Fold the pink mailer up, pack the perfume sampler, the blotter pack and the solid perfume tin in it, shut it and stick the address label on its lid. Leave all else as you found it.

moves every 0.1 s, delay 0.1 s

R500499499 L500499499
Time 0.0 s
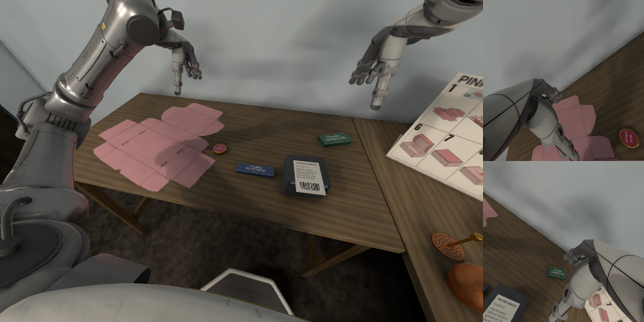C548 R569540338501600501523499597104t509490633i525612635m507613635r489613631e636521281 L460553380502600500477501403104t509510633i525388635m507387635r489387631e390558330 E513547

E491498
E469493
E438486
E406479
E379473
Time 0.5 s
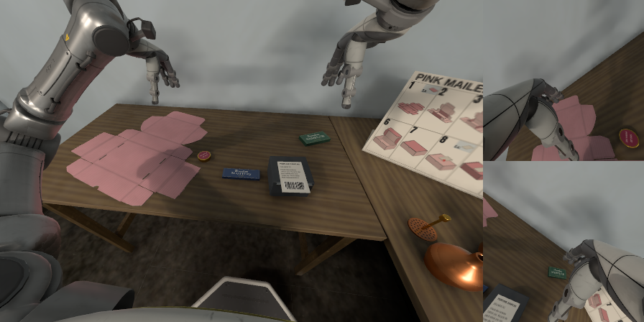C545 R544541349500600501502499600104t509490633i525612635m507613635r489613631e622522308 L428554367502600501498501400104t509510633i525388635m507387635r489387631e371559302 E501545

E362469
E356468
E364470
E383474
E413481
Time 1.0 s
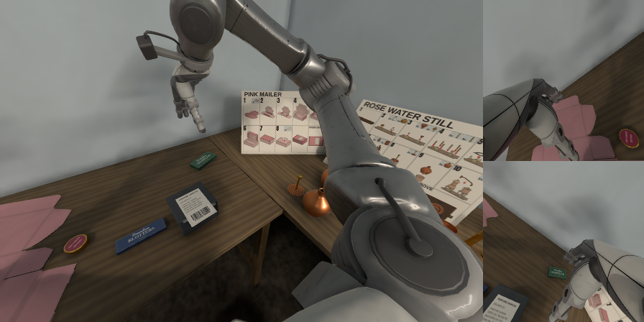C536 R453544345500600501434499575104t509490633i525612635m507613635r489613631e538526367 L356557281501600502566501425104t509510633i525388635m507387635r489387631e357562194 E458535

E448489
hold
hold
hold
hold
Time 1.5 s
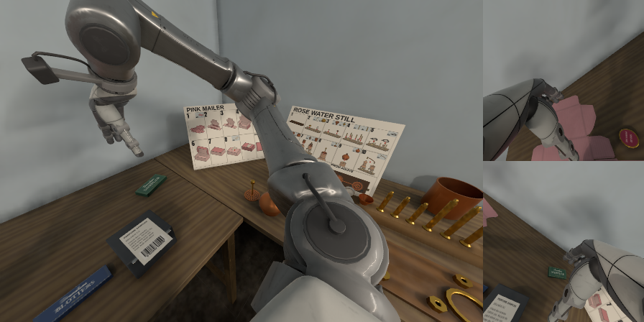C533 R433545334500600501422499562104t509490633i525612635m507613635r489613631e513527371 L349558253501600502578501438104t509510633i525388635m507387635r489387631e365563169 E448533

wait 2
E501500
E513501
E534504
E563507
E592511
E618514
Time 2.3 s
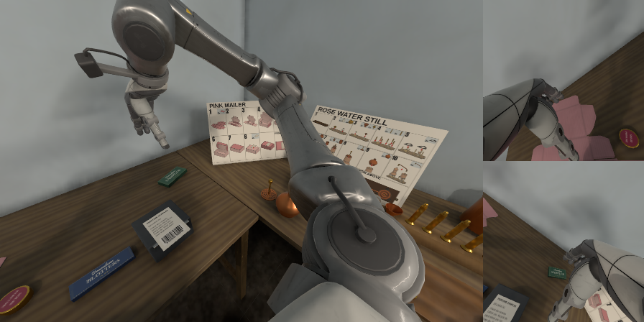C534 R452545344500600501433499575104t509490633i525612635m507613635r489613631e537526367 L355558279501600502567501426104t509510633i525388635m507387635r489387631e357562193 E458534

E639516
E654518
E663519
E664519
E658519
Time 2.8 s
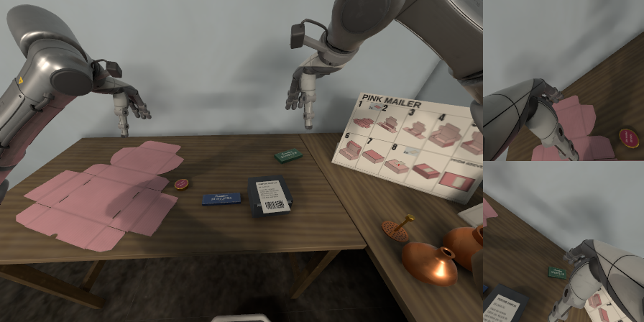C540 R560542341501600501515499599104t509490633i525612635m507613635r489613631e631524290 L448555375502600501485501401104t509510633i525388635m507387635r489387631e382560319 E508540

E645517
E626515
E601512
E571508
hold
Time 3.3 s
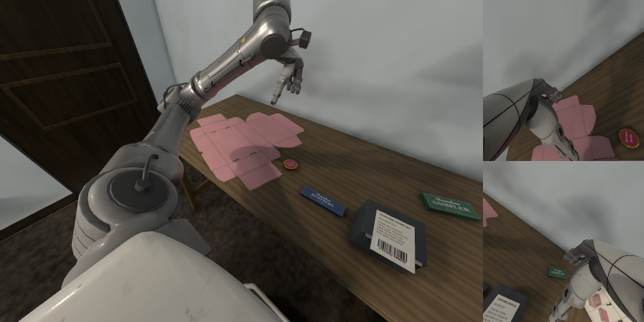C545 R616541283501600500573499568104t509490633i525612635m507613635r489613631e641522199 L549554378502600499427501431104t509510633i525388635m507387635r489387631e462559374 E546545

hold
hold
hold
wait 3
E498501
E481502
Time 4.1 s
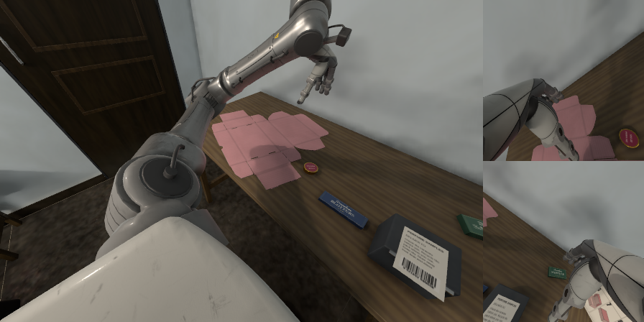C545 R619541276501600500577499564104t509490633i525612635m507613635r489613631e639522191 L557554375502600499423501436104t509510633i525388635m507387635r489387631e471559376 E550545

E451503
E417505
E388507
E373508
E373507
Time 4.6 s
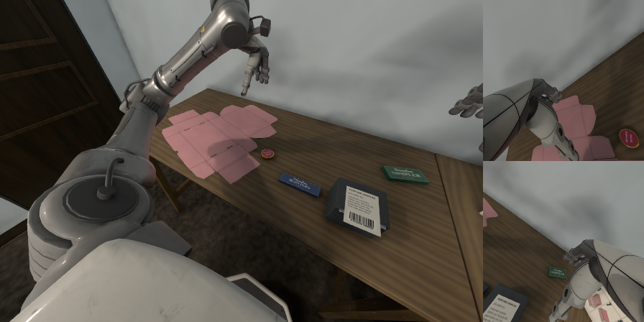C547 R595540316501600500549499587104t509490633i525612635m507613635r489613631e644522243 L501553386502600500452501412104t509510633i525388635m507387635r489387631e420558356 E529546

E389506
E419505
hold
hold
hold
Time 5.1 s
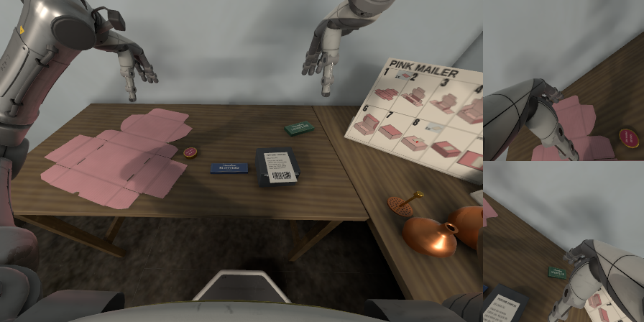C548 R544540350500600501502499600104t509490633i525612635m507613635r489613631e622521309 L429553368502600501498501400104t509510633i525388635m507387635r489387631e371558303 E501548

hold
hold
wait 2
B500501500
B499505499
B497512498
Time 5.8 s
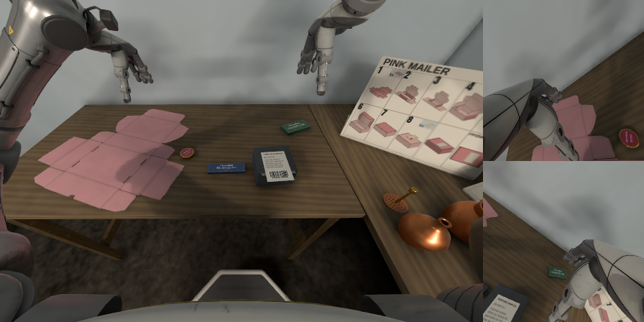C548 R542540350500600501501499600104t509490633i525612635m507613635r489613631e620521310 L427553367502600501499501400104t509510633i525388635m507387635r489387631e370558302 E500548

B495520497
B494527496
B493534494
B491540493
B490546493
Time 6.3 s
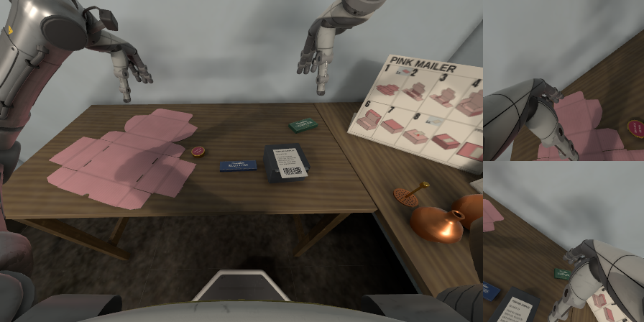C548 R542540350500600501501499600104t509490633i525612635m507613635r489613631e623521311 L427553367502600501499501400104t509510633i525388635m507387635r489387631e372557302 E500548

R499499498 B489551492
B488556491
B487560490
B486563490
B486566490
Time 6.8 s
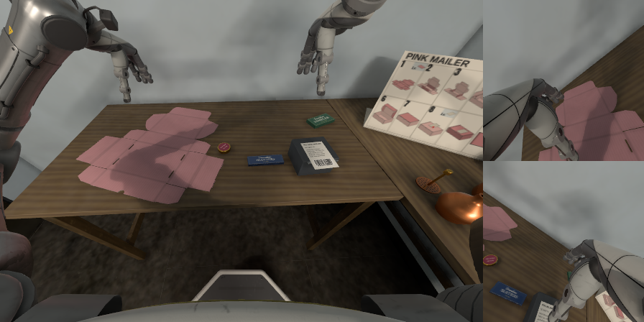C548 R543540350500600501501499600104t509490633i525612635m507613635r489613631e624521311 L427553367502600501499501400104t509510633i525388635m507387635r489387631e373557302 E500548

B485568489
B485569488
B485569489
B485568489
B486566489
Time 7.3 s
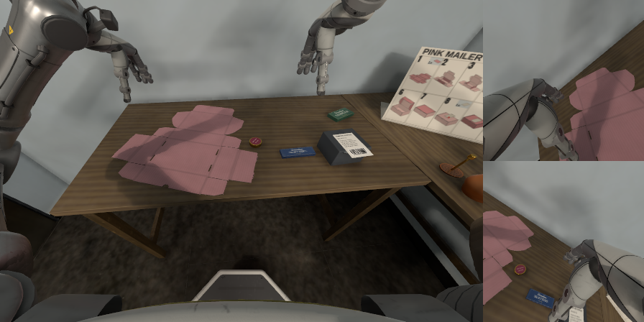C548 R543540350500600501501499600104t509490633i525612635m507613635r489613631e621521310 L427553367502600501499501400104t509510633i525388635m507387635r489387631e371558302 E500548

B486565490
B486562490
B487558490
B488554491
B490549492
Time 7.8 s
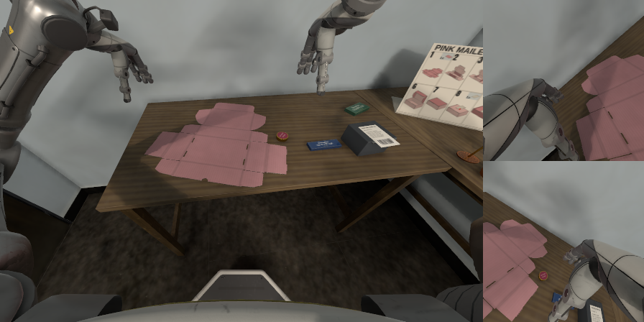C548 R543540350501600501501499600104t509490633i525612635m507613635r489613631e621521310 L427553367502600501499501400104t509510633i525388635m507387635r489387631e371558302 E500548

B491543493
B492537494
B493531495
B494524496
B496517498
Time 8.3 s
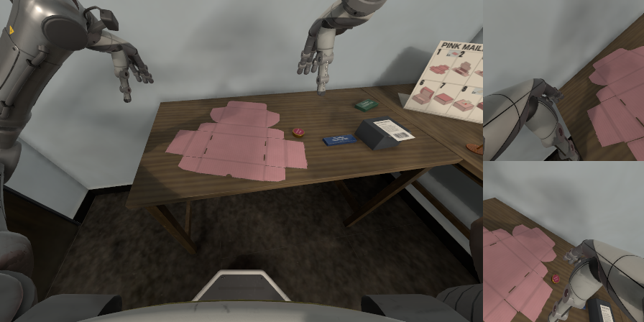C548 R543540350501600501501499600104t509490633i525612635m507613635r489613631e623521311 L427553367503600501499501400104t509510633i525388635m507387635r489387631e372558302 E500548

B498510499
hold
hold
hold
hold
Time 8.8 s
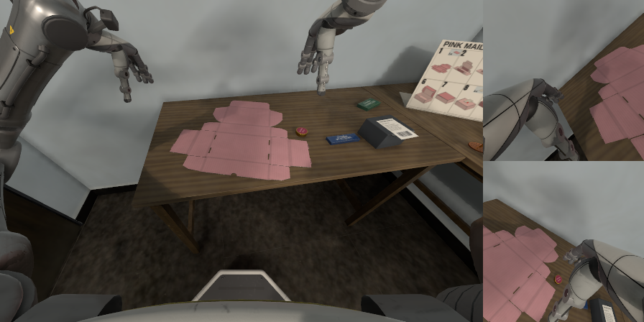C548 R543540350500600501501499600104t509490633i525612635m507613635r489613631e621521310 L427553367502600501499501400104t509510633i525388635m507387635r489387631e370558302 E500548

hold
R500498499 L500498499
R501494499e500496501 L501494499e501495501
R501487499e500489501 L501487499e501489501
R500481498e499482501 L500480498e501482501
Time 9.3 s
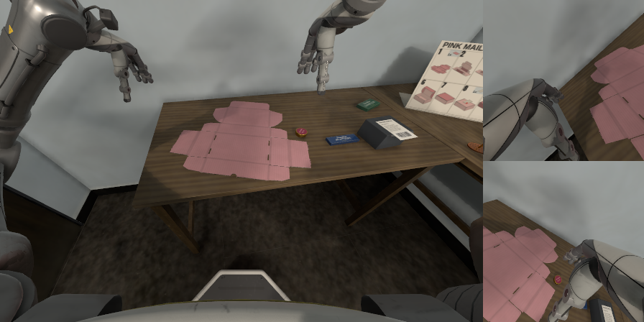C548 R543540350500600501501499600104t509490633i525612635m507613635r489613631e621521310 L427553367502600501499501400104t509510633i525388635m507387635r489387631e371558302 E500548

R500476498e499479501 L500475498e501478502
R500472499e498477501 L500472499e502476503
R501475499e499479501 L501475499e502478502
R501478499e499480501 L501477499e501479502
R501479499e499481501 L501479499e501480501
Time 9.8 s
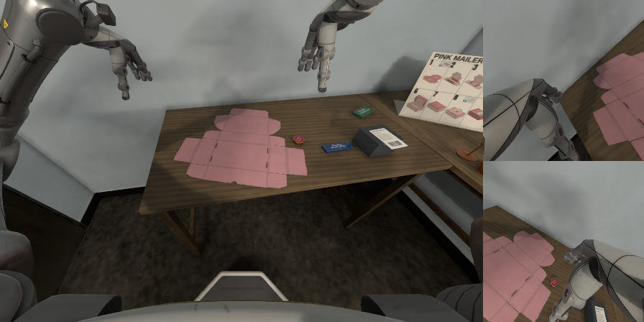C548 R543538350500600501501499600104t509490633i525612635m507613635r489613631e621520310 L427551367502600501499501400104t509510633i525388635m507387635r489387631e371556302 E500548

R500480499e499481501 L500479499e501481501
R500481498e500482501 L500480499e501482501
R500480498e500481501 L500480499e501481501
R501478499e499480501 L501478498e501480501
R501479499e499481501 L501479498e501480501
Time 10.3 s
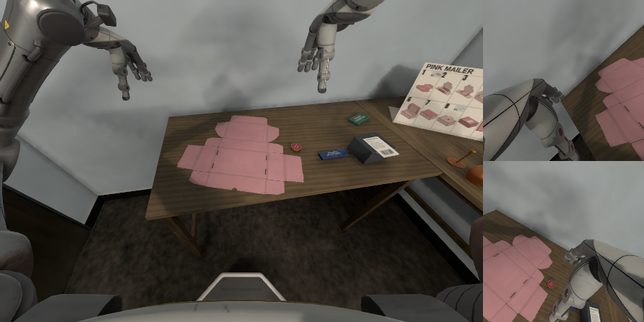C548 R543538350501600501501499600104t509490633i525612635m507613635r489613631e621520310 L427551367502600501499501400104t509510633i525388635m507387635r489387631e371556302 E500548

R500482499e500483501 L500482499e501483500
R500488499e501486501 L500487499e500487499
R500494499
hold
hold
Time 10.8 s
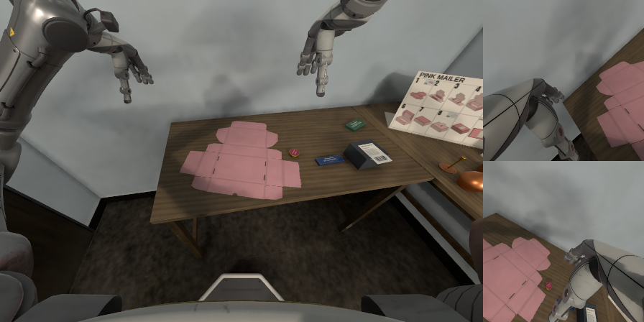C548 R543540350501600501501499600104t509490633i525612635m507613635r489613631e621521310 L427553367502600501499501400104t509510633i525388635m507387635r489387631e371558302 E500548

hold
hold
hold
Ri499500500m500493500r500499500
Ri496500500m499472494r499479500
Ri493500500m499446474r499445485
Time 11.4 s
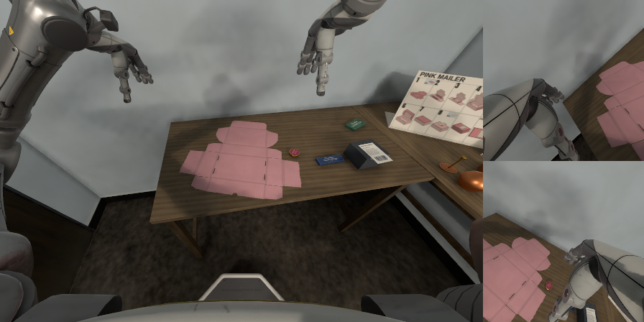C548 R543540350500600501501499600104t509490633i524612635m506609635r489612631e621521310 L427553367502600501499501400104t509510633i525388635m507387635r489387631e371558302 E500548

Ri493500499m500444451r500436458
Rm501466457r501455444
Rm501489476r502484456
Rm501497492r501498480
Rm500499494r501500494
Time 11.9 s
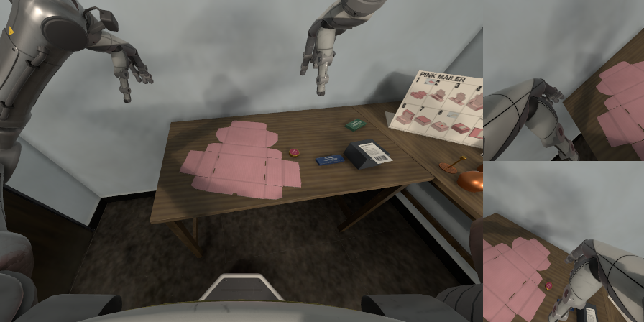C548 R543540350500600501501499600072t509490633i517608636m507548586r489544573e621521310 L427553367502600501499501400104t509510633i525388635m507387635r489387631e371558302 E500548

Rr500500498
Li499500500m500507500r500502500
Li496500500m499528494r499521500
Li493500500m499554474r499555485
Li493500500m500556451r500563458
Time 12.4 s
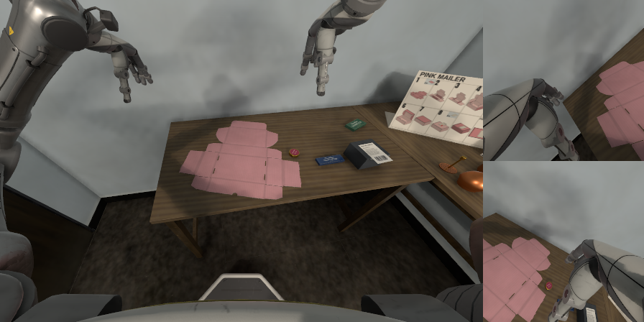C548 R543540350500600501501499600071t509490633i517608636m507547581r489544571e621521310 L427553367502600501499501400091t509510633i521388635m506418628r488412630e371558302 E500548

Lm501534457r501545444
Lm501511476r502517457
Lm501503492
Lm500501494r501500494
Lr500499497
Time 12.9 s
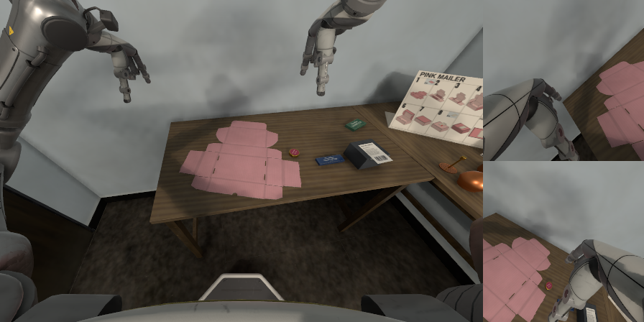C548 R543540350500600501501499600071t509490633i517608636m507547581r489544571e621521310 L427553367502600501499501400074t509510633i517388634m507453585r489457573e371558302 E500548

hold
R499501498499500501500 Lr500500499
R494504496497500504500
R488508494495500508500e500506502
R482511491492500512500
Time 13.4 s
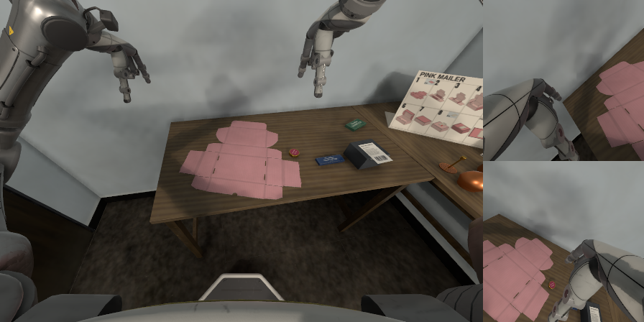C548 R539542349494600496501504600071t509490633i517608636m507547581r489544571e621523311 L427553367502600501499501400074t509510633i517388634m506453580r490457571e371558302 E500548

R476513487489501516500e500512504
R470514484485503520500e500513504
R466513481480505524500e500517505
R462510478475507527500e500521506
R460505477470510530500e501524505
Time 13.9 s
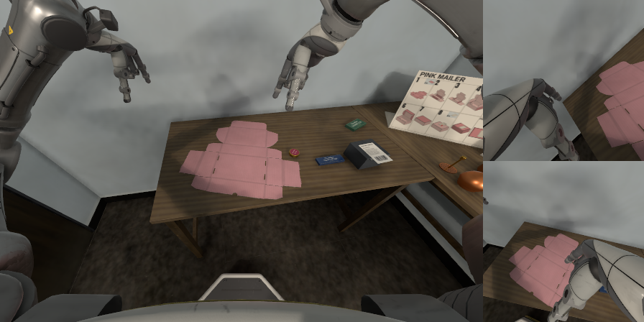C548 R520548339456584468500536593071t509490633i517608636m507547580r489544571e621530313 L427553367502600501499501400074t509510633i517388634m506453580r490457571e371558302 E500548

R460498478464514532500e501527504
R461488483458517533500e501530504
R465481492451521533500e500533504
R471476505444524532500e501535502 Le501501501
R479475520437526531500e501537501
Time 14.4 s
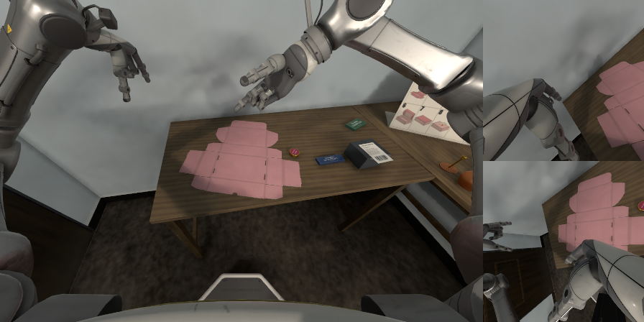C548 R500538332414515452489588547071t509490633i517608636m507547580r489544571e621541315 L427552367502600501499501400074t509510633i517388634m506453580r490457571e371557302 E500548

R488478537432527529500e501539499
R498487551428527527500e501539497
R505500559426525525500e500540496
R511511561427522523500e499537495
R513522556431518521500e499533495
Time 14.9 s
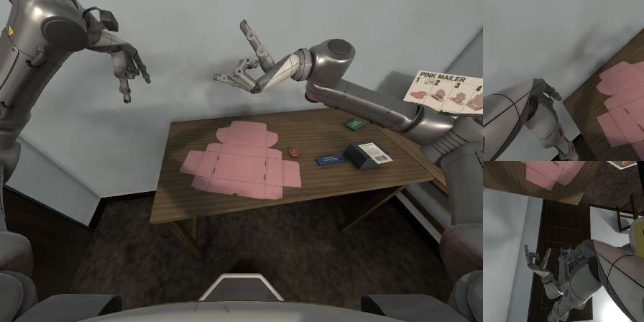C548 R498530366420455540440552439071t509490633i517608636m507547580r489544571e621563313 L427553367502600501499501400074t509510633i517388634m506453580r490457571e370558301 E500548

R512528545435515520500e499529495
R510533534440512517500
R506535523445509514500e499519495
R503537515449508511500
R501542509451508505500
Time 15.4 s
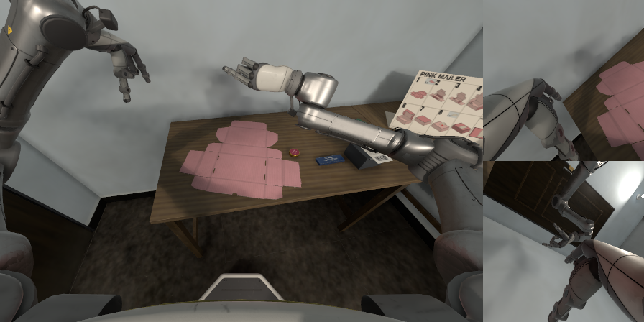C548 R503552387440509579425460447071t509490633i517608636m507547580r489544571e621573311 L427553367502600501499501400074t509510633i517388634m506453580r490457571e370558301 E500548

R503546506452510500500e499504500
R507548503454511494500e498501501
R512548498459510489500e498496503
R516542494464509487500e499491504
R518535490468508486500e498489505
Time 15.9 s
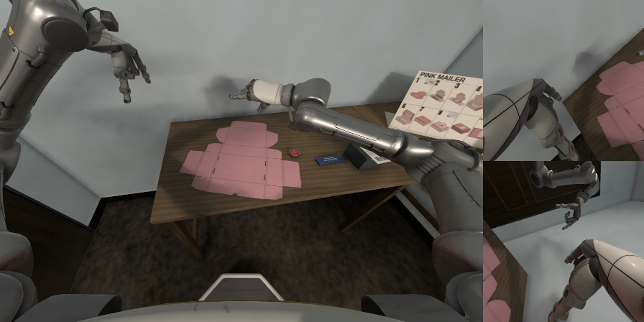C548 R507579387457568559415447499071t509490633i517608636m507547580r489544571e621573311 L427553367502600501499501400074t509510633i517388634m506453580r490457571e371557301 E500548

R520528486472507485500e498488505
R520522484476506485500e498488505
R519517482479504486500e497490505
R518513481481503487500e497491505
R516510482484502489500
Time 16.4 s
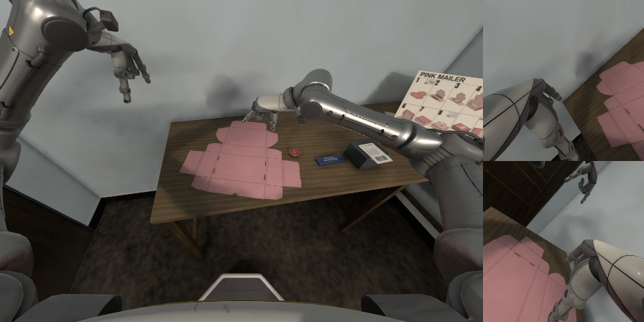C548 R520595376486597520406480529071t509490633i517608636m507547580r489544571e621567313 L427553367502600501499501400074t509510633i517388634m506453580r490457571e371558301 E500548

R514506484487501491500e497493504
R511503486489501492500
R508502489492501494500e496497504
R506501492495500496500
R504500495497500498500
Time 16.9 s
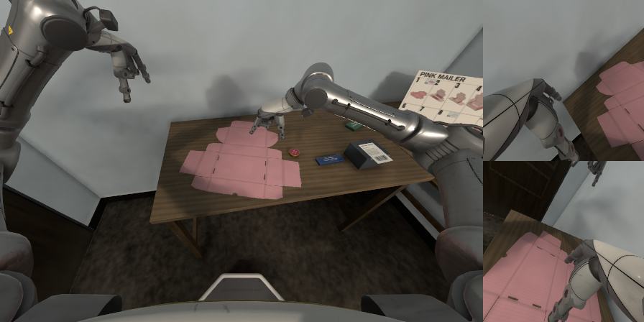C548 R527597369498600502405498532071t509490633i517608636m507547580r489544571e621564314 L427553367502600501499501400074t509510633i517388634m506453580r490457571e371557302 E500548

hold
hold
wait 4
R500499498
hold
hold
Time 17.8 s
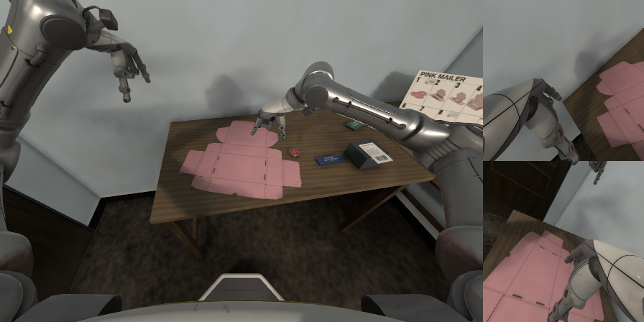C548 R527597368499600501405499533071t509490633i517608636m507547580r489544571e621564314 L427553367502600501499501400074t509510633i517388634m506453580r490457571e371557302 E500548

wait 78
R497510500t500502501i499502500 L510513496502503500500t501496500i500504501e494500493
R494520501t501504501 L519527493503505500500t500496501i499507502e489502487
R493524501i499500500 L522533492503506499500t501494500i500507501
R493524501500500500500t500511502i500492502m500500498r500500498 L523533493503506499500t500496501i500506501
R494524501t500500501i500495500m500500499r500499500 L522533493503506499500t500486502i500513502m500500497r500500498
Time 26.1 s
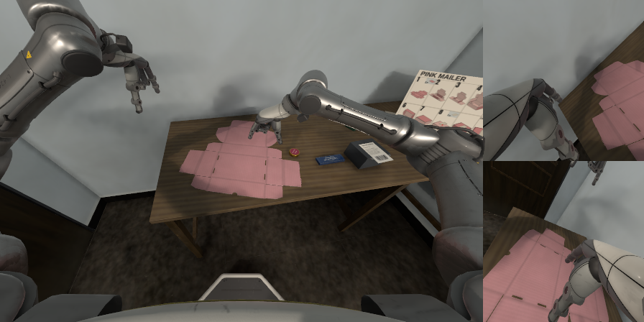C548 R524605369499600501405499533069t509493634i516609635m507547580r489544571e618569315 L435564365503600505492505400064t510505634i516395636m506453580r490457571e368562298 E500548

R494524501t500501500m500500501r500500501 L522532493503506499500t500499500i500501500m500500499r500500501
R494524501t500502499i500500499m500500501r500500501 L522532493504506499500t501498499i500501499m500500501r500500501
R493524501t499500501i500498501 L522533493504506499500t500499498i500499498m500500502
R493523501t499509502i501487502m500500497r500500497 L522533493503506499500t501493499i500505499m500500501
R493524501t499496499i500497500m501500500r500500499 L523533492503506499500t502490497i500508497
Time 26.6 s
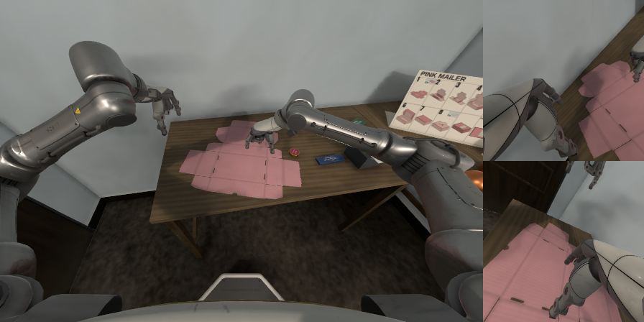C548 R521619370499600500405499533061t510497635i516602636m507547580r489543571e614578315 L447582362505599511481511402055t511498634i516401635m506453580r490457572e370576296 E500548

R493524501t500500499i500501499m500500501r500500501 L523533492503506499500t502491495
R493524502t500500498i500504499r500500502 L522532492503506499500i500506495
R493524502t501506499i500499499r500500501 L522532493503506499500t501496495i500505495
R494522501t501508499 L522532492504506499500t501496495i500505495
R497513500t501505499i500497499 L519531486503502499500t501496495i500504495
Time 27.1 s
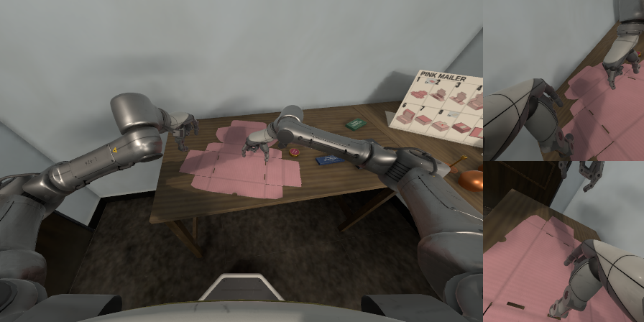C548 R517633372499600500405499533054t511502634i516598636m507547581r489543572e610585315 L459601359507598516470517406037t513486627i517412629m506453580r490457572e375592293 E500548

R499504499t501503500i500496499 L517529480503498499500t501496496i500504495
Rt500503500i500495500m500500499 L516527477503496499500i500504496e512528488
Rt500502500i500498500 L516527477503496500500i500505498
Rt500501499 L516527477503496500500t500499500i500504500
L516528478502496499500t500498500i500505501
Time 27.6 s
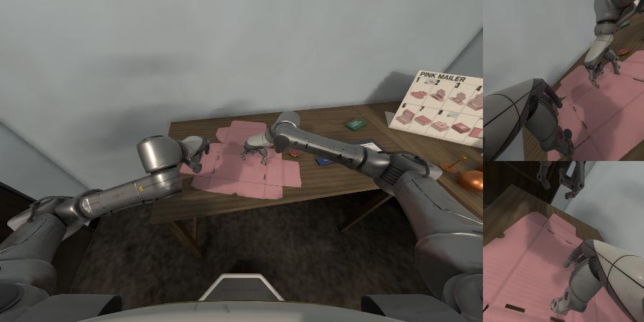C548 R516636372499600501405499533046t512508634i516593635m507547580r489543572e609587314 L468617348508597522474523406029t514482622i517419623m506453580r490457572e382608286 E500548

L516528478502496499500t500497499i500503500
Rm500500501 L515528478503496500500t500496500
L515526476502495500500
L514522476500495500500t501496500
L508512485500496500500t500498499i501504499m500500499r500500499e511511494
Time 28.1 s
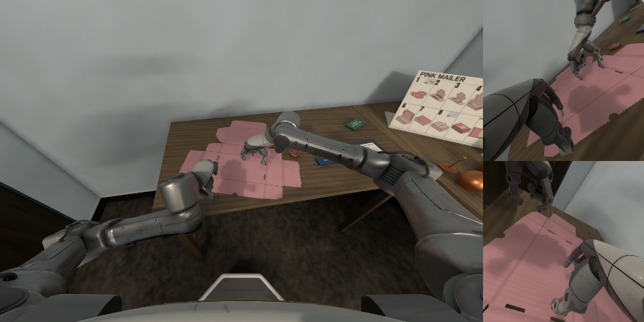C548 R516635372499600501405499533046t512508633i516593635m507547581r489543572e609587314 L477632336507596527483527405023t515478623i517423623m506453580r490457572e392624276 E500548

L503503495t500499500i500501500m501500500
Lt500499500i500499500m501500500
Lm500500501
Li500499500m499500500r500500501
hold
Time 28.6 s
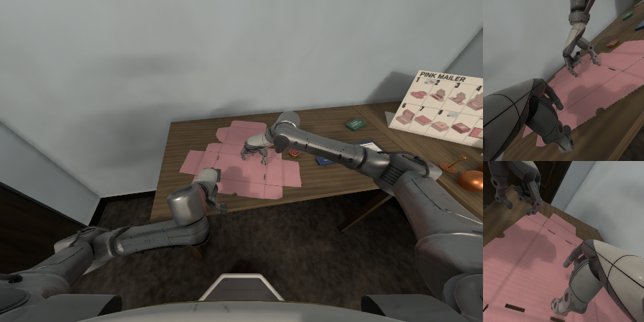C548 R516635372499600501405499533046t512508633i516593635m507547581r489543572e609587314 L478634334506596527485527405021t515475622i517423623m506453580r490457572e393625277 E500548

hold
L499499498
hold
L500499499
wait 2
R500503499500500499500 L500504500497500500500
R499506499 L500509502494500501500
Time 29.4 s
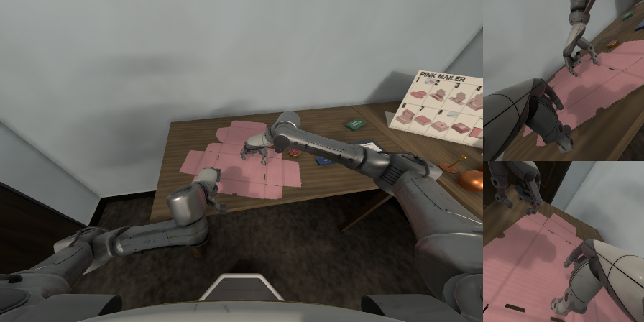C548 R516636372499600501405499533046t512508633i516593635m507547581r489543572e609587314 L478634334506596526485527405021t515475622i517423623m506453580r490457572e393625276 E500548

R499508500499500499500 L500510503494500501500
R499507500 L501509502494500501500
R499505499 L501509502494500501500
R500503499 L501508502494500501500
R500502499 L500506501
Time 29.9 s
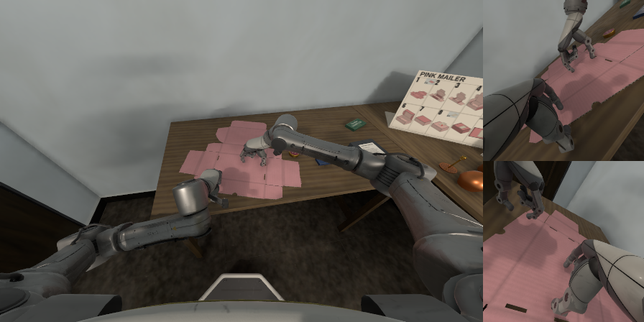C548 R515640372501600499405501533046t512508633i516593635m507547581r489543572e608588315 L478640335504599513485513402021t515475622i517423623m506453580r490457572e395624279 E500548

R500501499 L500504500
R500501499 L500503499
R500502499 L500502499
L500503499
Ri500501499 L500503499
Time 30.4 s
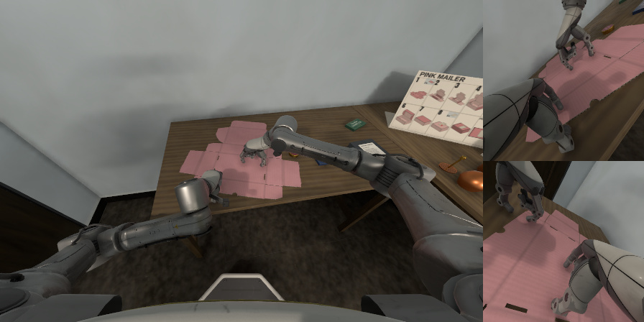C548 R515640372500600500405500533046t512508633i516593635m507547581r489543572e608589315 L478642336504599512485513402021t515475622i517423623m506453580r490457572e395625278 E500548

hold
L499500500
Ri500501500
L500499499
Ri500501501
L500500499501500500500
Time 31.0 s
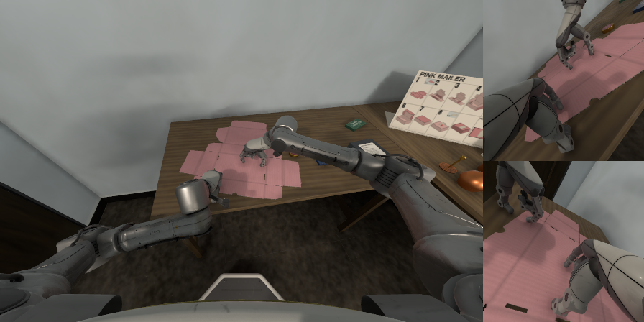C548 R515641372500600500405500533046t512508633i516593634m507547581r489543572e608589314 L478643336504599512485513402021t515475622i517423623m506453580r490457572e394625278 E500548

L500500500502501500500
L500500500502500500500
Ri500502500 L500500500502500499500
L501499501
L500499503
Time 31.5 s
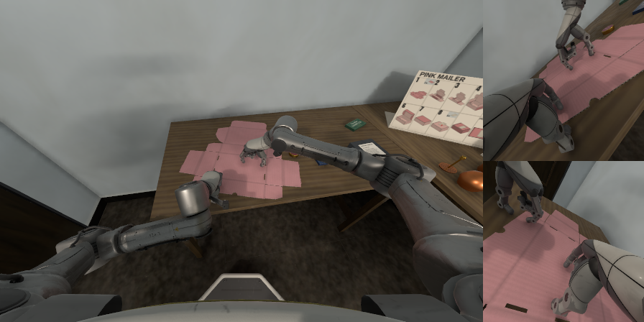C548 R515640372500600500405500533046t512508633i516593635m507547581r489543572e608589314 L478643336505599515485516402021t515475622i517423623m506453580r490457572e394625276 E500548

L500500503
L500500502
L501500502
L501500503
L500500503
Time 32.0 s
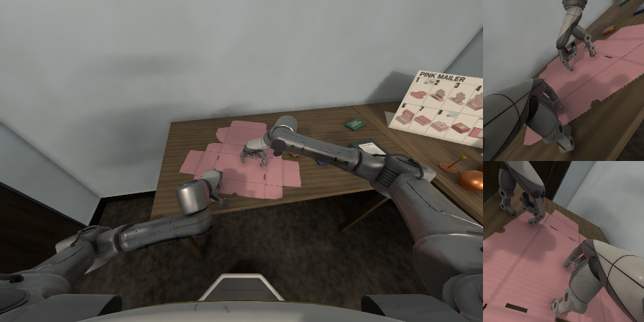C548 R515640372500600500405500533046t512508633i516593634m507547581r489543572e608589314 L478643338505599515485516402021t516475622i517423623m506453580r490457572e394625277 E500548

L500500502
Ri500503500 L500500502
L500499502
L500499502
L501500502
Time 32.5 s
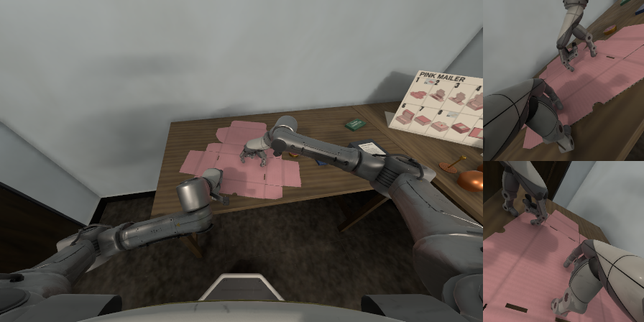C548 R515640372500600500405500533046t512508633i516593634m507547581r489543572e608589314 L478643339505599515485516402021t515475622i517423623m506453580r490457572e394625278 E500548

Le500497504
hold
L500500500
Ri499502500
hold
L500500501
Ri500501500 Lt500498500
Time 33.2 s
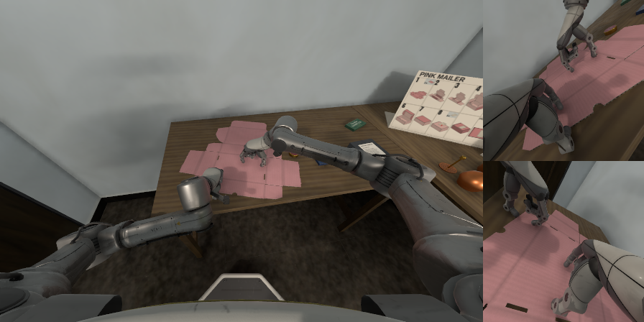C548 R515641372500600500405500533047t512508633i516595634m507547581r489543572e608589315 L479643340505599515485516402022t515476622i517423623m506453580r490457572e394624279 E500548

L500499501
Ri501500500 L500498501499500501500
L501496501497500501500t501497500
Ri501499500 L501495500496500500500
L500495500496500501500t501496500
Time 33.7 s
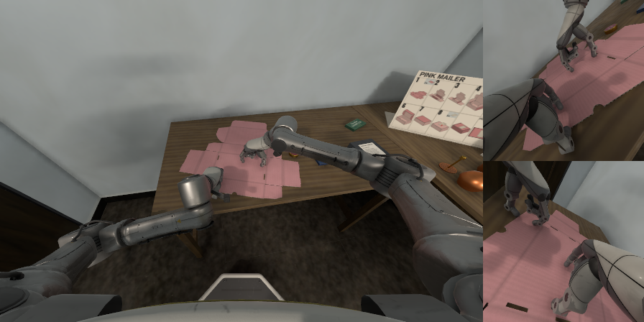C548 R515641372500600500406500533047t512508633i516595634m507547581r489543572e608589314 L479643340504599513484514402023t515477623i517423623m506453580r490457572e395623281 E500548

Ri501498501 L500494501496500501500t500499500
L500494502495500501500t500501500
Ri501497501 L500494502495500501500
L500493503494500501500
L501493503493500501500t500501500
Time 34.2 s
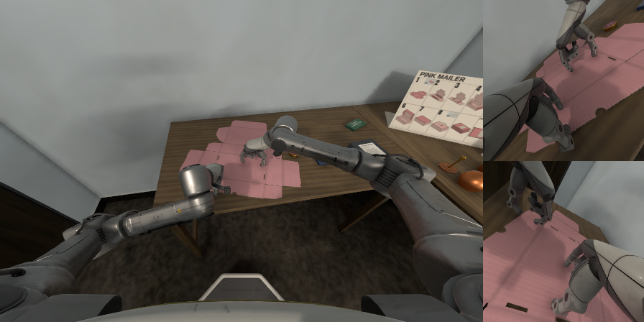C548 R515640372500600500406500533047t512508633i516595635m507547581r489543572e608589314 L479640341503600503484504401020t516475622i517423623m506453580r490457572e397621287 E500548

Ri501497500 L501493503493500501500
L501493504494500501500
L501493504494500501500
Ri501496500 L500493504494500501500
L500496502496500501500
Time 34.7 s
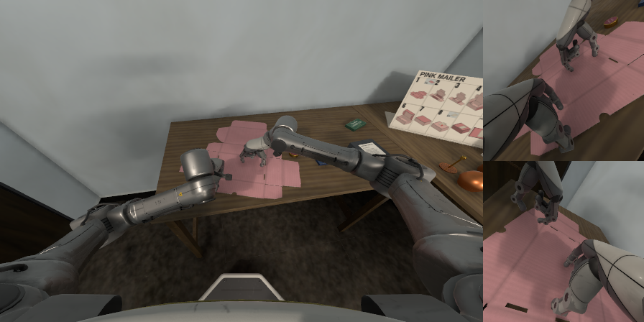C548 R515640372500600500406500533047t512508633i516595635m507547581r489543572e608589314 L479637343501600492484492402021t515475622i517423623m506453580r490457572e400618292 E500548

hold
Ri501496500
Ri501496500
hold
R501501499500499498500 L502502495504500499500
R500502499499499497500 L505504491507500499500
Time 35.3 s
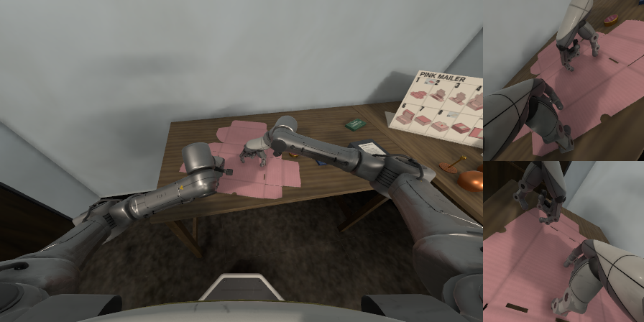C548 R515641372500600500405500533046t512508633i516594634m507547581r489543572e608589314 L479636343501599489484489402021t515475622i517423623m506453580r490457572e401617294 E500548

R500502498499500497500 L505505488508500499500
R501503498499500497500 L505506488508501499500
R501503499499500497500 L506506489509501498500
R500504499499500497500 L505506490508500498500
Ri500496501 L503506493505500499500e496503492
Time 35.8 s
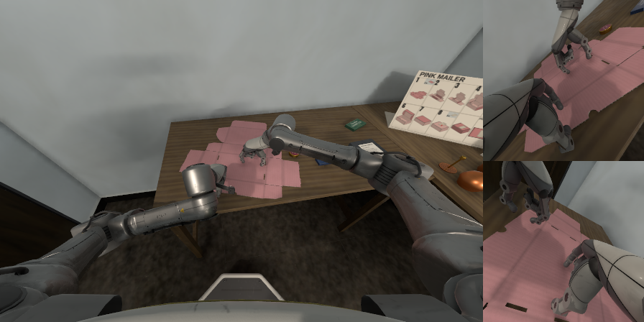C548 R515640373504600499405504532046t512508633i516593634m507547581r489543572e606588316 L482640338503600506484507402021t515475622i517423623m506453580r490457572e400623286 E500548

L501506496503500500500
L500506499503500500500
L500506499
L500506498502500499500
L500505498502500499500
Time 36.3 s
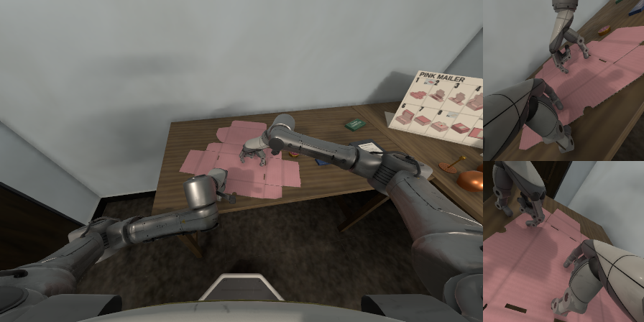C548 R515640373503600499405503532046t512508633i516593635m507547581r489543572e606588316 L483643337504599511484511402021t515475622i517423623m506453580r490457572e398624283 E500548

L500503500
Ri501498500 L501501502
L501501503
L501501503
L500501503
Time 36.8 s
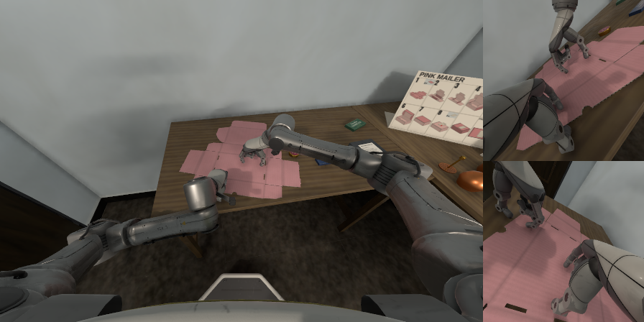C548 R515640373503600499405503532046t512508633i516593634m507547581r489543572e606588316 L483644338504599512484512402021t515476622i517423623m506453580r490457572e398625282 E500548

Ri500498501 L500501503
L500501503
L500501503
L501501503t500499501
Ri501499500 L501501503
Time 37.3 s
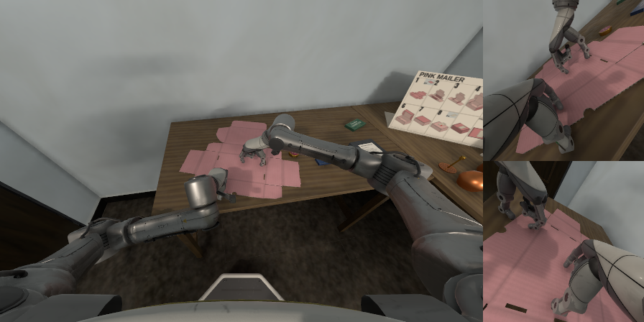C548 R515640373503600499405503532046t512508633i516593635m507547581r489543572e606588316 L483644340504599512484512402022t515476622i517423623m506453580r490457572e398624283 E500548

L500501503
L500502503
L500502504
L500502504t501496500
Lt501494500
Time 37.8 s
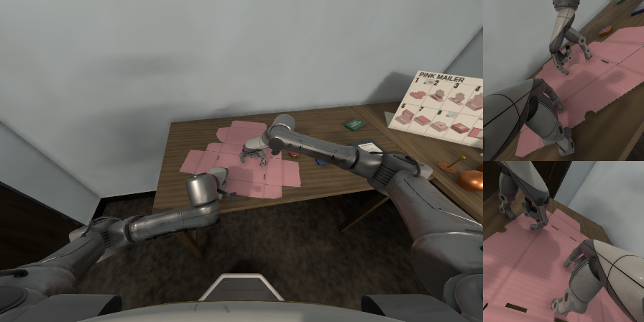C548 R515640373504600499405504532046t512508633i516594634m507547581r489543572e606588316 L484644341504599512484512402025t515479622i517423623m506453580r490457572e399624284 E500548

Lt501493500
Lt501492500
Lt502491500
Lt502490500
R501505499499500499500 L500502502502500500500t502489500
L500501501503500500500
R502505498500500500500 L500501500503500500500t502490499
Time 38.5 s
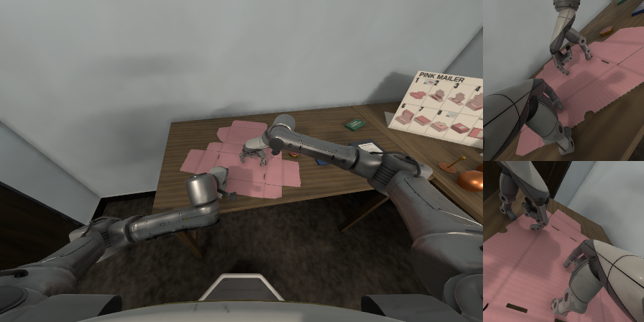C548 R515640373503600499405503532046t512508633i516593634m507547581r489543572e606588316 L484643341504599513484514402022t515477623i517423623m506453580r490457572e399624284 E500548

Ri500500501 L500501500503500500500
L500499500
L500498500502500500500
Ri501500500 L500497501502500499500
L500496501502500499500
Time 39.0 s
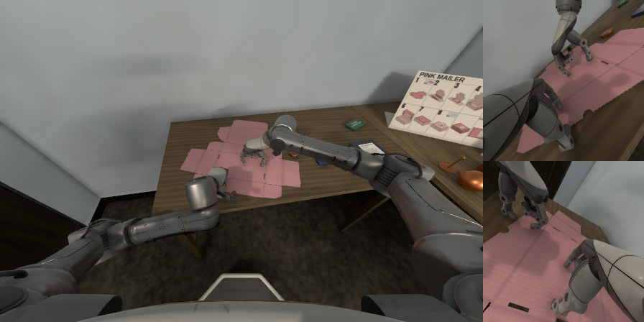C548 R515640373501600500405501533046t512508633i516593635m507547581r489543572e607589315 L483643341505598517484517403019t516473623i517423623m506453580r490457572e398625282 E500548

L500495501502500500500
L500494501502500500500t501495498
L501493501503500500500t501496498
L501493501503500499500t501497498
L500493501503500499500t499504501
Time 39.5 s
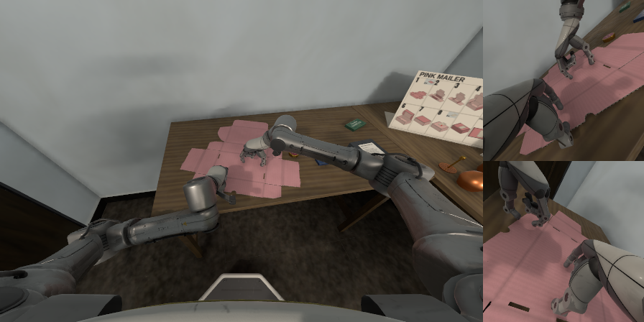C548 R515640373501600500405501533047t512508633i516594634m507547581r489543572e607589315 L484640341506598521484522404015t517469621i517423623m506453580r490457572e398625282 E500548

L500493501503500500500t499506501
L500493501503500500500
L500493502503500499500e498497503
L500496501
hold
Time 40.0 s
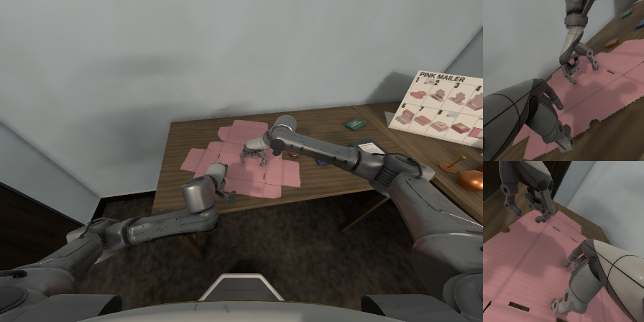C548 R515640373502600500406501533047t512508633i516594634m507547581r489543572e607589315 L484637343506596526484526405020t516475622i517423623m506453580r490457572e398624283 E500548

hold
R500500497500500499500t500499501i502501501 L497497505498506501500t499503500i499497500
R501495497500500500500i502502501 L494495511497513502500t500502500i500498500
R500490497500501501500t500498501i502502501 L492493514497515501500t499505500i499495500
R501488497500501502500i499501500 L491492513496515501500t500502500i500499500
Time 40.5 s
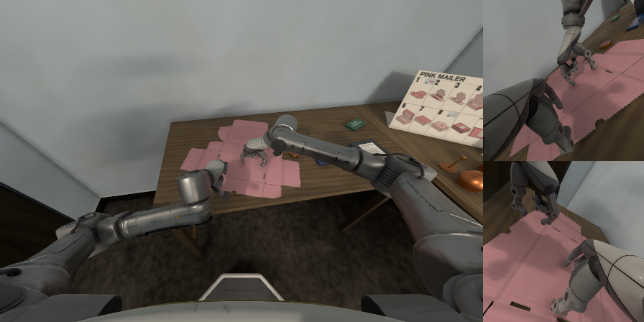C548 R516639372501600500406501533048t511507634i518595635m507547581r489543572e608588314 L482636345507597522472523407024t515477622i517421623m506453580r490457572e393620285 E500548

R504492497t499496500i498504500 L491492512496515501500t499505501i499496501
R507497498t500498500i499502500 L492493513497515501500t500502500i500499500
R508499498t499495500i499505500 L492493514497515501500t499505503i500495503e480466512
R507499498500501500500t500498500i500502500 L492494514496515501500t500502502i500498501
R508499497t499495500i500505500 L494497514497515501500t499504504i500495504
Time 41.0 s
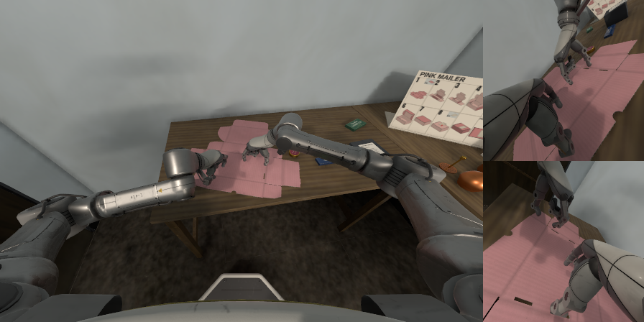C548 R519637371499600500406499534056t511501634i516601636m507547581r489543572e612587312 L477633353509599511444515419033t514483624i516415626m506453580r490457572e380600292 E500548

R508500496t500498500i500502500 L497500516498515502500t500502501i500499501
R508500497t499495500i500505500 L498502517498516502500t499505503i500496504
R508500498t500498500i500502500 L498503518498515502500t499503502i500500501
R508499497500501500500t499495500i500505500 L498503518498515502500t499505504i500496504
R507499497t499494499i500506499 L497502518498515502500t500501502i500500501
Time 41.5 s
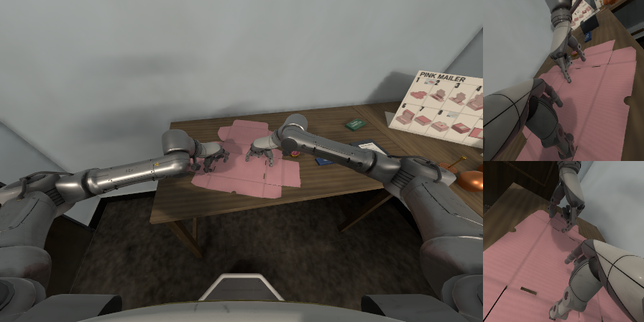C548 R523637370499600500406499535064t510496634i516607636m507547581r489543572e615587310 L475634363507600505422509438040t513488628i516412629m506453580r490457572e378587299 E500548

R504499498t499494499i500506499 L497502517498515502500t499502503i500496504
L497502517499515502500t500500501i500500501
L497502517499515502500t499503503i500496504
L498502517498515503500t500501501i500499501
L499502517498515503500t499503502i500496503
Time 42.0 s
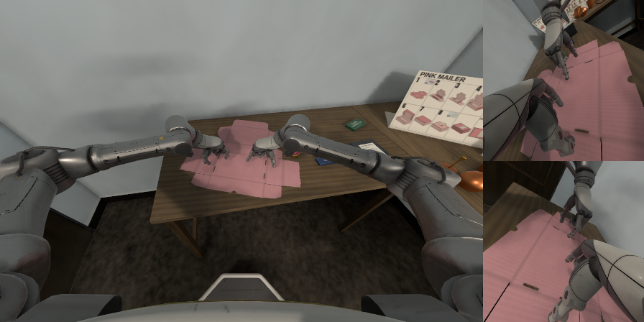C548 R524637369499600500406499535072t509490633i516610635m507547581r489543572e616587309 L473636373503600500407503463045t512491632i516407634m506453580r490457572e382575309 E500548

L499501516499513502500t499505501i500494501
L499500509499508501500t498509501i500491501
Lt498511500i500490500
L500499499t498512500i500493501
Lt498511500i500490499
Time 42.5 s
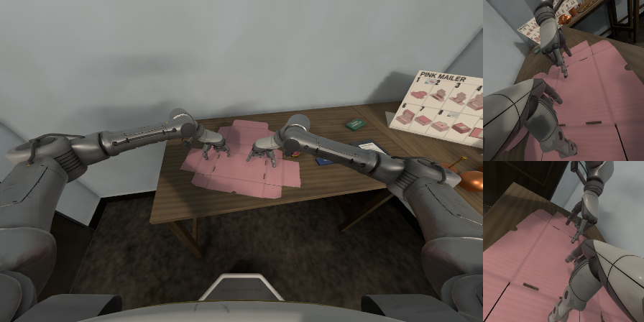C548 R524637369499600500406499535072t509490633i516610635m507547581r489543572e616587309 L472637377502600498403501475061t510501633i516396635m506453580r490457572e387573313 E500548

hold
hold
R500499500 L500499500
R500499501 L500499501 B498499501
R500499502 L500499502500501500500 B497498502
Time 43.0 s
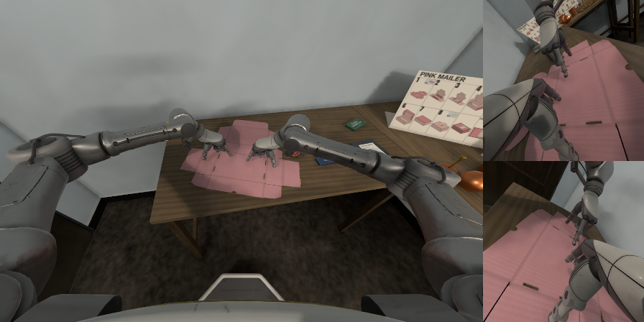C548 R524637370499600500406499535072t509490633i516610635m507547581r489543572e616587309 L472637378501600497403501475073t509510633i516388634m506453580r490457572e387573313 E500548

R500499502501501500500 L500499503 B496497503
R500499504 L501498506 B494496504
R500500505500501500500 L501499507501501500500 B493495505
R500499506 L500499507 B492494505
R500499507500501500500 L500499508500501500500 B491493505
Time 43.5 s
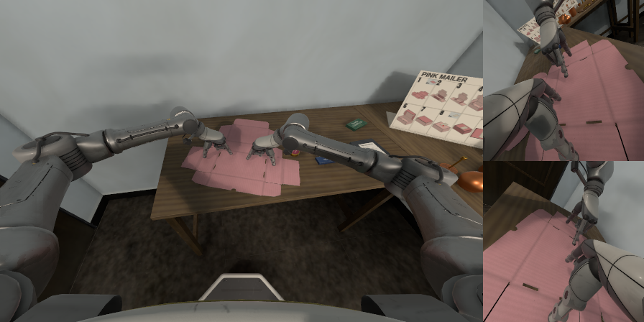C548 R524637373499600500407499537072t509490633i516610635m507547581r489543572e614586310 L472637381502600498403501477073t509510633i516388634m506453580r490457572e389573315 E500548

R500499507500502500500 L501499510500501501500 B491493506
R501499508 L501499511500502501500 B490492507
R500499510500501500500 L500499512 B489492508
R500499510501502500500 L501498511500501500500 B488491508
R500498509501502500500 L500498512501502500500 B488491508
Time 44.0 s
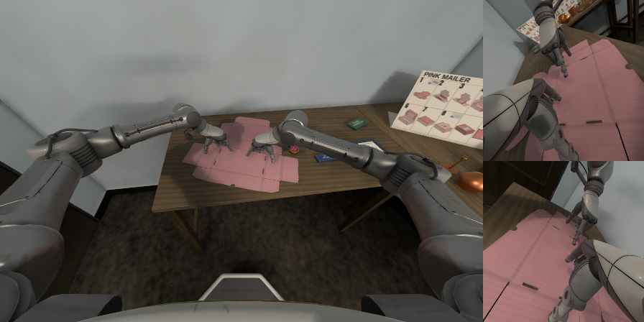C548 R524637378499600500408499539072t509490633i516610635m507547581r489543572e612586312 L473637388501600497402500480073t509510633i516388634m506453580r490457572e395573318 E500548

R500498510500502500500 L501499513 B487491508
R500499511 L501499514500501500500 B487490508
R500500511500502500500 L501499513500502500500 B487490509
R501499511501502500500 L502499514 B487490509
R500499510501502500500 L501499513500502500500 B487490509
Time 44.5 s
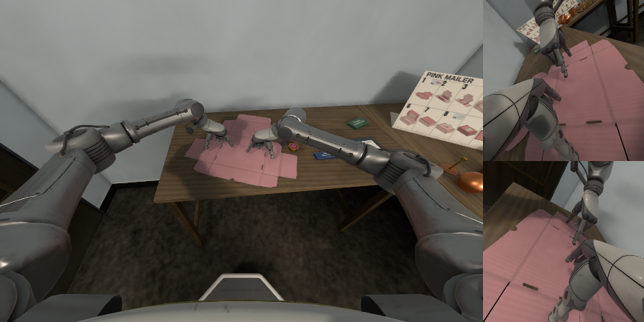C548 R524637384499600500409499542072t509490633i516610635m507547581r489543572e609586315 L473637396501600497401501483073t509510633i516388634m506453580r490457572e402574322 E500548

R500498510 L501498513 B487491509
R500498510500501500500 L502499513501501500500 B488491508
R501499510500502500500 L501499512501501500500e520496509 B488491508
R501500510 L501499512501502501500 B488491508
R500499508501502500500 L501499510 B489492507
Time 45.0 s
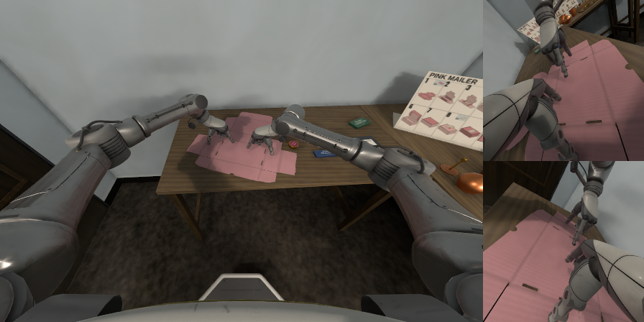C548 R524637390499600500411499545072t509490633i516610635m507547581r489543572e605585317 L473638404501600498401501486073t509510633i516388634m506453580r490457572e411573326 E500548

R500499507 L501498509500501500500 B490493506
R500499507 L501499509500501500500 B491493506
R500499507500501500500 L501499508500501500500 B492494506
R501499506 L502499507 B493495505
R500499504500501499500 L501498505501501500500 B494495504
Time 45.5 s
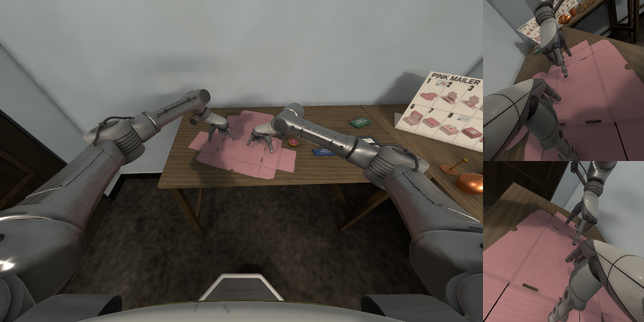C548 R524637395499600500412499547072t509490633i516610635m507547581r489543572e603585319 L474638409501600497401501488073t509510633i516388634m506453580r490457572e420572329 E500548

R500498503 L500499503 B495496503
R500499502 L500499502 B496497502
R500499501 L500499501500500501500 B497498502
hold
hold
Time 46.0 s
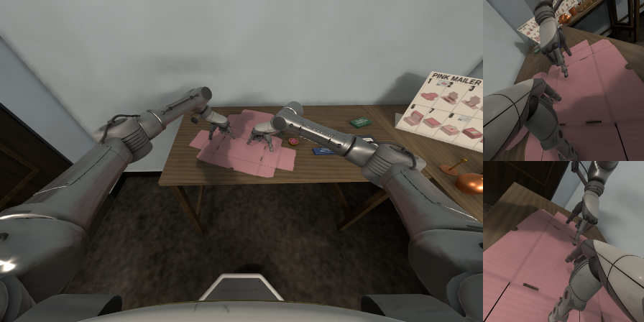C548 R524637396500600500412500547072t509490633i516610635m507547581r489543572e601584319 L474638411501600498401500489073t509510633i516388634m506453580r490457572e424571331 E500548

hold
R500502499 L500502498
R500504498 L500504497
R499505498 L500505497
R499505499 L499505498
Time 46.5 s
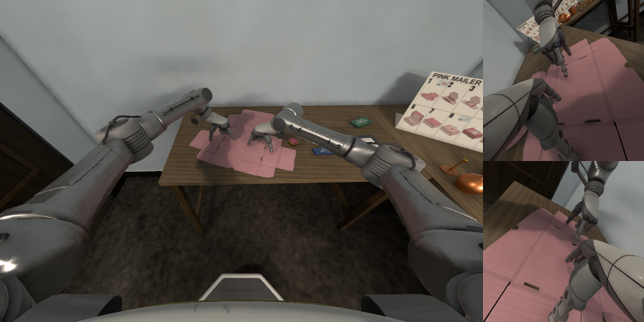C548 R524639396500600500412500547072t509490633i516610635m507547581r489543572e601585319 L474639411501600498401500489073t509510633i516388634m506453580r490457572e424572330 E500548

R499505499 L499505498
R500505499 L500504498
R500502498 L500502496
R500500497 L500500495
R499499495500499499500 L499499493500499501500i501500500
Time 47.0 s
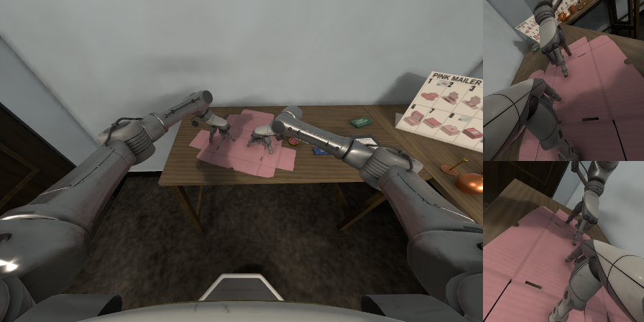C548 R524641396500600500412500547072t509490633i516611635m507547581r489543572e601586319 L474642411501600498401500489074t509510633i516388634m506453580r490457572e425573330 E500548

R499499493 L499499490
R500499492500498500500 L498499487500498500500
R500499490500497500500i501503499 L498499485500497500500
R500499488500497500500 L497499483500497500500
R500499487500496500500 L498499481500497500500i501502501
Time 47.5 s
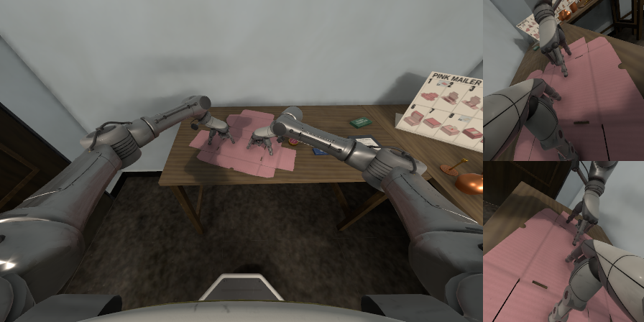C548 R524641391500600500410500544073t509490633i517611635m507547581r489543572e604587317 L474641404500600498401500484074t509510633i516387634m506453580r490457572e413575326 E500548

R499499486499496500500i500502499 L498500479500496500500e479501492
R500500485499496500500 L498499478500496499500
R500500484500496500500 L497500476499496499500
R499499484500495500500 L497500475499496500500
R499499483500495500500i500504499 L498499475500496500500
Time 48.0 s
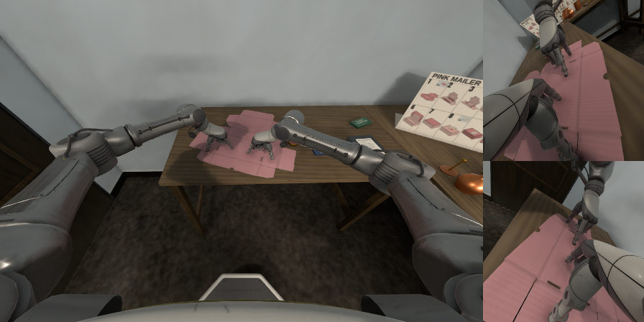C548 R524642384500600500407500536072t509490633i516609635m507547581r489543572e607587315 L473642393500600498403500476073t509510633i516388634m506453580r490457572e398576320 E500548

R499500482500495500500 L498500474500495500500
R499500482499495500500i500505498 L498500473500495500500e481498489
R499499483499495500500 L498500473499495500500
R499499483500495500500 L498500474499496500500
R499499483500495500500i500504499 L498500475500496500500
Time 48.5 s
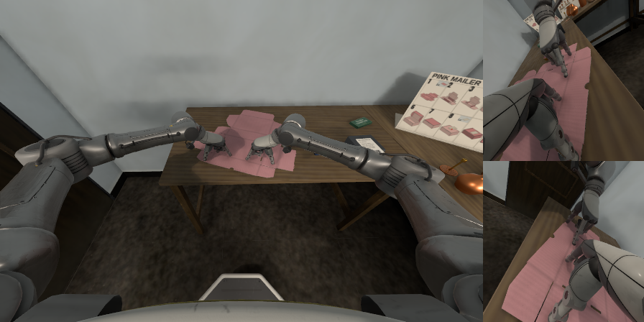C548 R524641375500600501404500527072t509490633i516610635m507547581r489543572e611588312 L472642379501600498405500467073t509510633i517388634m506453580r490457572e387575313 E500548

R500499484499495500500i500503499 L499500476500496500500
R499499485499496500500 L499500477499496500500
R499499487500496500500i500499500 L499501479499496500500
R499500487500496500500 L499500481500497500500
R499499488500497500500 L499500483500497500500
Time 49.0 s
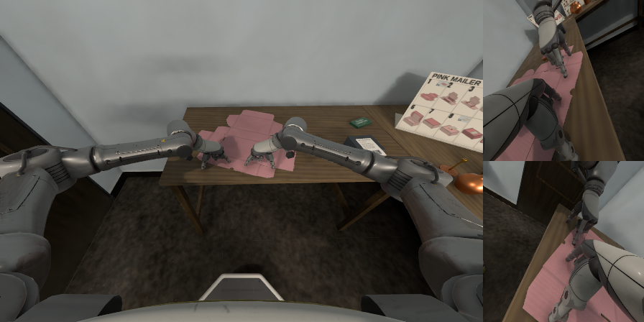C548 R523641368500600500402500520073t509490633i516612634m507547581r489543572e614588311 L471642368501600498408500460073t509510633i516388634m506453580r490457572e381577307 E500548

R499499490500497500500 L499499485500497500500
R500499492 L499500487
R500499493499498500500 L499500490499499500500
R500499495 L500499493499499500500
R500500497 L500500496500499501500
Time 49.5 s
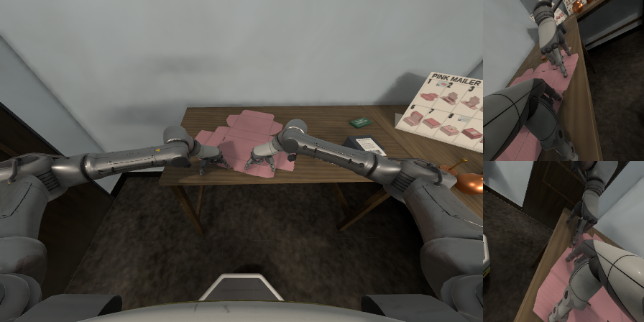C548 R523641364500600500401500515073t509490633i516612634m507547581r489543572e615588309 L471642361502600498410500457073t509510633i517388634m506453580r490457572e377579303 E500548

hold
hold
R500499499 Li500501500
hold
hold
hold
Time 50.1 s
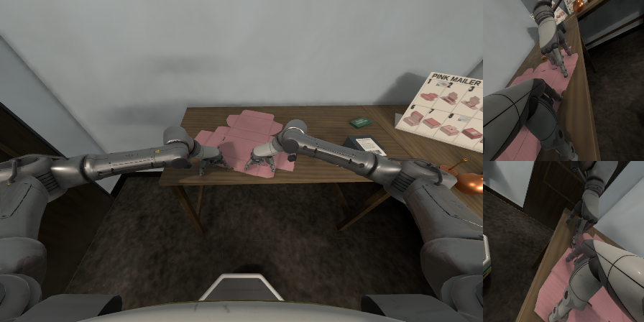C548 R523642364500600500401500515073t509490633i516612634m507547581r489543572e615588309 L471642361501600498410500456072t509510633i516390635m506453580r490457572e377579303 E500548

Li500498499
L500500498
Li500497499
L500500499
Li500496499
hold
Li500497499
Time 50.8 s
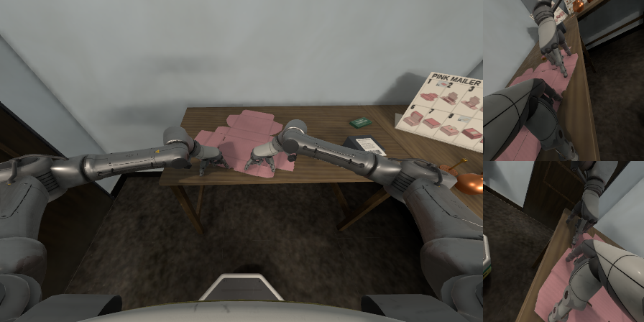C548 R523642364500600500401500515073t509490633i516612634m507547581r489543571e615588309 L471642361501600498410500456073t509510633i516388634m506453580r490457572e377579303 E500548

hold
hold
hold
hold
Li501500500
hold
hold
hold
Li500501500
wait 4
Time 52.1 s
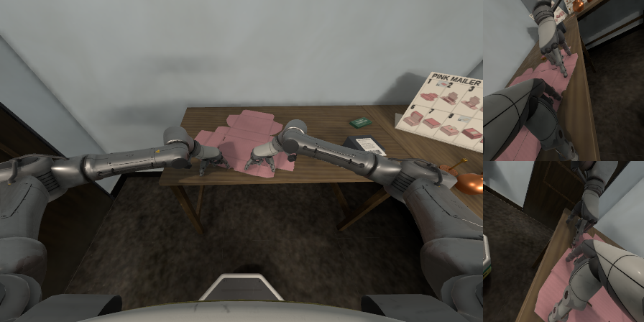C548 R523642364500600500401500515073t509490633i516612634m507547581r489543572e615588309 L471642361501600498410500456074t509510633i516387634m506453580r490457572e377579303 E500548

hold
Li500502500
L500499500
R501494504501501500500 L500494507500502500500i500504501
R501489511501503500500 L501488516500504500500i500505502
R501490519500506500500 L503490527500505500500i500501501
R501495524500508500500 L503496536500507500500i500498500
R501499526500508500500 L503499540500508500500i500497499
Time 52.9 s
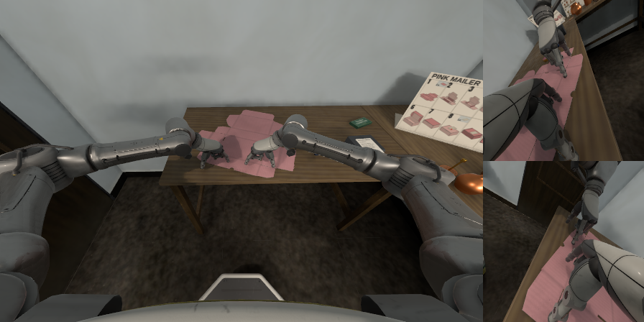C548 R523638371500600500403500523073t509490633i516612634m507547581r489543572e613586312 L472639373501600497407500464072t509510633i516390635m506453580r490457572e383574310 E500548

R501499525500508500500 L504499541500508500500
R501498525501508500500 L504498540501508500500i500499500
R501498525501508500500 L504497540501508500500
R501499525501508500500 L503498540501507501500
R501499526501508500500 L503498540501507501500
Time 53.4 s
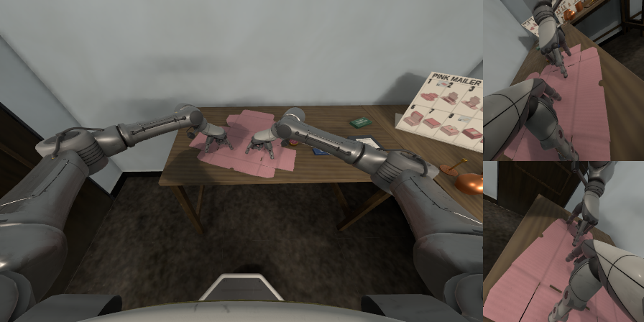C548 R524638386500600499407500538073t509490633i516612634m507547581r489543572e606586316 L473639395501600497402500478073t509510633i516388634m506453580r490457572e401574322 E500548

R501499525501508500500 L503498538501508501500
R501499523501508500500 L504498537501508500500
R501500516501505500500 L503501525501505500500
R501503507 L502503508
R500504500501501499500 L499504499
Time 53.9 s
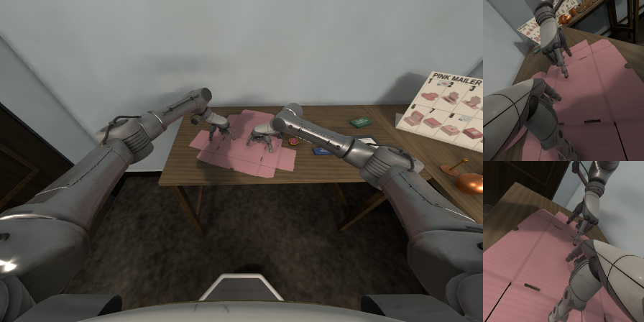C549 R524639396500600499412500547073t509490633i516612634m507547581r489543572e600586319 L474640411501600497401501489073t509510633i516388634m506453580r490457572e425572330 E500548

R499504498e497500502 L499504497501500501500
R499505499 L499505498
R500505500 L500505498
R500504499 L500503498
L499502498
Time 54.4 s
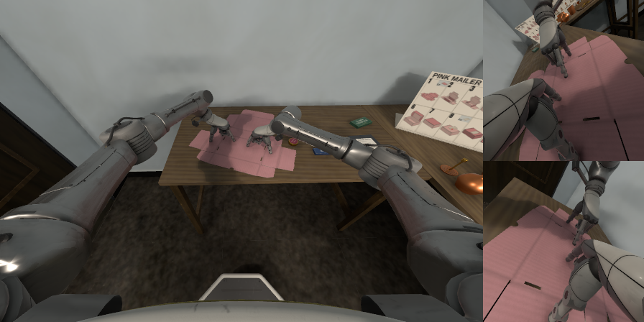C548 R524642396500600500412500548073t509490633i516613634m507547581r489543571e601586319 L474642411501600498401500489074t509510633i516388634m506453580r490457572e426573331 E500548

R500501498 L499502496
R500501496500499500500 L499501493500499501500e495499499
R500500494500498500500 L498501491500498501500
R499500492499498500500 L498501488500498501500
R499500490499498500500i501498501 L498501485500498500500
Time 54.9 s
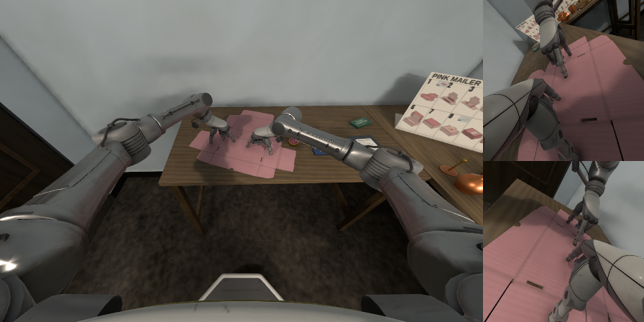C548 R524642395500600500411500546074t509490633i516613633m507547581r489543571e601587318 L474642409500600498401500488074t509510633i515386634m506453580r490457572e422573330 E500548

R500500489500497500500 L498501484499497500500i502502501
R500500489500497500500i502497501 L498502484499497500500
R500500490500497500500i502496501 L498502484500498500500
R500501492i502495501 L498501487500498500500i502503501
R500501496499499499500i501495502
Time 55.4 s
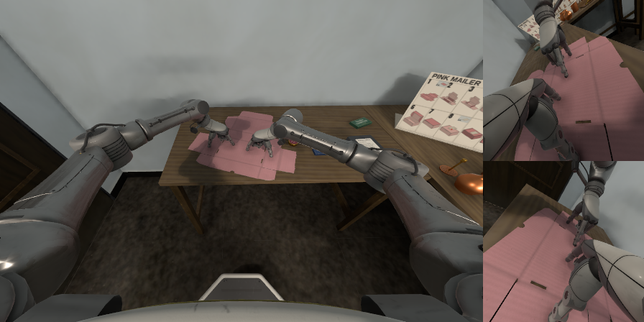C548 R524642390500600501409499542073t509490633i517611634m507547581r489543571e604587317 L474642402501600499401501483075t509510633i515386634m506453580r490457572e410575326 E500548

Ri501494502 Li502504502
Ri501492502
Ri501491502 Lt500499500
Ri500491502
Ri500491502 L499502497t500498500
Ri500490502 Lt500497500
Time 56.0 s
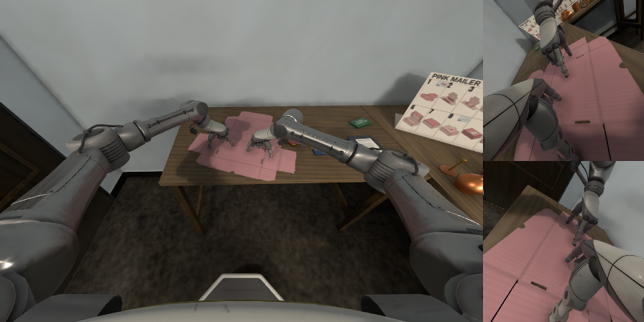C548 R524642390500600500409499541072t509490633i517609635m507547581r489543572e604587317 L474642402501600498402501482074t509511632i517388634m506453580r490457572e408575325 E500548

Ri501489503 Lt501496501
hold
Lt500496501
hold
hold
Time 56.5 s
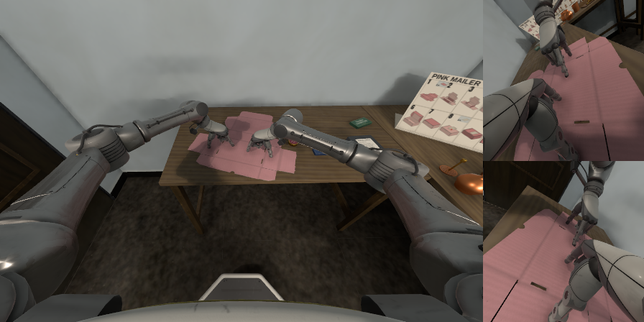C548 R524642390499600500409499541071t509490633i517607636m507547581r489543572e604587317 L473642402501600498402501482072t509509633i517388634m506453580r490457572e408575325 E500548

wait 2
Ri500492501 L500503498
R502503498 L500504498i501503501
L499504496499500501500
R502503497i501492502 L499504494
R502503496499499499500i501491502 L499504493
R501503495499498499500i501490502 L499504491499499501500
R501503494i502491502 L498504490499498501500e494500498
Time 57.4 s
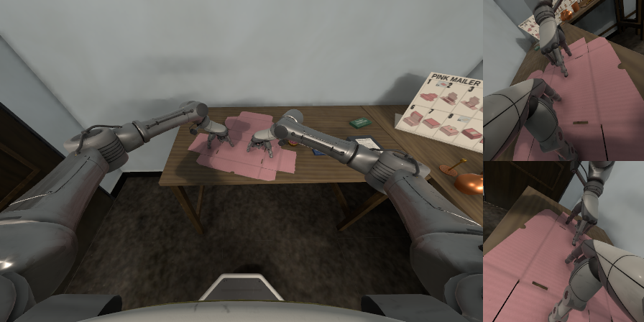C548 R524642389499600500409499541070t509490633i515606636m507547581r489543571e605588316 L473642400501600498402501482070t509508633i516389635m506453580r490457572e406575324 E500548

R501503493500498498500 L498504489
R501503493 L498504489499499501500i502501500
R501503493499498498500 L499505490499498500500t500499500i503501500
R500504492i503494501 L499505489i503500500
R500504492499498498500 L498505488499499501500
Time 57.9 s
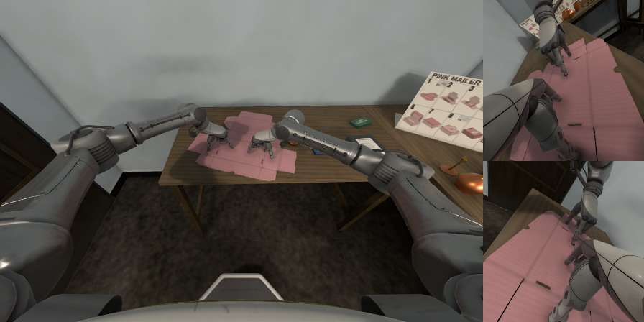C548 R524641386499600501408499538069t509490633i516603636m507547581r489543571e607588315 L473642396501600498402501478069t509507633i516391635m506453580r490457572e401574322 E500548

R500504492499497498500i503495501 L498505489499498501500i503498499
R500504493 L499505489
R500504493498498498500 L499505489499499501500i502497499
R500504492498498498500 L498505489499499501500
R500505492499498498500 L499505489499498501500
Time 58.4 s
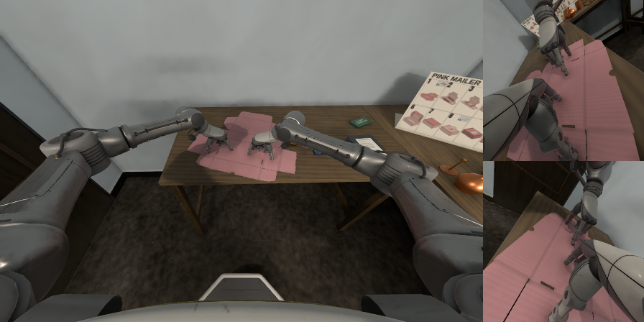C548 R524641384499600501406499535068t509490633i516602636m507547581r489543572e608588315 L473642392501600498403501475070t509507633i516389635m506453580r490457572e396574320 E500548

R501505493499498498500 L499505489i502497499
R501505492499497498500 L499504488499499500500
R500504492 L499504489499499500500i502496499e496499497
R500504493499498498500 L499504489499499500500i502496498
R500504493499498498500 L499504489499499501500i502496498
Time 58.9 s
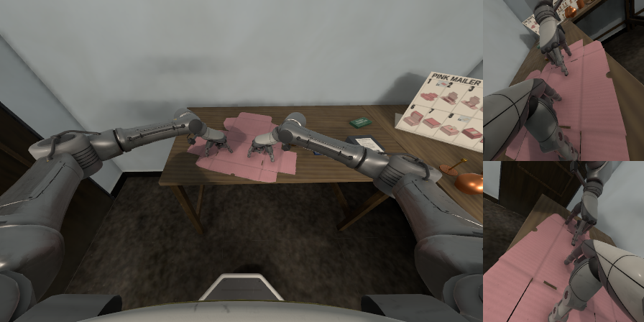C548 R524642381499600501406498533069t509490633i516603636m507547581r489543571e610588313 L473642387501600499404501472071t509507633i517387634m506453580r490457572e393574318 E500548

R500504493498498498500i503495501 L499504490499498501500
R500504494498498498500 L499504491
R500504496499498498500 L499504493
hold
hold
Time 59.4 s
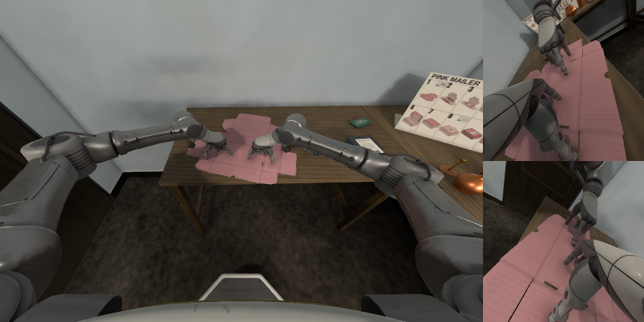C548 R524642379499600501405499530068t509490633i518602636m507547581r489543572e610588313 L472642384500600498404500471071t509506633i517386634m506453580r490457572e391574316 E500548

Li501497498
hold
Ri501496501
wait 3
Ri501496501
hold
Li501496498
hold
Ri501497500
hold
Ri500498500
Li500497498
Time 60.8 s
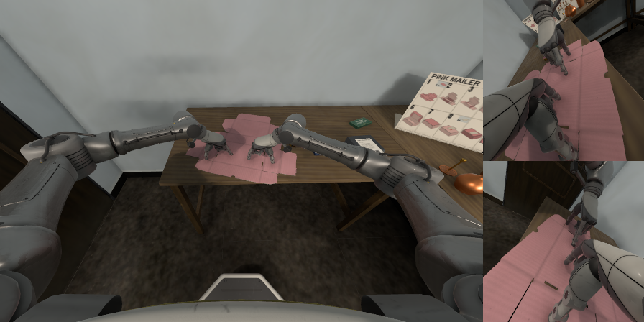C548 R524642379499600501405499530069t509490633i516602636m507547581r489543572e610588313 L472642384500600498404500471071t509506633i516386633m506453580r490457572e391574317 E500548

Ri500497501
hold
hold
Ri501497501
hold
Li501496498
Ri501498500
Ri501499500
Ri501500500
hold
Ri501500500
hold
Ri501500500 Li502497498
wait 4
R500503499 L500503498
R500495498 L500494498
R501486500 L498486500499499500500
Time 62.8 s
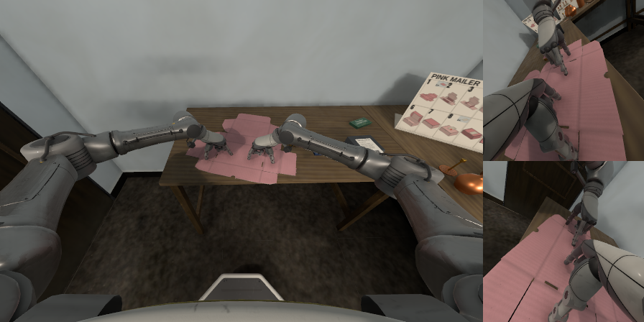C548 R524642378499600500405499530069t509490633i517603636m507547581r489543572e610588313 L472642384500600498404500471071t509506633i517386633m506453580r490457572e391573316 E500548

R509485508500501500500i500504499 L485486512500497501500t500502501i500497499
R518490515501501502500i499508498 L472492523499495503500t500504500i499500500
R522495519501500503500i499508498 L467496529498494503500i499501500
R522496521501500503500i499505499 L467497531499494503500
R522497520501501503500 L467496530499494503500
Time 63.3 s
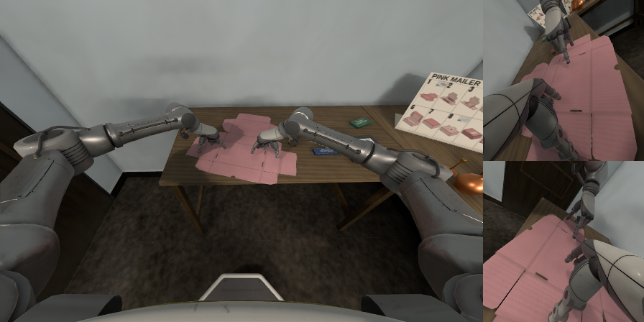C548 R531637384497600501405497530072t509490633i517610635m507547581r489543572e612584313 L462638392498600496406496465074t509509633i517386634m506453580r490457572e391570317 E500548

R522496519501501503500i500501500 L466496530499493504500
R523496519502501503500 L466497529499493504500
R522495520502501503500 L467497529499494504500
R522496520501501503500 L466496530499494504500
R520497519501501503500 L468497528499494504500
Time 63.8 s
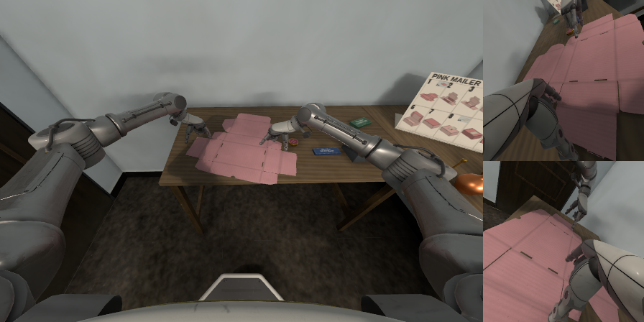C548 R544635397490599503406490532073t509490633i517612634m507547581r489543572e612583314 L441636411492599492412489453073t509510633i517387634m506453580r490457572e401568323 E500548

R512502511 L481500517
R504506502 L495505504501499502500
R500507498 L500506498
R499508498 L500506497
R500509498 L500507498
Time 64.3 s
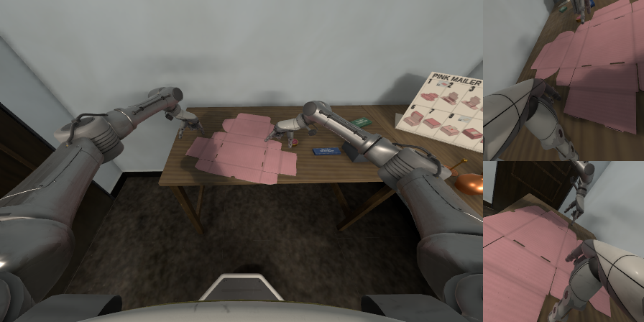C548 R548638401488599504406487532073t509490633i517612634m507547581r489543571e611584314 L434638417490599491415487449073t509510633i517387634m506453580r490457572e407568326 E500548

R500509499 L500507498
R500505498 L500503496
R500501496500499500500 L500500492500499500500e495499499
R499499495 L499500489i500501501
R499498495500498500500 L497499487500498500500
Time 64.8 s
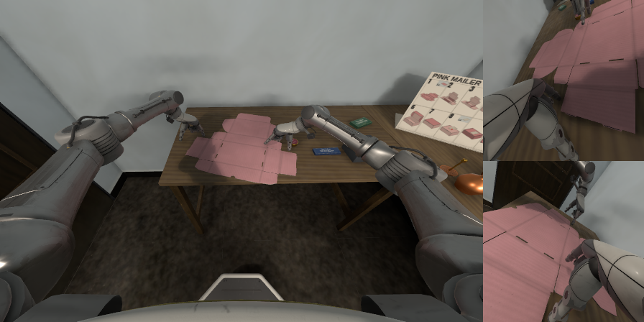C548 R548641400488599504406488531073t509490633i517612634m507547581r489543571e611585314 L434640415490599491415487449074t509510633i516386633m506453580r490457572e403568324 E500548

R499498495e499497502 L498500486500498500500i500503501
R498498494500498500500 L498500486500498500500
R499499494500498500500 L498499485500498500500
R499500494500498500500 L497500484499498500500i501502501
R499499494500498500500 L498500484499498500500
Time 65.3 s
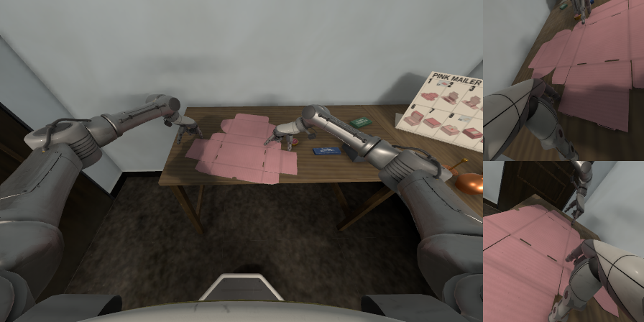C548 R547640398488599503405488528073t509490633i517612634m507547581r489543571e612584313 L433640408490599491417487445073t509510633i516387634m506453580r490457572e392568319 E500548

R498499493500498500500 L498500484500498500500i501503501
R498499493500497500500 L498500484500498500500
R499499494 L498500486499498500500
L499500491
R500499498 Li501503501
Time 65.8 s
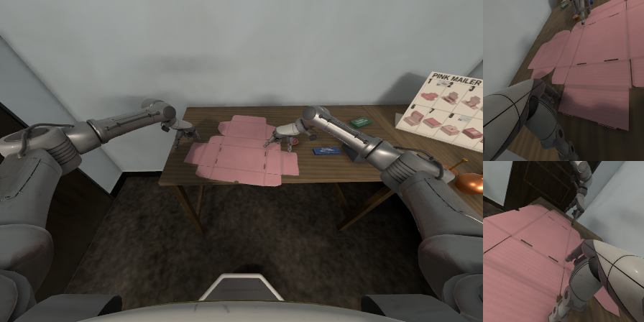C548 R547640395488599503404488524073t509490633i517612634m507547581r489543571e613585313 L432640401491599490420487442073t509510633i516388634m506453580r490457572e385567314 E500548

Li501504501
L500500499i502505501
Li502505502
Li501506502
Li501507502
Li501507502
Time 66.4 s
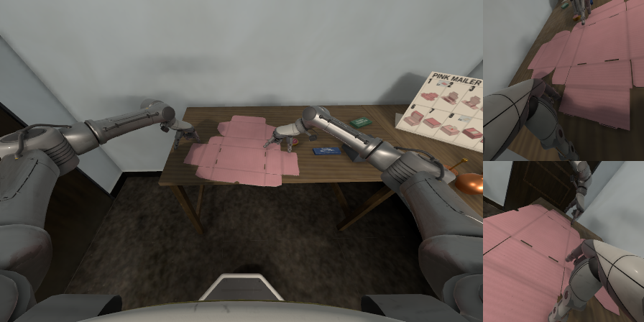C548 R547640395488599503404488524073t509490633i517612634m507547581r489543571e613585312 L432640401491599490420487442072t509510633i517390635m506453580r490457572e385567314 E500548

Li501507502
hold
Li500506501
Li500506501
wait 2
Li500505501
hold
Li500506501
hold
Li500506501
Li500506501
hold
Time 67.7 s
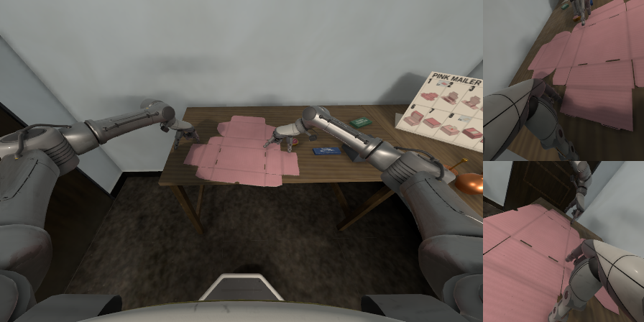C548 R547640395488599503404488524073t509490633i517612634m507547581r489543571e613585312 L432640401491599490419487442070t509510633i516395636m506453580r490457572e385567314 E500548

R500499500 Li500506501
R500498504501498500500 Li500507502
R500497507
R499497508500498500500
R500498506500498500500 Li501505501
R500500502 Li501504500
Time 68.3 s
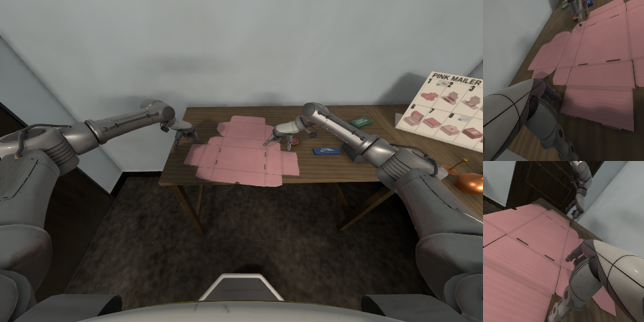C548 R547639399488599503403487521073t509490633i517612634m507547581r489543571e609584315 L432640401491599490419488442069t509510633i516397637m506453580r490457572e385567314 E500548

R499502498 Li501503500
R499503496 Li501502500
R500502496
R500501496 L499501495e502498502
R499500496500499500500 L499501492500499501500i500503501
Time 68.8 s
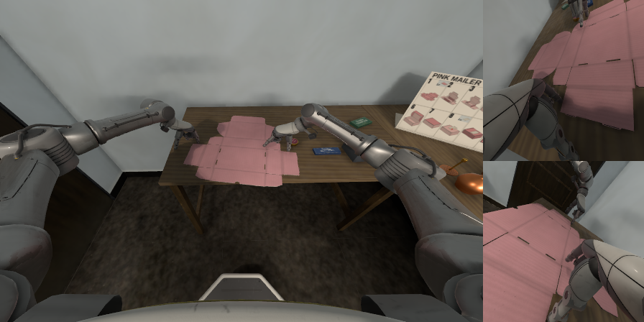C548 R547641398488599503403487521073t509490633i517612634m507547581r489543571e610585315 L432640401491599490419487442070t509510633i517396636m506453580r490457572e385567314 E500548

R499499495 L499501491i501504501
R499499494500499500500 L499501490499499501500i501505501
R499499494500499500500 L499501489
R499499494500499500500 L498502488499499501500
R499499493500498500500 L498502487
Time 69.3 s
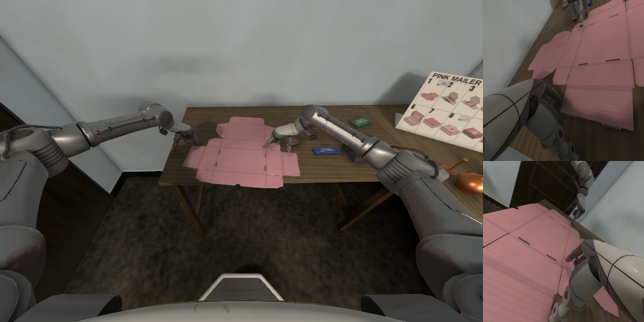C548 R546641395488599503403488519073t509490633i517612634m507547581r489543571e611585313 L432640396491599491421487440069t509510633i516397636m506453580r490457572e380565310 E500548

R499499493 L498502486499499500500
R499499493500499500500 L498502486499498501500
R499499493500499500500 L498501486i501504501
R499499493500498500500 L498501486499499501500
R499499493 L499501486499499500500i501505501
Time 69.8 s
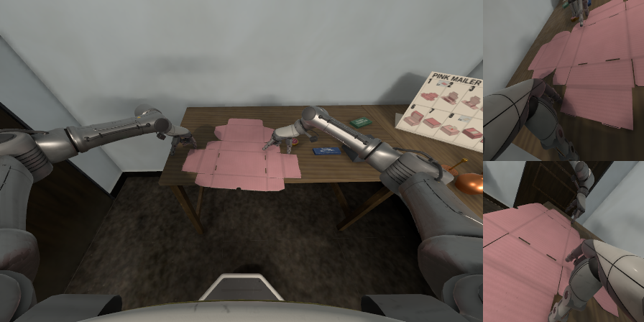C548 R546641392488599503402488516073t509490633i517612634m507547581r489543571e613585312 L431640390491599490423487438069t509510633i516397636m506453580r490457572e376565306 E500548

R499500493499499500500 L498501486499499500500
R498500493499498500500 L498501487499499501500
R498499493 L498501488499499501500
R499499494500499501500 L499501490499499501500
L499501494i502503501
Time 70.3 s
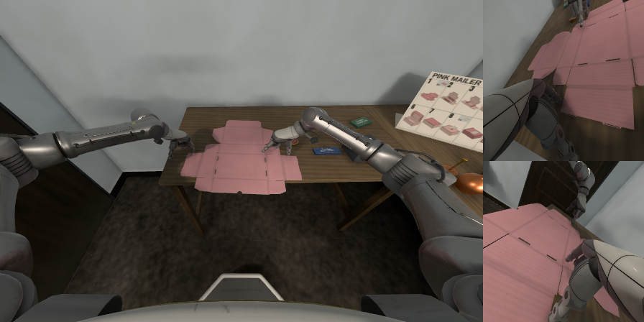C548 R545641389488599501402488513074t509490633i517612634m507547581r489543571e614586311 L431640383492599490424487436068t509510633i516398636m506453580r490457572e372564302 E500548

hold
L500502498
Li501502500
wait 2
Li501502501
hold
Rt500500499
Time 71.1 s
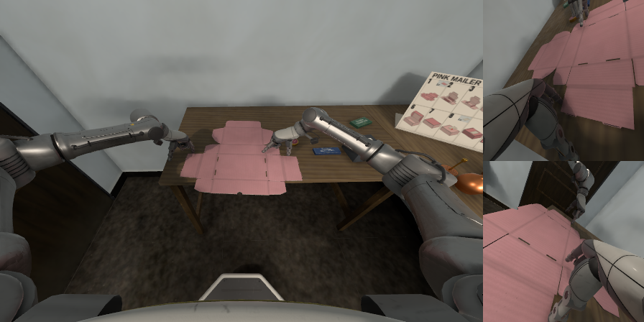C548 R545641389487599501402487513074t509490633i517612634m507547581r489543571e614586311 L430640383492599490424487436069t509510633i517398637m506453580r490457572e371564301 E500548

hold
Li501501500
Rt500500501 Li501500500
Rt500501501
Rt500500501 Li501499500
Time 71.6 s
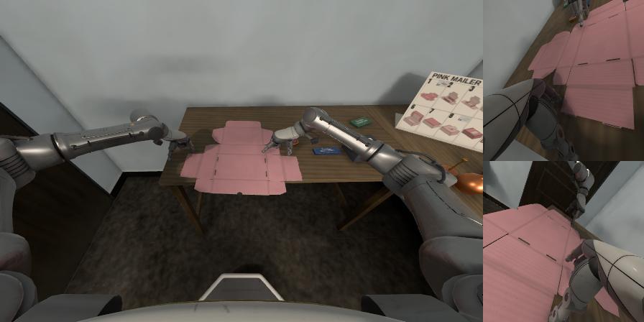C548 R545641389487599501402487513074t509489633i517612634m507547581r489543571e614586311 L430640383492599490424487436069t509510633i517398637m506453580r490457572e371564301 E500548

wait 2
Li501499500
Li501498499
hold
R500500498 L500501498i501497499
R500500497 L500501495i501498500e501498502
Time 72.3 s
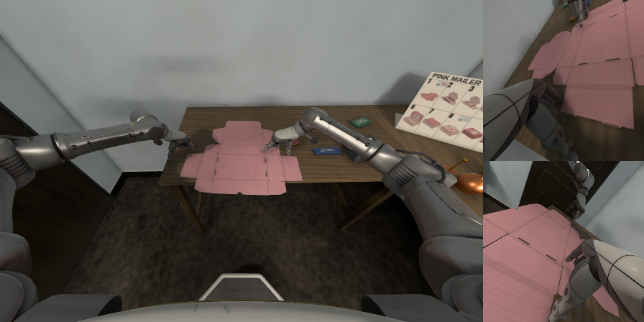C548 R545641389487599501402487513074t509490633i517612634m507547581r489543571e614586311 L430640383492599490424487436069t509510633i517397636m506453580r490457572e371564301 E500548

R500499495500499500500e500498500 L500501492499499501500i501500501
R500499493 L500501489
R499499492500499500500 L500501487500499500500
R499500491500499500500 L500501486500499500500
R499499491500499500500 L499500486499499501500
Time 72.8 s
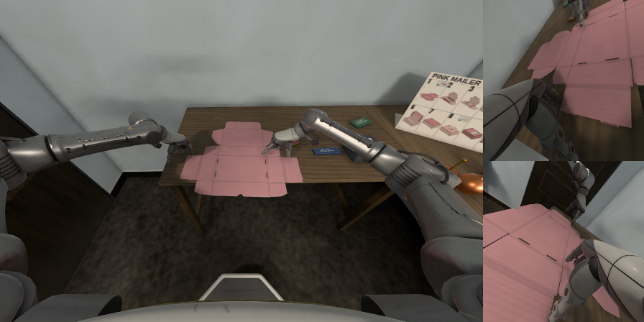C548 R544641386488599501401488512074t509490633i517612634m507547581r489543571e616586310 L430640378492599490425488435071t509510633i517393636m506453580r490457572e369562298 E500548

R499499492500499500500 L500500486499499501500
R500499492500498500500 L500501486i501502500
R500499492 L499501486499499500500i501501500
R499499492500499501500 L499501487
R499499493 L500501488499499501500
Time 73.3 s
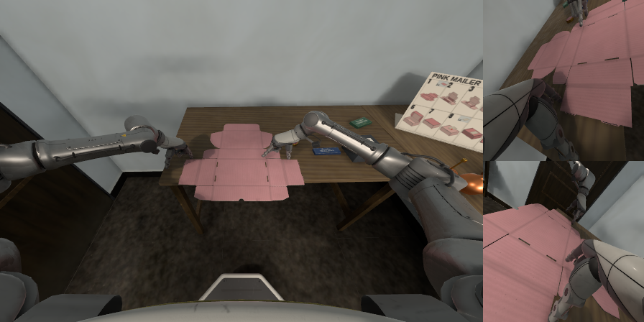C548 R544641382488599501401488509074t509490633i517612634m507547581r489543571e618586308 L430640371492599490427487433071t509510633i517393635m506453580r490457572e365562294 E500548

R499500495500499500500 L499500492
L499501496i501503501
L500501499500500500500i501504501
R500499499
Rt500501500 Li500505501
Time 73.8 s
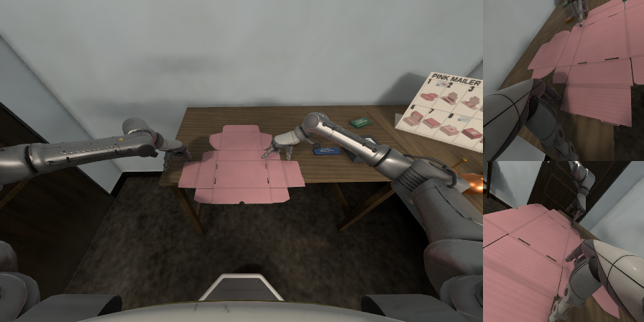C548 R544641381488599501401488508074t509489633i517612634m507547581r489543571e618586308 L430640368492599490428487432071t509510633i517393636m506453580r490457572e364562292 E500548

hold
L500500499i500505501
R500490501 L500489500i500505501
R499478502 L500476501t501496501i500510503
R491481496500500499500 L509477491502500498500i499501501
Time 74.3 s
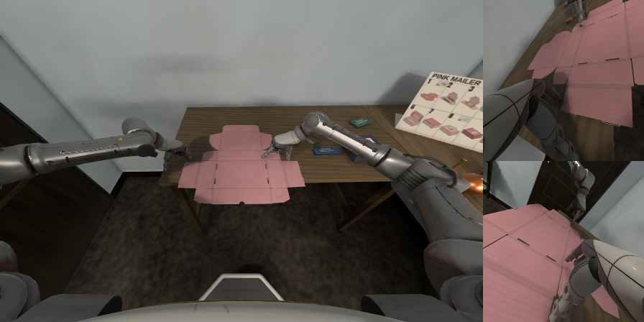C548 R544640381488599501401488508073t509490633i517612634m507547581r489543571e619586308 L430639368492599489428487432069t509510633i517397636m506453580r490457572e363561292 E500548

R482493488500500498500 L518487475506499494500i499497499
R476499484500500497500 L523494466508499492500t501496500i500497498
R474500484500500497500 L524497464508499492500t501494500i500499498
R475501484500499497500 L524498464508499492500t501492500i500501499
R475501485500499497500e491500507 L525498464508499491500t501496500i500504500
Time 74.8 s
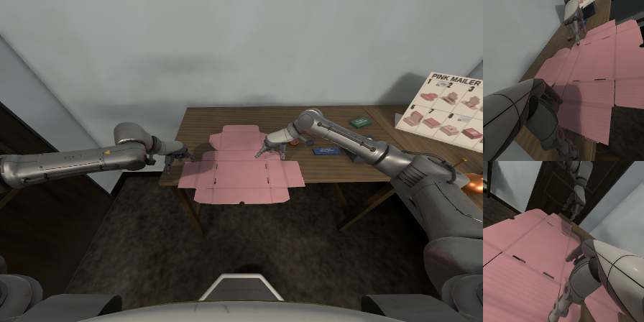C548 R533635375492600501401492507073t509490633i517612634m507547581r489543571e616585310 L441632355503600501428503430060t510502634i517398636m506453580r490457572e357563279 E500548

R475501484500500497500 L526498464508500491500t501496500i500505500
R475501484500500497500 L525497464508500491500t501495500i500506500
R475501484500499497500 L526497464508499491500t502492498i500507497
R476501484500499497500 L526498464508499491500t502490494
R483502489 L526498464508499492500t503490491i500506494
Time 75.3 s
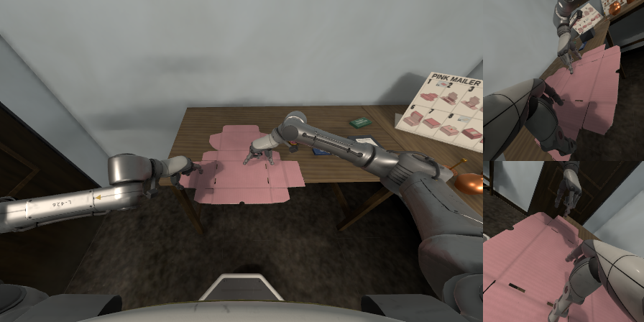C548 R521636367498600500400498507073t509490633i517612634m507547581r489543571e612585313 L454630339517597515431523431048t511494634i517406635m506453580r490457572e355576268 E500548

R493505496 L525499465508499492500t501495495i499505495e504529479
R499506499 L525506472508499492500t501496495i500505495e507527484
R500506499 L524515481507500492500t501497496i500504495
R499506499 L523521486507501493500i500504495
R499507499 L523522486507501493500i500504497
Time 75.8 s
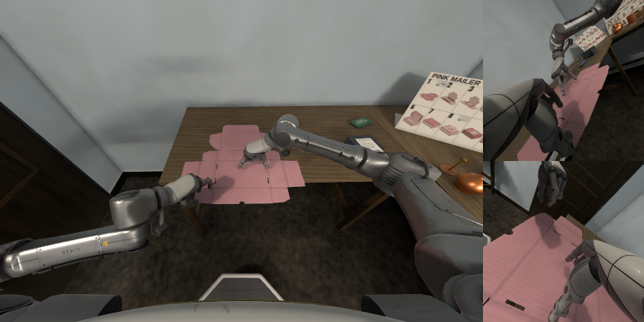C548 R516638365500600500400500506073t509490633i517612634m507547581r489543571e609587314 L468632324531590530437543435033t514483624i516415627m506453580r490457572e359596255 E500548

R499507499 L522521486507500493500t500499500
R500506499 L521520487507500493500t499500503i500503499r500500499
R500503499500500499500 L514513491505500495500t499502502i500500499
R500501500 L506505496t500499499
Lt500496499i500503499m500500499
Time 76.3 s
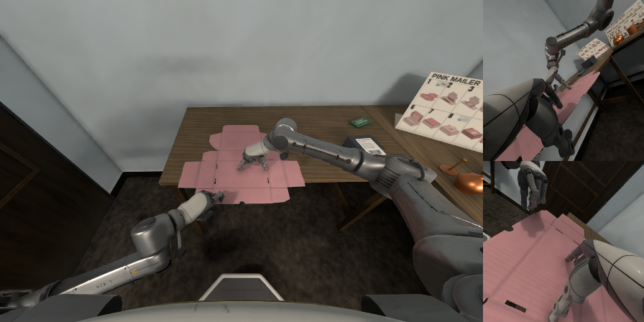C548 R515642365500600500400500506073t509490633i516613634m507547581r489543571e608589315 L479643318541582540443558441031t514483624i517419623m506453580r490457571e372618237 E500548

Lt500492499i501508499m501500496r500500497
L501500500t500499499i500499501m501500500r500500501
Ri499499500 L505505506m500500501r500500501
L510510513500501500500
L510508516
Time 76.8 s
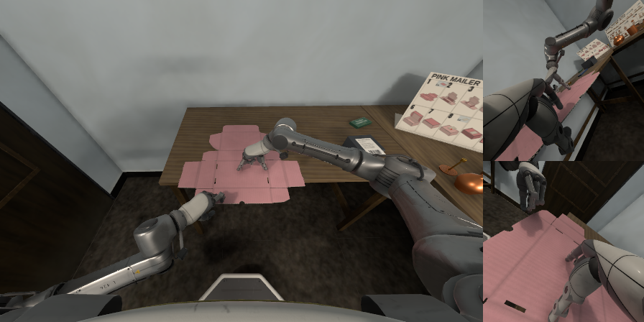C548 R515642365500600500400500506073t509490633i516612634m507547581r489543571e608589315 L481645321542582540443558442027t515479622i517419624m507453579r490457571e374620240 E500548

L507503516
L504500515
Ri499502499 L503499514
L502496510
L501494505
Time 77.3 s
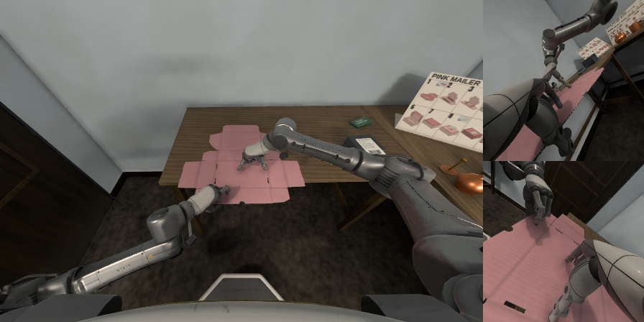C548 R515642365500600500400500506073t509490633i516611635m507547581r489543571e608589314 L484646329542582540443558442028t515480622i517418624m506453580r490457571e376621248 E500548

L501492501499500501500
L501491500498500502500
Ri500503499 L501490500497500503500
L501489500496500504500e492483528
L501487502496500505500
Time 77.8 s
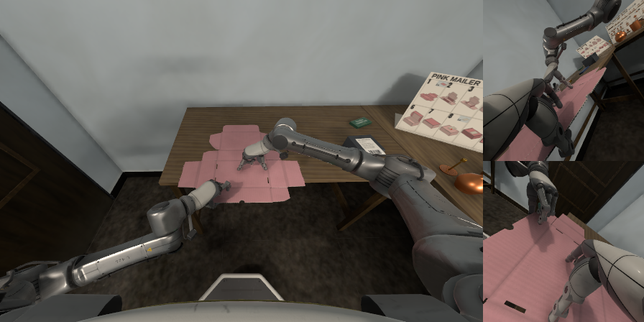C548 R515642365500600500400500506073t509490633i516612634m507547581r489543571e608589314 L484642330539584537441554440029t514481622i517418624m506453580r490457571e373616257 E500548

L501486503495500505500
Rt500499500 L501486505495500505500
L501486506495500505500
L502487507495500505500t501496500
Ri502501500 L502488509495501506500
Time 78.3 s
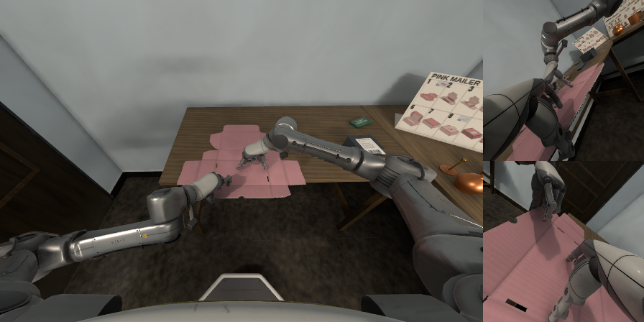C548 R515641366500600501400499506074t509489633i515613634m507547581r489543571e608589315 L484636332531590529437543435032t514484622i517418624m506453580r490457571e372607272 E500548

L502489511495501506500t501494499
R501506498499500499500t500501500 L502490512495500505500t502492499
L502492513495500505500t502490499
Ri504499501 L502492514495500505500
L501493515495501506500t502489499
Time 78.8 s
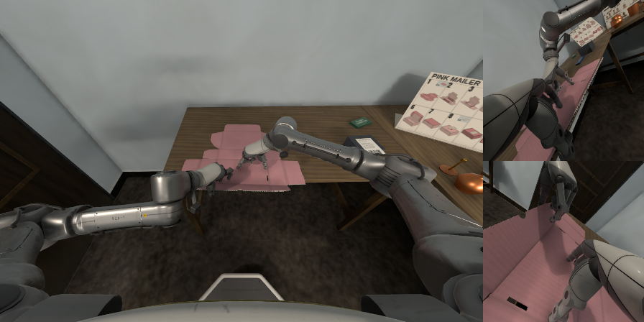C548 R515641366500600501400500507075t509490633i514614633m507547581r489543571e608589315 L484632337524595521434532432033t514485623i517418624m506453580r489457571e373599284 E500548

Ri505498501 L501495516495501506500
L502497515495500505500t502489498
Ri505497501 L502498513496500504500
Ri505497502 L502498512498500503500e505486515
Ri505496502 L501498511499500501500
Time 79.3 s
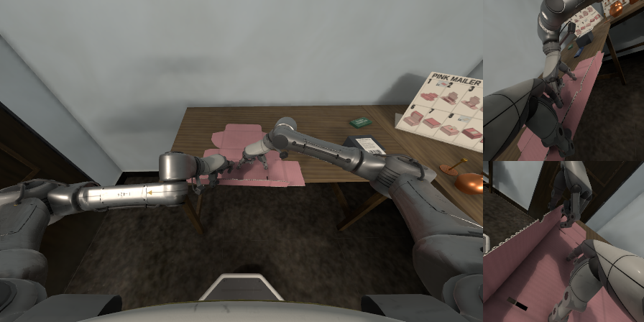C548 R515641366500600500400500507075t509489633i516614633m507547581r489543571e608589314 L483631344515598512431519430028t515480622i517418624m506453580r490457571e375590295 E500548

L501499509
Ri503495502 L501499505
Lt501495500
R501502497t500502501 Lt501496500
Ri502496502 L500498497
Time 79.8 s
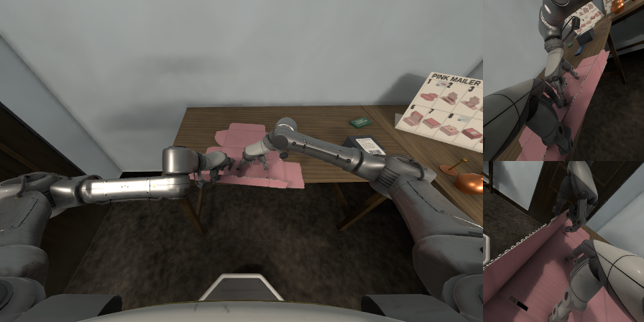C548 R515641365499600500400499507075t509489633i518613634m507547581r489543571e608589314 L484631347514598511431518430026t515478622i517418624m506453580r490457571e376588297 E500548

Rt501503501 L500498492t501497499
L501498487502500499500
Ri501497501 L501498485504500497500t500498499
L500500485505500495500t500499500
Rt500501500 L500502486505501495500t500501500
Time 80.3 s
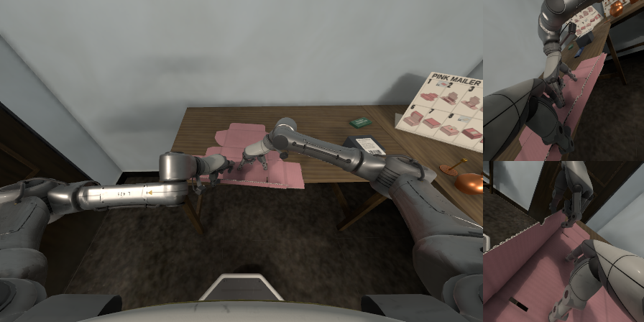C548 R515642365500600500400500507071t509491633i518611635m507547581r489543571e608589314 L484631342517597515432523430025t515477622i517418624m506453580r490457571e374593291 E500548

L500503486504501496500
Ri500499500 L500503487504500496500t500501500
Rt500498500i500501500 L500502492503500497500t500501500
Lt500501500
Lt500502500
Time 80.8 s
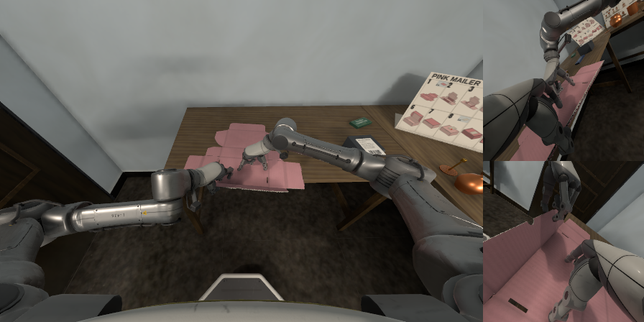C548 R515642365500600500400500506071t509491633i517610635m507547581r489543571e608589314 L484632337524595522433532433027t515479622i517418624m506453580r490457571e372599283 E500548

Ri500501500
L500500499
R500496499i500501500 L500501496502501498500t500501500
R500491499t500502501i499500500 L499503493504502496500
R500490501t500504501i499496501 L499504491505502495500
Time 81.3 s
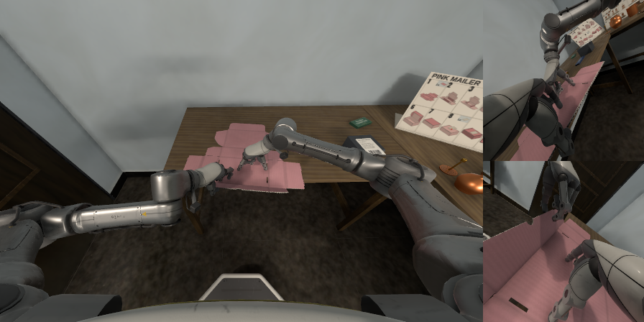C548 R515641365500600500400500506073t509490633i517612634m507547581r489543571e608588314 L484633336526594523433535434029t515480622i517418624m506453580r489457571e371601279 E500548

R501494504500501499500t500507502i499495502m500500499r500500499 L499504490505503495500
R501497506t500499499i500499500r500501500 L500504490505503495500
R500498507500501500500t500500499i500498500r500501500 L500504491505502494500
R500498507500502500500t500502499i500496499r500500501 L502506494504502495500
R500498506500502499500t501508500i500494499 L504508497504501496500
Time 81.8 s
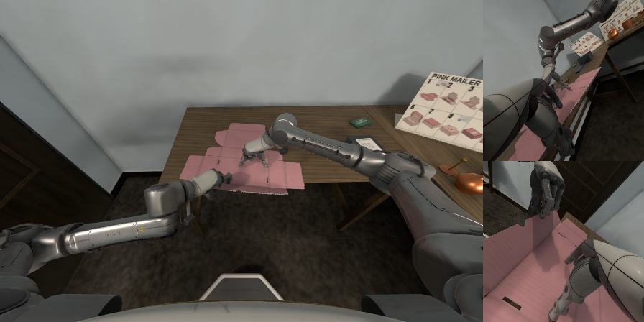C548 R515639368501600500400501508066t509494634i516604637m507547580r489544571e607587316 L484635331536588530435547441029t515481622i517418624m506453580r490457571e370607267 E500548

R500498506t501509500i500494499r500499500 L505508499504500496500
R500498506t502510500i500494499 L505509500504500496500
Rt501504500i500496500 L505509500504500496500
R501500501500501499500t501504500i500496499 L505509499504500496500
R501501500t500505500i500494500 L503505499502500497500
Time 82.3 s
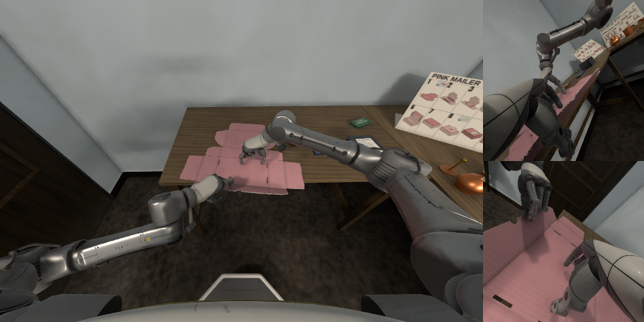C548 R515638371502600499400502509050t511505634i516595635m507547580r489543571e605586317 L487640332543583536438556445029t515481622i517418624m506453580r490457571e374617258 E500548

R500502499t500510500i500489500m500500497r500500497
R500503499t500501500i500501500m500500501r500501500 L501500500m500500501
R500504499t500498499i500504499m500500501r500500501
R500504499
R500503499
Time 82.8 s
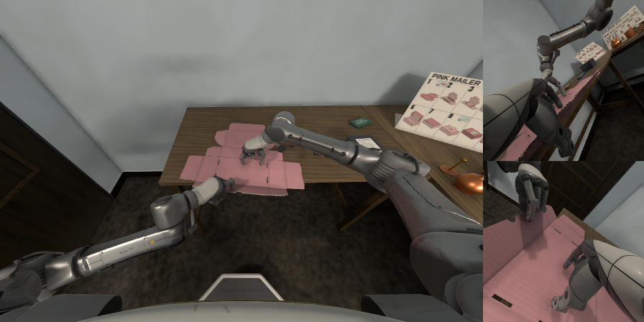C548 R515640371503600499401503510045t512509634i516593635m507547580r489543571e604587317 L487641332544582537439557446029t515481622i517418624m506453580r489457571e375618258 E500548

R501503499
R501503499
R501503499
hold
Ri500500501
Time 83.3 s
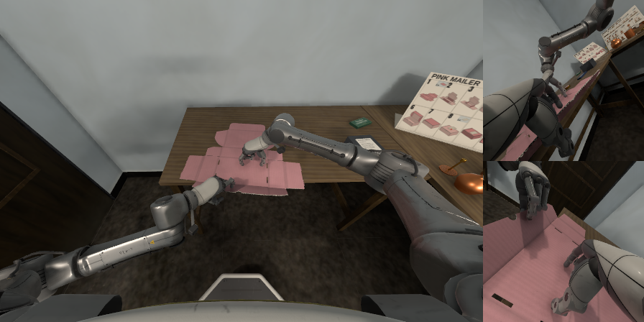C548 R515641372502600500401502510046t512508633i516594634m507547580r489543572e604588317 L487641332544582537439557446029t515481622i517418624m506453581r490457571e375618258 E500548

hold
hold
R501503499500500499500 L499500506499500501500
L498500515498501503500
L499495514498502503500
L500490508498502503500e492478527
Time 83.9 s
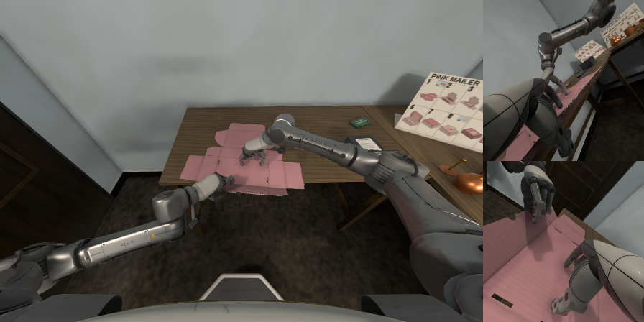C548 R515641372501600500401501510046t512508633i516593635m507547580r489543572e605588317 L487640337542584534436554445029t515481622i517418624m506453581r489457571e374614265 E500548

L500487504497502503500
L499487504497502503500
Ri500501500 L500489506498502503500
L501489508498502503500t500499500
L501490509498502503500
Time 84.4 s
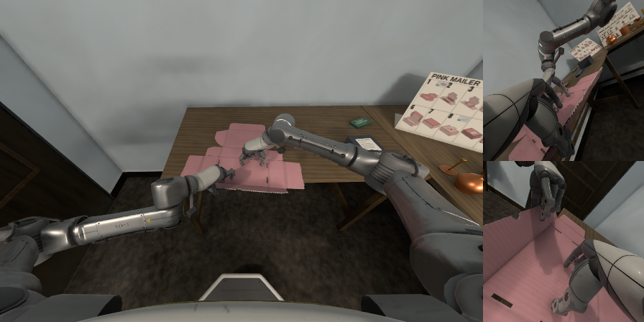C548 R515641372501600500401501510046t512508633i516593635m507547580r489543572e605588317 L487635340539588529432548445030t514481622i517418624m506453581r490457571e371602277 E500548

L500490509498502503500
L500491510498502502500
L501492511498502502500
L501494512498502503500t501497500
Ri501500500 L501495512498502503500
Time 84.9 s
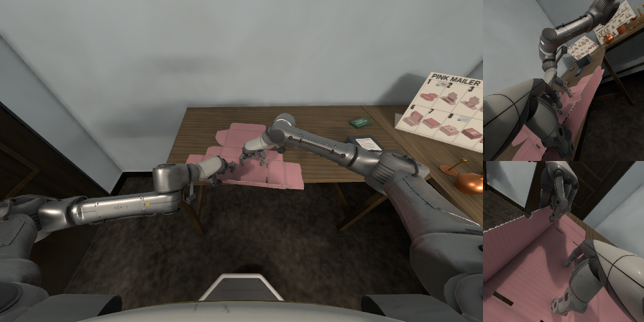C548 R515641372501600500401501510046t512508633i515594634m507547580r489543572e605588317 L487631345536590525428544446031t514482622i517418624m506453581r490457571e371594285 E500548

L501496513498502503500t501496500
L502497513498502503500t501495500
Ri502499500 L502499514498502503500
Ri502499500 L502501514498502503500t501494499
L501501513499502503500t501494499
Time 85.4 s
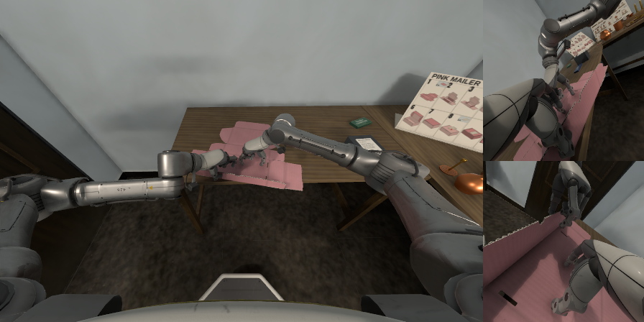C548 R515641372501600500401501510046t512508633i516594634m507547580r489543572e605588317 L487631353531593519424537447031t514482623i517418624m506453581r489457571e373584295 E500548

Ri502499501 L501502512499502502500t501493499
L502503511t501494499
L502505509
L502506508t501495499
L502506507t501496499
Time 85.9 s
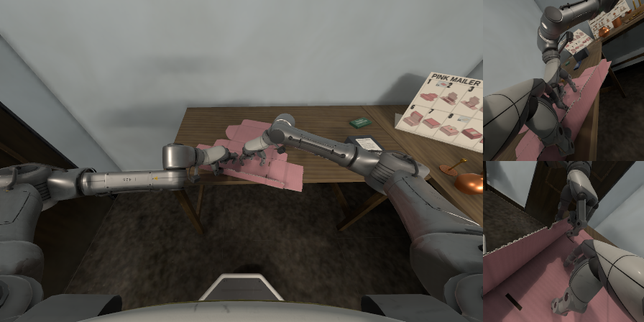C548 R515641372501600500401501510046t512508633i517594635m507547580r489543572e605588317 L487633358530594518422535448027t515479622i517418624m506453581r490457571e375582299 E500548

L501505506
Ri500499500 L501504505
L501503503t500498501
Lt500499501
hold
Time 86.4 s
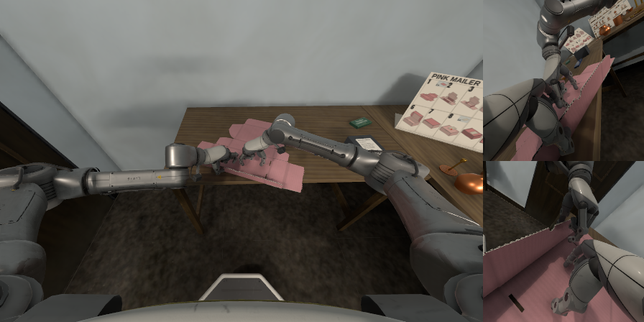C548 R515641372501600500401501510046t512508633i516593634m507547580r489543572e605588317 L487635360530594518422535447027t515478622i517418624m506453581r489457571e376582300 E500548

Lt500499500
Lt500499500
Ri500500501
L501497497t500499500
L501494493t500499500
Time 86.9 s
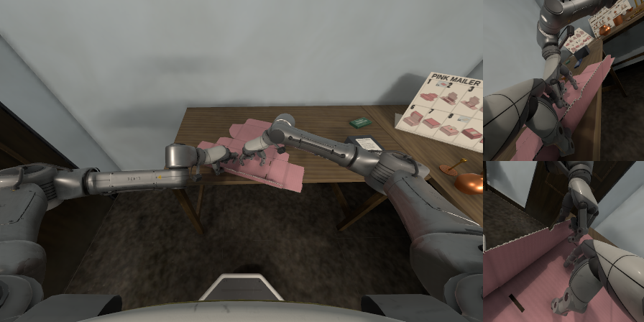C548 R515641372501600500401501510046t512508633i516593635m507547580r489543572e605588317 L487635360530594518422535447028t515480622i517418624m506453581r489457571e376582300 E500548

L500492490t500499500
Ri501501500 L499491488
L499492486
L500493484501499499500
L500495484502498498500
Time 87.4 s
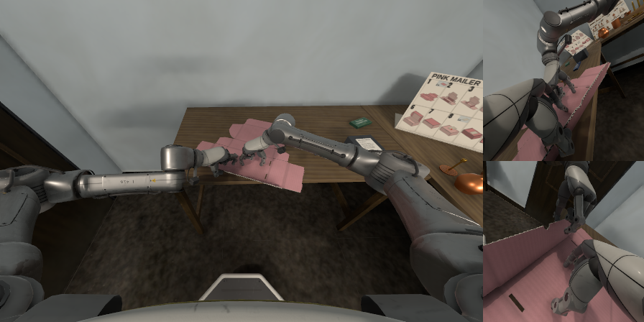C548 R515641371501600500401501510046t512508633i516593635m507547580r489543572e605588316 L486631353531593519423536447028t515480623i517418624m506453581r489457571e373583296 E500548

Ri500501500 L499496484502498497500
L500499485502498497500
L500501486502498497500t500501500
L500502486502499497500
L500503487502499497500
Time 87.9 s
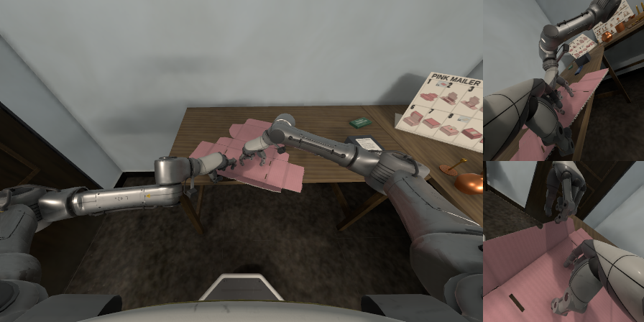C548 R515641372501600500401501510046t512508633i516593635m507547580r489543572e605588317 L486631346535591524427542446028t515480622i517418624m506453581r489457571e371592287 E500548

L500502492
L500501497
L501500499
hold
hold
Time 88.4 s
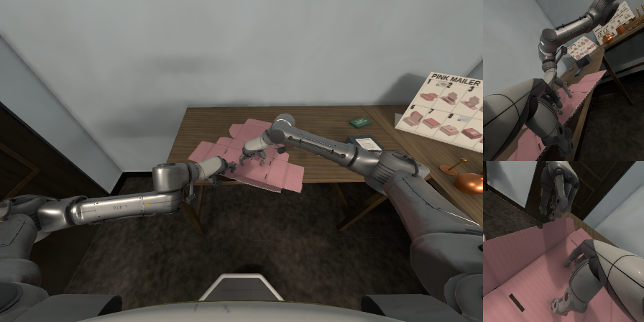C548 R515641372501600500401501510046t512508633i516593635m507547580r489543572e605588317 L487631344536590525428544446028t515480622i517418624m506453581r490457571e370594285 E500548

hold
R501496498i501502500 L498500493502498498500t499503502i499497502e498506492
R501490498499500499500t500498501i501504501 L495500487503497497500t500502501i500498501
R499489498495502501500i500503501 L495499485504497496500t499505504i500495504
R499493497490504502500i500500501 L496499484504498496500t499503502i500498501
R499498497487505503500t499497500i499501500 L496500484503498496500t499506504i500496505
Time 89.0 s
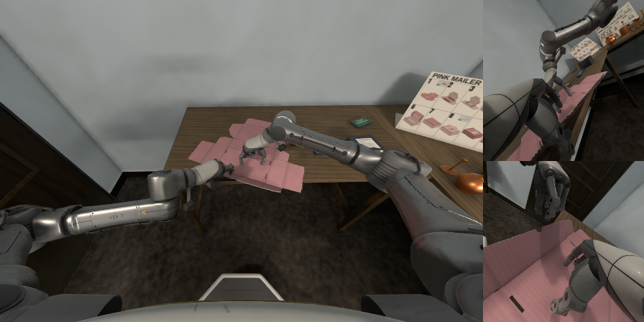C548 R515638371501600496401501511050t511506634i517597635m507547580r489543572e605586317 L485631340539587529432549445032t514483624i516415626m506453581r489457571e369599278 E500548

R499500498486505504500i500502500 L496500485503497496500t499503502i500499501
R500500498487505504500t499495500i499504500 L496500485504497496500t498507504i500496504
R500499497487505503500t500498500i500502500 L496500485504497496500t500501501i500499500
R500500497487505503500t499496500i500504500 L496500484504497496500t499504503i500496504
R499500497487505504500i500502500 L496500485504498496500t500500501i500500501
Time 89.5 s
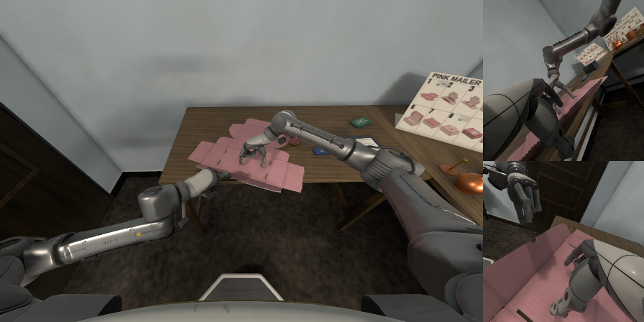C548 R514638368493595469402499522056t511502634i516600636m507547580r489543572e601588319 L483631332544581538439558446042t512490630i516410630m506453581r490457571e369610258 E500548

R499500497487505504500t499495500i500505500 L495500485504498496500t499502503i500497504
R500500497487505503500t500498500i500502500e493501503 L496500486503497496500t499503503i500495503
R500500497487505503500t499496500i500505500 L498500491502498497500t499506502i500491503
R500500497487505503500t500498500i500502500 Lt498509501i500490501
R500501497486505504500t499495500i500505499 Lt498512500i500489500
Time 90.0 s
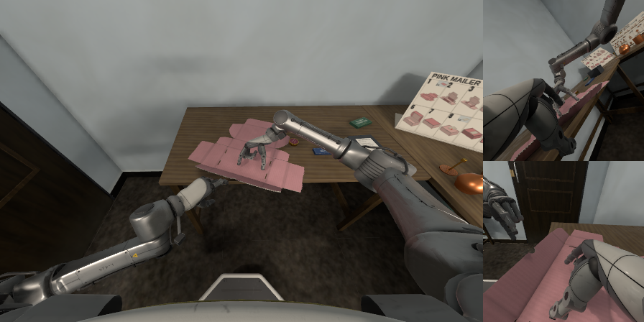C548 R513638366483584448405500531065t510496634i516607636m507547580r489543572e598590320 L481631326547576544445565447052t511495634i516401635m506453581r490457571e371616245 E500548

R500500497487505504500t499498500i500502500 Lt498512500i500490499
R500500496487505503500t499495499i500505499 Lt499509500i501492499
R499500495488505503500 Lt499505499
R499502496493503502500 Li500498500
R499504496
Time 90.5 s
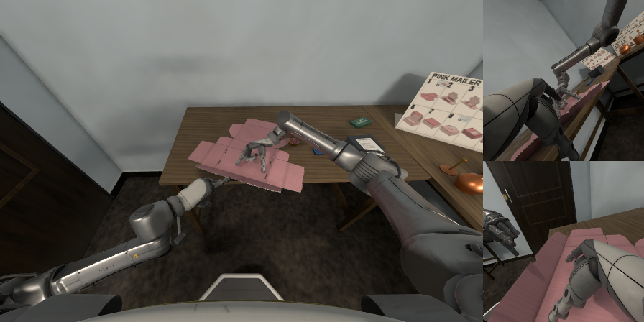C548 R512638363472568432408502540073t509490633i516612634m507547580r489543572e596593319 L481631326548576544445565447074t509510633i517388634m506453581r489457571e371616245 E500548

R499505496
R499505496500500500500
R500505497
R500505497
R500505498
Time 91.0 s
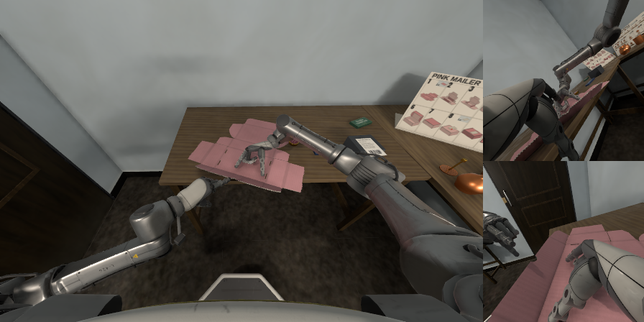C548 R511641362472567431408503540074t509490633i516612634m507547580r489543572e595594318 L481631326548576544445565447073t509510633i516389635m506453581r490457571e371616245 E500548

R500505498
R501505498t500501500
Rt500502501
hold
hold
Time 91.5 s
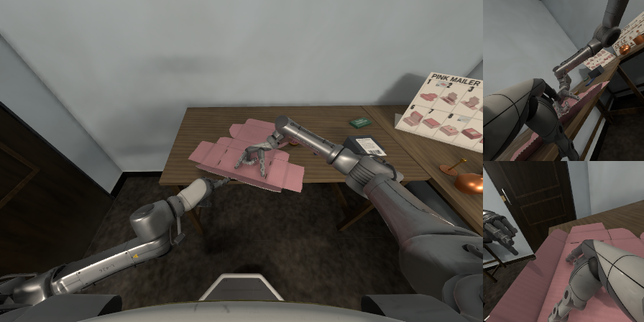C548 R511642362474567431408505540075t509489633i516612634m507547580r489543572e595594319 L481631326548576544445565447073t509510633i516389635m506453581r490457571e371616246 E500548

Rt500502501
Rt500502501
L502499500
Rt500503501
hold
hold
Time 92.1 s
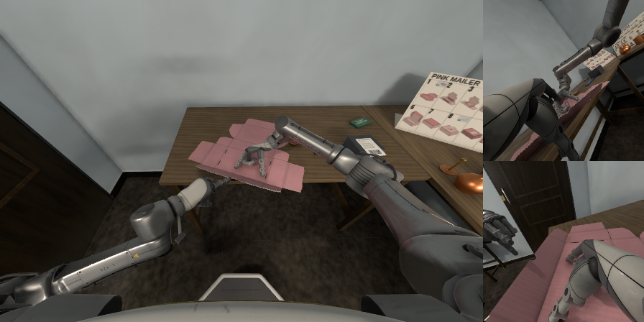C548 R511642362473567431408505540074t509489633i516613634m507547580r489543572e595594319 L481631326548576544445565447073t509510633i516389635m506453581r490457571e371616246 E500548

Lt500497501i501496499m500500501
Lt504470506i503484493m500501516r500501507
Lt511433500i507468482m498469549r498491536
Ri500499500 Lt517405480i510463475m497412547r494447558
Lt517414464i509475481m499390515r492399535
Rt501503501 Lm501416485r494397497
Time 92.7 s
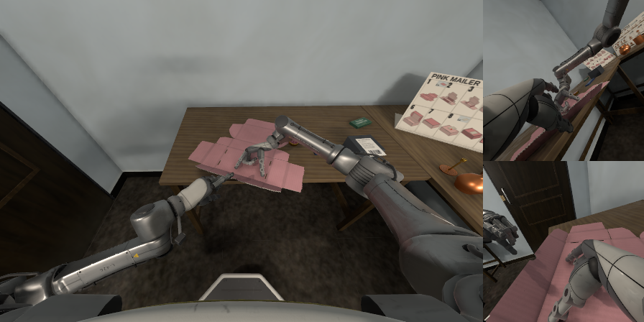C548 R511642362474567431408505540074t509489633i517612634m507547580r489543572e595594319 L481631326548576544445565447041t522433629i525354614m504399637r486431624e371616246 E500548

Li502497496r497436475
L501500499i501500500m500492494
Rt501504501 Lt500501499i502508507m500527516r500506504
Lt499507501i502520516m500586514r503558524
Ri500498500 Lt498513500i503524518m501612471r507605499
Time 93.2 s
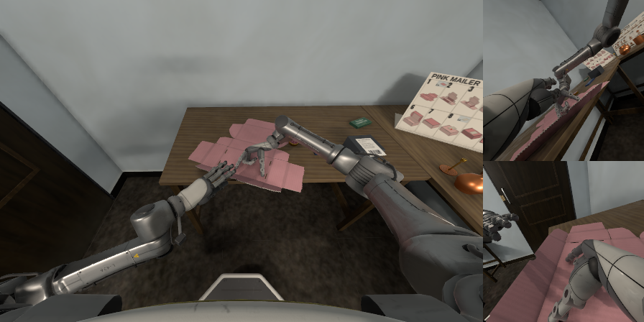C548 R511642362474567431408505540074t509489633i517612634m507547580r489543572e595594319 L481631326548576544445565447027t530397602i529353613m505356627r481351612e371616246 E500548

Ri500498501 Lt498515499i502519512m501584440r508599453
Lt498510501i501511506r507556438
Ri499498500 Lt499506501i500509504m500504476r502513459
Rt500505502i499498500 Lt499503501
Ri499500500 Lt499503501r500499493
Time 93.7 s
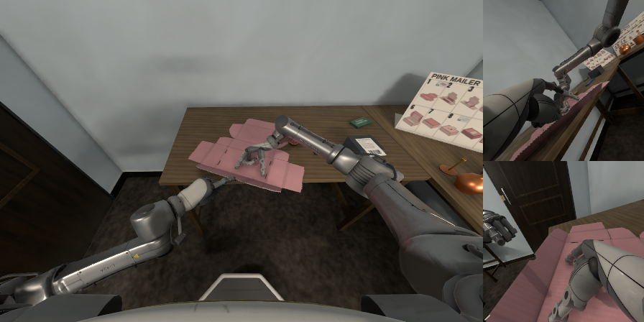C548 R511642362474567431408505540074t509489633i517611634m507547580r489543572e595594319 L481631326548576544445565447000t527413603i531379630m505458576r489460569e371616246 E500548

Lt500502500
Lm500500497
L503508500
L506519500499499501500
Ri500500499 L507525500499498501500m501500497
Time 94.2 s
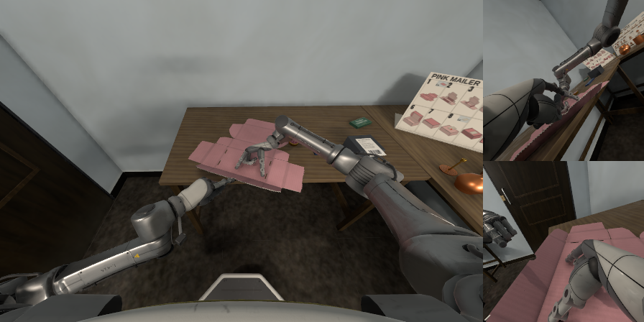C548 R512642362474567431408505540073t509489633i516611635m507547580r489543572e595594319 L482633326547576544445564447000t527414602i531381631m505458574r490459564e373619245 E500548

L508525500499497501500
Rt501505501 L508525500499497501500
Ri500499500 L507526500499498501500m500500497
Rt501506502i500497502 L506523505498499502500
Rt501506502i500494502 L506519511497499503500
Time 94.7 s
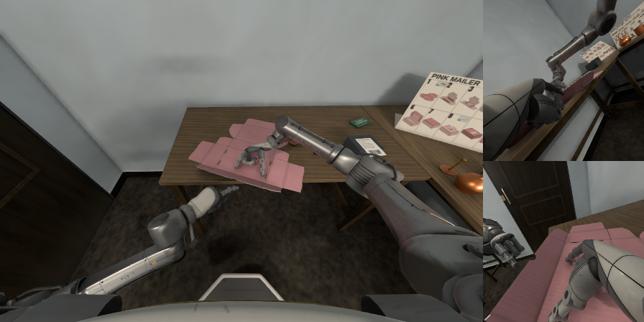C548 R511642362474567431408505540074t509489633i517611634m507547580r489543572e595594319 L485646327544578544446563443000t527415602i531381631m506458573r490459564e381627239 E500548

Ri500493502 L506511514
L506502514499500501500m500500498
Ri499495501 L504495512
Ri499495501 L503490508
Ri498495501 L503487506m501499498
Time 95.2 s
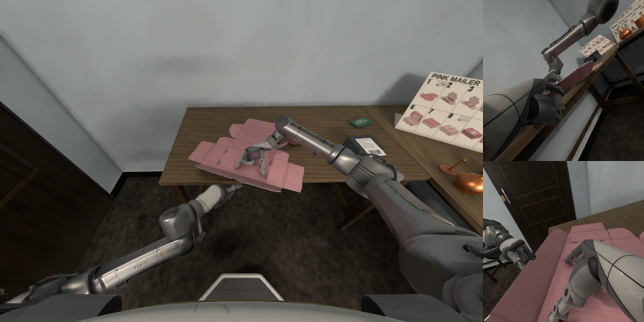C548 R511642362473567431408504540071t509490633i517607636m507547580r489543572e595594318 L488651334542581542445559441000t527415602i531381631m505458571r490459564e383627249 E500548

Ri498494501 L503488506
L503489508
L504490509m500500499
Ri498495501 L504491510i499499499
Ri498495501 L504492510
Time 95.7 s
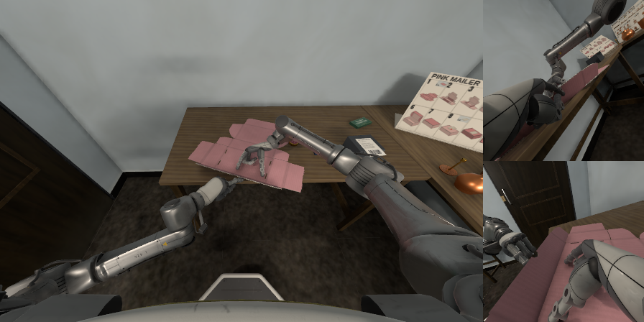C548 R511641362473567431408504540071t509489633i517605636m507547580r489543572e595595319 L490645338542581542445559441000t527415602i532384632m506457570r490459564e383625257 E500548

L505493511i499496499e501495518
L505495512i499496499
Rt501507502 L505497512
L505498512i499494498
L504499511i499492497
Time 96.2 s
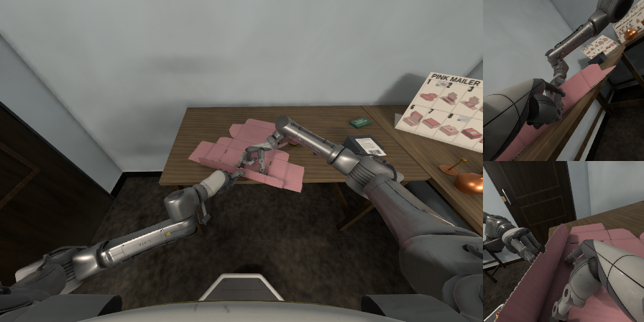C548 R511641362473567431408504540070t509489633i517605636m507547580r489543572e595595319 L492642344542580542445560441000t527415602i531386632m506457570r490459564e384624264 E500548

Ri498496500 L504500509
L503499506i498491497
Ri498497500 Li498491496
Ri498496501
Li498493497
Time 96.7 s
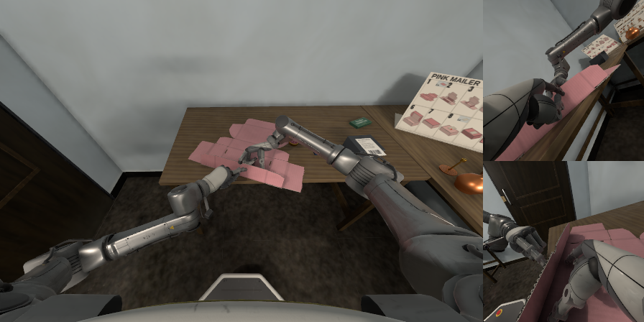C548 R511641362473567431408504540070t509489633i517605636m507547580r489543572e595595319 L493642347542580542445559441000t527415602i531381631m506457570r490459564e385624267 E500548

hold
Rt501507502 L502501503
L503502507i499497499
L504502510
Ri499497500 L504503510
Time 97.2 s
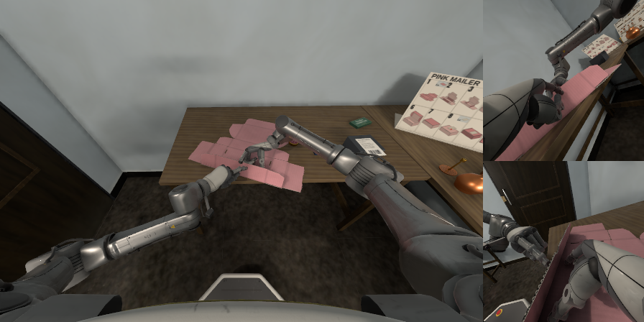C548 R511641362473567431408504539070t509490633i516605636m507547580r489543572e595595319 L494643349542580542445560441000t527415602i531379630m506457570r490459564e387624268 E500548

Ri499498500 L504504508i499498499
L504504508
L504504507i499500500
L503505506
Rt501508502 L502504505i500501500
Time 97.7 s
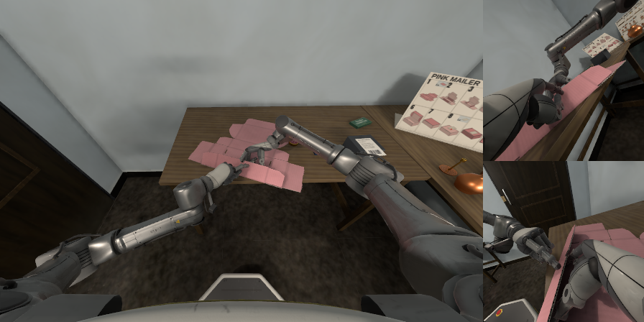C548 R511641362473567431408504540070t509490633i517605636m507547580r489543572e595595318 L495644354542580542445560441000t527415602i530379630m506457570r490459564e389625270 E500548

L502503504
Ri498497500 Li500501500
L501503502
hold
Ri498496501 L501503501i499501501
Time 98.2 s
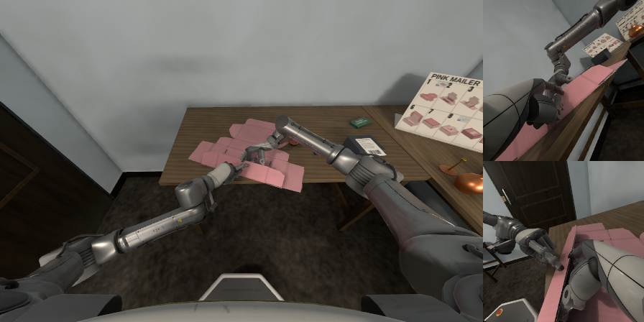C548 R512641362473567431408504539070t509490633i517605636m507547580r489543572e595595319 L496645355543580543446561442000t527415602i532380630m506457570r490459563e390626270 E500548

hold
Ri498495501 Li499502501
Li499502501
hold
hold
Li499502501
Ri498496500 Li498503501
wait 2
Ri499496501
Rt501509502 Li499503502
Ri499495501
hold
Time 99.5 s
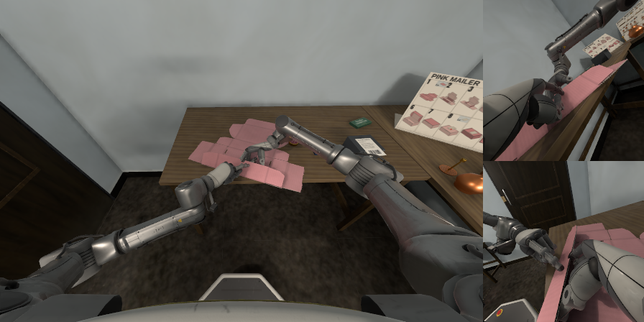C548 R512641362473567431408504540070t509490633i516604636m507547580r489543572e595595319 L496645355543579543446561442000t527415602i531381631m506457570r490459563e390626270 E500548

hold
Li498503501
Rt501509502
Rt501508502 L501503500
Rt501507502 L500500497i499503500
Rt501506501 L498497493
Rt501505501 L496495489
L495495486
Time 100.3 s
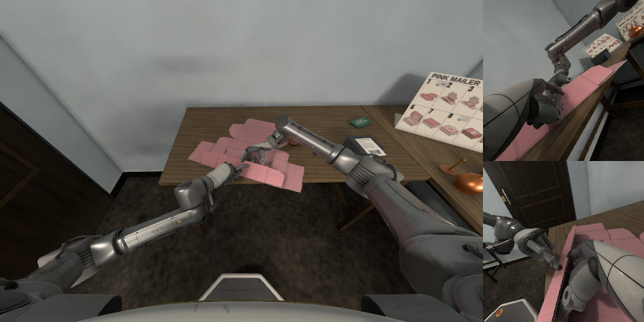C548 R511641362473567431408504540070t509489633i517604636m507547580r489543572e595595318 L495644353542580543446560442000t527415602i531381631m506457570r490459564e389625270 E500548

L495496485i499503501
L495498484
L494500484i500501501
L494502484
L495503485i500499500
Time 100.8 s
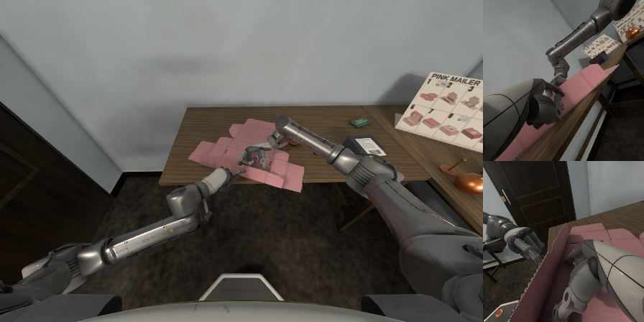C548 R511641362473567431408504540071t509489632i517604636m507547580r489543572e595595318 L492642345542580542445559441000t527415602i530384632m506457570r490459563e385625263 E500548

L495505486i500498499
L495506487e495499488
L496506489i501498499
L498505494
L500501498
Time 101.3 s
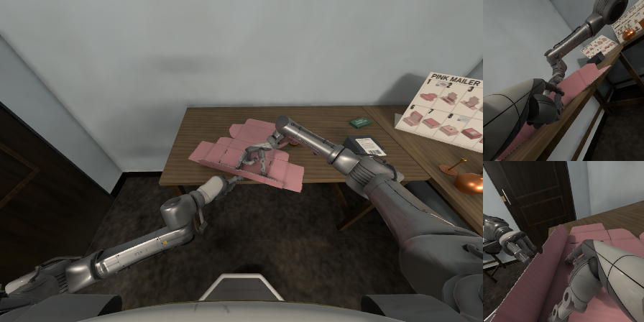C548 R511642362473567431408504540071t509489632i517604636m507547580r489543572e595595318 L489646337542581542445559441000t527415602i531382631m506457570r490459563e383625255 E500548

Ri499496501
hold
hold
Ri499497500
Ri499498500 L500500500
hold
Ri499499500 L500500500
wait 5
Ri499498500
R500503498
R500498498
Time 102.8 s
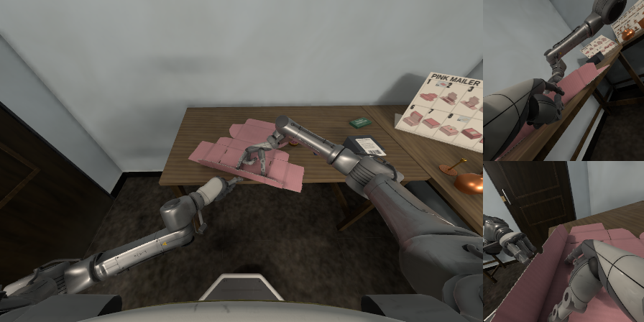C548 R511642362473567431408504540071t509489632i517604636m507547580r489543572e595595318 L489646337542581542445559441000t527415602i531382631m506457570r490459563e382625255 E500548

R501494499
R503494507t500503501i499502500
R506496515t499498500i500508499
R507498519t500496499i501509498
R507500517 L500500499
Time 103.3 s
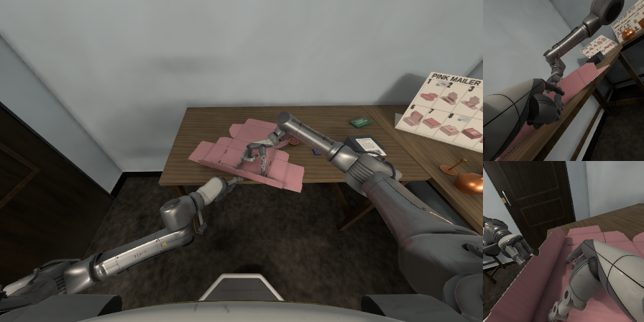C548 R513640368472567431408503540071t509492633i516609635m507547580r489543572e592593320 L489646337542581542445559441000t527415602i531382631m506457570r490459563e382625255 E500548

R504502509
R501505501t500499500 L501499500
R500506499 L503496503
R501506499 L504493507
L505493511
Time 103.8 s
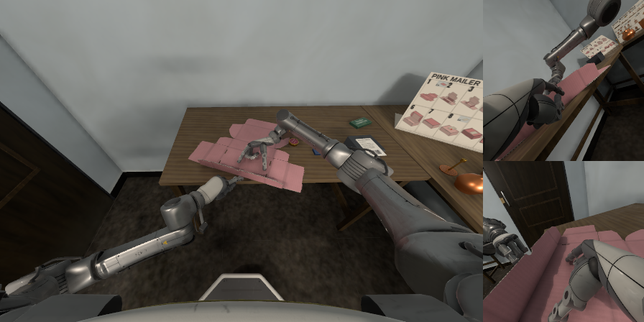C548 R514642371473567431408503540074t509489633i517612634m507547580r489543572e588592322 L490644339542580542445559441000t527415602i531382631m506457570r490459563e383625257 E500548

L506495513
L506495514
Rt500501500 L506496514
L506499514i499499500
L506501514500499500500
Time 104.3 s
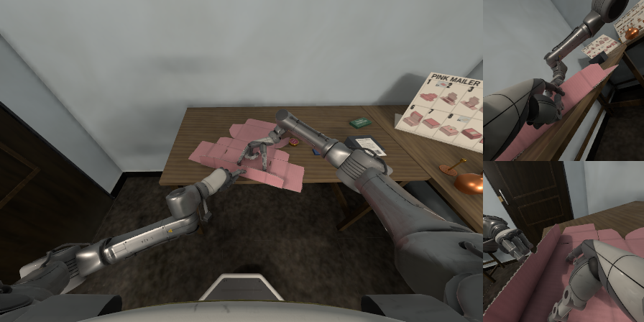C548 R514642371473567431408505540074t509489633i517612634m507547580r489543572e588592322 L493643347542581542445559441000t527415602i532383631m506457570r490459563e385624266 E500548

L506502513
L505503513i499496499
L505504511
Rt500501500 L504506510i499496499
L504507509i499497499
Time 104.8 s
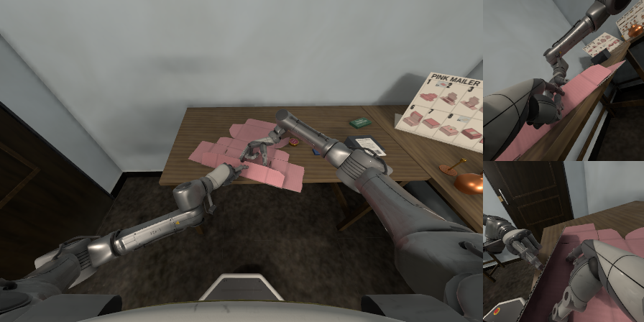C548 R514642371474567431408505540074t509490633i517612634m507547580r489543572e588592322 L495645353542580542446560441000t527415602i532381631m506457570r490459564e389625270 E500548

L503507508
Rt501503500 L503507506i498498499
Rt501505501 L503507505
Rt501506501 L502506504
L501506504i498503501
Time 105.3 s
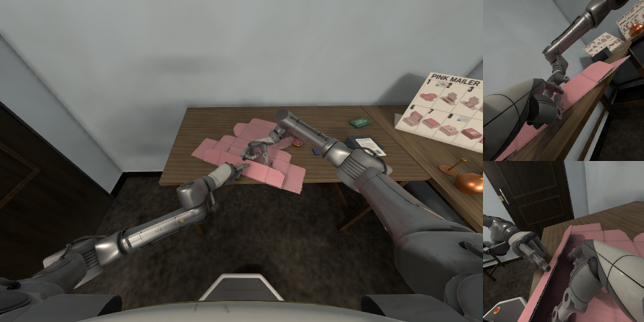C548 R515642371474567431408505539076t509488632i517612634m507547580r489543572e588592323 L496647356543579543446561442000t527415602i531376629m506457570r490459563e392627270 E500548

hold
Li498505502
hold
Li499506503
Li499507503
Li498508503
Li498509504
Li498510504
Li498510504
Li498511504
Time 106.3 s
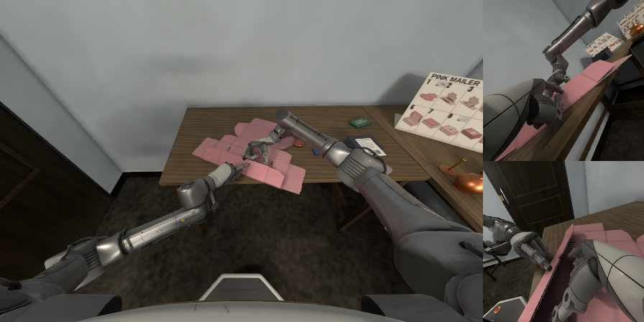C548 R515642371474567431408505539074t509489632i517612634m507547580r489543572e588592323 L496647357543579544446562442000t527415602i532377630m506457570r490459564e392628269 E500548

Li498512504
Li497513505
Li497514505
Li497515505
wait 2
Li497516505
hold
Li497517505
Li497518505
hold
Li497518505
Li497518505
L500504499i497518505
L498500495
L497496491i497517504
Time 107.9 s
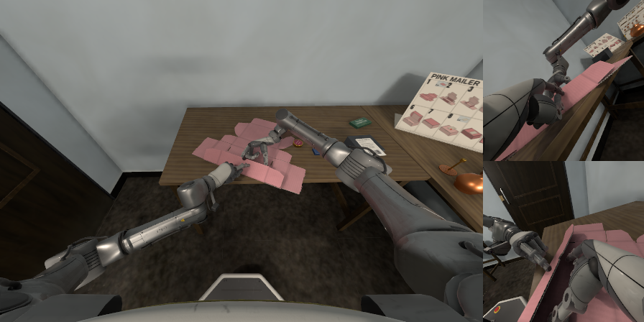C548 R515642371474567431408505539074t509489632i517612634m507547580r489543572e587592323 L496646356543579544446562442000t527415602i531384632m506457570r490459564e392628269 E500548

L496494489
L495492486i499508502
L494493484
L494495484i500501500e489494496
Re500502499 L495497484i501494499
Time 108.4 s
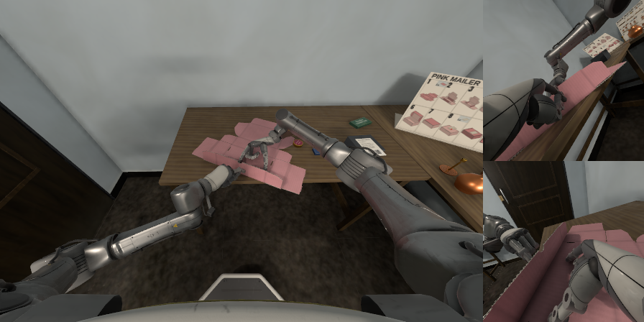C548 R515642371474567431408505539074t509489632i517612634m507547580r489543572e588592323 L493643348542580543446560441000t527415602i528400636m506457570r490459563e386625266 E500548

L495499483i502487497
L495501483i502488497
L495504484i502489497
L495506485i501493498
L496505489
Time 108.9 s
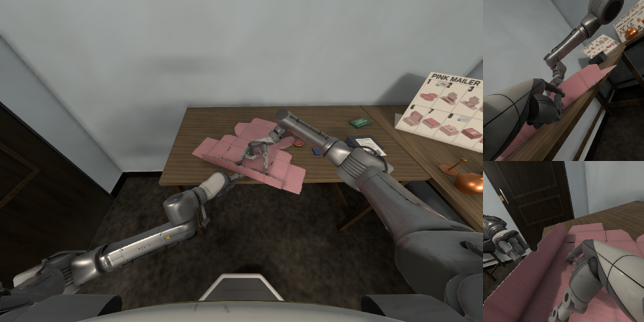C548 R515642371474567431408505539074t509489632i517612634m507547580r489543572e588591323 L491644340541581543446559441000t527415602i531385632m506457570r490459563e384625260 E500548

L498502495i500498499
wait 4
L500500499
hold
hold
L510499498500502500500
L519499497500503500500
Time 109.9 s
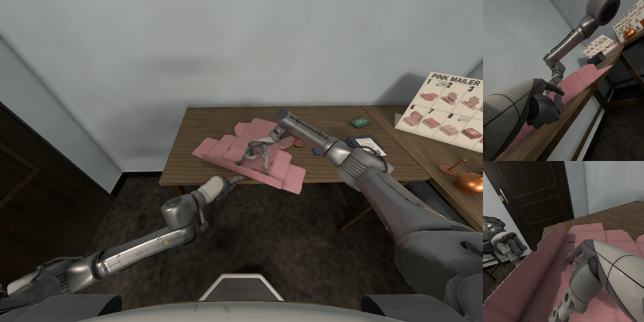C548 R515642371474567431408505539074t509489632i517612634m507547580r489543572e588591323 L490645338542581542445559441000t527415602i531381631m506457570r490459563e384626257 E500548

L522500496500504500500
L522499497500504500500
L516497503
L509493509
L507494513
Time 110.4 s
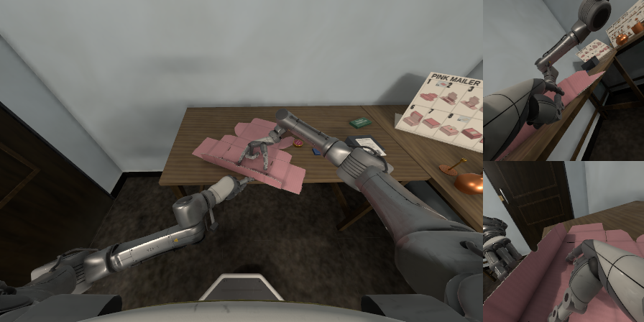C548 R515642371474567431408505539074t509489632i517612634m507547580r489543572e588591323 L501644338544581540442559444000t527415602i531381631m506457570r490459564e389627265 E500548

L508496515
L508498516
L507500516
L507502514
L506504513i500497499
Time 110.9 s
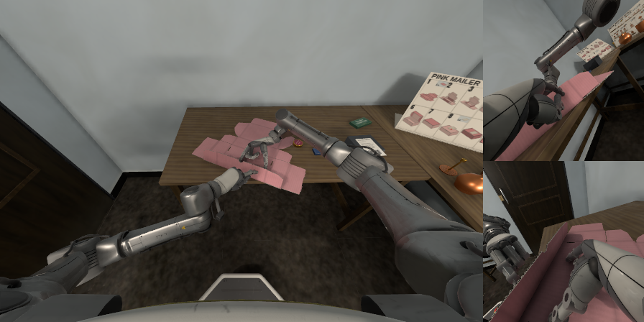C548 R515642371474567431408505539074t509489632i517612634m507547580r489543572e588591323 L505643347544581540442559444000t527415602i531383632m506457570r490459563e393627273 E500548

L506506512
L505506511
L504507509i499497499e505500508
L504507507
L503508505
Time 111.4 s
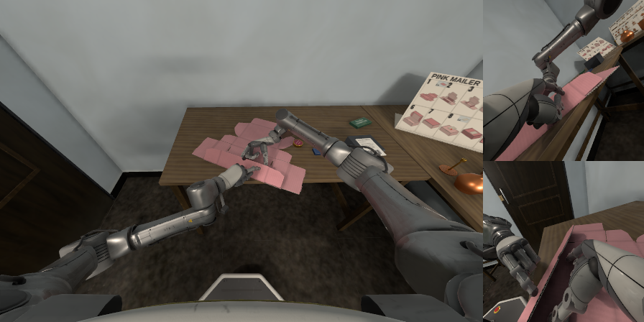C548 R515642371474567431408505539074t509489632i517612634m507547580r489543572e588591323 L507646352545580540442560445000t527415602i532381631m506457570r490459563e396628275 E500548

L503509505i498499500
L503507505
L502506504i497502501
L502505503i497503502
Li497504502
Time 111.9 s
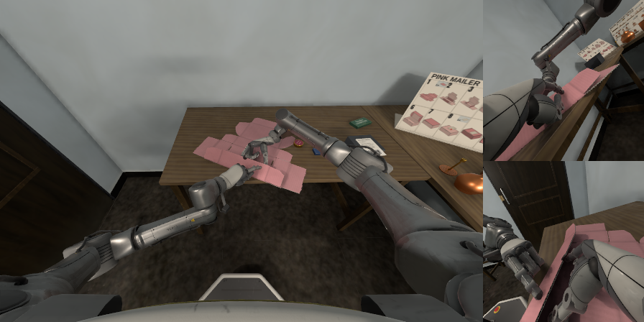C548 R515642371474567431408505539074t509490632i517612634m507547580r489543572e588591323 L508647354546579541443561446000t527415602i532378630m506457570r490459563e398629275 E500548

Li497505502
Li497503501
Li497505502
Li497506502
Li496507503
Li496508503
Li496508503
Li496509503
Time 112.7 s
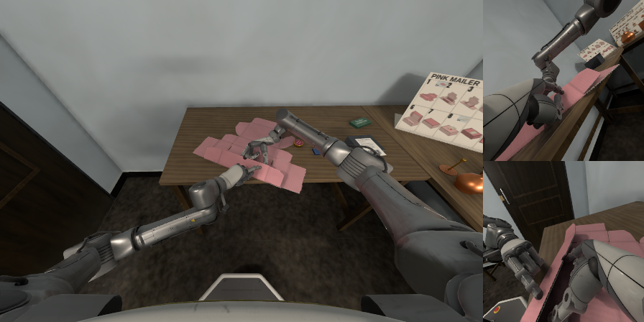C548 R515641371474567431408505539073t509490632i517612634m507547580r489543572e588591323 L508647354546579541443562446000t527415602i532379630m506457570r490459563e398629275 E500548

hold
Li496510503
Li496510504
hold
Li496511504
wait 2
Li496512504
L500505501
L498501498i496512504
L496496494i496513504
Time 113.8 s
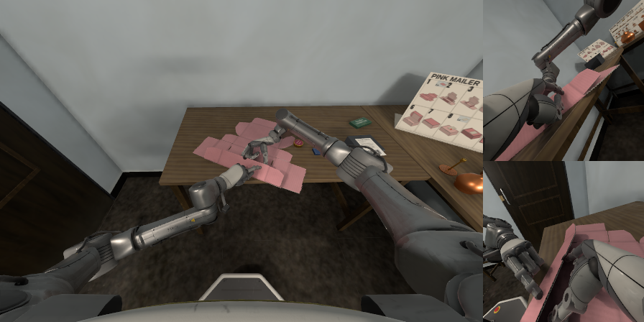C548 R515641371474567431408505539073t509490632i517612634m507547580r489543572e588591323 L508646353546579541443562446000t527415602i531380631m506457570r490459563e398629275 E500548

L494494490
L494492487i498509502
L494492485i500506501
L493495484i501501500
L493497484
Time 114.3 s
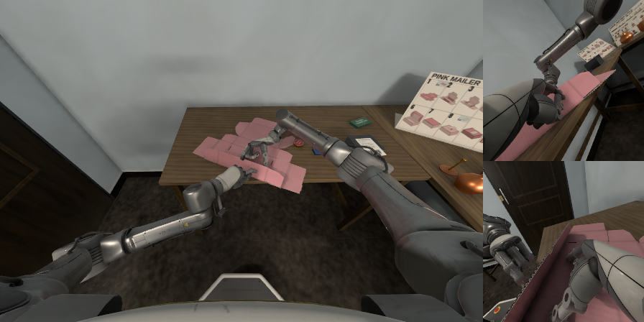C548 R515641371474567431408505539073t509490632i517612634m507547580r489543572e588591323 L505643347544580540442560444000t527415602i528393634m506457570r490459563e393627273 E500548

L493499485i501498499
L493501485i502491498
L493503485i502491497
L494504486i502492498
L495504489
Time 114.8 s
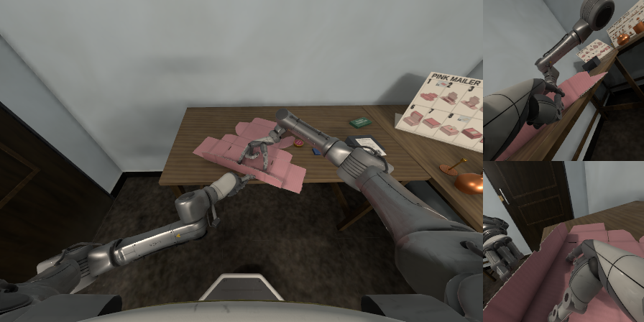C548 R515641371474567431408505539073t509490632i517612634m507547580r489543572e588591323 L501643339544581540442559444000t527415602i530384632m506457570r490459563e389627266 E500548

L498502494
hold
hold
hold
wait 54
R499499497 L489488500499500502500
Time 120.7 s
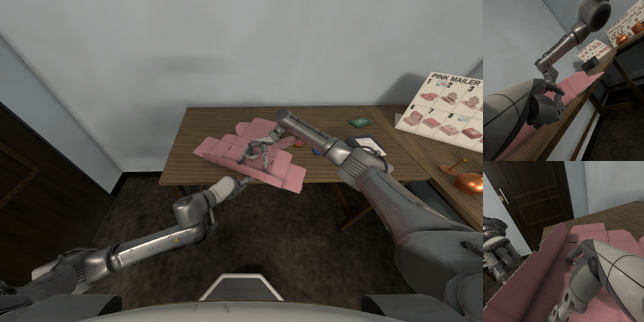C548 R515641371474567431408505539073t509490632i517612634m507547580r489543572e588591323 L500644337544581540442559444000t527415602i531382631m506457570r490459563e388628262 E500548

R499495497 L479476500498499503500
R499490498 L475472499497499503500
R500488498t500498500 L475472498496499503500e472465516
R500492498t500496500 L475472498497498503500
L476474501497498504500
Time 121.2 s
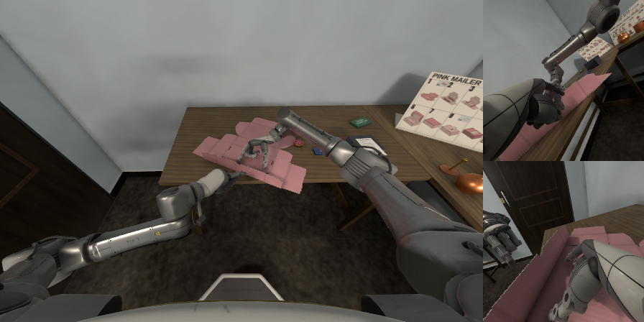C548 R514638370473567431408503540070t509493633i517612634m507547580r489543572e591590322 L490633336540584537441554440000t527415602i531382631m506457570r490459563e377615268 E500548

L476478514496499504500
L476482529495499505500
L475484535495498505500e485451528
R500499499t500502501i499498501 L475483535495498505500
R497498499504501498500 L474483536495498505500
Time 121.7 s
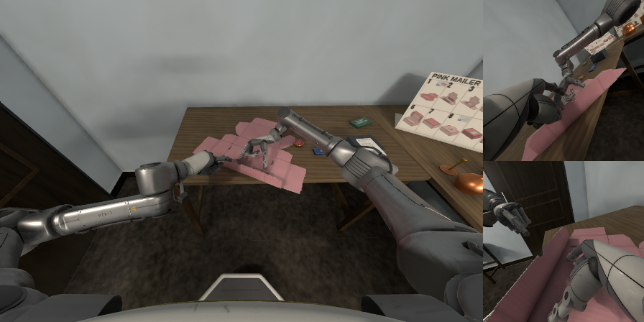C548 R514638370472567431408503540074t509490633i517612634m507547580r489543572e591590322 L476623346532590531439544435000t527415602i531382631m506457570r490459563e366593278 E500548

R493497499508501496500t501504501i500496501 L474483536495498505500
R491497498510501496500 L474483535495498505500
R491498499511501496500t500501500i500497500 L476485535496498504500
R491498499510501496500t501503500i500497500 L483496537496498504500
R491498499510501496500t500505501i500494501r500500499 L489507540496498504500
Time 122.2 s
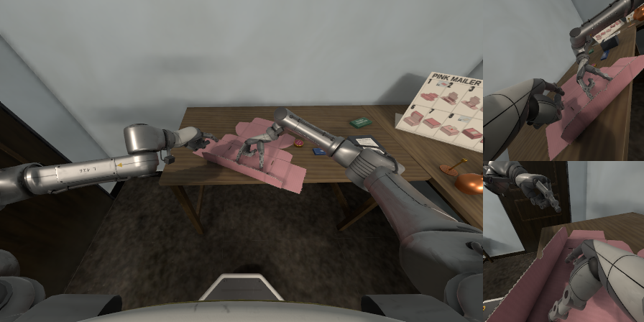C548 R510638371477579443409503541067t509494634i516607635m507547580r489543572e595589321 L460614368523595522438532428000t527415602i531382631m506457570r490459563e363566290 E500548

R492499499510501496500t500501500i500498500 L491512542496498504500
R492498499510501496500t500502500i500497500 L492512541496498504500
R491498498510501496500t500502499i500498499e503495501 L491512541496498504500
R491498498510501496500i500496500 L491512541496498505500e524490529
R491499498510501496500t501503500i500497500r500500501 L491513541497498505500
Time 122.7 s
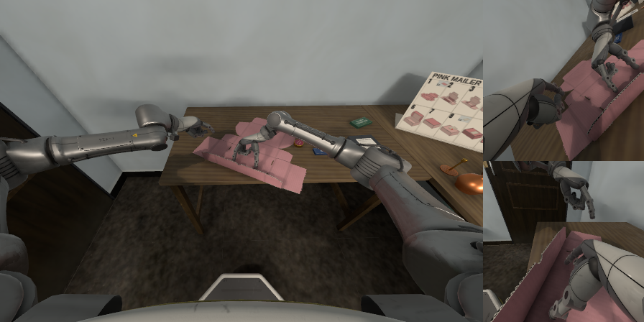C548 R506638371482589458410502543060t510498634i516602635m507547580r489543571e597587321 L454620389516598514438521424000t527415602i531382631m506457570r490459563e371562301 E500548

R491499498510501496500t501505500i500496500 L492515539497498504500
R491499499510502496500t501505500i500496500 L495523530
R491499499510502496500t501505500i500496500 L499531520
R490499498510501496500t501505499i500497499 L500535515501500501500
R490499498510500496500t500506500i500493500r500500499 L500534513e521518512
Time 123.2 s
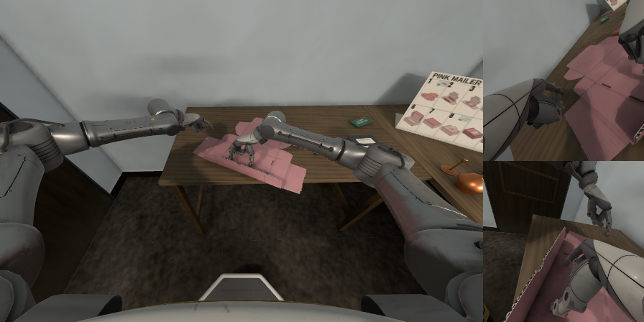C548 R500638372489597477411501546050t511505634i516595635m507547580r489543572e597586321 L450633408511599509439514422000t527415602i531382631m506457570r490459563e385565314 E500548

R493500495506500498500t500501500i500499499 L501525507
R496501492t500500499 L502514501
R497501490t500499499 L502510497
R497501490i500501500 L501508497
R496502490r500500501 L501508498
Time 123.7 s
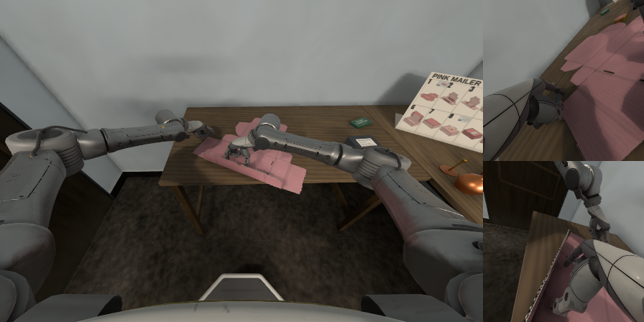C548 R497639369492598485411500547046t512508633i516594634m507547580r489543571e597588320 L450644411511599510439514422000t527415602i531382631m506457570r490459563e388570315 E500548

R496502491 L501506499
R498500493 L500503497
R500499495501499500500 L499501495500499500500
R501499496500498500500 L498501492500498500500
R500499495500498500500 L497501490500497501500
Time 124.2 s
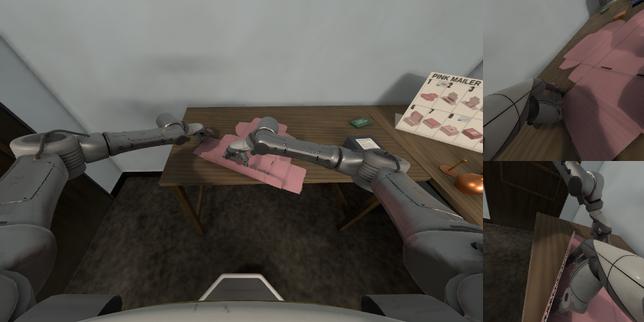C548 R496639366492599485411500546046t512508633i516594634m507547580r489543572e597589320 L450646411511599510439515422000t527415602i531380631m506457570r490459563e388571315 E500548

R500499493500497500500 L495500487500497501500
R500499492500496500500 L494500485499497500500i499503501
R499499491500496500500 L493500484499496500500i499504501
R499499491500496500500 L494500483500496500500
R500499490500495500500 L493500482500495500500
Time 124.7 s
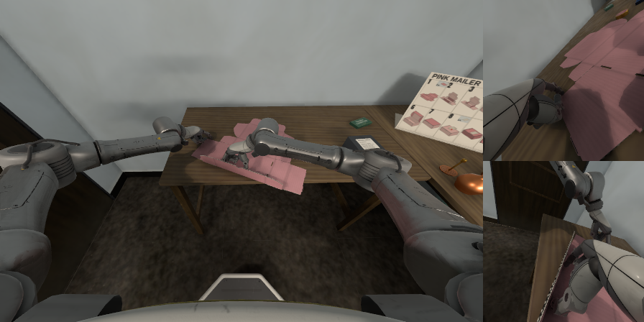C548 R495640362493599484408500540046t512508633i516594634m507547580r489543572e598589320 L447646404510599511445515418000t527415602i531380630m506457570r490459563e380575307 E500548

R500499490500495500500 L493500480499495500500i500503501
R500499490500495500500 L493500480499495501500
R500499490500495500500 L493500480500495501500
R500499489500495500500 L493501480500495500500i500503502
R500499489500495500500 L493501480499495500500i500503502
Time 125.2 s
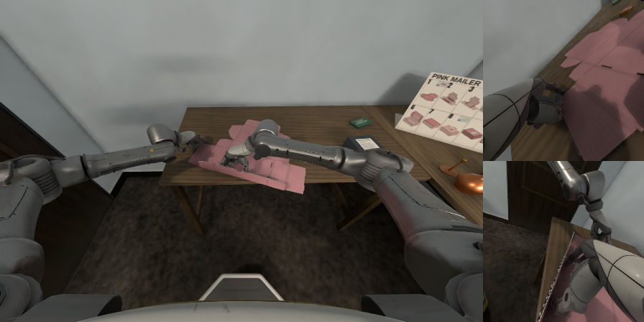C548 R495639358494599484405500532046t512508633i516594634m507547580r489543572e598588319 L443646395509599512452515413000t527415602i531381631m506457570r490459563e375579300 E500548

R500500490500495500500 L494500480499496500500e491502489
R501500490499495500500 L494500480499496501500
R501499490499495500500 L495501480499495501500i500503501
R500498490500495500500 L494500480500495500500i500502501
R500499490500496500500 L494500481500495500500
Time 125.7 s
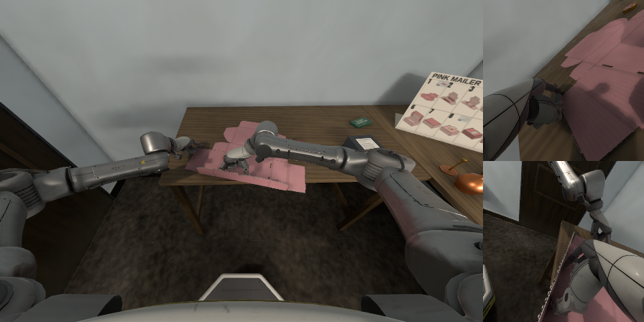C548 R495639352496598483402500522046t512508633i516594634m507547580r489543572e599587320 L440646384508599513461515409000t527415602i531381631m506457570r490459563e368582290 E500548

R500499491500496500500 L495500482499496501500
R501500493500496500500 L497500485499497501500i500502500
R501500495 L499500489499497500500i500501500
R501499496500499500500 L500501493i500502500
R501499498 L500500497i500505501
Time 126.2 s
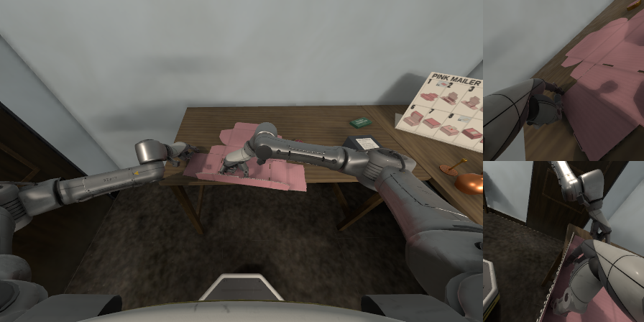C548 R495639349497599483401500516046t512508633i516594634m507547580r489543572e599587320 L438646377507599513468515407000t527415602i531379630m506457570r490459563e365584285 E500548

hold
hold
R500499498500499500500 L500500496i499505502
R501499497500498500500 L500500493500499501500i499505502
R501499495500497500500 L499500489500497501500
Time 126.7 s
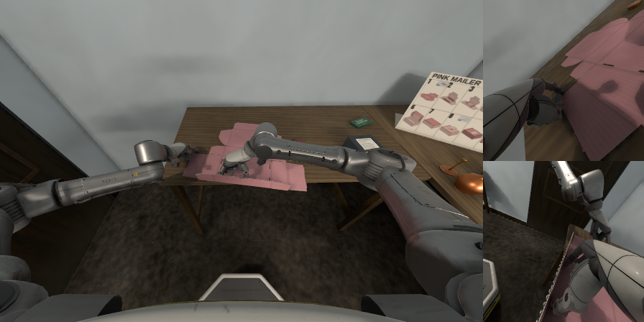C548 R495639349497599483401500515046t512508633i516594634m507547580r489543572e599587320 L437646376507599513468515407000t527415602i532381630m506457570r490459563e365584284 E500548

R502499494500497500500 L498500486499496500500
R502499493500496500500 L498500484499496500500
R502500492500496500500 L497500483499496501500e496500493
R501500492500496500500 L497500483500496501500
R501499492500496501500 L498501483500496500500
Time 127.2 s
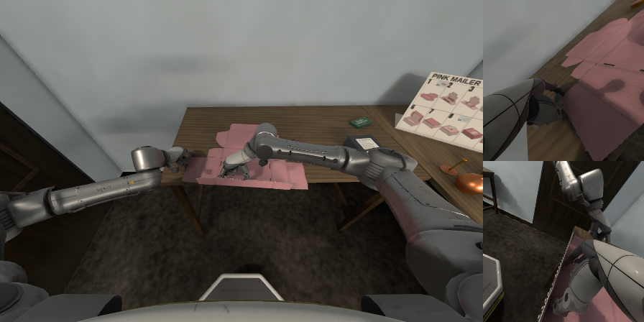C548 R496639346499599483400500508046t512508633i516594634m507547580r489543572e600587320 L436646368506599514475515404000t527415602i531383631m506457570r490459563e362585278 E500548

R501498492500496501500 L498501483499495500500i499503501
R502499493500495500500 L499500483499495501500
R502499493500496500500 L499500485499496501500i499503501
R502499494500497500500e499496502 L499501487499497500500
L500500492
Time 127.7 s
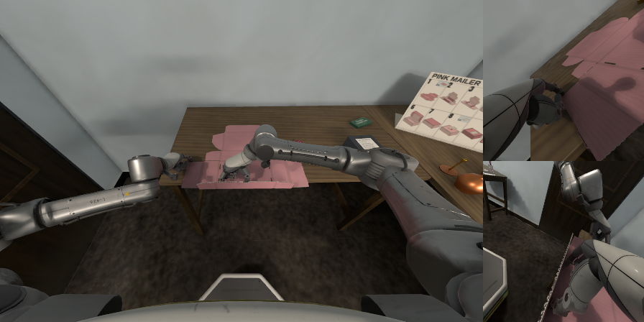C548 R496639342499599483400499500046t512508633i516594634m507547580r489543572e600586320 L435646360505599514483515403000t527415602i530382631m506457570r490459563e361587273 E500548

hold
R501500499 Li500502502
hold
hold
Li501501500
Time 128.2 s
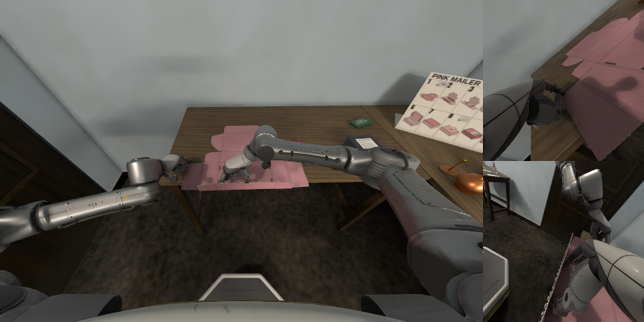C548 R497639342500599483400500499046t512508633i516594634m507547580r489543572e600586320 L435646359505599514483515403000t527415602i530382632m506457570r490459563e361587273 E500548

R500499500 L499495503499502501500i501502500
R500499501501500499500 L497484511499507501500i501501500
R500498502 L496480518500511500500
R500498502501499499500 L497487520501513499500i500498499
R500498502502499499500 L498495520501514499500
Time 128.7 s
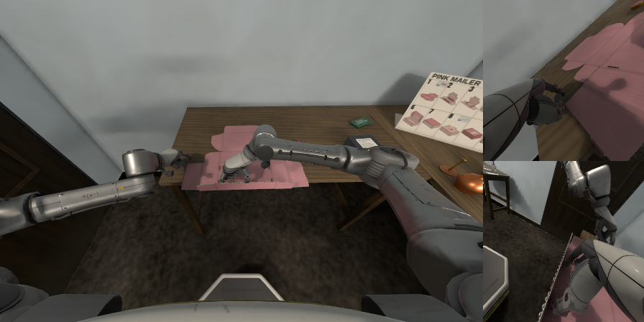C548 R496639343501599484400501499046t512508633i516594634m507547580r489543572e600585320 L434641364506599513474514405000t527415602i532383632m506457570r490459563e359581275 E500548

R500498502 L498497520501514499500
R500499501501500500500 L498497521501514499500e503480518
L498497521501514499500
L499496520501514499500
L499496520501514499500
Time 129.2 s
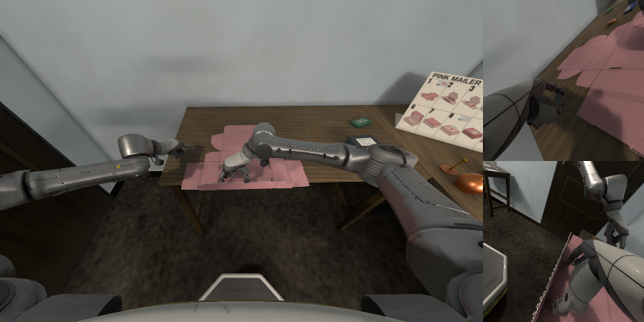C548 R496638344502599486400502498046t512508633i516594634m507547580r489543572e599584321 L432639375511599512450516415000t527415602i531382631m506457570r490459563e360570283 E500548

L499497520501514499500
L498497520501514499500
L496497520501512500500e519470530
L496496519501511501500
L500497517501512500500
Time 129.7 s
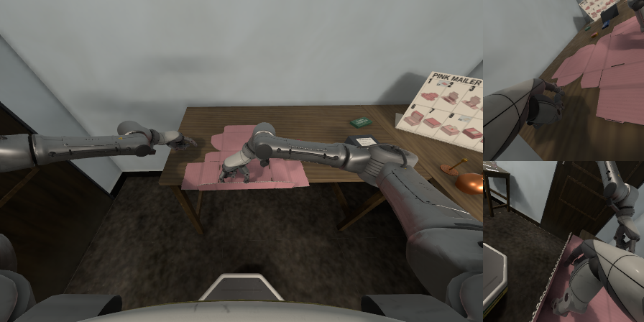C548 R496638344502599486400502498046t512508633i516594634m507547580r489543572e599584321 L430638387516598511430519431000t527415602i531382631m506457570r490459563e367553297 E500548

L501496517501513500500
L500497518500514500500
L499497520500515499500
L499498519501514499500
L500499510501508500500
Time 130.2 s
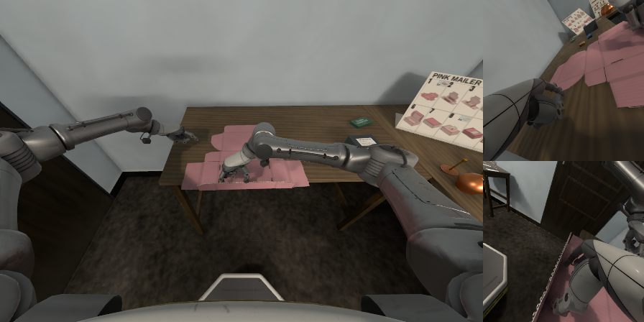C548 R496638344502599486400502498046t512508633i516594634m507547580r489543572e599584321 L429637398519598508415521452000t527415602i531382631m506457570r490459563e375564305 E500548

L501499502e509501508
hold
hold
L501499499
hold
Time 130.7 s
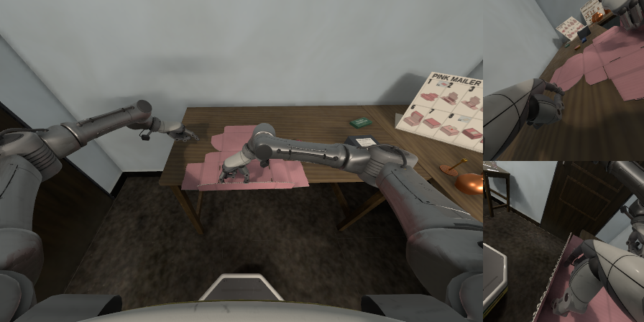C548 R496639344502599486400502498046t512508633i516594634m507547580r489543572e599585321 L429638401520598507412521458000t527415602i531382631m506457570r490459563e379566308 E500548

hold
R501499499 L502497498500500500500
hold
hold
hold
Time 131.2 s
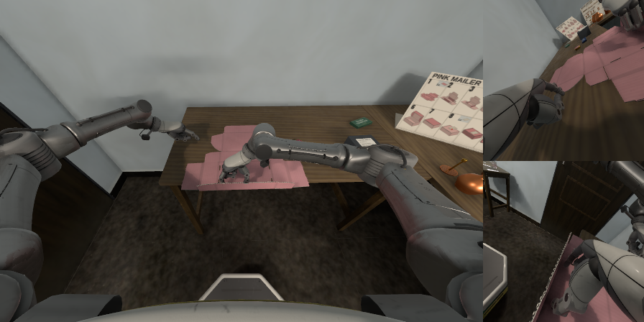C548 R496639344502599486400502498046t512508633i516594634m507547580r489543572e599585321 L429637401520598507412521458000t527415602i531382631m506457570r490459563e379566308 E500548

R501499499
R501498499e500501501 Le503504503
Re500503502 L501498499e502505502
Re500505503 Le501507502
Re500507503 Le500508502
Re500508504 Le500509501
Re500508504 Le500510501
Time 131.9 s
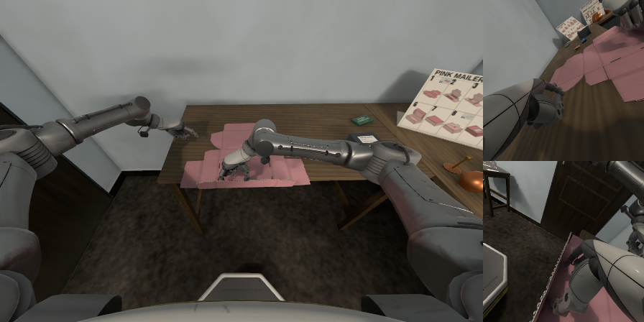C548 R496634344502599486400502498046t512508633i516594634m507547580r489543572e600582322 L429633401520598507412521458000t527415602i531382631m506457570r490459563e378563308 E500548

Re500508504 Le500510501
Re500509504 Le500510502
Re500509504 Le500511502
R501499499e499508503 Le501510502
Re499506502 L501499499e502509502
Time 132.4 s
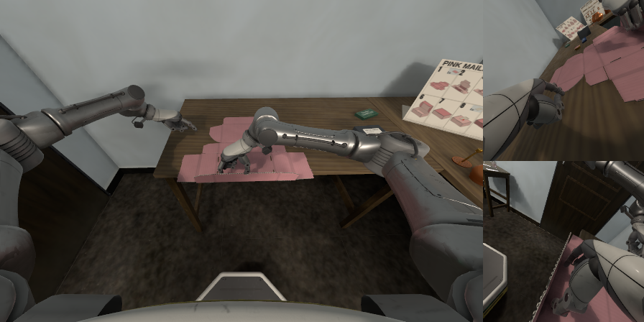C548 R496623344502599486400501498046t512508633i516594634m507547580r489543572e600576323 L429622401520598507412521458000t527415602i531382631m506457570r490459563e376557307 E500548

R501500499e499505502 Le502507502
hold
hold
hold
hold
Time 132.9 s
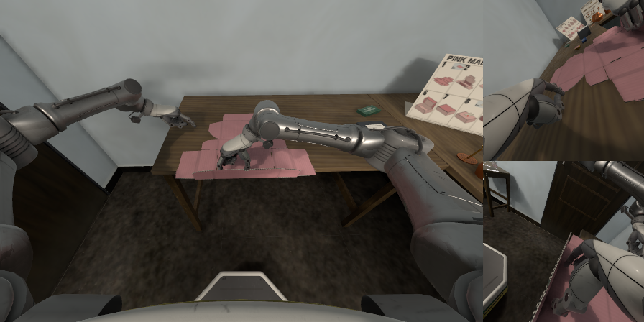C548 R496619344502599486400502498046t512508633i516594634m507547580r489543572e601573324 L429618401520598507412521458000t527415602i531382631m506457570r490459563e375555307 E500548

hold
R501501499 L503505502502501494500
R501503499 L504512504505503488500
R500504499 L504515506506503486500
R500504499 L505514506506503486500
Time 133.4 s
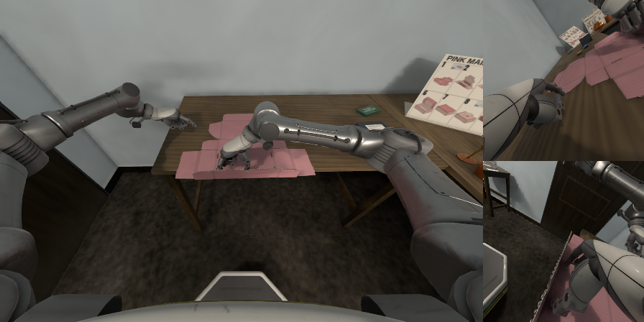C548 R496620344502599486400502498046t512508633i516594634m507547580r489543572e600574324 L431622403534593512415536462000t527415602i531382631m506457570r490459563e377564307 E500548

R501503499501500500500 L505514506507503486500
R501502498 L505513506506502487500
R501501498502500500500 L504508503504501492500
R501501498
R501502498502500500500
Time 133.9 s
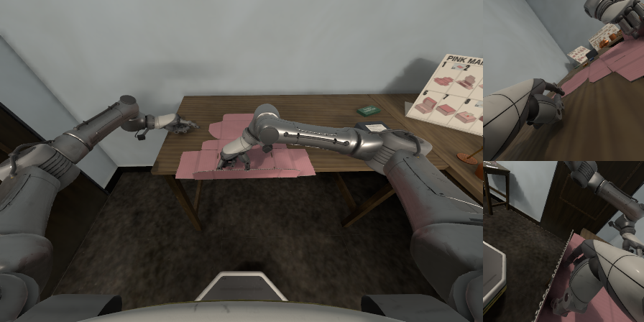C548 R496621344502599488400502498046t512508633i516594634m507547580r489543572e601575323 L433627406550584518421554469000t527415602i531382631m506457570r490459563e382576308 E500548

R501503498 L501499499
R501503498501500500500
R501503498502500500500 L501499499
R501503498
R501503498501500499500
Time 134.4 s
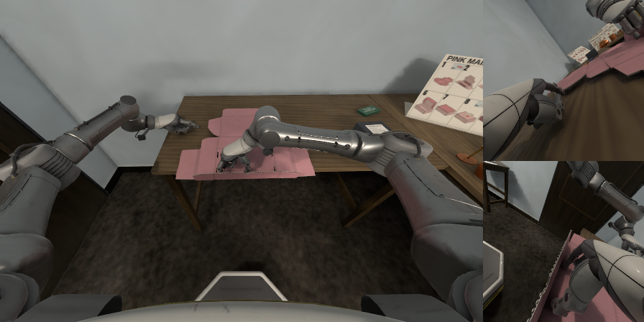C548 R496622343501600491400501499046t512508633i516594634m507547580r489543572e601576323 L433627407550585518421553469000t527415602i531382631m506457570r490459563e382576308 E500548

R501503498502500499500
R501503498
R501503498
R501502498
hold
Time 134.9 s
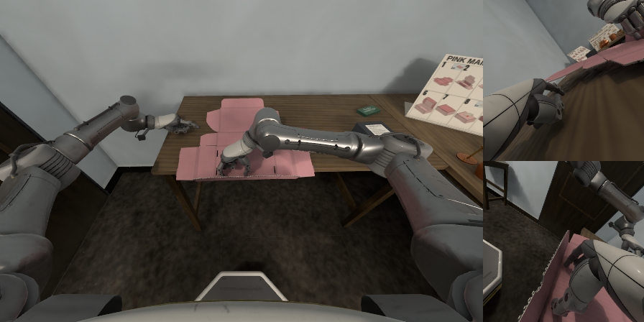C548 R496623343501600493400501499046t512508633i516594634m507547580r489543572e602577323 L433627406550585518421553469000t527415602i531382631m506457570r490459563e382576308 E500548

hold
Ri501500501 L509499500
L517499502
L520499503500500499500
L520498503
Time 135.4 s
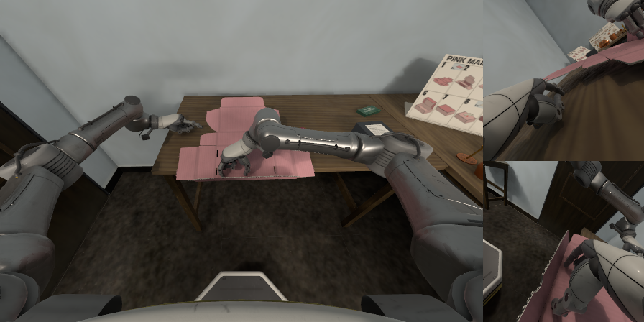C548 R496623343501600493400501499046t512508633i517594635m507547580r489543572e602576323 L439628408551584518422554469000t527415602i531382631m506457570r490459563e384577310 E500548

Ri500499500 L520499502e509500508
L520499502
L519499502
L518498502501500499500
L514496501502501496500
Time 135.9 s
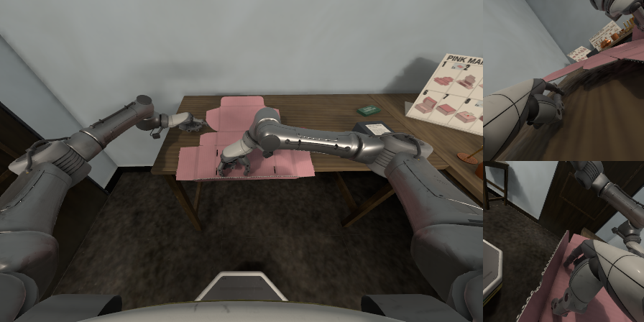C548 R496623343501600493400501499046t512508633i517594635m507547580r489543572e602576323 L449627410552584518422555469000t527415602i531382631m506457570r490459563e387577312 E500548

L509494501503501494500
L506492501503500493500
Ri499499499 L506492500503500493500
L507493501503501493500
R501499500501500500500 L507493501503501493500
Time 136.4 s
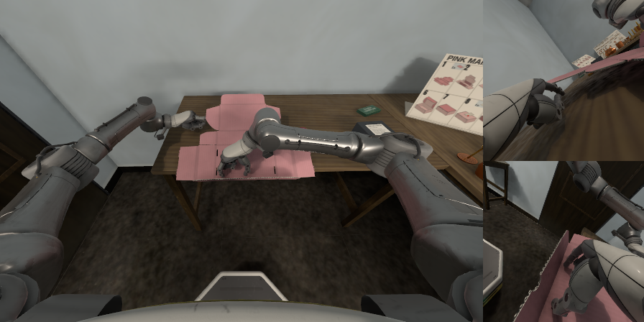C548 R496623343502600493400501499046t512508633i516593634m507547580r489543572e602576323 L453624411562576522429566474000t527415602i531382631m506457570r490459563e390582313 E500548

R501498502503500500500
R500497504505500500500 L502498499
R499496505506500501500i500501500 Li500499500
R499496506506500501500
R500496506506500500500
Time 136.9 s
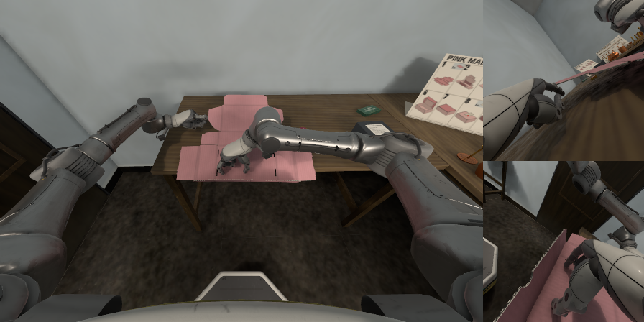C548 R496622346501600500400501499046t512508633i516593634m507547580r489543572e602576323 L455623411565573523432568475000t527415602i531381631m506457570r490459563e391583313 E500548

R500496506507500500500
R499497507509500501500
R499498508511500501500
R498499508511501501500
R498499508511501501500
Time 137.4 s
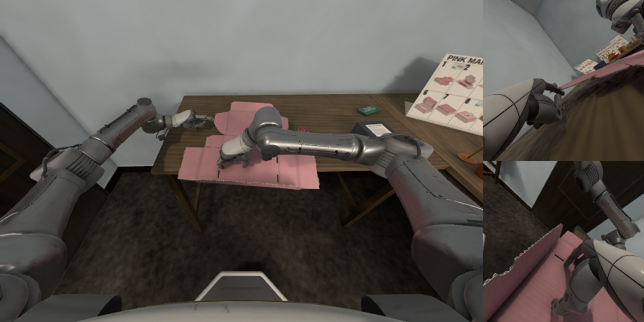C548 R495621352500598518400500499046t512508633i516593634m507547580r489543572e602577322 L455623411565573523431568475000t527415602i531381631m506457570r490459563e391583313 E500548

R500500508511501500500i500500501 Li500499499
R501501507510501500500
R501502506510500500500 Li500499499
R501504506509500500500
R501505505505501500500
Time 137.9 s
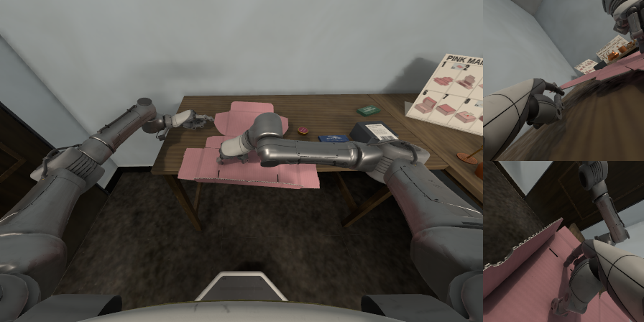C548 R494620356498594535400498499046t512508633i516594635m507547580r489543572e602581321 L455623411564573523431568475000t527415602i531382631m506457570r490459563e391583313 E500548

R501505502
R501504500
R501504499 Li500501501
Ri501500500
R501504500
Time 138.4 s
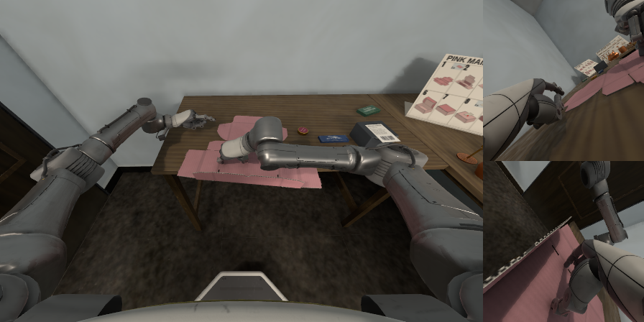C548 R494621357498593538400497500046t512508633i515593635m507547580r489543572e603583320 L454623411565573523431568475000t527415602i531381631m506457570r490459563e391583313 E500548

hold
Ri502500500
R502503500 L500499499
R501499500 L496499498500501499500
R501495499t500500501 L493499498500502499500
R500491499i502499500 L491499497500503500500
R501489499500501500500i500500501 L491498496500503500500
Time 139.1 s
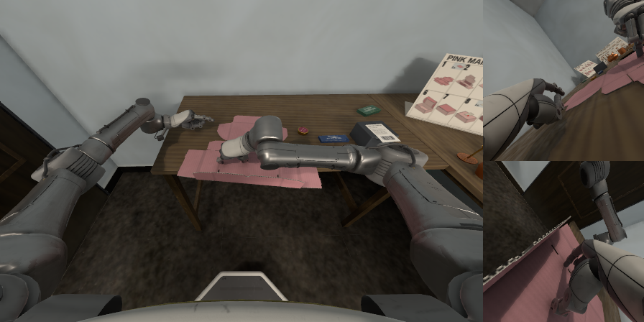C548 R494620357498593537400498500046t512508633i517594634m507547580r489543572e603581320 L452623411566572521432569476000t527415602i531382631m506457570r490459563e392583313 E500548

R500492498499507501500i499500500 L491499496500503499500
R499496498497513502500 L492500497500503499500
R498499497495516503500 L492500497500503500500
R498499497495517504500 L492500497500503500500
R498499497496517504500
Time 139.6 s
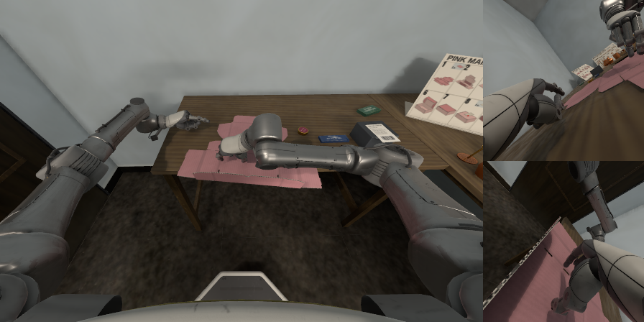C548 R494618355502595532402495520046t512508634i516593634m507547580r489543572e600586320 L447623409568572518431570480000t527415602i531382631m506457570r490459563e394583315 E500548

R498499497496517503500 L500498498
R499499498496517503500
R499499497496517503500
R499499497496517503500
R499498497496516503500
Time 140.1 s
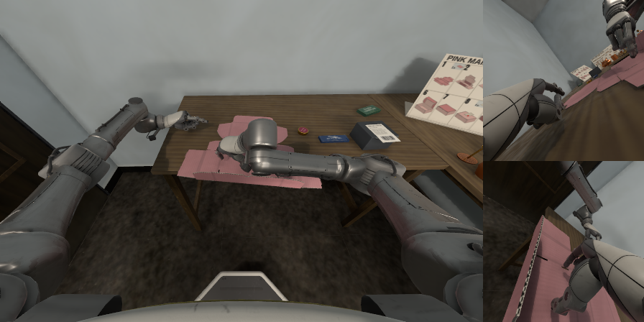C548 R493618354504597522415492552046t512508634i516593634m507547580r489543572e594594319 L446623409568572517431570481000t527415602i531382631m506457570r490459563e394582315 E500548

R499499497496516503500
R498499497496517503500
R499499498496517503500
R499499498496517503500
R499499497496516503500
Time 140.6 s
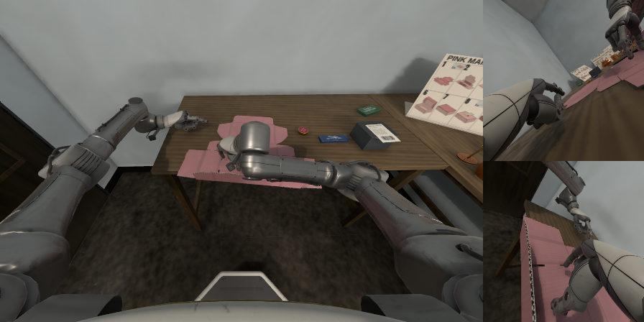C548 R492618352504599513434493574046t512508634i516593634m507547580r489543572e588599318 L446623409568572517431570481000t527415602i531382631m506457570r490459563e395582315 E500548

R500499497496516503500
R500499497496517503500
R499499497497516503500
R500502498498510502500e493503499
R500505499
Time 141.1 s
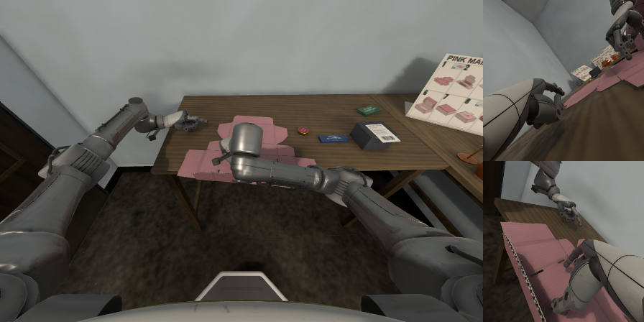C548 R490618350500600504462496592046t512508634i516593634m507547580r489543572e580604317 L446623409568572517431570481000t527415602i531382631m506457570r490459563e395582315 E500548

R501506500
R501506499
R501506499
R501505499
R501503498502500500500t500500499
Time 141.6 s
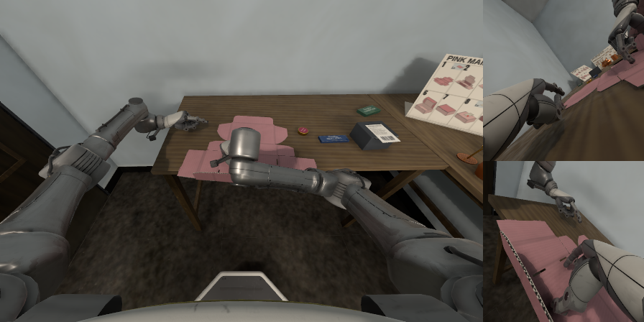C548 R490621350500600504463496593046t512508634i516593634m507547580r489543572e580606316 L446624409568572517431570481000t527415602i531382631m506457570r490459563e395582315 E500548

R501503498504500500500
R501503498506500500500
R501502497507500500500
R501502497508500500500t500501500
R501502497509500500500
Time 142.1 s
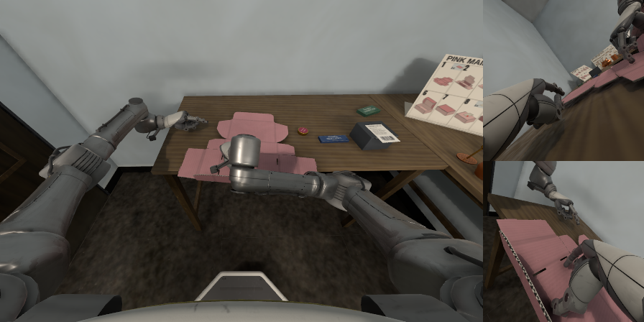C548 R490621350500599512463489592046t512508633i516594634m507547580r489543572e581607315 L446624410568572517431570481000t527415602i531382631m506457570r490459563e395583315 E500548

R501503497509500500500
R501503497509500500500
R501503498509500500500t500501501
R501503498508500501500
R501503498507499501500i500500501
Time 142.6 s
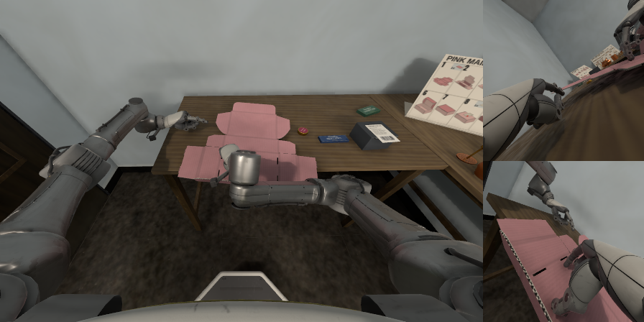C548 R490622349500596528463474589046t512508633i516594634m507547580r489543572e582609313 L446624410568572517431570481000t527415602i531382631m506457570r490459563e395583316 E500548

R501503498506499500500
R501503499505500500500t500501500
R501503499504500500500 L500499499
hold
R501503500501500500500
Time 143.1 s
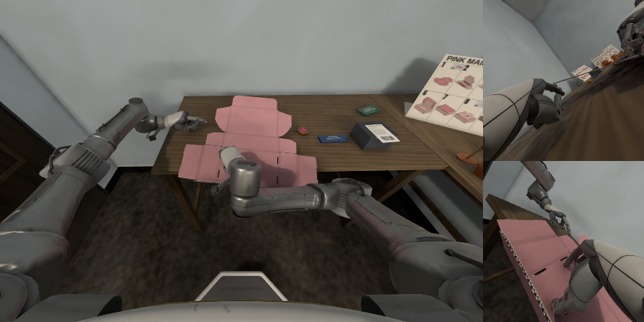C548 R490622349499592538463464586046t512508633i516594635m507547580r489543572e583611311 L446624410568572517431570481000t527415602i531382631m506457570r490459563e395583316 E500548

hold
Ri500500499
Ri501500499 L503499499
L510499498
L518499496
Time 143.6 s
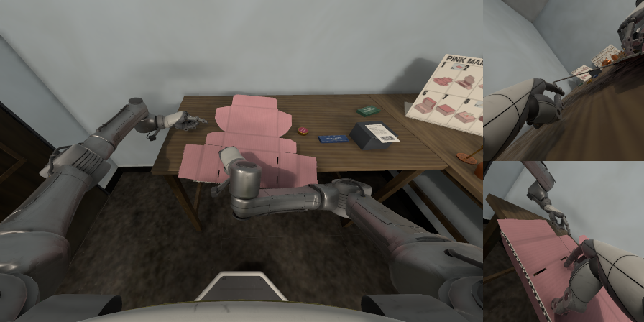C548 R490622349499592538463464586046t512508633i516594634m507547580r489543572e583611311 L446624410568572517431570481000t527415602i531382631m506457570r490459563e395583316 E500548

L522499495
Rt500501499 L522499495
L522500495e501502500
L522499495501500500500
Rt500501500 L522498496
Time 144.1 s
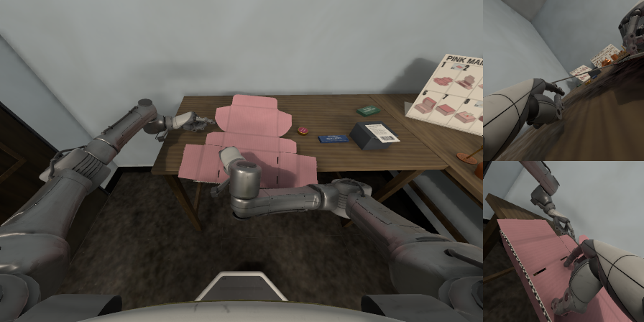C548 R490622349499592538463464586046t512508632i516594634m507547580r489543572e583611311 L458624408568572517431570481000t527415602i531382631m506457570r490459563e394585314 E500548

Ri500499501 L520499496
R500502501499500500500 L513499498500501499500
R501502502497500500500e501496502 L505498499501501498500
R501502502495500500500i500499500 L503498500501501498500
R501502502494500500500 L502498500500502498500i500499499
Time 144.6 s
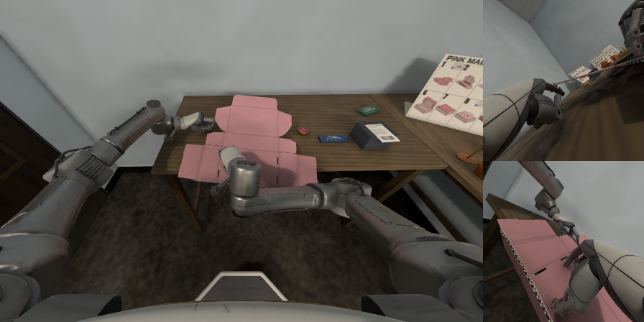C548 R490621349499593536463466586046t512508633i516594635m507547580r489543572e583610312 L465623407569571517432571482000t527415602i531382632m506457570r490459563e395586314 E500548

R501502503493500500500t500501501i501499500 L502497500500502498500e512506504
R500502503491500499500 L502497500501502498500
R501502503490500499500t500501501 L503498500501501497500i500498499
R501503502490500500500 L503497500501501497500
R501503502491500500500 L502496499500502497500
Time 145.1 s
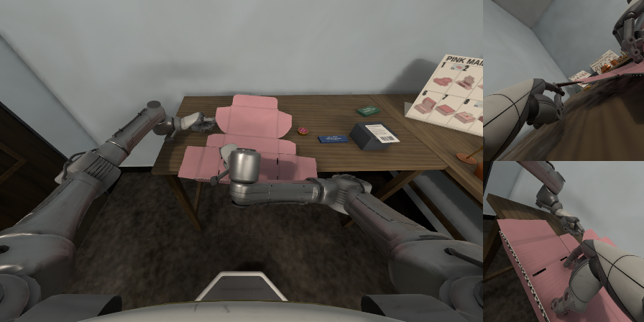C548 R490622350499597523463479590046t512508633i516593634m507547580r489543572e582608314 L466623407572567516434574485000t527415602i531383631m506457570r490459563e399589315 E500548

R501503501491500499500 L502494498500502497500i500497499
R500504501491500499500t500499500 L502495498501502498500
R500504501492500499500 L502496499501502498500i501497499
R501504501493500499500i500500501 L502495499500501497500i501497499
R501504500493500499500 L503495498500501497500
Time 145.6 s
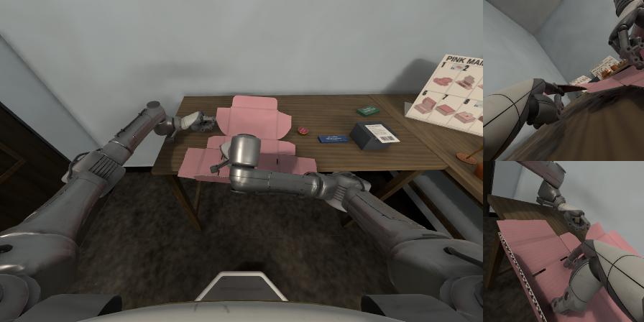C548 R490621350499600509463491593045t512508634i516593634m507547580r489543572e581607315 L467622407576563514438577488000t527415602i531383631m506457570r490459563e402589317 E500548

L502497498
Rt500500499 Li501496498
hold
Ri501500500 Li501495498
L501497499500501500500
R501505500497499499500 L504493496500502500500
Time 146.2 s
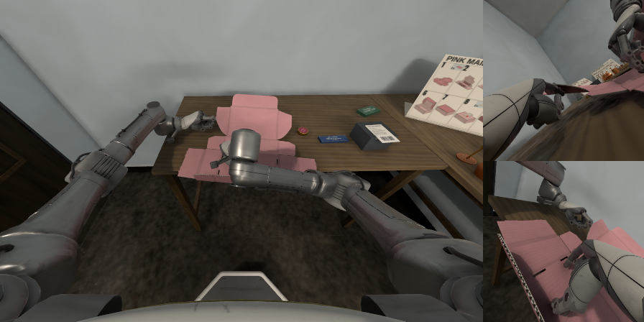C548 R490621350499600505463495593046t512508633i516593635m507547580r489543572e580606315 L468621407578561513440579489000t527415602i531382631m506457570r490459563e403589317 E500548

L508489494500503500500
R501505499497500499500 L510487493500504500500
L511486493500504500500
R500505499497500499500i502503501 L510489493500504500500
L509492492500505500500
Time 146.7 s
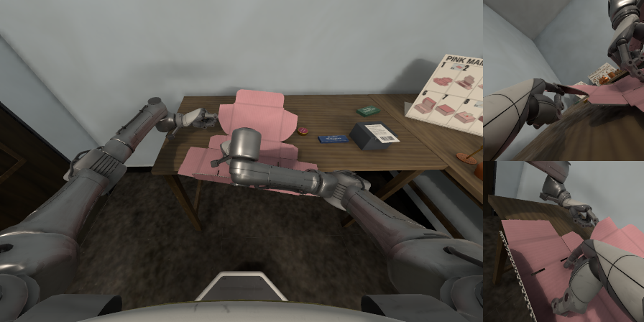C548 R490621350499600504463496593045t512508633i515591634m507547580r489543572e580606316 L472615404579561508439579493000t527415602i531381631m506457570r490459563e402588318 E500548

Ri503505501 L509493492500505500500i501496498
L509493492500505500500
Ri503507500 L506493491501505501500
L503492490501506502500
Ri502508500 L501492490500506502500i502497499
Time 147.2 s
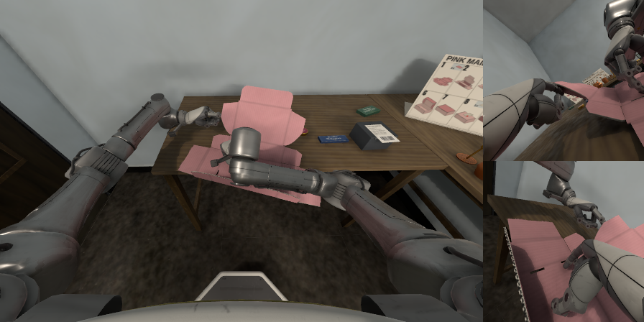C548 R490621350499600503463497593044t512508633i517590635m507547580r489543572e580606316 L475612400578562501438578499000t527415602i530380630m506457570r490459563e403586319 E500548

Ri502508500 L501492490500506502500
Ri501508500 L501493490500506503500
Ri501508500 L501494490500506503500i503498499
Ri501508500 L501494490501506502500i503499499
Ri500508500 L500494490501507503500i503499500
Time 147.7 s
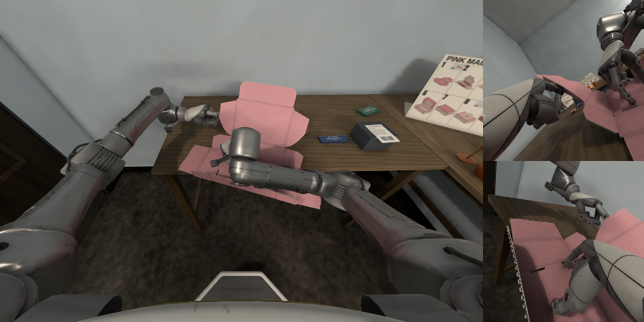C548 R490621350499600503463497593045t512508633i517593634m507547580r489543572e580606315 L475608395575565492435576505000t527415602i530380631m506457570r490459563e403584319 E500548

Ri500508500 L500496491500508504500i503499500
L501498491499509504500
L501499491498510504500i503498499e514487512
R501503500i500505500e501498502 L501499492498509504500i503498499
L501499494499506503500
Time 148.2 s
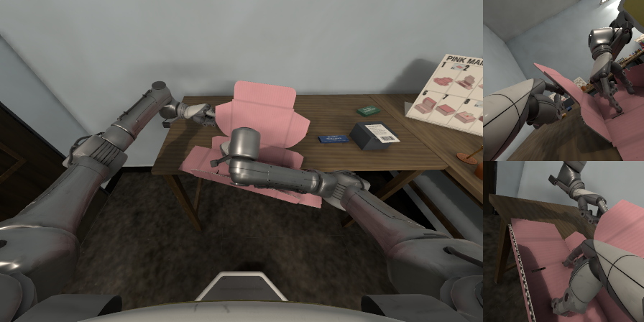C548 R490621350499600502463498593048t512508633i517598635m507547580r489543572e580605316 L475606390569569480432572514000t527415602i531379631m506457570r490459563e407577324 E500548

Ri499502500
Ri499500500 Li503500500
Ri499499500 L500499499501500500500i502501500
Rt500500501i499498500
Ri499497500
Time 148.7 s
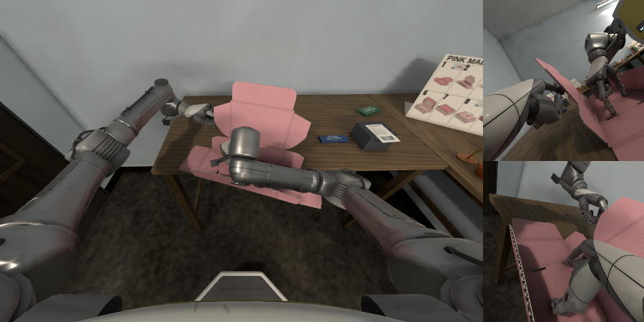C548 R490621350500600502463498593048t512508633i517598635m507547580r489543572e580605316 L475607389568570477432571516000t527415602i532379630m506457570r490459563e407577324 E500548

Ri499496500 Li501503500
Ri499495500
Ri499495500 L501499499i501503501
R501504499i499494500 L501499503501497500500i501503501
Ri499493500 L501498508502494500500i501502501
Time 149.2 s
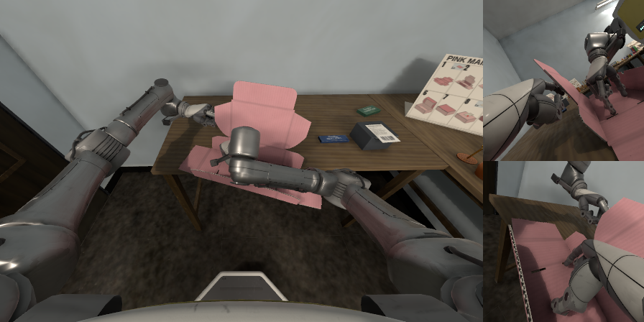C548 R490621350500600502463498593049t512507633i516597634m507547580r489543572e580605316 L475607390568570479431571515000t527415602i532383631m506457570r490459563e407577324 E500548

L500498510503493500500
R502504499t500501499i500493500 L501500511503492499500
Ri500492500 L504506512502490498500i500499500
Rt500502499 L506512514501489498500
Ri500491501 L506516513501488499500i500498499
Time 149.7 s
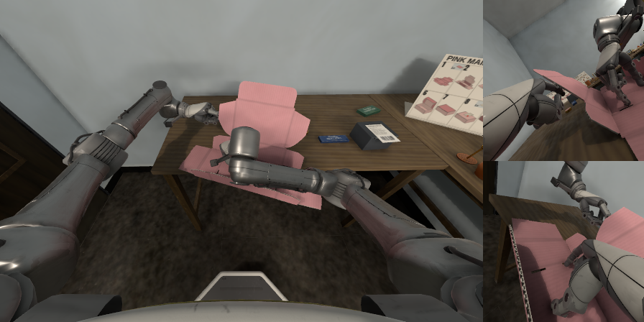C548 R490621350500600502463498593048t512507633i515596634m507547580r489543572e580605316 L476609397571570491431572507000t527415602i532383632m506457570r490459563e406579323 E500548

R502504499i501491501 L505518512501488500500i500498499
Rt500502500 L504519510501489501500
L505519509500490502500
Ri501492500 L504519507500490503500i500499500
Rt500502500 L500516505500491504500e493504495
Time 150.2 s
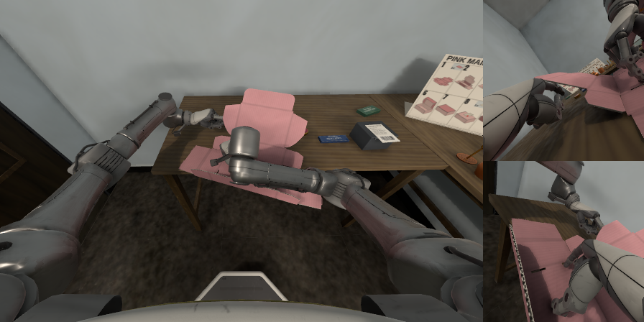C548 R490621350500600502463498593046t512508633i516593635m507547580r489543572e580605316 L478620404570571506429570492000t527415602i531381631m506457570r490459563e405587319 E500548

L490506505500494505500
L481496507500497505500
L478492507500498504500i499500500
Ri501495501 L478491507500498504500
Rt500503501 L478491508499499505500
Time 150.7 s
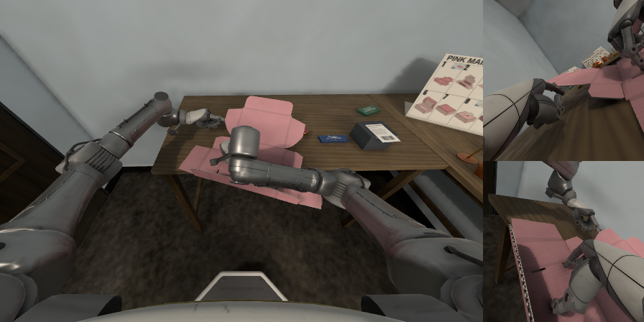C548 R490621350500600502463498593046t512508633i516592634m507547580r489543572e580605316 L470620408564576510425565486000t527415602i531381631m506457570r490459563e401583319 E500548

Ri501496501 L477491508499499505500
L478492507499499505500i501500500
Ri501497500 L479493506499499505500
L488495503500499503500e503489505
Ri501498500
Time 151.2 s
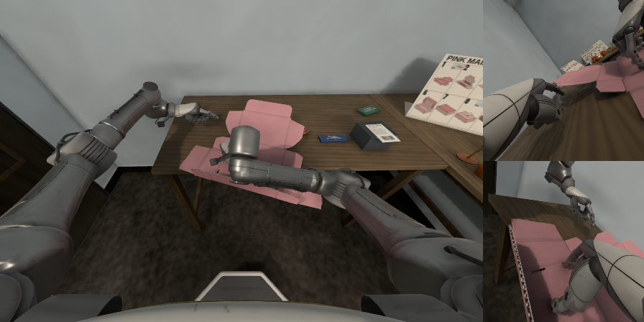C548 R490621350500600502463498593045t512508633i516591635m507547580r489543572e580605316 L457617412557581510420558484000t527415602i531381631m506457570r490459563e400576321 E500548

Rt500502500i501498500
Ri501499500
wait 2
R501505498t501502499i501499499
R501505496 B502500500
R501505493i501500500 B505500500
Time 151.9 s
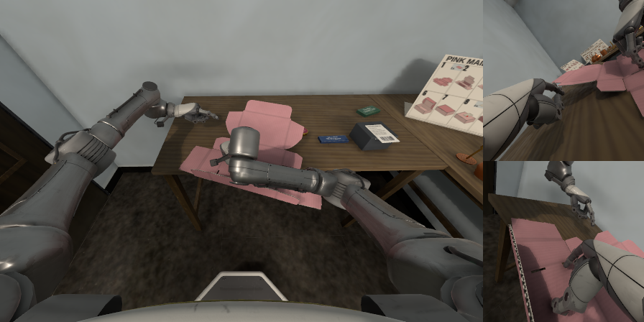C548 R490622350500600501463499593045t512509632i516593634m507547580r489543572e580606316 L457617412557582510420558484000t527415602i531381631m506457570r490459563e400576321 E500548

R501504492t500501500 B507500500
R501504491 B509500500
R501504490t500500501i500499501 B509500500
R501504491 B509500500
R501504491 B507500500
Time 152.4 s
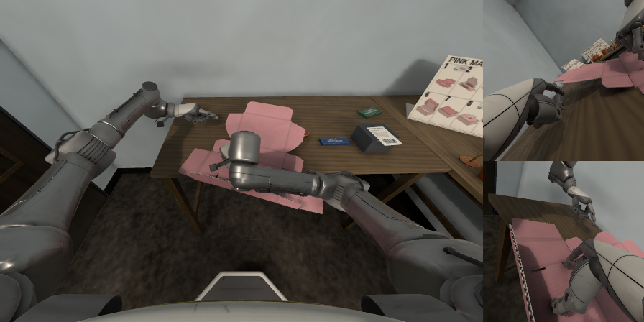C548 R490622345500600502463498593045t512509633i516592635m507547580r489543572e580607315 L457617412557582510420558484000t527415602i531381631m506457570r490459563e400576321 E500548

R501505493 B505500500
Rt500501500 B503500500
R501505497t500499500i500501500
B501500500
R501505497 B502500500
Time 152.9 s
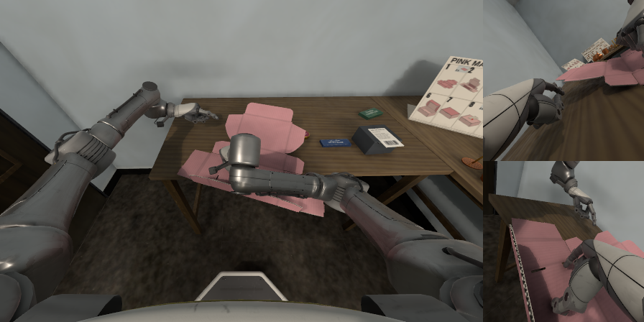C548 R490622344500600502463498593045t512509633i516593635m507547580r489543572e580608314 L457617412557582510420558484000t527415602i531381631m506457570r490459563e400576321 E500548

R501505496 B503500500
R501505496i500501500 L501499500 B503500500
R501505495 B504500500
R501505494i500502500 B504500500
R501505494 B505500500
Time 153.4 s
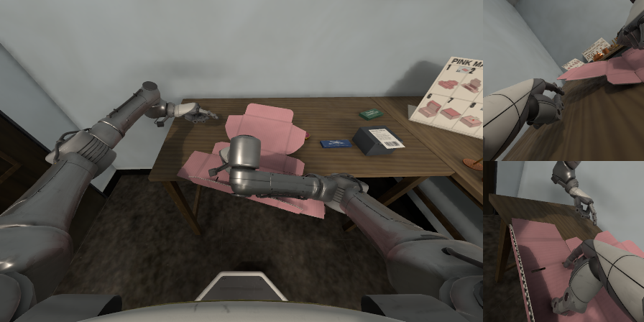C548 R490622342500600502463498593045t512509633i516593635m507547580r489543572e579608314 L457617412557582510420558484000t527415602i531381631m506457570r490459563e400576321 E500548

R501505494i500502500 B505500500
R501505494t500498500i500502500 B505500500
R501505494 B505500500
R501505494i500503500 B504500500
R501505495 B504500500
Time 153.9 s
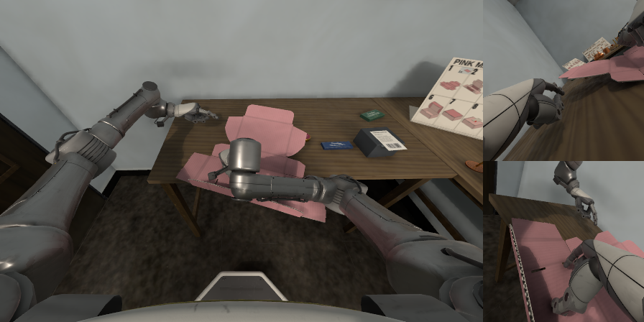C548 R490622339500600502463498593045t512509633i516593634m507547580r489543572e579609313 L457617412557582510420558484000t527415602i531381631m506457570r490459563e400576321 E500548

R501505495 B504500500
R501505496i500503500
Rt500498500 B502500500
R501504497i500504500
hold
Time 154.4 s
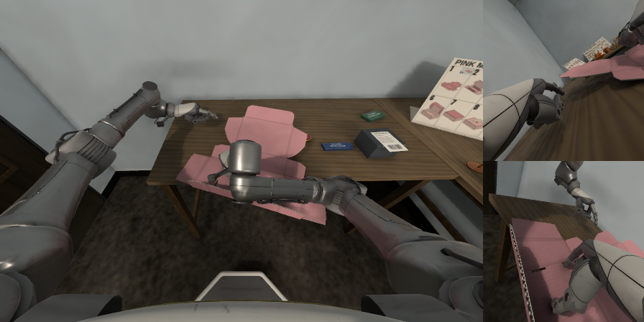C548 R490622338500600502463499593045t512509633i516593634m507547580r489543572e579610313 L457617412557582510420558484000t527415602i531381631m506457570r490459563e400576321 E500548

hold
Rt500498501
hold
hold
R501497500500500500500 L497501496500501500500
R501494500i500504500 L494503493500502499500
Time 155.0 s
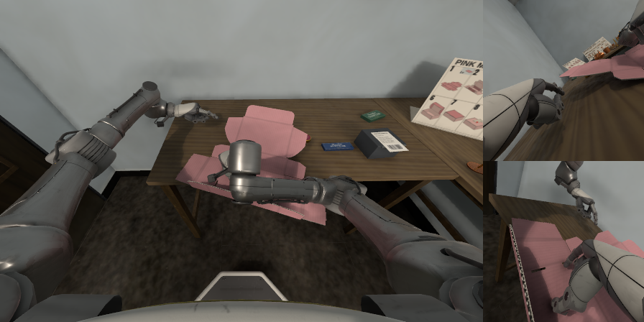C548 R490622338500600501463499593045t512509633i516594634m507547580r489543572e579610313 L457617412557582510420558484000t527415602i531381631m506457570r490459563e400576321 E500548

R500492499i500499500 L492503492500502499500
R500492498t500501499 L492502491
R501492498i500497500 L493502491500502500500
R503493499501499500500 L493503491500503499500
R509496500502494498500 L493504492
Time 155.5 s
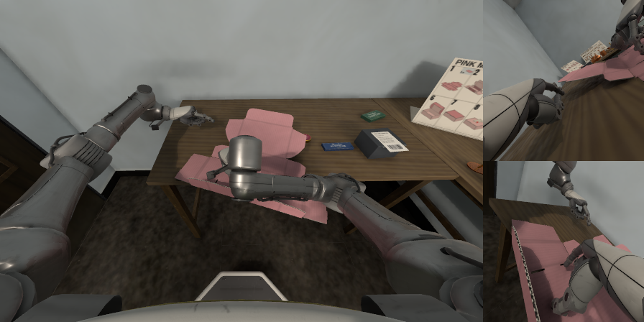C548 R491618337500600502462498593046t512508633i516594634m507547580r489543572e578608314 L452620408559581508420559487000t527415602i531381631m506457570r490459563e397578319 E500548

R516498501504489496500 L493504492500502500500
R520499501505487495500 L493503492501502499500
R521500500505486495500 L493503492500502499500
R521500500505486495500 L492503492500502500500
R521500501505486495500 L492503492500502500500
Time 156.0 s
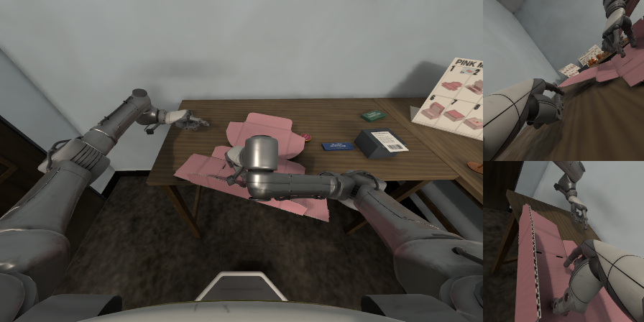C548 R501617339507599512441495581046t512508633i516594634m507547580r489543572e592603313 L447622404560580506421560490000t527415602i531381631m506457570r490459563e395580317 E500548

R521500501505486495500 L493503492500502499500
R521500501505486496500 L493503492500502499500
R521501501505487496500 L493503492500502499500
R522500500505487495500 L493503492500502499500
R521500500505486495500e531482490 L493503492500502500500
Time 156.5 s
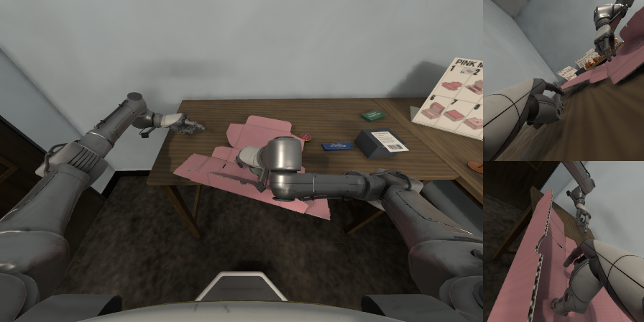C548 R513618341512596525421494562046t512508633i516594634m507547580r489543572e609596309 L443625400562579504422562493000t527415602i531381631m506457570r490459563e394581315 E500548

R521500500505486495500 L493503492500502500500
R521500500505487495500 L493503492500502499500
R521500500505486495500 L493503492500502499500
R521501501505486495500 L496502494
R520501501505488496500
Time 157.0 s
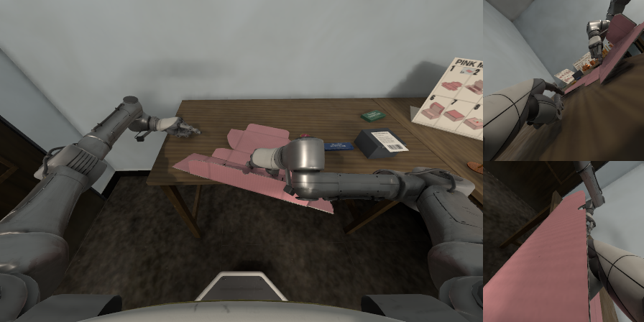C548 R524618343513592538407498538046t512508633i516594634m507547580r489543572e624587302 L439627397563578502422563496000t527415602i531381631m506457570r490459563e393582314 E500548

R513504500503492498500
R505507499
hold
hold
R500500499
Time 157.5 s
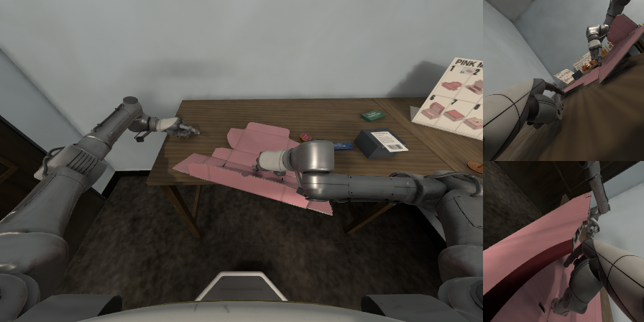C548 R528620343512590541405498531046t512508633i516594634m507547580r489543572e628585298 L439627397562578502422562496000t527415602i531381631m506457570r490459563e393582314 E500548

hold
hold
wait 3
L500499498
hold
hold
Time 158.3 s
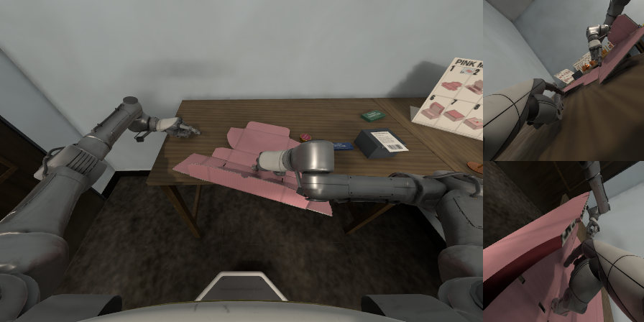C548 R528620343512590541405498531046t512508633i516594634m507547580r489543572e628586298 L439627397562578502422562496000t527415602i531381631m506457570r490459563e393582314 E500548

hold
R497490499496501501500
R494480500492502502500
R494477501491502503500
R494479501491502503500
R491489501490501504500
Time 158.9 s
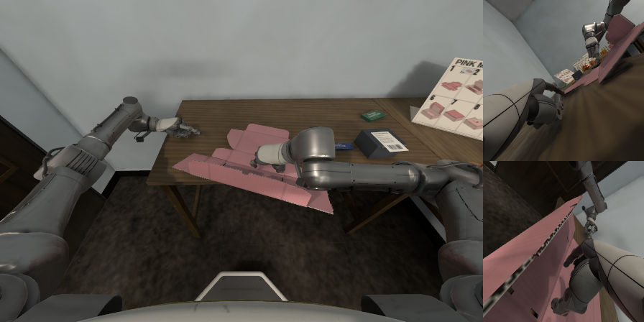C548 R526614343510594532406499534046t512508633i516594634m507547580r489543572e627579303 L439627397562578502422562496000t527415602i531381631m506457570r490459563e393582314 E500548

R489499502489501505500
R488504504488502505500
R487505504488502504500
R488506503488501504500
R489506502489501505500
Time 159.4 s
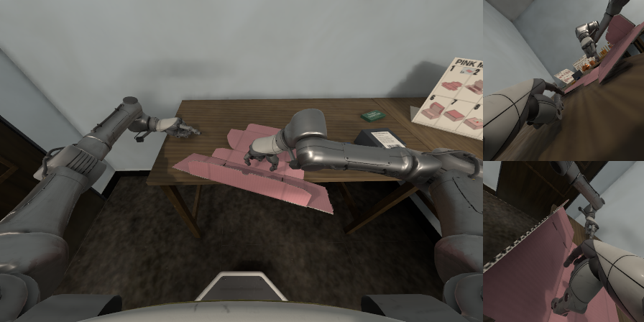C548 R518614344503600509407500537046t512508633i516594634m507547580r489543572e622577309 L439627397562578502422562496000t527415602i531381631m506457570r490459563e393582314 E500548

R493506502
R498507501
R500507500500500500500
R500507500
R499508501
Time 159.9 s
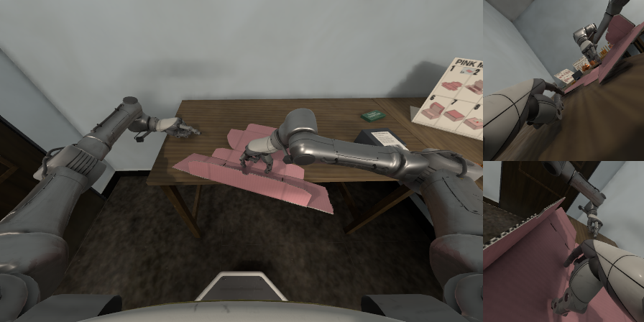C548 R516617345500600501407500537046t512508633i516594634m507547580r489543572e620579310 L439627397562578502422562496000t527415602i531381631m506457570r490459563e393582314 E500548

R499508501
R500508500
R500507501
R501504505
R504502508
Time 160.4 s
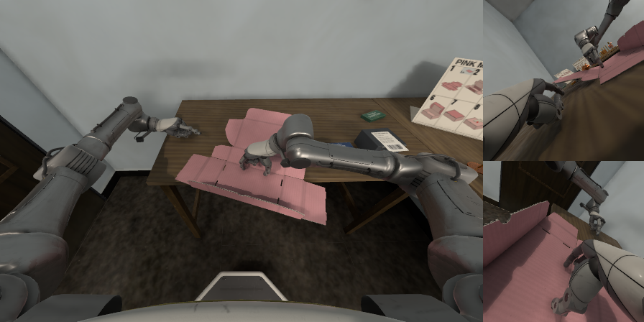C548 R515622346500600501407499537046t512508633i516593634m507547580r489543572e619582309 L439627397562578502422562496000t527415602i531381631m506457570r490459563e393582314 E500548

R505502510
R504502511
R503502509i499500500
R502502505500499499500
R501502505500498499500i499500500
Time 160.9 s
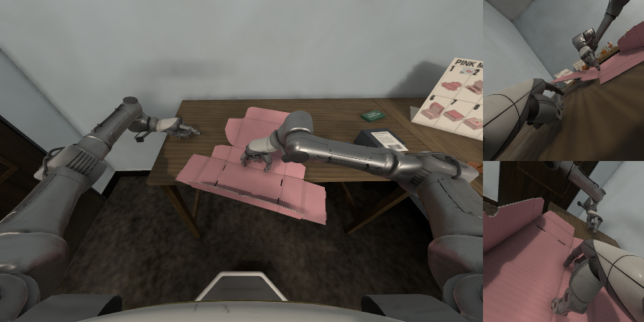C548 R516622351499600501407499537046t512508633i517594634m507547580r489543572e619581310 L439627397562578502422562496000t527415602i531381631m506457570r490459563e393582314 E500548

R500502507500497500500
R500502509500496500500
R500502511500495499500
R500503512500494500500t500500501
R500503512500494500500
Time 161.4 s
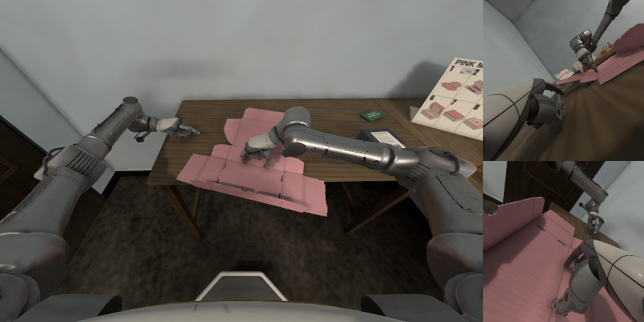C548 R516622356499600501404499530046t512508633i516593634m507547580r489543572e617578313 L439627397562578502422562496000t527415602i531381631m506457570r490459563e393582314 E500548

R501503511500495499500i500502501
R500503511500495500500
R500503511500495500500
R500503511500494500500t500501500i499503500
R500503511500494500500
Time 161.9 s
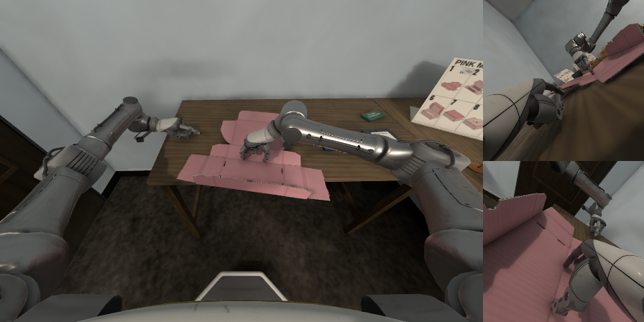C548 R515622362499600501402499521046t512507633i517592635m507547580r489543572e615576315 L439627397562578502422562496000t527415602i531381631m506457570r490459563e393582315 E500548

R500503511500495499500
R500503511500495499500t500502500
R500503511500495500500
R500503511500495500500
R500503510500495499500
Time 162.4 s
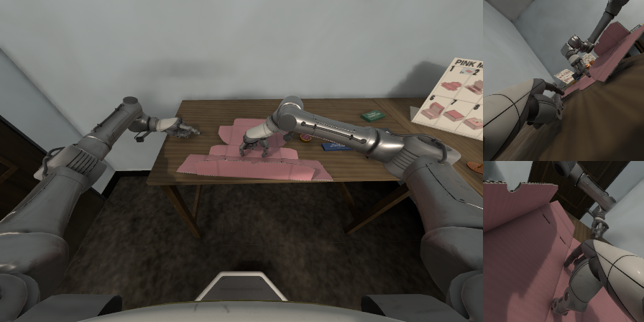C548 R515622369499600501400499510047t512508633i516595635m507547580r489543572e610574319 L439627397562578502422562496000t527415602i531381631m506457570r490459563e393582314 E500548

R500503507500496499500e492496506
R500503504500497500500t500501499i500499499
hold
R501503501
hold
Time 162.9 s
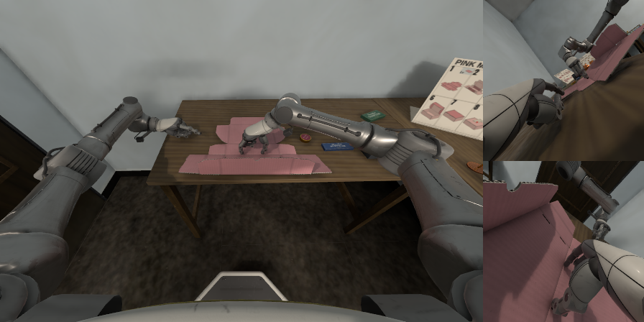C548 R515622372499600500400499504047t512508632i516595634m507547580r489543572e608573321 L439627397562578502422562496000t527415602i531381631m506457570r490459563e393582314 E500548

Rt500501500
R500501499i499497501
R497494493
R494487485
R492481482t500499500i501499500
R490480481i501501500
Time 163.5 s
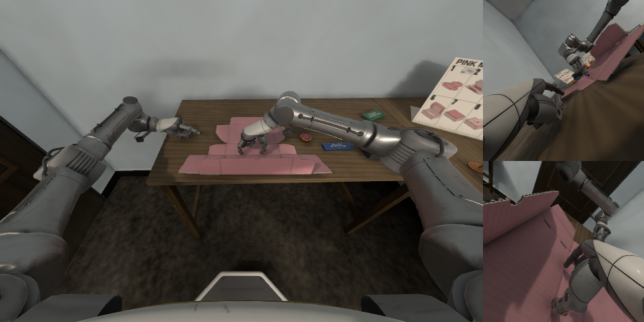C548 R512617367499600501400499504045t512509632i516593635m507547580r489543572e609571320 L439627397562578502422562496000t527415602i531381631m506457570r490459563e392582314 E500548

R485486476501500500500
R479492471503500500500
R475495469503500500500
R476496470503500500500
R485501479506500500500
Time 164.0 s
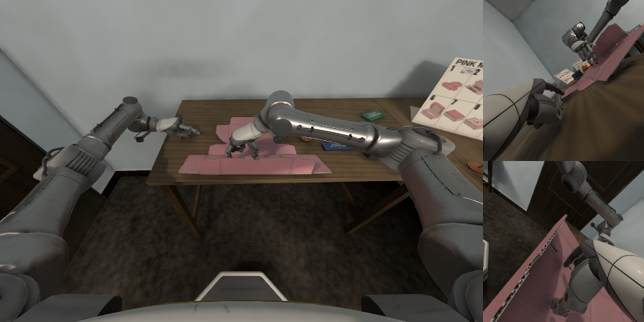C548 R501613352500600505400500504046t512508632i516594635m507547580r489543572e606571322 L439627397563578502422563496000t527415602i531381631m506457570r490459563e393582314 E500548

R495506490509500501500
R500508494509500501500 L501498499
R501509495509500500500
R501509495510500500500
R500509494510500501500 L502499498
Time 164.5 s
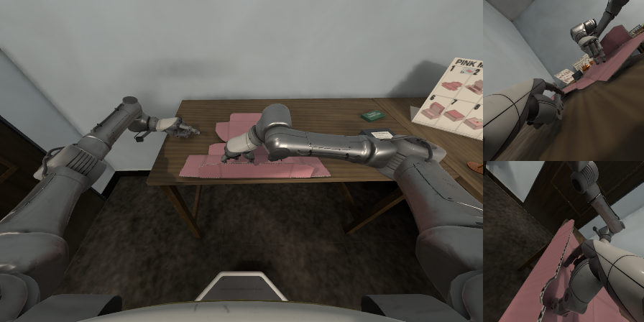C548 R499617349499597522400498504046t512508632i516594635m507547580r489543572e607578319 L439627397563578502422563496000t527415602i531381631m506457570r490459563e393582314 E500548

R500509494510500501500 L506499499500501501500
R500508495510500500500 L510500500500502501500
R501506496511500500500 L512500500
R501504497511500500500 L512501500500501501500
R500503497511500499500 L512501500500501502500e510496508
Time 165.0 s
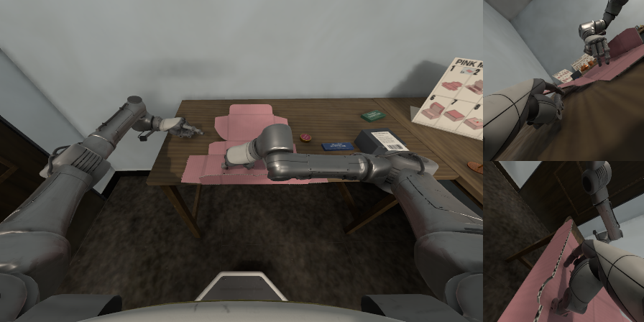C548 R499620348499591541400497504046t512508632i516594635m507547580r489543572e608587315 L443628398562579500421562498000t527415602i531381631m506457570r490459563e396582316 E500548

R500502497512500499500 L513500500501502501500
R501503497512500500500 L512500500501502501500
R501503497511500500500 L512501500500501501500
R500504498507500500500 L512500501500501501500
R500505499 L512500500500501501500
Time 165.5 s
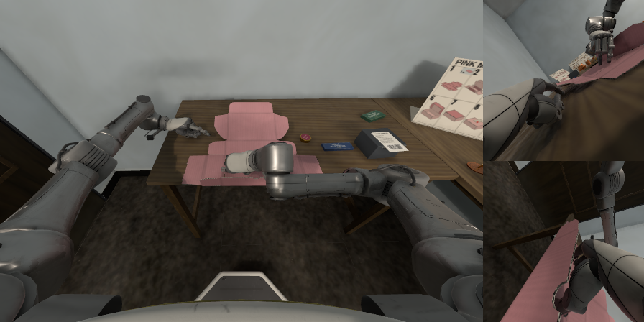C548 R499622348499582558400496504046t512508632i516594635m507547580r489543572e608595311 L449629399560580499420560500000t527415602i531381631m506457570r490459563e400582319 E500548

R501505499 L508500499
R501506500
Rt500500501
R501506500
hold
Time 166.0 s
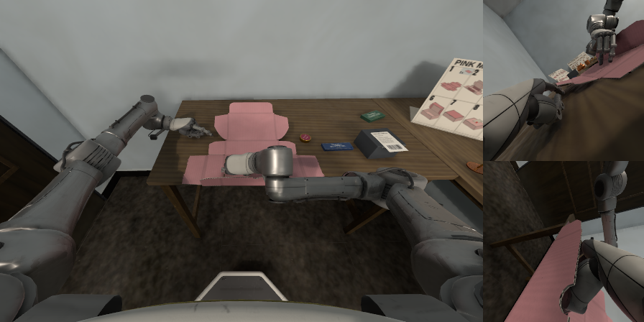C548 R499622348499581559400496503046t512508633i515593634m507547580r489543572e608596311 L451629399560580499420560500000t527415602i531381631m506457570r490459563e401582320 E500548

Ri502500500
L502499499
R501507500 L509499500500501500500
L516499500
R502508500i503501501 L520498499500501500500
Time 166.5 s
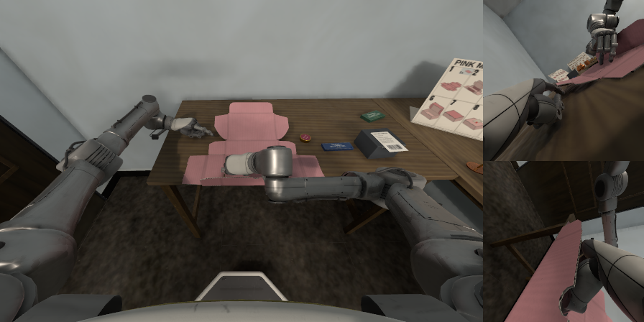C548 R499622348499581559400496504046t512508633i515593634m507547580r489543572e607596311 L455629400560580498420560501000t527415602i531381631m506457570r490459563e403582320 E500548

L520498499500501500500
L517495498500503497500
L513491497500504495500
L510488496500504494500
L508486495500504495500i499500500
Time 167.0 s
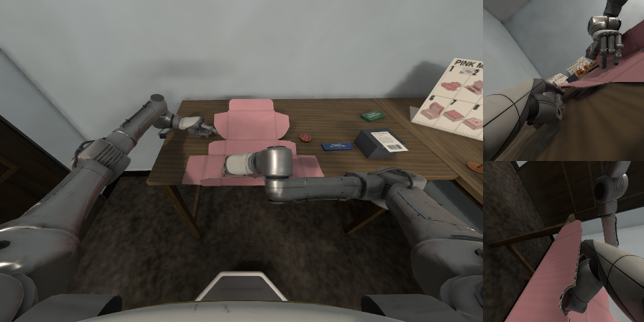C548 R499622348499581559400496503046t512508633i515593634m507547580r489543572e607596311 L462627399563577495423564505000t527415602i532382631m506457570r490459563e406583322 E500548

Ri504501500 L506487493500504497500
L505489492500504499500e499494502
L505489491500504500500
Ri504501501 L505489491499504500500
L505492491498504501500
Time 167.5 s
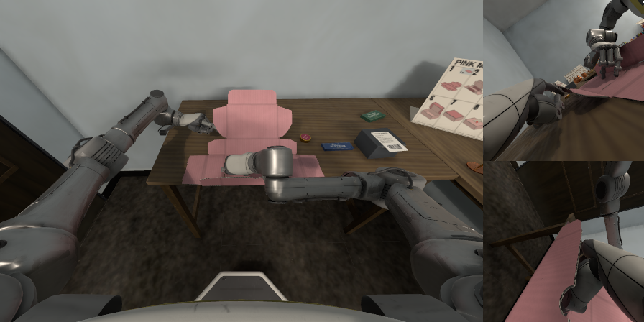C548 R499622348499581559400496504046t512508633i516593634m507547580r489543572e607596311 L466620395566575489426566511000t527415602i530383632m506457570r490459563e405581322 E500548

L507494491498504502500i501498499
L507494492498505502500
L507494492498506502500
L508495492498505502500i501497499
Rt500501500 L508495492498505502500
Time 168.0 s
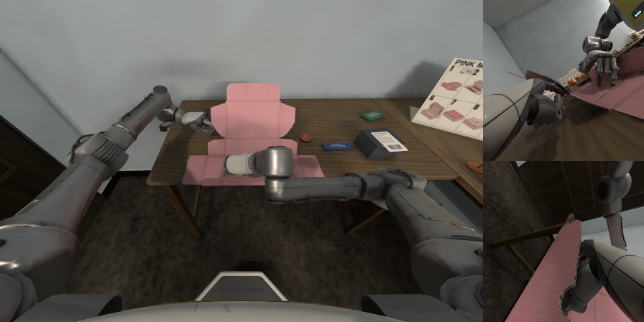C548 R499622348499581559400496504046t512508633i516593635m507547580r489543572e607596310 L469617390562576481425564515000t527415602i530383632m506457570r490459563e406579323 E500548

Ri504501501 L507497492498505503500i502496499
L506499492499504503500
L506500491499504503500
R501508500 L506500491498505504500i502497498
Ri505501500 L506499491498505504500
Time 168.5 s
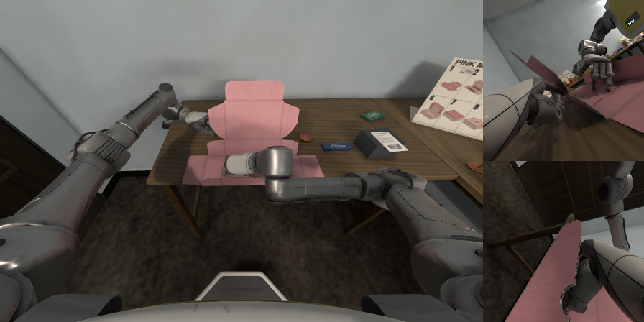C548 R499622348498581559400495504046t512508633i516593635m507547580r489543572e608596310 L472617386555579473423561519000t527415602i530381631m506457570r490459563e408578324 E500548

L505499491499504503500
L503500493500503502500i503498499
hold
R501508500
Li503500500
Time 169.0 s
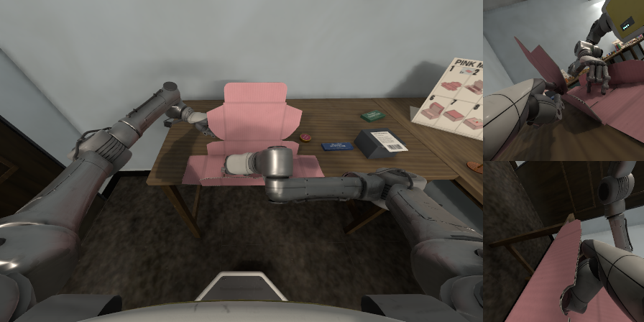C548 R499622348499581559400495504046t512508633i516594634m507547580r489543572e607596310 L473617384552580470422558521000t527415602i531380630m506457570r490459563e408578324 E500548

hold
L501502496501500503500
L502504492502500505500i503501500
Ri504501501 L501504490502500506500i503501501
L501504489502500506500e490497497
Rt500500499i504501501 L501503489502499506500
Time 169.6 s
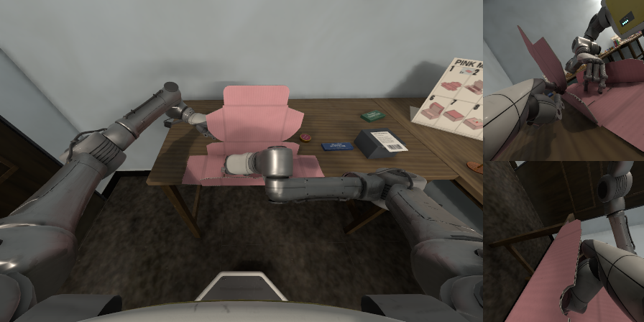C548 R499622349499581559400495504046t512508633i516593635m507547580r489543572e607597310 L473618381546584472417552522000t527415602i533377629m506457570r490459563e403578322 E500548

Rt500500499 L501501488502498506500i501505502
Rt500501500 L501501488502497506500i499507503
Rt500501501 L501502488502497507500i498508503
L500502489502497507500i497508503
L500502491502497506500i497509503
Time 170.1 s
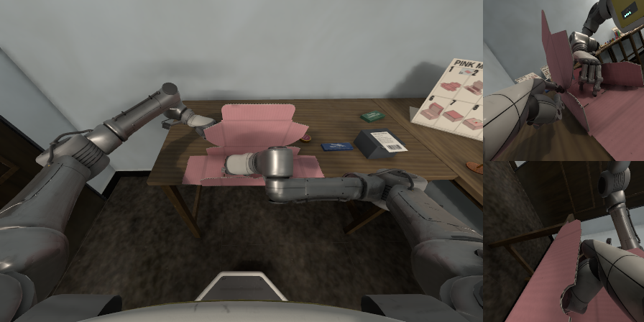C548 R499623349498581559400495504046t512508633i516593635m507547580r489543572e608597310 L473617375539588475412544519000t527415602i535376629m506457570r490459563e396577319 E500548

L500503492502497505500i496510504
Ri504501500 L500503492502497505500
L499503492501496506500i495510504
L500503493501496506500i495511504
Ri503501500 L500504496
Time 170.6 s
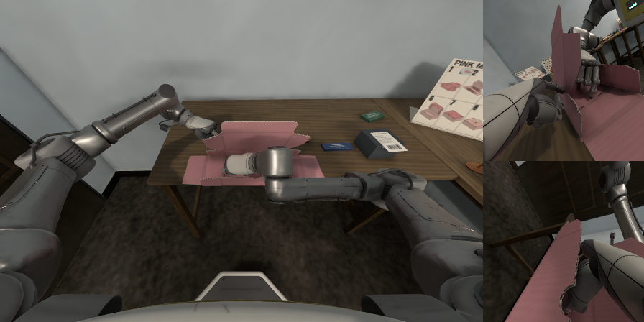C548 R499623349499581559400495504046t512508633i516594634m507547580r489543572e607597311 L473617371534591478408538514000t527415602i534378630m506457570r490459563e389574315 E500548

L500504499i494512504
Li494513504
Li494514504
L500504502i494514505
L501505507501501500500e508499506
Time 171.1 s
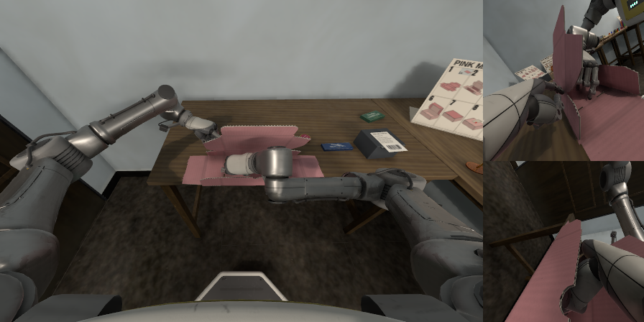C548 R499623349499581559400496504046t512508633i516594634m507547580r489543572e607597311 L472617371534591479408538514000t527415602i531382631m506457570r490459563e388574315 E500548

Ri503501501 L503503512500503497500i499508502
L503501514499504495500i500502500
L503502513499505495500
L504502513500505495500
L505503513500505496500i501498499
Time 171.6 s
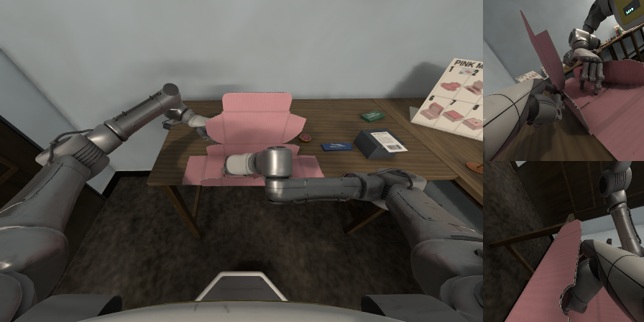C548 R499623349499581559400496504046t512508633i516594634m507547580r489543572e607597310 L474619377540588475413545519000t527415602i525393634m506457570r490459563e396576319 E500548

Ri503501501 L506504513500505497500i502496499
L506504513499504498500i503495499
L504504513499504499500
L502505512499504501500i504496499
L501506513499503501500i504495499
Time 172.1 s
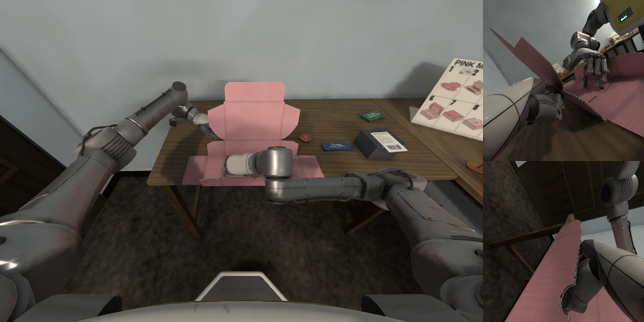C548 R499623348498581559400495504046t512508633i516594635m507547580r489543572e607597310 L476621385542585470417550525000t527415602i528388633m506457570r490459563e411577326 E500548

Re501496503 L501506511499503501500i504494498
Re504479511 Li502494498
Re506462518
Re504455519 L499499499500500501500i500497499
Ri504501500e501454518
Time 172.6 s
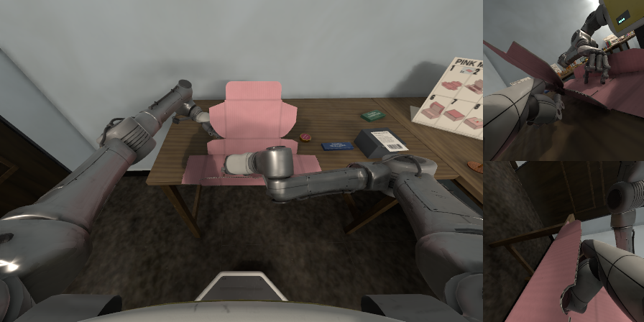C548 R499622348498581559400495503046t512508633i516593635m507547580r489543572e609587315 L476622388540585467418550527000t527415602i532381631m506457570r490459563e425572331 E500548

Re497454517 Le506496502
Re494455515 Li499500500
Re491456514
Re488458513
R501504500e491468508 Le504500501
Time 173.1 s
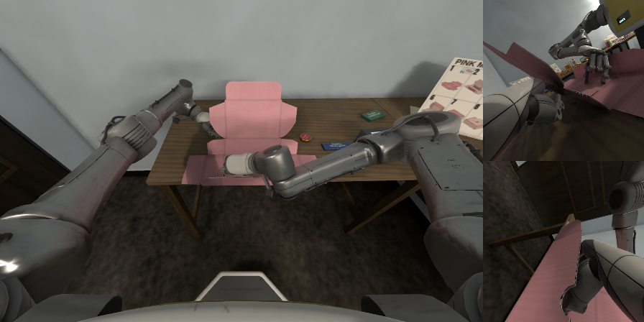C548 R499622348499580559400496504046t512508633i516593634m507547580r489543572e607561324 L476622388540585467417549527000t527415602i531380631m506457570r490459563e426571332 E500548

R501498500
R501489498494500499500e497472503 Li500501500
R501480495488500499500
R500475494485500500500i498499500
R500475494485499500500i497499500
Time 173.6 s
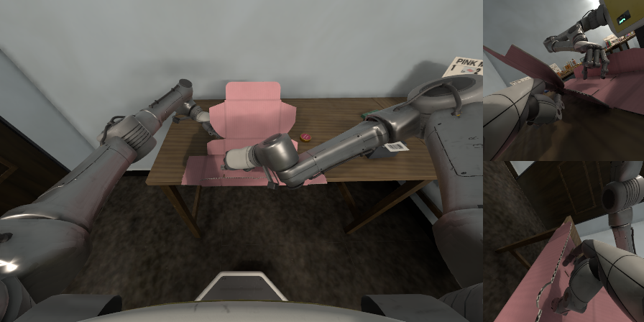C548 R499615346499589546400497504046t512509633i519594635m507547580r489543572e605539325 L476622388540585467417549527000t527415602i531382631m506457570r490459563e426571331 E500548

R499475489485499500500i497499500
R498476481486500501500e493456495
R498477477486500501500
R498478476486500500500
R498486475
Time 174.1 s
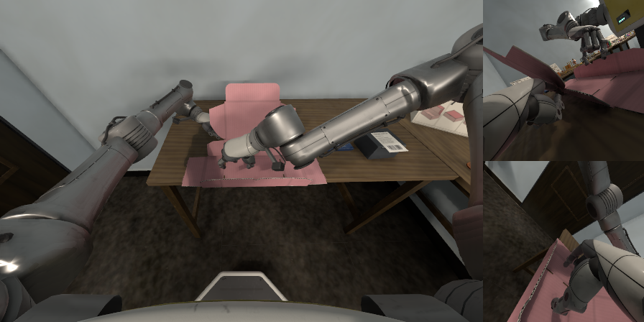C548 R498604336498598521400497504046t512508633i517594635m507547580r489543572e602517321 L476623388540585467417549527000t527415602i531382631m506457570r490459563e427571331 E500548

R498496473499500499500
R498503472503500500500
R498504472504500500500e493504504
R499507480507500500500e482486504
R499512490511500500500e477487506
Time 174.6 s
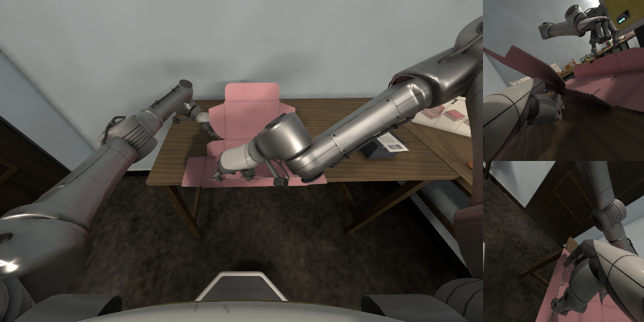C548 R497604323498596527400497504046t512508633i517593635m507547580r489543572e599516323 L476623388540585467417549527000t527415602i531382631m506457570r490459563e426571331 E500548

R500515495513499500500e477495508
R500516497513499500500e475500509
R500516497514500500500e472501510
R500515497514500500500e469503511
R500512498514499500500e466500510
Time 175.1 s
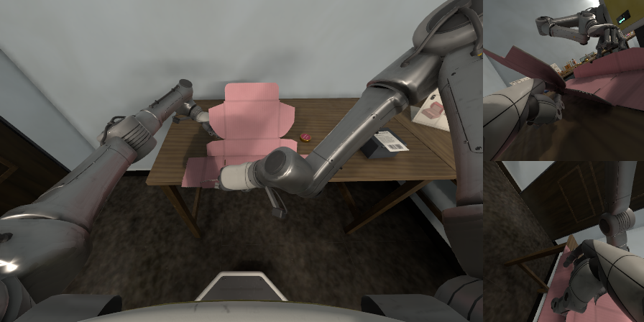C548 R498611322497587548400495503046t512508633i517593635m507547580r489543572e588515327 L476622388540585467417549527000t527415602i531382631m506457570r490459563e426571331 E500548

R501508500515500499500e460496508
R501507501515501499500e457498507
R501506501515501499500e461505507
R501506501515500499500
R502507501515500500500e488534511
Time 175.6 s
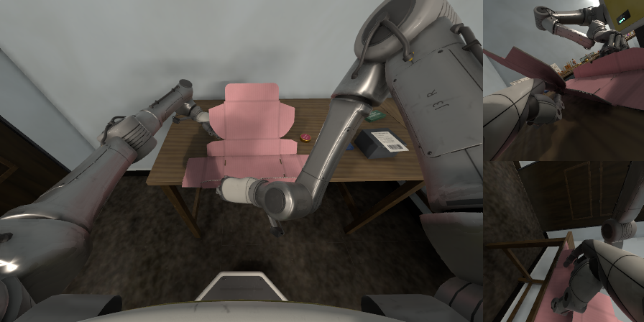C548 R498615324497571571400495501046t512508633i517593635m507547580r489543572e567516331 L476623388540585467417549527000t527415602i531382631m506457570r490459563e427571331 E500548

R502506502515501500500e499542511
R503504501514501500500e504542508
R502503501513501500500e506539505 Li501500500
R501503502513501500500e507538504
R501503502513501500500e507538502
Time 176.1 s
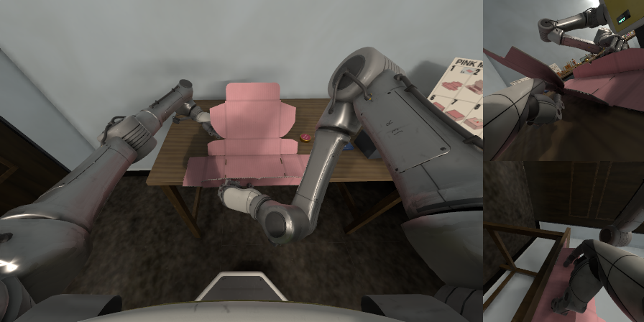C548 R499617326498549587400494501046t512508633i517594635m507547580r489543572e565540336 L476622388540585467417549527000t527415602i531382631m506457570r490459563e426571331 E500548

R501502502513501501500e508535501 Le504500500
R501502501509500501500i499500499
R501501500504500500500
hold
R500499499 Li501499500
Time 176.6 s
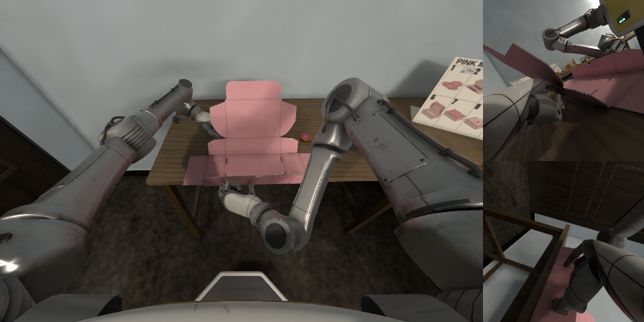C548 R499617327498537593400493501046t512508633i516594634m507547580r489543572e566550336 L476622388540585467417549527000t527415602i531382631m506457570r490459563e426571331 E500548

hold
Ri500499500
L501498496
Ri500499501 L501498495
hold
hold
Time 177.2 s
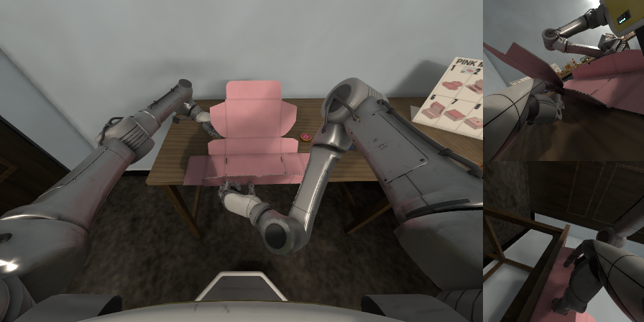C548 R499617327498537593400493501045t512508633i516593634m507547580r489543572e566550336 L476622388540585467417549527000t527415602i531381631m506457570r490459563e425572331 E500548

hold
Re511506499 Li500501500
Ri500501500e527520496
Re539532492
Re541538488 Li500499500
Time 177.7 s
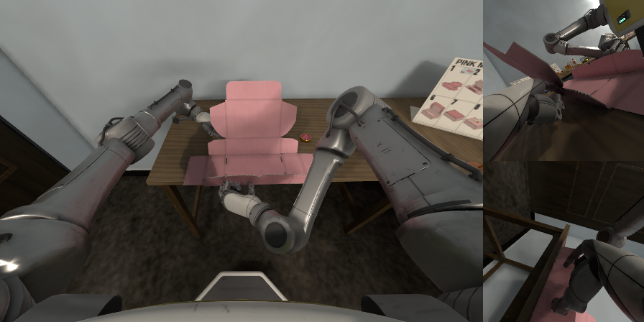C548 R499618327499537593400494501046t512508633i516594635m507547580r489543572e576559334 L477623388540585467417550527000t527415602i531382631m506457570r490459563e425572331 E500548

Re540540485 L500499497
Re538541481
Re534541478
Ri500500499e531541476
Re528541473 Li501499499
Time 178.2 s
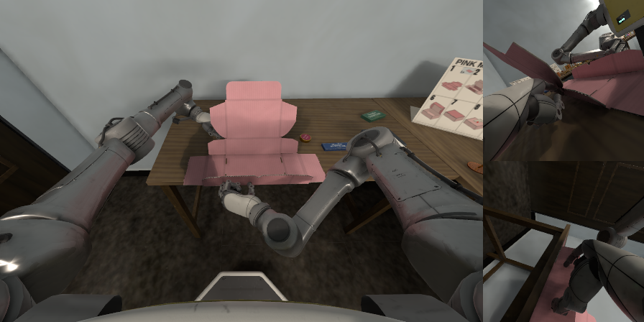C548 R499617327499537593400494501046t512508633i516594635m507547580r489543572e594581324 L476622388540585467417549527000t527415602i531382631m506457570r490459563e425572331 E500548

Re524539472
Ri499499500e515524481
hold
hold
hold
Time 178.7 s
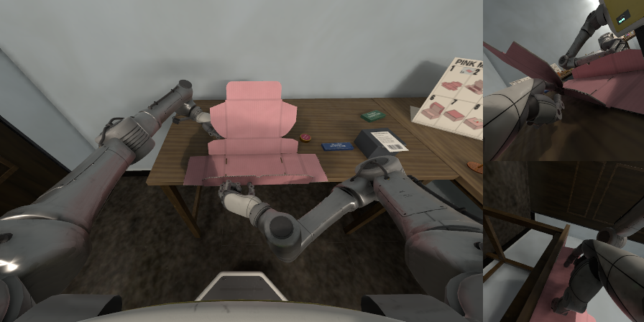C548 R499617327498537593400493501046t512508633i516594634m507547580r489543572e600593317 L476623388540585467417549527000t527415602i531381631m506457570r490459563e425572331 E500548

hold
R505500500501499500500
R509500499502498500500i501500501 L500498496
R507499499 L501496492500498500500
L502493486500496500500i500500501
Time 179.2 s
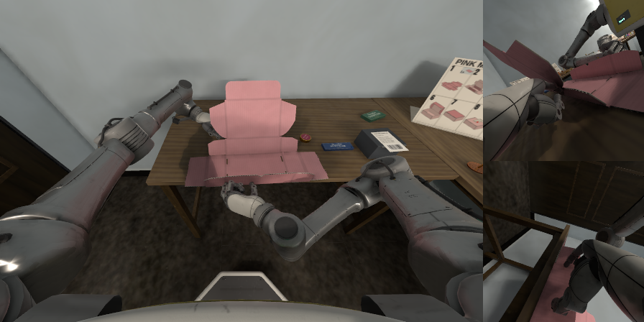C548 R501617327496536593400493499046t512508633i516594635m507547580r489543572e603591315 L476622387540585467417549526000t527415602i531381631m506457570r490459563e420573329 E500548

Ri500499500 L501493484501496500500
L501494484501497501500i500501500
L502494486501498501500i501499499
R501500499 L502495486500498502500i502499499
L501496486500498502500
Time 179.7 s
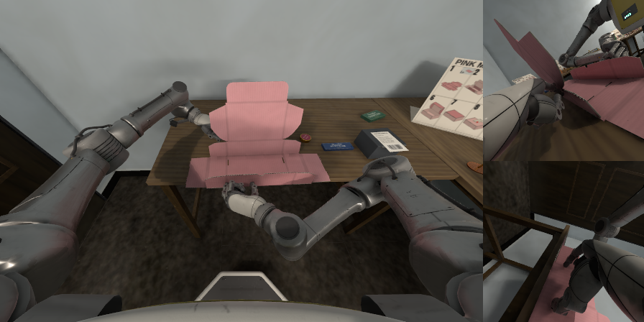C548 R502617327496536593400493498046t512508633i517593635m507547580r489543572e604591315 L478620379539587470414546522000t527415602i530382631m506457570r490459563e405576323 E500548

L500497486500498503500e486496495
R500499500 L500497487499498504500
L500496488499498503500i503500500
L500497488500498503500
Ri499500500 L500497488500498504500
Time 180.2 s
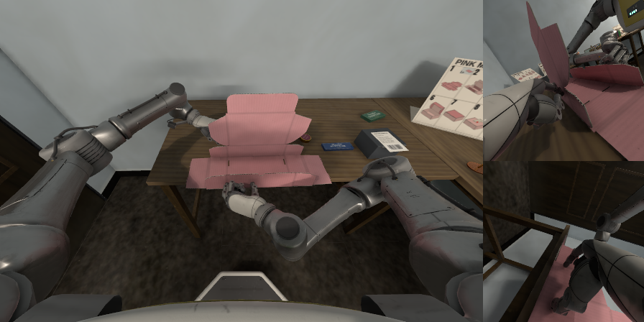C548 R502617327496536593400493499046t512508633i517593635m507547580r489543572e604591315 L477618373535589471410540517000t527415602i530382631m506457570r490459563e396574320 E500548

L500497488499499505500
Ri499500499 L499498488499499505500i503499499
L500498489499498505500
L500498490499498505500
Ri499500500 L500498490499499505500
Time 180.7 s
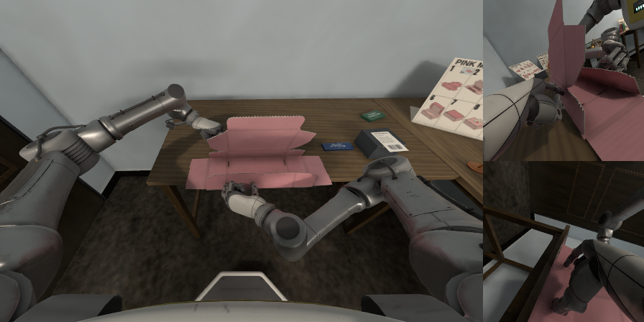C548 R502617327496536593400493498046t512508633i516593634m507547580r489543572e604591315 L477618368527592471406532511000t527415602i530381631m506457570r490459563e392571317 E500548

L500498489498499505500i503500500
L500498489499499505500
L500498490499499505500i504501501
Rt500499500i499501501 L500499493
hold
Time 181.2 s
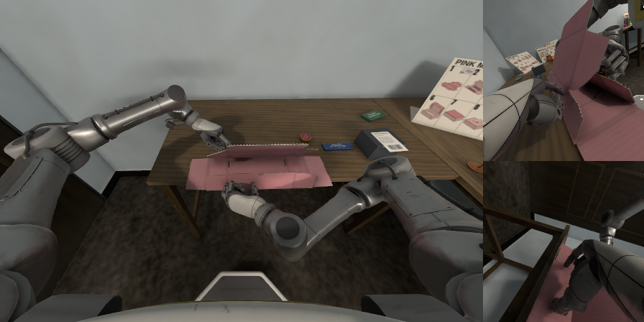C548 R502617327496535593400493499046t512508633i516593634m507547580r489543572e604591315 L476617363521593469403524508000t527415602i532380631m506457570r490459563e389568316 E500548

L500500498500501501500
Ri500501500 Li502501500
L500499499
Rt500500499 L500499499
R500500500502500500500i501501499 L500500495500499503500i501502501
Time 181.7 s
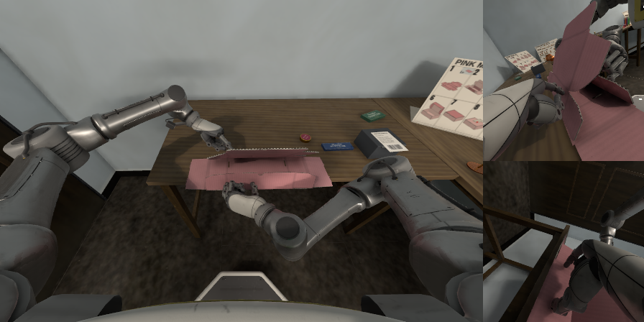C548 R502617327496535593400493499046t512508633i515593635m507547580r489543572e604591315 L476617363520593468403524508000t527415602i532380631m506457570r490459563e389568317 E500548

R501501500505500500500i501501500 L501500491499498506500e499491501
R501502500506501500500 L502500489499498507500
R501502500505501500500 L502500489499498507500i501501500
R501502500505500500500t500500501 L501501491498498506500
R501502501505500500500 L501502492498499506500
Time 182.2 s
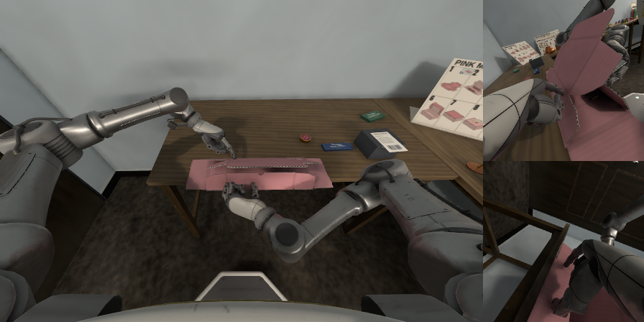C548 R502618327497528596400493499046t512508632i516594635m507547580r489543572e603593314 L476617359513594467401514502000t527415602i530381631m506457570r490459563e388564316 E500548

R501501501 L501503493499499506500
R501500500501500500500 L501503493499499506500i503503501
L501504492499499506500
L501505492499500507500i502505502
hold
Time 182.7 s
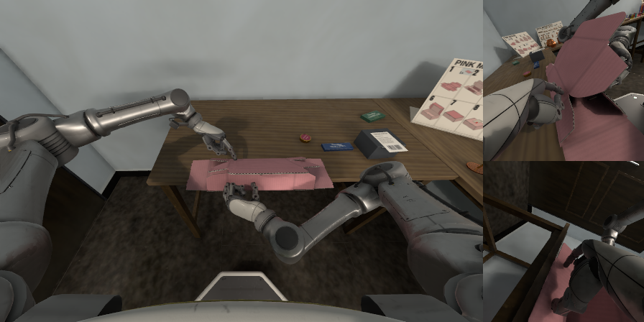C548 R502618327497524597400493499046t512508633i516593635m507547580r489543572e604595314 L476617357508593465400507497000t527415602i531378630m506457570r490459563e387562316 E500548

Ri500502499 Li502507502
R500500501t500501500 L501505496500502503500i502508503
Li502509503
L501505496
Li502510503
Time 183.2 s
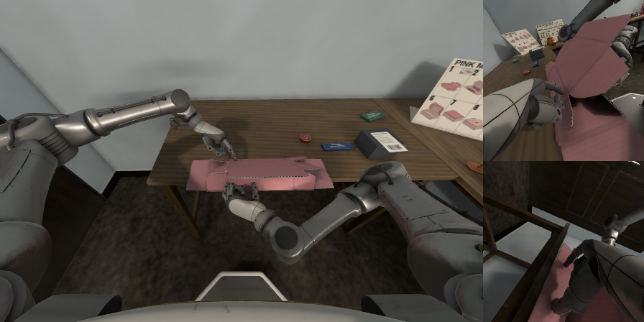C548 R502618327497524597400493499046t512508633i516594634m507547580r489543572e603595314 L476617357507593464400506496000t527415602i531378630m506457570r490459563e387561316 E500548

hold
Ri500502501 Li502510504
Rt500501500
Li502510504
Rt500502500 Li501512504
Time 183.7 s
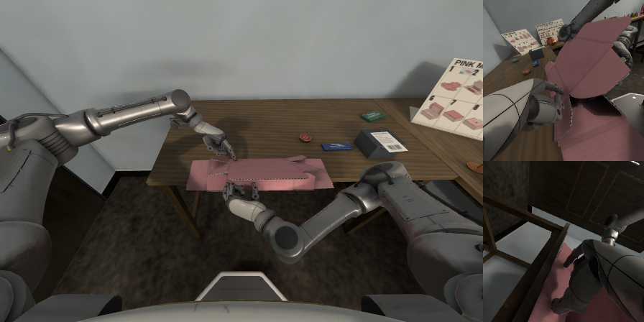C548 R502618327497524597400493499046t512508633i516593635m507547580r489543572e603595314 L476617357507593464400506496000t527415602i532379630m506457570r490459563e387561316 E500548

hold
hold
Li501513504
hold
Li501513504
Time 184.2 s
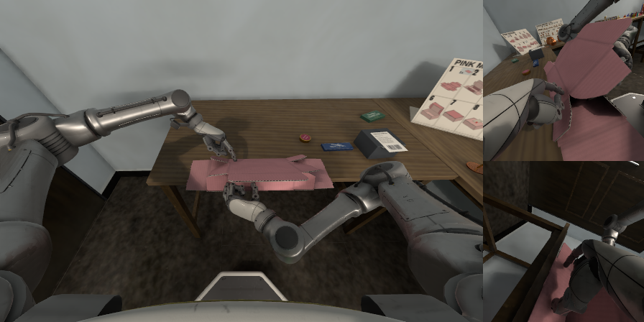C548 R502618327497524597400493499046t512508633i516593635m507547580r489543572e603595314 L476617357507593464400505496000t527415602i531379630m506457570r490459563e387561317 E500548

Ri500502499 Li501514504
hold
hold
hold
Li500513504
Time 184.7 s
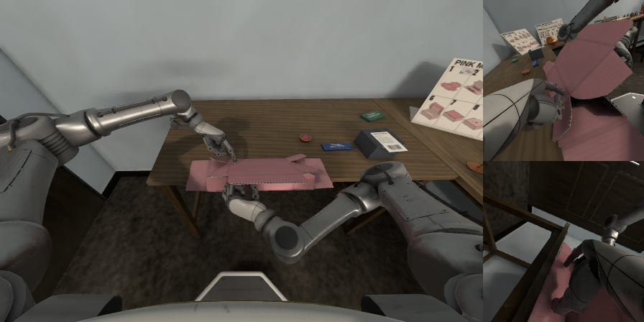C548 R502618327497524597400493499046t512508633i516594634m507547580r489543572e603595314 L476617357506593464400505496000t527415602i532381631m506457570r490459563e387561317 E500548

hold
L500503498501503501500
Ri500501501 L500501502502504499500i499513504
L501500505503505497500
L501499506503505495500i499509502
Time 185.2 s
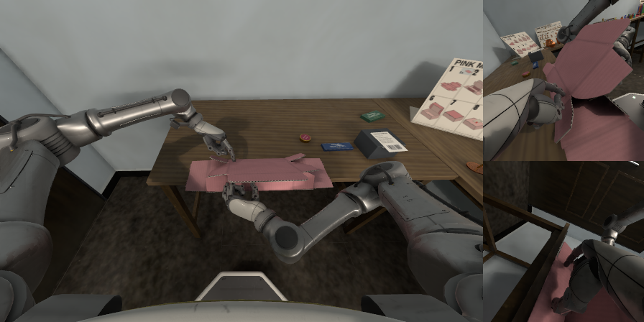C548 R502618327497524597400493499046t512509633i516595634m507547580r489543572e603595314 L477617358508593465400508499000t527415602i532387633m506457570r490459563e387562317 E500548

R500500499499500500500 L501499507503505494500i499507502
R501500497497500500500t500499500 L501500509503505492500i499506501
R501500495496500500500 L501500511504504491500i499503501
R501499494496500500500i501499500e499497503 L500501512504504490500i499501500e505511502
R501499494495500500500 L500501512504504490500i500498499
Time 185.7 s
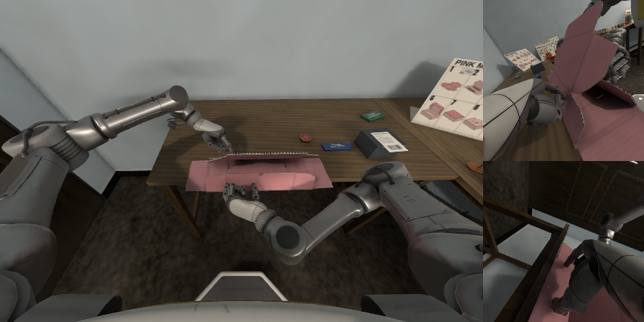C548 R502618326497528596400492499046t512509633i515595635m507547580r489543572e603594314 L478617364522593470404525509000t527415602i530394635m506457570r490459563e389568317 E500548

R501499494495500499500 L500502512504503492500i500496499
R501499494496500499500i501498500 L501502512504502493500i501495499
R500498494496500500500 L501503511504502493500i501493499
R500498494495500500500 L500503511503502494500i501494498
R501498494495500500500i500499500 L498504509502501495500i501494498
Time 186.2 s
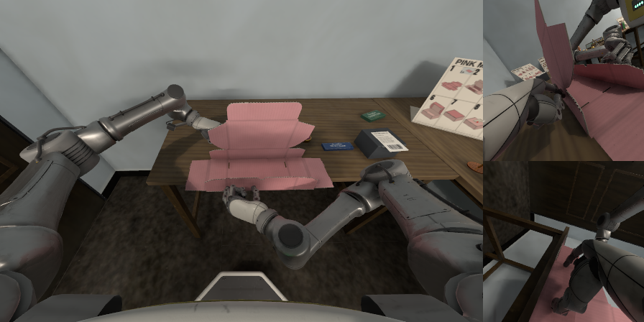C548 R503617322497537593400493499046t512509633i517594635m507547580r489543572e603594314 L478618371534591475409538515000t527415602i530386633m506457570r490459563e393574318 E500548

R501499494496500500500 L497504508501501496500
R501499494i499500500 L497503507501501497500i501495498
R501499494 L497503507501501497500i500498499
R500499495 L497503508501501497500
R500500496 L498503506
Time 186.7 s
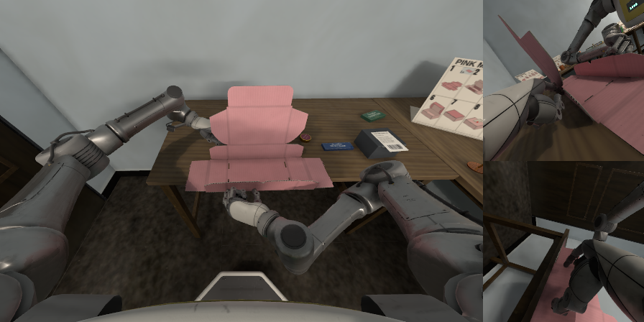C548 R503617320497540591400493499046t512508633i516594635m507547580r489543572e603595314 L476620376540588475412544518000t527415602i531381631m506457570r490459563e397577319 E500548

R500500497 L499501503
hold
hold
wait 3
L500499500
L500500501
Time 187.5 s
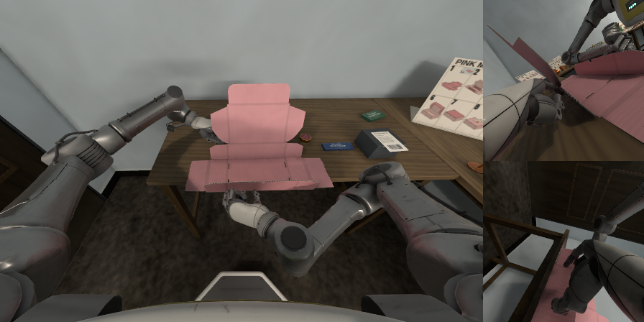C548 R503617319497540591400493499046t512508633i516594635m507547580r489543572e603595314 L476621377540588476412544518000t527415602i531381631m506457570r490459563e398577319 E500548

hold
L501499499
hold
hold
R499499500 L499499500 B499499500
R497499502 L497499502 B498498500
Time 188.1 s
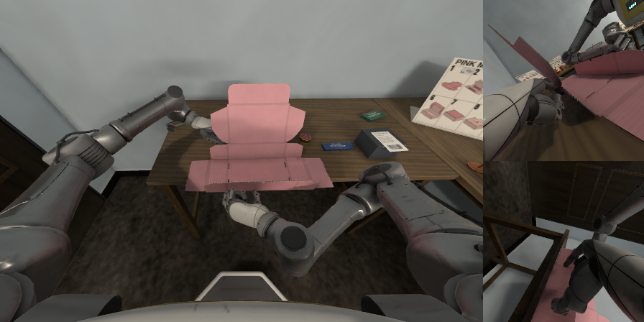C548 R503617319497540591400493499046t512508633i516594635m507547580r489543572e603595314 L476621378540588476412544518000t527415602i531381631m506457570r490459563e398577319 E500548

R496499504 L496499503 B496496500
R495499505 L495499505 B494494500
R493499506 L494499506 B492492500
R492499507e493494507 L492499507 B491491500
R491500508 L491499508 B490490500
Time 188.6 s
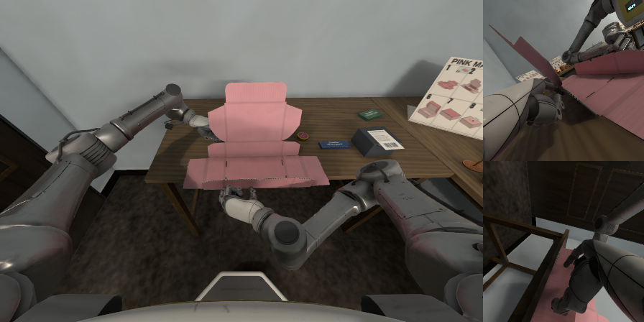C548 R499617323497540591400493499046t512508633i516594635m507547580r489543572e599594316 L472621381540588476412545518000t527415602i531381631m506457570r490459563e400576321 E500548

R490499510 L490499510e510494506 B490490500
R490499510 L490498510 B490490500
R490499509 L490499509501500500500 B490490500
R491499508 L491500508 B490490500
R492499508 L492499507 B491491500
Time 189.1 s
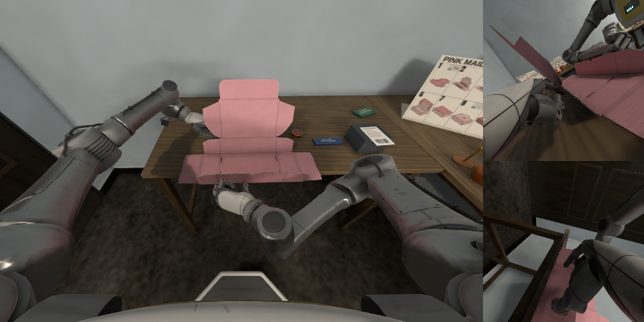C548 R494617328497541591400493499046t512508633i516594635m507547580r489543572e595592319 L467621386540588476412545518000t527415602i531381631m506457570r490459563e403574323 E500548

R493499507 L493498506 B492492500
R494499505 L494499505 B493493500
R496499503 L496499503 B495495500
R497500501 L498499501 B497497500
L499499500
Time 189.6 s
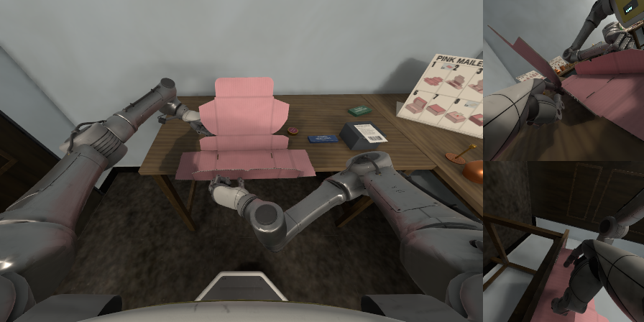C548 R490617332497540591400493499046t512508633i516594635m507547580r489543572e593592320 L464621390540588476412545518000t527415602i531381631m506457570r490459563e407573325 E500548

R500499500
hold
hold
L500499499
L499501503
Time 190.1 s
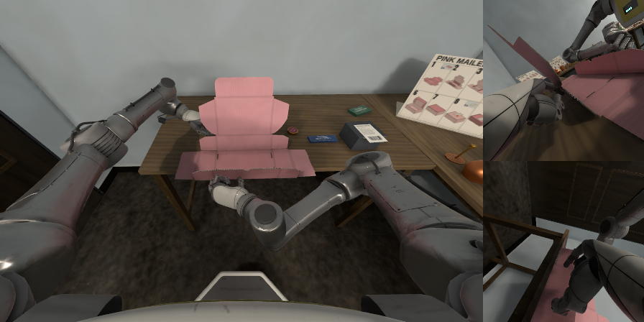C548 R490617332497540591400493499046t512508633i516594635m507547580r489543572e593591320 L464621390540588476412545518000t527415602i531381631m506457570r490459563e408573325 E500548

L496502505
L488504500500498500500
L480505493500497500500
L484502493500498500500
L494499496500499500500
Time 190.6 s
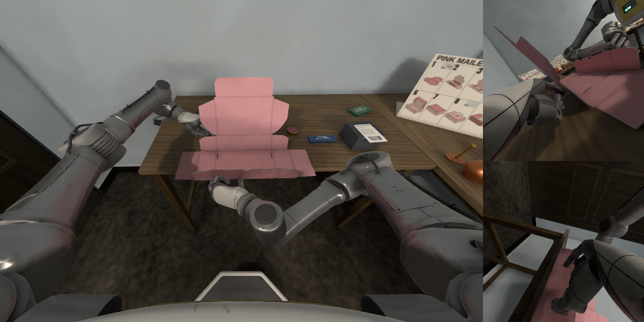C548 R490617332496540591400493499046t512508633i516594635m507547580r489543572e593591320 L457623390541588477412545515000t527415602i531381631m506457570r490459563e406573324 E500548

hold
hold
hold
hold
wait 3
R503499500501500500500 L509496498
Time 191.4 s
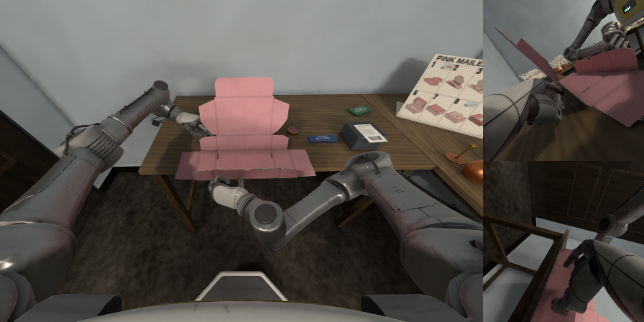C548 R490617332497540591400493499046t512508633i516594635m507547580r489543572e593591320 L457623390541588477412545515000t527415602i531381631m506457570r490459563e405574324 E500548

R505500501502500500500 L517494498500501501500
R506500501503500500500 L521494498
R505500501503500500500 L519494498500501502500
R503500501503500500500 L511492494500501503500
R501499502503500500500 L504490489500500505500e489492497
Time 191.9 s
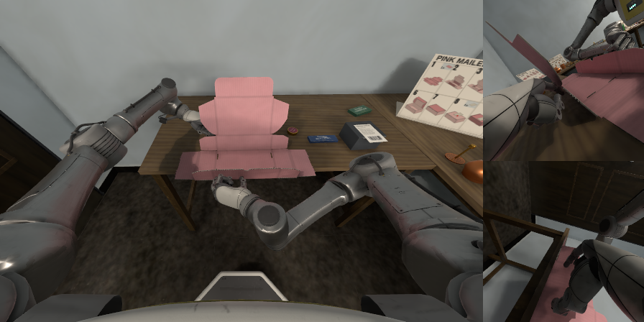C548 R492617333497536593400493499046t512508633i516594635m507547580r489543572e596591319 L465620389538590476411542517000t527415602i531381631m506457570r490459563e406573324 E500548

R500500502503500500500 L500490487499499506500
R500500503504500500500 L499490487499499506500
R500500504504500500500 L500490487499499508500
R500499504504500500500 L501491487498499510500
R500500504503500500500 L500491486498498511500i502500500
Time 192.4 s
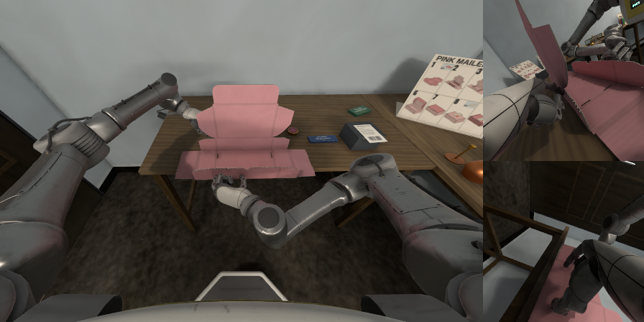C548 R492617335496530595400493498046t512508633i516594635m507547580r489543572e596592319 L465616383524594475405528514000t527415602i530381631m506457570r490459563e398568322 E500548

R501500504503501501500 L500491486498498511500
R501500503504501501500 L500493487498498510500
R500500503503500500500 L500495489498498510500i503500500
R500500502503500500500 L501496490498498509500
R501500502503501500500 L502496489498499509500
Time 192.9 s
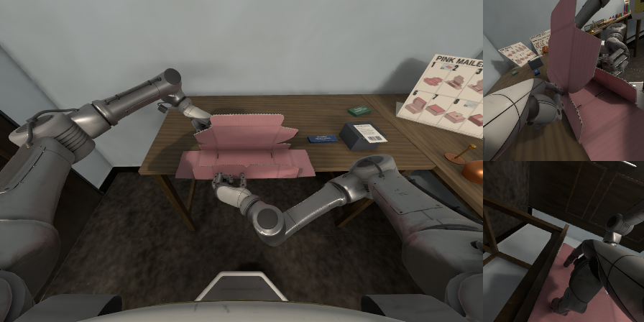C548 R492617337496524597400493498046t512508633i516594635m507547580r489543572e596593318 L464613376507596472401510508000t527415602i531381631m506457570r490459563e393562321 E500548

R500500502503501500500 L501497489498499509500e502488503
R500500502503500500500 L501497489498499509500
R501500502503500500500i500499499 L501498489497498510500
R501500503504500500500 L502498490497497510500
R500500504504500500500e499498502 L502499490497497510500
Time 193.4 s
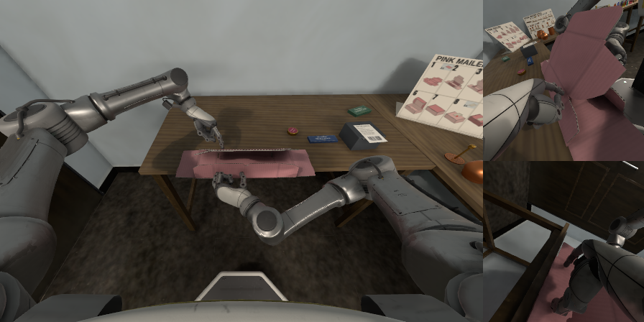C548 R492617338497518598400493498046t512508633i516594634m507547580r489543572e596594318 L464611371491594467400492503000t527415602i531381631m506457570r490459563e393556321 E500548

R500500503503501500500 L501501489497497510500i502501501
Ri500500501 L501503490498498508500
R500499501501500500500 L501505492498500506500i503503501
L502506493498501505500i503502501
L502507493498501505500
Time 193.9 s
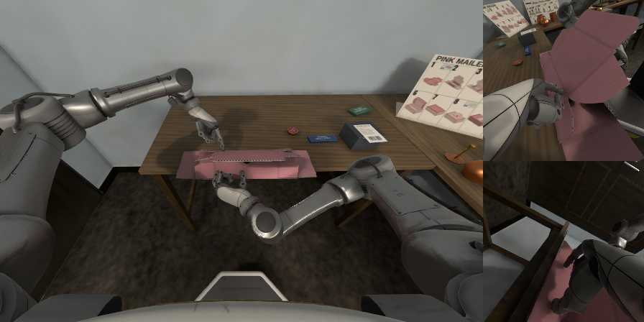C548 R492617339497515599400493498046t512508633i516593634m507547580r489543572e596593319 L464610368484591462402482498000t527415602i531379630m506457570r490459563e394553322 E500548

L501508492498501506500i502504501
L501508492499501506500i501505501
Li500507502
Rt500501500i501501500
L499507496500503505500i500507503
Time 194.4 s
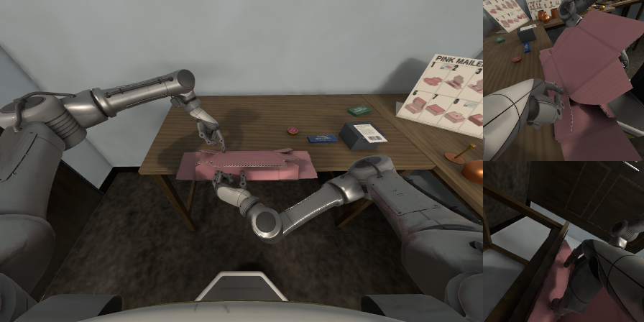C548 R492617339497515599400493498046t512508633i516593635m507547580r489543572e595593319 L464611367482590460402479497000t527415602i533378630m506457570r490459563e394553322 E500548

hold
Rt500501500 Li499508503
Li498509503
R500500500 Li498510503
Li498510504
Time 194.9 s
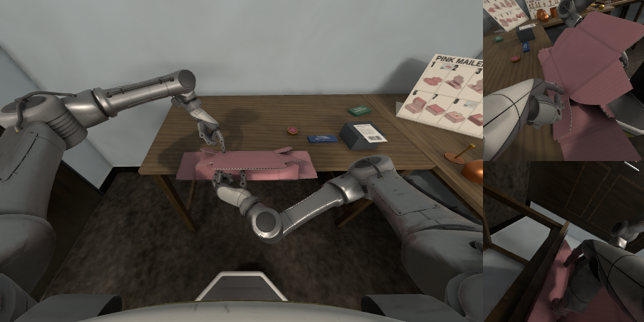C548 R492617339497515599400493498046t512508633i516594634m507547580r489543572e595593319 L464611367481590460402478497000t527415602i533378630m506457570r490459563e395553323 E500548

Li498510504
Li498511504
Li498512504
Li497512504
Ri500501500 Li497513504
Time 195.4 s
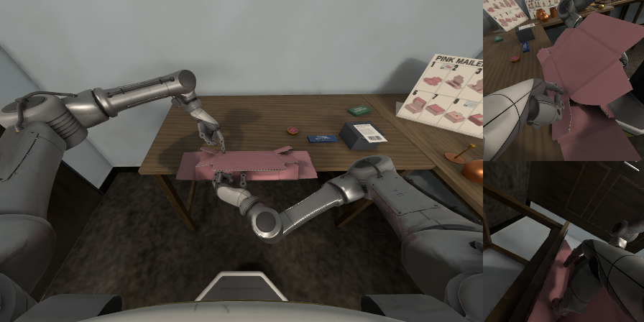C548 R492617339497515599400493498046t512508633i516594634m507547580r489543572e595593319 L465611367481590460402478497000t527415602i532379630m506457570r490459563e395553323 E500548

hold
Li497514504
hold
hold
Li497514504
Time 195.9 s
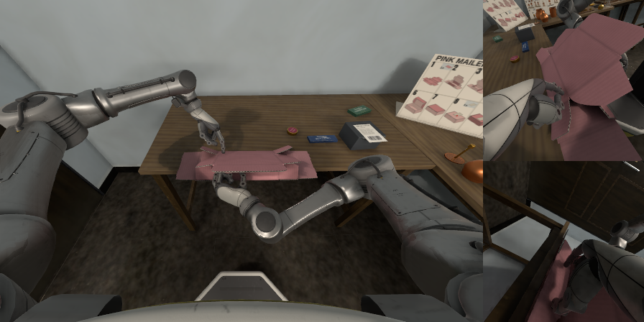C548 R492617339497515599400493498046t512508633i516594634m507547580r489543572e595593319 L465611367481590460402478498000t527415602i531380630m506457570r490459563e395553323 E500548

hold
hold
Li498513504
hold
Ri500500501 Li499513505
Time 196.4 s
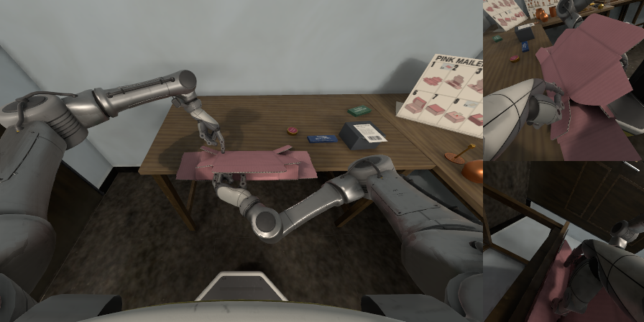C548 R492617339497515599400493498046t512508633i516594634m507547580r489543572e595593319 L465611367481590460403478498000t527415602i530382631m506457570r490459563e395553323 E500548

hold
hold
Li499511503
Li499513503
Ri501501499
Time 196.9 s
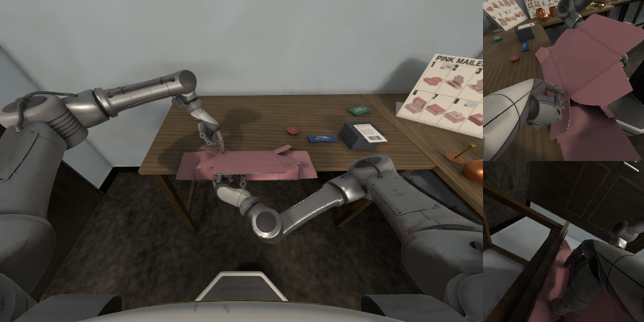C548 R492617339497515599400493498046t512509633i516593635m507547580r489543572e595593319 L465611367481590460403478498000t527415602i531382632m506457570r490459563e395553323 E500548

Rt500499500 Li499512503
hold
Li500509502
Ri501499500 Li500508502
hold
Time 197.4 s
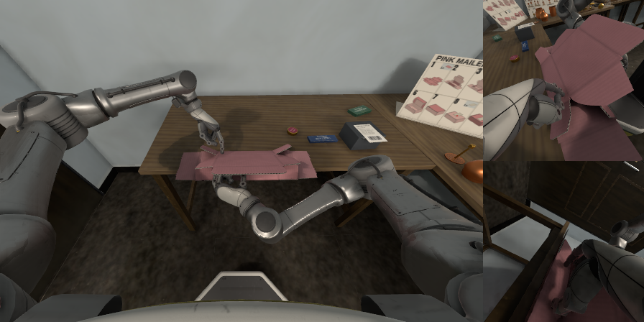C548 R492617339497515599400493498046t512508633i516594634m507547580r489543572e595593319 L464611367480590460403477498000t527415602i530384632m506457570r490459563e395553323 E500548

Li500508502
Li500507502
hold
hold
hold
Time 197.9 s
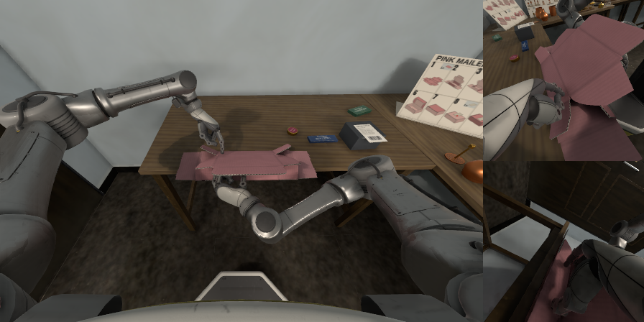C548 R492617339497515599400493498046t512508633i516594634m507547580r489543572e595593318 L464611367480590460403477498000t527415602i531384632m506457570r490459563e395553323 E500548

Ri501499501 Li500506502
Ri501498501
hold
Li500505502
hold
Li500505502
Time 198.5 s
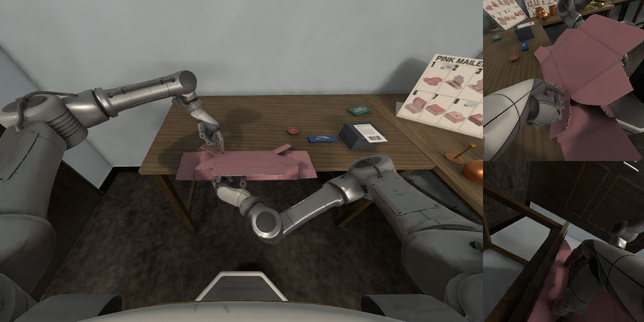C548 R492617339497515599400493498046t512508633i516594635m507547580r489543572e596593318 L464611367480589460403477498000t527415602i531383632m506457570r490459563e395553323 E500548

Li500504502
hold
hold
hold
Ri501499500
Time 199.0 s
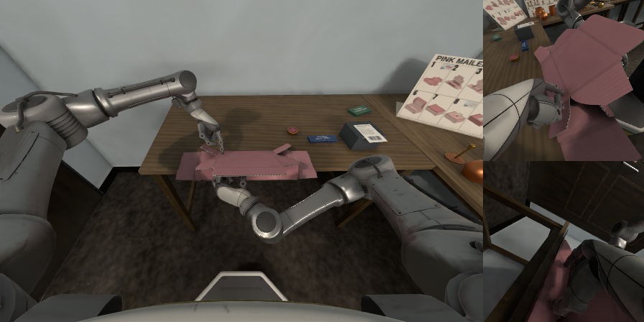C548 R492617339497515599400493498046t512508633i516594635m507547580r489543572e596593319 L464611367480589460403477498000t527415602i531383632m506457570r490459563e395553323 E500548

hold
hold
Li500504501
Ri501498500
Rt500501500
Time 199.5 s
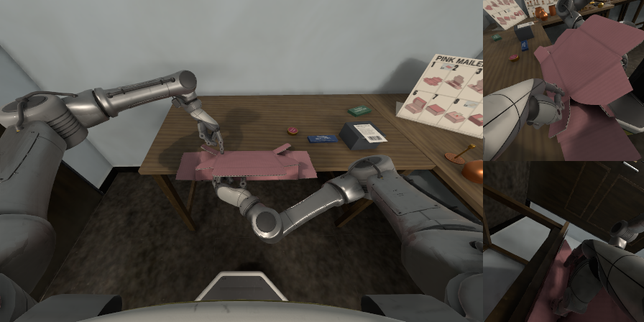C548 R492617339497515599400493498046t512508633i516594634m507547580r489543572e596593318 L464611367480589460403477498000t527415602i531383632m506457570r490459563e395553323 E500548

Li500502500
hold
Ri501498500
hold
hold
hold
Li500502501
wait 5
Li500501501
hold
hold
hold
hold
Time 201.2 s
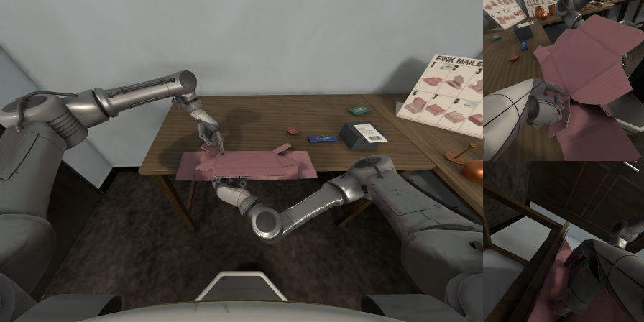C548 R492617339497515599400493498046t512508633i516594634m507547580r489543572e596593318 L464611367479589460403477498000t527415602i531382632m506457570r490459563e395553323 E500548

Li501500500
Li501500499
hold
hold
Ri501497501
Li500502501
hold
Ri501498500
hold
Li500501501
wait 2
Rt500499500
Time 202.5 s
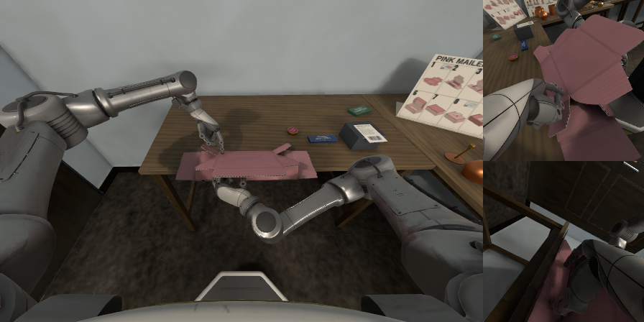C548 R492617339497515599400493498046t512509633i516593635m507547580r489543572e596593318 L464612367479589460403477498000t527415602i531382631m506457570r490459563e395553323 E500548

hold
hold
Ri501498500
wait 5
Rt500501500
hold
Li500500499
hold
hold
Li499502501
hold
L500503498500501501500
R501500500499501500500 L500502499500502499500
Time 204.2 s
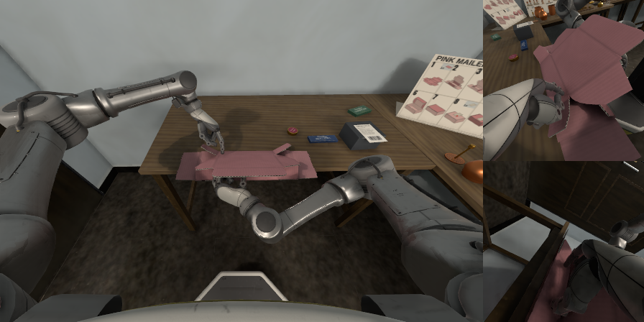C548 R492617339497515599400493498046t512508633i516594634m507547580r489543572e596593319 L464612366480589460403477498000t527415602i531382631m506457570r490459563e395553323 E500548

R502500500498501500500i501498500 L500501501502503497500
R503499499498501500500 L500500502503503496500i501501501
R503499499498501500500t500499500 L500498503503503495500
R502499499497501499500 L500498506503503492500
R501499498495500499500 L499500509503504489500i501500500
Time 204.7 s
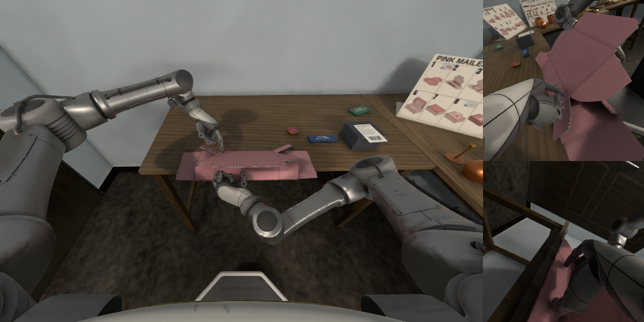C548 R493617339498519598400493499046t512509633i516594634m507547580r489543572e596593318 L464611368486592464401486502000t527415602i531383632m506457570r490459563e394554322 E500548

R501499497494500500500 L499501511504504488500
R501499496494500500500 L499500512504504488500i500499500e501509499
R501498495494500500500 L499501512504504487500
R500498495494500500500 L500503514504503487500
R500498495494500500500e500494504 L500505514503502488500i500499500
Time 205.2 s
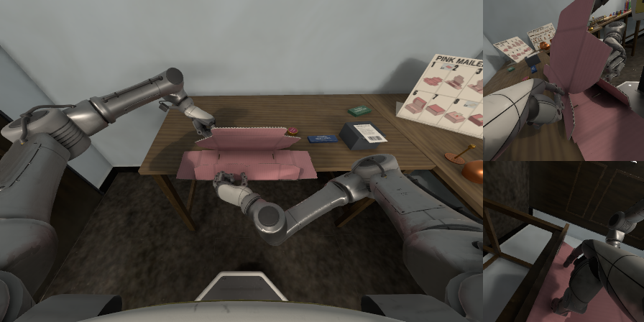C548 R493617337498531595400493500046t512508633i517592634m507547580r489543572e597592318 L464613376509596472401512509000t527415602i531381632m506457570r490459563e394562321 E500548

R500498494493500500500 L500505514503503488500i500500499
R501498494494500500500i499501500 L500505513503502488500i500498499
R501498495495500500500t500501500i499502500 L500506512503501490500i500501500
R500498496496500500500 L500507510503501491500
R500498495496499500500 L500507511502502491500
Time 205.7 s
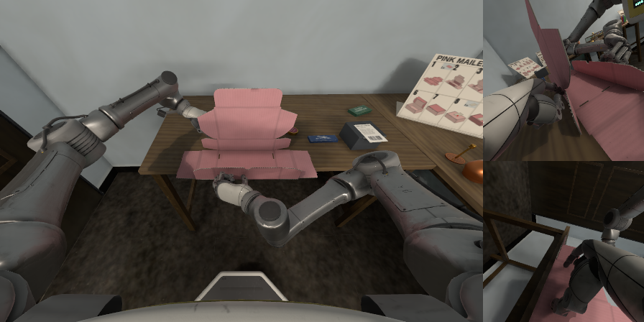C548 R493616334498541591400493501046t512508633i516593634m507547580r489543572e597590320 L465616384528593476406532514000t527415602i531381631m506457570r490459563e398569322 E500548

R500499495495499500500 L498507510502501492500
R501499496495500500500 L496507507501500494500
R500498495496500500500 L493507505500501496500
R500498495496500500500 L492507505501501496500
R501499497497500500500 L496504503501500497500
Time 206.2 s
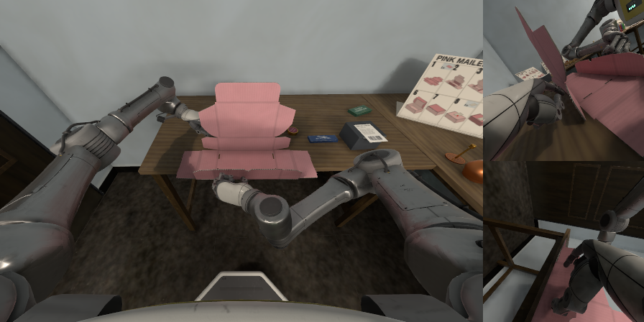C548 R493616332497548587400493500046t512508633i516594634m507547580r489543572e597588320 L463620389539589477411543516000t527415602i531382631m506457570r490459563e404573324 E500548

L499501500
R500499498
hold
L500499499
hold
R500499499498500500500
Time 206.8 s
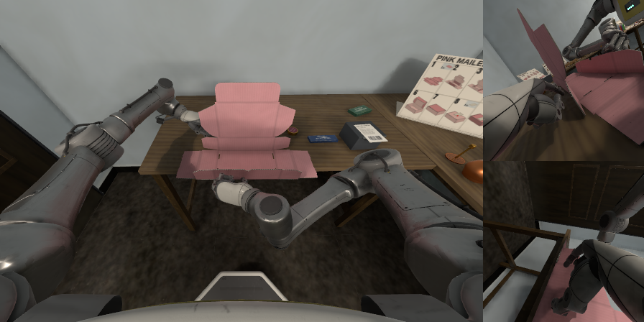C548 R493616331497549587400493500046t512508633i516594634m507547580r489543572e597588320 L462621389539589477411543516000t527415602i531382631m506457570r490459563e405573324 E500548

R498497498493500500500
R496495497488499500500e500483507
R495494497487499500500
R495494497486500499500
R495494496486500499500
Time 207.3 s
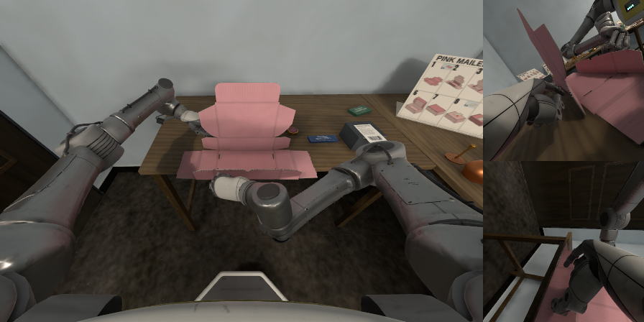C548 R491616330497564577400494501046t512508633i516594634m507547580r489543572e597583322 L462621389539589477411543516000t527415602i531382631m506457570r490459563e405573324 E500548

R496494497487499500500
R499493497487499500500
R501492498487500500500
R501493498488501500500
R501493498488501500500e506479503
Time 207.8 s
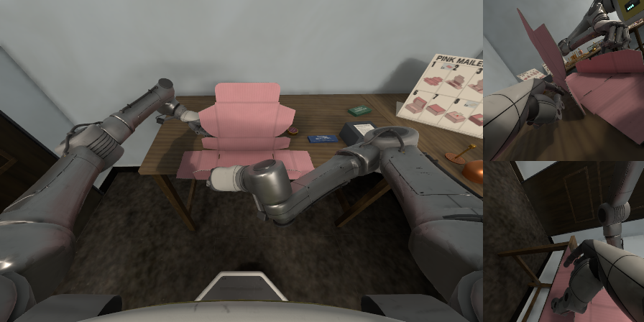C548 R490613328498582557400496502046t512508633i516594634m507547580r489543572e597572326 L462621389539589477411543516000t527415602i531382631m506457570r490459563e405573324 E500548

R501493498488500500500
R501493499488500500500
R501494499488500500500
R501493499488500500500
R503489502488500500500
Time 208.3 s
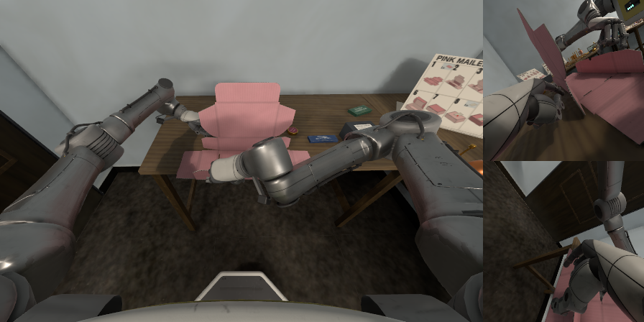C548 R491610327498593537400497503046t512508633i516594634m507547580r489543572e600561327 L462621389539589477411543516000t527415602i531382631m506457570r490459563e405573324 E500548

R506486503488500500500 L499499498
R507484504488500499500 L495499498
R506484504488500499500 L491500499501501499500
R505484505488500500500 L489501499
R507486508489500500500 L490501498500500499500
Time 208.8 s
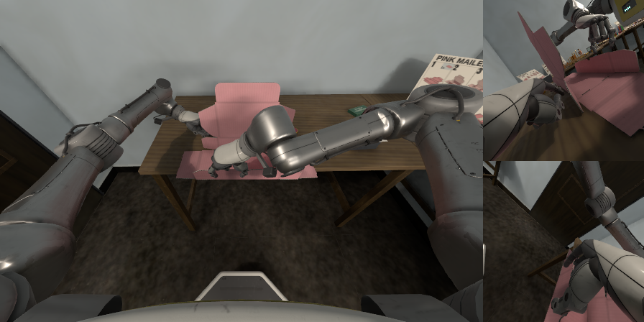C548 R493604328499599517400499504046t512508633i516594634m507547580r489543572e604548326 L459622390540589478412544517000t527415602i531382631m506457570r490459563e405573324 E500548

R514490516494500500500 L490501498500500499500
R521494525 L489501499501500499500e504496503
R523496529 L490501499501500499500
R522500528 L490500499501500499500
R520511525502500500500e510501493 L490501498501501499500
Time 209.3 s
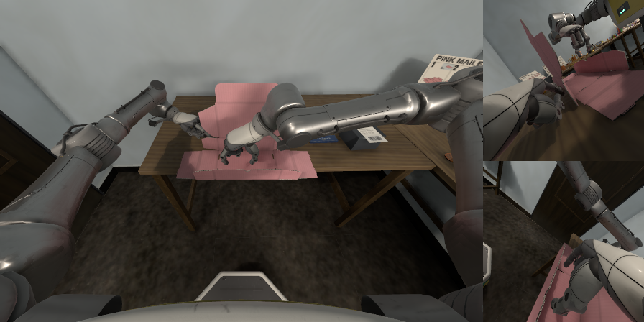C548 R503601342499600509400499504046t512508633i516594634m507547580r489543572e612538321 L453623390542588479413546518000t527415602i531382631m506457570r490459563e403573323 E500548

R518520524504501499500 L491500498
R516523523504501499500 L495499498
R516522522504501500500
R517523522504501500500 L501499498
R515522520504501500500
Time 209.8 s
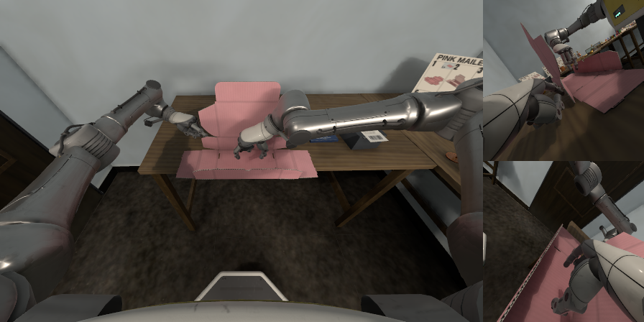C548 R513612355500599516400499505046t512508633i516594634m507547580r489543572e616543318 L450623390543588479413546518000t527415602i531382631m506457570r490459563e403573323 E500548

R508517511
R502512503
R500511500
R500511500
R500511500
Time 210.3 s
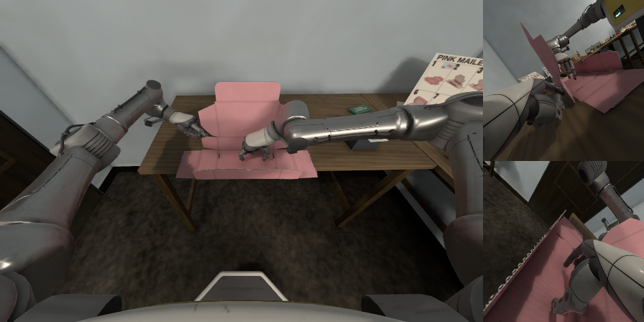C548 R515619359500598517400499505046t512508633i516594634m507547580r489543572e617548318 L450623390542588479413546519000t527415602i531382631m506457570r490459563e403573323 E500548

R500509499
R500507499
hold
hold
hold
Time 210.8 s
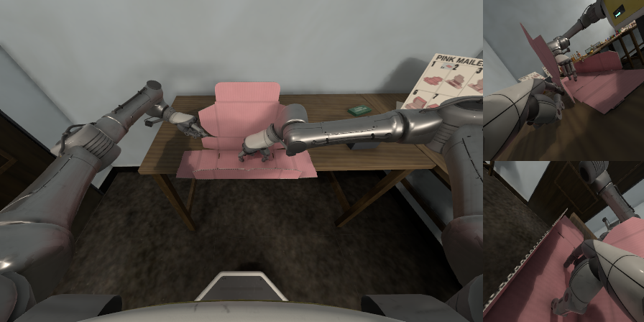C548 R514621360499598518400498505046t512508633i516592634m507547580r489543572e616550319 L450623390542588479413546519000t527415602i531382631m506457570r490459563e403573324 E500548

Ri501502501
hold
Ri501503501
Rt500501501 L500500500
hold
Ri501504500
hold
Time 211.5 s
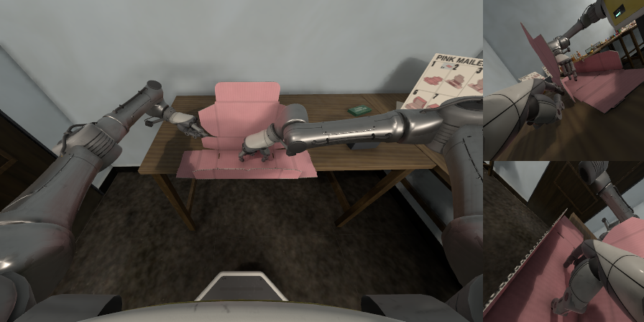C548 R514621360499598518400498505045t512508633i516592635m507547580r489543572e617550319 L450623390542588479413546518000t527415602i531382631m506457570r490459563e404573324 E500548

hold
Ri501504500 L498499495500499500500
L496500489501497500500
Ri501504500 L495500485501496500500
Ri501505500 L495500484501496499500
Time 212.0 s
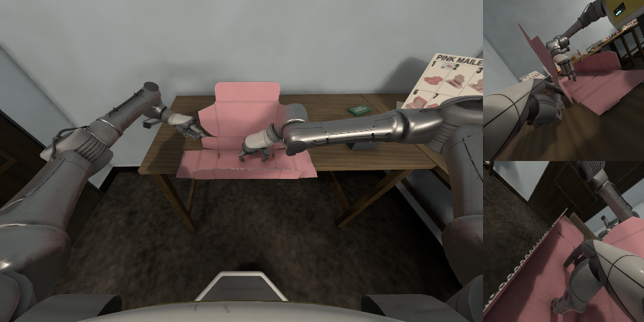C548 R514621360499598518400498506045t512508633i516592634m507547580r489543572e617550319 L449623386543588481412546516000t527415602i531381631m506457570r490459563e395575319 E500548

Rt500500499 L497499484501495499500e475503482
L498499483500495499500
L499500483500495499500
L499500482500494499500
Ri501505500 L501500482501493499500
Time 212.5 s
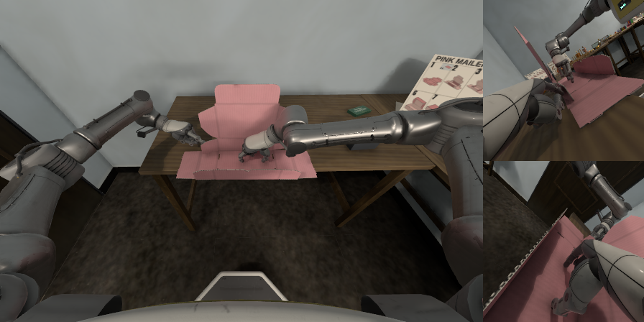C548 R514622360498598518400497505046t512508632i516593634m507547580r489543572e617551319 L448624379545588486412546508000t527415602i530382631m506457570r490459563e383577310 E500548

L503500482501492500500i502499499
Ri500506500 L505500482502490500500e478497478
Rt500500501 L505500482502490499500
L506499483502490499500i502499500
L509499485502490500500
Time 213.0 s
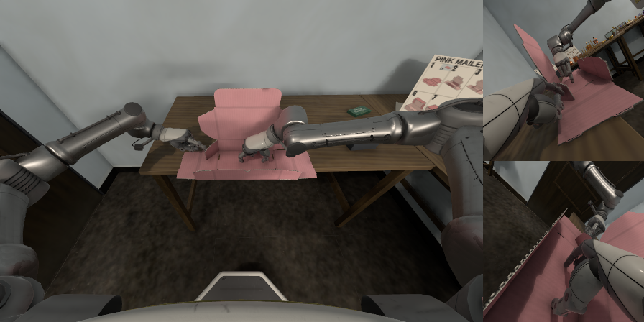C548 R514622360499598518400498505046t512508633i516593634m507547580r489543572e617551319 L450625370546589496411546494000t527415602i531382631m506457570r490459563e370576297 E500548

L510499486503491500500
Rt500501500i501506500 L511498487503491500500
L511499489502490500500e490488491
L512498491501491500500i501499499
L513498493501492500500
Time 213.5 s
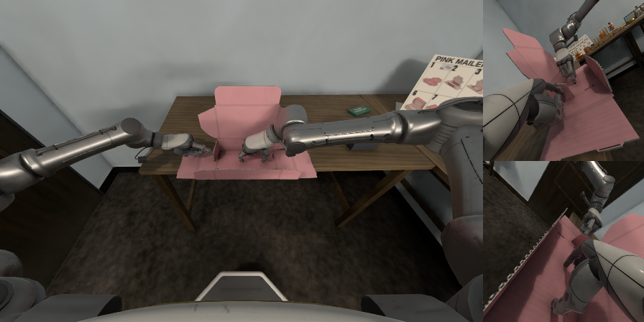C548 R514621360499598518400498505046t512508633i516594634m507547580r489543572e617550319 L456623363545589509414546477000t527415602i532382631m506457570r490459563e362569288 E500548

L514497493502492500500i500498499
L513497496501492500500
L513497498501493500500
L510500502501492501500e503486508
L511499501500493500500i499499500
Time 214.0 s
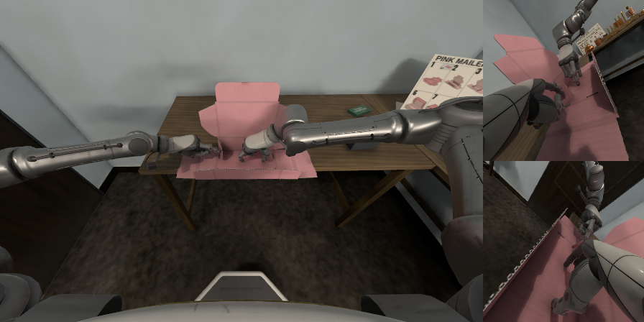C548 R514621360499598518400498505046t512508633i516594634m507547580r489543572e616550319 L463623362542589516418545465000t527415602i532381631m506457570r490459563e361560290 E500548

L514497498500495499500e502510501
L512498499501496499500
L510499502501497499500
L509500504500497500500
Ri501505500 L507499504500497500500
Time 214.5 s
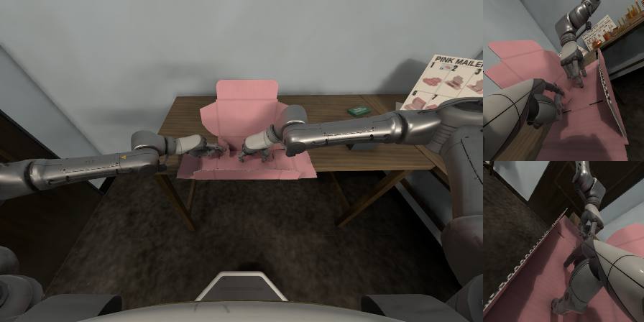C548 R514622360499598518400498505046t512508633i516594634m507547580r489543572e617551319 L469622363542589519421546459000t527415602i531381631m506457570r490459563e363570289 E500548

hold
hold
Li500501500
L500500500
hold
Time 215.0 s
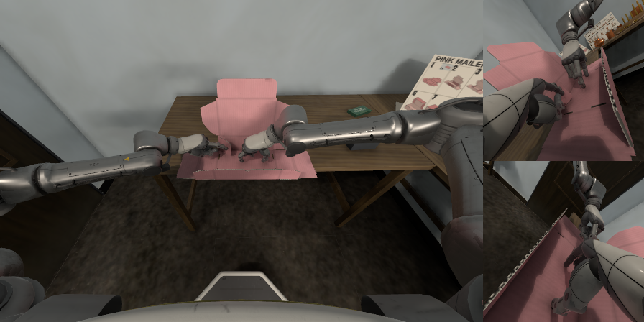C548 R514622360499598518400498505046t512508633i516594634m507547580r489543572e616551319 L470622363542589520422546458000t527415602i531381631m506457570r490459563e363572289 E500548

Ri501504501
L500501500
hold
hold
L499500499
Ri501505500 L493500495501503499500
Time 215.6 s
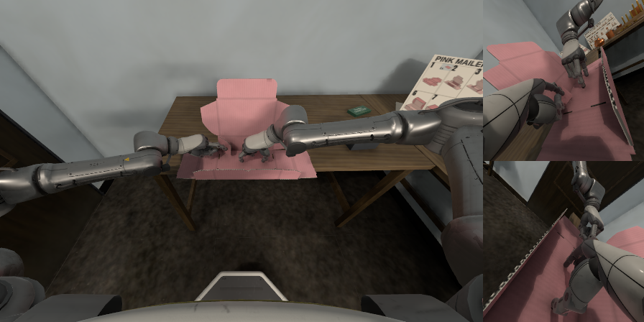C548 R514622360498598518400497505046t512508633i516593635m507547580r489543572e617551319 L469622363542589520422546458000t527415602i531382631m506457570r490459563e363573289 E500548

L487501491501506498500
Ri501505499 L491502492500506498500i500499500e504433520
L489501498500504499500
L484499502e515439521
L485500501500501500500
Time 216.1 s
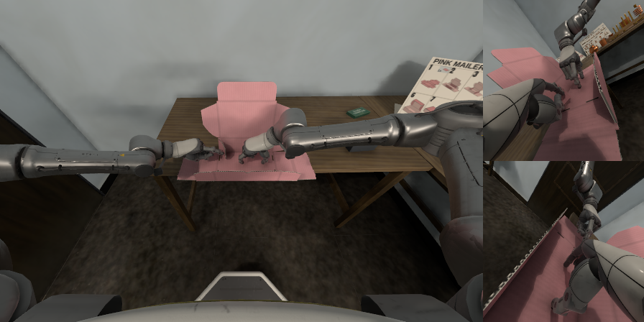C548 R514625360499598518400498505046t512508633i516594634m507547580r489543572e616553319 L464626361546587518420549466000t527415602i531381631m506457570r490459563e364551295 E500548

L487500502500503500500
L483501506500506499500
Ri500503500 L481502508500507499500i500501500
Rt500499500 L482502510500506499500
Ri500503501 L488502509499504500500e507500508
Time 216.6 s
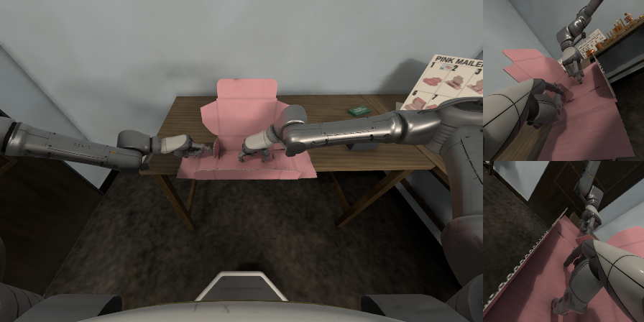C548 R514622360499598518400498505046t512508633i516594634m507547580r489543572e616551319 L455623364548586516419551472000t527415602i531381631m506457570r490459563e369534300 E500548

L495501505
L499500501
hold
Ri501504500
Rt500501500 L504499497
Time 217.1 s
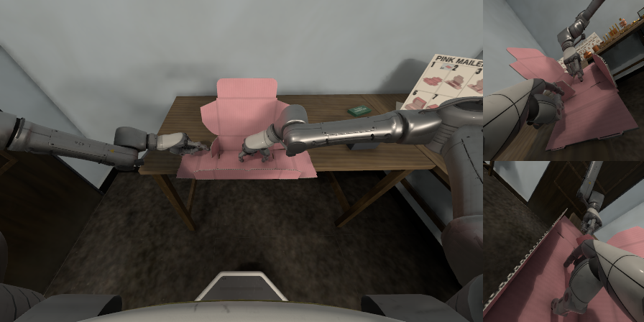C548 R514621360498598518400497505047t512508633i516594635m507547580r489543572e617551319 L451623366549586513418551475000t527415602i531382631m506457570r490459563e371534301 E500548

L512497492500500501500
L519498489501500502500
L524503489503498504500
L525506492504497504500
Rt500501501 L522505496504497504500i500499500
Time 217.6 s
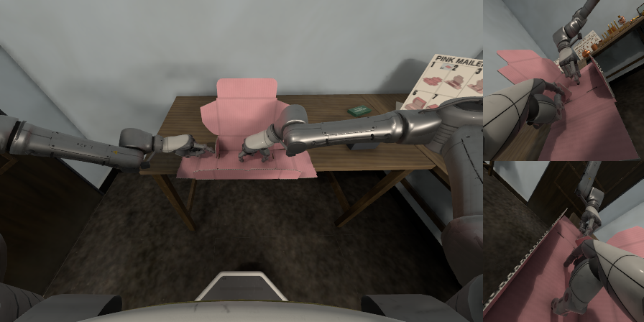C548 R514621360498598518400497505046t512508633i516594635m507547580r489543572e617551319 L460624362545588517416548474000t527415602i531382631m506457570r490459563e368539299 E500548

Rt500502501i501503500 L520503499504496504500
L520502501504496505500
L516501506505495507500
L511499509506494506500
L507499508505495503500
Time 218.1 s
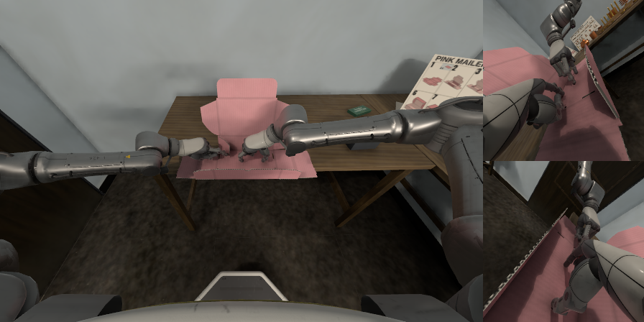C548 R514621360499598518400498505046t512508633i516594634m507547580r489543572e617550319 L470626364534590526413541471000t527415602i531381631m506457570r490459563e365571292 E500548

Rt500501500 L505499505503497501500
Ri501502500 L505500504502498501500
L504500503502498501500
Rt500501500
hold
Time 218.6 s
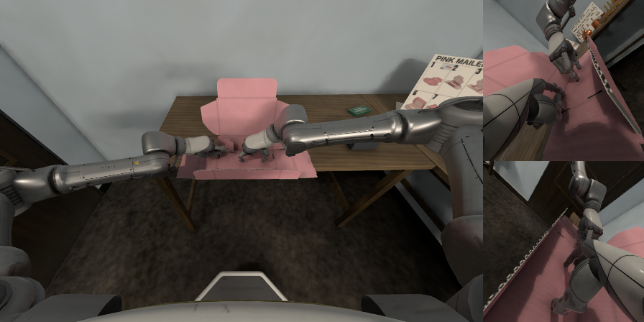C548 R514621360499598518400498505046t512508633i516594634m507547580r489543572e616550319 L472625366530590531414540469000t527415602i531381631m506457570r490459563e367577292 E500548

hold
hold
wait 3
L496501496498502499500
Ri501501501 L490502490497504496500
Rt500501500 L484502487496505494500
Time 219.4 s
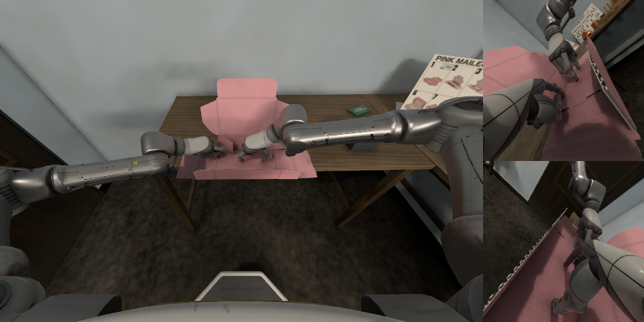C548 R514621360499598518400498505046t512508633i516594634m507547580r489543572e616550319 L470626364534590529414542471000t527415602i531381631m506457570r490459563e365573291 E500548

Rt500501500 L482504487495505494500
Rt500501500 L483504492495504495500
L484503498496503496500e517424529
Rt500501500i501502500 L482500502497502498500
L483499502496503498500
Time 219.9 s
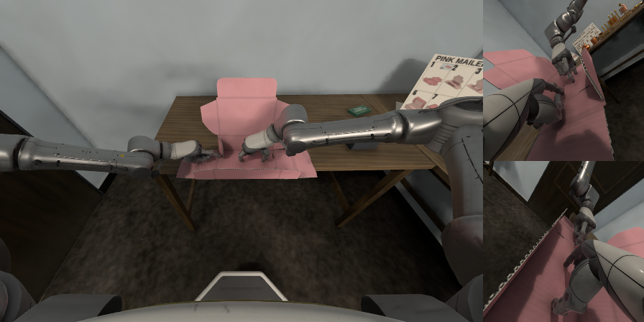C548 R514621360498598518400497505046t512508633i516594635m507547580r489543572e616550319 L461627361544588521416548474000t527415602i531381631m506457570r490459563e367542298 E500548

L480498505495505497500
L479498508495506498500
L487499505
hold
L501499500
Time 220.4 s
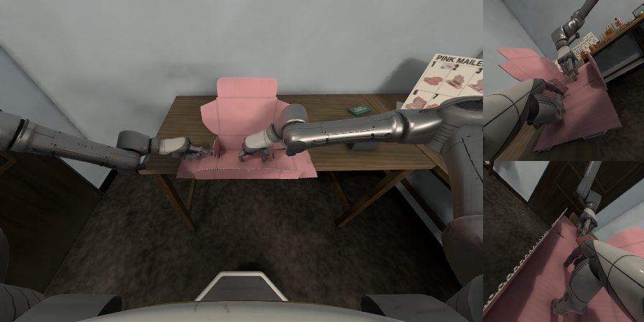C548 R514621360499598518400498505047t512508633i516594635m507547580r489543572e617550319 L453626363548587513416549476000t527415602i531381631m506457570r490459563e372533302 E500548

hold
Rt500502500
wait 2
L501499499
hold
Rt500503501
Ri500501500
Ri501501500
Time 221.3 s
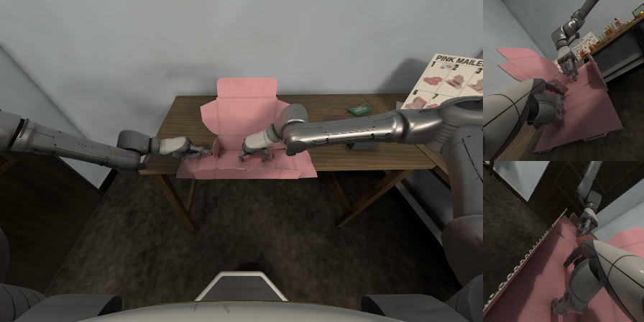C548 R514621360499598518400498505046t512508633i516594635m507547580r489543572e616550319 L453626363547587513416549476000t527415602i531381631m506457570r490459563e372533303 E500548

L495499492500500499500e492505492
L485499481500499499500
L478498474501498499500e478503472
Rt500502500 L478497472501498499500
L478498472
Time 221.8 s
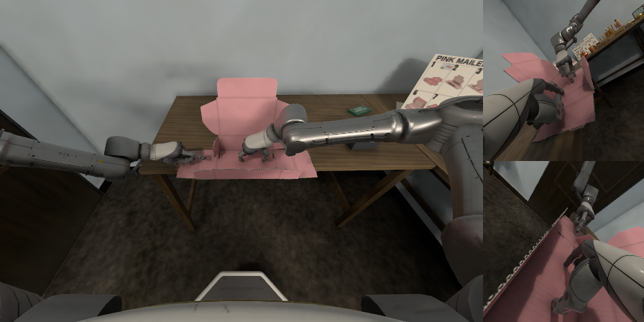C548 R514621360499598518400498505046t512508634i516594634m507547580r489543572e617550319 L445625353548586515417550475000t527415602i531381631m506457570r490459563e363534291 E500548

Rt500502500i500500501 L478498474500499500500e482501470
Rt500501500 L484499472500498499500
L492500468501497499500
Ri501500500 L499500466501497499500
Ri501501500 L501500465501498499500
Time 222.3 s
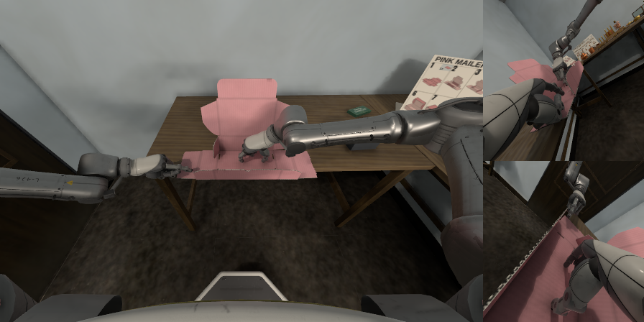C548 R514622360499598518400498505047t512507633i516593635m507547580r489543572e617551319 L438626337548586519419552472000t527415602i531381631m506457570r490459563e354536273 E500548

L507501474501499499500
L516502488500499500500
L523504496e502508510
L524504497
Ri501501500 L517502503500501500500
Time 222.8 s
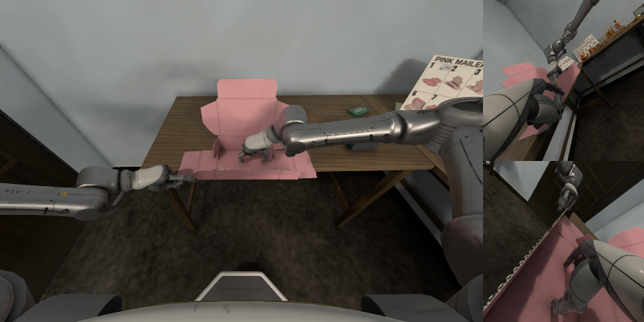C548 R514622360499598518400498505047t512508633i516594634m507547580r489543572e616551319 L447627329548585520420552471000t527415602i531381631m506457570r490459563e353540271 E500548

Rt500501500 L506499511500502500500
L500498517500502500500
L498498519500502500500
L500499520500503500500
L504499519499504501500
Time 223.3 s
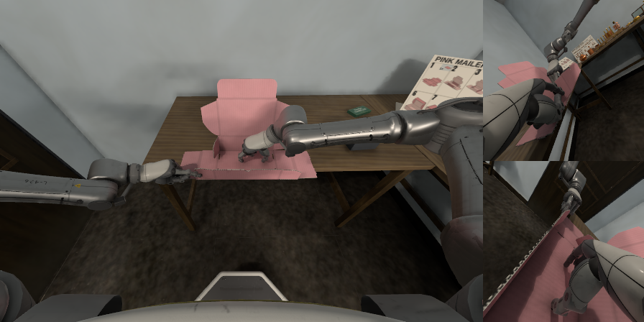C548 R514622360499598518400498505047t512507633i516594634m507547580r489543572e616551319 L448627337549585518419552474000t527415602i532381631m506457570r490459563e355539277 E500548

L506500518499503501500i499500500
L506501518499503501500
L508501516499503501500
L512500513499502501500
Ri501501501 L513500511499501501500
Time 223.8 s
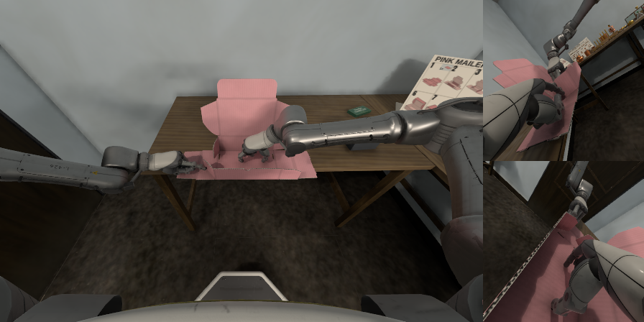C548 R514622360499598518400498505047t512507633i516594634m507547580r489543572e616551319 L452628347549586512416551478000t527415602i531381631m506457570r490459563e362538290 E500548

L513499511499501501500i499500500
L518498509498503501500e516496521
L524498508498504502500
L528498503498504502500
L527498498498504502500
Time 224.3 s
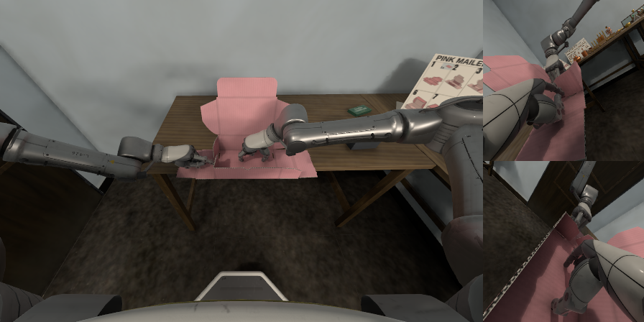C548 R514621360499598518400498505047t512508633i516593635m507547580r489543572e617550319 L461626351548588507414548481000t527415602i531382631m506457570r490459563e368536299 E500548

L524498493497504502500
L521499489496504502500i500498499
Rt500502500 L515500489497503501500
L509500492497503501500i501498499
L505500493497502501500
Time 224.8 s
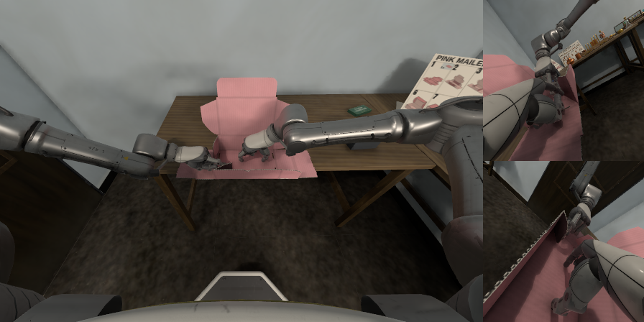C548 R514621360499598518400498505046t512508633i516594635m507547580r489543572e617550319 L472626346545589498412544485000t527415602i530381631m506457570r490459563e375535306 E500548

L505501494498502501500
L504501495
Li501500500
hold
hold
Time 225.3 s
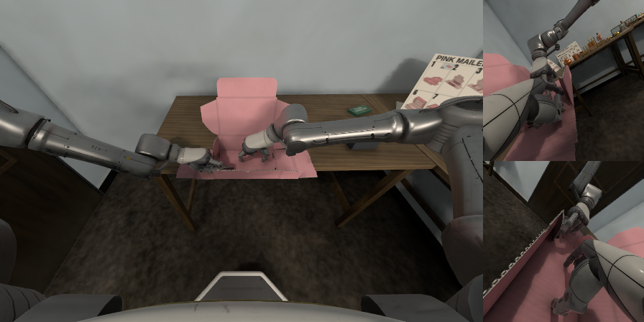C548 R514621360498598518400498505046t512508633i516594635m507547580r489543572e617550319 L473626344544589495411543486000t527415602i531380630m506457570r490459563e376534307 E500548

Li501501501
Rt500502501
Ri502500500
Rt501503501
Li501500500
Rt500502500
hold
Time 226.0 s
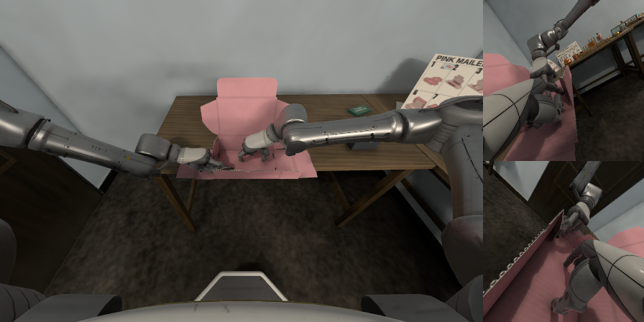C548 R514621360499598518400498506046t512508634i516594634m507547580r489543572e616550319 L473626345544589495411543486000t527415602i532381631m506457570r490459563e376534307 E500548

Ri501500500
Rt500501500 L495499505501499500500
L487499512504495500500
L481499514505494499500i500500499
Ri501499501 L479500512504496498500e491502491
L478501508503497498500i499500500
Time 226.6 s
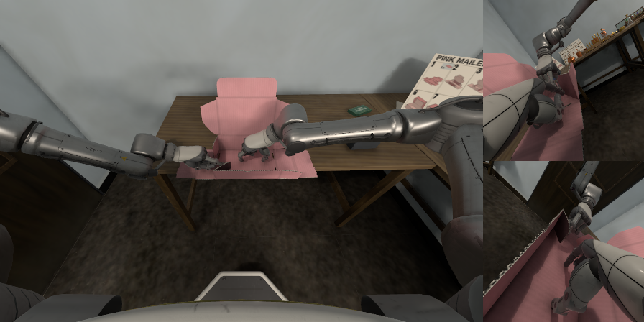C548 R514621360499598518400498506046t512508633i516594634m507547580r489543572e616550319 L467626350546589503413545482000t527415602i532381631m506457570r490459563e372535303 E500548

Rt500501500 L477501502503496498500
L476499496503496498500
L476497491502497498500i500501500
L483497491501498499500
Rt500501500
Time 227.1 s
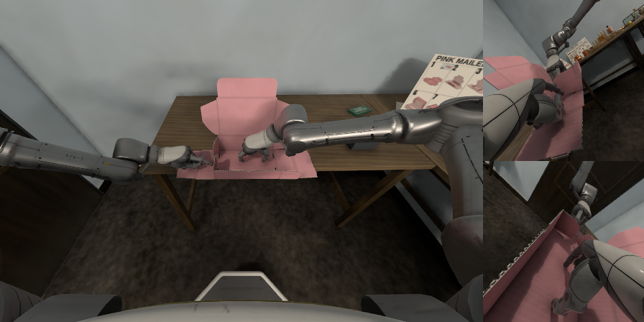C548 R514621360499598518400498505047t512508633i516593635m507547580r489543572e617550319 L454626349548587510416549479000t527415602i531381631m506457570r490459563e364536293 E500548

hold
hold
L498499499
L486499496501499499500
L473498493501499498500
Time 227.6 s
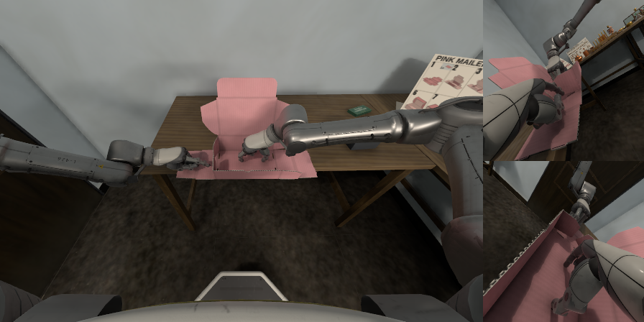C548 R514621360499598518400498505047t512508633i516594635m507547580r489543572e616550319 L452626348548587510416550479000t527415602i531382631m506457570r490459563e363535291 E500548

L466498491500499498500
L466499491500499498500e487502478
Ri501500500 L467499490500499498500
L467499490500499498500e489504478
L467498491501499498500
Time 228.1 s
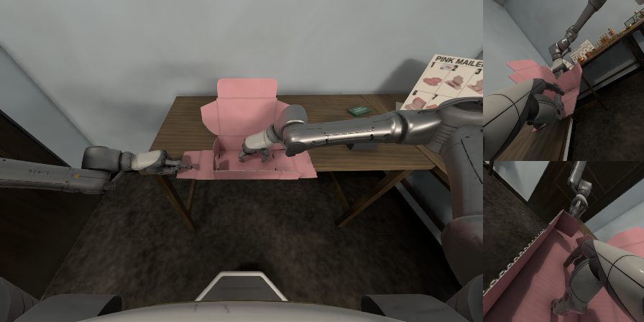C548 R514622360499598518400498505047t512507633i516593634m507547580r489543572e617551319 L434625343552585513418553478000t527415602i531382631m506457570r490459563e356536278 E500548

L468500491501499497500
Rt500502500 L475507489502499492500
L482514486503498488500
L485517486504498486500
L487517487504498486500
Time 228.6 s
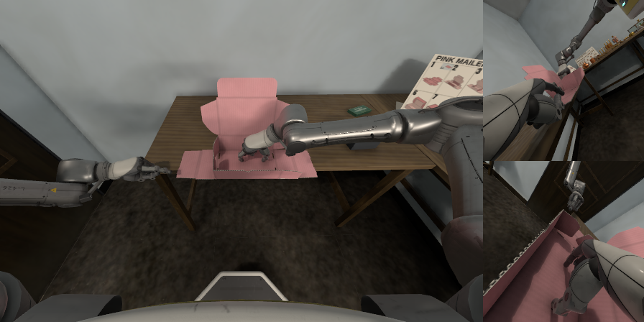C548 R514621360499598518400498505047t512507633i516594634m507547580r489543572e617550319 L420628337563576518427565478000t527415602i531382631m506457570r490459563e353541272 E500548

L497515492504499487500
L507513497504499488500
Rt501503501 L512513499504500489500
L512513500504500489500
L512512500504500488500
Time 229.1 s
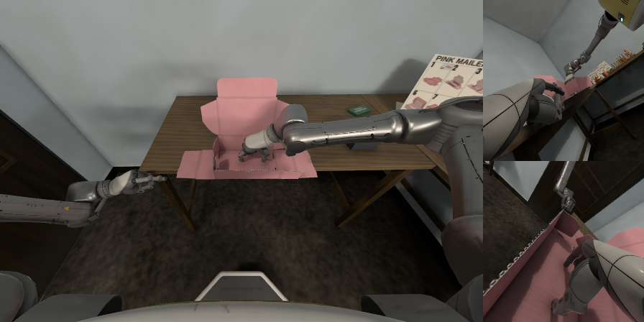C548 R514621360499598518400498505047t512508633i516594634m507547580r489543572e617550319 L421636335578557524446582483000t527415602i531382631m506457570r490459563e355556278 E500548

L513512499504500488500
L513513499504500488500
L511511500504500489500
L507507500
hold
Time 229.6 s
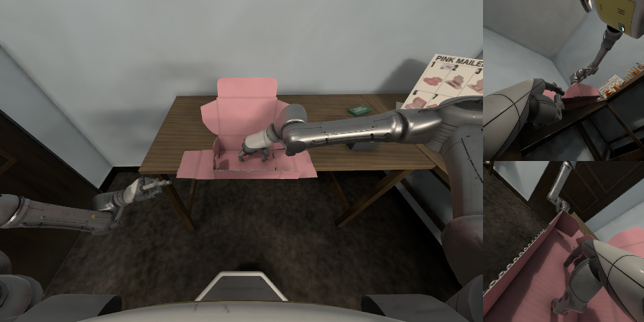C548 R514621360499598518400498505047t512508634i516594634m507547580r489543572e617550319 L428641335589537528465593490000t527415602i531382631m506457570r490459563e360570282 E500548

Ri501500501 L501499499500499500500
Rt500502500
L501499500500500500500
Lt498507508i499501501m500501504r500500501
Lt494526523i497503502m500500522r500504515
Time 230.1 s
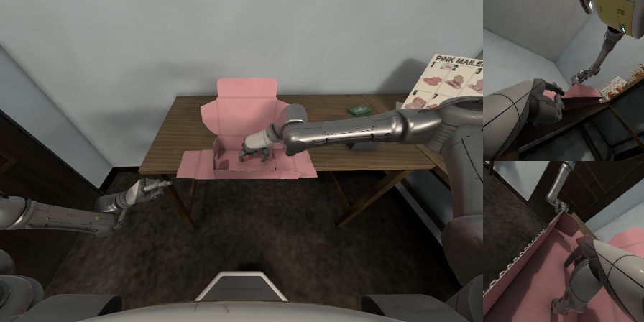C548 R514621360499598518400498505046t512508634i516593635m507547580r489543572e617550319 L428642335589536528465593489000t527415602i531382631m506457570r490459563e359570282 E500548

Lt486566534i495505504m500473556r499491548
Lt485578525i495506504m501438561r497451565
Lt488568508i497504502r499432551
Rt500501499 Lt494539496m501461511r500438520
Lt497518496m500480500
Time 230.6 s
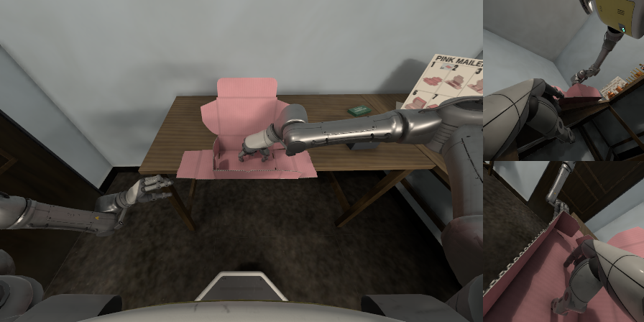C548 R514621360499598518400498505046t512508633i516593635m507547580r489543572e617550319 L428641335589536528465593490087t510499636i525389635m506401636r488409633e359570282 E500548

Rt500501500 Lr501486498
Li500497499
Lt501495501i500499500m500504500r500502500
Rt500502500 L501499501t501493501i500502500m500504500r500505500
Lt501492501i500504500m500506500r500507500
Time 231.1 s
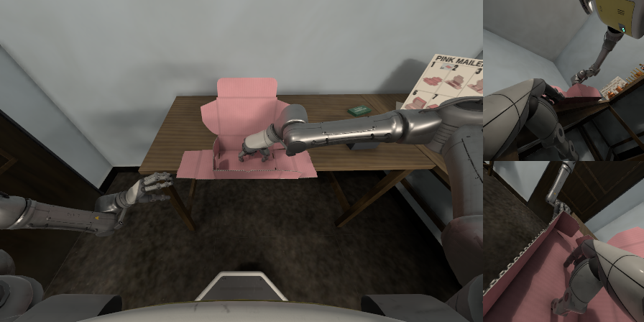C548 R514621360498598518400497505047t512507633i516593635m507547580r489543572e617550319 L428641335589536528465593490104t509509633i525390636m506389636r489388631e359570282 E500548

Ri500501500 L502499501t501492500i500507500m500507500r500507500
L505498502t502491500i500509500m500509500r500509500
Ri501501500 L514498502t499500500i500501500m501500500r500504500
L523498502t500492500i500504500m500502500r500505500
L526498502t500499500i500499500m500502500r500501500e506502509
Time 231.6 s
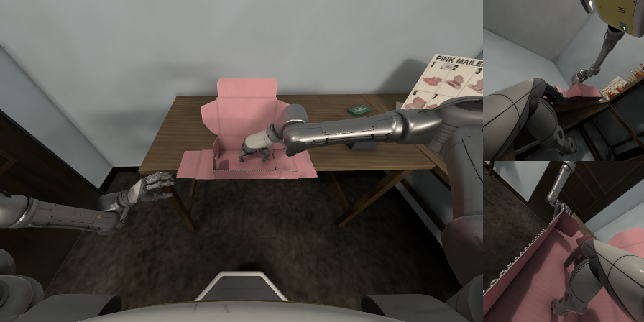C548 R514621360498598518400498505047t512507633i516594634m507547580r489543572e617550319 L432641336589536528465593489084t511498634i525399636m507398636r489400631e360571284 E500548

Rt500502501 L523496502i500502499r500503500
Rt500503501 L516491502t500500499i500502499m500503500r500502500
Ri501507500 L509485503499501502500
Rt501505500i502509500 L506482505t500496500i500502500m500501500
Ri502510500 L505482505t500500501i500502500m500499500
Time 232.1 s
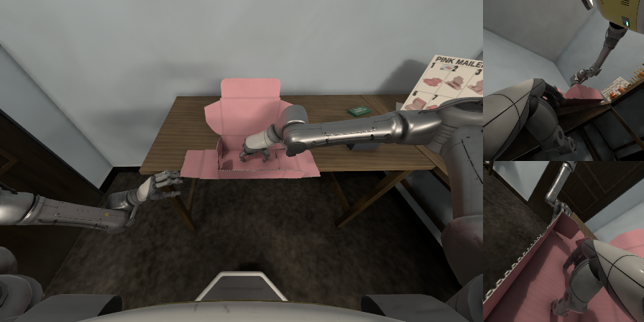C548 R515622360499598518400498505046t511506633i516588634m507547580r489543572e617551319 L439637337589535528466594489074t511494634i525402635m506405635r489403631e360568284 E500548

Rt501506500i502510500 L505483505500500503500t500501500
Ri501510500 L504481504500500503500t500501500m500499501r500501500
Ri501510500 L504478502499501503500
L506474502499502503500t500499500i500501500m500500501r500501500e497477500
Ri501510500 L508473503499503503500m500499500
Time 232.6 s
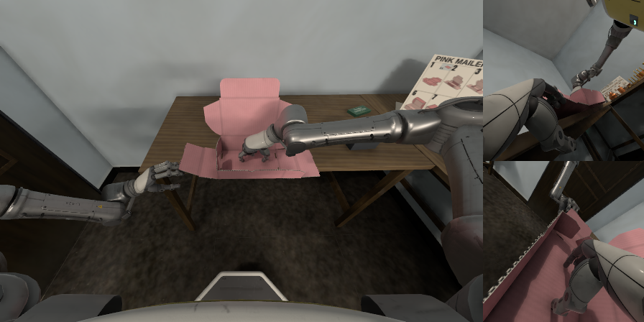C548 R515622360499598518400498505046t512507633i516592634m507547580r489543572e616551319 L441628339588539527463592489073t511494634i525404635m506405636r489404631e358561283 E500548

L510474504499503504500t500499500i500502501m500500499r500501500
L512475505499504505500t500497500i500503500m500501499
Ri501506500 L513477505498505506500t500492500i500505500m500502500r500502500
Rt501505500i501504501 L514478505498506507500t500491500i500506500m500502500r500501500
L515478507499506506500t500501500i500499500m500498500
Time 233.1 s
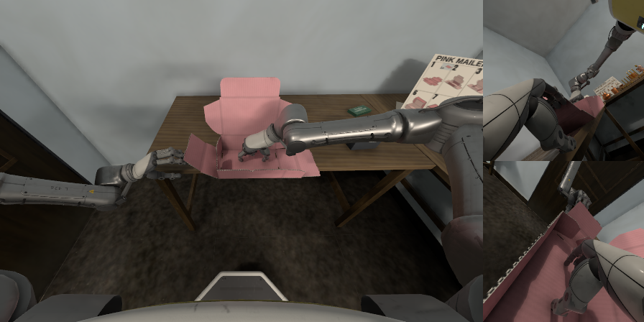C548 R515621360499598518400498505049t511507633i516597634m507547580r489543572e616550319 L446614341586547520454588489067t512491634i525408635m506408635r489405631e357549282 E500548

Ri501503501 L516481510499506505500
Ri501503500 L517485513499507504500m500496501
Ri501502500 L517486514499507503500m500497501e513493521
L516487513500506503500
Ri501502500 L515490510500505502500
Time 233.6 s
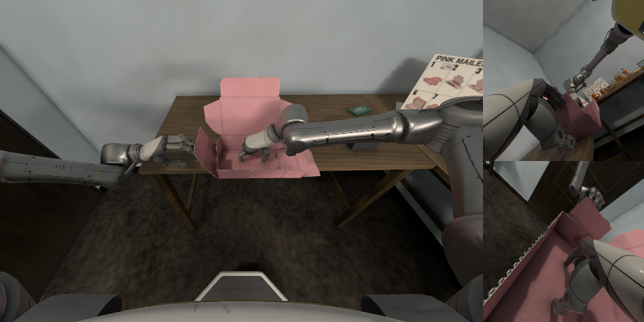C548 R514621360499598518400498505048t512507633i516596635m507547580r489543572e617550319 L455603348583556507445583495069t512491634i525407635m506406636r489406631e362541291 E500548

Ri501501500 L514493507500504501500
L513495507500503501500i500499500
Rt501505501i501500501 L514495507500502501500m500499499
L514495508500502501500m500500499
Ri501499501 L512496507500502500500
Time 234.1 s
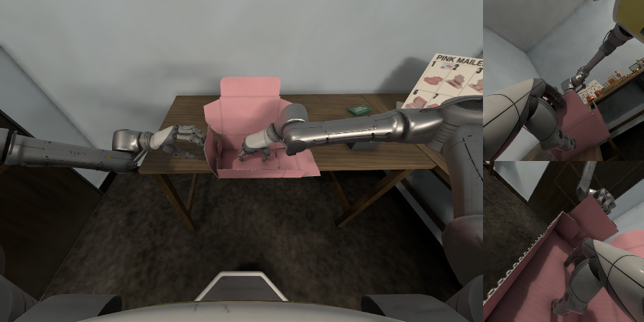C548 R514621360499598518400498505048t512507633i516596635m507547580r489543572e617550319 L462600351582558502442582498069t512491634i525407635m506405636r489406631e366541296 E500548

Ri501499500 L507497504m500501500
hold
Ri501498499 Li500498500
hold
L503500500500501501500
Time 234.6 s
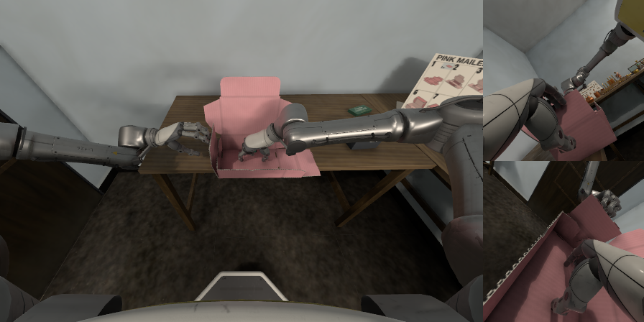C548 R514621360499598518400498505048t512507634i516595635m507547580r489543572e617550319 L465599353582558501442582499069t512491634i525407635m506406635r489406631e368541299 E500548

Rt501505500i502497500 L510499502
L516498504500501500500e510499513
Ri502496501 L516499503
L514501501t500501500
Rt501505500 L512501499500500499500i500499500
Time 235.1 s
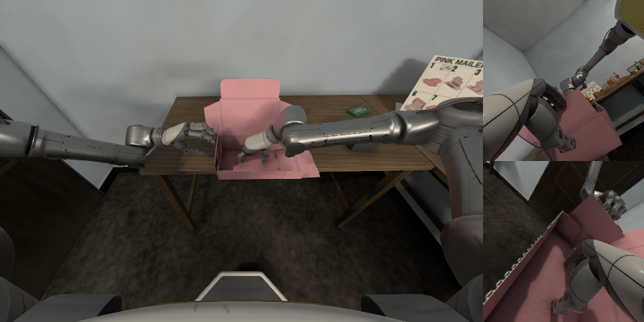C548 R514623360500598518400499505048t512507633i516596634m507547580r489543572e616551319 L470601355582558499442582500070t512491634i525406635m506406635r489406631e371542302 E500548

Ri502495501 L512500499
L512501499
Rt501505500 L512502500
Ri501495501 L510503500501500499500
Ri501494501 L508504500
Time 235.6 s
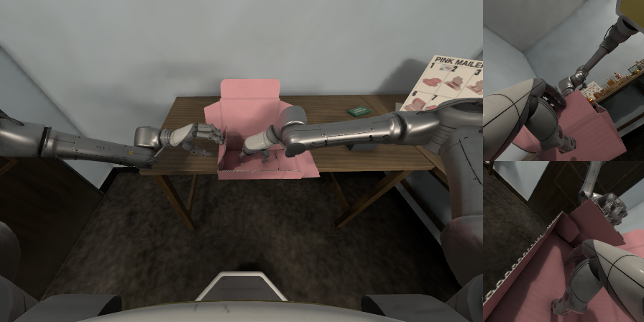C548 R514622360499598518400498505048t511507633i516595634m507547580r489543572e616551319 L477602355582557499443582500070t512492634i525406635m506406635r489406631e373546305 E500548

L507504499
L508504499
L508504499500500500500i500501500
L508504499500500501500r500501500
Ri502494500 L506503500500500506500t500496500i500503500m500501500
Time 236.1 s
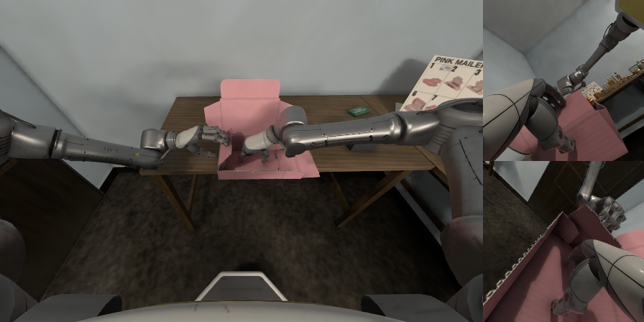C548 R514622360499598518400498505048t511507633i516594635m507547580r489543572e616551319 L480604355583556499444583501070t512492634i525405635m506406635r489406631e374548307 E500548

L505502500500500511500t500491500i500505500m500502500r500502500
L505501500500500512500t501485499i499508500m500505500
Rt501506501 L505502499499500512500t500489499i500506500m500506500r500502500
Ri502493501 L504502500500500513500t499505500i500499500m500502501
Rt501507501 L504501500500500511500t499508500m500501501e509481505
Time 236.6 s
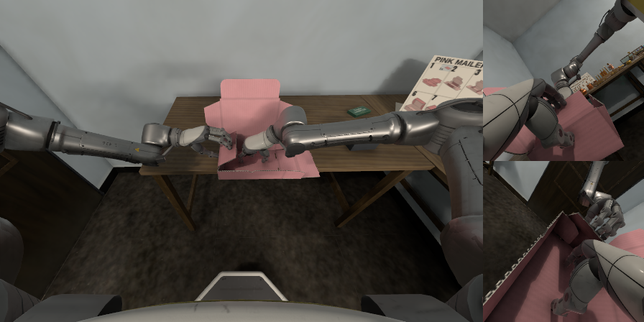C548 R514622360499598518400498505048t511506633i516594634m507547580r489543572e616551319 L482606355572569499431572500056t513482634i524411635m506409635r489408631e376542308 E500548

L503501500500500506500t498510500
Ri502493500 L502500500t499503500i500499500
Rt501506500 Lm500499500
Lt500498500
hold
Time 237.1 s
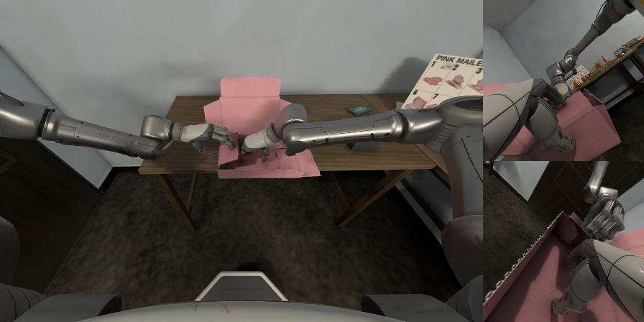C548 R514621360499598518400498505048t511507634i516594634m507547580r489543572e616550319 L483605355565576499424565500065t512490634i525409635m506410635r489408631e378535309 E500548

Rt501506500i502492500
L501501499500500502500r500501500
L502502499500500505500t500495500i500503500m500501500
L503502499500500508500t500491500i500505500m500503500r500502500
Rt501506500 L504502499500500509500t501486499i500508500m500506500
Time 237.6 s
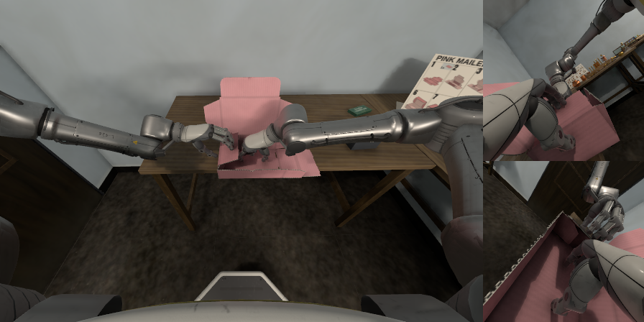C548 R514621360499598518400498505048t511507634i516594634m507547580r489543572e616550319 L483605355563578499422563500063t512488634i525409635m506409635r489409631e379534309 E500548

L503503500499500510500t500492499r500502500
L502503500499500510500t499505500i501500500m500503500
Ri501493501 L503503499500500510500t499506500i500500499m500503500r500502500
L503504499500500510500t499507500i500499500m500504500
L503504500500500509500t500502500
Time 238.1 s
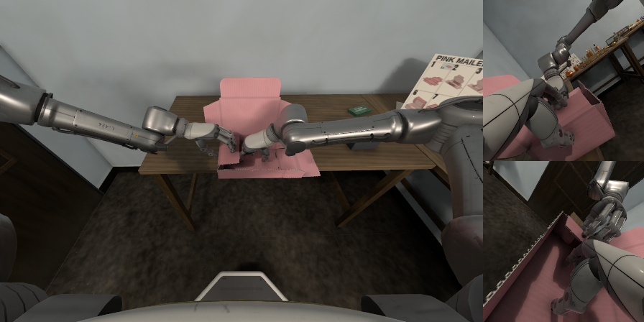C548 R514621360499598518400498505047t511507633i516594634m507547580r489543572e616550319 L483607355549587499413549500056t513484634i525413635m506411635r489411631e383526311 E500548

Lt500499500
Li500501500m500503501
L500503500
hold
L501503499500500502500t500499500i500501500r500502500
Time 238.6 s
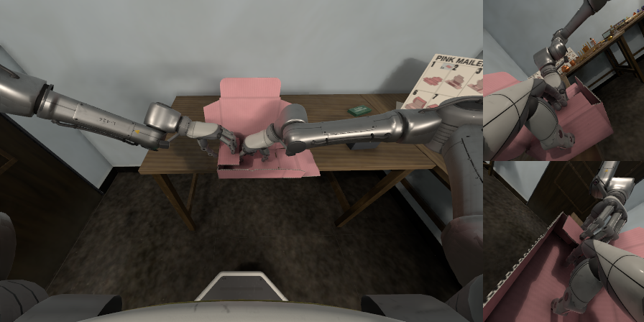C548 R514621360499598518400498505047t512507633i516593635m507547580r489543572e616550319 L483607355543590499410543500056t513485634i525413635m506413635r489412631e385522312 E500548

Rt501505500 L501504500500500505500t500495500i500502500m500501500
L501506500499500507500t500491500i500505500m500502500r500502500
L501507500499500508500t501486498i499508499m500504500
L502508500500500509500t500490498m500505500r500502500
L502510500500500509500t500496499i500506500m500504501r500506500
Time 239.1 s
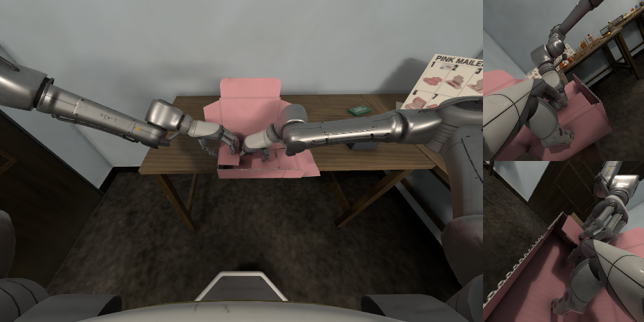C548 R514621360499598518400498505047t512507633i516593635m507547580r489543572e616550319 L483607355537593499407537500048t514478634i525415635m506413634r489414631e389518313 E500548

Ri502494500 L501511500499500509500t500497500r500507500
L501513500499500510500t500497500
L501515500500500511500t500497500
L500517499500500511500t500497500m500504501
L500519499500500510500t500497499i499506500
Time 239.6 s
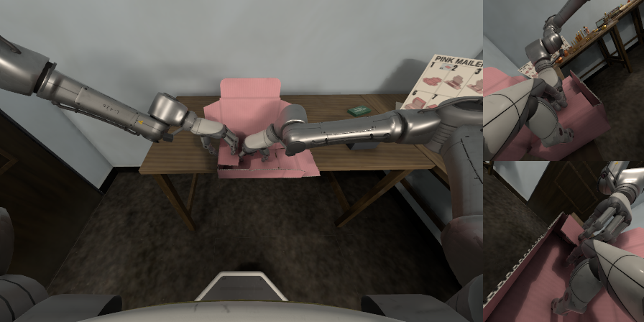C548 R514621361499598518400498505046t512508633i516593634m507547580r489543572e616551320 L483607356526596498403526500046t514477634i525416635m506415634r489421632e395511315 E500548

Ri502494500 L499521499500499510500t500496499m500504501r500501500
Rt501504500 L498523499500499511500t500494499i499507500m500504501r500501500
R502507499499500499500 L498525500500500511500t500493499i499508500m500505501
L498527500499500512500t500492499
L497528500499500512500t500491498i499509500
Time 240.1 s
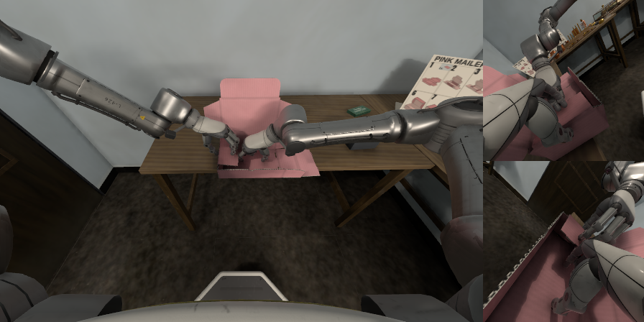C548 R514621361499598519400498505045t512509633i516593634m507547580r489543572e616551321 L483606356519598499402519500044t514476633i525416634m506415633r489422631e401506317 E500548

R500501502500500500500t500503500 L500501502500500500500t500490498m500505501
Lt500489498i499510501m500506502
L501503500500500503500t500487498i500510500m500506500r500501500
Ri500499501 Lt501486497i500509499m500506500r500502500
Ri500500501 Lt501485496i500511498m500507499r500503500
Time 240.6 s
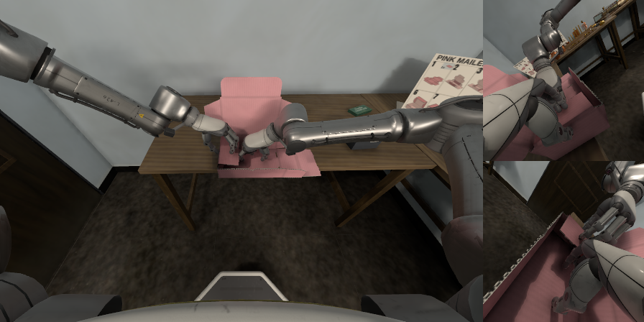C548 R514621360499598519400498505041t512511633i518589634m507547580r489543572e617550319 L483605356520598498402520500038t515474634i524421635m506419635r489423631e400505314 E500548

Rt500500501i500501500 Lt501483496i500511498m500507499r500503500
Rt500498500i500501500 L499505498500501496500t501487497i500509499m500506499r500501500
Rt499497500i499502500 L496505497500501489500t500496499i500503500m500503500r500497500
Ri499502500 L494505497500500486500t499506500i500495500m500496500r500491500
Rt500497500i499503500 L495505497500500485500t499505501i500497500m500499501r500496500
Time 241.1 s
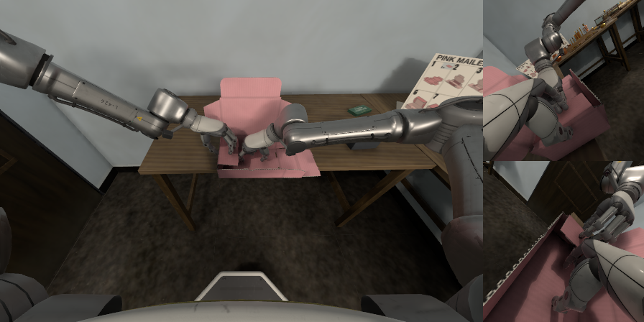C548 R514621360499598519400498505042t512511633i517590635m507547580r489543572e616550319 L483605355527596498404527500034t515473633i525423635m506422634r489425631e394510313 E500548

Ri499504500 L495504497500500485500t498509501i500494500m500496501r500495500
Ri499504500 L494503498501500484500t499504501i500498501m500498501r500499500
L495501499501500485500t499505500i500495500m500494500r500495500
Ri500503500 L495500499500500486500t500501500i501500500m501497500r500499500
L496499499500500487500t500503500i500497500m501495500r500496500
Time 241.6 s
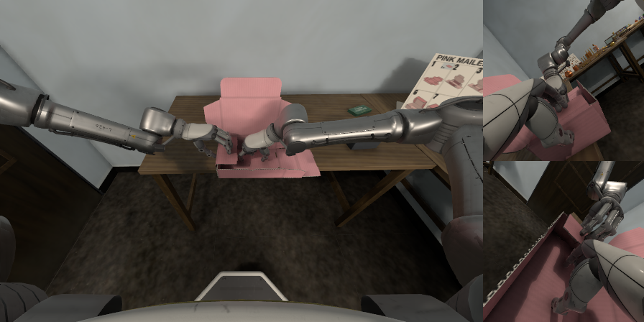C548 R514621360499598519400498505045t512509633i516593635m507547580r489543572e617550319 L481607354554584499416554501050t513482634i525416635m506415635r489416631e379531309 E500548

L497499499500500487500t500501500i500499500m500498500r500499500
L498499500500499487500t499504500i500495500m500495500r500495500
Rt500498499 L498499500500499487500t499506500i500493500m500496500r500494500e497520500
L498499500501500491500t499506500i500492500m500497500
Ri501501499 Lt499505500i500496500
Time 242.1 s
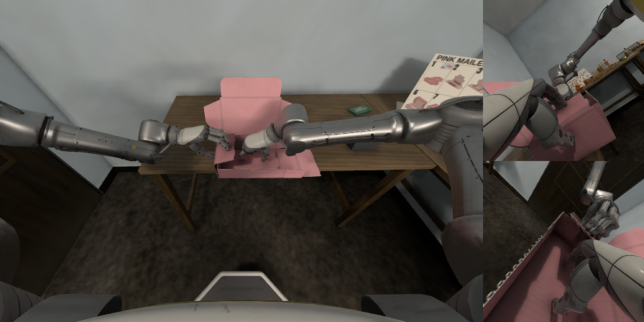C548 R514621360499598519400498505047t512508633i516594635m507547580r489543572e617550318 L480606354572569499431572500062t512488634i525410635m507409635r489410632e375540307 E500548

Rt500501500 L501500499500500499500t500501500i499500500
Li500502500
Rt500501501 L500499499
Ri500499501 Lm500501500
L502500500500500502500t500497500i500501500
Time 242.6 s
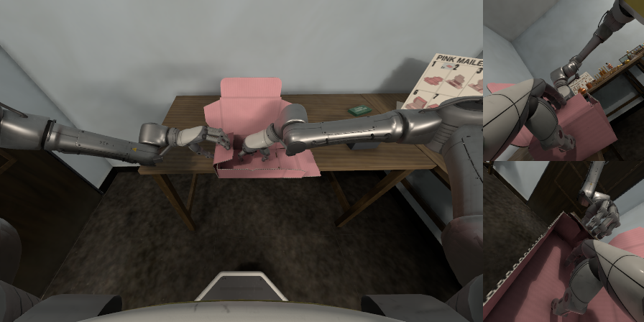C548 R514621360499598519400498505047t512508633i516595634m507547580r489543572e616550319 L480606354573568499432573501065t512490634i525409635m507409635r489409631e375541307 E500548

Rt500501500 L503500500500500503500t500499500
Ri500499500 L504500500500500504500
L504500500500499505500t500501500r500501500
L504500499500499505500t500499500
L503500499500500504500t500501500i500501500m500501500
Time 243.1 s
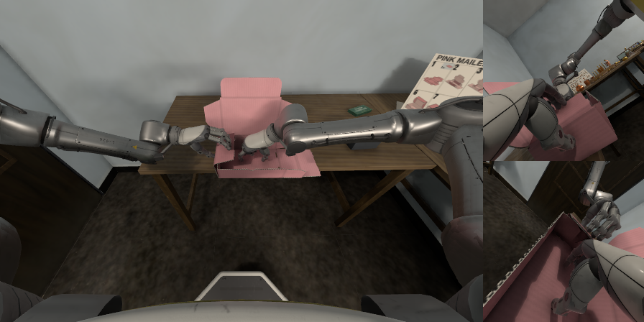C548 R514621360499598519400498505047t512508633i516595634m507547580r489543572e616550319 L481606355569572499428569500064t512489634i525410635m507409635r489409631e376539308 E500548

Ri500498500 L503501500500500506500t500496500i500502500r500504500
Rt500502500 L504502500500500509500t500493500i500504500m500502500r500506500
L504501499500500510500t500491500i500504500m500503500
L503501499500500510500t500493500i500504500r500504500
L503501499500500510500t500494499i500505499m500504499r500503500
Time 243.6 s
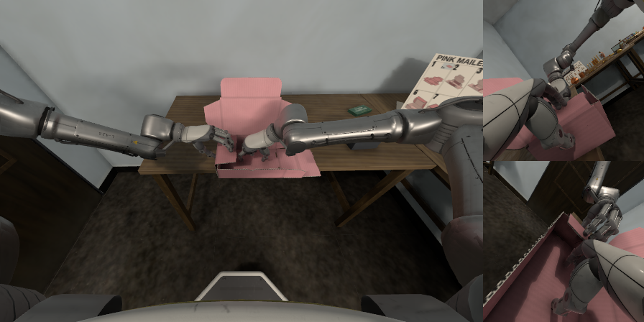C548 R514621360499598519400498505047t512508633i516594634m507547580r489543572e616550319 L482607355559581499419559500058t513486634i525413635m507411635r489415632e379533309 E500548

L503501499500500510500t500494499i500505499m500504499r500503500
L503501499500500506500t500494499m500504500r500503500
Ri500497501 Lt499494499i500504500m500503500r500503500
Lt499495499m500503500r500503500
Lt499497500i500502501
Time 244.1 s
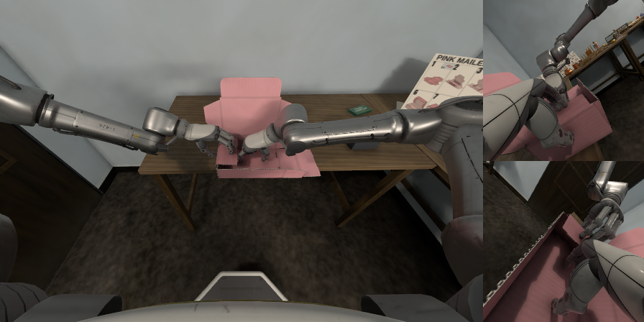C548 R514621360499598519400498505046t512508633i516594634m507547580r489543572e616550319 L483608355548588499412548499050t513482634i525417635m507415635r489419632e382527311 E500548

Ri501498500 Lt499498500i500501500m500501500
Rt500499500 Lt498499500i500500501
L500500499500500501500t499499500i500499500
L501500499500500504500i500499500
L502501499500500508500t500500499i500501500
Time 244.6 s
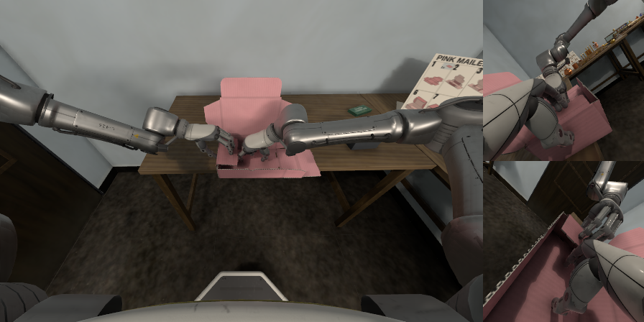C548 R514621360499598519400498505045t512509633i516593635m507547580r489543572e617550319 L483608355546589499411546499049t513482634i525417635m507416635r489421632e383526311 E500548

Ri501499500 L503502500500500510500t500501500i500501500r500499500
Rt500499500 L502502500499500510500t500499500m500499500r500496500
L502502500499500509500i500499500m500501501
L501503499500500508500i499500500m500500501r500498500
L501504499500500507500t500498500i500502500r500502500
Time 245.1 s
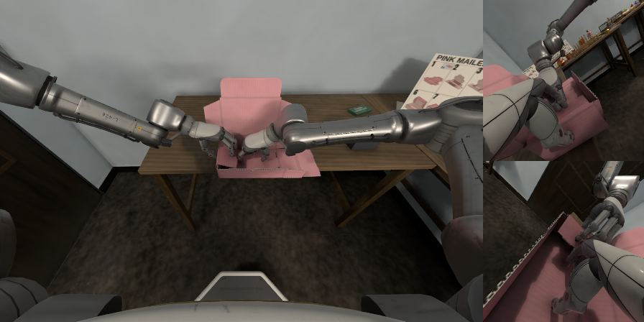C548 R514621360499598519400498505045t512509633i516594634m507547580r489543572e616550319 L483609355532595498405532499048t513481634i525418635m507416635r489417632e389518314 E500548

Rt500498500 L501504499500500507500t500494500i500504500m500501500r500505500
L501504499500500507500t500493499i500505499m500502499
Ri500498500 L501505499500500507500t500495499
L500505499500500505500t500496500
L499504499500500503500t500497500i500503500
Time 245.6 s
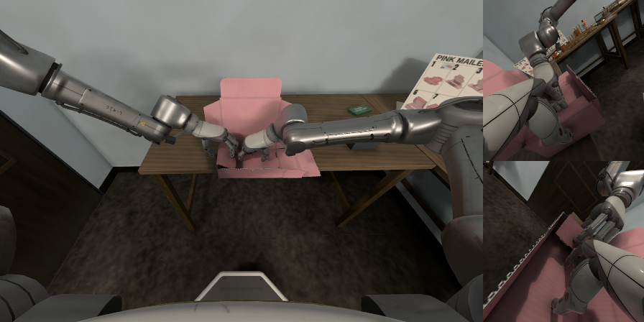C548 R514621360499598519400498505046t512508633i516594634m507547580r489543572e616550319 L483610355521598498402521499043t514477634i525419635m507417635r489421631e396511316 E500548

hold
Lt500497499
Lt500497499
L499506499500500502500t500497499
L499508499500500503500t500497500
L498509499500500504500t500498500
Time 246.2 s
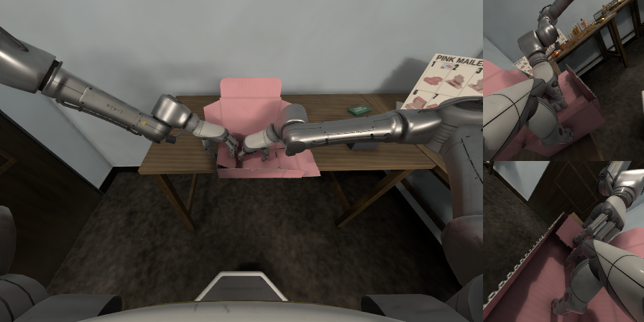C548 R514621360499598519400498505046t512508633i516593634m507547580r489543572e616550319 L483611355520598498402520499042t514476633i525419635m507416635r489421632e397510316 E500548

L497511499499500504500t500498500
L497513499499500505500t499498499
L497515499t499498499
L496516499t499499500r500501500
Rt500500501 L495518499t499499500
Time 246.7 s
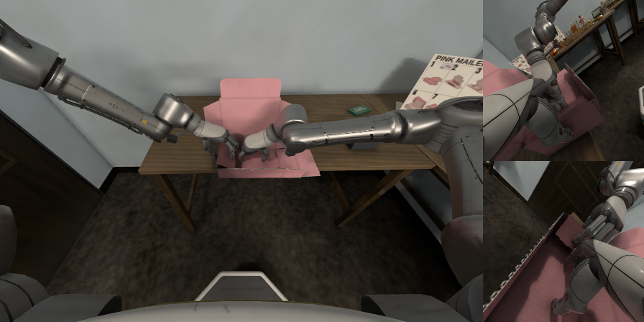C548 R514621361499598519400498505046t512508633i516593634m507547580r489543572e616551319 L482611356517598499402517500043t514475633i525417635m507415634r489420631e399510317 E500548

Rt500500501i501499500 L494519499499499502500t499499500r500501500
Rt500501500 L493520499499499502500t499499500r500501500
Ri500501500 L493520499499500502500t499499500r500501500
Rt500500499 L493521499t499499500r500501500
L493521499499499504500t499499500r500501500
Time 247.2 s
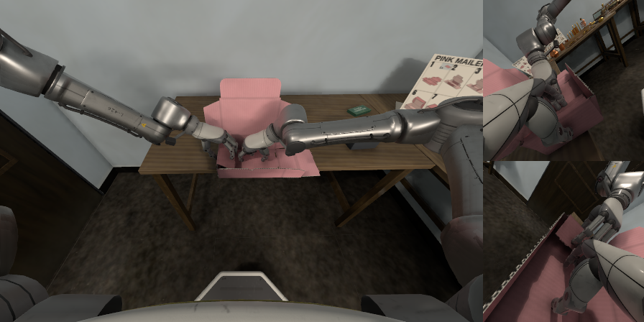C548 R514621361499598519400498505045t512508633i517593634m507547580r489543572e616551320 L481612356522598499402522500046t514475633i525414635m507412634r489416631e395514317 E500548

Lt499500500r500501500
Ri500501500 Lt499500500r500501500
Ri500502500 Lt499500500
Lt499500500r500501500
Lt499500500
Lt499500500
Lt499499500r500501500
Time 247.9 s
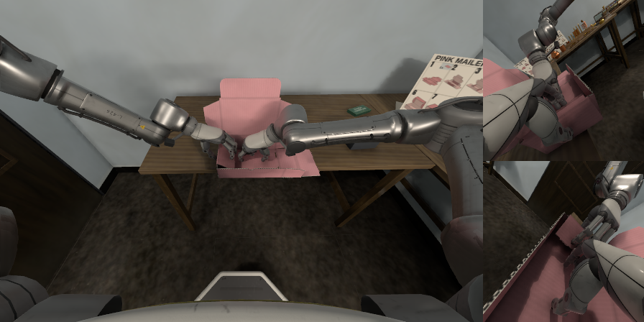C548 R514621361498598519400497505046t512508633i516594635m507547580r489543572e616551320 L481613356523597499403523499047t515474633i525412635m507410634r489414631e394515317 E500548

Lt499499500
Ri500503501 Lt499499500
Lt499500499
Rt500500501 Lt499500499
Lt499500500
R499502500 Lt499500500
Lt499500500
Rt500500499i500502499 Lt499500500
Lt499500500r500501500
Ri500501499 Lt499500500
Lt499500500
Lt499500500
Lt499500500
Lt499500500
Lt499500500
Ri501500500 Lt499500500
Ri501499500 Lt499500500
Rt500501501 Lt499499500
Lt499499500
Ri500499501 Lt499500500
Lt499500500
Lt499500500
Lt499500500
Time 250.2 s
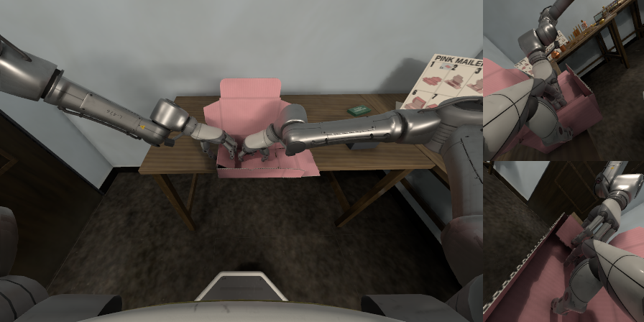C548 R514621361499598519400498505046t512508633i516594635m507547580r489543572e616550320 L481613356523597499403523499047t515474633i525412635m507410634r489414631e394515317 E500548

Lt499500500
Lt499500500
Lt499500500
Rt500501499i500500499 Lt499500500
Lt499500500
Lt499500500
Lt499500500
Lt499500500
Lt499500500
Ri499499501 Lt499499500
Lt499499500
Rt500501501i500498501 Lt499499500
Rt500500501 Lt499500500
Lt499500499
Rt500499500 Lt499500499
Lt499500500
Lt499500500
Lt499500500
Rt500499500 Lt499500500
Lt499500500
Ri501500499 Lt499500500
Lt499500500
Rt500498499 Lt499500500
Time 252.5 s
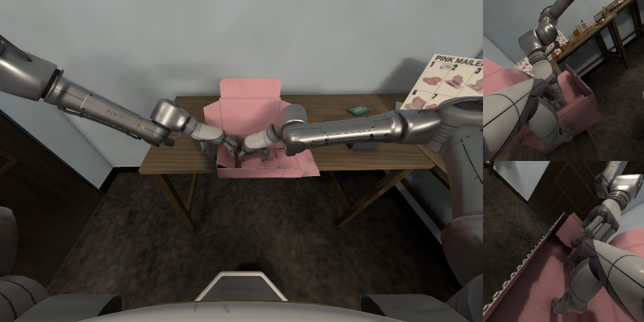C548 R514621361499598519400498505045t512509633i517593634m507547580r489543572e616551320 L481613356523597499403523499047t515474633i525412635m507410634r489414631e394515317 E500548

Lt499500500
Ri500500501 Lt499500500
Rt500500501i499500501 Lt499500500
Rt500501501 Lt499500500
Ri499501500 Lt499500500
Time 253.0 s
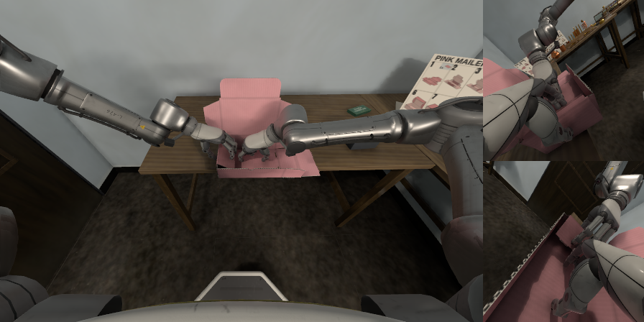C548 R514621361498598519400497505047t512507633i516593635m507547580r489543572e616551320 L481613356523597499403523499048t515475633i525412635m507410634r489414631e394515317 E500548

Lt499499500
Lt499499500
Lt499500500
Rt500501500 Lt499500500
Lt499500500
Lt499500500
Lt499500500
Rt500502500 Lt499500500
Ri500501500 Lt499500500
Lt499500500
Rt500502499 Lt499500500
Lt499500500
Lt499500500
Rt500499500i501501500 Lt499500500
Lt499500500
Lt499499500
Lt499499500
Lt499499500
Ri500501500 Lt499500499
Lt499500499
Lt499500500
Lt499500500
Lt499500500
Rt500499501 Lt499500500
Lt499500500
Lt499500500
Lt499500500
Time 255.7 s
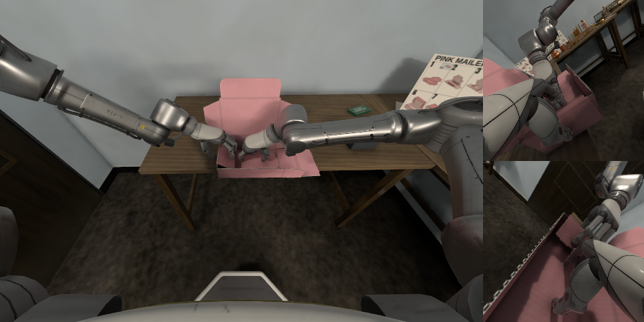C548 R514621361499598519400498505046t512509633i516594634m507547580r489543572e616551320 L481613356523597499403523499047t515474633i525412635m507410634r489414631e394515317 E500548

Rt500499500 Lt499500500
Ri500499500 Lt499500500
Lt499500500
Lt499500500
Lt499500500
Lt499500500
Lt499500500
Rt500499499 Lt499499500
Lt499499500
Lt499500500
Lt499500500
Rt500500501 Lt499500500
Lt499500500
Lt499500500
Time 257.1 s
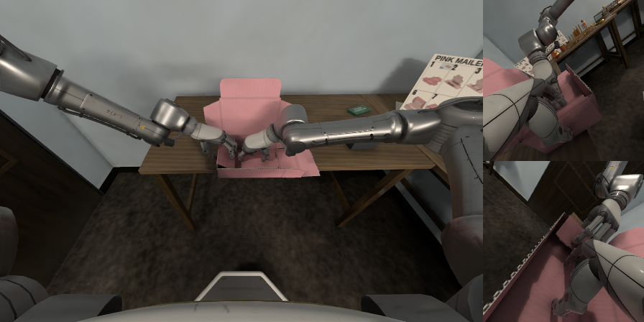C548 R514621361498598519400497505046t512508633i516594634m507547580r489543572e616551320 L481613356523597499403523499047t515474634i525412635m507410634r489414631e394515317 E500548

Lt499500500
Lt499500500
Lt499500500
Lt499500500
Lt499500500
Lt499500500
Lt499500500
Lt499499500
Lt499499500
Ri500499501 Lt499500499
Lt499500499
Rt500500499 Lt499500500
Lt499500500
Lt499500500
Ri500500499 Lt499500500
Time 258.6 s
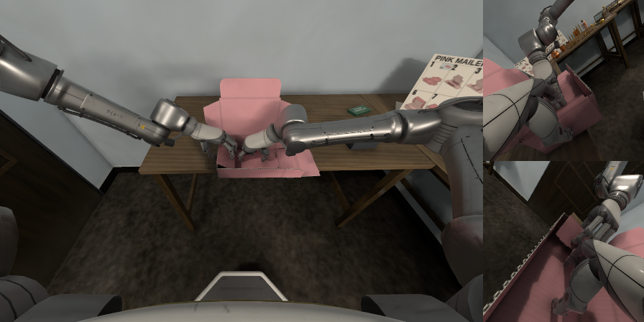C548 R514621361498598519400497505046t512508632i516593635m507547580r489543572e616551320 L481613356523597499403523499047t515474633i525412635m507410634r489414631e394515317 E500548

Lt499500500
Rt500500501 Lt499500500
Lt499500500
Lt499500500
Lt499500500
Rt500499500 Lt499500500
Lt499499500
Lt499499500
Lt499500500
Lt499500500
Ri500500501 Lt499500500
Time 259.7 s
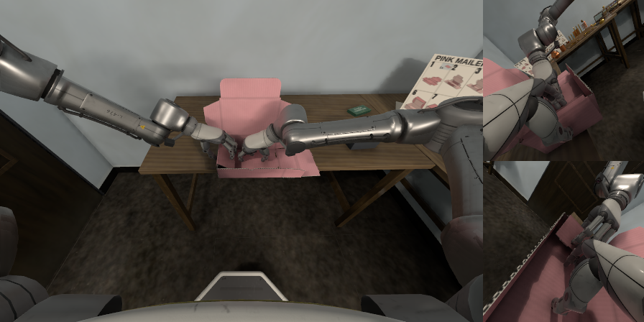C548 R514621361499598519400498505045t512509633i516593634m507547580r489543572e616551320 L481613356523597499403523499047t515474633i525412635m507410634r489414631e394515317 E500548

Rt500498500 Lt499500500
Lt499500500
Rt500499500 Lt499500500
Rt500501500 Lt499500500
Lt499500500
Lt499500500
Lt499500500
Ri500501499 Lt499500500
Lt499500500
Lt499500500
Lt499499500
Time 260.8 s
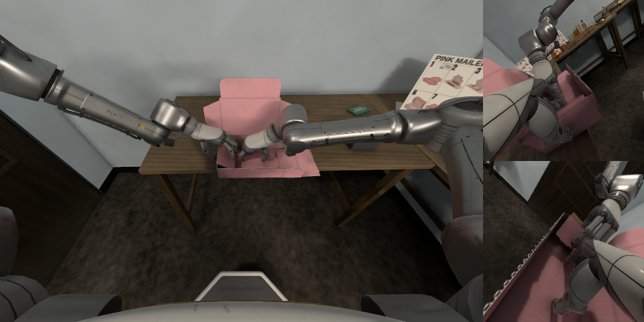C548 R514621361499598519400498505047t512508633i516594634m507547580r489543572e616551320 L481613356523597499403523499048t514475634i525412635m507410634r489414631e394515317 E500548

Rt500501500 Lt499499500
Ri500499501 Lt499499500
Lt499500500
Lt499500500
Lt499500500
Lt499500499
Lt499500499
Lt499500500
Lt499500500
Ri501500499 Lt499500500
Lt499500500
Lt499500500
Rt500499500 Lt499500500
Lt499500500
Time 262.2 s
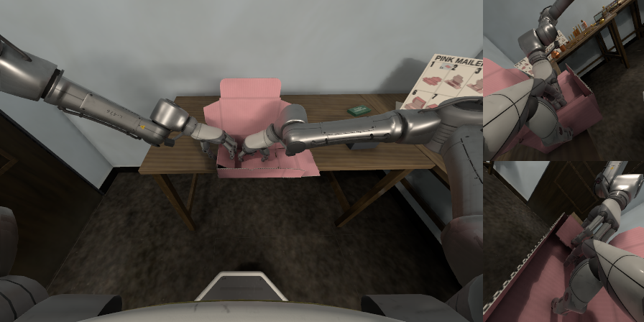C548 R514621361499598519400498505046t512508633i517594634m507547580r489543572e616551320 L481613356523597499403523499047t515474633i525412635m507410634r489414631e394515317 E500548

Ri500500501 Lt499500500
Lt499500500
Ri499500501 Lt499500500
Lt499500500
Lt499500500
Lt499500500
Rt500501500 Lt499499500
Ri500501499 Lt499499500
Lt499500500
Lt499500500
Lt499500500
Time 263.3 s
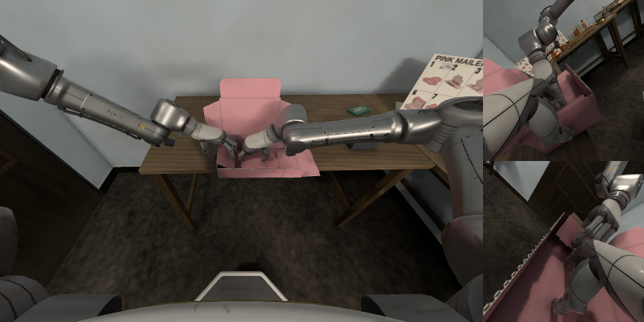C548 R514621361499598519400498505046t512508633i516594634m507547580r489543572e616551320 L481613356523597499403523499047t515474633i525412635m507410634r489414631e394515317 E500548

Lt499500500
Ri500500501 Lt499500500
Lt499500500
Lt499500500
Lt499500500
Lt499500500
Lt499500500
Ri501500500 Lt499500500
Lt499500500
Lt499499500
Lt499499500
Rt500499500 Lt499500500
Lt499500500
Ri500500499 Lt499500499
Lt499500499
Lt499500500
Lt499500500
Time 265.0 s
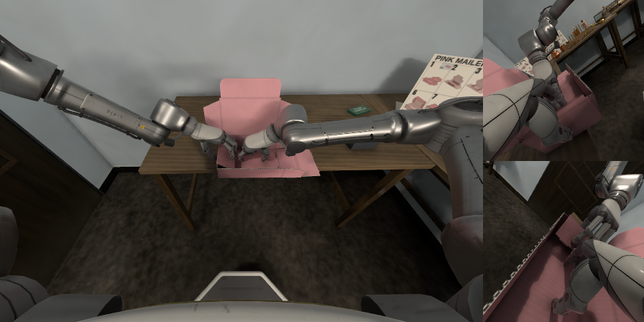C548 R514621361499598519400498505046t512508633i516593634m507547580r489543572e616551320 L481613356523597499403523499047t515474633i525412635m507410634r489414631e394515317 E500548

Ri500500501 L496515499499500504500t499500500
L498510499499500502500t499500500
L499504499500500500500t499500500
L500499499500500498500t499500500
Ri499501500 L501495499500500497500t499501500i499507500
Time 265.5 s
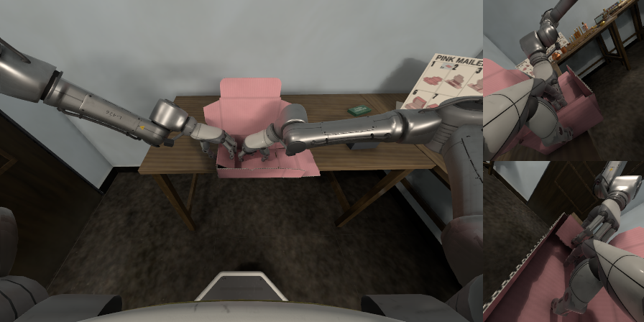C548 R514621360498598519400497505046t512508633i517593635m507547580r489543572e616550319 L481612355526597498403526500045t515474633i525415635m507412635r489415631e393516316 E500548

Rt500501500 L502490499500500495500t499503500i499504500r500501501
L499490498500500492500t499507500i500497500m500498500r500499501
Ri500502500 L496494498500500488500t500503500i500499500m500500501r500502500
L493497499500500485500t499505500i500495500m500497500r500499500e479527493
L492499500501500484500t500502500i500499500m500500501r499500500
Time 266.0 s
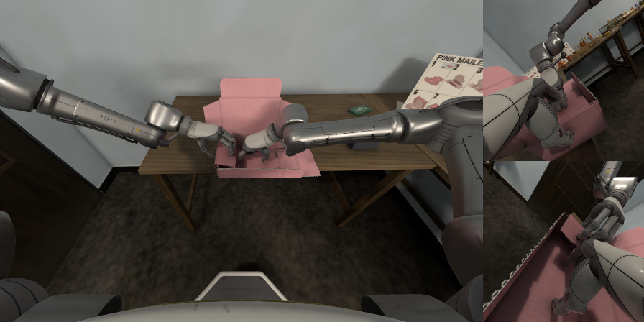C548 R514621360499598519400498505046t512508633i516593635m507547580r489543572e616550318 L482608355541591498409541499050t513482634i525417635m507416635r489415631e384524311 E500548

L492499499501499484500t499504500i500496500m500496500r500496500
L492499499500499484500t500500501i500499500m499498500r500499500
L492499499500500484500t500502500i500497500m499496500r500497500
Rt500501500 L493499500500500484500t500499500i500499500r500499500
L487494498500499491500t500500499
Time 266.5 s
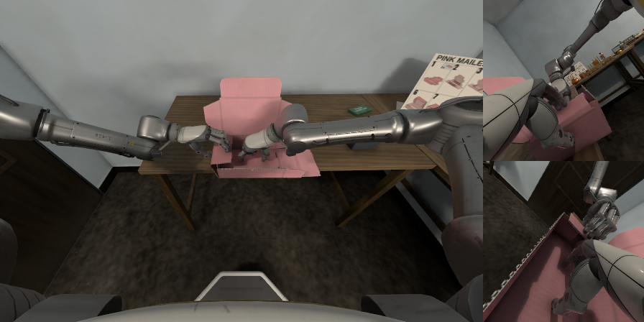C548 R514621360499598519400498505046t512508633i516593635m507547580r489543572e617550318 L479607355564577499423564499057t513486634i525413635m506412635r489413631e376536307 E500548

L478486494500498504500t500499500e490481486
L473480492500498512500t500497500i500502500m501501500r500501500
L472479492500498514500t500493500i500504500m501502500r500504500
L474488484500496512500t501486498i500508499m500505499
L478500472502494508500t500499500i500502500m500503500
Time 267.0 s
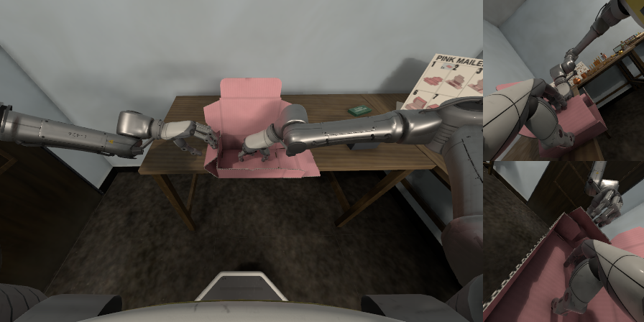C548 R514621360499598519400498505046t512508633i516594635m507547580r489543572e616550319 L465599352557582502418557496052t513481634i525415635m507412635r489414631e368524294 E500548

L481508464504493505500t500501500i500502500m500505500r500503500
L482510462504492504500t499504501m500501500r500503500
L492511467504493504500t500495500i500503500r500503500
L507512473503495503500t500500501i500501500m500502500
L515512479502496502500t499500500m500501500r500502500
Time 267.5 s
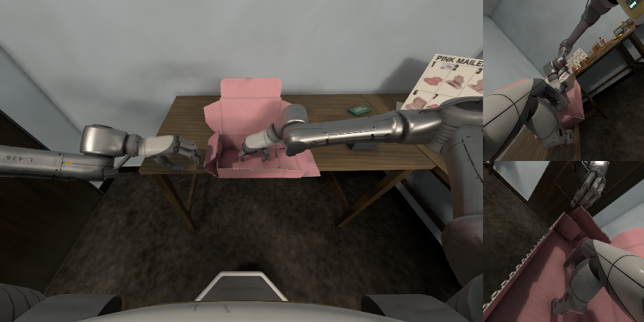C548 R514621360499598519400498505046t512508633i516593635m507547580r489543572e617550319 L458604334548586515414550488044t514477634i525419635m506416635r489419631e357530276 E500548

L514511483502497502500t500496499i500503500m500503500r500501500
L512510484502498502500t500499500i500501500m500501500
Ri501501500 L512510484502498502500t500501500i500499500r500501500
L513511482503497502500t500497500i500501500m500501500e493546488
L515511482503497502500t500501500i500501500
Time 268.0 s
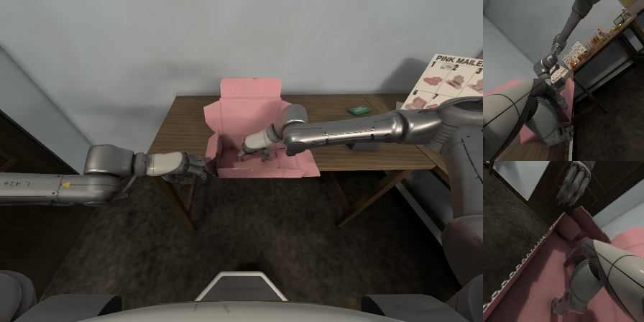C548 R514621360499598519400498505046t512509633i516594634m507547580r489543572e617550319 L465611325543588520413547485042t514477634i525420635m506418635r489420631e352549270 E500548

L520510489503497502500t500499500i500500501m500500501
L525506498502498502500t500496500i500502500m500502500e509527520
L527504502502499502500t500501500i500501500
L525503503502500502500i500501500
L515502501501500501500i500499500m500501500e509508518
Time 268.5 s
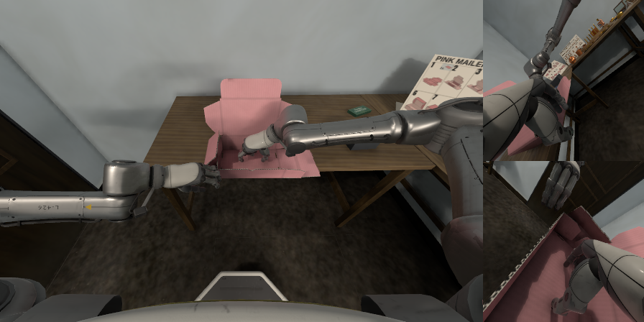C548 R514622360499598519400498505046t512508633i516594634m507547580r489543572e616551319 L475615323539589526411543484037t515474634i525422635m506420635r489421631e355563276 E500548

L505500499
Ri500501500 L501499499500500500500
hold
L500500500
L500500503
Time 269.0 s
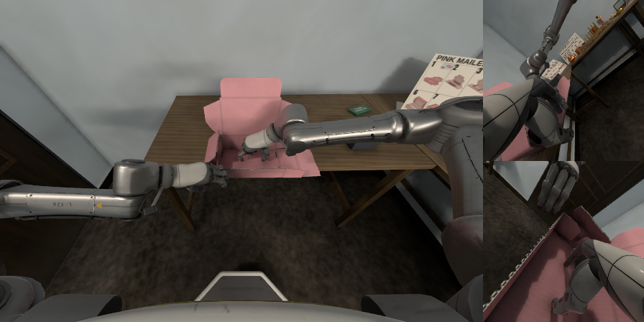C548 R514621360499598519400498505046t512509633i516594634m507547580r489543572e617550319 L479615323538589526411543484040t514477634i525421635m506421635r489421631e357564280 E500548

L500499506
Rt500499500 L500499508
L500499508
L500499507
Rt500500501 L500500507
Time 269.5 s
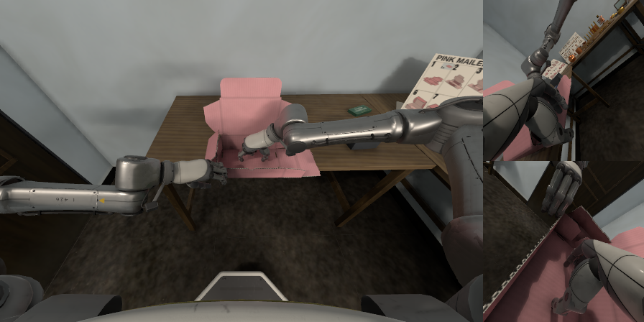C548 R514621360499598519400498505046t512508633i516594634m507547580r489543572e617550319 L478615327538589526411543484040t514477634i525421635m506421635r489421631e358562282 E500548

L501500505
hold
hold
Lr499500500
hold
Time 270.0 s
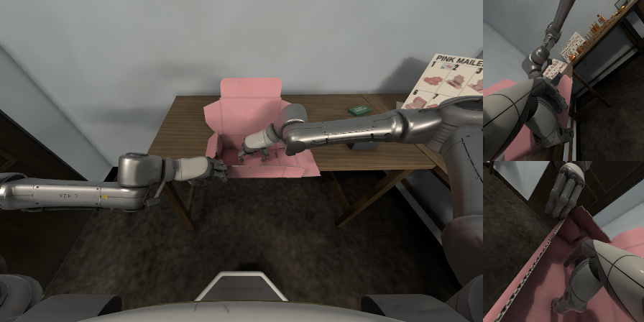C548 R514621360499598519400498505046t512509634i516594634m507547580r489543572e616550319 L479615329538589526411543484040t514477634i525421635m506421635r489421631e358562283 E500548

Rt500499500i500500501 L500500501
Rt500499499 L500500502
hold
hold
hold
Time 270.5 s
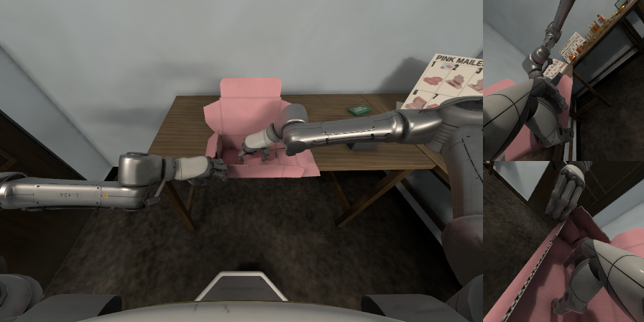C548 R514621360498598519400497505046t512508633i516594635m507547580r489543572e617550319 L478615329538589526411543484040t514477634i525421635m506421635r488421631e358562283 E500548

hold
Ri500500499
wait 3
Lr501500500
Ri501499500
Rt500501501
hold
Ri501499501
Ri500499501 Lr499501500
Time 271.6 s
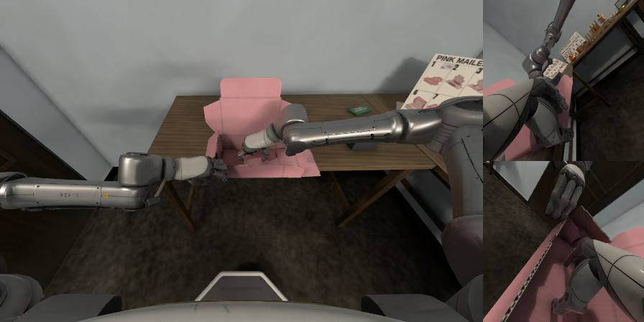C548 R514621360499598519400498505046t512508633i517594634m507547580r489543572e616550319 L478615330538589526411543484040t514477634i525421635m506421635r489421631e358562283 E500548

Lr499500500
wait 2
Rt500500499
hold
Rt500501499
hold
Rt500500501
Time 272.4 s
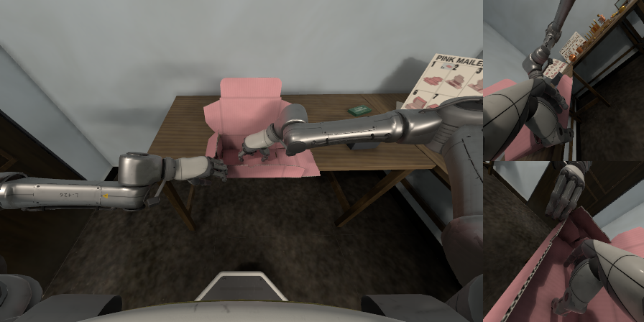C548 R514621360498598519400497505045t512509633i516593635m507547580r489543572e617550319 L478615329538589526411543484040t514477634i525421635m506421635r489421631e358562283 E500548

hold
Rt500499500
Rt500499500
hold
Ri500500499
hold
Rt500499500
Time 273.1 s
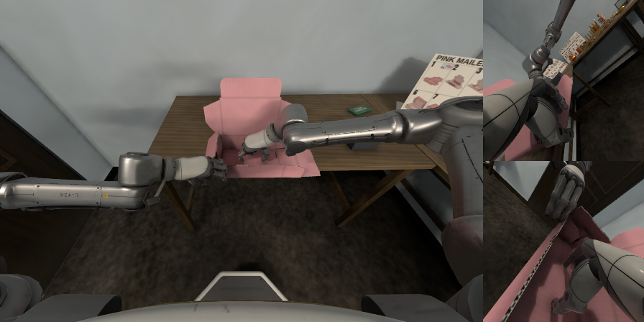C548 R514621360499598519400498505045t512509633i516593634m507547580r489543572e616550319 L478615329538589526411543484040t514477634i525421635m506421635r489421631e358562283 E500548

hold
hold
Ri500500501
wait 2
Rt500499500
hold
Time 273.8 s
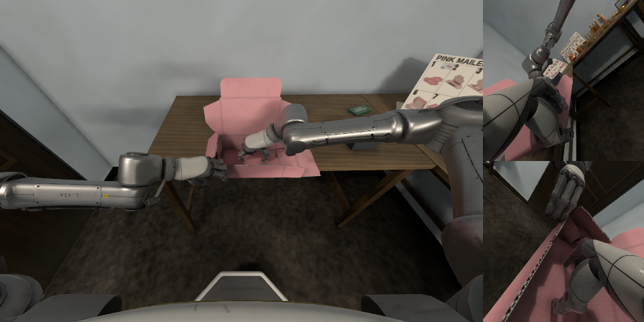C548 R514621360499598519400498505046t512508633i516593635m507547580r489543572e617550319 L478615329538589526411543484040t514477634i525421635m506421635r489421631e358562283 E500548

hold
Rt500499500i500501500
hold
Lr500501500
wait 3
L495497489498502499500
Rt500498500 L489494480497503498500
L481492485497504497500r500499500
L474492495497505498500
L471491501496505498500
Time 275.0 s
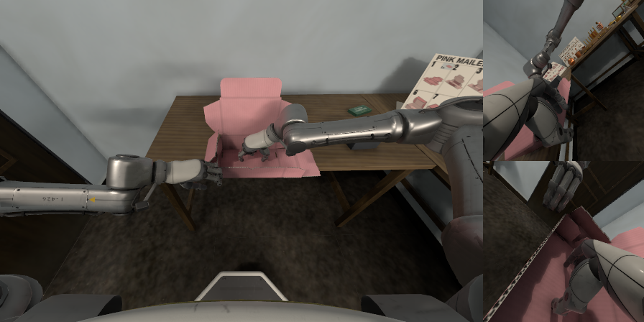C548 R514621360499598519400498505046t512508633i516593635m507547580r489543572e617550319 L472613324542588521412545487040t514477634i525421635m506421635r489421631e354551276 E500548

L471490503496505498500
Ri501502500 L471489503497505498500
L472490506497505499500
Rt500499500 L481493518496505500500
L492497532495506500500
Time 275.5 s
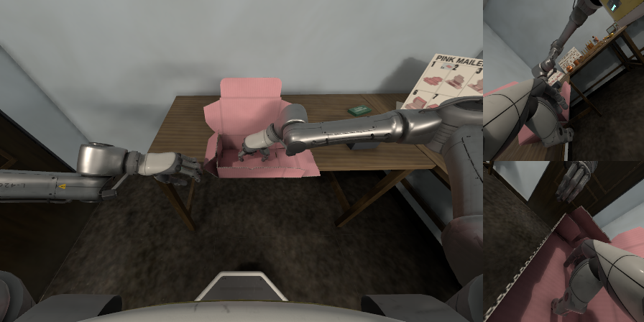C548 R514621360499598519400498505047t512508633i516594634m507547580r489543572e617550319 L458608325546588513412548492040t514477634i525421635m506421635r489421631e354534271 E500548

L497499539495506500500
Rt500500499 L498499539496506501500
L498499538497506501500
Rt500501500 L497498538497505500500
Ri500501500 L497498537497505500500
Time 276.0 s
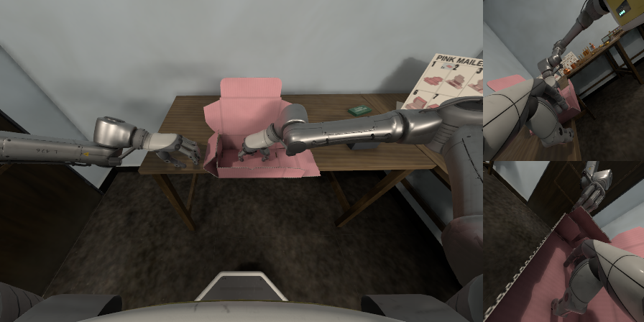C548 R514621360498598519400497505047t512507632i517594634m507547580r489543572e617550319 L454607344547588500412547498040t514477634i525421635m506421635r489421631e362531288 E500548

L498498537497506500500e526501535
Ri499501500 L498498538496505501500
L498498538496505501500
Rt500501500 L498499538497505500500
L499499535498505500500
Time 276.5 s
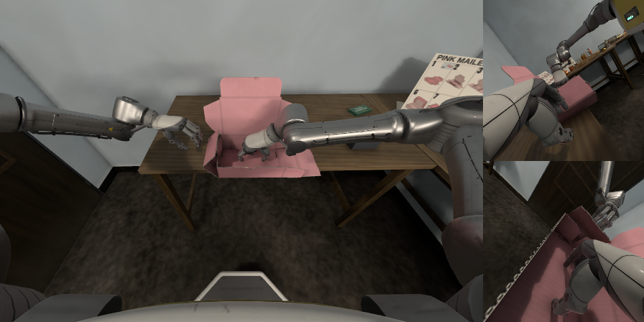C548 R514621360499598519400498505046t512508633i516594634m507547580r489543572e617550318 L452606367547587488412548505040t514477634i525421635m506421635r489421631e379534309 E500548

Ri500501500 L500499521498503501500
hold
hold
hold
Rt500501501 L507504513498503501500
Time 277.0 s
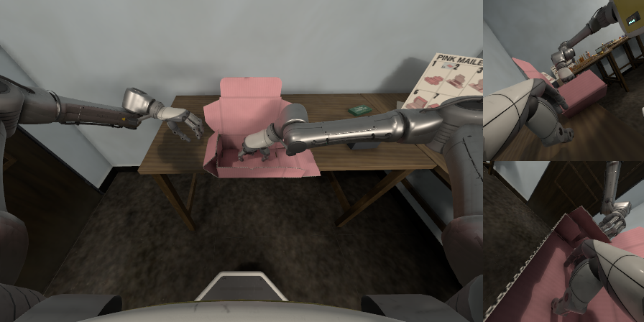C548 R514621360499598519400498505046t512508633i516594634m507547580r489543572e617550318 L452606374546587483412548507040t514477634i525421635m506421635r489421631e383536314 E500548

L515508528496506501500
L520511533494508502500
L522510530494508502500
L529507517495506503500
L536507503496504503500
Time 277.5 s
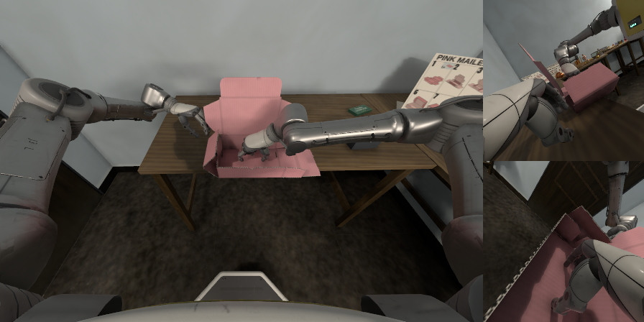C548 R514620360499598519400498505046t512509634i516594634m507547580r489543572e616550318 L458610387542586472413547512040t514477634i525421635m506421635r489421631e405549327 E500548

Ri500500501 L538506498496504503500
Rt500500499i500499501 L535506497496503503500
L522503495
L507500492499500501500
Ri500499500 L500499491500500500500
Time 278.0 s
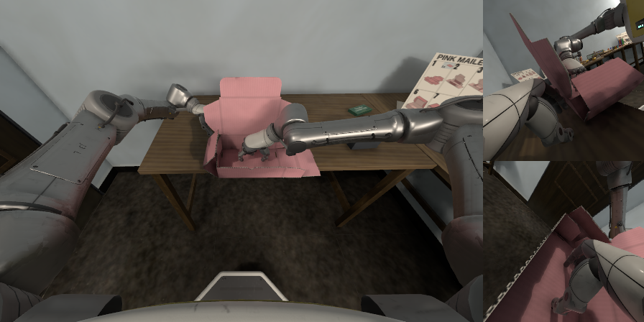C548 R514620360498598519400497505046t512509633i516595635m507547580r489543572e616550318 L475613387535586463411543514040t514477634i525421635m506421635r489421631e419555332 E500548

L499499492
L500499492
Ri501499499 L500499491
L500499491
Rt500499501 L500499492
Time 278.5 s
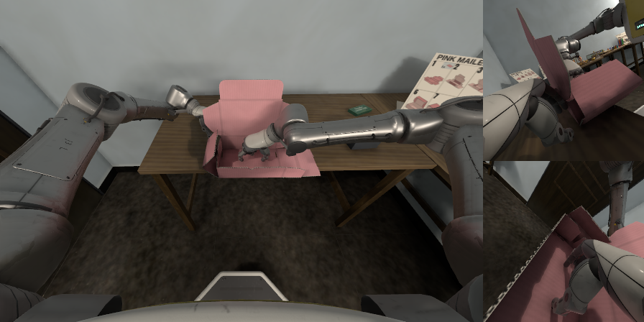C548 R514621360498598519400497505046t512509633i516594634m507547580r489543572e617550318 L475613383536586463411543514040t514477634i524422635m506421635r489421631e414550331 E500548

L500499494
Li501499500
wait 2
Ri499499501
Rt500499500 Li501498501
hold
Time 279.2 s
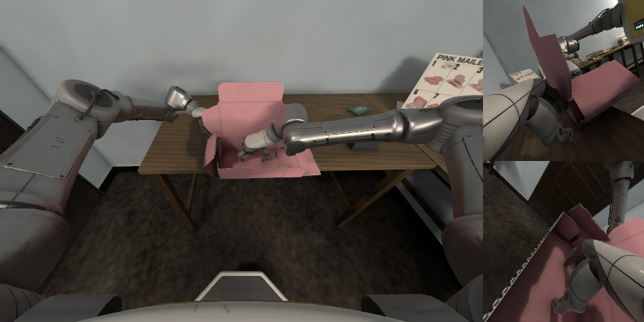C548 R514620360499598519400498505046t512508633i516593635m507547580r489543572e616550318 L475613382536586463411543514039t514477634i524422635m506421635r489421631e413550331 E500548

hold
hold
Rt500500499i500501500 Li501497500
hold
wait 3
Rt500500501 Li501496500
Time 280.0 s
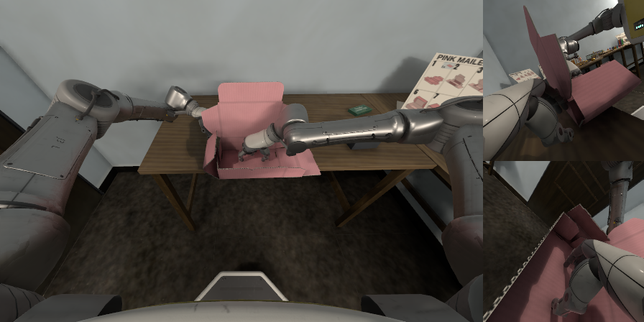C548 R514621360498598519400497505046t512508632i516593635m507547580r489543572e617550318 L475613382536586463411543514039t514477634i525422635m506421635r489421631e413550331 E500548

hold
hold
L500499498i501497501
Ri500501500
hold
hold
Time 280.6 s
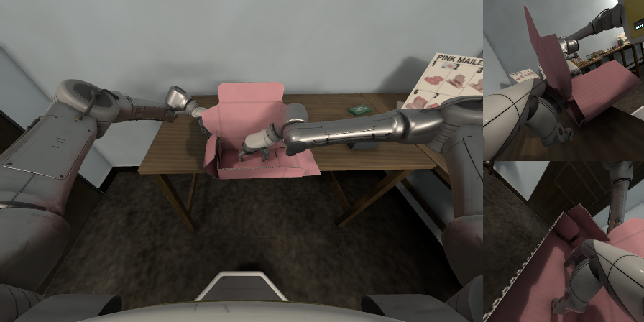C548 R514620360499598519400498505046t512508633i516594635m507547580r489543572e617550318 L475613382536586463411543514040t514477634i525421635m506421635r489421631e413550331 E500548

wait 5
Ri499502500
hold
Rt500500499
Ri500501500
hold
hold
hold
Rt500500501
Ri501500500
hold
hold
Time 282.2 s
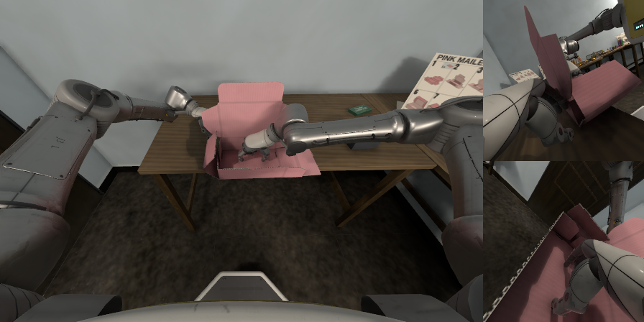C548 R514621360499598519400498505046t512508633i516594635m507547580r489543572e617550318 L475613382536586463411543514040t514477634i525421636m506421635r489421631e413550331 E500548

Li500498500
hold
hold
Li500499500
hold
hold
Ri500499500
hold
hold
Li500500501
hold
Rt500499499
Li500500499
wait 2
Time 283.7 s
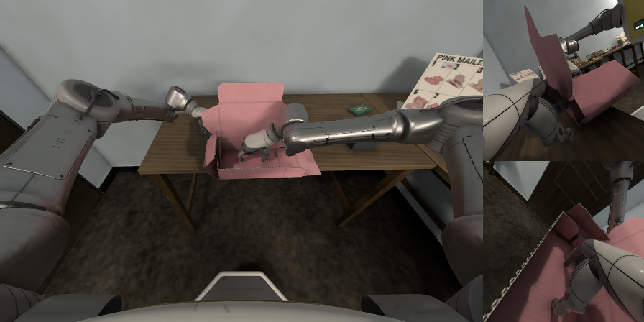C548 R514621360499598519400498505047t512508633i516594634m507547580r489543572e616550318 L475613382536586463411543514040t514477634i525421636m506421635r489421631e413550331 E500548

hold
Rt500500501i501499500
L500499501
Rt500501501 L500499505i500501500
L500500508
L500500508
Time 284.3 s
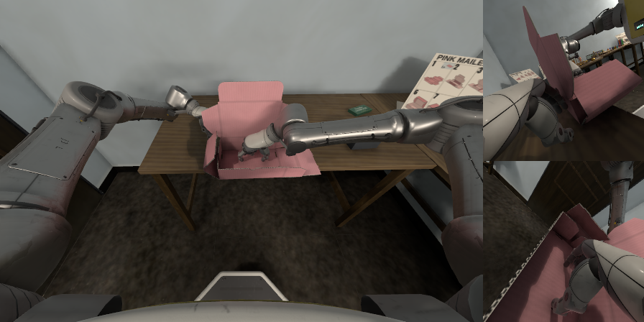C548 R514621360499598519400498505046t512508633i517594634m507547580r489543572e616550318 L475613384536586463411543515040t514477634i525422635m506421635r489421631e415552331 E500548

Ri500498501 L500500508
L500500508
L491498505501499500500
L476494502503498498500
L465492500505497497500
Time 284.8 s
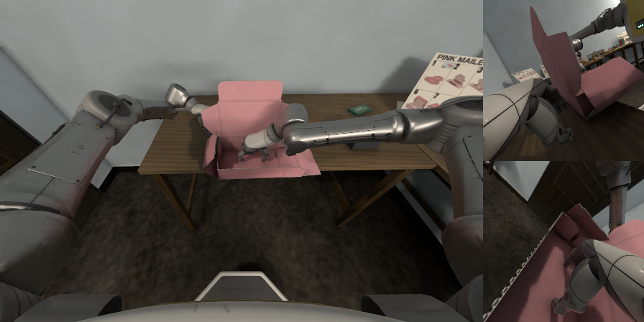C548 R514620360499598519400498505046t512509633i516594635m507547580r489543572e616550318 L472613388536586464411544514039t514477634i525422635m506421635r489421631e419556332 E500548

Ri500498500 L462493498505496497500
L466492491505495497500
L475491479505494498500
L481489469506493498500
L483488466506493498500
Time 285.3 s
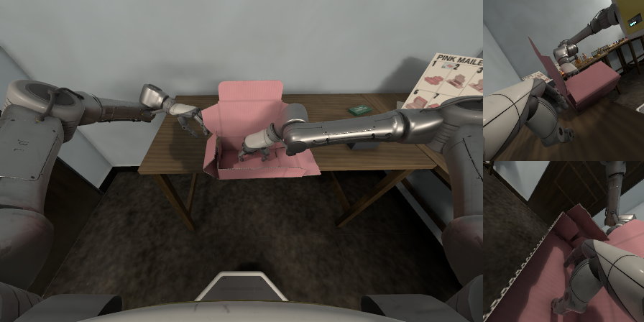C548 R514620360499598519400498505046t512508633i516593635m507547580r489543572e617550318 L455608381544587478412547510039t514477634i525422635m506421635r489421631e392544320 E500548

Rt500500499 L487490474504494498500
Ri500499499 L494495487
hold
hold
hold
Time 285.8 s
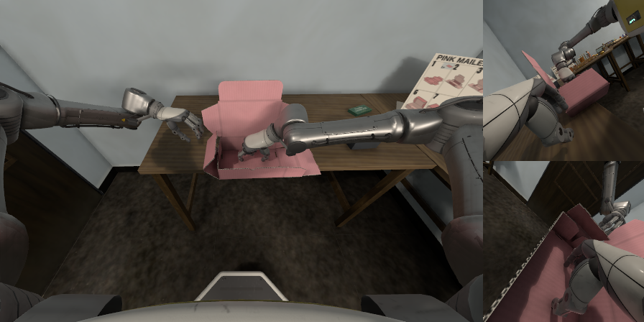C548 R514621360499598519400498505046t512508632i516593634m507547580r489543572e617550318 L451606375547587484413548507039t514477634i525422635m506421635r489421631e382539313 E500548

Rt500500501i500499501 L504498488501498495500t499503500i500496500m500497500r500497500e491501492
L507496476502495490500t500502500i500497500m500498500r500498500
L508495472503494487500t499505500i500494500m500495500r500495500
L508495472503495487500t500502500i500499500m500499500r500499500
L508496472502495487500t499505500i500496500m500496500r500496500
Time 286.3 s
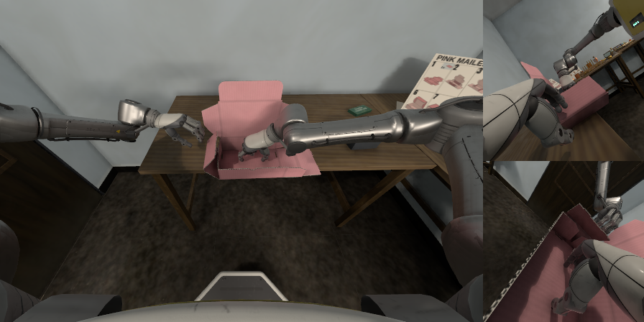C548 R514621360499598519400498505045t512508633i516593635m507547580r489543572e617550319 L455605366560580490420560503047t514480634i525417635m506417635r489417631e374541306 E500548

Ri501500500 L509496471502495487500t500502500i500499500m500499500r500499500
L508496471503494487500t499505500i500496500m500495500r500495500
Ri501501500 L508496474502495488500t499506500i500493500m500493500r500493500e484513480
L508500484501497491500t499506500m500493500r500493500
L508505495501499494500t499504500
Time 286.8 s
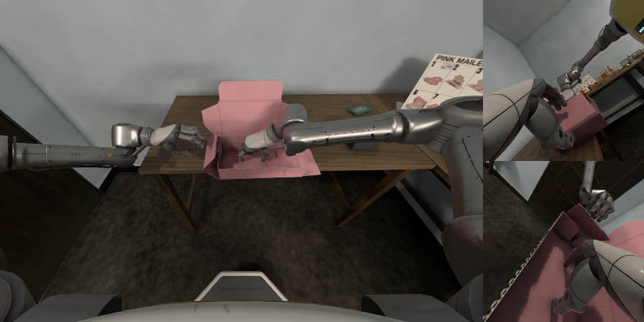C548 R514621360499598519400498505045t512508633i516593634m507547580r489543572e617550319 L461602352576565500435576499060t512487634i525411635m506411635r489410631e363548292 E500548

L509507499500500495500
Rt500499500 L508507500500500496500
L508506500500500496500
L508505500500500497500
Ri500501500 L509503500
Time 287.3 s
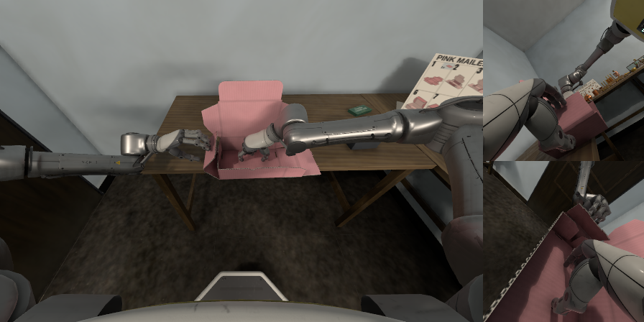C548 R514621360499598519400498505046t512509633i516593634m507547580r489543572e617550319 L465606352582557501443582499065t512489634i525409635m506408635r489408631e364555294 E500548

L510500499m500501500r500501500
L510498499
Rt500499500 L510498500t500499500i500501500
L510499500500500501500
L510499499r500501500
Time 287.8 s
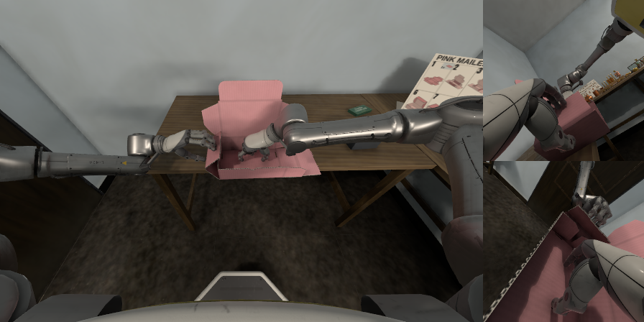C548 R514621360499598519400498505046t512508633i516593634m507547580r489543572e617550319 L470606352582557501443582499064t512489634i525409635m506409635r489409631e365557295 E500548

L510498499500500502500m500501500
L510498499500500504500t500499500i500501500m500502500r500501500e505494507
L511498499500500504500t500495500i500503500m500501500r500501500
L511499500500500504500t500491500i500505500m500502500r500501500
L510500500500500504500t501490499i500506500m500503500r500501500
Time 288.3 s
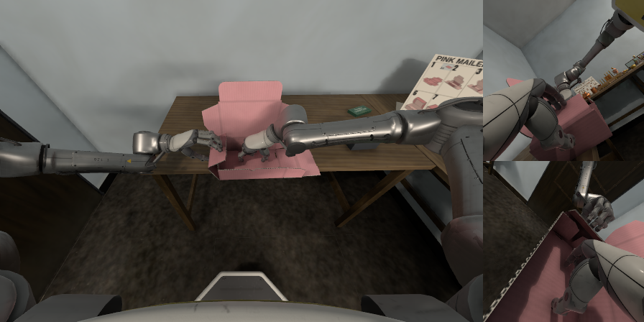C548 R514621360499598519400498505046t512508633i516593634m507547580r489543572e616551319 L476607352578562500438578499057t513485634i525412635m506411635r489410631e368555298 E500548

Rt500498499 L510498500500500505500t500502500i500499500m500501500r500501500
L510498500500500507500i500498500r500501500
L508499499500500509500i500498500m500501500r500502500
Rt500500501i500502501 L507499499500500510500t500503500m500501500r500501500
Rt500501501 L507499500500500511500t500501500m500501500r500502500
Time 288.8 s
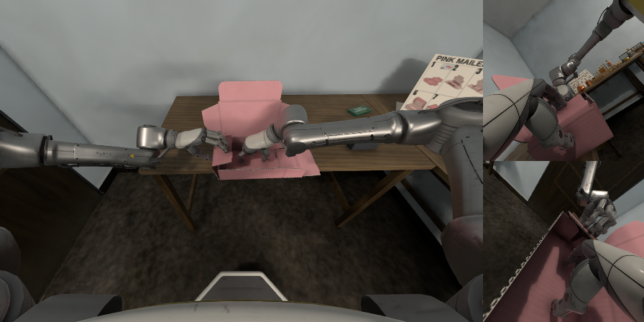C548 R514621360498598519400497505048t512507632i516594634m507547580r489543572e617551318 L480607352569573500427569498058t512487634i525413635m506413635r489412631e370550301 E500548

L508499500500500511500t500499500r500501500
L508499500500500510500t500498500i500501500
Rt500501500 L507499500500500510500t500495500i500502500m500501500r500503500
L506500499500500511500t501491500i500504500m500502500r500506500
Ri500502499 L505501499499500510500t500492500r500505500
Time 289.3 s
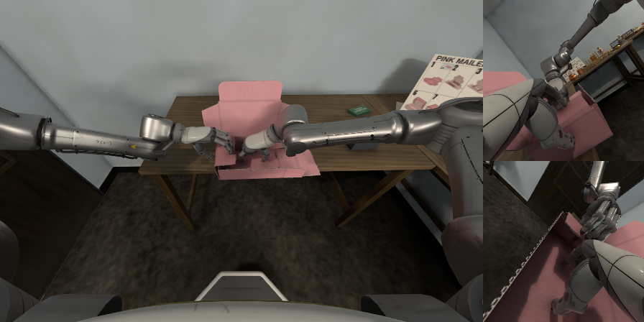C548 R514621360498598519400497505047t512508633i516593635m507547580r489543572e617551319 L482607353554584500416554498057t513486634i525414635m506413635r489414631e373542305 E500548

Rt500501500 L504501499499500509500t500492500i500504500m500503500r500504500
L503502499500500508500t500493499i500504500m500504500r500503500
L503502499500500508500t500494499i500504500m500504500r500503500
Rt500502500 L503503499500500509500t500494499i500504500m500504500r500504500
Ri500501500 L503503499500500508500t500495500
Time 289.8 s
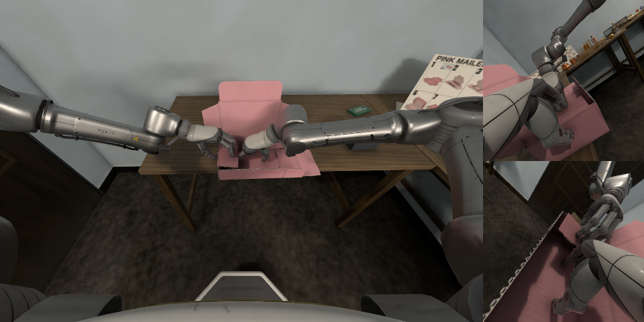C548 R514621360499598519400498505047t512508633i516594634m507547580r489543572e617551319 L483609353538592499408538497045t514479634i525419635m506418635r489421631e381530310 E500548

L502501499500500505500t499497500
Lt499499500i500500499r500501500
Lt499499500i500499500
Ri501500500 Lt499500500
Lt499500500
L501502499500500503500
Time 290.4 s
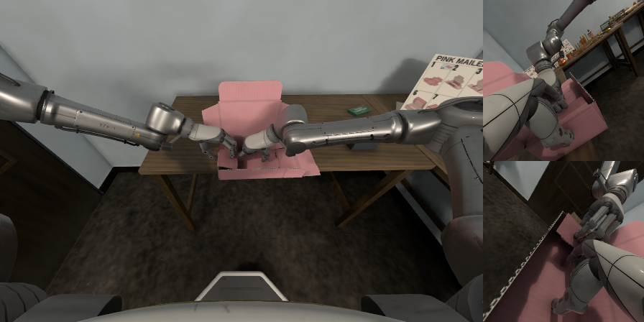C548 R514621360499598519400498505047t512508633i516594634m507547580r489543572e616551319 L483610353534594499406534497045t514480634i525419635m506419635r489423631e383527311 E500548

Ri500499501 L501503499500500505500i500501500m500499500
L501503500500500506500r500499500
L501503500499500507500t500498500m500501500r500497500
Rt500502499 L501503500499500507500m500501500r500496500
L500502499500500507500i500499500m500502500r500498500
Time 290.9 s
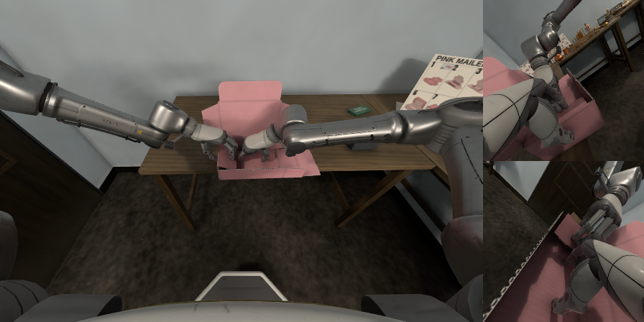C548 R514621360499598519400498505046t512508633i516594635m507547580r489543572e616551319 L483611353524597498403524497044t514480634i525420635m506419635r489422631e389520314 E500548

L500502499500500505500t500496500i500502500r500502500
Rt500499501 L500503499500500504500t500492499i500504500r500505500
Rt500498501i501499500 L499504499500500503500t500493499r500504500
L500503499500500503500t500493499i500505500m500503500r500504500
L500502499t500493499i499505499
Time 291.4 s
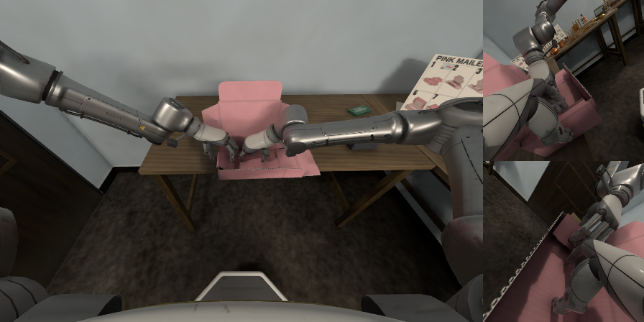C548 R514621360498598519400497505044t512510633i516594635m507547580r489543572e616551319 L483613353517599498401517497039t514476634i525422635m506420635r489424631e393516315 E500548

Rt500498500 Lt500495499
Lt500496500i500502500r500502500
Rt500497500 Lt499498500i500501500
Lt499499500r500501500
L500501499i500500499
L500503499500500501500t500501500i501500500m500502500
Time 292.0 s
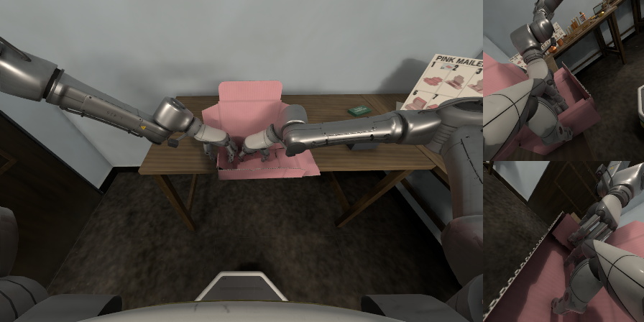C548 R514621360499598519400498505046t512508633i516594635m507547580r489543572e616551319 L482613352515599498401515497036t514475634i525424635m506423635r489426632e394515316 E500548

L499504500t500496500i500502500m500501500r500501500
L499503500500500501500t501491499i500505500m500502500r500502500
Ri501499500 L498503499t501484496i499508498m500503499r500502499
L498504499t502480494i499510497m500505498r500504499
L499504499t501483496i499509498
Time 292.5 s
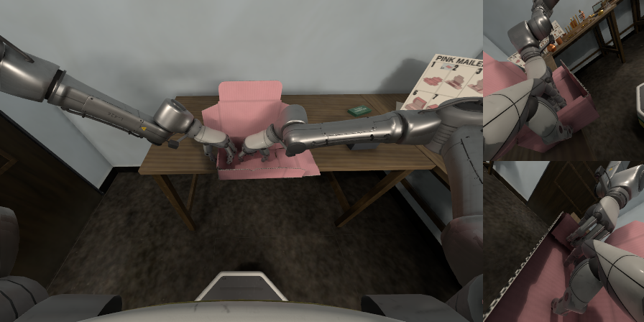C548 R514621360499598519400498505047t512508633i516593634m507547580r489543572e616551319 L481615353514599498401514497026t515469633i525427634m506426634r489428631e394516316 E500548

L499503499t500486496i499509498m500504499
Ri500500499 L500503499t500486497i499509498r500504499
Lt500488497
Lt499489497
Ri500500501 Lt499490498
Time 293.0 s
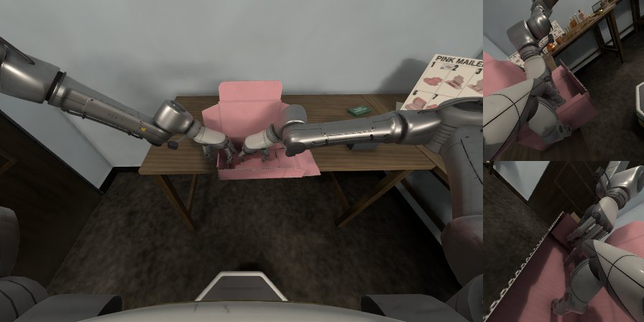C548 R514622360499598519400498505046t512508633i516593634m507547580r489543572e616551319 L481616353514599498401514497024t516468633i525428635m506427634r489429631e394516316 E500548

Lt499488497
L499504499500500499500t500483495i499511497m500504499
Rt500501500i500501501 L498505499500500498500t500479494i499513497m500505499r500504499
L497506499500500497500t500477492i498514496
Ri500501500 L498507499t500477492i498516495m500507498r500505499
L498508499500500501500t500478493m500508498
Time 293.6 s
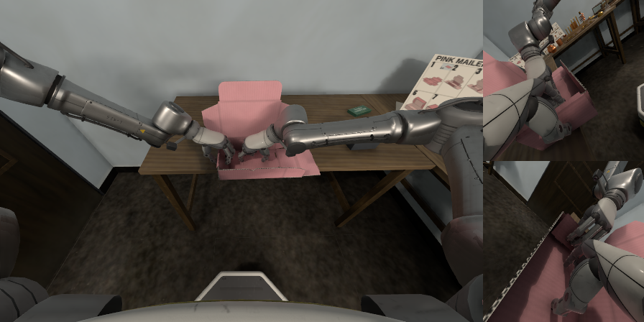C548 R514621360498598519400497505046t512508633i516593635m507547580r489543572e616551319 L481616353516599498401516498021t516466633i525428635m507428634r489429631e392519316 E500548

L499508499500500503500t500479493i499517495
L499508499499500504500t502477492i499515496m499507498r500504499
L499508499499499505500t502477492
L498509499500499505500t502477492
L498510499500500505500t502477492
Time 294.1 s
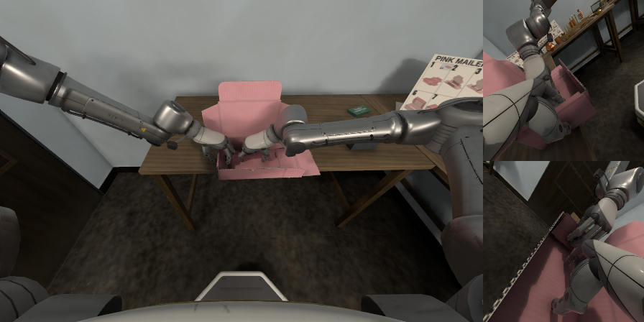C548 R514621360499598519400498505046t512508633i516594635m507547580r489543572e616551319 L480616353511599498401511497020t516465632i525428635m506428634r489429631e395515317 E500548

L498510499499500506500t502477492m500507498
L498510500499499506500t502477491
Lt502478491
Lt502477491
Lt502477491r500503500
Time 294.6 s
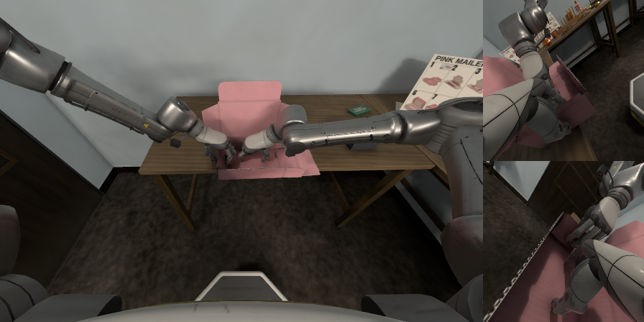C548 R514621360499598519400498505046t512508633i516594635m507547580r489543572e616551319 L480616353506600498400506497020t516465633i525429635m506428634r489430631e399511318 E500548

Lt502477492
Lt502477491
Lt502477491
Lt502477491
Ri501500500 Lt502477491
Lt502477491
Lt502477491
Lt502477491
Lt502477491
Lt502477491
R500500499 Lt502477491
R500493497498499500500 Lt502477491
R500484495497499500500i500499500 Lt502477491
R500477494497499500500 Lt502477491
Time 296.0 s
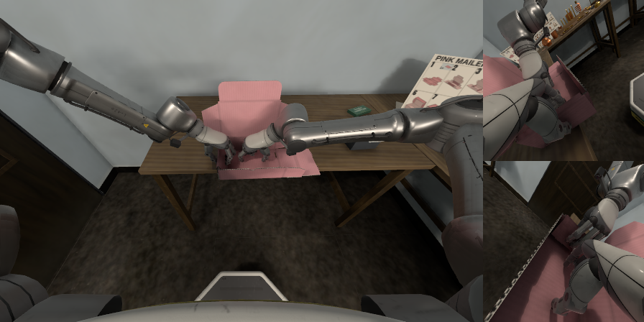C548 R514618359498599517400498504046t512508633i517594634m507547580r489543572e616548319 L480616353506600498400506497020t516465633i525429635m506428634r489430631e399511318 E500548

R501477493497499500500 Lt502477491
R501477494497499500500 Lt502477491
R500478494496499500500 Lt502477491
R500479490496500500500 Lt502477491
R500480486496501499500 Lt502477491
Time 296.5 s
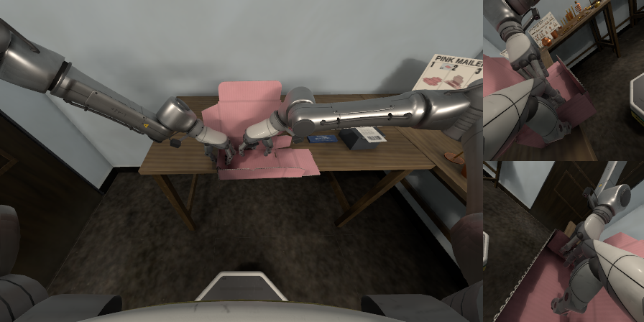C548 R515606355498599511400497503046t512508633i516593634m507547580r489543572e618539317 L480616353506600498400506497020t516465632i525429635m506428634r489430631e399511318 E500548

R500480484496502499500 Lt502477491
R500481484497503500500 Lt502477491
R500487479497503500500 Lt502477491
R499495472496503500500e505494494 Lt502477491
R498499470496503500500 Lt502477491
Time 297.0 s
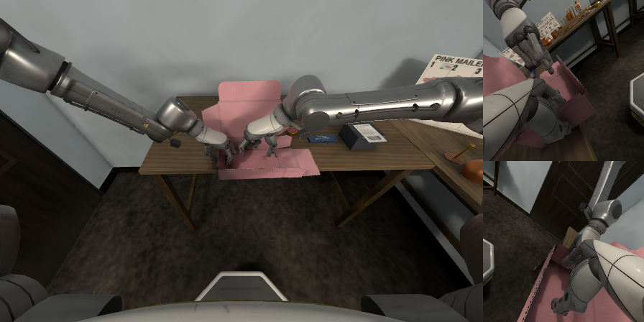C548 R515598345499600506400498508046t512508633i516593634m507547580r489543572e620534315 L480616353506600498400506497020t516465632i525429635m506428634r489430631e399511318 E500548

R497500470496503500500 Lt502477491
R496508475497504500500 Lt502477491r500504499
R494518482499504500500 Lt502477491
R493522494501502500500 Lt502477491
R494520504503501500500 Lt502477491r500503499
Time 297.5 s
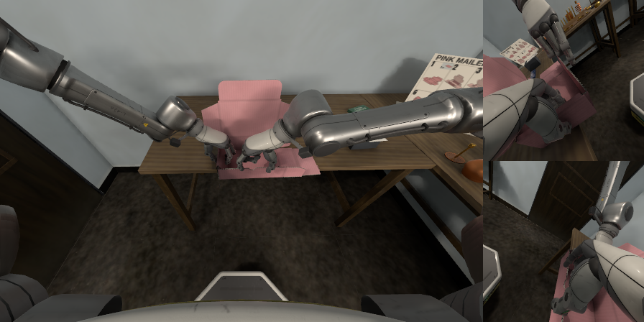C548 R513604332499600502401499515046t512508633i516593634m507547580r489543572e622539314 L480616353506600498400506497020t516465632i525429635m506428634r489430631e399511318 E500548

R496512505503500500500 Lt502477491
R498504502 Lt502477492
Lt502477492
Lt502477492
Lt502477491
Lt502477491
R499500500 Lt502477491
R498500501 Lt502477491
Lt502477491
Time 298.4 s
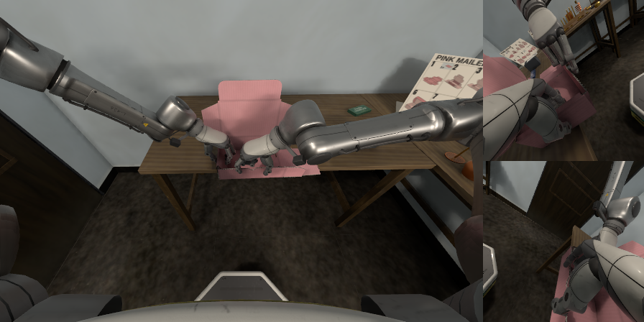C548 R512607334499600505401498515046t512508633i516593634m507547580r489543572e621542315 L480616353506600498400506497020t516464633i525429635m506428634r489430631e399511318 E500548

Lt502477491
L497510499t502477491
Lt502477491
L498510499t502477491
R499501500 L499508499t502477491
L500507499499500501500t501482494i498512497m500505499r500502500
R500501500 L501505499t501486496i498510498m500504500r500501500
R501501500499500500500 L502503499500500500500t500492498i499505499m500502500
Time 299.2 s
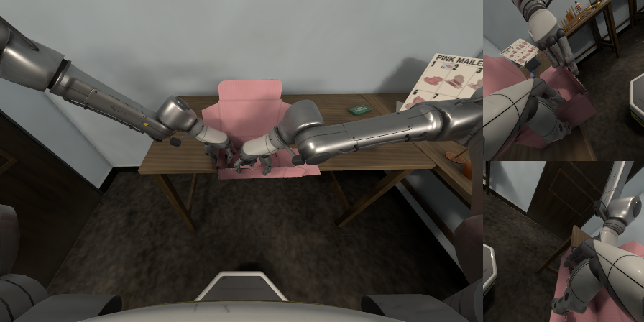C548 R512607334499600505401498515046t512508633i516593634m507547580r489543572e621542315 L481615353506600498400506497020t516465633i525429635m506429634r489430631e400511318 E500548

L503502499t500498500i501500500m499500500r500500499
R500501500 L503502499t500499499i501499500m500499500r500499500
Li501498500m500498500r500498500
R501501500i499501500 Lt500498499m500498500
Li500499500m500498500r500498500
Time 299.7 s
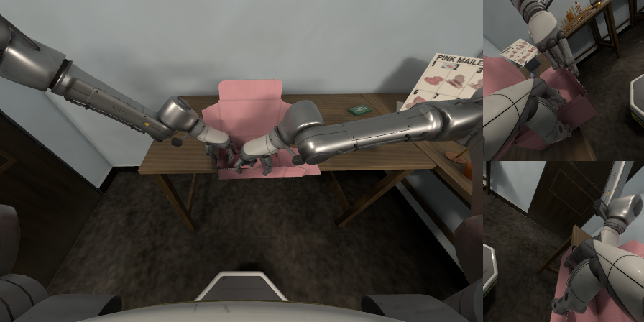C548 R512608334499600504401498515046t512508633i517593634m507547580r489543572e621542315 L482616352506600498400506497026t515469633i526427635m506427634r489429631e400511317 E500548

R500500501 L500500499i500499500m500498500
R500500502
R500501502 Li499499500
R500500502i500501500 Lt501497499
hold
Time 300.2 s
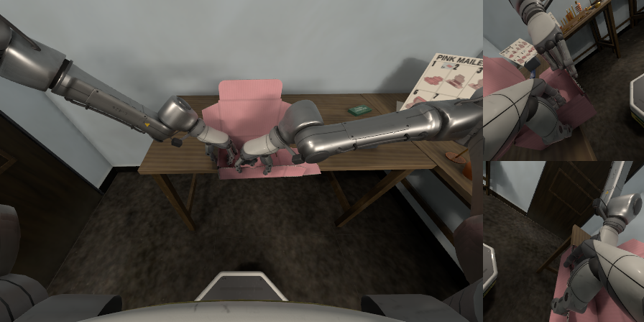C548 R512608335499600504401498515046t512508633i516593634m507547580r489543572e621542315 L482616352506600498400506497028t515469633i525425635m506425634r489427631e400511317 E500548

Lt501496499i500501500
R500500500 Lm500501500
hold
Lt501496499
Lt501495499
Li500502500
Li500502499
R500499498
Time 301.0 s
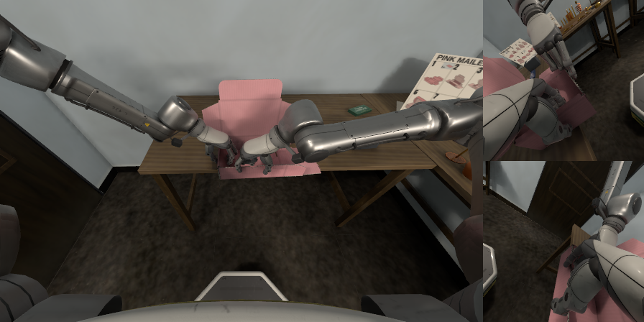C548 R512608335499600504401498515046t512508633i516594635m507547580r489543572e621542315 L482616352506600498400506497027t516468633i525425635m506425634r489427631e400511317 E500548

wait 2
R500500499 Li500502500m501501499
Ri500499500
Li500503500
hold
R500499500
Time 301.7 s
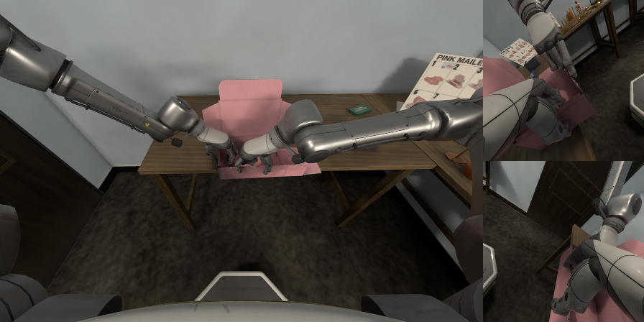C548 R513608335499600504401498515046t512508633i516593635m507547580r489543572e621542315 L482616352506600498400506497026t516467633i525426635m507426634r489427631e400511317 E500548

R500499501 Lm499500500
Lt499504501i500499500m499499501r500499501
Ri500501500 Lt499503501i499500500m500498501r500501501
L499500499t500497500i499503500m500500501r500502501
Lt501487497i499508499m500502500
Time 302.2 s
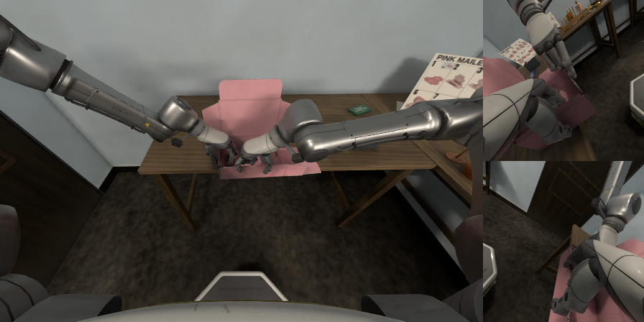C548 R512608335499600504401498515046t512508633i516594635m507547580r489543572e621542315 L482616352506600498400506497028t515469633i525425635m507424635r489427632e400511317 E500548

L498501499t501484496i499510498m500504499
Lt502477492i499514496m500506498
L499500499t500483494
R500500499 Lt499487495i499513496m500505499r500502500
L499500499t499489496i498514496m500504500r500503500
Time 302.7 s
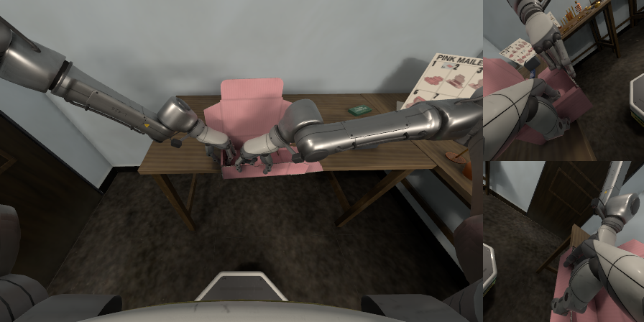C548 R513608335499600504401498515046t512508633i516594635m507547580r489543572e621542315 L481616352506600498400506497008t518455630i525431634m506431633r489429632e400511317 E500548

Lt499489496
Lt499486495i498515495m500504499r500504500
Lt499485495i498515495m500505499
L500500499500500501500t499485494i498515495r500503500
L499500499t499484494i498516495m500505499r500502500
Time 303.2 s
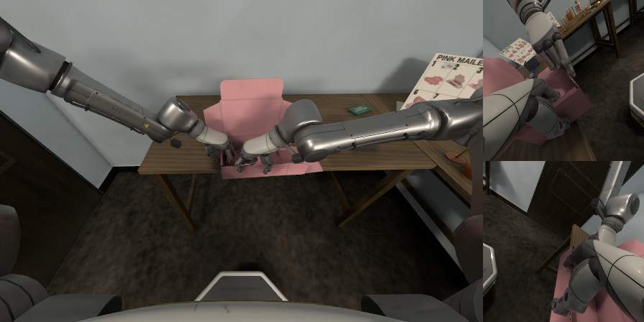C548 R513608335499600504401499515046t512508633i516594635m507547580r489543572e621542315 L481617352505600498400505497005t518455631i524434634m507434634r489434632e400511317 E500548

Lt498484493i499516494m500505498r500503499
Lt498484494i499516494m499506498
Lt498483493i498517494r500505498
L499500499500500501500t498483493
Ri499499500 Lt498482493m500506498
Lt498482492i498517493r500503499
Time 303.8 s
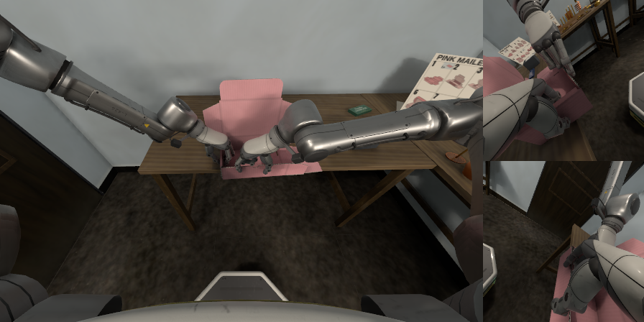C548 R513608335499600504401499515046t512508633i517594635m507547580r489543572e621542315 L480617352504600497400504497004t518455631i525435635m506435634r489436631e401510317 E500548

Lt497482492
Lt497481492m500506497
Ri500501500 Lt497481492
Lt497482492
Lt496482492
Lt496482492
Lt496482492
Lt496482492m500507497
Lt496482492
Lt495482493
Lt495482493
Lt495482493
Lt494485494i498513495m499506497
R500499498i501500499 L500499499t493490496i498511496m499504498r500502500
R501498496 L501499499t496494498i499507498m500503499r500501500
R502498495 L502498499t499498499i500502499m500501499
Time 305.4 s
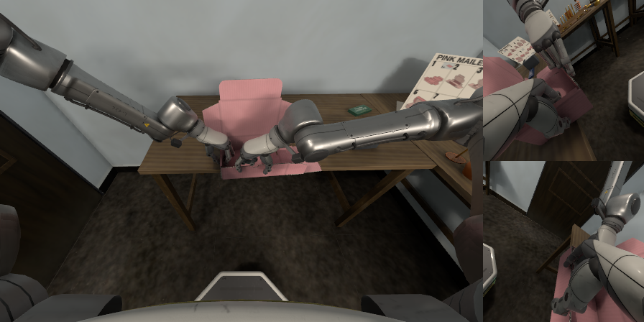C548 R513608335499600504401498515046t512508633i516594634m507547580r489543572e621542314 L480617352504600497400504497004t518456632i525436635m506436634r489437631e401510317 E500548

R502498496i499500501 L502498499t500499500i500499500m501499500r500499500
R501498496i499500501 L502498499t500500499i500499500
R501498495 Lt500499500
R502498495 L501498499r500499499
R502499496 L501498499t500501500i500498500m500498500r500497499
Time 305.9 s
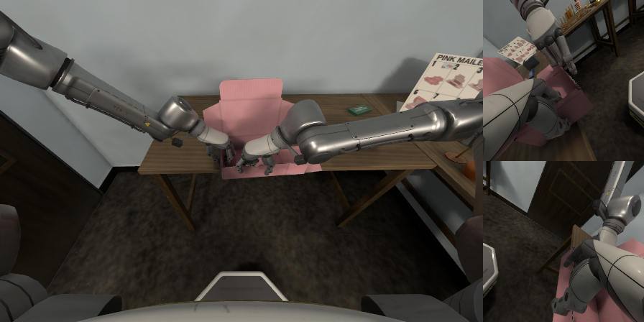C548 R514607333499600504401498515046t512508633i516594635m507547580r489543572e622542313 L481616352504600497400504497009t517459633i526433635m507434634r489435632e402510318 E500548

L501498499t499507499i500494499m500492500r500492500
Lt498515500i500489499m499488500r500490500
Lt497517500i499489499m499486500r500491500
Lt498512501i499491500m499493501
Lt499504501i499495500m500500501
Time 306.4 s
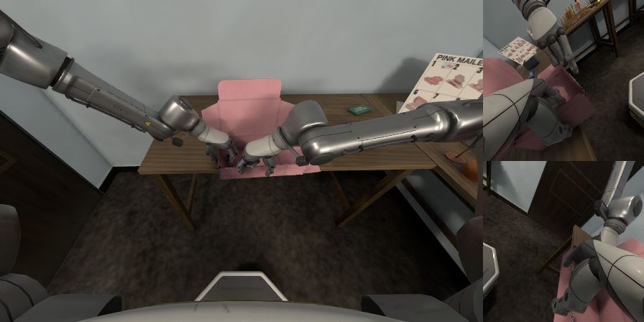C548 R514607333499600504401498515046t512508633i516594635m507547580r489543572e623542313 L482616352504600497400504497038t514475633i525421635m506420634r489424631e402509318 E500548

Lt500499501i499498500m500504501
Li500503501
L499500499i500505500m500503500
Lt500499500i501505500
Li500503500m500502500
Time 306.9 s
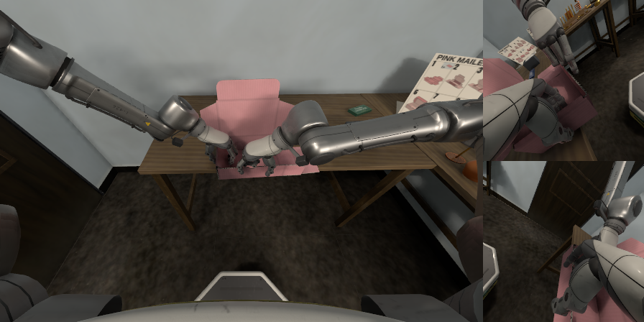C548 R514607333499600504401498515046t512508633i516594635m507547580r489543572e623542313 L481616352504600497400504497038t514476634i525421635m506423635r489423631e401510318 E500548

Lt500496499i500501500m500501500r500503500
Lt500493499i500502500m500501500r500504500
Lt500493499
R497500500 L499500499t500493499i500503499m500503499r500502500
R493501501 Lt500495499i499504499m500504499r500502500
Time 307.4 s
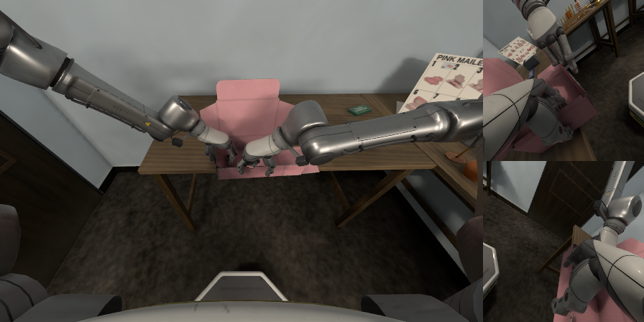C548 R514607333499600504401498515046t512508633i516594635m507547580r489543572e622542314 L481616352504600497400504497033t515472634i525423635m506423635r489426631e401510318 E500548

R492501502 L499501499500499500500t500497499
R492501502e491499507 L499501499t499498500i500502500m500502500
R494501502 L499501499t499499500r500501500
R498500503 L499501499t499499500
R500500504 L499502499500499500500t499499500i500500501r500502500
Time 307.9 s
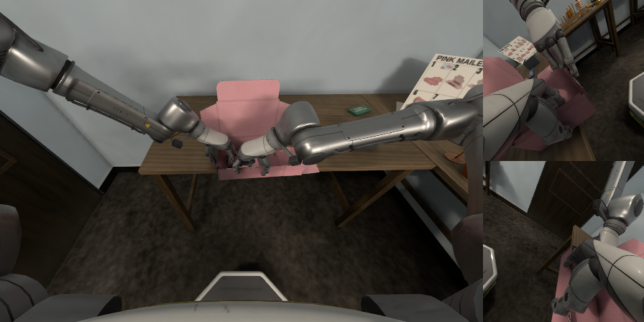C548 R510609334499600504401499515046t512508633i516593635m507547580r489543572e619543316 L481617352504600497400504496028t515470634i525426635m506426635r489428631e401511318 E500548

R500499504 L499502499t500498500
L499502499t500494499i500502500m500502500r500501500
L498502499t500492498i500504498
L498502499500499501500t501487497i499507498m500504499r500502500
L498502499t500488497
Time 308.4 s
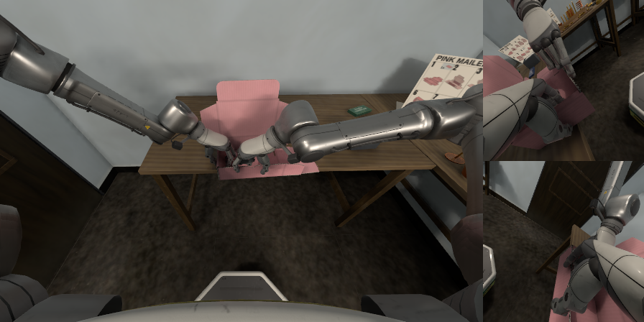C548 R510609336499600504401499515046t512508633i516593635m507547580r489543572e619543316 L480619352504600497400504495022t516466633i525428634m506428635r489429631e400512318 E500548

L498502499t500486495i499508498m500505498r500502499
L498502499500500501500t499489496i499508498m500503499r500502499
L499502499t499488496i499511497m500506499r500502500
Lt499489497m500505499r500501500
L499500499t499488496i499510497m500505499r500501500
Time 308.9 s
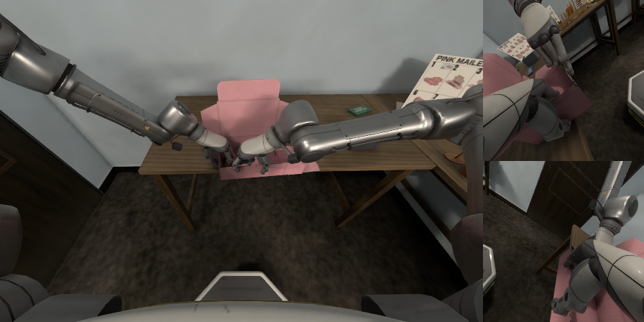C548 R510609336499600504401499515046t512508633i516593635m507547580r489543572e619543316 L479620352503600497400502495008t518457630i524433633m506433633r489432630e401512318 E500548

L499501499t499486495i499510497m500505498r500502500
L499501499501499500500t498486494i499512496m500506498
Lt498485494r500502500
L499501499t498485494i499512496m499507498r500502499
L498501499t498485494i499513496r500503499
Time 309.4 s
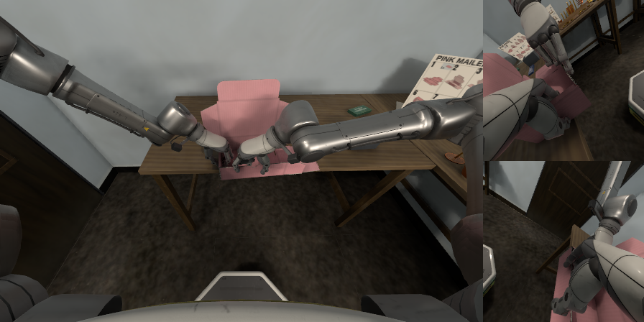C548 R510609336499600504401498515046t512508633i516593635m507547580r489543572e619543316 L479620352503600498400503494004t518455631i524435634m506435634r489435630e400512318 E500548

L498502499t498485494
L498502499t497485494m500508497
Lt497484494
Lt497484494i498513495
L498503499t497484494
L498504499t496484494
L498505499t496485494
L498506499t496485494m500508497
Lt496485494
Lt495485494
Lt495485494
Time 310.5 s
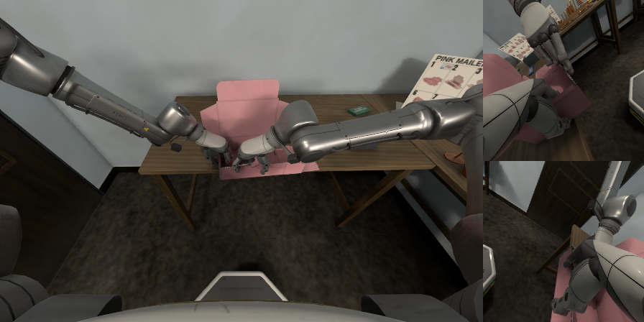C548 R510609336499600504401498515046t512508633i516593635m507547580r489543572e619543317 L479620353503600498400503494004t518455631i524435634m507435634r489435630e399513318 E500548

R499499500 Lt495485494
Lt495485494
R504491495498500500500 Lt494485494
R510482489496502500500t500499501i500501501 Lt494485494i499513496
R518480491494505501500i500502501 Lt494485494m499509496
R524484500492508502500 Lt494485494
R526486505491509502500t499498500i500502500 Lt493486494r500503499
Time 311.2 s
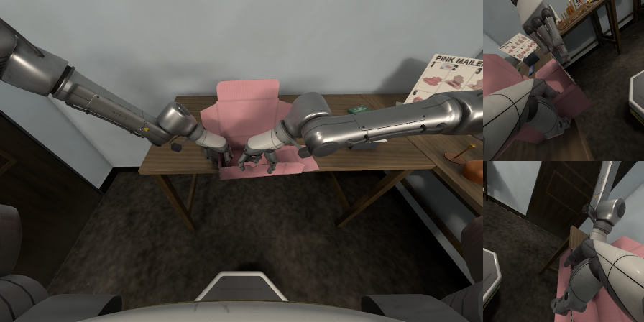C548 R516602333498600497402498520048t511507634i516595636m507547580r489543572e623537313 L479620353503600498400503494004t518455631i525435634m507436634r489435630e399513318 E500548

R527486506491509502500 Lt493485494i498512496
R528486506491510502500t499496500i500503500 Lt493485494
R527487507491510502500t499498500i500502500 Lt493485494
R525492509491510503500t499496500i500504500 Lt492485494
R523497513490511505500t500498500i500502500 Lt492485494
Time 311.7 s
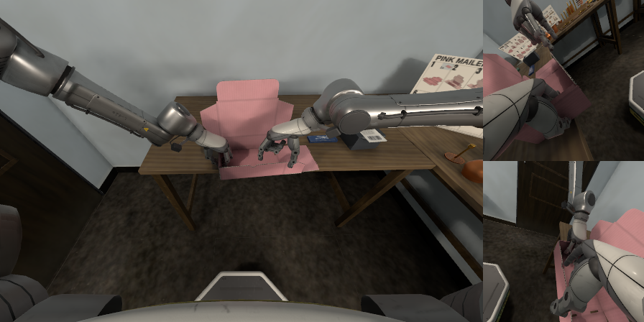C548 R531595336491598482408498538053t511504634i516598636m507547580r489543572e634531300 L478620353503600498400503494004t518456631i525436634m507436634r489436630e399513318 E500548

R524500514490512506500t499496500i500504500 Lt492486494
R524500514490511506500t500498500i501502500 Lt492486494
R524500514490511506500t499496500i500504500 Lt491486494
R523501515490512506500t500498500i500502500 Lt491485494
R523501515491512507500t500496500i500504500e506503491 Lt491485494
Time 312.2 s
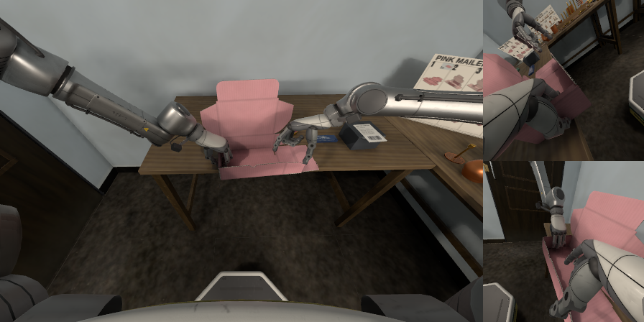C548 R545595344471590466420497560061t510498634i516604636m507547580r489543572e641533290 L478620353503600498400503494004t518456631i525436634m507436634r489436630e399513318 E500548

R522501514491511507500t500498500i500502500 Lt491485494
R522501513490511506500t499496500i500504500 Lt491485494
R523501513490511506500t500498500i500501500 Lt491485494
R519505514492511508500t499497500i500502500 Lt491485494
R514510515493511510500i500501500 Lt491485494
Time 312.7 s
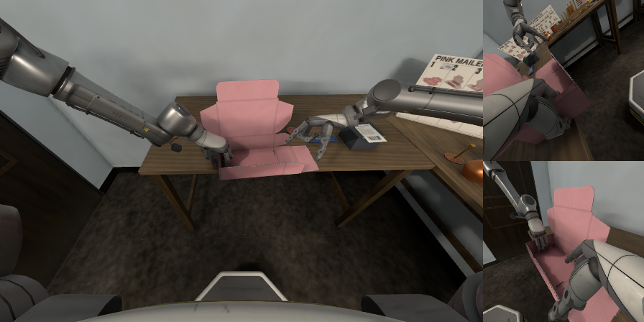C548 R556597351451577459435499576068t509494634i516608636m507547580r489543572e644537285 L478620353503600498400503494004t518456631i525436634m507436634r489436630e399513318 E500548

R511512516493511510500t500498500i500502500 Lt491485494
R510512516494511510500i500501500 Lt491485494
R510512515494511511500t500499500i500502500 Lt491485494
R511512515494511511500t500499500e502526499 Lt491485494
R511513515494511511500 Lt491485494
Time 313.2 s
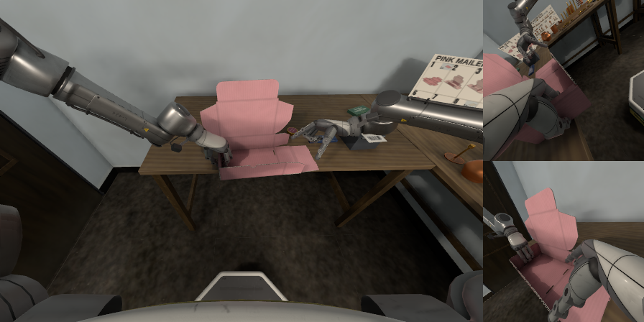C548 R561602360429560463453498588071t509491634i516610635m507547580r489543572e646547284 L478620353503600498400503494004t518456631i525436634m507436633r489436630e399513318 E500548

R511513514493510511500e501530498 Lt491485494i498511496
R511512515493510511500t500498500i500502500e500534497 Lt491485494
R510513514494511511500 Lt491485494
R507509509496508507500e499521497 Lt491485494
Lt491485494
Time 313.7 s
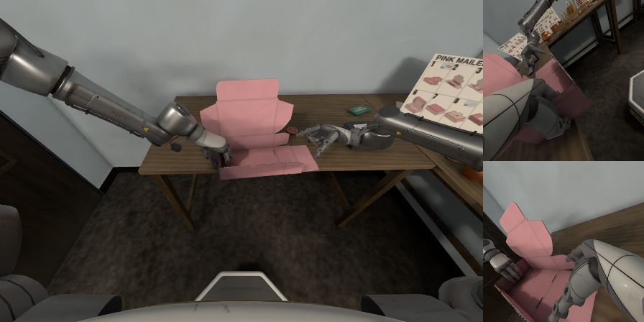C548 R566608367413541472469501595073t509489633i516611635m507547580r489543572e646562282 L478620353503600498400503494004t518456631i525436634m507436633r489436630e399513318 E500548

Lt491485494r500503499
Lt491485494
Lt491485494
Lt491485494
R498498500 Lt491485494
R497498500 Lt491485494
Lt491485494
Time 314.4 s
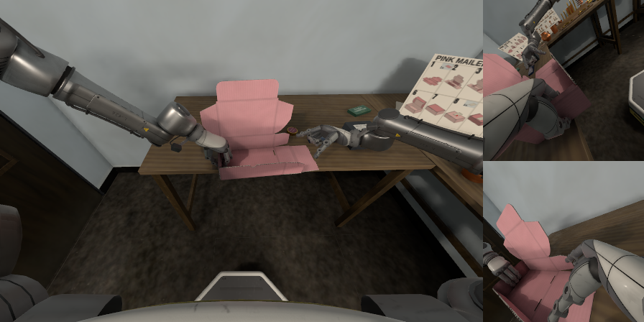C548 R566608368413541472470501595073t509490633i516610635m507547580r489543572e646562282 L478620353503600498400503494004t518456631i525436634m507436633r489436630e399513318 E500548

Lt491485494
Lt491485494m500509496
Lt491485494
Ri500503499 Lt491485494
Rt499494498i502510496m500503509r500500503 Lt491485494
Rt498484492i504518491m498521530r499506521 Lt491485494
Rt497477487i507526482m498560540r497538546 Lt491485494m499509496
Rt498478485i507525480m500584524r495585539 Lt491485494
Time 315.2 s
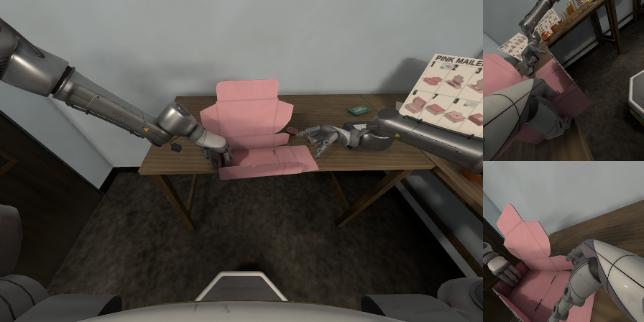C548 R566608368413541472470501595093t507480628i519621631m505557601r489545585e646562282 L478620353503600498400503494004t518456631i525436634m507436633r489437630e399513318 E500548

Rt499486489i505515485m502568505r497591515 Lt491485494
Rt499493493i502507491m502535493r502558494 Lt491485494
Rm501516493r504519492 Lt491485494
Rr503509494 Lt491485494
Lt491485494
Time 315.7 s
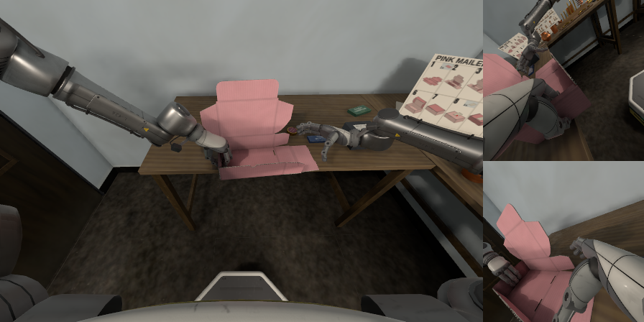C548 R566608368413541472470501595104t506462615i525642612m506639614r488636613e646562282 L478620353503600498400503494004t518456631i525436634m507436633r489437630e399513318 E500548

Lt491485494
Lt491485494i499510497
Lt491485494
Lt491485494
R498500500500500501500 Lt491485494
R494503500500500502500 Lt491485493
R491507501499500504500e496518503 Lt491485493
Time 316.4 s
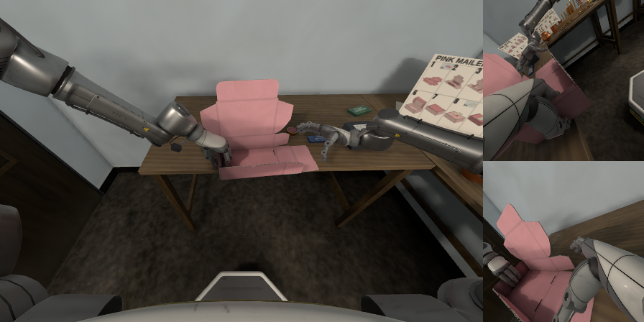C548 R565609368413540472470501595104t506462616i525642612m507642613r488643608e645564283 L478620353503600498400503494004t518456631i525436634m507436633r489437630e399513318 E500548

R490508502498500504500 Lt491485494
R491509502498500504500e494522504 Lt491485494
R490508502499500504500 Lt491485494r501503499
R489508501499500504500e493521502 Lt491485494
R488505500e494519501 Lt491485494
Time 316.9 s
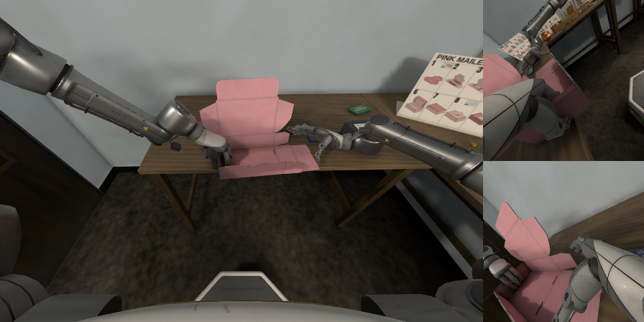C548 R561612369410533471469501595104t506462616i525642612m507642613r488643608e643571284 L478619353503600498400503494004t518456631i525436634m507436633r489437630e399512318 E500548

R486503498500501502500 Lt491485494
R485502497e495516499 Lt491485494
R486502494499500501500e496517496 Lt491485494
R490500490499501500500 Lt491485494
R493499487500502500500 Lt491485494
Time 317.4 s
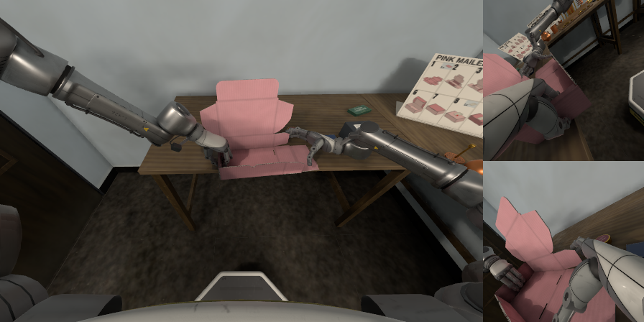C548 R553615367409529471470501595104t506462616i525642612m507642613r488643608e642580282 L478620353503600498400503494004t518456631i525436634m507437633r490437630e399512318 E500548

R494499485500502500500 Lt491485494
R492500486500502500500 Lt491485494
R489499491500502500500 Lt491485494
R487499496500502500500 Lt491484494m499510496
R486499498500502500500i500500501 Lt491484494
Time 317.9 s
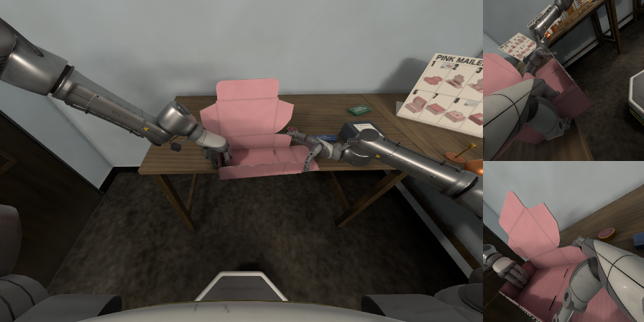C548 R550614361408529474474501596104t506462615i525643611m507642613r488643608e644579278 L478620353503600498400503494004t518457631i525436634m507437633r490437630e399512318 E500548

R487500499500502500500 Lt492483493
R491499499 Lt492482493i499507498
Lt492481493i499506498
Lt492481492r499504498
Lt492481492i499505498
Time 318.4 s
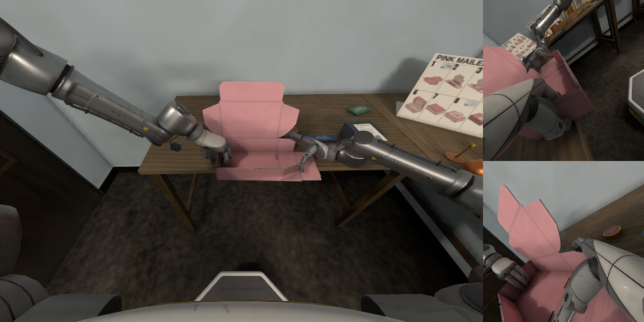C548 R546614361407529476475501597104t506461614i525643612m507642613r488643608e644578280 L478620353503600498400502495004t517459632i525439634m507438633r489436630e399512318 E500548

R499500499500502500500 Lt492481492
R501499496500504500500 Lt492481492
R503499493500505500500 Lt492481492
R504498493500505500500 Lt492481492
R504498493500505500500 Lt492481492
R504499493500505500500 Lt492481492
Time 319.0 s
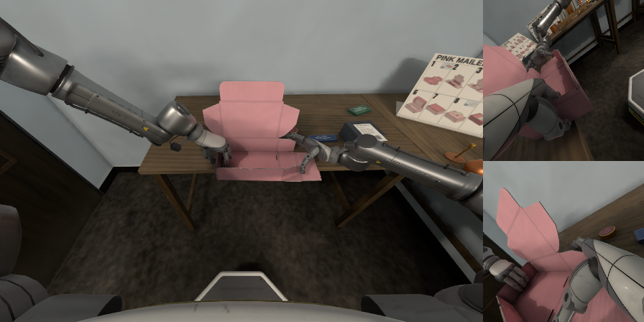C548 R548614359406529482482501598104t506461615i525643612m507642613r488643608e647575275 L478620353503600498400502495004t517459632i525439634m507438633r489436630e399512318 E500548

R503499493500505500500t500499500 Lt492481492
R502499491500507500500 Lt492481492
R500500489500508500500t500499500 Lt492481492
R499500488500508500500 Lt492481492
R499500489500508500500t500499499 Lt492480492
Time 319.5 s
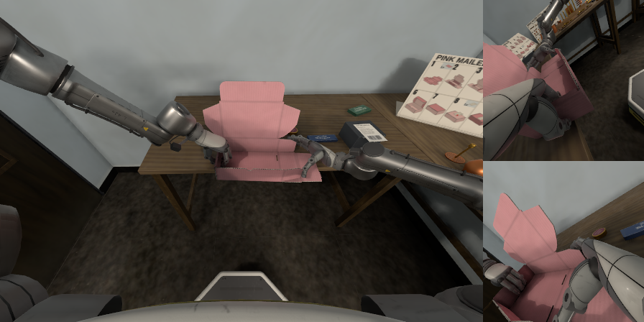C548 R549614355405529493493501600104t506461615i525643612m507642613r488643608e650569270 L478620353503600498400502495004t517459632i525439633m507438633r489435630e399512318 E500548

Lt492480493i499504499
Lt492480492i499503499
Lt492480492m499509495
Lt492480492
Rt500501500i500496503m500498502r500497503 Lt492480492
R500500499t500503502i500494505m500495505r500494505 Lt491480492
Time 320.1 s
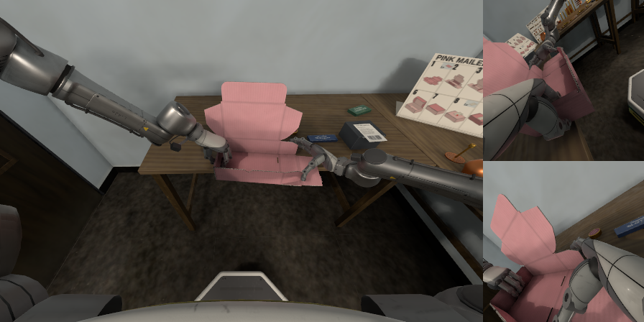C548 R549614353404529498498501600104t506460614i525643612m507642613r488643608e651567269 L478620353503600498400502495005t517459632i524440633m506437633r489435630e399512318 E500548

R503500499t501506504i500494505m500493507r500493507 Lt491480492i500503499
R504499500i500495505m500495505 Lt491480492
R504499500t500506506i500494505m500494505r500494505 Lt491480492
R504500499t501508507i500492507m500495504r500494505 Lt491480492
R504499500t501511508i500490508m500493506r500493506 Lt491480492
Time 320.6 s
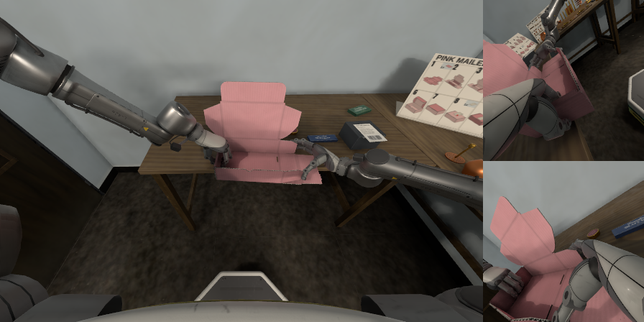C548 R552614353404529498498501600104t506467620i524633620m506634621r488634617e651568267 L478620353503600498400502495005t517459632i525439633m506438633r489435630e399512318 E500548

R503499500t501512506i500499501m500492506r500492507 Lt491480492
R502500500t501510505i500504497m500490508r500490507 Lt491480492
R502499500m500489507r500489507 Lt491480492
R501499500t499497500i500497502m500500499r500497502 Lt491480492
R499499500t498500499i500490505m500500497 Lt491480492
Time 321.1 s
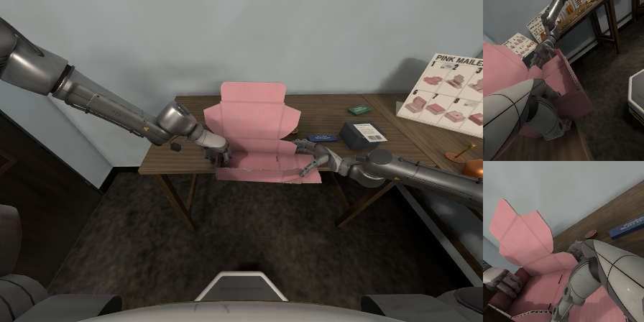C548 R554614353404529498499501600104t508481629i525633621m507621631r489620627e652569266 L478620353503600498400502495005t517459632i525439633m506438633r489435630e400512318 E500548

R497500500t498511503i500485507m500498498 Lt491480492
R497499500t498520507i500485506m500493501 Lt491480492
R497499500t497518506 Lt491480492
R496499500t497515503i499489504m500494502r500497502 Lt491480492
R495499500t497518500i499484507m500489506r500494503 Lt491480492
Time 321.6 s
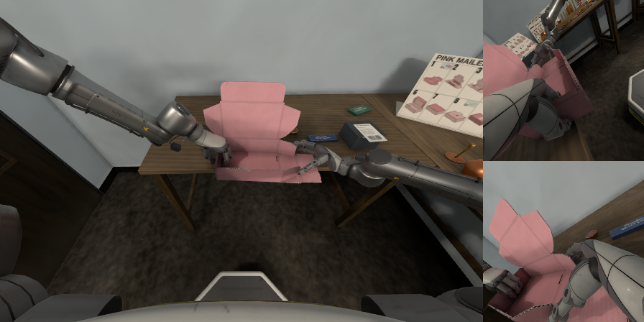C548 R553614354404529498499501600104t509494634i525616629m506617629r488622626e651569267 L478620353502600498400502495004t517459632i525439633m506438633r489436630e399512318 E500548

R496500499t496514499i500485506r500491505 Lt491480492m500508496
R496500499t495505498i500491504m500494504r500492503 Lt491480492
R496499500t494504502i501491504m500491502r500492502 Lt491480492
R495499500t495504501i501492502m500486501r500491500 Lt491480492
R494500499t496501500i501494500m500489500r500490500 Lt491480492
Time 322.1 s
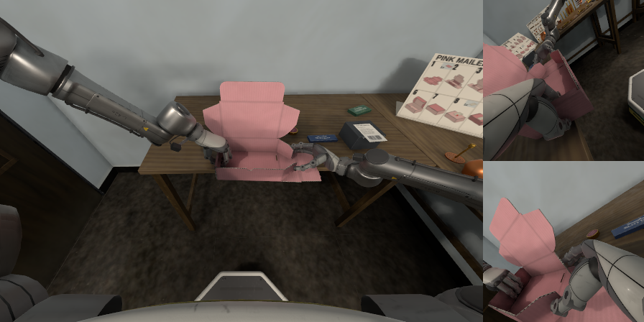C548 R551614354404529498499501600083t511505635i524603636m506606635r489612631e651568268 L478620353502600498400502495004t517459632i525439634m507438632r489436629e399512318 E500548

R494500499t495499498m500495500r500489500 Lt491480492
R494499500t495498499r500489500 Lt491480492
R494499499t495501499r500491500 Lt491480492
Rt499502500i499497500m500499500 Lt491480492
Rt499503500 Lt491480492
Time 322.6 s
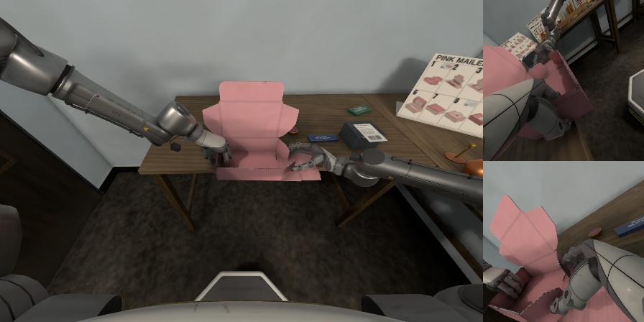C548 R548614354404529498499501600076t511505635i525598636m506596635r489594631e650567270 L478620353502600498400502495004t517459632i525439634m507438632r489436629e399512318 E500548

Rt499503500m500498500r500499500 Lt491480492
Rt499503500r500499500 Lt491480492
Rt499503500i500497500 Lt491480492m499508497
Rt499503500m500499500r500499500 Lt491480492
Rt499503500r500499500 Lt491480492
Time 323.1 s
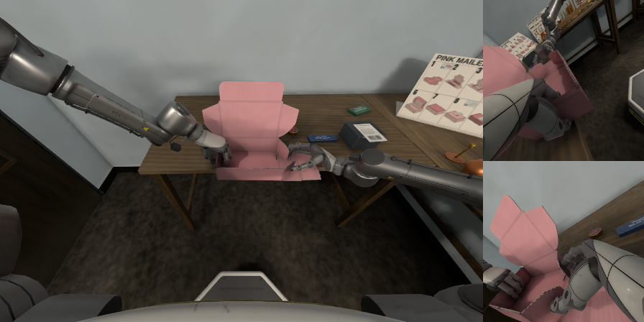C548 R548614354404529498499501600073t511506635i525597636m506594636r489593631e650567270 L478620353502600498400502494004t517459632i525439634m507438632r489436629e399512318 E500548

Rt499503500i500497500m500499500r500498500 Lt491480492
Rt499503500m500499500 Lt491480491
Rt500503500i500497500m500498500 Lt491480491m500508496
Rt500503500i500497500r500499500 Lt491480492
Rt500503500r500499500 Lt491480492
Rt500503500i500496500m500499500r500498500 Lt491480492
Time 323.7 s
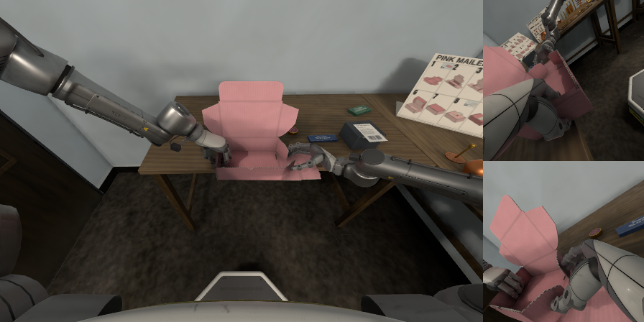C548 R548614354404529498499501600069t511508635i524595636m506592636r489590631e650567270 L478620353503600498400502495004t517459632i525439634m507438632r489436629e399512318 E500548

Rt500503500m500498500 Lt491480492
Rt500504500i500496500r500498500 Lt491480492
Rt500504500m500498500r500498500 Lt491480492
Rt500504500i500496500 Lt491480492
Rt500504499m500498499r500498500 Lt491480492
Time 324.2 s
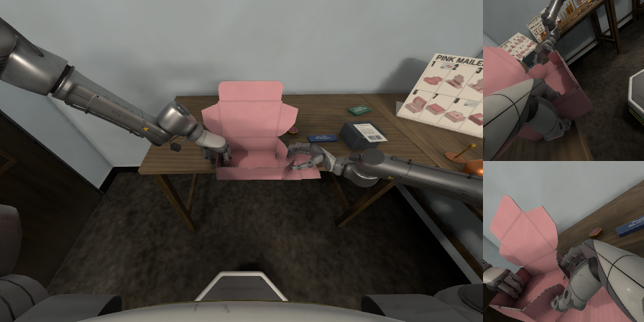C548 R548614354404529498499501600065t512510635i524592636m506590636r489588631e650567270 L478620353503600498400502494004t517459632i525439634m507438632r489437629e399512318 E500548

Rt500504499i500496499m500498499r500498500 Lt492484494i500502499m499506498r500502499
Rt500505499i500496499m500497499r500497500 Lt492487496i500501500m499504499r500501500
Rt500505500i500494500m500495500r500495500 Lt495492498i500501500m500502499
Rt500506500i500495500r500495500 Lt499499500i500501500m500501500r500501500
Rt500506500i500495500m500496500r500496500 Lt500500499i500501500m501500500r500500499
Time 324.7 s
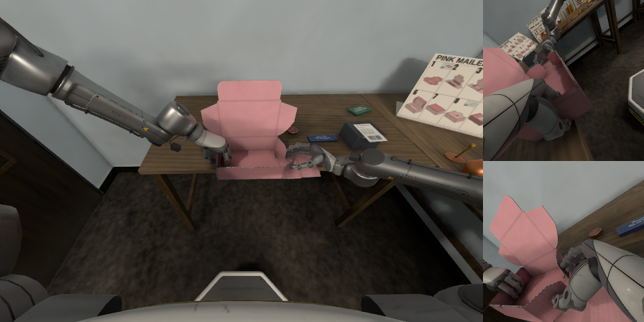C548 R548614354404529498499501600055t513515634i524587635m506585635r489583631e650567270 L478620353503600498400502494005t517459633i525438634m507438633r489436629e399512318 E500548

Rt500506499i500495499m500496500r500496500 Lt500500499i500500499m500499500r500499500
Rt500505499i500495500m500496500r500496500 Lt500500499i500499500r500498500
Rt500505499i500495500m500496500r500496500 Li500498500m500499500
Rt500499501i501501501m500502501r500504500 Lt500502500i500497500m500497500r500497500
Rt499497501r500506500 Li500497500r500498500
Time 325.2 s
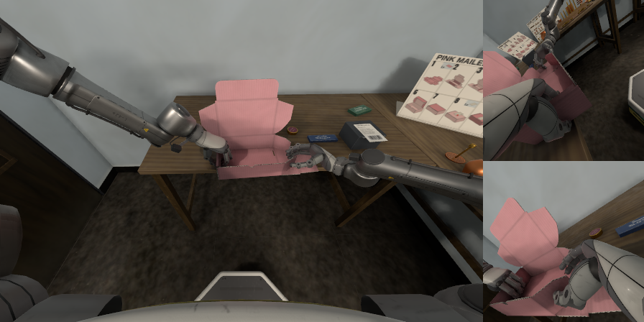C548 R548614353404529498499501600042t514522633i524579635m506579635r489577631e650567270 L478621352502600498400502494009t517462632i525436634m507436633r489435629e399513318 E500548

hold
Ri500501500 Li499499500
Rt500499500
hold
hold
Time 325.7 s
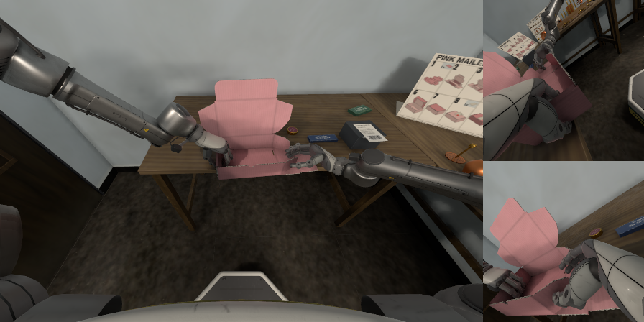C548 R548614353404529498499501600048t513518634i525582636m506582636r489583631e650567270 L478621352503600498400502494014t516463632i525433634m507434633r489433629e399513318 E500548

hold
Rt500501500 L499497499i501501500
L499494499
L500492499t500499500m500501500
R499499499 L500492499i500502500
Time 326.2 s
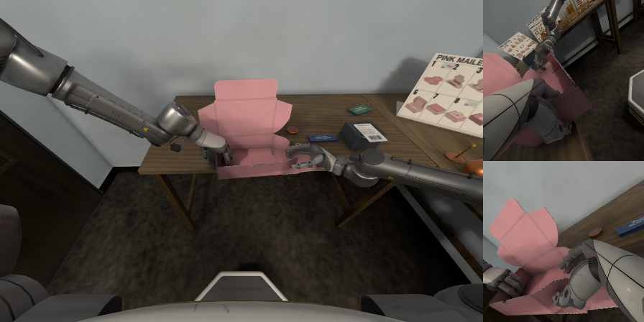C548 R548614353404529498499501600048t513518634i525582636m506582636r489583631e651567270 L478620352503600498400502494015t516464632i525433634m507433633r489433629e399512318 E500548

hold
L499498500t501497499
Lt499504501i499497501m500498502r500497502
Lt499501501i499499501m500497502r500501502
Lt500494499i499503499m499499501r500503502
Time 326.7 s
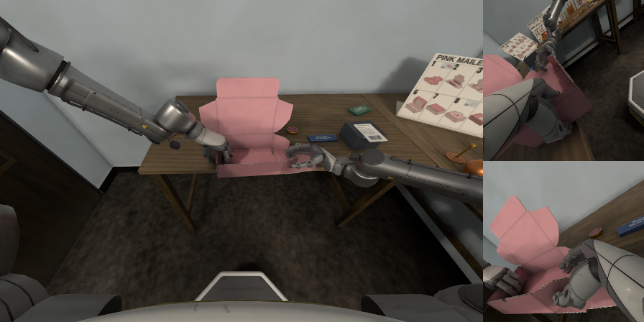C548 R548614353404529498499501600048t513518634i525582636m506582636r489583631e650567270 L478618352503600498400502494019t516467633i525432635m507432634r489432630e400510317 E500548

Lt501484496i499509498m499503499
Lt502480493i499511496m499504498
Lt502478491i498513495m500506497
Lt500484493i498512495m500504498
Lt500484494i498514495m500505499r500502500
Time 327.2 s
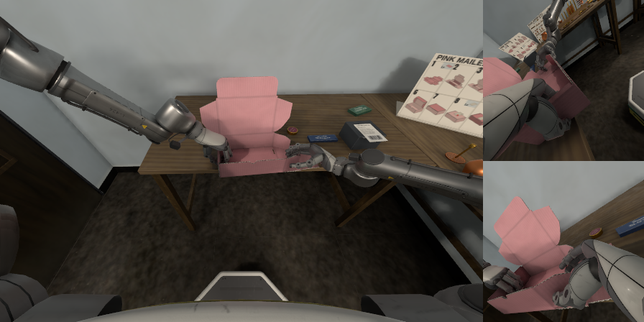C548 R548614353404529498499501600048t513518634i525582636m506582636r489583631e650567270 L478618353503600498400502494005t518456631i524436634m506435633r489436632e400510317 E500548

Lt500484494i499515495
Lt500483494m500505499
Lt500482493i498516494m500506498r500502499
Lt500481492r500503499
Lt500480492i497517494m500506498r500505498
Lt500480492
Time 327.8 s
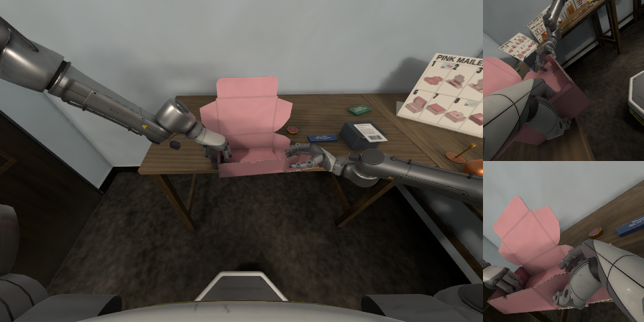C548 R548614353404529498499501600048t513518634i525582636m506582636r489583631e650567270 L478618352503600498400502494004t518457632i524437635m506437634r489438631e400510317 E500548

Lt500480492m500506498
L499500499t500479491r500503499
L499501499t500479491
L500502499t499479491
L500502499t499479491
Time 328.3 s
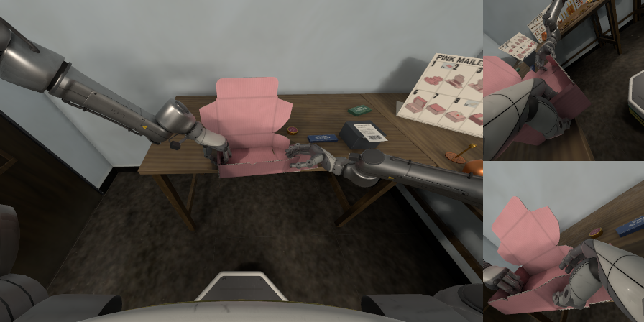C548 R548614353404529498499501600048t513518634i525582636m506582636r489583631e650567270 L478619352503600498400502494004t517458632i524438635m506438634r489438631e400511317 E500548

L499502499t499479491
L499502499t499479491
L499502499t499479491
L499502499t499479491
Lt498479491m500506497
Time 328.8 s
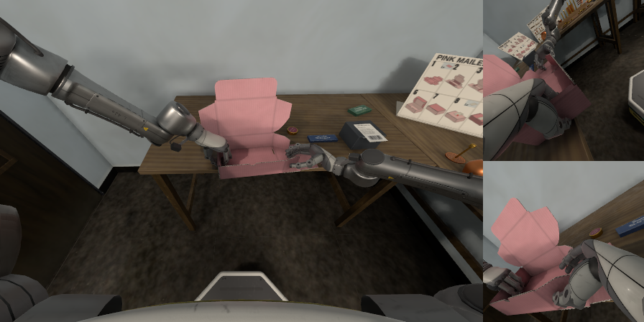C548 R548614353404529498499501600048t513518634i525582636m506582636r489583631e650567270 L478620352503600498400502494004t517458632i524438635m506438634r489439631e400512318 E500548

Lt498479491
Lt498479491
Lt498479491
R501498499 Lt498479491
R509494499500499498500 L499500499t498479491
R517490499500498497500 Lt498479491
R521488499501498496500 Lt497479491
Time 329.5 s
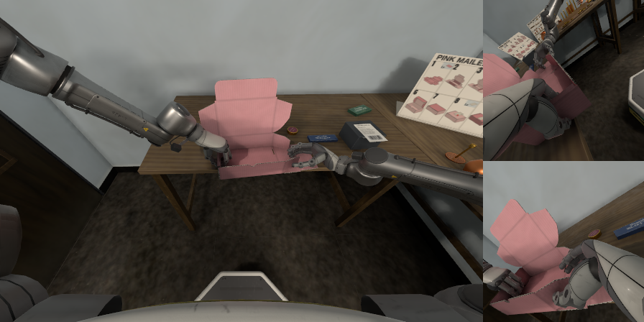C548 R552612353405532497497501600048t513518634i525582636m506582636r489583631e652564268 L478620352503600498400502494004t517458632i524438635m507438634r489439631e399512318 E500548

R522488499501498496500 L499501499t497479491i499516493
R521488499500497496500 Lt497479491
R519488498500497496500 L499501499t497479491r500502500
R509485497502495493500e502489496 L499502502499502500500t497479491i497515494
R499482495504493490500 L499501505499504500500t497479491i497514494
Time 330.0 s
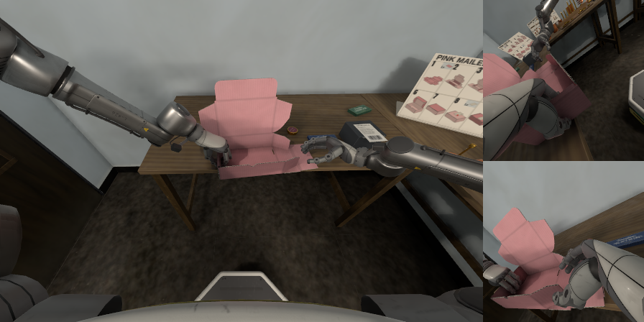C548 R563606353409541492491500600048t513518634i525582636m506582636r489583631e654559262 L478621353503600498400503495004t517458632i526438635m507438633r489439632e400513319 E500548

R494481494504493489500 L498501508500505500500t497479491r500502499
R494481494504493489500 L498502508500505500500t497479491i497515494r500503499
R494481494505493489500 L498502508500505500500t496479491
R494481494505493489500 L498501508500505500500t496479491r500502499
R494481494504493489500 L499501508500504500500t496479491i498516493
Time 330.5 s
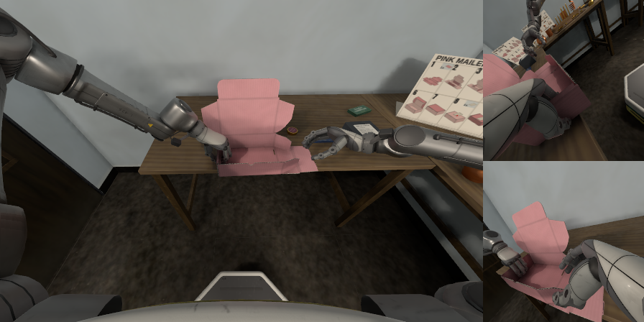C548 R561597349421560485478495597048t513518634i525582636m506582636r489583631e653545264 L478621358503600497400503504004t517458632i524438635m507438633r489439631e403514321 E500548

R494481493504493489500 L499501508500505500500t496479491
R493481493505493489500 L498501508500505500500t496479491
R492482494505493489500 L498501508500505500500t496479491r500501500e504509505
R485487493506493489500 L498501507500505500500t496479491m499506497
R478493494508493490500e496498513 L498501507500505500500t496479491e504510505
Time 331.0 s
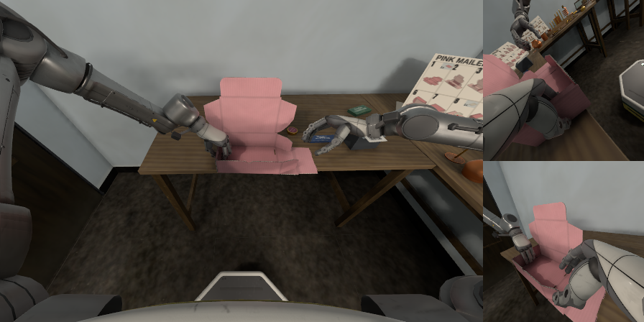C548 R559589347436575482465493593048t513518634i525582636m506582636r489583631e653538265 L477621362503600497401503512004t517458632i525438635m507438633r489439631e405515322 E500548

R476496494508493491500 L499501508500505500500t495479491
R476496493508493491500 L499501508500505500500t495479491r500502499e504511505
R476496493509493491500 L499501508501505500500t495479491m500506498
R476496493509494491500 L498501507500504500500t495479491e503511505
R476496493509494491500 L499501504500503500500t495479491r500501500
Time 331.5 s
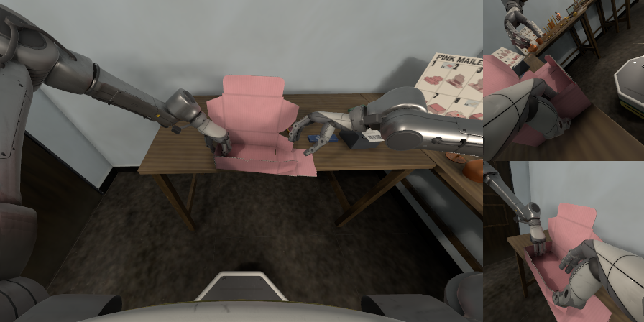C548 R546587343455589489450485585048t513518634i525582636m506582636r489583631e650540274 L477620367502600497402503522004t517458632i525438635m506438634r489439631e406519324 E500548

R475496493509494491500 Lt495479491
R475497493509493490500 Lt495479491
R477497494508493491500e488535528 Lt494479491e502503502
R486498496505496495500e492538518 Lt494479491r500502499
Lt494479491
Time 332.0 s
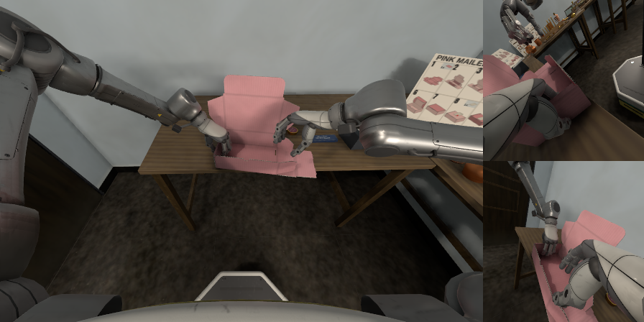C548 R536586341470595498439482577048t513518634i525582636m506582636r489583631e646548284 L477620367502600497403503523004t517458632i525438635m506438634r489439632e407520324 E500548

Lt494479491i498515494
Lt494479491r500501500
Lt494479491m499506497
Lt494479491
R500499499e499504501 Lt493479491
R501500499 Lt493479491r500502499
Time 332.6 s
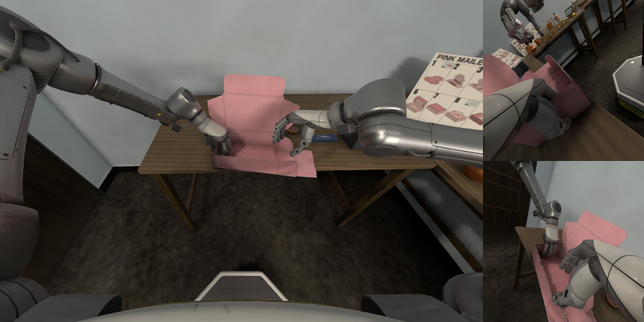C548 R536587341470595498439482577048t513518634i525582636m506582636r489583631e645553285 L477621367502600497403503523004t517458632i525438635m506438634r489439632e407520324 E500548

R500500499 Lt493479491
Re499506502 Lt493479491
Lt493479491r500501500
Lt493479491
Rt501503500i500505500m500501500 Lt492479491
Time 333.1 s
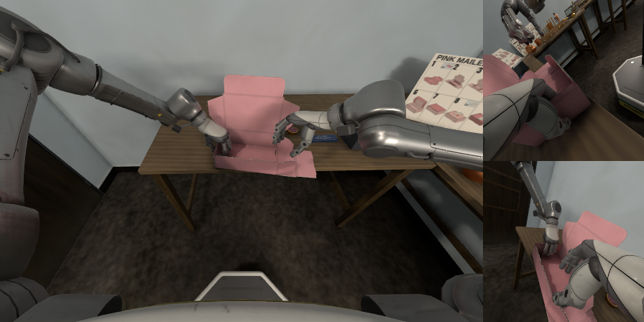C548 R536586341470595498438482577048t513518634i525582636m506582636r489583631e645554285 L477620367502600497403503523004t517458632i525438635m506439633r489439632e407520324 E500548

Rt504523500i501523498m500513502r500505501 Lt492480491r500502500
Rt510553491i503549488m500536502r499519501 Lt492480491
Rt514572475i503558477m499567486r495552490 Lt492479491
Rt514564467i503548472m499567474r493557482 Lt492479491r500501500
Rt508537476i501524481r494544480 Lt492479491
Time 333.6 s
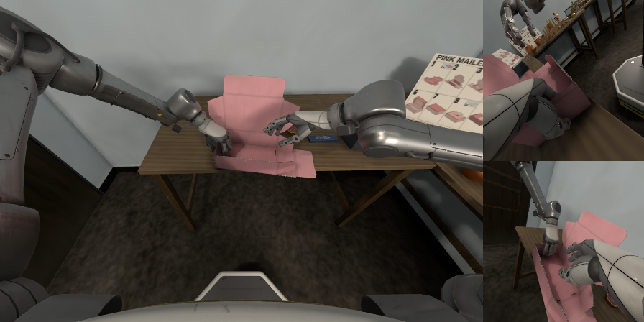C548 R536586341470595498438482577042t526588616i528644615m506647626r485631625e645554285 L477621367502600497403503523004t517458632i525438635m506439633r489439632e407520324 E500548

Rt503513489i500510490m499517486 Lt492479491
Ri500501499m499502497r499506495 Lt491479491r501500500
Rt499497501i501493507m499475516r500491506 Lt491479491
Rt499494500i502481516m500415519r503442518 Lt491480491
Rt499490498i503477518m501385478r507398490 Lt491480491r500501499
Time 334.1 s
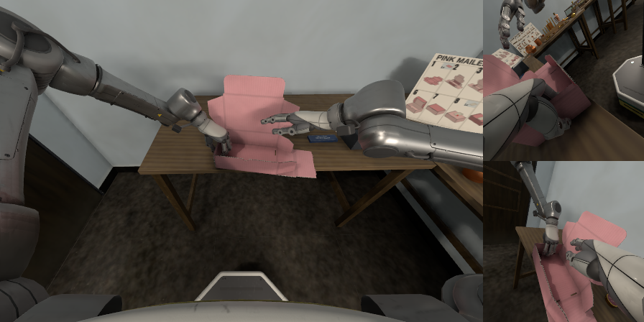C548 R536586341470595498438482577024t529599605i530646614m504632632r482633623e645554285 L477621367502600497403503523004t517458632i525438635m506439633r489439632e407520324 E500548

Rt498488498i502475516m501411440r507406448 Lt491480491
Rm501463440r506449439 Lt491480491
Rt499495499 Lt491480492r500503499
Rt500497499i499495502m500500492 Lt491480492r500502499
Rt499497501m500499496r500501494 Lt491480492
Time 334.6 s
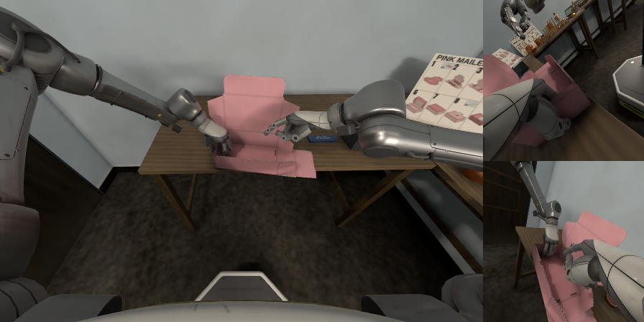C548 R536586341470595498439482577000t528587602i532620630m506543572r490539569e645554285 L477621367502600497403503523004t517458632i525438635m506439633r489439632e407520324 E500548

R494501504500498498500t500498501m500500497r499501495 Lt491479491
R484504512501494495500t500499500r499501496 Lt491478491
R476507518502490492500 Lt491478491
R474508519502489491500 Lt491478491
R474508513503492493500 L499501499t491479491
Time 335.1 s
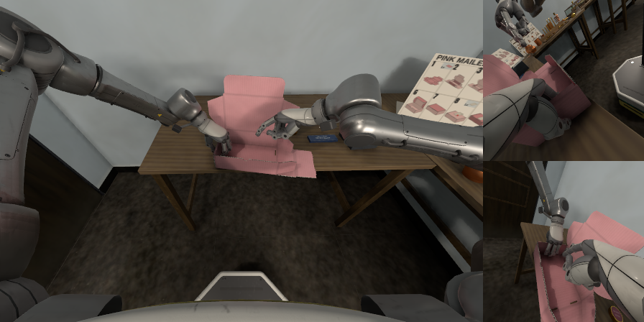C548 R528590348480598497428488568000t527586602i531618631m505543570r489540564e636557299 L477621367502600497403503523004t517458632i525438635m506439633r489439632e407520324 E500548

R474509504505496496500 Lt491479491
R473510497507499498500 Lt491479491
R472511494507500499500 Lt491479491
R472512494507500499500 Lt491479491
R473511494507499499500 Lt491479491
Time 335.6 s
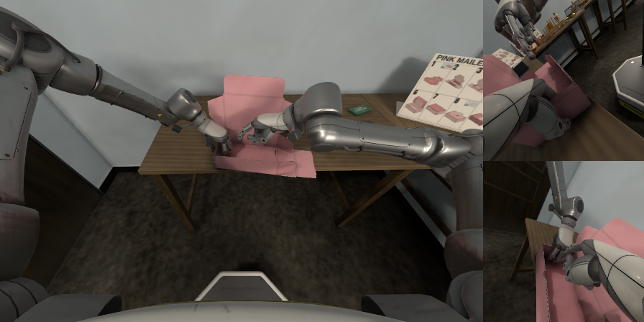C548 R514596349485599507424484564000t527586602i531618631m505543570r489540564e624567311 L477621367502600497403503523004t517458632i525438635m506439633r489439632e407520324 E500548

R474511495507500499500 Lt491479491
R476511497506501499500 Lt491479491i498515493
R478510498505502500500 Lt491479491
R479510498504502500500 Lt491479491i497515494
R479510498504502499500 Lt491479491i497514494
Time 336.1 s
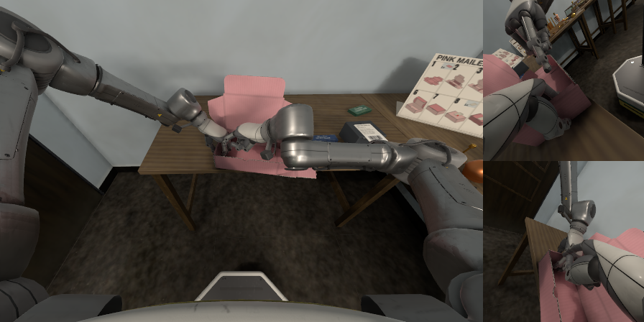C548 R501602348487598517425479563000t527586602i531618631m505543570r489540564e611578317 L477621367502600497403503523004t517458632i526438635m506439633r489439632e407520324 E500548

R479510498505502499500 Lt491479491
R484508498504502500500 Lt491479491i497515494
R493503499502501500500 Lt491479491i497515494
Lt491479491
Lt491479491
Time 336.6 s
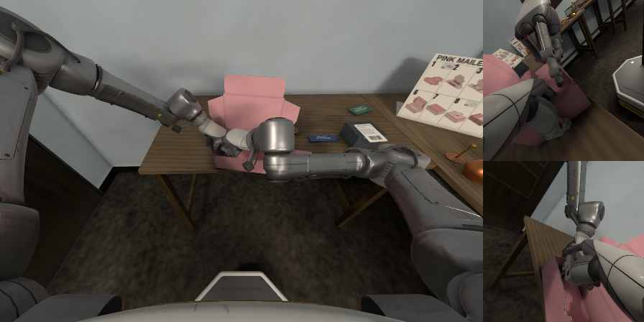C548 R494605348488597522427477564000t527586602i531618631m505543570r489540564e604583319 L477621367502600497403503523004t517458632i525438635m506439633r489439632e407520324 E500548

Lt491479491
Lt491479491
Lt491479491
R501499499 Lt491479491
Lt491479491
Lt491479491
Lt491479491
Lt491479491
Lt491479491
R499502500 Lt491479491
R498505500 Lt491479491r500501500
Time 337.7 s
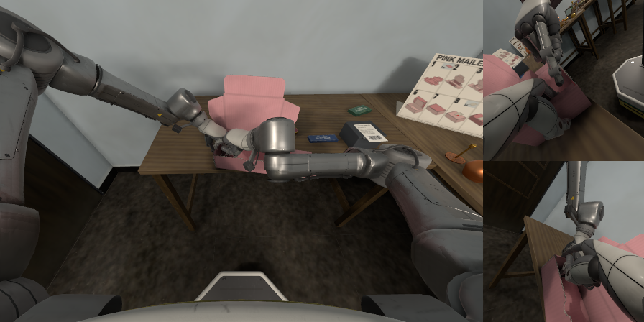C548 R495605348488597522427476564000t527586602i531618631m505543570r489540564e604583319 L477621367502600497403503523004t517458632i525438635m506439633r489439632e407520324 E500548

R498506500 Lt491479491
R499506500 Lt491479491
R499505500 Lt491479491
R500503500 Lt491479491r500502499
R500503500 Lt491479491
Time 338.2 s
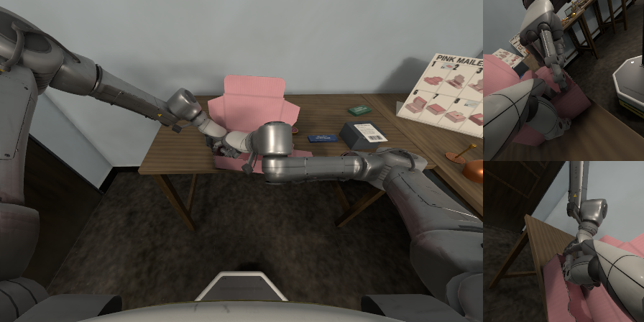C548 R494608348488597522427476564000t527586602i531619631m505543570r489540564e603585319 L477621367502600497403503523004t517458632i525438635m506439633r489439632e407520324 E500548

R500504500 Lt491479491
R500505499 Lt491479491
R500506499 Lt491479491
R500506500i501498502 Lt491479491
R500506500i501497502 Lt491478491
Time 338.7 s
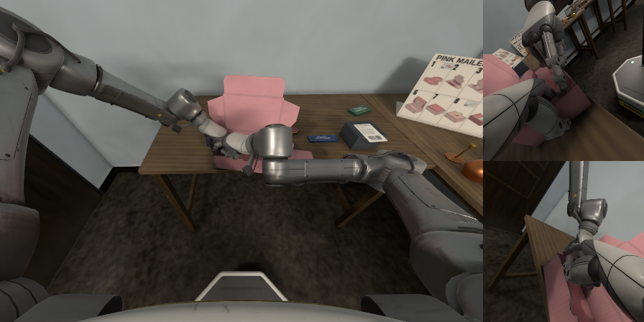C548 R494609348486596523427475564000t527586602i531622629m505543570r489540564e603587318 L477621367502600497403503523004t517458632i525438635m506439633r489439632e407520325 E500548

R500507500i500495503 Lt491479491
R500506499i500495502 Lt491479491m501506497
Ri499494503 Lt491479491
Ri499492503 Lt491479491
Ri499491504 Lt491479491r500501500
Ri499490504 Lt491479491
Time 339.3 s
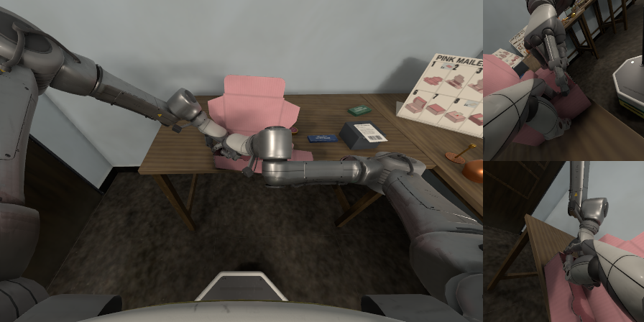C548 R494610348486596523427474563000t527586602i532625629m505543570r489540564e604588317 L477621367502600497403503523004t517458632i525438635m507439633r489439632e407520325 E500548

Ri499489504 Lt492482493i498513495m499505498
R501502499i498488504e500493503 Lt493486495i498510496m499504498
R502499499i498487505 Lt493489496i498508497m499503499r499500500
R502497499i498485505 Lt494491497i498507498m500502499
R503496499i498485505 Lt495493498i499506498
R504498498i498485505 Lt495494498i499506498
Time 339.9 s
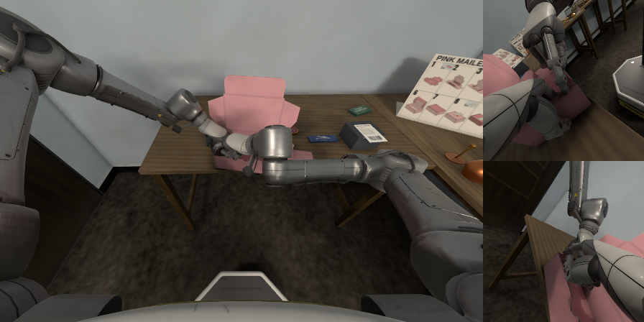C548 R494609348487597522427475564000t527586602i532621630m505543570r489540564e604586318 L477621367502600497403503523005t517459632i525437635m506438634r488439632e407520324 E500548

R505501498i497485504 Lt495495499
R504504498 Lt496495499m500502500
R502505499 Lt496495499m500501500r500503499
R502506499i499489503 Lt496495498i499505498
Lt496495498
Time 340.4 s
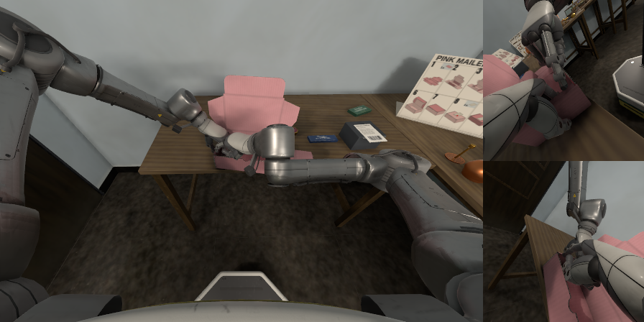C548 R495609348486596523427475563000t527586602i531617631m505543570r489540564e605586317 L477621367502600497403503523006t517460633i525438635m506438634r488439632e407520325 E500548

R501507499 Lt496495499
R501507499i499489503 Lt496496499
R501508499 Lt496495499
R501509500i499489504 Lt496495498
R501509500i499488504 Lt496495498
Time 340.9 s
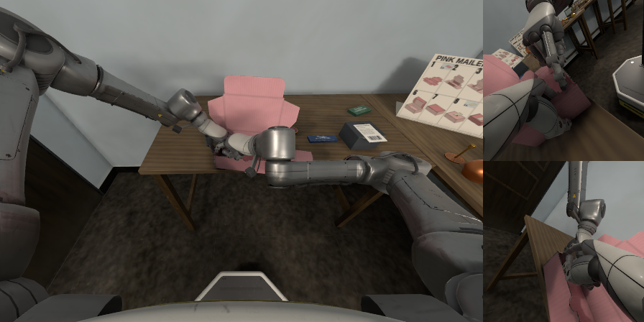C548 R495609348485596524427473563000t527586602i531619631m505543570r489540564e606587316 L477621367502600497403503523006t517460634i525438635m506438634r488440632e407521325 E500548

R501509500i499488504 Lt496495498
Lt496495499
Ri499486504 Lt496495499r500501500
R500508500 Lt496495499
Lt496494498i500505499
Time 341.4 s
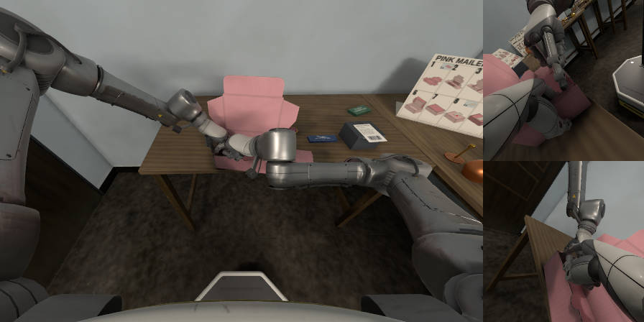C548 R495610348484596524427472563000t527586602i531620630m505543570r489540564e606588316 L477621368502600497403503523006t517460634i525438635m506438634r488440632e407521325 E500548

Ri498485505 Lt496494498
Lt496494498r500502499
Lt496494498i499504499
Lt496494498
Lt496494498
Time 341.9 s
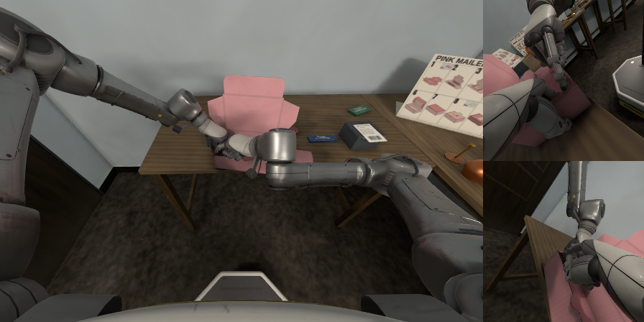C548 R495610348484596524427472563000t527586602i531620631m505543570r489540564e606588316 L477621367502600497403503523006t517460634i525438635m506438634r488440632e407521325 E500548

Ri499485504 Lt496494498r501501500
Lt496494498
Ri499484504 Lt496494498
Lt496494498r500502499
Lt496494498
R500508500 Lt496494498
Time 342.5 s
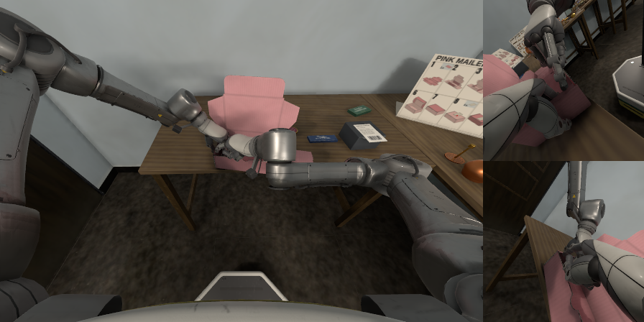C548 R495610348484596524427472563000t527586602i531619631m505543570r489540564e606588316 L477621367502600497403503523006t517460634i525438635m506438634r489440632e407521325 E500548

Lt496494498
Ri499484505 Lt496494498r500501500
Lt496494498
Lt496494498
Lt496494498r500502499
Lt496494498
Ri499484504 Lt496494498
Lt496494498r500501500
Lt496494498
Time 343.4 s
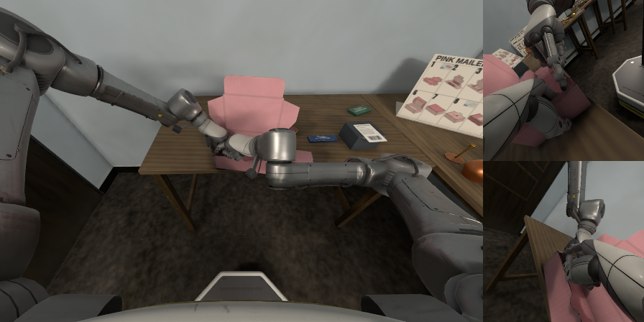C548 R495610348484596524428472563000t527586602i531619631m505543570r489540564e606588316 L477621367502600497403503523006t517460634i525438635m506438634r489440632e407521325 E500548

Lt496494498
Ri499483504 Lt496494498
Lt496494498
Lt496494498
Lt496494498
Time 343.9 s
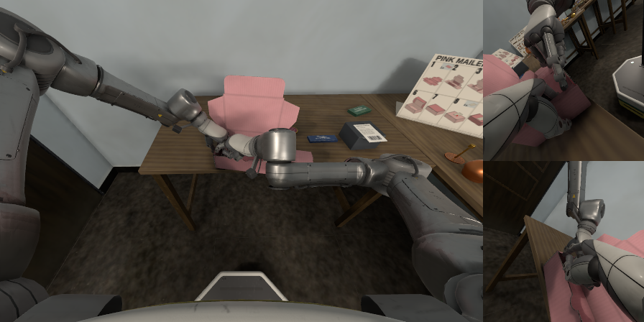C548 R495610348484596524428472563000t527586602i531619631m505543570r489540564e606588316 L477621367502600497403503523006t517460634i525438635m506438634r489440633e407521325 E500548

Lt496494498
Lt496494498
Lt496494498
Ri498483505 Lt496494498
Lt496494498
Lt496494498
Lt496494498
Lt496494498
Lt496494498
Lt496494498
Lt496494498
Lt496494498
Lt496494498
Lt496494498
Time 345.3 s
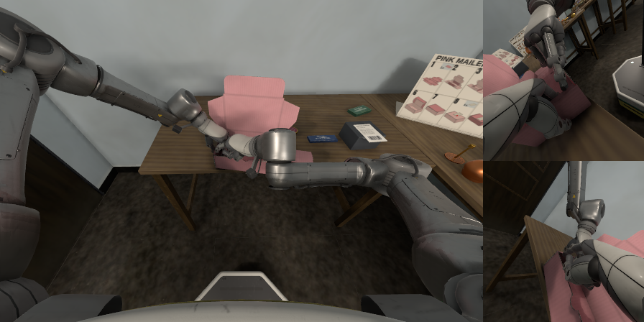C548 R495610348484596524428472563000t527586602i531619631m505543570r489540564e606588316 L477621367502600497403503523006t517460634i525438635m506438634r489440633e407521325 E500548

Lt496494498
Ri499483504 Lt496494498
Lt496494498
Lt496494498
Lt496494498
Lt496494498
Lt496494498
Lt496494498
Lt496494498
Ri499483505 Lt496494498
Lt496494498
Lt496494498
Lt496494498
Lt496494498
Lt496494498
Lt496494498
Lt496494498
Lt496494498
Lt496494498
Ri498483504 Lt496494498
Lt496494498
Lt496494498
Lt496494498
Lt496494498
Lt496494498
Lt496494498
Lt496494498
Lt496494498
Lt496494498
Lt496494498
Ri499483505 Lt496494498
Lt496494498
Lt497494498
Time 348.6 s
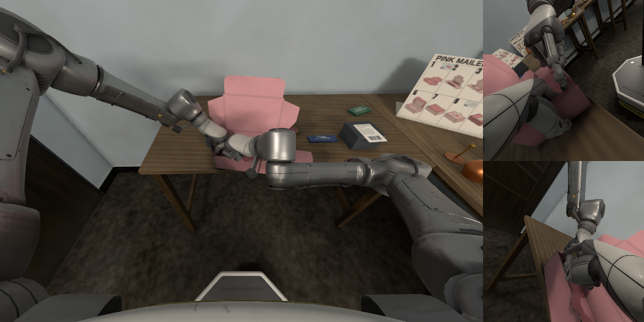C548 R495610348484596524428472563000t527586602i531619631m505543570r489540564e606588316 L477621367502600497403503523006t517460634i525438635m506438634r489439633e407521325 E500548

Lt497494498
Lt497494498
Ri499483504 Lt497494498
Lt497494498
Lt497494498
Lt497494498
Lt497494498
Lt497494498
Lt497494498
Lt497494498
Lt497494498
Lt497494498
Lt498496499i500502499r500501500
Lt499499500i500501500m500501500r500501500
Lt500501500i500499500m500499500r500499500
hold
Lt500501500i500498500m500498500r500498500
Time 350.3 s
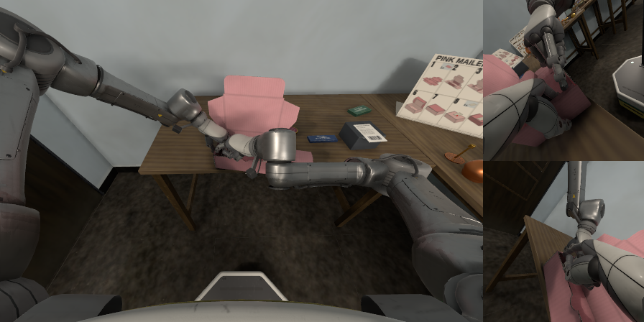C548 R495610348484596524428472563000t527586602i531619631m505543570r489540564e606588316 L477621367502600497403503523007t517461634i525437635m506438634r489439633e407521325 E500548

Lt500501500
Lt500501500i500498500
hold
Lm500501500
Li500498501
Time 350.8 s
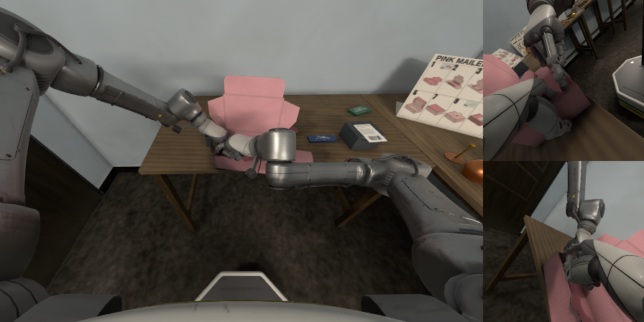C548 R495610348484596524428472563000t527586602i531618631m505543570r489540564e606588316 L477621367502600497403503523010t516462634i525436635m506436634r489437633e407521325 E500548

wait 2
Lt500502500i500496501m500499500r500498500
Ri498484505 Lt500503500i501494501m500498500r500497500
hold
Li501494501
Li500495500
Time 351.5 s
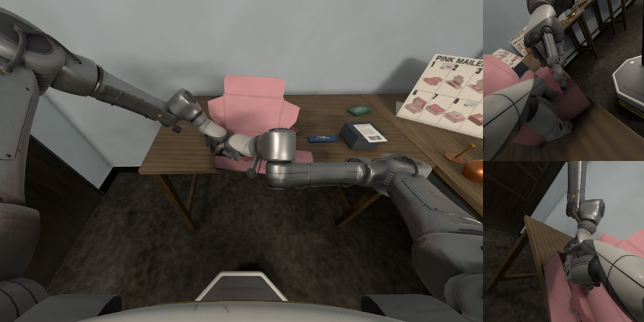C548 R495610348484596524428472563000t527586602i531619632m505543570r489540564e606588316 L477621367502600497403503523015t516465634i525433635m506435634r489434633e407521325 E500548

hold
Ri499485504
Li500498501
hold
Li501499501
hold
Ri499485503 Li501500501
hold
Lt500502500i500497500m500497500r500498499
L499498499t499504500i500496499m500496500r500495499e499503500
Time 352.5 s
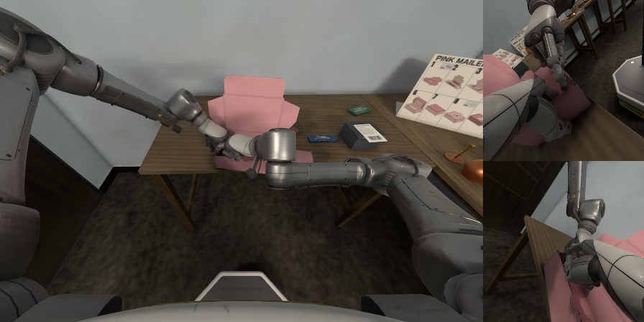C548 R495610348484596524428472563000t527586602i531619631m505543570r489540564e606588316 L477621368502600497403503523016t516465634i525432636m506435634r489434633e407521325 E500548

Ri499484504 L499496499t500503500m500497500
Ri499483504 L500494500t499505501i500496500m500495501r500493499e498503500
Ri499483505 L500494500t499503500i500499500r500496499
L500495500t499506500i499497500m500494501r500495500e497503500
Ri499482505 L500495499
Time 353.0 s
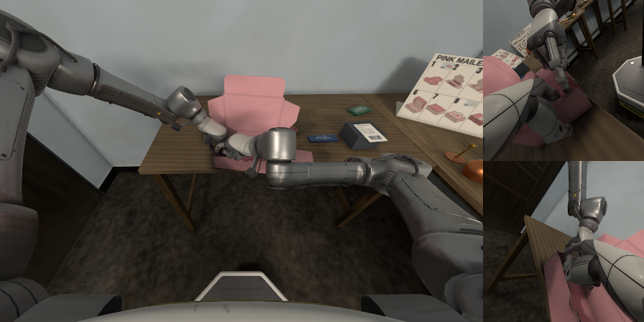C548 R495610348484596524428472563000t527586602i531619631m505543570r489540564e606588316 L477618367502600497403503523027t515471634i525427635m507428635r489427631e405521324 E500548

Ri499483505 Li500498500
Lr500499500
L500499500
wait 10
Ri498484504
hold
hold
hold
hold
hold
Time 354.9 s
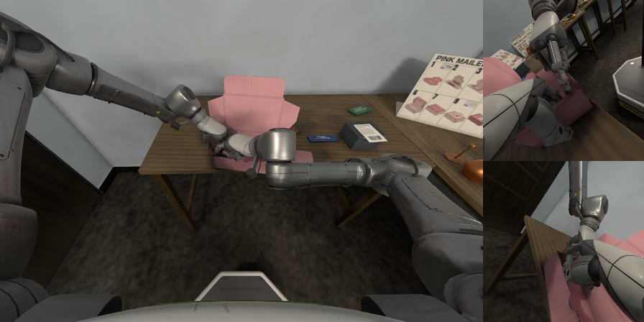C548 R495610348484596524428472563000t527586602i531619631m505543570r489540564e606588316 L477618367502600497403503523034t514474634i525425635m507425636r489424632e405521324 E500548

hold
hold
hold
hold
Ri499484505
hold
hold
Ri499484504
hold
hold
hold
hold
hold
hold
hold
hold
hold
hold
hold
hold
hold
hold
hold
hold
hold
Ri499484504
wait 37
Ri499483504
hold
hold
hold
hold
hold
hold
hold
hold
Ri499484505
hold
hold
Ri499483505
hold
hold
Ri499484504
hold
hold
hold
hold
hold
hold
hold
hold
hold
hold
hold
hold
hold
Ri499483504
hold
hold
hold
hold
hold
hold
hold
hold
hold
hold
hold
hold
hold
hold
hold
hold
hold
hold
hold
Ri498484504
hold
hold
hold
hold
Ri499483505
hold
hold
hold
hold
hold
hold
hold
hold
hold
hold
hold
hold
hold
Ri499483504
hold
hold
hold
hold
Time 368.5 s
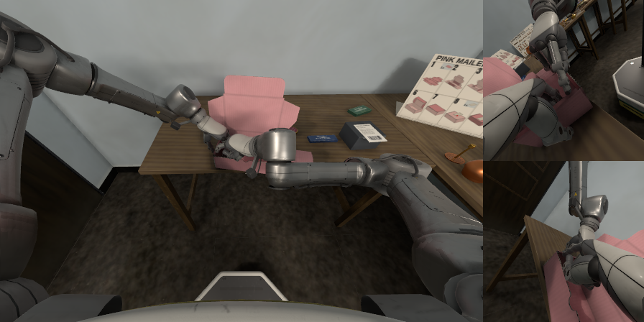C548 R495610348484596524428472563000t527586602i531619631m505543570r489540564e606588316 L477618367502600497403503523034t514474634i525425635m507425636r489424632e405521324 E500548

hold
hold
hold
hold
hold
hold
hold
Ri499483505
hold
hold
hold
hold
hold
hold
Ri499483504
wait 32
Ri498484505
hold
hold
R501506500
R501505500
R500504500i499484504
R500503500i499485504
R500502500
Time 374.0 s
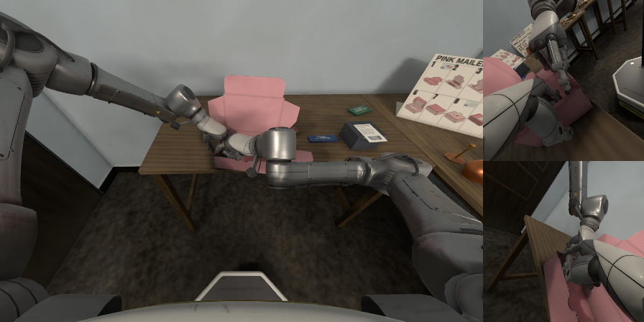C548 R495609348485596524427473563000t527586602i531617632m505543570r489540564e606587316 L477618367502600497403503523034t514474634i525425635m507425636r489424632e405520324 E500548

R501501499
R501501498
R501500498
R503498498
R504496498
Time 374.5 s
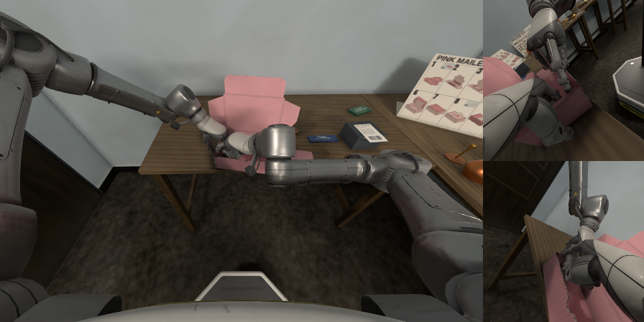C548 R496608348486596523427475564000t527586602i531613633m505543570r489540564e606585317 L477618367502600497403503523034t514474634i525425635m507425636r489424632e405520323 E500548

R504495498i498490502
R503494499i499494501
R502495499i500502499
Ri501510498
Ri501512497
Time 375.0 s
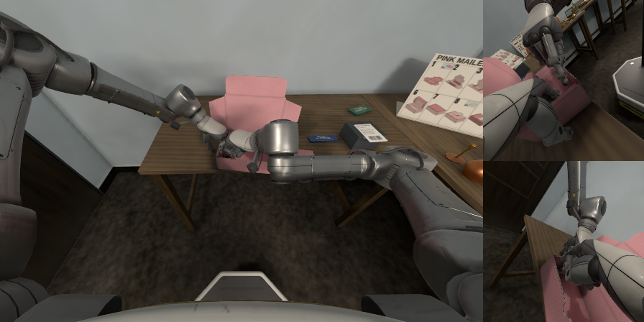C548 R497606347488597522427476564000t527586602i530604635m505543570r489540564e606583318 L477618367502600497403503523034t514474634i525424635m507425636r489424632e405520323 E500548

Ri501510497
hold
Ri500504499
hold
hold
hold
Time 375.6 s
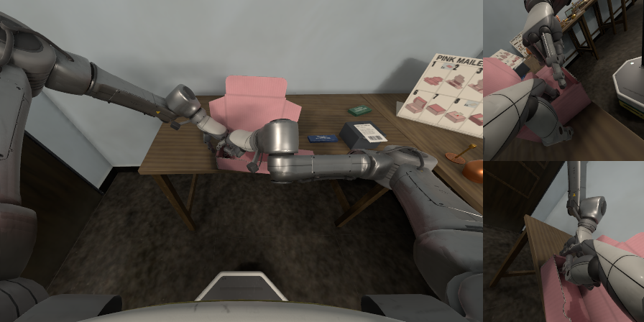C548 R497606347488597522427477564000t527586602i531619631m505543570r489540564e606583318 L477618367502600497403503523034t514474634i525424635m507425636r489424632e405520323 E500548

R514495499499498501500 L501492499i500499500m500499500
R528491500497495501500 L502484498500499501500t500501500r500499500
R533489499496494502500 L503480497
R532488499496494502500 L503480498500499500500t500502500i500498500m500498500r500498500
R531489500497494502500 L503480499500499499500t500503500i500498500m500497500r500497500
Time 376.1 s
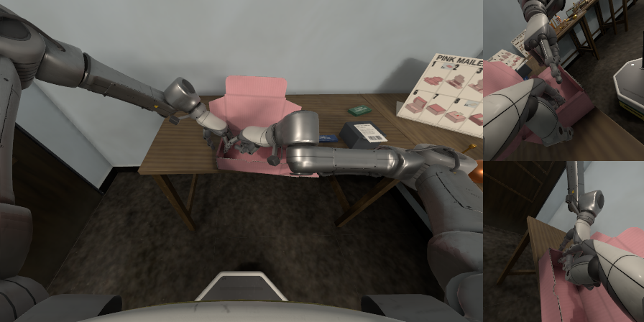C548 R510602347484597516422478559000t527586602i531619631m505543570r489540564e621574310 L477610367502600497402502522036t514475634i525423635m507423636r489423632e405515322 E500548

R531490500497494502500 L504480499501498499500t500502500m500498500r500498500
R531494498498495502500 L504480498501498500500t499504500i500497500m500497500r500496500
R530497497500495502500 L506480498501498500500t500502500i500498500m500499500r500499500
R530499497501494502500e525479473 L513487497501498500500t499505500i500495500m500496500r500496500
R530499498501495502500 L521495497502498500500t500501500i500499500m500499500r500499500
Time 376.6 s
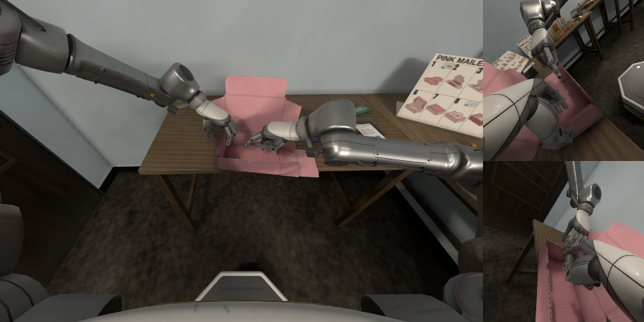C548 R525599347480597513418476551000t527586602i531619631m505543570r489540564e635565299 L480601366502600499402502519043t514479634i525420635m507420636r488419632e405509319 E500548

R530500498501495502500 L525499496502498501500t499504500i500496500m500496500r500496500
R529500497501495503500 L525499496t500501500i500499500m500499500r500499500
R529500497501495503500 L524499495502499500500t499504500i500496500m500495500r500495500
R529500497501494502500 L522502495502498500500t500501500i500499500m500499500r500499500
R529500497501494502500 L516510496t499504500i500496500m500496500r500496500
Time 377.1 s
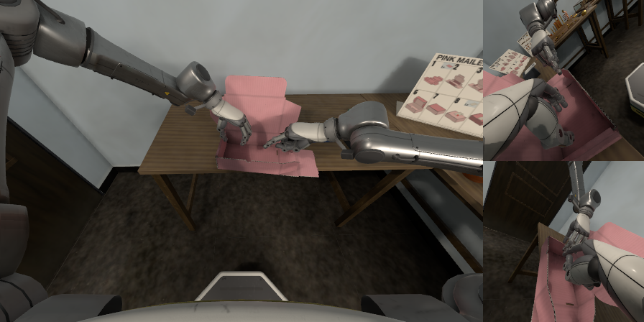C548 R541599346473595513414470542000t527586602i531619631m505543570r489540564e646553283 L494600365501600502401501516052t513483634i525415635m507415636r488414632e412507321 E500548

R529500497501495502500 L510518498t500501500i500499500m500499500r500499500
R528504494500495502500 L507522499t499504500i500496500m500496500r500496500
R526509489500495503500 L506522499t499506500i500494500m500494500r500494500
R525511487501495504500 L503521498t499507500i500493500m500493500r500493500
R525512486501495504500 L501519499
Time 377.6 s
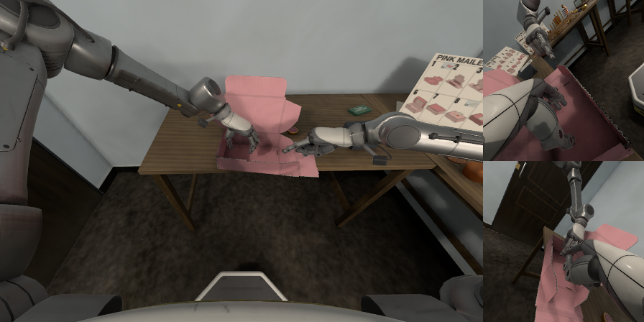C548 R558603343465593513413463532000t527586602i531619631m505543570r489540564e652543267 L499612364501600502401500515065t512490634i525408635m507408636r488408632e417514326 E500548

R525512486501495504500 L499519499
R524513487501495504500 L499518499
R513518491501498503500 L499513499
R502523495501500502500 L499507499
R498525497501501502500e500517503 L499504499
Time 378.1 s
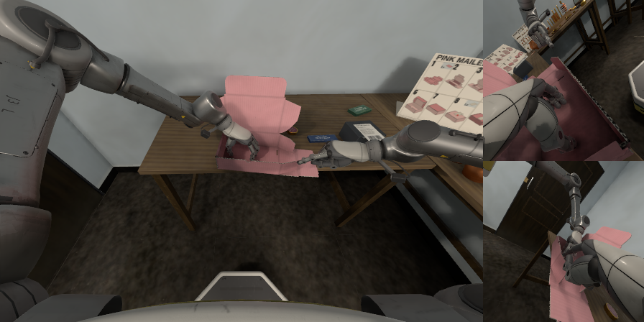C548 R567612338458590514414456527000t527586602i531619631m505543570r489540564e654547260 L499621364501600502401501515069t512492634i525406635m507406636r488406632e417521329 E500548

R498525497502502502500 L499504499
R498525497502502502500 L499507499i499500500
R497523497502502502500 L499509500
R498514499
hold
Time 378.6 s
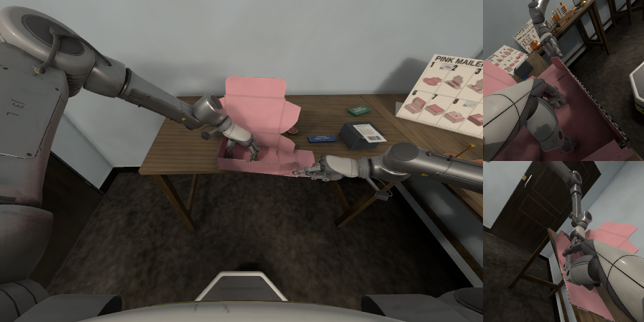C548 R566624338455588518417452528000t527586602i531619631m505543570r489540564e655556260 L500621365502600502401502515069t512492634i525407635m507407635r488406632e417523330 E500548

Li499499501
Lt500499500i499498501
Lm499498500
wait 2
Lm500501500
Li499497500
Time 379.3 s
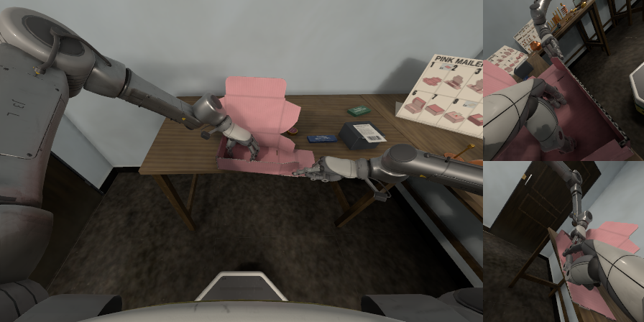C548 R566625338456588518417452528000t527586602i531619631m505543570r489540564e655557260 L500621365503600502401502515069t512492634i525407635m506406635r488406632e417523330 E500548

Lm501501500
hold
Lt500498501i499497500
R500500507
R502500520e496509514 Li499496500
R501501525
R498502521499500501500
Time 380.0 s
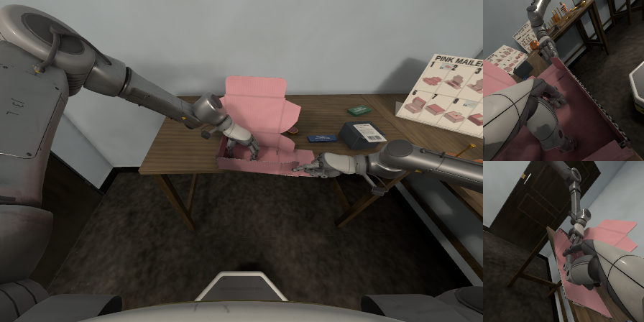C548 R567624345455588518417452528000t527586602i531619631m505543570r489540564e653559265 L500620365502600502401502515069t512492634i525407635m507406635r488406632e418522330 E500548

R495502516 L498509500501500501500t500499500
R495503515500501501500i500500499
R493503513500501501500 Li498496501
R490502511499501501500i500501499
R489501510 Lt500499499
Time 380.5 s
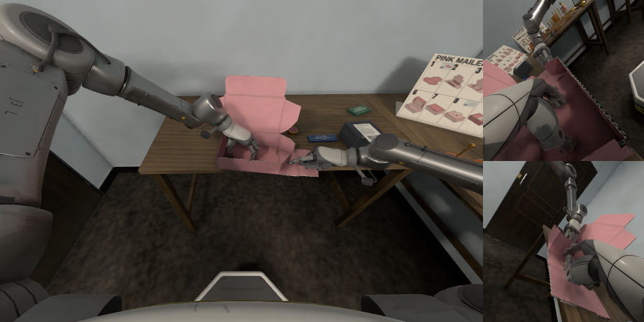C548 R563626352453587517418450529000t527586602i531618631m505543570r489540564e651565271 L500621365502600502401502516069t512492634i525407636m507406635r488406632e417522330 E500548

R489501510500501500500
R485501509499500499500e494499516 Lt500498500i500499500m500501500
R477500509498499499500 Lt500493500i500503500m500502500
R473499507498498499500i499500500 Lt500495501
R473499501497497498500 Lt500496500i500502500
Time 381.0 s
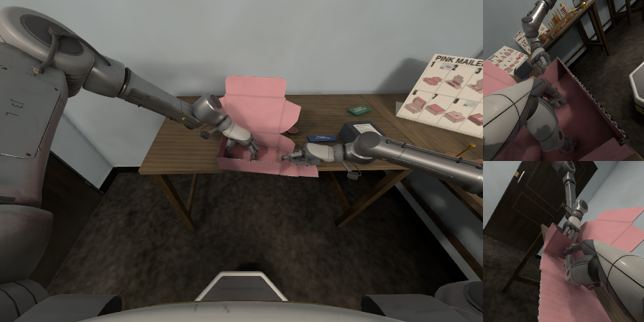C548 R553627357454588514417452529000t527586602i531619631m505543570r489540564e646567280 L500621365503600502401502515068t512491634i525407636m507408635r488406632e417523329 E500548

R476499496497496498500 Lt500497500i499501500m500499500
R478500493497496499500e492496516 Lt500498500
R483500493496497499500
R489500494497497499500i501501500 Lt500499500i499500500
R493501494498498499500
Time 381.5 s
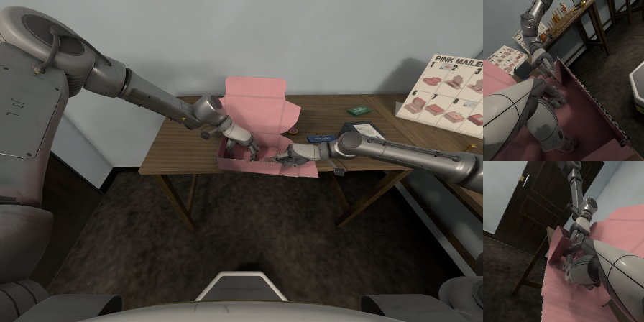C548 R544627354455589505415456527000t527586602i530618631m505543570r489540564e643565287 L500621365502600502401502515068t512491634i525407635m507407635r488406632e417523329 E500548

R494501495498498499500
R495500497498498500500
R497500499499499500500i501500500
hold
hold
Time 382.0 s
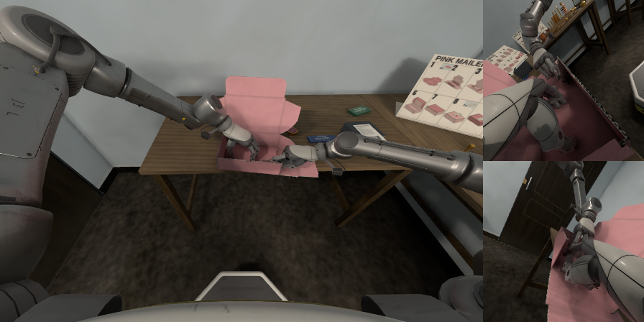C548 R542628352456590502414457526000t527586602i531619631m505543570r489540564e642566289 L500621365502600502401502515068t512491634i525407635m507407635r488406632e417523329 E500548

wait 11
Ri500499500
hold
hold
hold
hold
hold
Ri501500500
hold
hold
Ri500501500
hold
hold
hold
R504499503501502500500
R513498508504505500500
R519497510505505500500
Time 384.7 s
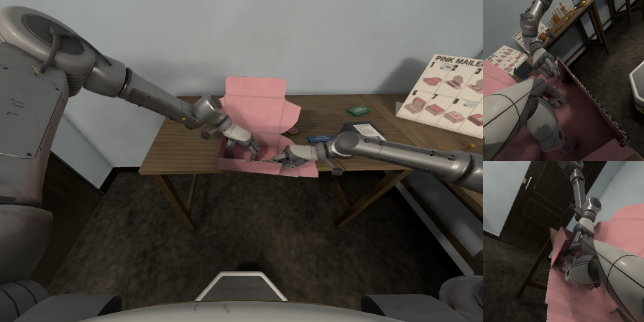C548 R543628353456590504414456527000t527586602i531619631m505543570r489540564e643565287 L500621365502600502401502515068t512491634i525407635m507407635r488406632e417523329 E500548

R522499509504504501500
R523500505503504502500
R523501500503504501500
R523499494503503501500
R522497489503503502500
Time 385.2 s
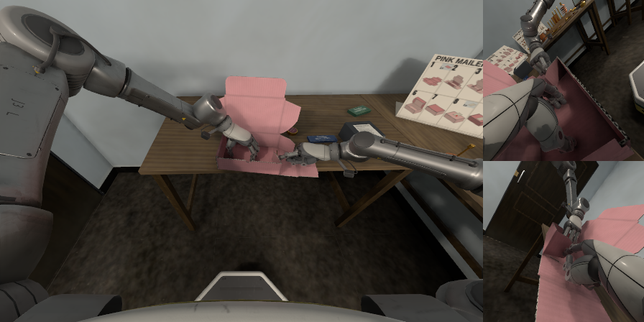C548 R556627356455588514418453531000t527586602i531619631m505543570r489540564e648566277 L500621365502600502401502515068t512491634i525407635m507407635r488406632e417523329 E500548

R517497489502503501500e508494482
R507499494
hold
hold
hold
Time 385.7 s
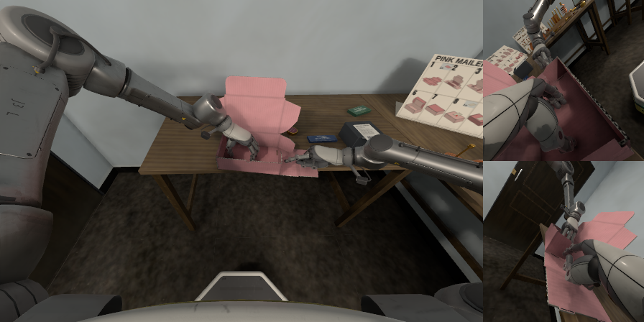C548 R562626353454587518419451532000t527586602i531619631m505543570r489540564e650564272 L500621365502600502401502516068t512491634i525407635m507407635r488406632e417522330 E500548

hold
R514497506499499499500
R528495511499498497500
R534495512499497497500
R532495514499497497500e499498504
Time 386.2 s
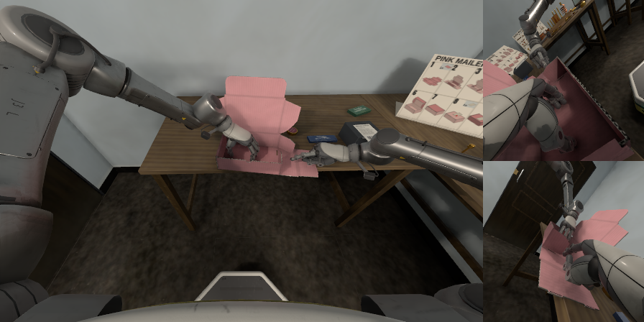C548 R572625357456588516417453530000t527586602i531619631m505543570r489540564e651564271 L500621365502600502401502515068t512491634i525407635m507407635r488406632e417523330 E500548

R521496519498497497500
R509497525498497497500
R503498527498497498500
R503498527498497498500
R504498527498496497500
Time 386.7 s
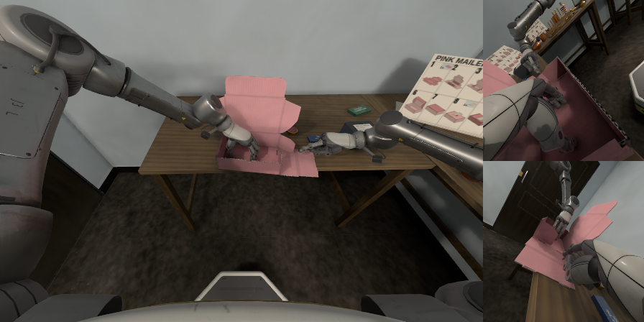C548 R578623368458590510414457527000t527586602i531619631m505543570r489540564e647566279 L500621365502600502401502515068t512491634i525407635m507407635r488406632e417522329 E500548

R503498526498496497500
R494499520498497498500
R485500513499498500500e487503520
R482500510500498500500
R482500507500498500500
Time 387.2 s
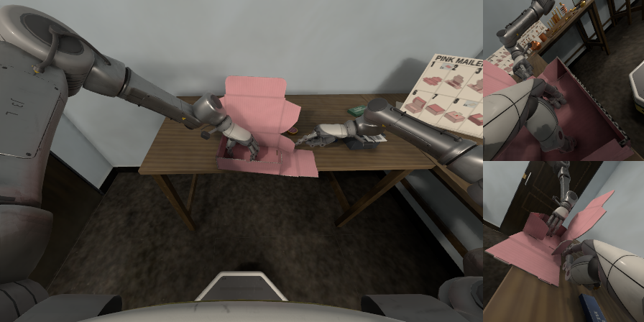C548 R575623379460591505411460522000t527586602i531619631m505543570r489540564e638570293 L500621365502600502401502515068t512491634i525407635m507407635r488406632e417522329 E500548

R486501498500500500500
R490501489501502501500
R493502484502503502500
R492502483502503503500
R487503481502506503500i500499500
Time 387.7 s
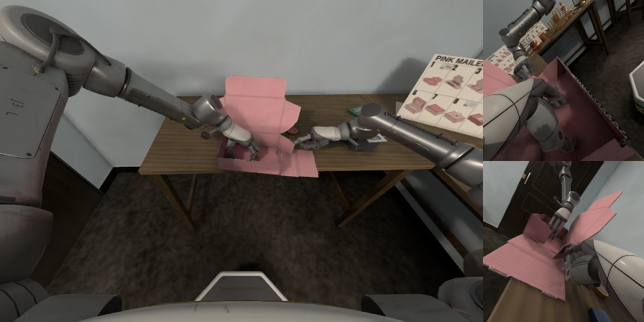C548 R569624374458590508413457524000t527586602i531619631m505543570r489540564e641571289 L500621365502600502401502515068t512491634i525407635m507407635r488406632e417522329 E500548

R482506480503509503500e512497481
R480506482504510504500
R478505487504509503500
R476503492504508500500i501501500
R476500496504506497500
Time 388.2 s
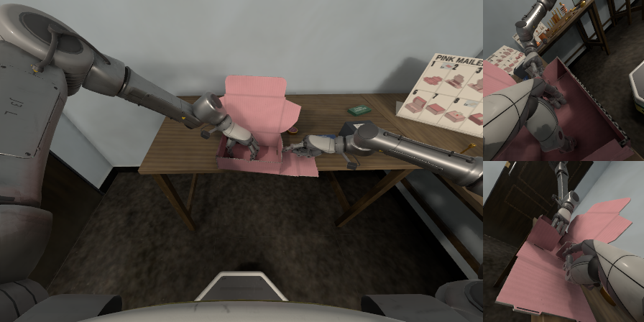C548 R559626367456588519420452535000t527586602i531618631m505543570r489540564e645568282 L500621365502600502401502516068t512491634i525407635m507407635r488406632e417522329 E500548

R481498500504504497500e496477514
R486498502503503497500i501502499
R485500503502502497500
R486500503502502497500e484455530 Le503506502
R486499502502502497500e474439538
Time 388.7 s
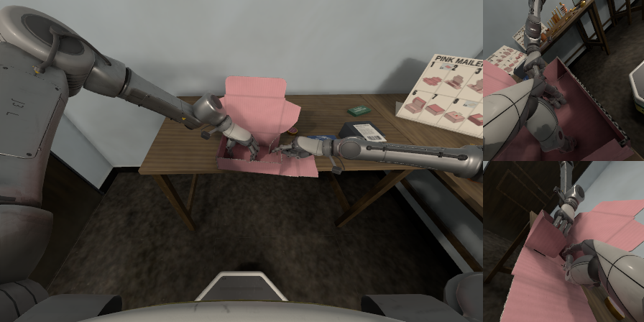C548 R549627368462589527420454538000t527586602i532619631m505543570r489540564e641550293 L500621365502600502401502516068t512492634i525407635m507407635r488406632e417523329 E500548

R490498504502503496500e466436539
R495499507503504495500i499501500
R496498508503504494500
R496500506502503495500
R495501506501502496500
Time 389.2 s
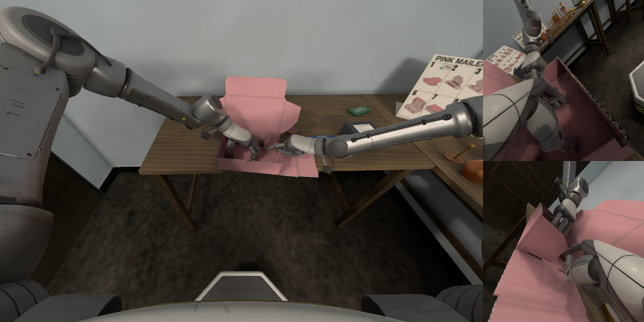C548 R547626371470589534419457540000t527586602i531619631m505543570r489540564e627527307 L500621365502600502401502515068t512491634i525407635m507407635r488406632e417523329 E500548

R495501506501502497500
R495500505501502497500
hold
hold
Ri499500500
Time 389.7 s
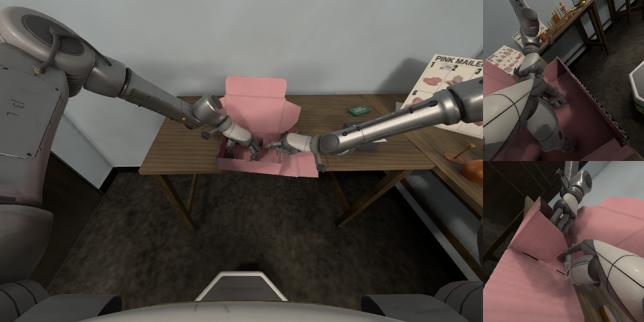C548 R545626373474590536419460542000t527586602i531620631m505543570r489540564e621523311 L500621365502600502401502516068t512491634i525407635m507407635r488406632e417523329 E500548

hold
Ri500499500
hold
hold
hold
hold
hold
hold
hold
hold
hold
hold
Ri499500500
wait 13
R505501492499498503500i500499500
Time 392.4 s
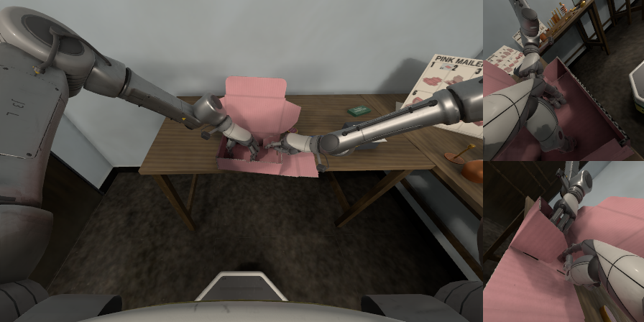C548 R545626373474590536418460542000t527586602i531619631m505543570r489540564e621523311 L500621365502600502401502516068t512491634i525407635m507407635r488406632e417523329 E500548

R511502485497496506500
R516501486497496507500i501500500e537535469
R517501491497496506500
R518501494498497505500i500501500e528537471
R519502496498498504500
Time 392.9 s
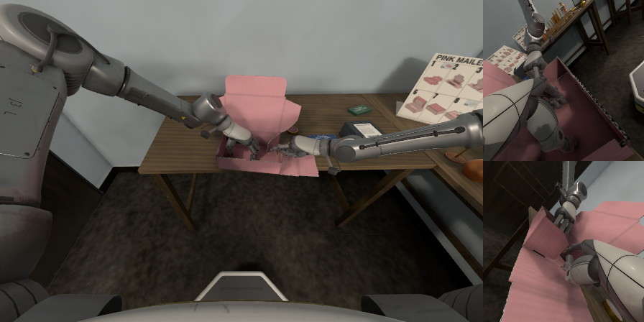C548 R550626368465589530419455538000t527586602i531618631m505543570r489540564e636535299 L500620365502600502401502516068t512491634i525407635m507407635r488406632e417522329 E500548

R515503496496496505500e501501499
R517503500496495505500
R523503503496494505500
R529501496497495505500e500496500
R533499482499498505500e514504480
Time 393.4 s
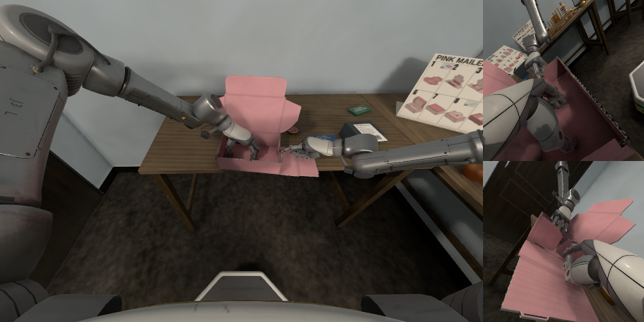C548 R563627367455587521420450534000t527586602i531619631m505543570r489540564e638536295 L500621365502600502401502516068t512491634i525407635m507407635r488406632e417522329 E500548

R535498474501500505500
R535497473501500504500e518504469
R535495475501500504500
R535497474501500505500
R531503472503500507500
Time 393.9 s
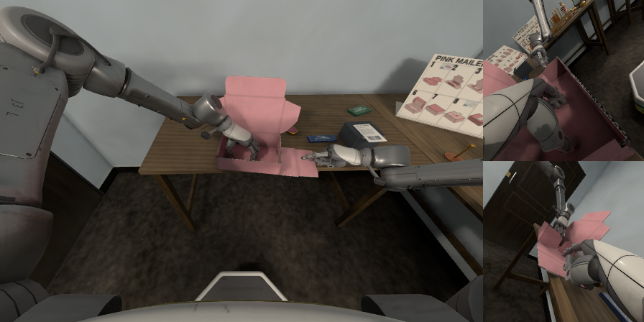C548 R582626354448582522424443533000t527586602i531619631m505543570r489540564e648537278 L500621365502600502401502516068t512492634i525407635m507407635r488406632e417523329 E500548

R527510469504501509500
R524515466504502511500
R522516466505502512500
R512515477505502512500e504523494
R498513492505501511500
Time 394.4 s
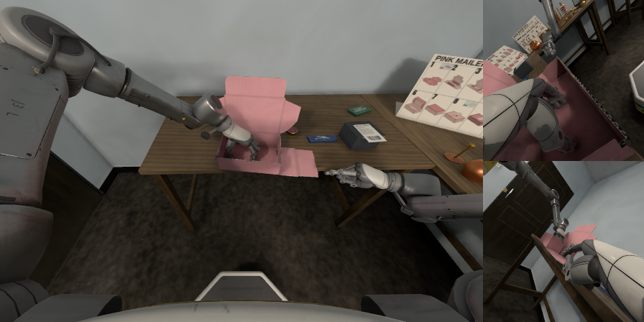C548 R595631338436571529436429530000t527586602i531619631m505543570r489540564e651542270 L500621365502600502401502516068t512491634i525407635m507407635r488406632e417523330 E500548

R489513500505500511500
R488513502505500511500
R488513502505500511500
R488512502506500511500
R488512501506500511500
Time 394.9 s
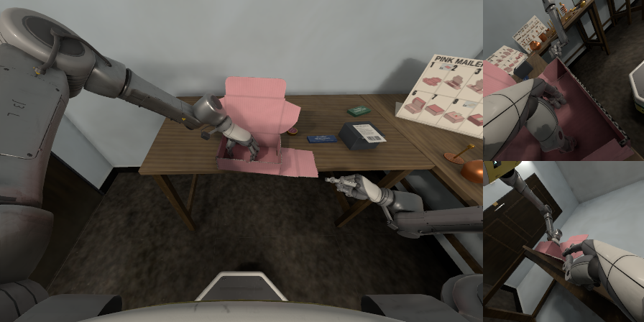C548 R589639337421550536455413522000t527586602i531619631m505543570r489540564e649561277 L500622365502600502401502516068t512491634i525407635m507407635r488406632e417523330 E500548

R488512501505500511500
R491509501503501508500
hold
hold
R499500499
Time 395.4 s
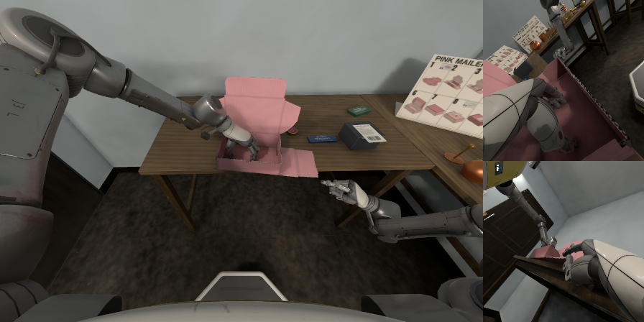C548 R585643337415536539468407517000t527586602i531619631m505543570r489540564e646570279 L500622365502600502401502516068t512491634i525407635m507407635r488406632e417523330 E500548

Rt499496505m500499501
Rt495482519i498498502m500497513r500498508
Rt489450533i495495503m500517548r500502537
Rt485423528i494494503m501546562r499531562
Rt487430514i496495502m501568549r499571557
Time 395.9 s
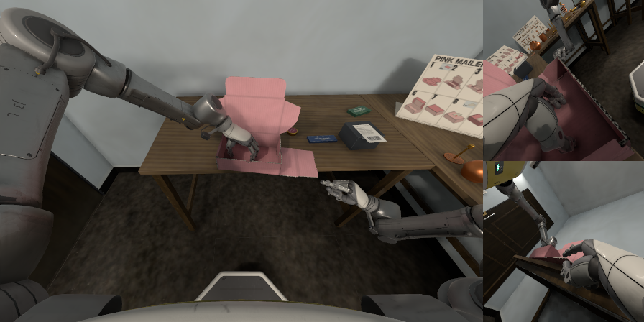C548 R585643337416537539467407517000t523568621i529617633m505540586r489537575e646570279 L500622365502600502401502516068t512491634i525407635m507407635r488406632e417523330 E500548

Rt492451500m501555520r499563531
Rt496476497r501538506
Rt498488497m500511499r501516498
Rr501510499
Rt500501500i500498501m500500499r500502499
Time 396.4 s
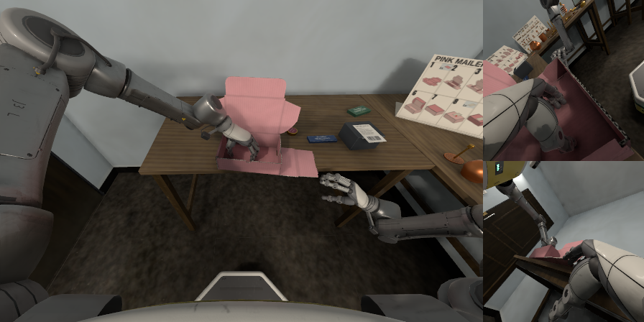C548 R585643337416537539467407517104t509492633i525612635m506611635r489609632e646570279 L500622365502600502401502516068t512491634i525407635m507407635r488406632e417523330 E500548

Rt501506501i500493501m500495500r500496500
R500499501t501508501i500492501m500494501
Rt501509500i500491500m500492500r500495500
R500499501t501509500i500491500m500491500r500493500
R492498502t501504500i500497500m500490500r500490500
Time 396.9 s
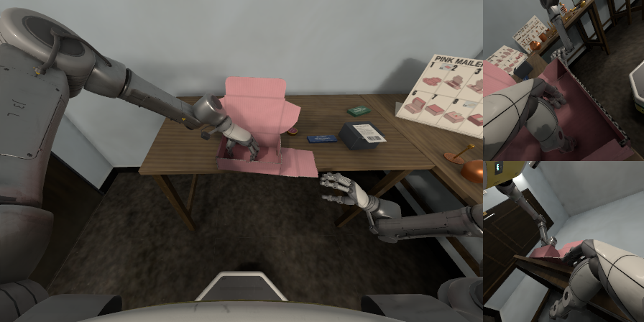C548 R585643338416537539467407517087t510500634i525602636m506604635r489605632e646570279 L500622365502600502401502516068t512491634i525407635m507407635r488406632e417523330 E500548

R481498504t501504500i500496500m500495500r500496500e497500508
R475498505i500500499m501500500r500496500
R474497506t500509500i500496500m501500500
R482493504t500501500i500500499m500499500r500499500
R493486504i500499500
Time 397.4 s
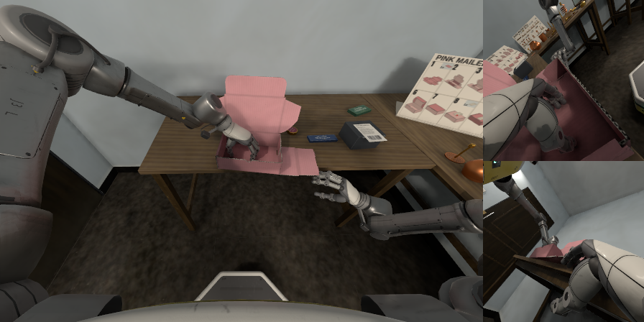C548 R576641340416537539467407517075t511507634i525597635m507598635r489597632e645569282 L500621365502600502401502516068t512491634i525407635m507407635r488406632e417522329 E500548

R499483504500500499500r500500499
R499483503m500499500
R499482503
R499481503i500499500m500499500r500499500e502485500
R497479504499499498500
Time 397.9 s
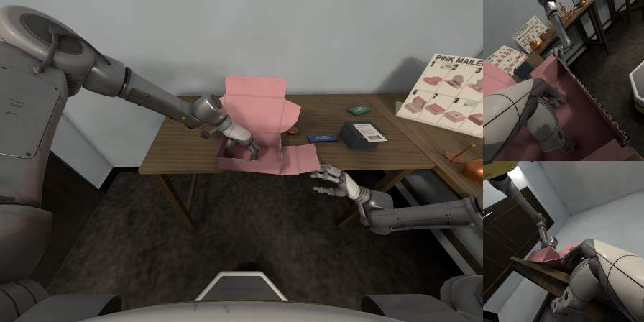C548 R574633342416537539467407517073t511506634i525596635m507595635r489597631e647563281 L500621365502600502401502516068t512491634i525407635m507407635r488406632e417522329 E500548

R494476505499498497500t500501500
R492474504499498497500i500499500
R492474504499497497500i500498500r500499500
R490475505498496496500t500501500m500501500
R488476506498495495500
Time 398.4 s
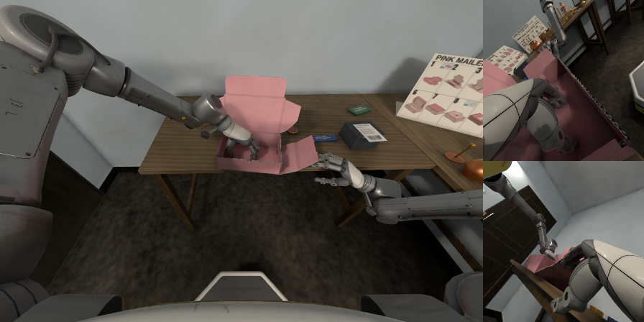C548 R571619344417543535461410518071t511507634i525594635m506594635r489596631e649550278 L500621365502600502401502515068t512491634i525407635m507407635r488406632e417522329 E500548

R486477507498495494500t500501500m500501500r500499500
R486478508498495493500
R485480510498494494500e495485509
R485483513498493496500
R485485516499493497500
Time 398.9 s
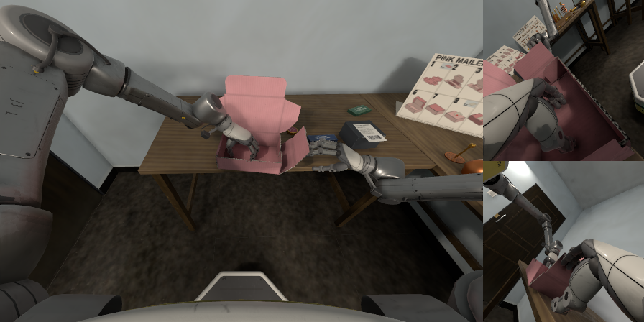C548 R564608348419553524449415516070t512508634i525594635m507594635r489595631e647542281 L500620365502600502401502515068t512491634i525407635m507407635r488406632e417522329 E500548

R484487516499493497500
R485490513499495498500m500499500
R486493511500496499500m500499500
R487494510500497499500
R487494509500497499500i500502500
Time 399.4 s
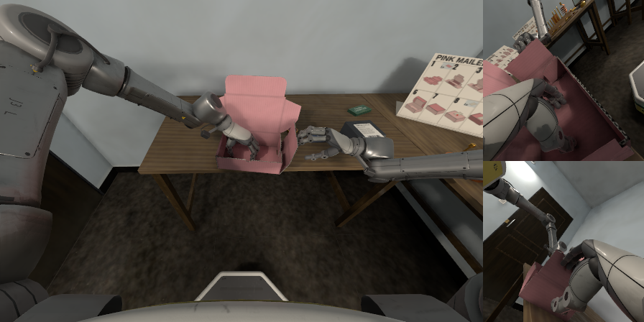C548 R556602355419557515444418512069t512508634i525593635m507594635r489595631e643540289 L500620365502600502401502515068t512491634i525407635m507407635r488406632e417522329 E500548

R488494509500497499500
R488495509500498499500
R491497506500499499500
hold
R498499501500500500500i500502501
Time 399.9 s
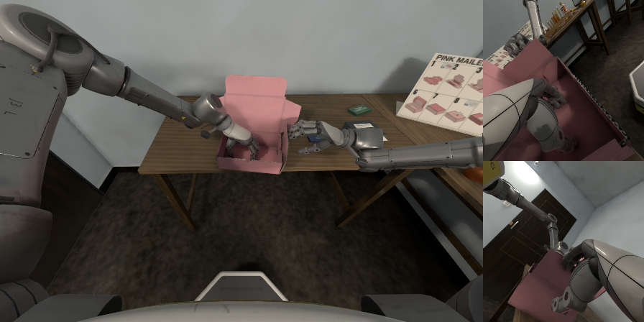C548 R551600359419558511443419509070t512508634i525593635m507594635r489595631e640540294 L500620365502600502401502515068t512491634i525407635m507407635r488406632e417522329 E500548

hold
R499500500
hold
Ri500500499
R499501499
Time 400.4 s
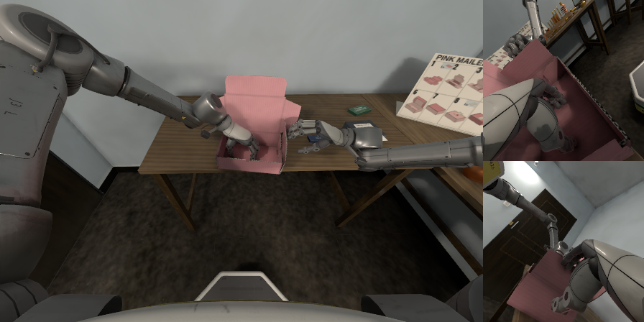C548 R551600360419558511443418509070t512508634i525595636m507594635r489595631e640540294 L500620365502600502401502515068t512491634i525407635m507407635r488406632e417522329 E500548

hold
hold
R497499500500499500500
R495498500500498500500
R492499501
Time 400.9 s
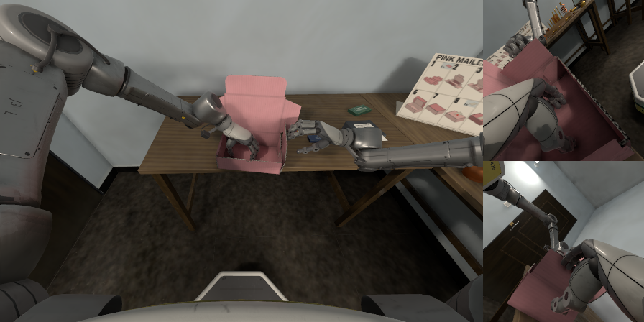C548 R550600359419558510443418509070t512508634i525594635m507594635r489595631e639541294 L500620365502600502401502515068t512491634i525407635m507407635r488406632e417522329 E500548

R490500501m500501500
R489500500500500501500e495501508
R489501500
R489502501
R489502501
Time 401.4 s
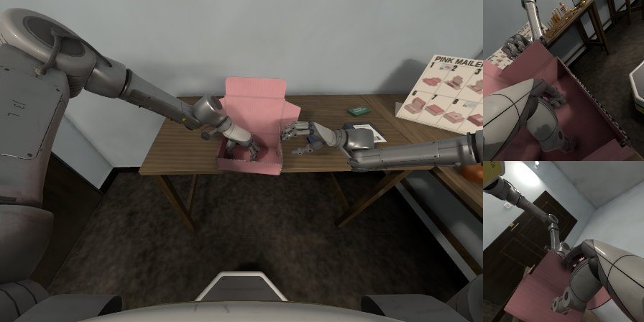C548 R545602360418557509444418508070t512508634i525594635m507594635r489595631e638543297 L500622365502600502401502515068t512491634i525407635m507407635r488406632e417523330 E500548

R489502501501500501500
R490503500i499500500
R491504500
R491504500500500500500
R491504501500500501500i501500500
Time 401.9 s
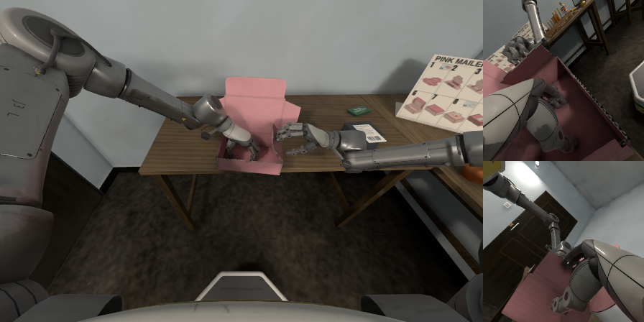C548 R540604360418556510445417508070t512508634i524594635m506593635r489595631e636545299 L500622365502600502401502515068t512491634i525407635m507407635r488406632e417523329 E500548

R491504501500500500500i501499500m500500501r500499500
R493503501499500495500t500501500
R495502500499500491500t500502500i500498500m500499500r500498500
R495502500499500489500t500504500i500497500
R495502501498500488500t500508500i500495500m500497500r500498500
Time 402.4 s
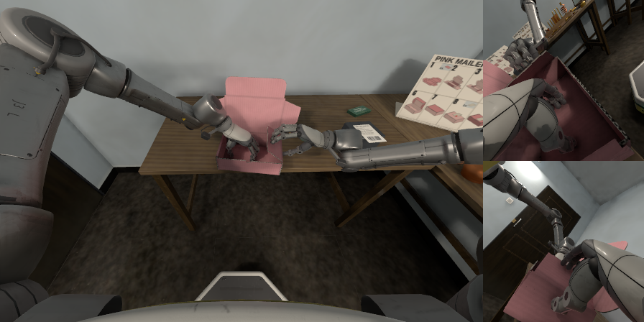C548 R537606360423564509437423509067t512509634i525592635m506593635r489593631e635543301 L500622365502600502401502515068t512491634i525407635m507407635r488406632e417523330 E500548

R495502501498500488500t501513500i499493500m500495500
R496502500499500488500t500510500r500498500
R497502500499500489500t500506500i500497500m500495500r500492500e493483505
R496502500499500490500t500505499i500496500m500495500r500491500
R496502500498500491500t500504499r500492500
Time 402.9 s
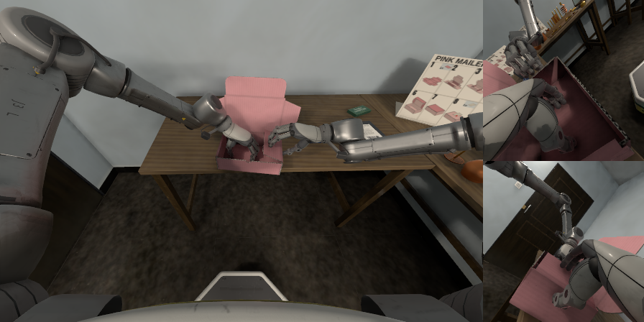C548 R537607361438578508422438511055t513517634i524586635m506589635r489586631e633534302 L500621365502600502401502515068t512491634i525407635m507407635r488406632e417523329 E500548

R497502500498500491500t500503500m500496500
R497503500499500491500t500502500i500499500
R497502500499500492500m500497500r500498500
R498501500499500495500
Rt500499500
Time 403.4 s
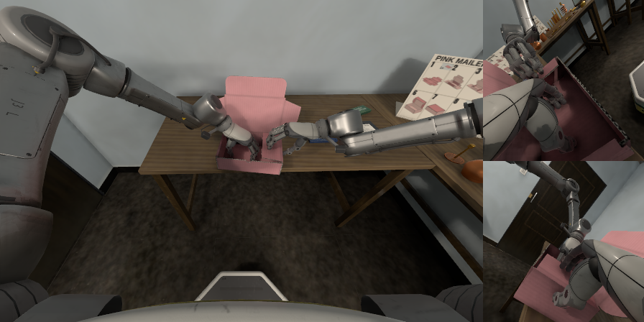C548 R537608361450586506415449512051t513518634i524584635m506587635r489581631e630528304 L500621365502600502401502515068t512491634i525407635m507407635r488406632e417523329 E500548

hold
Ri500501500
R499501500500500499500i501500500m500497500r500499500
R499502500500500496500m500498500r500501500
R498503500499500494500r500503500
R497503500499500493500r500505500
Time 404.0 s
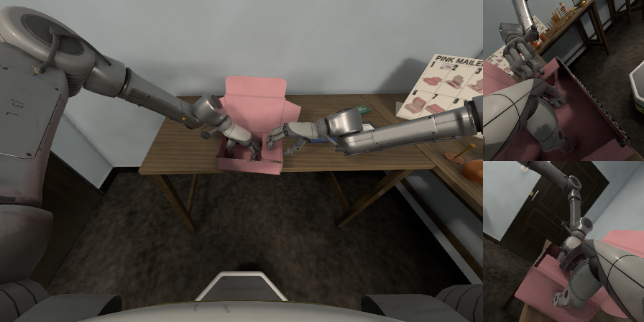C548 R537608361452588506413452512052t513517634i525584635m506587636r489580631e629527304 L500621365502600502401502516068t512491634i525407635m507407635r488406632e417523329 E500548

R498504500499500492500t500501500r500503500
R498504500499500492500t500504500i499498500
R498504500499500492500t500508500i499496500m500498500r500496500
R498503500499500492500t500507500
R499503500499500493500t500506499i500496499m500497499r500496500
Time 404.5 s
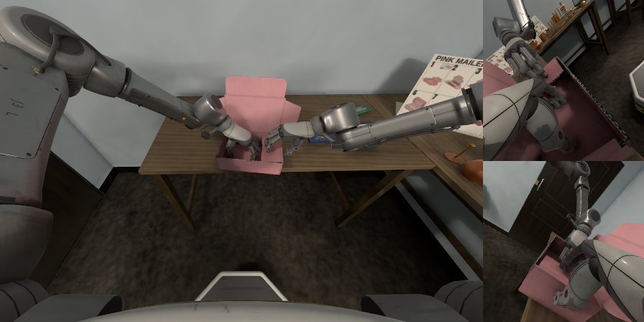C548 R536610361466594504407465513047t514520634i525583635m506585635r489582631e623520308 L500621365502600502401502515068t512491634i525407635m507407635r488406632e417523329 E500548

R499504500499500493500t500506499i500495499m500496499r500496500
R499504500499500493500t500505499
R499503500499499493500t500504500m500496500
R499504500499499493500t500504500
R499505500499500495500t499504500i500496500r500499500
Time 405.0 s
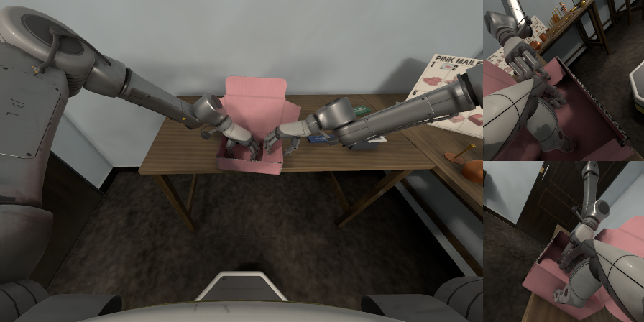C548 R537612361478597503403478512042t514524634i525580635m506583635r489578631e617513311 L500621365502600502401502516068t512491634i525407635m507407635r488406632e417523329 E500548

R500505500500501497500t499505499i500495500m500497500r500498500
R500505499500500497500t499505499
R500505499500500497500t499505499m500498500r500497500
R500505500500500497500t499504500i500496500m500498500
R500505500t499504500
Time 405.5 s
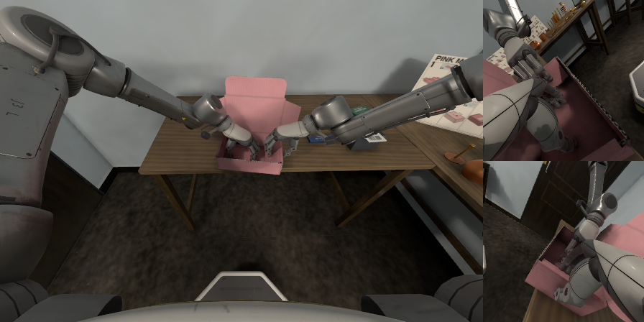C548 R538614360484599502402484513035t515526633i525577635m506579635r489575631e614512312 L500621365502600502401502515068t512491634i525407635m507407635r488406632e417523329 E500548

R500503500499500499500t499504499i500497500m500498500
Rt499505499i500497500m500498500
Rt499505499m500498500
Rt498505499
Rt498503500
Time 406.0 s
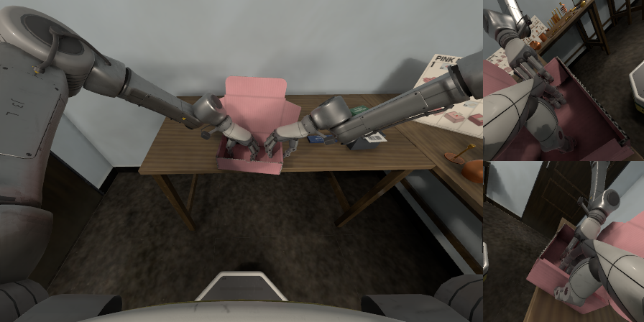C548 R538614360485599502402485513031t515528634i525575635m506576635r489574631e614511312 L500621365502600502401502516068t512491634i525407635m507407635r488406632e417523329 E500548

Rt498501500i500499500
Rt498500500 L499508499
Rt498500500i499500500m500501500 L499506499
R499501500t499500500 L498505499
R499501502500499500500t499500500r500501500e499505503 L498505500500499501500
R499500505500498500500t499500500 L498504502500498501500
R499500507500497500500t499500500e496506505 L498504504501497501500
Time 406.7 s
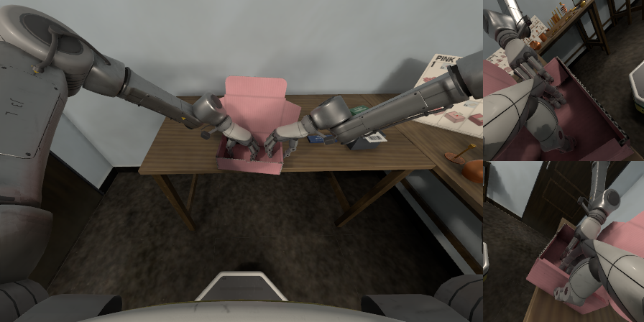C548 R538614361486599501402485513034t515526634i524576635m506577635r489574631e614512312 L500621365502600502401502515068t512491634i525406635m507407635r488406632e417522329 E500548

R500500509501497500500i500499500 L499504505501496501500t500501500
R500500510500497500500 L498504506500496501500
R500500511500497500500e493507509 L498504507500496501500
R499500511500496500500 L498504507501496501500
R499501511500496500500i500499500e494509508 L498504507501496501500
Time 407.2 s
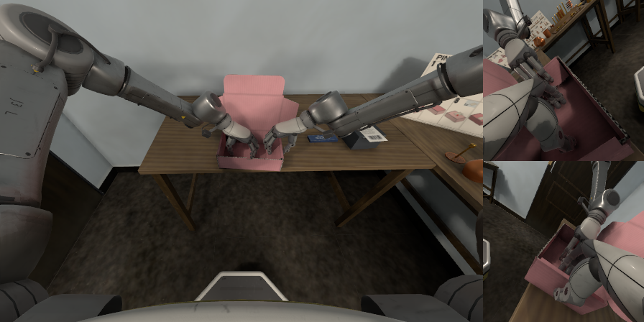C548 R538614366485599501401485506036t514525634i525577636m506577635r489575631e610514315 L500621368502600502400502509068t512490634i525406635m507407635r488406632e418522329 E500548

R499501510500497500500 L498504507500496501500
R499500510500497499500e495509507 L498504506500496501500
R499500509501497499500 L498505505501497501500
R500501507501498500500 L498505504501497501500
R500501505500499500500e499509504 L498505503
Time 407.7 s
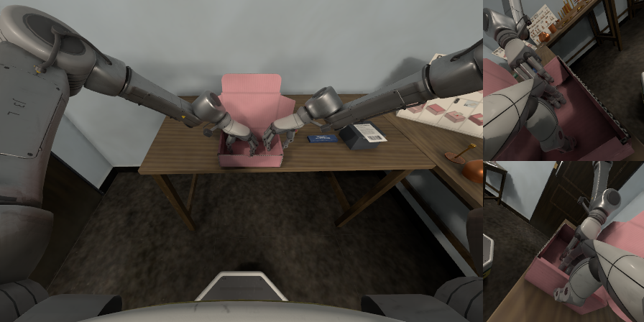C548 R537614371486599500401486500036t514525634i525577636m506577635r489575631e609517318 L499621371502600502400502503069t512491634i525406635m507407635r488406632e418522329 E500548

R499501504500499500500
L499504501
R500500500
hold
hold
R500501499t500503499i500498499e501506501
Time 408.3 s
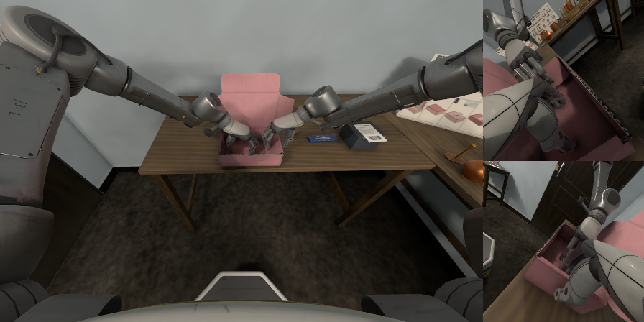C548 R537614373485599500401485499036t514525634i525577636m506578635r489575631e609519318 L499621372502600503400502501069t512491634i525405635m507407635r488406632e418522329 E500548

R501503499t500507499i500495499m500498500
R502503498t500508499e503508501
R502503498500501499500t499506499m500498500 L498504500500499501500
R502504497t499507498i499494499m500497499e504508500
R501504497t499507498i499493499m500496499r500499500
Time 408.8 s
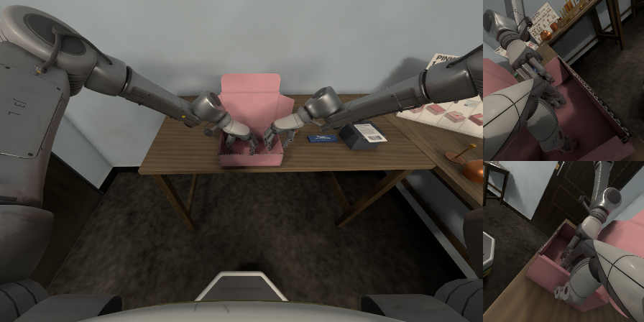C548 R538616373486599500401486499030t515529634i525575635m506576635r489575631e610521318 L499621372502600502400502501069t512491634i525406635m507407635r488406632e418522329 E500548

R501504498t499507499
R501503498500500501500t498507499i500494499
R501503499500500502500t498508498i500494499m500498500r500499500
R501503499t498509498i500493499m500497500
R501503499500500502500t498510498r500499500
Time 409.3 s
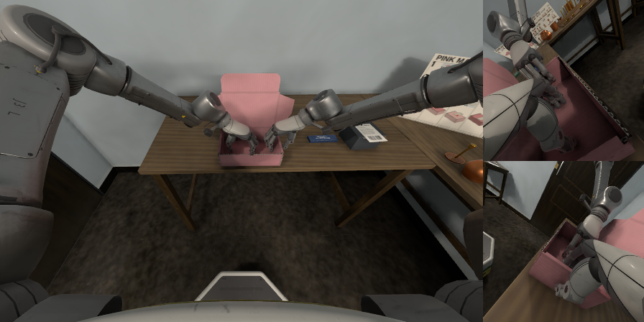C548 R539617372485599500401485500021t516534633i524570635m506572634r489574631e613524317 L499621372502600502400502501069t512491634i525405635m507407635r488406632e418522329 E500548

R501503499t497510497i499492498m500497499r500499500
Rt497512496i499490497m500496499r500498500
Rt497512496i499489497m500495499
Rt497513496i499488497r500498500
Rt497514496r500498500
Rt497515495m500495498
Rt496513496r500498500
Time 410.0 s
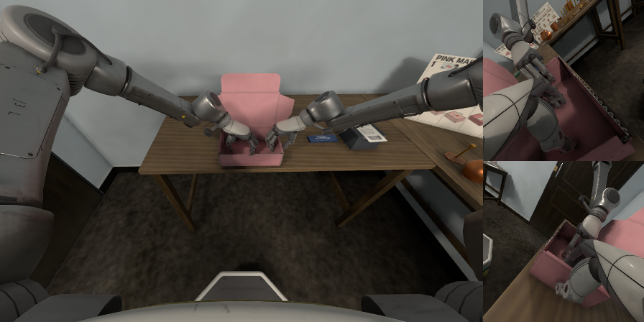C548 R540617372483599500401483500018t516536633i525570635m506571635r489571631e614525317 L499621372502600502400502501069t512491634i525405635m507407635r488406632e418522329 E500548

Rt496512496i499490497
Rt495511497m500497499
Rt495509497i500493498
Rt494508497
R500502499499500499500t494507498m500498499
R500502499499500498500t494507498
R500501498500500498500t495507498i499494498
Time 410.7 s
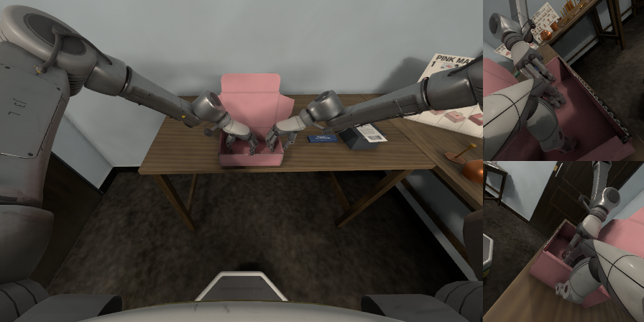C548 R540617372484599500401484500019t516535633i525569635m507570634r489570631e613524317 L499621372502600502400502501069t512491634i525405635m507407635r488406632e418522329 E500548

R501501498500500498500t495507498
R501501499500499498500t495506499
R501501499500499498500t495506499i500494499
R501501499500500498500t495506499
R501501498500500498500t495506498e498502502
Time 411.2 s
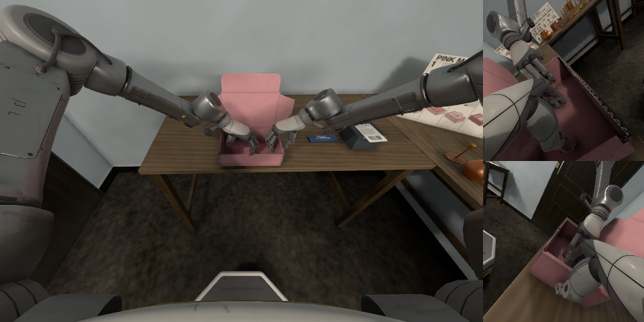C548 R540617372487599500401487500019t516535633i525570635m507571634r489570631e612523317 L499621372502600502400502501069t512491634i525405635m507406635r488406632e418522329 E500548

R501502498500500498500t495505498
R502502499500500498500t495505498
R502502499500500498500t495505498
Rt495505498
Rt495505498
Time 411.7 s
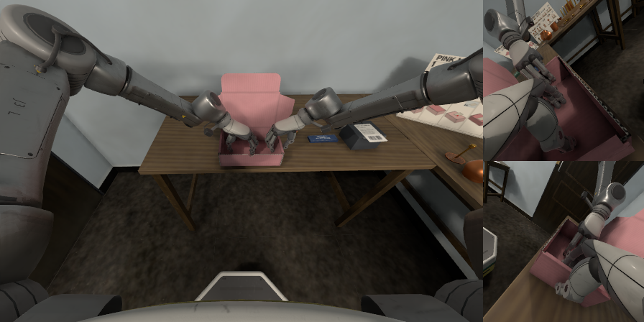C548 R540617372489599500401489500019t516536633i525570635m507571634r489571631e612522318 L499621372502600502400502501069t512491634i525405635m507406635r488406632e418522329 E500548

Rt495505498
Rt495505498
Rt495505498
Rt495505498
Rt495505498
R502503498t495505499
R502504499t495505499r500498499
R502505499t495505499
Rt495505498
R502506499t495505498r500499500
Rt495505498
Rt495505499
Rt495505499
Rt495505499
Rt495507498i499493498
R502504498500500500500t494507498i499492498
R502502498500500501500t494508498r500498499
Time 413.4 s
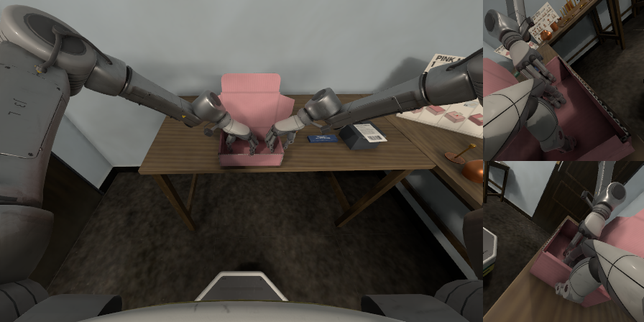C548 R540617373489599500401489500019t516536633i525570635m507571634r489571631e612523318 L499621372502600503400502501069t512491634i525405635m507406635r488406632e418522329 E500548

R502501498499500501500t494508498
R502499498499499502500t494508498
R502499498500499503500t494507497m500496499r500499500
R502499499500500503500t494507497
R502498499500500503500t494508497i499490497
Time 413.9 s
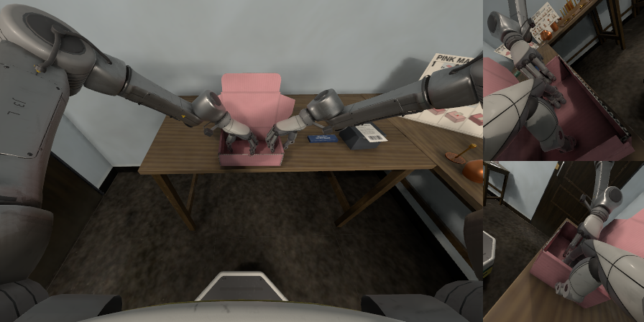C548 R540617372484599500401484500019t516536633i525570635m507571634r489571631e614525317 L499621372502600502400502501069t512491634i525405635m507406635r488406632e418522329 E500548

R501498499500500504500t494508498m500496499r500498499
R501497500500500504500t494508498
R502497500500500504500t494509498i499491498
Rt494509497m500496499
Rt494509497r501500500
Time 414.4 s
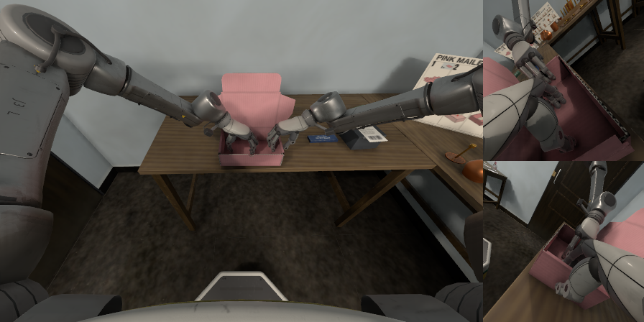C548 R540617372478598499402478500018t516536633i525570636m507570635r489570630e617528315 L499621372502600502400502501069t512491634i525405635m507406635r488406632e418522329 E500548

Rt494509497
Rt494509497
Rt494509497
Rt494509497r499500500
Rt494509497
Rt494509497
Rt494509497
Rt494509497
Rt494509497
Rt494509497
Rt494509497
R499498499500500498500t495508497
R497499499501500495500t496506498i499494498m500497499
R496499500501500494500t499502500i500498500m500499500
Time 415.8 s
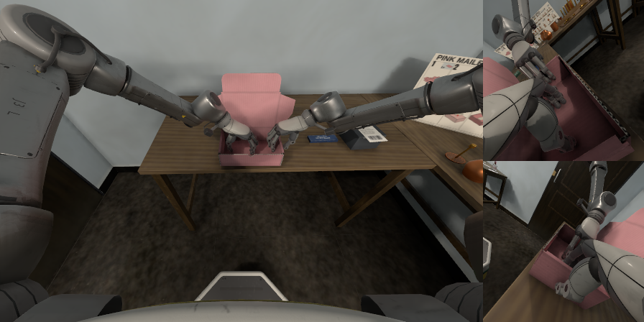C548 R540617372482598500402482500018t516535633i525569635m507570635r489571631e615526316 L499621372502600503400502501069t512491634i525405635m507406635r488406632e418522329 E500548

R496499500500500494500t500501500i500501500m500501500r500501500
R495499500500500492500t500500499i500502500m500502500
R495499500500500490500t500502499i500501500m500501500r500501500e484490507
R495499499500500489500
R496499500500500489500t500501499i500502500m500503500r500503500e484491507
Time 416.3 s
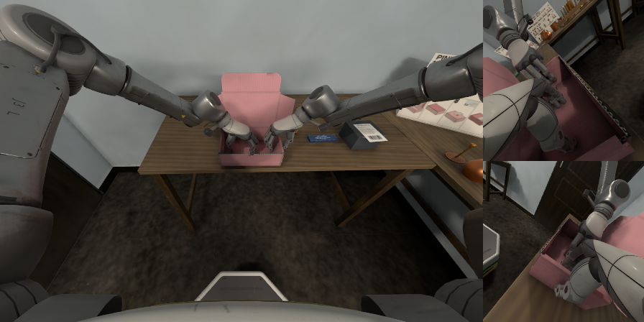C548 R539616372497600500400497500024t515531634i525571636m507571635r489571631e608519319 L499620372502600503400502501069t512491634i525405635m507406635r488406632e418522329 E500548

R496498500500500489500t500500499i500504500m500505500e484493508
R497499499500500490500t500503499i500503500m500503500r500501500
R498499499500500494500i500501500m500500501r500498500e490497505
Rt500498501i499499500m500497501r500498501
R501499499500500499500m500501501r500498501e502507501
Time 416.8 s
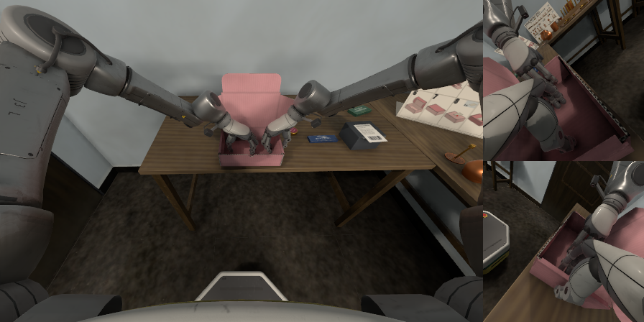C548 R539616372511599500401511500029t515530634i525575636m507574636r489572631e603516321 L499621372502600503400502501069t512491634i525405635m507406635r488406632e418522329 E500548

Rt500504499i499496499m500500499r500497500
R501499500t500507499i500495499m500499499
R501499500t500507499i500495499r500498499
R502499500t500506499i500495499
Rt500507499i499494499m500498500
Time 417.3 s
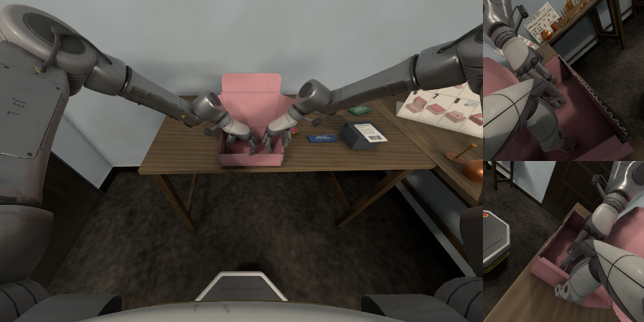C548 R539616372511599500401511500024t516532634i525572635m507574635r489571631e604517320 L499621372502600503400502501069t512491634i525405635m507406635r488406632e418522329 E500548

R501499499t500507498i499493498
R501499499t500508498i499493498m499497499
R501499499t500509497i499492498m499497499
R501499499t500509497i499491498m500496499r500499500
Rt500510497i499490498
Rt500510497i499489497m500496499r500498500
R501499499t500512497i499488497
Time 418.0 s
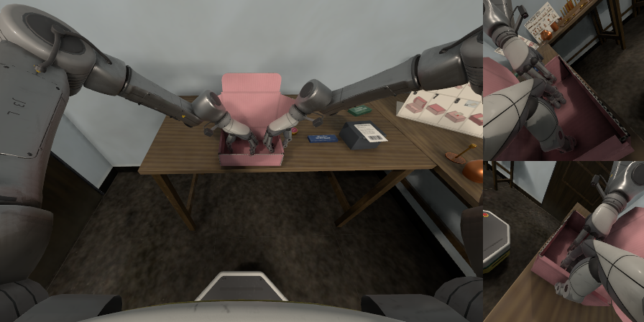C548 R540616372511599500401511500020t516536633i525571635m507572635r489571631e605517320 L499621372502600503400502501069t512491634i525405635m507406635r488406632e418522329 E500548

Rt500512497m500495499r500497499
Rt499512497
Rt499512496
Rt499512496
Rt499512496
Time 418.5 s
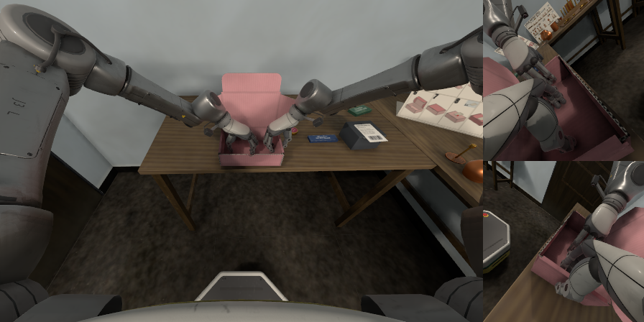C548 R540616372511599500401511500018t516536633i525571635m507571635r489570631e605517320 L499621372502600503400502501069t512491634i525405635m507406635r488406632e418522329 E500548

Rt499512496
Rt499511496
Rt499511496
Rt498511496
Rt499515495i499487496m500495498
R501499499t500522491i498483494m499493497r500497499
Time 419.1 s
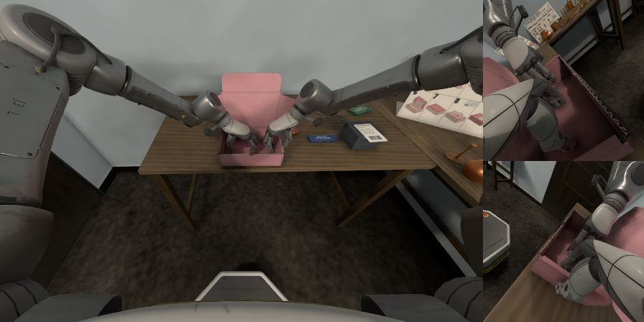C548 R540616372511599500401511500018t516536633i525570635m507571635r489569631e605517320 L499621372502600503400502501069t512491634i525405635m507406635r488406632e418522329 E500548

R501498499t500523491
Rt500524491i498482494m499492497
Rt499522491r500497500
Rt499522491
Rt499522491i498485495m500494498
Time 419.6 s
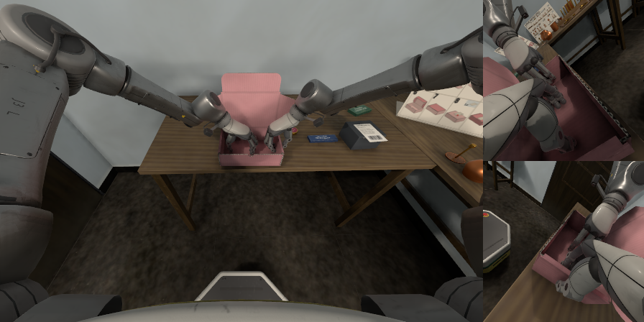C548 R541616372511599500401511500009t517540632i525565634m506566633r489566630e605517320 L499621371502600502400502501069t512491634i525405635m507407635r488406632e418522329 E500548

Rt499521491r500498500
Rt498521491i498486495
Rt498520491r500498500
Rt498520491
Rt497521491i499487495m500497499r500498500
Rt497521491
Rt497521491m500496499
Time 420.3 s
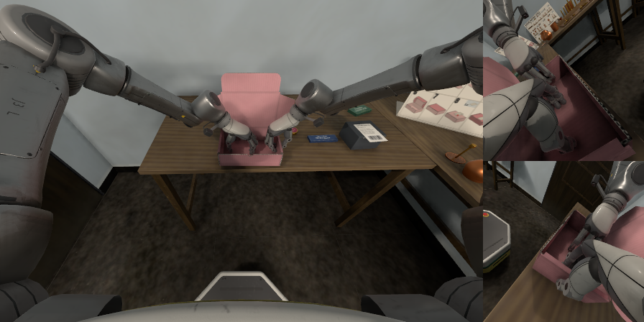C548 R541616372511599500401511500005t517542632i525563634m506563633r489563630e605517320 L499621372502600502400502501069t512492634i525406635m507407635r488406632e418522329 E500548

Rt497521491r500498499
Rt497521491i498487495
Rt496522491
Rt496522491m500497499
Rt496522490
Rt496522490i498486495m500496499
Rt496522490
Rt495520492i498487496m500497500
R498499499t494517493i498489496m500498499
R498500499t493514495i498491497m500499500r500499500
R498501499t493513495i498492497
R498502500500500499500t493512495i498493497m500500501
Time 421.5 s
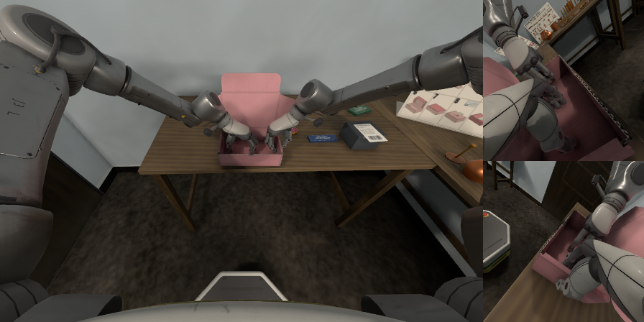C548 R540616372511599500401511500005t517541633i525562635m506563634r489563630e605517320 L499621372502600502400502501069t512492634i525406635m507407635r488406632e418522329 E500548

R498503500t494511496i499494498m500501500
R499504499500499498500t494511496
R499504499t495511496i499495498m500499499e497505504
R499504500500500498500t494511497
R499505499t495511497i499496499e499508503
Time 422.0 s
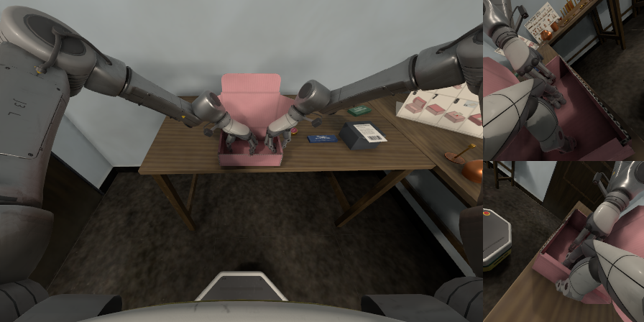C548 R540617372513599500401513500006t517540633i525562634m506563634r489562630e604517321 L499621372502600503400502501069t512492634i525406635m507407635r488406632e418523329 E500548

R499505499500500498500t494510497
R499505499t495511496
Rt494511496
R499504499500500499500t495511496
Rt495512496
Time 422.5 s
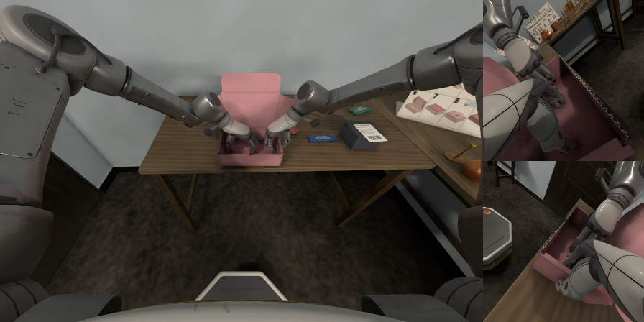C548 R540617372515599500401515500006t517540633i524561635m506563634r489562630e603518321 L499621372502600503400502501069t512492634i525406635m507407635r488406632e418522329 E500548

Rt494511496
Rt494511496i500497499r500501500
Rt494511496
Rt494511496
Rt494511496
Rt494511496
Rt494511496
Rt494511496
Rt494511496
Rt494511496
Rt494511496
Rt494511496
Rt494511497
Rt494511497
Rt494511497m500499500
Rt494511496i500498499
Rt494511496
Rt494511496
Rt494511496
Rt494511496
Rt494511496
Rt494511496
Rt494511496i500498500
Rt494511496
Rt494511496
Rt494511496m500499499
Rt494511496
Rt494511496
Rt494511496
Rt494511496
Rt494511496
Rt494511496
Rt494511496
Rt494511496
Rt494511496
Rt494511496
Rt494511496
Rt494511496
Rt494511496
Rt494511496
Rt494511496
Rt494511496
Rt494511496
Rt494511496
Rt494511496
Rt494511496
Rt494511496
Rt494511497
Rt494511496
Rt494511496
Rt494511496
Rt494511496
Rt494511496
Rt494511496
Rt494511496
Rt494511496
Rt494511496
Rt494511496
Rt494511496
Rt494511496
Rt494511496
Rt494511496
Rt494511496
Rt494511496
Rt494511496
Rt494511496
Rt494511496
Rt494511496
Rt494511496
Rt494511496
Rt494511497
Rt494511497
Rt494511496
Rt494511496
Rt494511496
Rt494511496
Rt494511496
Rt494511496
Rt494511496
Rt494511496
Rt494511496
Rt494511496
Rt494511496
Rt494511496
Rt494511496
Rt494511496
Rt494511496
Rt494511496
Rt494511496
Rt494511496
Rt494511496
Rt494511496
Rt494511496m500499500
Rt494511496
Rt494511496
Rt494511496
Rt494511496
Rt494511496
Rt494511496
Rt494511496
Rt494511496
Rt494511496
Rt494511496
Rt494511496
Rt494511496
Rt494511496
Rt494511496
Rt494511496
Rt494511496
Rt494511496
Rt494511496
Rt494511496
Rt494511496
Rt494511496
Rt494511496
Rt494511496
Rt494511496
Rt494511496
Rt494511496
Rt494511496
Rt494511496
Rt494511496
Rt494511496
Rt494511496
Rt494511496
Rt494511496
Rt494511496
Rt494511496
Rt495509497
Rt496507498i499499500m500501500r500501501
Rt497504499i500499500
Rt499502500i500499500m500500501r499500500
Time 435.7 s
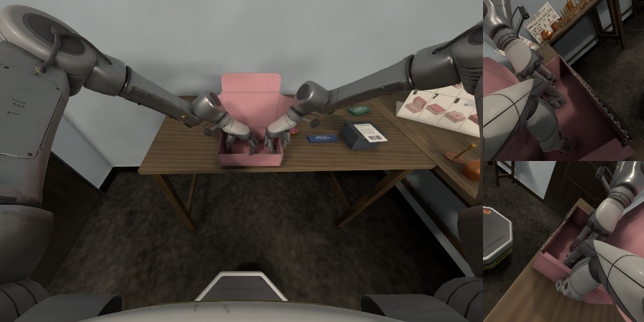C548 R540618372516599500401516500007t517540633i525563635m507563633r489564631e603518321 L499621372502600502400502501069t512492634i525406635m507407635r488406632e418522329 E500548

Rt500500499i501500500m500499500r500499499
Rt500500499i500501500m500500499r500500499
Rm500501500r501501500
Rt500499500i500502500m500502500r500502500
Rm500502500r500502500
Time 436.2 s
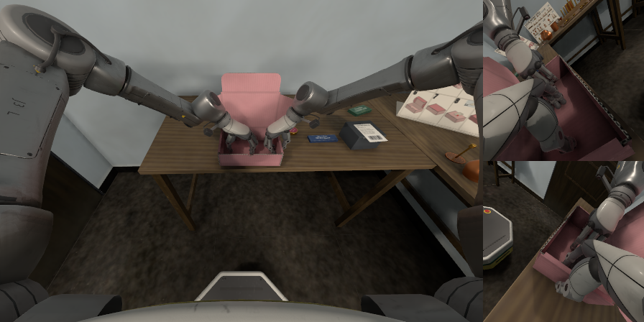C548 R540618372516599500401516500011t516537633i525564635m507564634r489565630e603518321 L499621372502600502400502501069t512492634i525406635m507407635r488406632e418522329 E500548

Rt500499500i500502500m500502500r500503500
Rt500499500i500502500m500501500r500502500
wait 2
Rt500498501i500502500m500501501r500501501
Rt499497501m500502501r500502501
Rm500502501
Rt500498500m500502501
Ri499501500
Rt500499500
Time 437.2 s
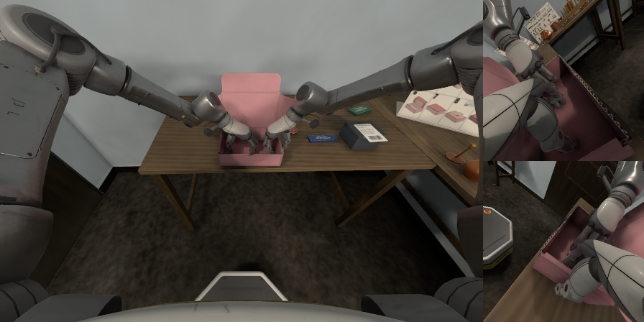C548 R540618372516599500401516500019t516533634i525568635m507568635r489569631e603518321 L499621372502600502400502501069t512492634i525406635m507407635r488406632e418522329 E500548

Rt500498500i500502500m500502500r500502500
R499498500500500501500t499496500i500504500m500505500r500505500 L500500499
R499497500500500502500t500498500i500502500m500502500r500502500 L500495499
R499497499500500502500t499496500i500504500m500504500r500504500 L500490499m500499500
R499495498500500502500t500498500i500502500m500502500r500502500 L500486499500499501500
R499486497500500503500t499495500i500505500m500505500r500505500 L499479498500498500500
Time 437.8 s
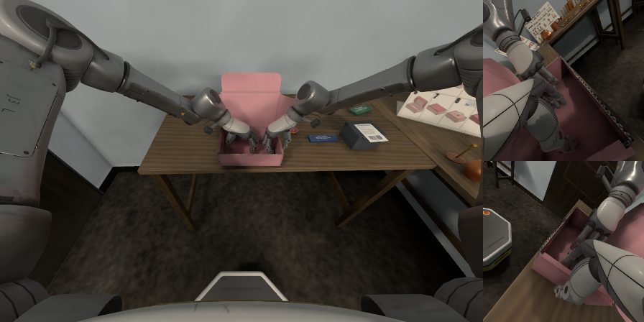C548 R540617372513599500401513500028t515529634i525573635m507573635r489574631e604518320 L499617371501600502400501500069t512492634i524407635m507406635r488406632e419518328 E500548

R500477498500500504500t500498500i500501500m500501500r500501500 L498474497500498498500
R500473498500500504500t499496500i500504500m500504500r500504500 L497470497500498497500i500499500
R500473499500500503500t500498500i500501500m500502500r500502500 L497471498499498498500
R500473499500500503500t499495500i500505500m500505500r500505500 L497471498499497498500
R502474500500501504500t500498500i500501500m500501500r500501500 L495472497499497497500
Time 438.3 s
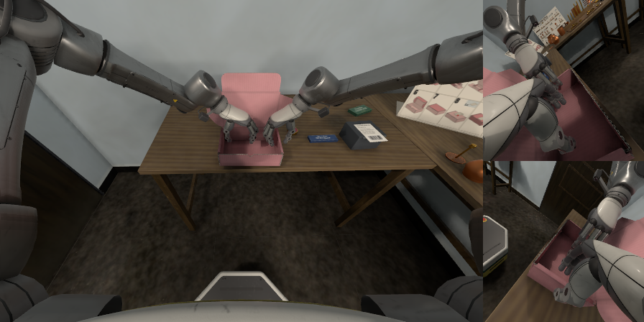C548 R540603371506600500400506500037t514524634i525577635m507578635r489578631e609513316 L498602370505600502400505495069t512492634i525406635m507406635r488406632e415509323 E500548

R514480500500505503500t499496500i500504500m500504500r500504500 L483475497499494497500
R527487500500510502500t500499500i500501500m500501500r500501500 L471479497499490497500
R532490501500512502500t499495500i500505500m500505500r500505500 L466481495499489496500
R533489501500512502500t500499500i500501500m500501500r500501500 L465481495499489496500
R533489501500512501500t499496500i500504500m500504500r500504500 L464481497499488496500
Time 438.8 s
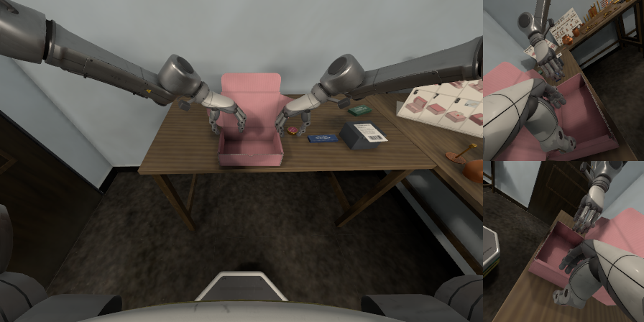C548 R551596372502600500401502515046t514520634i525582635m507582635r489583631e617511308 L486591369511599502403511480069t512492634i525406635m507406635r488406632e403503315 E500548

R532490501501512501500t500499500i500501500m500501500r500501500 L465482498499488496500
R532489502501512501500t499495500i500505500m500504500r500504500e520505482 L466486498500489496500
R532489503500512501500t500499500i500501500m500501500r500501500 L466491499501488497500
R531492509500513501500t499496500i500504500m500504500r500504500 L467492501502488497500
R528495515500514500500t500499500i500501500m500501500r500501500 L467492502502488497500
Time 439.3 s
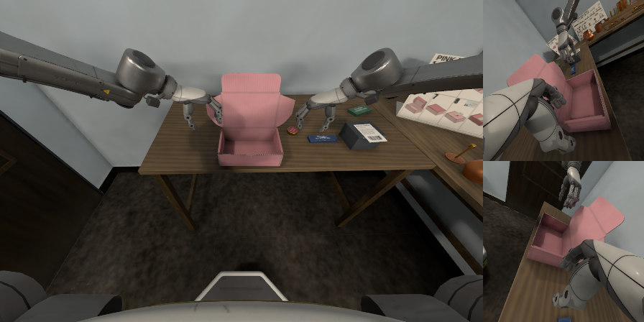C548 R569591374499600501407499537053t513516634i525585635m507585635r489586631e629511297 L468584369517598506411518459069t512492634i525406635m507406635r488406632e386501301 E500548

R526496517500515500500t499496500i500504500m500504500r500505500e504506498 L466493501502488497500
R527496517500515500500t500499500i500501500m500501500r500501500 L467493501502488497500
R528496517500515499500t499496500i500504500m500504500r500504500 L467492500502487497500
R528495517501515499500t500499500i500501500m500501500r500501500 L469492500502488497500
R528495517501515500500t499496500i500504500m500504500r500504500e503507500 L481495500501493498500
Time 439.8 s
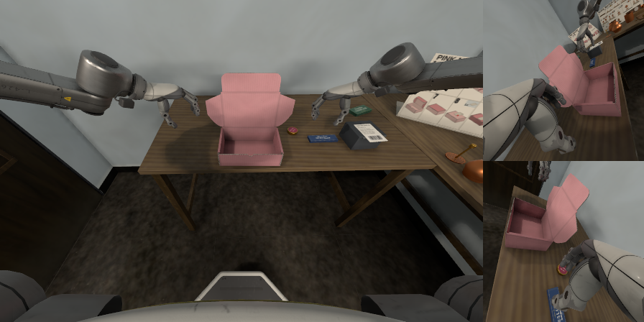C548 R584589383499600500422499562061t512512634i525589635m507590635r489590631e632512294 L450580370521597514424525440069t512492634i525406635m507406635r488406632e373502287 E500548

R528495517500515500500t500499500i500501500m500501500r500501500 L494499499
R528497518500515499500t499496500i500504500m500504500r500504500
R527496518501515499500t500499500i500501500m500501500r500501500
R526495517501515499500t499495500i500504500m500504500r500504500e499506505
R524495515501514499500t499494500i500506500m500506500r500506500
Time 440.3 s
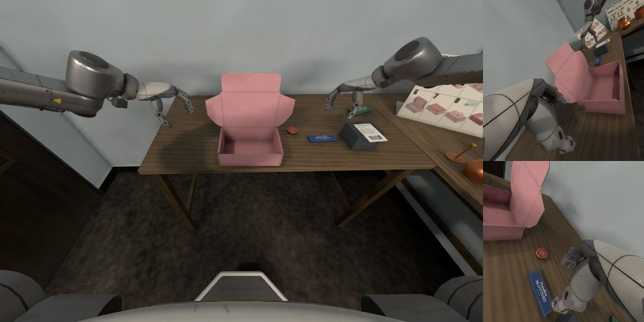C548 R600587393499600501443499582067t512509634i525593635m507593635r489594631e632513294 L447579370522596516427526437069t512492634i525406635m507406635r488406632e370503283 E500548

R516498509500509500500
R505498502r500503500
hold
hold
hold
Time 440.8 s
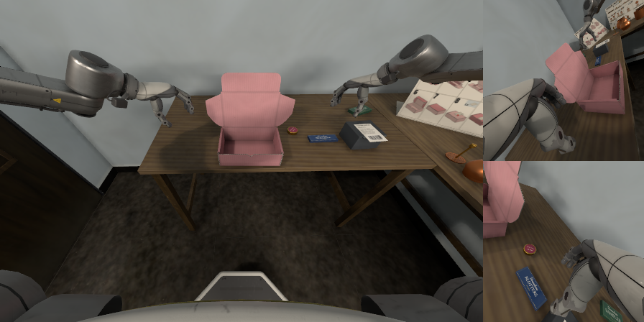C548 R605586397499600501452499588079t511503634i525599635m507599635r489599631e632515295 L447579370522596515427526437069t512492634i525406635m507406635r488406632e370503284 E500548

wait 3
R500498498
hold
hold
R499499499
L499499499
hold
L498499498 B501498500
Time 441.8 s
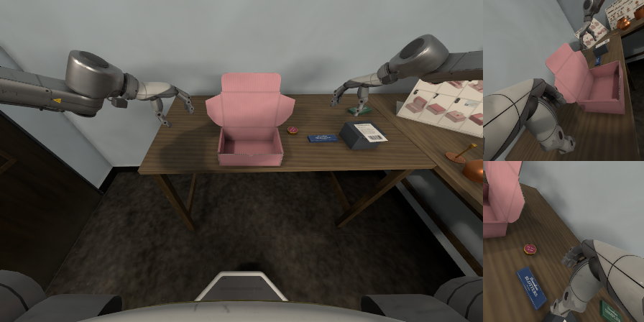C548 R605586396499600501452499588079t511503634i525599635m507599635r489599631e632514295 L447579370522596515427526437069t512492634i525406635m507406635r488406632e370503284 E500548

L497499497 B502497500
L497499497 B503497500
L497499496 B503497500
L495499495 B503496500
L494499494 B503495500
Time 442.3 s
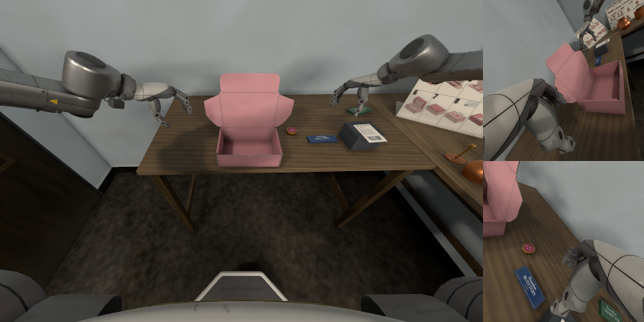C548 R605586396499600501452499588079t511503634i525599635m507599635r489599631e632514295 L446579368522596516427526437069t512492634i525406635m507406635r488406632e369503282 E500548

L494499494 B504494500
L494499495 B505493500
L493499495 B506493500
L492499494 B506492500
L491499492 B506491500
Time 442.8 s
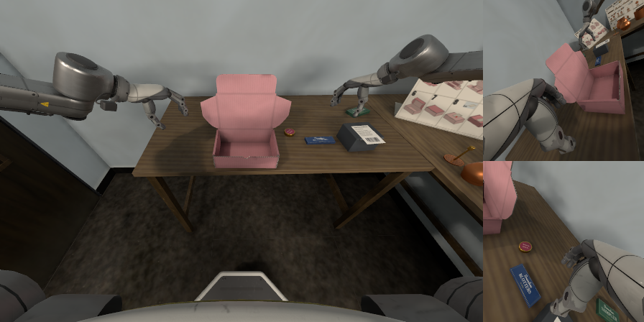C548 R605586396499600501452499588079t511503634i525599635m507599635r489599631e632514295 L442579366522596516427527437069t512492634i525406635m507406635r488406632e367503279 E500548

L491499491 B506491500
L491499491 B507491500
L490499492 B508490500
L489500492 B508489500
L489499491 B508489500
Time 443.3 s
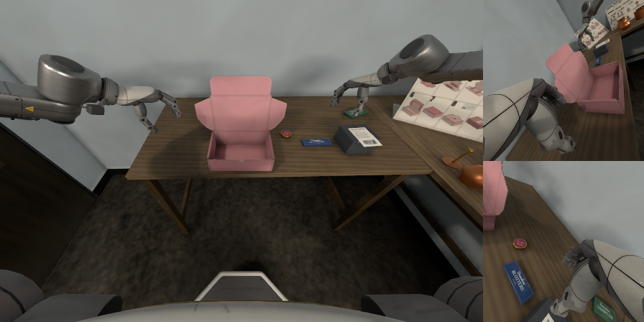C548 R605586396499600501452499588079t511503634i525599635m507599635r489599631e633514295 L437579362522596516427527437069t512492634i525406635m507406635r488406632e365504272 E500548

L488498490 B508489500
L488499490 B509488500
L488499490 B509487500
L488499490 B509487500
L487499490 B510487500
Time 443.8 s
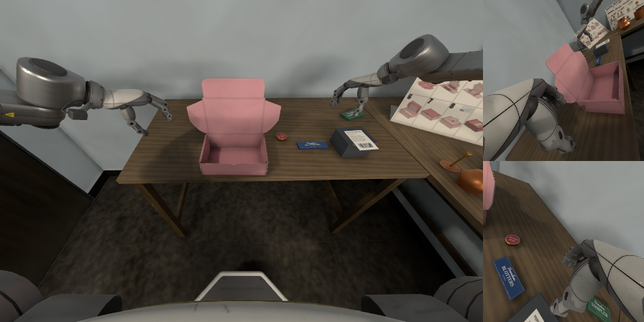C548 R605586396499600501452499588079t511503634i525599635m507599635r489599631e633514295 L430579357522596516427527437069t512492634i525406635m507406635r488406632e361506265 E500548

L486499489 B510487500
L486500489 B510487500
L486499489 B510487500
L487499489 B510486500
L487499489 B510486500
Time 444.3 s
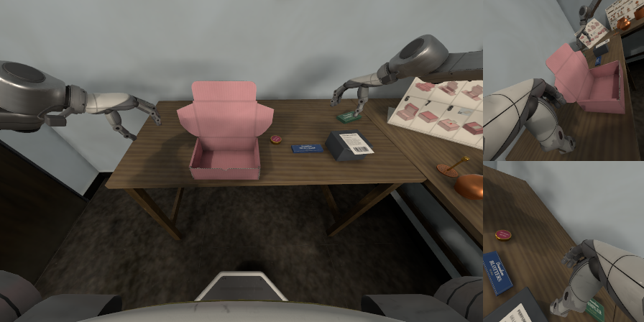C548 R605586396499600501452499588079t511503634i525599635m507599635r489599631e632514295 L424579352522596516427527437069t512492634i525406635m507406635r488406632e357510257 E500548

L487498489 B510486500
L486498488 B510486500
L486499488 B510487500
L487499489 B510487500
L487499490 B510486500
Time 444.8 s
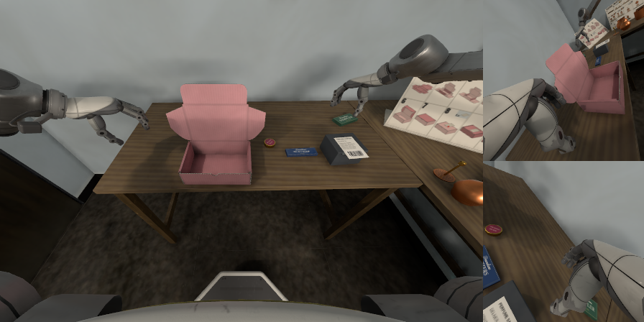C548 R605586397499600501452499588079t511503634i525599635m507599635r489599631e632514295 L416579346522596516427527437069t512492634i525406635m507406635r488406632e353516248 E500548

L487499489 B510486500
L487499489 B510487500
L487499489 B509488500
L488499490 B509488500
L488499490 B509487500
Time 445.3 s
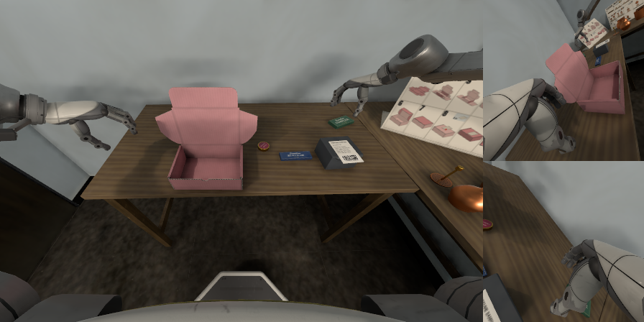C548 R605586397499600501452499588079t511503634i525599635m507599635r489599631e633514295 L408579340522596516427527437069t512492634i525406635m507406635r488406632e352524239 E500548

L488499490 B509488500
L490499490 B509489500
R500499499 L489499491 B508489500
L489500491 B508489500
L491499491 B507490500
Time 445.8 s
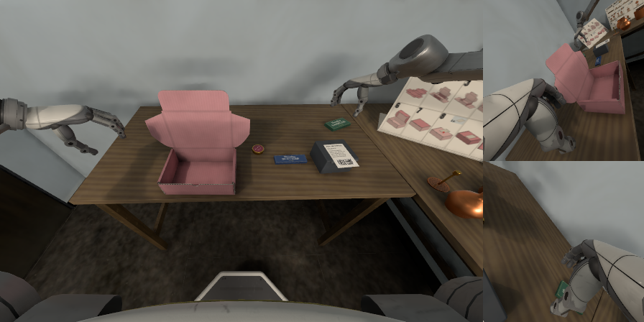C548 R605586397499600501452499588079t511503634i525599635m507599635r489599631e633514295 L402579336522596516427527437069t512492634i525406635m507406635r488406632e351529232 E500548

L491499492 B507490500
L491499492 B507491500
L492499493 B506492500
L492499494 B505492500
L493499493 B505493500
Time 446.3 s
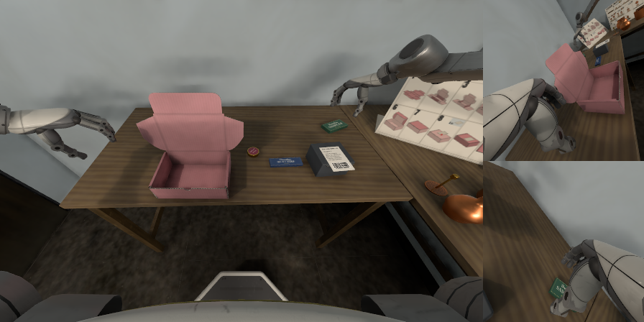C548 R605586397499600501452499588079t511503634i525599635m507599635r489599631e633514295 L397579332522596516427527437069t512492634i525406635m507406635r488406632e351533227 E500548

L495499494 B505494500
L495499495 B505494500
L495499495 B504494500
L496499496 B503496500
L497499496 B503497500
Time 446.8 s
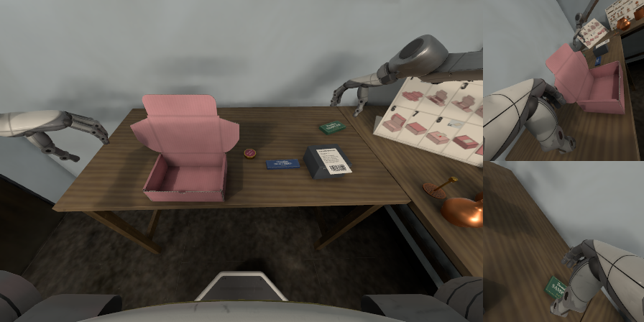C548 R605586397499600501452499588079t511503634i525599635m507599635r489599631e632514295 L394579330522596516427527437069t512492634i525406635m507406635r488406632e350534224 E500548

L497500496 B502497500
L497500498 B501497500
L499499498
B501500500
hold
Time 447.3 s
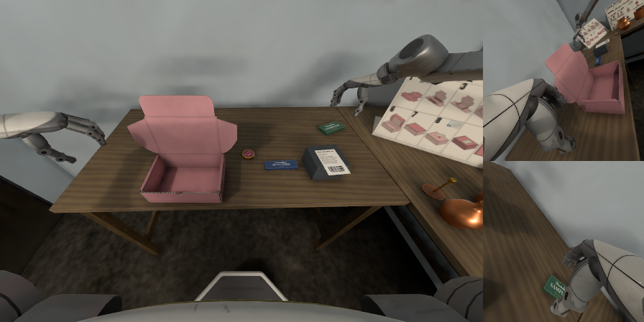C548 R605586397499600501452499588079t511503634i525599635m507599635r489599631e632514295 L393579329522596516427526437069t512492634i525406635m507406635r488406632e350535224 E500548

hold
L500499499
hold
hold
hold
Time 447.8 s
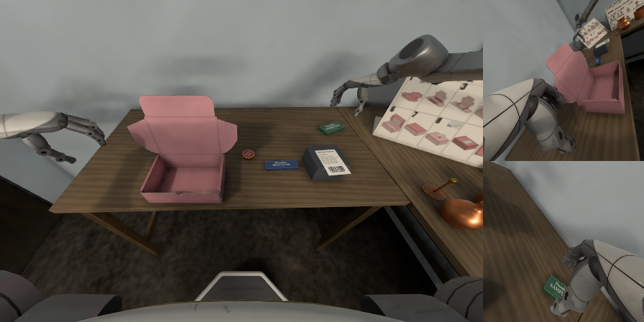C548 R605586397499600501452499588079t511503634i525599635m507599635r489599631e632514295 L393579329522596516427526437069t512492634i525406635m507406635r488406632e350535223 E500548

R505510509500502500500
R510521519500503500500
R512527523500504500500
R512528523501505499500
R512527522501504499500
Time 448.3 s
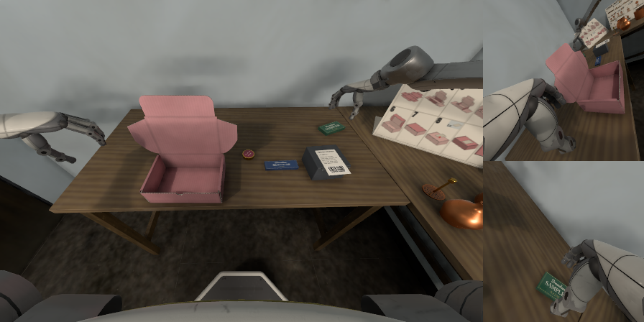C548 R609595405499600500456500590079t511503634i525599635m507599635r489599631e630521301 L393579329522596515427526437069t512492634i525406635m507406635r488406632e350535223 E500548

R511526521501504499500
R507528513
R503530505501501500500
R502529502
R502527501i500499500m500499500
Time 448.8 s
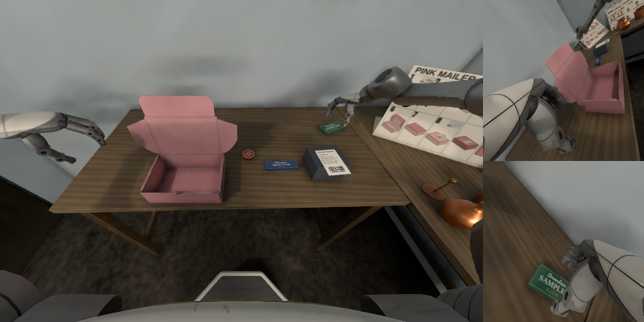C548 R613613413500600500460500592079t511503634i525599635m507599635r489599631e625536310 L393579329522596516427526437069t512492634i525406635m507406635r488406632e350535223 E500548

R500519500t500503500i500497500
R500512500t500500499i500499500r500499500
R500509499t500501500i500498500m500499500
R500507499i500501500
R500504499
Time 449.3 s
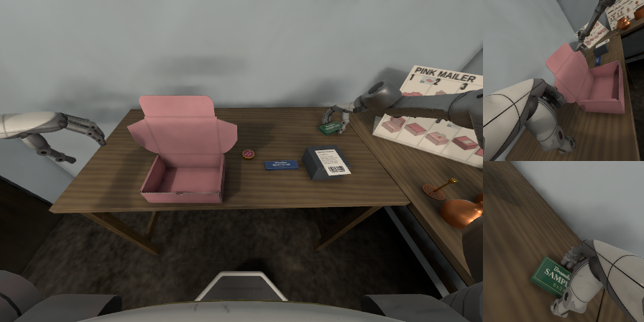C548 R613620413500600501460499592077t511504634i525597635m507598635r489598631e625541311 L393579329522596516427526437069t512492634i525406635m507406635r488406632e350535223 E500548

hold
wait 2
Rt500502500i500496500m500496500r500497500
Rt501505500i500493500m500493500r500493500
Rt501509500i500490500m500490500r500490500
Rt502510500i500489500m500489500r500489500
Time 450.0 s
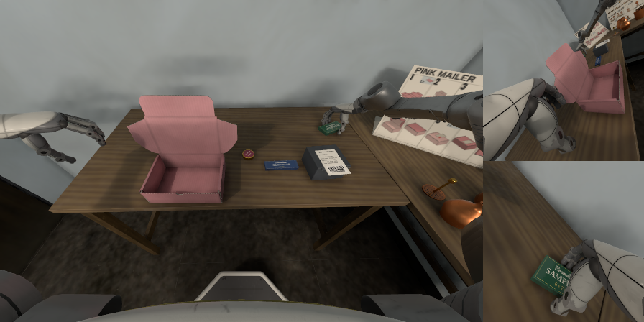C548 R613621413500600501460499592069t512508634i525593635m507592635r489594631e625541311 L393579329522596516427526437069t512492634i525406635m507406635r488406632e350535223 E500548

Rt502510500i500495500m500495500r500490500
Rt501503500i500495500m500495500r500495500
Ri500498500m500499500r500499500
Rt500510499i499494499m500497499r500499500
Rt501519498i499491499m500496499r500498500
Rt501521497i499490499m500495499
Rt501521497i499488499m500493499r500497499
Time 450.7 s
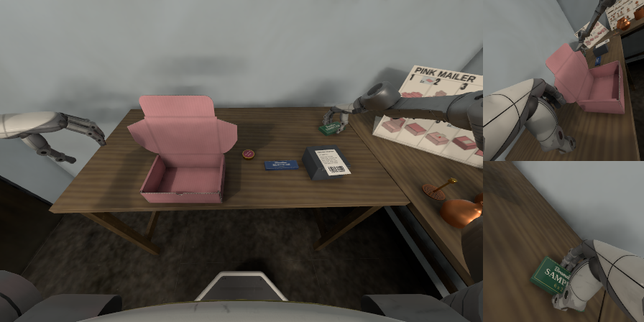C548 R613621413500600501460499592053t513516634i525584635m507585635r489585632e625541311 L393579329522596515427526437069t512492634i525406635m507406635r488406632e350535223 E500548

Rt501521496i499487498m499492498
Rt501520497m499492499
Rt501521497
Rt501521497m500493499
R500495499t501521496
R500487499t501521496
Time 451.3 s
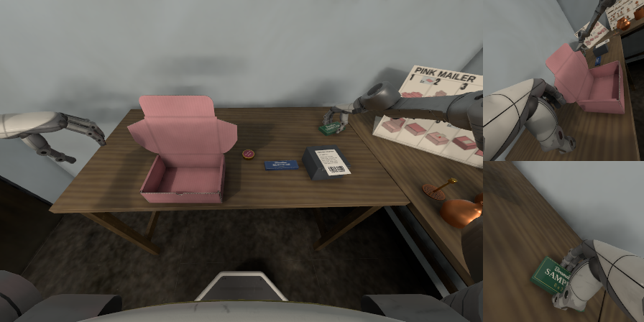C548 R613620413500600501460499592052t513515634i525583635m506584635r489584631e625541311 L393579329522596515427526437069t512492634i525406635m507406635r488406632e350535223 E500548

R500480498t501521496
R501478498t501521497
R497477495500499500500t501521497
R489475489500497500500t501521497
R484473484500495500500t500521497
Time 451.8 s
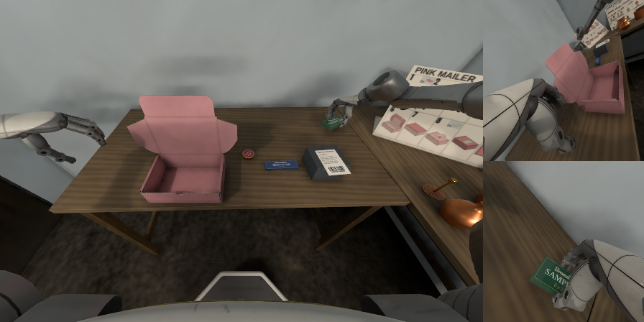C548 R611609411500600501458499591052t513515634i525583635m506584635r489584631e627532308 L393579329522596515427526437069t512492634i525406635m507406635r488406632e350535223 E500548

R483472483499494500500t500521497r500498500
R483473483499494500500t500521497
R483473483500494500500t500521497
R479478479500493501500t500521497
R471488474499491501500t500521497
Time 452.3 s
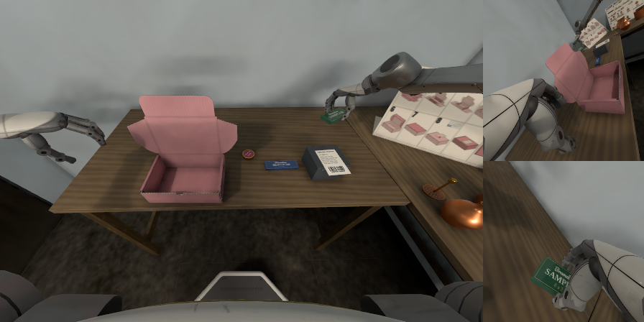C548 R601595402500600502448499585052t513515634i525583635m506584635r489584631e630521301 L393579329522596515427526437069t512492634i525406635m507406635r488406632e350535223 E500548

R465495470499490500500t500521496
R463497469499490500500t500521496
R463497469499489501500t500521497
R464497469499489501500t500521497
R463497469499490501500t500521497
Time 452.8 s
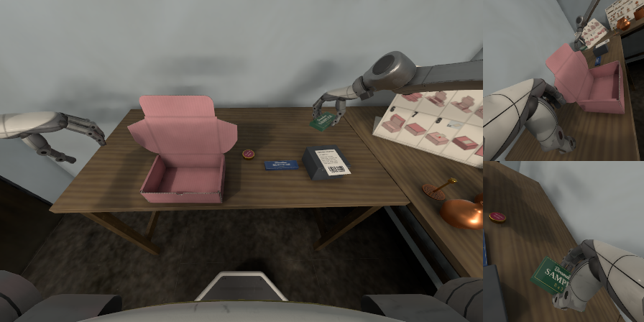C548 R581593386500600501433499574052t513515634i525583635m506584635r489584631e632515296 L393579329522596515427526437069t512492634i525406635m507406635r488406632e350535223 E500548

R463497470500490500500t500521497e497490499
R463497470500489500500t500521497
R463497469499489501500t500521497
R464498469499489501500t499521497
R464497469499489501500t499521497
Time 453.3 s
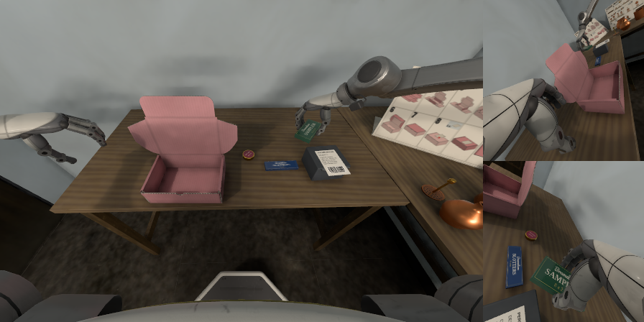C548 R561593370500600501419499559052t513515634i525583635m506584635r489584631e630510295 L393580329522596515427526437069t512492634i525406635m507406635r488406632e350535224 E500548

R464497469499490500500t499521496i500489498
R463496469500490500500t499521496
R462497471500489501500t499521497
R461500474499489501500t499521497
R461502476499489500500t499521497
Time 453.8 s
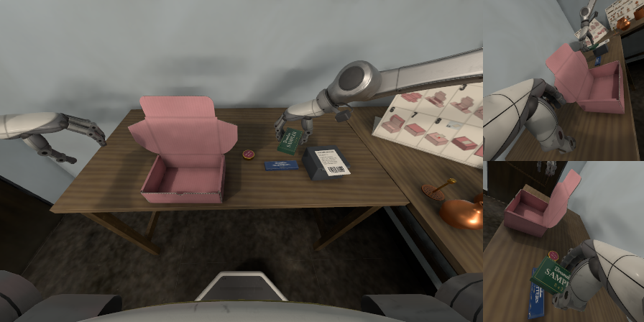C548 R540592354500600501409499542052t513515634i525583635m507584635r489584631e625506299 L393580329522596516427526437069t512492634i525406635m507406635r488406632e351535224 E500548

R461503477500490500500t499521497
R461503476500490501500t499521497
R461502476500490501500t499521497
R461502476500489501500t499521497
R461503477500489501500t499521497
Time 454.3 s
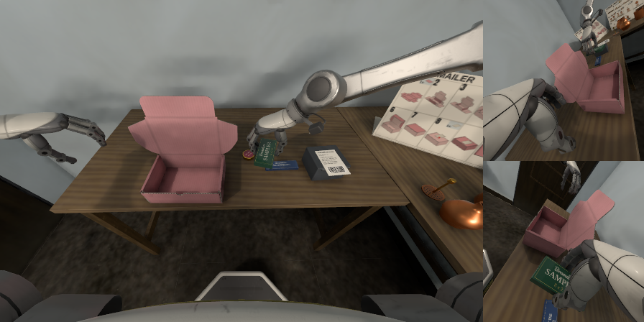C548 R521594343500600501403500525052t513515634i525583635m507584635r489584631e614503307 L393580329522596515427526437069t512492634i525406635m507406635r488406632e351535224 E500548

R461504476499490501500t499521497
R461502476499490500500t499521497
R460501482500492500500t499521497
R458502492500495501500t499521497
R457502498500497501500t499521497
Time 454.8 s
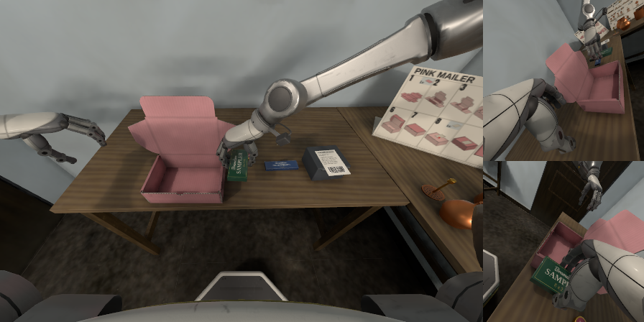C548 R496596332500600500400500507052t513515634i525583635m507584635r489584631e592501320 L393580329522596516427526437069t512492634i525406635m507406635r488406632e351535224 E500548

R457502501t499521497
R457502501501499501500t499521497
R457502501501498501500t499521497
R457502501t498521497
R457501501501499501500t498521497
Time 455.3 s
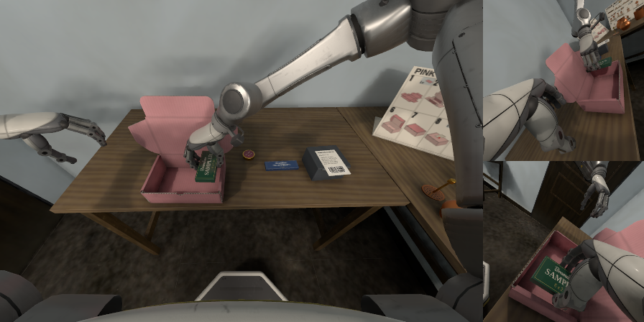C548 R474597333500600500400500504052t513515634i525583635m507584635r489584631e573502325 L393580329522596515427526437069t512492634i525406635m507406635r488406632e351535224 E500548

R457501501501499501500t498521497
R457501500500498501500t498521497
R457501500t498521497
R458501501501499501500t498521497
R468500500t498521496
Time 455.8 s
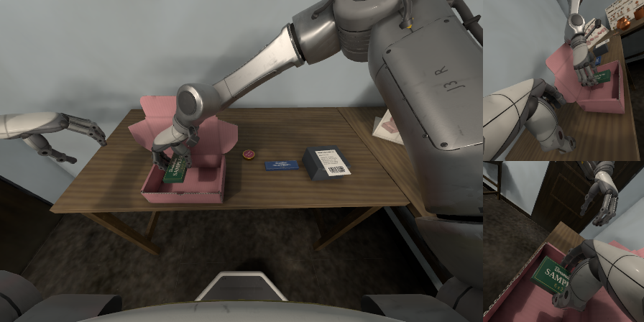C548 R447599333500600499400500500052t513515634i525583635m507584635r489584631e546508327 L393580329522596515427526437069t512492634i525406635m507406635r488406632e351535223 E500548

R486500500t498521496
R499499500501500501500t498521497
Rt498521497m500493498
Rt498521497
Rt498521497
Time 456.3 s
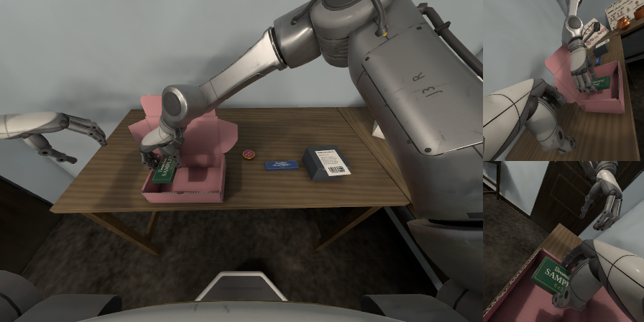C548 R443599333499600500400499500052t513515634i525583635m507583635r489584631e542508327 L393580329522596516427526437069t512492634i525406635m507406635r488406632e351535224 E500548

Rt498521497
R501498500t498521497
Rt498521497
R502499500t498522497
Rt498522497
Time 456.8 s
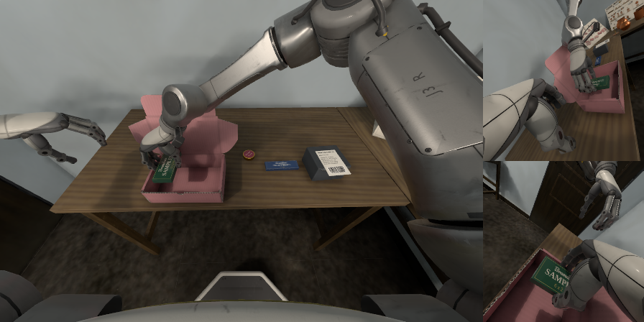C548 R443599334499600500400499500052t513515634i525583635m507583635r489584631e543509327 L393580329522596516427527437069t512492634i525406635m507406635r488406632e351535224 E500548

R501499499t498521497
R501500499t498521497
R505506499t498521497
R510513500t498521497
R512516500t498521497i499490499
R511517500t498521497
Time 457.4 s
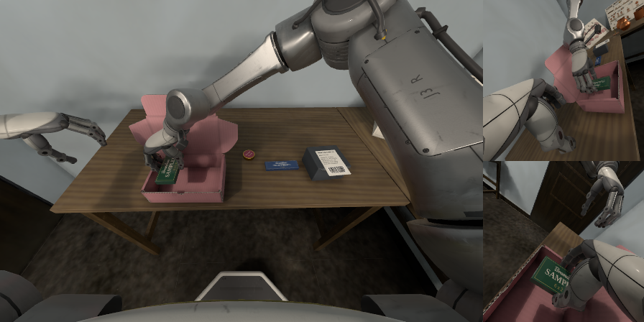C548 R446603334499600500400499500052t513515634i525583635m507583635r489584631e545511329 L393580329522596516427527437069t512492634i525406635m507406635r488406632e351535224 E500548

R508519500t498521497
R504523499t498520497
R502525499t498520497
R502524500t498520497
R502516499t498520497
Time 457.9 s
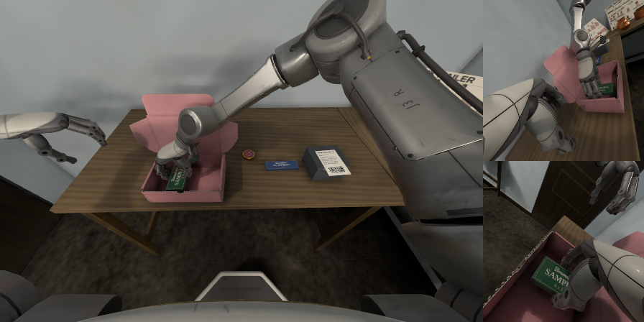C548 R448614334499600500400499500052t513515634i525583635m507584635r489584631e544518331 L393580329522596516427527437069t512492634i525406635m507406635r488406632e351535224 E500548

R502508499t498520497
R501505499t498520497m500494499
R500504499t498515498i499492499m500495499
R500502499t499505500i500497500m500498500r500499500
Rt500499500i500501500m500501500r500501500
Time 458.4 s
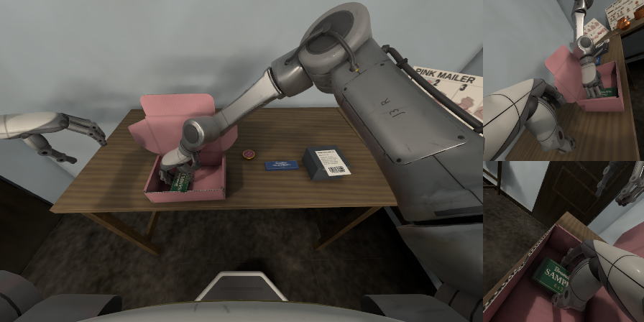C548 R449621334499600500400499500052t513515634i525583635m507584635r489584631e543522332 L393580329522596516427527437069t512492634i525406635m507406635r488406632e351535223 E500548

hold
Ri500501500m500501500r500502500
Rt500499500i500501500m500501500
Rt500498500i500503500m500503500r500503500
Rt499494500i500507500m500507500r500506500
Rt499496500m500508500
Rt500499500m499507500r500504500
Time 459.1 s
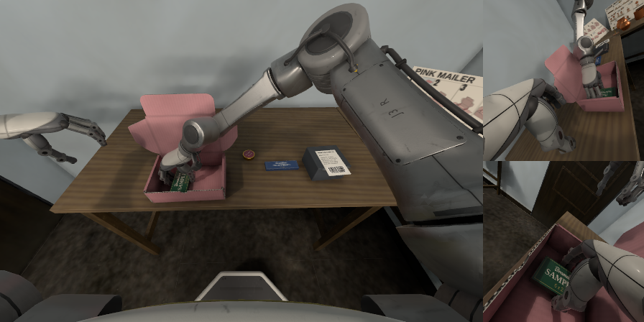C548 R449621334499600500400499500066t512508634i525591636m507591635r489591631e543522332 L393580329522596516427527437069t512492634i525406635m507406635r488406632e351535224 E500548

hold
hold
R502486499m500499500e504496499
R502473499t500501500m500498500
R502468498
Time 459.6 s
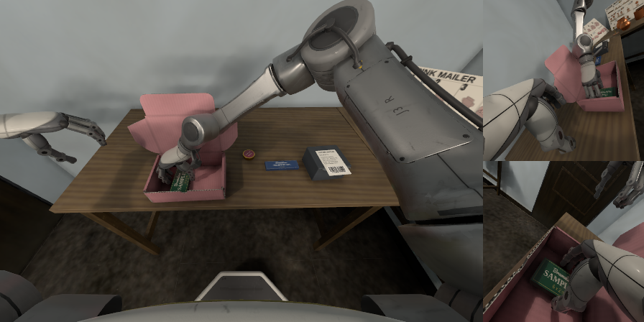C548 R449615334499600501400499500067t512510634i525592636m506593635r489592631e545518331 L393579329522596515427526437069t512492634i525406635m507406635r488406632e351535223 E500548

R502469498
R502469499
R505471500500501500500
R519481498500506500500
R534490498500511500500
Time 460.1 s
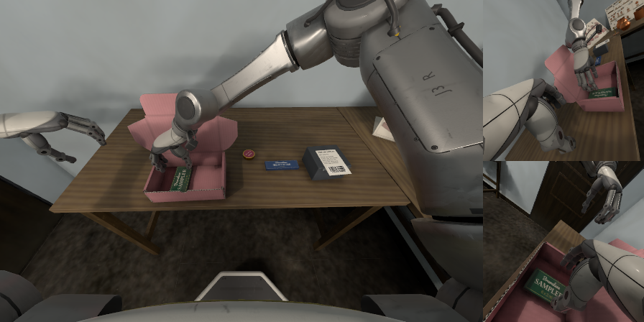C548 R453600334499600501400499504066t512510634i525592636m506592635r489592631e550506327 L393579329522596515427527437069t512492634i525406635m507406635r488406632e351535223 E500548

R542495498500514500500t500504500i499497500m500499500
R543496497499514500500t500501500i499500500
R542495497499514500500
R541495498500514499500i500501500r500499500
R541495498500514499500
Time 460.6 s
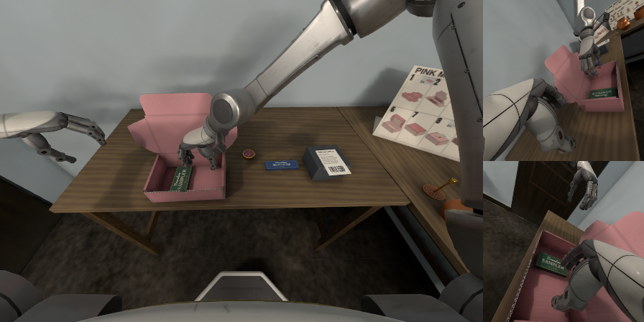C548 R475598333499600500405499530064t512511634i524591636m506592635r489592631e561489318 L393579329522596515427527437069t512492634i525406635m507406635r488406632e351535224 E500548

R541495498500514499500e515477482
R542496498500514499500
R542497499500514499500e520485485
R536498503500515499500t500504500i500498500m500499500e518491489
R532500508500516499500t500500499i500499500
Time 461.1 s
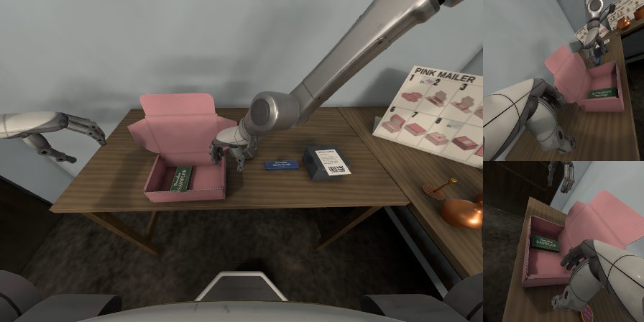C548 R496596333499600500417499556063t512512634i525591636m506591635r489591631e572479309 L393579329522596516427527437069t512492634i525406635m507406635r488406632e351535224 E500548

R530502510501516499500
R530502511501516500500t500498500r500499500e511498495
R530502511500516500500e519503498
R530502510500516499500e523506499
R530502509500516499500e523507499
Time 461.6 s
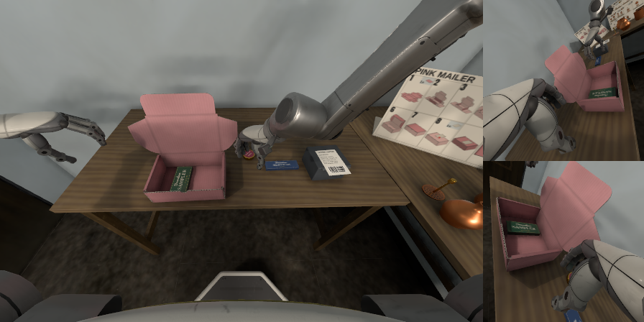C548 R511597338499600500436499577063t512511634i525590636m506591635r489591631e580479307 L393580329522596516427527437069t512492634i525406635m507406635r488406632e351535224 E500548

R530502509501516499500e521507498
R529502510501516499500t500501500i500499500m500499500e520507498
R528503510500516500500
R526508511500516500500t500505500i500498500e515513504
R524513514501516499500t500501500i500499500m500499500r500499500e517522510
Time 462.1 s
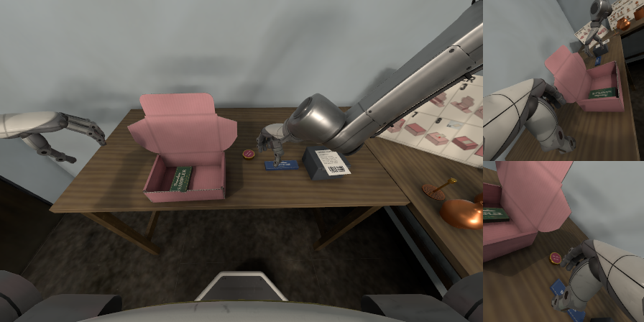C548 R528600344500600500465500594061t512513634i525589636m506590635r489591631e595484306 L393579329522596516427527437069t512492634i525406635m507406635r488406632e351535224 E500548

R523516515501515499500e519527512
R523517515501515500500t500499500e521530511
R523517515501515500500e521532510
R521515514500514500500e519530509
R513509508500509500500
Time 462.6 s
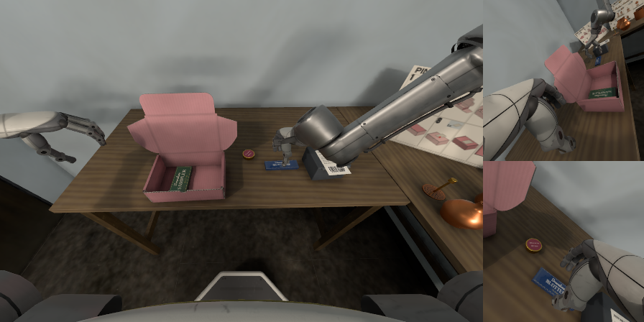C548 R539609352500600500493500600060t512513634i525589636m506589635r489590631e606500311 L393579329522596516427527437069t512492634i525406635m507406635r488406632e351535224 E500548

R505503502
hold
hold
R500507499501500498500e499511506
R501514499501500495500e498520512
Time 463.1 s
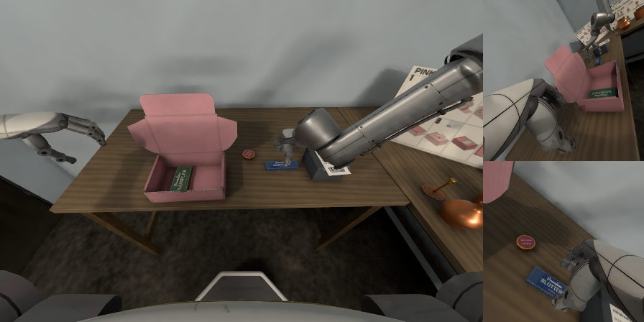C548 R541611353502600501496499600060t512513634i525589636m506589635r489590631e607503313 L393579329522596516427527437069t512492634i525406635m507406635r488406632e351535224 E500548

R501517499500500494500e498523514
R500517499500499495500r500499500e498523514
R500514499501499497500m500499500e500520510
R501509499501500499500t500501500i500499500m500498500e503517505
R501507499t500504500i500498500m500499500r500499500
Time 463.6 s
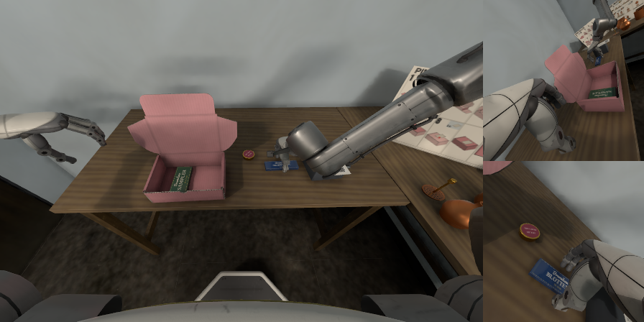C548 R541619353509600501495499600059t512513634i525589636m506589635r489589631e607514318 L393580329522596516427527437069t512492634i525406635m507406635r488406632e351535223 E500548

R501507499t500501500i500499500e504514503
R500504499
R501502499
hold
Rt500501500i501499500m500498500r500498500
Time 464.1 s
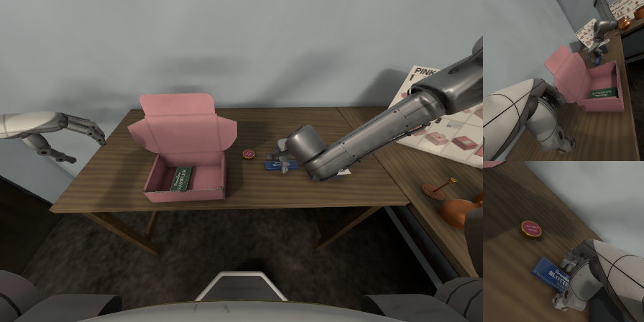C548 R541621353509600502495498600057t513515634i524587635m506588635r489588631e609518319 L393580329522596516427527437069t512492634i525406635m507406635r488406632e351535224 E500548

Rt501505500i501495500m500495500r500495500
Rt501508500i501492500m500491500r500492500
Rt502510500i500488500m500489500r500490500
Rt502510500i500488500m500489500r500490500
Rt501503500i500493500m500495500r500495500
Rt500498500i500495500m500500499r500496500
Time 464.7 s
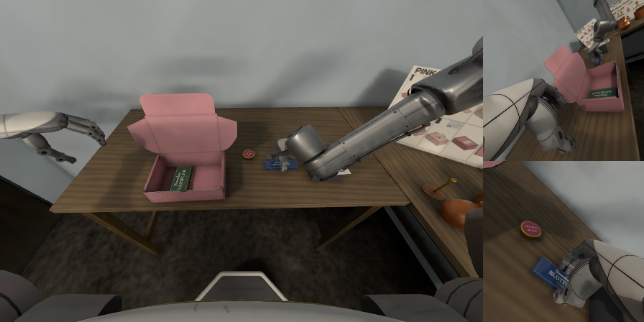C548 R541621354509600502496498600038t514524634i525579636m506577636r489577631e609518319 L393580329522596516427527437069t512492634i525406635m507406635r488406632e351535224 E500548

Rt500503499i500497499m500498499r500496500
Rt501511498i500494499m500496499r500495500
Rt501517497i499490498m500494499r500497499
Rt501518496m500494498r500496499
Rt501518496i499491498m500493498
Rt501518496i499491498r500497499
Rt501517496
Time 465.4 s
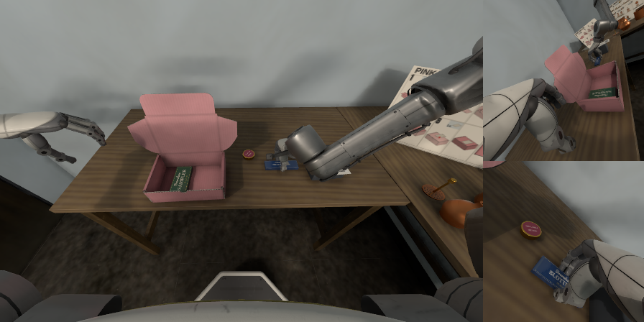C548 R541621354509600502495498600035t514525634i525576635m506576635r489573631e609518319 L393579329522596516427527437069t512492634i525406635m507406635r488406632e351535224 E500548

Rt501517496
R502500498t501517496
R502492498t501517496
R501483499t501517496
R501478499t501517496
R499478497500499500500t501517496r500499500
R493479493500493500500t501517496
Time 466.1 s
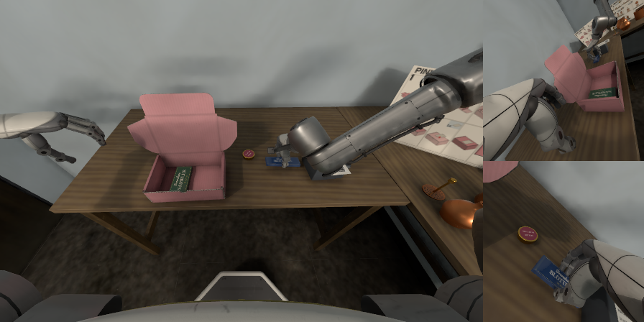C548 R541614353509600502495499600035t514525634i525576635m506576636r489572631e610513316 L393579329522596515427527437069t512492634i525406635m507406635r488406632e351535224 E500548

R486482488500487500500t501517496e499485493
R482483485500484500500t500517496m500492498
R481483484500484500500t500517496
R482482484499484500500t500517496
R483483484499484500500t500517496
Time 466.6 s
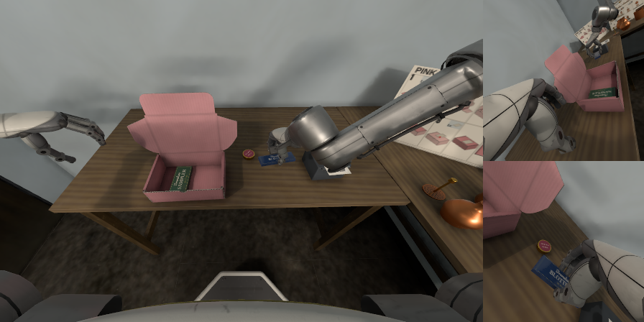C548 R532603346509600504467499594035t514525634i525576635m506576636r489572631e610504311 L393579329522596515427527437069t512492634i525406635m507406635r488406632e351535224 E500548

R482482484500485501500t500517496e494482494
R481483485500484501500t500517496m500492497e484471493
R478489487500484500500t500517496
R475495489500484500500t500517496e483490504
R474497491499484501500t500517496
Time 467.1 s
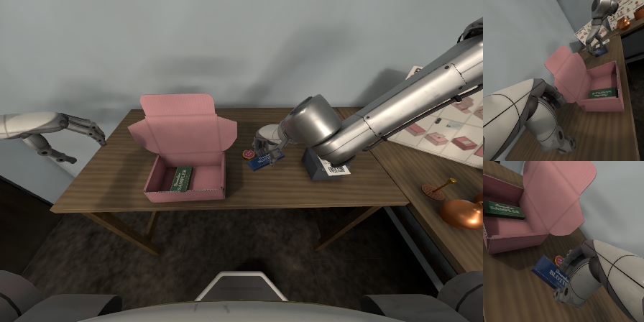C548 R520597339507600507440499580035t514525634i525576635m506576636r489572631e603495310 L393580329522596516427527437069t512492634i525406635m507406635r488406632e351535224 E500548

R473498491499484501500t500517496
R473498491500484500500t500517496
R473498491500484500500t500517496
R473497491500484501500t500517496
R473497491500483501500t500517496e481498507
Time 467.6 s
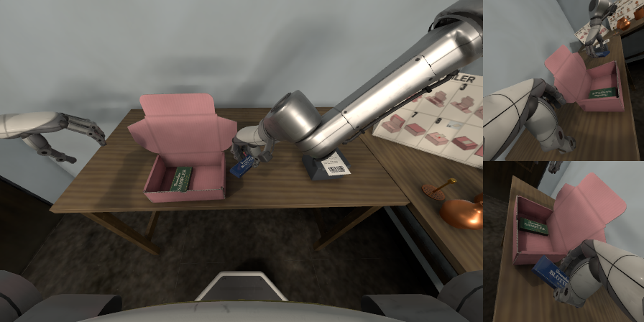C548 R506596335506600508420500560035t514525634i525576635m506576636r489572631e595493313 L393580329522596515427526437069t512492634i525406635m507406635r488406632e351535224 E500548

R474497491500483501500t500517496
R472498491500484501500t500517496
R468501495500486501500t500517496
R463503499500488501500t500517496
R460503502500489501500t500517496
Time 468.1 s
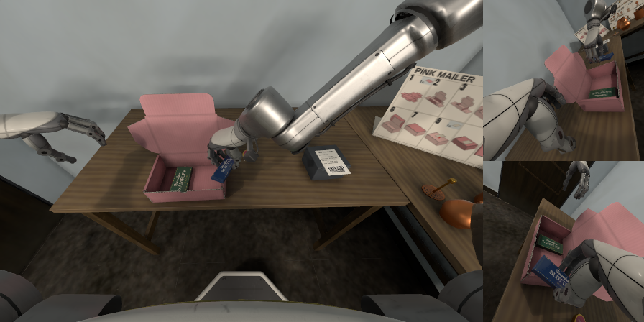C548 R487597333503600509405500532035t514525634i525576635m506575636r489572631e578493319 L393580329522596515427526437069t512492634i525406635m507406635r488406632e351535224 E500548

R460503502500489501500t499517496
R461503501500489501500t499517496
R461503501500489501500t499517496i500491498
R461503501500489501500t499517496
R461503501501489501500t499517496
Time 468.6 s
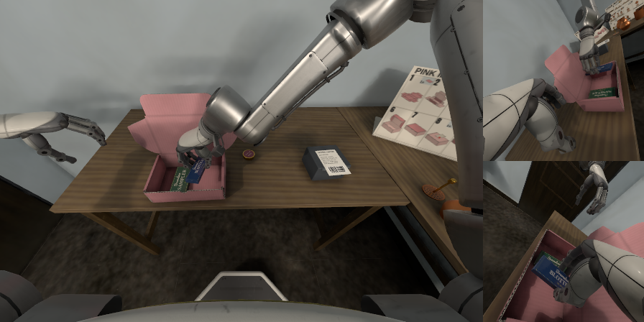C548 R467599334501600508401500513035t514525634i525576635m506575636r489572631e561493321 L393580329522596515427526437069t512492634i525406635m507406635r488406632e351535224 E500548

R460503502501489501500t499517496
R463504502500490501500t499517496
R478502501500494501500t499517496r500500501
R494499500t499517496
Rt499517496
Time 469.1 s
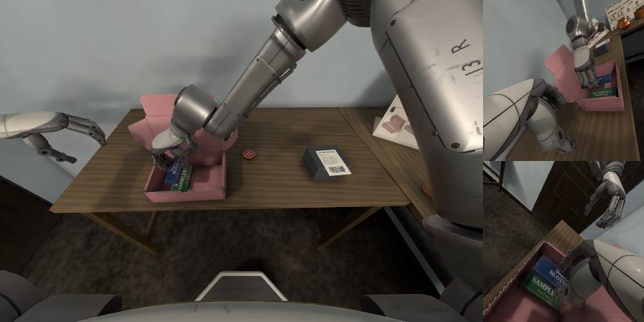C548 R450600335499600509400500497035t514525634i525576635m507576636r489571631e541495320 L393580329522596515427527437069t512492634i525406635m507406635r488406632e352535224 E500548

Rt499517496m500491497r500499500
Rt499517496r500498500
Rt499517496
R500504500t499517496
R500511500t499518496
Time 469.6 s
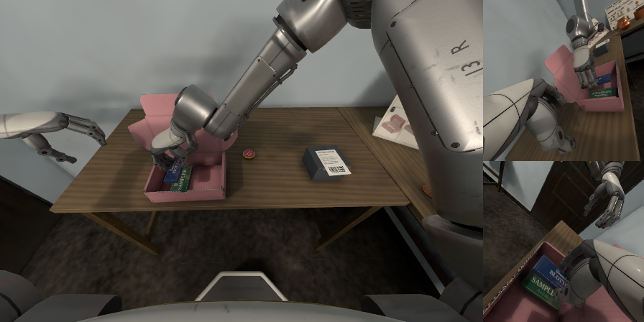C548 R450601335499600509400499497035t514525634i526575635m507575636r489571632e541495320 L393580329522596516427527437069t512492634i525406635m507406635r488406632e351535224 E500548

R500516501499501500500t499518496
R500517500t499518496
R500513500t499518496i499492499
Rt499518496
R501500499t499518496
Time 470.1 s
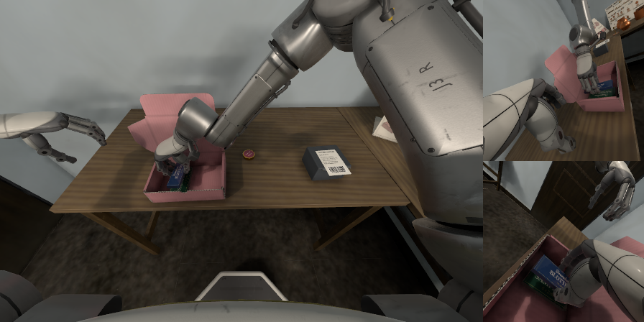C548 R449609336499600508400499498035t514525634i525575636m507575636r489571632e541503324 L393580329522596515427527437069t512492634i525406635m507406635r488406632e351535223 E500548

Rt499518496i499492498m499491496
Rt499517496
Rt499517496
R501501499t499518496
R501510499499500500500t499518496m500492497
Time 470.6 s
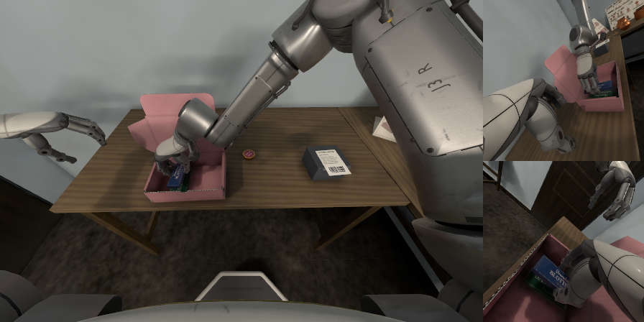C548 R449609336499600508400499498035t514524634i525575635m506575635r489571632e541503324 L393580329522596516427527437069t512492634i525406635m507406635r488406632e351535224 E500548

R501519499498500500500t499518496
R501516500t499518496
R501508500t499518496
R501504499t499518496
R501505499t499514497i499494499m500494498
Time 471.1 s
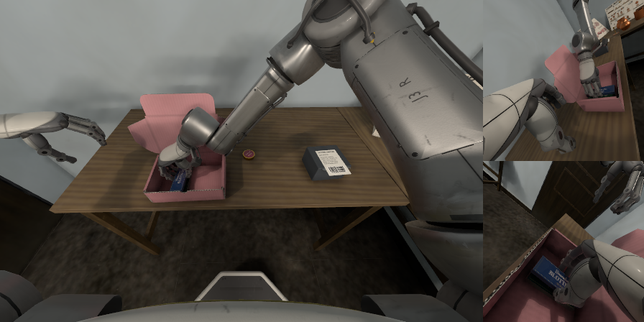C548 R449615336499600506400499498035t514524634i525575635m506575635r488571631e541509327 L393580329522596516427527437069t512492634i525406635m507406635r488406632e351535224 E500548

Rt500505499i500498499m500498499r500499500
R502503500t500499500i500501500m500501500r500501500
hold
Ri500501500m500502500r500502501
Rt500500499i500502500r500503501
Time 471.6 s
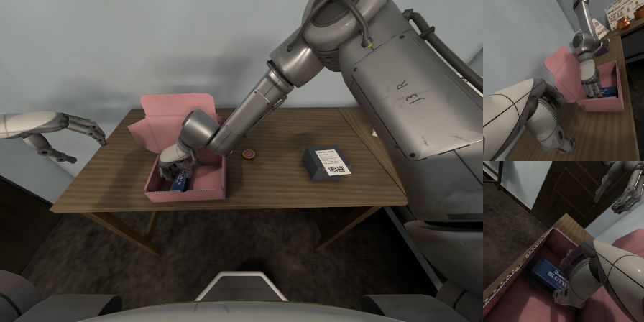C548 R449616336498600506400499498038t514522634i525576635m506576635r489570630e541511328 L393580329522596516427527437069t512492634i525406635m507406635r488406632e351535224 E500548

Rt500498500i500503500m500504500r500505501
Rt499494499i500507500m500507500r500509501
Rt499494500i500507500m500507500r500517501
R501501499t499497500r500515501
Rr500507500
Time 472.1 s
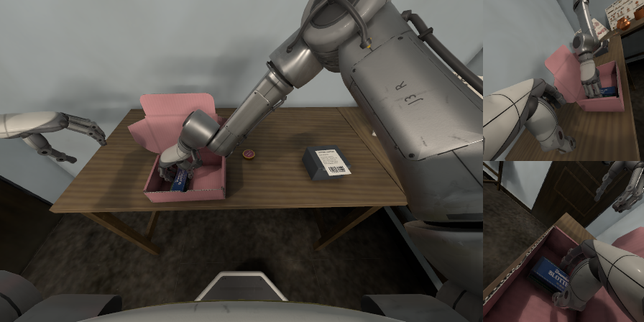C548 R449617336499600506400499498052t513516634i525584635m507584635r489585631e541511328 L393580329522596515427526437069t512492634i525406635m507406635r488406632e351535223 E500548

Rr500501500
Rr500498500
hold
hold
R502488498m500501500
R502477498t500499500i500501500m500502500r500501500
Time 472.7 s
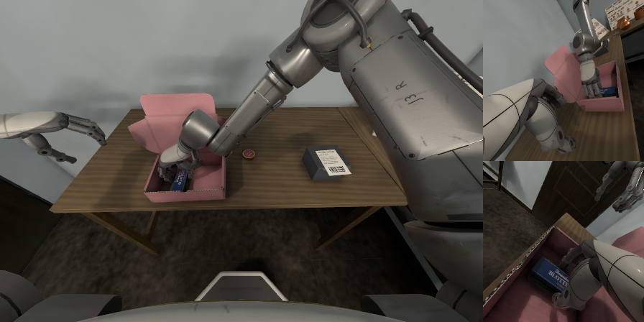C548 R449615335499600506400499498052t513516634i525585635m507585635r489585631e541509327 L393580329522596515427526437069t512492634i525406635m507406635r488406632e351535223 E500548

R503473497501501500500
R503474496i500502500r500502500
R502474497t500499500
R505476498501501500500t500498500m500501500r500502500
R521483498500507500500i499501500
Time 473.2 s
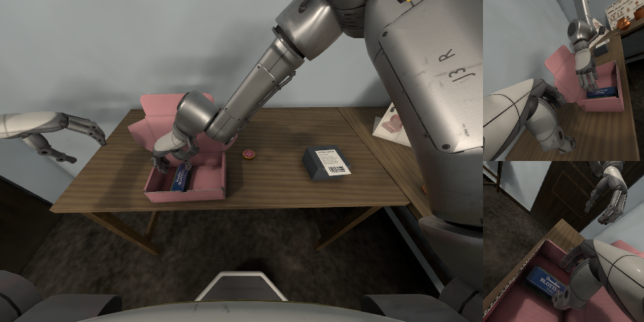C548 R451601335499600507400499499055t513515634i525587635m507586635r489587631e542496321 L393580329522596515427527437069t512492634i525406635m507406635r488406632e351535224 E500548

R538490497499513500500m500502500
R546493497499515500500t500498500i500502500r500501500e543495501
R546494496500516500500r500501500
R544494496500516500500t500498500i500502500m500502500r500502500
R544494496499516499500e537494493
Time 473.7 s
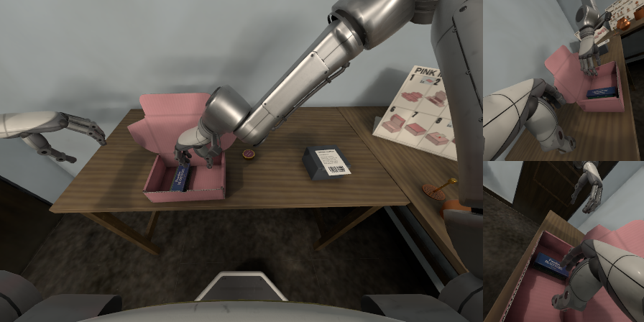C548 R473597333500600507404498527060t512513634i525589635m507589635r489589631e567494321 L393579329522596516427527437069t512492634i525406635m507406635r488406632e351535224 E500548

R545494496499516499500t500498500i500502500m500502500r500502500
R545495498499515499500e536494489
R540499504499515500500t500498500i500502500m500502500r500502500
R534502511498515500500e524502494
R530504514498515500500t500498500i500502500m500502500r500502500
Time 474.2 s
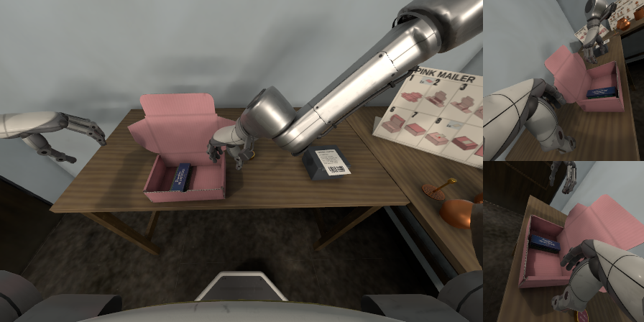C548 R495595334501600504416498554064t512511634i525591635m507591635r489592631e587494317 L393579329522596516427527437069t512492634i525406635m507406635r488406632e351535224 E500548

R529505514499515500500
R530504514499514501500t500498500i500502500m500502500r500502500e520505494
R531504515499514501500
R531504514499515500500t500498500i500502500m500502500r500502500
R528505515499515500500
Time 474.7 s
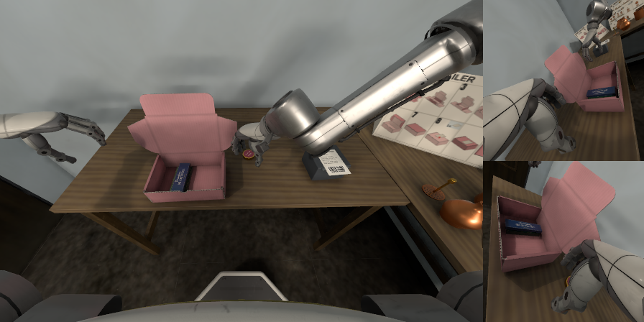C548 R511598342500600501435499576069t512508634i525593635m507594635r488594631e599497314 L393579329522596516427527437069t512492634i525406635m507406635r488406632e351535224 E500548

R515508521499513500500i500502500
R502512528500512500500t500499500m500501500r500501500
R495515531501512500500t500499500e481512517
R494515531501512500500t500499500m500501501r500501500
R494514530501512500500
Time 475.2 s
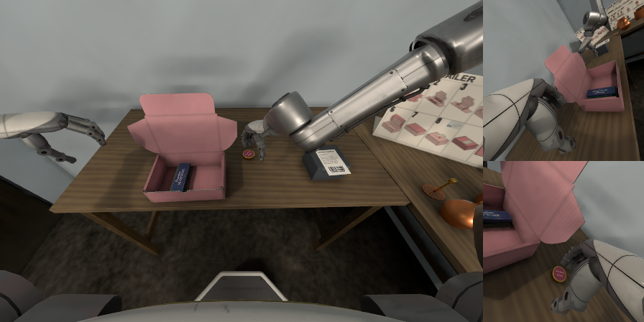C548 R513604355500600500453500588072t511507634i525595635m507595635r488595631e597502317 L393580329522596515427526437069t512492634i525406635m507406635r488406632e351535224 E500548

R495512528501511500500
R497507517501507500500
hold
hold
hold
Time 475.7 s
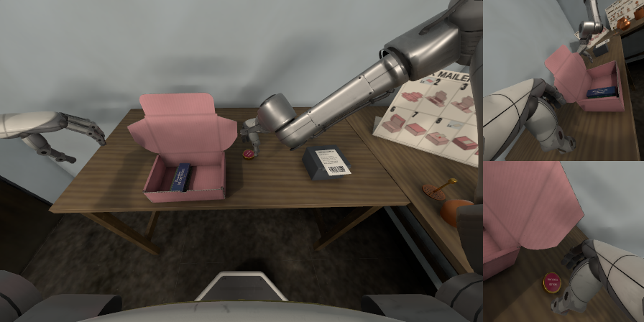C548 R511608365500600501465499594072t511507634i525595635m507595636r488596631e590506323 L393579329522596516427527437069t512492634i525406635m507406635r488406632e351535223 E500548

hold
hold
R500508502
R499515504
R499518505e494515509
R499517504
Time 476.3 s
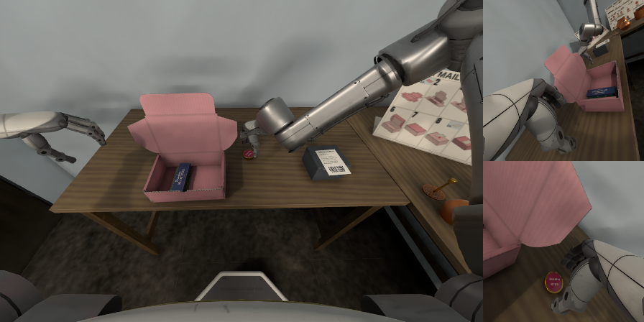C548 R510612366500600501465499594072t511507634i525595635m507595636r488596631e590510325 L393579329522596516427527437069t512492634i525406635m507406635r488406632e351535224 E500548

R499513502
R500510500i500499500m500499500r500499500
R501509499
R501509499
R500505500
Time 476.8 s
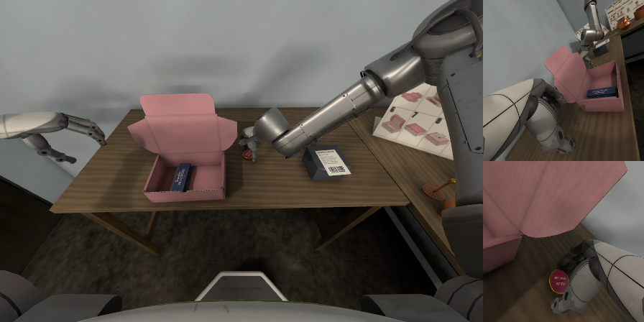C548 R510621367500600501465499594072t511507634i525594635m507595636r488595631e589517328 L393580329522596516427527437069t512492634i525406635m507406635r488406632e351535223 E500548

R500501500
R501500499
Rt500501500i500498500m500498500r500498500
Rt501505500i500494500m500495500r500495500
Rt501508500i500491500m500491500r500492500
Rt502511500i500489500m500489500r500490500
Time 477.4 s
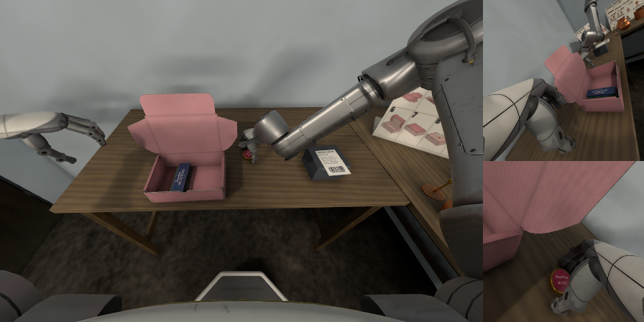C548 R510621367500600501465499594066t512509634i525591635m507592636r488592631e589518328 L393580329522596516427527437069t512492634i525406635m507406635r488406632e351535223 E500548

Rt502511500i500495500m500489500r500489500
Rt501508500i500495500m500495500r500495500
Rt500503500i500496500m500496500r500496500
Ri500498500m500499500r500497500
Rt500507499i500496500m500496499r500496500
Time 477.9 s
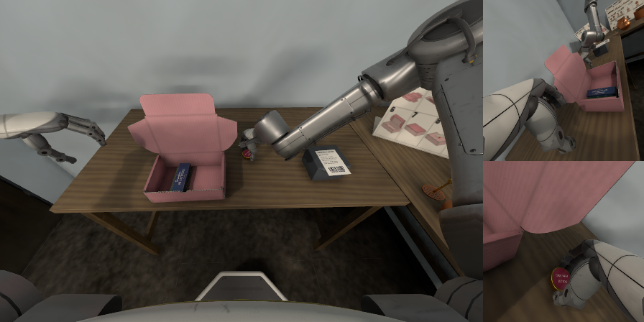C548 R510621367500600501465499594046t513519634i525582635m507581636r489581631e589518328 L393580329522596516427527437069t512492634i525406635m507406635r488406632e351535224 E500548

Rt501515498i499493499m500495499r500497500
Rt501516497i499492499
Rt501517497i499490498m500493499r500499500
Rt501515497r500497500
Rt500512498
Rt500511498i499492499m500494499
R501498498t500510498i499493499m500495499
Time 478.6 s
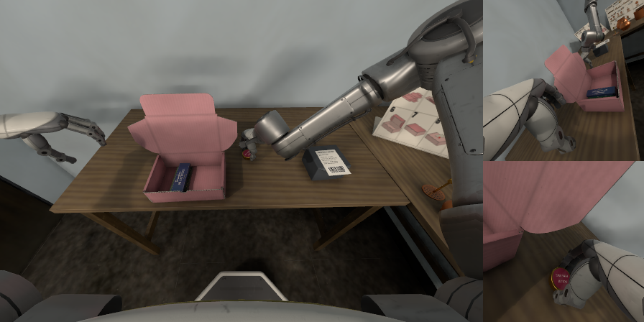C548 R510621367500600501465499594044t514521634i525581635m507580636r489575631e589518328 L393580329522596516427527437069t512492634i525406635m507406635r488406632e351535223 E500548

R502491497t500509499i500494500
R502483496t500509499i500495499
R502478496t500509499e499480493
R503478494t500508499i499496499m500496499
R505478483500499500500t500507499m500497499
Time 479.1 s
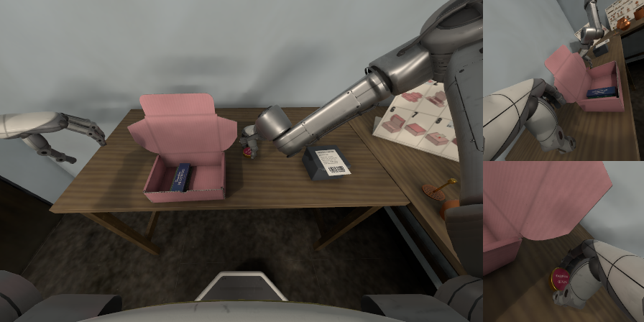C548 R510616366500600501465499593044t513520634i525580635m507580636r489574631e589513326 L393580329522596515427527437069t512492634i525406635m507406635r488406632e351535223 E500548

R507479471t500507499
R509479465500498500500t500507499e512480485
R510478464499497500500t500508499
R509478463t500509499
R505480464499498499500t500509499
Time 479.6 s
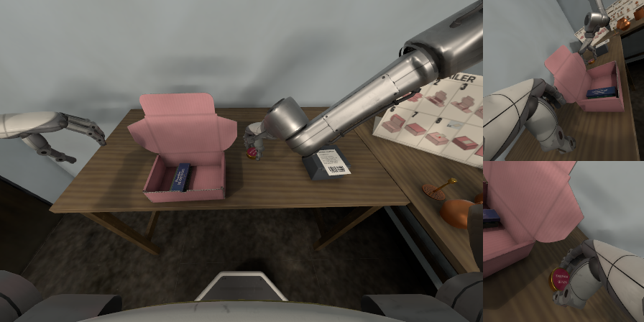C548 R514603350500600501461499592045t513520634i525581635m507580635r489574631e598500316 L393579329522596515427527437069t512492634i525406635m507406635r488406632e351535224 E500548

R490486471500497499500t500509499
R474492479500497500500t500508499e473489506
R465495483499498500500
R464496483499498500500
R465496483500497500500
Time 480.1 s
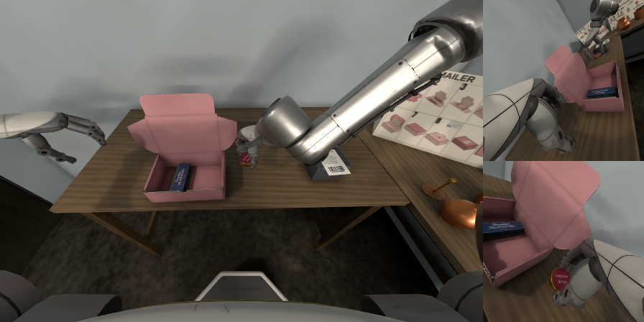C548 R504597337500600501458499591044t513520634i525581635m507580635r489574631e585495318 L393580329522596515427526437069t512492634i525406635m507406635r488406632e351535224 E500548

R466496484e462494506
R467500491500499500500
R467505497500498501500
R467507501e465506508
R467507502
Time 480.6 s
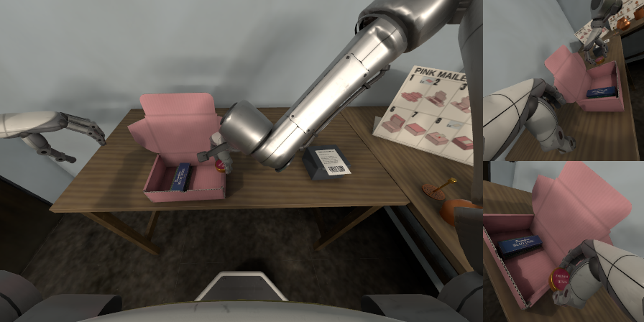C548 R486597332500600501455500589044t514520634i525581635m507580635r489574631e569494321 L393579329522596516427526437069t512492634i525406635m507406635r488406632e351535224 E500548

R467506501500499500500
R469508501
R481520501
R495530501e488529514
R502521501
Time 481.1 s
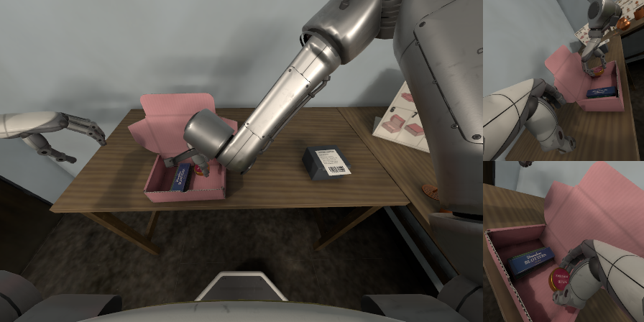C548 R470606333501600500454500589044t514520634i525581635m507580635r489574631e551503326 L393580329522596516427527437069t512492634i525406635m507406635r488406632e351535224 E500548

hold
R501499498
hold
hold
hold
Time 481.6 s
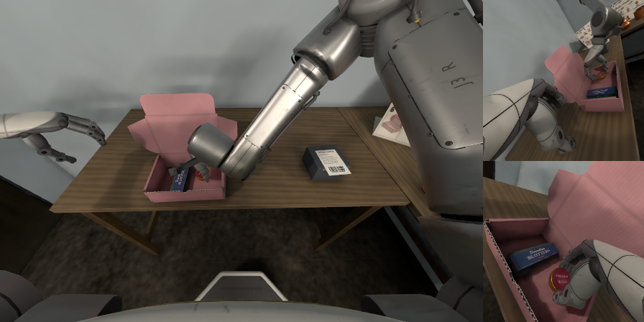C548 R470610333500600501454500589044t514520634i525581635m507580635r489574631e551505327 L393579329522596516427527437069t512492634i525406635m507406635r488406632e351535224 E500548

R502507499
R502515499
R501518499
R501517499t500508499
R501512500t500508499e495511504
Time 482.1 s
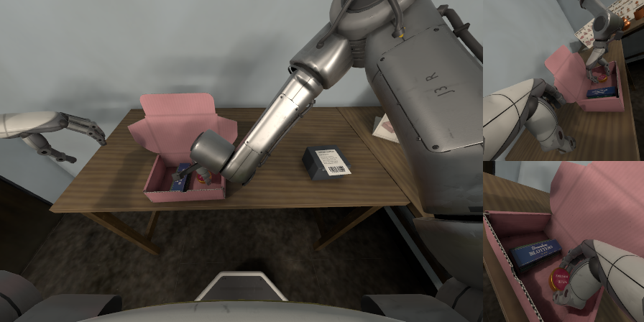C548 R470615333500600500454500589044t514520634i525581635m507580635r489574631e550510329 L393579329522596516427527437069t512492634i525406635m507406635r488406632e351535224 E500548

R501508499t500508499
R501505499t500508499
R501505499t500506499i500497500
R501503499t500502500i500499500m500499500
Rt500499500i500501500m500501500
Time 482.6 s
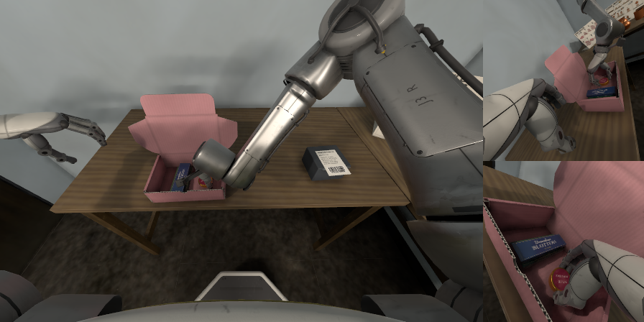C548 R470621333500600500454500589044t513520634i525581635m507580635r489574631e549515331 L393580329522596516427527437069t512492634i525406635m507406635r488406632e351535224 E500548

Rr500501500
Rt500499500i500501500m500502500r500502500
Rt500499500i500501500
Rt500497500i500504500m500504500r500504500
Rt499494500i500509500m500509500r500508500
Ri500511500m500512500r500512500
Ri500511500m500511500r500511500
hold
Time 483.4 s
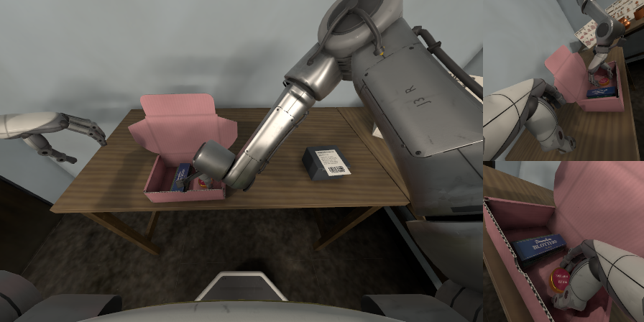C548 R470621333500600501454499589059t512513634i525589635m507588635r489583631e549515331 L393580329522596516427527437069t512492634i525406635m507406635r488406632e351535224 E500548

hold
Ri500499500
Ri500499500
Ri500495500m500497501
Rt500505499i500498500m500499500
Rt501511499i500496500m500498500
Rt501516498i499494500m500496499
R501500499t500512499i499492500m500494500 Lt502489502i501490499m500496501
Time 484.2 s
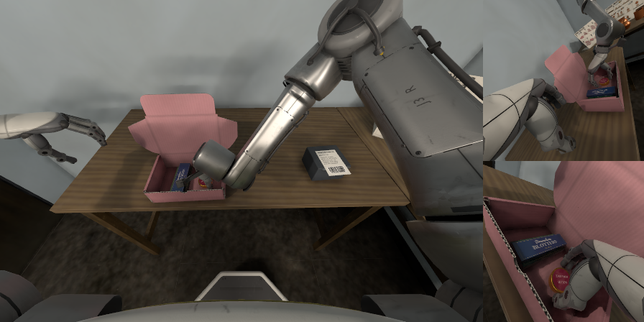C548 R470621333500600501454499589057t513518634i525591635m507592635r488590631e549515331 L393580329522596515427527437069t512492634i525406635m507406635r488406632e351535224 E500548

Rt499507499i499492500m500494500 Lt506464501i502472493m500480501r499488499
Rt500509499i500491500m500494500r500493500 Lt511436491i503451480m499458495r498470496
Rt500510499m500495500r500492500 Lt516418468i503455475m498441480r494449482
Rt500511498i500491499 Lt513437467i502470478m498450475r494457480
Rt500511498m500495500r500496500 Lt508467477i501487488r496476485
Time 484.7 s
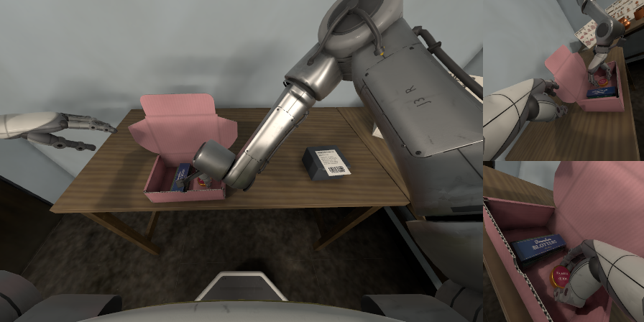C548 R470621334500600501454499589044t515526633i525587636m507586635r489583631e550515331 L393580329522596516427527437048t525418620i528355614m505353626r485364622e351535224 E500548

Rt500511498i499490499r500497500 Lt502491492i501494494m500494494r498489491
Rt500511498 Lt501498497i501501502m500508507r499496496
Rt500511497i499491499 Lt500502500i502510510m500560524r501526515
Rt500512497 Lt499510499i502524520m500608497r505585514
Rt500512497m500495499 Lt498514499i502528520m501605453r508609471
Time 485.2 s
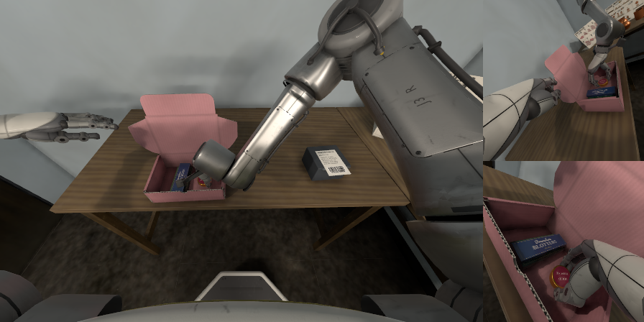C548 R470621334500600501454499589044t515526633i525587635m507585635r489580631e549515331 L393580329522596516427527437020t530399604i530353613m504372634r482363621e351535224 E500548

Rt500511498 Lt498513498i501522513m504559435r506578440
Rt500511498 Lt499508500i500512506m502513456r503529441
Rt500511498 Lt500503500i500506502
Rt500512497 Lt500502500m500500494
Rt500512497 Lt500501500m500500497r500500498
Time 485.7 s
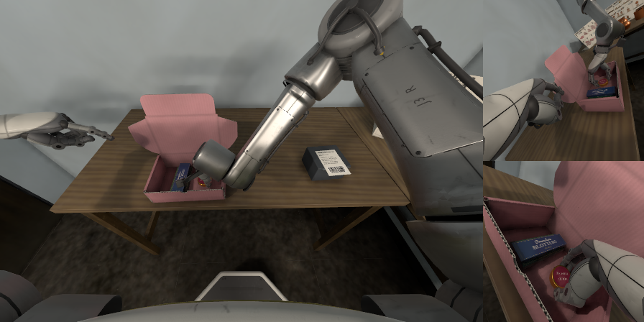C548 R470621334500600501454499589044t515526633i525586635m507585635r489580631e549515331 L393580329522596516427527437000t527413602i531381631m506456572r489460564e351535224 E500548

Rt500502500i500496500m500498500 L501500500500501500500t500501501
R501502499t499496501i500499500m500499500 L499507509502505497500t500501500
R501503499 L496515518503510494500
R501504499 L495519522504511493500
R501505499 L495520522504511494500
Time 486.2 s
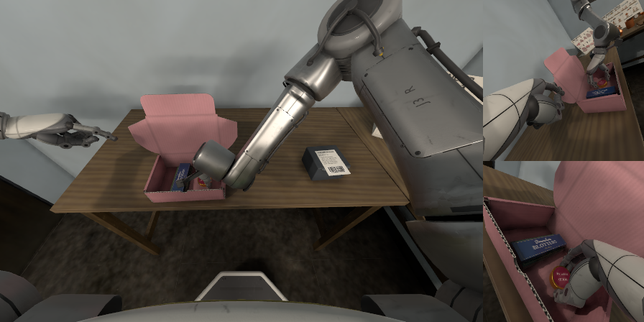C548 R470621334500600501454499589046t514523634i525586635m507585635r489580631e549516331 L392584334529594515423533446000t527415602i531382631m506456571r489460564e351531230 E500548

R502506499 L495520522504511494500
R501508499 L495519523505511493500e507489552
L495519523505511493500e507502551
L495520523504511494500e506512550
L496520523504511494500
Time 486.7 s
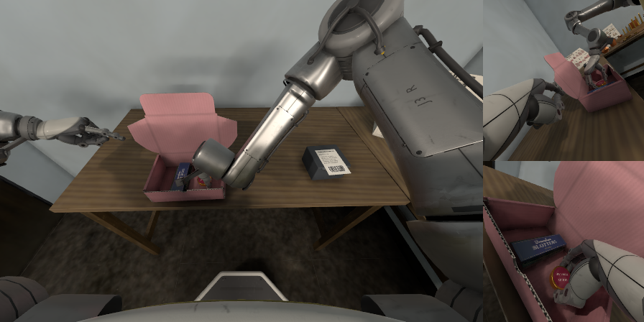C548 R470620334500600501454499589046t514523634i525586635m507584635r489580631e549515331 L389594347545588515418547467000t527415602i531382631m506456570r489460564e354520257 E500548

R502508498 L499519521504511494500e507525544
L509511515502509496500
L519504509501506498500e503515516
L525499506501505500500
L523499505500505500500e502510510
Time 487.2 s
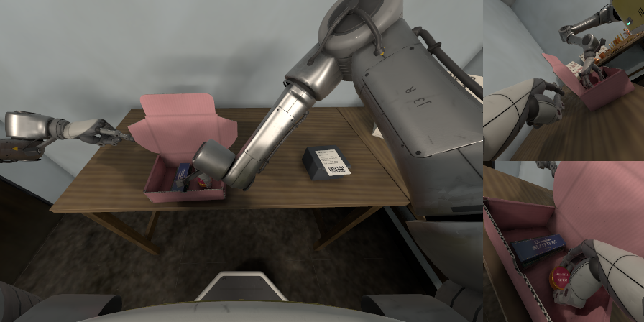C548 R470621334500600501454499589046t514523634i525586635m507585635r489580631e550515331 L395602356554583509418555484000t527415602i531382631m506456570r489460564e357531276 E500548

L514499504
L504500501
hold
hold
hold
hold
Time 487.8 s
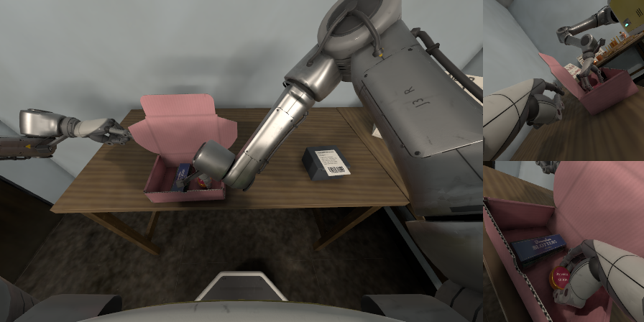C548 R470621334500600501454499589046t514523634i525586635m507585635r489580631e549516331 L398602357555583508418555486000t527415602i531382631m506456570r489460564e357533278 E500548

hold
L502499500
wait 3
L502498494
L503498489
L503497488
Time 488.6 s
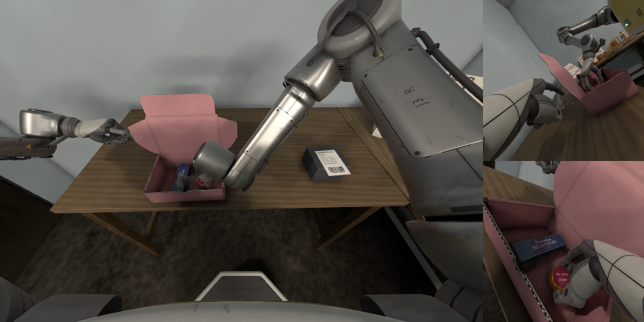C548 R470621334500600501454499589046t514523634i525586635m507585635r489580631e549516331 L399602356555583508418555486000t527415602i531382631m506456570r489460564e356532275 E500548

L503498488
L503499489
L503499490500499500500
L503499490500498500500
L503499489500498500500i500500501
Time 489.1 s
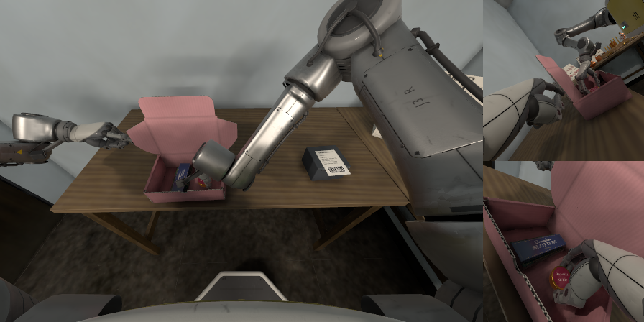C548 R470621334500600501454499589046t514523634i525586635m507585635r489580631e549516331 L400601350554583509418555484000t527415602i530382631m506456570r489460564e354531269 E500548

L505499489500498500500
L506499490500497500500i502499500
L507499490500497500500
L508499489501497500500
L509499490501497500500i503497499
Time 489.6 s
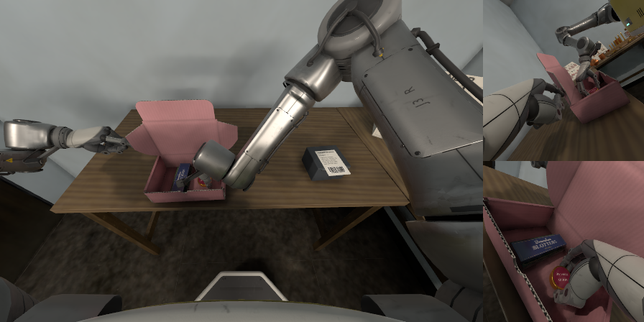C548 R470621334500600501454499589046t514523634i525586635m507585635r489580631e550516331 L402601346554583512419555480000t527415602i529384632m506456570r489460564e353529264 E500548

L509499491500496500500i503496498
L510499492500496500500i503496498
L509498492500496500500
L506498494i503494498
Li503494498
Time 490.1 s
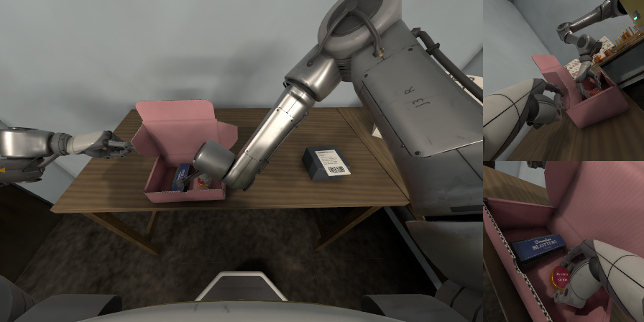C548 R470621334500600501454499589046t514523634i525586635m507584635r489580631e550516331 L406601341553583516421555473000t527415602i530384632m506456570r489460564e352528257 E500548

Li503494498
hold
Li502496498
Li502496498
L502500500
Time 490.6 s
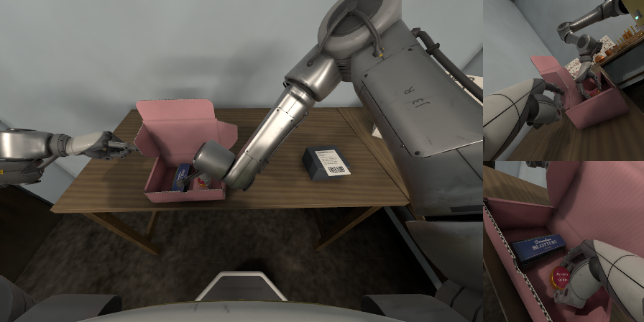C548 R470621334500600501454499589046t514523634i525586635m507585635r489580631e550516331 L407601341553583516421555473000t527415602i532380631m506456570r489460564e352528256 E500548

L506500498500498500500i502497498
L509501496500496500500i501498499
L511501495501496500500
L511501496501496501500
L511500497500495501500i500501500
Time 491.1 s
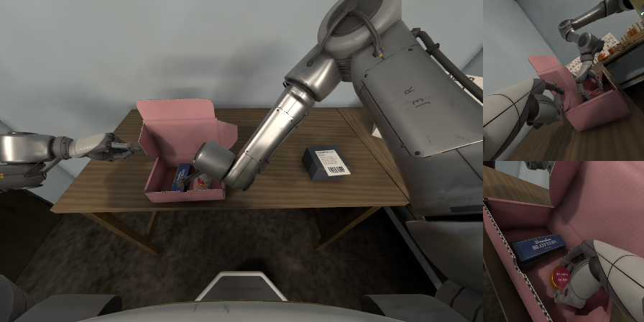C548 R470621334500600501454499589046t514523634i525586635m507585635r489580631e550516332 L410602339552583519423556469000t527415602i532379630m506456570r489460564e351527253 E500548

L512499498500495500500
L512498499500496500500
L511498499500496501500i500500501
Li500501501
Li500499500
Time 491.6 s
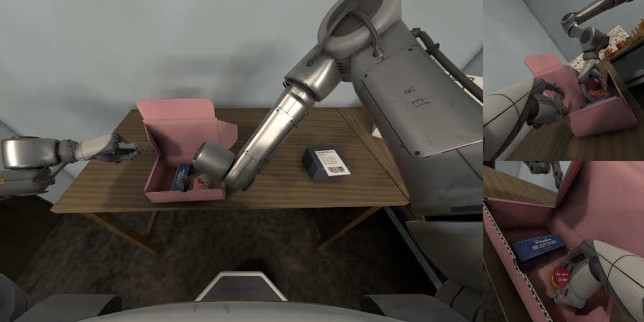C548 R470621334500600501454499589046t514523634i525586635m507585635r489580631e550516332 L416602339550583523426555463000t527415602i531382631m506456570r489460564e351527250 E500548

hold
L502500500500500500500
L502500500
hold
Li501498499
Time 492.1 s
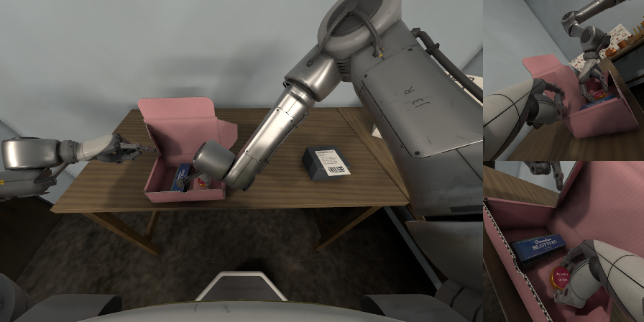C548 R470621334500600501454499589046t514523634i525586635m507585635r489580631e549516332 L416602339550583524426556463000t527415602i531382631m506456570r489460564e351527251 E500548

hold
L499500500500501500500
L491500502500504500500
L482501503500507501500i501498499
L478500505500507501500
L479499508500505500500i500499500
L483499509499503501500
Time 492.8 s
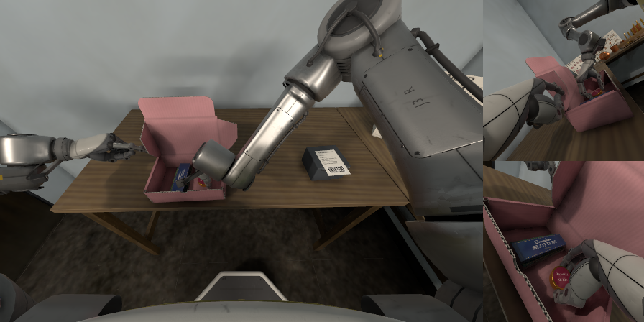C548 R470621334500600501454499589046t514523634i525586635m507585635r489580631e549516332 L408602341552583519423556470000t527415602i532381630m506456570r489460564e351528255 E500548

L486499508499501502500i499500501
L488498507499500503500i499501501
L490498506i499502500
L495499504
hold
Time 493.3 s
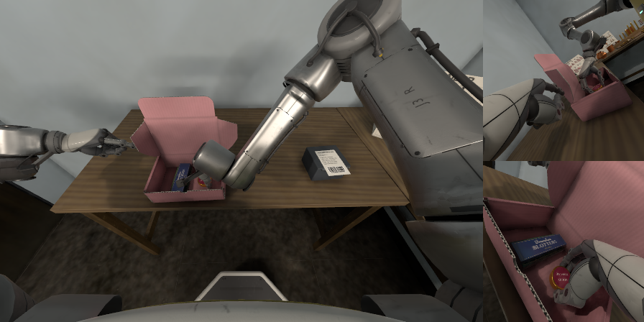C548 R470621334500600501454499589046t514523634i525586635m507585635r489580631e549516332 L401601344550585517421553470000t527415602i531381631m506456570r489460564e352528257 E500548

hold
R502507499 L500499498500499501500
R502504499 L498498491499497502500
R502501499 L496497483499496502500
R502498499i500501500m500501500r500501500 L495496480499495502500
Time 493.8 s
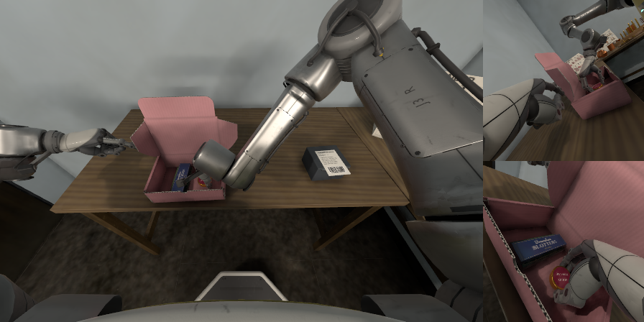C548 R470621334500600500454499589046t514523634i525586635m507584635r489580631e550516331 L400601343549586518421552468000t527415602i531382631m506456570r489460564e351528255 E500548

R501493499i499500500m499500500r500501500 L496496480499494503500
R501482498501501500500i500501500m500501500e499484493 L496497480499495503500
R501472497502501501500i501500500m501500500 L496497479499495502500
R500467496502501501500t499494500i500504500m500504500r500506500e502473489 L495497479498495502500
R500467496501502500500t499496500i500501500m500501500r500505500 L495497480498495502500
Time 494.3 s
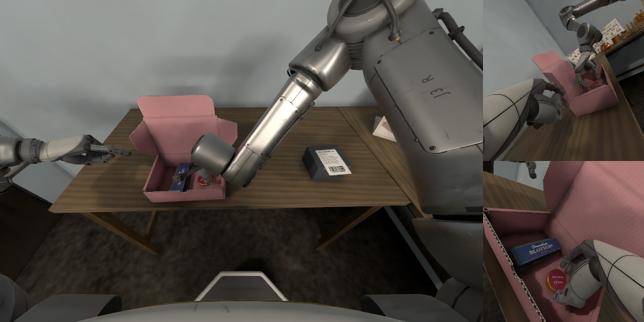C548 R470611333499600502455498589048t514522634i525587635m507585635r489581631e551505327 L396599331542588521422547458000t527415602i531382631m506456570r489460564e352523237 E500548

R500468497501502500500t499493500i500504500m499504500r500507500 L495498481499495502500e502498477
R500467497502502501500t500497499i500501500m500501500r500502500 L496498482499495503500
R499462496503505501500t499494499i500504500m500505500r500505500e498469481 L498498489
R498456496505509501500t500498500i500502500m500502500r500502500 L500499496
R496454494505511501500t499495500i500505500m500505500r500505500e491463473
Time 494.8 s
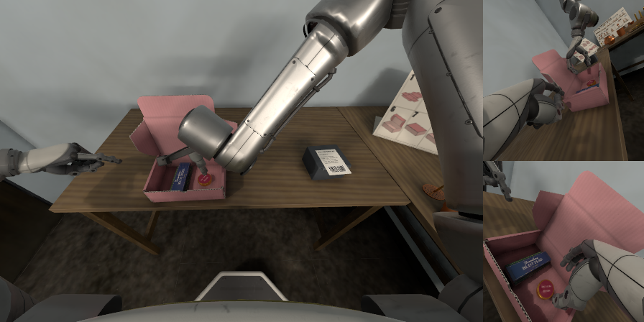C548 R470594332498600505460494591059t513515634i525590635m506589635r488588632e552493321 L394598324537590522424543451000t527415602i531382631m506456570r489460564e353522228 E500548

R497454494505511501500t500498500i500502500m500502500r500502500
R497453494506511501500t499496500i500503500m500503500r500504500e491467470
R496453494506511501500i500501500r500502500
R495453495506511501500r500502500e491471468
R496457495505510501500i500499500 L501499499
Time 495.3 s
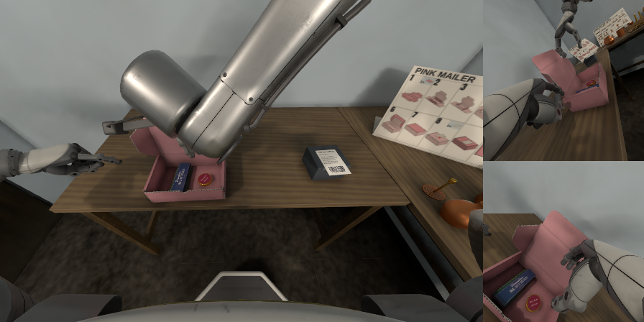C548 R466567329497598517482483597069t512509634i525595635m506594635r488594632e548471301 L394599324537590522424543452000t527415602i531382631m506456570r489460564e353522228 E500548

R498473496504506501500
hold
hold
R501500500
hold
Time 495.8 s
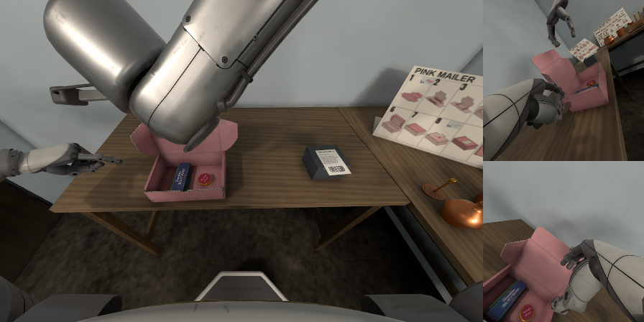C548 R465558329497598522489478597069t512509634i525594635m506594635r488594632e548468297 L394599324537590522424543452000t527415602i531382631m506456570r489460564e353522228 E500548

R502499499 L501499499
R503499500 L502499500 B499501500
R503500501 L503499501 B498502500
R503500502 L504499502 B497503500
R505499503 L505499503 B496504500
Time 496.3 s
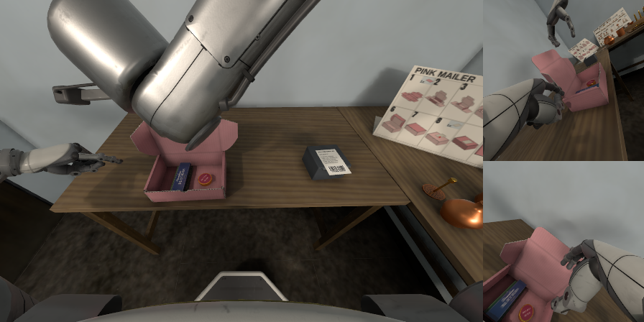C548 R466558329497598522489478597069t512509634i525594635m506594635r488594632e548468297 L394599324537590522424543452000t527415602i531382631m506456570r489460564e352522229 E500548

R506499503 L506499504 B495505500
R507499504 L506498504 B495505500
R508499506 L507498505 B494506500
R508500507 L508499506 B493507500
R508500506e505500502 L509499507 B492508500
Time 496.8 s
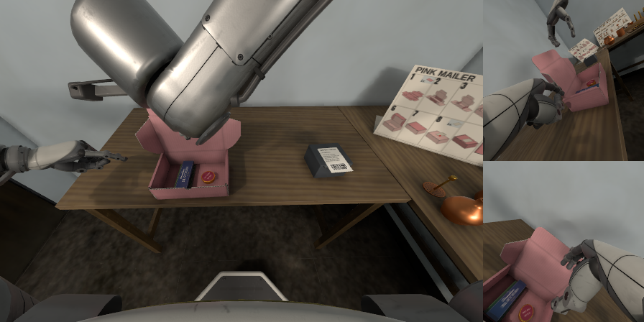C548 R469558333497598521489478597069t512509634i525594635m506594635r488594632e552469298 L397599327537590522424543452000t527415602i531382631m506456570r489460564e351522231 E500548

R509499506 L509499507 B492508500
R510498507500500500500 L510499507 B491509500
R511499509 L510499508500499500500 B491509500
R511499509 L510499509 B490510500
R511499509 L511499510 B490511500
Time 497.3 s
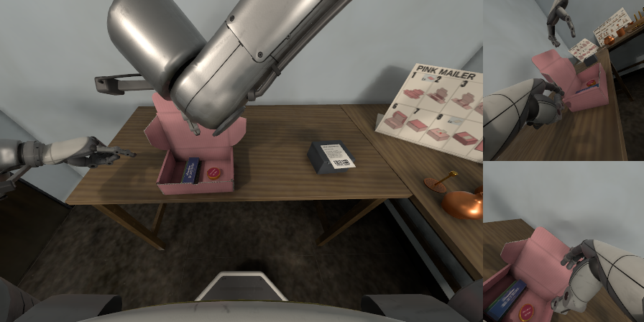C548 R473558337498598521489479597069t512509634i525594635m506594635r488594632e556469300 L402599332537590522424543451000t527415602i531382631m506456570r489460564e352523236 E500548

R511500509 L511498509 B489511500
R512500510 L512498510 B489511500
R513499510 L513499510 B489511500
R513499511 L513499511 B489511500
R513499511 L512499511 B488512500
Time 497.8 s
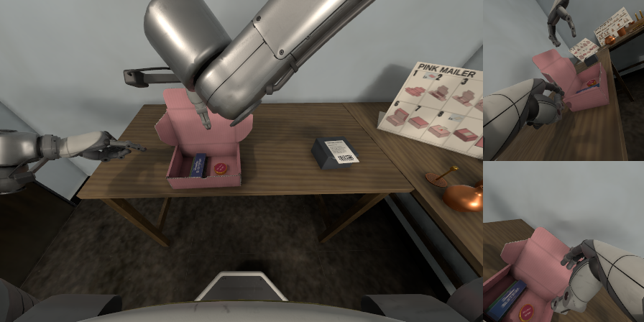C548 R480558343498598521489479597069t512509634i525594635m506594635r488594632e564472302 L408599338537590522424543451000t527415602i531382631m506456570r489460564e351524244 E500548

R513499511e510503501 L512498510 B488512500
R512499510 L512498510 B488512500
R512498510 L513498511 B488512500
R513499511 L513499511 B488512500
R513500511 L513499511 B488512500
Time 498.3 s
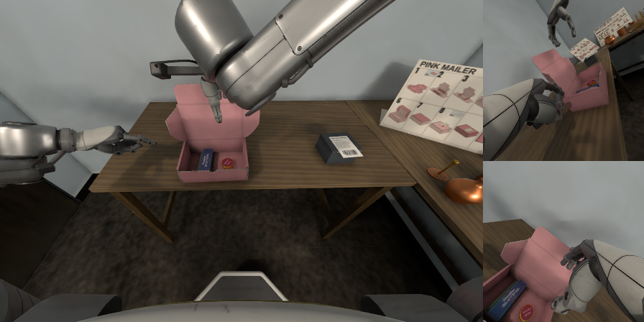C548 R486557349498598521489479597069t512509634i525594635m506594635r488594632e570472303 L414599344537590522424543451000t527415602i531382631m506456570r489460564e351525250 E500548

R513500510 L512499510e503499517 B489511499
R512499510 L511499510 B489511500
R512499510 L512498510 B489511500
R511499509 L511499509 B490510500
R511499508 L510498509 B490510500
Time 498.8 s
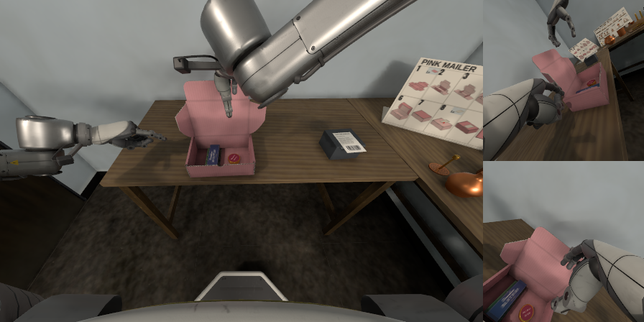C548 R492558356498598521489479597069t512509634i525594635m506594635r488594632e577475304 L421599351537590522424543451000t527415602i531382631m506456570r489460564e352525259 E500548

R511499509 L511499509 B490510500
R510499508 L510499507 B491509500
R509499507 L509499506 B492508500
R509499507 L509498507 B493508500
R508500506e503501500 L508498507 B493507500
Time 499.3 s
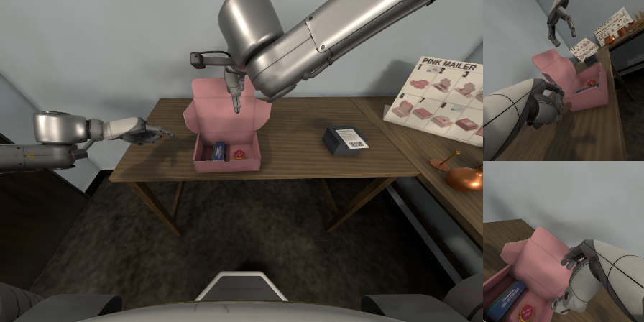C548 R497558361498598521489479597069t512509634i525594635m506594635r488594632e581477305 L425599355537590522424543451000t527415602i531382631m506456570r489460564e354526264 E500548

R507500505 L507499505 B493506500
R506498503 L506499504 B494505500
R506498503 L505498503 B495505500
R506500504 L505499503 B496504500
R504500503 L504499503 B497503500
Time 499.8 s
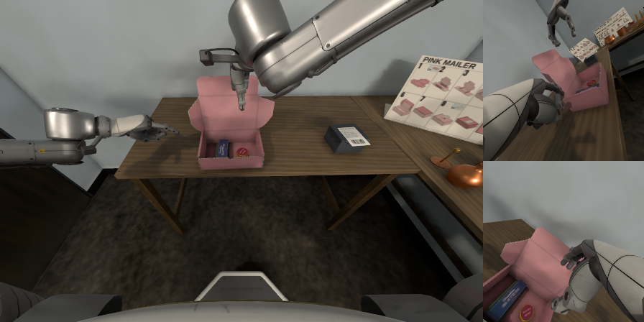C548 R500558364498598521489479597069t512509634i525594635m506594635r488594632e584478305 L429599359537590522424543451000t527415602i531382631m506456570r489460564e355527268 E500548

R503499501 L503499502 B498502500
R503499500 L503498500 B499502500
hold
L501499499
hold
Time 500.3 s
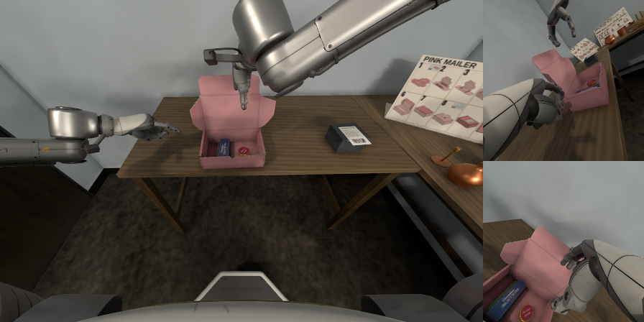C548 R501558365498598521489479597069t512509634i525594635m506594635r488594632e585478305 L430599360537590522424543451000t527415602i531382631m506456570r489460564e355527269 E500548

hold
R498489506501501500500
R495480513502503500500
R494477515503504500500
R494479516503503500500t500502500i500498500m500498500r500499500
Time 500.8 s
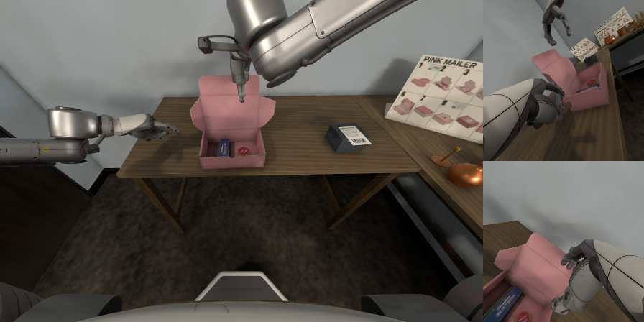C548 R499551370499597524492476597069t512508634i525594635m506594635r488594632e581476304 L429599360537590522424543451000t527415602i531382631m506456570r489460564e355527269 E500548

R496488523502502501500t500503500m500499500r500498500e487502506
R497498531501502501500t500509500i500495500m500498500r500495500
R498502535t500502500i500497500m500498500r500498500
R498504533501501500500t500503500i500495500m500495500r500496500
R499510521t500501500i500496500m500495500r500496500e489511513
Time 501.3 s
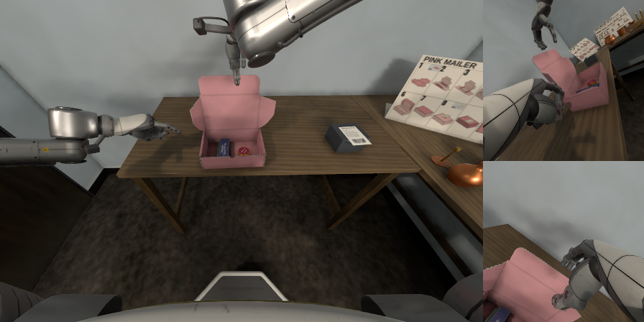C548 R496549387499597525495475597060t513514634i525589635m506591635r488590632e575480309 L430599360537590522424543451000t527415602i531382631m506456570r489460564e355527269 E500548

R500517509t501504500i500495500m500495500r500495500
R501520504i500496500m500495500r500496500
R501520503t500505500i500497500m500499500
R501512502t501512498i499493499m500497499
Rt500499500i500499500m500500501
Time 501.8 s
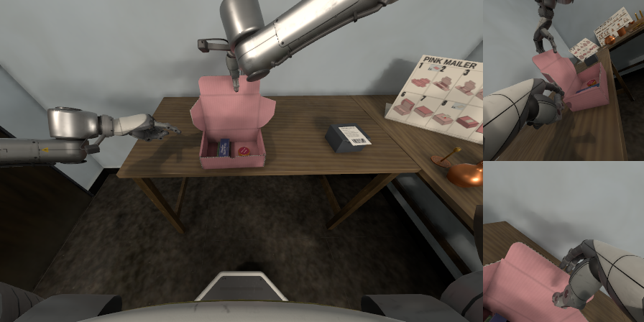C548 R496559390499597525496475597050t513519634i525583635m506585635r489585632e573485314 L430599360537590522424543451000t527415602i531382631m506456570r489460564e355527269 E500548

Rt500497500i500501500m500499500
Rt500498501i501500501r500498500
Rt501504500i500496500m500496500r500495500
Rt501504500i500495500m500495500r500495500
Rt501504500i500494500r500495500
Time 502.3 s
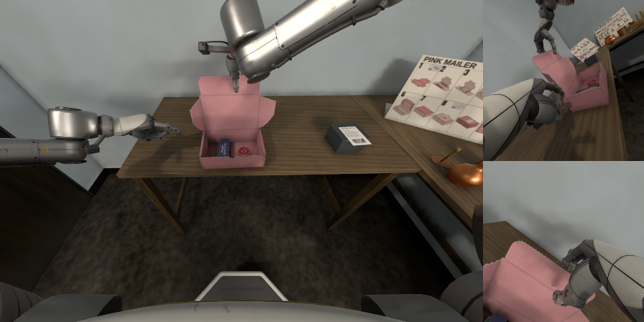C548 R496559391499597526496474597041t514523634i525579635m506581635r489581632e573486314 L430599360537590522424543451000t527415602i531382631m506456570r489460564e355527269 E500548

Rt500503500i500495500m500495500r500494500
Rt500503500i500495500m500495500r500494500
Rt500503500i500495500m500495500r500494500
Rt500503500i500495500m500495500r500494500
Rt501503500i500495500m500495500r500494500
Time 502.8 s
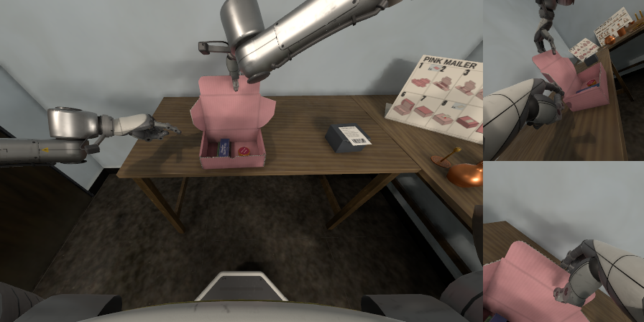C548 R496559390499597526496474597030t515527634i525571636m506574635r489572632e573486314 L430599360537590522424543451000t527415602i531382631m506456570r489460564e355527269 E500548

Rt501504500i500495500m500495500r500494500
Ri500495500m500495500r500494500
Rt501504500i500495500m500495500r500494500
Rt501504500i500494500m500495500r500494500
Rt501504500i500494500m500495500r500494500
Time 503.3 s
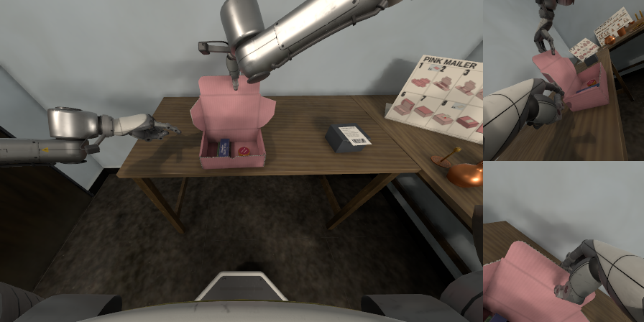C548 R496559390499597526496474597017t515532634i525563636m506566635r489563632e573486314 L430599360537590522424543451000t527415602i531382631m506456570r489460564e355527269 E500548

Rt501504500i500494500m500495500r500494500
Rt501504500i500494500m500495500r500494499
Rt501504501m500495500
Rt501504500m500495500
Rt501505500m500495500
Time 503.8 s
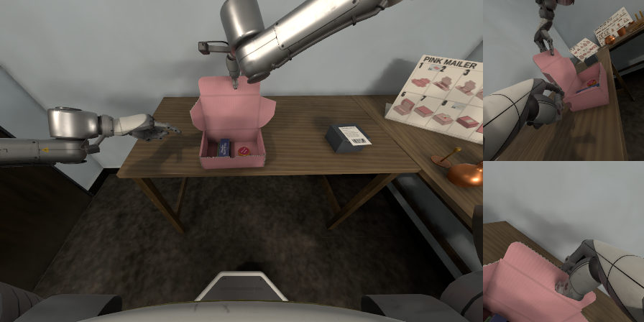C548 R496559390499597526496474597004t516537635i525555636m506559635r489556631e573486314 L430599360537590522424543451000t527415602i531382631m506456570r489460564e355527269 E500548

Rt501506498i499496498m500499499
Rt502517494i498490496m500498498r500498499
Rt503526489i496484493m500495496r500496498
R501499499t503528488i496484493
Rt503527488i497483492m500494497r500495498
Rt503527488i499482492
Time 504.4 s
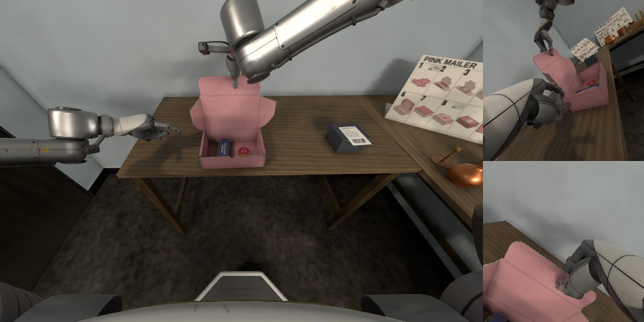C548 R496559390499597525496475597000t517541634i521554635m507556634r488556631e573486314 L430599360537590522424543451000t527415602i531382631m506456570r489460564e355527269 E500548

Rt502527488
Rt502527488i497483492
Rt502527488i495484493
R501499499500500500500t502527488
R502499497503500500500t502527488i497483492
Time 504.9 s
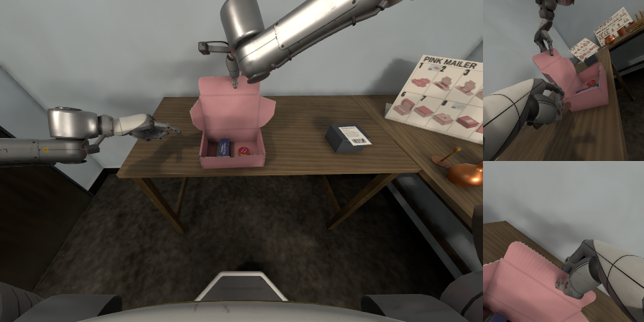C548 R496559391499597525496475597000t517541634i523554635m507555634r488556631e573486314 L430599360537590522424543451000t527415602i531382631m506456570r489460564e355527269 E500548

R502500494510500501500t502527489i499482492
R502501492514500501500t502527489
R502502491515500501500t502527488i496484493e501507505
R501502491515500501500t502527488
R501502491515500501500t502527488
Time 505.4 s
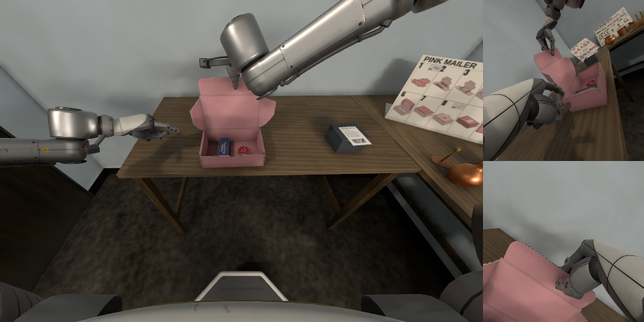C548 R496560388498589545496455589000t517540634i524554636m507555634r488555631e576488316 L430599360537590522424543451000t527415602i531382631m506456570r489460564e355527269 E500548

R502503491516500501500t502527488i498482492
R502505489516500501500t502527488
R501505488516500501500t502527488e491512510
R501506488516500501500t501527488i496484493
R501506487516500501500t502528488m499496498
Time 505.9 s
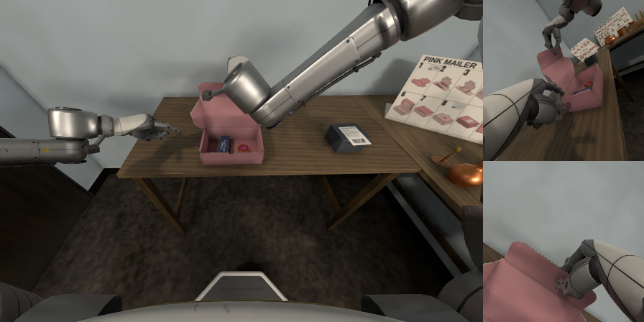C548 R496561384496573568497432573000t517540634i526554636m507555633r488555631e573494320 L430599360537590522424543451000t527415602i531382631m506456570r489460564e355527269 E500548

R502506487516500501500t502527488
R502507488515500500500t501527488i498482492e492527516
R502508488514500500500t501527488i498482492
R502508488513500501500t501527488
R501508487513500501500t501527489e489526513
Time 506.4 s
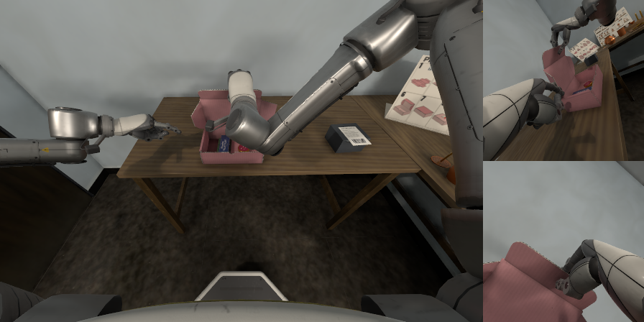C548 R497564379495553585498415553000t517541634i524554636m506555634r488555631e569505327 L430599360537590522424543451000t527415602i531382631m506456570r489460564e355527269 E500548

R501510487512500501500t501526489i496484493e493533514
R501510489512500501500t501526489e496536514
R502508492510500500500t501527488i495485493
R501505495t501527488i493487494
Rt501527488i492486494
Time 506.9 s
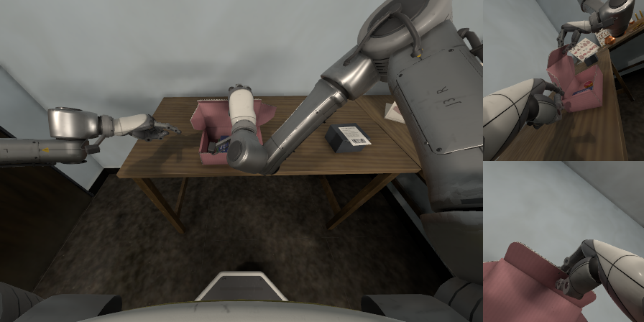C548 R497567374494535593500406535000t517540634i530553635m506555634r488555631e567517332 L430599360537590522424543451000t527415602i531382631m506456570r489460564e355527269 E500548

R501502499500500500500t501526489r501495498
Rt501526489i492484493
R501502500501501500500t501526489e500507502
R501504501503501499500t501526489
R499507502504500499500t501526489e505526506
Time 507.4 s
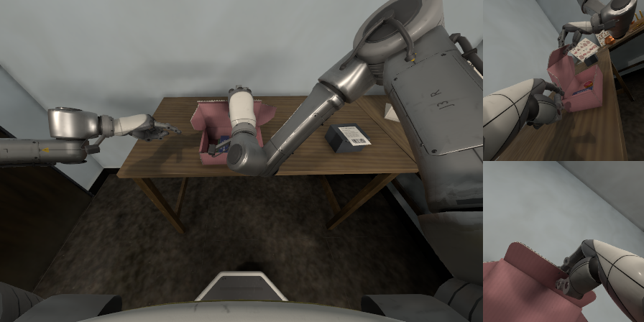C548 R497567374495534594500406534000t517541634i530553636m506555634r489555631e567519333 L430599360537590522424543451000t527415602i531382631m506456570r489460564e355527269 E500548

R499509503504500500500t501526489e521551509
R503508504505501500500t501526489i491483492e523555507
R504509505507500499500t501526489e513539504
R503509505508500499500t501525489i492482491
R501509504507500500500t501524489i494480490m500494497e499519502
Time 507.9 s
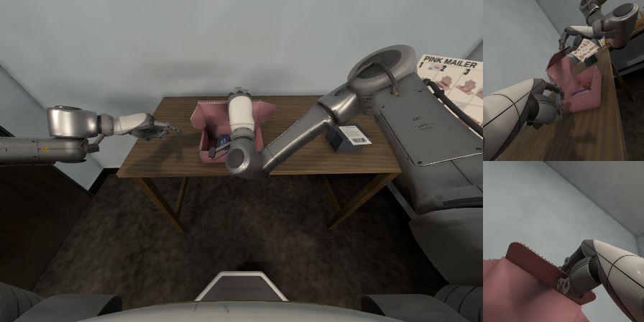C548 R497569376495524597500403524000t517542633i526555636m506556634r489556632e574539336 L429599360537590522424543451000t527415602i531382631m506456570r489460564e355527269 E500548

R501509504506500500500t501524489r500493497e501521501
R501510504505500500500t501524490e502522501
R501510504505500500500t501524490
R501509503505500500500t501524490e500519500
R501508503504500500500t501524490i495480491
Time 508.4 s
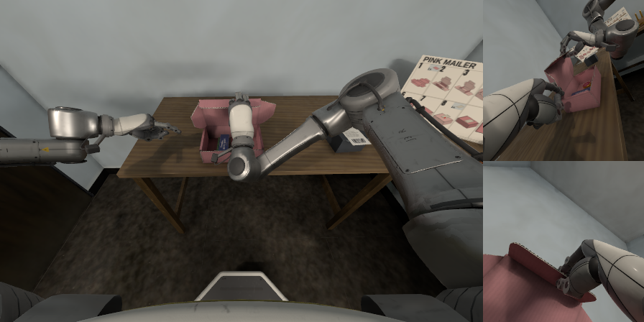C548 R497572377495512599501401512000t517541634i525555636m507556634r489555631e574548336 L430599360537590522424543451000t527415602i531382631m506456570r489460564e355527269 E500548

R502506502t501525489m499495498r500495498
Rt501525489
Rt501525489
Rt501525489
R501500502497501500500t501525489e505505499
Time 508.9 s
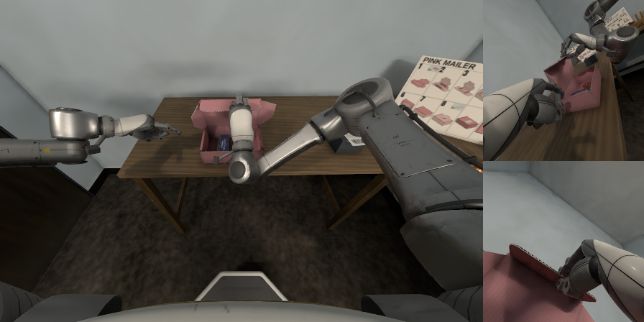C548 R497574377495509599501400509000t517541634i524555636m506556634r489555631e574550336 L430599360537590522424543451000t527415602i531382631m506456570r489460564e355527269 E500548

R501496503493500500500t501525489e511506498
R502493504491500499500t501525489e516506497
R502492504489500499500t501525489e515507497
R502492506488500499500t501525489
R501491507488500499500t501525489
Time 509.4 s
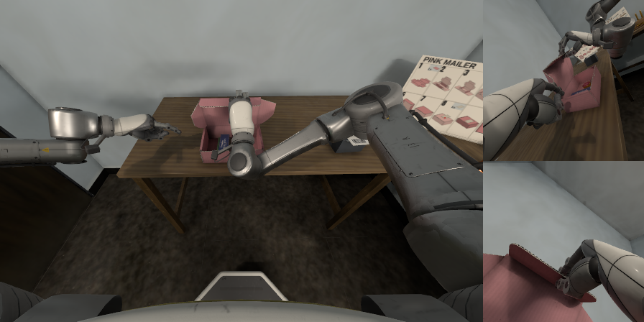C548 R497570378495521598501402521000t517541634i524554636m506555634r489555631e580552335 L430599360537590522424543451000t527415602i531382631m506456570r489460564e355527269 E500548

R501491507489500499500t501525489
R501492506490500500500t501525489
R501494505492500500500t500513495i498490496m500498499r500497499
R501497502494500500500t500500501i500501500m500499500r500499500
R502498497496500500500t500499500m500501500r500501500
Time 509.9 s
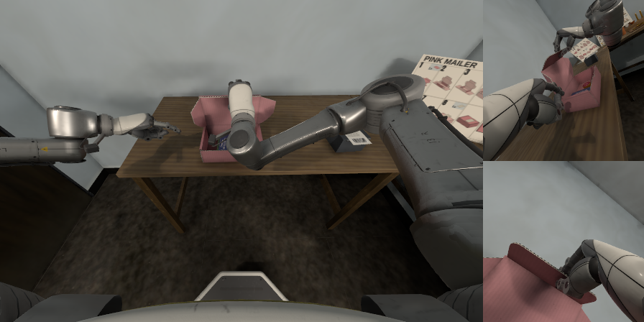C548 R497566381495539592499408539000t517541634i524554636m506555634r489555631e584547334 L430598360537590522424543451000t527415602i531382631m506456570r489460564e355527269 E500548

R502497494
R502495490
R502493485
R502490480t500497500i500503500m500504500r500503500
R502487476t499493499i500506498m500508500r500508499e498495501
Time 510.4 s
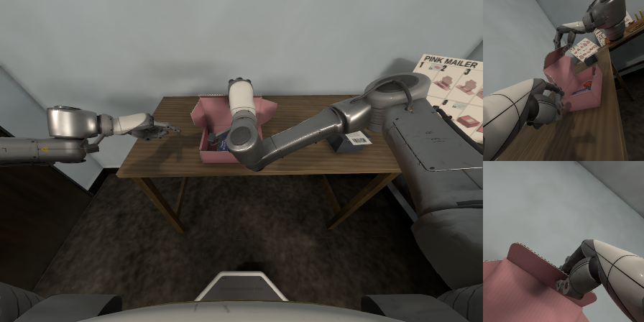C548 R497565377495543590499410543002t517539634i524556636m506557634r489556631e585546333 L430598360537590522424543451000t527415602i531382631m506456570r489460564e355527269 E500548

R502486474t499497499i500507499m500504500r500506500
R502487474t499496500i500512499m500506501r500508500
R502490480t499495501i500512500m500507501r500508501e496496501
R501495490t499491501i500510500m500511501r500510500
Rt498489500i500509500m500512500r500510500
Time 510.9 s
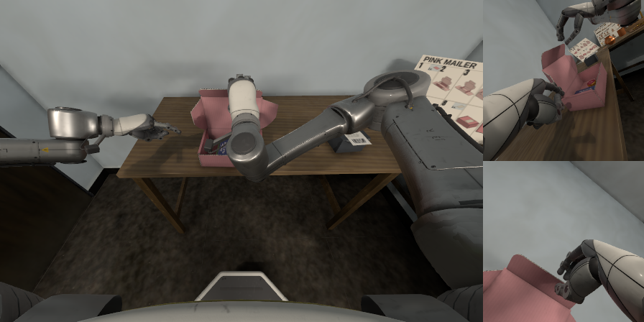C548 R498558365495543590499409543022t515531634i524571635m506567635r489568631e583543334 L430598360537590522424543451000t527415602i531382631m506456570r489460564e355527269 E500548

Rt498489500i500509501m500512501r500510500
Rt498489500i500510501m500511501r500512500
Rt498489500i500510500m500511500r500512500
Rt498489500i500510500m500511500r500512500
R501499498t498490500i500510500m500510500r500511500
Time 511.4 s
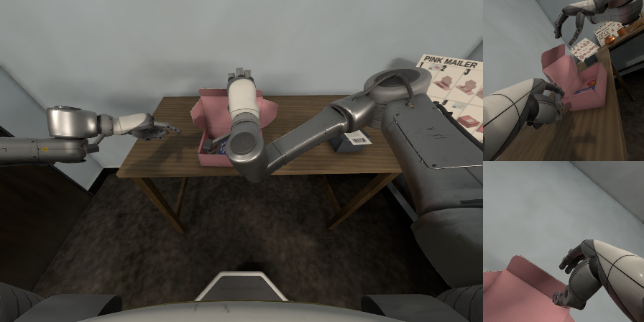C548 R498558365495543590499410543055t513514634i524585635m506585636r489586631e583543334 L430598360537590522424543451000t527415602i531382631m506456570r489460564e355527269 E500548

Rt499494500
Rt500498500
Rt500501500
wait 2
Rt501510501i501511499m500505500
Rt507541499i502525495m500517501r499511500
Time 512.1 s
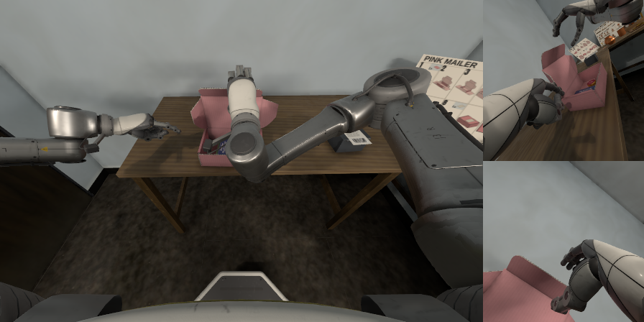C548 R498558364495543590499410543069t512508634i524594636m506593636r489595631e583543334 L430598360537590522424543451000t527415602i531382631m506456570r489460564e355527269 E500548

Rt512568488i503549480m500542495r497529496
Rt516582468i503543477m499560480r494551482
Rt513562465i502533476m499552475r494544480
Rt508533476i501515486m499529480
Rt501505496i500506495m499506494r498511491
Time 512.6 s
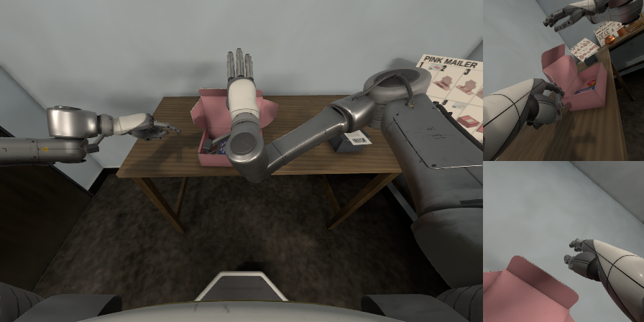C548 R498558364495543590499410543040t529599607i528650610m505660616r483647615e583543334 L430598360537590522424543451000t527415602i531382631m506456570r489460564e355527269 E500548

Rt500498502i501496504m499489508r499504496
Rt499494502i502488511m500440524r500476515
Rt499491499i503477518m501393497r505415514
Rt498488498i502473518m501397452r507390472
Rt498490498m500442435r506420440
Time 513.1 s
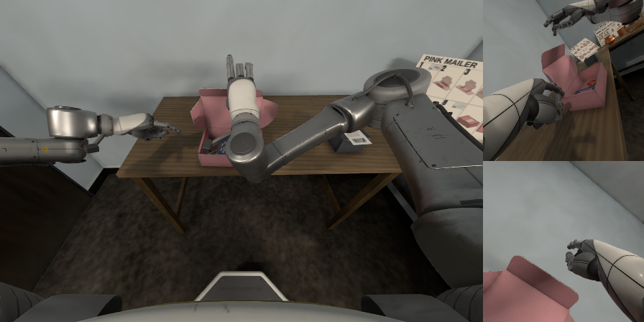C548 R498558364495543590499410543000t528594604i531631625m506557614r487570623e583543334 L430598360537590522424543451000t527415602i531382631m506456570r489460564e355527269 E500548

Rt500495495i500487506m500486456r503471440
Rt499495499r501499472
Rt500498497m500500495
Rt499497502
Rt500499501e503517500
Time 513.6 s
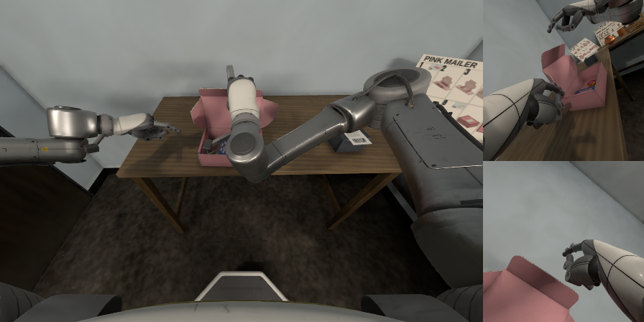C548 R498558364495543590499410543000t528586600i531619631m505543571r489541564e583543334 L430598360537590522424543451000t527415602i531382631m506456570r489460564e355527269 E500548

Rm500500498e504535499
R501500499500500500500t500499501e504543497
Re503544495
R502499498e502543494
R514503497499496500500e521531489
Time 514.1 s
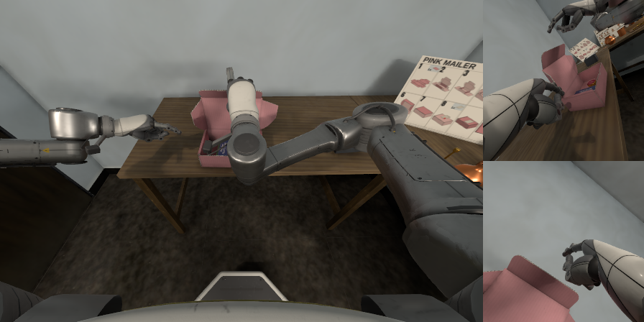C548 R498559364495544590499410544000t527585602i531619631m505543570r489541564e584561333 L430599360537590522424543451000t527415602i531382631m506456570r489460564e355527269 E500548

R530506494496490499500
R540509491494487498500
R541510490493486498500e572491464
R540510490493486498500
R539510490493486498500e570480448
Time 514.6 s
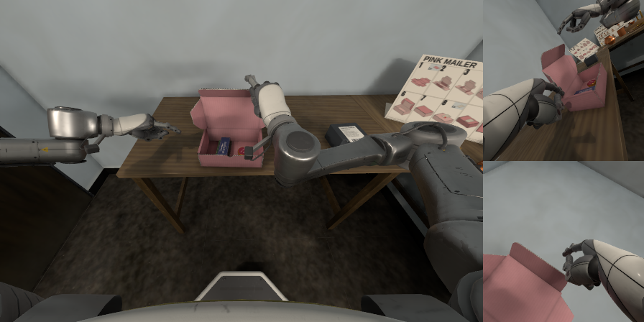C548 R516564360478554582485416551000t527585602i531619631m505543570r489541564e618565316 L429599360537590522424543451000t527415602i531382631m506456570r489460564e355527269 E500548

R539511491493486498500
R540511491493486499500
R541511491493486499500e551469432
R540510492493486498500
R535511501493485497500
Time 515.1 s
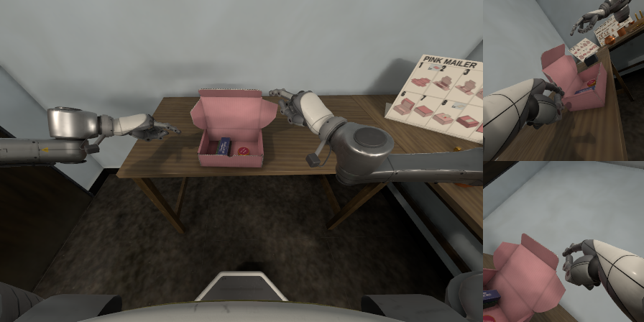C548 R536570355462564566468423555000t527585602i531619631m505543570r489541564e647549282 L429598360537590522424543451000t527415602i531382631m506456570r489460564e354527269 E500548

R529513513494484497500
R525515521495484496500 L508500498499497502500
R524516523495485495500 L520498495497494505500
R525515522495485495500 L526496492496492506500
R526514521496485496500 L527495492496491506500
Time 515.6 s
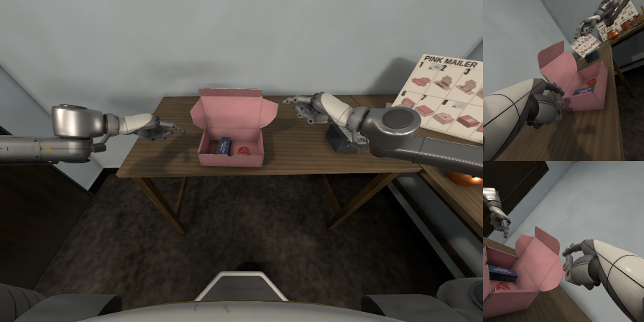C548 R550578365451574547445432549000t527585602i531619631m505543570r489541564e651556272 L436597358530593521426537444000t527415602i531382631m506456570r489460564e356524270 E500548

R525514521496486496500 L528496492496491506500
R523514521496486496500 L528497492497492507500
R521513521496485496500 L526497492497492507500
R520514521496485495500 L526497493496492506500
R512515522497487496500 L527500496496491506500
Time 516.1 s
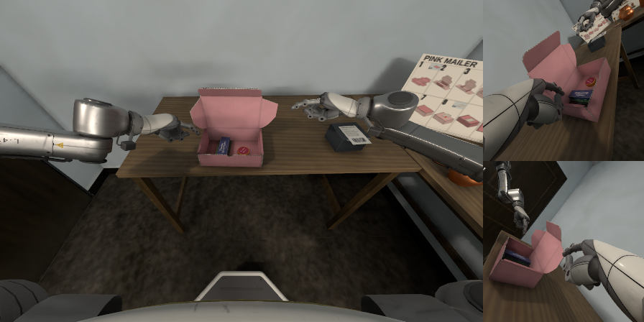C548 R563587377446580527428440536000t527585602i531619631m505543570r489541564e646566282 L450596354516597518433524430000t527415602i531382631m506456570r489460564e362517280 E500548

R501517523498490497500 L527505501496490505500
R495518523499491497500 L528507504495490505500
R493518523499491497500 L528507505495490505500
R493518523499492497500 L528507505495489505500
R493517523500492497500 L527508505496489505500
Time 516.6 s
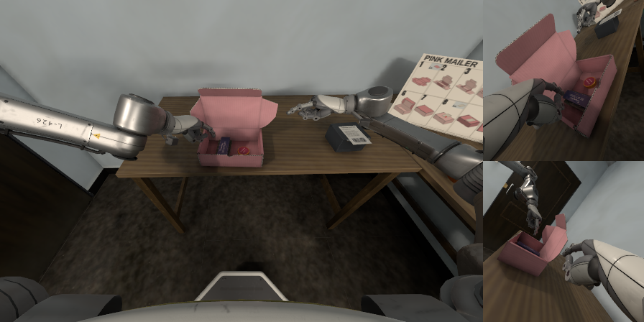C548 R561596388446583515421444524000t527585602i531619631m505543570r489541564e636571295 L464600356505599510445511417000t527415602i531382631m506456570r489460564e373514296 E500548

R488512517500493498500 L521511505497492504500
R480504508500495499500 L513516503498496502500
R476499502501496500500 L507519502498498501500
R475498500501496500500 L506518502499498500500
R482499500500497500500 L505513502499499500500
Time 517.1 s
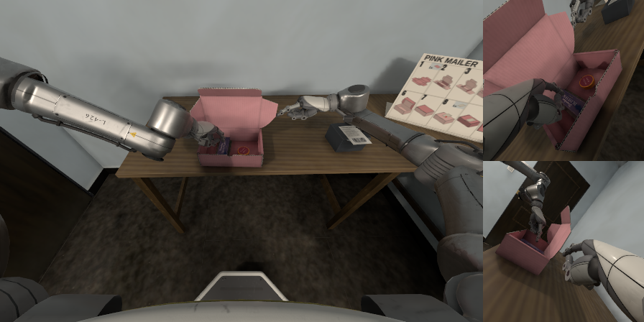C548 R551601395445583509418445514000t527585602i531619631m505543570r489541564e623573309 L473609358499600504455503411000t527415602i531382631m506456570r489460564e387518312 E500548

R493499500
hold
hold
hold
hold
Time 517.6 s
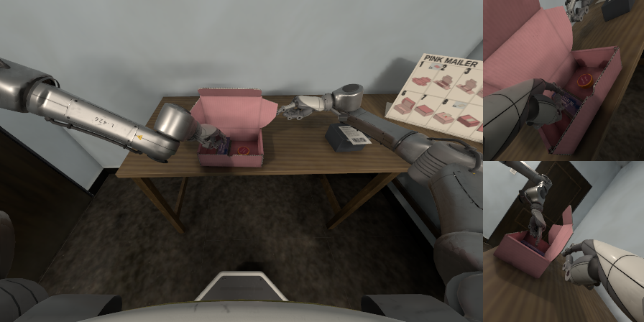C548 R549601395445583508418445513000t527585602i531619631m505543570r489541564e622573310 L473611359499600504455503411000t527415602i531382631m506456570r489460564e388518312 E500548

L499500499
R498499500 L498500498
hold
L499499499
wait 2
L499505500
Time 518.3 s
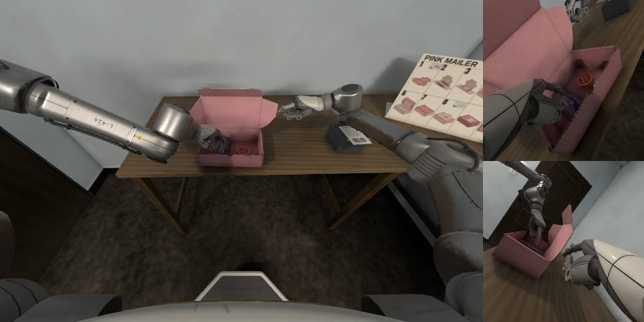C548 R549601395445583508418445513000t527585602i531619631m505543570r489541564e621574310 L473611359499600504455503411000t527415602i531382631m506456570r489460564e387519312 E500548

L498511500
L498509500
R499498498 L499505499
R499495496500500498500 L499503499
R500493494500500496500 L499504499i500501501
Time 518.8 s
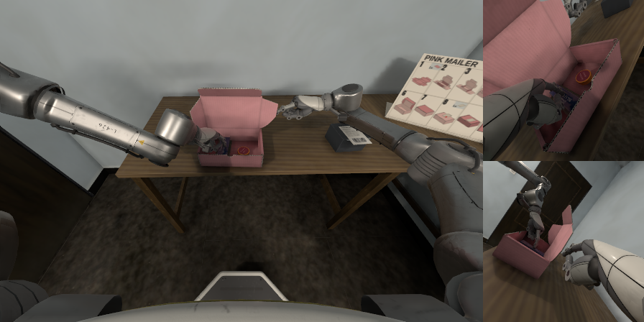C548 R549600394446584508417446513000t527585602i531619631m505543570r489541564e622573310 L473615359499600504455503411000t527415602i531381630m506456570r489460564e387522313 E500548

R499492493500500496500 Le504501504
R499493493499500496500
R500495493499500496500
R500498492499500496500
R499497491500499497500 L499502499499499501500
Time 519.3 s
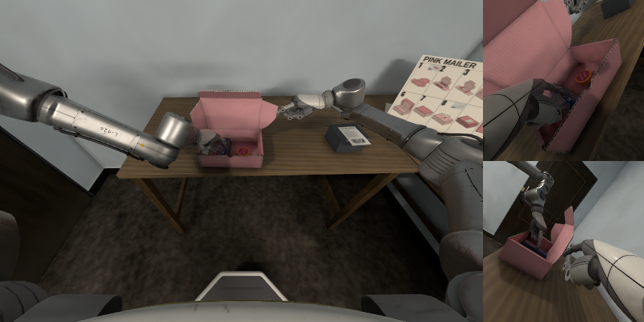C548 R549599391453588507413453514000t527585602i531618631m505543570r489541564e625568309 L473616359500600505455504411000t527415602i531381631m506456570r489460564e387524314 E500548

R499497491500499497500 Li501502501
R498498490500501497500
R497499488
R497500487499502499500i502501500 Li500502501
R497501488499502499500e505504494
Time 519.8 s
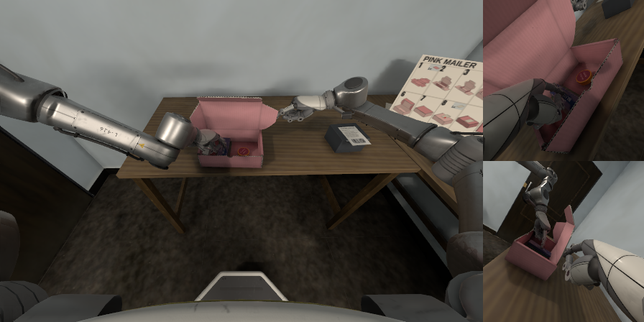C548 R549598386457590507411456516000t527585602i530617631m505543570r489541564e629566305 L472616359499600505456504411000t527415602i531381631m506456570r489460564e387524314 E500548

R495501489500502500500
R493501489500503500500i503502500
R493500489500504500500i503503499
R493500489501504500500 Li500501500
R495500492
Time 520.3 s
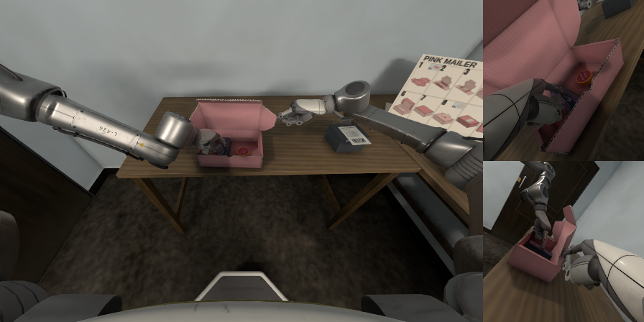C548 R546599380458590511413457523000t527585602i530616632m505543570r489541564e633566301 L472616359499600505456504411000t527415602i531382631m506456570r489460564e387523314 E500548

R497500496500500500500i504504498 Li500501500
Ri504505498
hold
Ri503505498
hold
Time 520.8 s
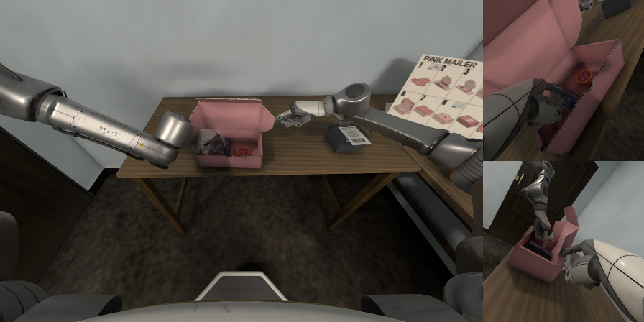C548 R546599380458590511413457524000t527585602i531618632m505543570r489541564e634566300 L473616359499600505456504411000t527415602i531382631m506456570r489460564e387523314 E500548

R498499498
R496499495500501500500i503504498
R494499492500502500500
R494499491501502500500i503505498
R493500491501502500500
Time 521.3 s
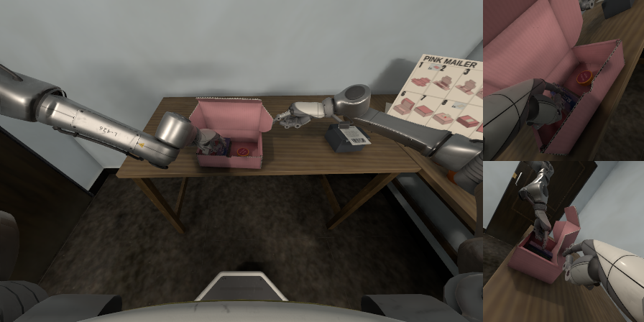C548 R544599377458590512414457526000t527585602i531618631m505543570r489541564e635565299 L472616359500600505456505411000t527415602i531382631m506456570r489460564e387523314 E500548

R492500492500502500500 Li500499500
R492499494500502500500
R492498495500503500500i502503498
R491498495500503500500
R491499495501503500500i501503498
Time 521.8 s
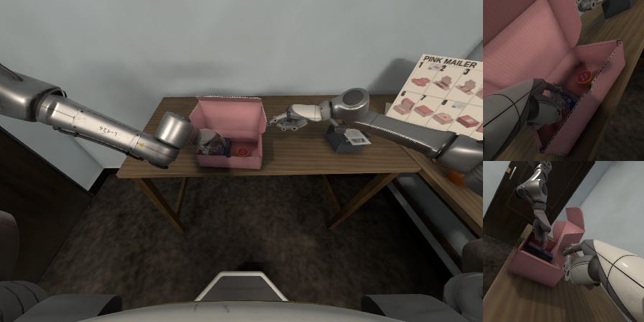C548 R541599374459590514415457531000t527585602i532620630m505543570r489541564e636564297 L472616359499600505456504411000t527415602i531381631m506456570r489460564e387523314 E500548

R491499496501503501500i501503499
R492499497501503501500i501502499
R492499497501503501500 Li501501500
R491499498501503502500
R490499498501504502500i502502500
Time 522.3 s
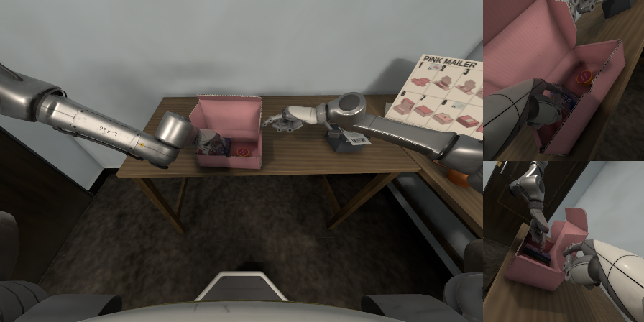C548 R537599373458589518418455536000t527585602i531619630m505543570r489541564e637563297 L472616359499600505456504411000t527415602i531381631m506456570r489460564e387523314 E500548

R490500498501504502500i501501500
R492499499501504501500i501502500
R495499499i501502499
hold
hold
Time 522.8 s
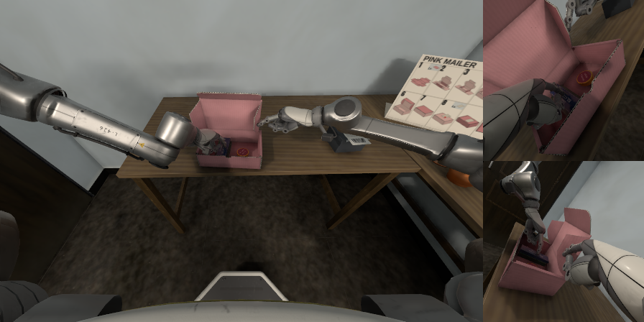C548 R534599373458588521422452540000t527585602i531618631m505543570r489541564e637562297 L472616359499600505456504410000t527415602i531381631m506456570r489460564e387523314 E500548

R504499500500499500500
R509499500
R511499501499499499500
R511497502500498498500i500502499
R511497503 Li500502501
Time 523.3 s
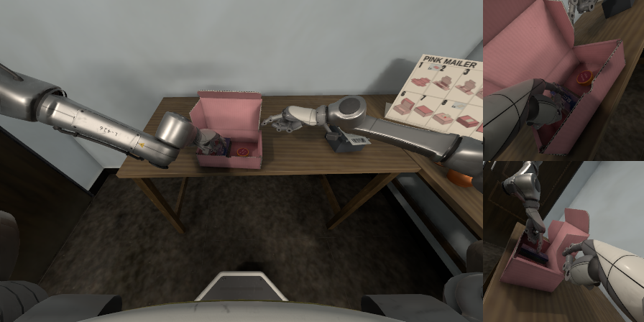C548 R538598373458588520420453539000t527585602i532619631m505543570r489541564e638563295 L472616359499600505456504410000t527415602i531381631m506456570r489460564e387523314 E500548

R512498505500499500500 L499501499
R512498506i499501500 L499494497
R511497506500499500500 L497485495499501501500
R507495504i499499501 L491478491501505499500
R502493500i500498501 L485475488504508498500i500499500
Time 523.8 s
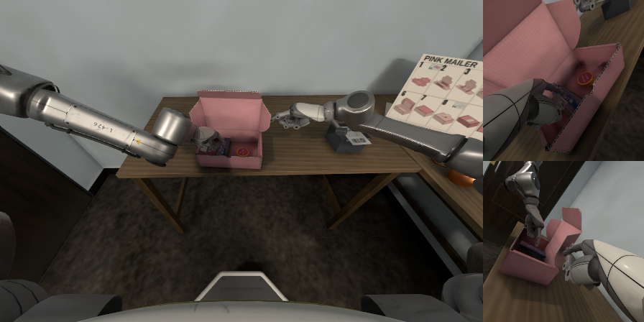C548 R544598376457588519420453537000t527585602i531621630m505543570r489541564e639564294 L471612358499600505454504411000t527415602i531383631m506456570r489460564e386521312 E500548

R499492499 L481475487505509497500
R499493500i500499500 L480476488504509497500e474490468
R500494500 L477482493504510496500
R501494500 L475487498504510495500
R500493500 L472490500504510494500
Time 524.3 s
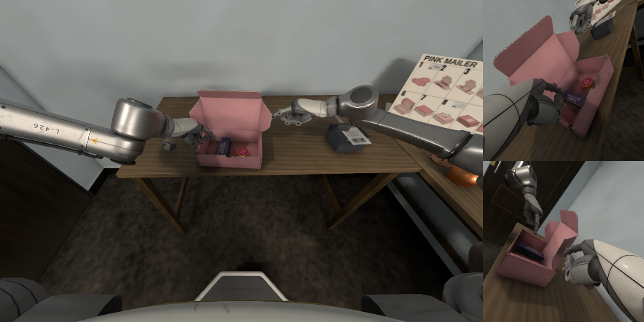C548 R545594377458588520420453537000t527585602i531619631m505543570r489541564e639561294 L460599353508599514438516423000t527415602i531381631m506456570r489460564e368517291 E500548

R500493500 L472490500504510494500
R500493499 L472490500504510494500
R501493499 L473490500504510495500
R501493500 L473490500503510495500
R501493500 L473490501503511494500
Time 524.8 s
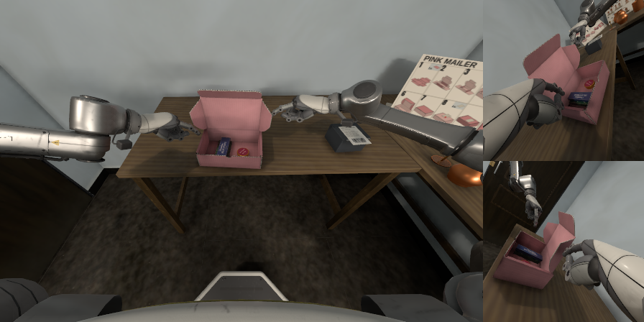C548 R545590377458588520420453537000t527585602i531619631m505543570r489541564e639559295 L445594354521596519427528438000t527415602i531381631m506456570r489460564e359517274 E500548

R500495500 L476492508503511494500
L479494514502510495500e503495506
L482495517502510495500
L482496517502511495500e504506514
L482495517502511495500e504509516
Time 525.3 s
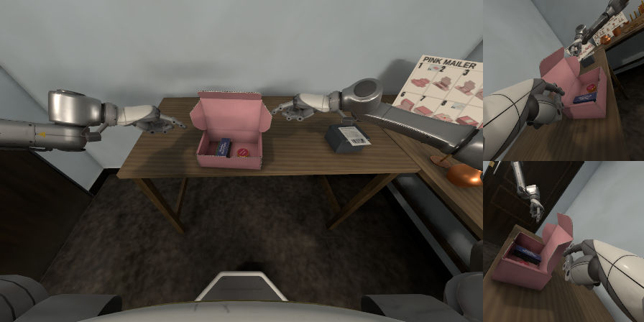C548 R545590378458588520420453537000t527585602i531619631m505543570r489541564e639559295 L434591361535592518419540456000t527415602i531381631m506456570r489460564e360516274 E500548

L485494518501510496500e504511518
L499496523501508497500
L513499529501505497500
L520499532501504497500
L520499530501504498500
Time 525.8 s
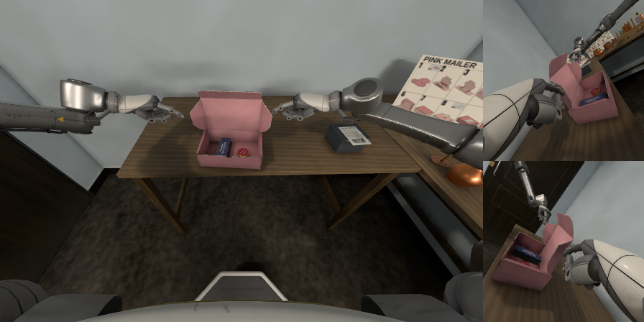C548 R545590377458589520420453537000t527585602i531619631m505543570r489541564e639559295 L435589375544589514417546469000t527415602i531381631m506456570r489460564e365520288 E500548

L513498518
hold
hold
L499499498
hold
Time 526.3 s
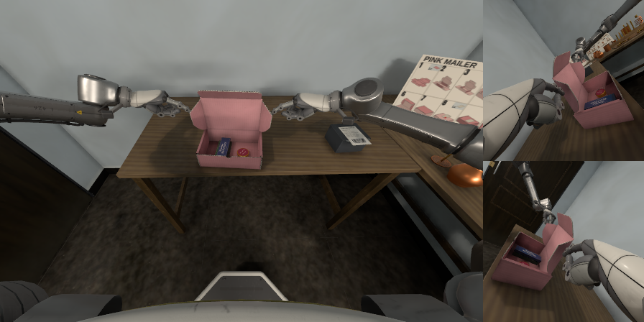C548 R545589377458588520420453537000t527585602i531619631m505543570r489541564e639559295 L438589380545588514416547471000t527415602i531381631m506456570r489460564e368521293 E500548

hold
R501500499
L501499499
hold
hold
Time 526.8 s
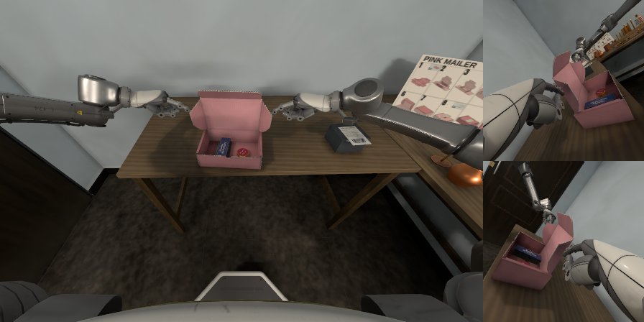C548 R545590377458588520420453537000t527585602i531619631m505543570r489541564e639559294 L438589380544589514416547471000t527415602i531381631m506456570r489460564e368521293 E500548

hold
R495500496 L505499496
R490500493 L510500492
R489500492 L511500491
R490500492 L510501491
R490501493 L510501491i500499499
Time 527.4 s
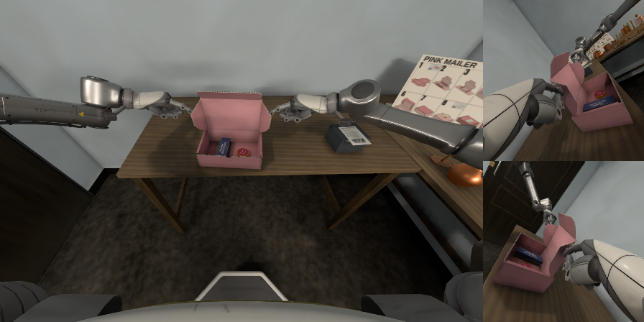C548 R542590375458588520420453538000t527585602i531618631m505543570r489541564e639558295 L442590378544589514416546471000t527415602i531382632m506456570r489460564e368521292 E500548

R490502493 L509501492
R491501494 L508502493
R493501495 L506502494i501498499
R495501495i501502499 L505501495
R495502495i501503499 L504501495
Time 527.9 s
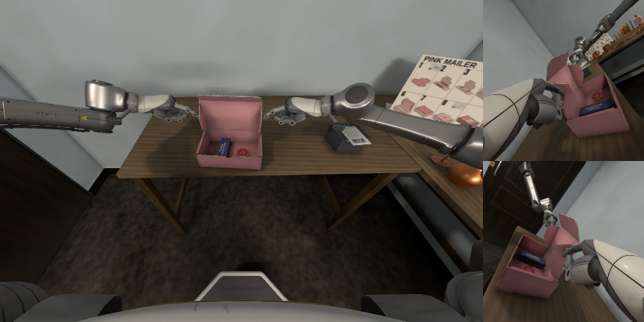C548 R537591372458588520420453537000t527585602i530617632m505543570r489541564e639558296 L446591375544588514417547471000t527415602i530383631m506456570r489460564e367522292 E500548

R497503494 L503502494
R498504492i502503499 L501503493
R499504492 L500504492i502498499
R500504493 L500504492
R500502495 Li501498500
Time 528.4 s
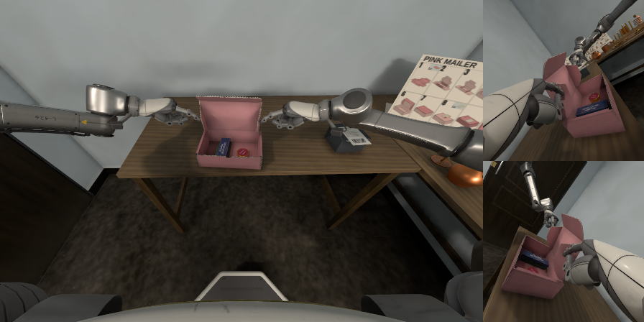C548 R536594369458588520420453537000t527585602i531619631m505543570r489541564e640558294 L447593371544588514417547471000t527415602i531382631m506456570r489460564e366523290 E500548

Li500499500
Li500499500
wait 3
L501499498
Ri500501500
Ri499500500 Li500499500
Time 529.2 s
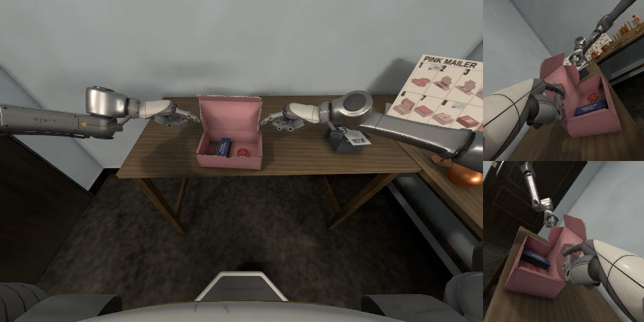C548 R536594368458588520420453537000t527585602i532619631m505543570r489541564e640558294 L447593371545588514417547471000t527415602i531381631m506456570r489460564e365523290 E500548

hold
hold
R500499499
hold
R503498500i501501500 L497499501500501500500
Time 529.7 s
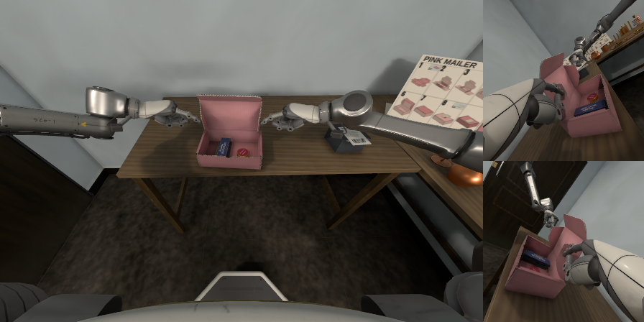C548 R536594368458588520420453537000t527585602i531619631m505543570r489541564e640558294 L447593371545588514417547471000t527415602i531381631m506456570r489460564e365523290 E500548

R507497501 L493498503i501499499
R509496502500501500500 L491497504
R509496502 L490496505500501500500
R510497504500501501500 L490496507
R512498507501501502500 L490496509
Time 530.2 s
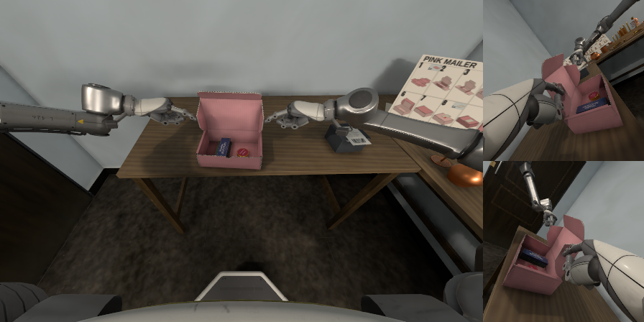C548 R540592370458588520420453538000t527585602i531619631m505543570r489541564e641558293 L443592373545588513416547472000t527415602i532381631m506456570r489460564e366523290 E500548

R513498509502500503500i500501499 L490496510i499500500
R513499508501500503500 L490495510
R513495505501500504500i500499500 L494496508i500501501
R513490501501501505500i500499500 L500496506
R513489498501502505500 L504496504
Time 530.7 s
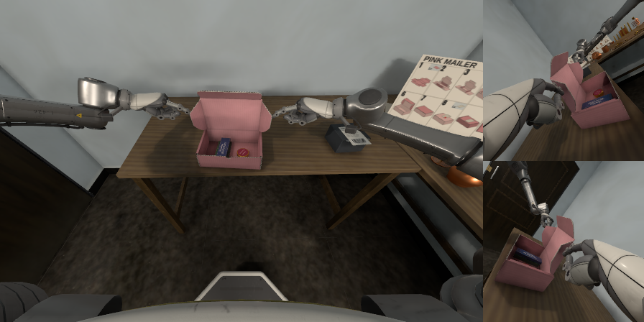C548 R548590374451584522424446538000t527585602i531619631m505543570r489541564e643564288 L438590379545588513416547472000t527415602i531381631m506456570r489460564e368522293 E500548

R513489498501501506500 L505496503
R509492499 L503498502
hold
L500499499
hold
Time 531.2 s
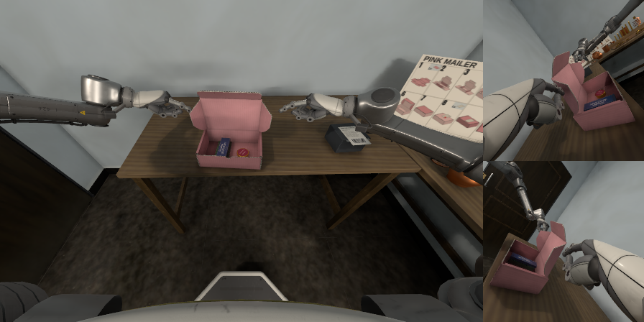C548 R551587374447582523428442538000t527585602i531618631m505543570r489541564e644565286 L440589380545588513416547472000t527415602i532381631m506456570r489460564e369522294 E500548

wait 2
Rt500499501
Rt497488514i498499502m500500506r500499503
Rt491464529i496496503m500505535r500496521
Rt486435533i494494504m500533559r498520557
Rt486427520m501567556r497558564
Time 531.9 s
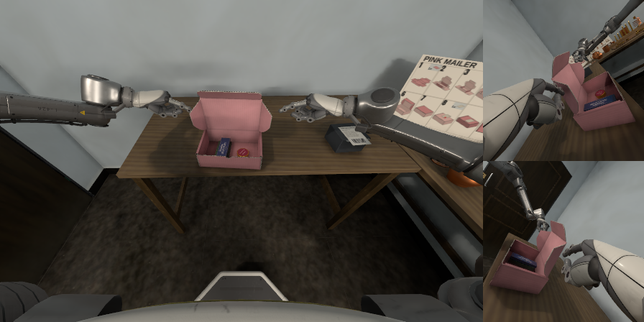C548 R551587374447582523428442538000t524574616i530618632m505542579r490538569e644565286 L440589380545588513416547472000t527415602i532381631m506456570r489460564e369522294 E500548

Rt490440504m501563531r498573544
Rt494463496r501549513
Rm501514499r502518499
Rm500505499r501510498
R497497501500500502500t500501500i500497501m500499500r500505499
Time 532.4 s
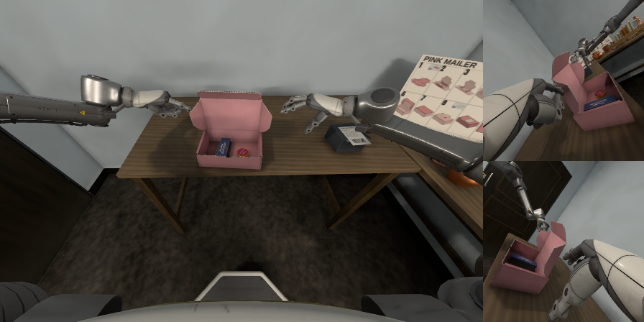C548 R551587374447582523428442538103t509492634i525613635m506610635r488605633e644565286 L440589380545588513416547472000t527415602i532381631m506456570r489460564e369522294 E500548

R488493505499500504500t500505502
R481489508498500505500t500502500i500499500m500498500r500500499
R478487509497500506500t501503500i500498500m500497500r500497500
R478486509497500507500t501504500i500497500m500495500r500495500
R479486509498500507500t501505500i500495500m500495500r500494500
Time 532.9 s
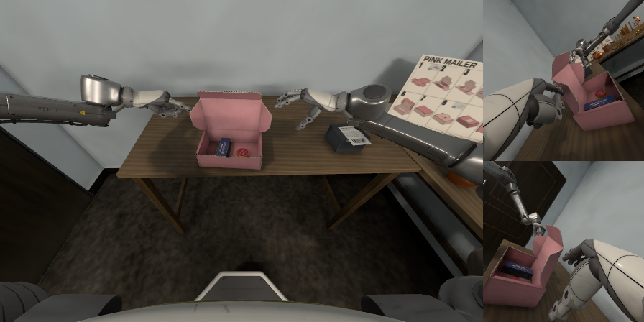C548 R542582378440578520433438540098t509495634i525609636m506608635r488609631e639568293 L440589380545588513416547472000t527415602i532381631m506456570r489460564e369522294 E500548

R479486509498500506500t501504500i500496500m500495500r500495500
R478486509498499506500t501504500i500496500m500495500r500495500
R478487510497500507500t501505500i500496500m500495500r500495500
R478487509497500507500t501505500i500496500m500495500r500495500
R481489506498500505500t501505500i500496500m500495500r500495500
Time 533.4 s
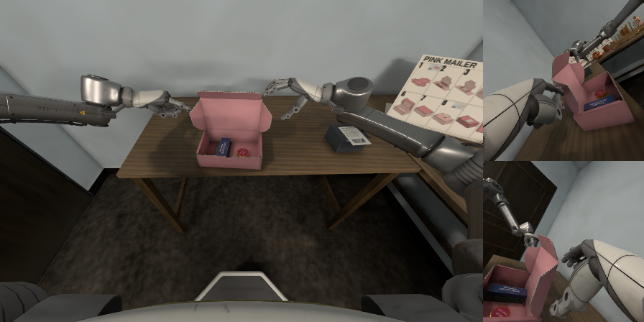C548 R530575383431571515441432544082t511502634i525602636m506600635r489600631e631570302 L440589380545588513416547472000t527415602i532381631m506456570r489460564e369522294 E500548

R486495501i500496500
R490500497t500503500i500496500m500497500r500497500
R491502495i500496500
R493502495t500505500i500499500m500498500
Rt500501500m500499500
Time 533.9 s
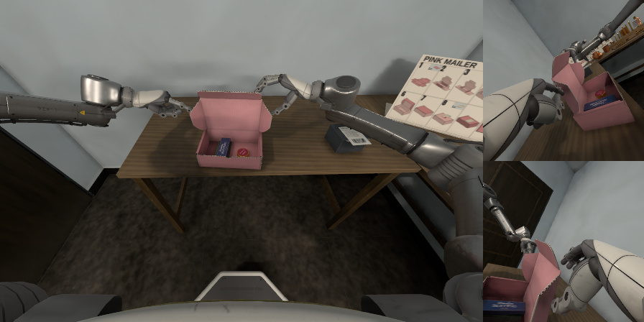C548 R522574383429569514443431544072t511507634i525596636m506595635r489596631e628571305 L440589380545588513416547472000t527415602i532381631m506456570r489460564e369522294 E500548

Rt500499500i500499500
hold
hold
R496499497 L504500496
R492500494e495507503 L507500494
R491500493 L508500493i500499499
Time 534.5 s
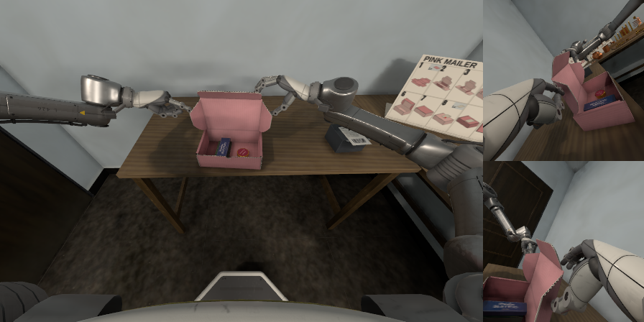C548 R521574382429569514443431544071t511507634i525595636m506595635r489595631e628572305 L441590379545588513416547472000t527415602i531381631m506456570r489460564e368522294 E500548

R492500494 L509500493
R492500495t500501500 L509500495i500499499
R492500496 L508500496
R492500497 L508500496
R493500497501500501500t500502500 L507500496
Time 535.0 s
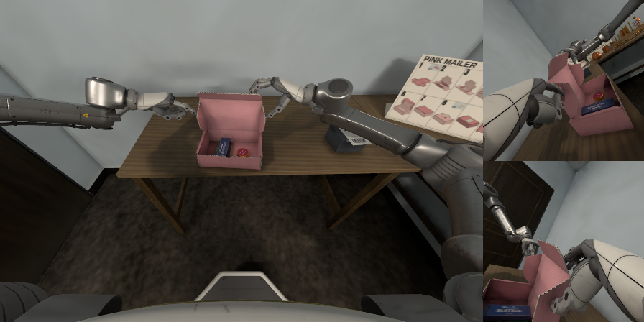C548 R517575380429569514443431544072t511506634i525595636m506595635r489595631e627572306 L445590377545588513416547472000t527415602i531382631m506456570r489460564e368522293 E500548

R496502492503500501500 L505501494
R498504488506500500500 L503502493e501498501
R499504486507500500500t500503501 L501502492i501498499
R499504486507500500500 L501503491
R499506486507500500500 L500505491i501497499
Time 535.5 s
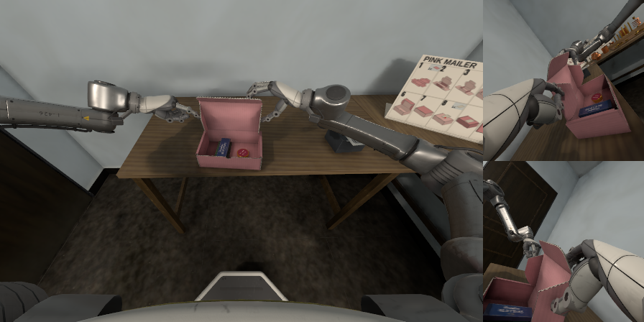C548 R515577376429567519443428539072t511507634i525595636m506595635r489595631e628575304 L447591374545588513416547472000t527415602i530383631m506456570r489460564e368522293 E500548

R499506487507500500500 L500505492i501498500
R499507487507500500500t500502500i500499500m500499500r500497500 L500504492i501498500
R499506487507500500500t500506500i500495500m500498500r500494500 L501504493i501497499
R499504491t500505500r500495500 L501502495i501496499
R499502497501499500500t500505500m500498500
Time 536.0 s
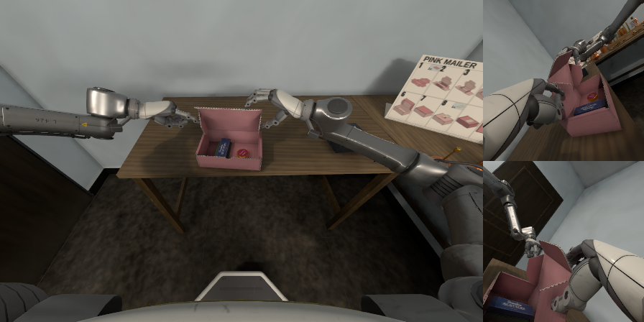C548 R515580370429564529442423529070t512509634i525596635m506593635r489591631e630582298 L447595370545588513416547472000t527415602i531383632m506456570r489460564e366524290 E500548

Rt500505500r500499500
R500500499t500505500r500499500 Li501495498
Rt499502500i500496500
R500501498501500500500t499500500i500497500m500501500 L501500498
R499504494503500500500t499499499 L500503495500501500500i501495497
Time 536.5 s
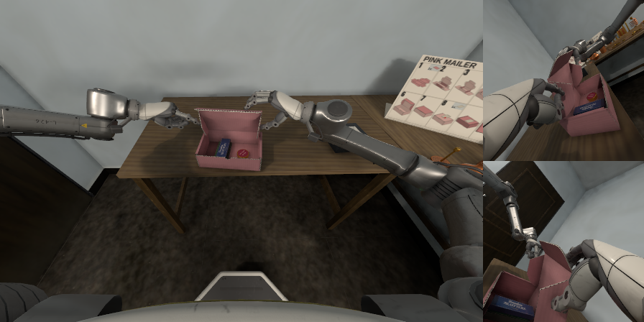C548 R514580370429564529442423528069t512509634i525596635m506592635r489589631e630583298 L447595370545588513416547472000t527415602i531381632m506456570r489460564e366524290 E500548

R499507489505500499500t499499499i500498500 L500506493500502500500i501495497
R499508488506500499500t499500500 L500507492
R499508488506500499500t499500500 L500507493500502500500i500498499
R499508489506500499500 L500507493i500499500
R499509489506499500500 L500507493
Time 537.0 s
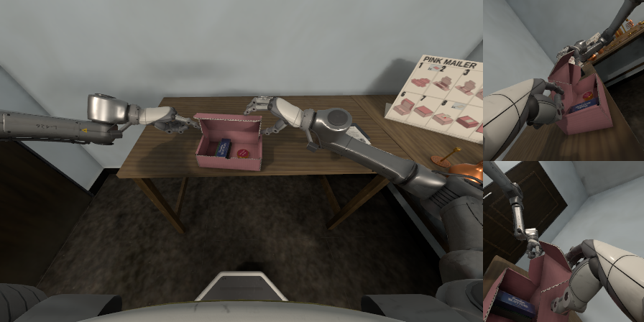C548 R514583366430562535442422521072t511506634i525597635m506593635r489589631e631588295 L446598367545588512415547474000t527415602i531379630m506456570r489460564e365525290 E500548

R499509489506499500500 L500507494i500501500
R499509489506500499500 L499507494
R498510489506500499500 L499508494i501500500
R499511490506500500500i500498500 L500508494i501500500
R499511490507500500500 L500509495
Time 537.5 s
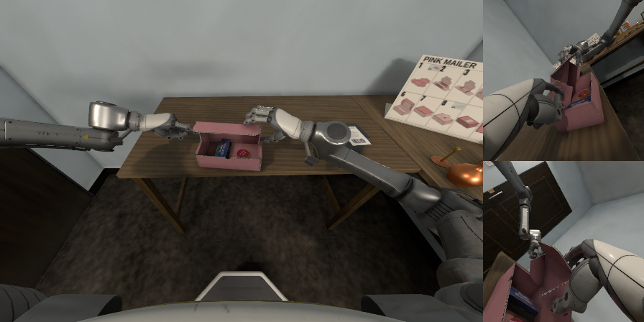C548 R514588360430557542441420511073t511506634i525596635m506593635r489589631e629598288 L446603364546588511415547475000t527415602i531382631m506456570r489460564e363528289 E500548

R499510491506500499500 L500508496i501499500
R500506495 L500504497
R500502498501500500500
Li501498499
hold
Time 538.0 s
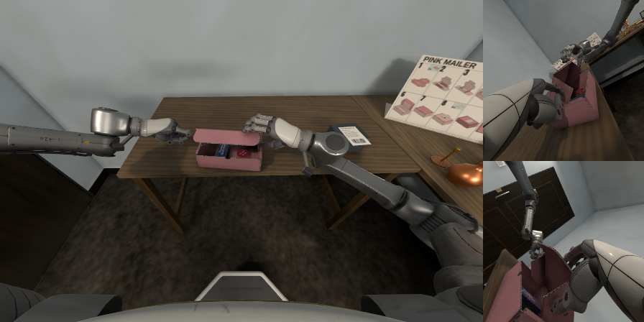C548 R513592358430555546441420505073t511506634i524597635m506593635r489589631e628603285 L445606363545588511415547474000t527415602i531382632m506456570r489460564e363530289 E500548

L498498500
L491497505500502502500i500497499
L487495512500504503500i500497499
L492490522499506505500
L498486529498508506500i500501500
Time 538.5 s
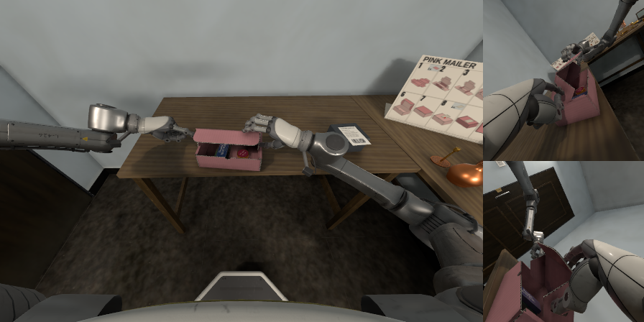C548 R513592358430555546440420505073t511506634i524597635m506593635r489589631e628603285 L441605367543590510413544478000t527415602i532380630m506456570r489460564e366527293 E500548

L501483533499508507500
L504486531499508507500e528496531
L513493524499506507500
L523498518499505506500
L526500516500504505500
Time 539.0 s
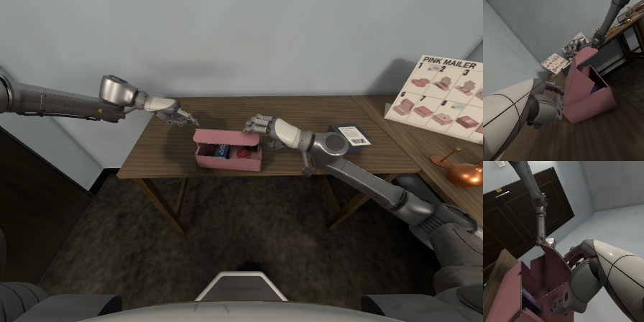C548 R513592358430555546440420505073t511506634i525597635m506593635r489589631e628603284 L443599382534594502407534489000t527415602i531381631m506456570r489460564e378524306 E500548

L526501517500504506500
L526500516500504506500
L528500514500504505500e528509521
L532503509501504505500
L535506504501503505500
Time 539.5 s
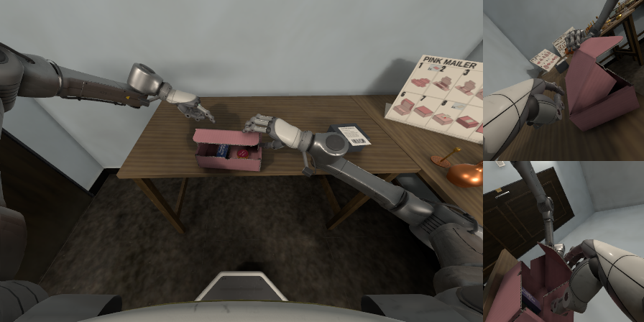C548 R513591358430555546441420505073t511506634i525597635m506593635r489589631e628603285 L459600391523597498403523497000t527415602i531381631m506456570r489460564e396525320 E500548

L537505501500503504500
L534506501500503504500
L521509500
L509510499
L502506498
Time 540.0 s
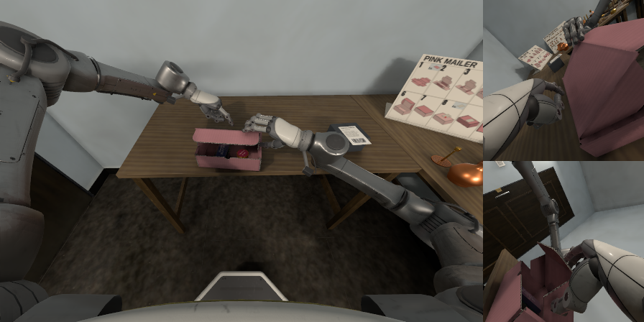C548 R513591358430555546441420505073t511506634i525597635m506593635r489589631e628603284 L474604393516599497401516502000t527415602i531381631m506456570r489460564e406527326 E500548

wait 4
L499499499
hold
L499499499
hold
hold
L499501499
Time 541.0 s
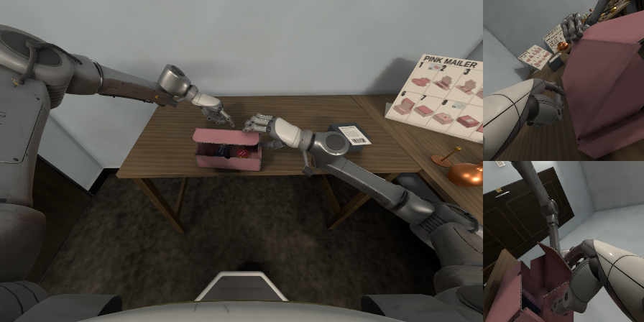C548 R513591358430555546441420505073t511506634i525597635m506593635r489589631e628603284 L474605393517599497401517502000t527415602i531381631m506456570r489460564e406527326 E500548

L499503498
L500504498
L500504499
L500504499
L500503498
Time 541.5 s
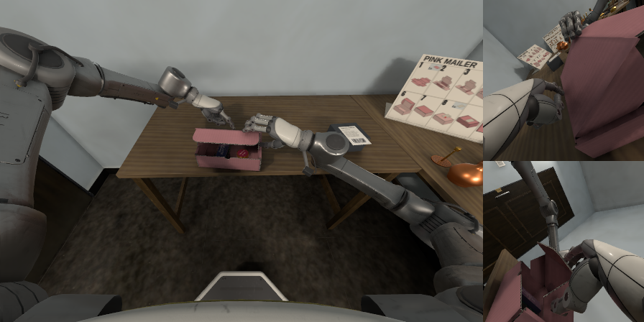C548 R513591358430555546441420505073t511506634i525597635m506593635r489589631e628603285 L474607393517599497401517502000t527415602i531381630m506456570r489460564e406529326 E500548

L499503498i500501501
L499502498i500502501
hold
Li501504502
hold
R502499495497499500500 Li501504502
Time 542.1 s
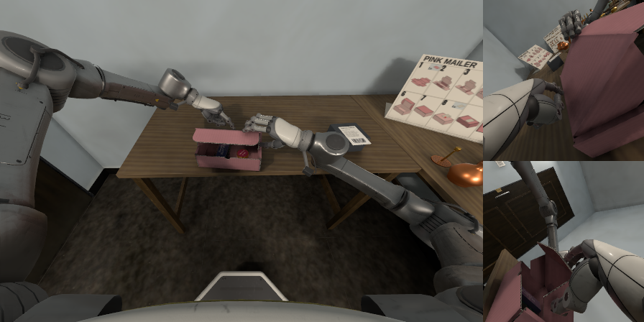C548 R513591358430555546441420505073t511506634i525597635m506593635r489589631e628603285 L474608393518598497402518501000t527415602i531380631m506456570r489460564e405529326 E500548

R504498491494498499500
R504497489493498499500m500501500 Li501503501
R504497488493499499500m500502500r500506500 L500501498
R501498487492499499500 Li501503501
R498498485492500499500i501498501 Li501504501
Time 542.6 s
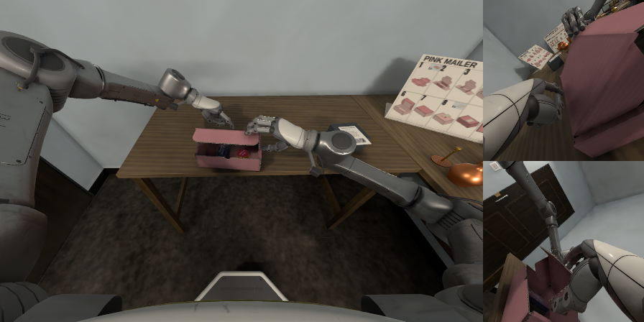C548 R515591352430561538439422513072t511507634i524596635m506594635r489592631e633596284 L474608392518598497402518501000t527415602i531380631m506456570r489460564e405529326 E500548

R497498484492500499500i501498501
R496498483493500498500 Li501505501
R495500483494501498500i500498500 Li501506502
R495500484495503498500i500498500
R495501484496503498500i500498500
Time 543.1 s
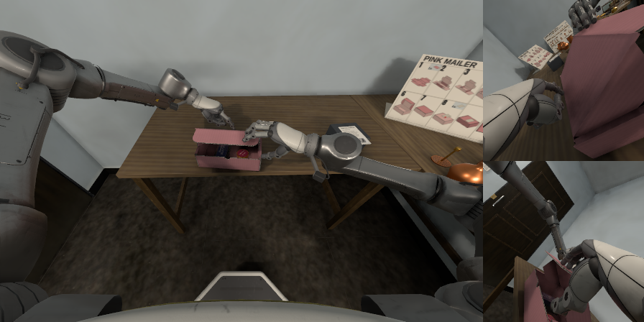C548 R513591343433567531438426526072t511507634i525594636m506595635r489595631e640579287 L474608392518598497402518501000t527415602i531380630m506456570r489460564e405529326 E500548

R495501484496503498500
R495502486497503498500
R496503487499503497500i500501500 Li502506502
R496505487499503497500m501498500e499474510
R497505488499503498500
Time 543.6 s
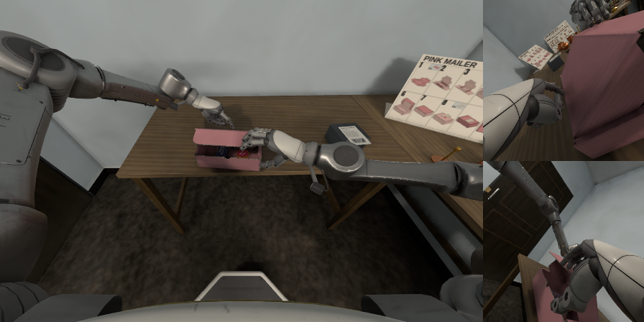C548 R512593335437571532437430533072t511507634i525594636m506596635r489595631e641563291 L474608393518598497402518501000t527415602i531381631m506456570r489460564e405529326 E500548

R498502493 Li501507502
Rm500497500
R499500499500500499500
hold
Li501507503
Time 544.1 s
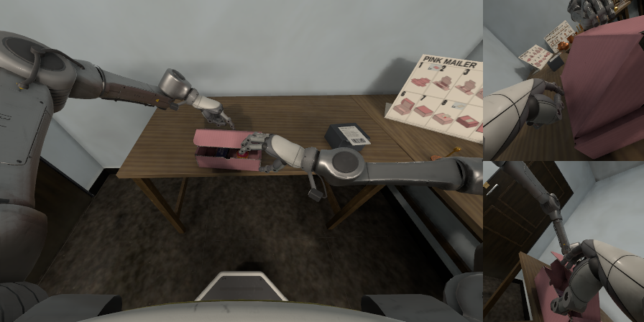C548 R511594334439572533437431535072t511507634i525594636m507595635r489595631e640561292 L474608393518598497402518501000t527415602i531381631m506456570r489460564e405529326 E500548

hold
Rm499497500
R499500500
R499503500499501499500 Li501504501
R499505501499502499500 L499502498
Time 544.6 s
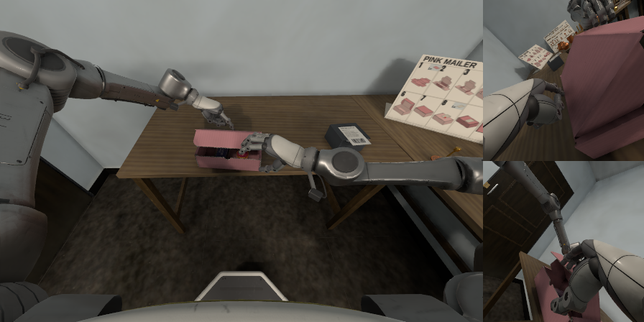C548 R511595334439573533437431535071t511507634i525594636m506594635r489595631e640560293 L474608393518598497402518501000t527415602i531383632m506456570r489460564e405529326 E500548

R499505501499503499500 Li502504501
R499504501499503499500 Li502504501
R499504501500502498500m500499500 L499502498
R499505501500502498500e496494507 Li502503501
R499506501499503499500m500501500
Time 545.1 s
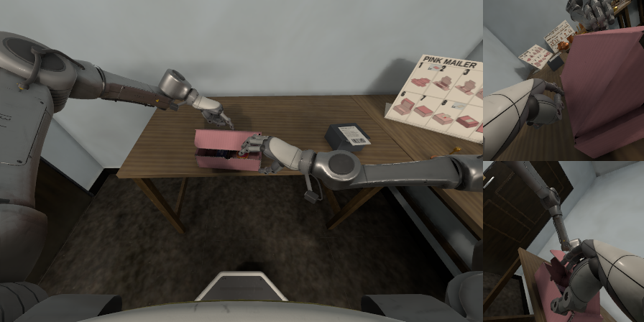C548 R511597334442574535437433538070t511507634i525594636m506593635r489596631e639559294 L474608393518598497402518501000t527415602i531382631m506456570r489460564e405529326 E500548

R499506501499503499500m500502500r499498500
R498505502499502499500
R498505502499502500500
R499505502499503500500r498497501 Li502503501
R499505502
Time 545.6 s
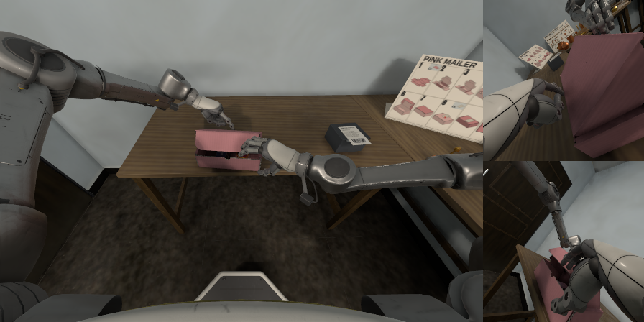C548 R511600335444574537439433542071t511507634i525594636m506595635r490596631e637559297 L474608393518598497402518501000t527415602i531382631m506456570r489460564e405529326 E500548

R499505502499502499500
R499506502499503498500
R499505503499503498500
R499504502499502499500
hold
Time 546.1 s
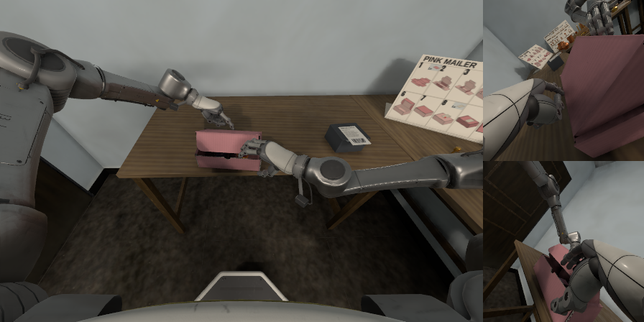C548 R511602337447576538439435544071t511507634i525594636m506595635r489595631e636560299 L474608393518598497402518501000t527415602i531382631m506456570r489460564e406529326 E500548

Rr498498500
hold
hold
R500502502499502500500
R499503503 Li502503501
R499504503500503500500
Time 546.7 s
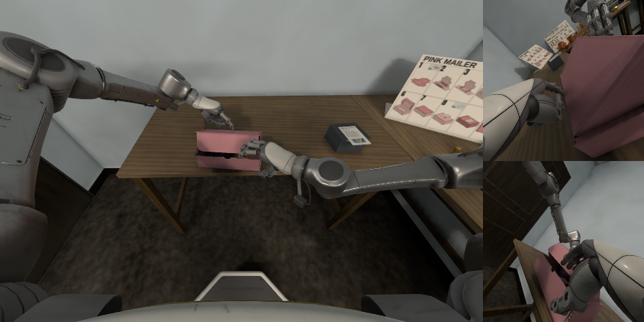C548 R510603337448576539439435545071t511507634i525594636m506595635r489596631e636560299 L474608393518598497402518501000t527415602i531382631m506456570r489460564e405529326 E500548

R500504503500503500500
R500505503499502500500
R500506503499502500500r498497501 Li502502500
R500507503
R499507503
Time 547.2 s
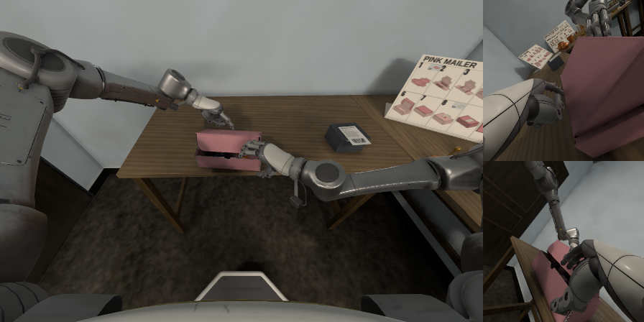C548 R510606339449576541441435547071t511507634i525594636m506595635r488594632e634563300 L474608393518598497402518501000t527415602i531381631m506456570r489460564e405529326 E500548

R499504502499501500500 Li502503501
Rr499500500 Li502504501
hold
Rr499501500 Li502504502
L500501497501500501500i502503502
Rr500501500 L500500494502496503500
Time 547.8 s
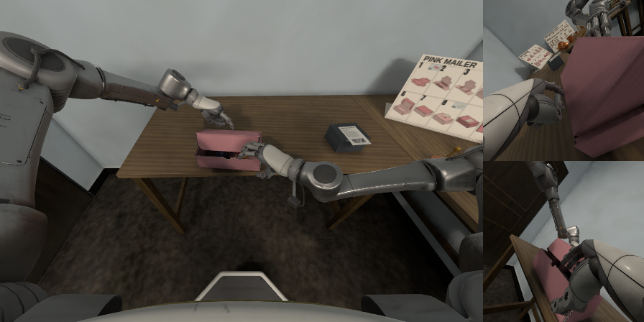C548 R510607339449576541442435548071t511507634i525594636m506595635r488593632e634564300 L474608393518598497402518501000t527415602i531382631m506456570r489460564e405529326 E500548

Rr500502499 L500499491503491505500
L500499490504489506500
L501499490505489506500i502503501
Rr499502500 L501499490504489506500
Rr499503501 L501499489504489506500
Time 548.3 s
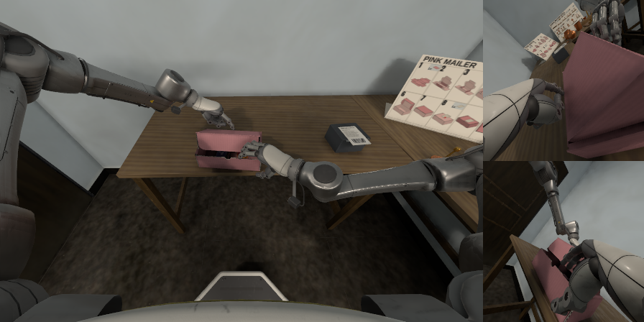C548 R510607339449576541442435548071t511507634i525594636m506595635r489594631e634564301 L474606389511599506402511483000t527415602i531382632m506456570r489460564e400519321 E500548

L500500490504489507500
L501500490504489507500
L502500490503489506500
L503499491502489506500
L503499491502489507500i502503500
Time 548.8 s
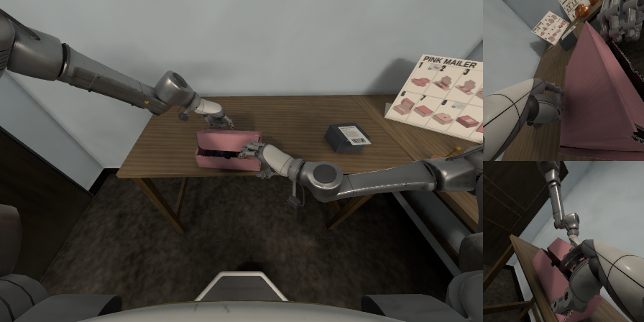C548 R510607339449576541442435548071t511507634i525594636m506595635r489595631e634564301 L474605386500599513407505464000t527415602i531382631m506456570r489460564e401510318 E500548

L504499491502490507500
L504499491501490506500i502502500
L504498491501489506500i502503501
L504498491502489506500i502504501e530479498
L503498491502490506500i502503501
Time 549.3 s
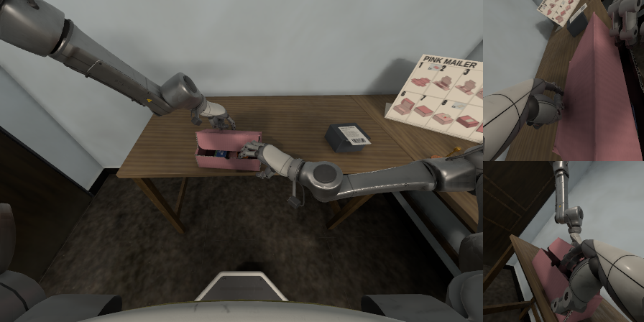C548 R510607339449576541442435548071t511507634i525594636m506595635r488595631e634564300 L476604382488598515417499445000t527415602i531382631m506456570r489460564e414496316 E500548

Rr500502500 L500500493501494505500
Li502504502
Li502504502
Rr499501500
Li503503501
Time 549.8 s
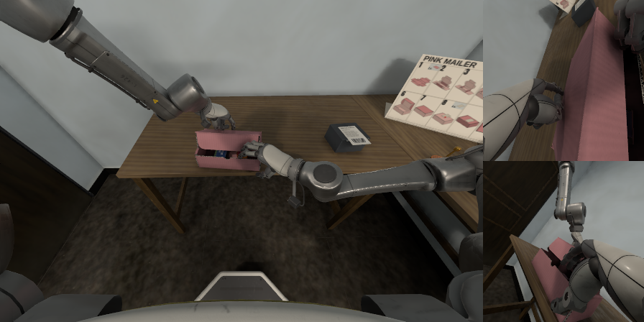C548 R510607339449576541442435548071t511507634i525594636m506595635r489596631e634564300 L476604380482597516423496436000t527415602i531381631m506456570r489460564e421491315 E500548

L499502498500501499500
Rr499500500 L499504498502501497500
L499505497503501497500e479517504
L498505497503501497500
Rr499500500 L499505497503501497500
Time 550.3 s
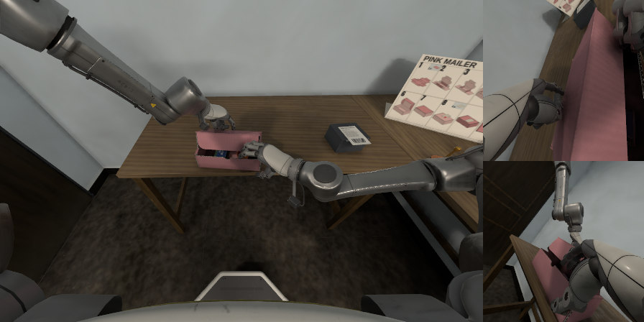C548 R510607339449576541442435548071t511507634i525594636m506595635r489596631e634564301 L477604380485597519423501436000t527414601i532382631m506456570r489460564e415495316 E500548

L499506497503501497500t499502503i501502501
R499502499500501500500e498499503 L499507497503501496500
R499504498 L499507497503501496500t499503504
R499504498 L498506497502501497500
R499503499r498503500 L498506498502501498500t499504505
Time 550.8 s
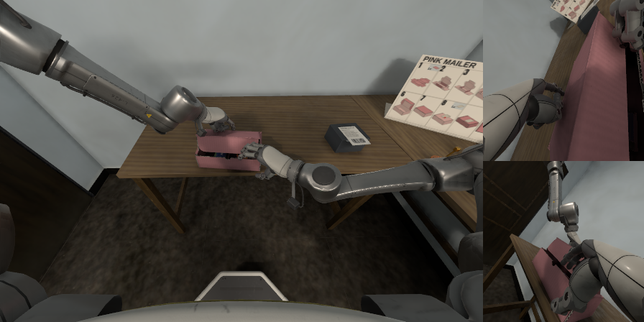C548 R510609339449576541442435549071t511507634i525594636m506595635r489594631e634565301 L477606380493597525423511437000t528413600i532382632m506456570r489460564e403505316 E500548

R499502499 L499506498502501499500i501501500
R499501499 L499506498501500499500t499505506
R499500499r499504500 L499505498501500499500i501500500
Lt498506506
Lt498506506
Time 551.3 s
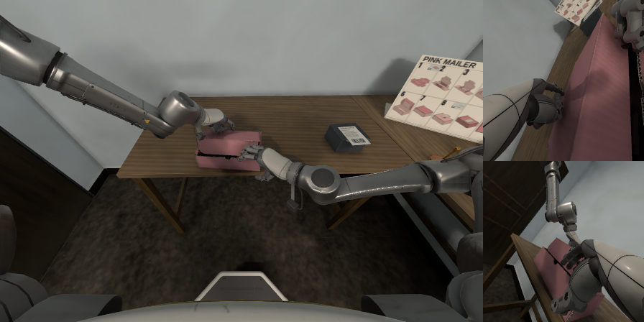C548 R510610339449576541442435549071t511507634i525594636m506595635r488594631e633566301 L477607380496596528424515437000t528413600i532382631m506456570r489460564e400508316 E500548

Lt498506507
Rr500504501 Lt498506507i499500500
L499506498501501499500t498507507i499500500
Rr500504500 L498507498502501498500t498507507
Rr499504500 L497507498503501497500i501500500
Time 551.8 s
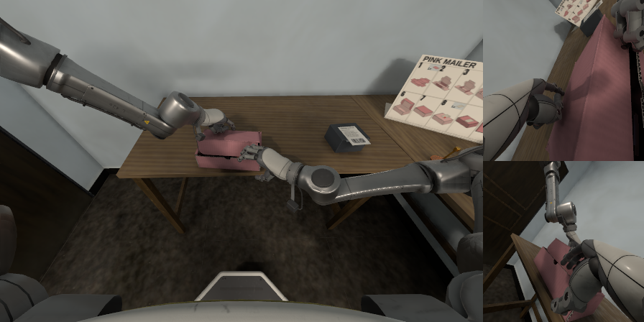C548 R510610338449576541442435549071t511507634i525594636m506595635r489595632e633566301 L477607380497596529424516437000t527414601i531382631m506456570r489460564e398510316 E500548

L497508498503500497500
R499500499 L498508498503500497500t498507507
R499500498 L498508499503500497500i501500500
R499501498 L498509499503501497500t498507508
R499501498r498504499 L498509499503501497500
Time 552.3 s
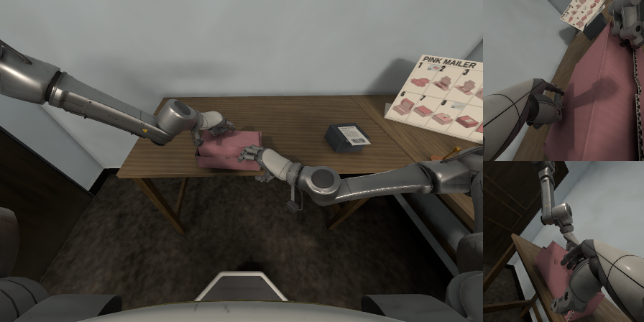C548 R510610338449576541442435549071t511507634i525594636m506595635r489595632e633566301 L477609380504594534425525439000t527414601i531381631m506456570r489460564e391520316 E500548

hold
Lt498507507
R500499500 L498505499500500500500
Li502502500
Lt498508507
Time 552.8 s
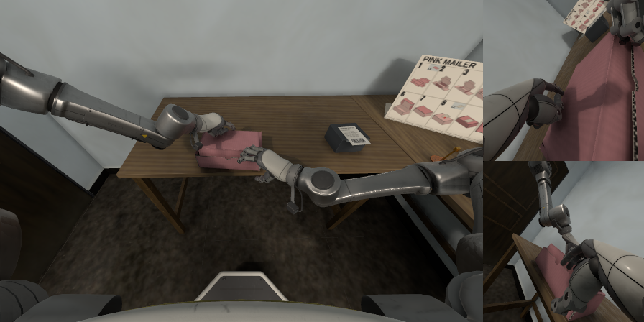C548 R510610337449576541442435549071t511507634i525594636m506595635r488597631e633566301 L477609380507593536426529439000t527414602i531380631m506456570r489460564e389523315 E500548

R499498499
R499495496r499502500
R498491493 Li501502501
R498488495500501499500r500499501 Lm500500499
R498486500499501498500r501497500 Li501503501
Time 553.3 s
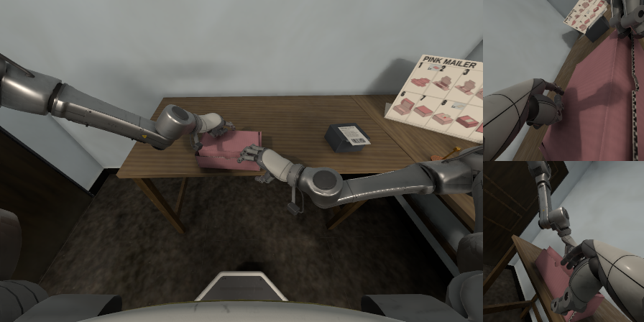C548 R509607336450576541442435549071t511507634i525594636m506595635r488598631e633564302 L477610380507593536426529439000t527416602i531381630m506456570r489460564e389523315 E500548

R498485503498501498500r501497500
R498486505498501498500e496482507 Lt498506507i501503501
R498490509499502499500
R498495513500502499500 L498504499t499505506
R499497515500502499500e494492507
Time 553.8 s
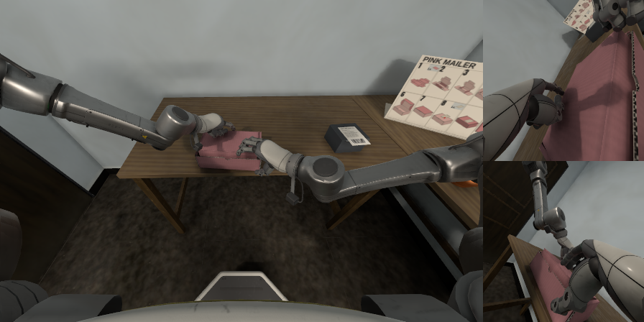C548 R509602339453578540441438552071t511507634i525594636m506595635r488595631e632558304 L477610380507593536426529439000t527416604i531381631m506456570r489460564e389523315 E500548

R499498515499503499500 Lt499504505i501503502
R499504514500504499500
R499509512500504500500 Lt499504504
R499511505500503500500 Li501503501
R499511500 Li501504501
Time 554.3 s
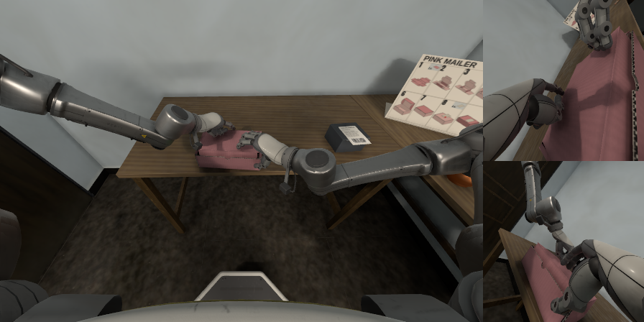C548 R509603347456579542444439556071t511507634i525594636m506595635r488595631e629556307 L477609380507593536426529439000t527416604i531381631m506456570r489460564e389523315 E500548

R499510498501501500500
R499509497500501500500 Lt499503503i501503501
R499508498500501500500 Li501504501
R499506499
R500505499 Lt500501500i501505502
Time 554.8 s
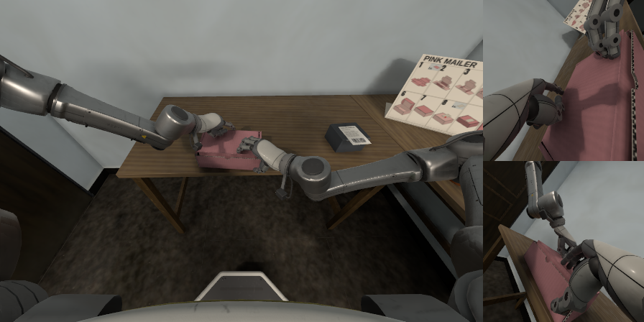C548 R508609346457579544445439557072t511507634i525595636m506595635r488595631e628562307 L477610380507593537426529439000t526417605i531380630m506456570r489460564e389523315 E500548

R500505499 Lt500499499i501506502
R500505499e498501501 Lt501498497
R500504499 Lt501497497
R500503499i499498499 Li501507502
hold
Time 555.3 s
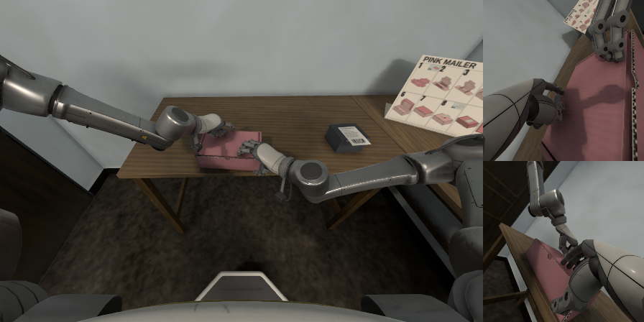C548 R508612346457579544445439557072t511507634i525595635m506596635r488595631e628564307 L477610380507593537426529439000t527415602i531380630m506456569r489460564e389524315 E500548

Rm500498500 Li500507503
Ri500499500
L499500499499501501500
L498493501498503502500i501508503
Ri500499501m501497500 L496486504496505502500
R500501499 L491483504495508501500
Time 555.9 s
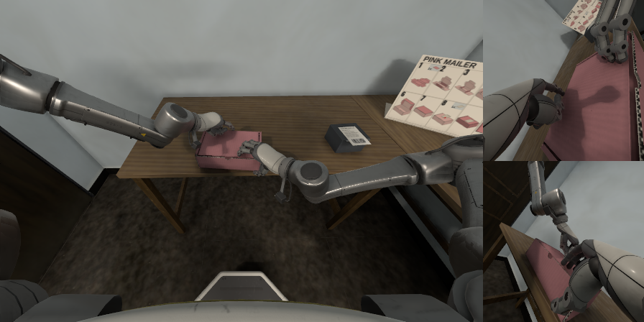C548 R508612346457579544445439557072t511507634i524594635m506596635r488595631e628564307 L476608381507594533423526441000t527415602i532386633m506456569r489460564e389520314 E500548

R500502499 L485484503495510499500i500499499
Rm500497500 L482485503495511497500i499495498
R499501499i501499500 L482486503495511497500i499494498
Ri501500500 L482486502495511497500
L482486502494512497500
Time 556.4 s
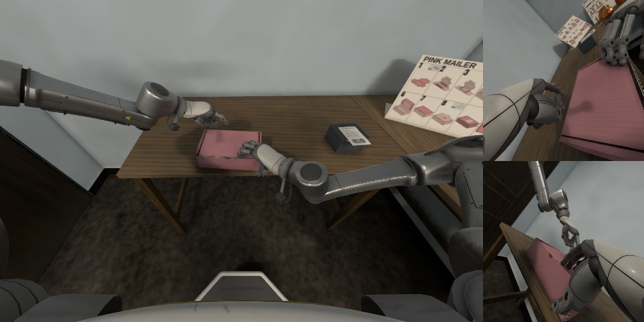C548 R509612346457579544445439557071t511507634i525594636m507595635r488595631e628565307 L468600382515596524415525454000t527415602i531382632m506456569r489460564e383519309 E500548

L478489501494512497500
L474493499494512497500
Rm499498500 L472495499493513497500
L474495499493512498500
L485497499496507499500
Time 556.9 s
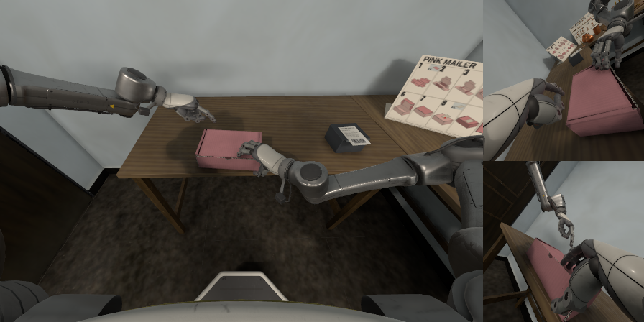C548 R509612346457579544445439557071t511507634i525594636m506595635r488595631e628565307 L454596382525597506407526474000t527415602i531382631m506456569r489460564e378522305 E500548

hold
Ri499500500m500498500 L500499500
hold
hold
hold
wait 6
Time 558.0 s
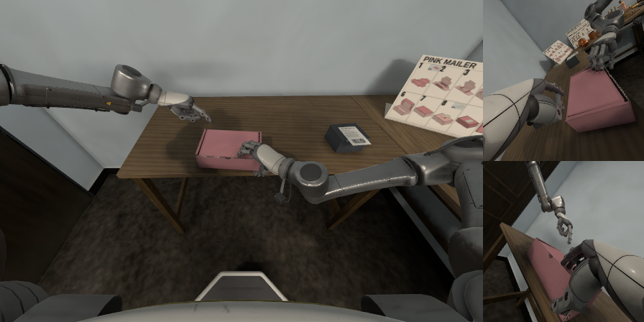C548 R509612346457579544445439557071t511507634i524594636m506595635r488595631e628565307 L453595382525597505406526476000t527415602i531382631m506456569r489460564e378522305 E500548

hold
hold
hold
hold
Rm501498500
hold
hold
hold
hold
Rm500498500
hold
hold
hold
hold
hold
Rm499498500
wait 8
Rm500498500
hold
hold
hold
hold
Rm501497500
hold
hold
R501495498
R501490496500500500500
R501487496501500501500m499500500
R504486497t500502500i500499500m499500500r500498500
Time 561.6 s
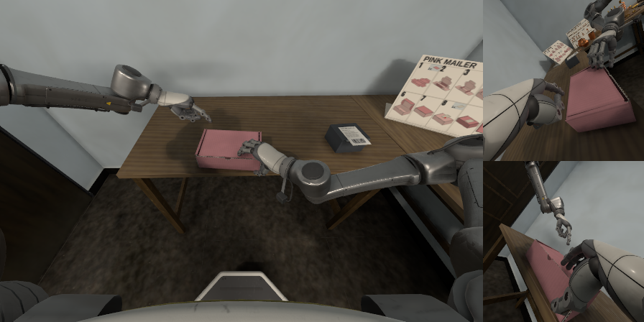C548 R509610345457579544445438557070t511507634i524594636m507592635r488595631e629564307 L453595382525597505406526476000t527415602i531382631m506456569r489460564e378522305 E500548

R516487497501498500500t500504500e515486486
R529488498500497500500t500508500i500497500m500497500r500496500
R536488498500497501500t500502500i500498500m500498500
R537487499500496501500t500503500r500496500e527483462
R536488499500496500500t500510500i500494500m500497500
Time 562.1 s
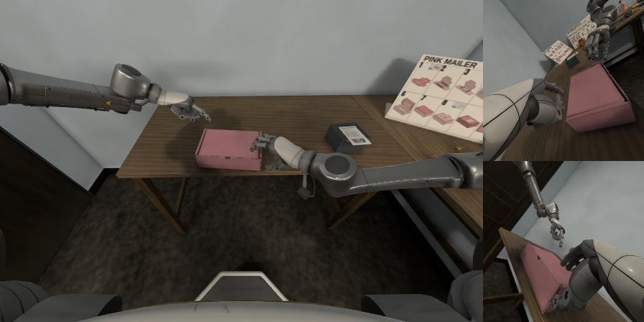C548 R523602344454578542443437553063t512512634i524592636m506590635r489591631e642554291 L453595382525597505406525476000t527415602i531382631m506456569r489460564e378522305 E500548

R536489499500497500500t500502500i500498500r500497500
R538494499501499502500t500501500m500499500
R539498498502501503500i500498500m500498500r500498500e518517453
R533501498502502502500e513520461
R524501499502502502500
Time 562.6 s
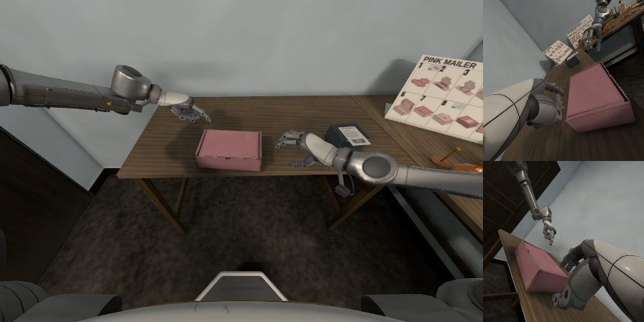C548 R543599344452576544444435551056t513515634i524587636m506587635r489588631e653556268 L453595382525597505406526476000t527415602i531382631m506456569r489460564e378522306 E500548

R520501500
R522500500501501501500m500499500
R529499500502502502500t500501500i501499500r500499500
R537499500503503503500
R542499499504503504500t500502500i500499500r500498500
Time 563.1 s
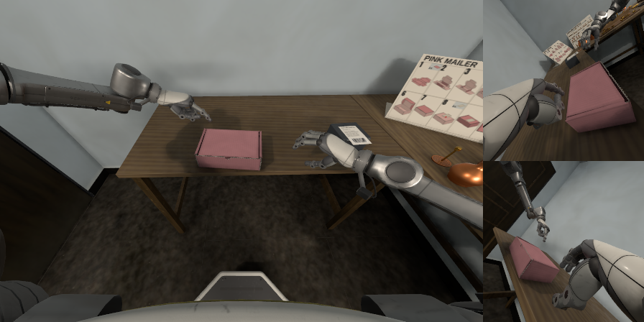C548 R558599344450573547448431551054t513516634i525586636m506586635r489587631e651586245 L453595382525597505406526476000t527415602i531382631m506456569r489460564e378522305 E500548

R543499499504503504500t500506500i499496500m500498500r500497500
R543500500504504504500t500501500i500498500r500498500e481535470
R542501500504504503500t500503500i500498500r500498500
R539501501505505504500t500499500m500499500
R535502501508507506500i500499500
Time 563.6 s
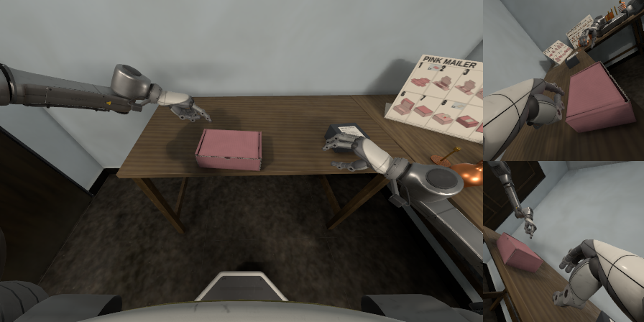C548 R582600344449565556457424549048t513519634i525583636m506584635r489584631e641605227 L453595382525597505406525476000t527415602i531382631m506456569r489460564e378522306 E500548

R532503501510509507500t500499500m500499500r500499500e468540485
R532503501510510507500t500501500i500499500
R532503501509509506500t500503500i500498500r500499500
R532504501510509506500t500501500i500499500
R531504502510510507500t500501500i500498500m500499500r500499500e464531503
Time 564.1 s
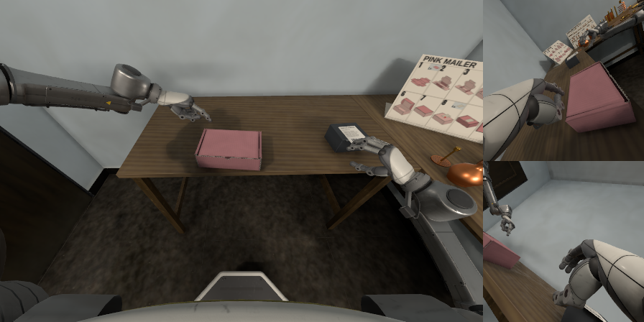C548 R600602345453547574475412540046t514520634i525581636m506583635r489583631e624624220 L453595382525597505406525476000t527415602i531382631m506456569r489460564e378522306 E500548

R531503503510510507500
R527504508510510506500r500498500
R523505514511510505500t500505499i500497499m500499499r500497500
R521506518511511504500t500502500i500498500m500498500r500498500
R520506519511512504500t500502500i500498500m500499500r500498500
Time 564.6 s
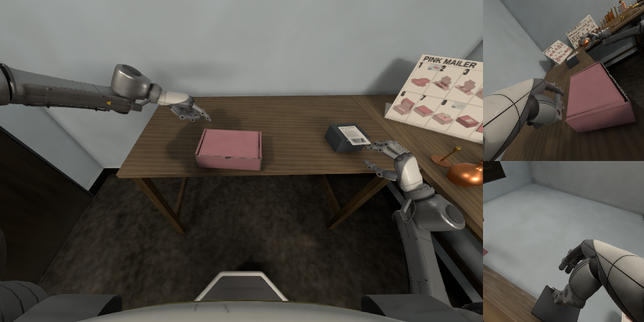C548 R616605351464527589491404525041t514523634i525578635m506581635r489580631e606637227 L453595382525597505406525476000t527415602i531382631m506456569r489460564e378522306 E500548

R513504513507508503500t500506499i500496499m500498500
R504500506503503502500t500500501i500501500m500499500
Rt500499500i500501500m500498500
hold
Ri500501500
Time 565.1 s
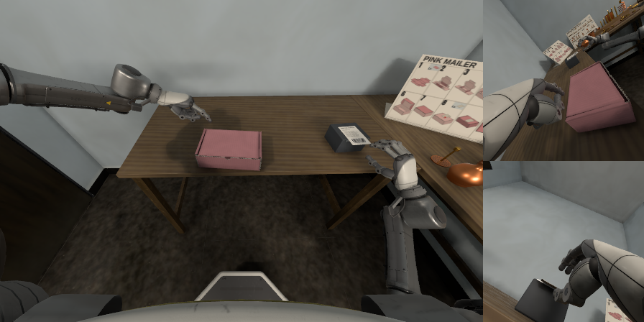C548 R620606355470520593496402519039t514523634i525578635m506579635r489579631e600641232 L453595382525597505406525476000t527415602i531382631m506456569r489460564e378522306 E500548

R499499500
hold
R499498500
hold
R500499500
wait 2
R499501506502500500500t500502500i500498500m500498500r500498500
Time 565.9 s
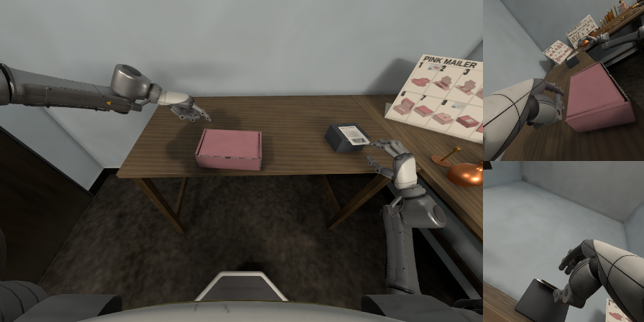C548 R620606355470520593496402519040t514523634i525579635m506579635r489579631e600641232 L453595382525597505406525476000t527415602i531382631m506456569r489460564e378522306 E500548

R499503513504500501500t500503500i500499500m500499500r500496500
R498503515504500501500t501509499i500496500m500498500
R498503514504500501500t500501500i500498500m500498500r500498500
R499502513504501501500i500499500m500499500r500498500
R499500513503501501500t500502500i500498500m500499500r500497500
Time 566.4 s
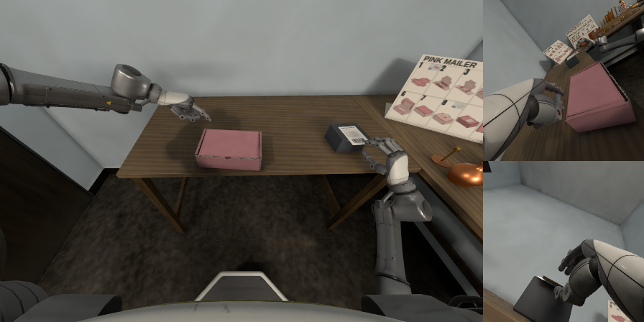C548 R619607362470513594497401513032t515528634i525576635m506576635r489575631e595642242 L453595382525597505406525476000t527415602i531382631m506456569r489460564e378522306 E500548

R499499513502500501500t500499500i500499500r500499500
R499500512t500503500i500496500m500496500r500498500e495500517
R499500507501500500500t500503500i500498500m500498500
Rt500499500i500499500m501500500r500499500
Rt500501500i500499500m500498500
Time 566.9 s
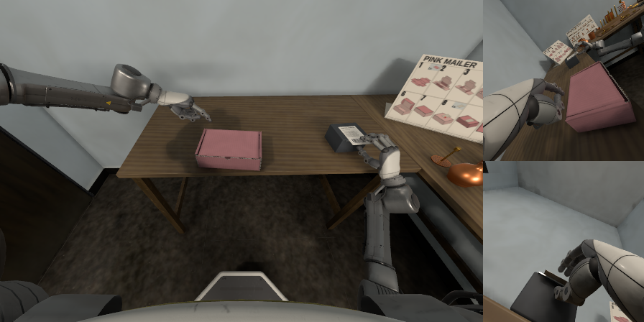C548 R619608368470509595498400509027t515529634i525572635m506573635r489572631e593642249 L453595382525597505406525476000t527415602i531382631m506456569r489460564e378522305 E500548

Rt500503500i500497500m500498500r500497500
Rt500500501i500499500m500499500r500499500
Rt500502500i500497500m500497500r500496500
Rt501504500i500496500m500496500r500496500
Rt501505500r500495500
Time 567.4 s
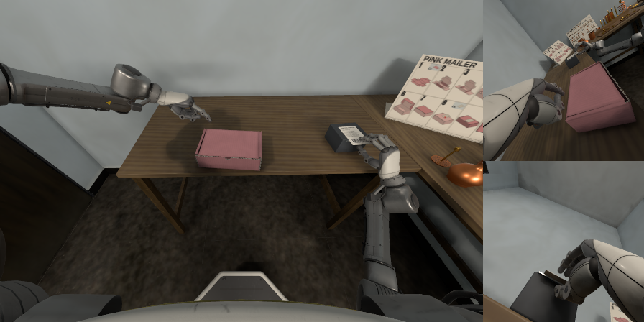C548 R619608368470509595498400509026t515530634i525571635m506572635r489570631e593642249 L453595382525597505406525476000t527415602i531382631m506456569r489460564e378522305 E500548

Ri500495500m500495500r500495500
Rt501503500i500495500m500496500r500495500
Rt501504500i500495500m500495500r500495500
Rt501504500i500495500m500495500r500495500
Rt501504500i500495500m500495500r500495500
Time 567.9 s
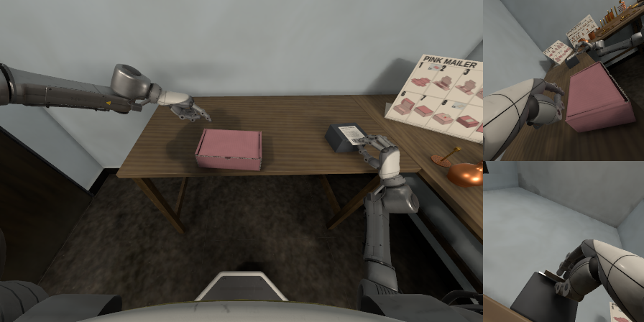C548 R619608368470509595498400509012t516536634i525563635m506565635r489562631e593642249 L453595382525597505406525476000t527415602i531382631m506456569r489460564e378522305 E500548

Rt501504500i500495500m500495500r500495500
Rt501504500i500495500m500495500r500496500
Rt501504500i500496500m500495500
Rt501504500i500499500m500496500r500500499
Rt500502500m500499500
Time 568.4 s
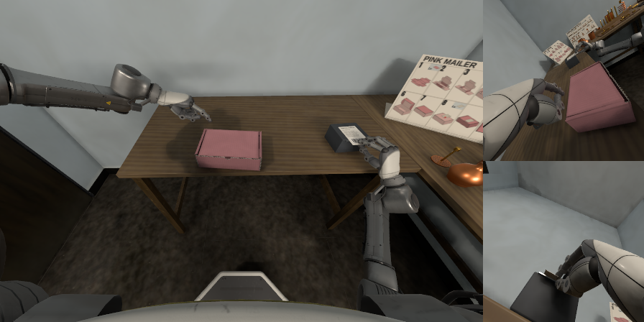C548 R619607368470509595498400509000t517542634i525557636m506557636r489556632e593642249 L453595382525597505406525476000t527415602i531382631m506456569r489460564e378522306 E500548

Rt500506498i499495498m500498499r500499499
Rt501512495i498491496m500496497r500499500
Rt501516494i498488496m500494497
Rt501515494r500499499
Rt501515494r500498499
R500498497t501515494
R500497496t501516494r500499500
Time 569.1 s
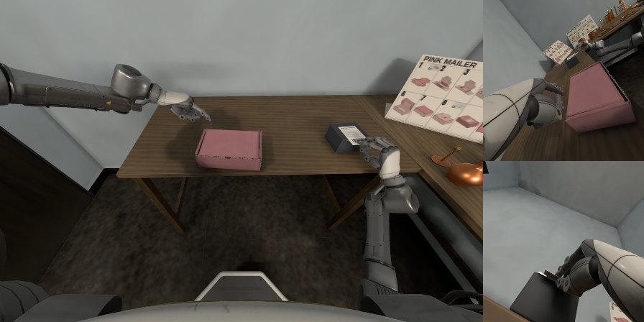C548 R619607368470509595499400509000t517543634i526555636m507556635r489556630e593642249 L453595382525597505406525476000t527415602i531382631m506456569r489460564e378522306 E500548

R500496495t501516494
R500494493t501516494m499496498
R501490491t501516494i497491496
R501488491t501516494m499495497
R500487491t501516494
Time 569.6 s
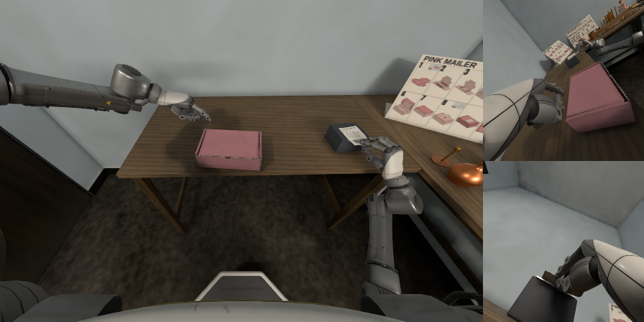C548 R619604365470509595498400509000t517543634i525554636m506556635r489555631e595642246 L453595382525597505406525476000t527415602i531382631m506456569r489460564e378522306 E500548

R500487490t501516494
R501486490t501515494
R501487491t501515494
R500492494t501515494
Rt501515494
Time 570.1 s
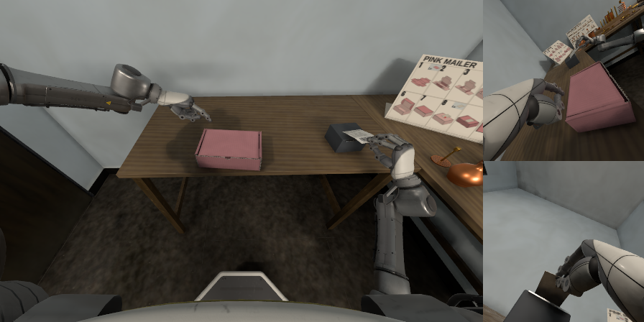C548 R619598361470510595498400510000t517544634i525555636m506556635r489555631e597642242 L453595382525597505406525476000t527415602i531382631m506456569r489460564e378522306 E500548

R500499499t501515494
Rt501515494
Rt501515494
Rt501515494
Rt501515494
R500500498t501515494
Rt501515494
R500499499t501515494
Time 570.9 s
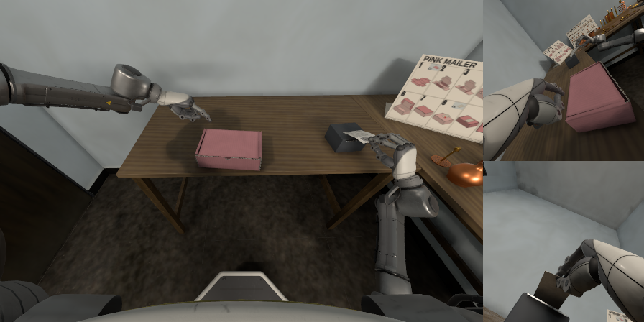C548 R619598360470509595498400509000t517544634i525555636m506556635r489555631e597642242 L453595382525597505406525476000t527415602i531382631m506456569r489460564e378522306 E500548

Rt501515494
Rt501515494
R499494498t501515495
R497484496t501515495
R496478494t501515494
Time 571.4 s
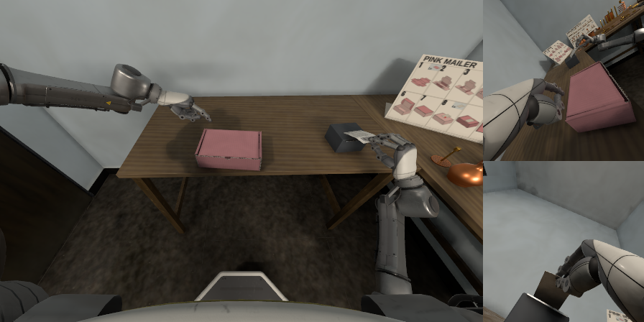C548 R619596360470510595499400510000t517544634i525555636m506556635r489555631e598641241 L453595382525597505406525476000t527415602i531382631m506456569r489460564e378522305 E500548

R495476494t501515494
R495476494t501515494
R496477494t500515494
R490481494500500500500t500515494
R480487496499500500500t500515494
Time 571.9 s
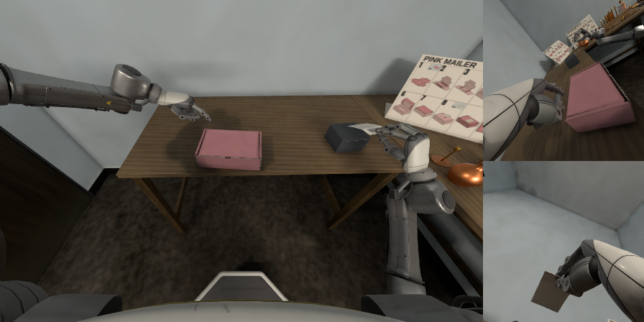C548 R617585358470510595498400510000t517544634i525555636m506556635r489555631e603639239 L453595382525597505406525476000t527415602i531382631m506456569r489460564e378522306 E500548

R473491497499500500500t500515494
R471493497498500499500t500515494
R471493496498500499500t500515494e498501495
R472493496498500499500t500515495
R472493497t500515495
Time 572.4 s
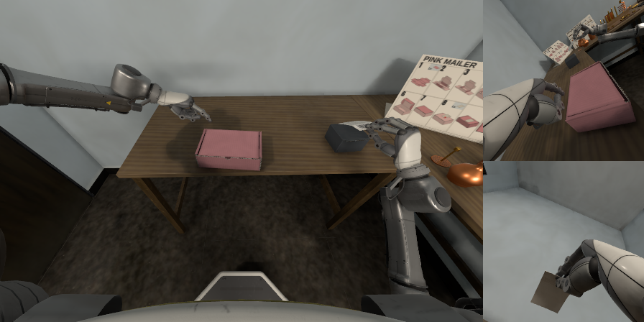C548 R602580356471514595498401514000t517544634i525555636m506556635r489555631e604639235 L453595382525597505406525476000t527415602i531382631m506456569r489460564e378522306 E500548

R472493497498500499500t500515494
R478495497t500515494
R490497497t500515494
Rt500515494
Rt500515494
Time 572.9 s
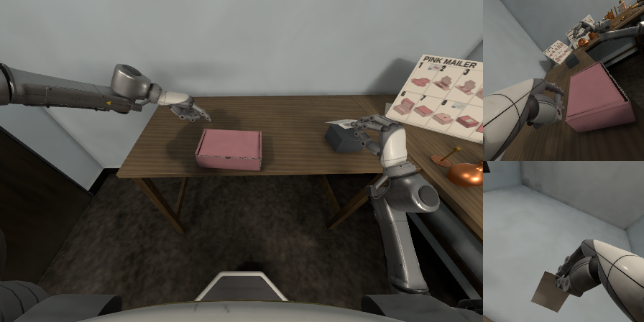C548 R591577355471517594496401516000t517544634i525555636m506556635r489555631e606638233 L453595382525597505406525476000t527415602i531382631m506456569r489460564e378522306 E500548

Rt500515494
R490500500500500501500t500515494
R472502500t500515494
R460502500499500501500t500515494
R456502500499500502500t500515494
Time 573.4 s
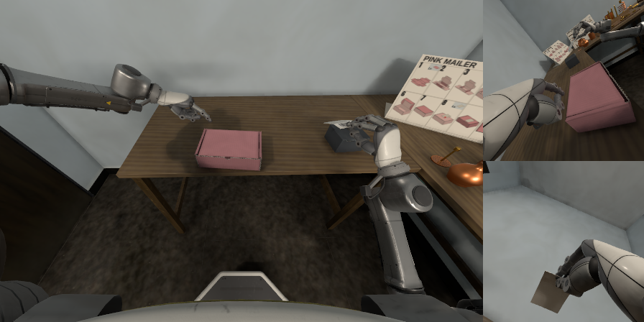C548 R583578355471517594498401517000t517544634i525555636m506556635r489555631e604639233 L453595382525597505406525476000t527415602i531382631m506456569r489460564e378522306 E500548

R457502500499501502500t500515495
R457502501499501501500t500515495
R457502501499500501500t500515494
R456502500498500502500t500515494e504497516
R456502499t500515494
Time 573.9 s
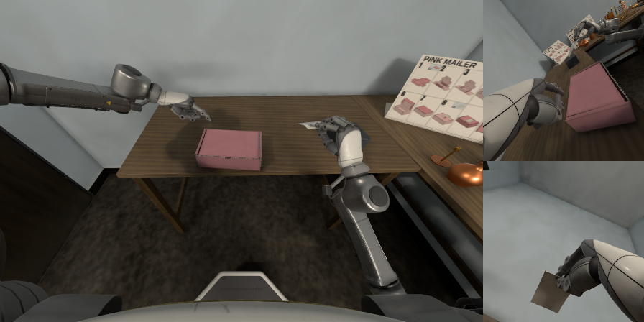C548 R559580356472518594501402519000t517544634i525555636m506556635r489555631e602640239 L453595382525597505406525476000t527415602i531382631m506456569r489460564e378522306 E500548

R456503500499500501500t500515494e494502521
R456503501499500502500t499515494
R457502501498500502500t499515494
R457502501t499515494e477506520
R457503500499500501500t499515494
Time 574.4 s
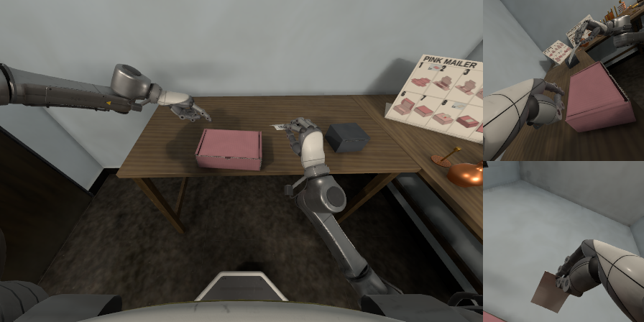C548 R535582357473519594505402521000t517544634i525555636m506556635r489555631e592643249 L453595382525597505406525476000t527415602i531382631m506456569r489460564e378522306 E500548

R459504500499501501500t499515494e466507514
R461506502499502500500t499515494e469505514
R463508503499503500500t499515494e478501518
R464509503499504500500t499515494e487497525
R464509503500504500500t499515494e490494530
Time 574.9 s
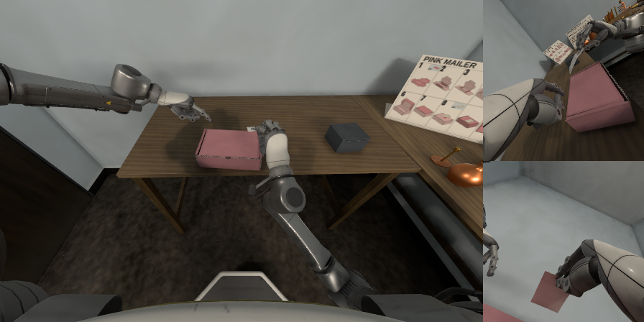C548 R515585358476520595506403523000t517544634i525555636m506556635r489555631e578645255 L453595382525597505406526476000t527415602i531382631m506456569r489460564e379522306 E500548

R463508504500504500500t499515495e488493532
R468507503499504499500t499515495e488492531
R475505502499503499500t499515494e492492526
R481504501t499515494e494492522
R483504501499501500500t499515494e491494517
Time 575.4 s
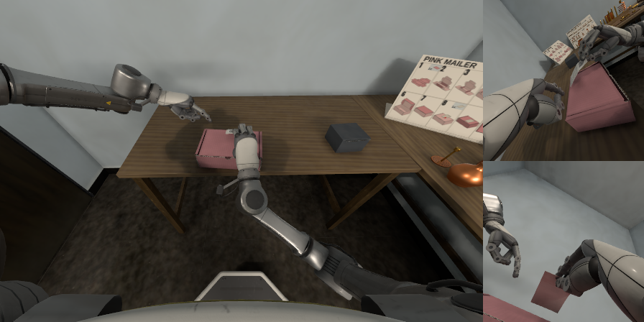C548 R497589360484521597508403522000t517544634i525555636m506556635r489555631e572642270 L453595382525597505406526476000t527415602i531382631m506456569r489460564e379522305 E500548

R487503500499501500500t499515494
R494500500t499515494
R499499499500500500500t499515494
Rt499515494
Rt499515494
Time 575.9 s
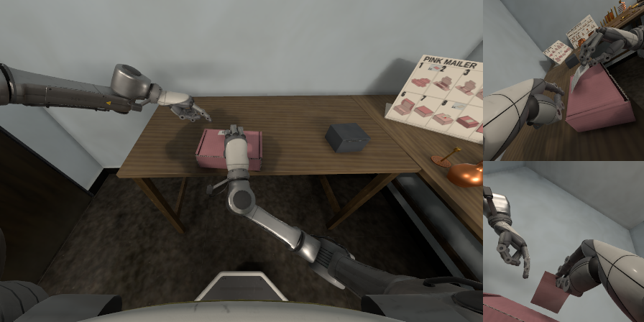C548 R491591360486521597508403523000t517544634i525555636m506556635r489555631e569641274 L453595382525597505406526476000t527415602i531382631m506456569r489460564e379522305 E500548

Rt499515494
Rt499515494
R502500499t499515494
Rt499515494
R502499499t499515494
Rt498515494
Rt498515495
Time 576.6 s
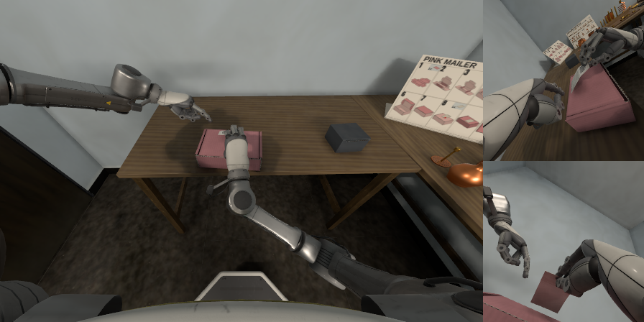C548 R491591360486522597508403523000t517544634i525555636m506556635r489555631e569641274 L453595382525597505406526476000t527415602i531382631m506456569r489460564e379522305 E500548

Rt498515495
R501503500t498515494
R501506500t498515494
R501507500t498515494
R501507500t498515494
R500506499498500500500t498515494
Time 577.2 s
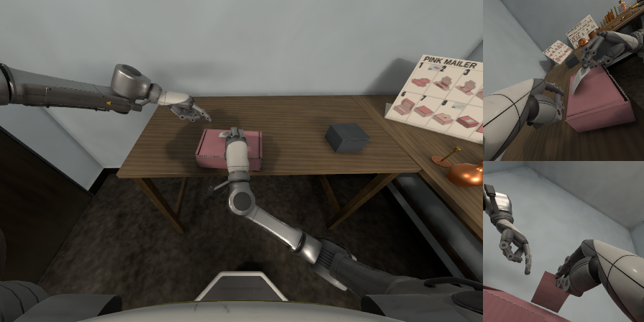C548 R491594361486521597508403523000t517544634i525555636m506556635r489555631e570641274 L453595382525597505406526476000t527415602i531382631m506456569r489460564e379522305 E500548

R500504497495500500500t498515494 L503499498500501500500
R500503496494500501500t498515494 L511502497
R501504496494500501500t498515494 L519505495500502501500
R501504497494500500500t498515494e497500500 L523507494500502502500
R501503497494500500500t498515494e499498504 L524507494500502501500
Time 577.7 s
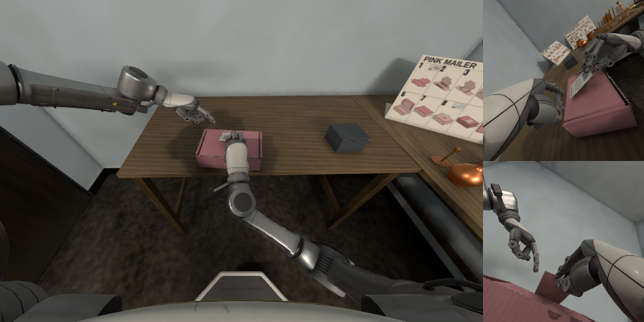C548 R491597359485532594508406533000t517544634i525555636m506556635r489555631e568642271 L460597381524597504406524478000t527415602i531382631m506456569r489460564e382522308 E500548

R500503497493500501500t498515494e499498505 L520507496500502501500
R500504497493500501500t498515494 L516507497500503501500
R500503497494500500500t498515494e496500501 L514506498
R501503498494500500500t498515494 L514506499500502501500
R501503498494501501500t498515494e497499503 L514506499500502501500
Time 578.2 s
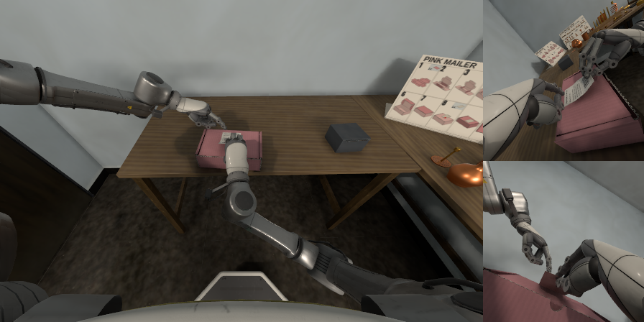C548 R491600358485542590509410543000t517544634i525555636m506556635r489555631e567642271 L468601380523597502404523482000t527415602i531382631m506456569r489460564e385524312 E500548

R501502498495501501500t498515494 L514506499500502501500
R501500499497500500500t498515495e500498505 L508503499
Rt498515495
Rt498515494 L501499498
Rt498515494
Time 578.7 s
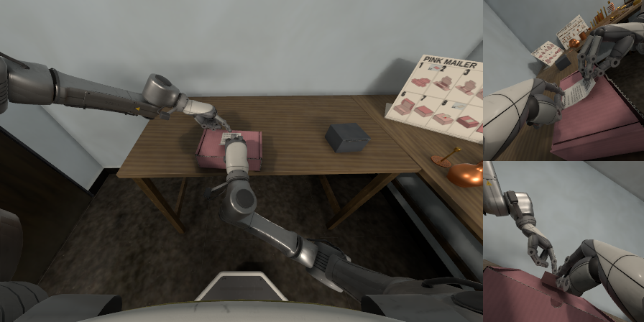C548 R491601357485547587510413549000t517544634i525555636m506556635r489555631e566641273 L472604380522598502404522484000t527415602i531382631m506456569r489460564e389525315 E500548

Rt497515494 L501500499
Rt497515494 L502506499
Rt497515494 L502511498
Rt497515494 L502510498
Rt497515494 L502506499
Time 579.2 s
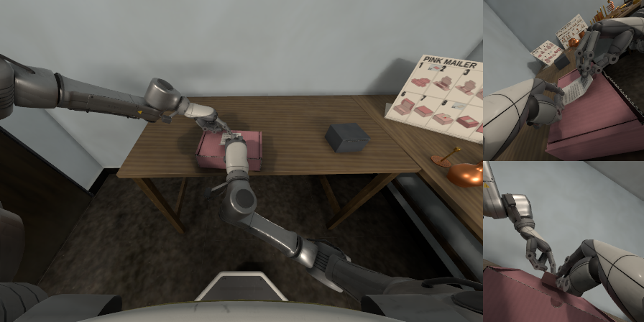C548 R491601357485547587510413549000t517544634i525555636m506556635r489555631e566641273 L472608379522598502404522484000t527415602i531382631m506456569r489460564e389528316 E500548

Rt497515494 L501504499
Rt497515494 L501504499
R500500499t497515494 L501503499500500500500
Rt497515494
Rt497515494m500496498
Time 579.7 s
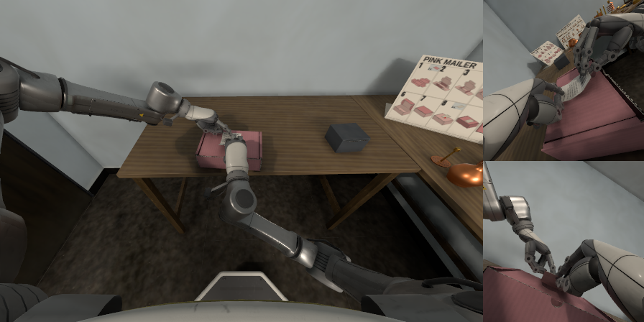C548 R491601358485547587510413549000t517544634i525555636m506556635r489555631e566641273 L472609379523597502404523484000t527415602i531380631m506456569r489460564e389529316 E500548

Rt497515494 Li500502500
Rt497515494
Rt497514494 Li500503501
Rt497514494
Rt497514494
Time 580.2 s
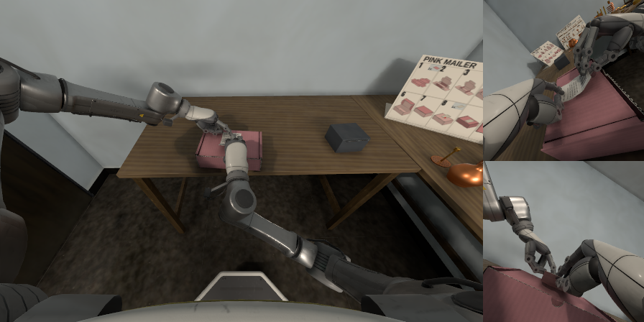C548 R491601358485547587510413549000t517544633i525555636m507556635r489555631e566642273 L472609379523597502404523484000t527415602i531380630m506456569r489460564e388529316 E500548

Rt498511496i498493497m500497499
R502498499t499504499i499498499m500499500 Li500504501
Rt500499500i500501500m500501500r500501500
R501497499 Li500504502
R501497498 Li499505502
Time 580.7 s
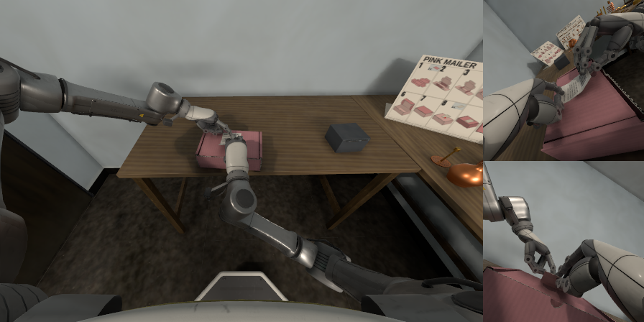C548 R491601358485547587510413549000t517542634i525556636m507557635r489556630e566641273 L472609379523597502404523484000t527415602i531380630m506456569r489460564e388529316 E500548

hold
R501498497t500499500i500502500m500502500r500502500
R501496492t499495500i500506500m500506500r500506500
R500495487t500497500i500504500m500503500r500504500
R499494483t499495499i500507500m500505500r500505500 Li498504502
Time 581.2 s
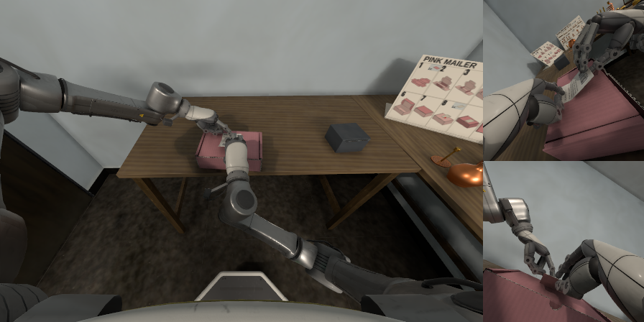C548 R491600356485547587510413549006t516538634i525559635m507561635r489560630e566642272 L473609379524597502404523484000t527415602i533381631m506456569r489460564e388529316 E500548

R499494482t499493499i500508500m500506500r500507501 Li497504502
R500495488t499493499
Rt499495500i500504500 Li497505502
Rr500502500
Li496505502
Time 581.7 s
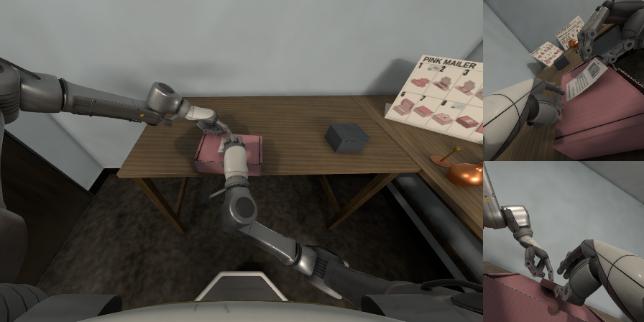C548 R490598351485547587510413549022t515529634i525568635m507567635r489567631e564643270 L473609379523597502404523484000t527415602i532381631m506456569r489460564e388530316 E500548

hold
Rt500501500
R501500499499500500500t500502500 L500497501500502502500i496506502
R501501500497500500500 L499490502500505502500
R501501501495500501500t500502500 L497487497500505501500
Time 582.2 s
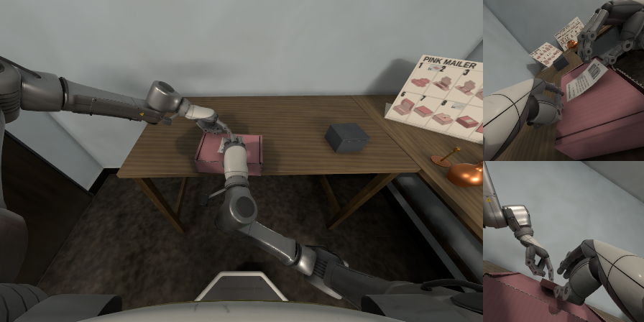C548 R490599351485549586510414551022t515530634i525568635m507567635r489568631e563643269 L472607380523597501403523488000t527415602i528385632m506456569r489460564e389528317 E500548

R501500500494500501500t500502500 L495489487500503501500i501499500
R501500500494500500500e495498506 L493492481i503496499
R501500500495500500500e499496511 L492493481i503496498
R501501501495500501500e500496512 L493497482i502497499
R501501501494500501500t500501501e499495512 L496501481
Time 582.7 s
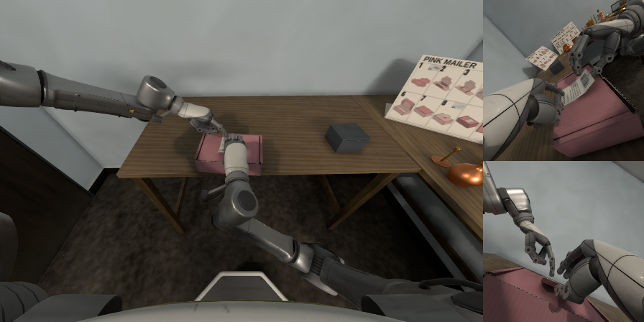C548 R490600351485557581510420559020t515531634i525568635m507567635r489568631e561642271 L468603372522598501403522491000t527415602i531383631m506456569r489460564e385524312 E500548

R501500501495500500500 L498503481
L497503482
L498505485
L500506492
L501507498
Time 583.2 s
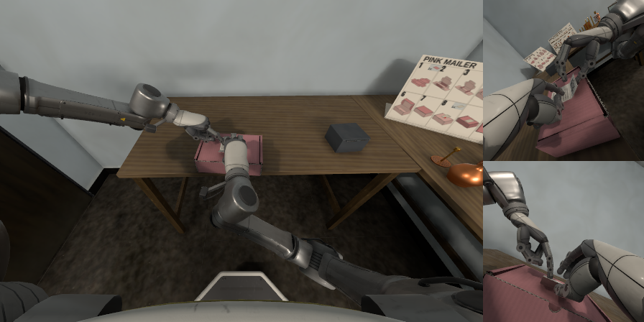C548 R490600351484561577510423563019t515532635i525568635m507567635r489568631e561641274 L467606364522598500403522491000t527415602i531381631m506456569r489460564e380525307 E500548

Rt500500499 L501507499
Rt500499499 L501507499
L501507498
L501506498
hold
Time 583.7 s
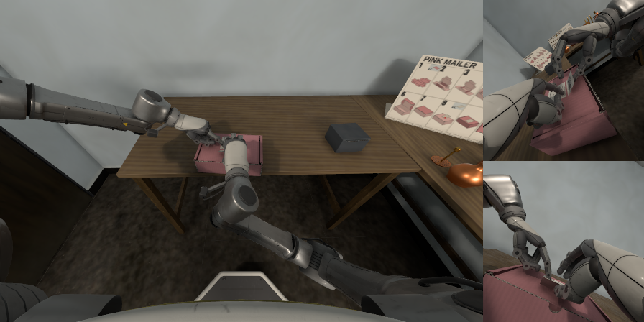C548 R490600352484561578510423563021t515530634i525568635m507567635r489568631e561641274 L467609364523597500403523491000t527415602i531379630m506456569r489460564e379527308 E500548

hold
Rt500502500 Li500503501
hold
R501499499498500501500e499498505 Li500504501
R501500499494501501500e496496509 Li500505501
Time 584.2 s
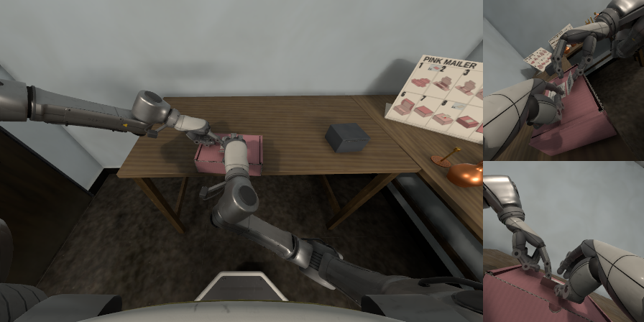C548 R490600352484562577511424564020t515531634i525568635m507567635r489568631e561641275 L467610364524597500403524491000t527415602i531379630m506456569r489460564e379528308 E500548

R501500499492501500500e494494512 Li500505502
R501499499491500501500e493494512
R501499499491500501500e494494512 Li500505502
R501499498493500500500e496494512 Li500506502
R501498498495500500500e498494512
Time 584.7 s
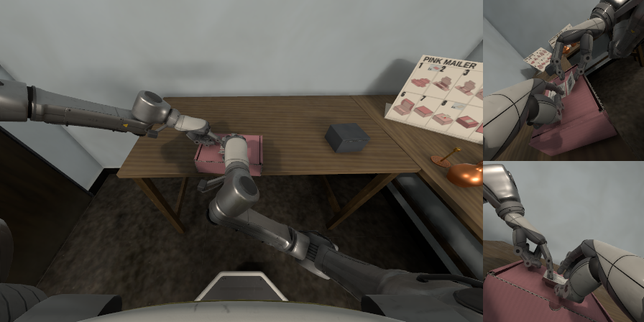C548 R490601351484573567512434574019t515532634i525568635m507567635r489568631e558638281 L467610364524597500403524491000t527415602i531380630m506456569r489460564e379528308 E500548

R501498497495500501500e498494512
R501498497494500501500 Li499506503
R500498498494500500500
R500498498496500500500 Li498507503
hold
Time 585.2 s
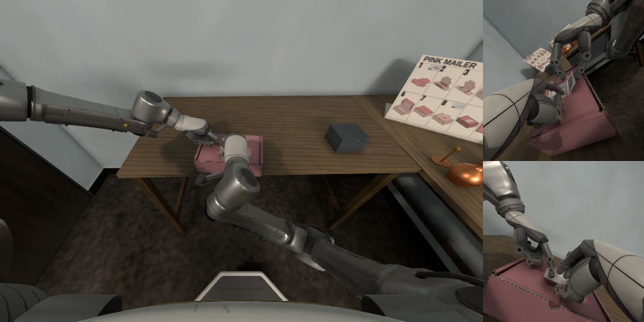C548 R490601350483579559512442580019t516532634i525568635m507567635r489568631e556636284 L467609364524597500403524491000t527415602i532380630m506456569r489460564e379528308 E500548

Rt500501500 Li499508503
hold
Li498508503
R501499499
R501499498
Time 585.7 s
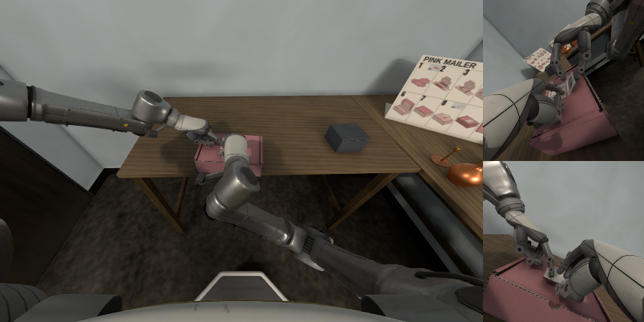C548 R490601350483579559512442581018t516533634i525568635m507567635r489568631e556636284 L467609364524597500403524491000t527415602i532380631m506456569r489460564e379528308 E500548

R501499497499500500500 Li498509503
R501499496
R501499496
R501499496499500500500 Li498509503
R501499496
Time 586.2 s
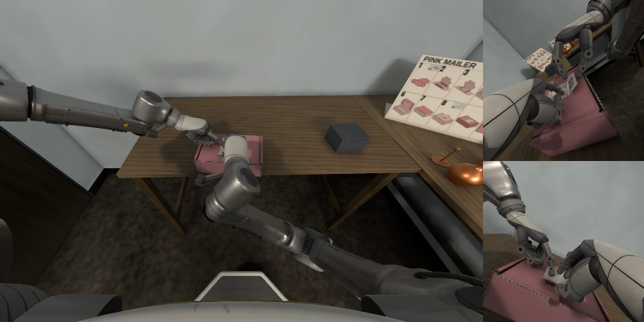C548 R490601348483579558512443581018t516533634i525568635m507567635r489568631e555636284 L467609364524597500403524491000t527415602i531381631m506456569r489460564e379528308 E500548

R500498495e500499502 Li498509503
R500496494
R500496493
R500497494 Li498510503
hold
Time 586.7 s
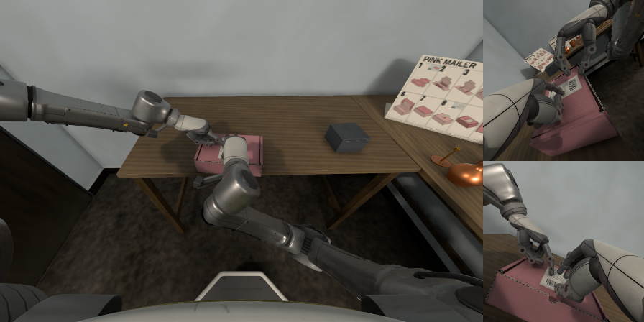C548 R490600345484580558512443581018t516533634i525568635m507567635r489568631e553636284 L467609364524597500403524491000t527415602i531381631m506456569r489460564e379528308 E500548

hold
R501499500
hold
R500500494501500497500
R497501486503501492500
R495501480504503488500
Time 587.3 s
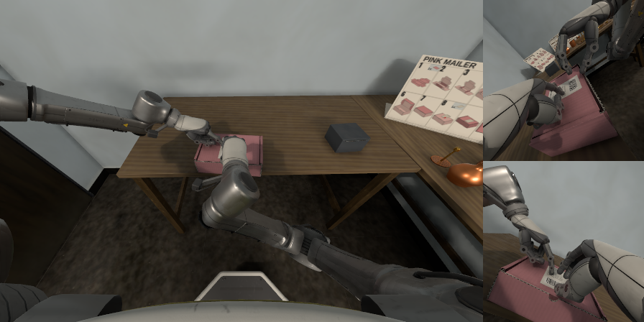C548 R490600342488579560509441580018t516533634i525568635m507567635r489568631e553636284 L467609364524597500403524491000t527415602i531381631m506456569r489460564e379528308 E500548

R495502479505503487500
R496505481504502490500e499499502
R496509485504501495500
R497513488504500498500 Li498510504
R497514488504500500500
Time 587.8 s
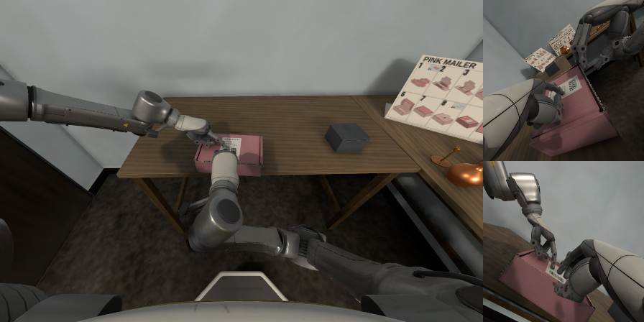C548 R488603334502575566503433575018t516533634i525568635m507567635r489568631e552636284 L467609364524597500403524491000t527415602i531381631m506456569r489460564e379528308 E500548

R497514491503500500500
R498515497503500500500
R500516502
R500515503502499500500
R500511504e511500501 Li498509503
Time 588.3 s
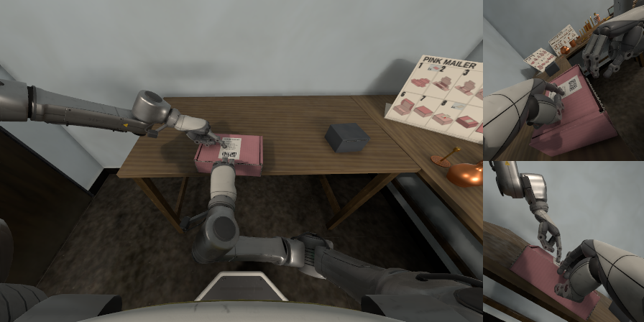C548 R486612332502570571502429570018t516533634i525568635m507567635r489568631e558639279 L467609364524597500403524491000t527415602i531381631m506456569r489460564e379528308 E500548

R501506508
R502502509
R501500506
R501499504 Li498509502
R501499503m500501501
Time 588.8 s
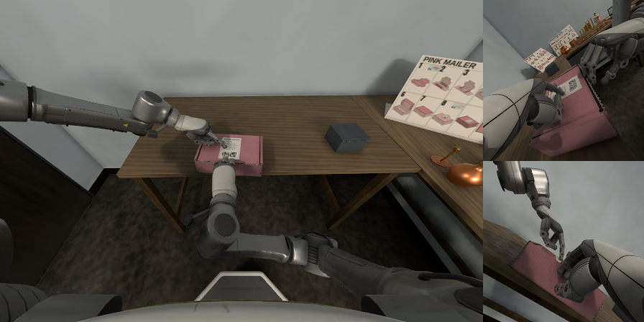C548 R487613336502570571502429570018t516533634i525568635m507566634r489567631e560639280 L467609364524597500403524491000t527415602i531381631m506456569r489460564e379528308 E500548

R501500504m500502501 Li498510502
R501500504
R501500503m500503501
Rm500504502 Li499510503
hold
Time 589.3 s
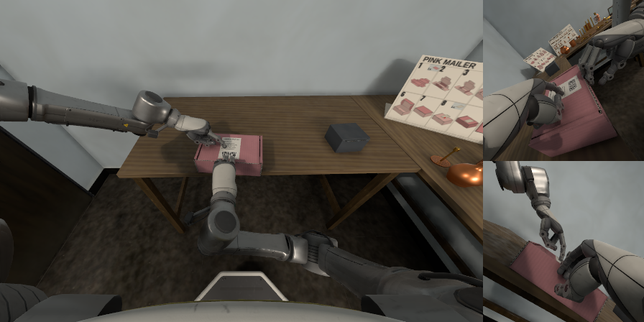C548 R487613337501570571502429570017t516533634i525568635m506566635r489568631e560638281 L467609364524597500403524491000t527415602i530381631m506456569r489460564e379528308 E500548

Li500510504
Rm500505502
hold
Rm500506502
hold
hold
Rm500507502
Rm501507503
hold
Rm501508503
hold
Li500510503
hold
Rm500508503
Rm500509503
hold
hold
Li501510503
Rm500509503
Li501509503
Rm500510503
hold
hold
Rm501510503
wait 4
Rm501511503
Li500510503
hold
R501499501m500511503
hold
Li500509503
hold
hold
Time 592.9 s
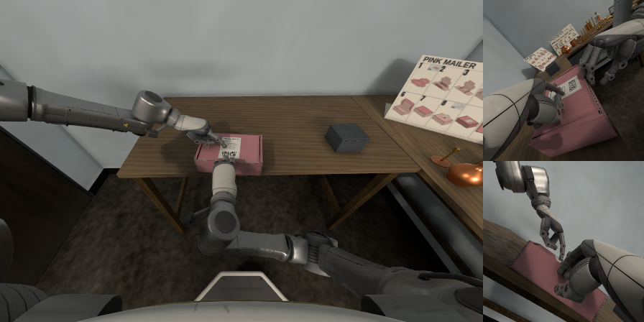C548 R487614337502570571502429570019t516533634i525568635m506568635r489568631e560638281 L467609364524597500403524490000t527415602i531381631m506456569r489460564e379528308 E500548

Li501509503
hold
Rm501509503
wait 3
L501499498
L503493498
Rm500508502 L507489498i502508503
Rm500504501 L510486498i501505502
R502499502m500499499 L507490499i500495498
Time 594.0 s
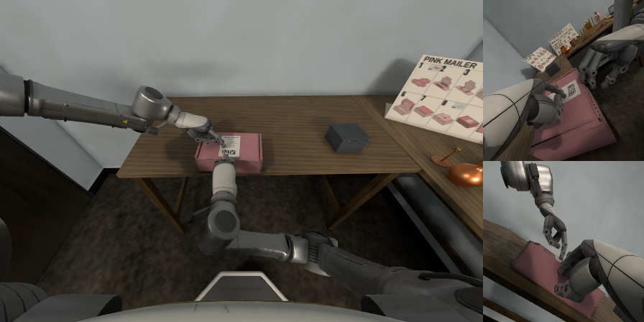C548 R487613337502570571502429570022t516533634i525568635m507576638r489568631e561638280 L469605363522597500403522491000t527415602i532391635m506456569r489460564e381524308 E500548

R502499506m500497499 L503496499i499493497
R501499508m499496499 Li499492497
R501499509m499496499e503496507 Li499495498
R502500509m500496499
R502500508m500497499
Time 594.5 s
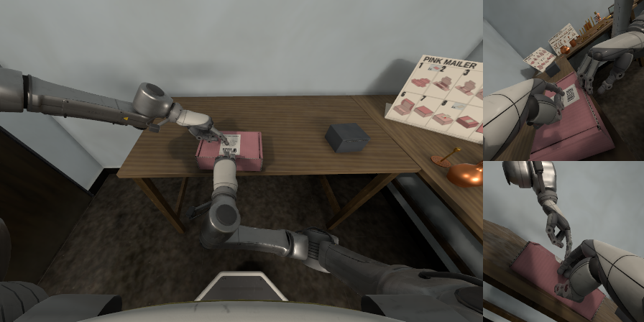C548 R487613341502570571502429570020t516533634i525568635m506570636r489568631e561637282 L470605363522598500403522491000t527415602i531382631m506456569r489460564e381523308 E500548

R502500508m500498500
R501499508
R501499508
R501499507
hold
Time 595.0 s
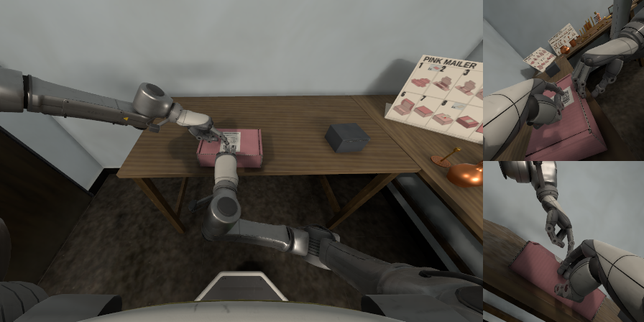C548 R487613347502570571502429570018t516533634i525568635m506567635r489568631e562636284 L470605363522598500403522491000t527415602i531382631m506456569r489460564e381523308 E500548

R501500500
Rm500502500
hold
R501499500m501502500
hold
L502499499
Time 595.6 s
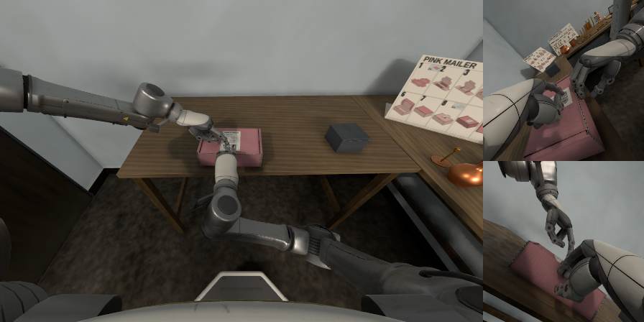C548 R487614347502570571502429570018t516533634i525568635m507567635r489568631e562636284 L470605363522598500403522491000t527415602i531382631m506456569r489460564e381523308 E500548

hold
Rm500501501 L502499499
hold
hold
R501491487501498500500e501500501
R503484477501496500500t500499500i500502500m499503501r500502500 L501499500
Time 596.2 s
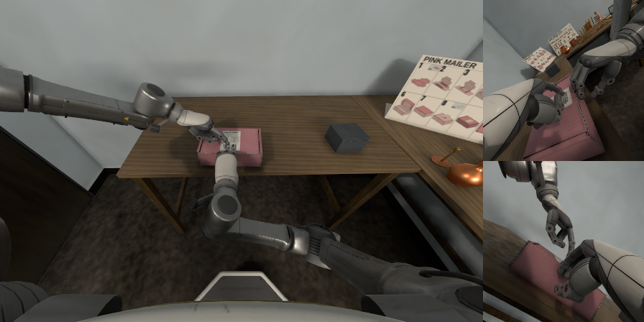C548 R487613346501570571502429570019t516533634i525568635m507568636r489568631e563636284 L470605363522598500403522491000t527415602i531382631m506456569r489460564e381523308 E500548

R510481485500497501500t499496500i500505500m499504500r500505500 L504502500500499502500
R517481497t500499500i500502500m500501499r500502500 L507506501500499503500
R521482503t499496500i500504500m500503499r500504500e511495509 L506508501500500503500
R521482504t500499500i500501500m500501500r500501500 L502508501
R520481503t499495500i500504500m500505500r500504500 L501508500
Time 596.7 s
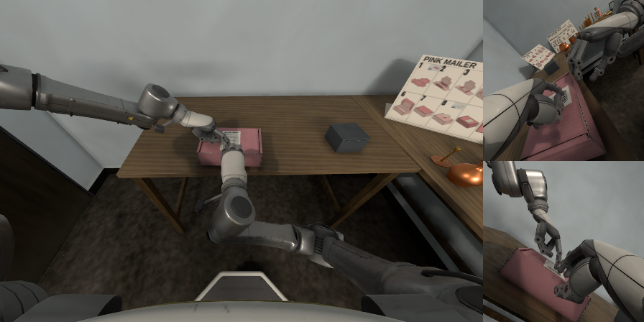C548 R494603342498570571500429570026t515530634i525572635m506572635r489572631e566635287 L472607364519598500402518490000t527415602i531382631m506456569r489460564e384523311 E500548

R521481503t500499500i500501500m500501500r500501500 L501507499
R521481503t499496500i500504500m500504500r500504500
R521482504t500499500i500501500m500501500r500501500e512493509 L501504499
R524484506t499496500i500504500m500504500r500504500 Li501502502
R527485507t500499500i500501500m500501500r500501500
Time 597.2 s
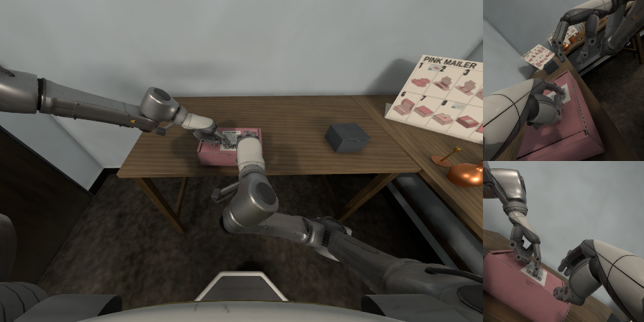C548 R504594344498570571500429570033t515526634i525576635m506576635r489576631e571632290 L472609365520598500403520490000t527415602i531379630m506456569r489460564e384525311 E500548

R528486507t499496500i500504500m500504500r500504500 Li500504502
R527486508t500499500i500501500m500501500r500501500e521492506 Li500502501
R527486508t499496500i500504500m500504500r500504500 L502504499500500502500
R527486508t500499500i500501500m500501500r500501500 Li500503501
R527486508t499496500i500504500m500504500r500504500 Li500505501
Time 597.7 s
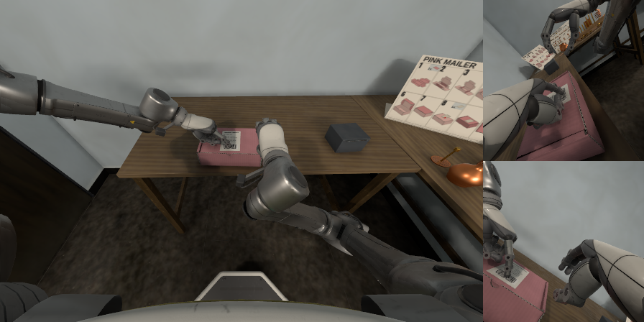C548 R520586350498570571500429570041t514522634i525580635m506580635r489580631e584628293 L472609365521598500403521490000t527415602i531379630m506456569r489460564e383526311 E500548

R527486508t500499500i500501500m500501500r500501500e523490503 L502502499
R527486508t499496500i500504500m500504500r500504500 L501495499i500506502
R527485508t500499500i499500500m500501500r500501500e506502494 L501488502
R524485506t499496500i500504500m500503500r500504500e463526479 L501486513
R521486505t499494500i500506500m500506500r500506500e418539469 L501489525i500499500
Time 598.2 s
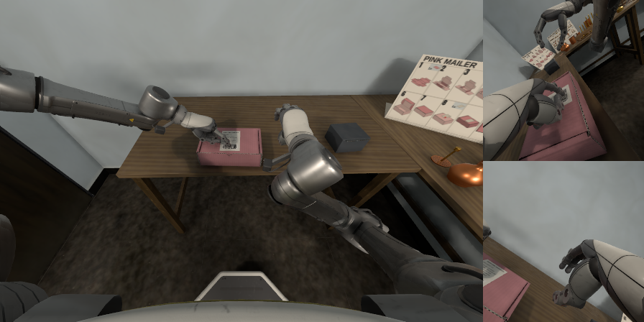C548 R533579354498570571500429570048t513519634i525583635m506583635r489584631e590626292 L472607365520598500402520490000t527415602i531384632m506456569r489460564e383524311 E500548

R517492504t498490500i500510500m500509500r500509500e414530473 L501494529i500497499
R509499502t498489500i500511500m500511500r500510500e452513485 L501500526
Rt498489499i500511500m500511500r500511500 L501503523
Rt498489499i500511500m500511500r500511500 L502503522
Rt498489499i500511500m500511500r500511500 L502504516
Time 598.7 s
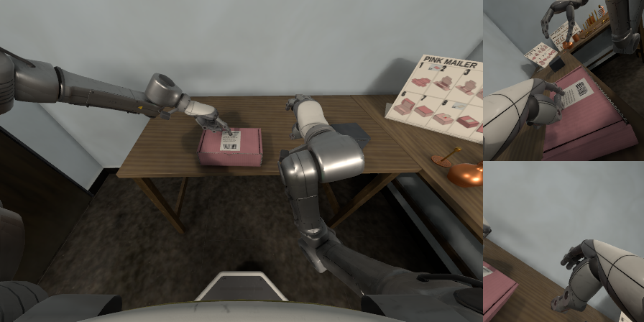C548 R540575356498570571500429570073t511507634i525596636m507596636r488596631e562637283 L472605379519598499402519490000t527415602i531382631m506456569r489460564e391525317 E500548

Rt498489500i500510500m500511500r500510500 L501506507
R500499498t498490499m500510500r500510500 L500507501
Ri500504500 L500507500
Ri500503499 L500506500
Li499502501
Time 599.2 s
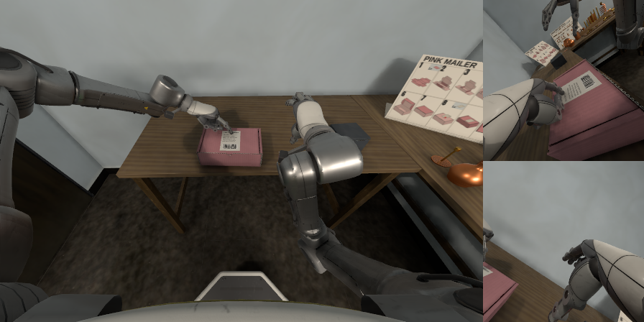C548 R540575356498570572500428570104t509491633i525610635m507612636r488612632e562637283 L472608384519598500402519490000t527415602i532380630m506456569r489460564e394529320 E500548

L501504499
Ri500501500 Li498503502
Li498504502
hold
hold
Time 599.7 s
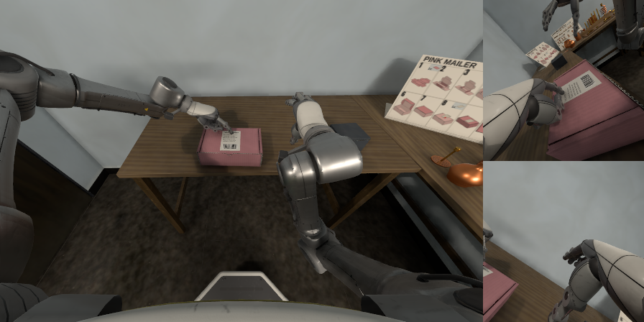C548 R540576356498570572500428570104t509490633i525613635m507612636r488613632e562637283 L472608384521598500403521490000t527415602i532380631m506456569r489460564e393530320 E500548

Li498504502
Li498505502
hold
Li498504501
Li498505501
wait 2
Li498506502
Li498506503
hold
R501500499e492501497 Li498507503
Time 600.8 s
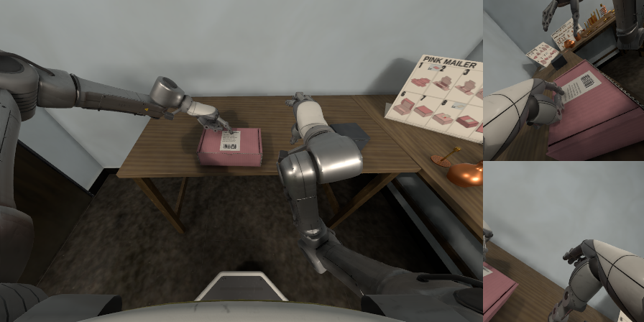C548 R540575356498570572500428570104t509490633i525613635m507612636r488613632e562637283 L472608384521598500403521490000t527415602i531380630m506456569r489460564e393530320 E500548

hold
hold
hold
L500490499
L498477499
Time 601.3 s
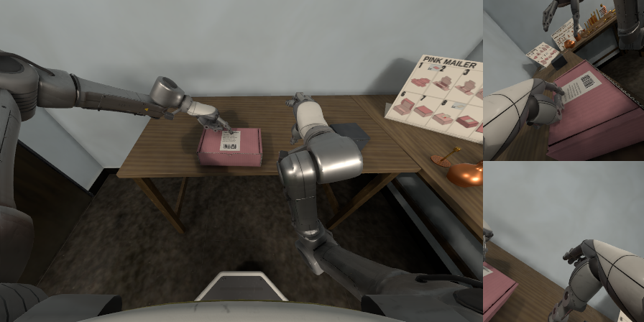C548 R540576356498570571500429570104t509490633i525613635m507612636r488613632e560637282 L472607384521598500403520490000t527415602i530384632m506456569r489460564e393529319 E500548

L491475497500499501500i499501501
L483479494500499499500i501496499
L478482494501499498500i502495498
L477483495501499498500
L477484494500499498500
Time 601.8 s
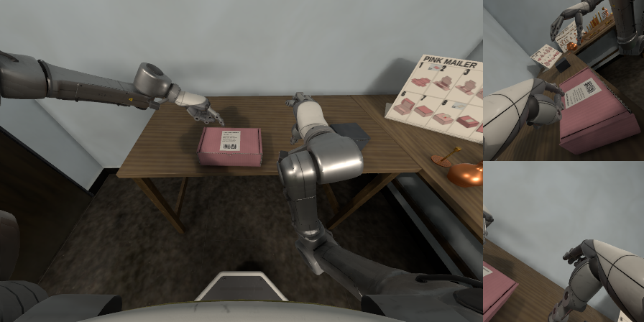C548 R540576356498570572500428570104t509490633i525613635m507612636r488613632e560637282 L463596382522597501403522488000t527415602i531382631m506456569r489460564e386523312 E500548

L478484494500499498500
L478484495500499498500
L478484495500499498500
L477486494500498498500
L476488493500498498500
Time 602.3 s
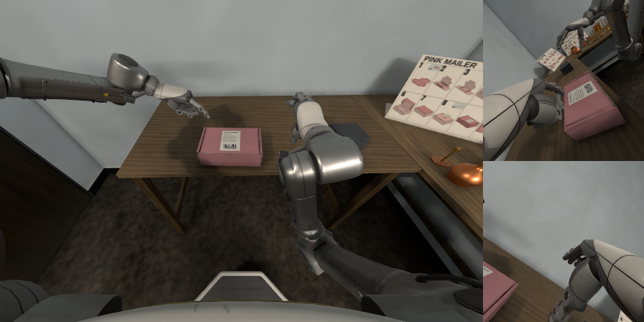C548 R540576356498570571500428570104t509490633i525613635m507612636r488613632e560637282 L450588380526596503405527486000t527415602i531382631m506456569r489460564e377520303 E500548

L476490493500498498500
L476490493500498498500e490497487
L476490493500498498500
L476489493500498498500
L475489493500498498500
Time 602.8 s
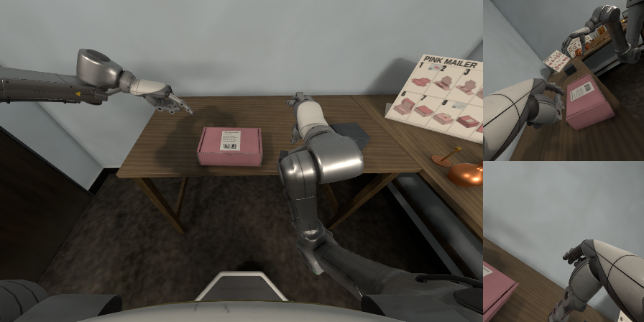C548 R540575356498570571500428570104t509490633i525613635m507612636r488613632e560637282 L436582376530595504407531482000t527415602i531382631m506456569r489460564e370519294 E500548

L477490493500498498500
L487493495
hold
hold
hold
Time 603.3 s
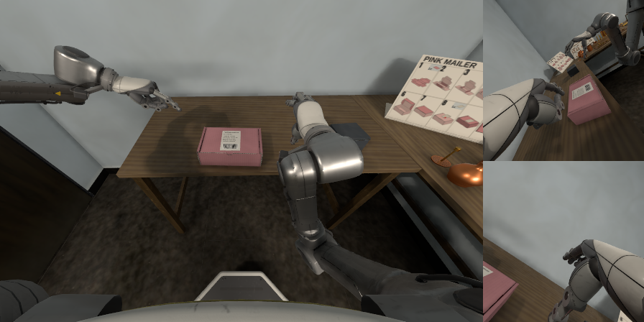C548 R540576356498570571500429570104t509490633i525613635m507612636r488613632e560637282 L430580374532595505407533481000t527415602i531382631m506456569r489460564e367519290 E500548

hold
L500499499
hold
hold
hold
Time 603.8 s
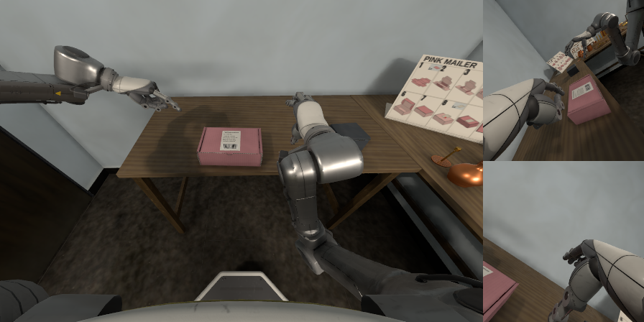C548 R540575356498570571500428570104t509490633i525613635m507612636r488613632e560637282 L430580374532595505407532481000t527415602i531382631m506456569r489460564e367519290 E500548

hold
hold
hold
hold
hold
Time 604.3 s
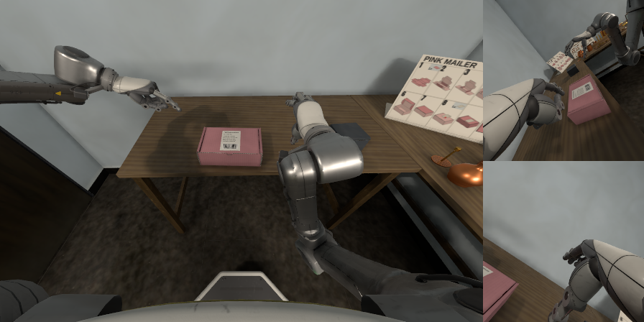C548 R540576356498570571500428570104t509490633i525613635m507612636r488613632e560637282 L430580374532595505407532481000t527415602i531382631m506456569r489460564e367519290 E500548

hold
hold
hold
hold
hold
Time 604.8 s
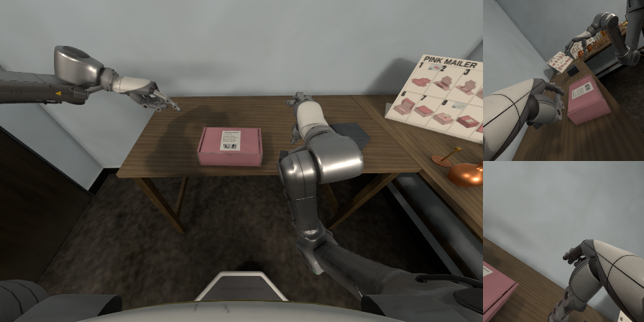C548 R540576356498570571500428570104t509490633i525613635m507612636r488613632e560637282 L430580374532595505407532481000t527415602i531382631m506456569r489460564e367519290 E500548

done
